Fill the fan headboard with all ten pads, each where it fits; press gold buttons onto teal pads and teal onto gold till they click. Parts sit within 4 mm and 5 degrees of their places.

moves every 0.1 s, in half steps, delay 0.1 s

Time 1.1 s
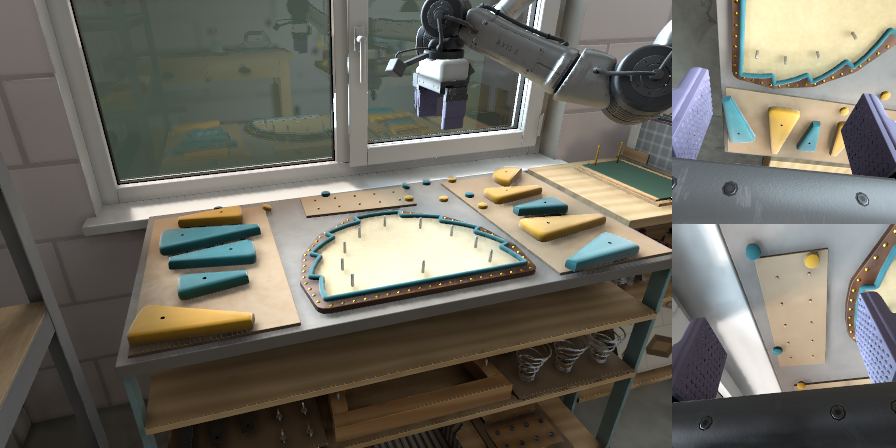C526 R564572566500600500524500403094e619526627 L547554464500600500475500597094e617534430

hold
R508506493500490500500 L513506495500508500500e509502484
R524514483500476500500 L534516488500518500500e523506458
R544526469500456500500 L561532474500534500500e540504422
R561536457500438500500 L584544463500548500500e553494389
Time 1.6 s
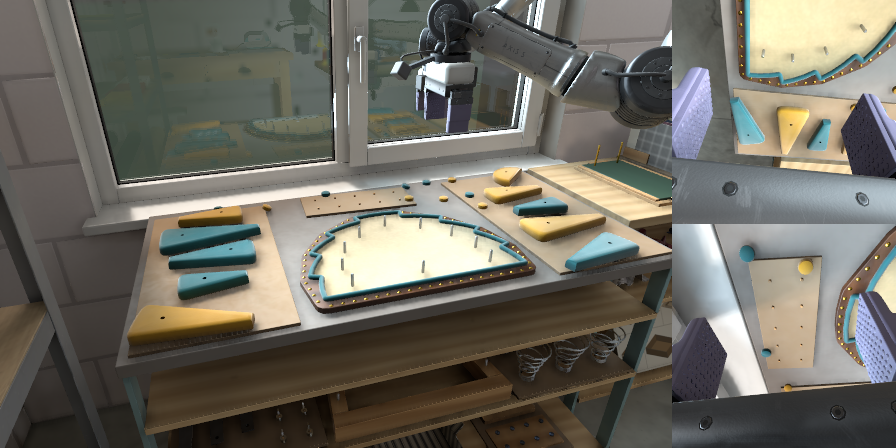C526 R567574564500600500535500407094e619526627 L552556462500600500484500599094e619534426

R569540449500426500500 L597550456500556500500e558478372
R571540449500422500500 L601552455499560498500e563478386
R571540451500422500500 L601554455501562497500e573486408
R574540452500422500500 L606554457501562497500
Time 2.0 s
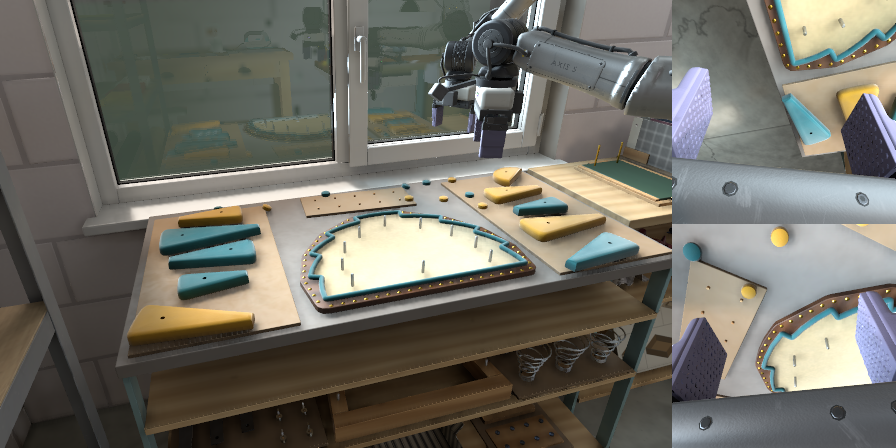C526 R581583554499600500578501438094e620528626 L571566454500600499524501597094e631531403

R576542451499422498500 L608552457502562499500
R573542450499422498500 L606550457500562500500
R571540451500422500500 L604550458500560500500
R573536450500422500500 L604554458499560498500e586482450
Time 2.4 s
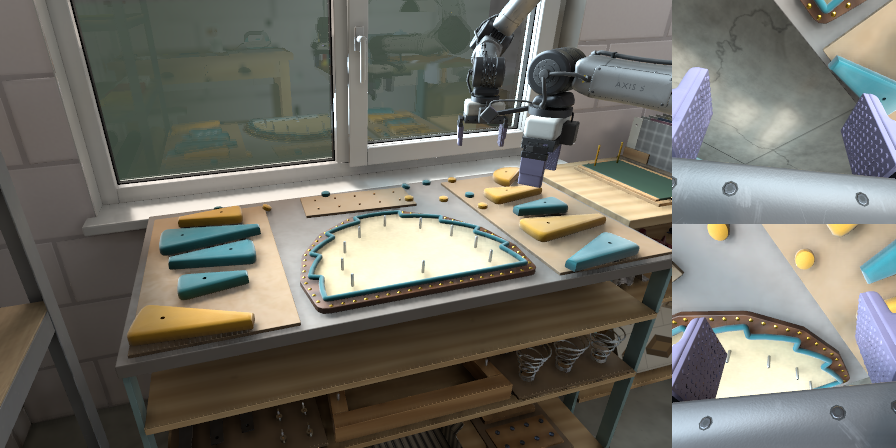C526 R597591543500600500599500489094e620532622 L593577445500600500564501577094e648529388

R573536450500422500500 L604554458499560498500
R571538451500424500500 L603554460502562499500
R559534457500436500500 L600552459502562499500
R543526467499452498500 L601552457500560500500
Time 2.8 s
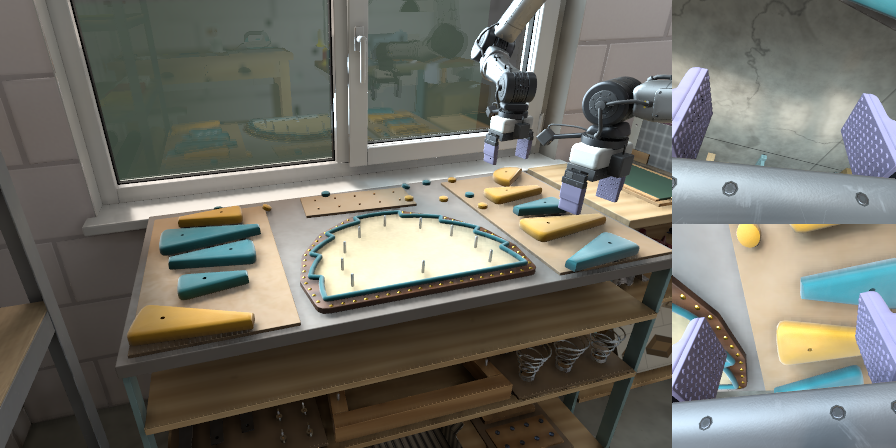C526 R612599533499600500590501544094e619538614 L615588437500600500591500542094e665524377

R525514480499470498500 L601550457500558500500
L600550459500558500500
R502500499500498500500 L585542465500550500500
L565530474500538500500
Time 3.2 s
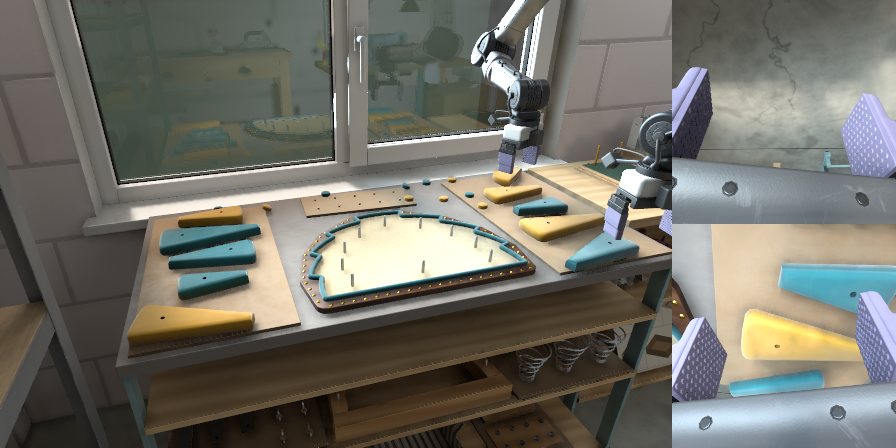C526 R616602529500600500581500559094e619540610 L636599428500600500600500500094e678515370

R500500500 L538518486500522500500
L515508495
R500500500
hold
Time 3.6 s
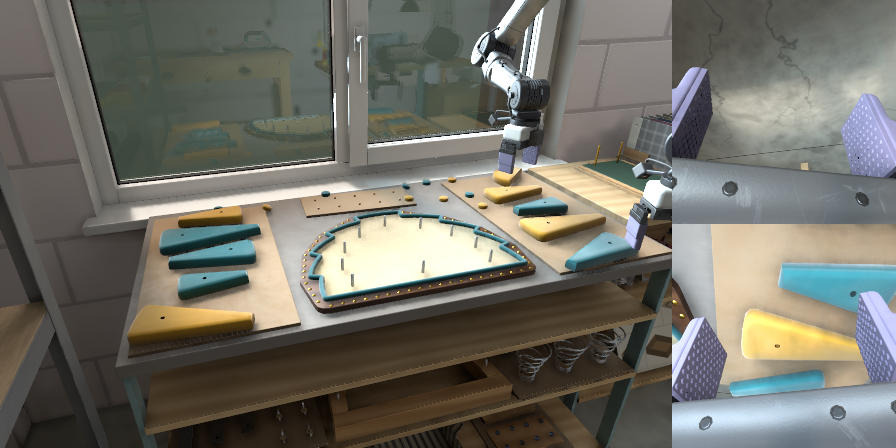C526 R616602529500600500581500559094e619540610 L643602425500600500599500487094e683512368

hold
hold
R500502500 L500502500
R500512500e500512500 L500512500e497510499
R500528500e500528500 L500528500e497528499
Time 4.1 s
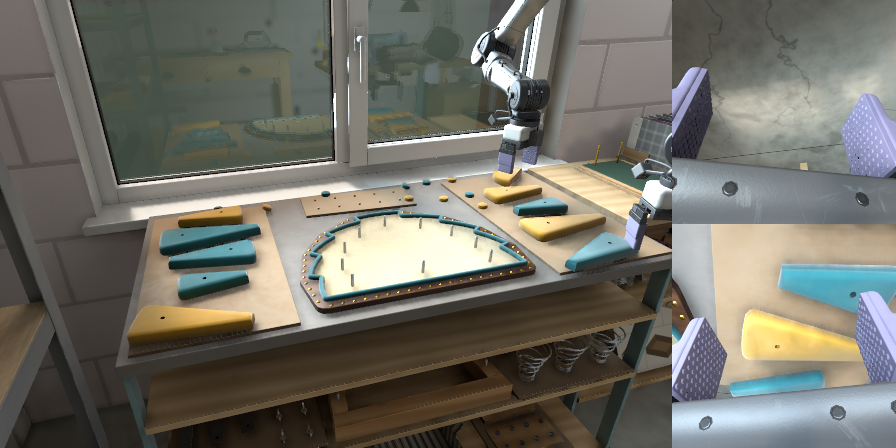C526 R616602529500600500581500559094e619540610 L643602425500600500599500487094e683512368

R500542500e500542500 L500540500e498542501
R500544500e500544500 L500544500e500544500
R500536500e498540501 L500538500e499538498
R500522500e498526501 L499522498e499524498
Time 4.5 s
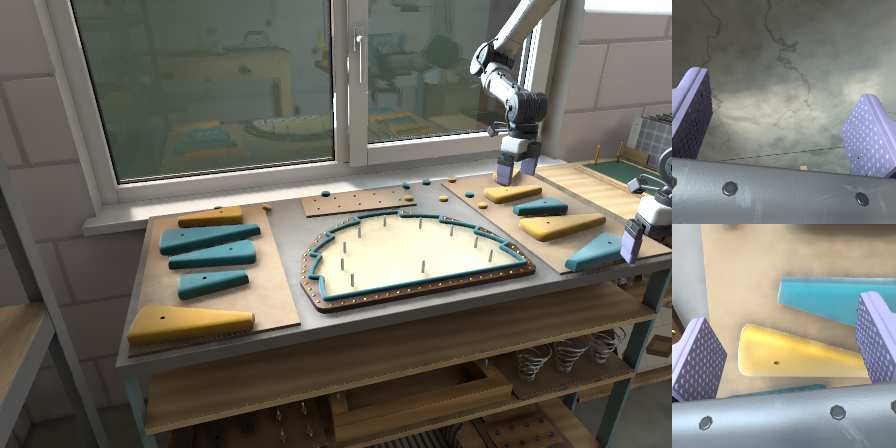C526 R617611529500600500581500559094e619548610 L643611425500600500599500487094e683519369

Re500508500
L500500500
R500500500
hold
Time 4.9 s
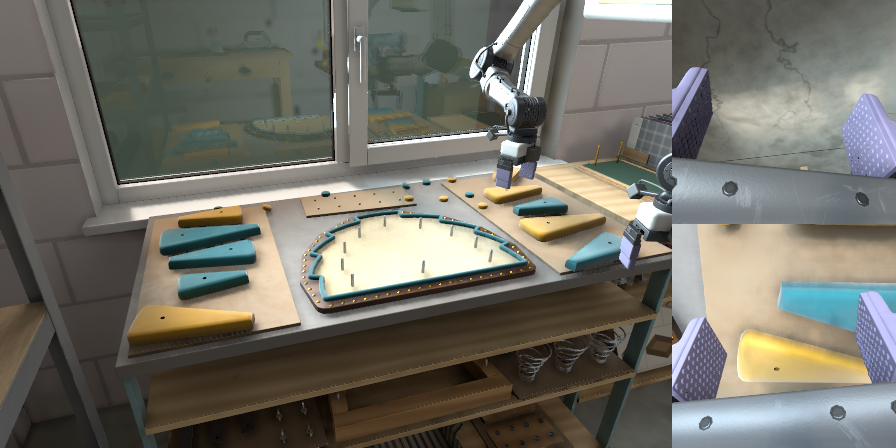C526 R616612529500600500581500559094e619551610 L643612425500600500599500487094e683522368

L500500500
B500500498
B502500494
B504500488
B506500481
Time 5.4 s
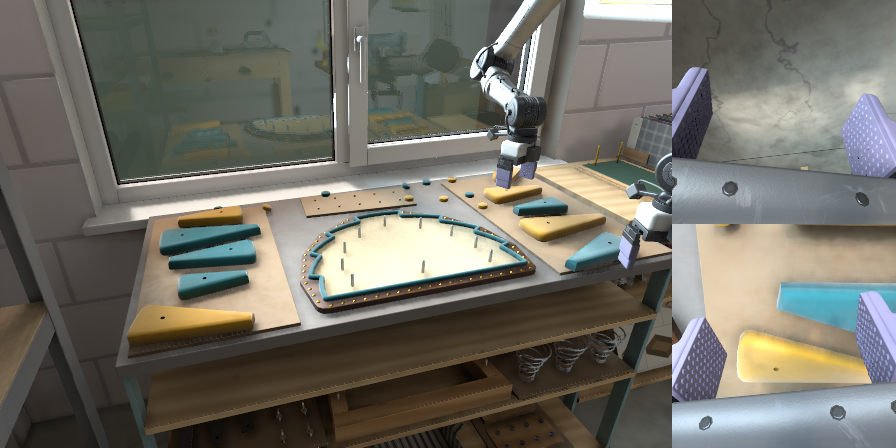C526 R617612530500600500581500558094e619551610 L642613425500600500599500486094e681522368

B508500474
B510501468
B512501463
B515501457
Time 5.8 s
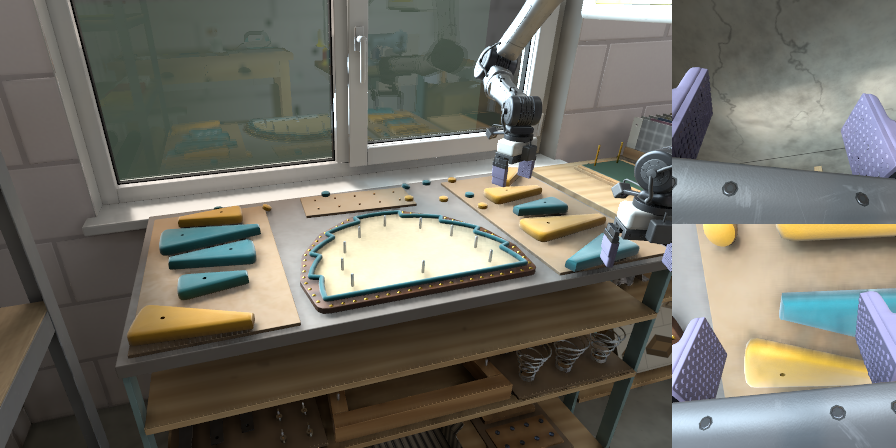C526 R615612533500600500586500551094e625551614 L632613427500600500598500478094e663522367

B517502451
B519503446
B521504441
B524505436
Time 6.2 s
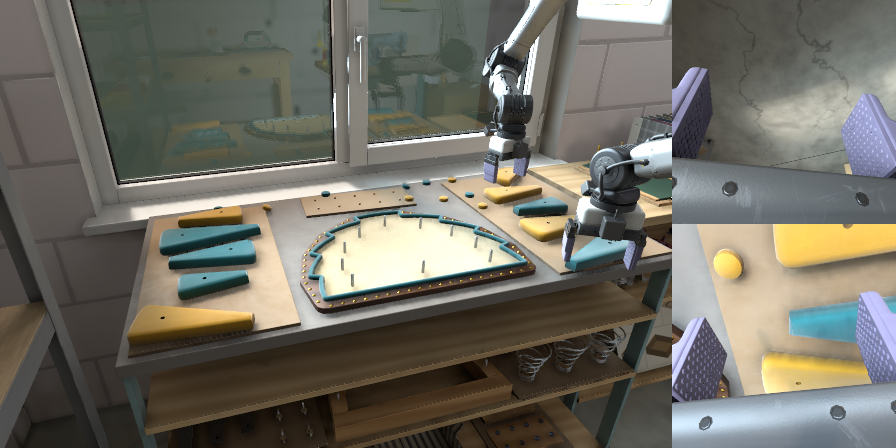C526 R612612539500600500591500540094e632551617 L616612431500600500594500466094e643522367

B527507431
B528509428
B530511424
B531514421
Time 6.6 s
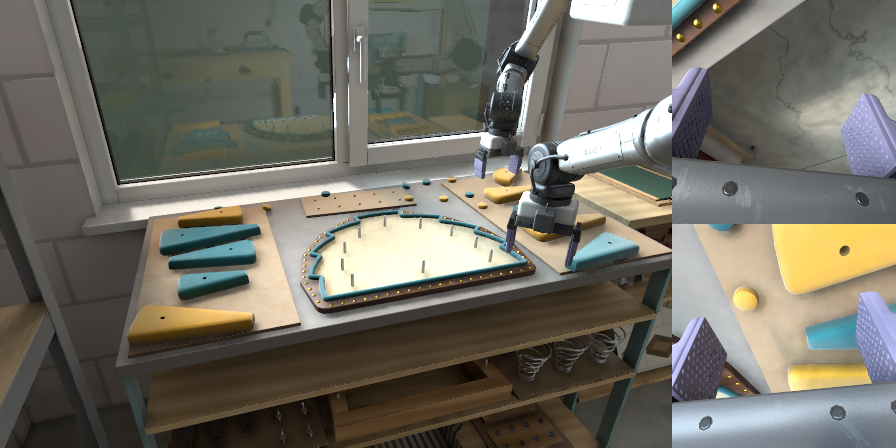C526 R609612545500600500598500522094e643551618 L591613439500600500586500448094e605522371

B532517418
B533519416
B533522414
B532525412
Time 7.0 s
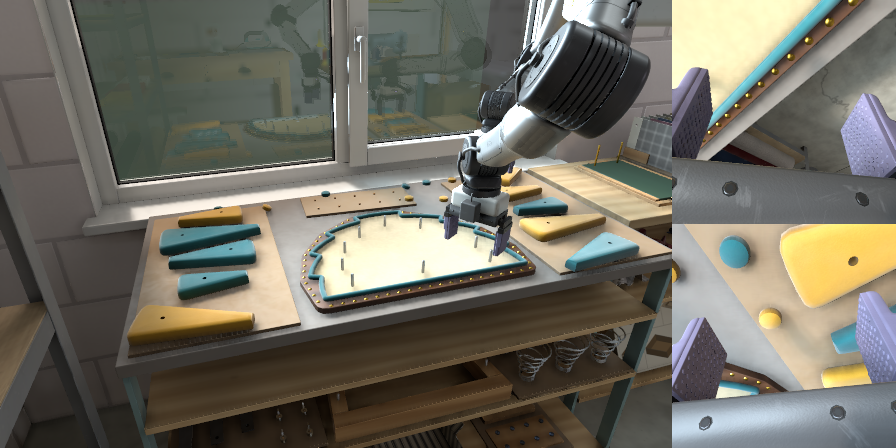C526 R605612551500600500600500498094e656551614 L564613452500600500571500430094e561522383

B531527411
B530529410
B528531411
B525533411
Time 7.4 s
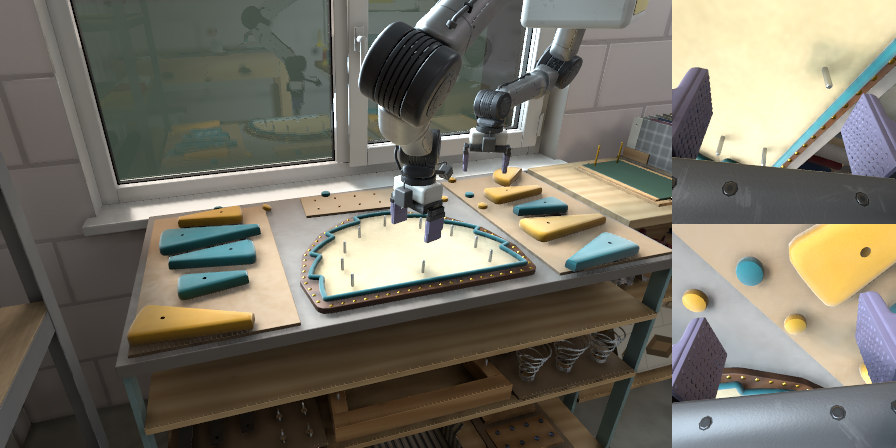C526 R603612553500600500596500473094e668551602 L537613468500600500551500414094e517522402

B523534412
B520534413
B517534415
B514533418
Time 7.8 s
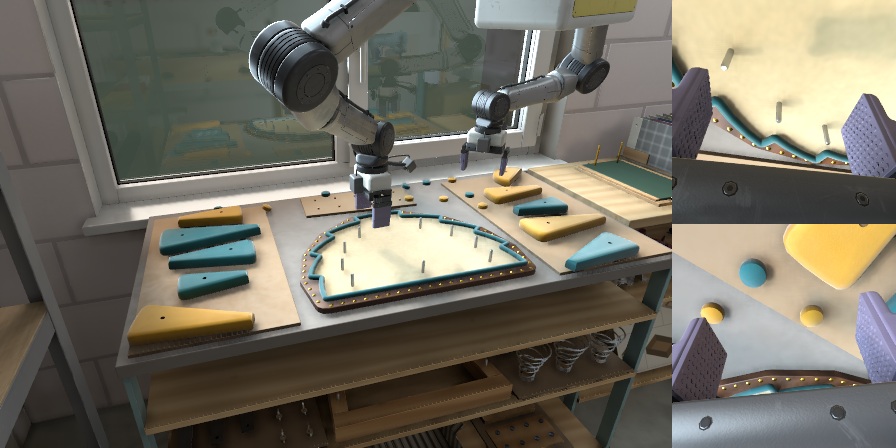C526 R602612552500600500586500449094e677551582 L516613487500600500527500404094e480522428

B512533420
B509531424
B506529427
B504527431
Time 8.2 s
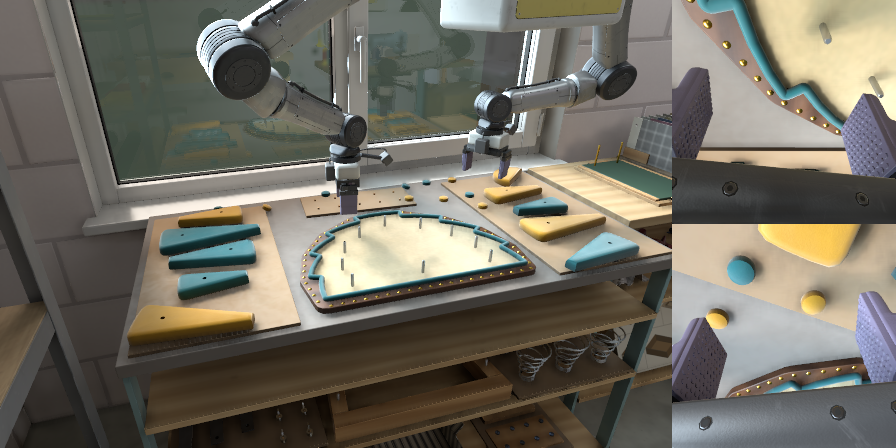C526 R602612548500600500572500431094e682551560 L504612504500600500504500400094e455522455

B503524435
B502522439
B501520444
B499518450
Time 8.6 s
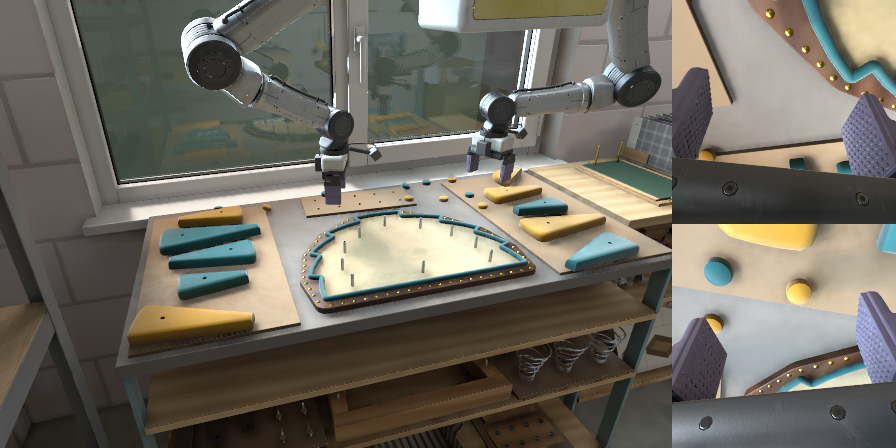C526 R603612542500600500558500418094e684551539 L498612518500600500485500401094e441522479

B499515456
B499512461
B499510467
B499508473
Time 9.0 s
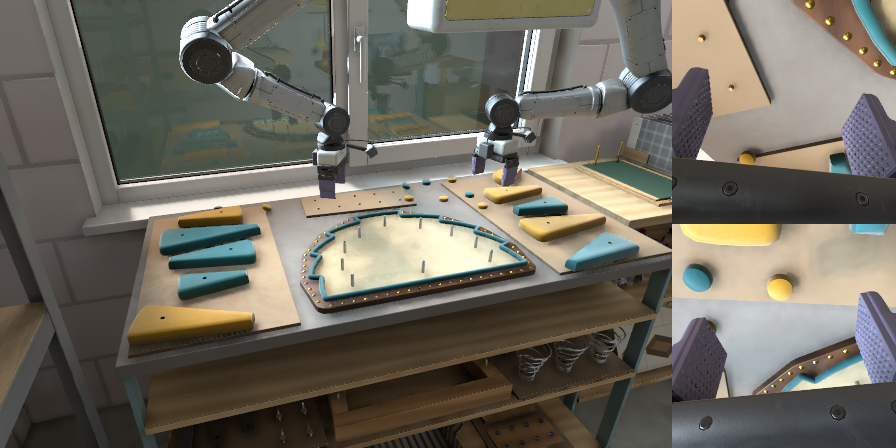C526 R604612537500600500546500411094e683551523 L497612527500600500472500404094e435522496

B499506480
B499504486
B499502492
hold
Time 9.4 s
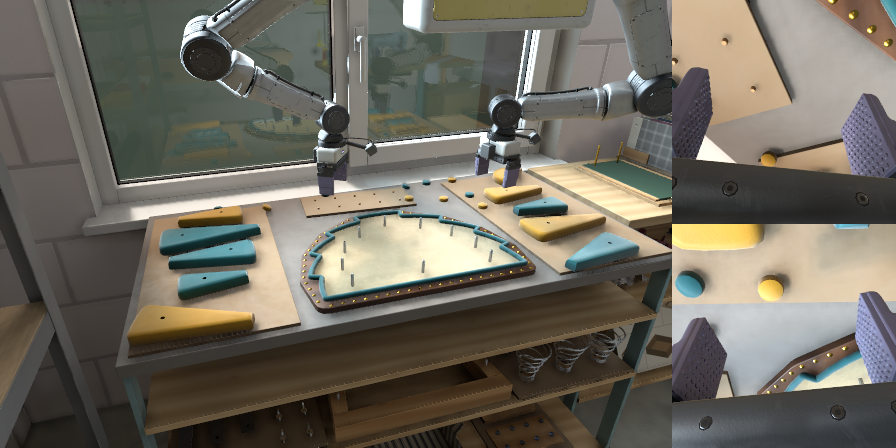C526 R605612534500600500540500408094e683551515 L497612531500600500466500406094e433522505

hold
hold
hold
hold
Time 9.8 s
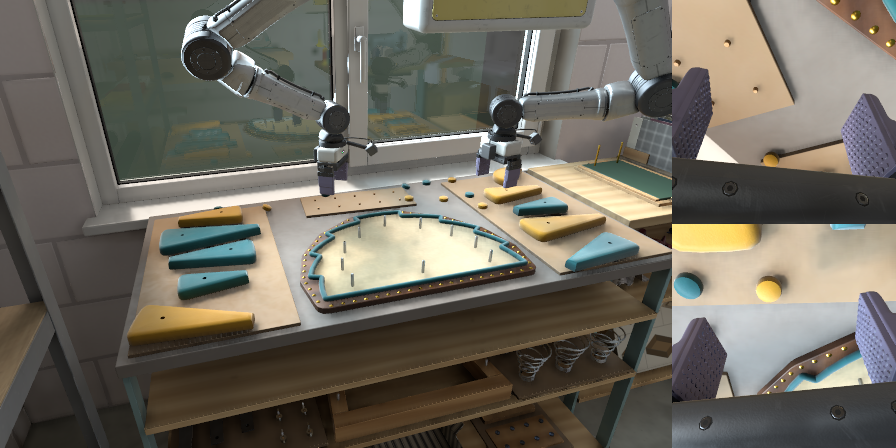C526 R605612534500600500540500408094e683551515 L497612531500600500466500406094e433522505

R513502523500494500493
R525504551500486500500
R543504582500480500500
R552504600500474500500
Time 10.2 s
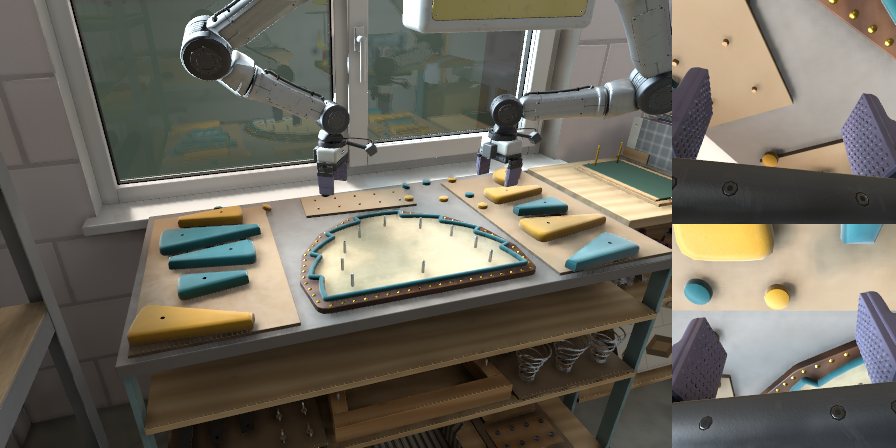C526 R607613539500600500544500410094e684549517 L497613531500600500466500406094e433522505

R556506614500470500500
R556508618500470500500
R556510620500470500500
R556510620500470500500
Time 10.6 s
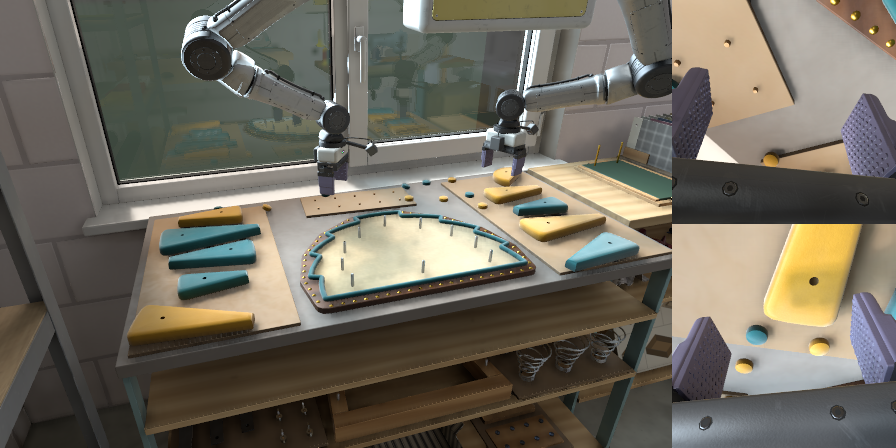C526 R618614561500600500561500421087e688541528 L497612531500600500466500406094e433522505

R559508615501470502500
R558506607503472501500
R549504587502478499500
R533504562500484500500
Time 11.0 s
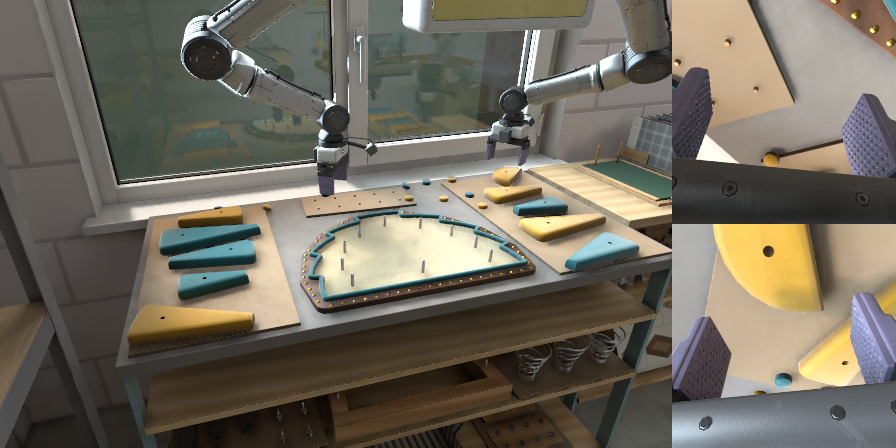C526 R632616587500600500578500437087e688535540 L498612531500600500466500406094e433522505

R516502532500490500500
R508500510
hold
hold
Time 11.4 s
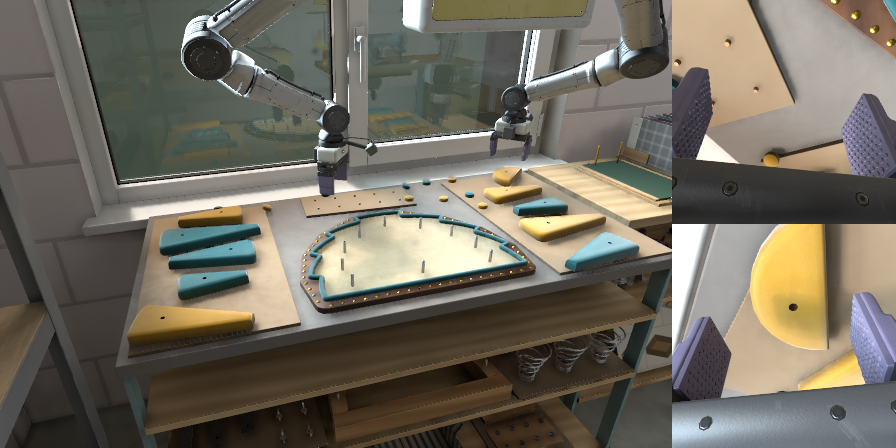C526 R635616594499600500582500442087e687534542 L497612531500600500466500406094e433522505

R495514493
R493530486
R493546481
R494552483
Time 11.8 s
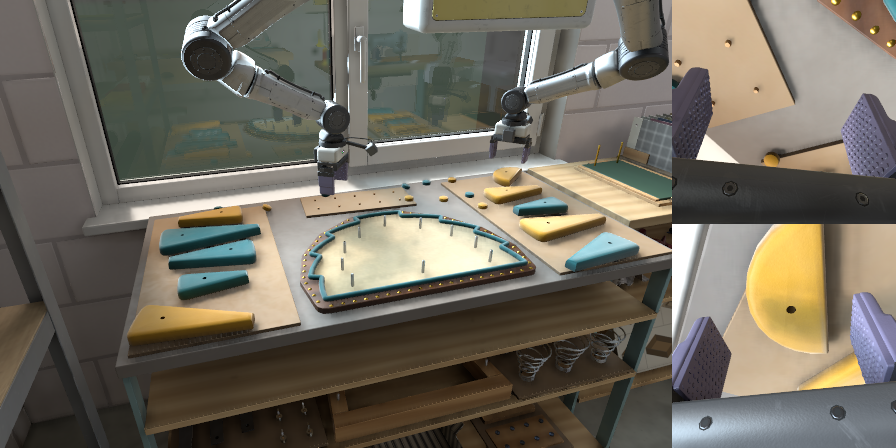C526 R635619592500600500582500442087e686535541 L498612531500600500466500406094e433522505

R495550491
R497540497
R498520501
R500506500
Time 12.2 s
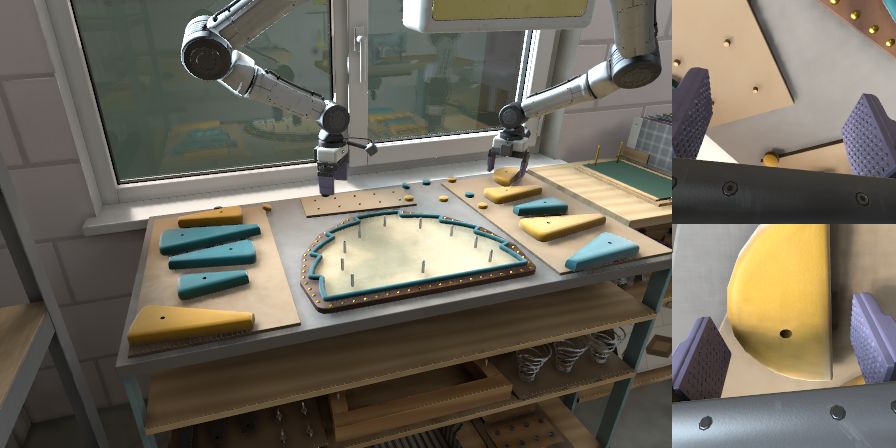C526 R633629590500600500582500442087e682540540 L497612531500600500466500406094e433522505

hold
hold
R500500500500500500467
hold
hold
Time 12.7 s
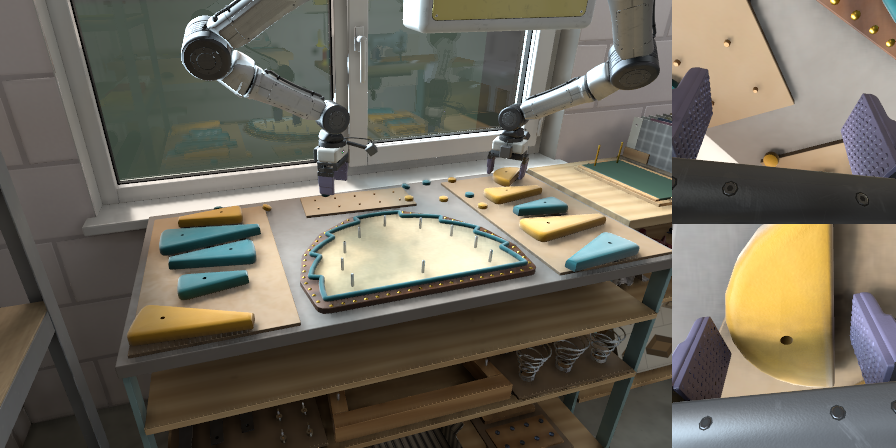C526 R634630590500600500582500442087e681540540 L497612531500600500466500406094e433522505

hold
hold
hold
R500496500
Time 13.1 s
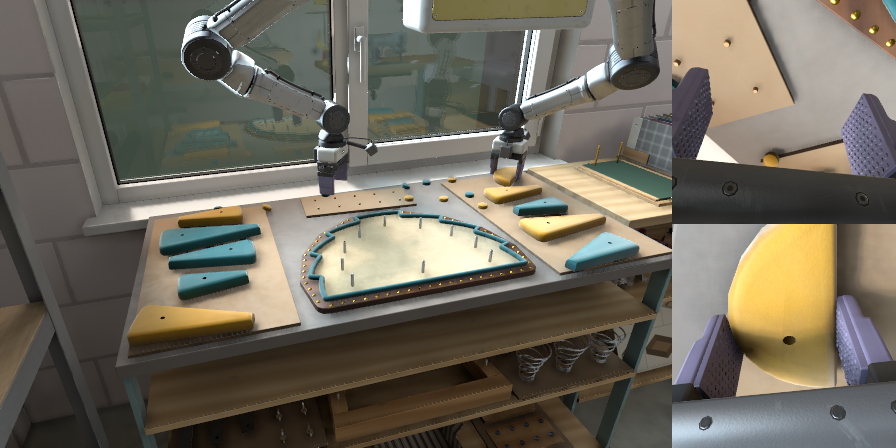C526 R634630590500600500582500442067e681540540 L497612531500600500466500406094e433522505

R498476501
R496452495500502500500
R483436476500504500500
R466436453500508500500
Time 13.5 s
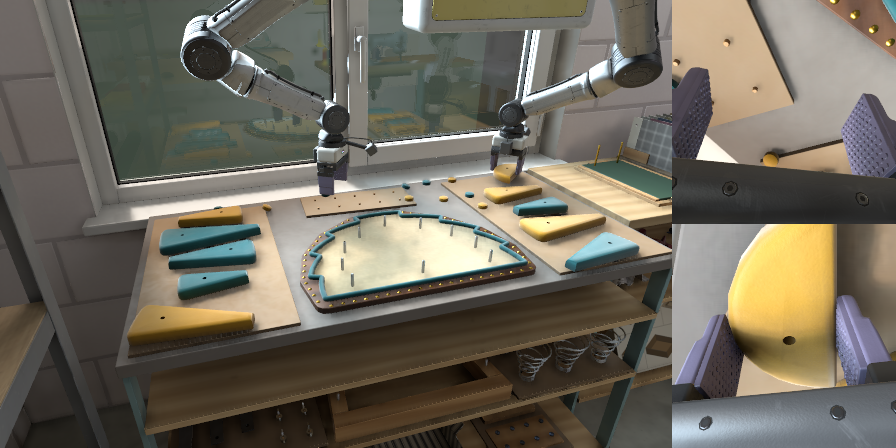C526 R633623589500600500581500441066e686537539 L497612531500600500466500406094e433522505

R446456422500512500500
R431482399500514500500
R425498389498516501500
R425500389498516501500
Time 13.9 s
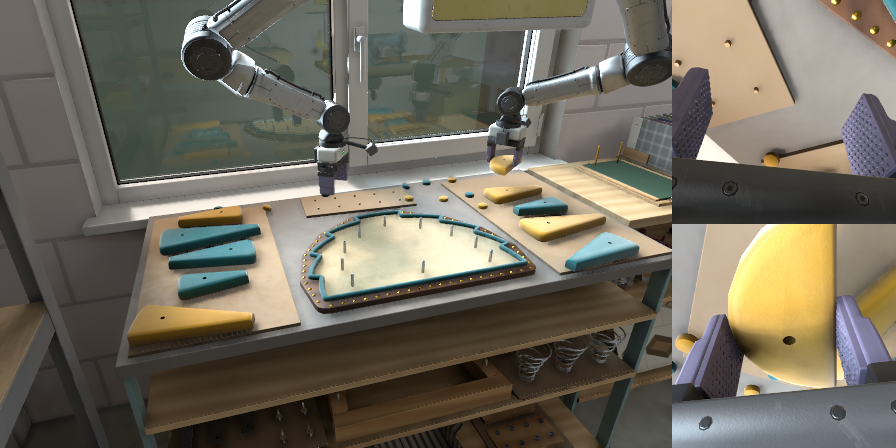C526 R623616575500600501577501436066e688538535 L498613531500600500466500406094e433522505

R430498389498516501500
R429498387500516500500
R429496387500516500500
R427496388500516500500
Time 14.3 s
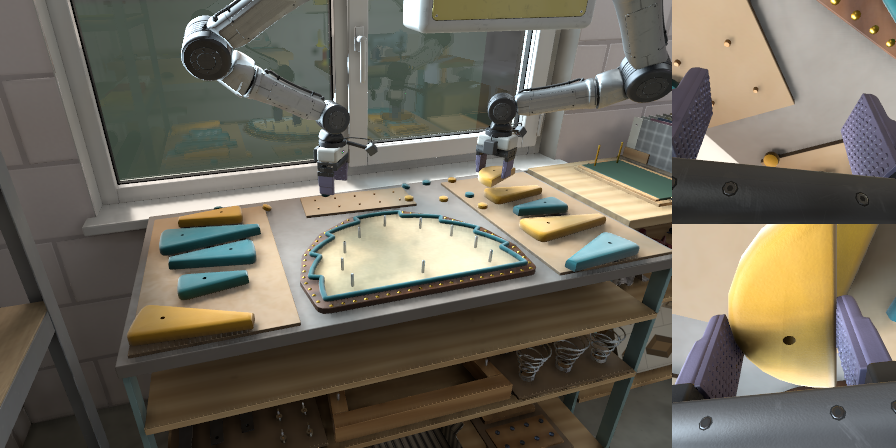C526 R607615549500600500567500426066e681549524 L498613531500600500466500406094e433522505

R427496393500516500500
R425498393500516500500
R427500393498514501500
R429502392498514501500
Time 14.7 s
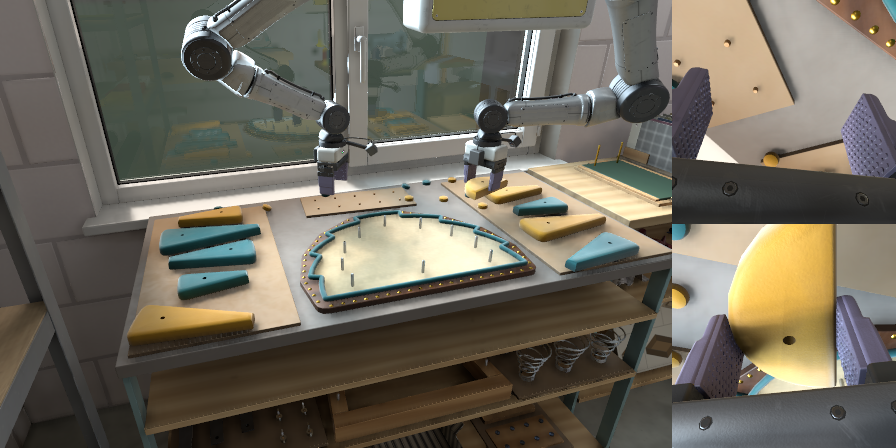C526 R593615530500600501559501419066e673556517 L498612531500600500466500406094e433522505

R429502392500516500500
R426504391500516500500
R424506391500516500500
R426506395500516500500
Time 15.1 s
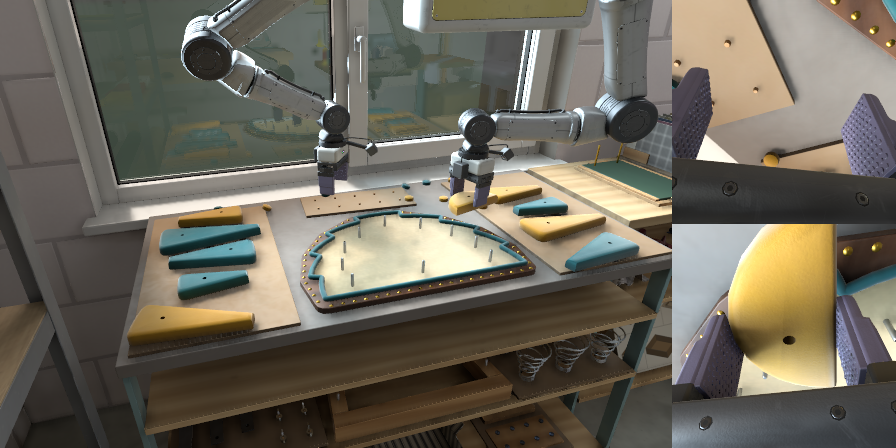C526 R576615504500600500549500413066e656566499 L497612531500600500466500406094e433522505

R425506393500516500500
R426508391500516500500
R426506391500516500500
R428504390498516501500
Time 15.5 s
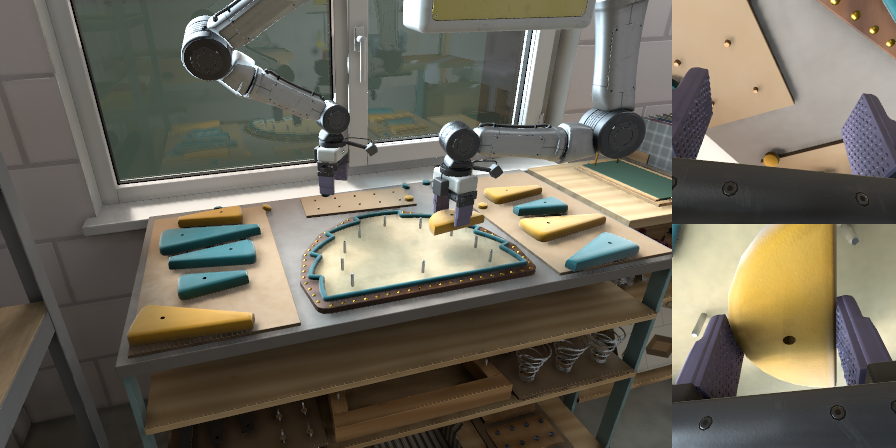C526 R561617482500600501538500407066e640568483 L497612531500600500466500406094e433522505

R429502394498514501500
R434504401500514500500
R446502422500512500500
R461500446501508502500
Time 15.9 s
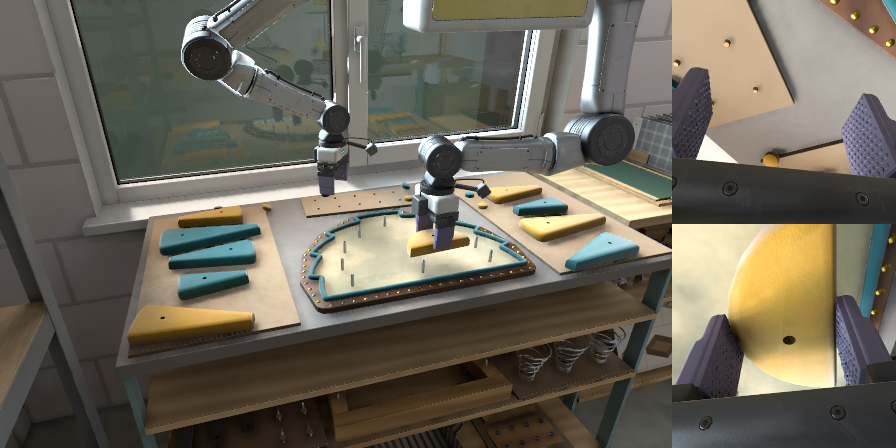C526 R548618463500600500529500404066e629567472 L497612531500600500466500406094e433522505

R482498473
R495500491498502501500
hold
R501500502
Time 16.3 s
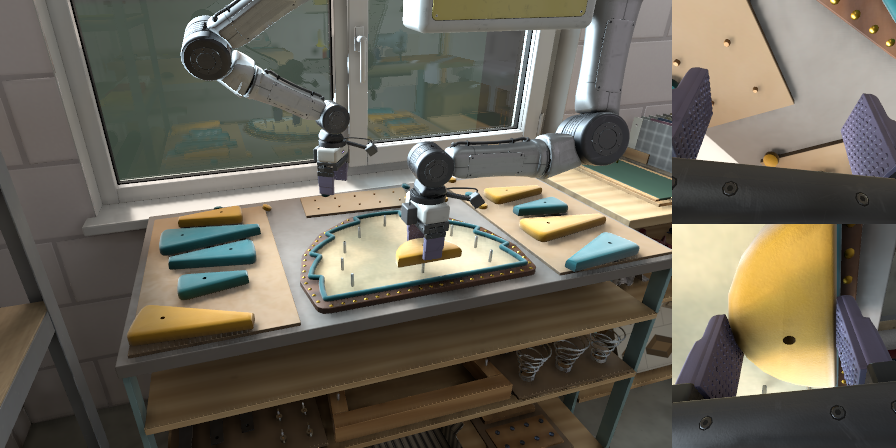C526 R543618455500600500525500403066e624565467 L497613531500600500466500406094e433522505

hold
R500508500
R500518500
R500524500
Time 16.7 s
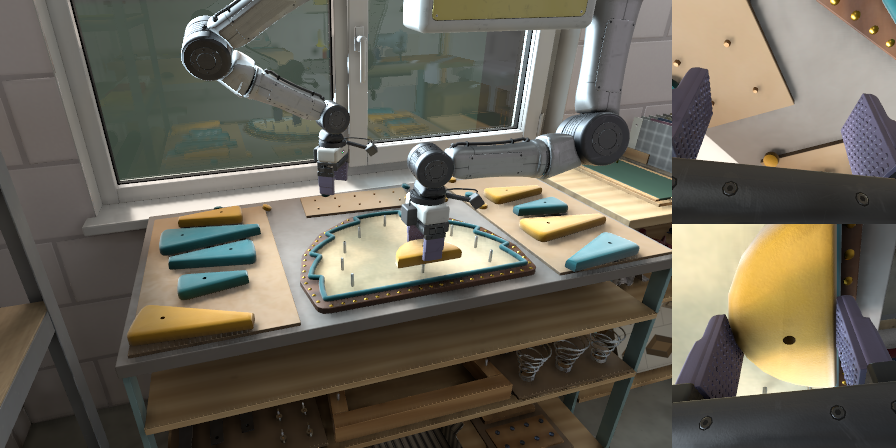C526 R543619455500600500525500403066e624565467 L498613531500600500466500406094e433522505

R500526500e495502510
R501528502
R501528502500498500500
R501528502
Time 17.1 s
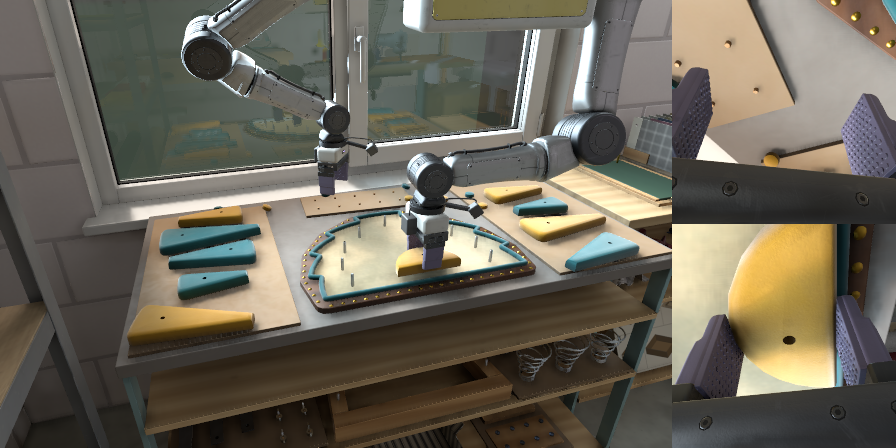C526 R543624455500600500525500403066e623565469 L498613531500600500466500406094e433522505

R501524502
R501516502
hold
hold
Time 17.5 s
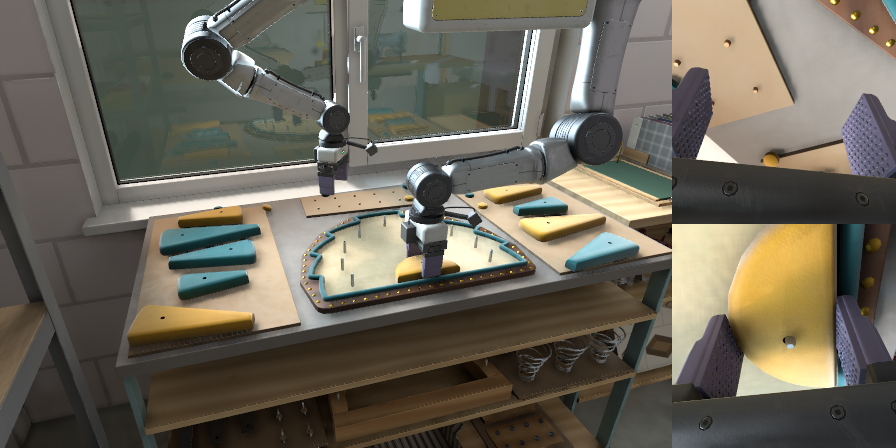C526 R543628456500600500526500403066e622566469 L497613531500600500466500406094e433522505

R500500500500500500514
R500500500500500500509
hold
hold
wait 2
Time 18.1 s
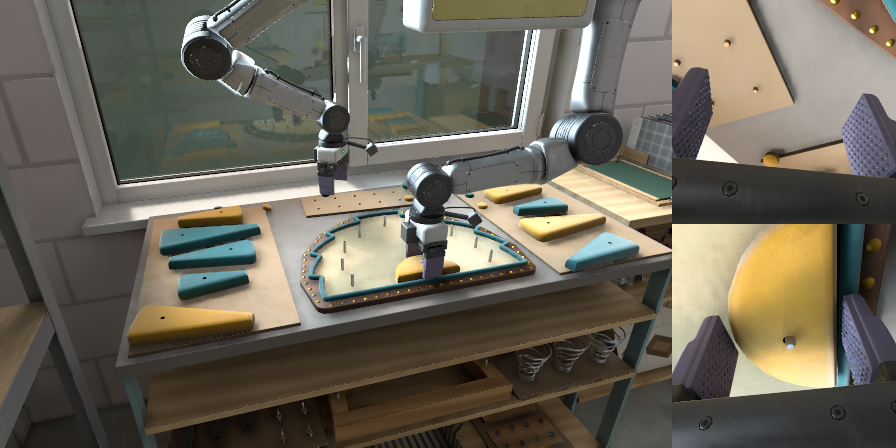C526 R543628456500600500526500403075e622566469 L497612531500600500466500406094e433522505

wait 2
R502476499500500500512
R507454502500504500500
R536448504500526500500
R565458510500550500500
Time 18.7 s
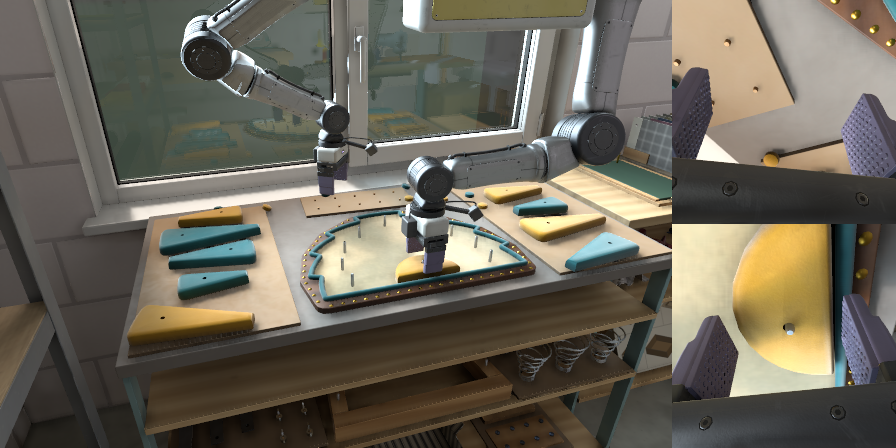C526 R543624456500600500525500403075e624565469 L497612531500600500466500406094e433522505

R591476510500568500500
R598490511502576499500e598480460
R600498511501578497500
R598498513500578500500
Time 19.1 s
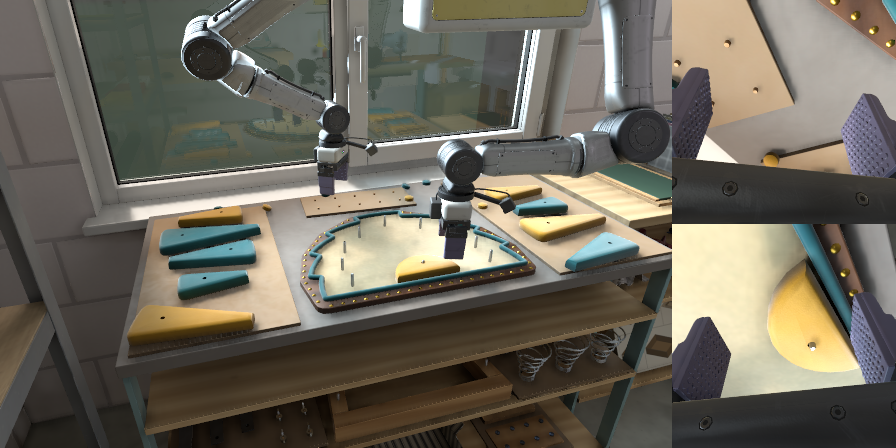C526 R562618458500600500475500403087e646561459 L498613531500600500466500406094e433522505

R598494511500578500500
R596492512502578499500
R596494512501578497500
R599498515500578500500e580448473
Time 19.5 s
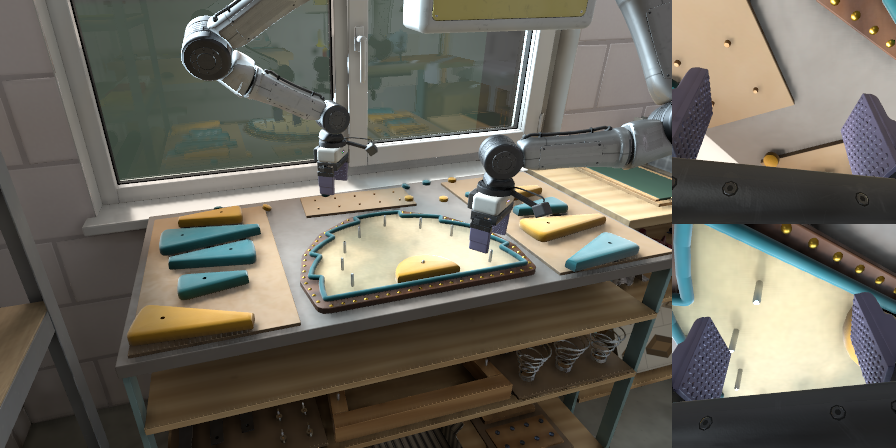C526 R580617460500600500431500427087e660554452 L498613531500600500466500406094e433522505

R600500517500578500500e580446479
R602500518502578499500
R598500513502578499500
R597502509500578500500
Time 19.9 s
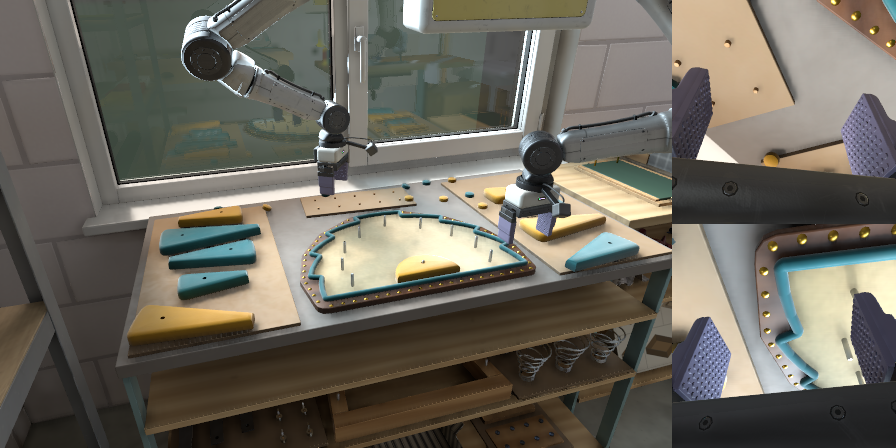C526 R604616464500600500402500482087e679539445 L498612531500600500466500406094e433522505

R598502511500578500500
R598502513500578500500e554438491
R597502514499578498500e549440495
R594504513499576498500e544444497
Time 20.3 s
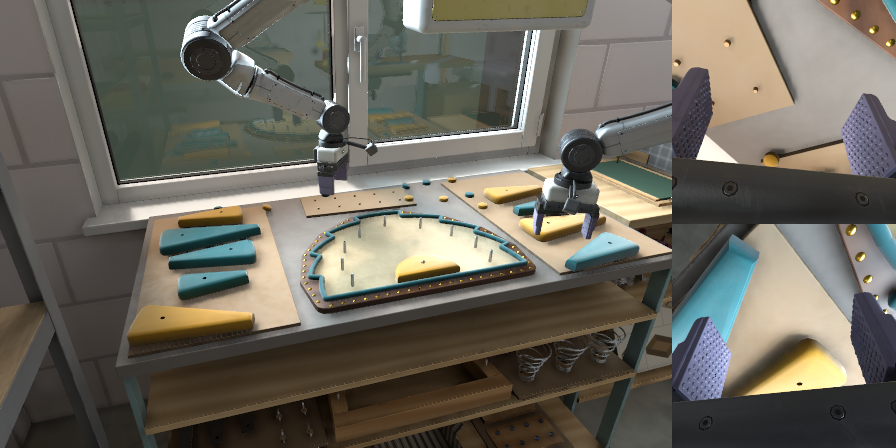C526 R621617466500600500405500532087e688529443 L497612531500600500466500406094e433522505

R593504511502576499500e553448517
R590504508502572499500e561454539
R576502509500558500500e554462544
R554500508500542500500e539474537
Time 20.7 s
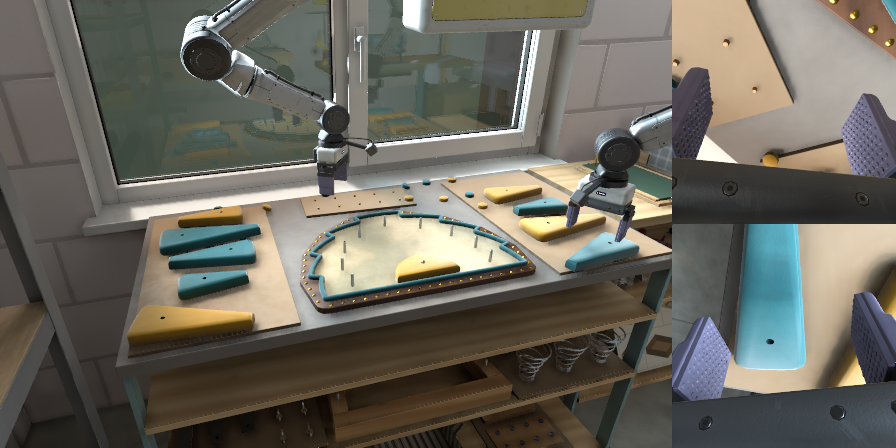C526 R641617468500600500435500576087e699518447 L497613531500600500466500406094e433522505

R527500503500522500500e520486520
Re507496508
hold
hold
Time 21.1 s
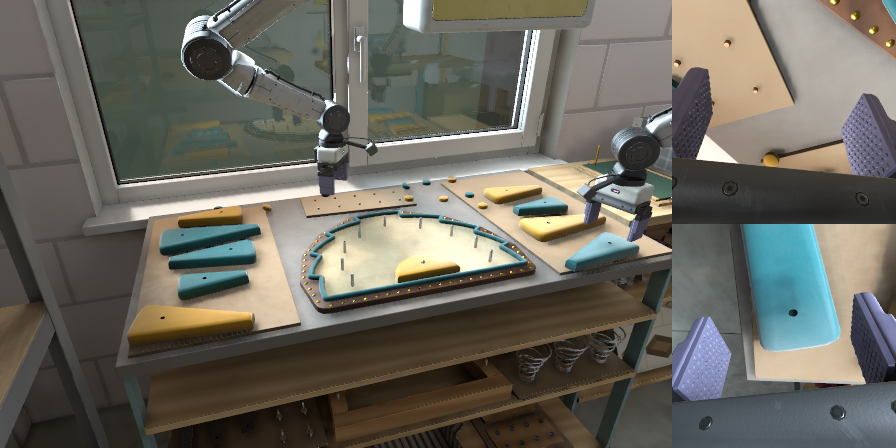C526 R648617469500600500451500587087e705515451 L498612531500600500466500406094e433522505

R496514499
R491530499
R489546500500498500500
R489550500
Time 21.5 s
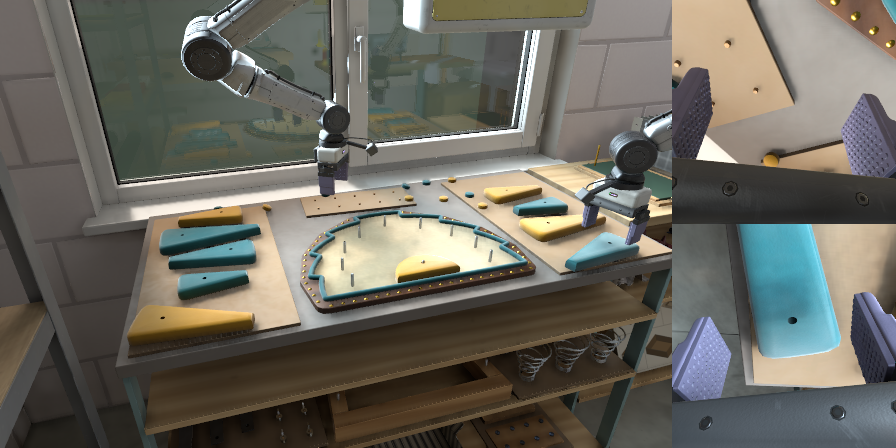C526 R647620469500600500451500587087e703517451 L498613531500600500466500406094e433522505

R494546500
R497534499
R502518499
R502506499
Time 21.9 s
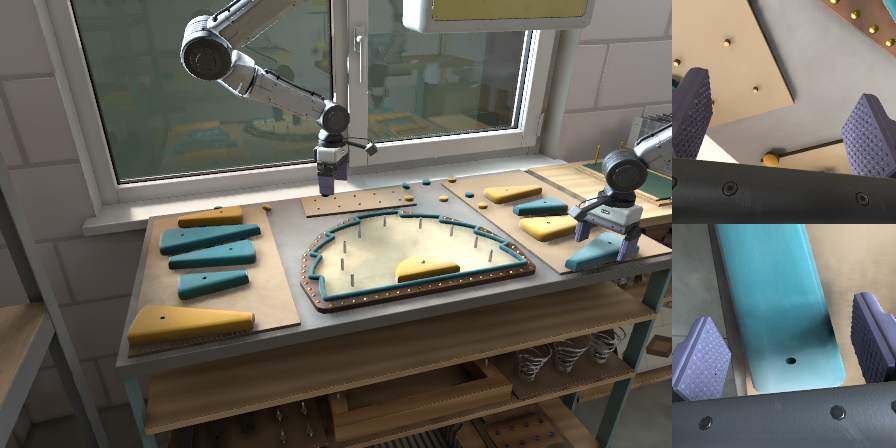C526 R646630469500600500450500587087e698523449 L497612531500600500466500406094e433522505

hold
R500500500
R500500500500500500467
hold
hold
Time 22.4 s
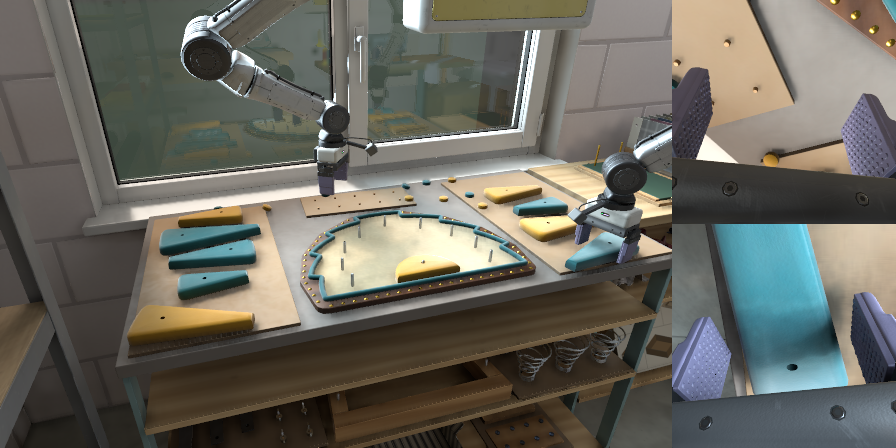C526 R646630469500600500450500587087e698524449 L497612531500600500466500406094e433522505

hold
hold
hold
hold
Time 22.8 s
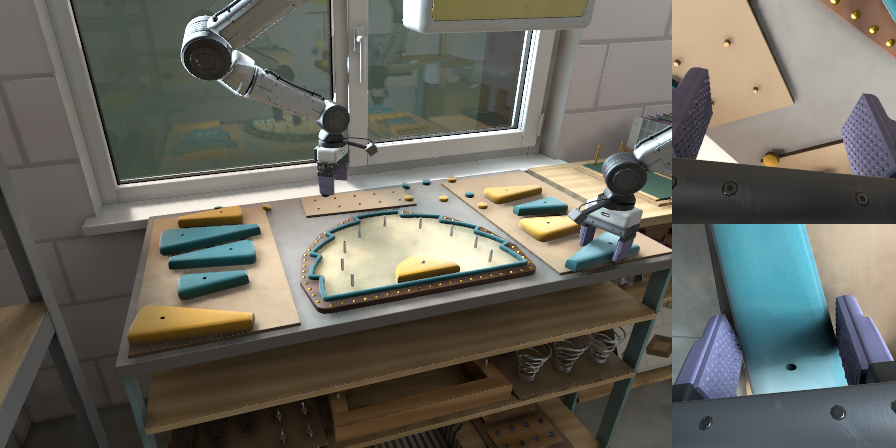C526 R646630469500600500450500587067e698524449 L497612531500600500466500406094e433522505

hold
R500496500
R500474500
R494450502e522474507
R470434507500494500500
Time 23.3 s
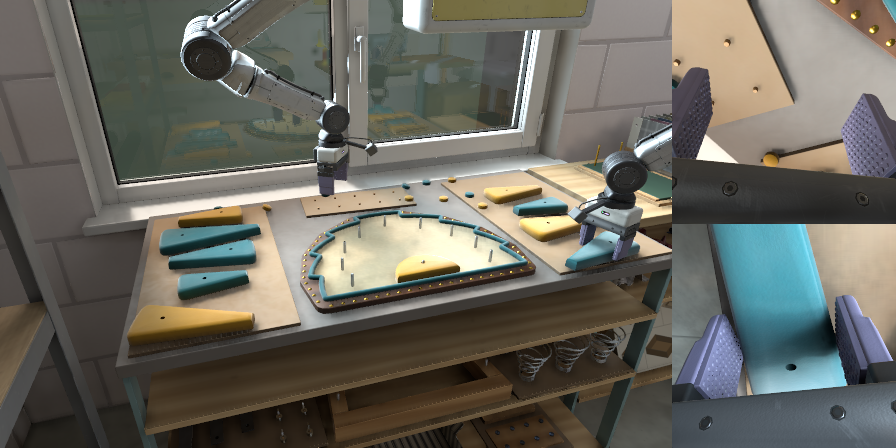C526 R646628469500600500450500587067e698523449 L497612531500600500466500406094e433522505

R437436514500486500500
R401458519500480500500
R377482526500476500500e430574483
R366492530500472500500e413590489
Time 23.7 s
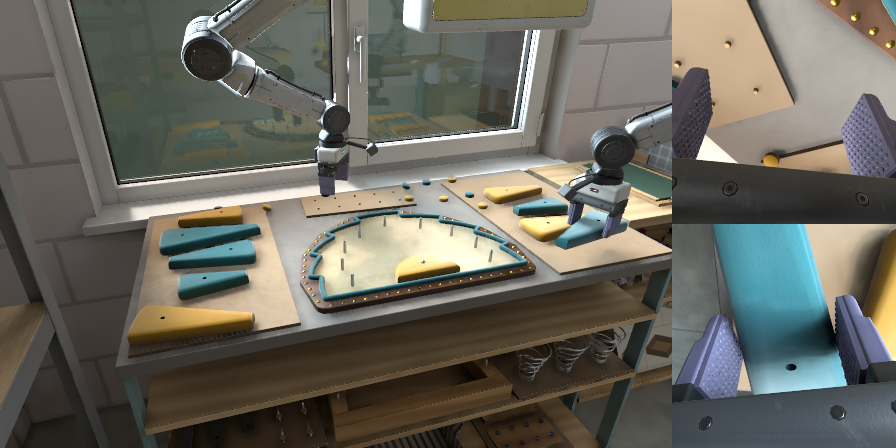C526 R635616471500600500443500582067e697523448 L498613531500600500466500406094e433522505

R367494532500472500500e403590497
R369498531500472500500e397588503
R369502533500472500500e392582514
R369506533501472502500e389576521
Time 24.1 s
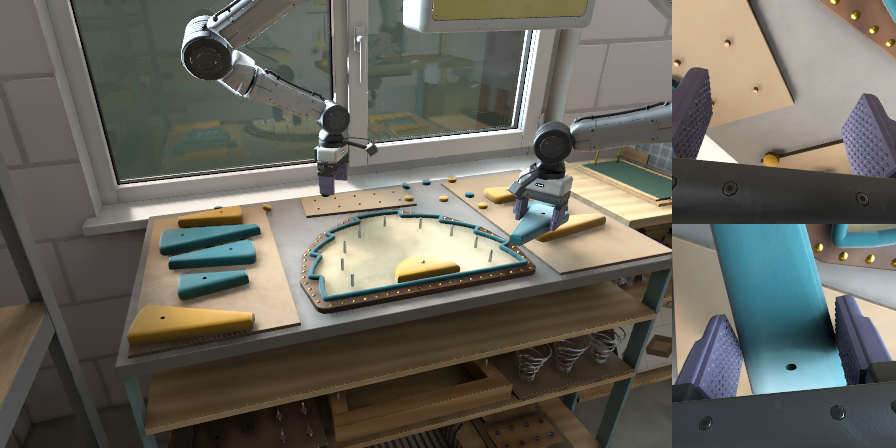C526 R604615478501600500426500567067e672546448 L497613531500600500466500406094e433522505

R371508532499474503500e387568528
R372510528498474501500e386560533
R377508524500474500500e390548536
R401506519500478500500e412534532
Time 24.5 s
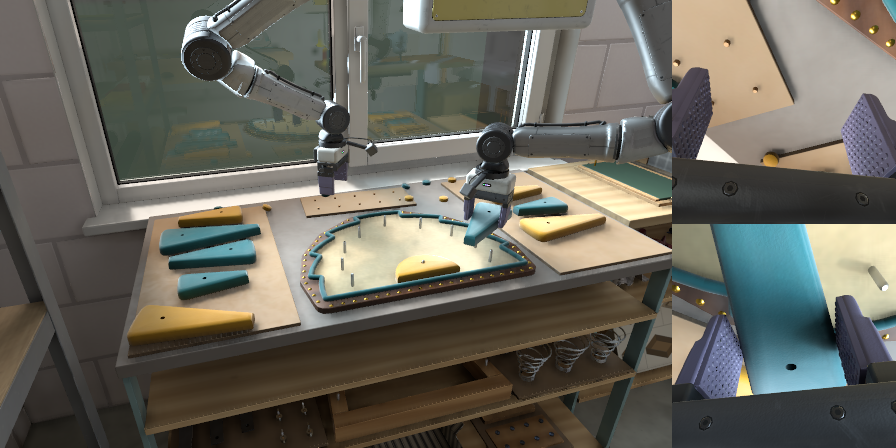C526 R580617484500600500416500554067e654556453 L497613531500600500466500406094e433522505

R433504514500486500500
R469502507501492502500
R491500503501498502500
R502500499
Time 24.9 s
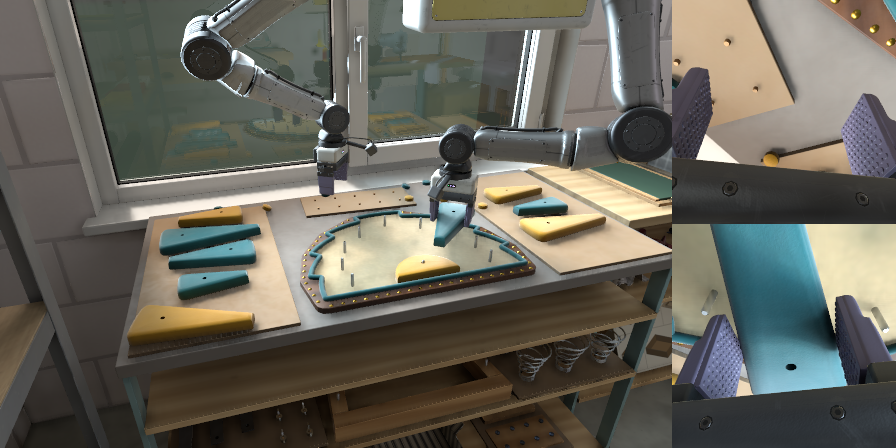C526 R564618487500600500410500543067e640561458 L497612531500600500466500406094e433522505

hold
R500502500
R501508502
R501516504500498500500
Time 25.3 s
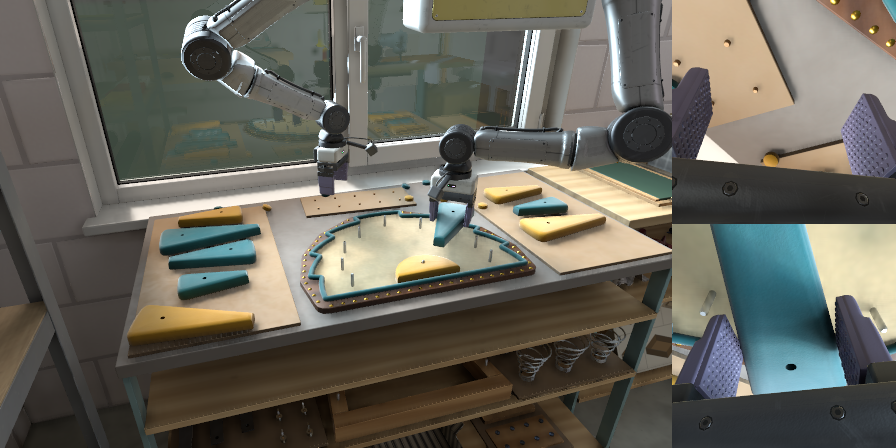C526 R565618487500600500410500543067e640561457 L497612531500600500466500406094e433522505

R501522504
R501526504
R501526502
R501526502
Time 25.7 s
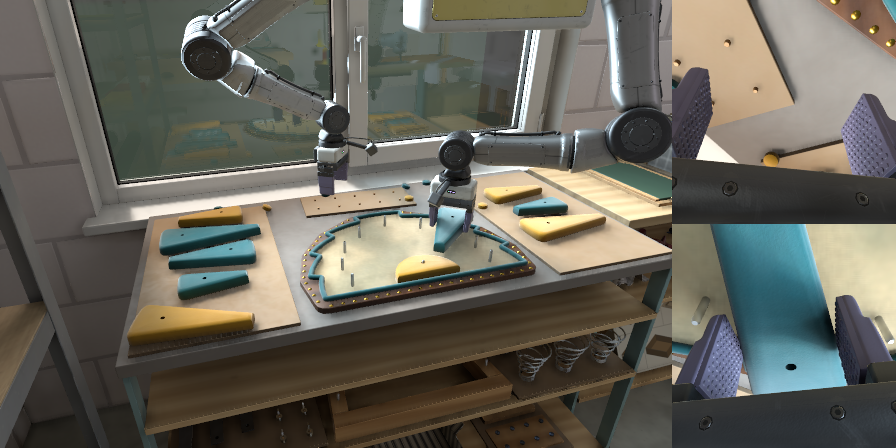C526 R565623488500600500410500543067e640562459 L497612531500600500466500406094e433522505

R502526499
R502524499
R500514500
hold
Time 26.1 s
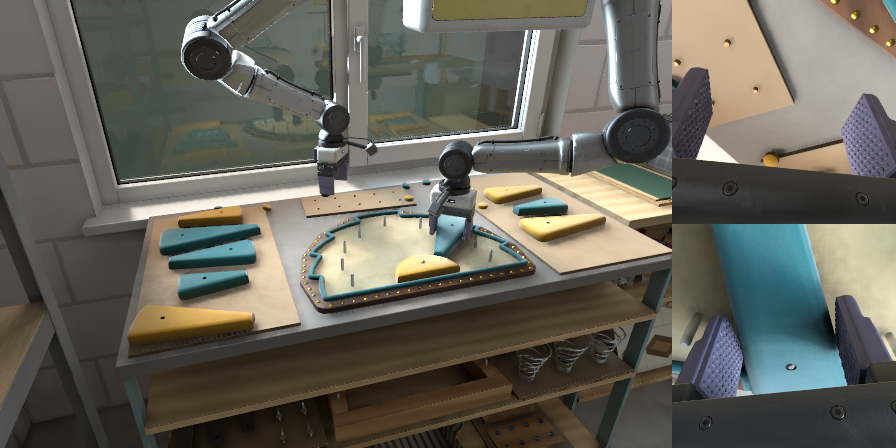C526 R565628488500600500409500543067e639562460 L497612531500600500466500406094e433522505

hold
hold
R500500500499500498514
R500500500499500498509
R500500500500500500500
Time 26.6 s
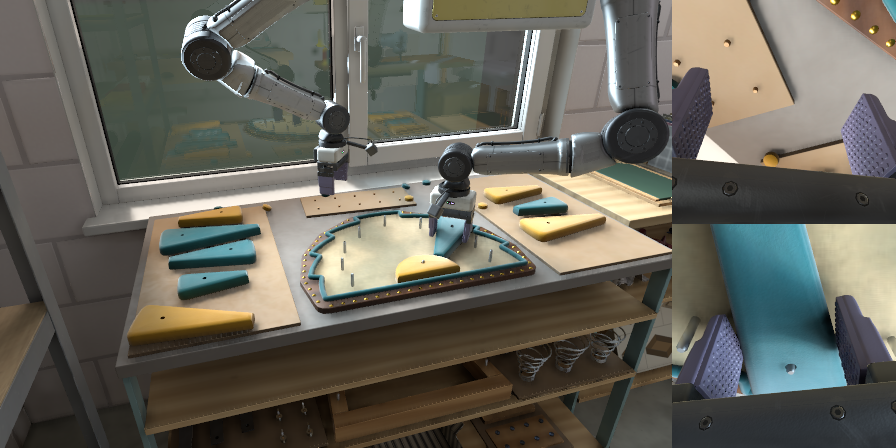C526 R565629488501600500410501543067e639562460 L498613531500600500466500406094e433522505

hold
hold
hold
hold
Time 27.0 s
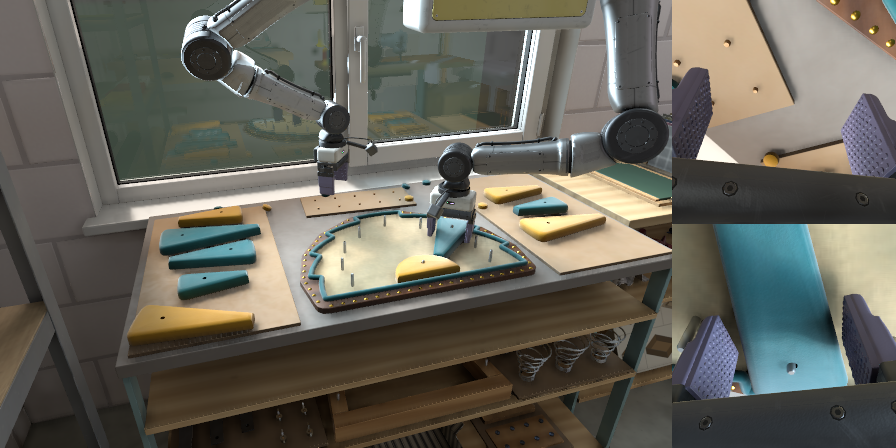C526 R565629488500600500410500543076e639562460 L497612531500600500466500406094e433522505

hold
R500476500500500500495e504500501
R504452505500502500500e511498496
R531446521500512500500e529494492
R563454539500524500500e548488491
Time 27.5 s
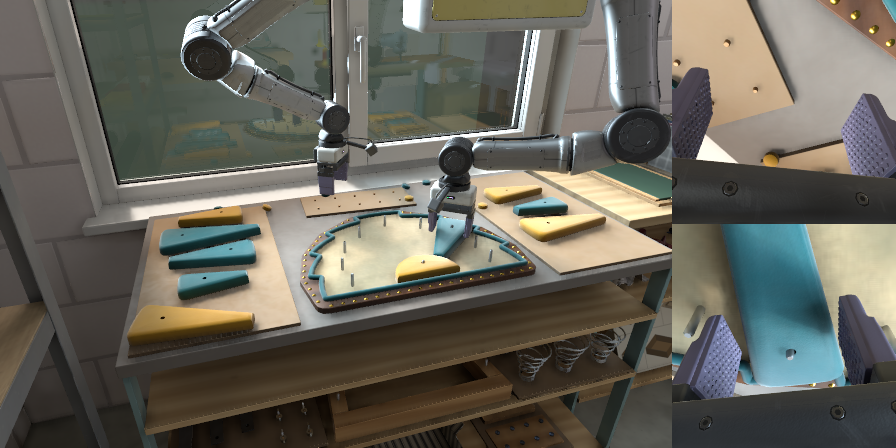C526 R565624488500600500410500543071e640562459 L497613531500600500466500406094e433522505

R594470553499532498500e564484494
R607484561499536498500e571482496
R611494564500540500500e572482499
R609498565500540500500e566482501
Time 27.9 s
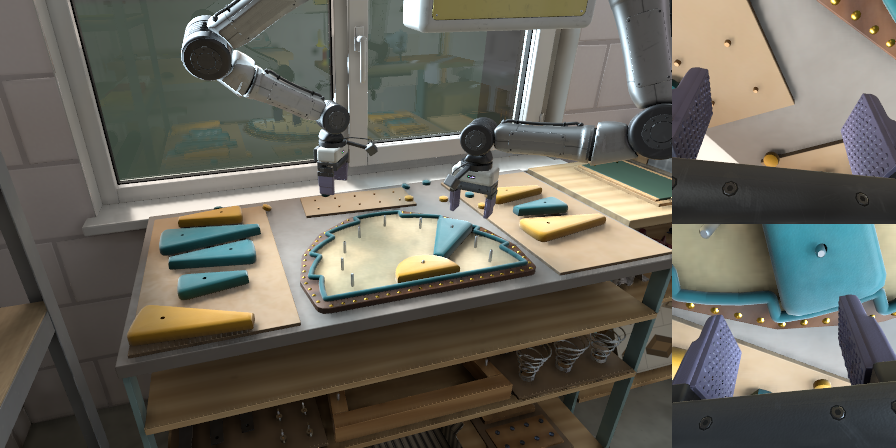C526 R585617500500600499423500564071e656558458 L498613531500600500466500406094e433522505

R608498563500540500500e561480503
R606498563502540499500e558480507
R609500565501540497500
R609502565499538498500
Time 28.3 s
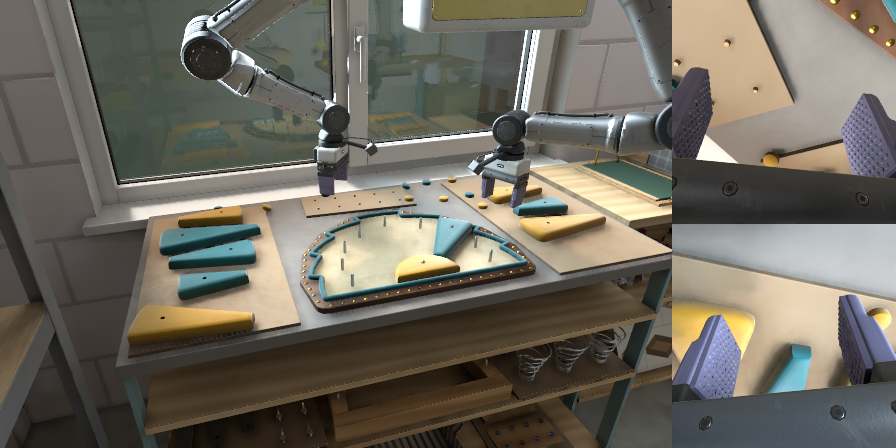C526 R604616511500600500442500581071e665555459 L497612531500600500466500406094e433522505

R605502562500538500500
R602502559500536500500e541482513
R581502547502530499500e533488514
R557502534502520499500
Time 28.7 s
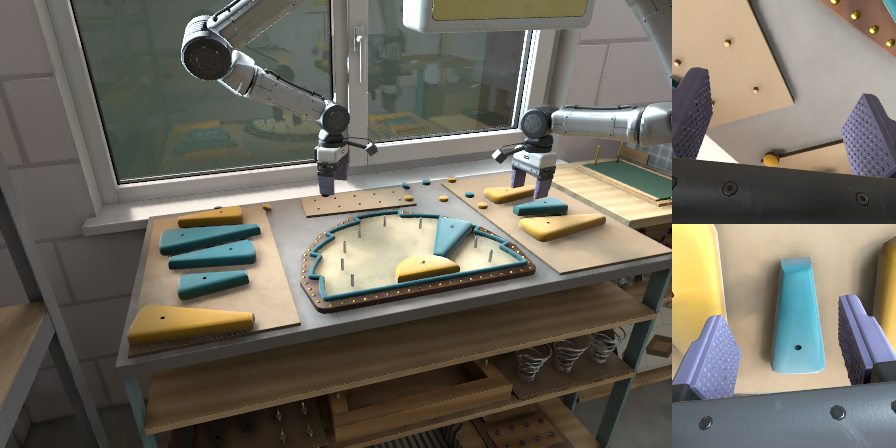C526 R626617524500600499466501594071e674552461 L497612531500600500466500406094e433522505

R528500518500510500500
R508500505
hold
hold
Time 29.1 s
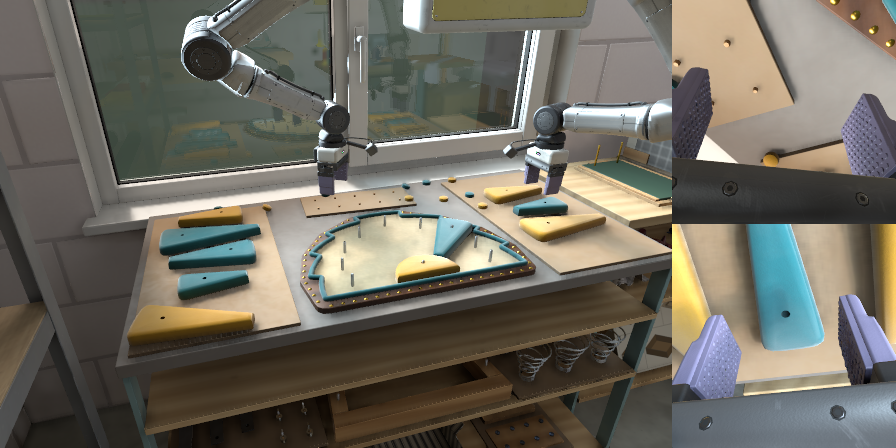C526 R634617529500600500475500597071e678551463 L497612531500600500466500406094e433522505

R497516499
R497534497
R494548496
R494554496
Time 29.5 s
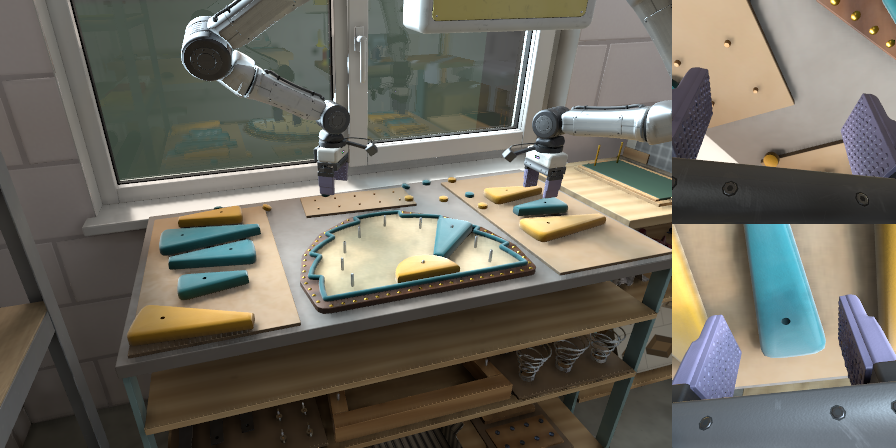C526 R634620529500600499475500597071e676551463 L498613531500600500466500406094e433522505

R497548497
R498534501
R500518500
hold
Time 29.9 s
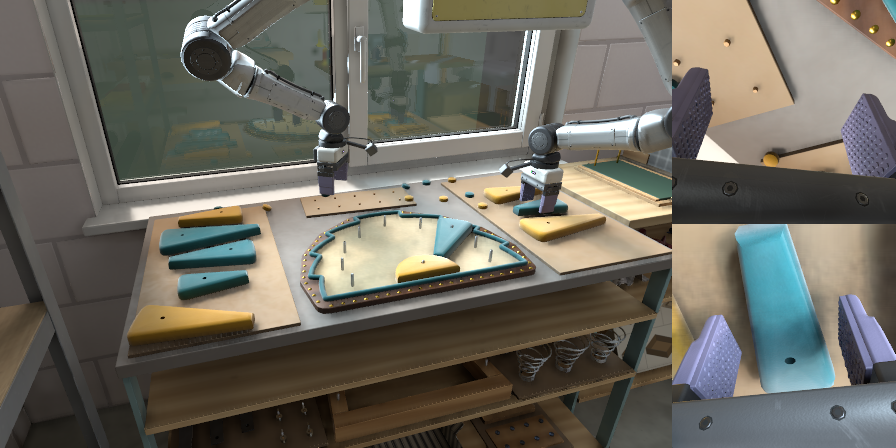C526 R633630528500600499475500597071e673554463 L497612531500600500466500406094e433522505

R500500500
hold
R500500500500502500500
R500500500
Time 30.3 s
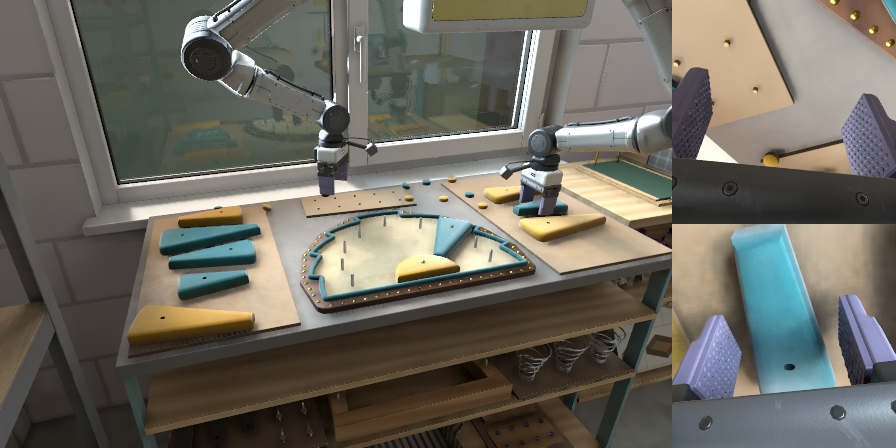C526 R633630528500600500475500597071e672554463 L497612531500600500466500406094e433522505

R500500500500500500467
hold
R500500500
hold
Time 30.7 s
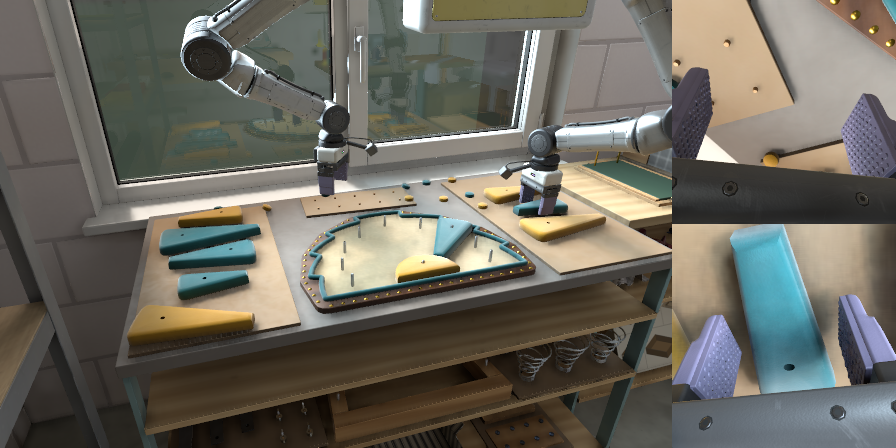C526 R633630528500600500475500597067e672554463 L497612531500600500466500406094e433522505

hold
hold
hold
hold
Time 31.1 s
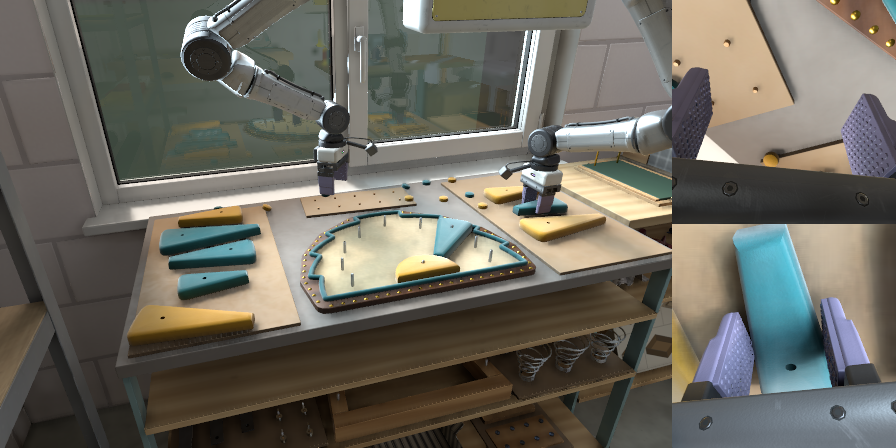C526 R633630528500600500475500597049e672554463 L497612531500600500466500406094e433522505

R500488500
R502466499e515490499
R495442491e517484489
R480428473500498500500e510482475
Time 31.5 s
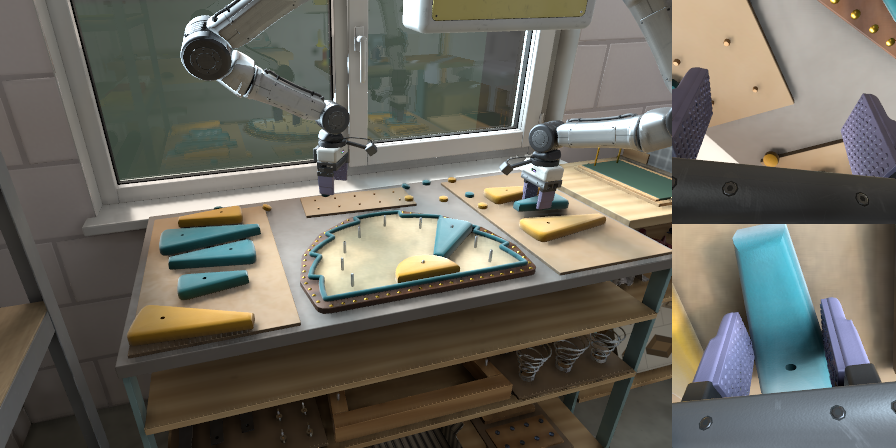C526 R633626528500600500475500597049e674553463 L497612531500600500466500406094e433522505

R455438446500496500500e496484459
R433466420499494498500e478488446
R421488405499494498500e463488439
R418496402500492500500e458486437
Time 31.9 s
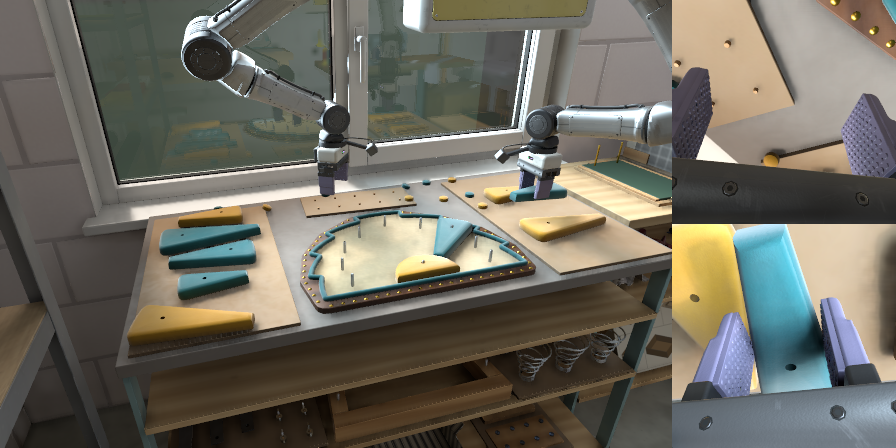C526 R623615516500600500472500596049e673550455 L498613531500600500466500406094e433522505

R420498404500492500500e457484441
R423500407500492500500e457484446
R423502407498494501500e455482446
R422502407499492503500e454482449
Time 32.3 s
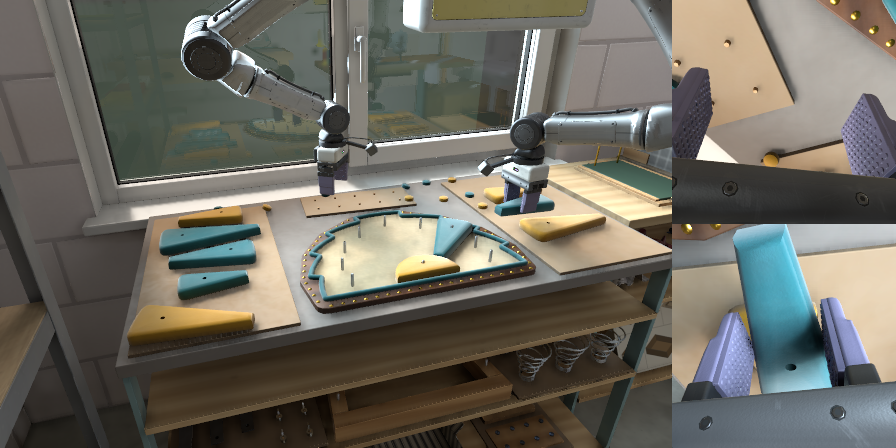C526 R606615496501600500467500594049e664547443 L498612531500600500466500406094e433522505

R421504405500492500500e452482451
R421506405500492500500e450482456
R422508407500494500500e450482461
R421508412500494500500e447482466
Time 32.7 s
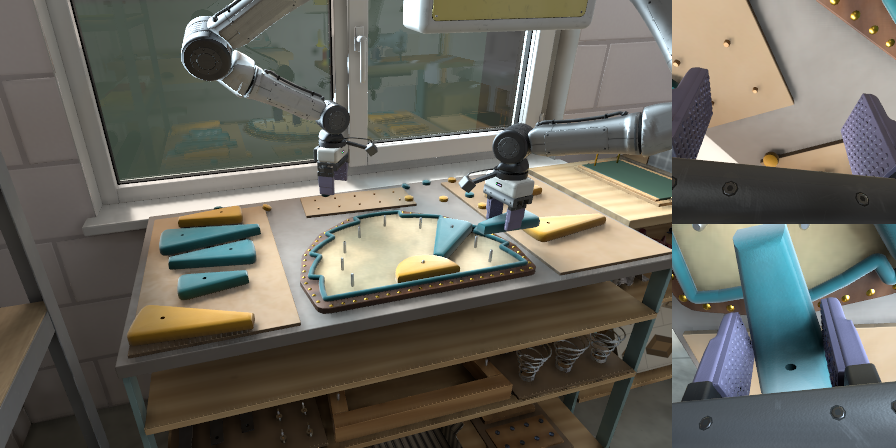C526 R590616476500600500462500592049e654543433 L497612531500600500466500406094e433522505

R431508423500494500500
R446506441499494503500
R467504463
R488502483
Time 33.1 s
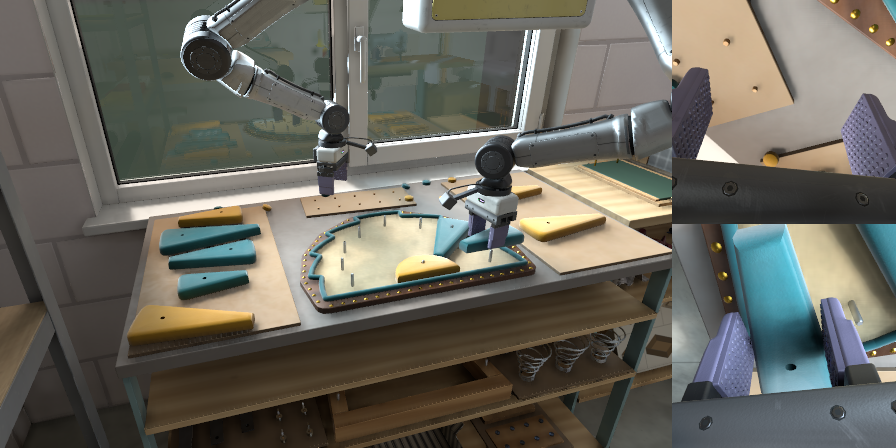C526 R577618462500600500458500591049e644540427 L497612531500600500466500406094e433522505

R497500497500500500500
hold
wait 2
R500508500
R497518499
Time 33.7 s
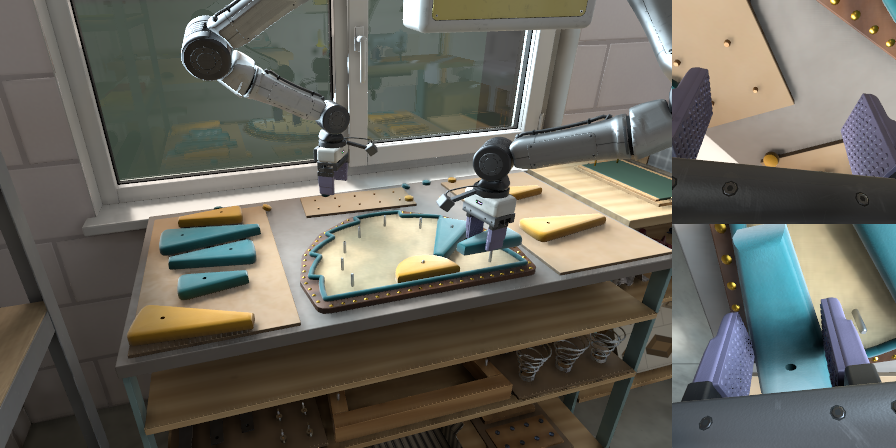C526 R576618460500600500458500591049e643539426 L497612531500600500466500406094e433522505

R497524499
R498526501
R500528500
R500528500e498514513
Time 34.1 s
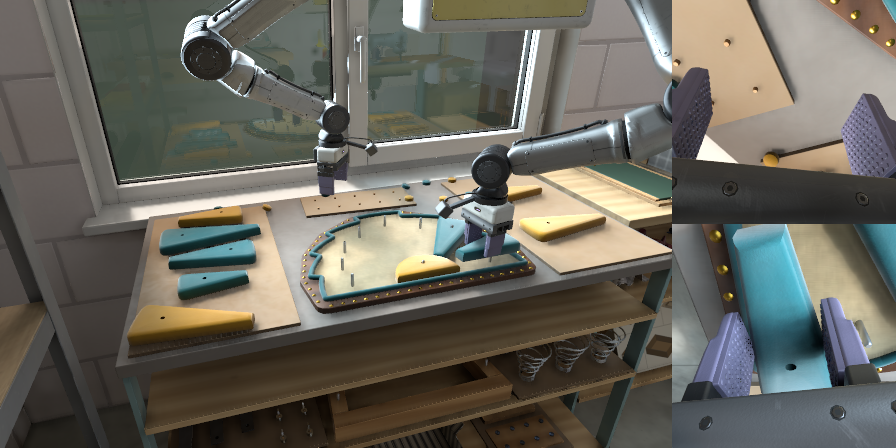C526 R576622460500600500458500591049e642541428 L497612531500600500466500406094e433522505

R502526499
R502524499
R499516498
hold
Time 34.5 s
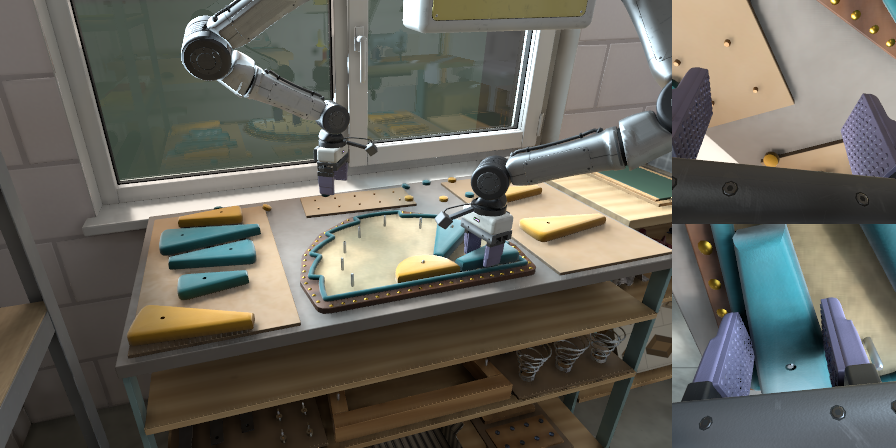C526 R576628460500600500458500591049e641543430 L497612531500600500466500406094e433522505

hold
R500500500500500500514
R500500500500500500509
hold
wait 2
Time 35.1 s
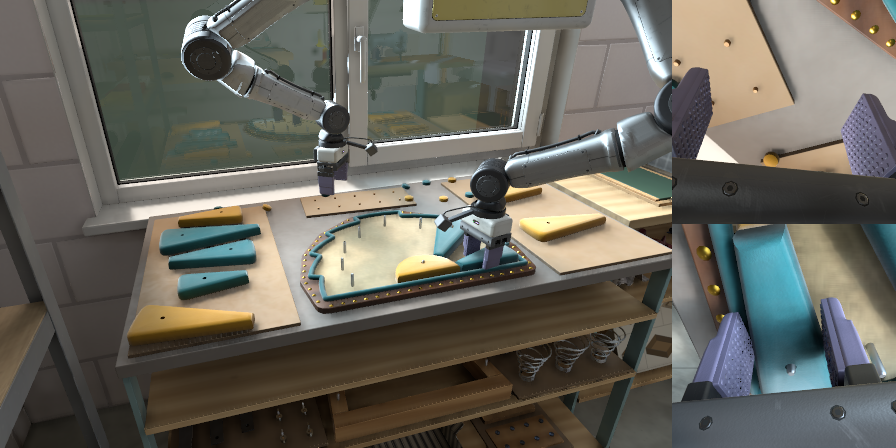C526 R576629460500600499458500591049e641544430 L497612531500600500466500406094e433522505

hold
hold
hold
R501474502500500500536 L478502491500496500500
R504450505500496500500 L451502482500490500500
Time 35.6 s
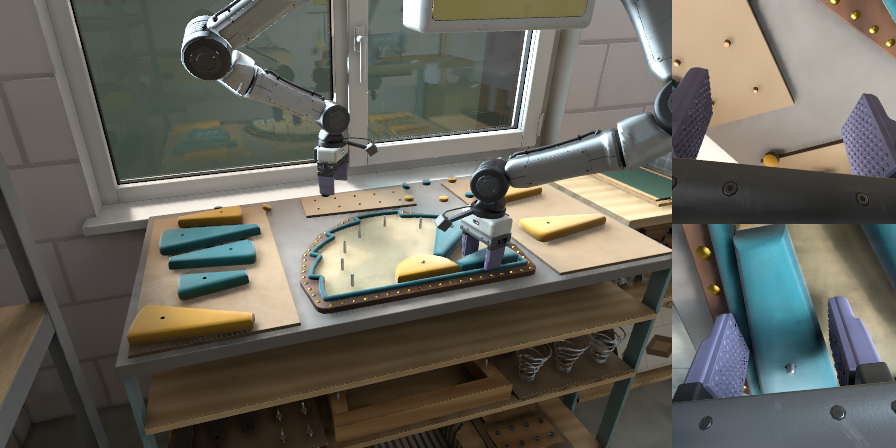C526 R576627461500600500458500591058e641543430 L496613531500600500467500406094e433521504

R519444512500474500500e539494501 L416504469500486500500
R537456525502448499500e565512527 L396504461500482500500
R550474537502430499500e577524548 L386504461500480500500
R553488540500422500500e576528562 L383502460500478500500
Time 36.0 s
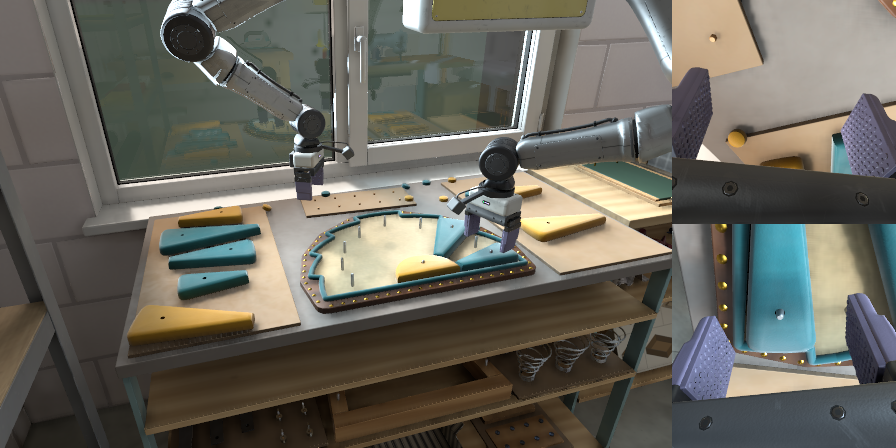C526 R581618464500600500437500578085e648543431 L479613524500600500476500403094e427512499

R555496540500418500500e579528571 L378504457500478500500
R557498539500418500500e579522576 L378506457500478500500
R559498538499420498500e576516579 L380508457500478500500
R557498539499422498500e572510580 L380506457500480500500
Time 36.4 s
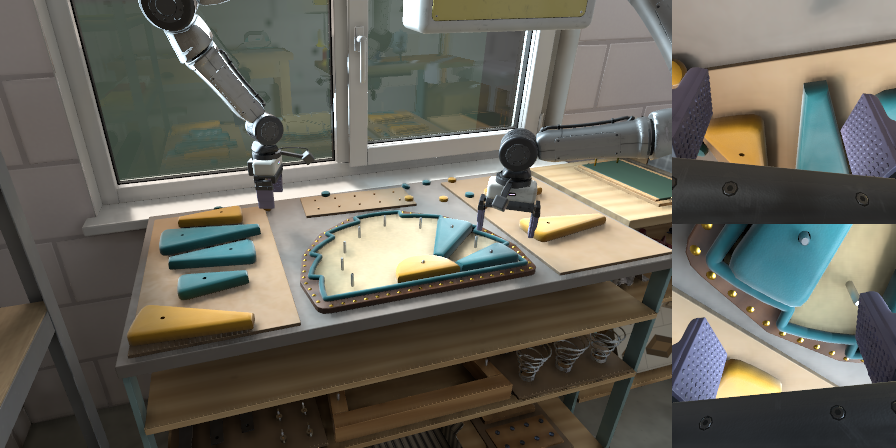C526 R592617472500600500405500530094e665548445 L454614516500600500492500400094e422498493

R555498540500422500500e570506581 L377504453500480500500
R554498538500422500500e566500580 L380504457500480500500
R545500530500434500500 L402504464498482501500
R537500525500450500500 L422504473501486502500
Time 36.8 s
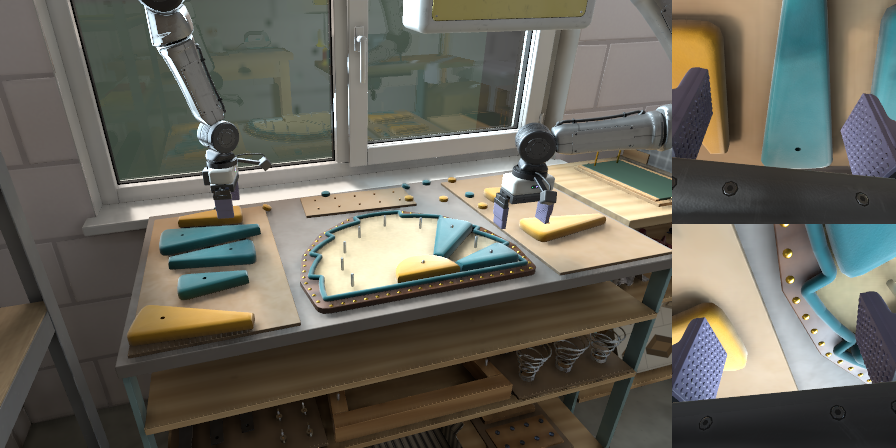C526 R604616480500600501403500475094e679549461 L430616507500600500507500400094e421490491

R531500521500456500500 L434506475500488500500
R528500519500460500500 L440506475498490501500
R524500519500466500500 L449504482500490500500
R521500516500470500500 L457504486500492500500
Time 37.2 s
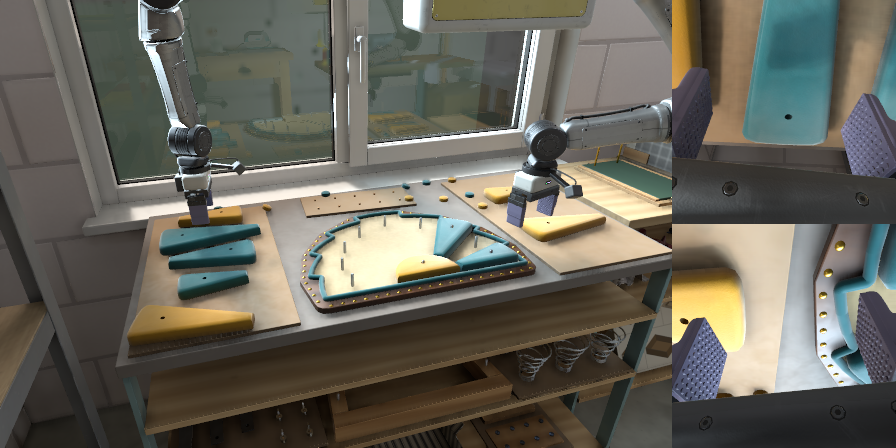C526 R610616485500600501417500444094e688547473 L415617501500600500516500401094e421489490

R520502514500472500500 L458504485500494500500
R520502514499472498500 L458504485500494500500
R521500516499472498500 L458502485500492500500
R529502521500458500500 L456502484500492500500
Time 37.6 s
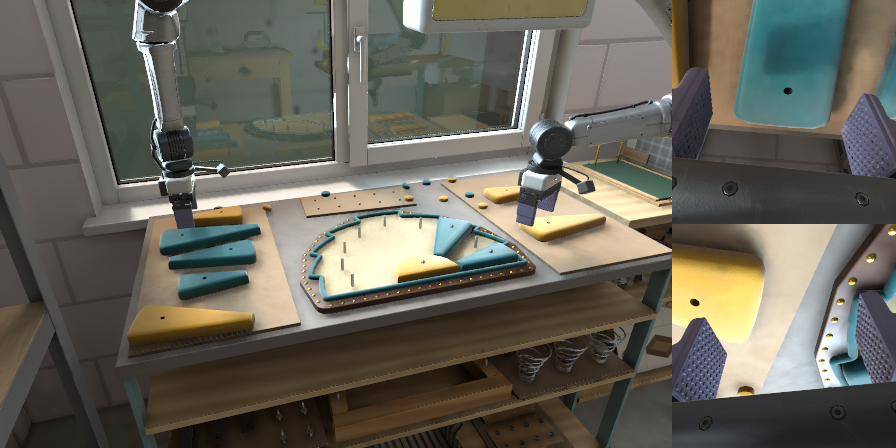C526 R614616488500600500429501430094e691546477 L408617499500600500520500402094e421491490

R543504529500438500500e537476561 L453502483500492500500
R554504538500424500500 L465502487500494500500
R559504540500420500500
R558502536498420501500
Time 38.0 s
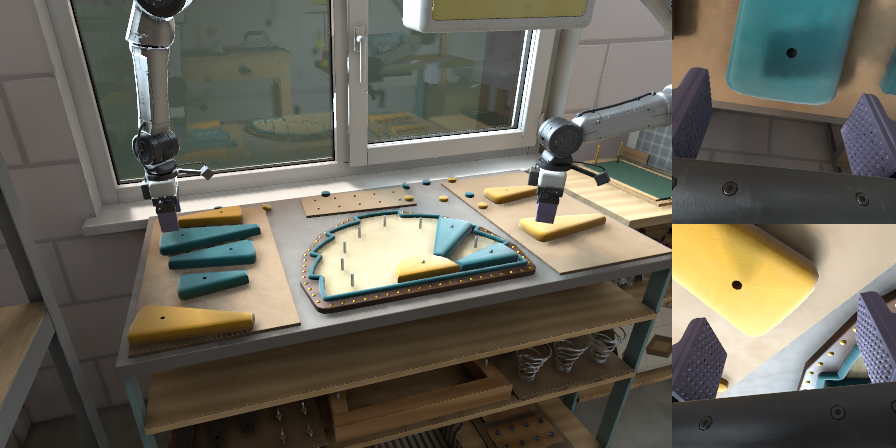C526 R623617494500600501467501406094e697541488 L400618496500600500525500403094e421493488

R555502533500424500500
R545500530500436500500 L500498500
R532500523500452500500
R518500515500472500500
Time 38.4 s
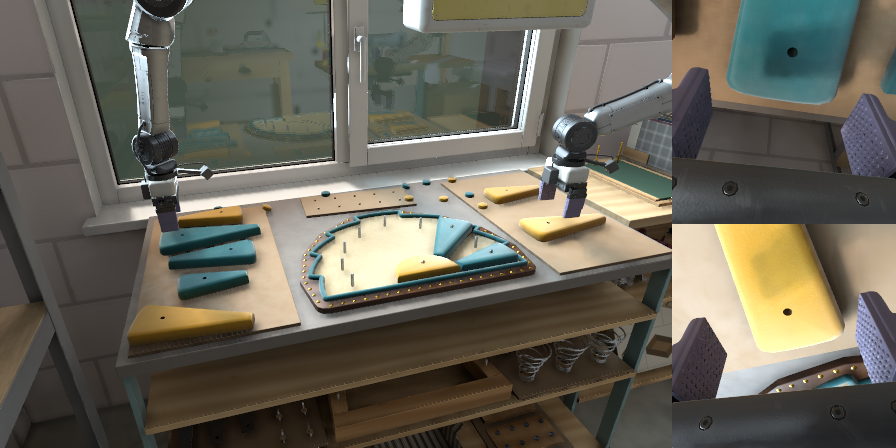C526 R633617501500600500517500401094e705533498 L400618496500600500525500403094e421493488

R506500504500488500500
hold
R500500500
hold
hold
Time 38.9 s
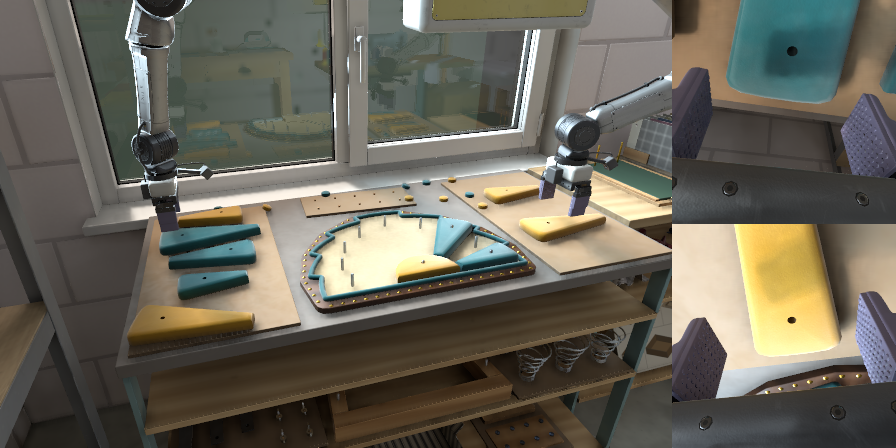C526 R635617502500600500525500403094e706531500 L400617496500600500525500403094e421493488

L516506503
L532510507
L544514510
L546514509
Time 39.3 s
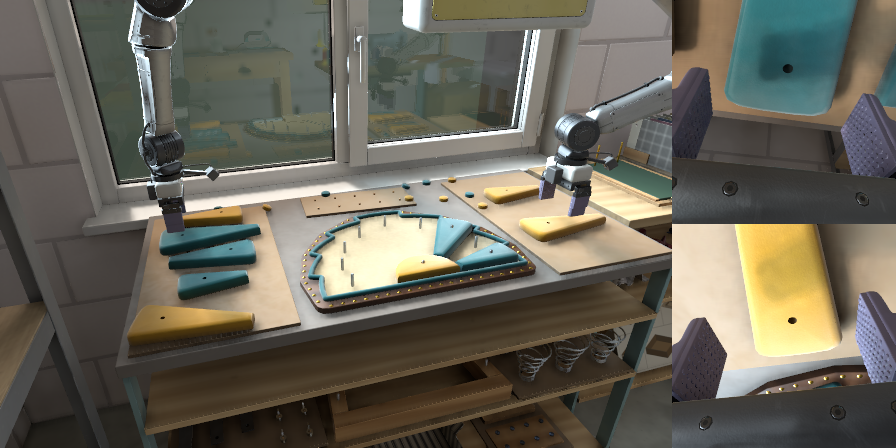C526 R635617502500600500525500403094e706531500 L404619497500600500525500403094e421493488

L546514509
L541520508
L532534507
L521544505
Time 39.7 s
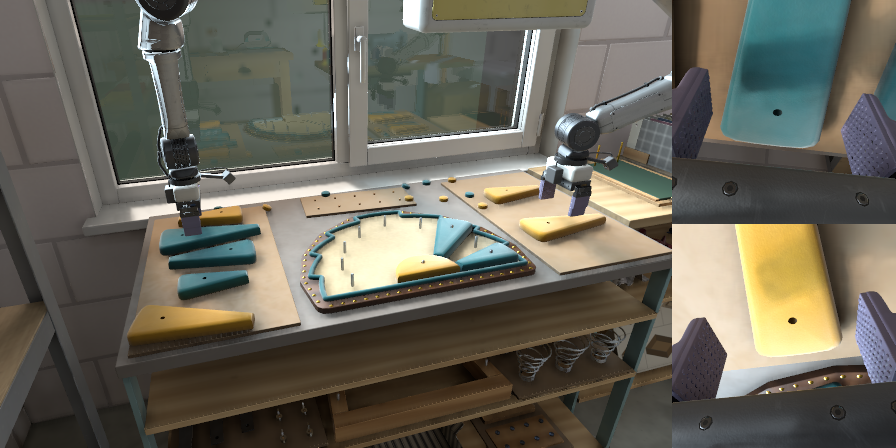C526 R635617502500600500525500403094e706531500 L413623499500600500525500403094e422494491

L509544501
L500532500
hold
hold
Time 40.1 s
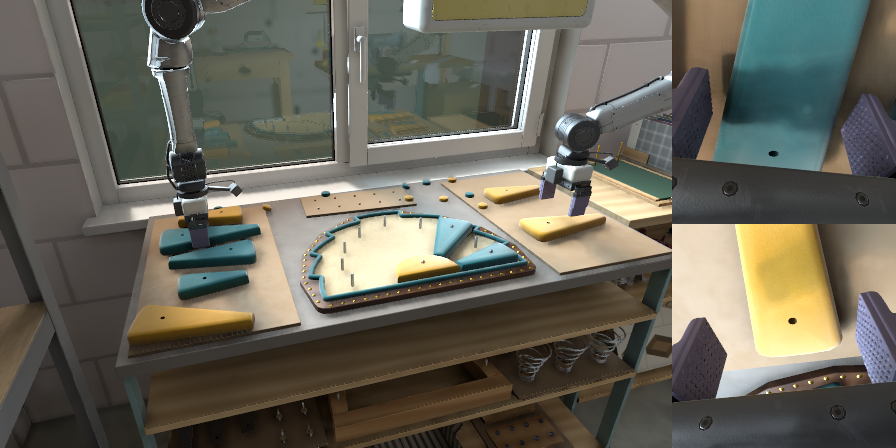C526 R635617502500600500525500403094e706531500 L414630499500600500525500403094e424503493

hold
hold
L502500499500500500474
hold
L500500500
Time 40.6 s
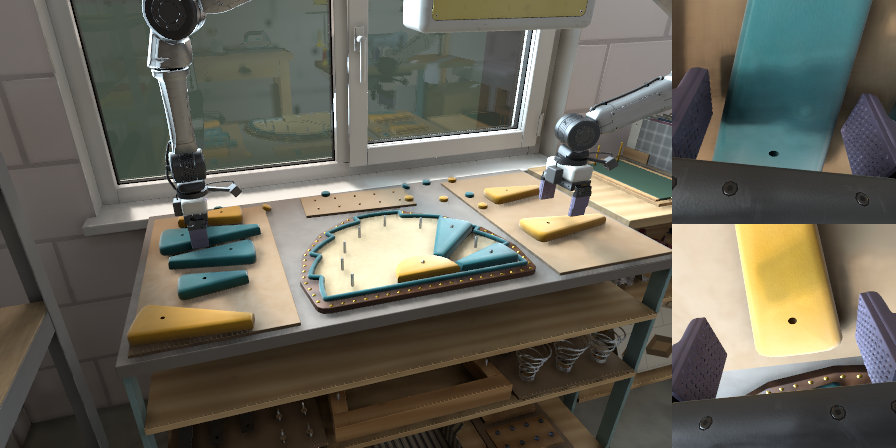C526 R635617502500600500525500403094e706531500 L414630499500600500525500403094e424503493

hold
hold
hold
hold
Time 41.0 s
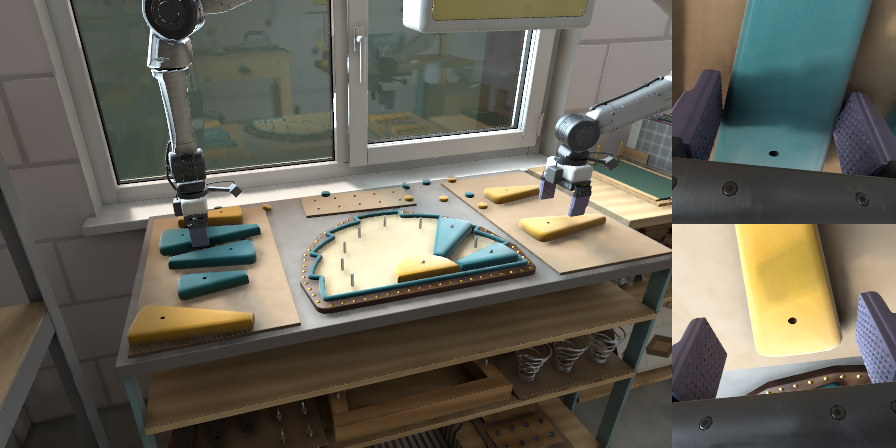C526 R635617502500600500525500403094e706531500 L414630499500600500525500403080e424503493

hold
L500486500
L500462500
L502450499500502500500
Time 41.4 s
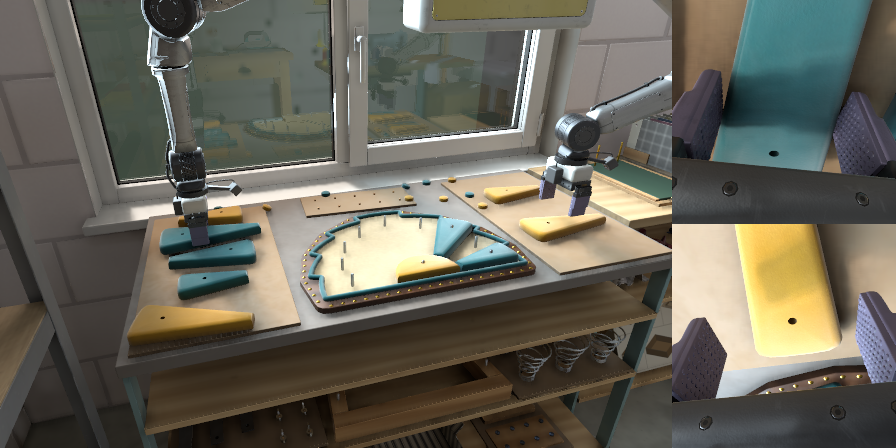C526 R635617502500600500525500403094e706531500 L415629499500600500525500403079e424502493

L510458498500506500500
L520472497500508500500
L523478498501508502500
L522478501501506502500
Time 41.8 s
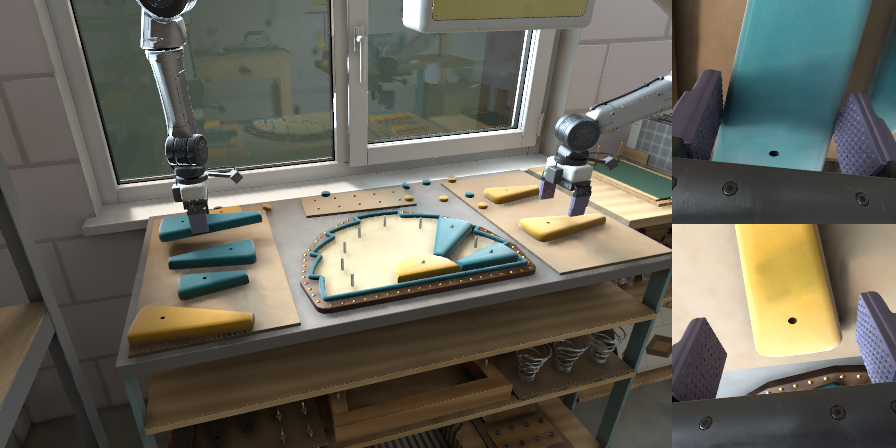C526 R635617502500600500525500403094e706531500 L417621499501600500521500402079e421493492

L519476499501506502500
L528478500500510500500
L551486499500520500500
L572492499500528500500
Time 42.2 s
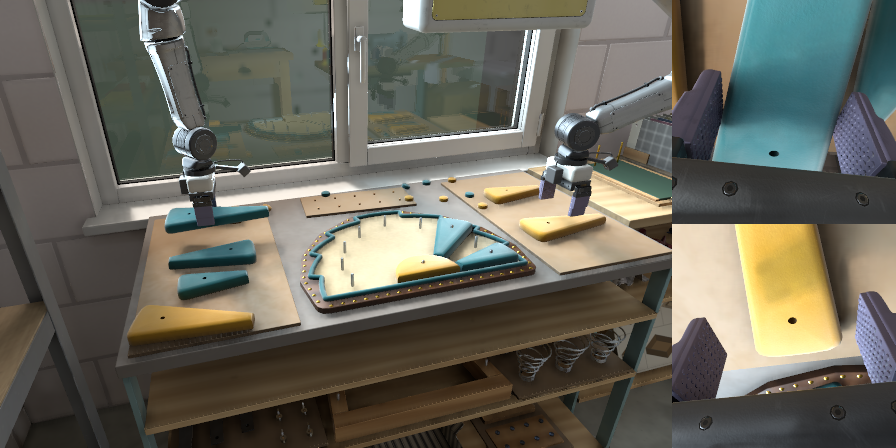C526 R635617502500600500525500403094e706531500 L422616499500600500515500401079e421489490

L589498499500534500500e501508491
L604498500500540500500e503518490
L621500500500546500500e505530490
L628498507502550499500
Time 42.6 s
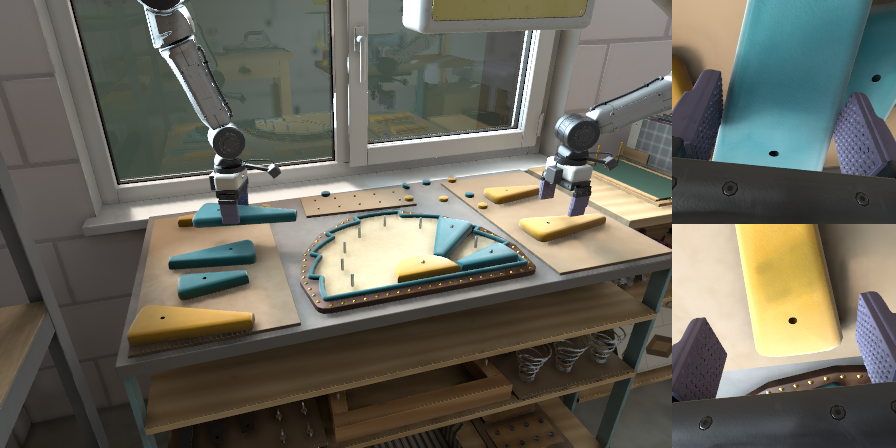C526 R635617502500600500525500403094e706531500 L442615498500600500488500401079e421490488

L627498505499548498500
L627496505500548500500
L629498504500548500500
L628502500500548500500
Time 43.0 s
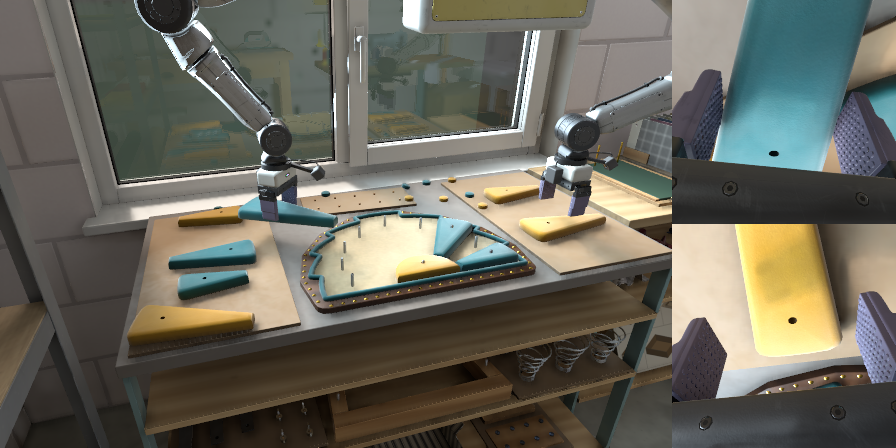C526 R635617502500600500525500403094e706531500 L472615499499600500451500413079e424503487

L625504499499548498500
L627504498499548498500
L628504496500548500500
L628508500500548500500
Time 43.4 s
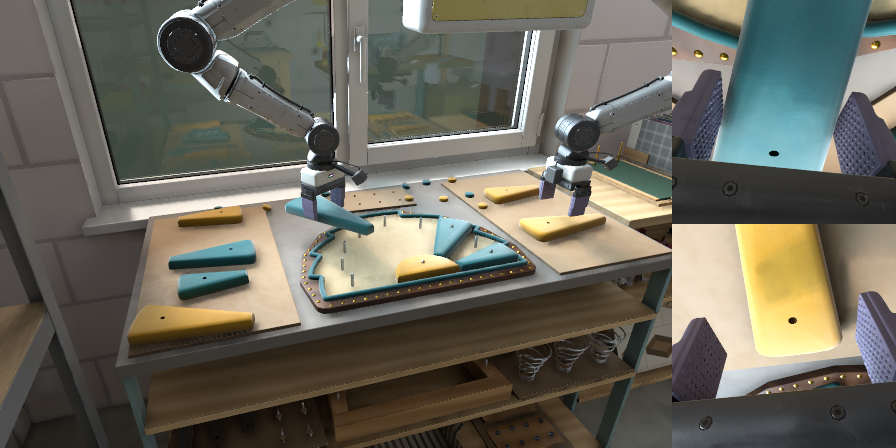C526 R635617502500600500525500403094e706531500 L498616499500600500424500435079e432522487

L626510501500548500500
L622508502500546500500
L613506499500542500500
L589504499499534498500
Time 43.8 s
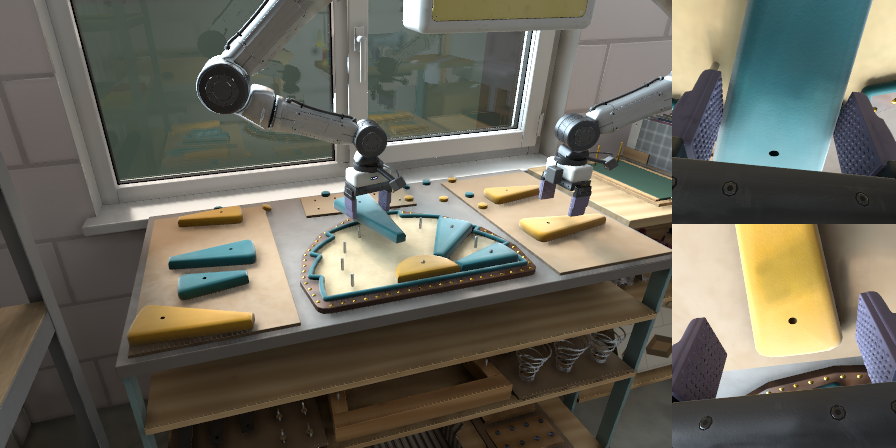C526 R635617502500600500525500403094e706531500 L520617499500600500408500461079e443538489

L562502501499524498500
L528500500
hold
L498498501500500500500
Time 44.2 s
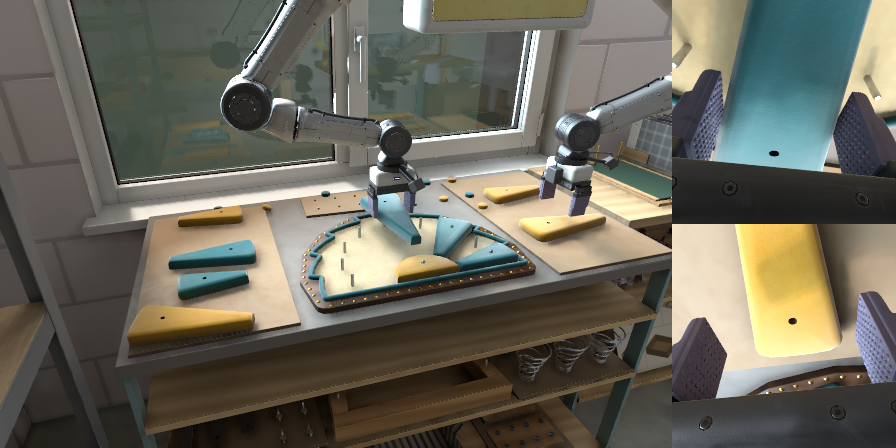C526 R635617502500600500525500403094e706531500 L531618499500600500403500474079e453548492

hold
L500502500
L502512499
L503520497
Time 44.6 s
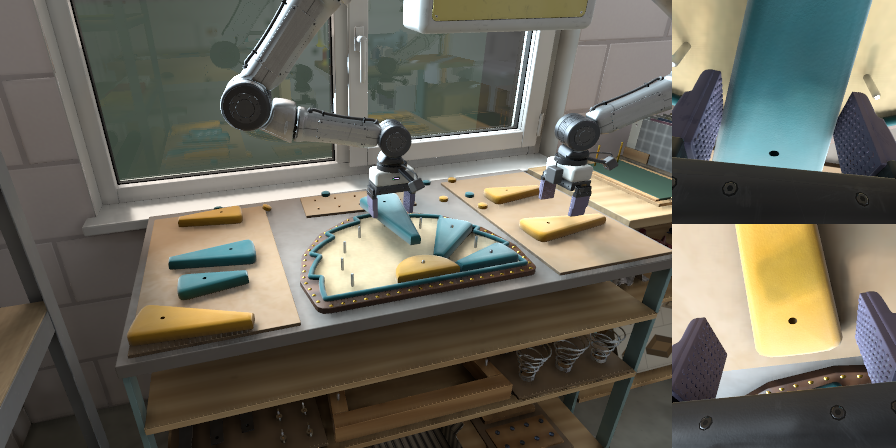C526 R635617502500600500525500403094e706531500 L531618499500600500403500474079e453547492

L502524499
L500528500
L499528503
L500528500
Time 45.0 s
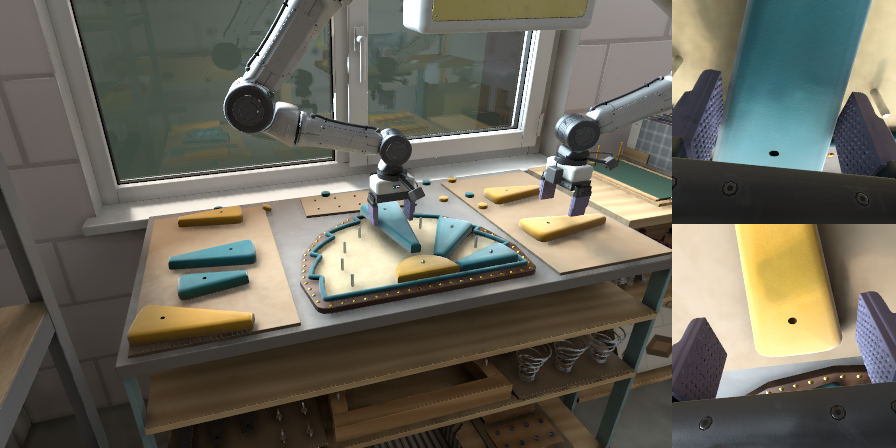C526 R635617502500600500525500403094e706531500 L531624499500600500403500474079e455549492

L500526500
L500522500
L500512500
hold
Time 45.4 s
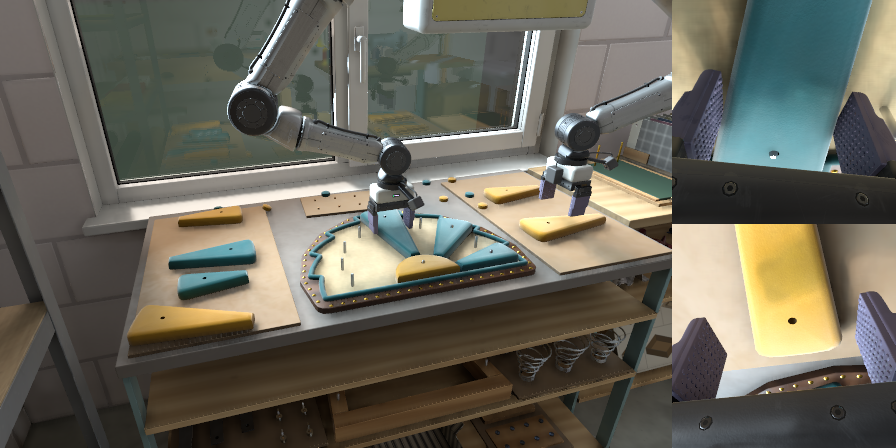C526 R635617502500600500525500403094e706531500 L532629499500600500403500474079e456550492

L500500500
hold
L500500500500500500514
L500500500500500500509
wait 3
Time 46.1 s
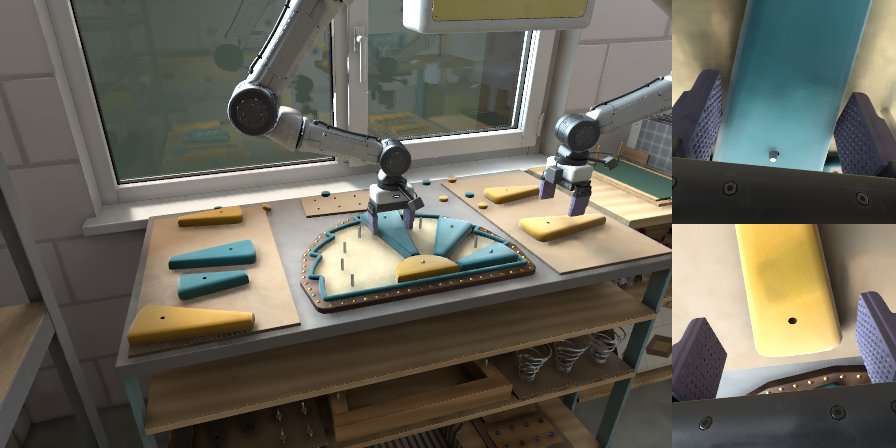C526 R635617502500600500525500403094e706531500 L532629499500600500403500474085e456550492

hold
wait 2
L500476500
L495454498500498500500
L465446491501486502500
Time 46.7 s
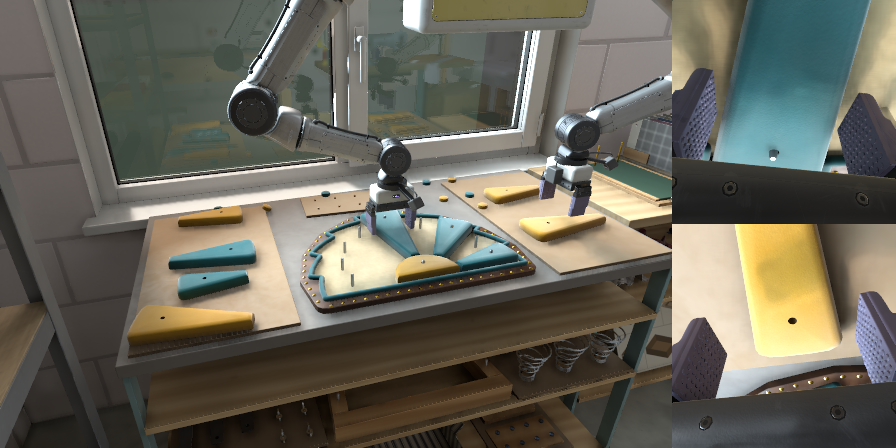C526 R635617502500600500525500403094e706531500 L532627499500600500403500474088e456550492

L432452482501470502500
L401468474500456500500
L385486472500450500500
L377496472500448500500
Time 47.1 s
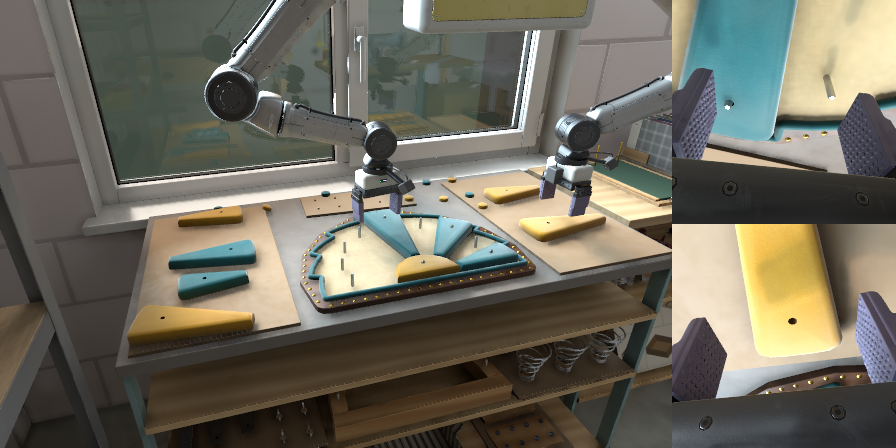C526 R635617502500600500525500403094e706531500 L520618496500600500410500457088e445539487

L377496472500446500500
L377496472500446500500
L378496470500448500500
L377498472500448500500
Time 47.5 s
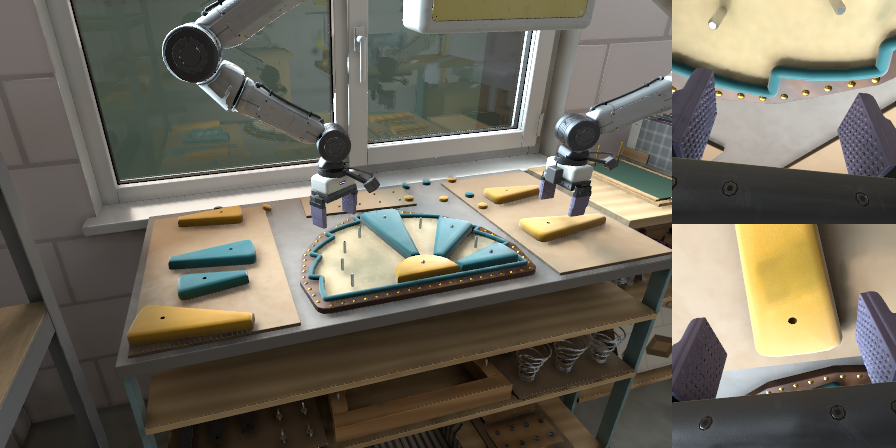C526 R635617502500600500525500403094e706531500 L494617490500600500433500426088e431519482

L375498473500448500500
L375500473500448500500
L378502470500448500500
L380502469500446500500
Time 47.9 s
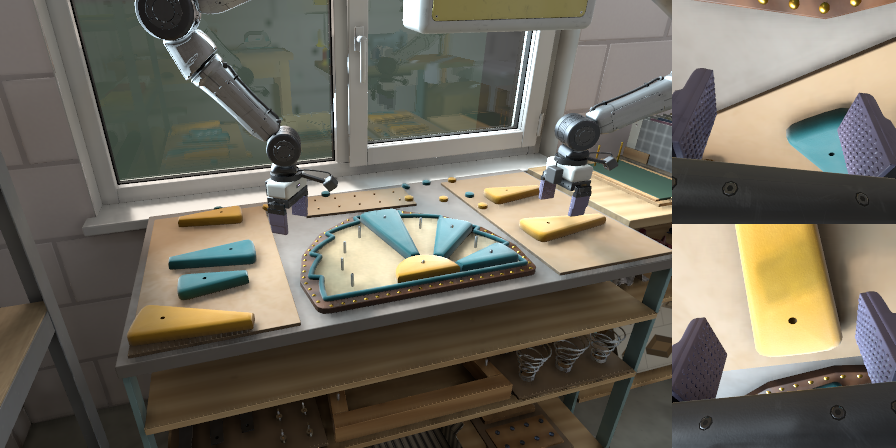C526 R635617502500600500525500403094e706531500 L469616485500600500465500406088e424501482

L382502468500446500500
L383502470498448501500
L390502474498452501500
L412500481501460502500
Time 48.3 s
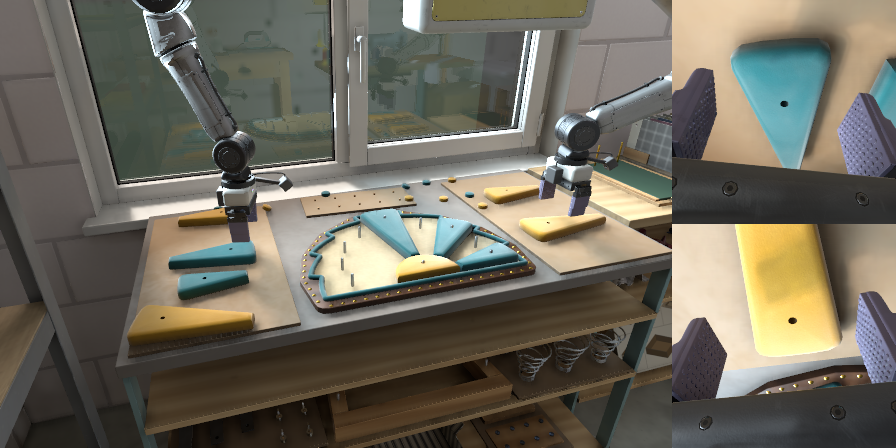C526 R635617502500600500525500403094e706531500 L444617478500600500503500400088e421492483

L440500486501472502500
L469500492500484500500
L489500498
hold
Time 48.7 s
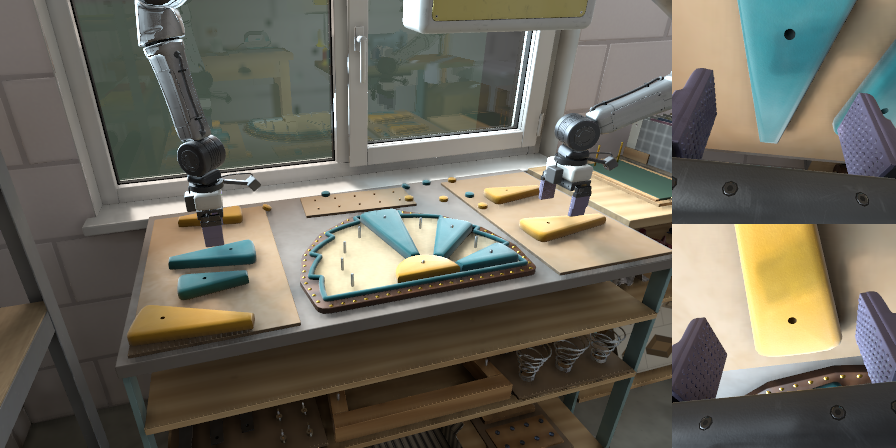C526 R635617502500600500525500403094e706531500 L430617475500600500524500403088e421490483

hold
L504516501
L507532502
L506548500
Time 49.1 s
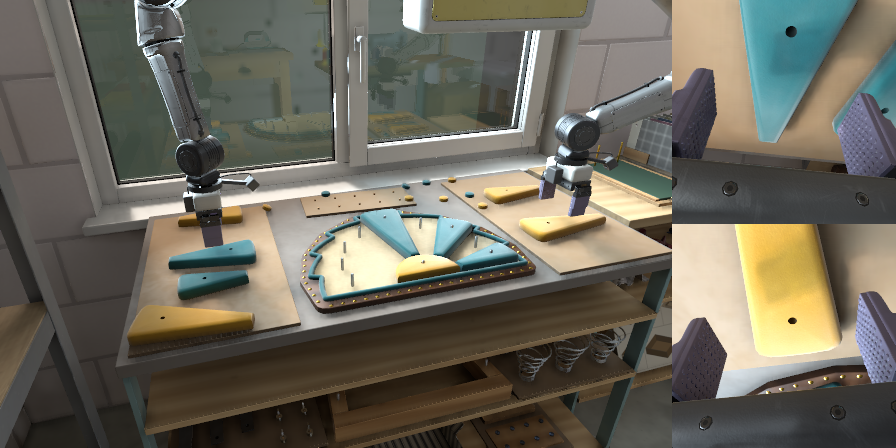C526 R635617502500600500525500403094e706531500 L430618475500600500524500403088e421490483

L504552499
L503548501
L503536501
L500518500
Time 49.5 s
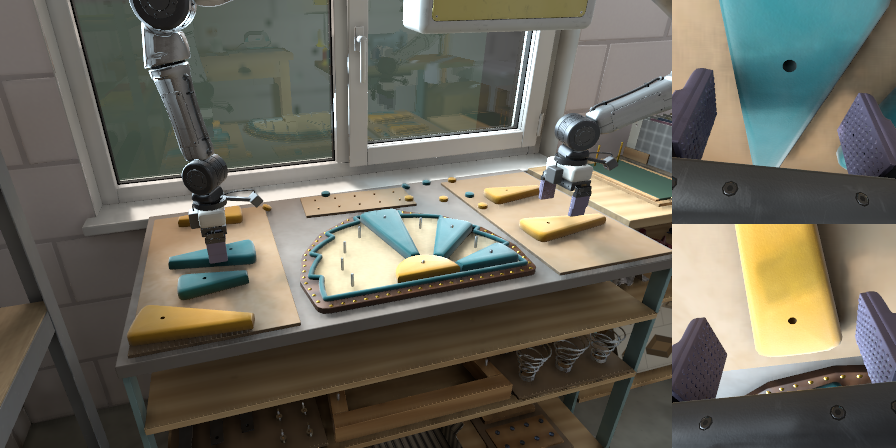C526 R635617502500600500525500403094e706531500 L431628475500600500524500403088e424500479

L500506500
hold
L500500500
L500500500500498500466
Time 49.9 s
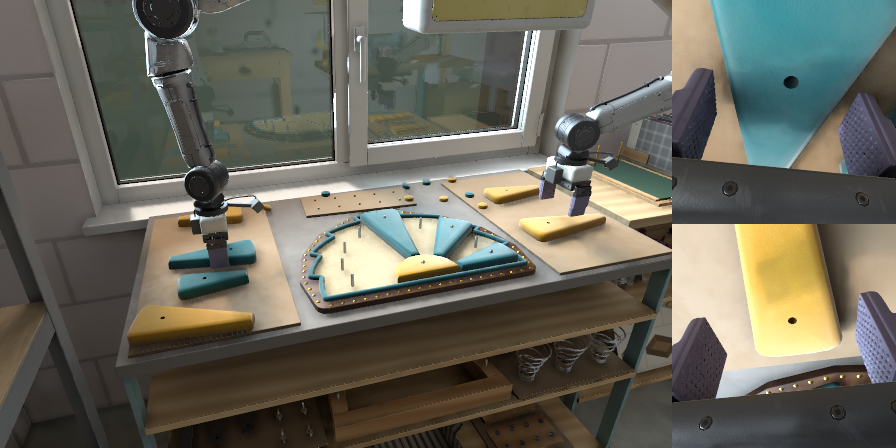C526 R635617502500600500525500403094e706531500 L431631475500600500524500403088e424503479

hold
hold
hold
hold
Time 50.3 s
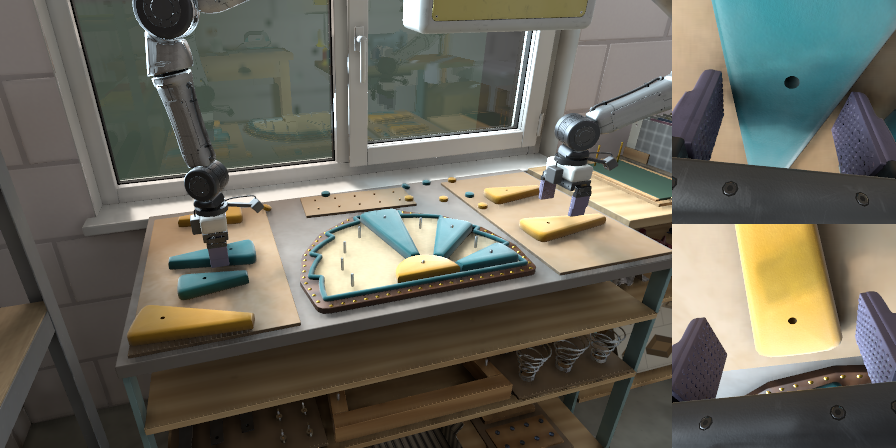C526 R635617502500600500525500403094e706531500 L431631475500600500525500403074e424503479

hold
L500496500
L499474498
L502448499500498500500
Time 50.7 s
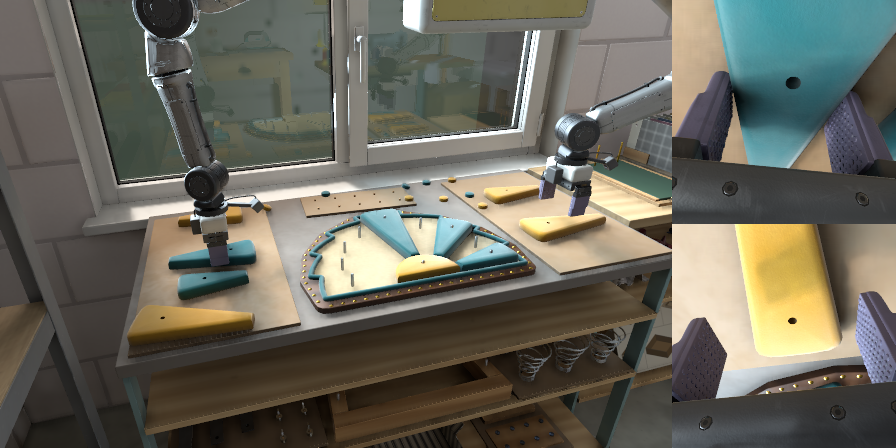C526 R635617502500600500525500403094e706531500 L431630475500600500525500403067e424502479

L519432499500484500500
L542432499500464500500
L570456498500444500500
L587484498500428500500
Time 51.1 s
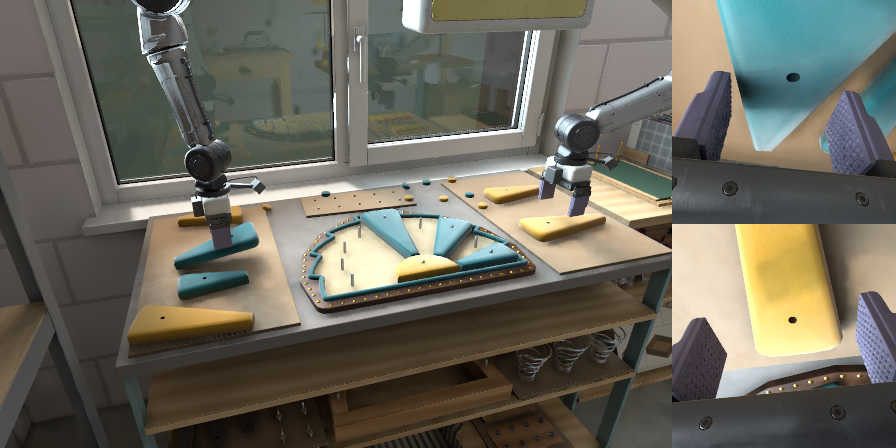C526 R635617502500600500525500403094e706531500 L435618475500600500537500407068e421491482

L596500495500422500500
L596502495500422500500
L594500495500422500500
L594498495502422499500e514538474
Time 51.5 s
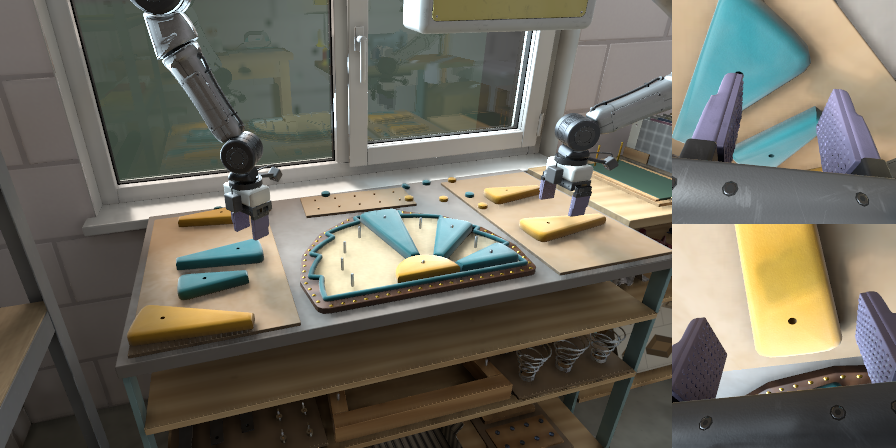C526 R635617502500600500525500403094e706531500 L456616475499600500583500444054e423496477

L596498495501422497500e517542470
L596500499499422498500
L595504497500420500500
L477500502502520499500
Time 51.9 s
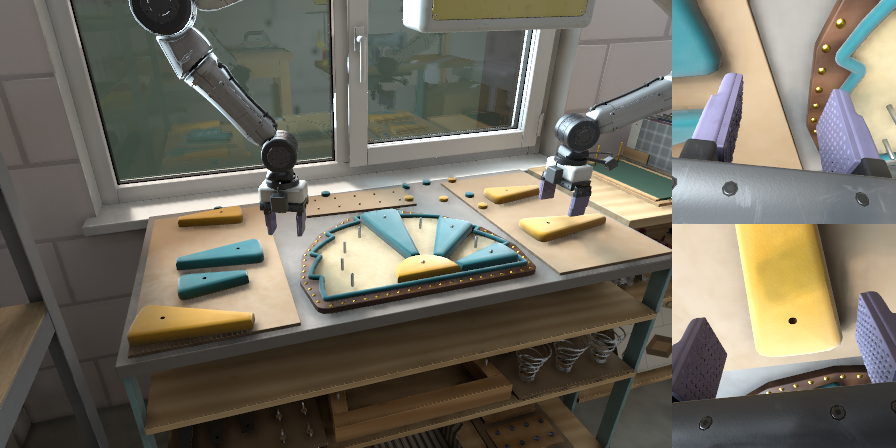C526 R635617502500600500525500403094e706531500 L475616474500600499600500498054e427505470

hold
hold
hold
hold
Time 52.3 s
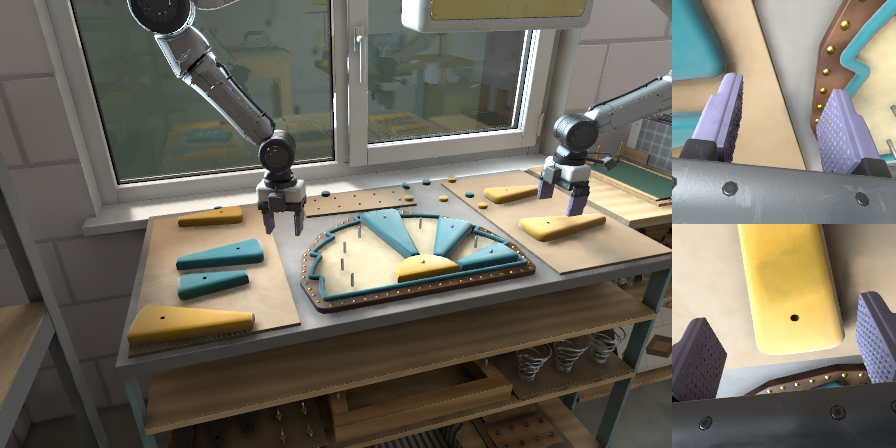C526 R633618502499600501525501403094e706531500 L469615475500600501599500483054e425501474

L482500502500516500533
L455500506501534502500
L437502504499554503500
L426504501498568501500
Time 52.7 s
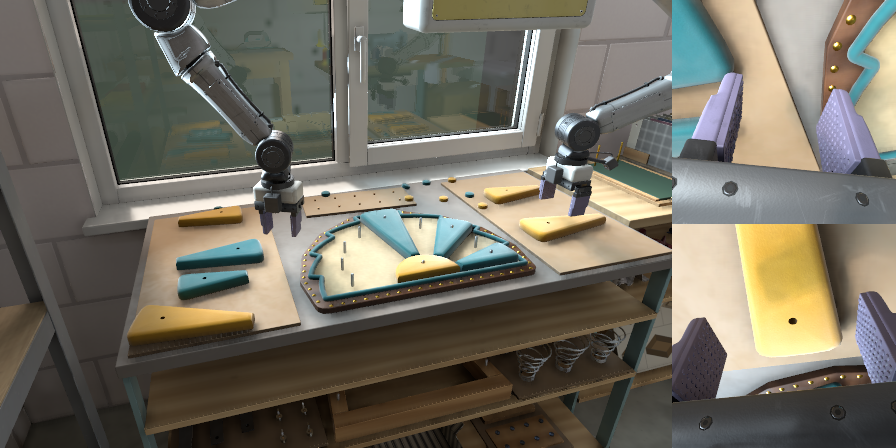C526 R635617502500600500525500403094e706531500 L465616475500600500594500467054e424498477

L416504503500576500500
L412504504500578500500
L414504504500578500500
L420504503500574500500
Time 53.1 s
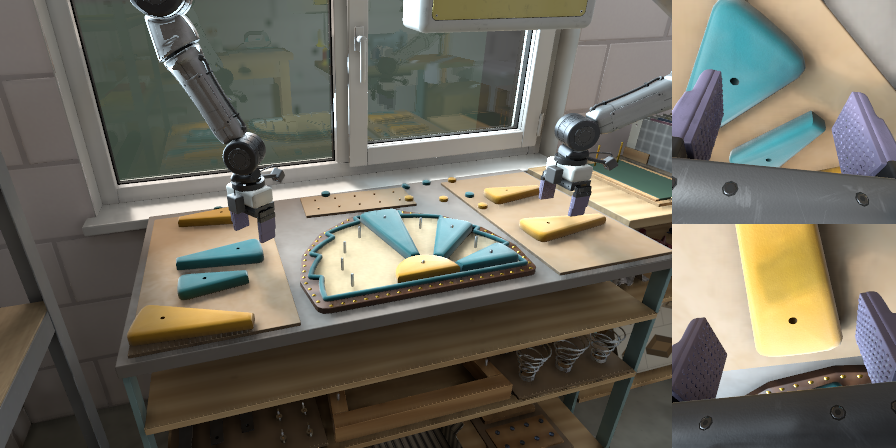C526 R635617502500600500525500403094e706531500 L450617475500600500569500428084e422494480

L435502502498560501500
L454502502498542501500
L477502502500520500500
hold
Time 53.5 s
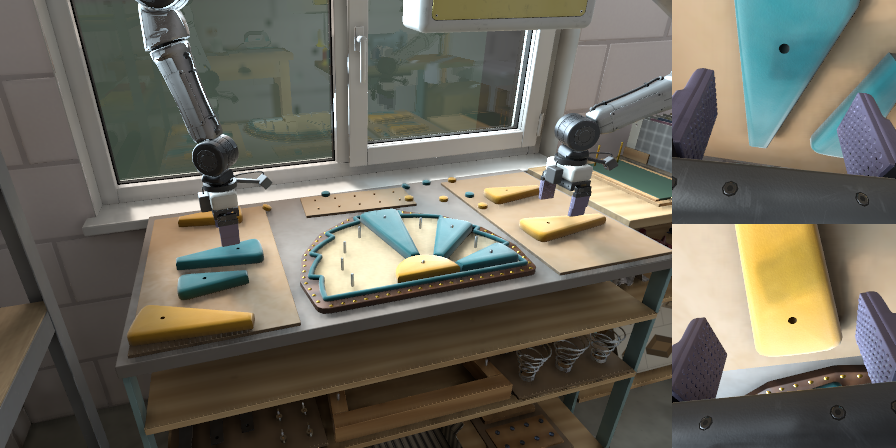C526 R635617502500600500525500403094e706531500 L437617476500600499531499405087e421491483

L500500500
L500500500501500502500
hold
L500500500500500500500
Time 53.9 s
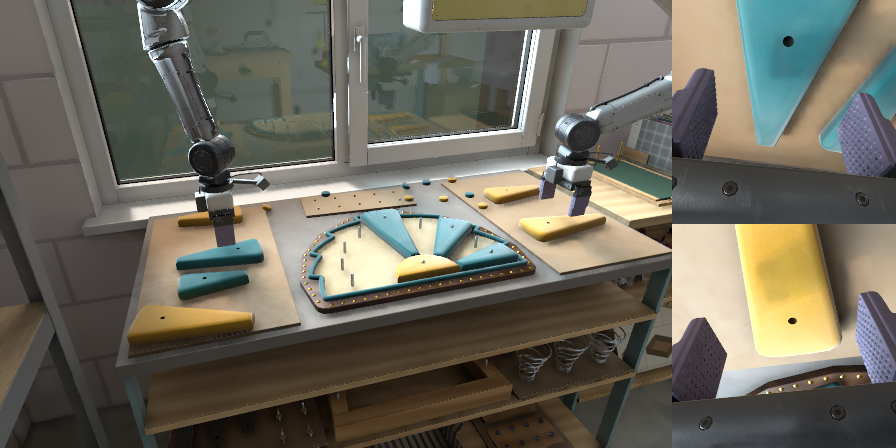C526 R635617502500600500525500403094e706531500 L436617476500600500529500404087e421491483

hold
hold
L502514499
L505530496
L508546497
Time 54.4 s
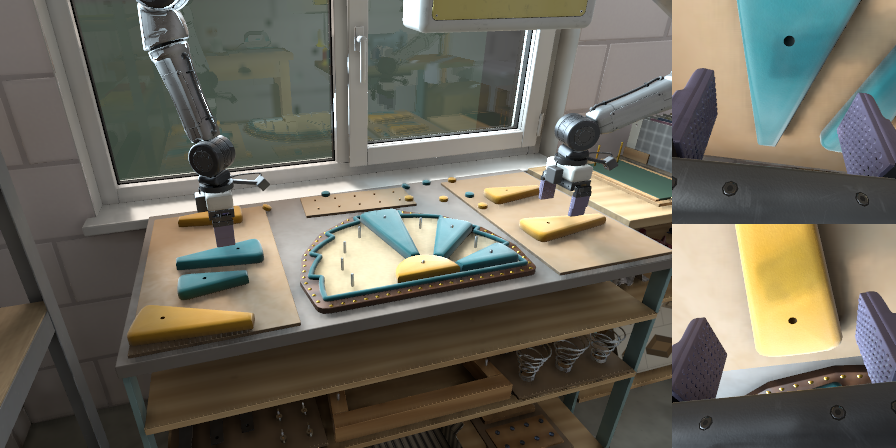C526 R635617502500600500525500403094e706531500 L435618476499600500529500404087e421492482

L504550499
L500546500
L500534500
L500518500
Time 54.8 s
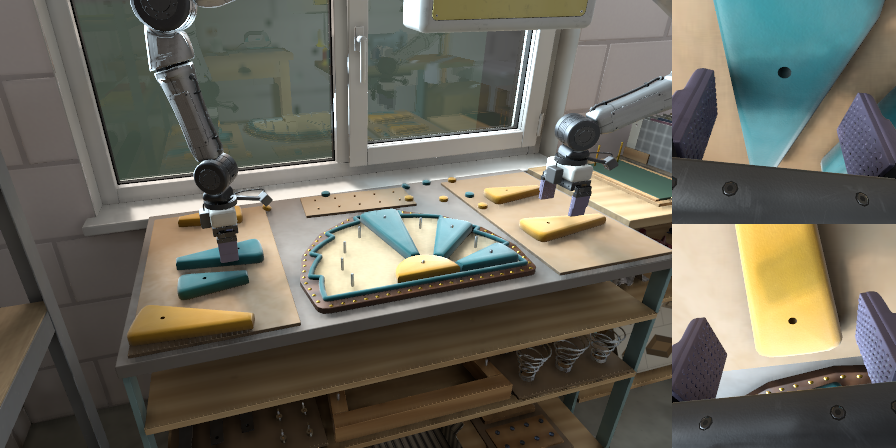C526 R635617502500600500525500403094e706531500 L436628475500600500529500404087e424501479

hold
L498500501
hold
L500500500500500500467
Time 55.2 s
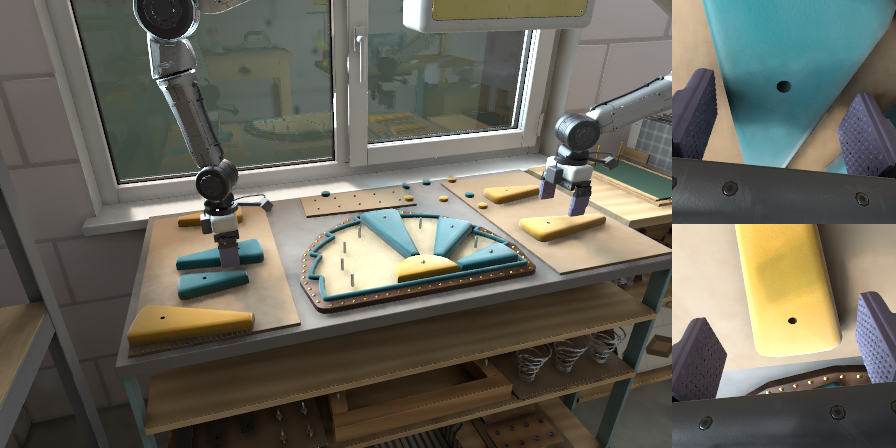C526 R635617502500600500525500403094e706531500 L436630475500600500529500404087e425503479

hold
hold
hold
hold
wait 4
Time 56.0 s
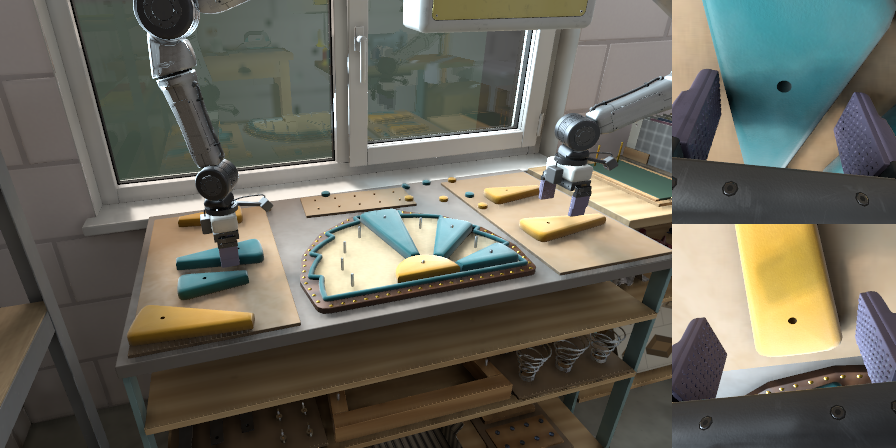C526 R635617502500600500525500403094e706531500 L436630475500600500529500404073e425503479

hold
hold
hold
L500496500
L500476500
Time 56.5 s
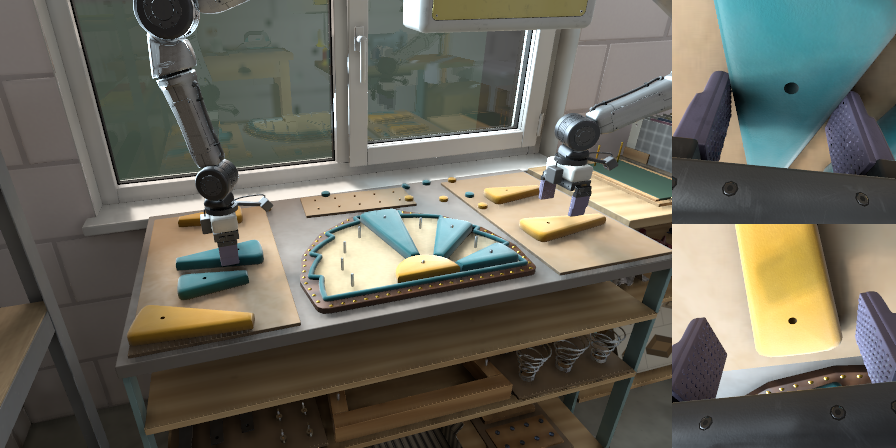C526 R635617502500600500525500403094e706531500 L436630475500600500529500404069e425503479

L503452501500496500500
L517434500500482500500
L539434501500466500500
L564456500500446500500
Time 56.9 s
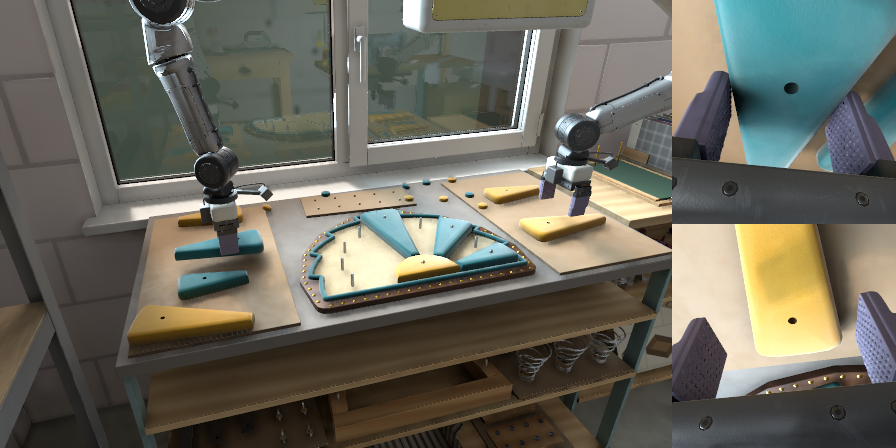C526 R635617502500600500525500403094e706531500 L438622475499600500534500406068e422495481

L578482499500430500500
L587494498499424498500
L586496496501422497500
L585496499502422499500
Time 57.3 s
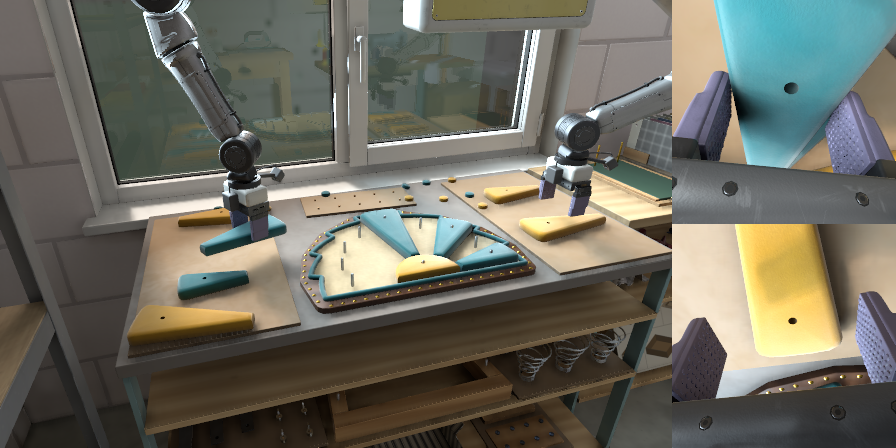C526 R635617502500600500525500403094e706531500 L453616475500600499572500430068e422493480

L585498499500424500500
L589498498500424500500
L589500499500424500500e522548462
L589504498500424500500e527552458
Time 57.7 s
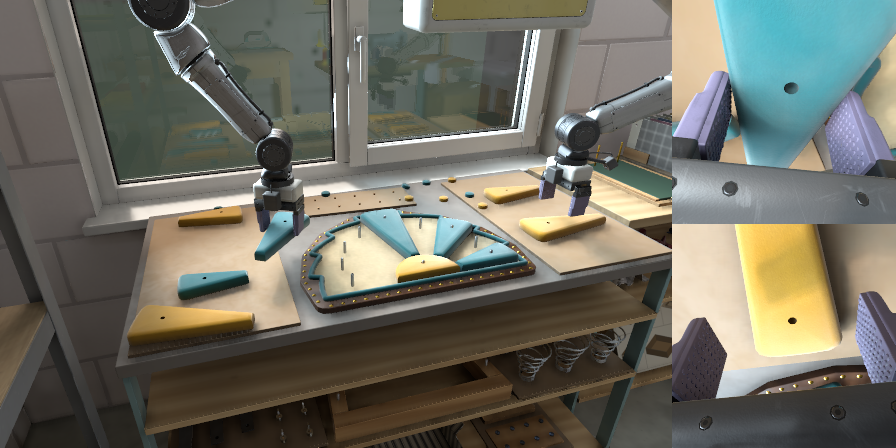C526 R635617502500600500525500403094e706531500 L470615475500600500598500479068e425500474

L585508501500424500500
L585510499499422498500
L584510497499422498500
L582508498500426500500
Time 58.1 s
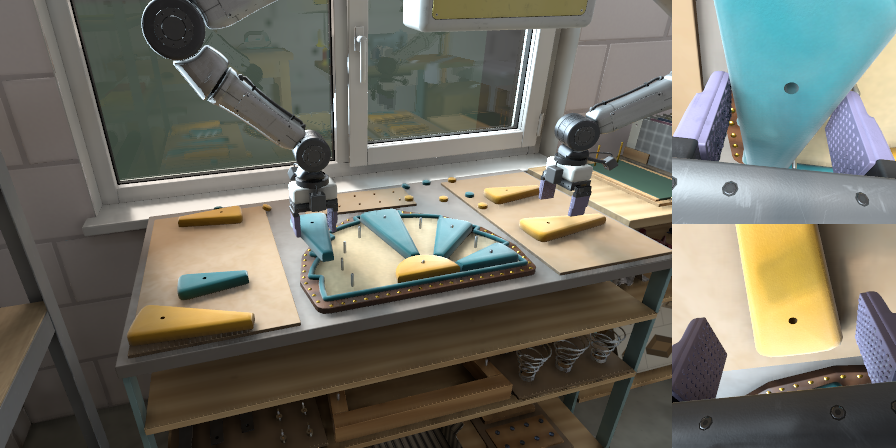C526 R635617502500600500525500403094e706531500 L488616475500600499594500535068e432512463

L580508497501430502500
L565506498502442499500
L548504497502458499500
L523500500500480500500
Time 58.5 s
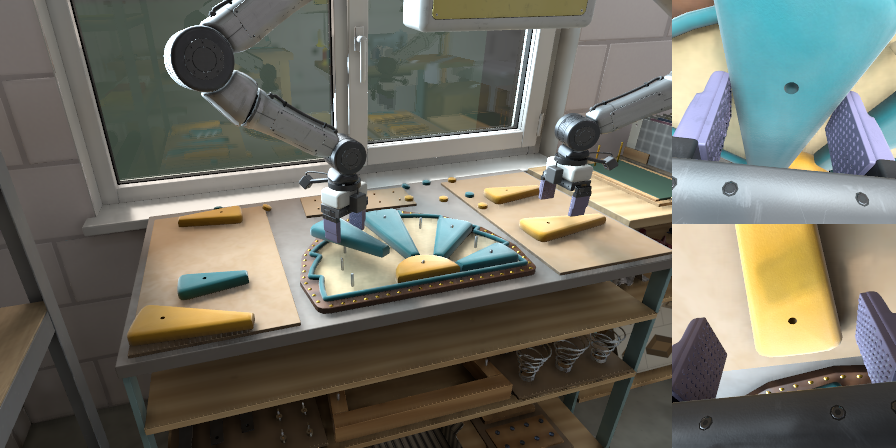C526 R635617502500600500525500403094e706531500 L504618474500600500566500575068e444522449

L507500502500494500500
hold
L498500501500500500500
hold
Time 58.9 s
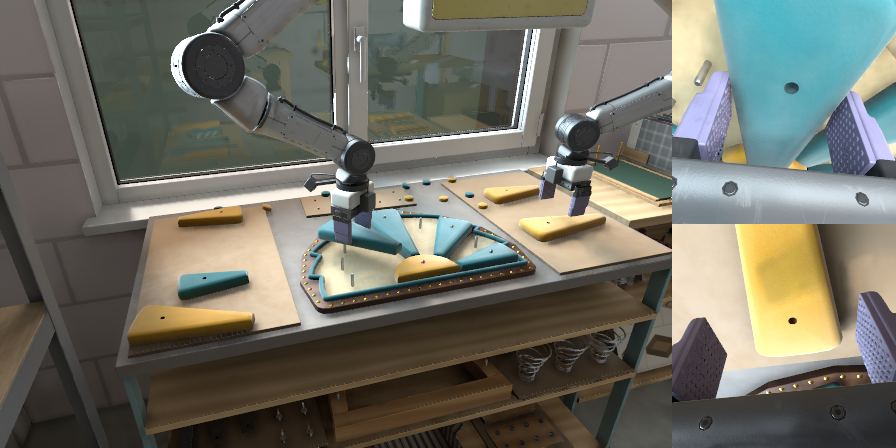C526 R635617502500600500525500403094e706531500 L507618474501600500558500581068e447524446

L500508500500498500500
L500516500500496500500
L500522500e508514504
L500524500e506516506
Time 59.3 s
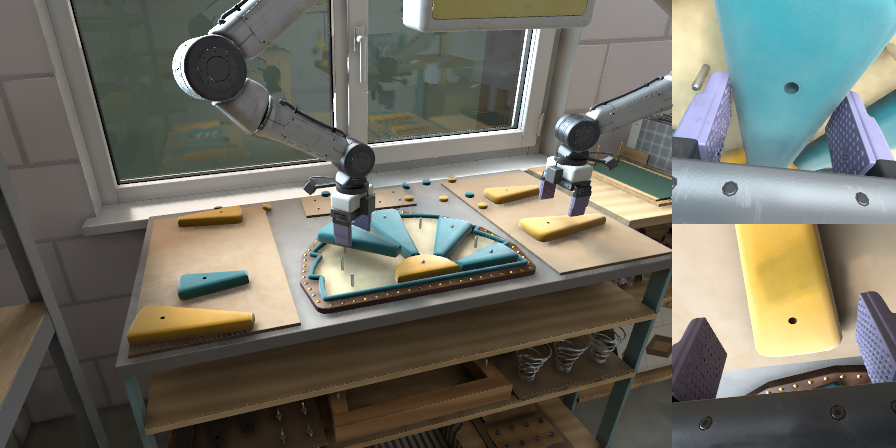C526 R635617502500600500525500403094e706531500 L507620474500600500557500582068e448525446

L501528502
L502528499
L502526499
L501522502
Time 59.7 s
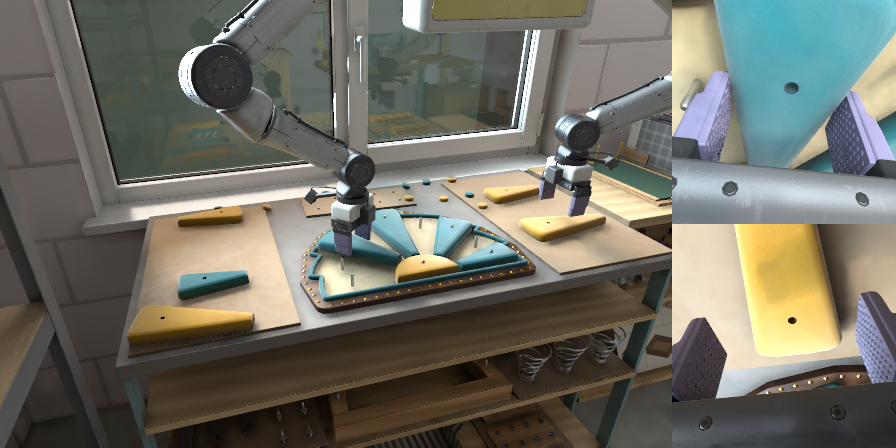C526 R635617502500600500525500403094e706531500 L507627474500600500557500582068e450529447

L501514502
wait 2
L501500502
L501500502500500500514
L501500502500500500509
hold
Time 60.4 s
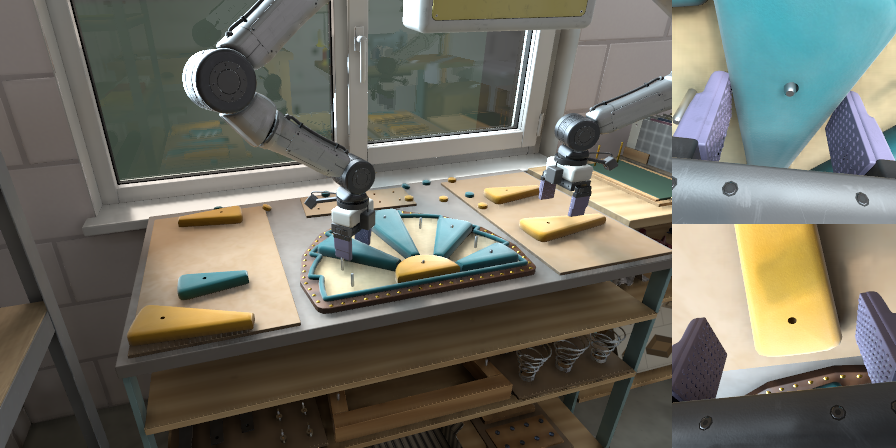C526 R635617502500600500525500403094e706531500 L507629474500600500557500582068e451530447

hold
hold
hold
hold
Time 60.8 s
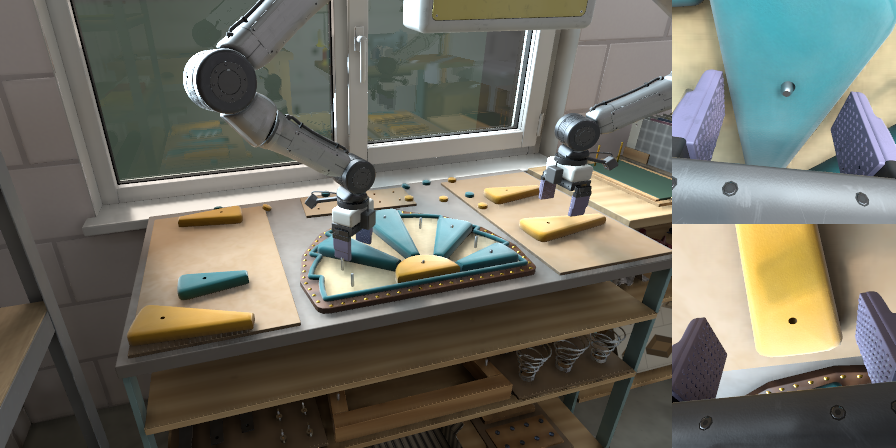C526 R635617502500600500525500403094e706531500 L507629475500600500557500582077e451530447

hold
L500476500500500500493
L495452498500504500500
L468446488500524500500
L439456480500548500500
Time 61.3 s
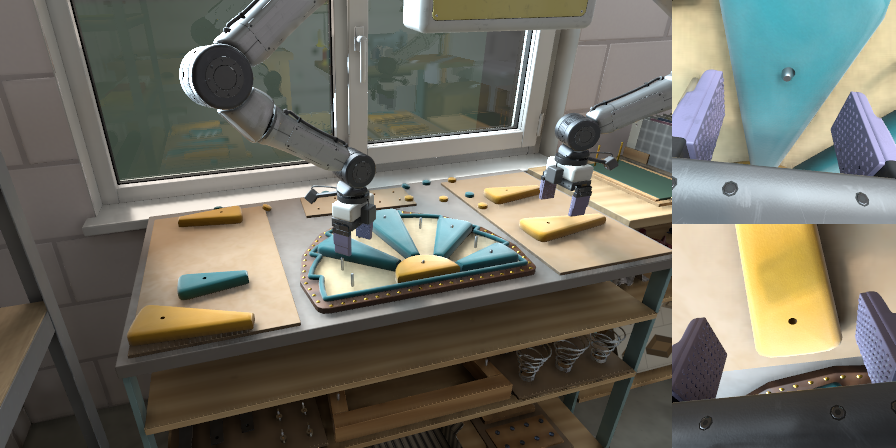C526 R635617502500600500525500403094e706531500 L507624474500600500558500582077e449527446

L418474473500566500500e425432562
L408488470500574500500
L404496469500576500500
L404496469500576500500
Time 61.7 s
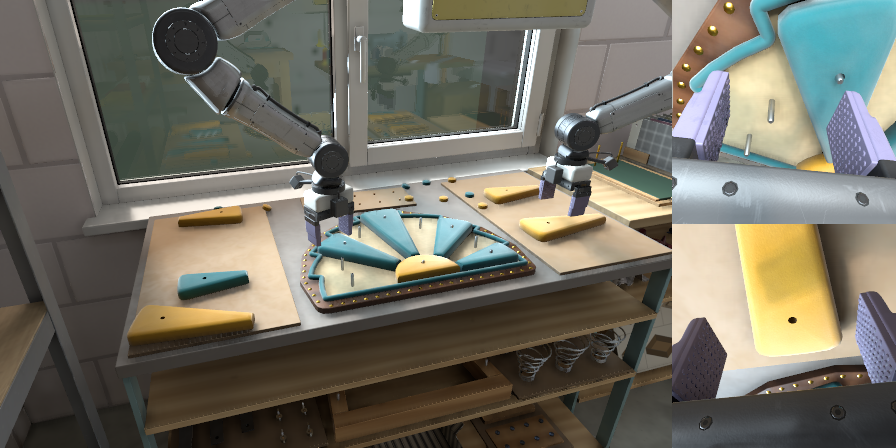C526 R635617502500600500525500403094e706531500 L492617469500600500586500551070e435514457

L404496469500576500500
L406496470500576500500
L408498470500576500500
L407498468500578500500
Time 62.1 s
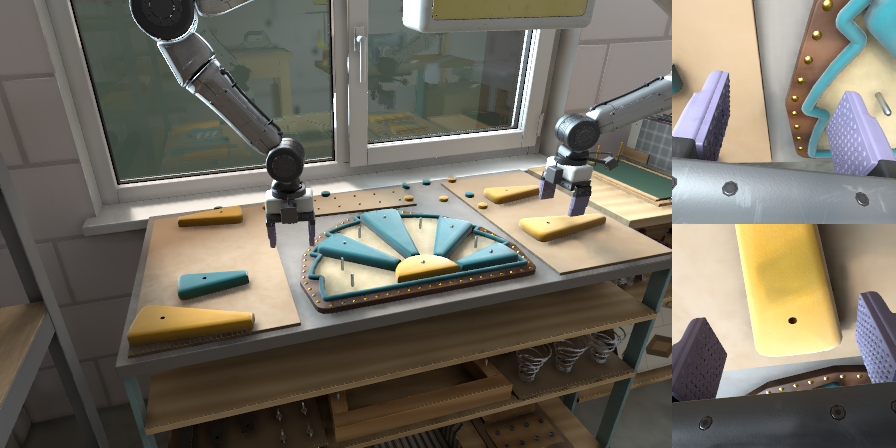C526 R635617502500600500525500403094e706531500 L472617463500600500600500498070e427502467

L407500468500578500500
L405502467499576503500
L407502466501576502500
L409500465500576500500
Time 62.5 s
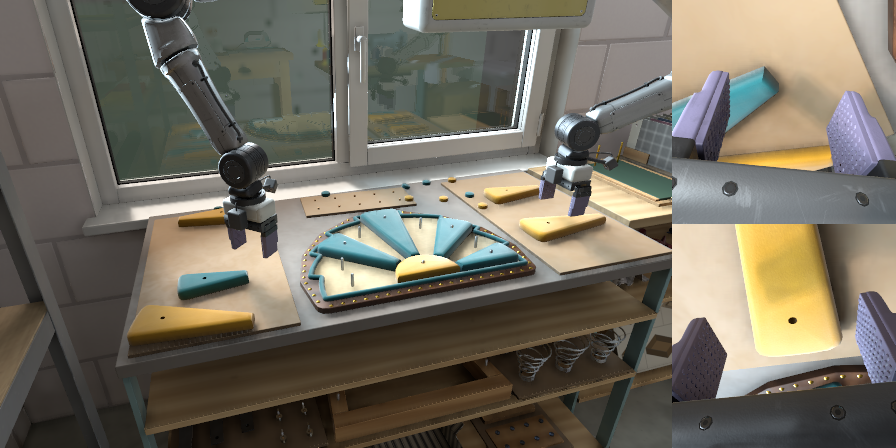C526 R635617502500600500525500403094e706531500 L453617456500600500583500444070e424496472

L409500465500574500500
L410502469500570500500
L427502475498556501500
L447502483498540501500
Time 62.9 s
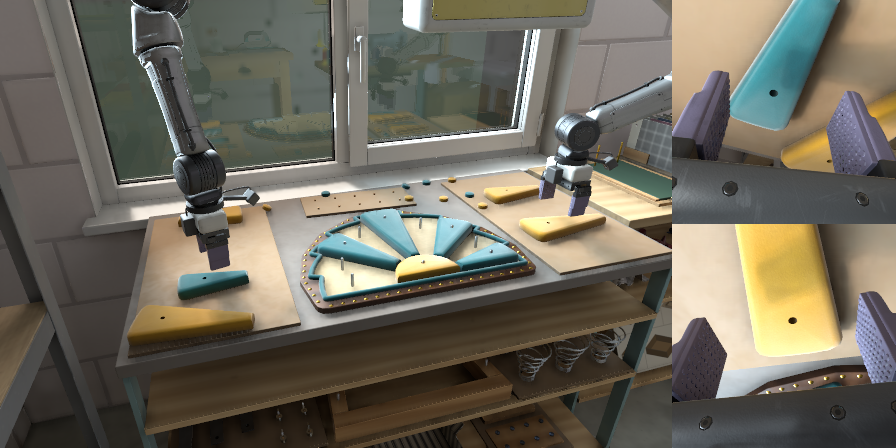C526 R635617502500600500525500403094e706531500 L434617449500600500543500410070e423493473

L471502491500522500500
L490500497
hold
hold
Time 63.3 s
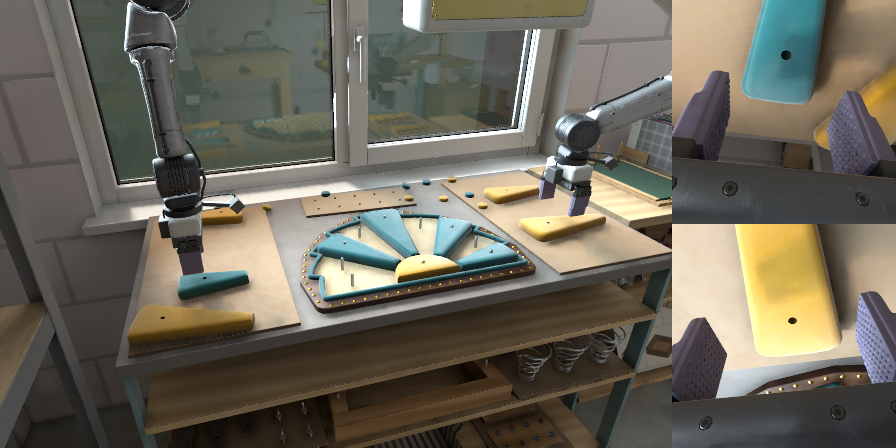C526 R635617502500600500525500403094e706531500 L426617447500600500525500403070e423493473

L519510506
L538522512
L550540514
L545550511
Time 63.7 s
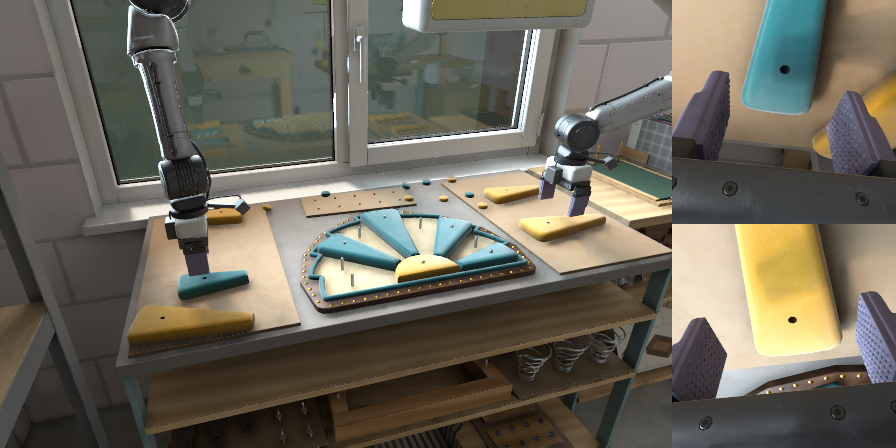C526 R635617502500600500525500403094e706531500 L430619448500600500525500403070e424495472

L526552507
L510544503
L500526500501500502500
hold
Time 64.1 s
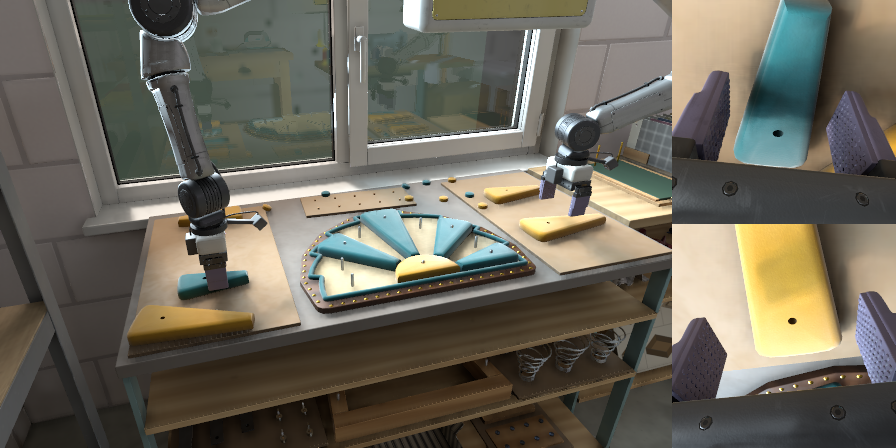C526 R635617502500600500525500403094e706531500 L436630449500600500525500403070e428504466

hold
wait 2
L500500500500500500467
hold
hold
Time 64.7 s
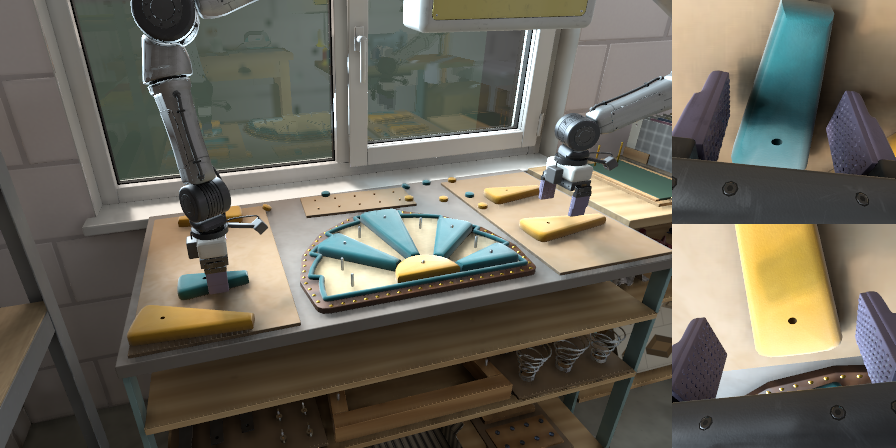C526 R635617502500600500525500403094e706531500 L436630449499600500525500403070e428504466

hold
hold
hold
hold
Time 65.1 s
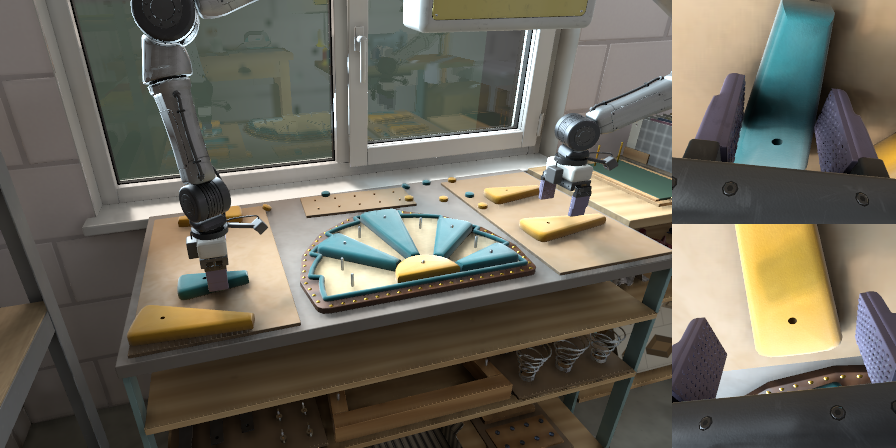C526 R635617502500600500525500403094e706531500 L436630449499600500525500403050e428504466

hold
L500496500
L500474500
L504450499
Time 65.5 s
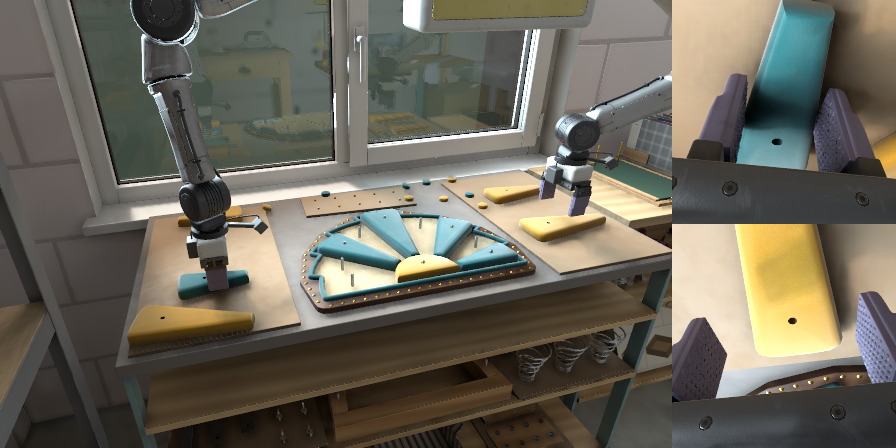C526 R635617502500600500525500403094e706531500 L436630449499600500525500403049e428504467

L525434497500502500500
L554434495
L587454494499506498500
L610480492499508498500
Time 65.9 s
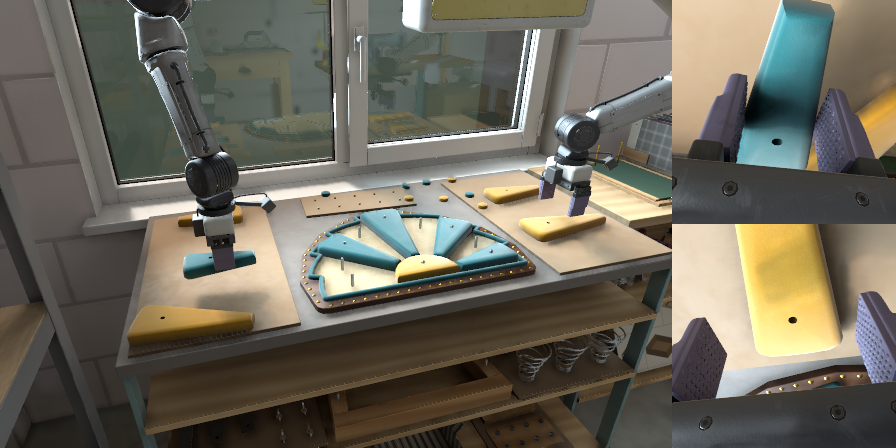C526 R635617502500600500525500403094e706531500 L446616449499600500523500403049e424495473

L624496491500508500500
L626498490502508499500
L626500490502508499500e524552466
L625502493500508500500
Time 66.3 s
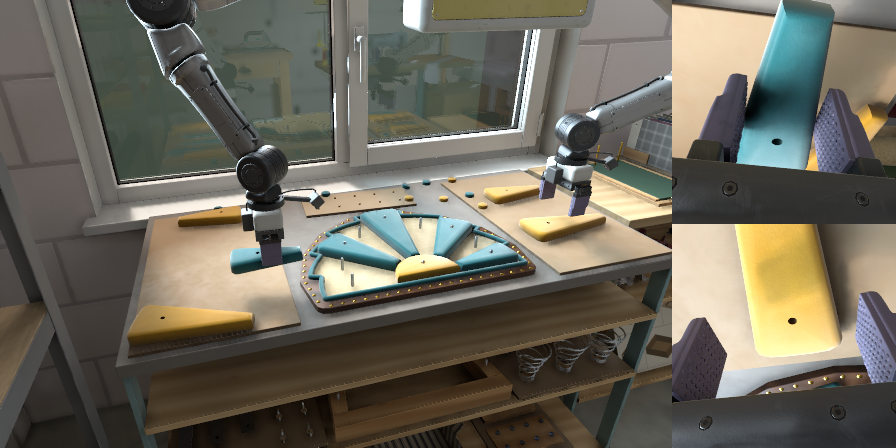C526 R635617502500600500525500403094e706531500 L469615447500600500518500402049e426500468

L626506495500508500500
L625506493499508498500
L622508490500508500500
L615510488500508500500
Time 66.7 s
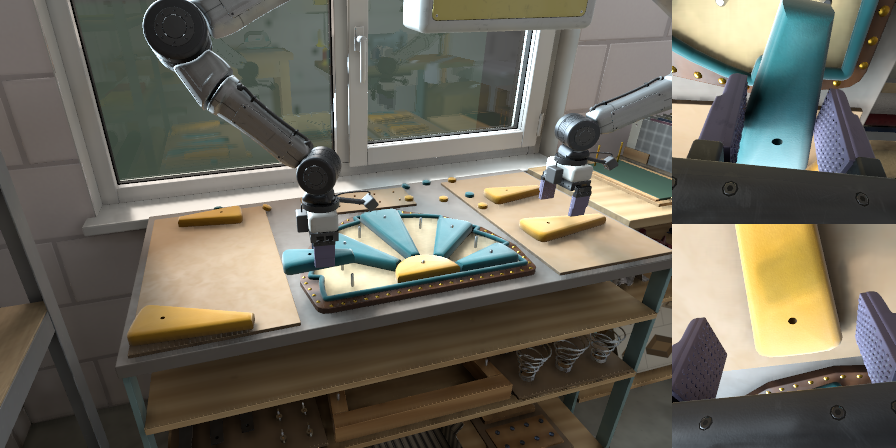C526 R635617502500600500525500403094e706531500 L495616445500600500512500401049e434513459

L594508489
L566506495500504500500
L532502499
L511500500
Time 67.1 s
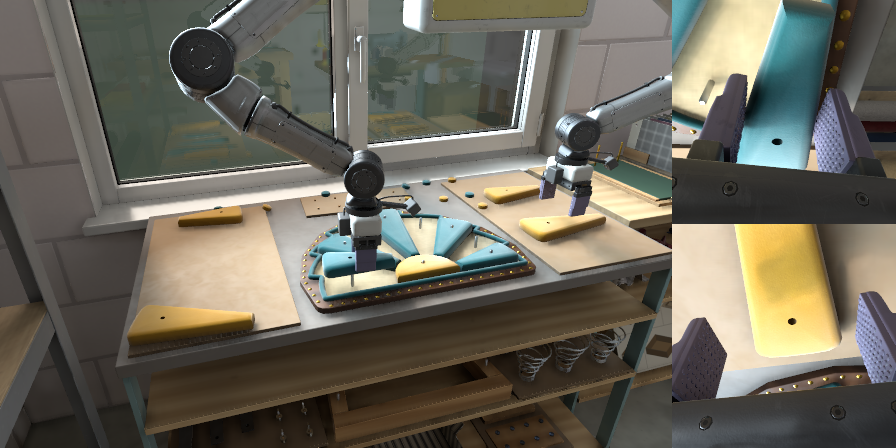C526 R635617502500600500525500403094e706531500 L512618444500600500508500400049e444525451

L500500500
hold
hold
L499510503
L499518503
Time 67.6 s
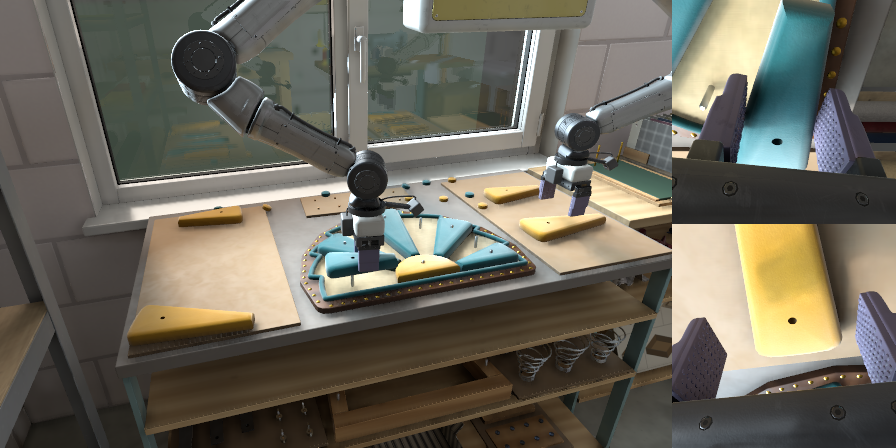C526 R635617502500600500525500403094e706531500 L513618444500600500508500400049e445525450

L501524502
L500526500
L500528500
L500528500
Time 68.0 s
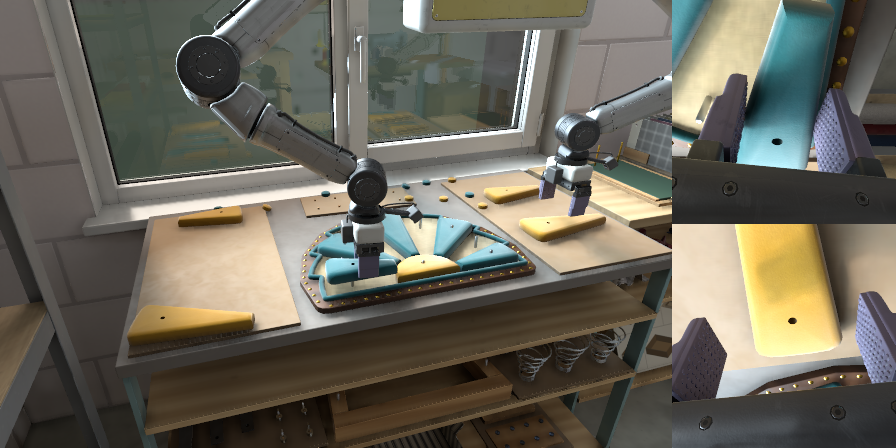C526 R635617502500600500525500403094e706531500 L512623444499600500508500400049e447528450

L501526502
L501524502
L501516502
hold
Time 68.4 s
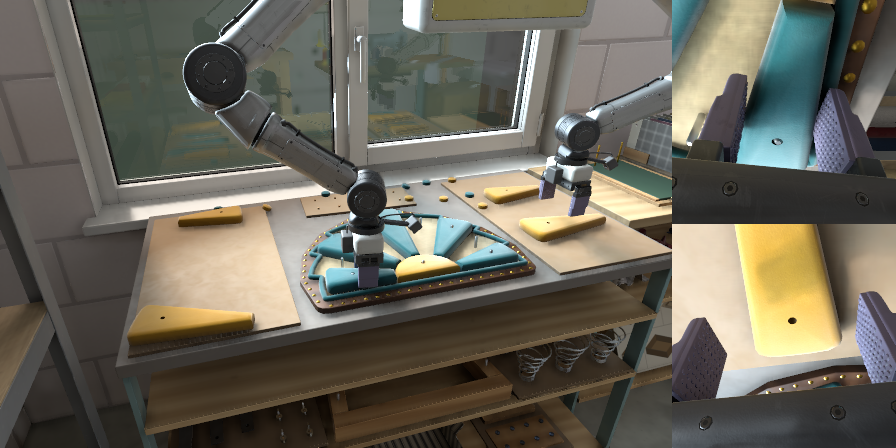C526 R635617502500600500525500403094e706531500 L513628444500600500508500400049e449530451

hold
L501500502500500500514
L500500500500500500509
hold
hold
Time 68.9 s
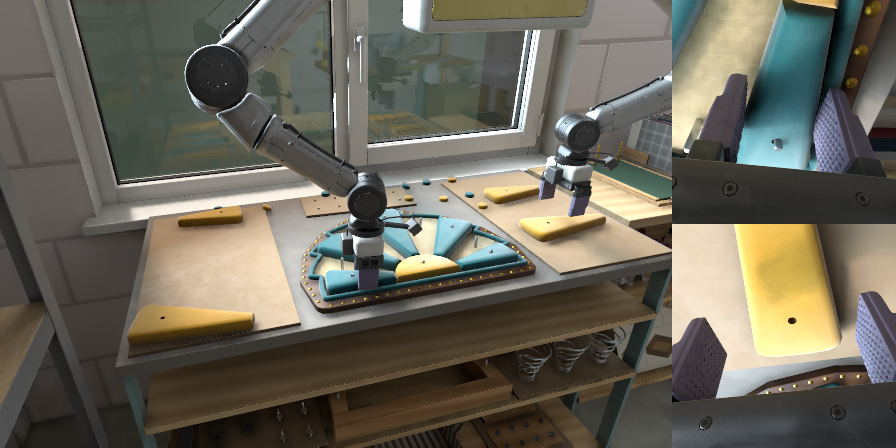C526 R635617502500600500525500403094e706531500 L513629444499600500508500400051e449531451

hold
hold
hold
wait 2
L500470500500500500536
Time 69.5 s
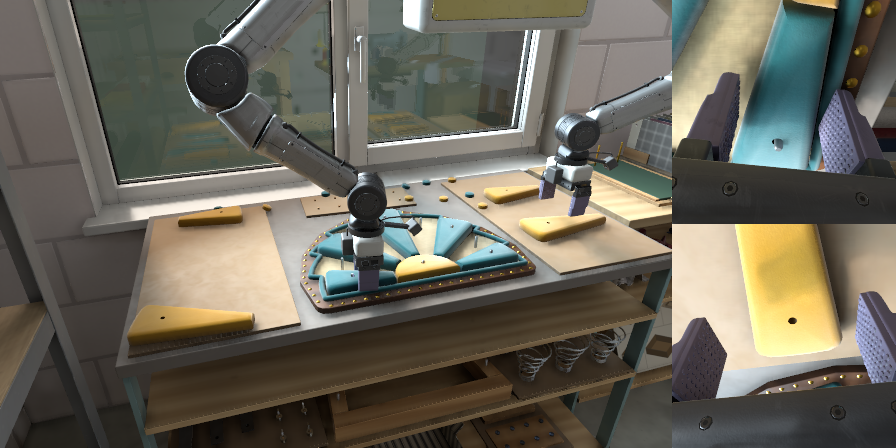C526 R635617502500600500525500403094e706531500 L513629444499600500508500400058e449531451

L493444498
L457440486500502500500e453450517
L417458477
L387474469500504500500
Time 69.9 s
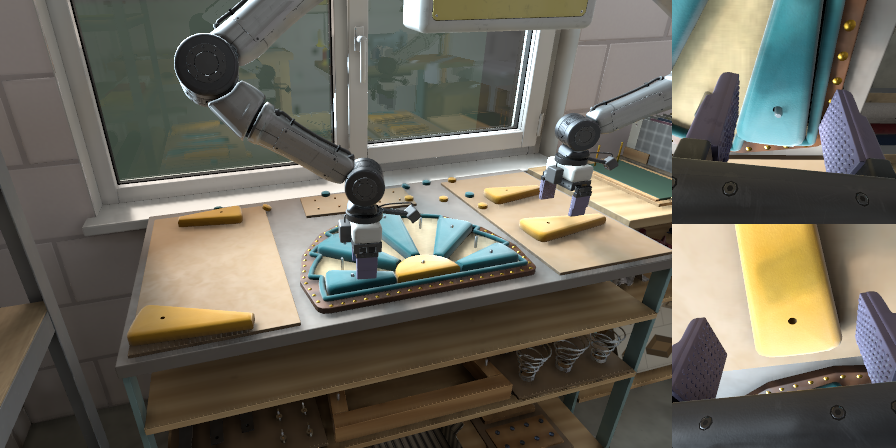C526 R635617502500600500525500403094e706531500 L510620443500600500508500400063e444525452

L378486464
L372494459500504500500
L368498459
L366498459500504500500
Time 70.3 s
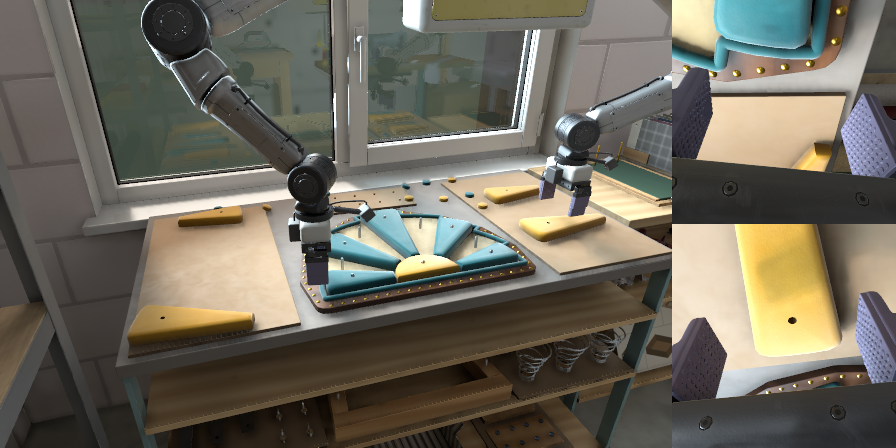C526 R635617502500600500525500403094e706531500 L485617436500600500505500400094e433511458

L369496461
L373498461500504500500
L376504462
L375506460500502500500
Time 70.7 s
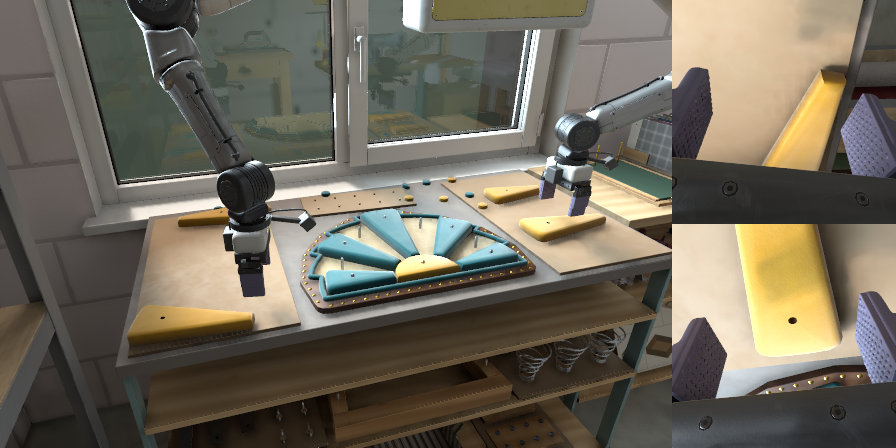C526 R635617502500600500525500403094e706531500 L455616427500600500502500400094e428501462

L375504460500502500500
L375502460498504501500
L379504465
L401504474501502502500
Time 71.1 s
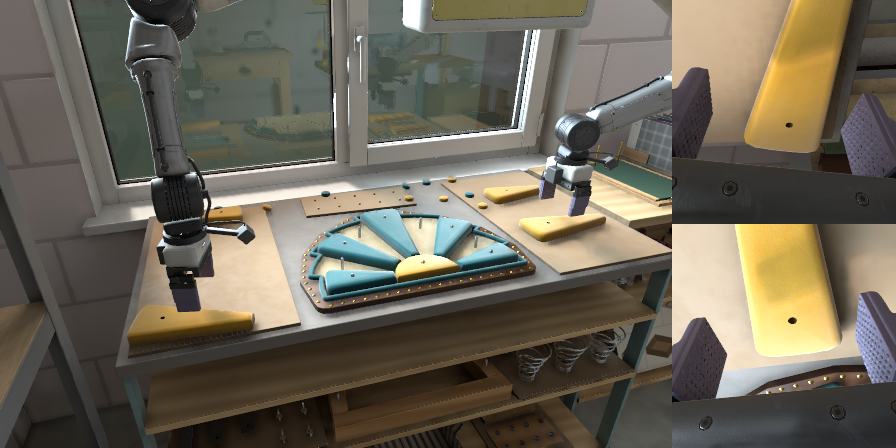C526 R635617502500600500525500403094e706531500 L432617419500600500500500400094e428500461

L430502483
L466502493500500500500
hold
hold
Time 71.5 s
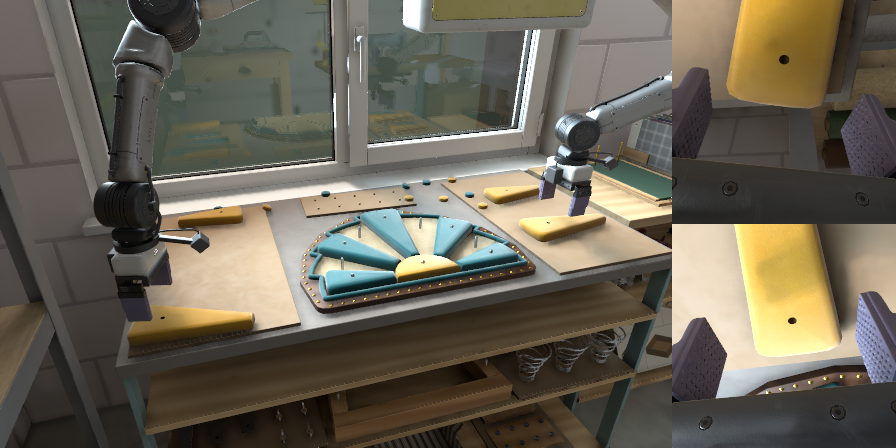C526 R635617502500600500525500403094e706531500 L416618415500600500499500400094e430504460

L502500499
hold
hold
L520508501
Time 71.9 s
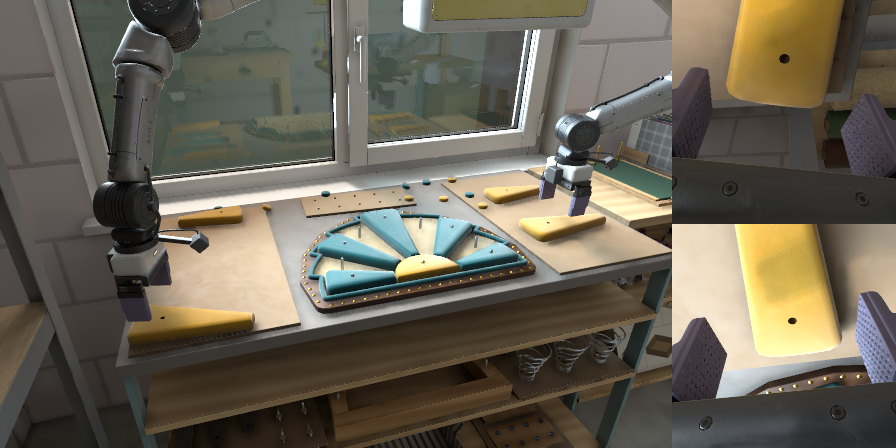C526 R635617502500600500525500403094e706531500 L416618415500600500500500400094e430504460

L541518502500498500500
L550534503
L544546503500498500500
L524550502
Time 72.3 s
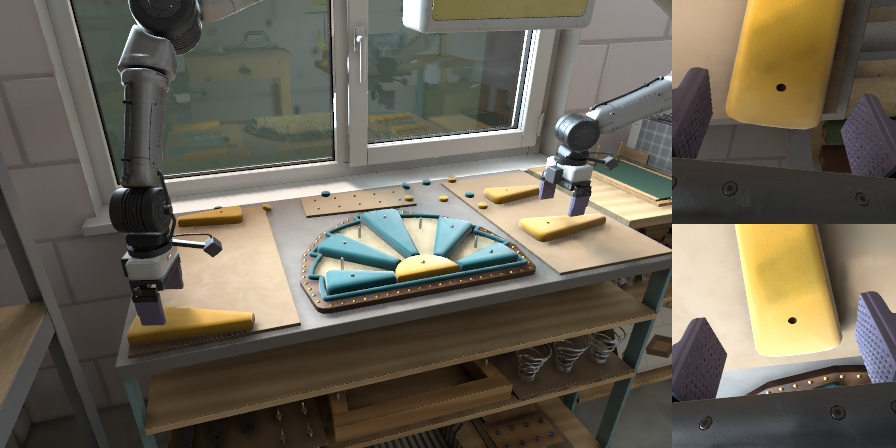C526 R635617502500600500525500403094e706531500 L423623416500600500500500400094e432507457

L509544501
L500526500
hold
hold
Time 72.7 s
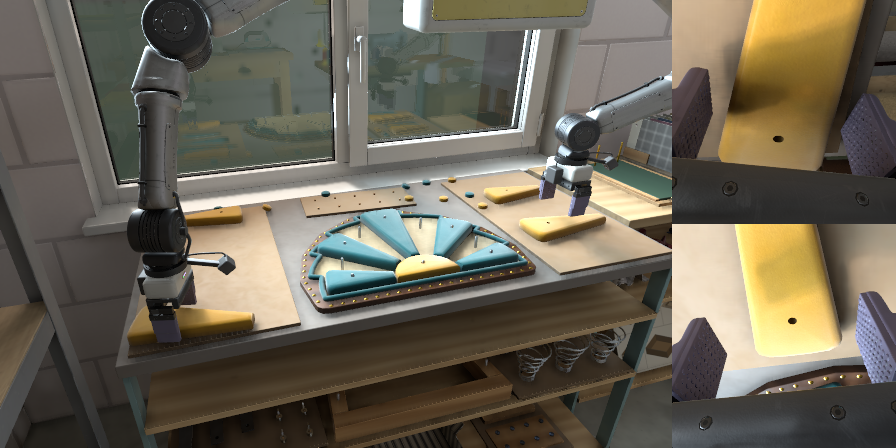C526 R635617502500600500525500403094e706531500 L426630416500600500501500400094e435512455

L500500500
L500500500500500500470
hold
hold
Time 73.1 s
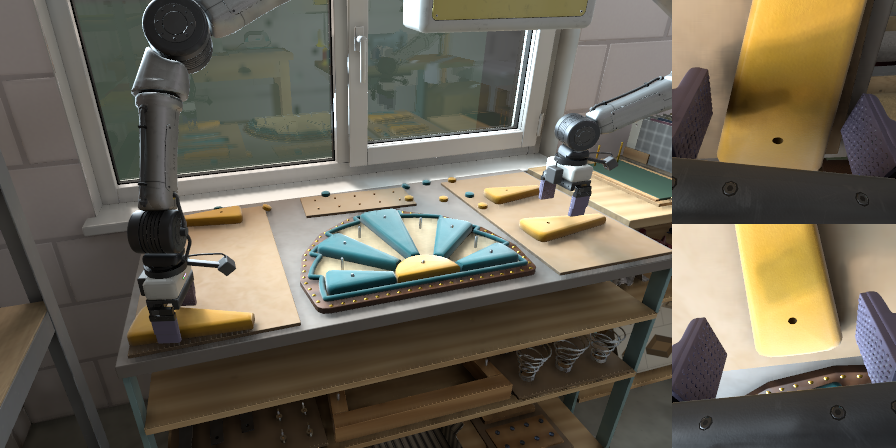C526 R635617502500600500525500403094e706531500 L426630416500600500501500400092e435512455

hold
hold
hold
L500496500
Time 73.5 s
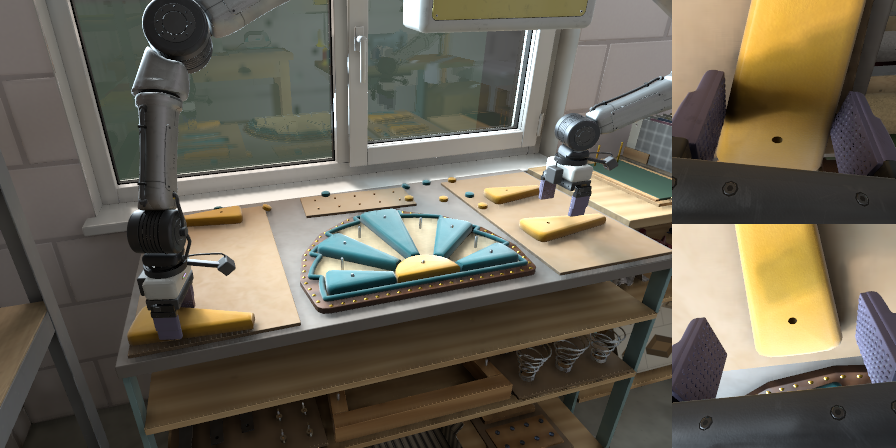C526 R635617502500600500525500403094e706531500 L425630416500600500501500400076e435512455

L501476502
L503454503
L519438517500506500500
L543436536502514499500e462442548
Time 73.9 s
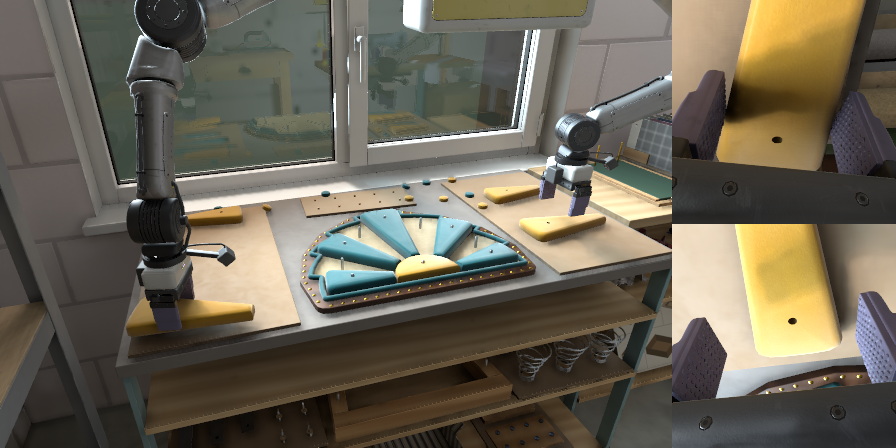C526 R635617502500600500525500403094e706531500 L426624417500600500501500400076e432508457

L571456555502522499500e470460551
L587480570500526500500e480478544
L600494576499530498500
L600496581501530497500
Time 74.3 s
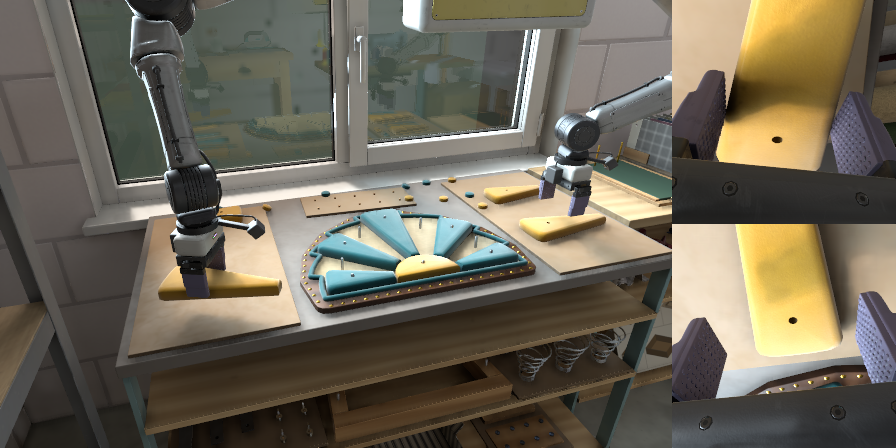C526 R635617502500600500525500403094e706531500 L444616430499600500482500402076e426498467

L597496580502530499500
L597498580500530500500
L599498579500532500500
L599498579500532500500
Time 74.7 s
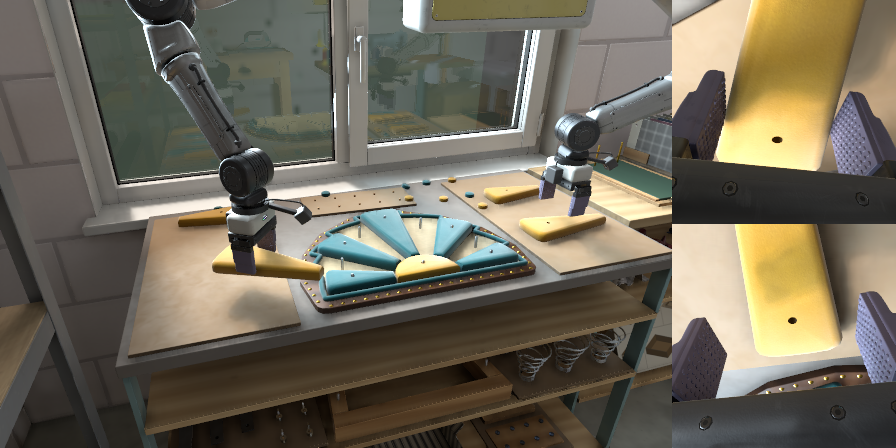C526 R635617502500600500525500403094e706531500 L464615447499600500461500408076e425500471

L598502577500532500500
L596504578499530498500
L598504577499530498500
L597500580502530499500
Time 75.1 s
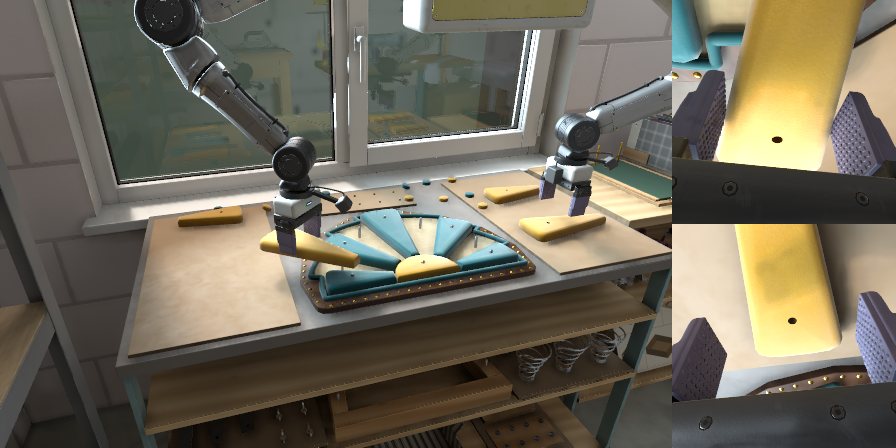C526 R635617502500600500525500403094e706531500 L482615461500600500444500417076e427507472

L599502579502530499500
L597506580500530500500
L597508580500530500500
L593506575500528500500
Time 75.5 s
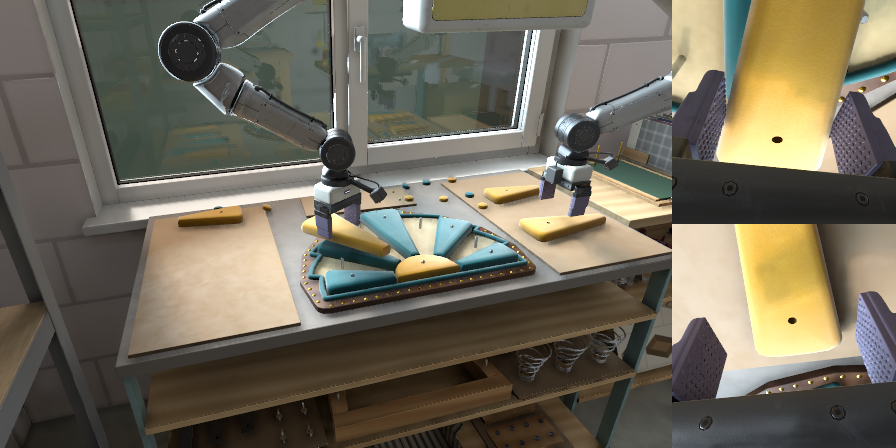C526 R635617502500600500525500403094e706531500 L502616478500600500427500431076e433521474

L575504560500522500500
L551504541500516500500
L525504521
L508502505500504500500
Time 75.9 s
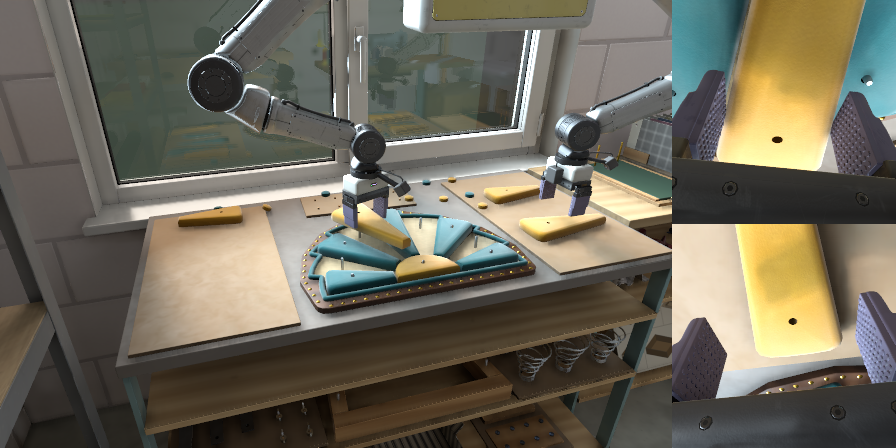C526 R635617502500600500525500403094e706531500 L516617489500600500418500443076e442535478

hold
hold
L498508501
L496518501
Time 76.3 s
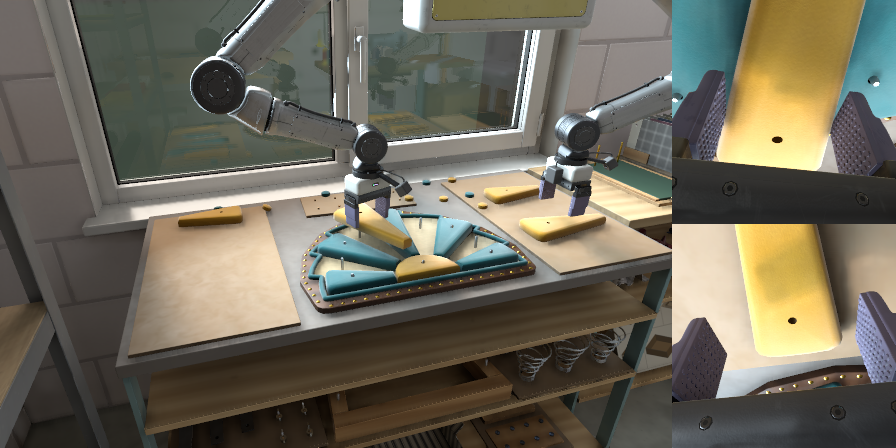C526 R635617502500600500525500403094e706531500 L516617489500600500418500443076e443536479

L497526503
L499528503
L498528501
L498526501
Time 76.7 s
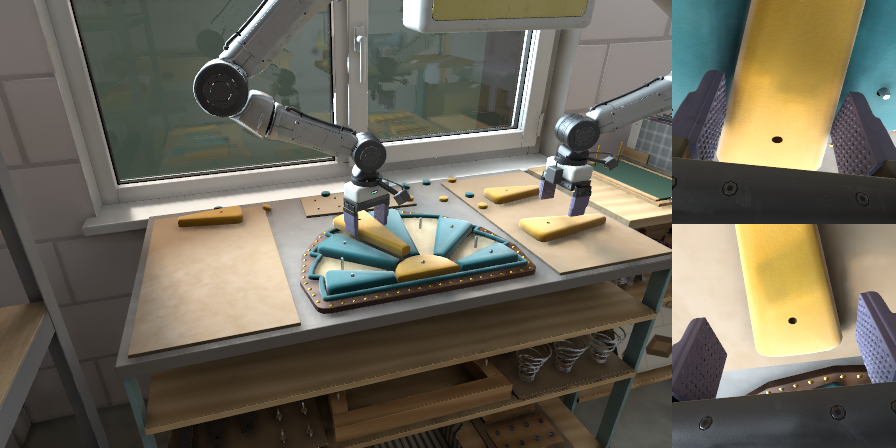C526 R635617502500600500525500403094e706531500 L516624489500600500418500443076e445538479

L498516501
hold
hold
L500500500500500500514
L500500500500500500509
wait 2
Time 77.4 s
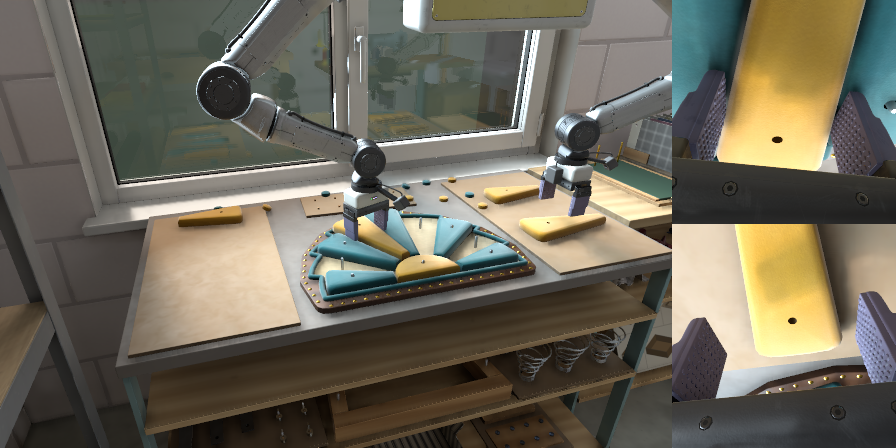C526 R635617502500600500525500403094e706531500 L516626489500600500418500443076e445539479

hold
hold
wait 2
L496478501500498500495
L485456505500496500500
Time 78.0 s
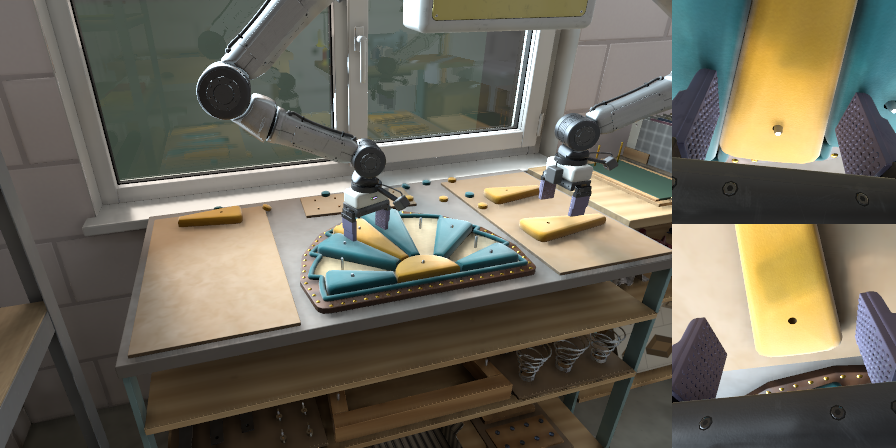C526 R635617502500600500525500403094e706531500 L516626489500600500418500443085e445539479

L451458518500484500500
L414474532500470500500
L389484540500462500500
L384488544500460500500
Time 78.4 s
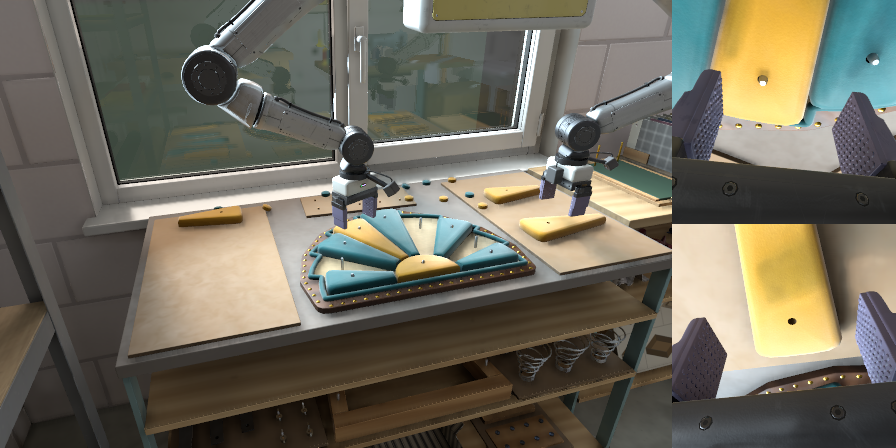C526 R635617502500600500525500403094e706531500 L507618493500600500425500434080e437530480

L384492544500460500500
L386496544500460500500
L385498542500460500500
L385498540500460500500
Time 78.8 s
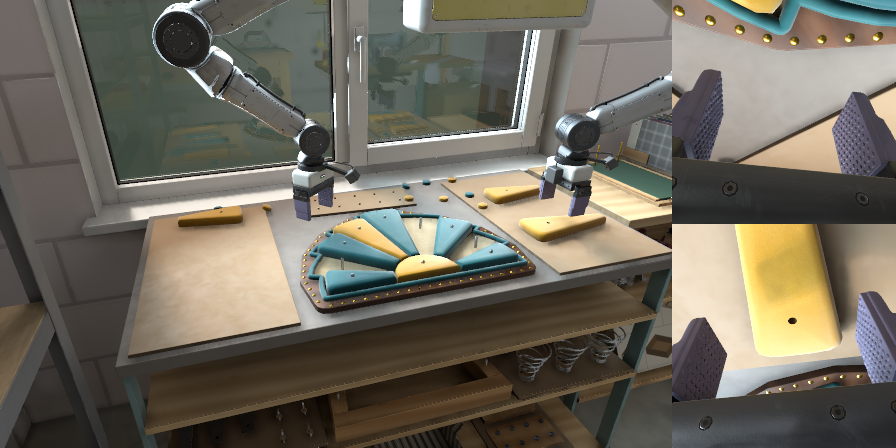C526 R635617502500600500525500403094e706531500 L483617502500600500447500415080e427512484

L383500541500460500500
L382504539500460500500
L380504539501460502500
L381502541501462502500
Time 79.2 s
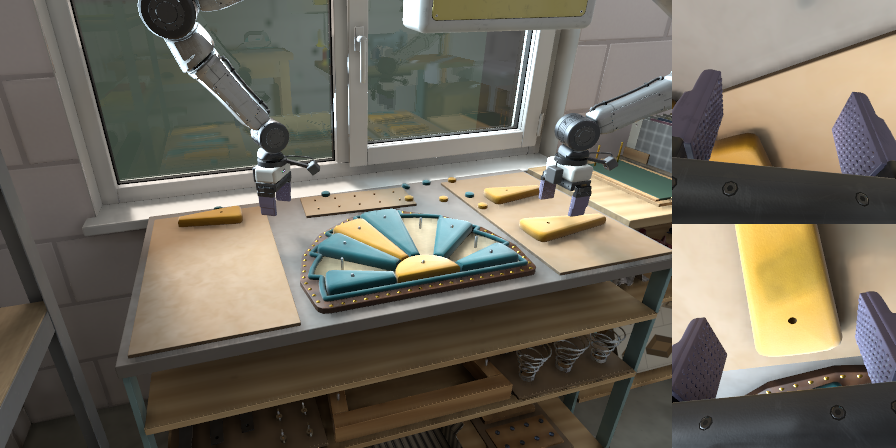C526 R635617502500600500525500403094e706531500 L458617510500600500473500404080e423500488

L382500543500462500500
L382500543500460500500
L383500542500460500500
L393500539500462500500
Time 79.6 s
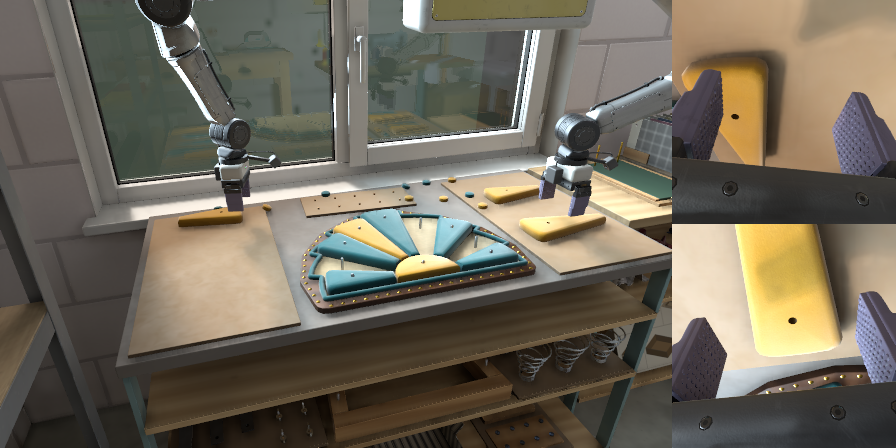C526 R635617502500600500525500403094e706531500 L433617519500600500502500400080e422495490

L416500533500470500500
L441500524500480500500
L468502512500490500500
hold
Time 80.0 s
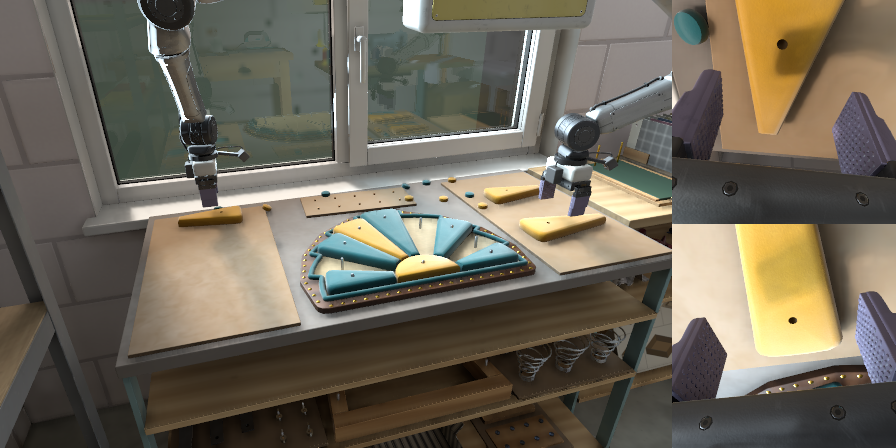C526 R635617502500600500525500403094e706531500 L415617526500600500523500403080e422497492

hold
L502500499
L502502499
L504514499
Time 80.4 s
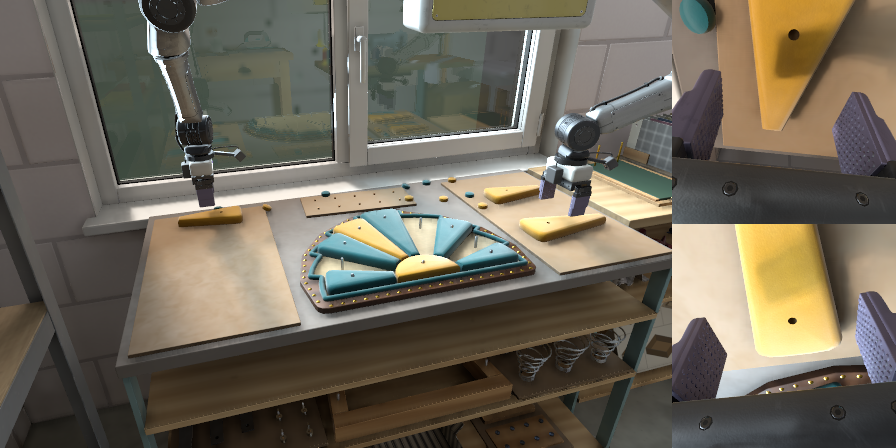C526 R635617502500600500525500403094e706531500 L414617527500600500525500403080e422497492

L506530500500498500500
L508546499
L508554499
L504548501
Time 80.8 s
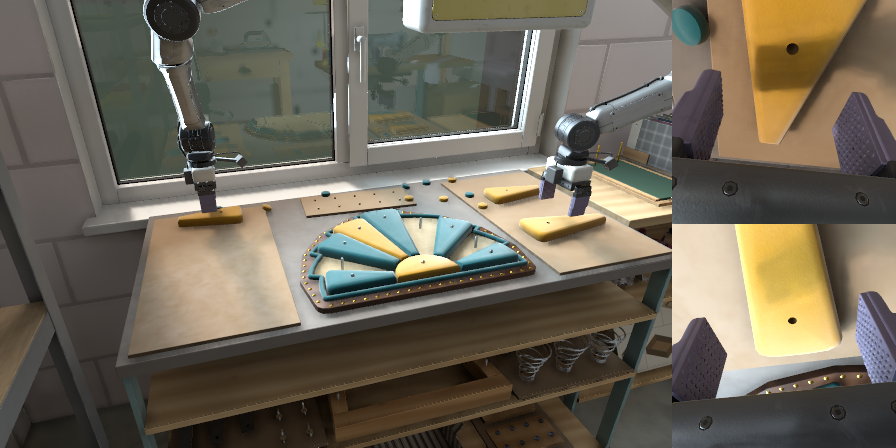C526 R635617502500600500525500403094e706531500 L415623527500600500525500403080e424503492

L499536503
L496518501
hold
hold
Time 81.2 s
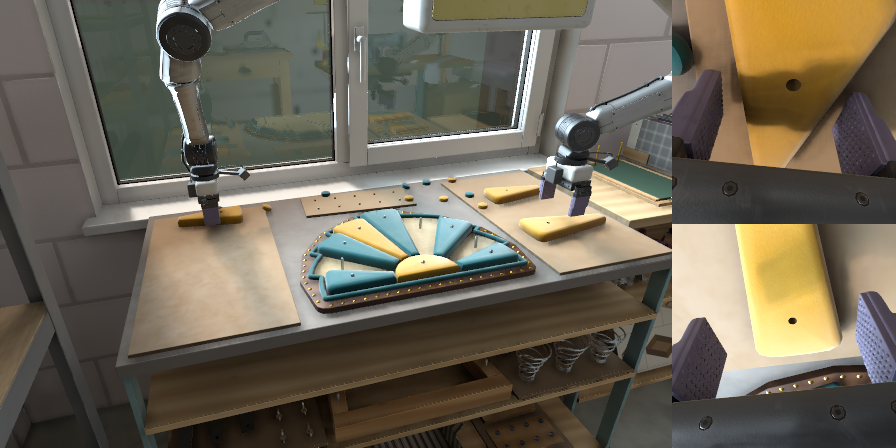C526 R635617502500600500525500403094e706531500 L415631527500600500525500403080e427511493

hold
L500502500500500500466
hold
hold
hold
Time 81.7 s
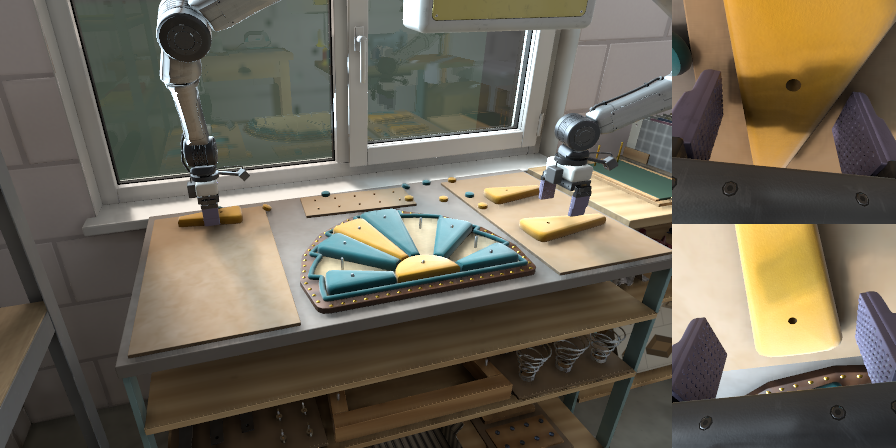C526 R635617502500600500525500403094e706531500 L415631527500600500525500403080e427511493

hold
hold
hold
hold
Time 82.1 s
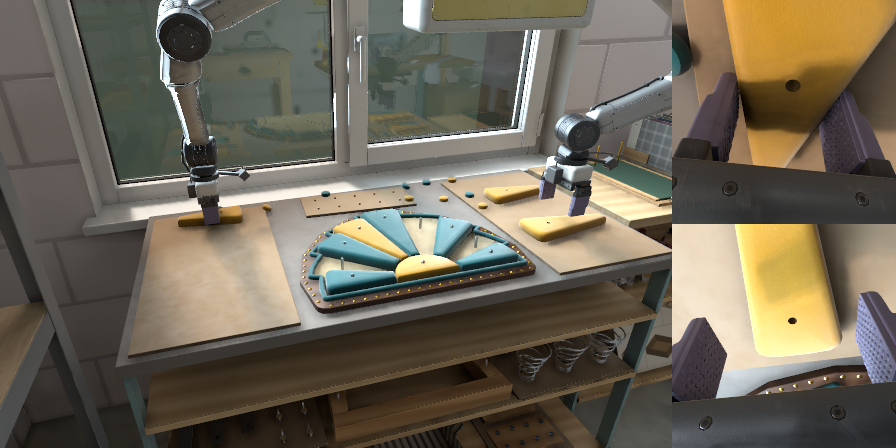C526 R635617502500600500525500403094e706531500 L415631527500600500525500403058e427511493

L500494500
L502474499
L504450494500498500500
L521434482500482500500
L541436468500464500500
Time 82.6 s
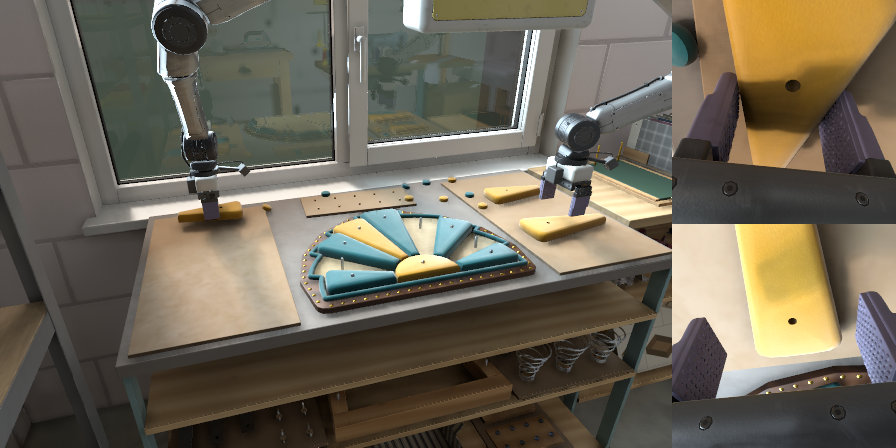C526 R635617502500600500525500403094e706531500 L415626526500600500526500403058e425506492

L562458454500450500500
L571482449499444498500
L574494445499442498500
L572496446500440500500
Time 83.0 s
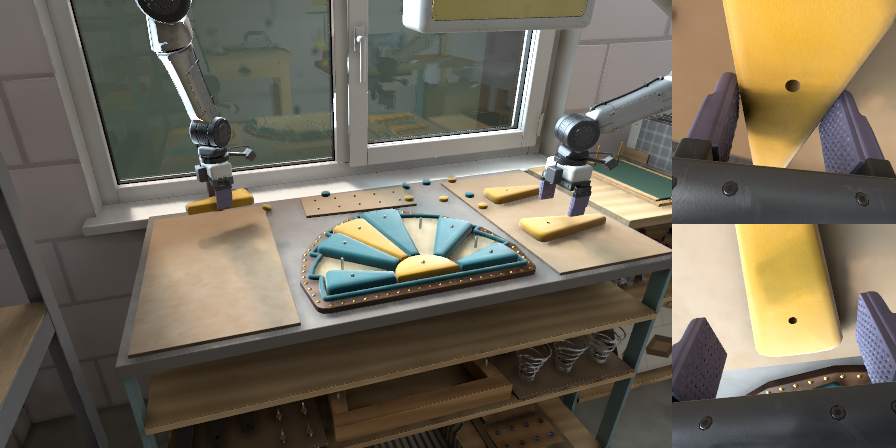C526 R635617502500600500525500403094e706531500 L426616518499600500555500416058e421493490

L572496446500440500500
L576496445500438500500
L579496442500434500500
L584498438500430500500
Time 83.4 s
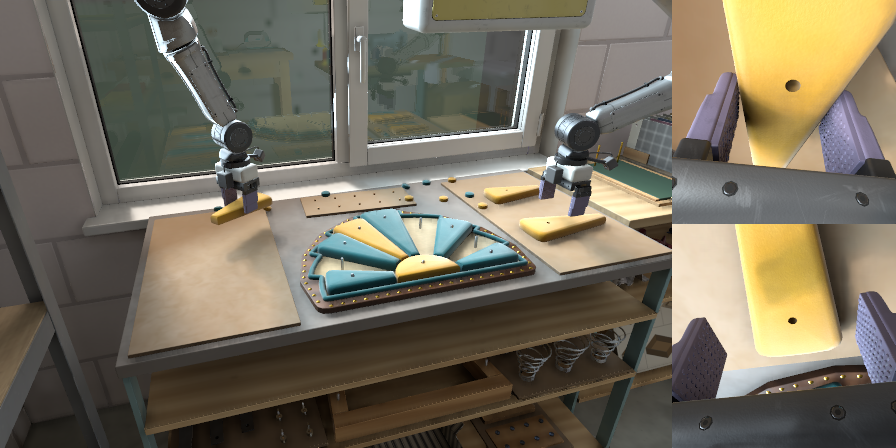C526 R635617502500600500525500403094e706531500 L441615507499600500584500447058e421492488

L591500433499426498500
L599502428499422498500
L602502424500420500500
L602504424500418500500
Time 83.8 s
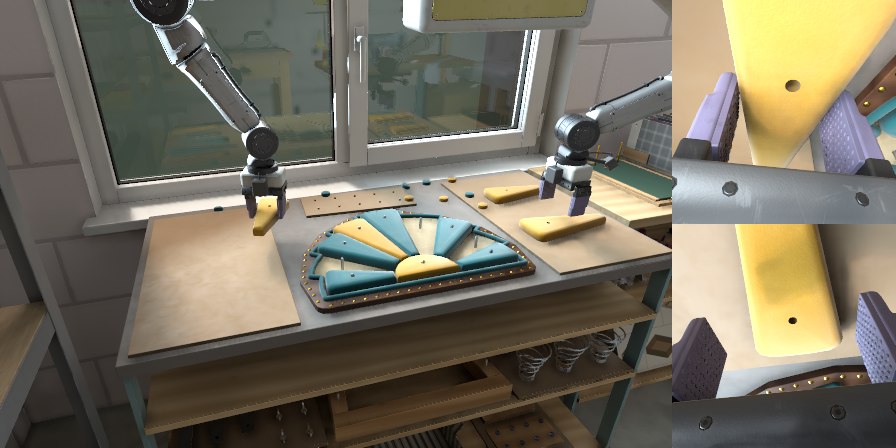C526 R635617502500600500525500403094e706531500 L460615493500600499600500496058e423497482

L597506426500418500500
L592506426500420500500
L592506426500420500500e550546397
L593508428500420500500e563544388
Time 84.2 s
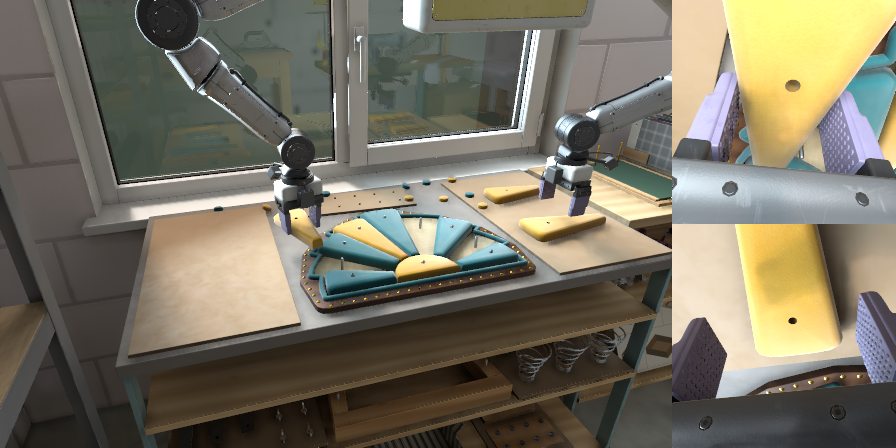C526 R635617502500600500525500403094e706531500 L480616478500600499586500552058e429507467

L594508425500420500500e575538383
L589508429500426500500e579528388
L571506442500440500500e573518408
L549504459500458500500e553508436
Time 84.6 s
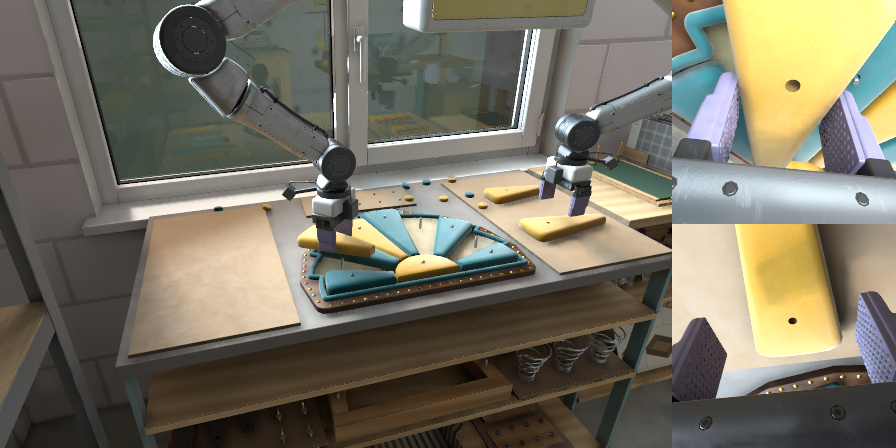C526 R635617502500600500525500403094e706531500 L499618463500600500544500590058e443515443

L525500480500480500500e529502468
L509500495500494500500e509500490
L501500502
hold
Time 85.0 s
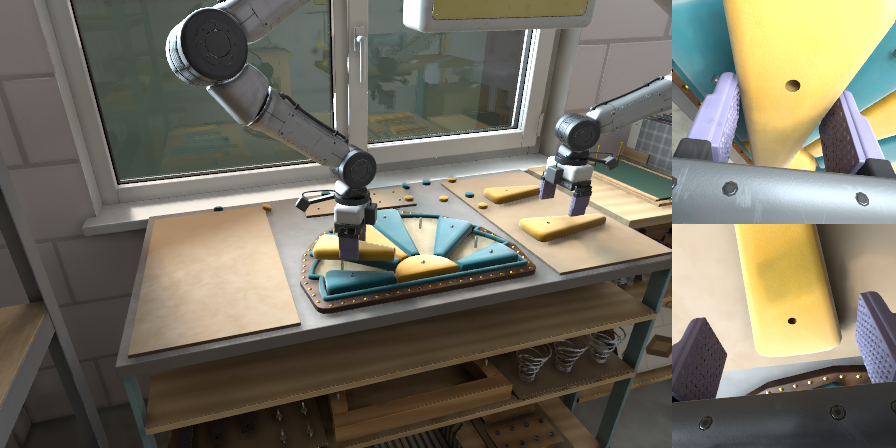C526 R635617502500600500525500403094e706531500 L506618457500600500526500596059e451516435

L500500500
L500508500
L501518502
L503522501
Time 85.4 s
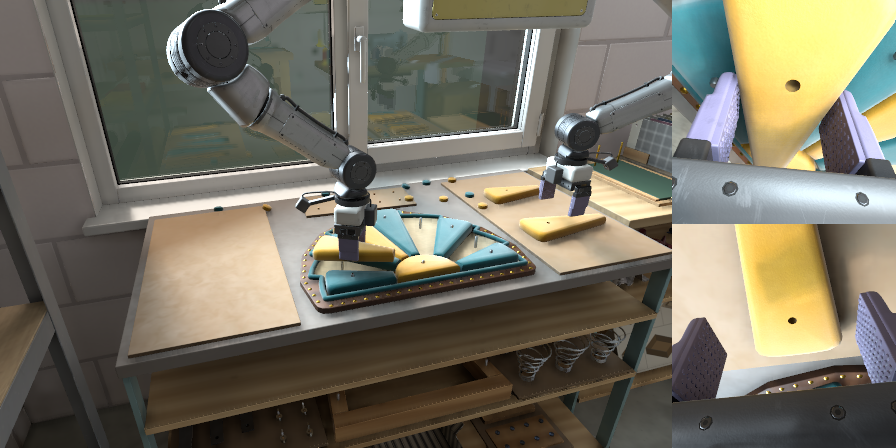C526 R635617502500600500525500403094e706531500 L506620457500600500526500596059e451517435

L503524501
L502524499
L502522499
L500512500
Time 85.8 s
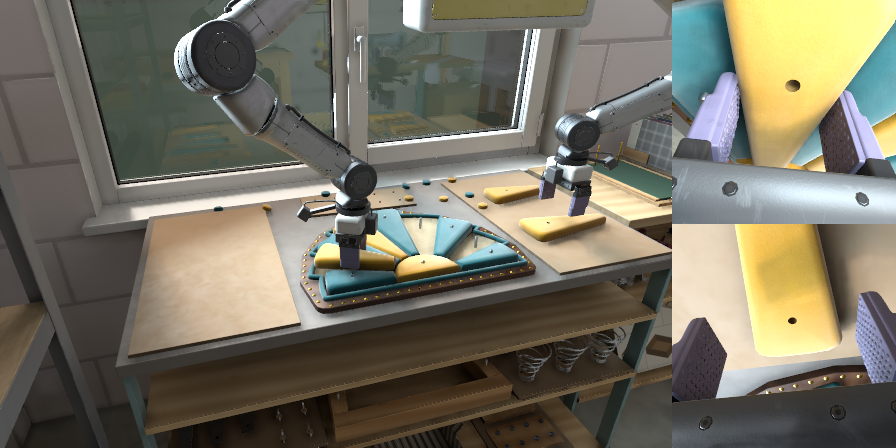C526 R635617502500600500525500403094e706531500 L506625457500600500526500596059e454521435

L500504500
hold
hold
L500500500500498500514
L500500500500498500509
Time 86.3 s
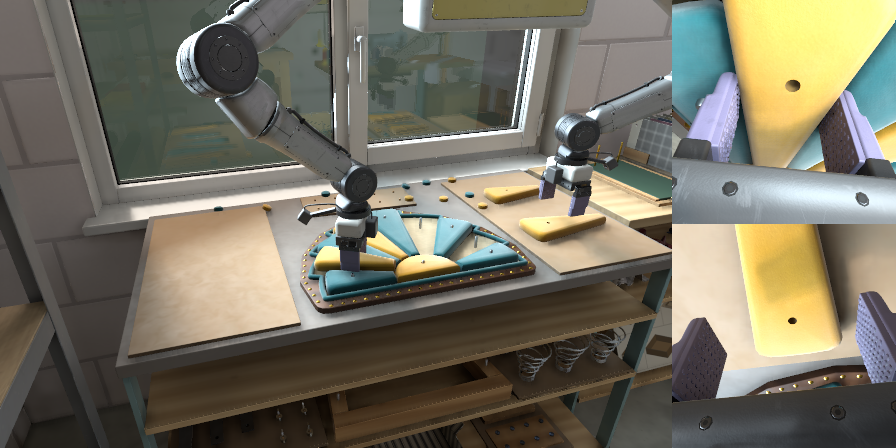C526 R635617502500600500525500403094e706531500 L506626457500600500526500596059e454521435

hold
hold
hold
hold
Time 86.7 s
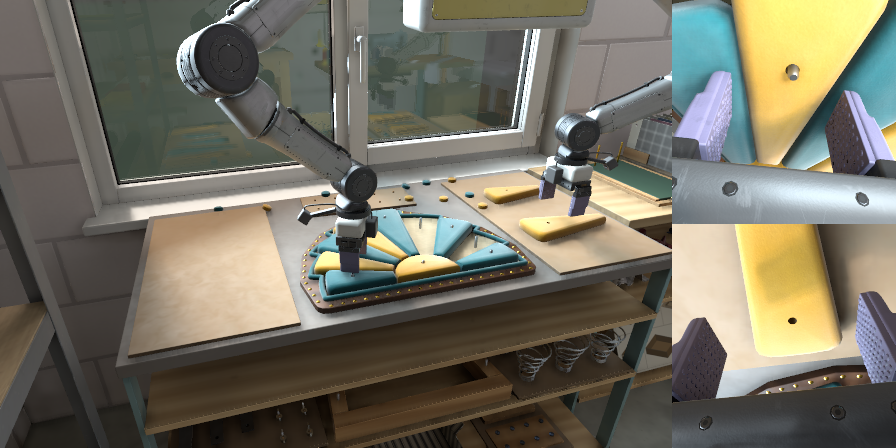C526 R635617502500600500525500403094e706531500 L506626457500600500526500597067e454521434

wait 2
L499476503e487488505
L496456512e474476510
L476458545e460480530
L455476580e450492555
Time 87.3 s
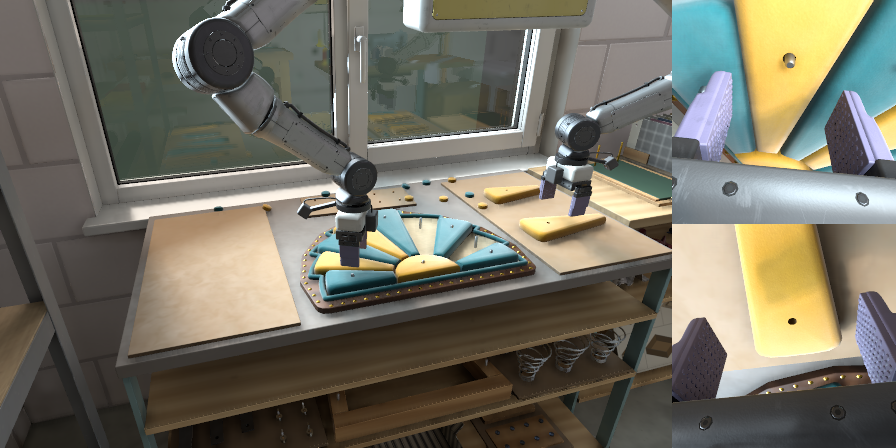C526 R635617502500600500525500403094e706531500 L506620459500600499526501597068e449518437

L441488607e445498571
L440492611e449498576
L442492609e455498576
L444492608e461496574
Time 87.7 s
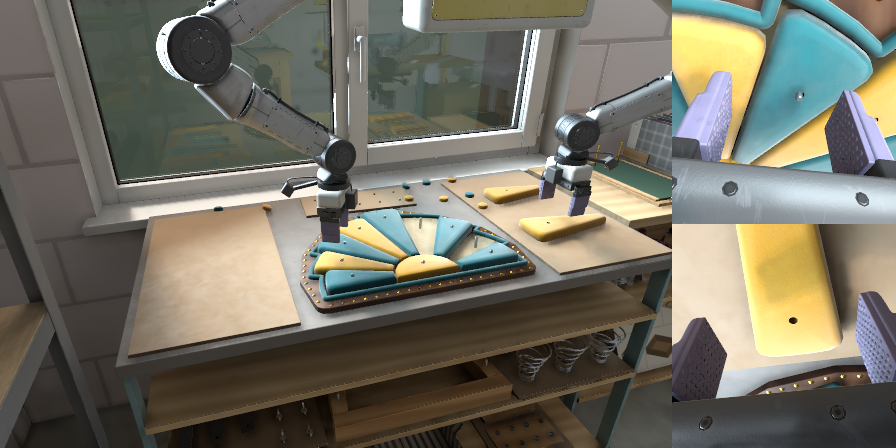C526 R635617502500600500525500403094e706531500 L494617480500600500526500597068e439517452

L444494608e464494571
L444496610e470494569
L446496609
L446496609
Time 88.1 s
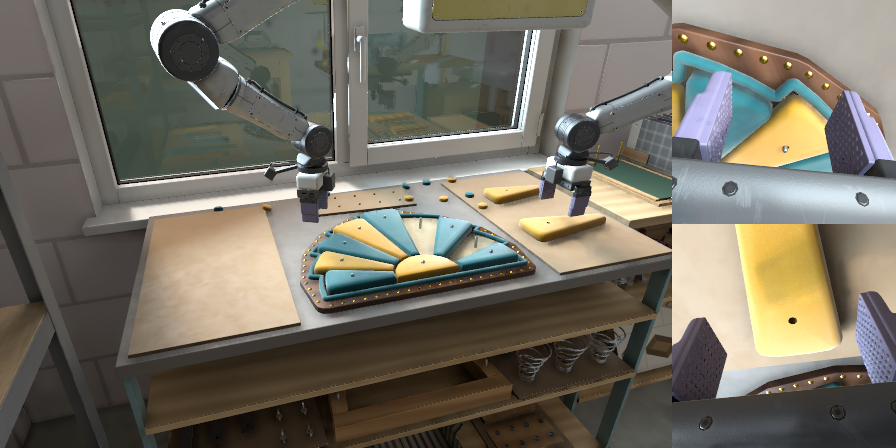C526 R635617502500600500525501403094e706531500 L484616500500600500526500597068e434517463

R500502500 L448498608
L450500601
L459500581
L470500558
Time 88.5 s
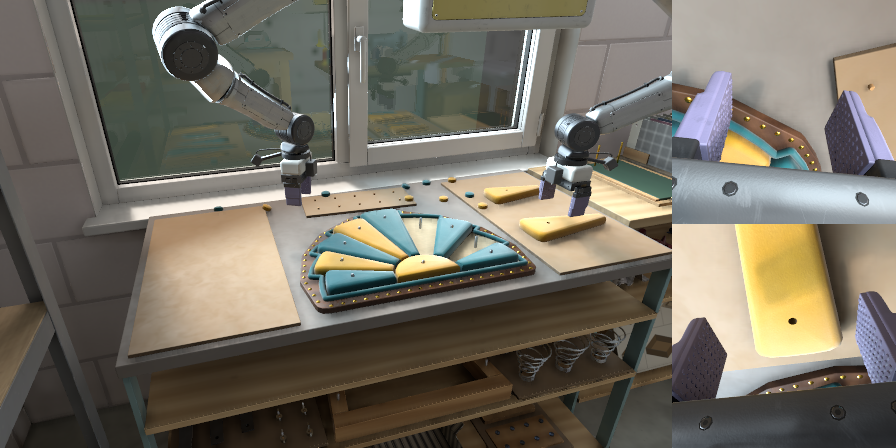C526 R635618502500600500525501403094e706531500 L473616522500600499526500597068e431518475

L485500529
L495500510
hold
hold
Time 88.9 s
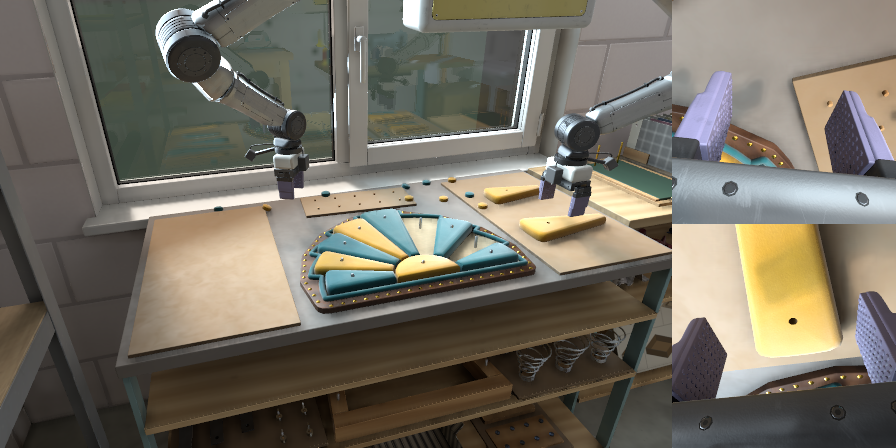C526 R635618502500600500525500403094e706531500 L469616530500600499526500597068e431519478

R499526496
R497550492
R495560491500502500500
R498552494
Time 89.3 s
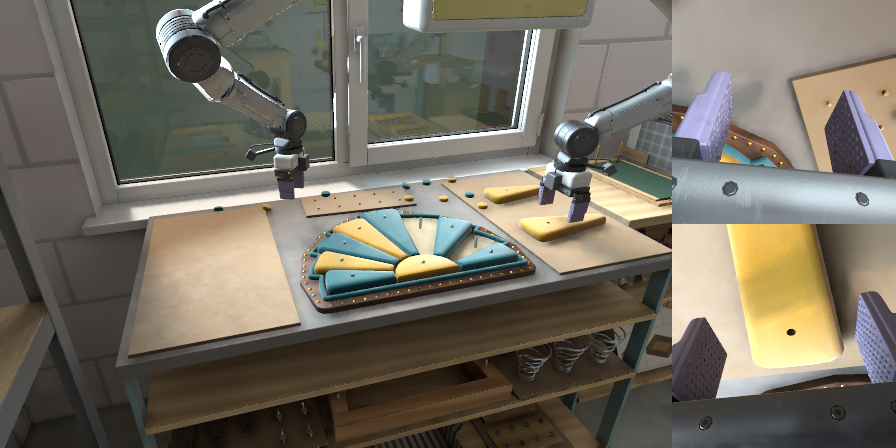C526 R635623501500600500525500403094e704533500 L469616530500600500526500597068e431519478

R500532500
hold
hold
R500500500
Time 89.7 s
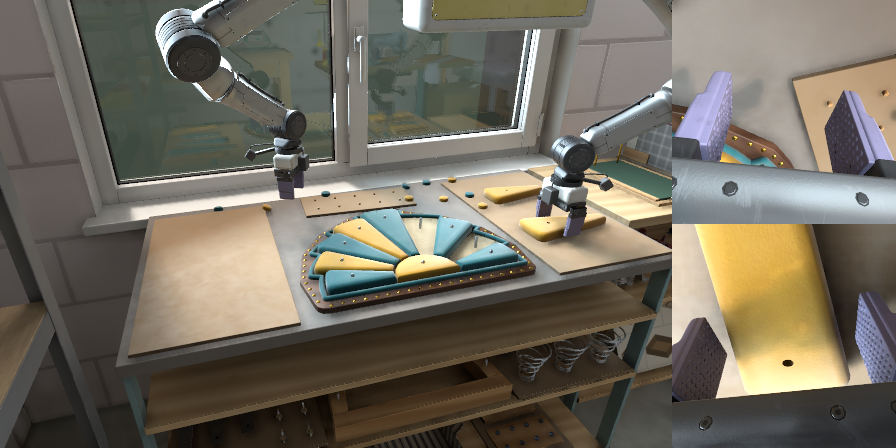C526 R634630501500600500524500403094e702537499 L469616530500600500526500597068e431519478

R500500500500500500470
hold
hold
hold
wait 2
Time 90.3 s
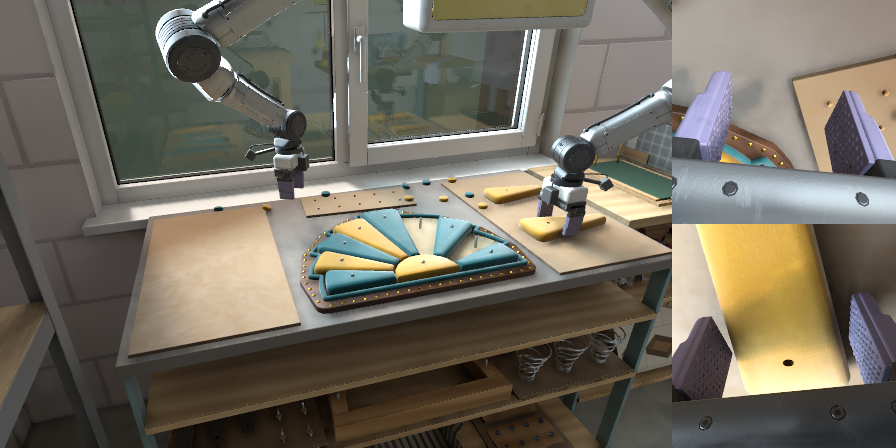C526 R634630501500600500524501403081e702537499 L469616530500600500526500597068e431519478

hold
hold
R500496500
R502476499
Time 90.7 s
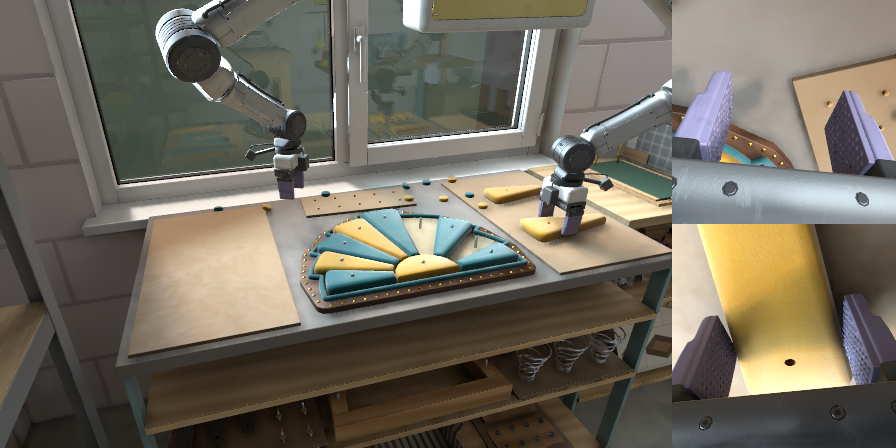C526 R634630501500600501524501403076e702537499 L469616530500600500526500597068e431519478

R498454501500502500500
R477436500500516500500
R448432498500534500500
R413454495500554500500
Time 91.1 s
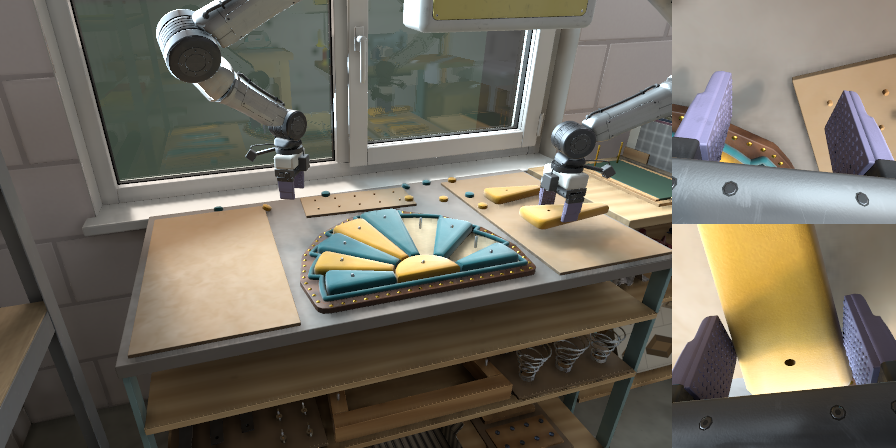C526 R632620501500600501517501401076e704534499 L469616530500600500526500597068e431519478

R394480496500568500500
R382492496500576500500e410584465
R380494497500576500500
R378498498500576500500
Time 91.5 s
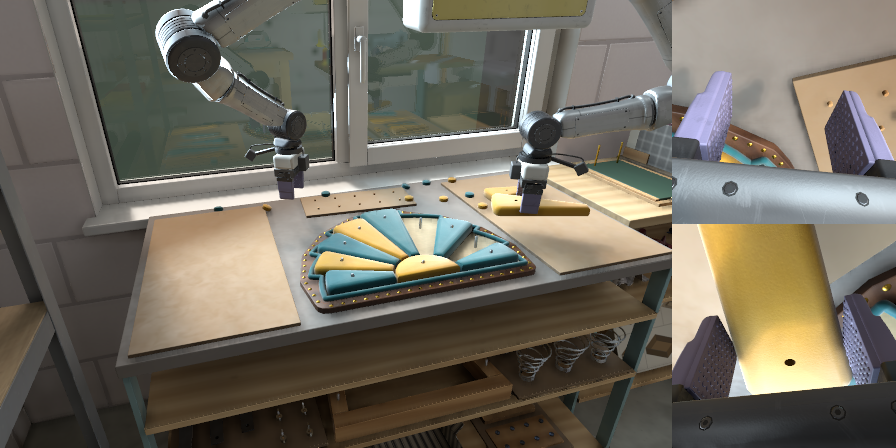C526 R610615500500600500468500405076e691547493 L469616530500600500526500597068e431519478

R380502497500576500500
R382504498500576500500
R385506499501576502500
R385506499503576501500e374530446
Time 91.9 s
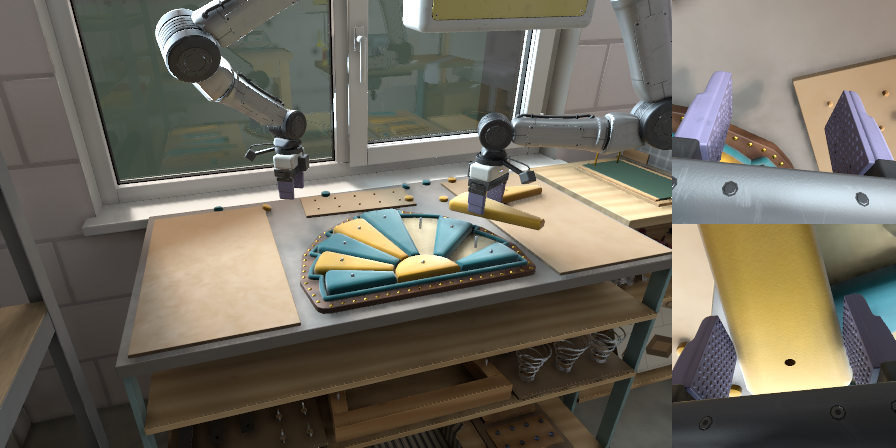C526 R585615500500600500423500436076e667561481 L469616530500600500526500597068e431519478

R384504498502574499500e371520449
R386504497500574500500e370510452
R390504497500570500500e375500456
R414502497500556500500
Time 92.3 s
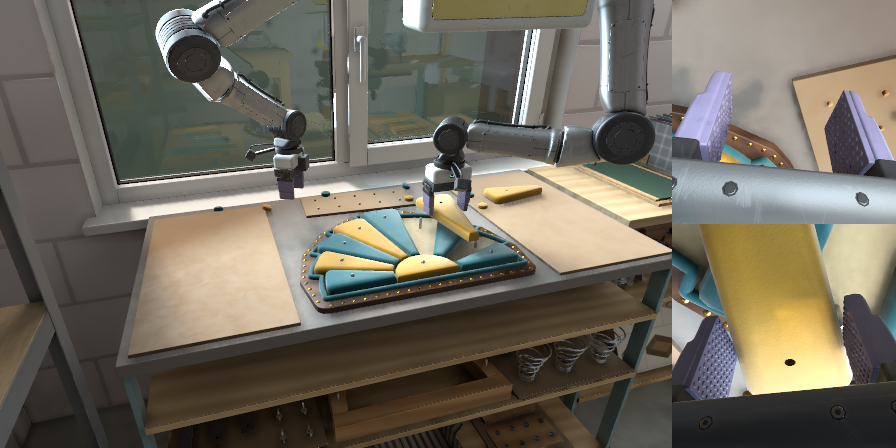C526 R559617499501600500400501491076e634565468 L469616530500600500526500597068e431519478

R440500499501540502500
R472500500501520502500
R491500499
R500500500500500500500
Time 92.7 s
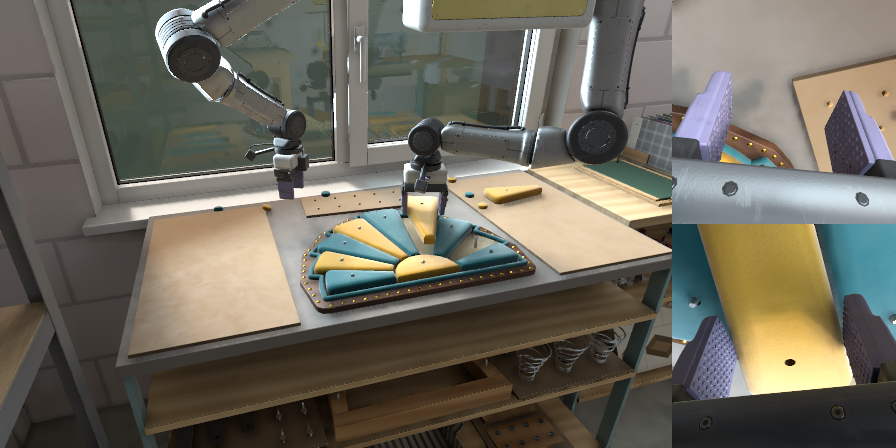C526 R551617499500600500400500510076e624564465 L469616530500600500526500597068e431519478

hold
R500502500
R500510500500502500500
R502518499
R500524500500502500500
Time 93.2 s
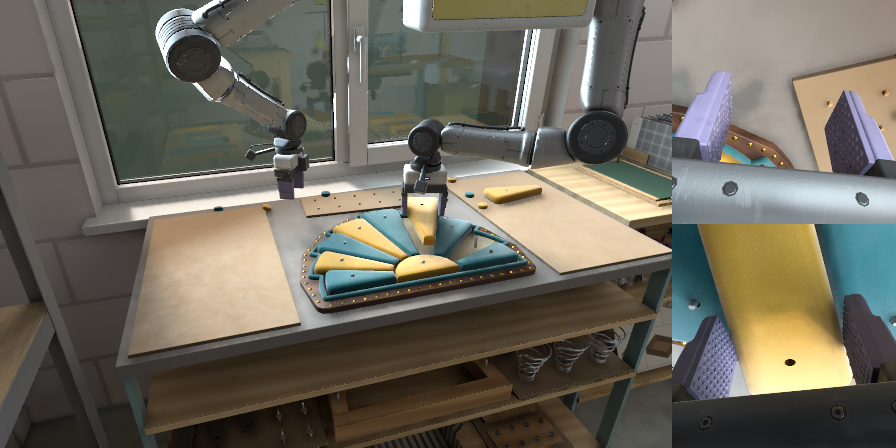C526 R551619499501600500401501510076e624564465 L469616530500600500526500597068e431519478

R500526500
R501526502
R502526499
R501518497
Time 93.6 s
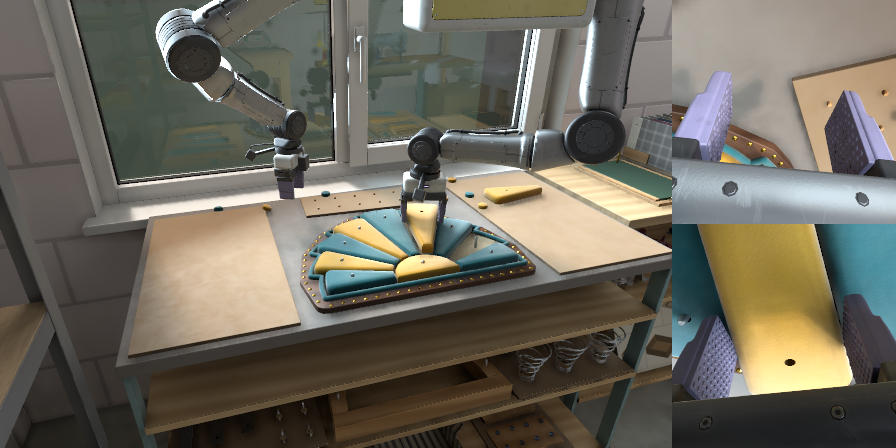C526 R551623499501600500401501511076e624564465 L469616530500600500526500597068e431519478

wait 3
R499500498500500500514
R499500498500500500509
hold
hold
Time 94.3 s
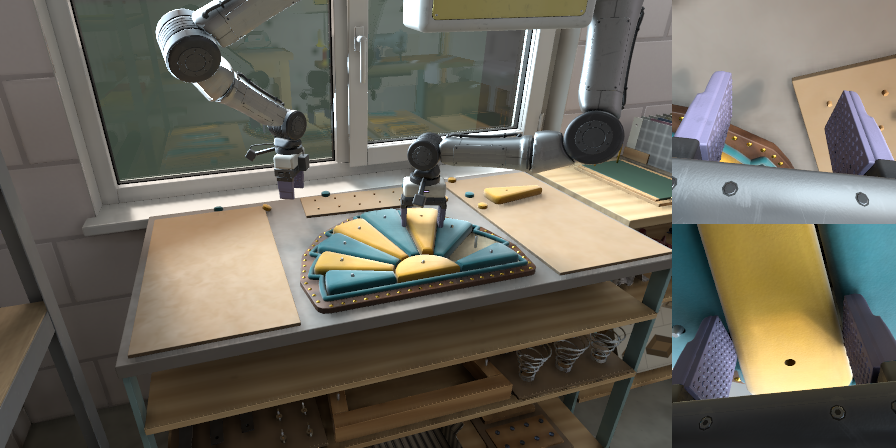C526 R551625499501600500401500511076e624564466 L469616530500600500526500597068e431519478

hold
hold
hold
hold
R503478501500498500494
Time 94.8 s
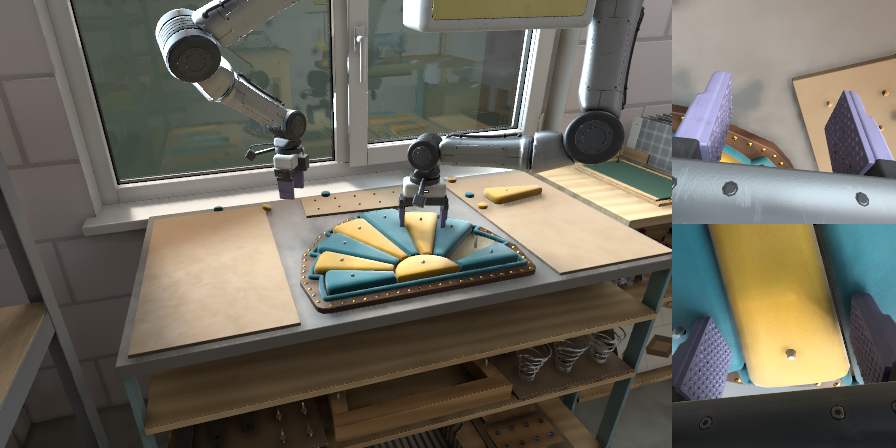C526 R551625499501600500401500511085e624564466 L469616530500600500526500597068e431519478

R514458508500492500500
R543460529500472500500e548510527
R575476554500448500500e581518560
R596488571500432500500e602516580
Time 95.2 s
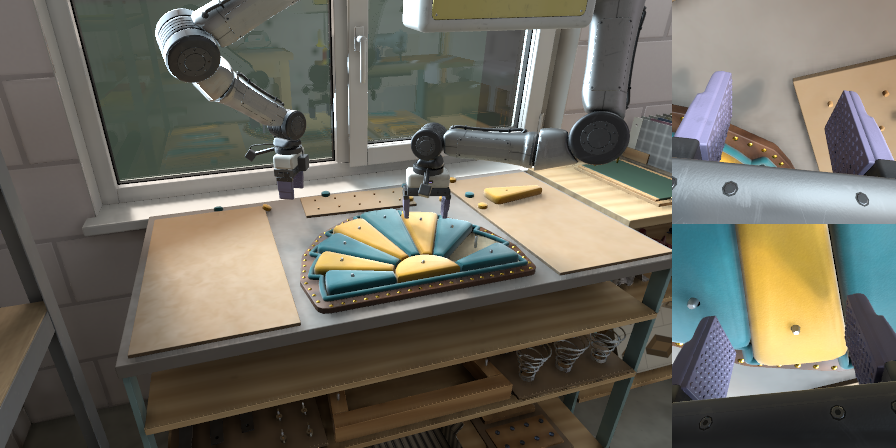C526 R554619501500600500400500502079e628565467 L469616529500600500526500597068e431519478

R602494576499428498500e605508589
R602496576499428498500
R602498576500428500500
R602498576500428500500
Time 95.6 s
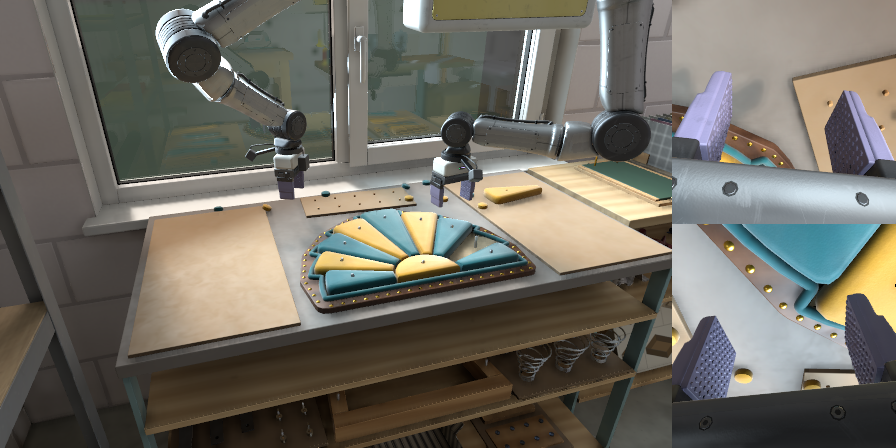C526 R577617518500600500414500448079e655566489 L469616530500600500526500597068e431519478

R601498574500426500500
R599498573500426500500
R599500573500428500500
R601502574499428498500
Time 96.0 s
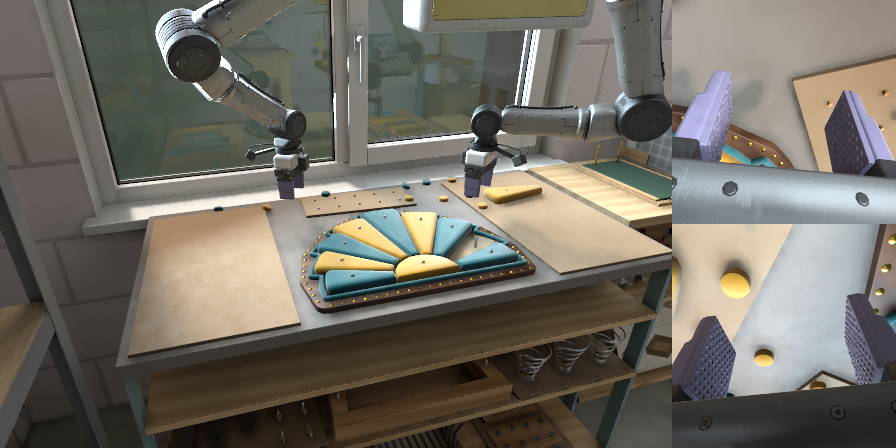C526 R595617531500600501447500415079e671560502 L469616530500600500526500597068e431519478

R601500574499428498500
R599500573500430500500
R593502568500434500500
R574502552500446500500
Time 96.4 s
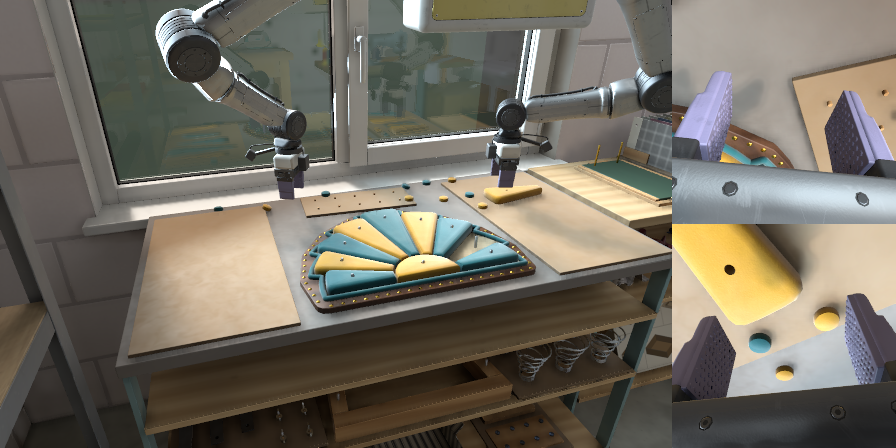C526 R615617547500600500496500400079e688547516 L469616530500600500526500597068e431519478

R552502537500462500500
R525502516500480500500
hold
R500500500
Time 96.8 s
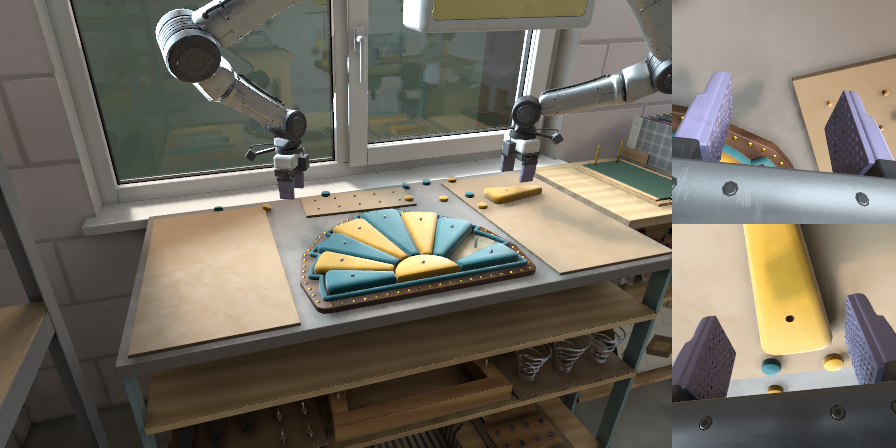C526 R627617555500600500525500403079e695539521 L469616530500600500526500597068e431519478

R500500500500500500500
hold
R500504500
R497526499
R497552497
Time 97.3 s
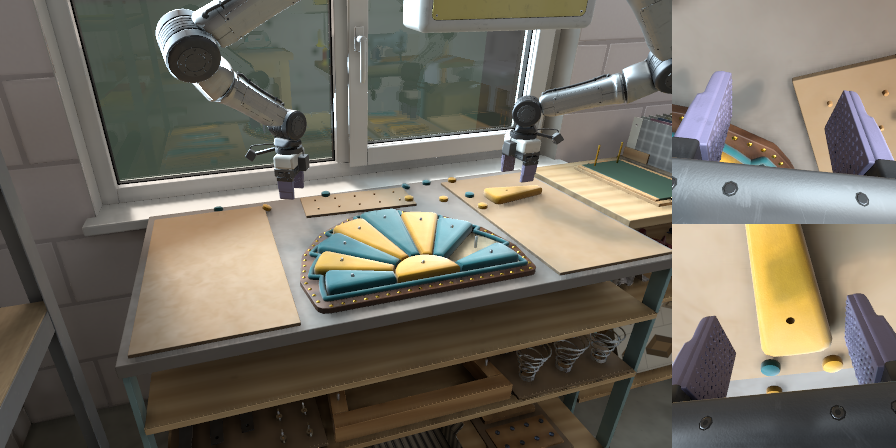C526 R627618555500600500525500403079e695539521 L469616530500600500526500597068e431519478

R497560497
R497552499
R500532500
hold
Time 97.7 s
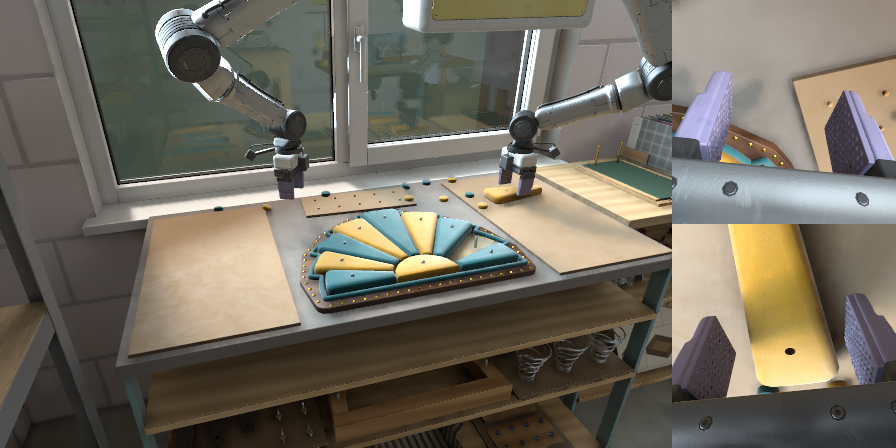C526 R627628554500600500525500403079e690543520 L469616530500600500526500597068e431519478

hold
R502498499500502500500
hold
R500500500
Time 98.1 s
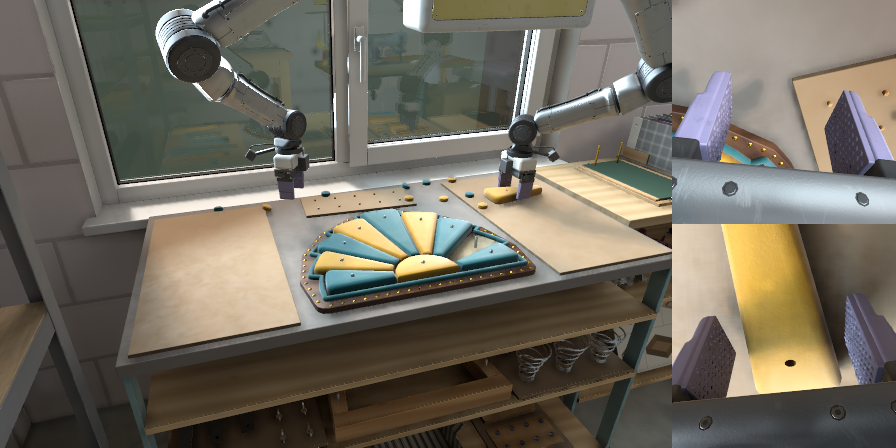C526 R627630554500600500525500403079e690544520 L469616530500600500526500597068e431519478

R500500500500500500466
hold
hold
hold
hold
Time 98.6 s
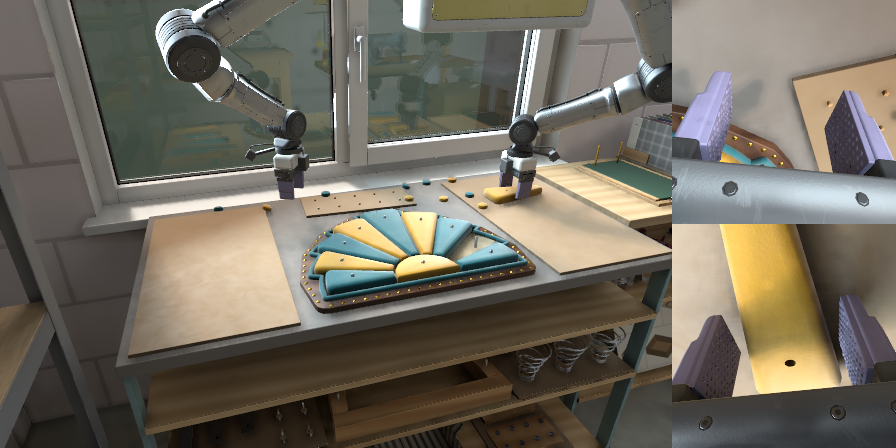C526 R627630554500600500524500403067e690544520 L469616530500600500526500597068e431519478

hold
R500496500
R501474502
R497450499500502500500
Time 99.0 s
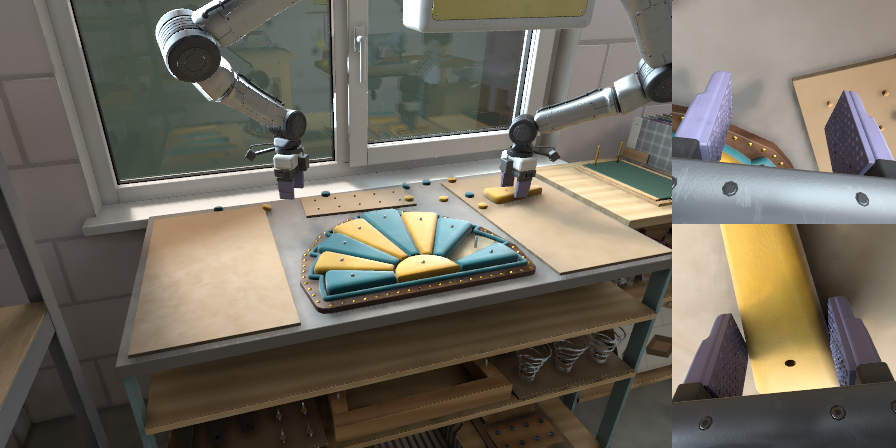C526 R627630554500600500524500403058e690544520 L469616530500600500526500597068e431519478

R487436481500520500500
R470438458500540500500
R455460434500560500500
R445482420500574500500
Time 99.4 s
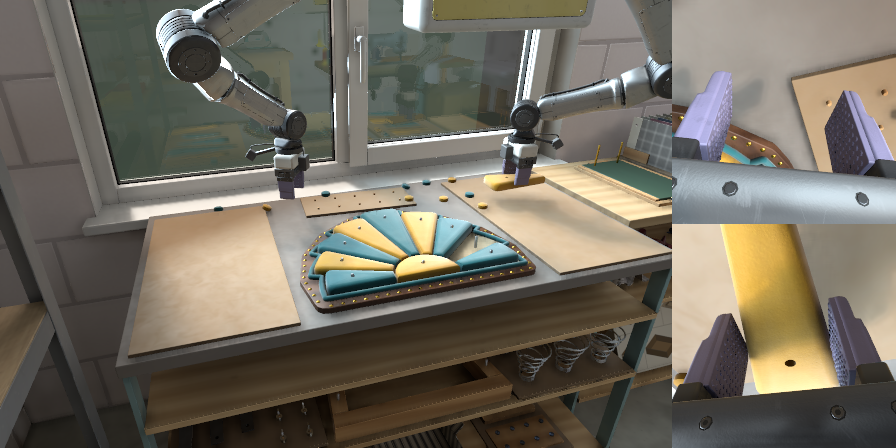C526 R624618551500600501511501401058e693542518 L469616530500600500526500597068e431519478

R441496415500580500500
R439498416500580500500e460544432
R440498418500580500500
R440496418500580500500
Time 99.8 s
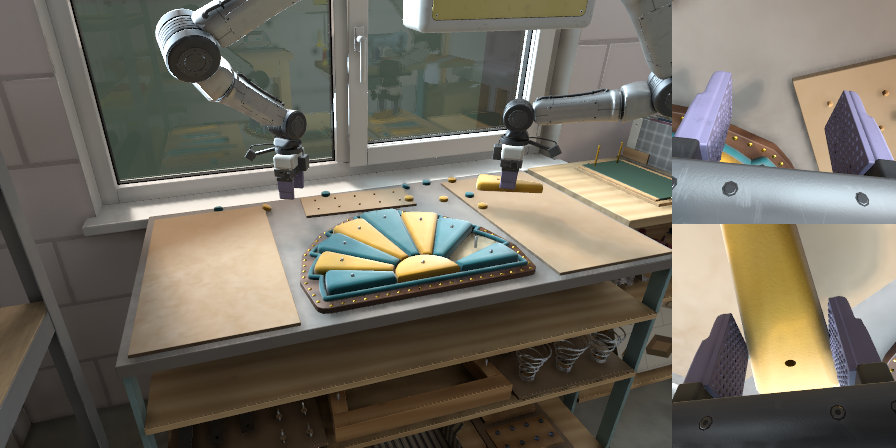C526 R613615534500600501457501410058e687550504 L469616530500600500526500597068e431519478

R443498414500580500500
R445500414500578500500
R445502414500580500500
R443504414500580500500
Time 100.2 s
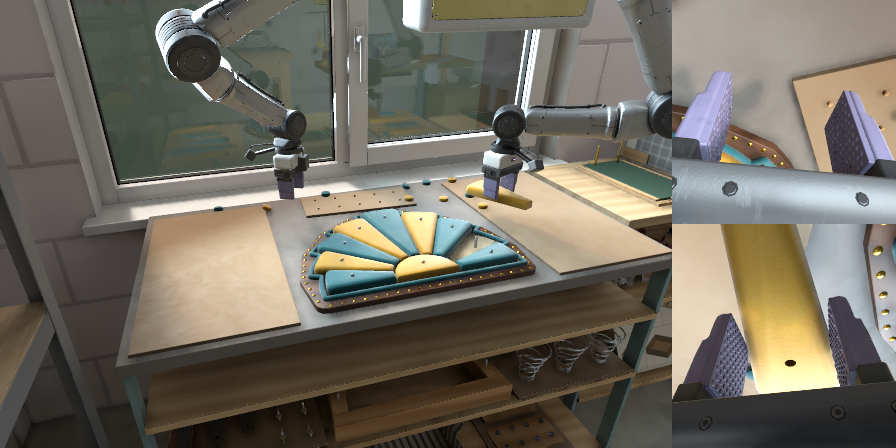C526 R601615516501600500415501447058e676557485 L469616530500600500526500597068e431519478

R443506412500580500500
R441506413501580502500
R443506414500580500500e432482395
R446506417500578500500e432474401
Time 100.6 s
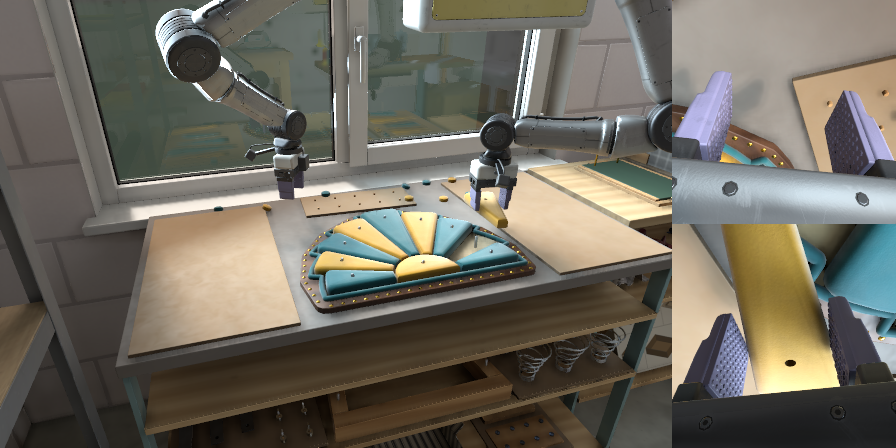C526 R589616498500600500400500503058e661558462 L469616530500600500526500597068e431519478

R445506420500578500500e428468403
R446504422500574500500e429462409
R455502435500560500500e442464429
R470502453502542499500e461470452
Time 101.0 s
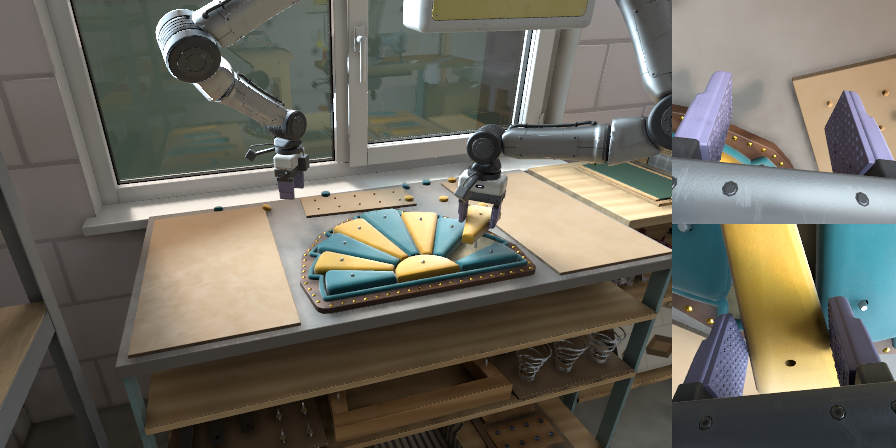C526 R577617479500600499420501560058e644550438 L469616530500600500526500597068e431519478

R487502477502522499500
R497500491500508500500
hold
hold
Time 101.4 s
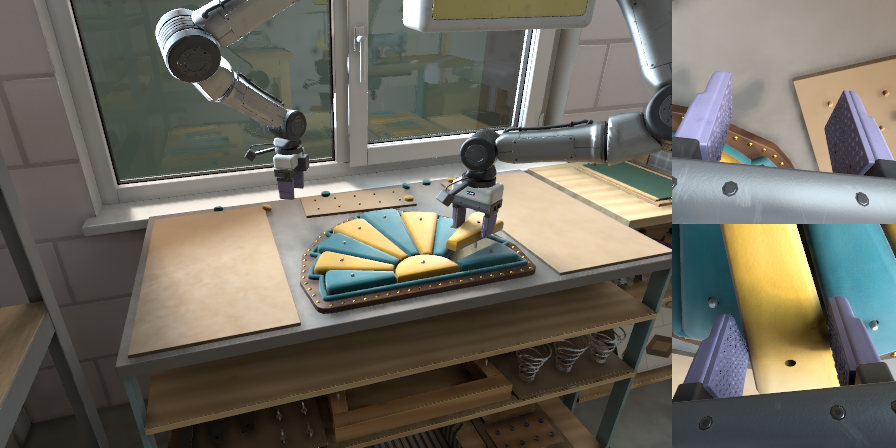C526 R574618474501600500430501571058e641548435 L469616530500600500526500597068e431519478

R498508501
R500518500
R501524502
R500526500
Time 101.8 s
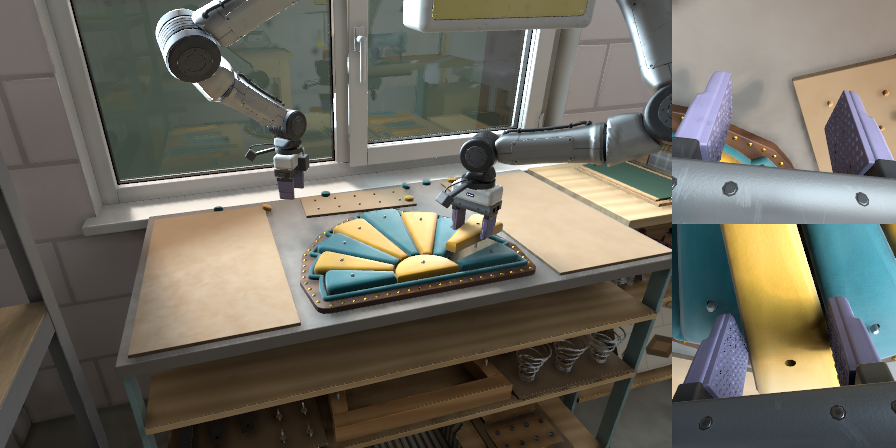C526 R574619475500600500430501571058e641548436 L469616530500600500526500597068e431519478

R500526500
R502524499
R502514499
hold
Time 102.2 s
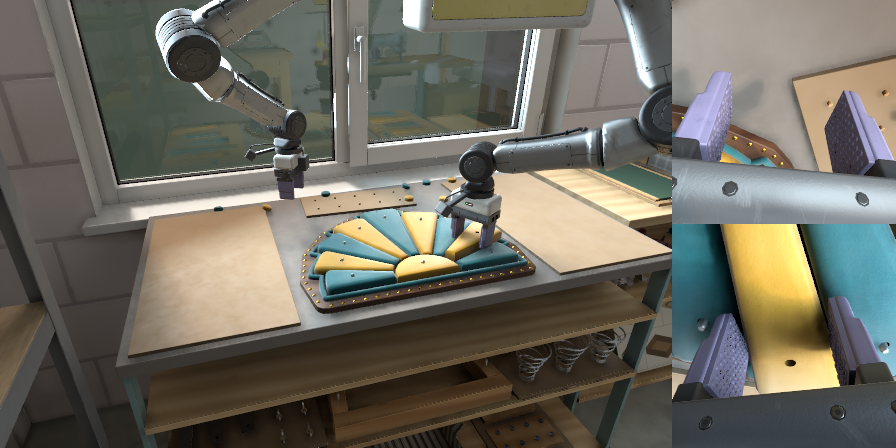C526 R574625475501600500430501571058e640549437 L469616530500600500526500597068e431519478

hold
R500500500500502500514
R500500500500502500509
hold
hold
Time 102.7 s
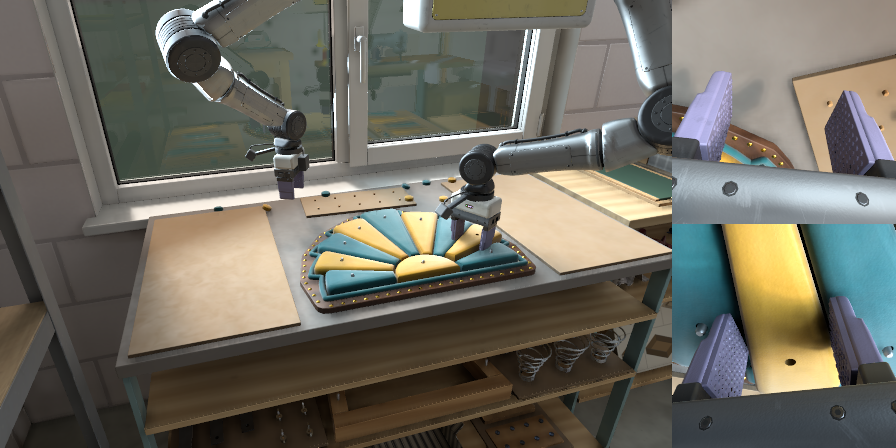C526 R574626475500600500430501572064e640549437 L469616530500600500526500597068e431519478

hold
hold
hold
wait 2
R501480502500500500475
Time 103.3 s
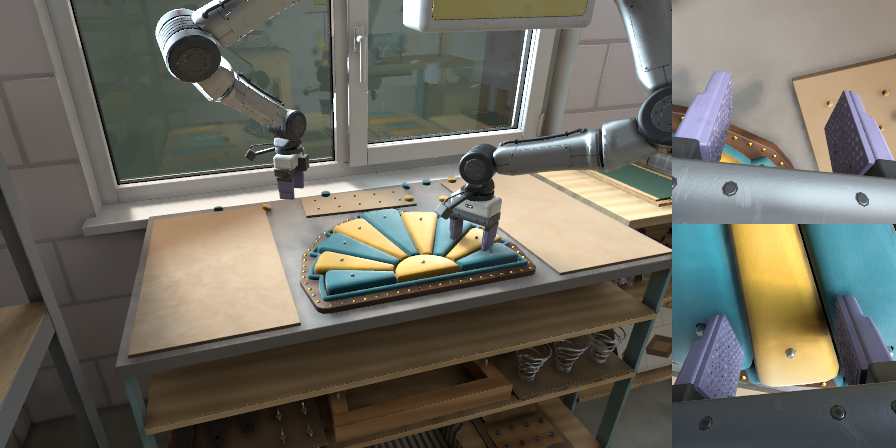C526 R574625475500600500430501572067e640549437 L469616530500600500526500597068e431519478

R503460509500498500500
R516458543500496500500e517508511
R529472579500496500500e522524537
R539484607500494500500e521534552
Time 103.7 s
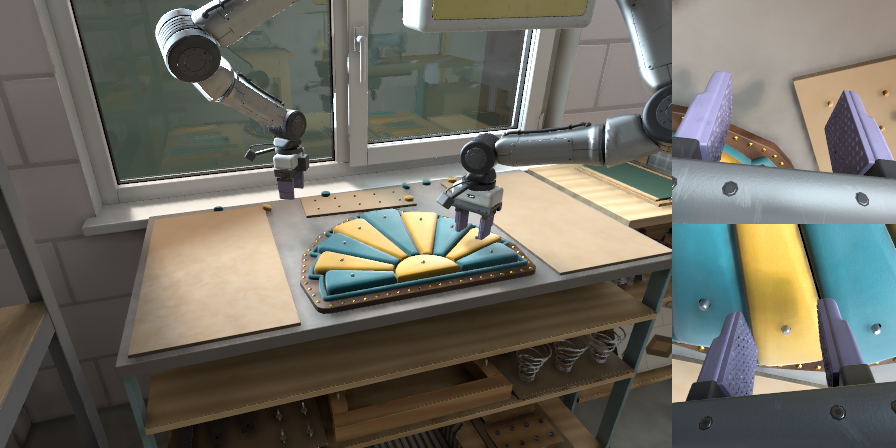C526 R575619478500600499429501571042e641549437 L469616529500600499526500597068e431519478

R542490610500494500500e519534559
R543494608500494500500e519536563
R543498608500494500500e518534566
R543504608500492500500e515532571
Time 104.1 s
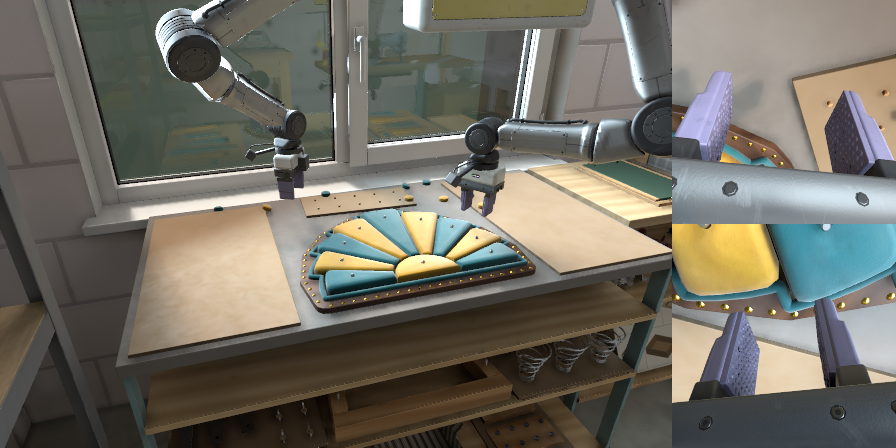C526 R584617500500600499427500568042e646556449 L469616530500600500526500597068e431519478

R542508608500494500500e515530576
R540510605500494500500
R540510598502494499500
R533508578
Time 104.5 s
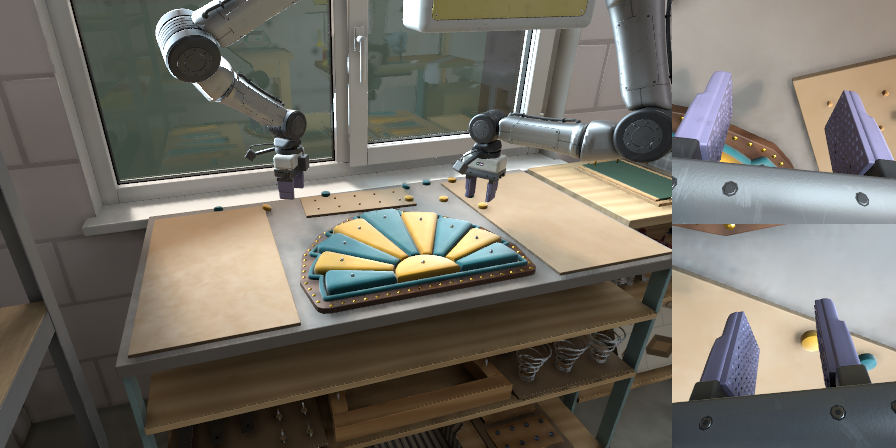C526 R592618522500600499423500564042e649562464 L469616530500600500526500597068e431519478

R521506552500498500500
R509502524
R503500509
hold
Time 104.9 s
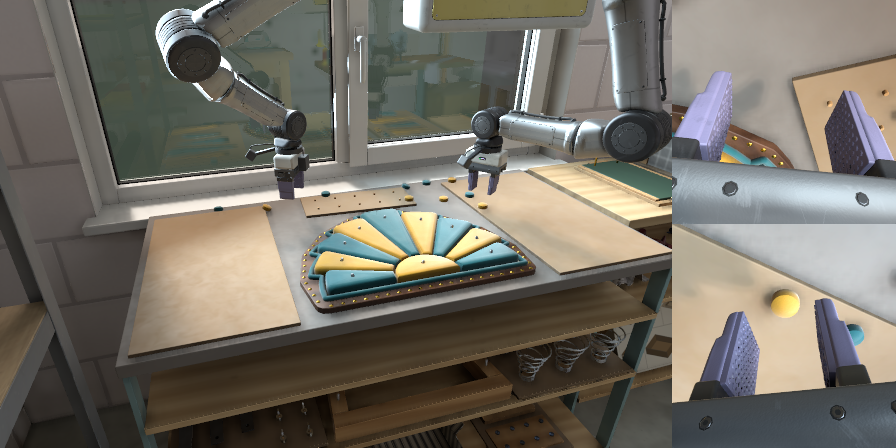C526 R597619534500600500422500563042e650565473 L469616530500600500526500597068e431519478

hold
R506516504500488500500
R512532510500478500500
R516544515500476500500
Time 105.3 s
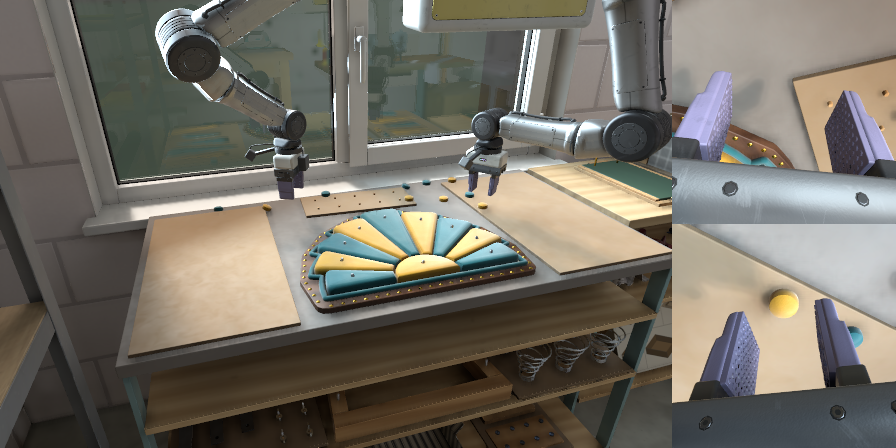C526 R598621535500600500419500558042e651565473 L469616530500600500526500597068e431519478

R514548514500478500500
R506546506500486500500
R502536499e504500511
R499520498
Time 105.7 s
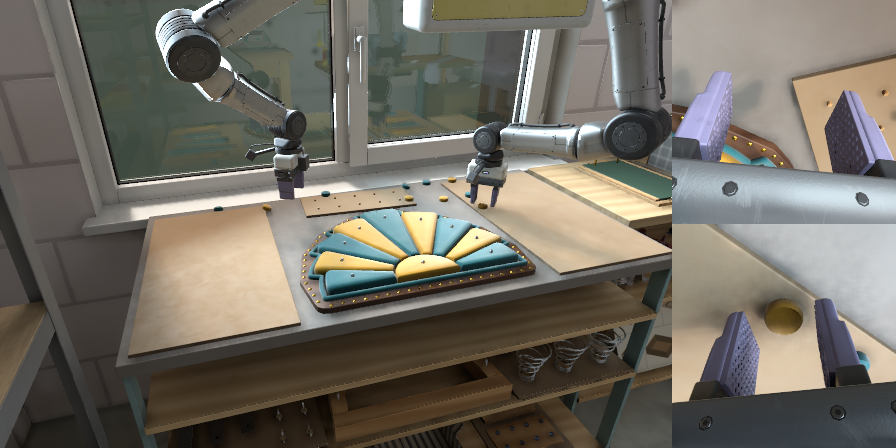C526 R600631537500600500412500547042e654565478 L469616530500600500526500597068e431519478

hold
hold
hold
R501500497500500500472
hold
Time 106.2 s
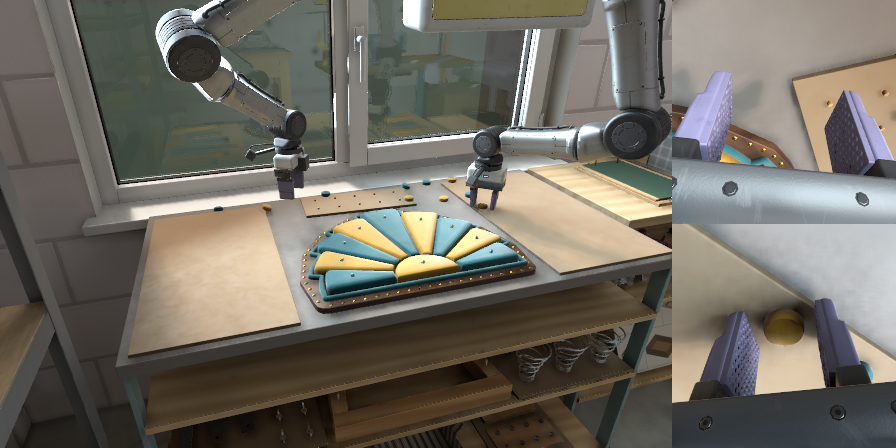C526 R600632537500600500412500548042e654565479 L469616530500600500526500597068e431519478

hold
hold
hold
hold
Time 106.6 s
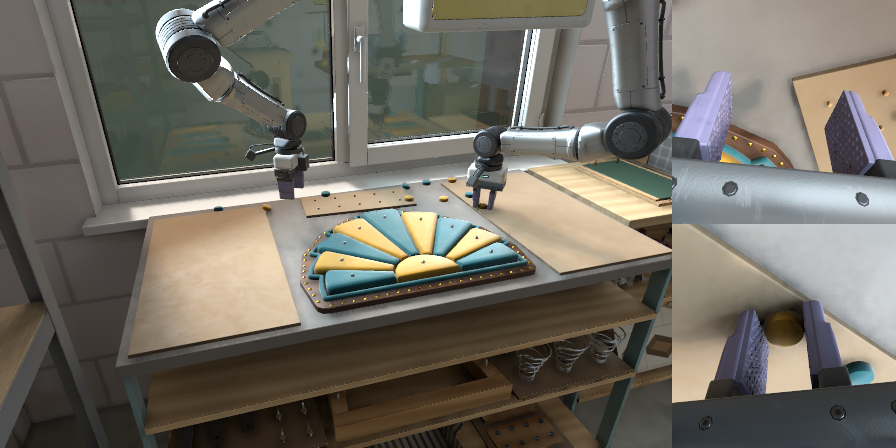C526 R600632537500600500412500548026e654565479 L469616530500600500526500597068e431519478

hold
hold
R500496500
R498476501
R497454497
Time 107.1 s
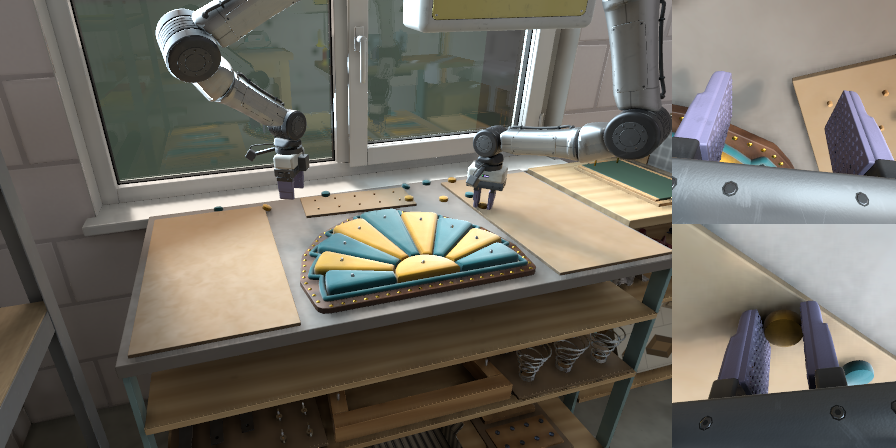C526 R600632537500600500412500547025e654565479 L469616530500600500526500597068e431519478

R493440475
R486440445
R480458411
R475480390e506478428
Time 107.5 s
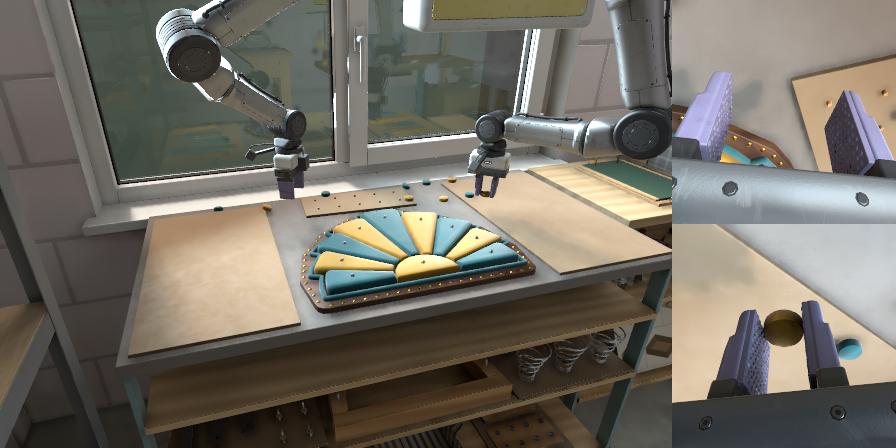C526 R599620530500600500412500548026e655563474 L469616530500600500526500597068e431519478

R471494381e504474424
R469496381e500470425
R468496382e496466425
R467494380e494464426
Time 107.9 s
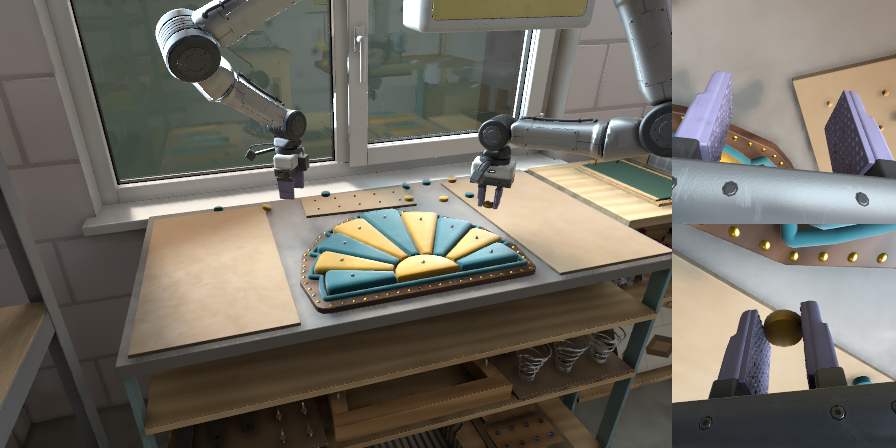C526 R592618502500600500412500548025e656556454 L469616530500600500526500597068e431518478

R466492378e493462428
R468490378e492460433
R468492382e490460438
R471496391e489464447
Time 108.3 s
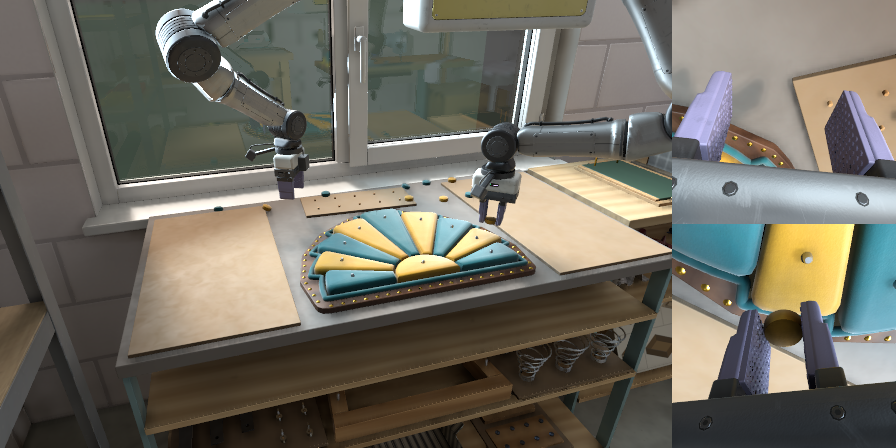C526 R585616477500600500412500548025e654548440 L469616530500600500526500597068e431519478

R477498413e491472458
R486498439e494480472
R493498469e497488486
hold
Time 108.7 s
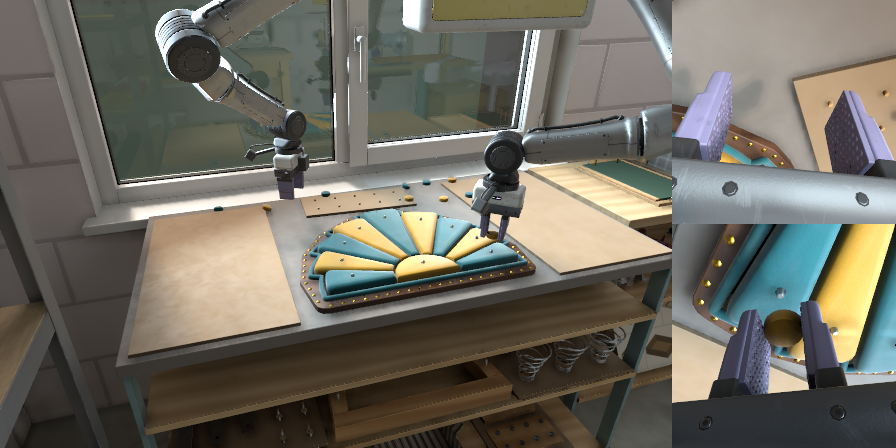C526 R582616463500600500412500547025e653544434 L469616530500600500526500597068e431519478

R500500500
hold
R501502502
R501514502
R501528502
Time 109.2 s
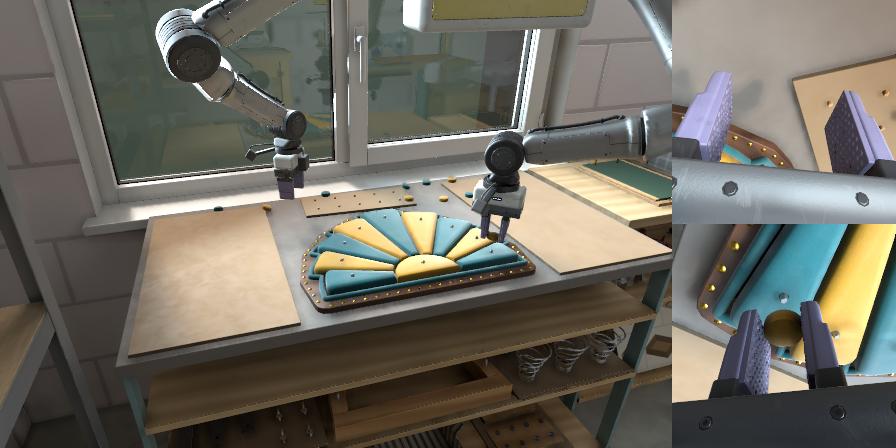C526 R582617463500600500412500547025e653544434 L469616530500600500526500597068e431519478

R501532504
R501530502
R501518502
R500506500
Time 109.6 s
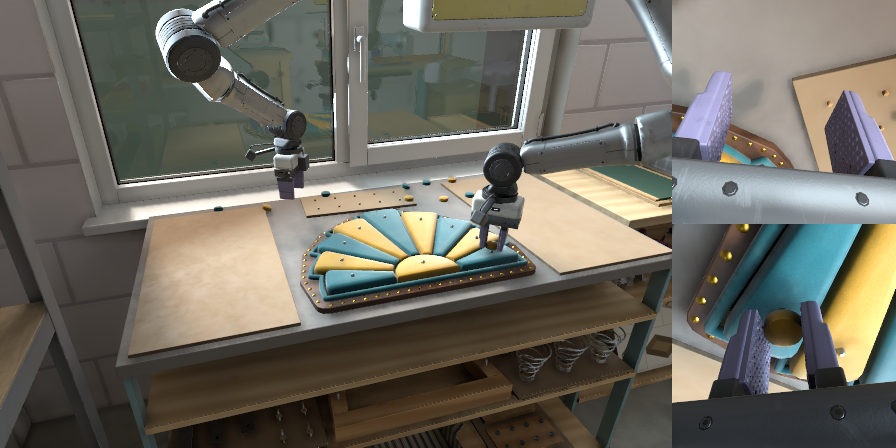C526 R582623464500600500412500548025e652545435 L469616530500600500526500597068e431519478

hold
hold
hold
R501500497
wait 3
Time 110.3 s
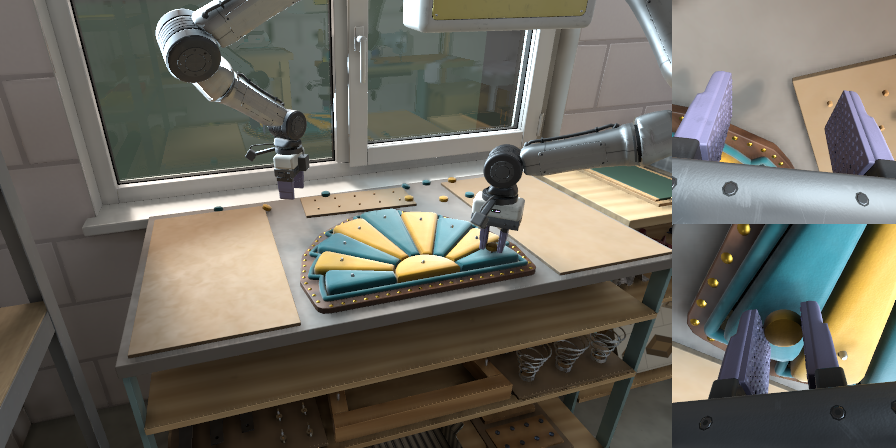C526 R582623463500600500412500548025e652545435 L469616530500600500526500597068e431519478

hold
R500504500
R500508500
R498510501
R498510501
R500510500
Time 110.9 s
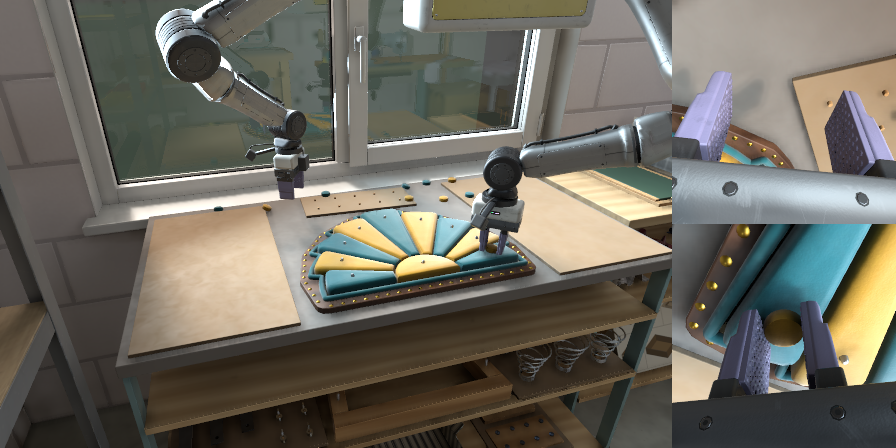C526 R582624463500600500412500547025e652546436 L469616530500600500526500597068e431519478

R500510500
R500510500
hold
hold
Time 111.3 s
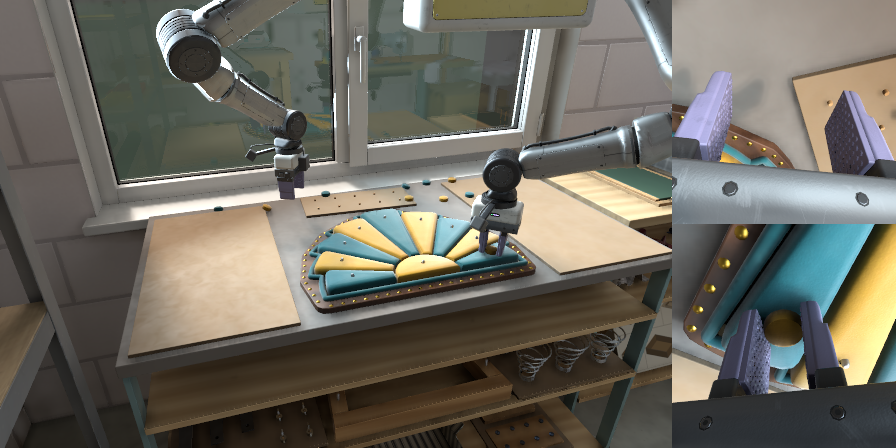C526 R582625463500600500412500548025e651546436 L469616530500600500526500597068e431519478

R498500501500500500517
hold
hold
hold
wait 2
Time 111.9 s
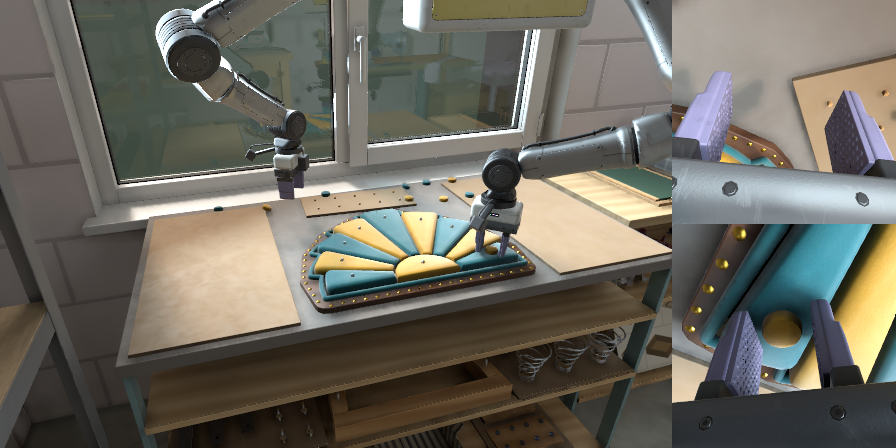C526 R582625464500600500412500548042e651546436 L469616530500600500526500597068e431519478

R502490499
R501474504
R505466526500498500500
R508470563500496500500
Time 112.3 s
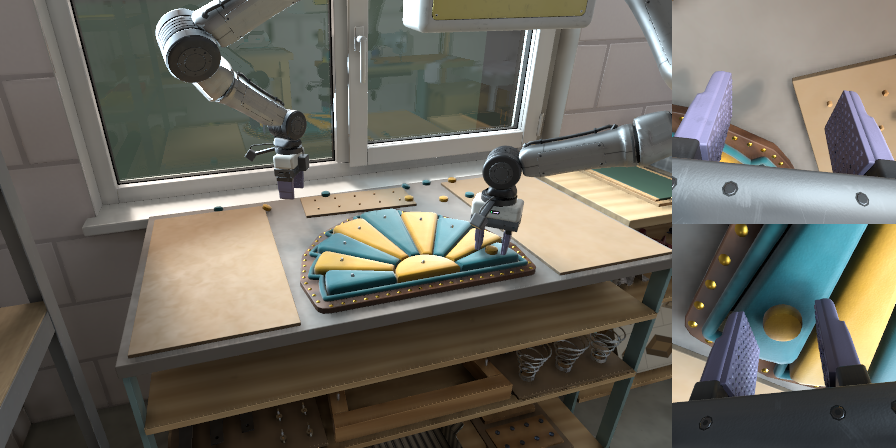C526 R582622464500600500412500547042e652545435 L469616530500600500526500597068e431519478

R513480600500496500500e505532543
R515488618500494500500e505542560
R519492621500494500500e503544567
R518494619500494500500e499542568
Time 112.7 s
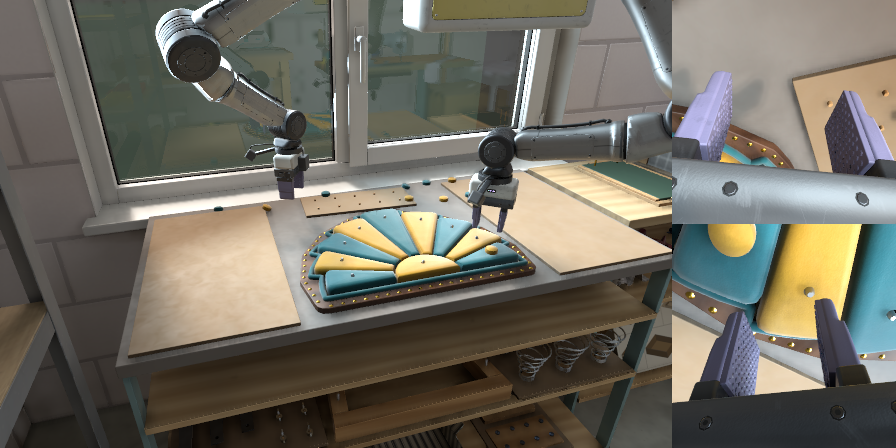C526 R585617484500600500410500544042e653553446 L469616530500600500526500597068e431519478

R518496619500494500500e496540572
R517500617500492500500e494538577
R518502619502492499500e493536581
R515502618502494499500e492532584
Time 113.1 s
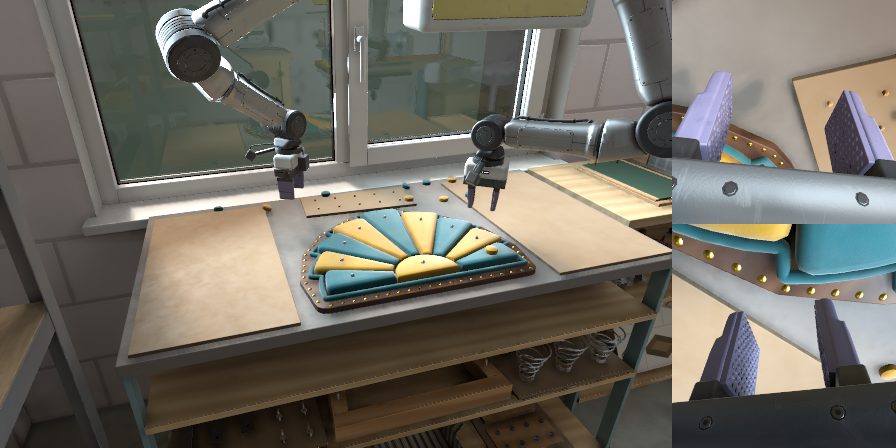C526 R588617506500600499408500540042e652559457 L469616530500600500526500597068e431519478

R515504618500494500500
R517506617500494500500
R519508617500494500500
R518510613500494500500
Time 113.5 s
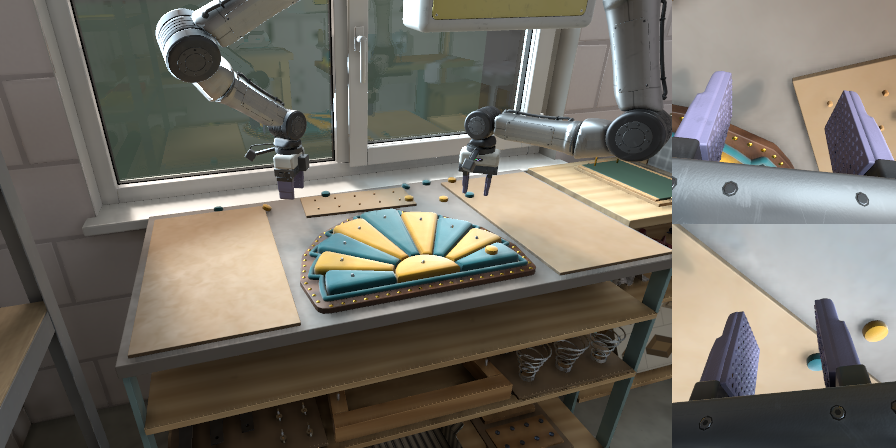C526 R591618531500600500407500536042e651565475 L469616530500600500526500597068e431519478

R514510597500494500500
R512506572
R507504542500498500500
R504502518
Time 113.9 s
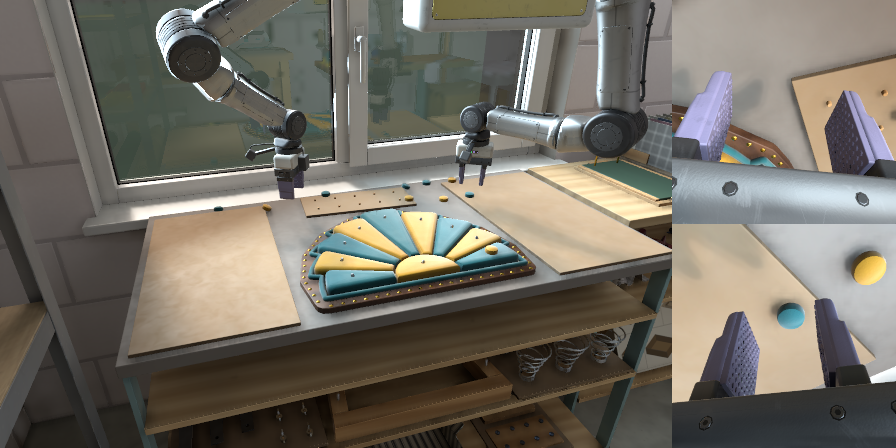C526 R594620551500600500405500532042e649567490 L469616530500600500526500597068e431519478

hold
hold
hold
hold
R503512508500490500500
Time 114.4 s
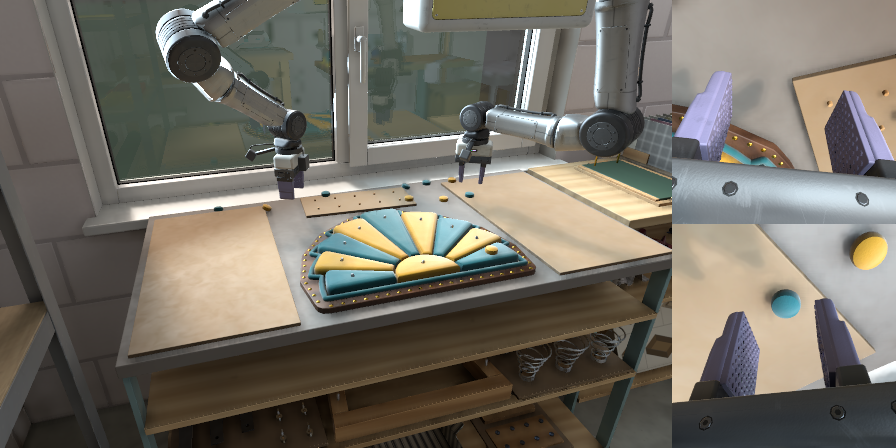C526 R595620553500600500405500532042e648567492 L469616530500600500526500597068e431519478

R506528517500478500500
R510542522500476500500e517496534
R509550520500478500500
R506546511500486500500
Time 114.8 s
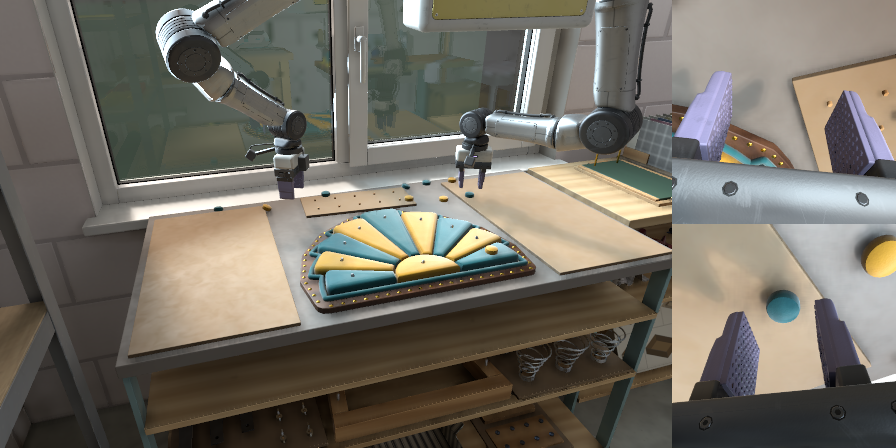C526 R597628557501600500401501517042e651567498 L469616530500600500526500597068e431518478

R501536502
R499520498
hold
hold
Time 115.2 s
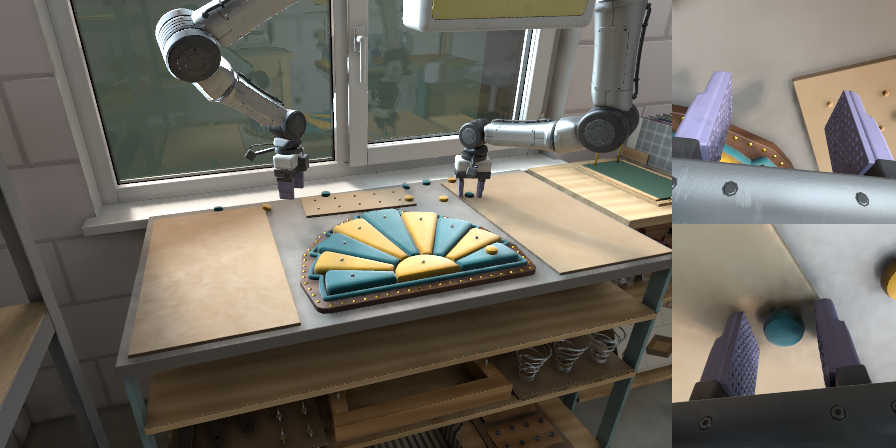C526 R597633557500600500401500514042e650567499 L469616530500600500526500597068e431519478

hold
R499500498500500500472
hold
hold
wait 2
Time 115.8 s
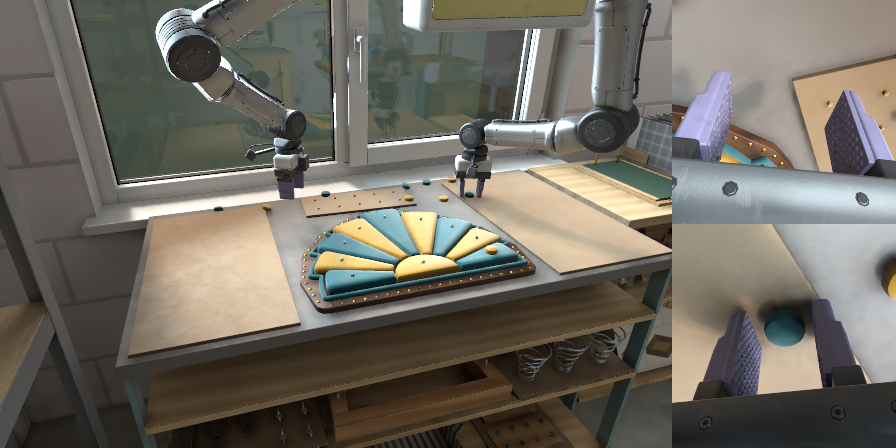C526 R597633557500600500401500514034e650567499 L469616530500600500526500597068e431519478

hold
R500496500
R501476502
R499452496
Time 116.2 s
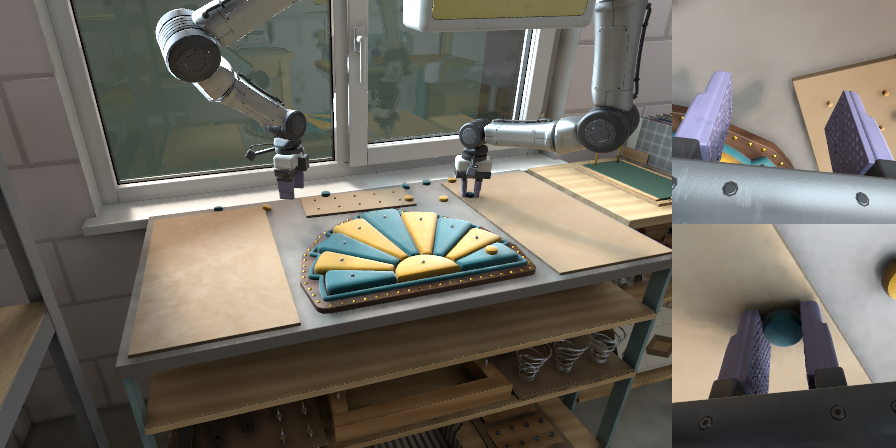C526 R597632557500600500401500514025e650567499 L469616530500600500526500597068e431519478

R493438470
R486442437
R476462405
R472484387
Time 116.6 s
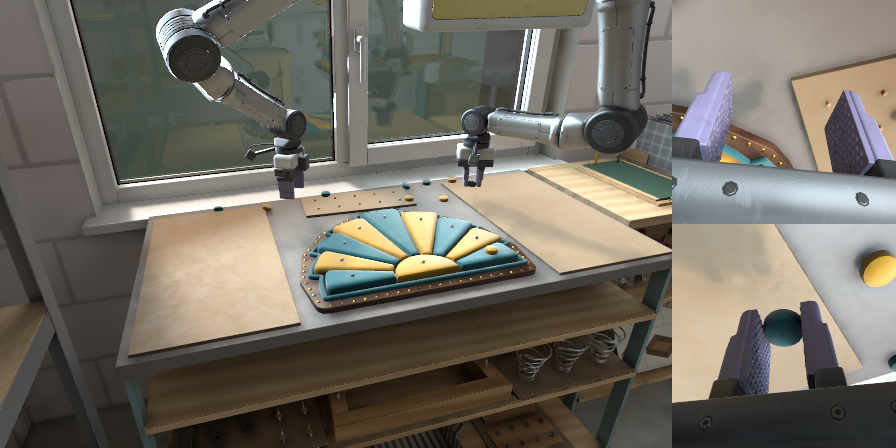C526 R596621551500600500401500515025e653566494 L469616530500600500526500597068e431519478

R470494377
R471496374e507486419
R469494375e504484422
R468492378e499480422
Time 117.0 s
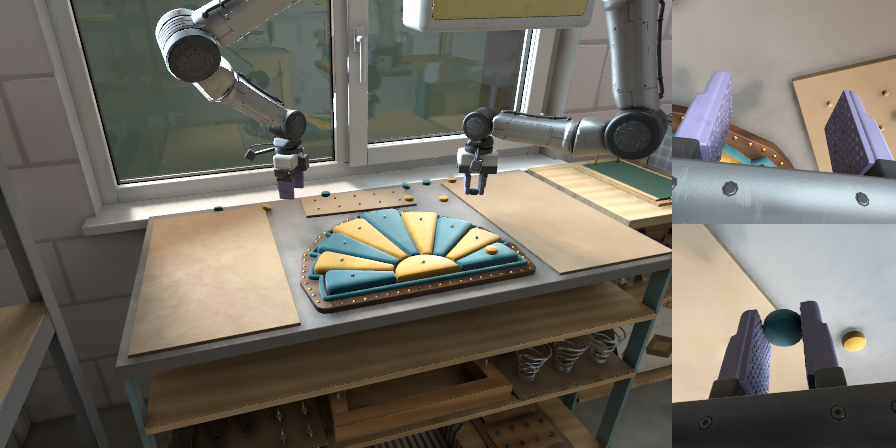C526 R590619527501600500401501515025e653565477 L469616530500600500526500597068e431519478

R469492375e499476422
R473492374e500472423
R475494373e500470423
R476496381e496470431
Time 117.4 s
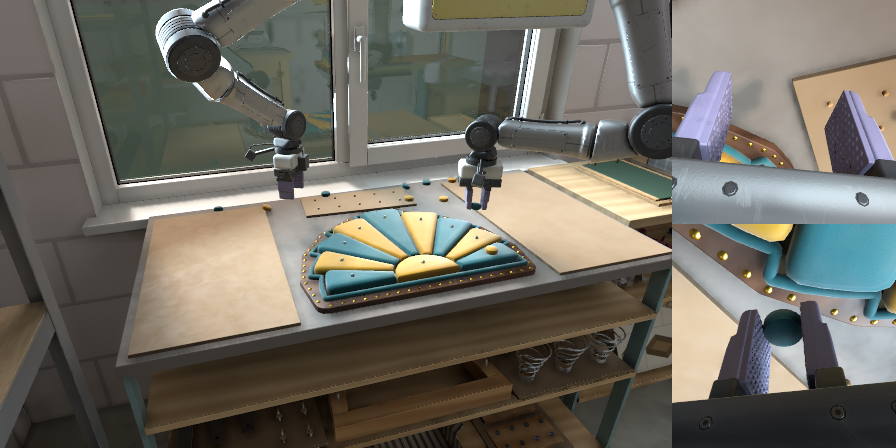C526 R583617498501600500401501514025e653558457 L469616530500600500526500597068e431519478

R478498404e495476446
R482498434e496482465
R490498467
hold
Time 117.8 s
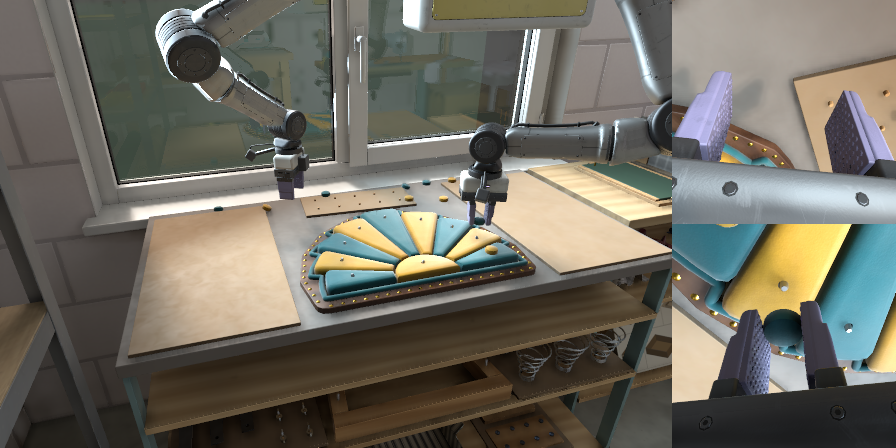C526 R579616481500600500401500514025e653555449 L469616530500600500526500597068e431519478

hold
R500500500
R500502500
R500514500
R501528502
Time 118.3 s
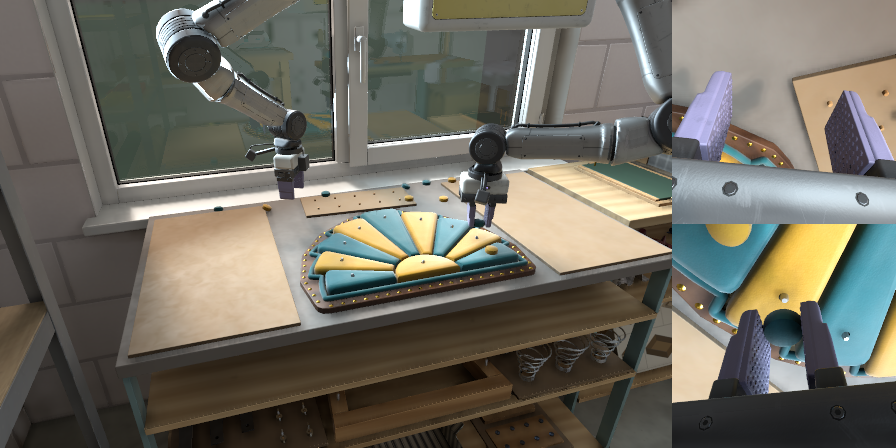C526 R579616479500600500401500514025e652554448 L469616530500600500526500597068e431519478

R499532503
R499528503
R500518500
hold
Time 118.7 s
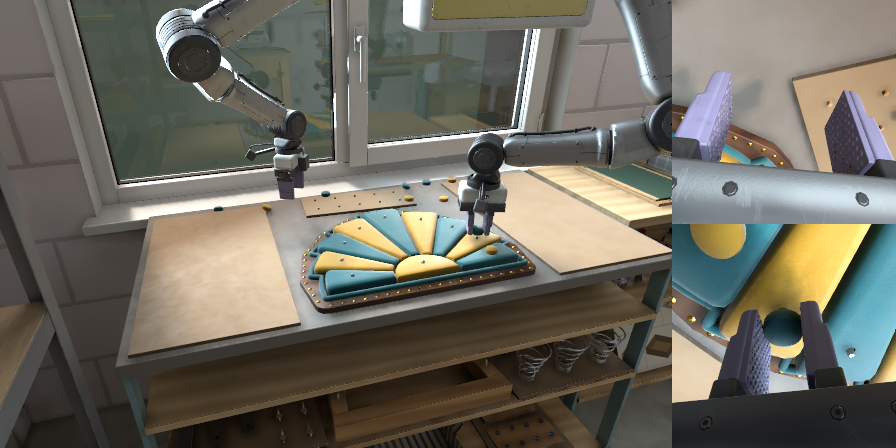C526 R578622479501600500401501515025e651555450 L469616530500600500526500597068e431519478

R500500500
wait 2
R500504500
R500508500
R500510500
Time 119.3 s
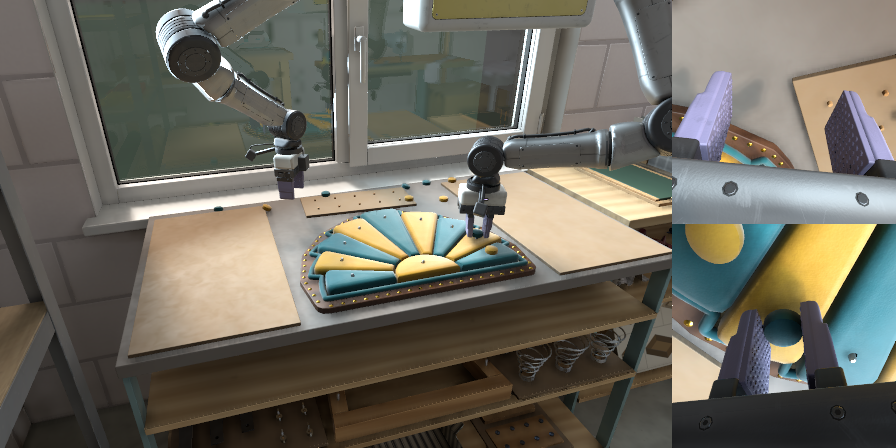C526 R578623479500600500401500514025e651555450 L469616530500600500526500597068e431519478

R498510501
R500510500
R500510500
R500510500
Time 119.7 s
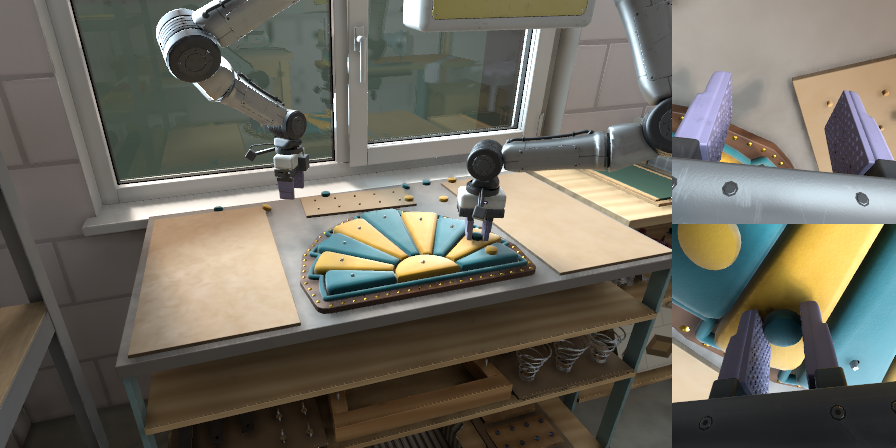C526 R578625480501600500401501514025e651556450 L469616530500600500526500597068e431518478

hold
hold
R498500501500500500517
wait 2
R500500500
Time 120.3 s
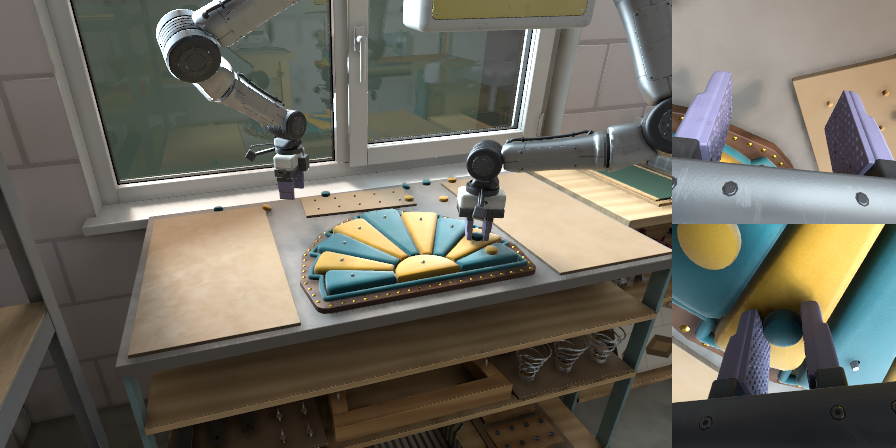C526 R578625480501600500401501514030e651556450 L469616530500600500526500597068e431519478

hold
hold
R500490500
R501472502
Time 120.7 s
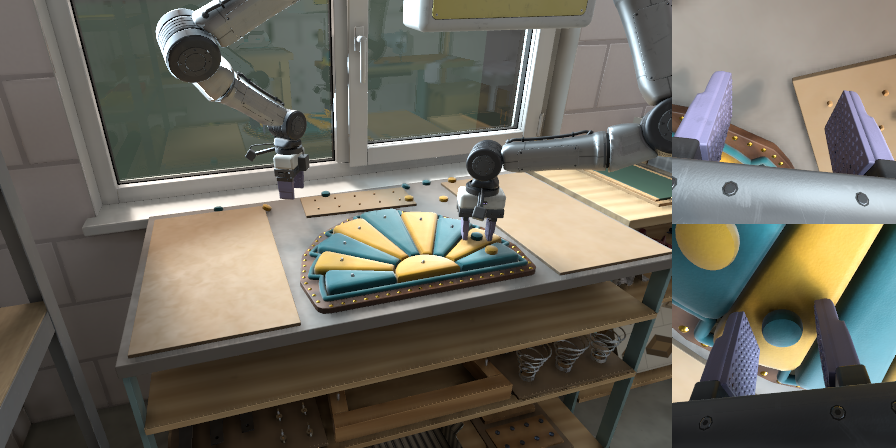C526 R578625480501600500401501514042e651556450 L469616530500600500526500597068e431518478

R500464528
R497470567500498500500
R493480605500496500500e484532557
R492488618500494500500e480536573
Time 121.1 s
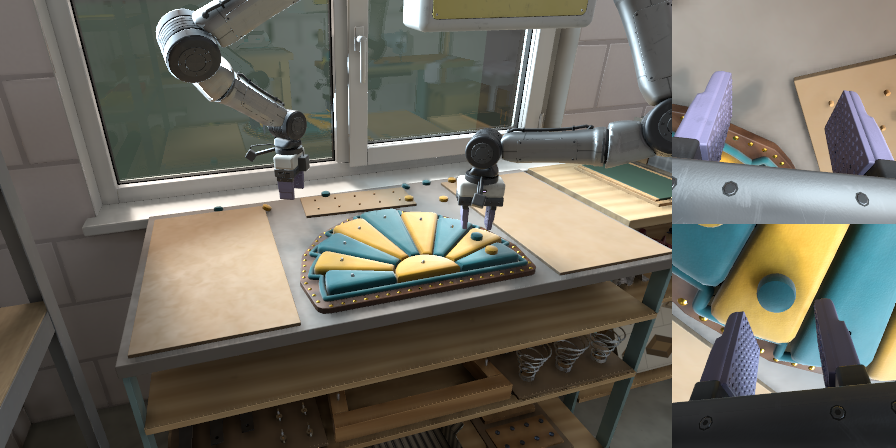C526 R578619486501600500401501514042e650557452 L469616529500600499526500597068e431519478

R493492620500494500500e477534577
R492496618500494500500e474532580
R491498620500494500500
R487496622500494500500
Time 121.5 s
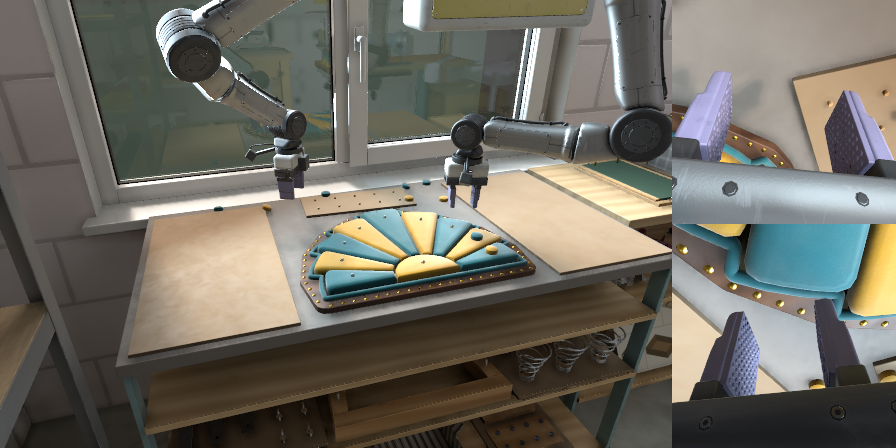C526 R577617510501600500400501510042e646564468 L469616530500600500526500597068e431519478

R486496620500494500500
R488500619500494500500
R493504620500494500500
R493506622e475504596
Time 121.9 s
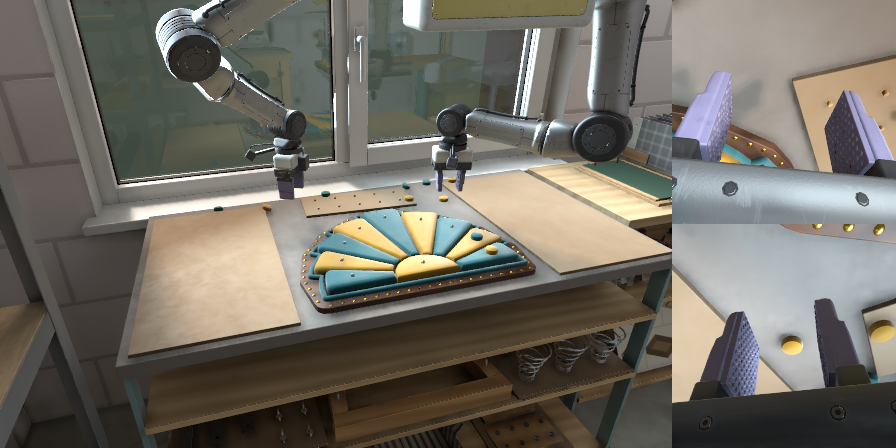C526 R574617535501600500400501505042e638568485 L469616530500600500526500597068e431518478

R494506624502496499500
R494506624502494499500
R493506620501494502500
R492506613501494502500
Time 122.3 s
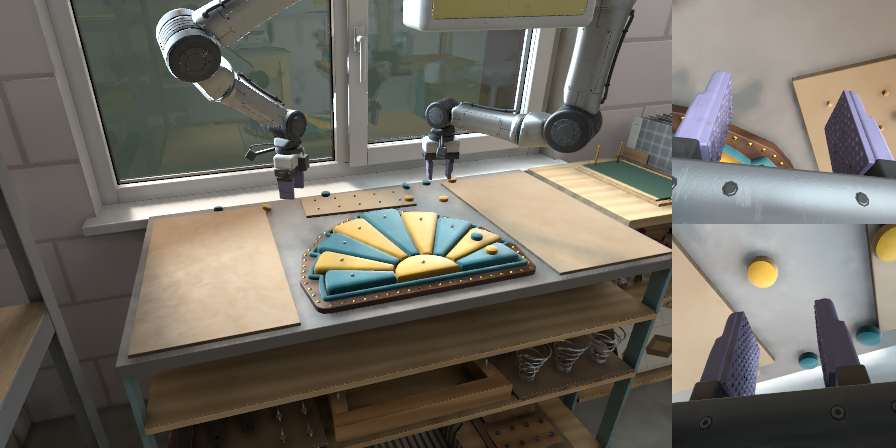C526 R572618564501600500400501501042e630567510 L469616530500600500526500597068e431518478

R493504598500494500500
R496502576
R497500546
hold
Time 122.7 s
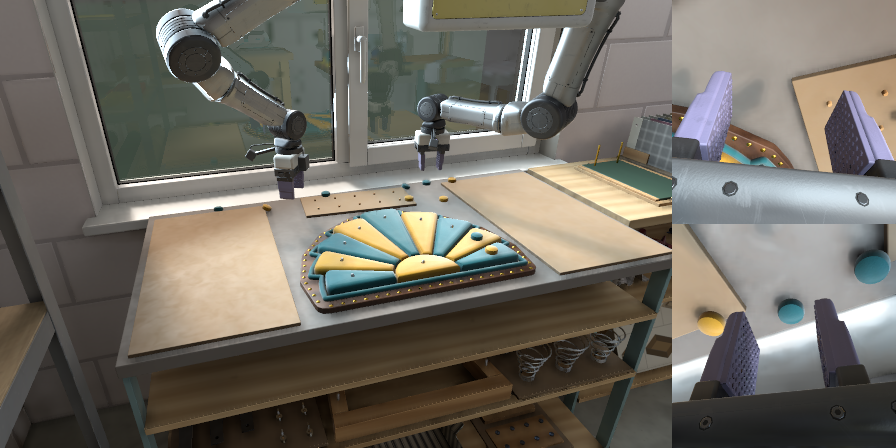C526 R571619582501600499400501498042e626564522 L469616530500600500526500597068e431518478

R501500502
hold
hold
R499520509
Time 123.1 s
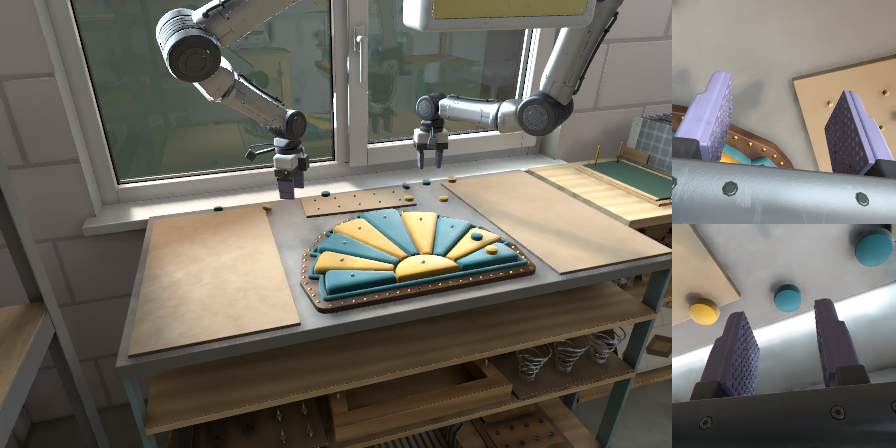C526 R571619584501600500400501498042e625564524 L469616530500600500526500597068e431518478

R499540515
R499554520
R499558520
R500554513
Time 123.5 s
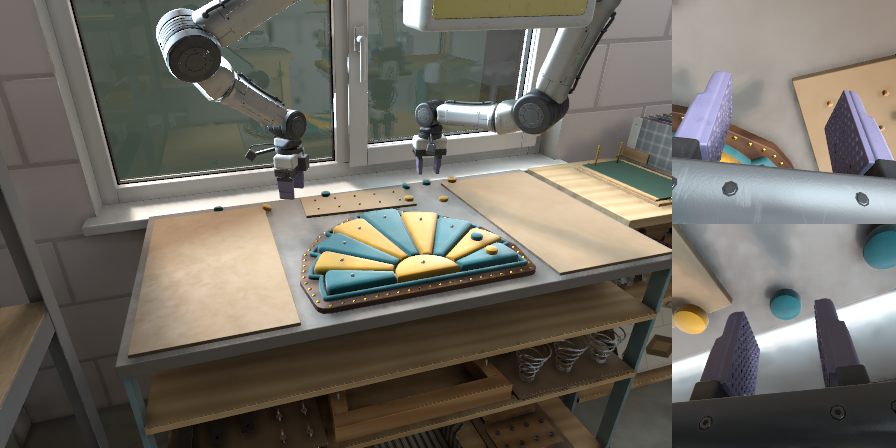C526 R571626587501600500400501498042e623563526 L469616530500600500526500597068e431518478

R499540504
R500522500
hold
hold
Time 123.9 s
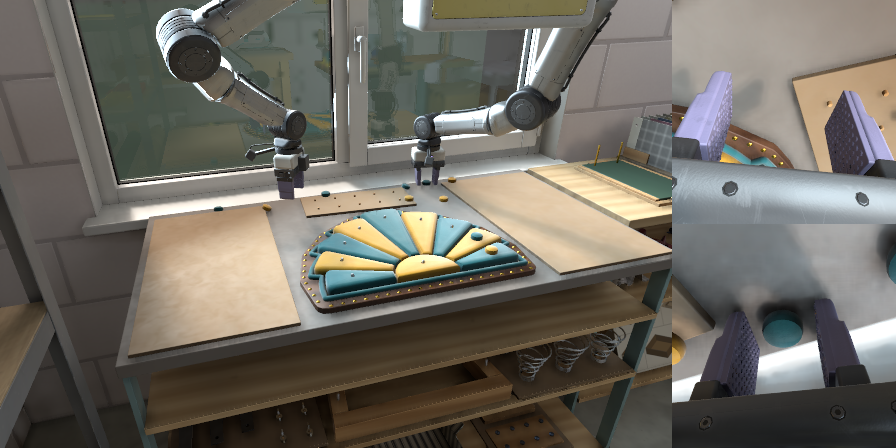C526 R571635588501600500400501498042e619562529 L469616530500600500526500597068e431518478

hold
R500500500500498500472
hold
hold
hold
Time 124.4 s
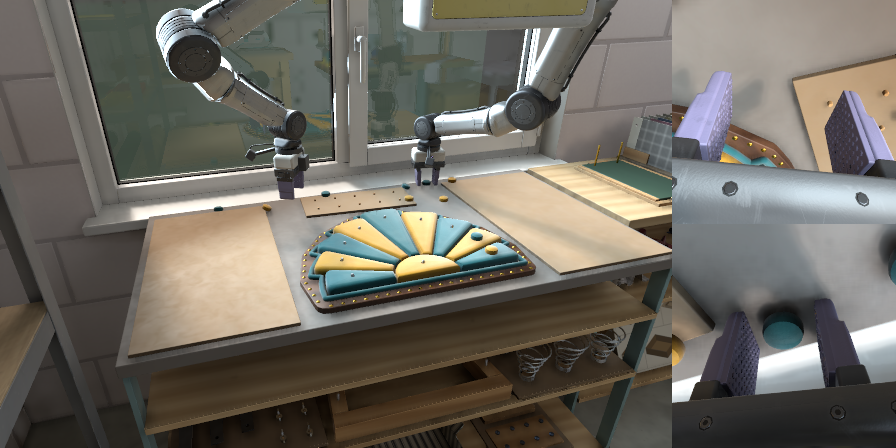C526 R571635588501600500400501497042e619561529 L469616530500600500526500597068e431518478

hold
hold
hold
hold
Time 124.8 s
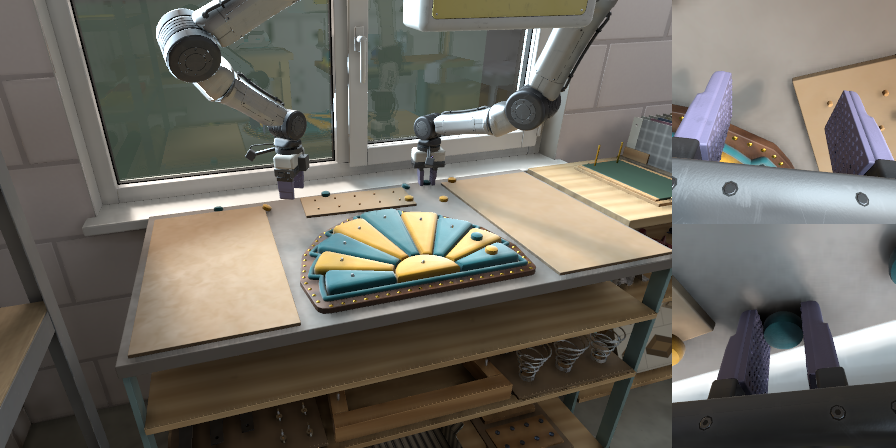C526 R571635588501600500400501497025e619561529 L469616530500600500526500597068e431518478

R500496500
R501476497
R501454496
R496432482
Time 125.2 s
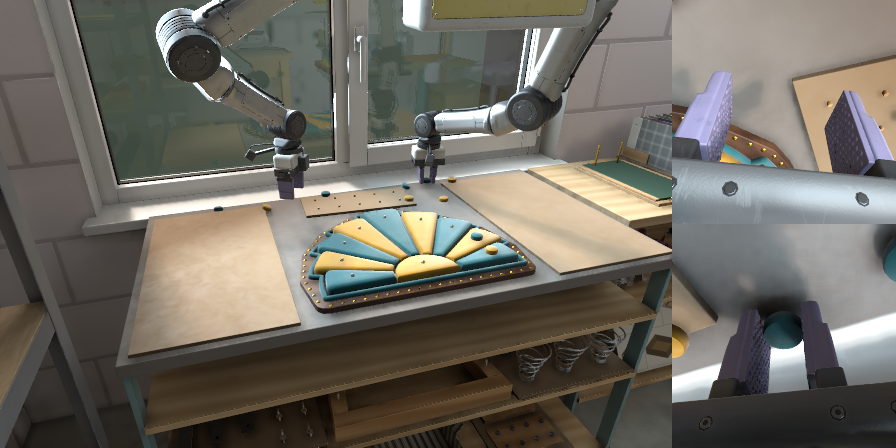C526 R571630588501600500400501497025e621562527 L469616530500600500526500597068e431518478

R488424462e525514470
R479448425500500500500e521518448
R474478394e514522429
R471494379
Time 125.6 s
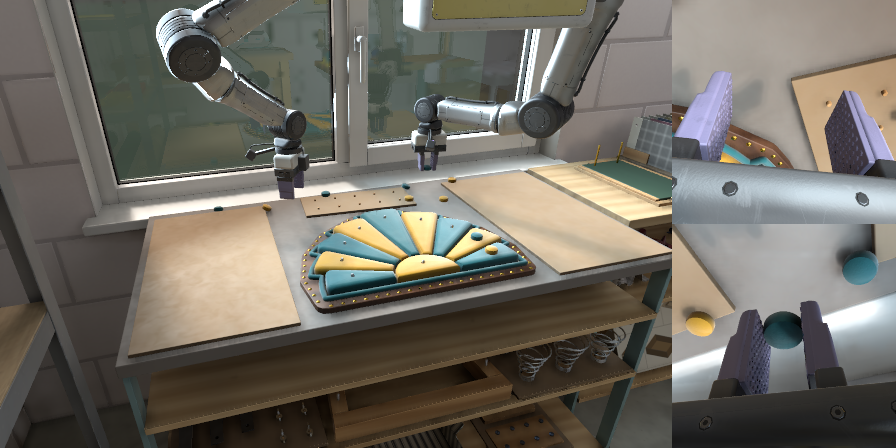C526 R568619578500600500400500497025e625565521 L469616530500600500526500597068e431518478

R470496383
R472496387
R473494384
R473496380
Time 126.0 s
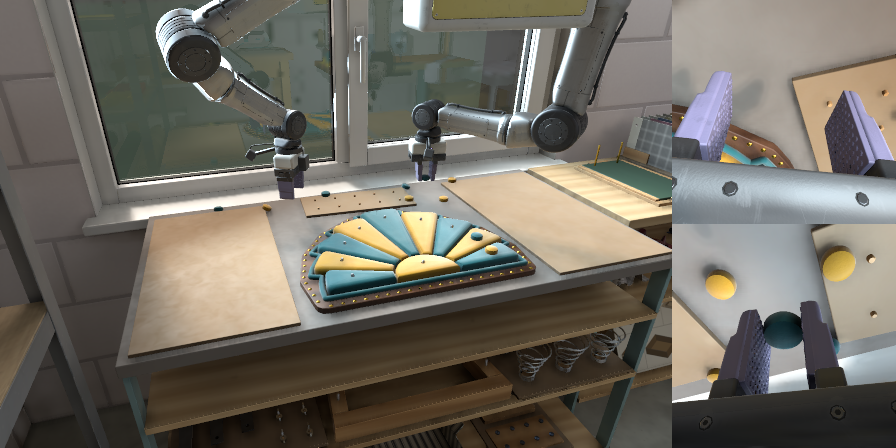C526 R562618553500600500400500497025e626568505 L469616530500600500526500597068e431518478

R473496380
R469496381e499496428
R468498382e498494430
R469500386e497492433
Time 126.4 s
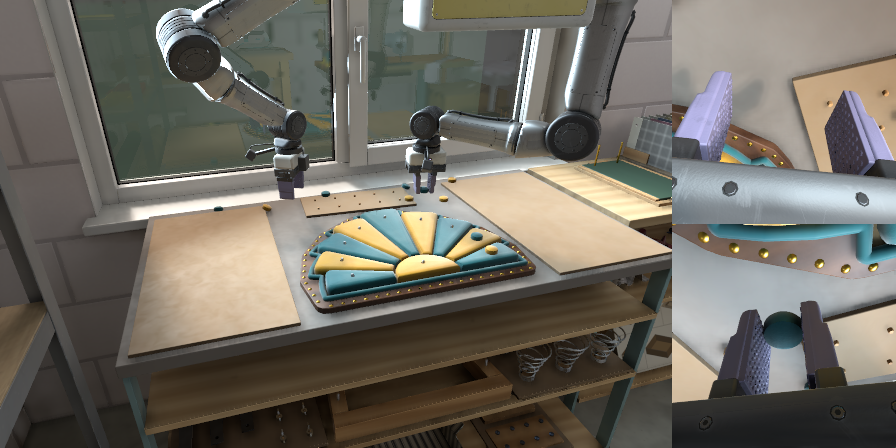C526 R556617528501600500400501497025e626569488 L469616530500600500526500597068e431518478

R473500391e496490436
R479498412
R486498437
R493498469
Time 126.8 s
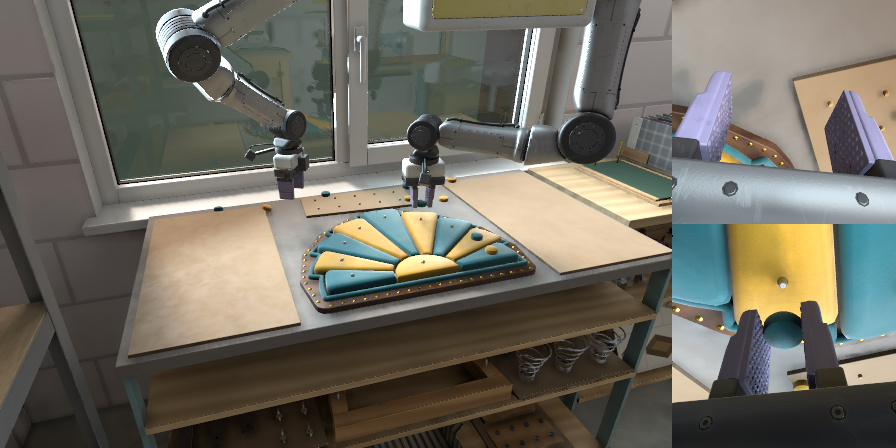C526 R551617508501600500400501497025e625567475 L469616530500600499526500597068e431518478

hold
hold
hold
R501514502
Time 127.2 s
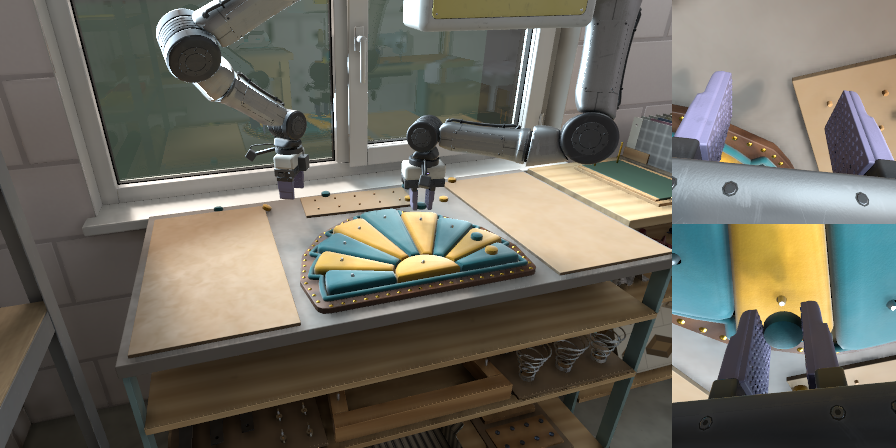C526 R551617505500600500400500497025e625566472 L469616530500600500526500597068e431518478

R501528504
R501532504
R501528504
R503516501
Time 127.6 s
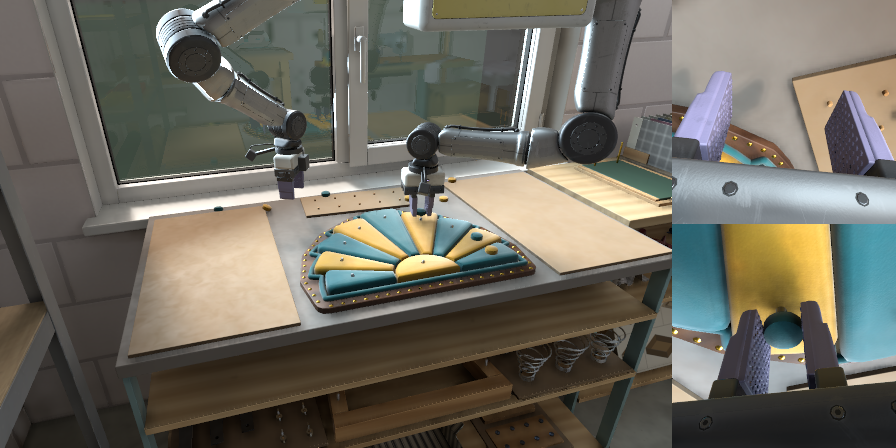C526 R551623506501600500400501497025e625566473 L469616530500600500526500597068e431518478

R502506499
hold
hold
hold
R500504500
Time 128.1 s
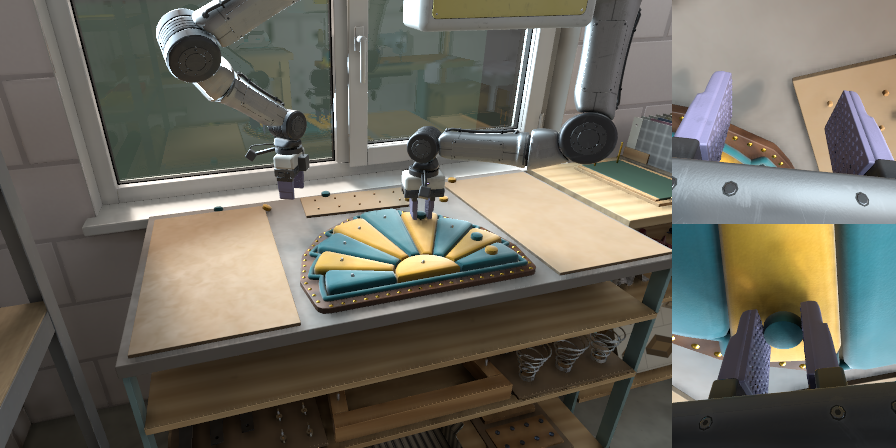C526 R551623506500600500400500497025e625566473 L469616530500600500526500597068e431518478

R500508500
R500510500
R498510501
R498510501
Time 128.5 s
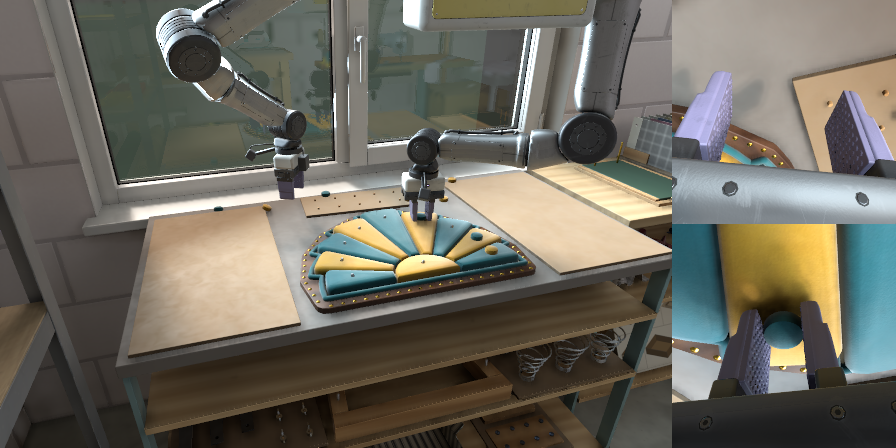C526 R551625505501600500400501497025e625566474 L469616530500600500526500597068e431518478

R500512500
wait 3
R498500501500500500517
hold
hold
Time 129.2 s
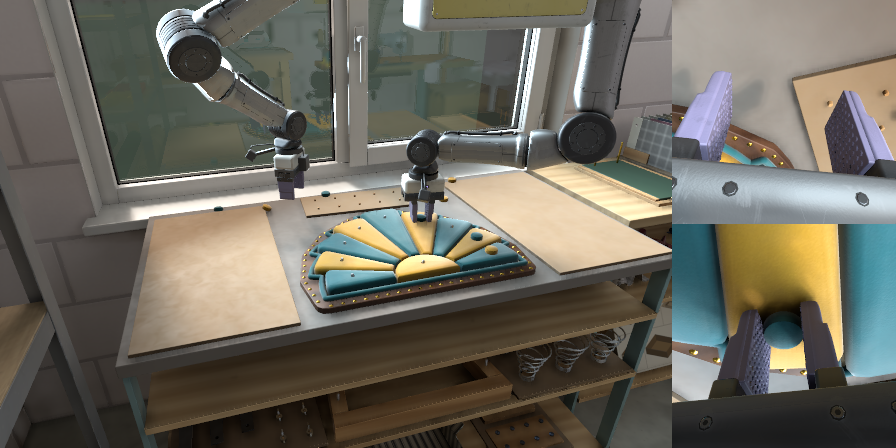C526 R551625506501600500400501497025e625566474 L469616530500600500526500597068e431519478

hold
hold
hold
R502488499
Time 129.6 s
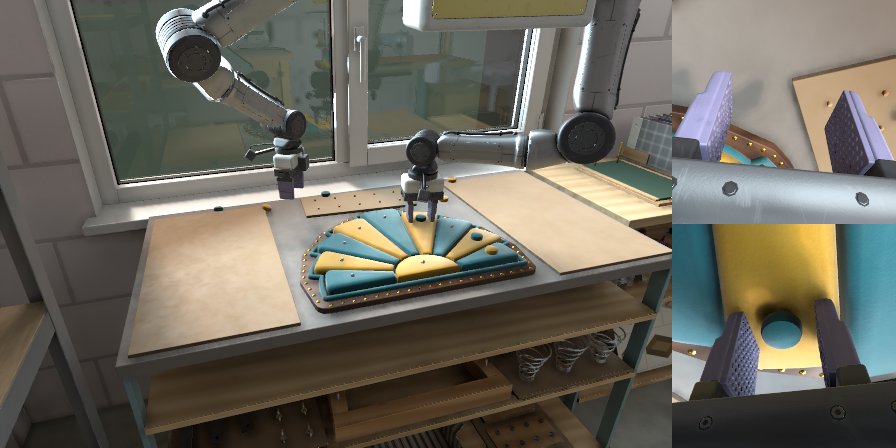C526 R551625506501600500400501497042e624566474 L469616530500600500526500597068e431518478

R501470504501500502500
R514462527
R538468569
R557480605
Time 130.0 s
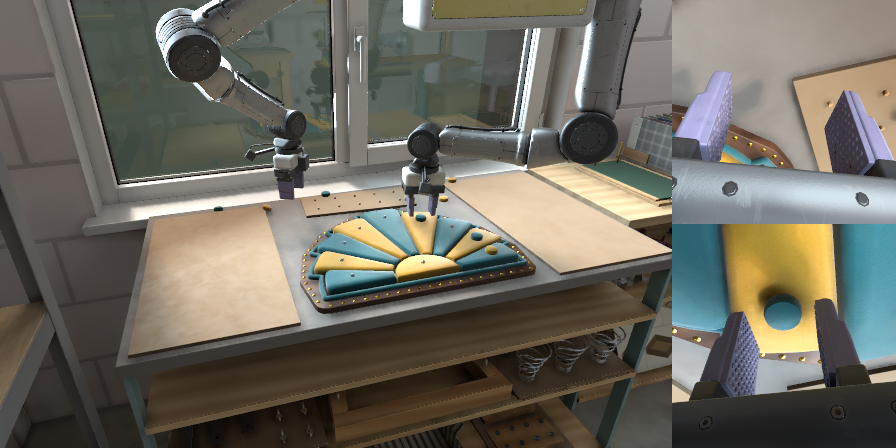C526 R552620507500600500400500497042e626566473 L469616530500600500526500597068e431518478

R563490620e533510567
R560496619e533508573
R560498617e529504573
R560498617e526502571
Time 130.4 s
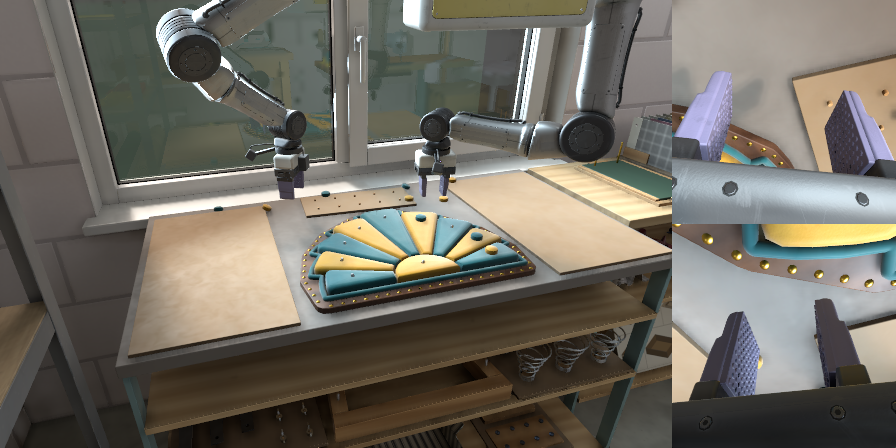C526 R564618530500600500400500497042e632568486 L469616530500600500526500597068e431518478

R558498617e522500573
R558500619e521496575
R561506620
R562508618
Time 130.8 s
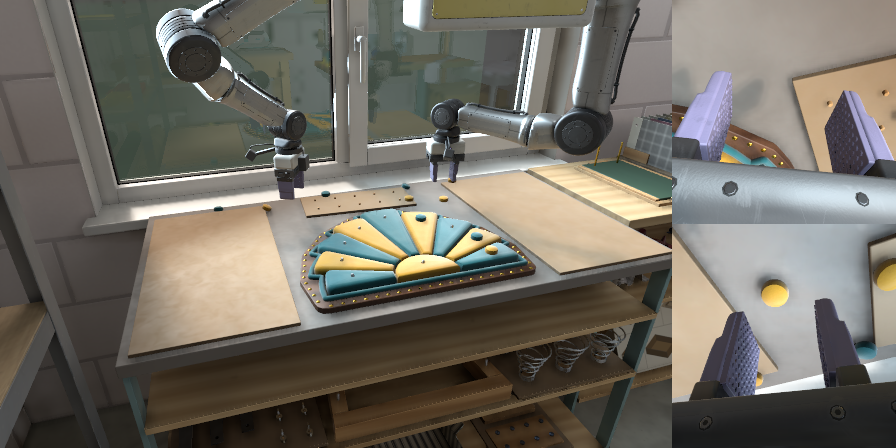C526 R576617555500600500400500497042e638568501 L469616530500600500526500597068e431518478

R561512616
R554510602
R543506576
R527502545
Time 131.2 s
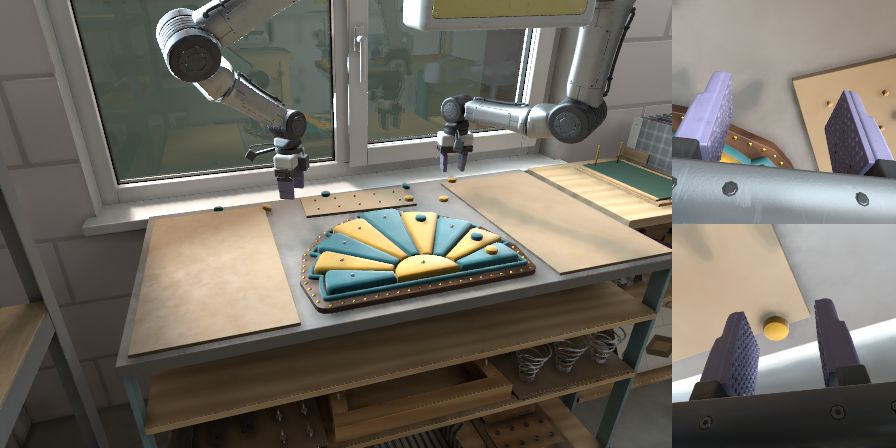C526 R588620578500600500400500497042e641565516 L469616530500600500526500597068e431518478

R512500517
R503500503
hold
hold
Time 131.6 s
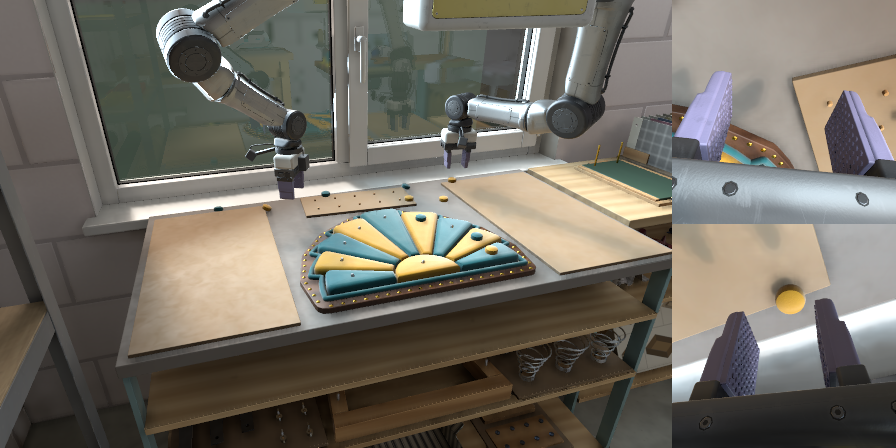C526 R592620584500600500400500497042e642564520 L469616530500600500526500597068e431518478

R496514508
R495532515
R494546517
R495550515
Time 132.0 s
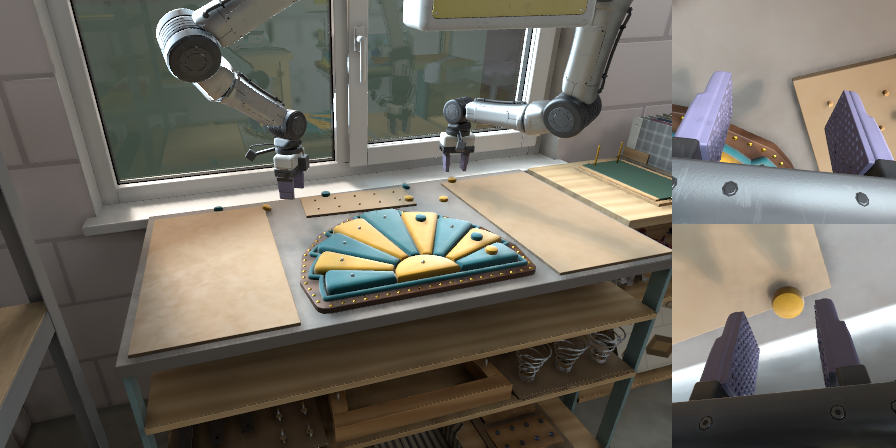C526 R591624586500600500400500497042e640564521 L469616530500600500526500597068e431518478

R496546508
R501534502
R502520499
hold
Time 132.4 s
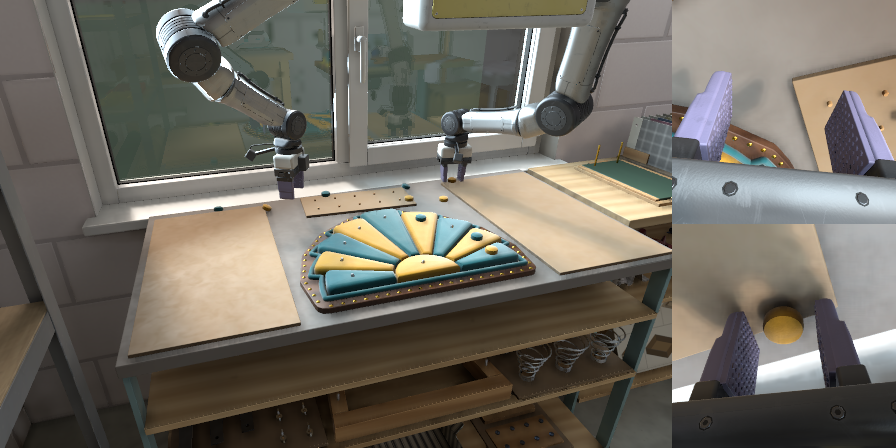C526 R591633588500600500400500497042e636564523 L469616530500600500526500597068e431518478

hold
hold
R500500500500500500472
hold
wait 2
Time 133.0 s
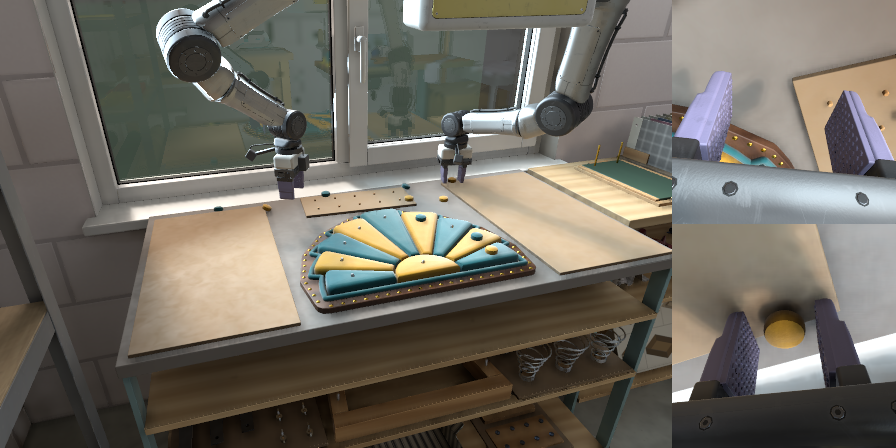C526 R591633588500600500400500497042e636564523 L469616530500600500526500597068e431518478

hold
hold
hold
hold
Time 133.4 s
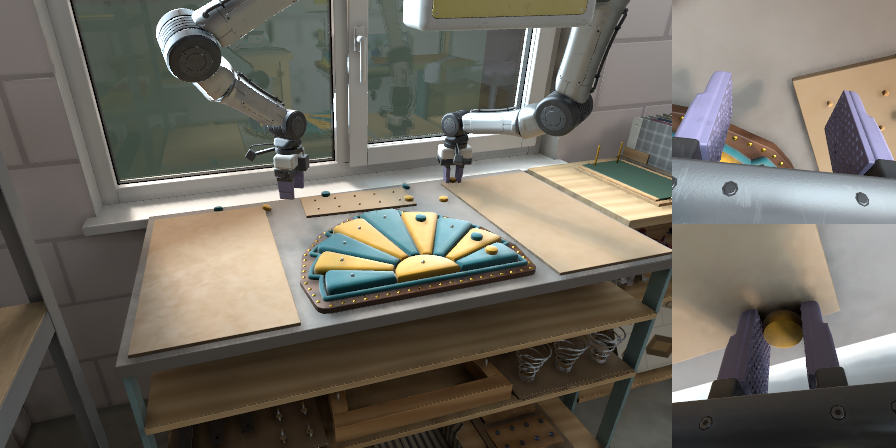C526 R591633588500600500400500497025e636564523 L469616530500600500526500597068e431518478

R499494498
R499470498
R499446492
R493434464
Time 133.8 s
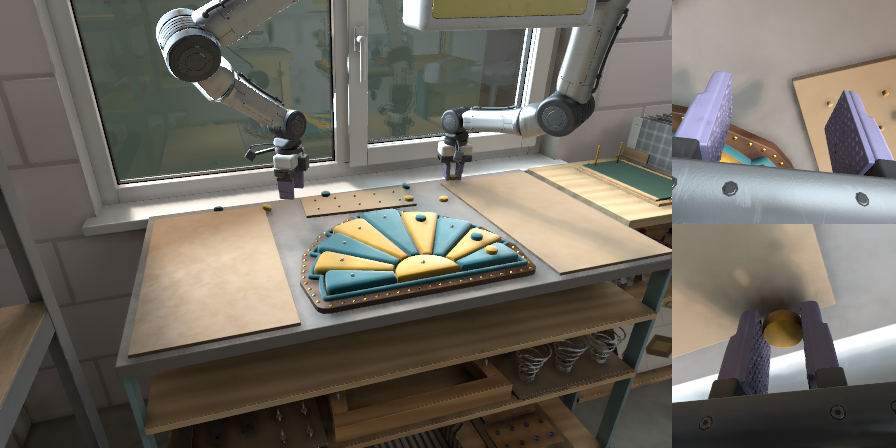C526 R591627587500600500400500497025e638564522 L469616530500600500526500597068e431518478

R484440431e525510452
R475464396e520514433
R469486379e513516419
R468496371e508514412
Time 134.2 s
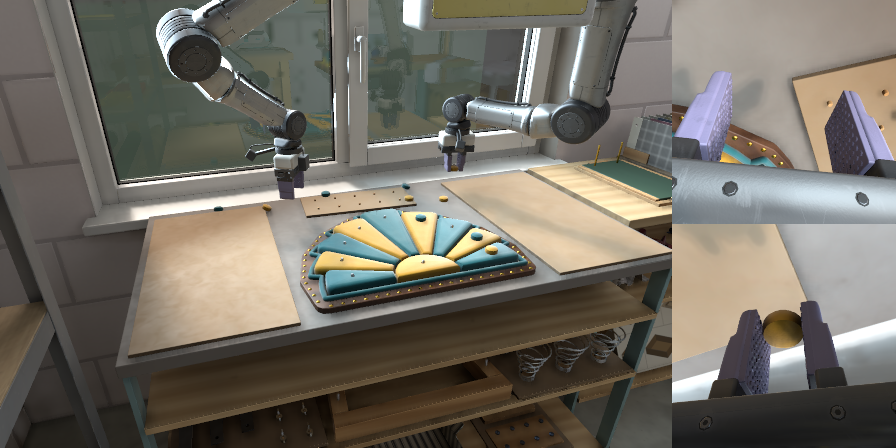C526 R587619572500600501400500497025e642566514 L469616530500600500526500597068e431518478

R468496371
R469496369
R469496369
R470496371
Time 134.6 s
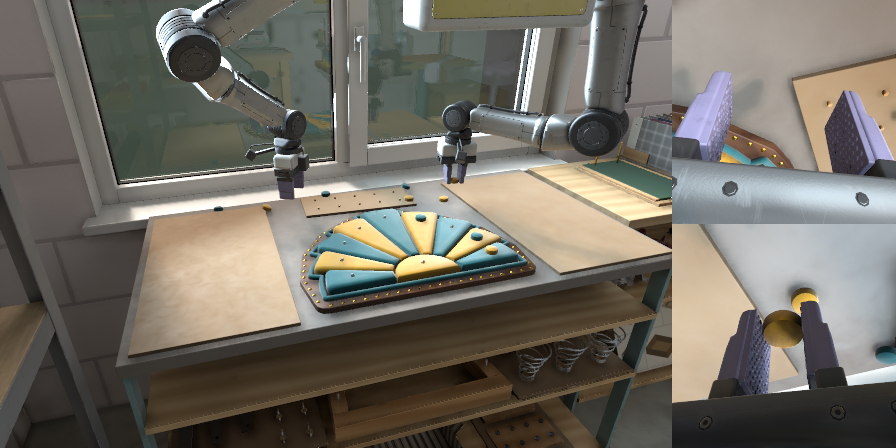C526 R581618545500600500400500497025e643568495 L469616530500600500526500597068e431518478

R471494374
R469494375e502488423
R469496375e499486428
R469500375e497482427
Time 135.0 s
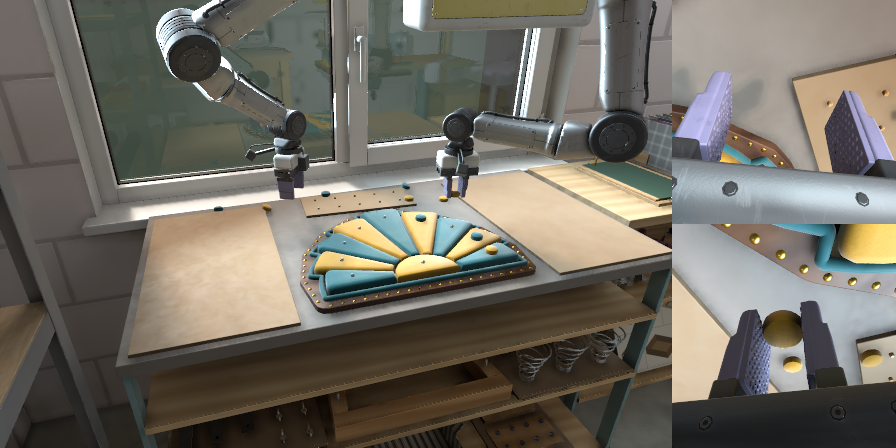C526 R574617519500600500400500497025e644566477 L469616530500600500526500597068e431518478

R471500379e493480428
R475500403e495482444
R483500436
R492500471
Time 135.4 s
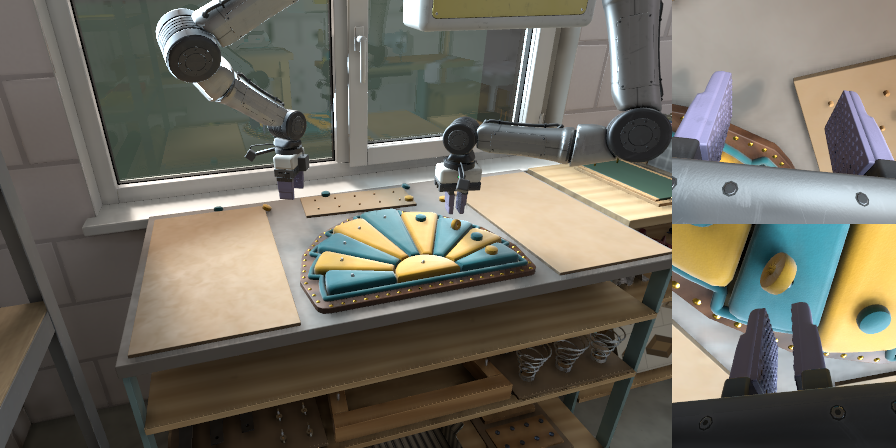C526 R569616496500600500400500497014e643562463 L469616530500600499526500597068e431518478

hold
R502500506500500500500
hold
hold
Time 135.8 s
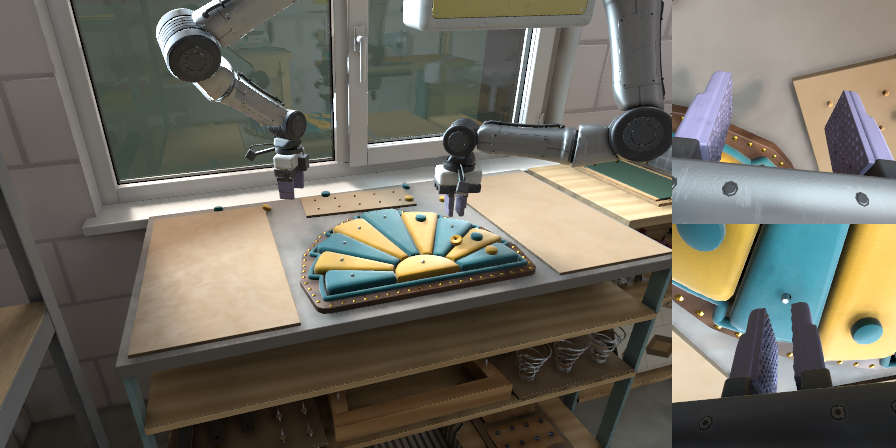C526 R568616495500600501400500497014e643562461 L469616530500600500526500597068e431518478

hold
hold
R500494477500484500528
R501488451500468500500
R502480418500450500500
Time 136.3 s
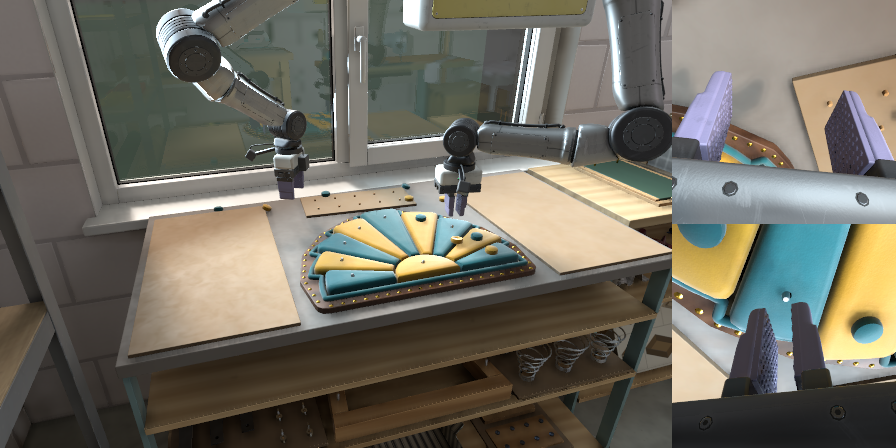C526 R568616492500600501401500490014e644561460 L469616530500600500526500597068e431518478

R503474403499438498500
R502476412499444498500e524494496
R502484435500460500500e515498501
R501492468498478501500
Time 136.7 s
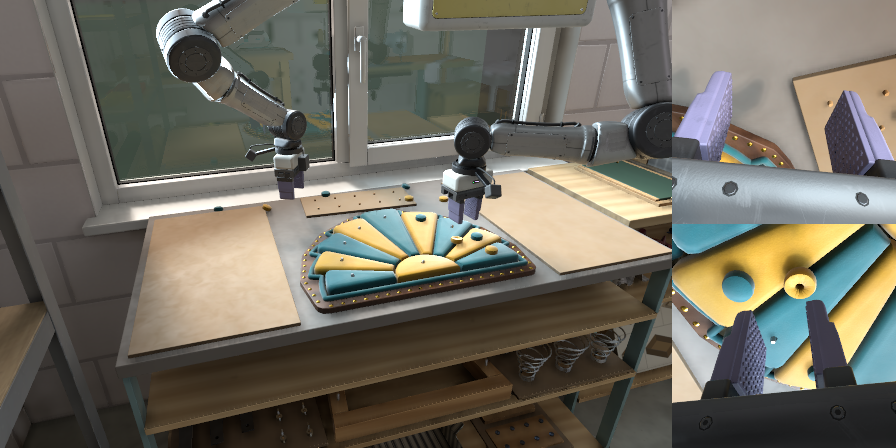C526 R569611475501600501410501456036e648560459 L469616530500600500526500597068e431518478

R500498489
hold
hold
R499502503507486495500
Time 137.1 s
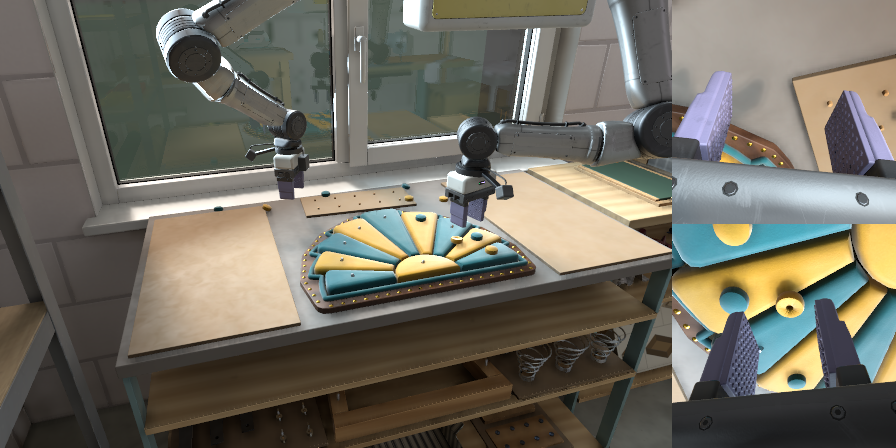C526 R569610471500600500415500448042e650560459 L469616530500600500526500597068e431518478

R498502505511470490500
R498504507517452481500
R498506507520440474500
R498504507520434467500
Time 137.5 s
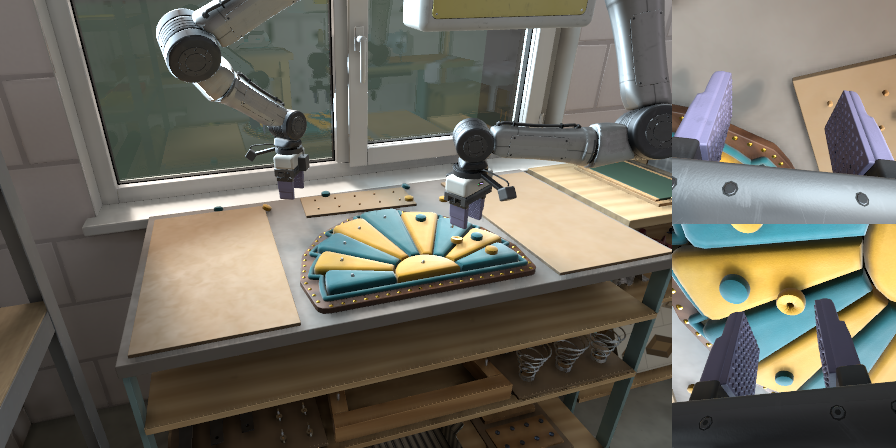C526 R569611472509599510431513429042e645563464 L469616530500600500526500597068e431518478

R499504509519434463500
R497504510515434460500e461506510
R497502510512434457500e463494473
R498502505509438454500e463486450
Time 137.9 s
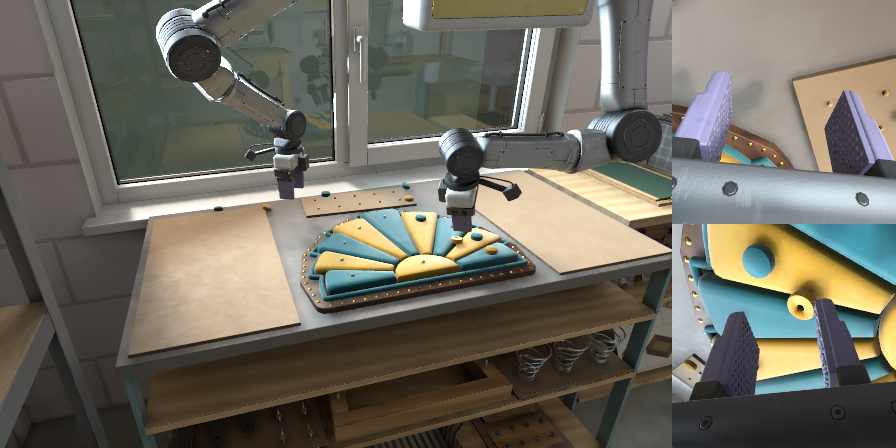C526 R568612474523593529472535410042e639565468 L469616530500600500526500597068e431518478

R498502505507440450500e462484448
R498502507504442447500e460480449
R496500508501444444500e460478449
R498500507500446441500e456474448
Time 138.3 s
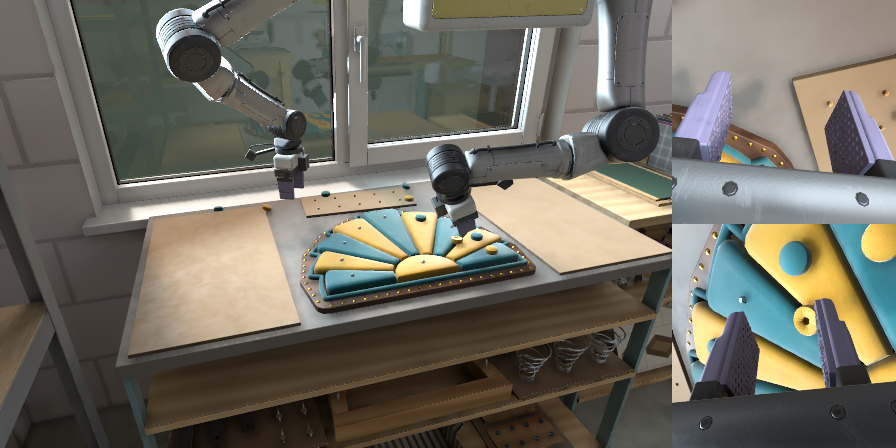C526 R568612476539578548532538413042e629560456 L469616530500600500526500597068e431518478

R498500507499450439500e454474451
R498500505497454439500e453474458
R496504506494462443500e453476466
R497512503496474459500e460480478
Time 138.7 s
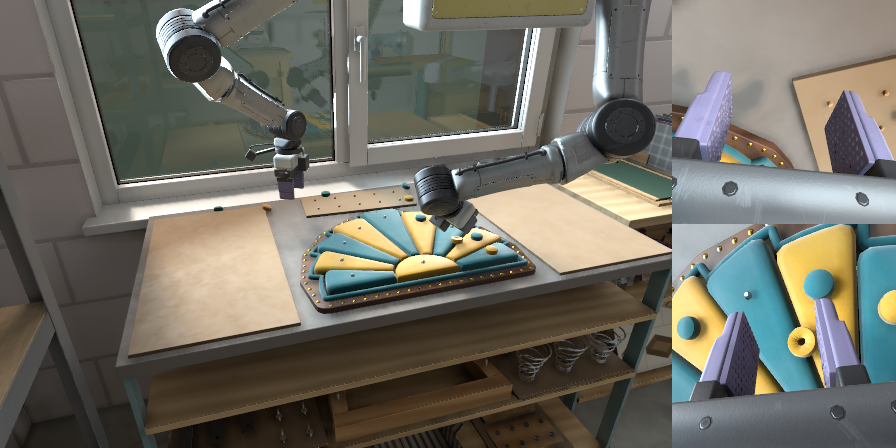C526 R567613477549562561568517429042e622556448 L469616530500600500526500597068e431519478

R498522501498486477500e473492495
R502526499499494492500
R503528501
R500528500
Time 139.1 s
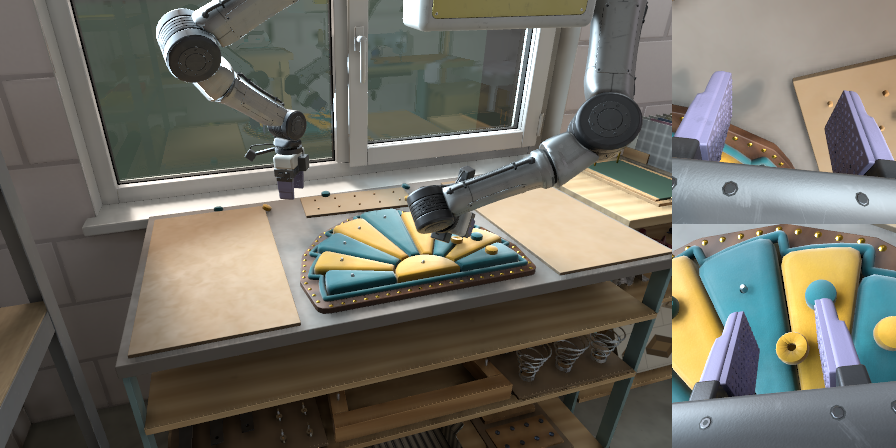C526 R567617477552553567579500438042e615554446 L469616530500600500526500597068e431519478

R497526499e488508519
R500516500
R501506502500500500500
hold
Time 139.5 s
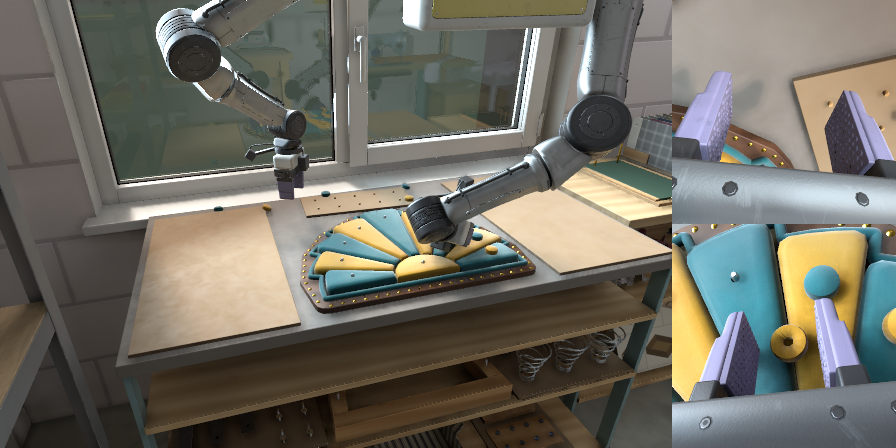C526 R567621477552553567579501438042e613555449 L469616530500600500526500597068e431518478

hold
R500500500500500500497
R500500500500500500509
hold
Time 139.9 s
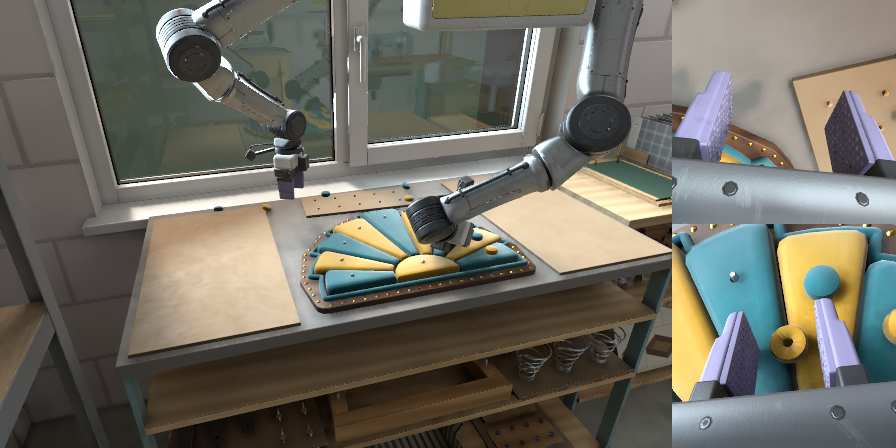C526 R567622477552553567579500438042e613555449 L469616530500600500526500597068e431518478

hold
R500500500500500500497
hold
hold
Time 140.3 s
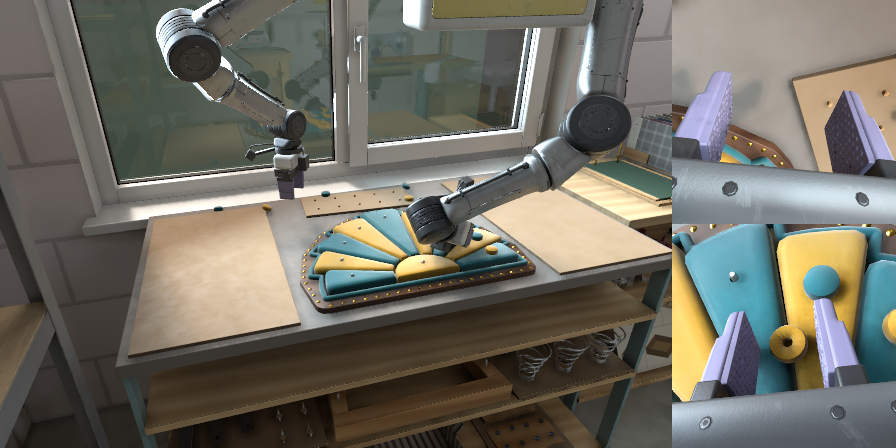C526 R567622477552553567579500438036e613555449 L469616530500600500526500597068e431518478

R500500500500500500497
hold
R500500500500500500497
hold
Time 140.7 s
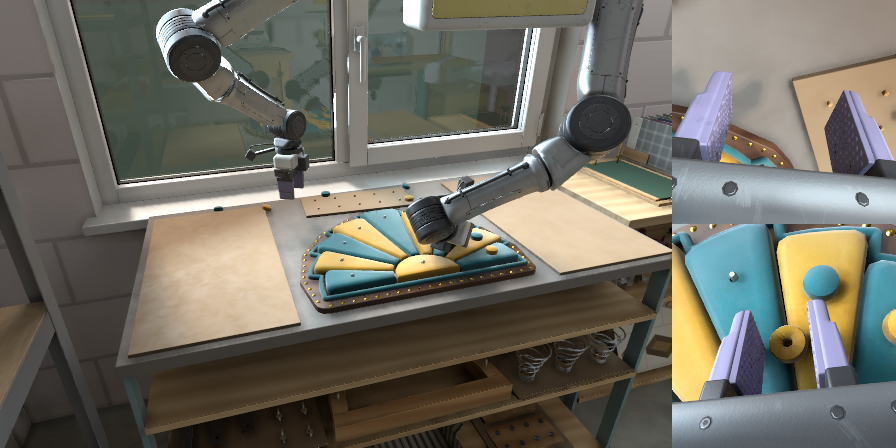C526 R567622477552553567579500438030e613555449 L469616530500600500526500597068e431518478

R500500500500500500497
hold
R500500500500500500497
hold
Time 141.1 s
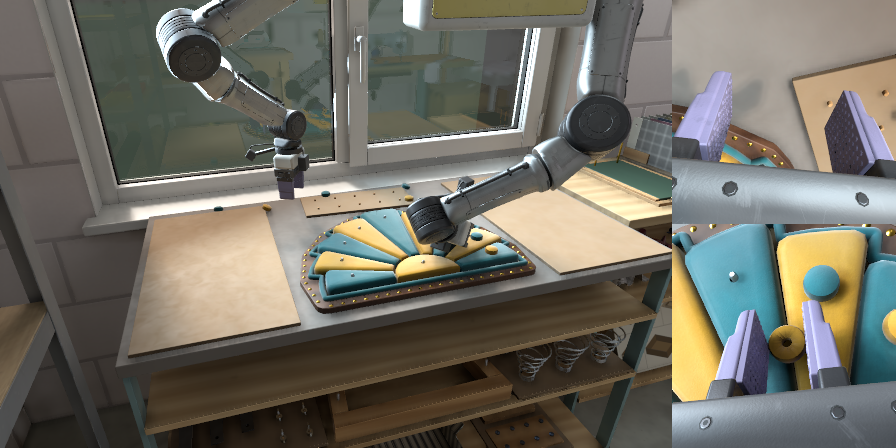C526 R567622477552553567579500438027e613555449 L469616530500600500526500597068e431518478

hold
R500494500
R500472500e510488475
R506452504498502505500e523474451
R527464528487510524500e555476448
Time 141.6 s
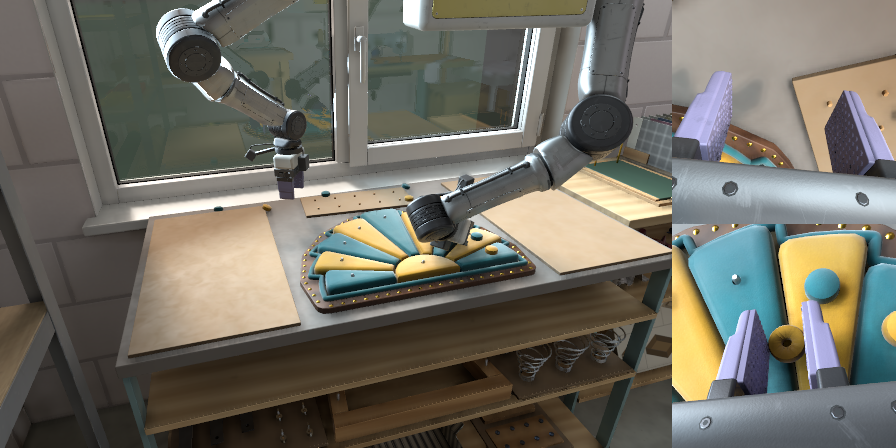C526 R567619478552553567578500438026e614555448 L469616530500600500526500597068e431518478

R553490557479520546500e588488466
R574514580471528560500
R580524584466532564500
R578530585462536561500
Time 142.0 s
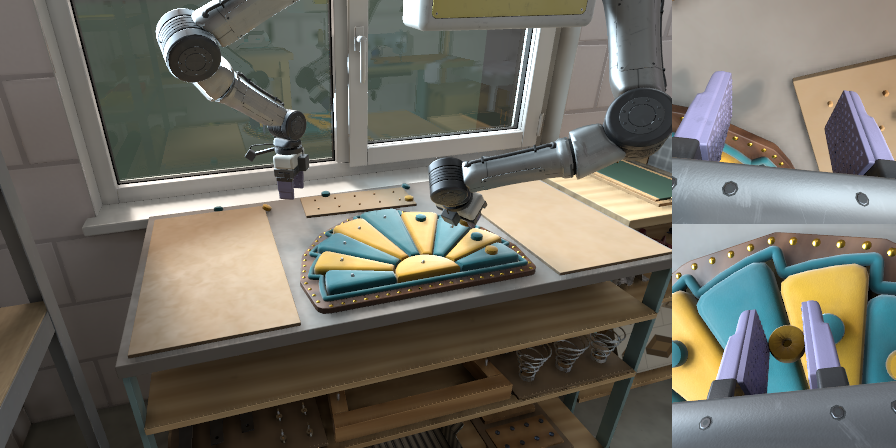C526 R576616487542575551568511428026e629551440 L469616530500600500526500597068e431518478

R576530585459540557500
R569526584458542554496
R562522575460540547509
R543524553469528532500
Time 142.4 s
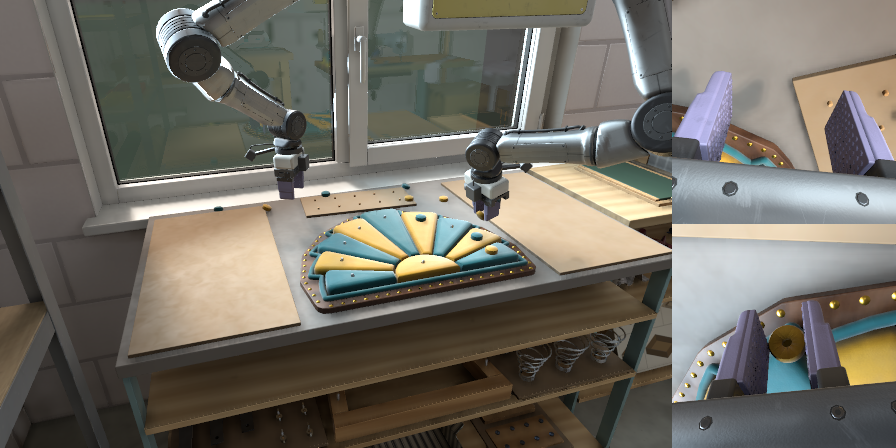C526 R592622505515597518539511409027e644554445 L469616530500600500526500597068e431518478

R525528529481516518500
R510530509490508508500
R503530501497502503509
R500528500
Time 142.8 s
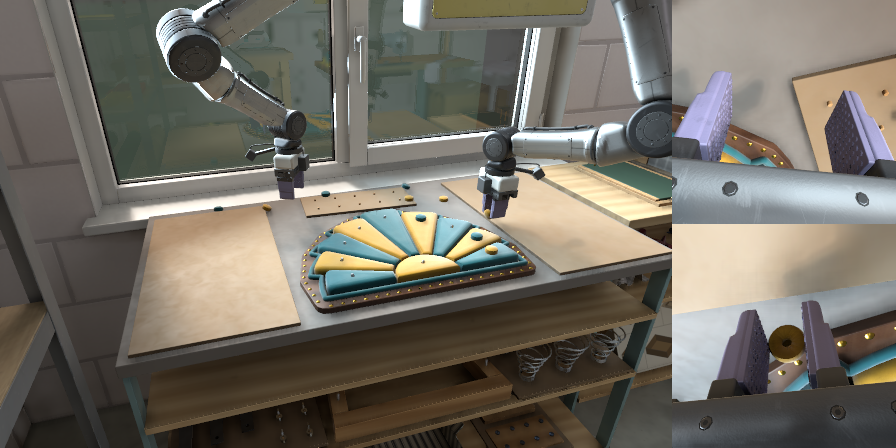C526 R599627513500600501525501403026e648557452 L469616530500600500526500597068e432518478

R502526499
R500516500
hold
hold
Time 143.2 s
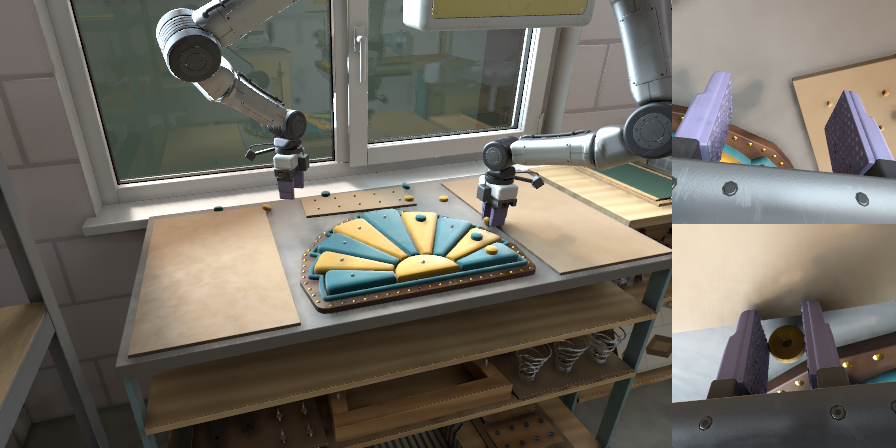C526 R599633513500600501525501403027e648557453 L469616530500600500526500597068e431518478

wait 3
R507502502
R514502503
R521502505499500498500
R521502505
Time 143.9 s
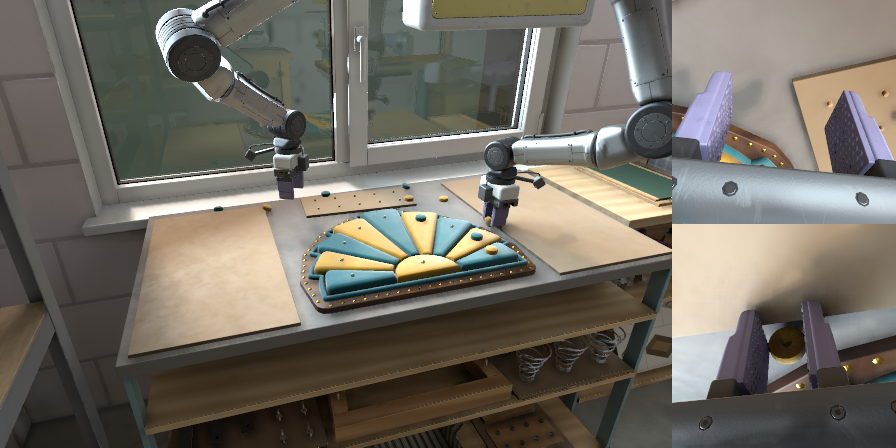C526 R600633513499600501525501403027e649557453 L469616530500600500526500597068e431518478

R521502505
R519500506
R521500505
R522502507
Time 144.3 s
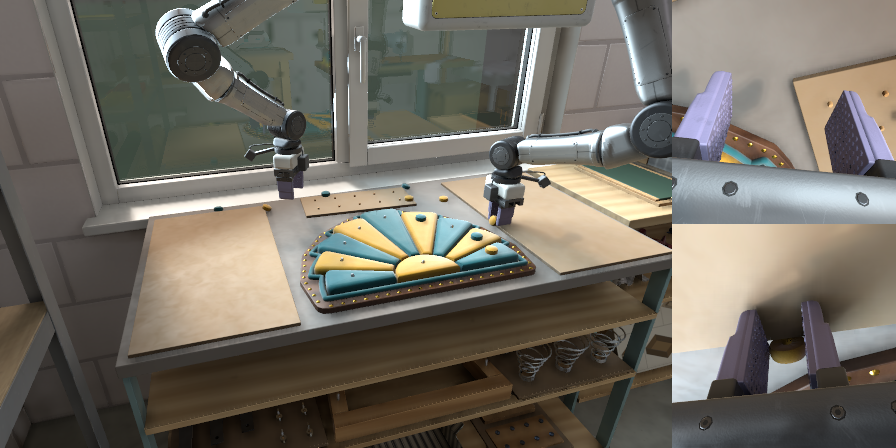C526 R604633514500600500525500403026e651557454 L469616530500600500526500597068e431518478

R521502505
R518500504
R511500502
hold
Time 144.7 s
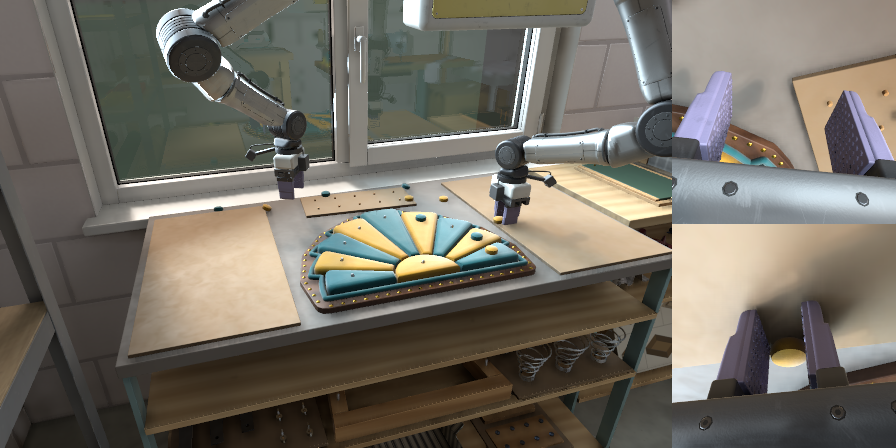C526 R608633515500600500525500403026e655556455 L469616530500600500526500597068e431518478

hold
R500500500500500500516
hold
hold
hold
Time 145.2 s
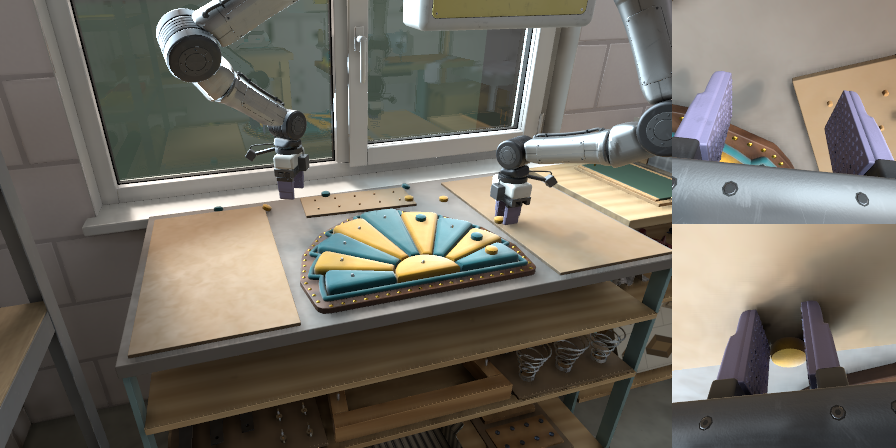C526 R608633515500600500525500403026e655556455 L469616530500600500526500597068e431518478

hold
hold
hold
hold
R489498498500508500500
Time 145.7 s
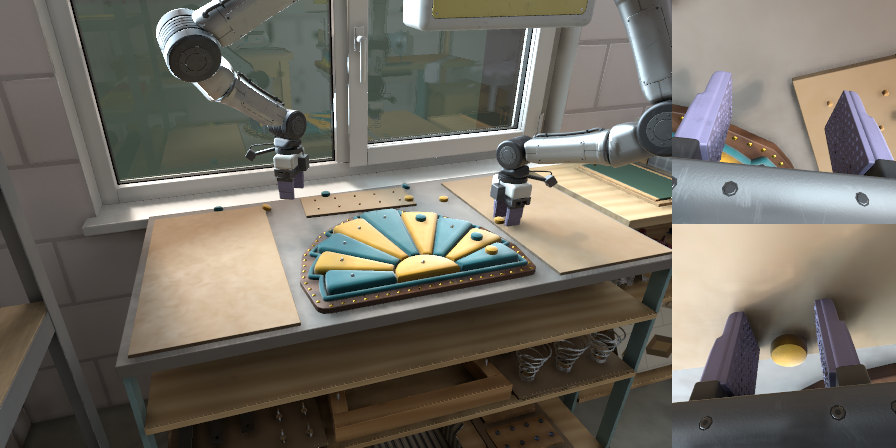C526 R608633515500600500525500403042e655556455 L469616530500600500526500597068e431518478

R477496496500516500500
R470498494500518500500
R475500494500518500500
R486500497
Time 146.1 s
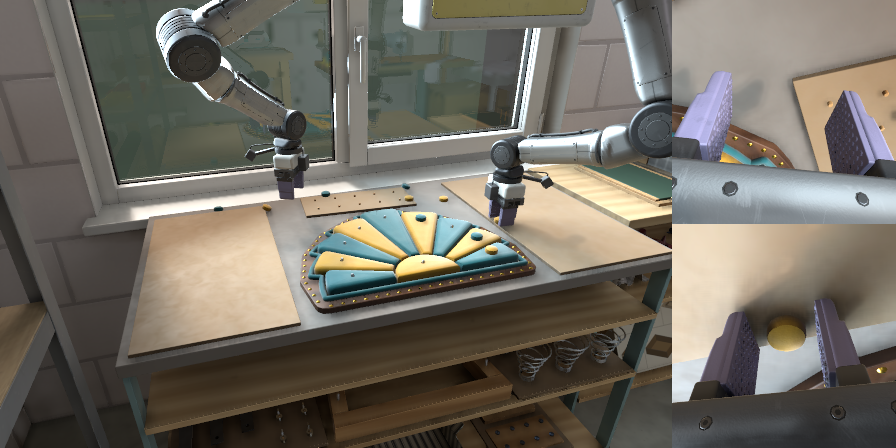C526 R604632514500600500515500401042e650557453 L469616530500600500526500597068e431518478

R496498499500504500500
hold
hold
R500502500500500500472
hold
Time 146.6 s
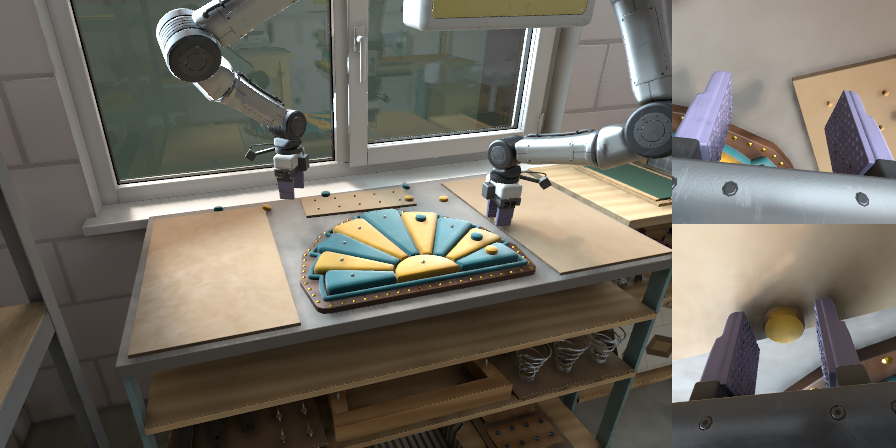C526 R603632514500600500511500401042e648557452 L469616530500600500526500597068e431518478

hold
hold
hold
hold
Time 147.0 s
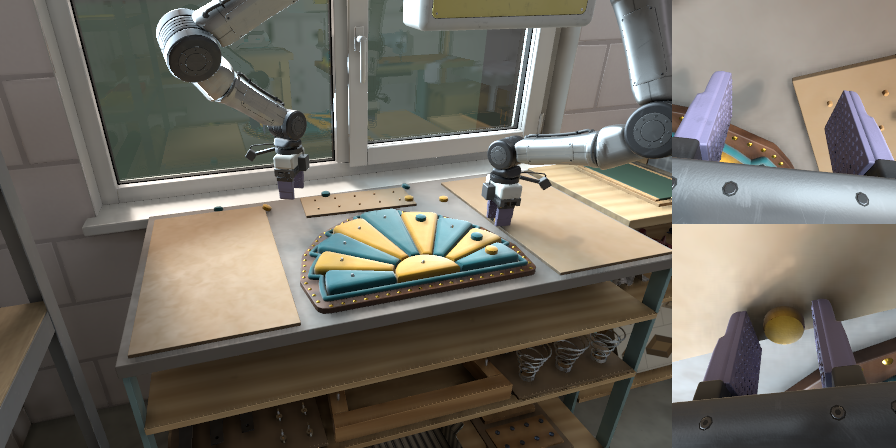C526 R603632514500600500511500401034e648557452 L469616530500600500526500597068e431518478

hold
hold
R500494500
R500474500
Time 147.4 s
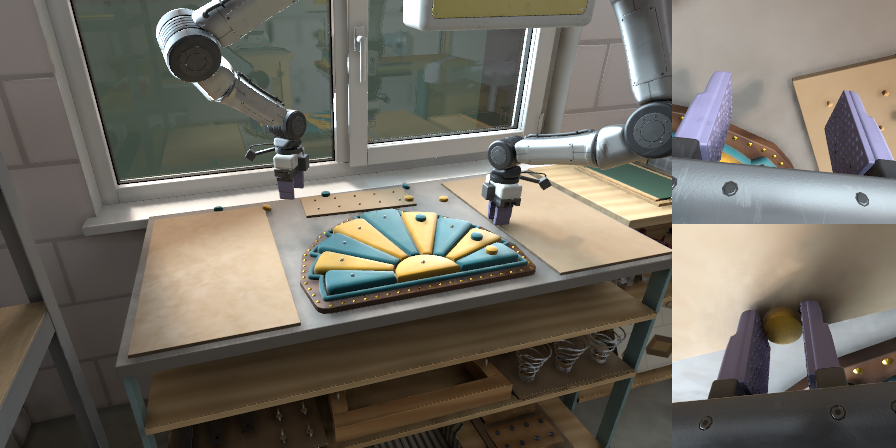C526 R603632514500600500511500401026e648557452 L469616530500600500526500597068e431518478

R495450498
R471436485
R442436468
R410456452e438490465
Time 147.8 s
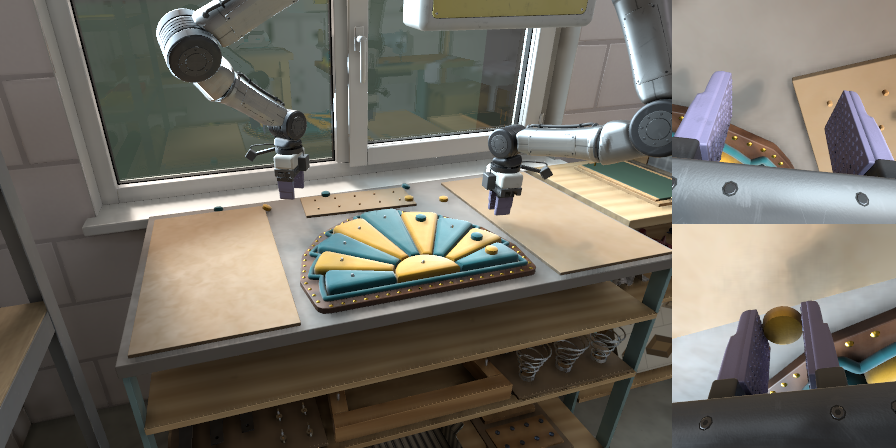C526 R601624513500600500511500401026e648555449 L469616530500600500526500597068e431518478

R391476442e423488464
R386488437
R393488439
R415490452
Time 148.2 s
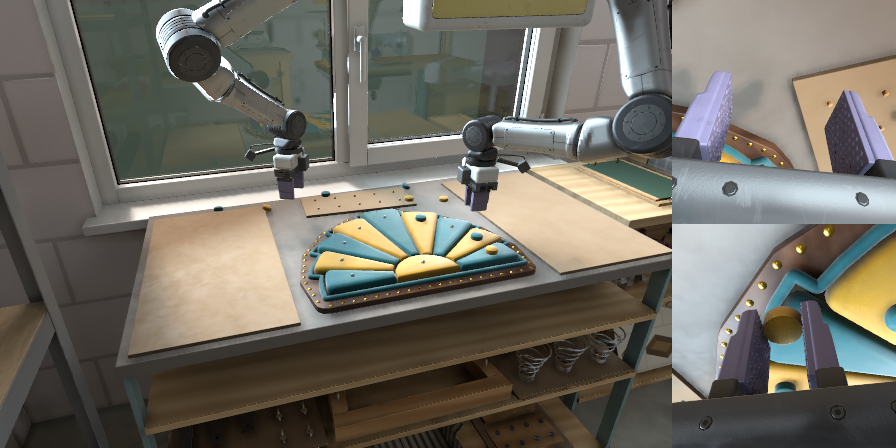C526 R580617502500600500511500401026e634553442 L469616530500600500526500597068e431518478

R441492466
R471496485
R490498495
hold
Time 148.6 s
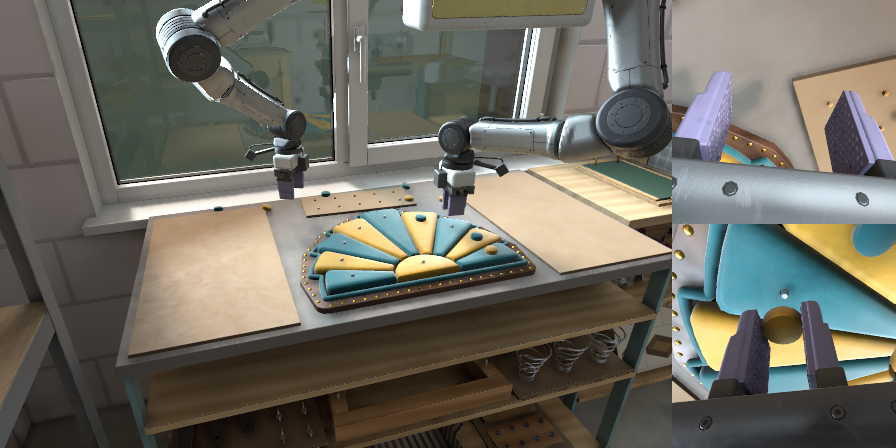C526 R567615494500600500511500401026e625551440 L469616530500600500526500597068e431518478

hold
R502516499
R501532497
R502538499
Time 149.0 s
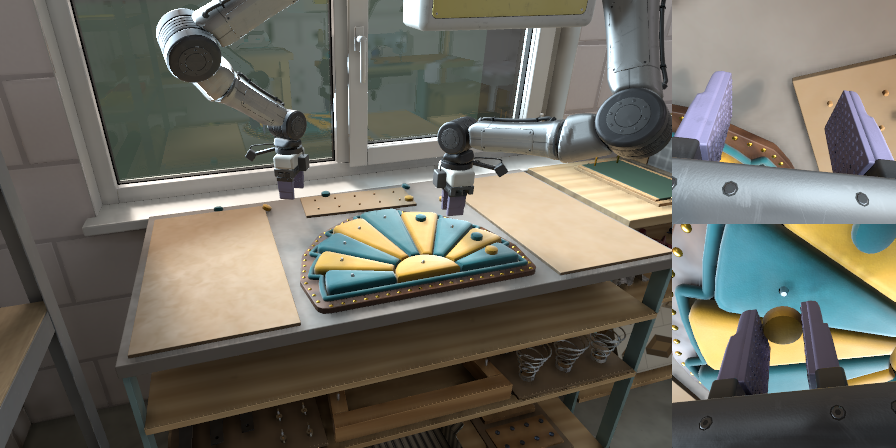C526 R567617494500600500511500401025e625551440 L469616530500600500526500597068e431518478

R500530500
R500518500
hold
hold
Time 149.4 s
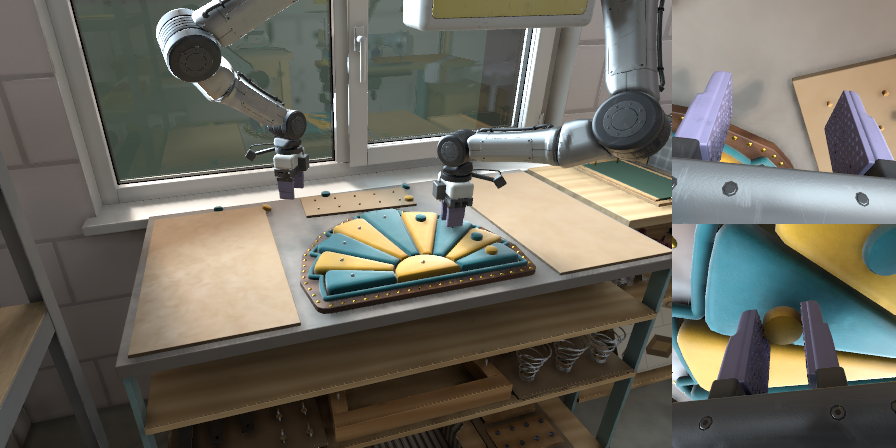C526 R567623494500600500511500401026e625552442 L469616530500600500526500597068e431518478

hold
R500502500
R500506500
R500508500
R500510500
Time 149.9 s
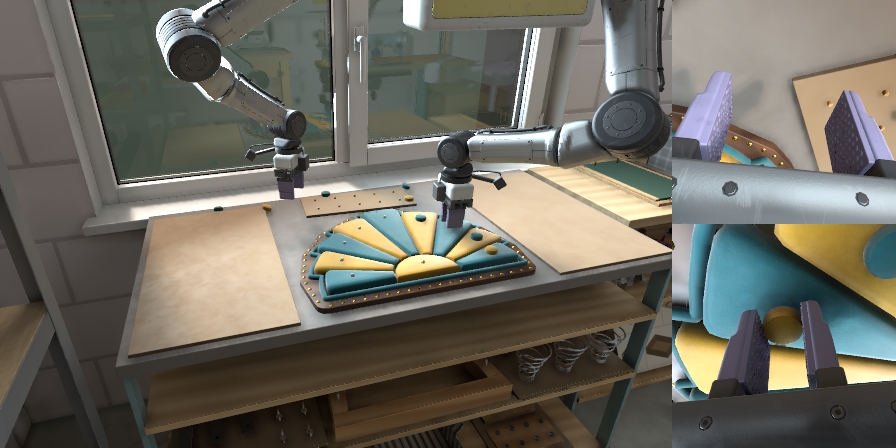C526 R567623494500600500511500401026e625553442 L469616530500600500526500597068e431518478

R500510500
R500510500
R500510500
hold
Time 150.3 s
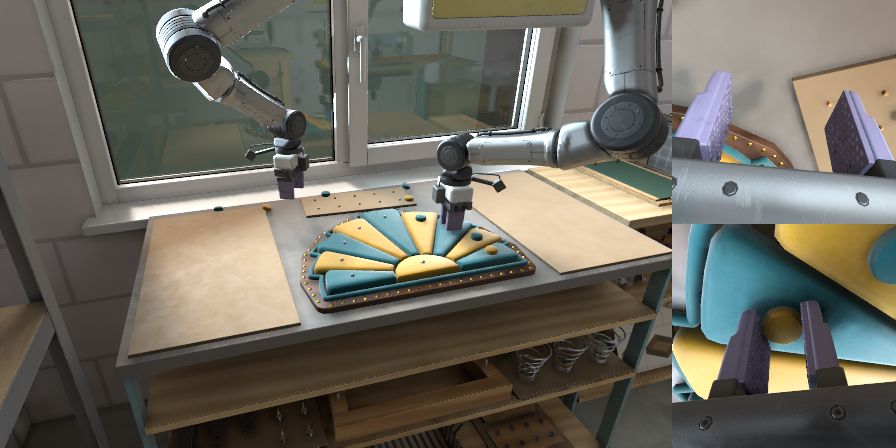C526 R567625494500600500511500401025e625553443 L469616530500600500526500597068e431518478

hold
hold
R500500500
hold
hold
hold
R498500501500500500516 L500500500500500500474
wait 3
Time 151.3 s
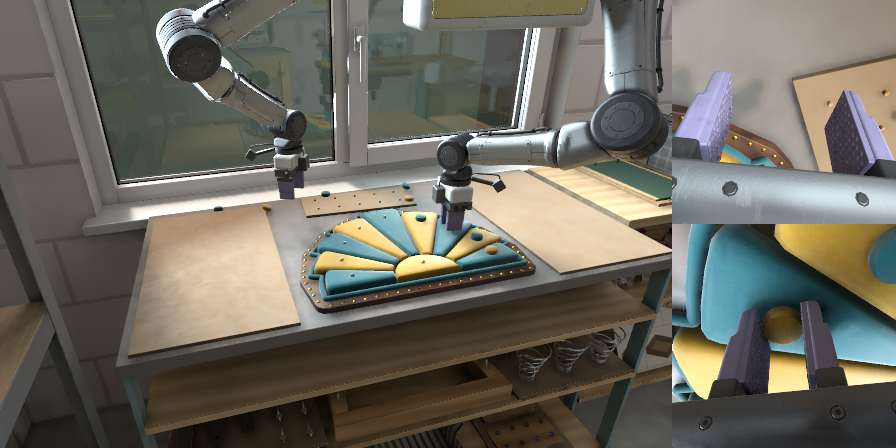C526 R567625494500600500511500401025e625553443 L469616530500600500526500597068e431518478

hold
R500500500
hold
hold
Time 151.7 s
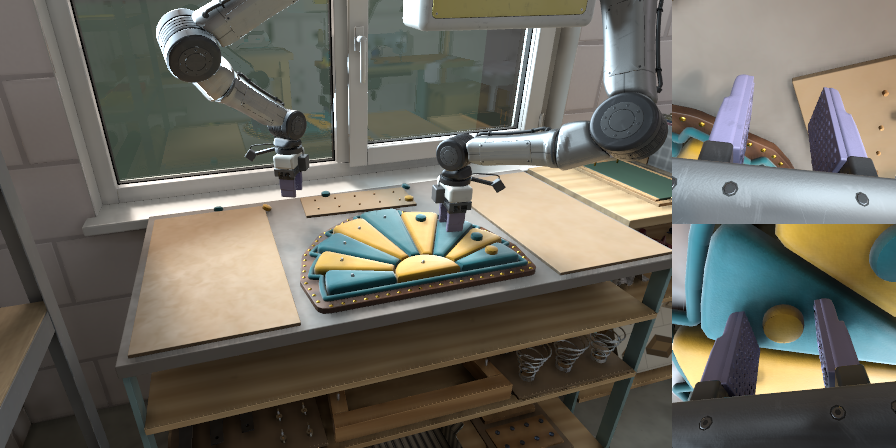C526 R567625494500600500511500401041e625553443 L469616530500600500526500597042e431518478

R502494499 L492500501500504500500
R504476499 L472500506500514500500
R519464506 L447502513500528500500
R555468527 L420500521500542500500
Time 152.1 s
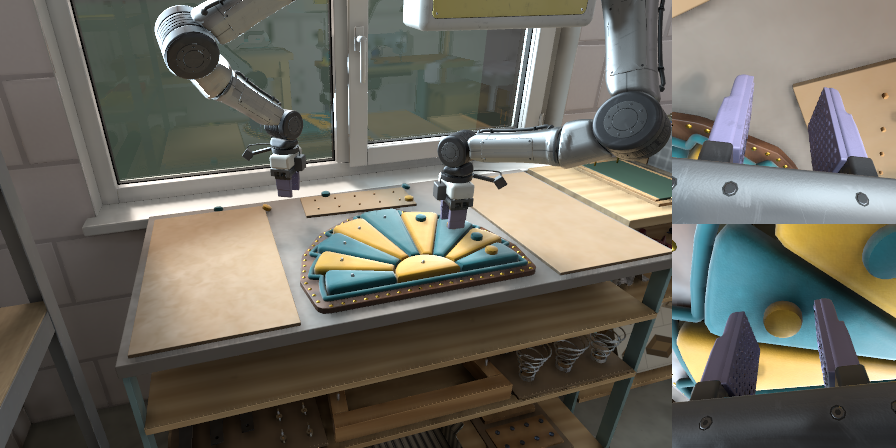C526 R567622494500600500511500401041e626553442 L465616531500600500532500595042e431517479

R589478544 L403500527500552500500
R610486551 L394504530500556500500
R615492552 L389508530500558500500
R614496550 L388510526500560500500
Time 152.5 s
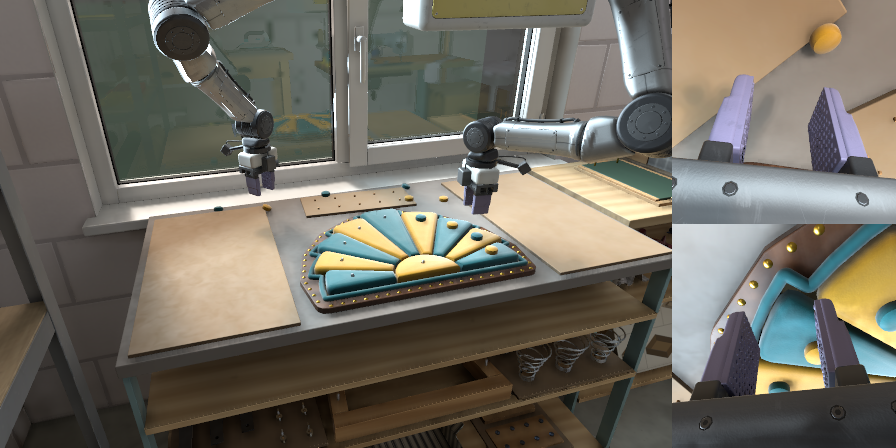C526 R586617503500600500511500401041e637553443 L445616536500600499564500577042e426509485

R613496553e575498524 L390510525500560500500
R612496555e573496525 L394512524500558500500
R611498553e574496528 L404512522501552502500
R611500553e576492532 L428510518501540502500
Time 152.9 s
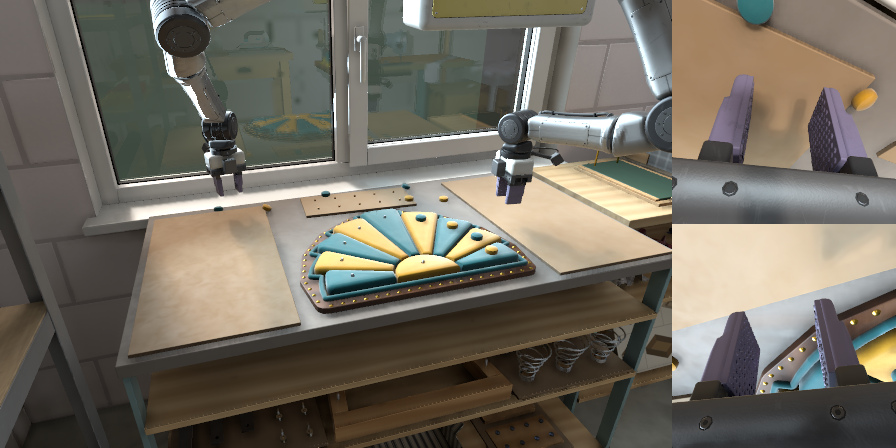C526 R609616514500600500511500401041e653553447 L422619541500600499590500544042e426508489

R613500553e576488532 L455504510500526500500
R615500554e574484535 L478502504500514500500
R615500554e572482535
R613500554e569480537
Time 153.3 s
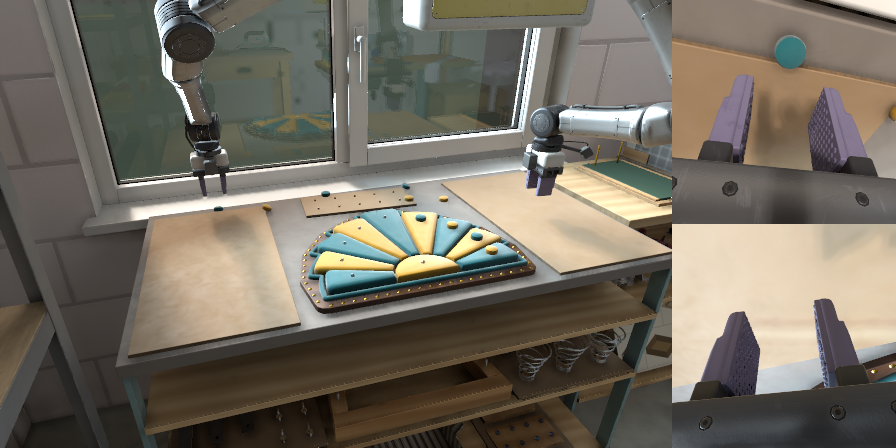C526 R633616525500600500511500401041e669550454 L414620543500600500596500529042e427511491

R603500550e559480534
R578500538e542484527
R549500525e526490518
R521500511
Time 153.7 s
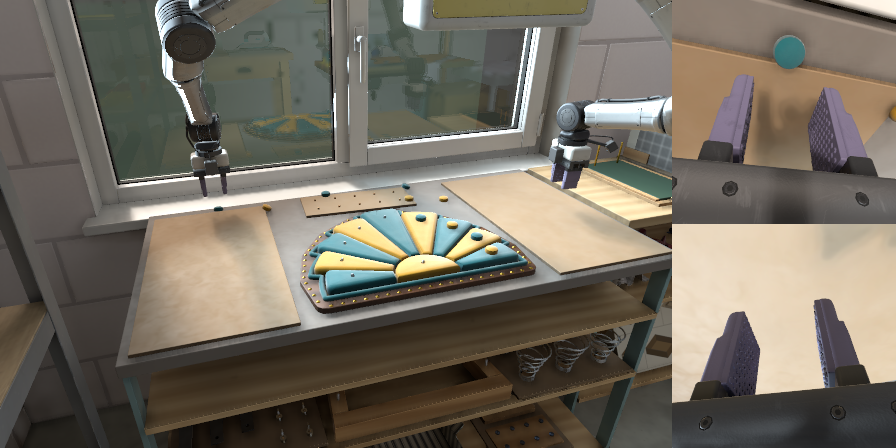C526 R653616535500600500511500401041e682546462 L414620543500600500596500529042e427511491

R508500504
hold
hold
L498512507487508498500
L497526514473516497500
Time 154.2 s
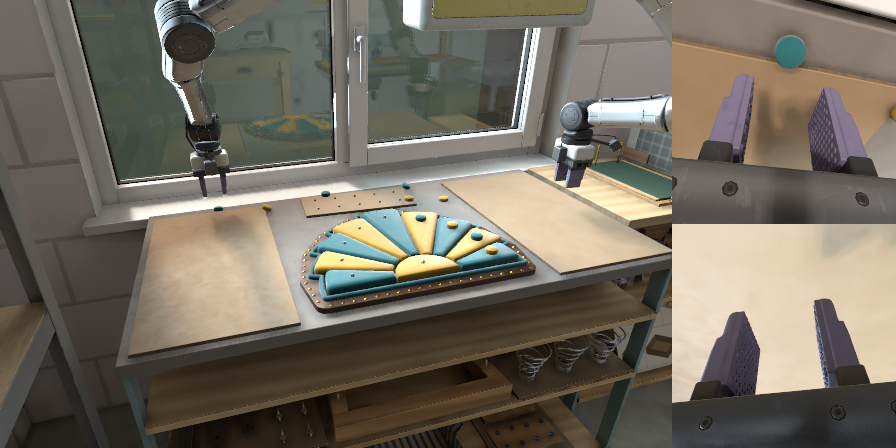C526 R654616535500600500511500401041e683546462 L414620543500600500596500529042e427511491

L501544521463522492500
L503554520461524491500
L505552509474518493500
L504542499489508498500
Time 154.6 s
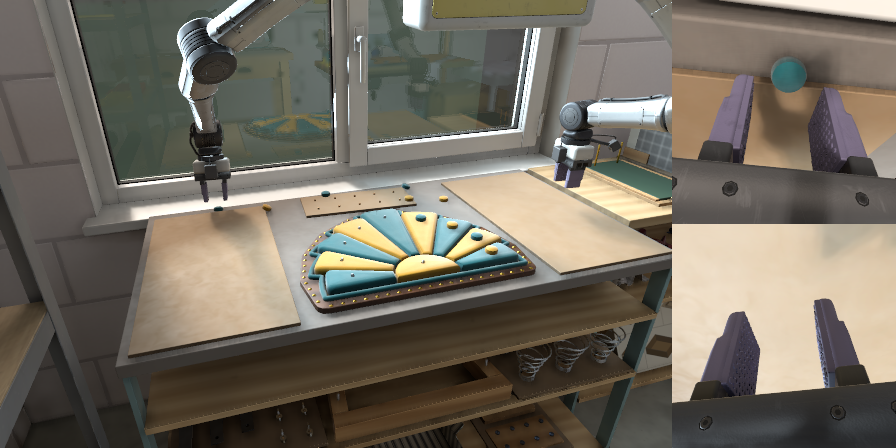C526 R654616535500600500511500401041e683546462 L414628546503597477599500515042e436526503

L498524490
hold
hold
hold
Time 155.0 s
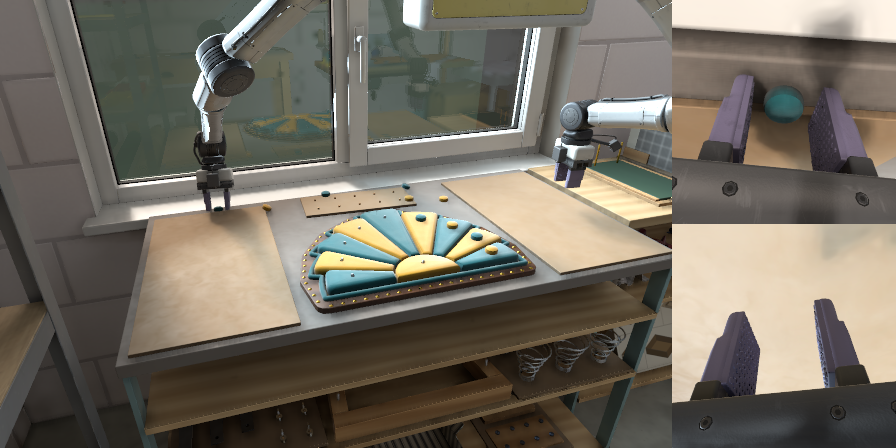C526 R654616535500600500511500401041e683546462 L414634546503596472599500511042e441531508

L500500500500500500472
hold
hold
hold
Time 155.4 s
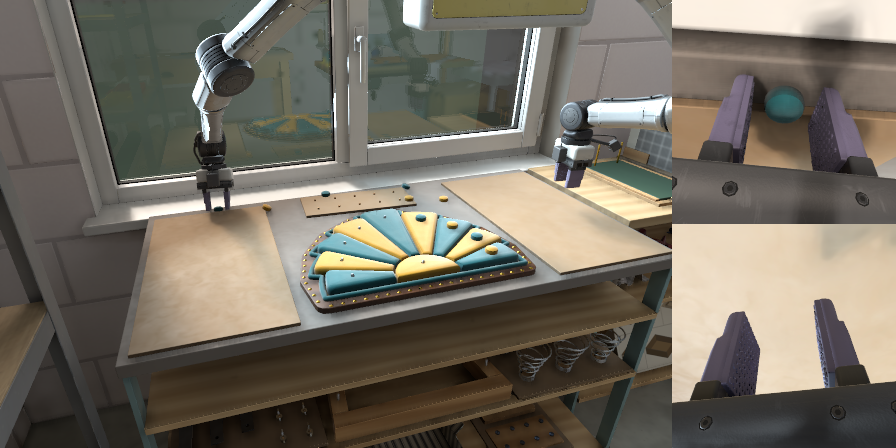C526 R654616535500600500511500401041e683546462 L414633546503596472599500511042e441531508

hold
hold
hold
hold
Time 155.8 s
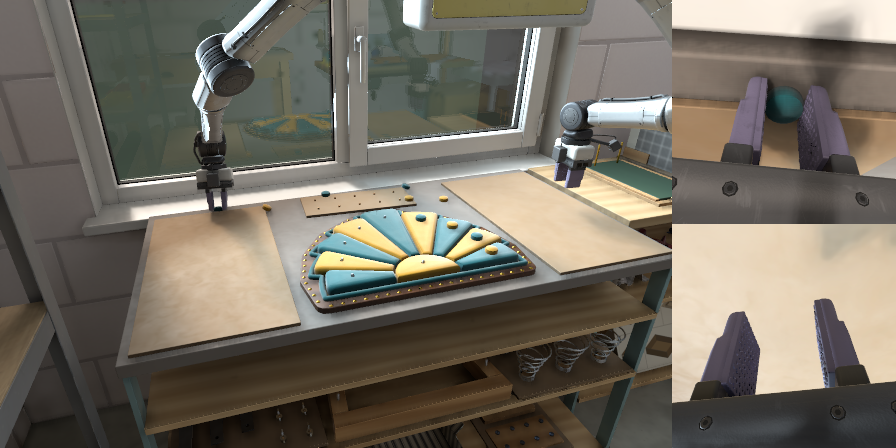C526 R654616535500600500511500401041e683546462 L414633546503596472599500511025e441531508

L500498500
L500478506
L502452510
L511432502502500499500
L529430485504500499500
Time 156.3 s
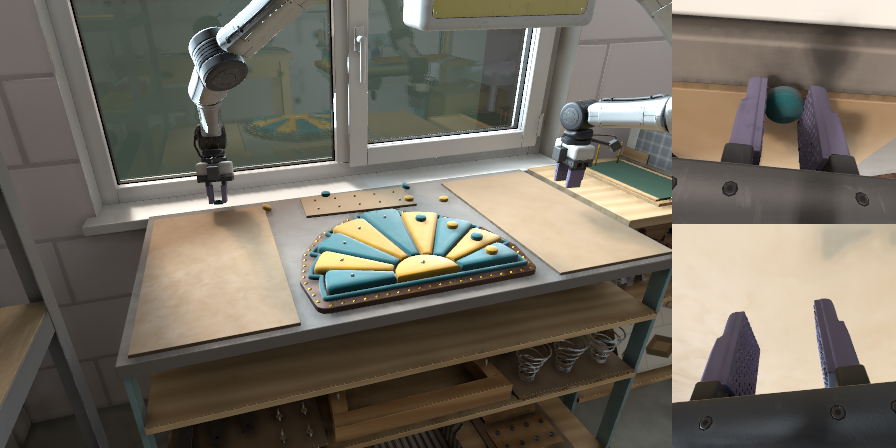C526 R654616535500600500511500401041e683546462 L415627547503596472599500511025e438528506

L554454450504500501500
L574480424506498500500
L583494408506498500500
L583492406508500499500
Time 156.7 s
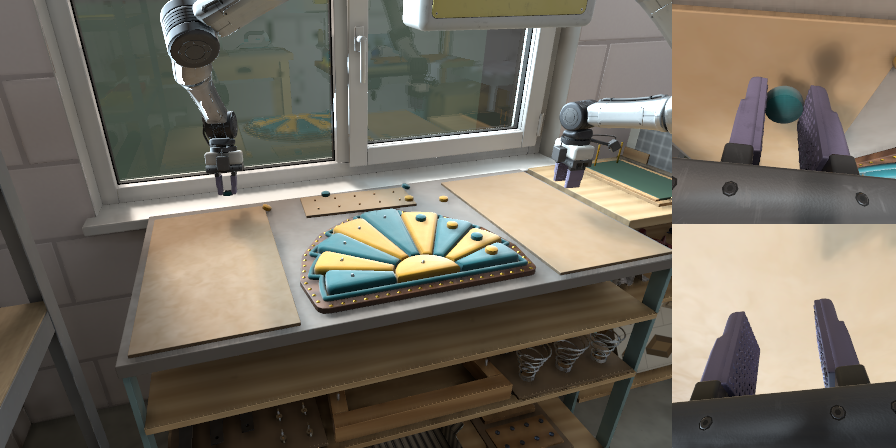C526 R654616535500600500511500401041e683546462 L426619537502597476599501512025e428514494

L582494409508500499500
L584498410506500500500
L588500408506500500500
L589498410508500499500
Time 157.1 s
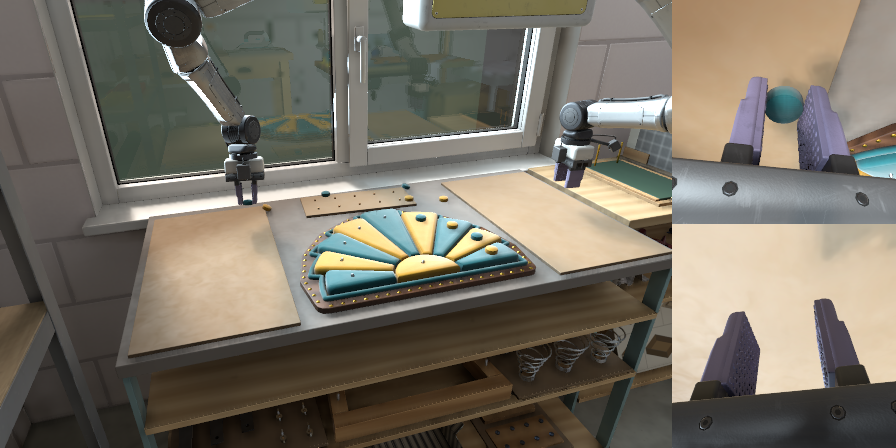C526 R654616535500600500511500401041e683546462 L444618518501598481599501512025e424504487

L587496411508500499500
L587494411506500500500
L589494410506500500500
L586496409509500501500
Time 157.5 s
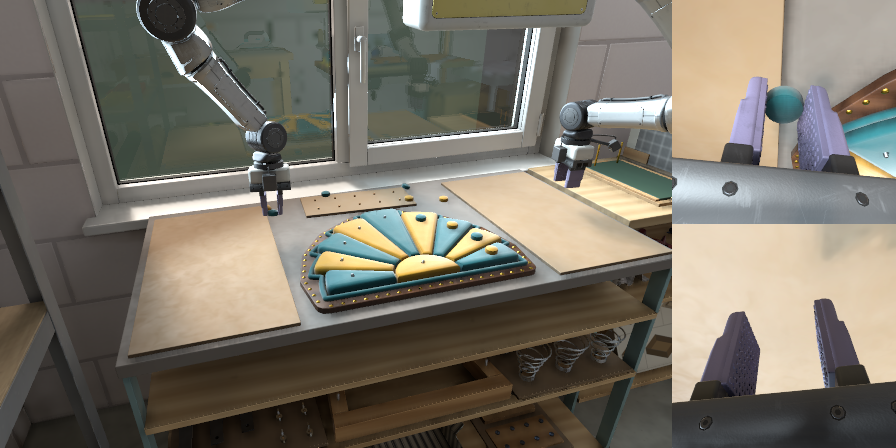C526 R654616535500600500511500401041e683546462 L462617499501599487599500511025e424502481

L586498409509500501500
L587496411509500501500e522530443
L585496412508500499500e527532439
L583496412508500499500e534532430
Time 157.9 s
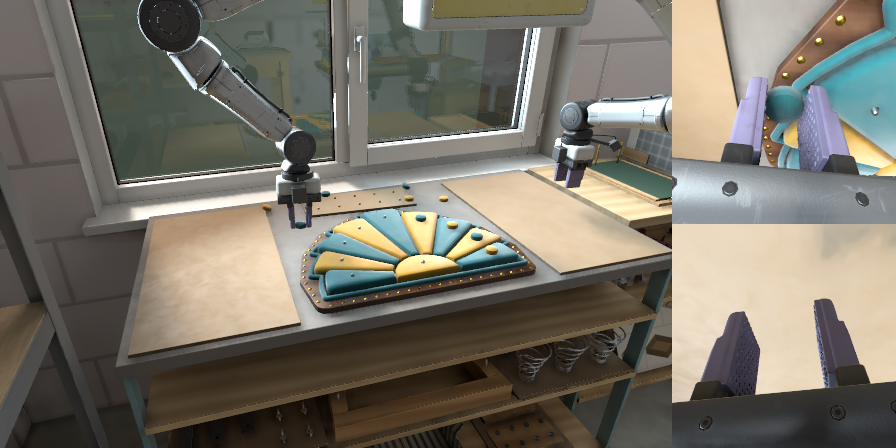C526 R654616535500600500511500401041e683546462 L480616480501600493599500511025e428507471

L581498413507500502500e540534424
L579498420507500502500e545532424
L565500438507500502500e539526439
L543500459e531516457
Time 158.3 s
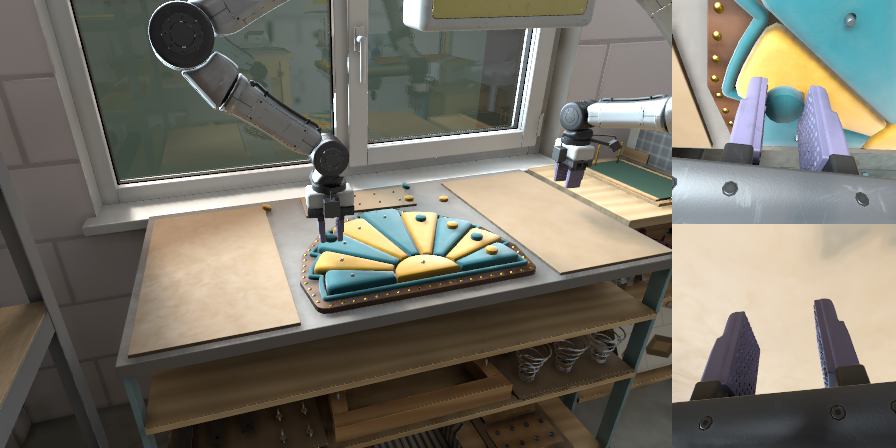C526 R654616535500600500511500401041e683546462 L497615463500600498599500512025e436513456

L521500482e516508479
L506500494
hold
hold
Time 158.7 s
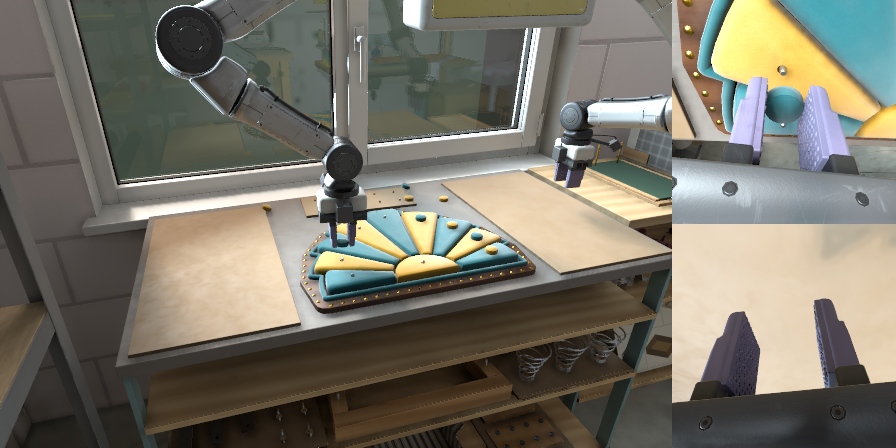C526 R654616535500600500511500401041e683546462 L501615459500600499599500511025e440516450

L500516500
L501530502
L501536502
L501530502
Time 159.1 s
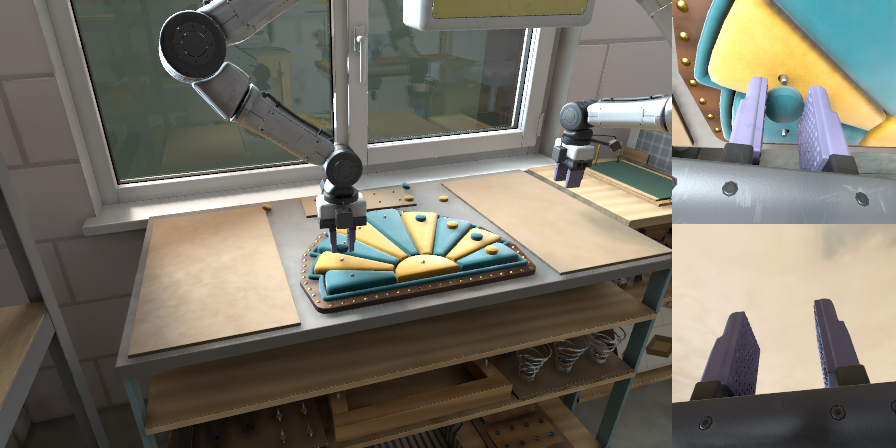C526 R654616535500600500511500401041e683546462 L501619460500600499599500511025e441517450

L498518501
hold
L500500500
hold
L500502500
L500504500
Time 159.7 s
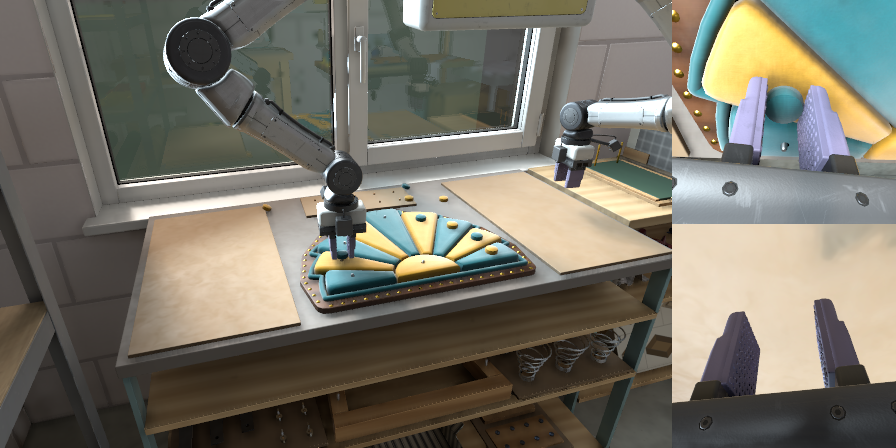C526 R654616535500600500511500401041e683546462 L500623460500600499599500511025e442520449

L500506500
L500508500
L500510500
L500510500
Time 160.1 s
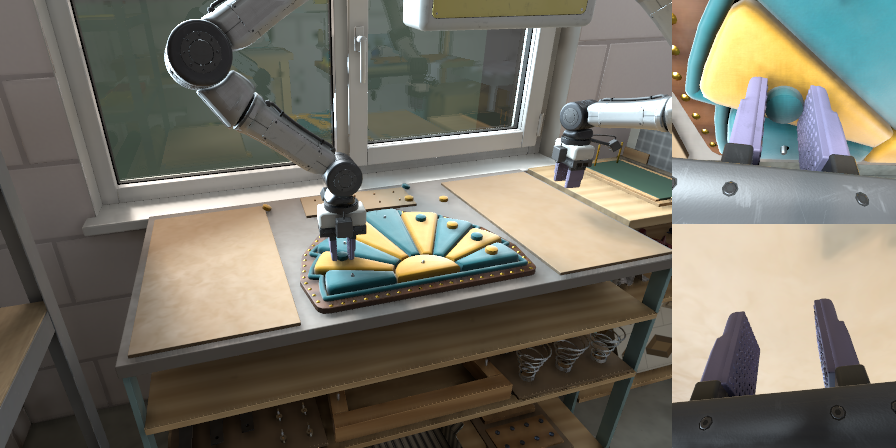C526 R654616535500600500511500401041e683546462 L501624460500600499599500511025e443520449

L500508500
L500510500
hold
hold
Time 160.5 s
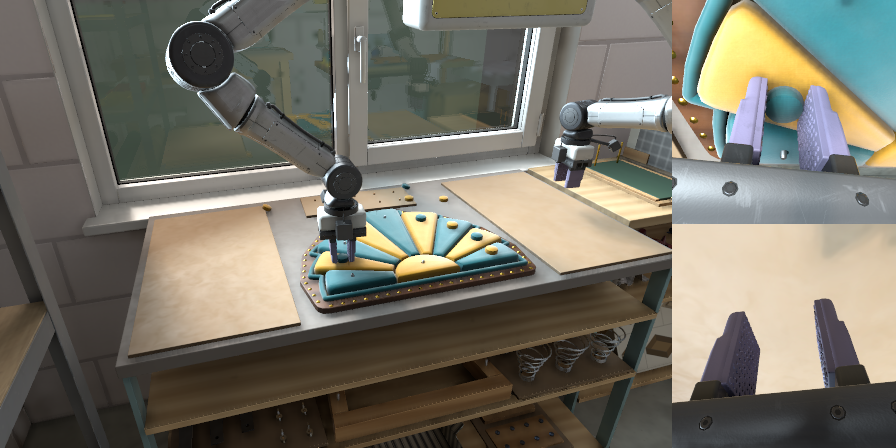C526 R653616535500600500511500401041e683546462 L501625460500600500599500511025e444521449

L502500499500500500517
hold
hold
hold
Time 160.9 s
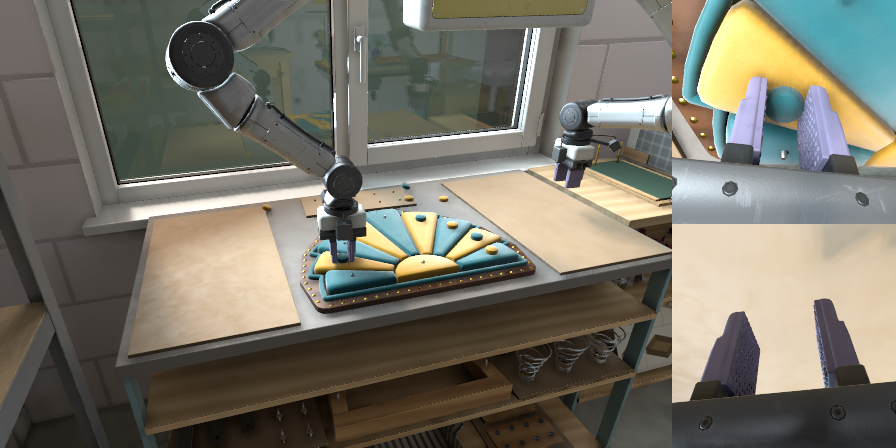C526 R653616535500600500511500401041e683546462 L501625459500600500599500512028e443521449

hold
hold
L501496502
L500478506
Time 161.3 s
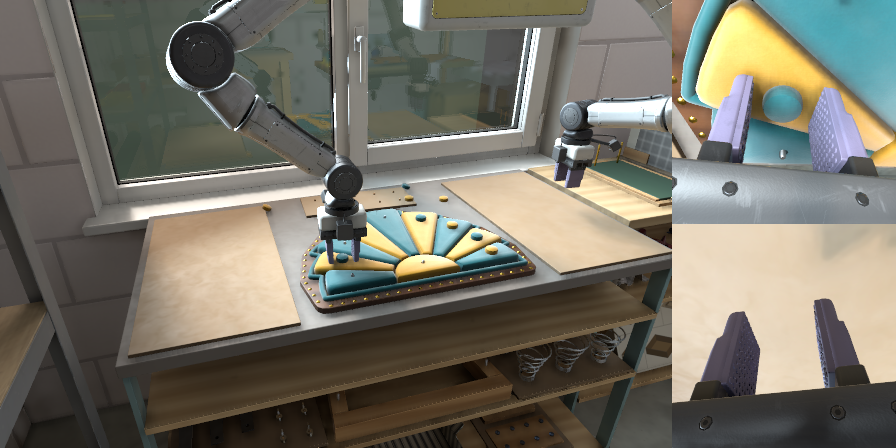C526 R654616535500600500511500401041e683546462 L501625459500600499599500512042e444521449

L504460516500504500500
R498500501 L523462551501516502500
L547476589500530500500
L561488616500536500500
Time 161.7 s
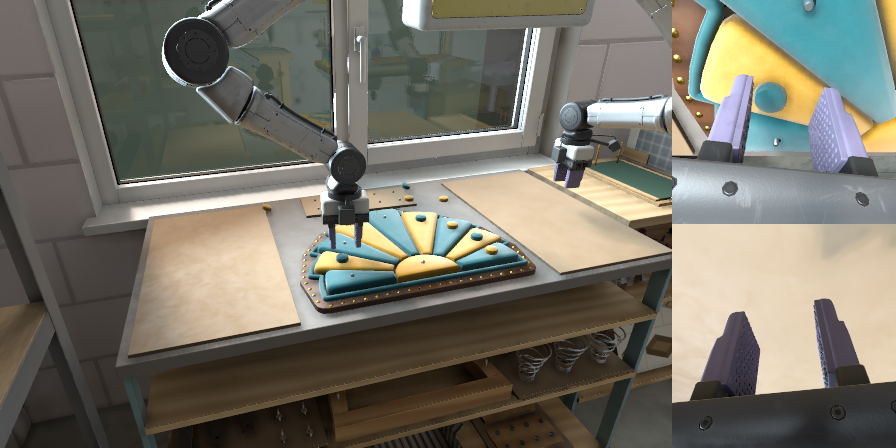C526 R653616535500600500511500401041e683546462 L504618466500600500600500504042e442520451

L562494622500538500500
L559496621500538500500e532574565
L558498619500540500500e536574574
L561496620500540500500e541572579
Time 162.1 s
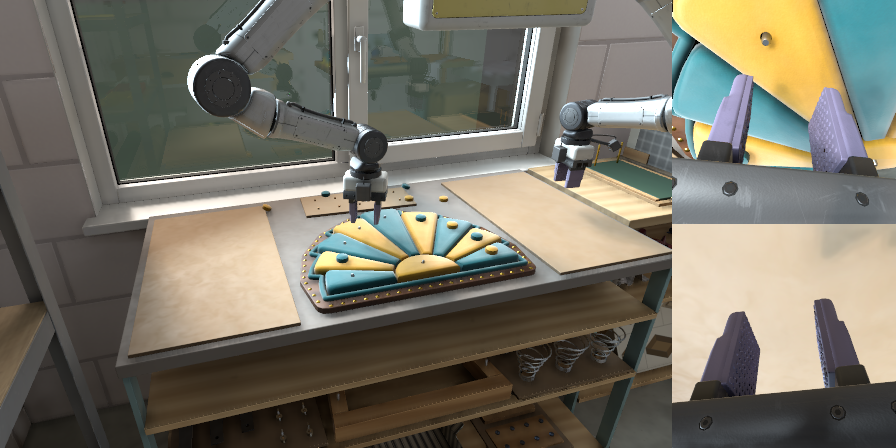C526 R653616535500600500511500401041e683546462 L517617491500600500597500477042e447534462

L562498618500538500500
L562500618500538500500
L560506617500538500500
L558508619500538500500
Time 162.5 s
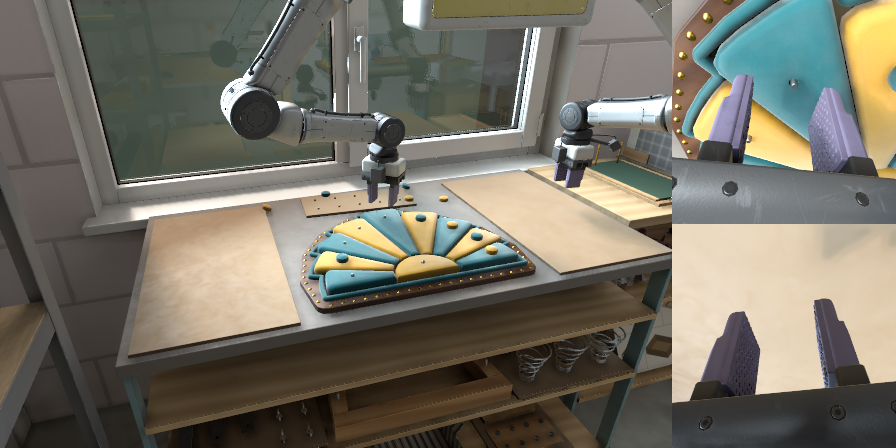C526 R653616535500600500511500401041e683546462 L531617519499600500585500447042e460551484

L556508618500538500500
L557506615499538498500
L554508608499536498500
L545508588500530500500
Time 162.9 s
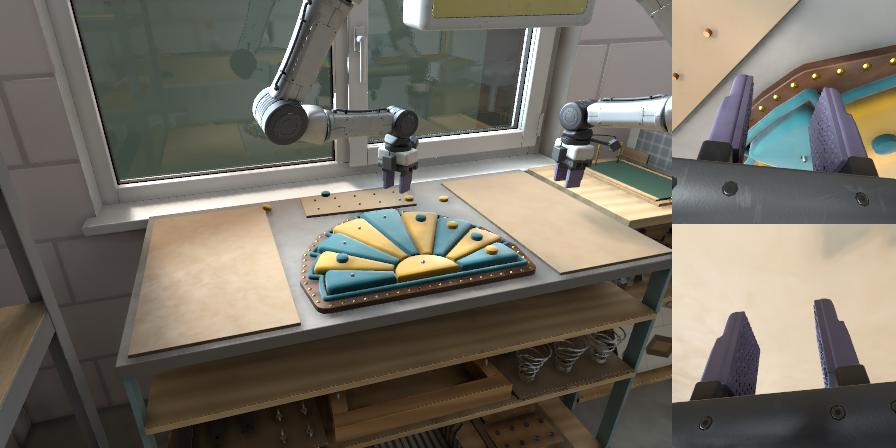C526 R653616535500600500511500401041e683546462 L541618540500600499570500428042e469557499

L531506563502520499500
L515502531502510499500
L503500509500504500500
hold
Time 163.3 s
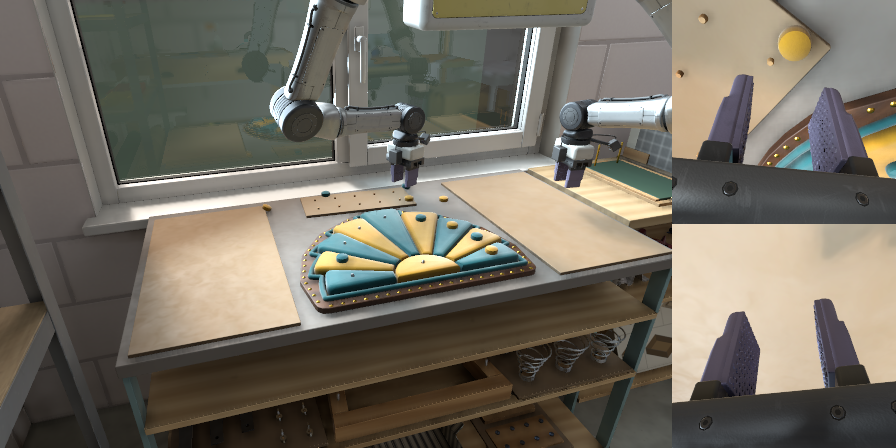C526 R654616535500600500511500401041e683546462 L547619551500600500560500420042e477559511

hold
L504506501500510500500
L511514502500524500500
L520520508500540500500
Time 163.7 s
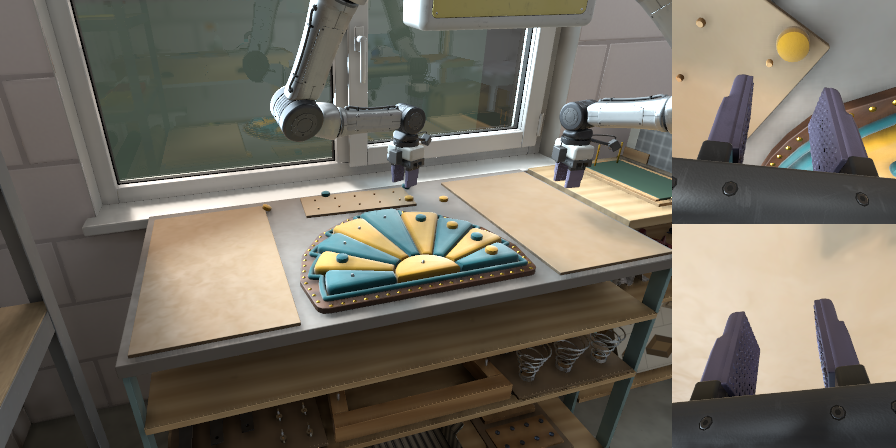C526 R653616535500600500511500401041e683546462 L548620551500600500555500417042e477559512

L522526509500546500500
L515538507500536500500
L510546503500522500500
L504546501
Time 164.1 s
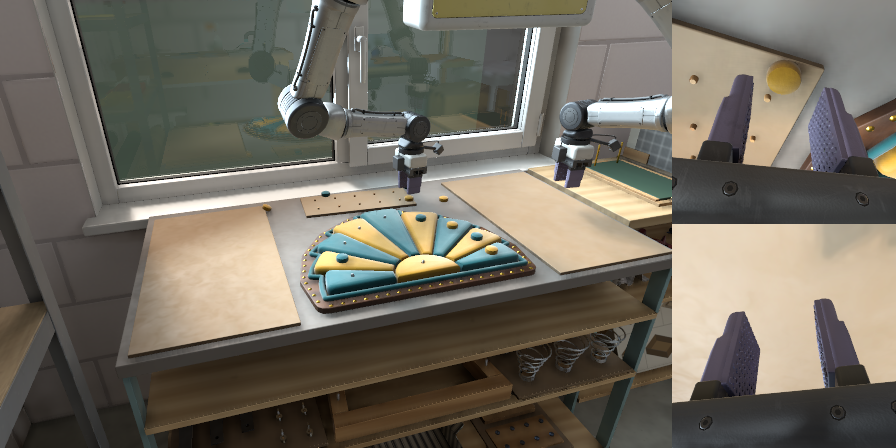C526 R654616535500600500511500401041e683546462 L551627553499600500531500405042e480558517

L502538499
L501522497
hold
hold
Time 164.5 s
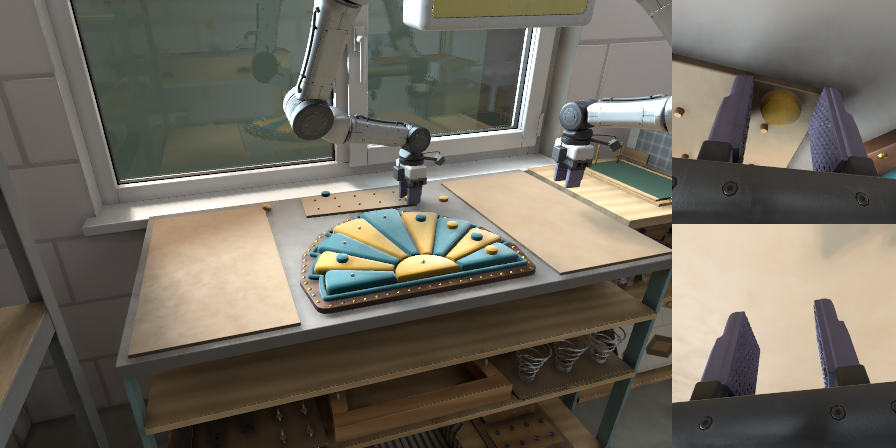C526 R653616535500600500511500401041e683546462 L552633553499600500529500404042e483560517

hold
L498500501500500500472
hold
hold
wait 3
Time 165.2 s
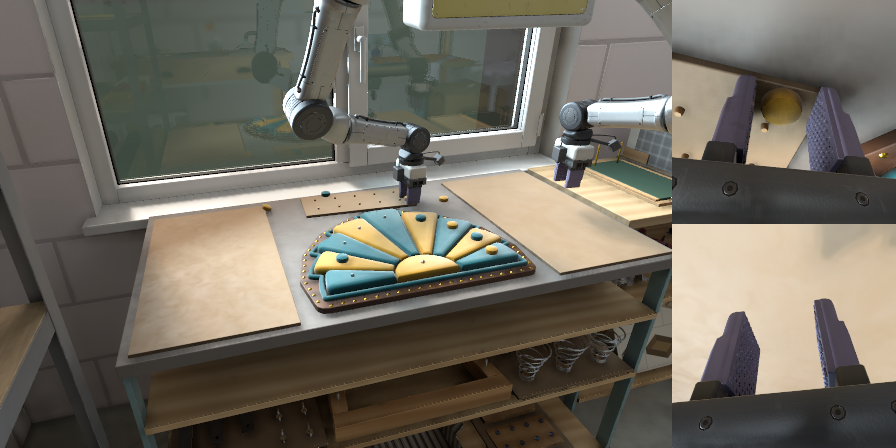C526 R653616535500600500511500401041e683546462 L552633553500600500529500404034e483559517

hold
hold
L500486500e492494507
L500462500
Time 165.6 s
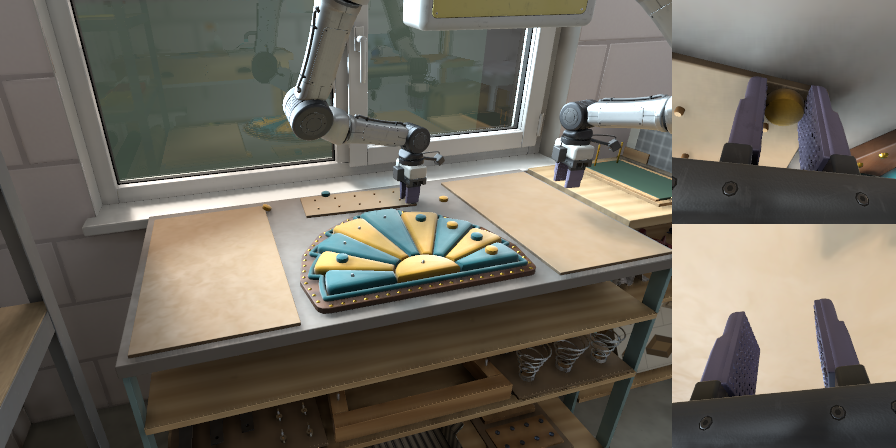C526 R653616535500600500511500401041e683546462 L552633553499600500529500404026e483559517

L493442488
L484436461
L469450426
L459472398
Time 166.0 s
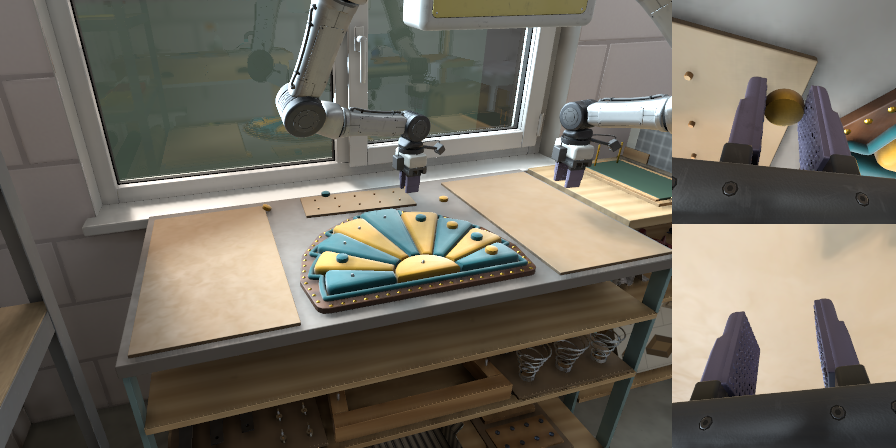C526 R654616535500600500511500401041e683546462 L550623550500600500529500404026e478557516

L454490385500500500500
L451496382
L451496382
L451494384
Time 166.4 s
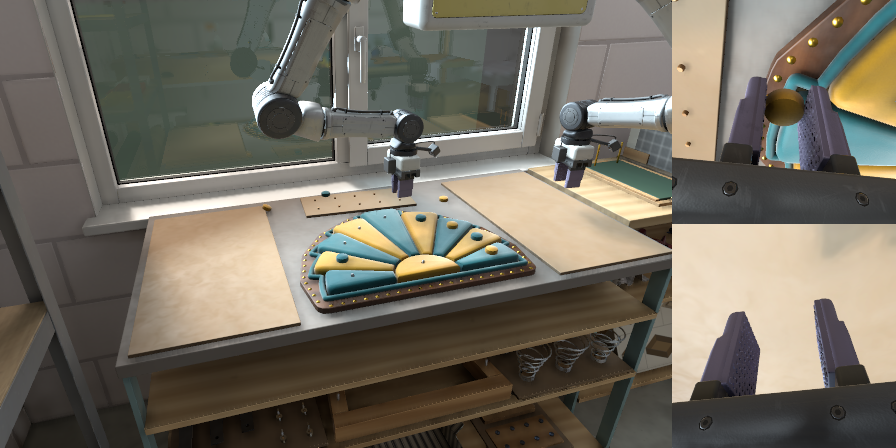C526 R653616535500600500511500401041e683546462 L541619528500600500529500404026e465554503

L451496384
L450498386
L449498384e452458443
L449498384
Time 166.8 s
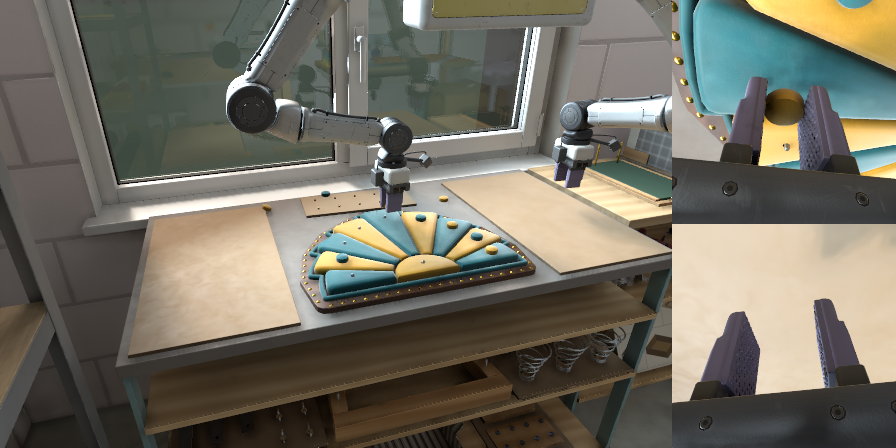C526 R654616535500600500511500401041e683546462 L531618503500600500529500404026e454547488

L449498384
L449500384
L451500382
L451498384
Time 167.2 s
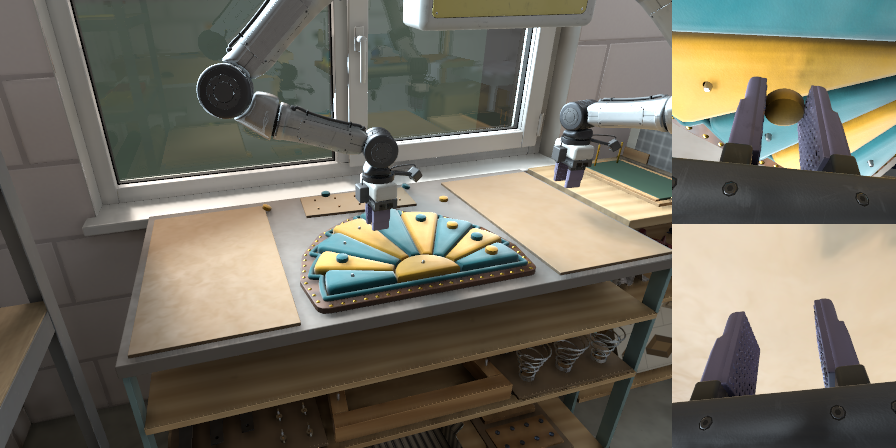C526 R653616535500600500511500401041e683546462 L520618479500600500529500404026e446538476

L451498384
L451500382
L455500395e487470471
L469498420
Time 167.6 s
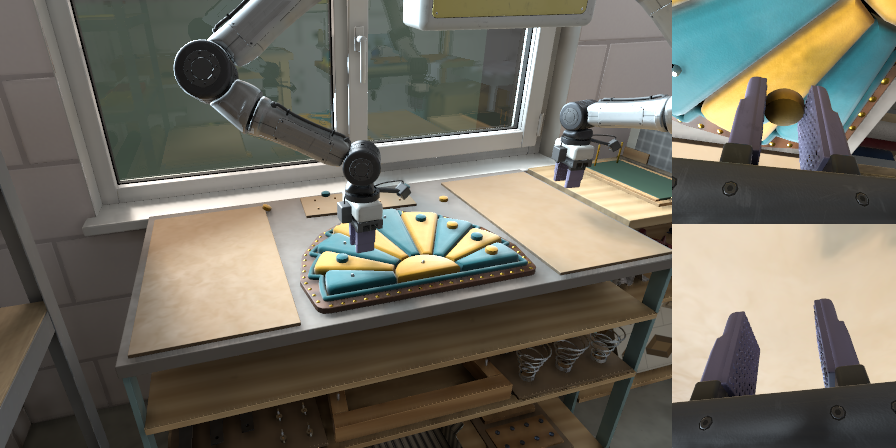C526 R653616535500600500511500401041e683546462 L510617455500600500529500404026e441529466

L482500456
L493500481
hold
hold
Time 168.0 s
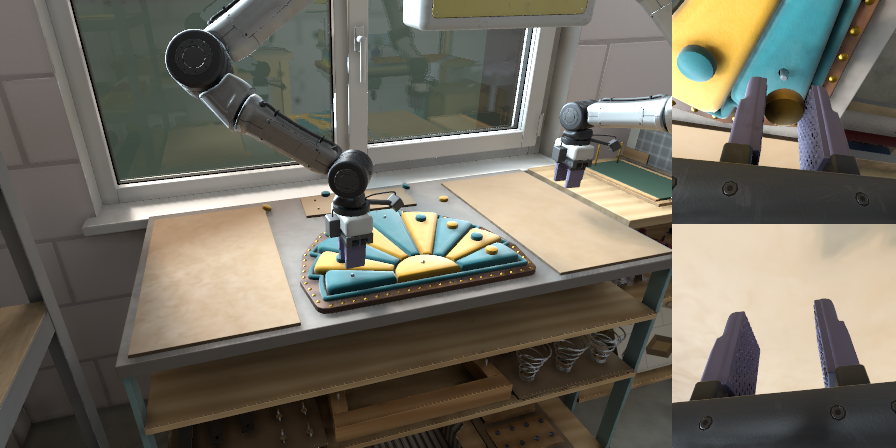C526 R653616535500600500511500401041e683546462 L506617443500600500529500404026e440526463

hold
hold
L499514503
L499526503
L501530502
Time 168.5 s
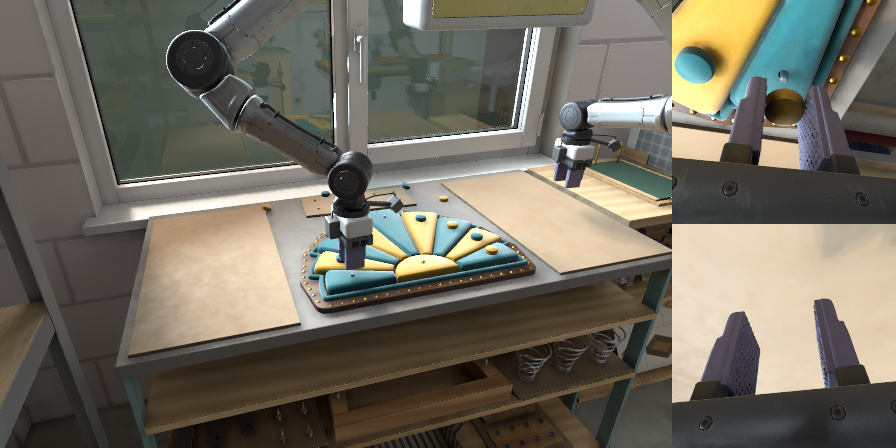C526 R653616535500600500511500401041e683546462 L505620444500600500529500404026e441527463

L502524499
L500516500
hold
hold
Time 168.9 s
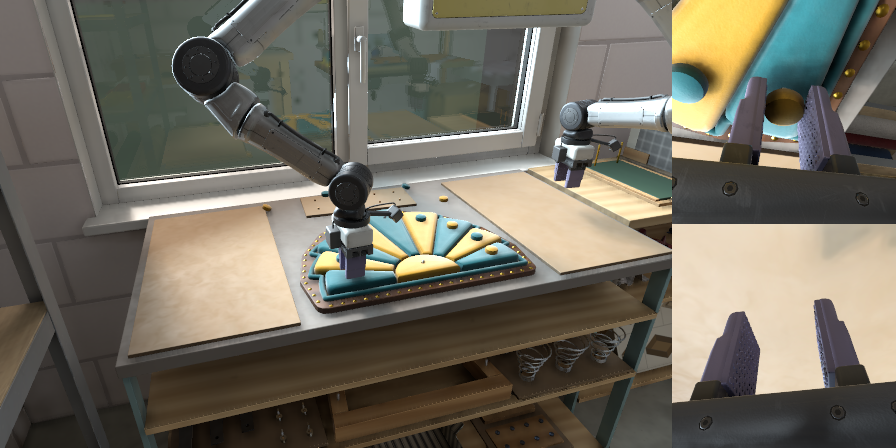C526 R654616535500600500511500401041e683546462 L505623444500600500529500404026e442529463

hold
L503498501
L504500501
hold
hold
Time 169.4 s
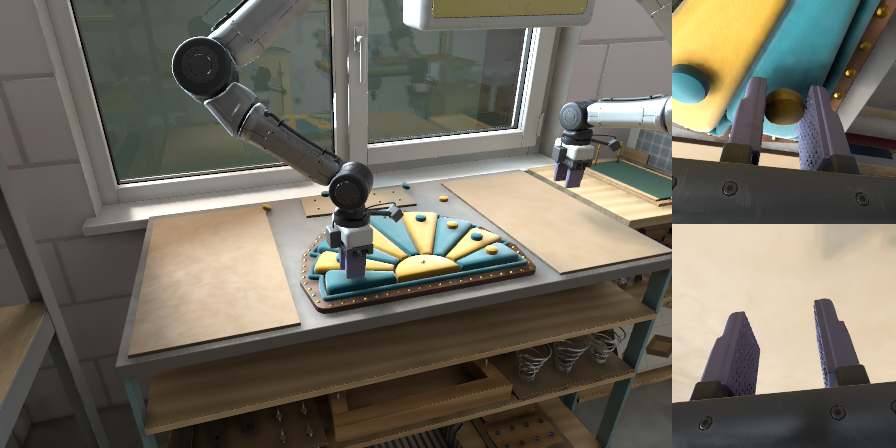C526 R653616535500600500511500401041e683546462 L506623444500600500529500404026e442529463

hold
hold
L500504500
L500508500
L500510500
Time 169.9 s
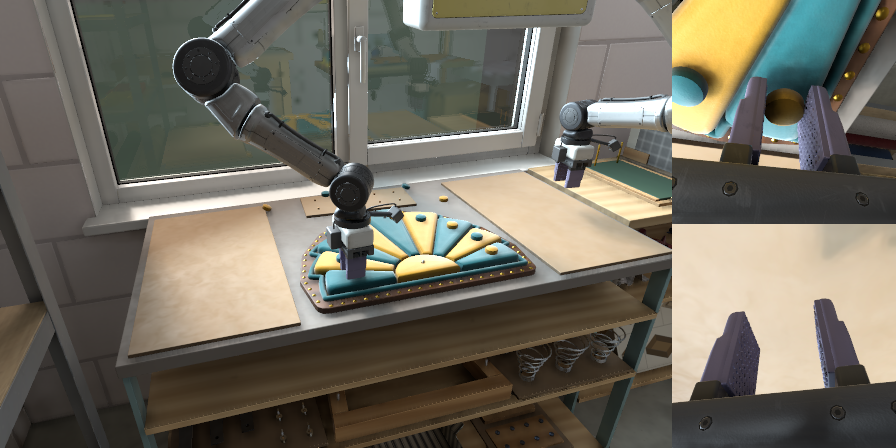C526 R653616535500600500511500401041e683546462 L506624444500600500529500404026e442529463

L500510500
L501510502
L503510501
L503510501
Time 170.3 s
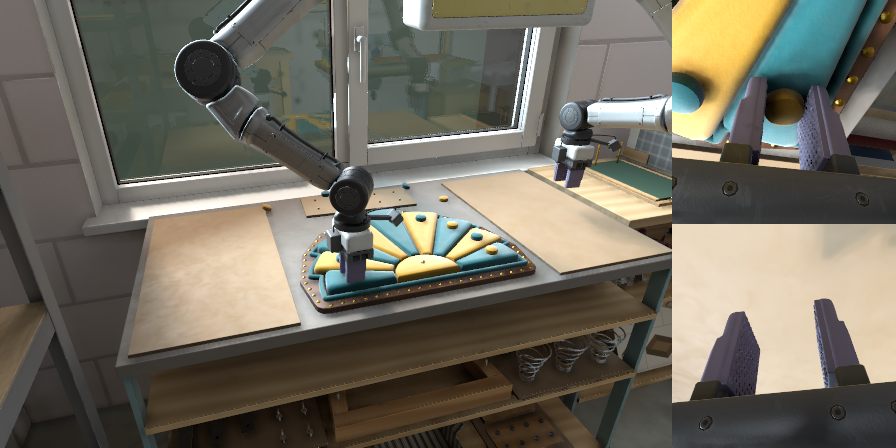C526 R653616535500600500511500401041e683546462 L506626444499600500529500404026e443530463

hold
hold
L503500501500500500516
hold
hold
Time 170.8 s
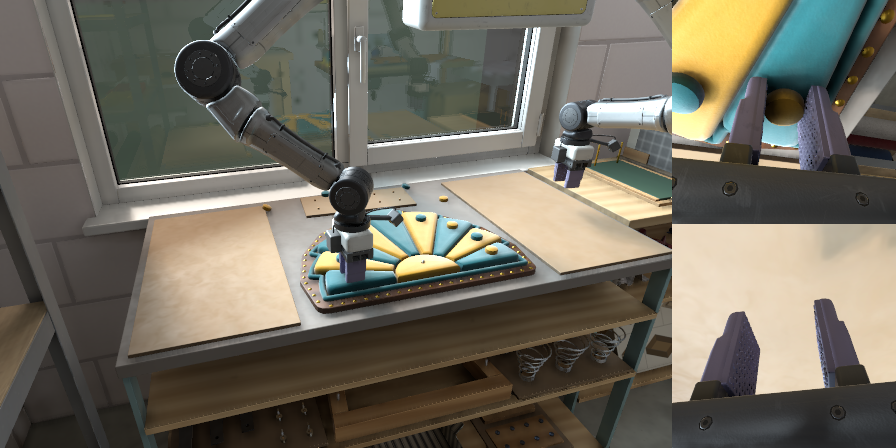C526 R653616535500600500511500401041e683546462 L506626444499600500529500404026e443530463

hold
L502500499
hold
L500490500
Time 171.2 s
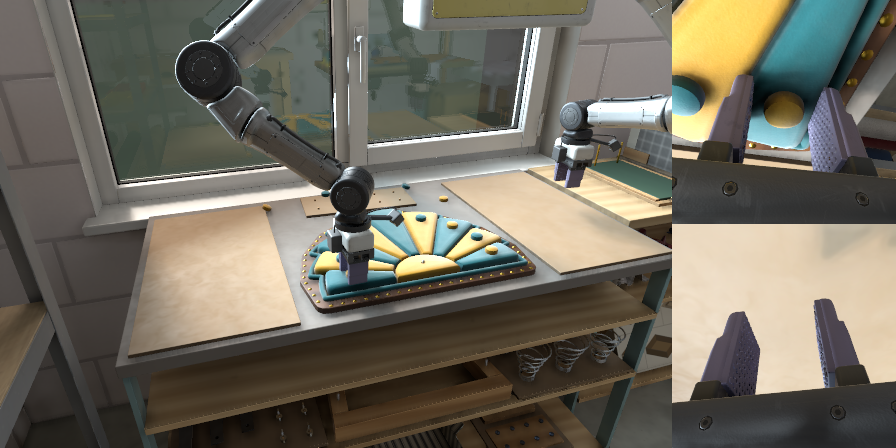C526 R654616535500600500511500401041e683546462 L506626444500600500529500404042e443530463

L501470502
L495458527
L486460567500498500500
L481474605500496500500
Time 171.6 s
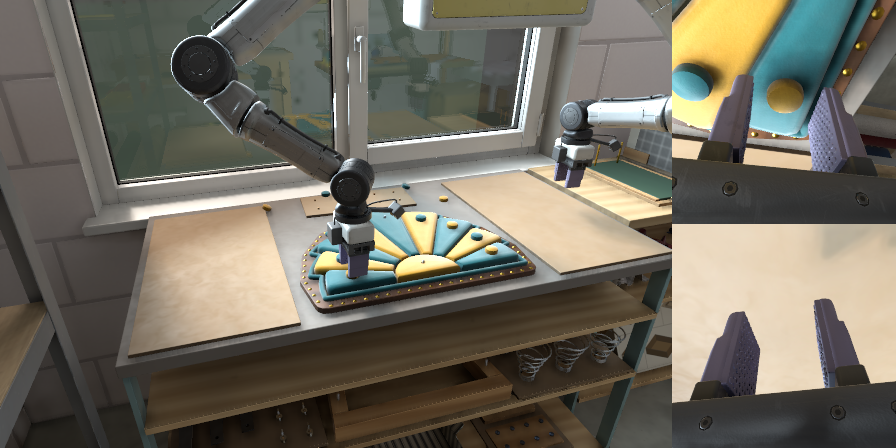C526 R654616535500600500511500401041e683546462 L506620445500600500529500404042e441527463

L480488620500494500500
L481496622500494500500
L479498623502496499500
L478500627502496499500e484490561
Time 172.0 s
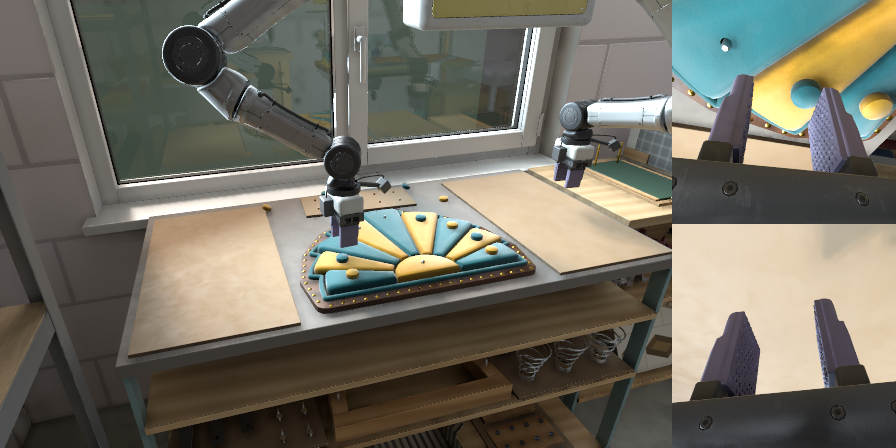C526 R654616535500600500511500401041e683546462 L502617468500600499533500405042e435523474

L478500627500494500500
L480502626500494500500
L479502625500494500500
L479504623
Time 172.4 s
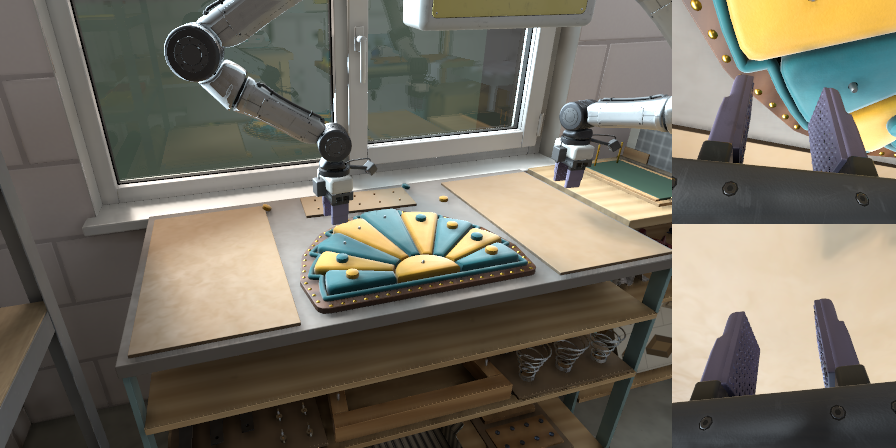C526 R653616535500600500511500401041e683546462 L497617498500600500536500407042e432521488

L475502624500496500500
L477504623500494500500
L481504624500494500500
L483506623502494499500
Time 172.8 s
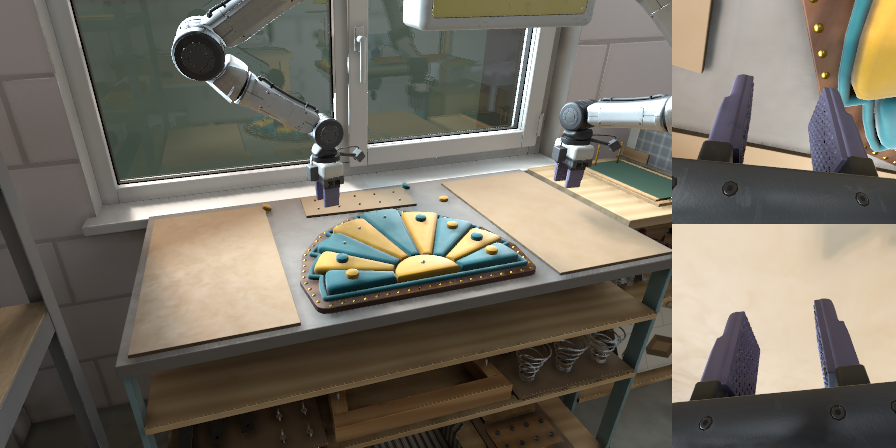C526 R653616535500600500511500401041e683546462 L492618520500600500539500408042e432521495

L481508622
L479508618500496500500
L479506616500494500500e521512556
L483504604
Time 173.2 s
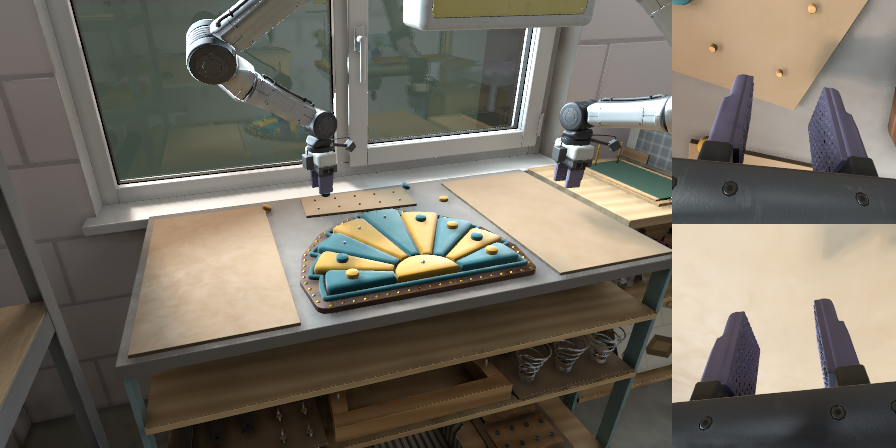C526 R653616535500600500511500401041e683546462 L488619549500600500543500410042e437525509

L486502579
L492500548501498502500
L494500519
hold
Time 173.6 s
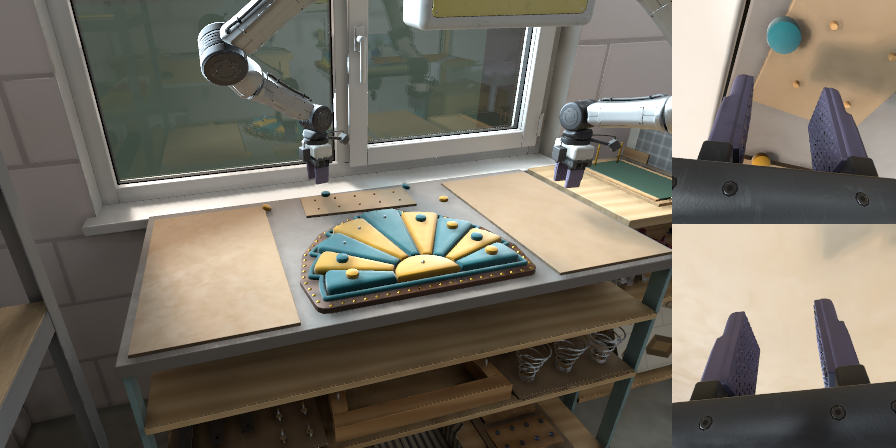C526 R653616535500600500511500401041e683546462 L486620563500600500545500410042e439526514

hold
L502500499
L507506502500492500500
L515516505500480500500
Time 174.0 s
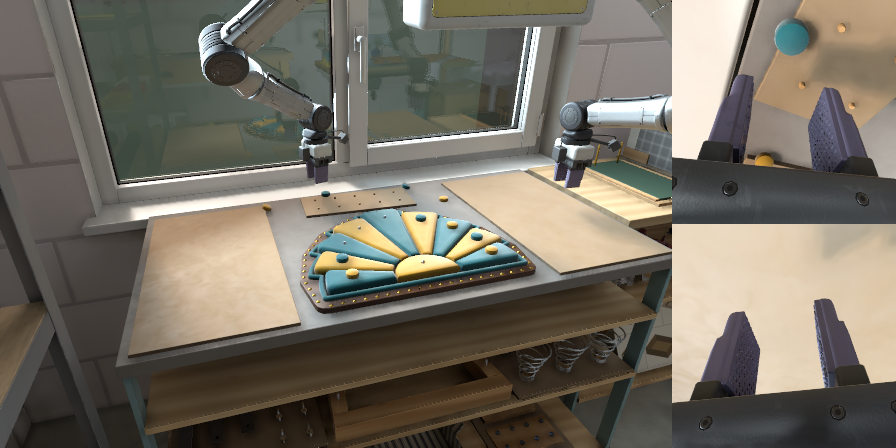C526 R653616535500600500511500401041e683546462 L486620564499600500547500412042e440527514

L524532506500470500500
L528544507500464500500
L524550506500470500500
L511546502500484500500
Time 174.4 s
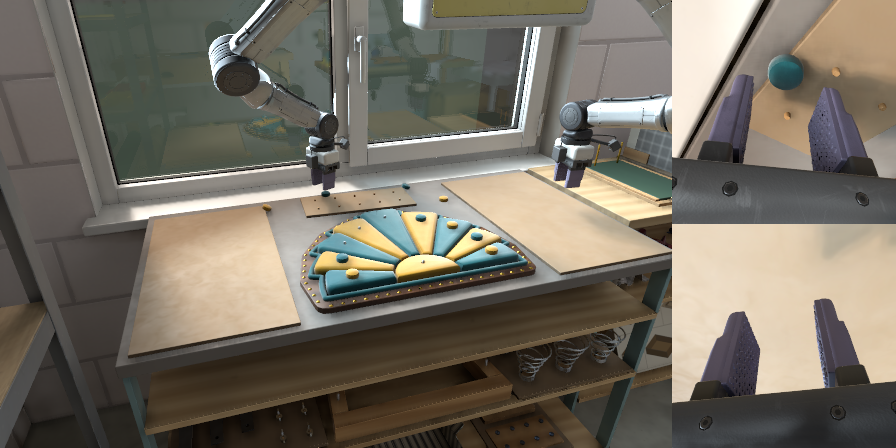C526 R653616535500600500511500401041e683546462 L490627565500600500564500423042e444532515

L501532502
hold
hold
hold
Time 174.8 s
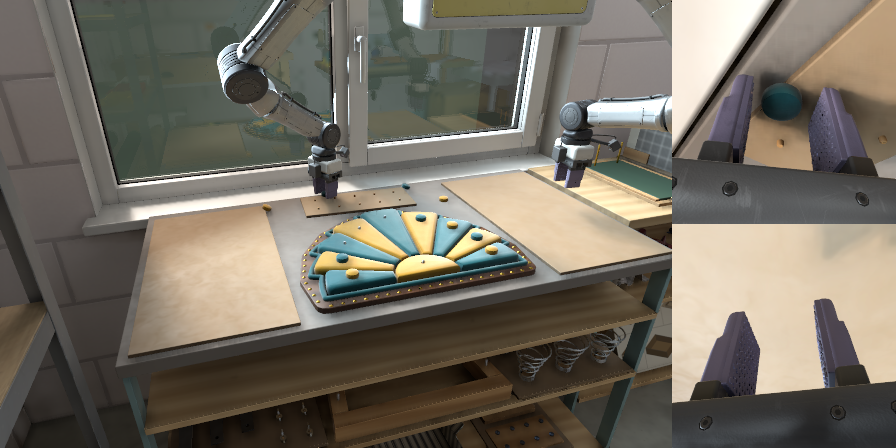C526 R653616535500600500511500401041e683546462 L491632565500600500567500425042e448537516

L500500500500500500472
hold
hold
hold
hold
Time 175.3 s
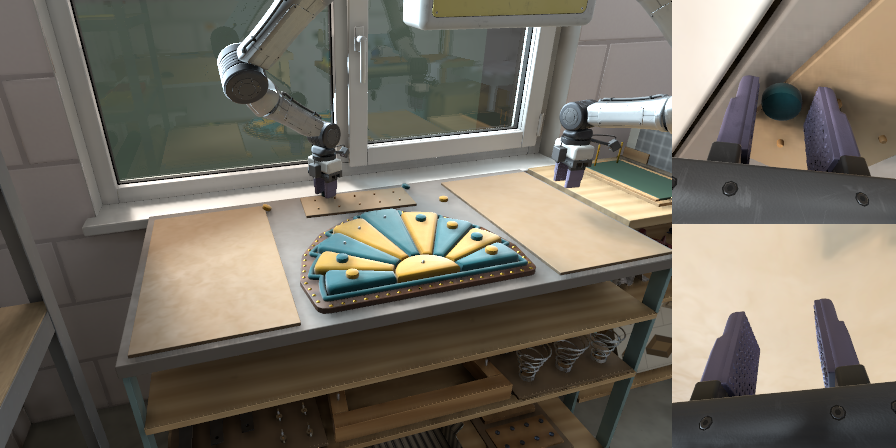C526 R653616535500600500511500401041e683546462 L491632565500600500567500425026e448537516

hold
hold
hold
L500488500
L501468502
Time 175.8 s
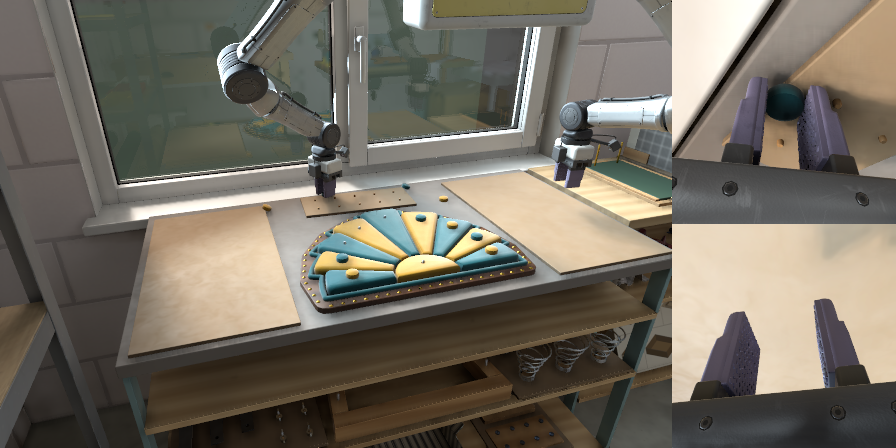C526 R653616535500600500511500401041e683546462 L491632565500600500567500425025e448537516

L503448490
L510438469
L518448434
L526470403
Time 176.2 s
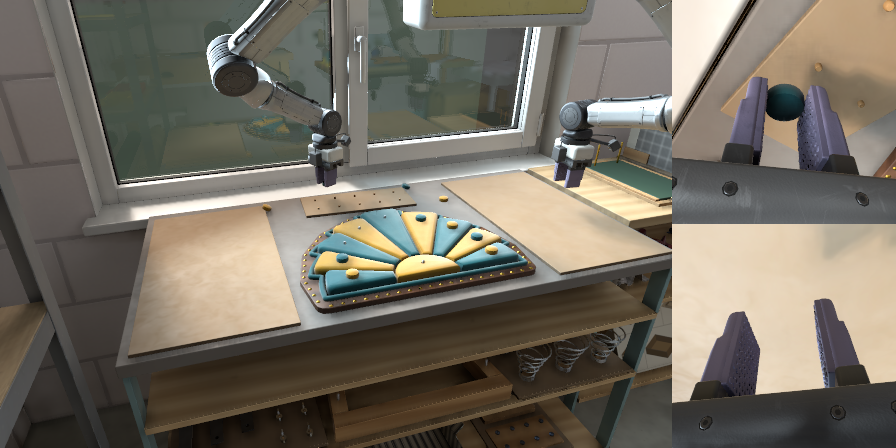C526 R653616535500600500511500401041e683546462 L493620559500600500567500425025e442531511

L534488383
L539492379
L540492381
L537492384e492498456
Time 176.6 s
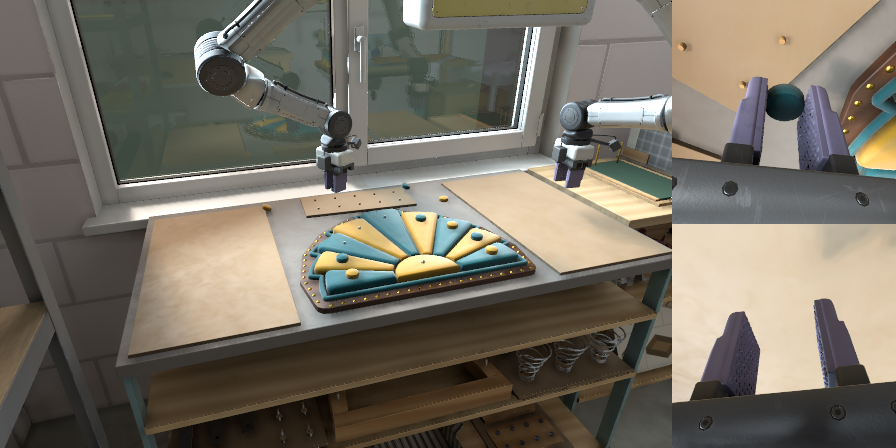C526 R653616535500600500511500401041e683546462 L499618538500600500567500425025e439530503

L535494385
L535494387
L535494387
L534494390
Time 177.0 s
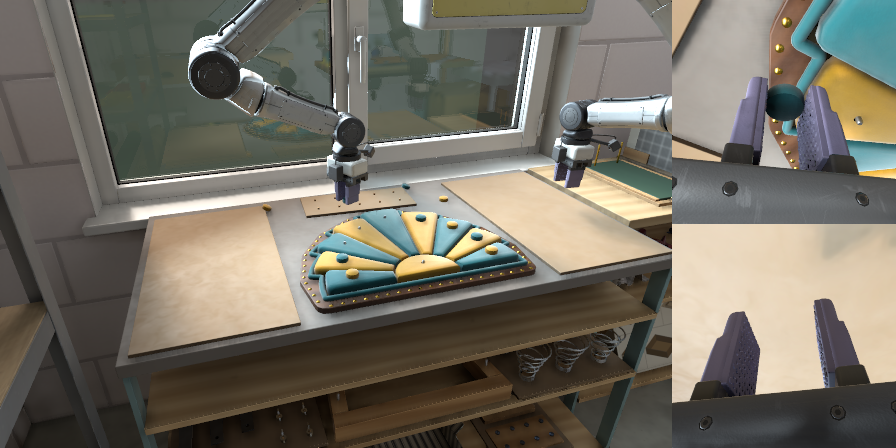C526 R653616535500600500511500401041e683546462 L507616514500600500567500425025e438530493

L527494405
L518496427
L510496456
hold
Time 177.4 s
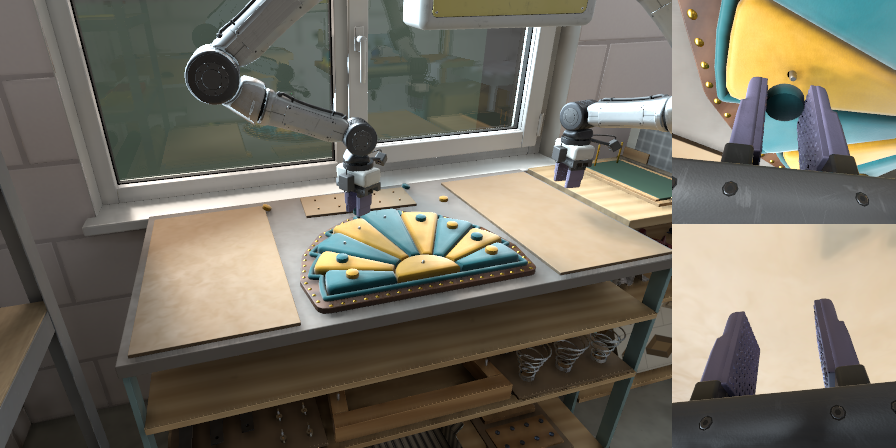C526 R654616535500600500511500401041e683546462 L512615496500600500567500425025e440532484

hold
hold
hold
L500516500
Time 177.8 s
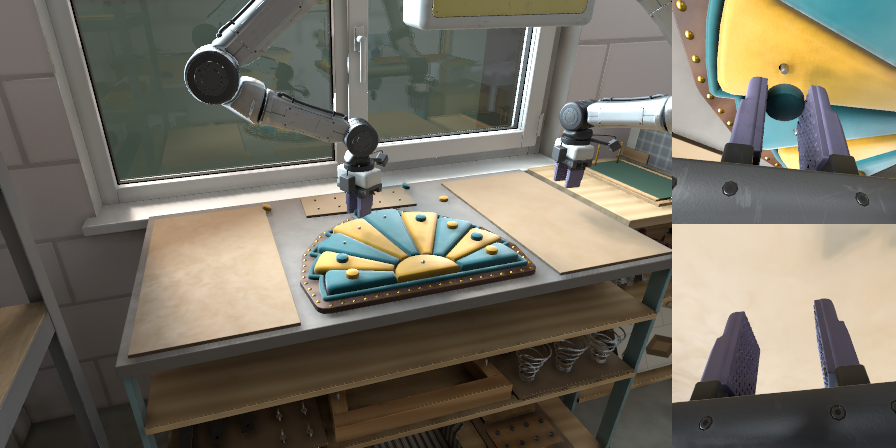C526 R653616535500600500511500401041e683546462 L512615495500600500567500425025e440532483

L498532501
L501538502
L501532502
L501518502
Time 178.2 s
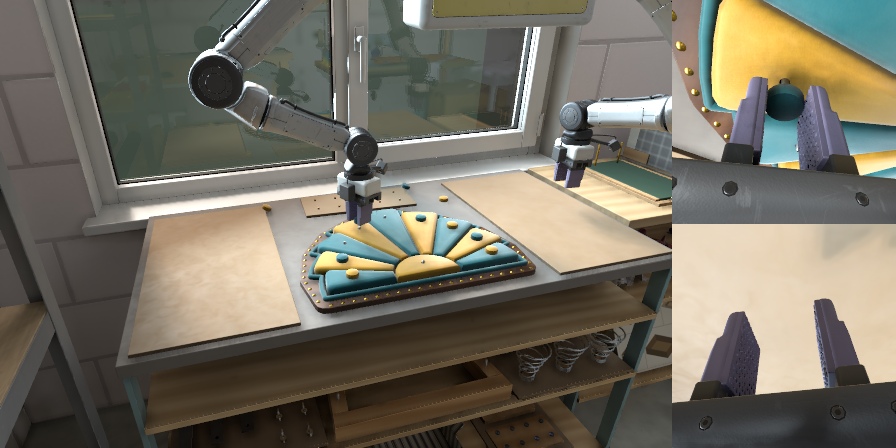C526 R653616535500600500511500401041e683546462 L512621495500600500567500425025e442534482

L500506500
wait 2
L500502500
L500506500
L500508500
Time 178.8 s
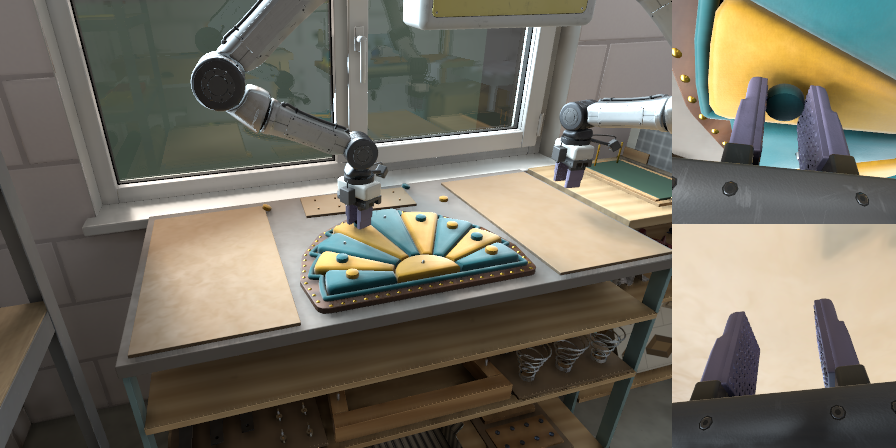C526 R653616535500600500511500401041e683546462 L512623495500600500567500425025e443535482

L500508500
L501510502
L501508502
L501506502
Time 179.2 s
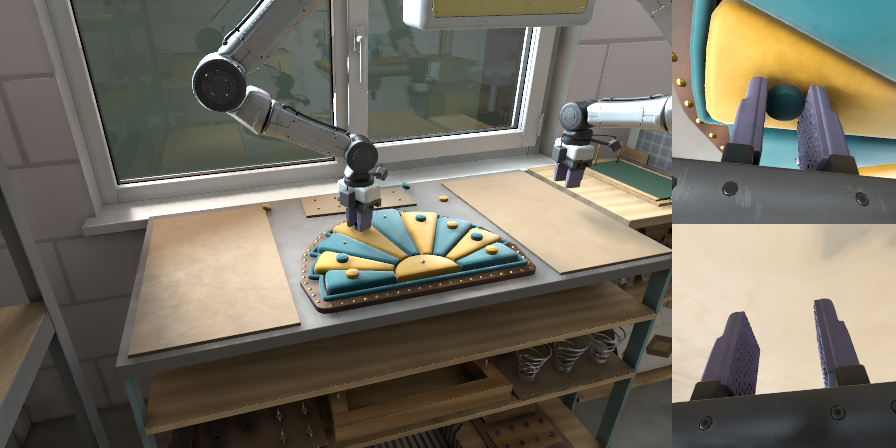C526 R653616535500600500511500401041e683546462 L512625495500600500567500425025e443536482

L499506503
hold
hold
L501500502500500500517
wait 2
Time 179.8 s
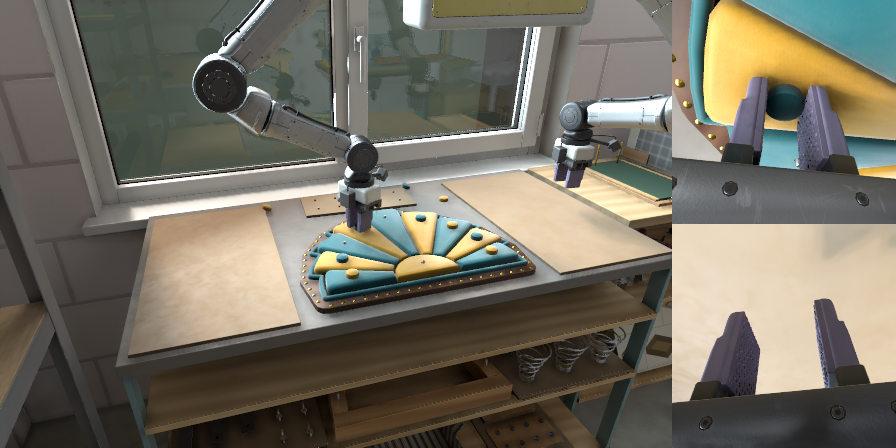C526 R653616535500600500511500401041e683546462 L512625495499600500567500425025e443536482

hold
hold
hold
L501488502
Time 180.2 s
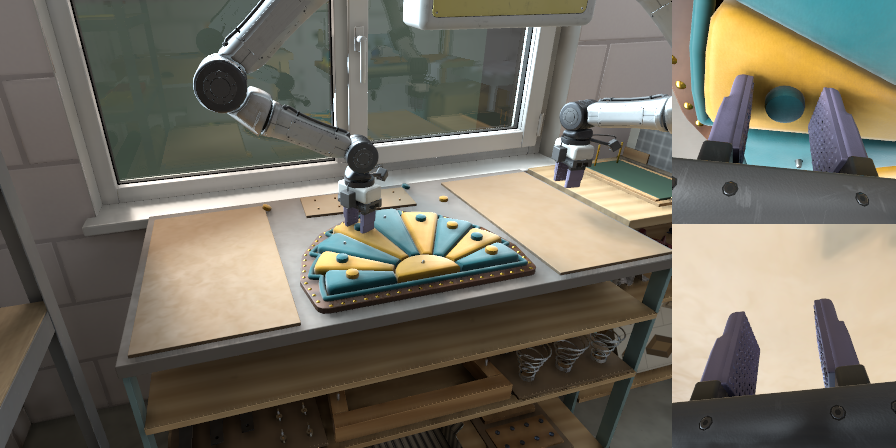C526 R653616535500600500511500401041e683546462 L512625495500600500567500425042e443536482

L503468508
L514460538500498500500
L533468579500496500500
L551482611502494499500
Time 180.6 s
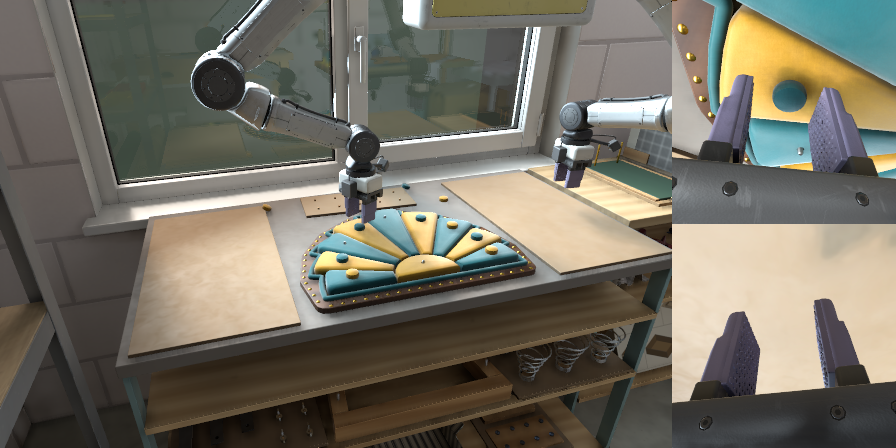C526 R653616535500600500511500401041e683546462 L514619500500600500567500426042e442535484

L562490622500492500500
L562496622500492500500
L559500621500492500500e559546574
L556502620500492500500
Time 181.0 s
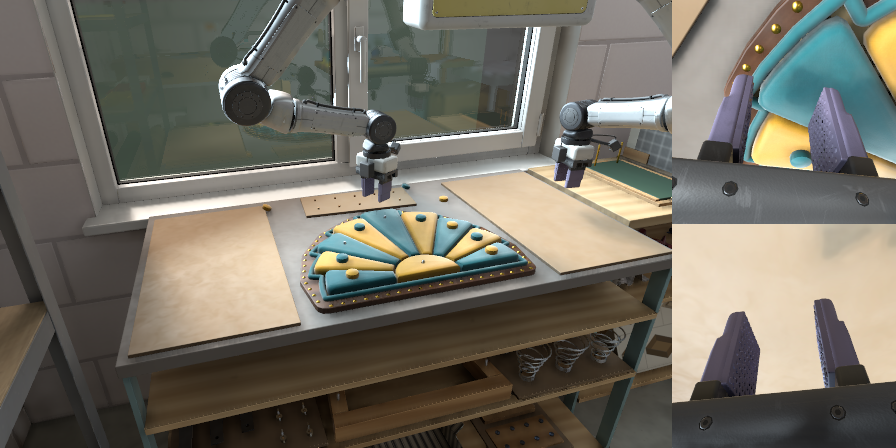C526 R654616535500600500511500401041e683546462 L526617525500600500571500430042e452545495

L555502621500494500500
L558504617500494500500
L560508619500492500500
L563510620502492499500
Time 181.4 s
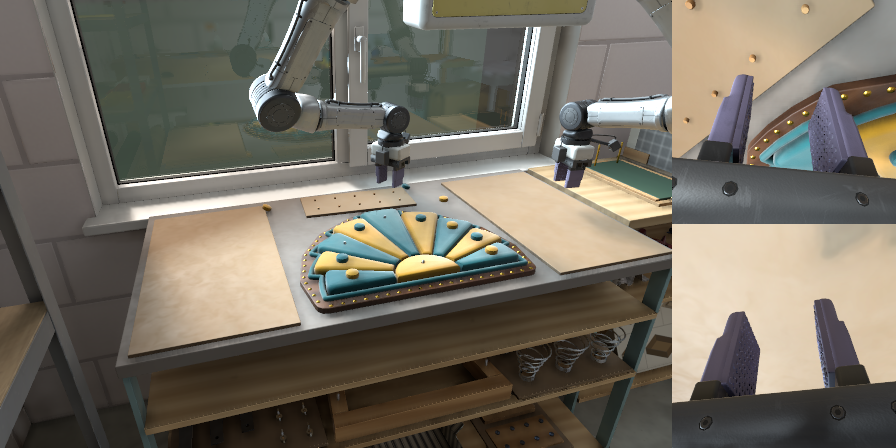C526 R653616535500600500511500401041e683546462 L538618550500600499575500433042e465552511

L560508619502492499500
L550506603
L538502580500496500500
L522502547
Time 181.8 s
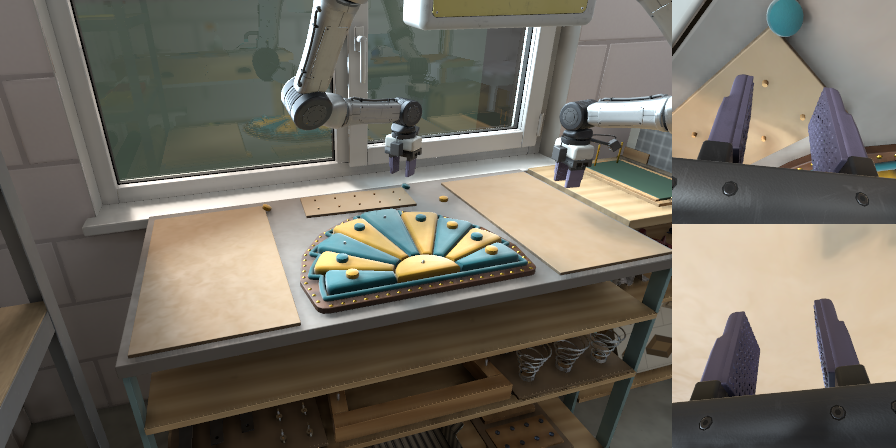C526 R654616535500600500511500401041e683546462 L549620573500600500578500437042e482556526

L509502520
hold
hold
hold
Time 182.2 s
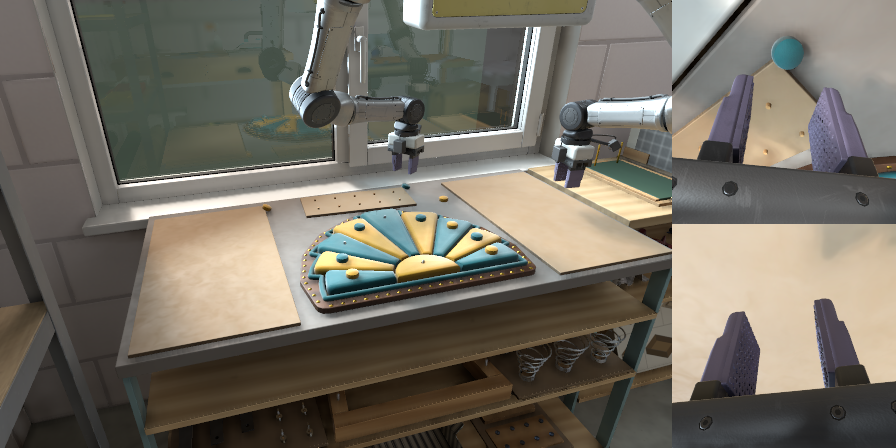C526 R653616535500600500511500401041e683546462 L551620577500600500578500438042e487555530

L501504502498510505500
L503508503496524512500
L509512507492542520500
L512514509486552526500
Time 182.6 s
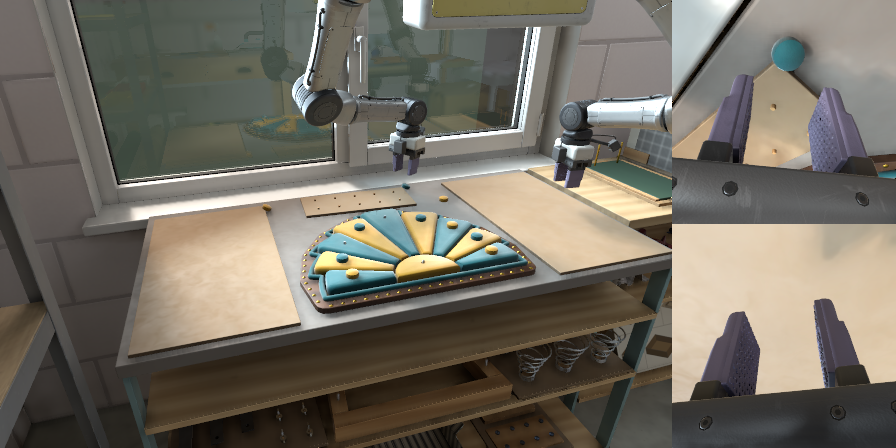C526 R653616535500600500511500401041e683546462 L552621578494600498570503429042e489555532

L514516508481558528500
L511520507480556526500
L504528505484544521500
L496538499490526512500
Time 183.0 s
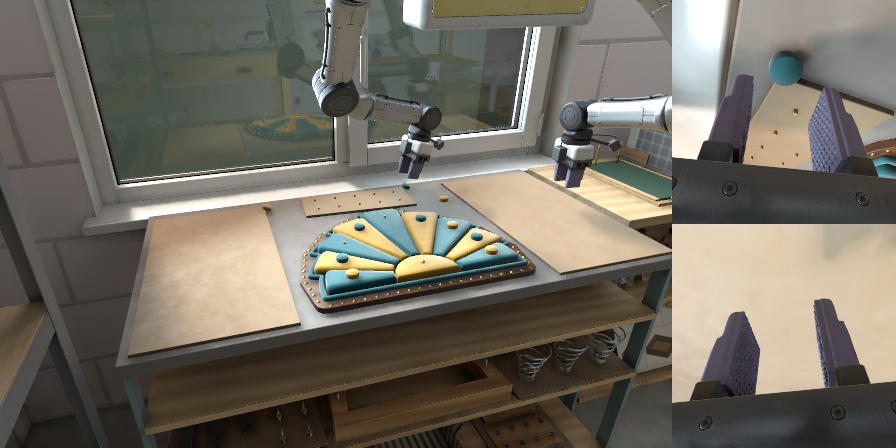C526 R654616535500600500511500401041e683546462 L554625579473596492536502407042e500552542

L490542495494512506500
L487538494
L493524498
hold
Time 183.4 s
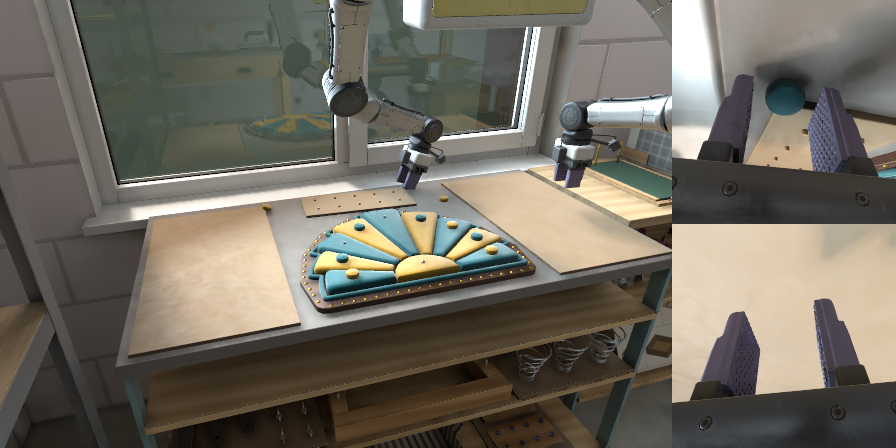C526 R653616535500600500511500401041e683546462 L552633579468594490528500404042e506552543

hold
hold
L499500498500500500472
hold
L500500500
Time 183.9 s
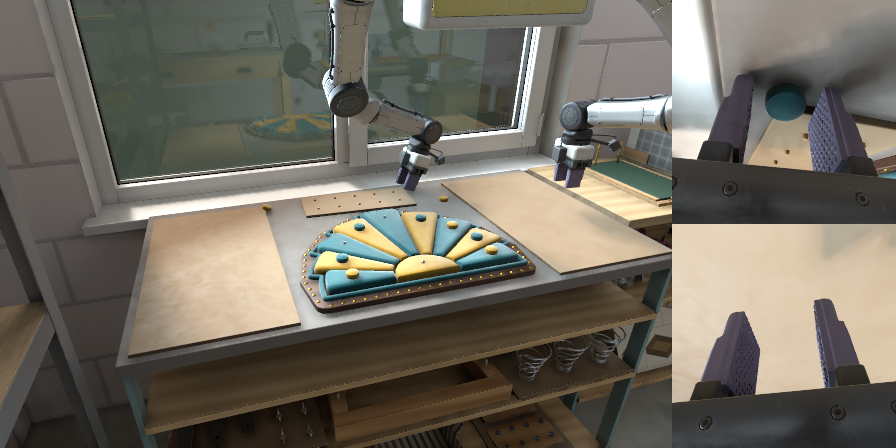C526 R653616535500600500511500401041e683546462 L552634578468594491528500404042e506553542

hold
hold
hold
hold
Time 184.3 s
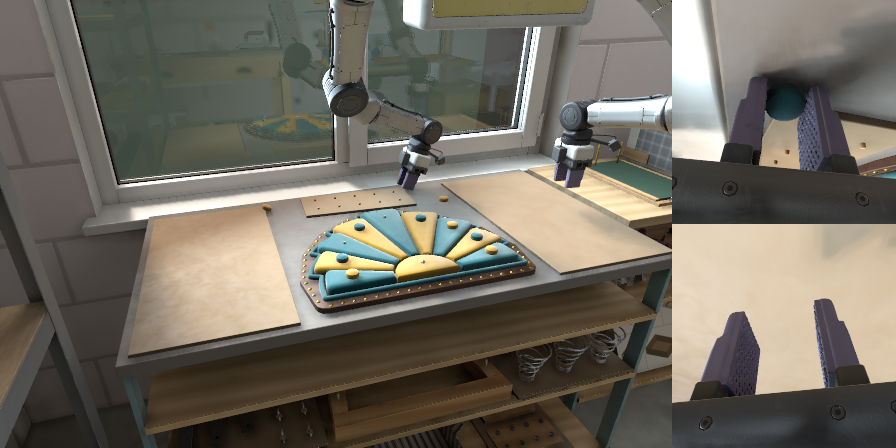C526 R653616535500600500511500401041e683546462 L552634579468594491528500404025e506553542

hold
L500496500
L507478502e491492512
L515454501
L521434488501500497500
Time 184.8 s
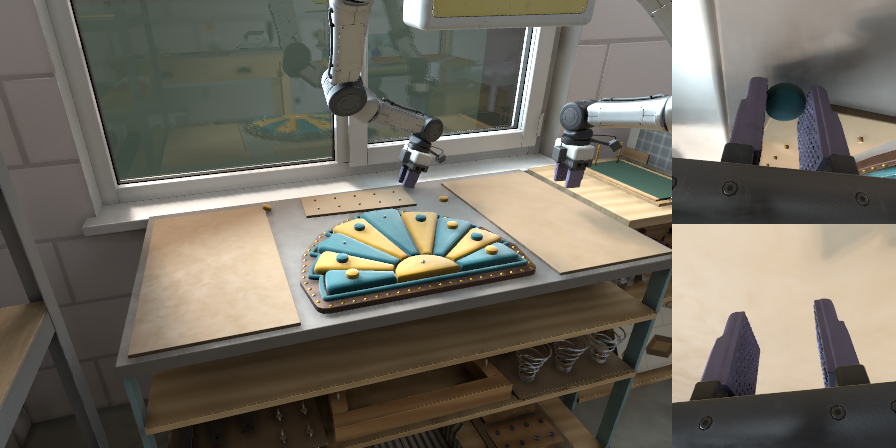C526 R653616535500600500511500401041e683546462 L553631579468594491528500404025e505552543

L520428463501500496500
L506454423501500496500
L491484393502500493500
L480500375501500491500
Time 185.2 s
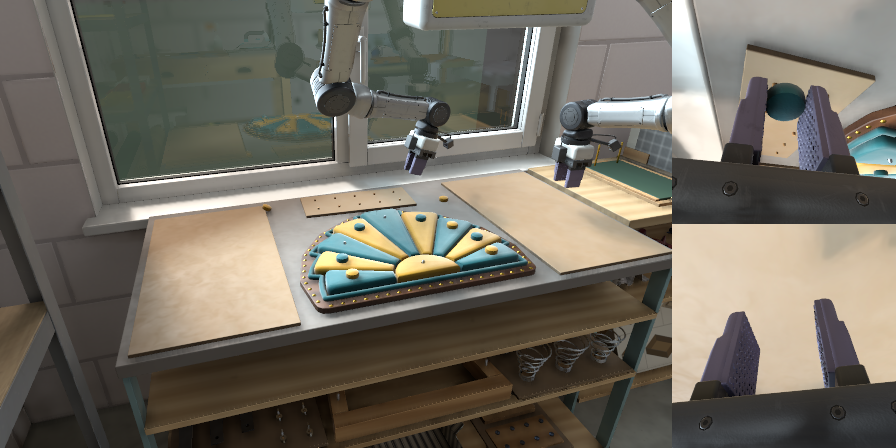C526 R654616535500600500511500401041e683546462 L556619569471595492528501404025e498552542

L478500374501500491500
L478500376501498491500
L480500375501498491500
L481498373501500491500e451506435
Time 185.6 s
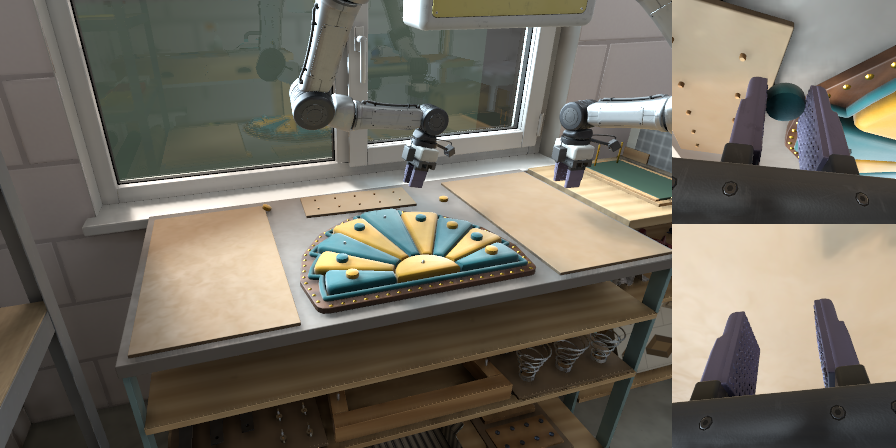C526 R654616535500600500511500401041e683546462 L551619539479598494529500404025e483557524

L483496372504500492500
L485496376504500492500
L485498378501500491500
L483498378501500491500
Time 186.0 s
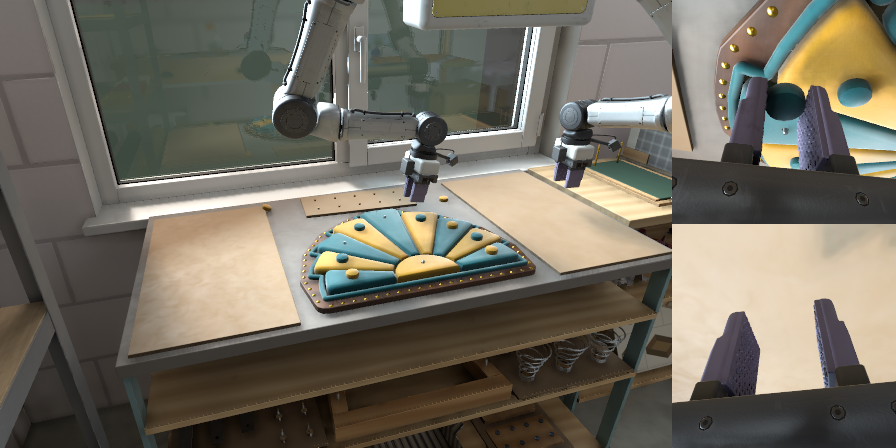C526 R653616535500600500511500401041e683546462 L548618516484599496529501404025e476557513

L483496378503500490500
L485496378503500490500
L487496377501500491500e477492436
L490498378501500491500e482492438
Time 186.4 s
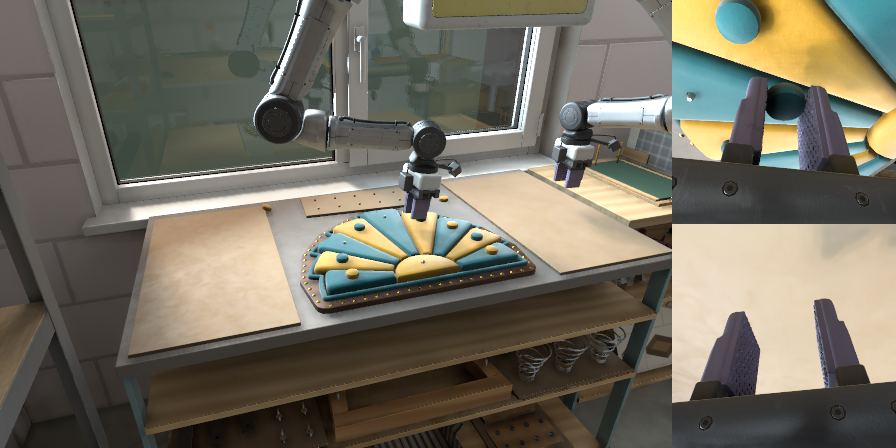C526 R653616535500600500511500401041e683546462 L545617491491600497529500404025e469557498

L492498379503500490500e487492435
L492498379503500490500e489490434
L492496386501500491500e491490440
L493498411502500493500e496490453
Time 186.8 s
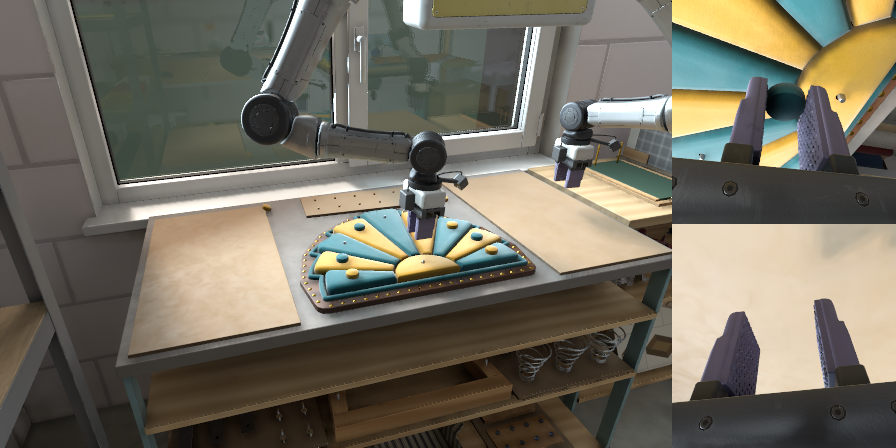C526 R653616535500600500511500401041e683546462 L543616463498600499529500404025e465554481

L494500438
L499500468
L500500489499502498500
hold
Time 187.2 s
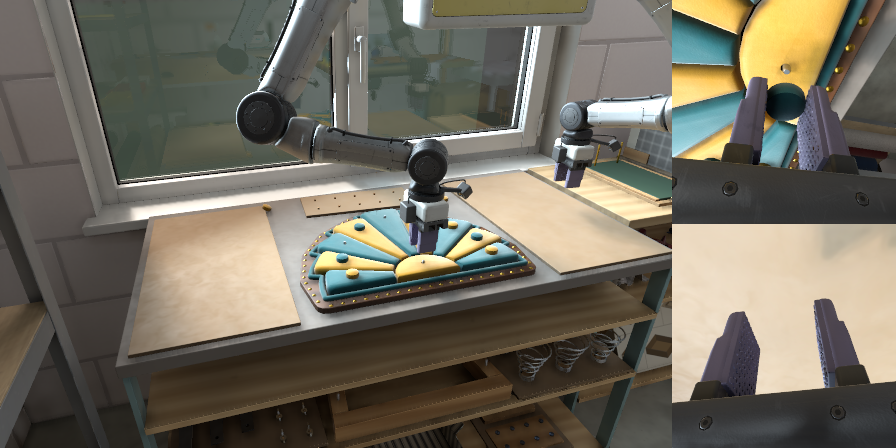C526 R653616535500600500511500401041e683546462 L542616454500600500529500404025e465553477

L499500503500500500500
Re504508499 L500502500e499512498
L500514500
L501526502
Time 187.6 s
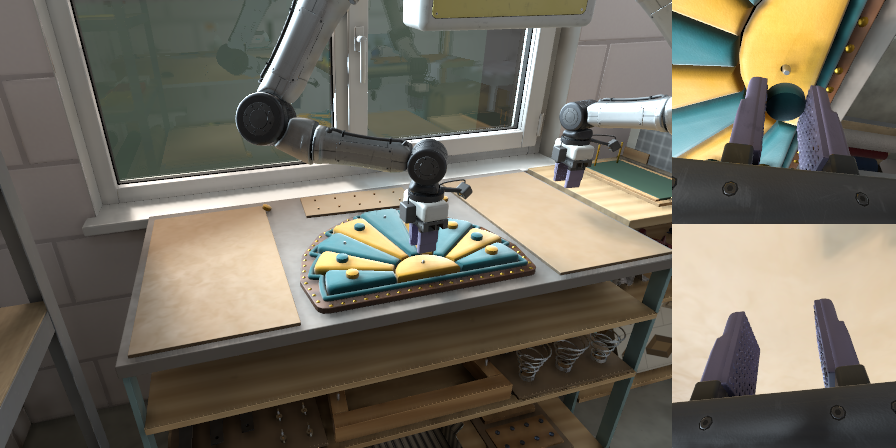C526 R653616535500600500511500401041e683546462 L542617454500600500529500404025e465554477

L501532502
L503530501
L500518500
hold
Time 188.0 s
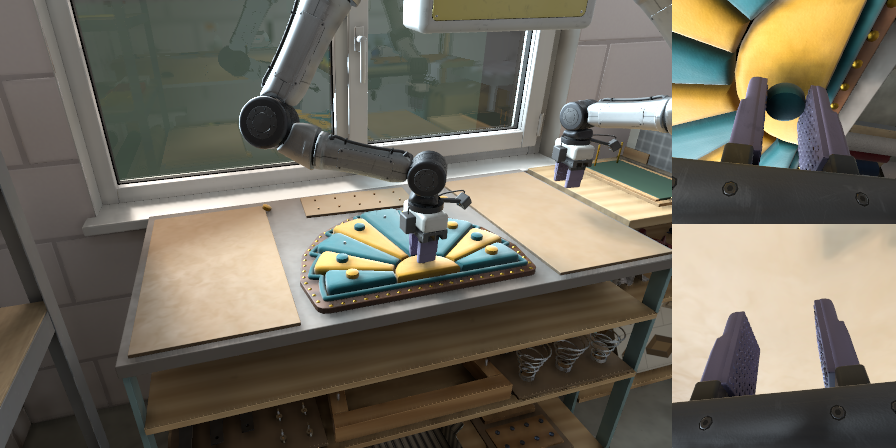C526 R654616535500600500511500401041e683547462 L543623455500600500529500404025e466555477

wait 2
L500500500
L500504500
L500508500
L500510500
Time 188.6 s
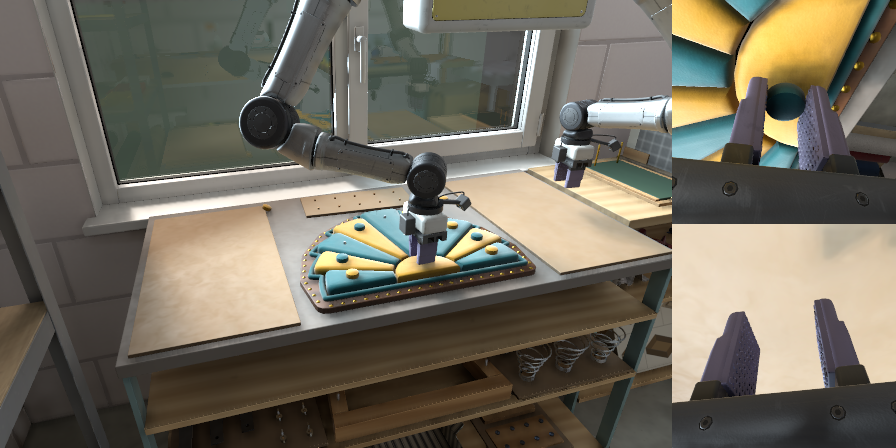C526 R653616535500600500511500401041e683547462 L543623455500600500529500404025e466556477

L500510500
L500512500
L500510500
hold
hold
L500508500
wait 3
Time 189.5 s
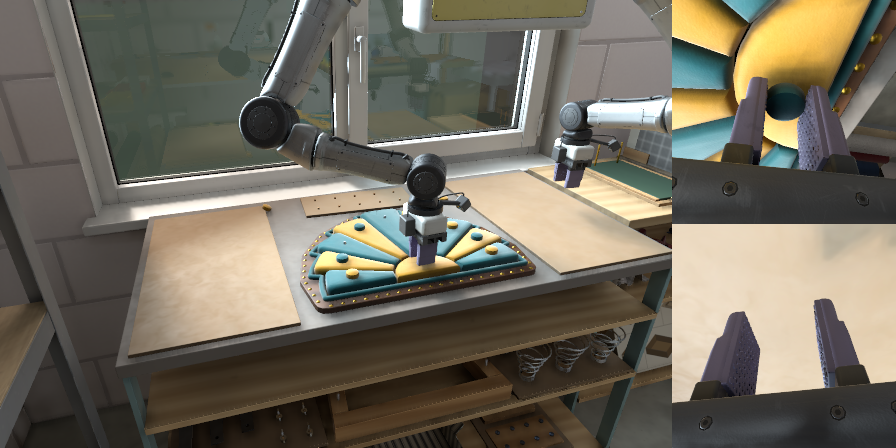C526 R653616535500600500511500401041e683547462 L543624455500600500529500404025e467556477

hold
hold
L499506503
L501506502
L502506499
hold
L497506499
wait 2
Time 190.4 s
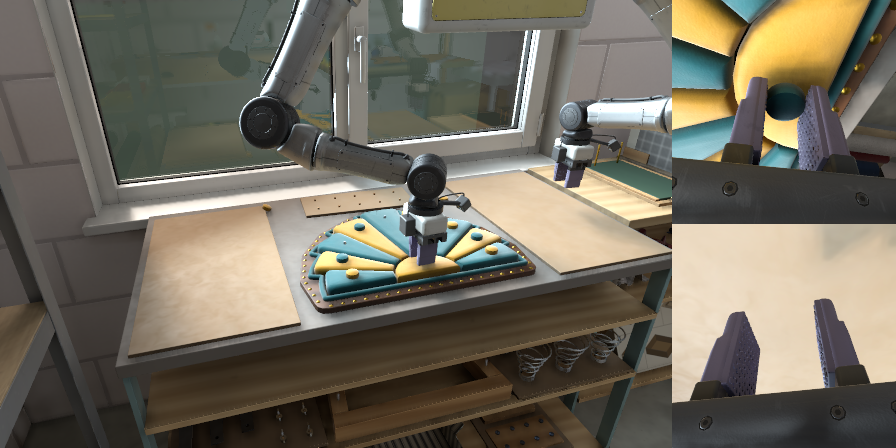C526 R653616535500600500511500401041e683547462 L543624455500600500529500404025e467556477

L498506501
L496506501
L495504504
L497504503
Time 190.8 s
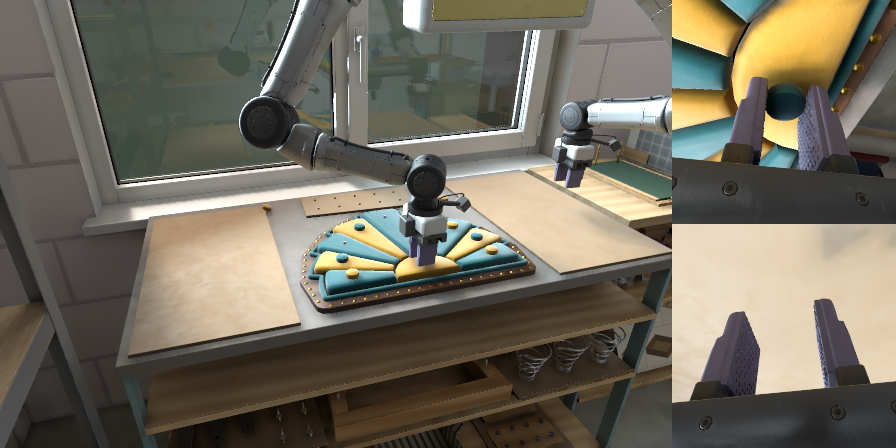C526 R654616535500600500511500401041e683547462 L543624454501600500529499404025e466555477

hold
L499506503
L499508503
hold
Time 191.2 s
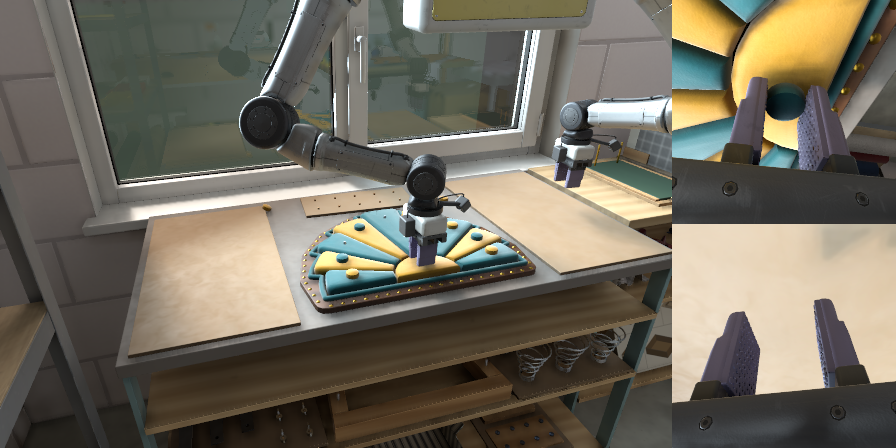C526 R654616535500600500511500401041e683547462 L543624454501600500529499404025e466556477

L497506503
L499506503
L499508503
L499510503500500500500
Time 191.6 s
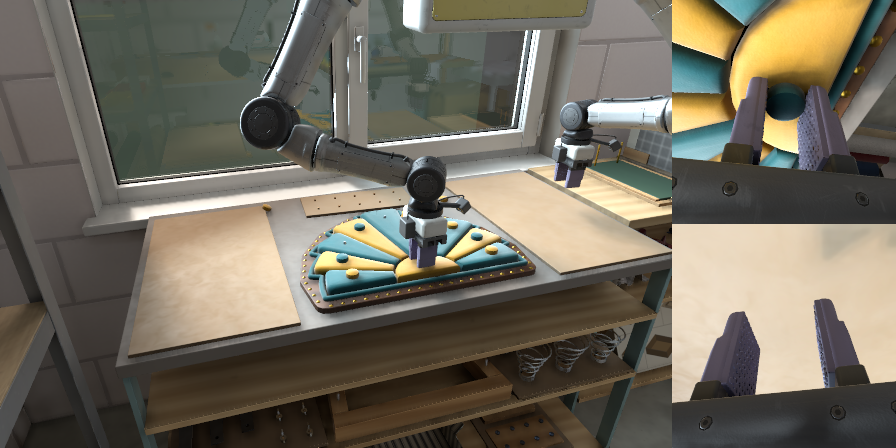C526 R654616535500600500511500401041e683547462 L543625454500600499529499404025e467556477

L499510503
L499512503500500500500
hold
hold
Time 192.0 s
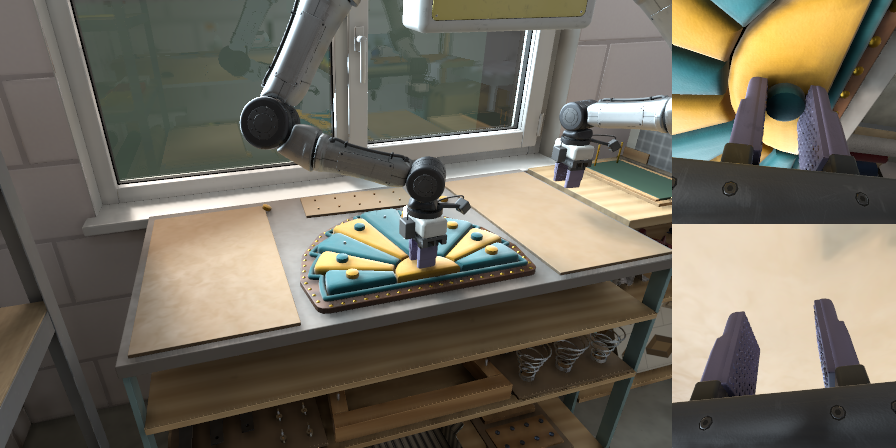C526 R653616535500600500511500401041e683547462 L543625454501600499529498404025e467556477

L499512503498500501500
hold
hold
L500500500500500500500
hold
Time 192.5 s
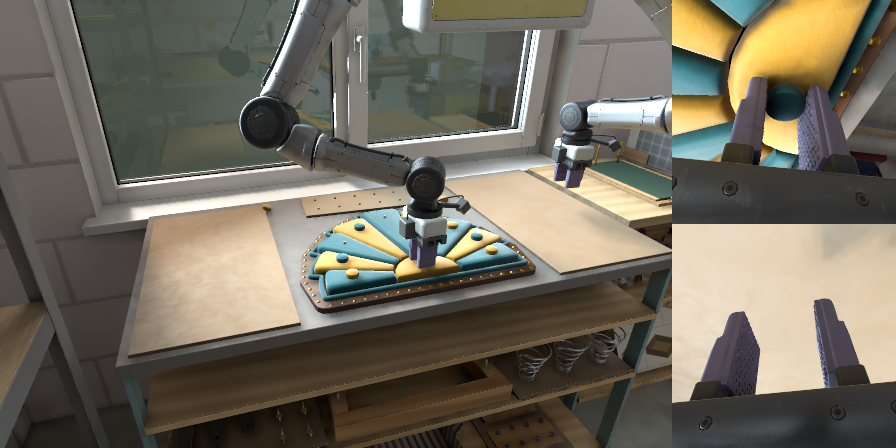C526 R653616535500600500511500401041e683547462 L543625454501600498529498404025e467556477

hold
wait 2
L501500502500500500517
hold
hold
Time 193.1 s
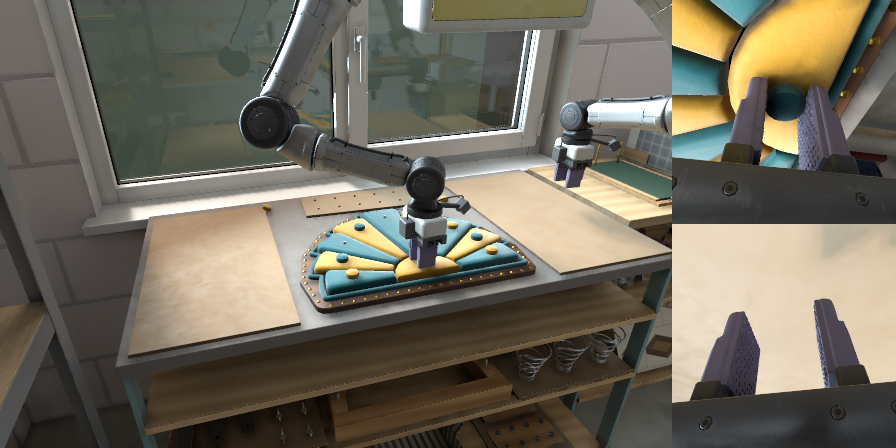C526 R653616535500600500511500401041e683547462 L543625454501600498529498404025e467556477

hold
hold
hold
L500492500
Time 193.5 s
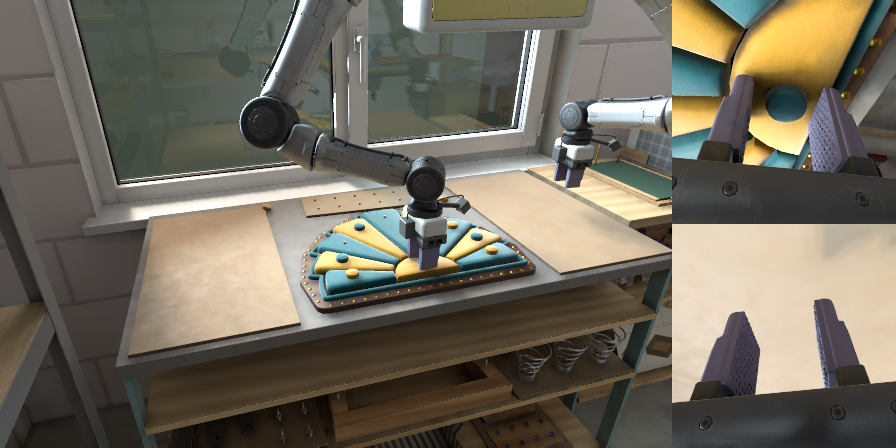C526 R653616535500600500511500401041e683547462 L543625454501600498529498404042e467556477

L502470506
L508456523500498500500
L521466563500496500500
L531484602501494502500e514514550
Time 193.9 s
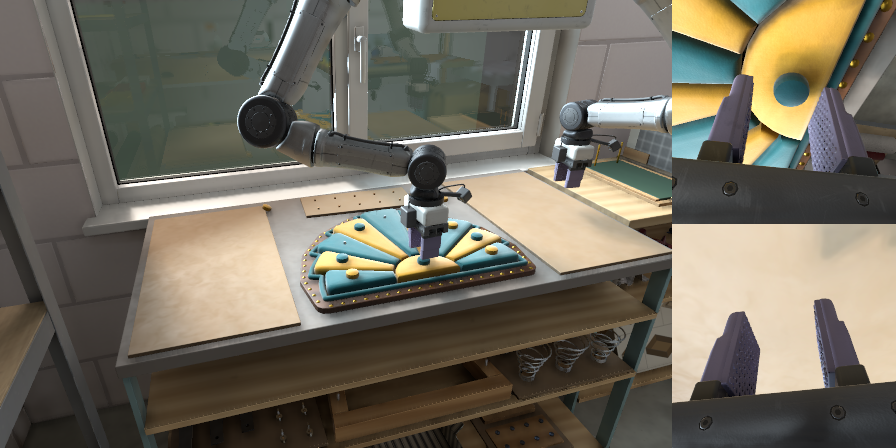C526 R653616535500600500511500401041e683547462 L544619458501600498529497404042e465555477

L535494626501494502500e520518565
L536496629500494500500e523516568
L538498627502494499500e528516566
L540498626502494499500e533516567
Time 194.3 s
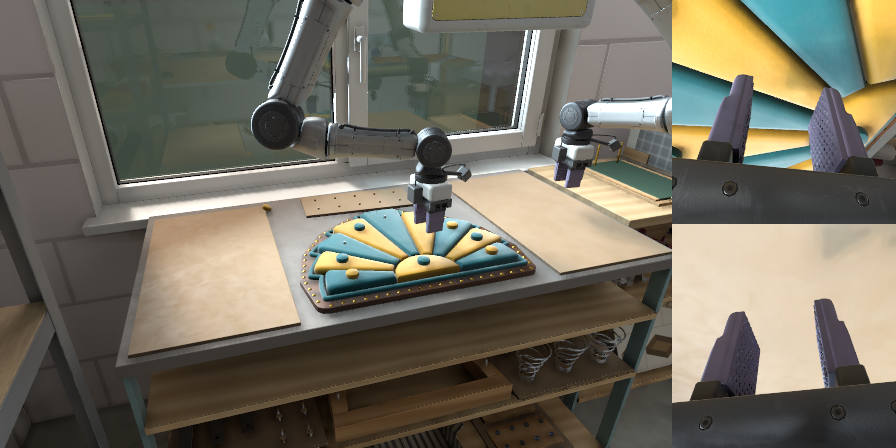C526 R653616535500600500511500401041e683547462 L551618483501600498534498406042e469558489

L540498628500494500500e536514570
L539496631501494502500e539510571
L539498631501494502500e542506570
L541504630502494499500e544504569
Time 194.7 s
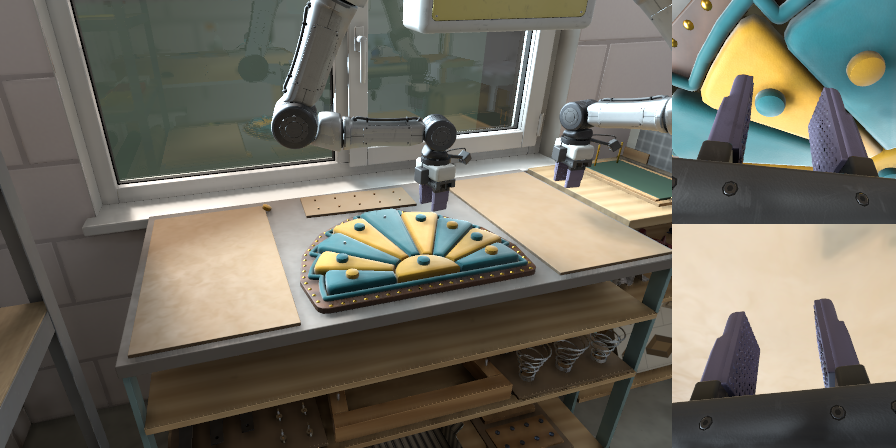C526 R653616535500600500511500401041e683547462 L559617510500600499538499407042e476561504

L540508626502492499500e547502566
L538510622
L538506622500494500500
L535504615500494500500
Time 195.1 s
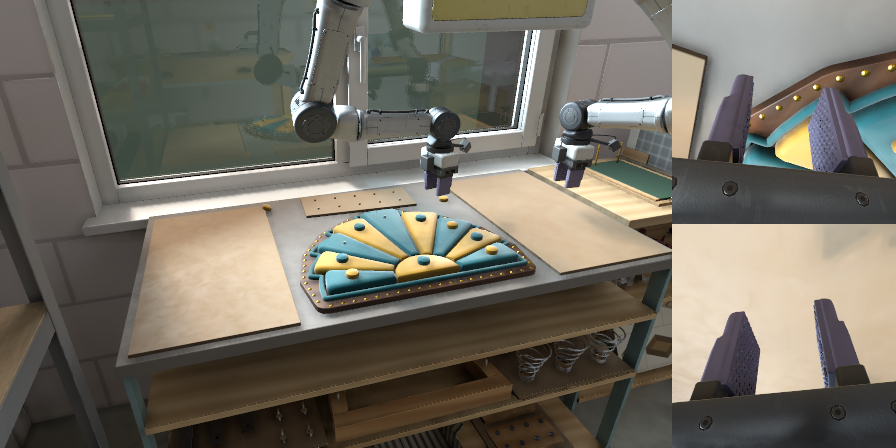C526 R653616535500600500511500401041e683547462 L568619536500600499541499409042e486561517

L527502592502494499500
L518502562
L508502529
hold
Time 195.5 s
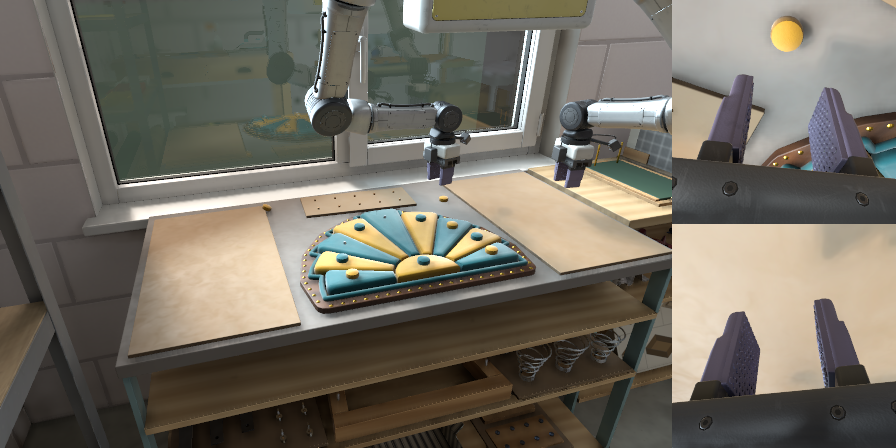C526 R653616535500600500511500401041e683547462 L573619553501600500544499410042e495560527

hold
L507518502501490502500
L517536506501480502500
L524552508500476500500
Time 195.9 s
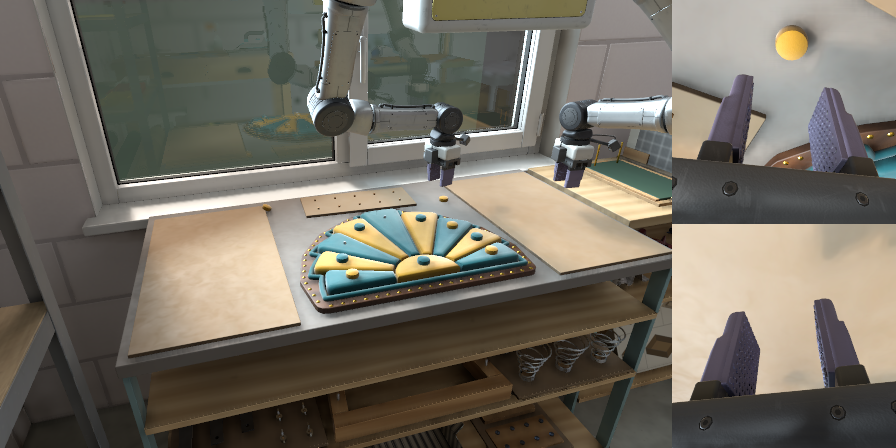C526 R653616535500600500511500401041e683547462 L573622554500600500549500413042e496560527

L524560506500478500500
L513554506500486500500
L503540503
L499522503
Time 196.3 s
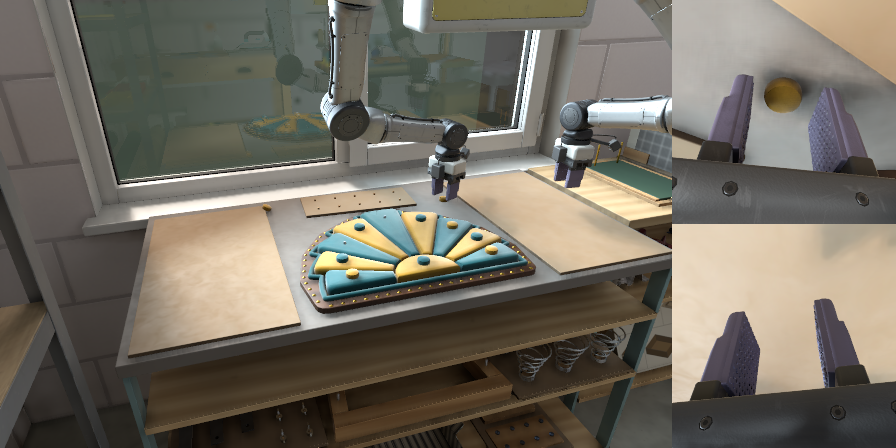C526 R654616535500600500511500401041e683547462 L577633555500600500559500419042e505563525

hold
hold
L500498500
L498500501500498500472
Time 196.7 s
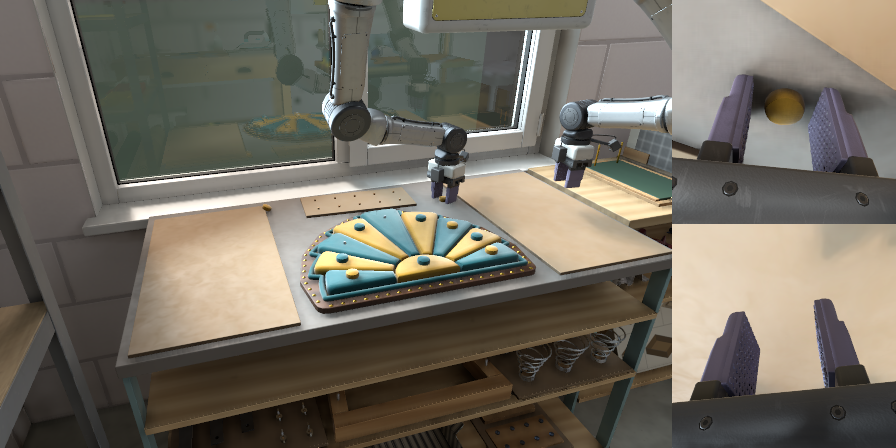C526 R654616535500600500511500401041e683547462 L577635556500600500559500419042e506563524

hold
L500500500500500500500
hold
hold
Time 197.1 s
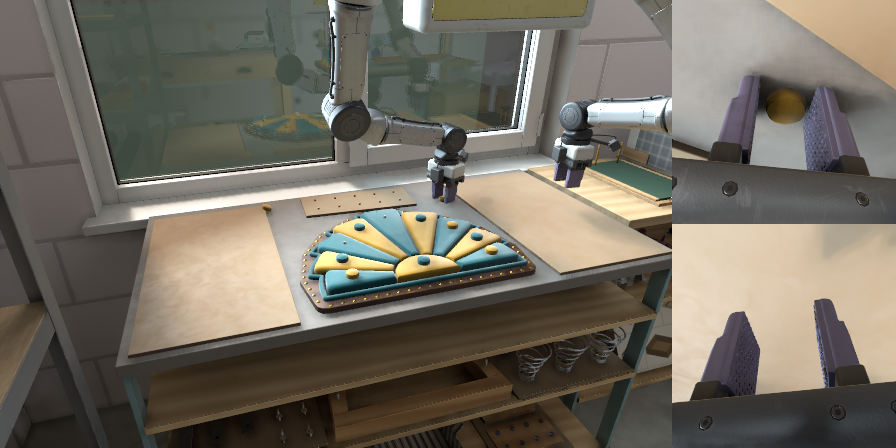C526 R653616535500600500511500401041e683547462 L577635556500600500560500420030e506563524

hold
L500496500
L502474499
L499450496e480494509
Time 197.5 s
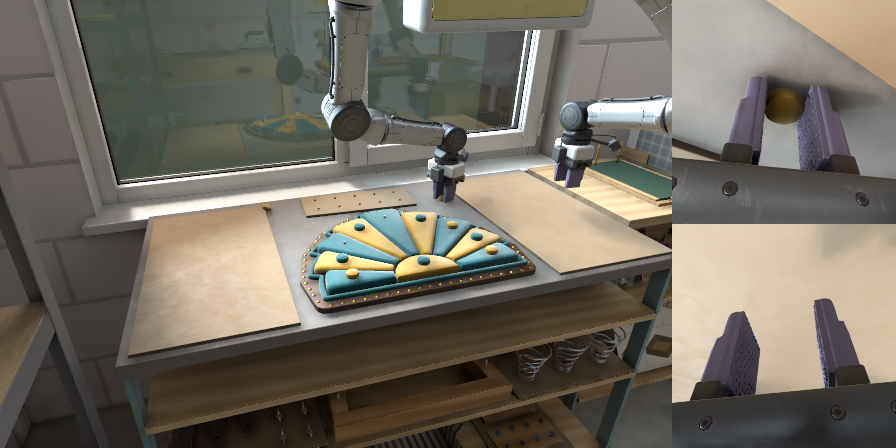C526 R653616535500600500511500401041e683547462 L577634555500600500560500420026e505563524

L483432483
L459428464
L432452437
L412480417
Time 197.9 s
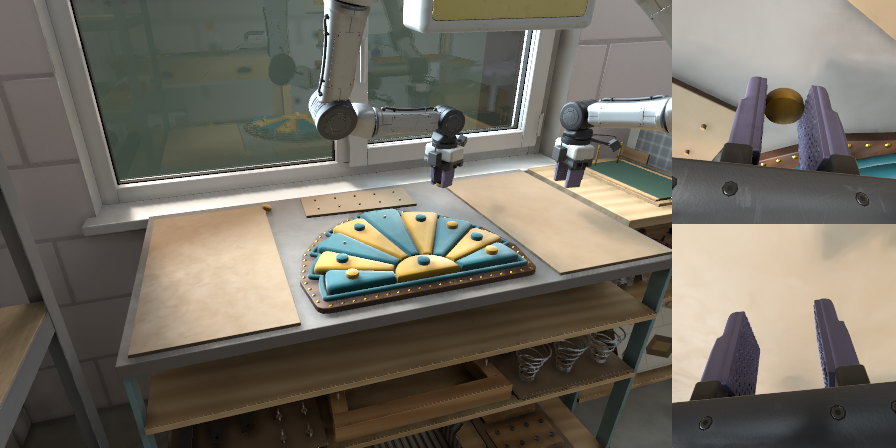C526 R654616535500600500511500401041e683547462 L572620551500600500560500420026e498562524

L403494410
L401494408
L401494410
L404496412e402462442
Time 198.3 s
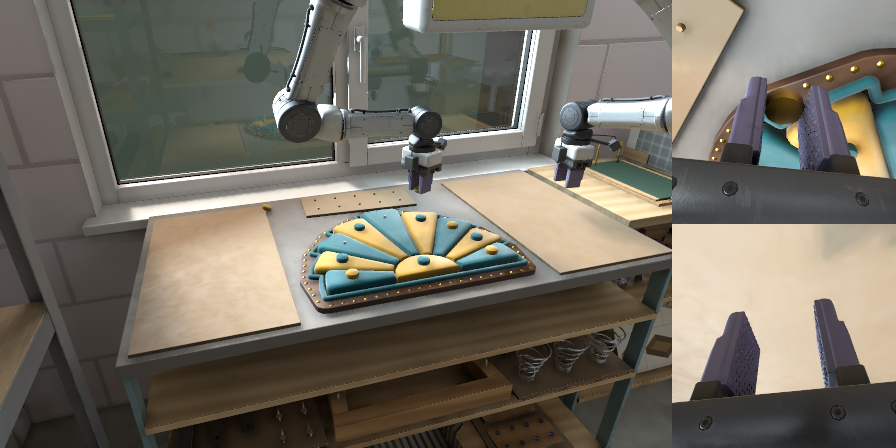C526 R653616535500600500511500401041e683547462 L552618532500600500560500420026e477559512

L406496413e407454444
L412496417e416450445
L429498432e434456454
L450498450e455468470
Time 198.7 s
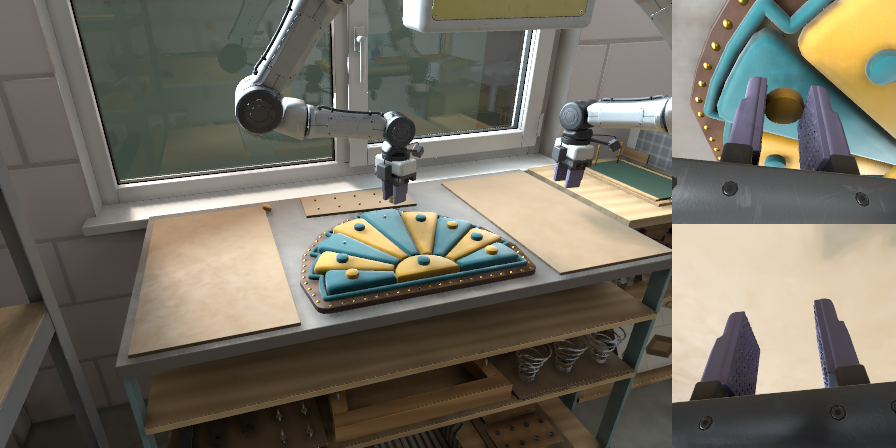C526 R653616535500600500511500401041e683547462 L534617515500600500560500420026e458550500

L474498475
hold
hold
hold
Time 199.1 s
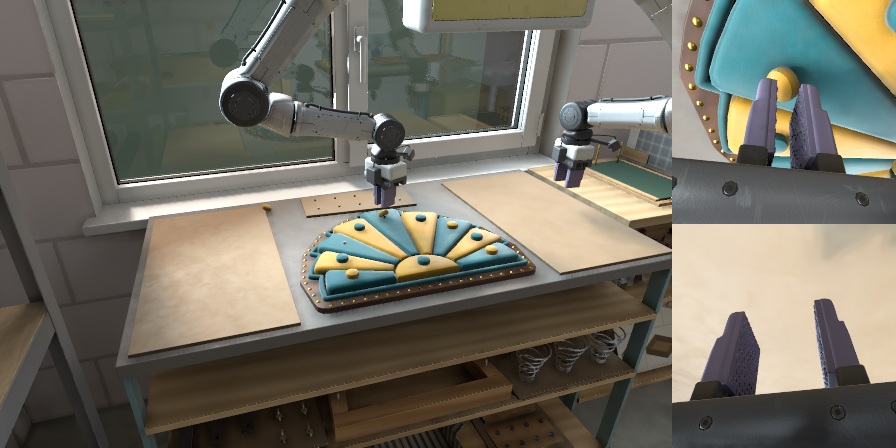C526 R653616535500600500511500401041e683547462 L529617510500600500560500420014e452546496

hold
L500500500500500500528
hold
hold
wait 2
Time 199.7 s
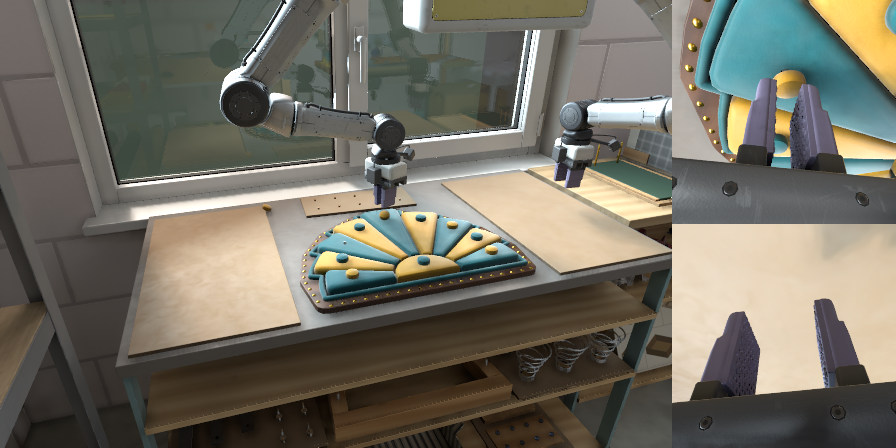C526 R653616535500600500511500401041e683547462 L529617510500600500560500420019e452546496

hold
hold
hold
hold
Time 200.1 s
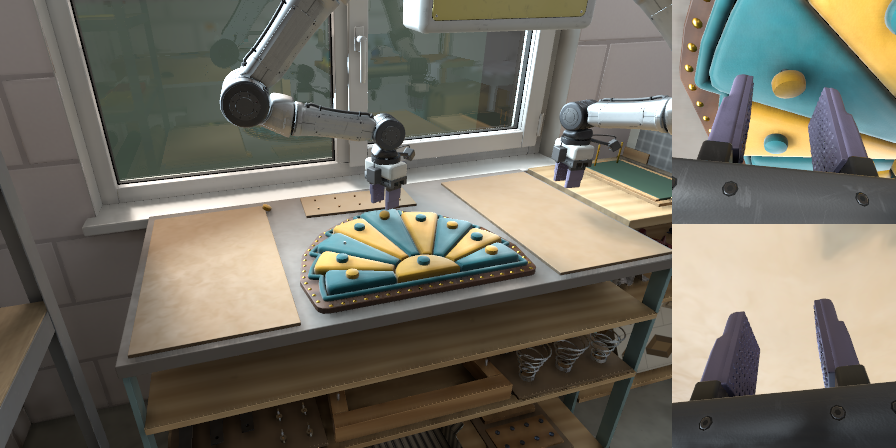C526 R653616535500600500511500401041e683547462 L529617510500600500560500420042e452546496

hold
L500502500508488497500
L502504499518472491500
L501506496527456486500
L500506494533446479500
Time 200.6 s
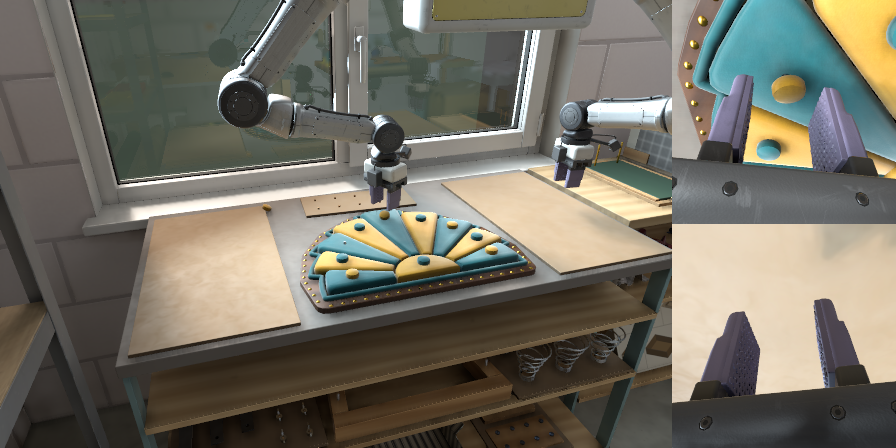C526 R654616535500600500511500401041e683547462 L529617510503600508570504428042e451546492

L501506496535442474500
L501506496533446473500
L500512500524462478500
L501518502514476486500
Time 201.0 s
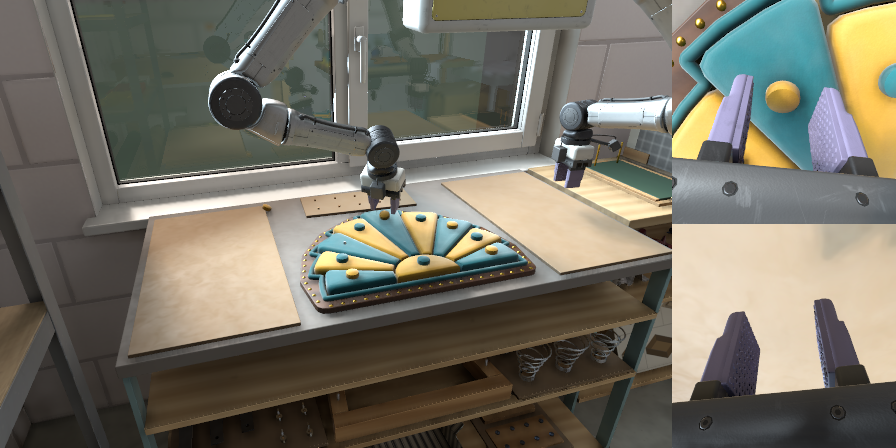C526 R653616535500600500511500401041e683547462 L529619509512593535593502463042e450543475

L503522508
L502520506
L499514504502500499500
hold
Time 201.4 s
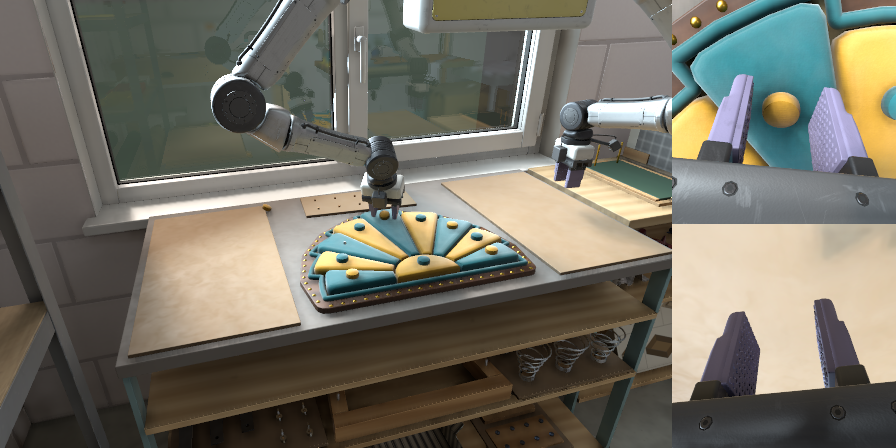C526 R654616535500600500511500401041e683547462 L529623510513591538595500468042e452544474

hold
hold
L500500500500500500472
hold
L500500500
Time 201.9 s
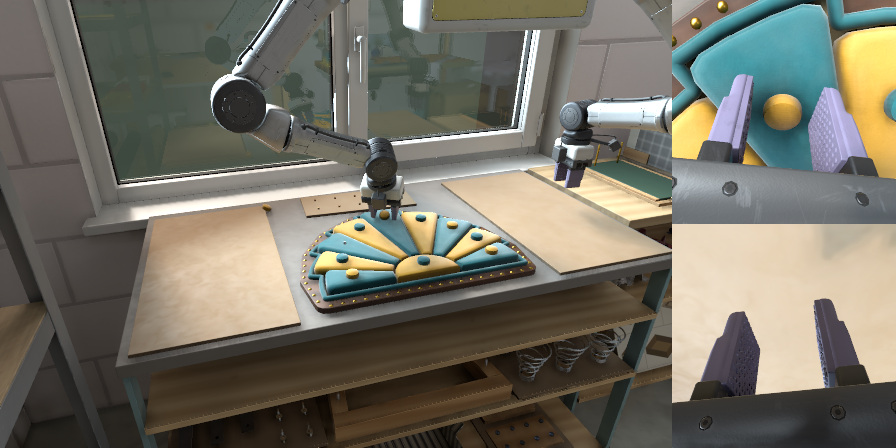C526 R653616535500600500511500401041e683547462 L529623510513591539595500468037e452544474

hold
hold
hold
L500496500e496500508
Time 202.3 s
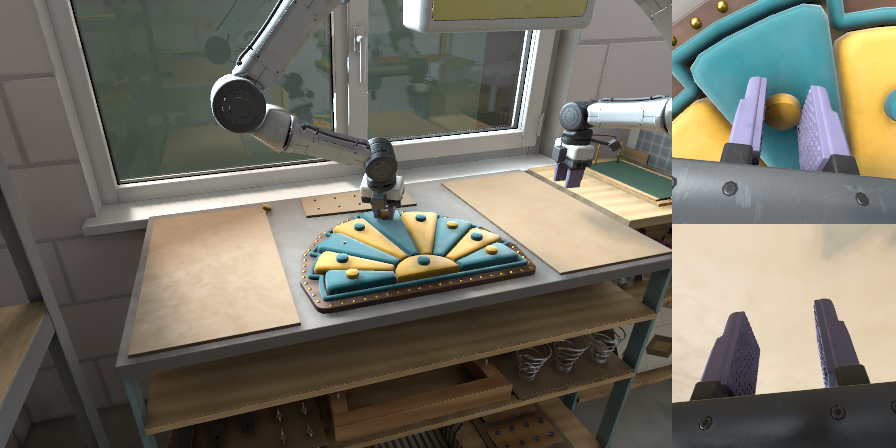C526 R653616535500600500511500401041e683547462 L529623510513591539595500468025e452544474

L497476492498500501500e489490506
L495458487491500503500
L498462494468500512500
L502478512447500519500
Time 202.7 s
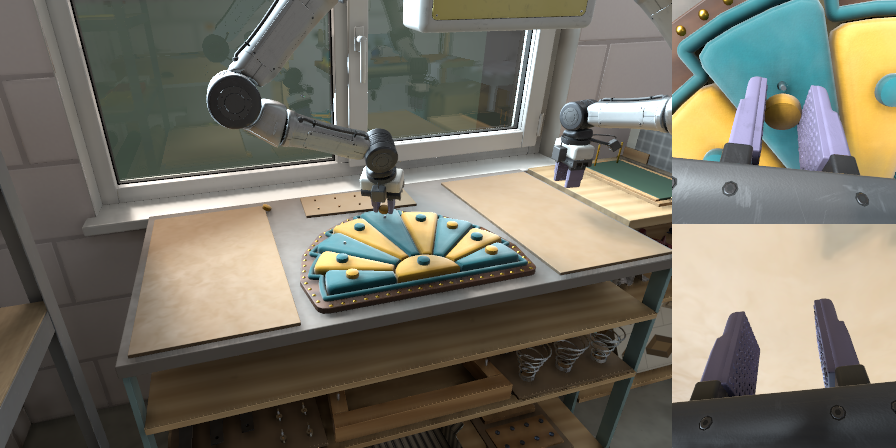C526 R653616535500600500511500401041e683546462 L528617508511593534595500468025e450542475

L508488523447500517500
L509494518458500513500
L505498507476500509500
hold
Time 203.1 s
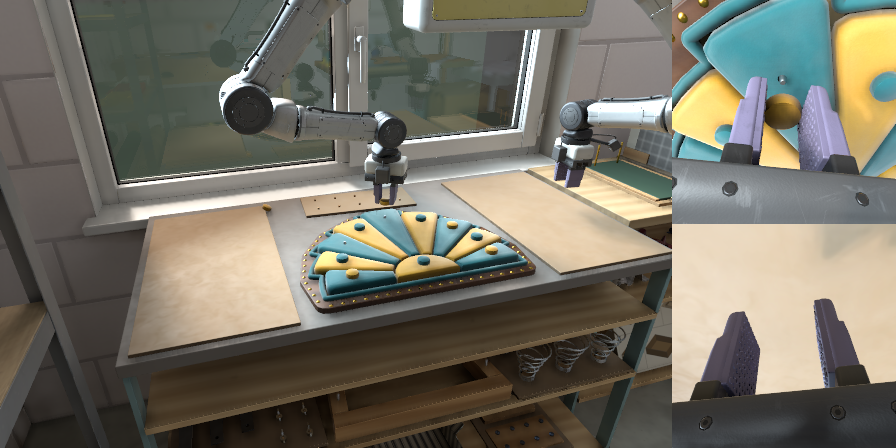C526 R654616535500600500511500401041e683547462 L530615512501600502595500468025e453547485

hold
L497516499
L499532498
L500538500
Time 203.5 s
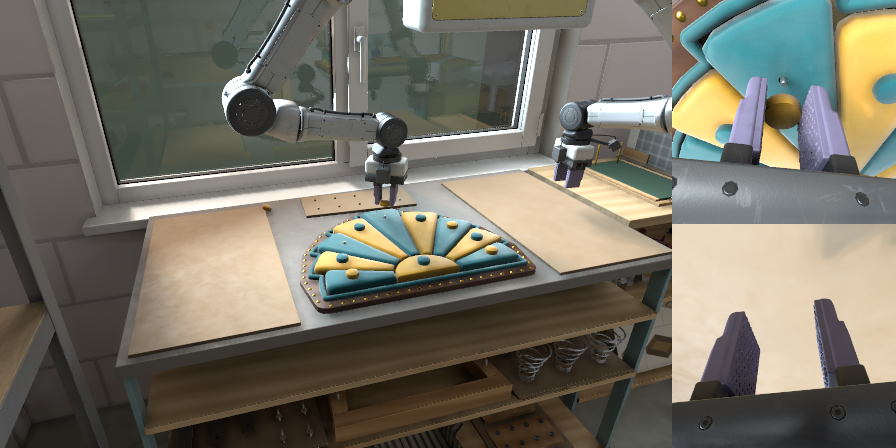C526 R653616535500600500511500401041e683547462 L529618512500600500595500468025e455549486

L501534502
L498522501
L500508500
hold
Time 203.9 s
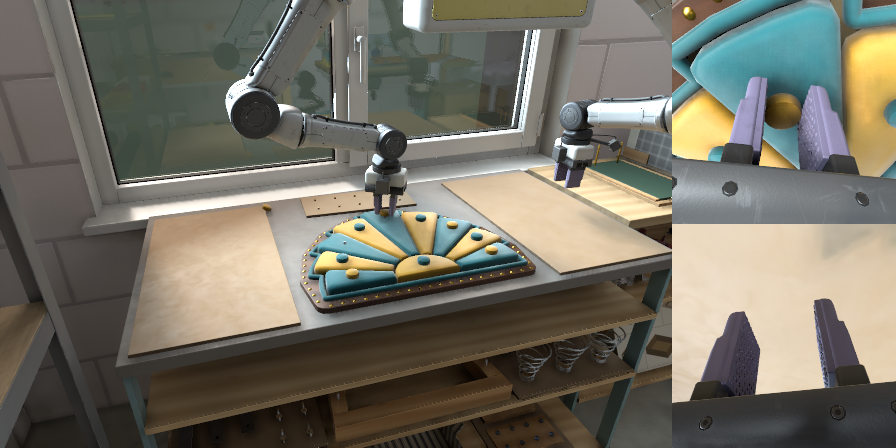C526 R653616535500600500511500401041e683547462 L529623512500600500595500468025e457550486

hold
L500500500
L500504500
L500508500
L500510500
L498510501
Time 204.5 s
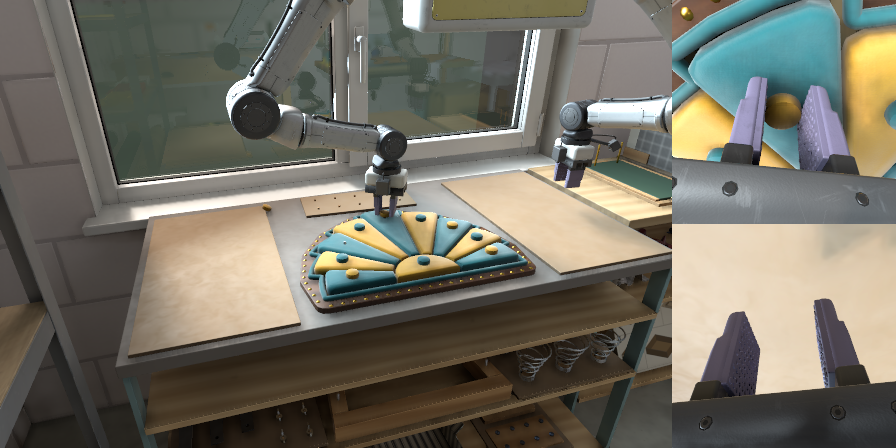C526 R653616535500600500511500401041e683547462 L530624512500600500595500468025e457550486

L499508503
L499504503500500500500
L499506503
L499506503
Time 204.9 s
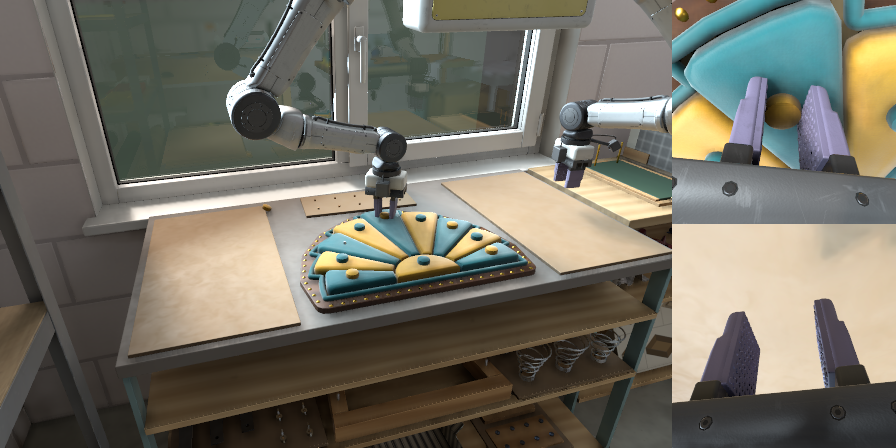C526 R653616535500600500511500401041e683547462 L530625511501600500595499468025e457550486

hold
hold
L501500502500500500517
hold
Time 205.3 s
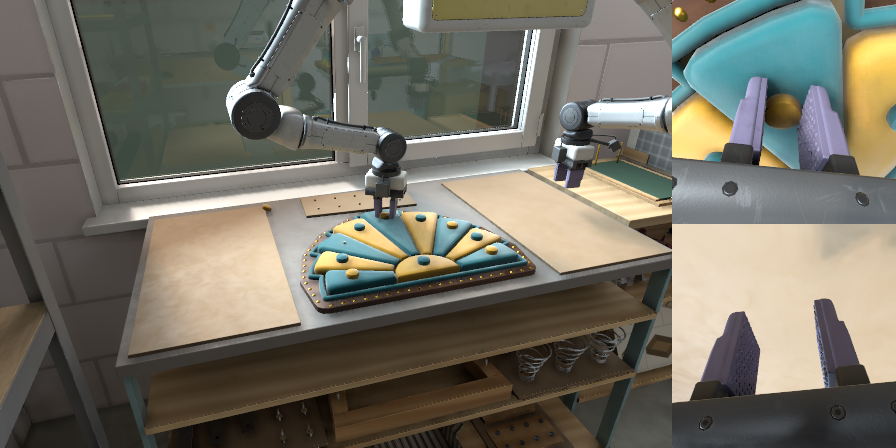C526 R653616535500600500511500401041e683547462 L530625511501600499595499468025e457550486

hold
hold
hold
hold
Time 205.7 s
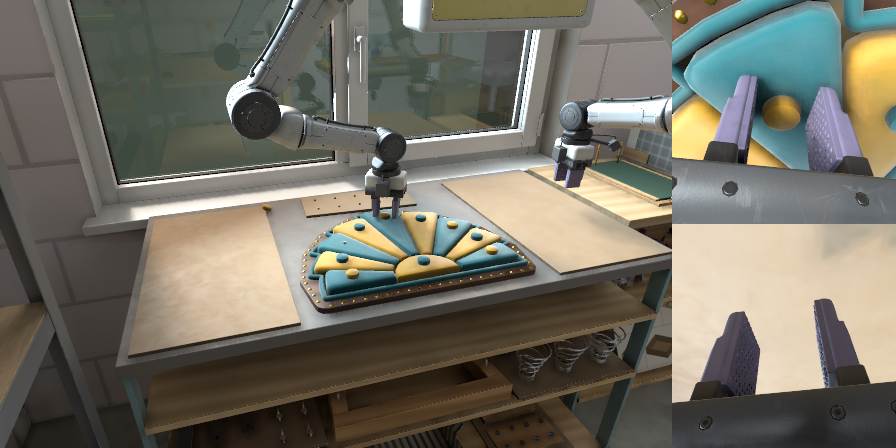C526 R654616535500600500511500401041e683547462 L530625512501600499595499468042e457550486

L497488499501500502500
L492468501
L464460511
L419470528500496500500
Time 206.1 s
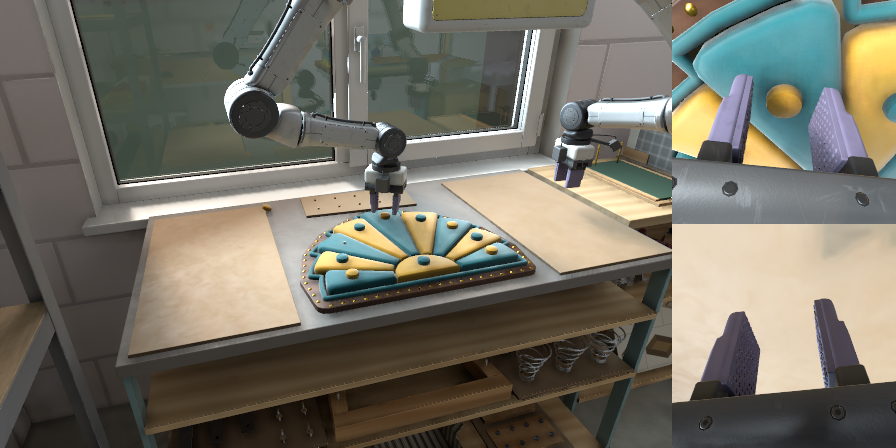C526 R654616535500600500511500401041e683547462 L527620512500600499595500468042e454547486

L385484542500492500500
L374492546500492500500
L377496547500492500500
L379496548500492500500
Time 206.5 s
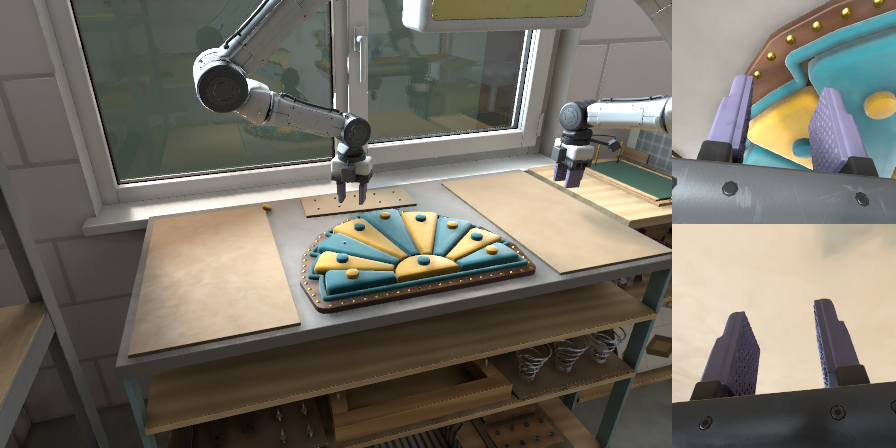C526 R653616535500600500511500401041e683547462 L506618520500600499596500472042e442536488

L377496547500492500500
L375502543500492500500
L376506541500492500500
L379506542502492499500
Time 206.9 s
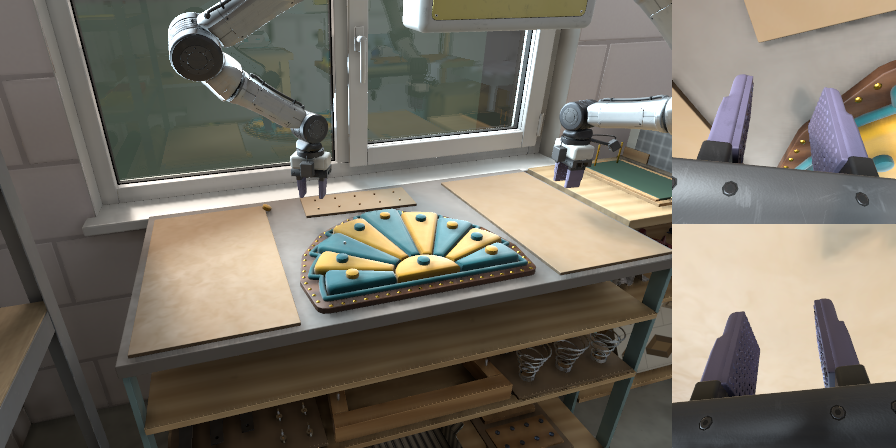C526 R653616535500600500511500401041e683547462 L480618529500600499598499478042e431520491

L379506542503492501500
L378510540501492502500
L395512534500494500500
L421508529500496500500
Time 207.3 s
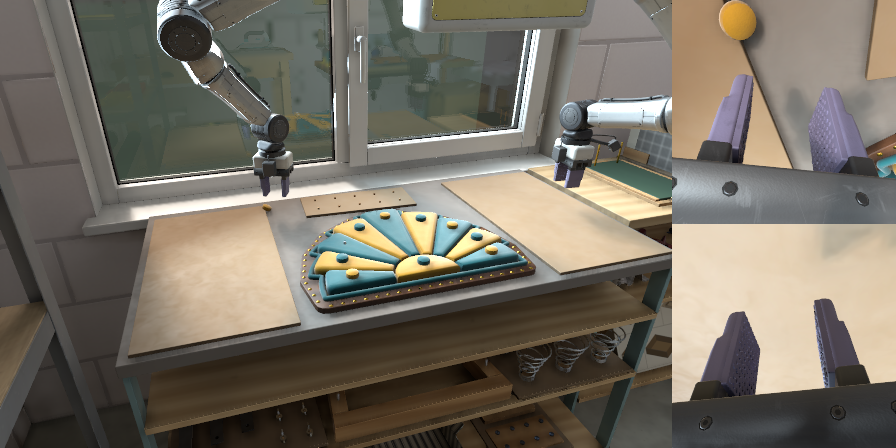C526 R653616535500600500511500401041e683547462 L455619538500600500599500484042e427511493

L454504519
L482500509
L496500501
hold
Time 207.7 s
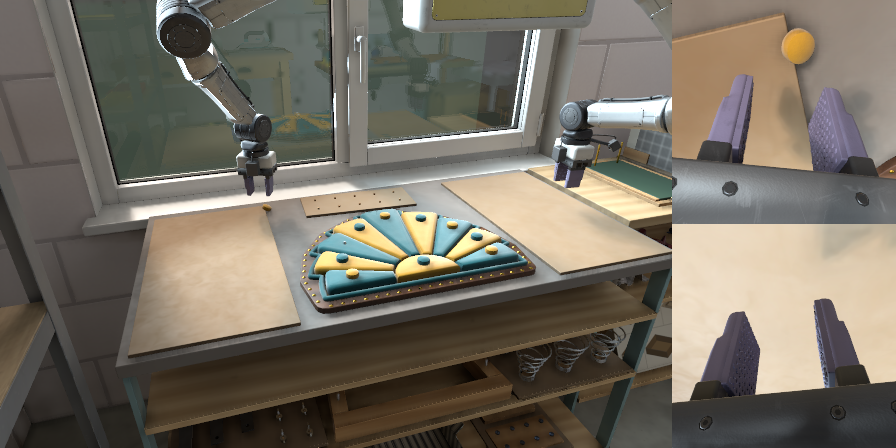C526 R653616535500600500511500401041e683547462 L446620541500600500599500485042e426509494

hold
L503502501499512504500e501502508
L506504504497528510500
L510506509494546517500
L510508509491560522500
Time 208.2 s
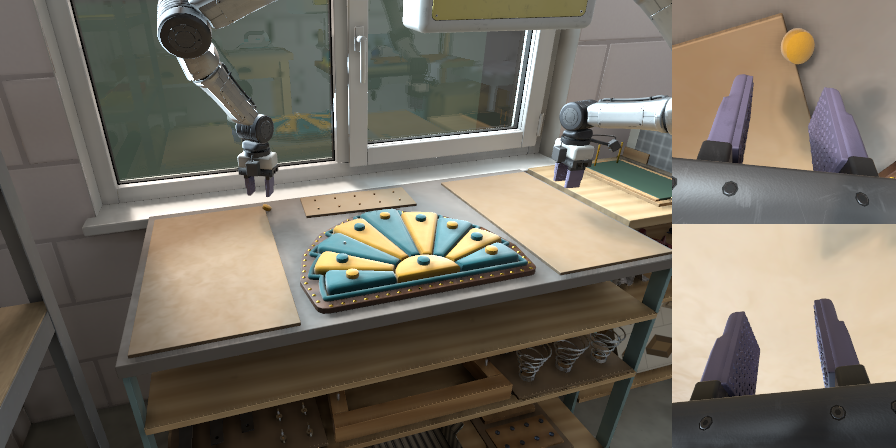C526 R653616535500600500511500401041e683547462 L447620542497600499597503476042e426510495

L510510509487568524500
L508510510485570523500
L510510511480568522500
L510510509478568523500
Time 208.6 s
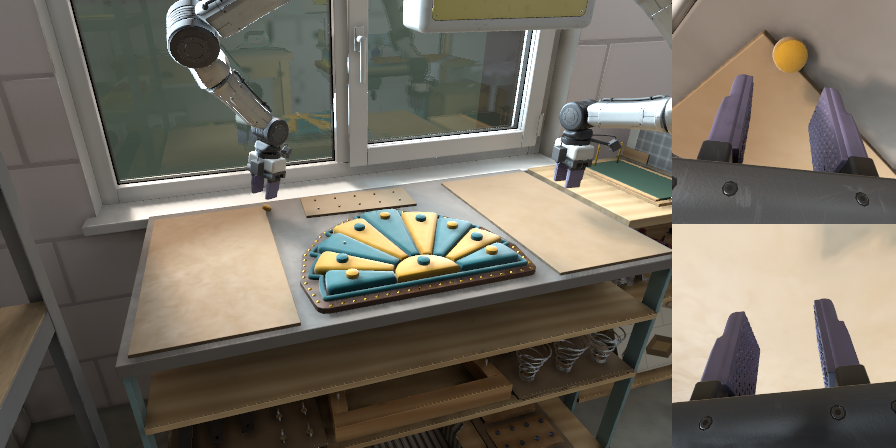C526 R653616535500600500511500401041e683547462 L449622543480598496575513435042e429515499

L510510509474566522500
L508512510473562520500
L501522508478546516500
L492534501484530510500
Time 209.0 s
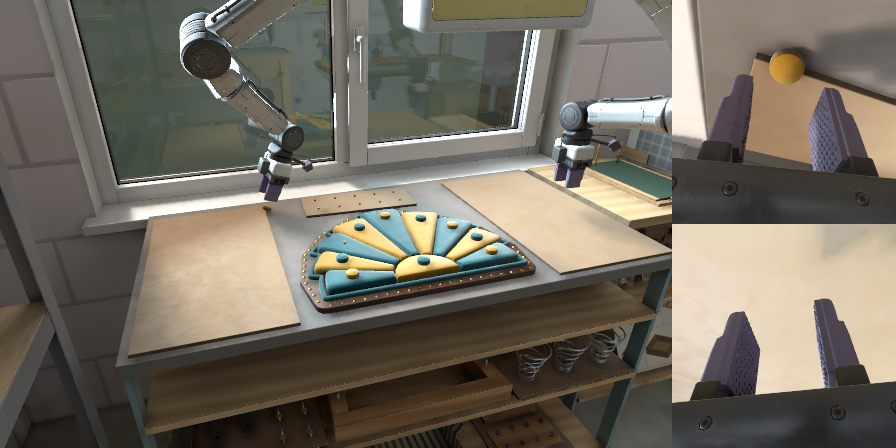C526 R653616535500600500511500401041e683547462 L451625545463593493534507406042e433522504

L486538497491516505500
L483534495
L489520498
hold
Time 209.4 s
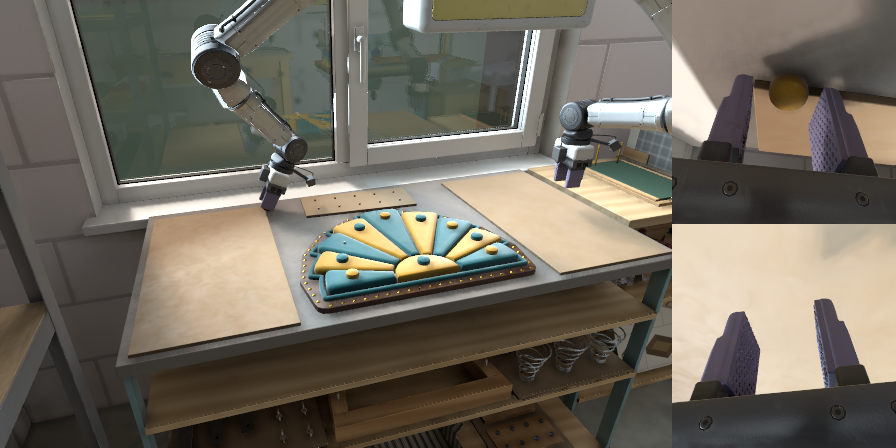C526 R653616535500600500511500401041e683547462 L448632545457590492519501402042e437527506

L500500500
hold
L500500500500500500472
hold
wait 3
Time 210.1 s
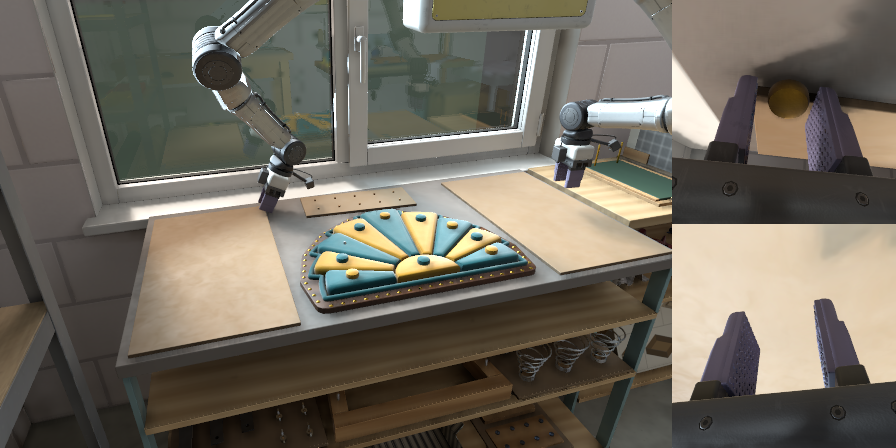C526 R653616535500600500511500401041e683547462 L448633545457590492520501402028e437527506

hold
L502496499
L511476502
L524452502
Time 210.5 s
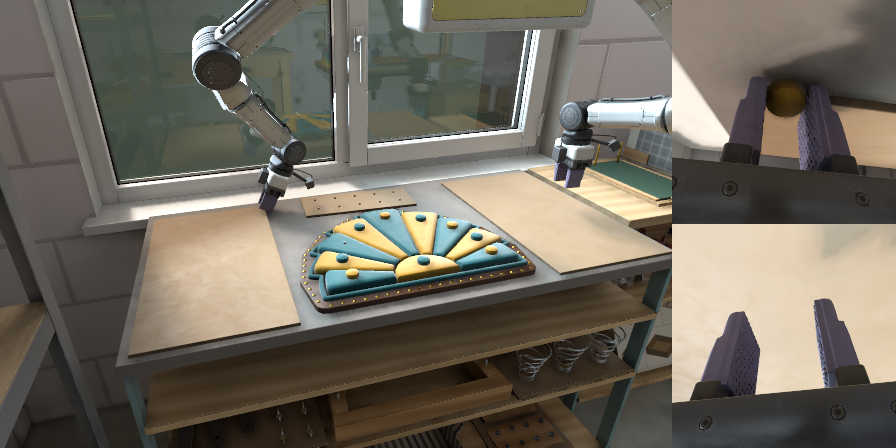C526 R654616535500600500511500401041e683547462 L448632545457590492520501402026e436526506

L543438484501498496500
L558438455503498490500
L566458418503500484500
L567480392501500480500e480470463
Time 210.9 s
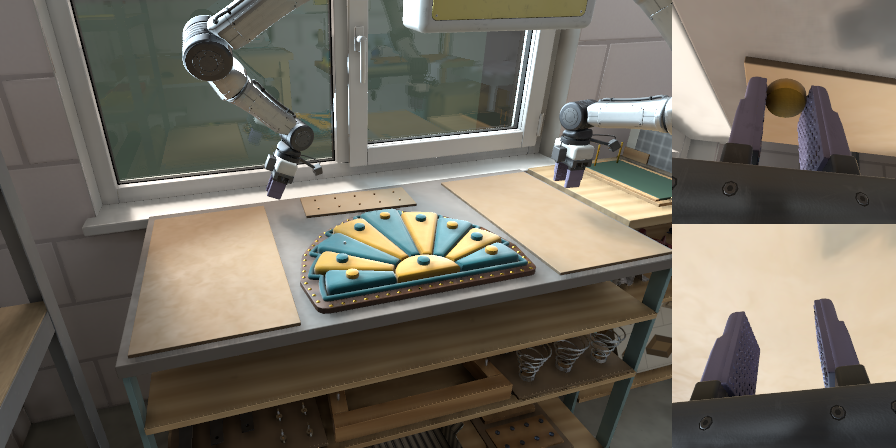C526 R653616535500600500511500401041e683547462 L456621542460591493520502402026e433521504

L569494379503500480500e486478462
L571496380503500480500
L573494384503500478500
L574492388503500478500
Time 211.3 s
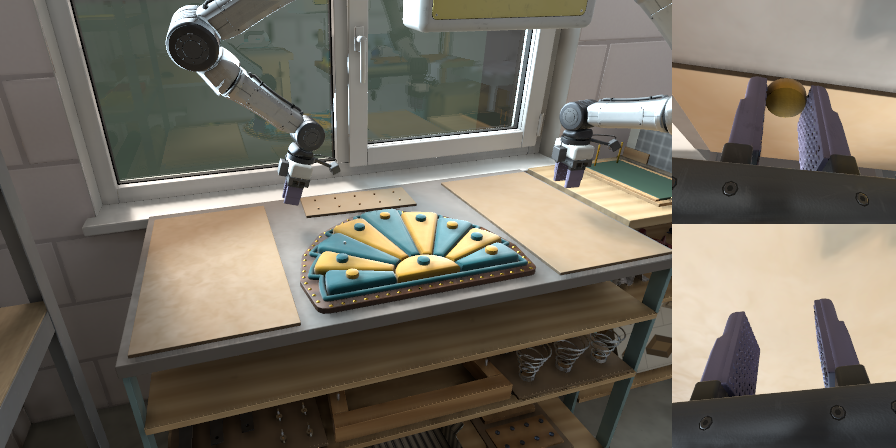C526 R653616535500600500511500401041e683546462 L470618519473596496520501402026e429516496

L577494389503500480500
L581496390503500480500
L585496395503500480500
L581496400503500480500
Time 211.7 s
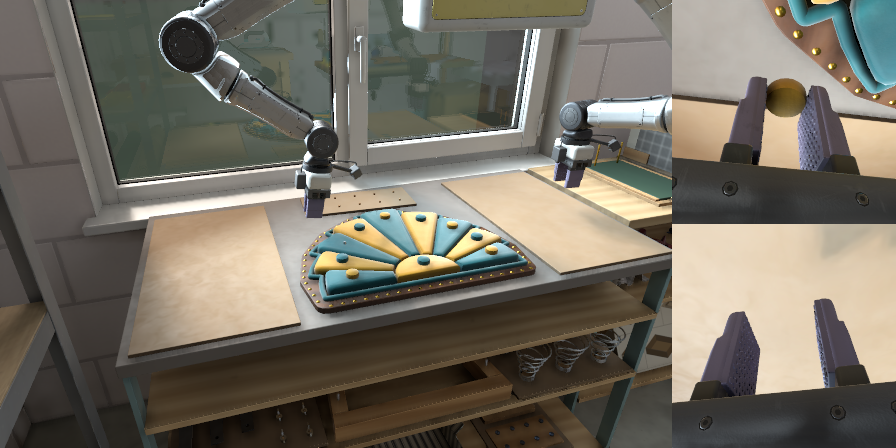C526 R653616535500600500511500401041e683546462 L486617495487599498520501402026e430518487

L564498419503500484500
L544498439500500489500
L523498468500500494500
hold
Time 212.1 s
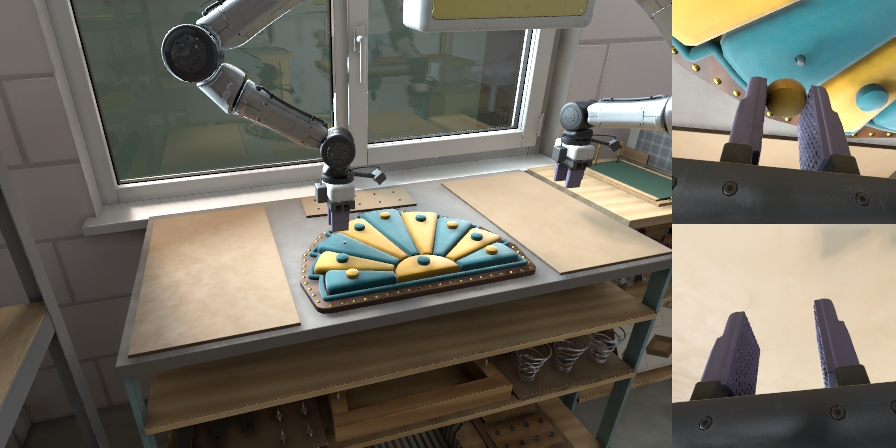C526 R654616535500600500511500401041e683546462 L500616478499600500521500402026e433522479

hold
hold
L500516500
L500528500
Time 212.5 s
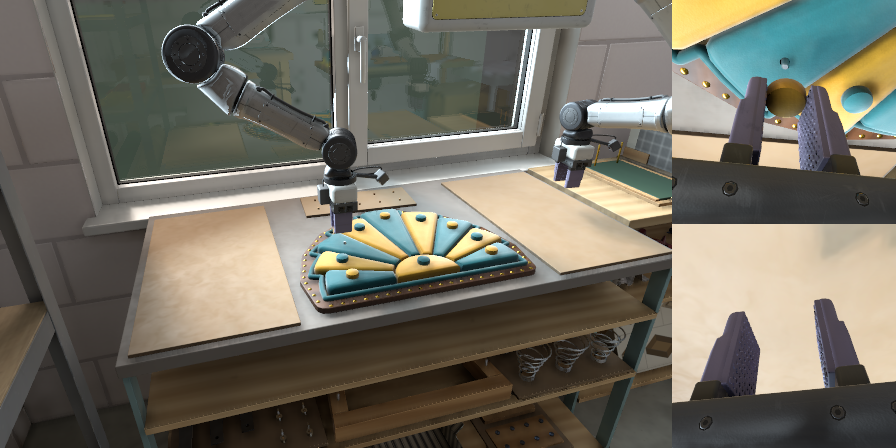C526 R653616535500600500511500401041e683546462 L501616477500600500520500402026e434523478

L500534500
L500528500
L500518500
hold
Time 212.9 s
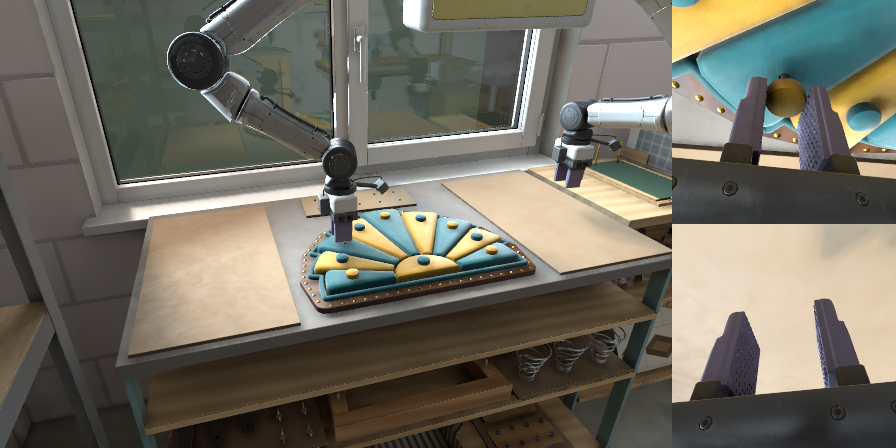C526 R654616535500600500511500401041e683546462 L501622477500600500520500402026e436526478

hold
hold
L500502500
L500504500
L500508500
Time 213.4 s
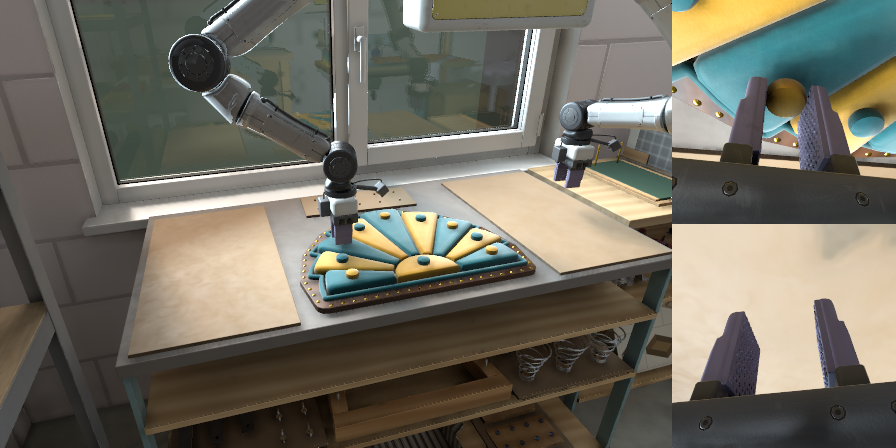C526 R653616535500600500511500401041e683546462 L501623477500600500520500402026e436527478

L500510500
L500510500
L499510498
hold
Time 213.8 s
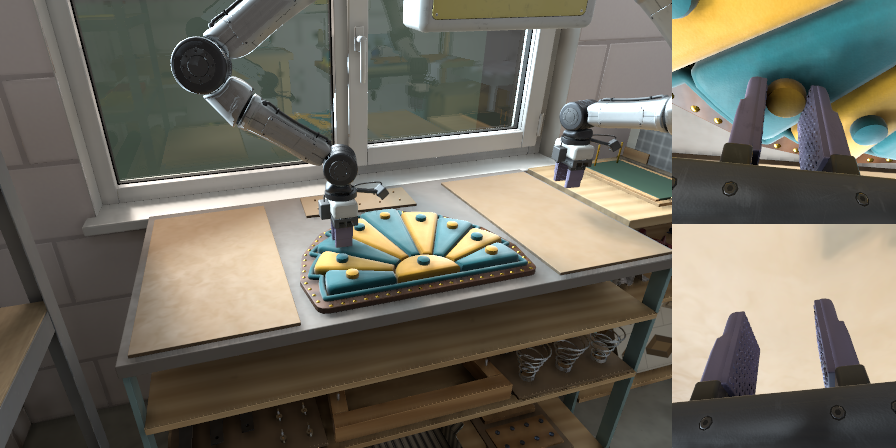C526 R654616535500600500511500401041e683546462 L501625477500600500520500402026e437527478

L499504498
hold
L497504499
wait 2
L500500500500500500524
hold
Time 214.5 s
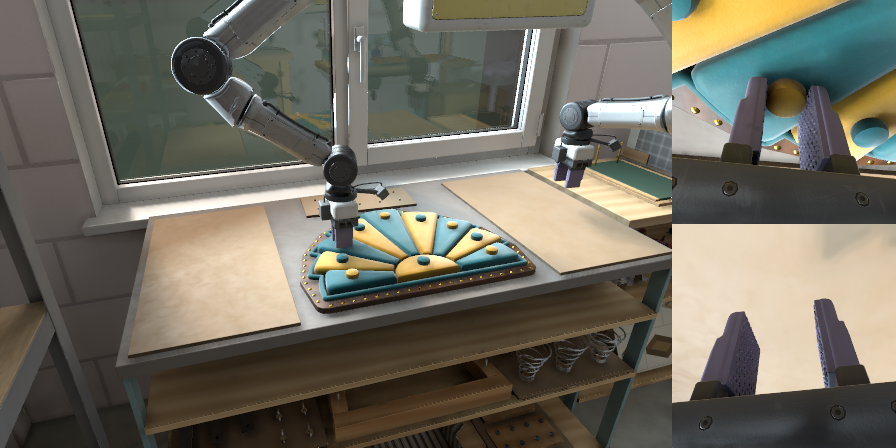C526 R654616535500600500511500401041e683546462 L501625477500600500520500402026e437528478

hold
hold
hold
hold
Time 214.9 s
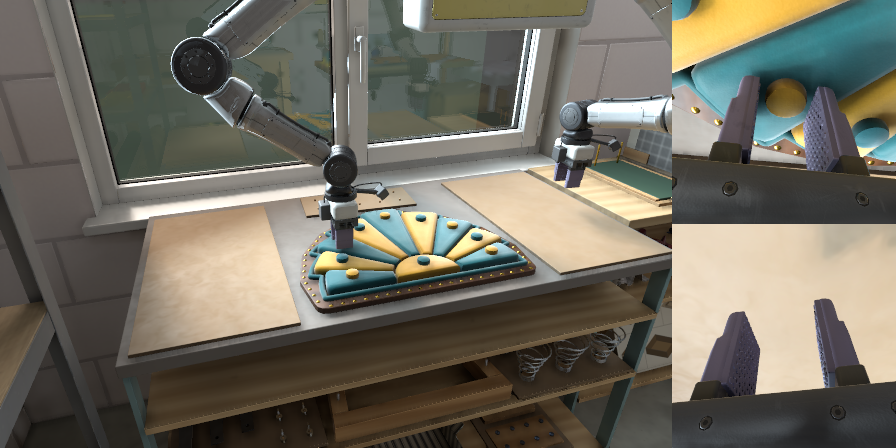C526 R653616535500600500511500401041e683546462 L501625477500600501520501402039e437528478

hold
hold
L497488499
L493468498498500501500
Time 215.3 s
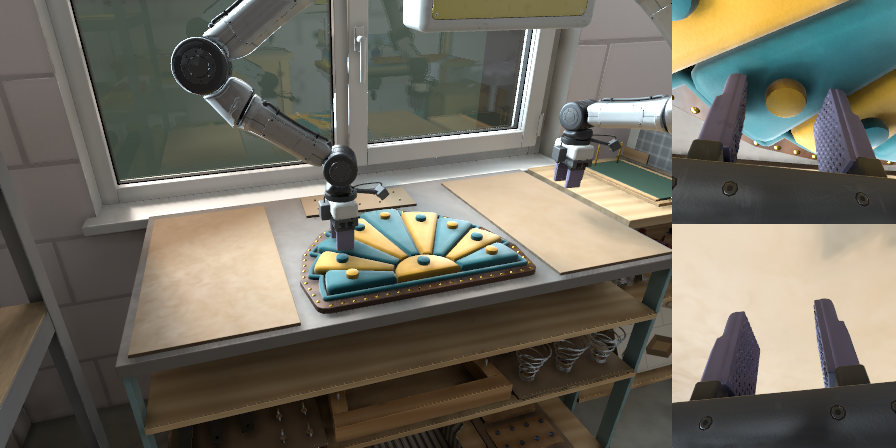C526 R653616535500600500511500401041e683546462 L501625477500600500520500402050e437528478

L467452497
L427448499
L395450498
L384454498
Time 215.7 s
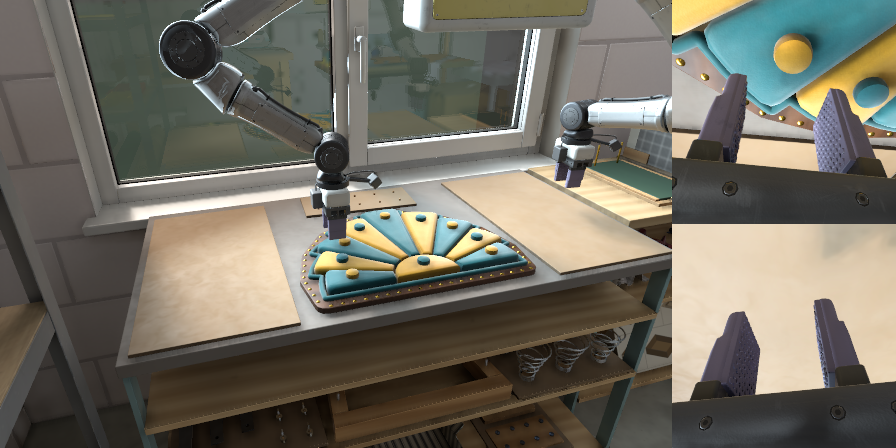C526 R654616535500600500511500401041e683546462 L491615477500600500521500402050e428512480

L399462496
L425472498
L452484498
L478492499
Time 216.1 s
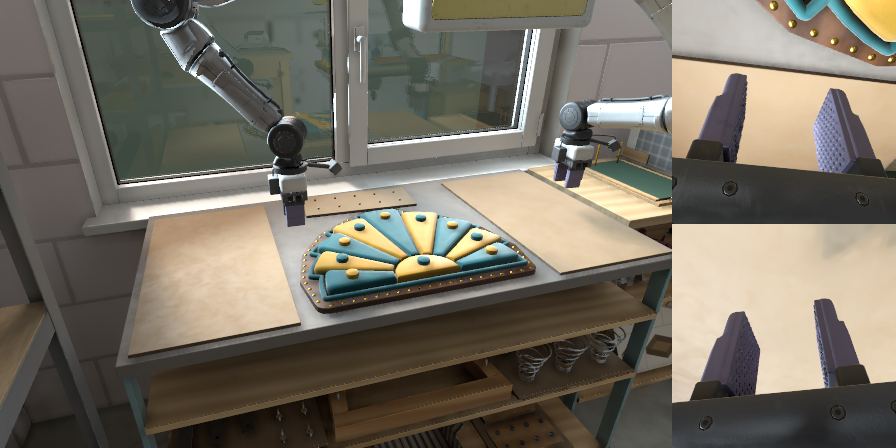C526 R653616535500600500511500401041e683546462 L474608476500600500520500402050e423498483

hold
hold
hold
hold
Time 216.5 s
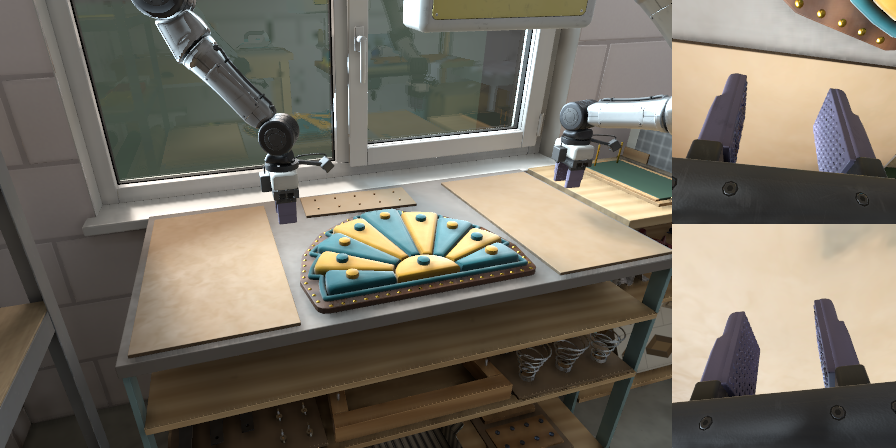C526 R654616535500600500511500401041e683546462 L471607476500600500520500402050e422495484

hold
hold
hold
hold
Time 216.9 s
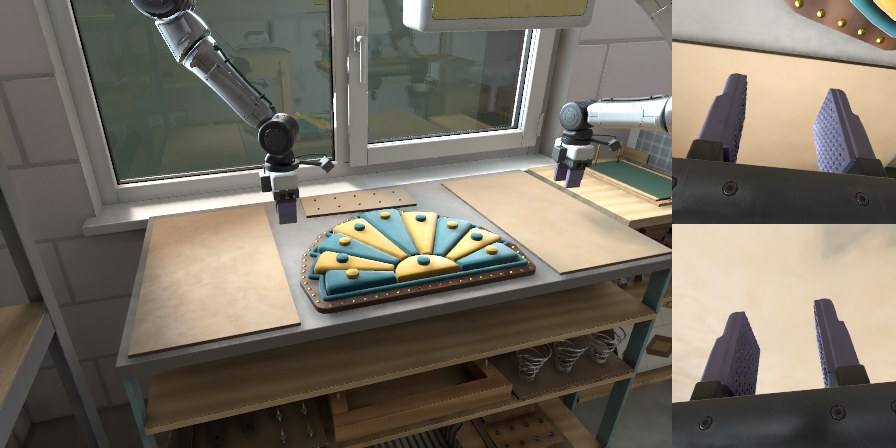C526 R653616535500600500511500401041e683546462 L471607476500600500520500402050e422495484

hold
hold
hold
hold
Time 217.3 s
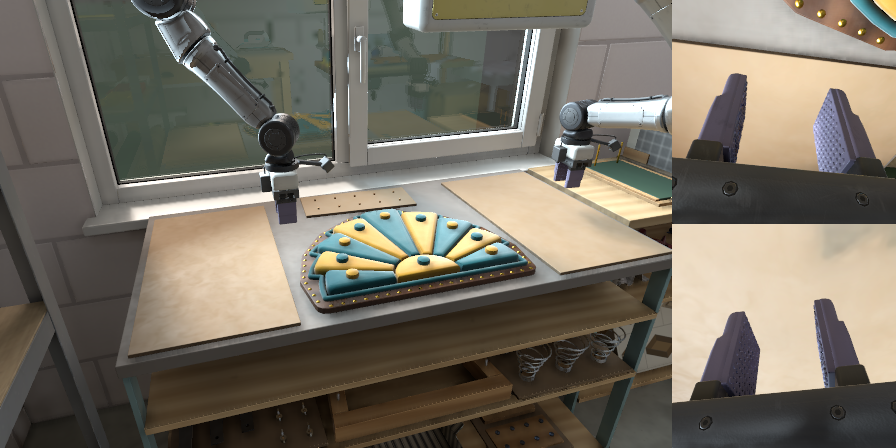C526 R653616535500600500511500401041e683546462 L471607476500600500520500402050e422495484

done
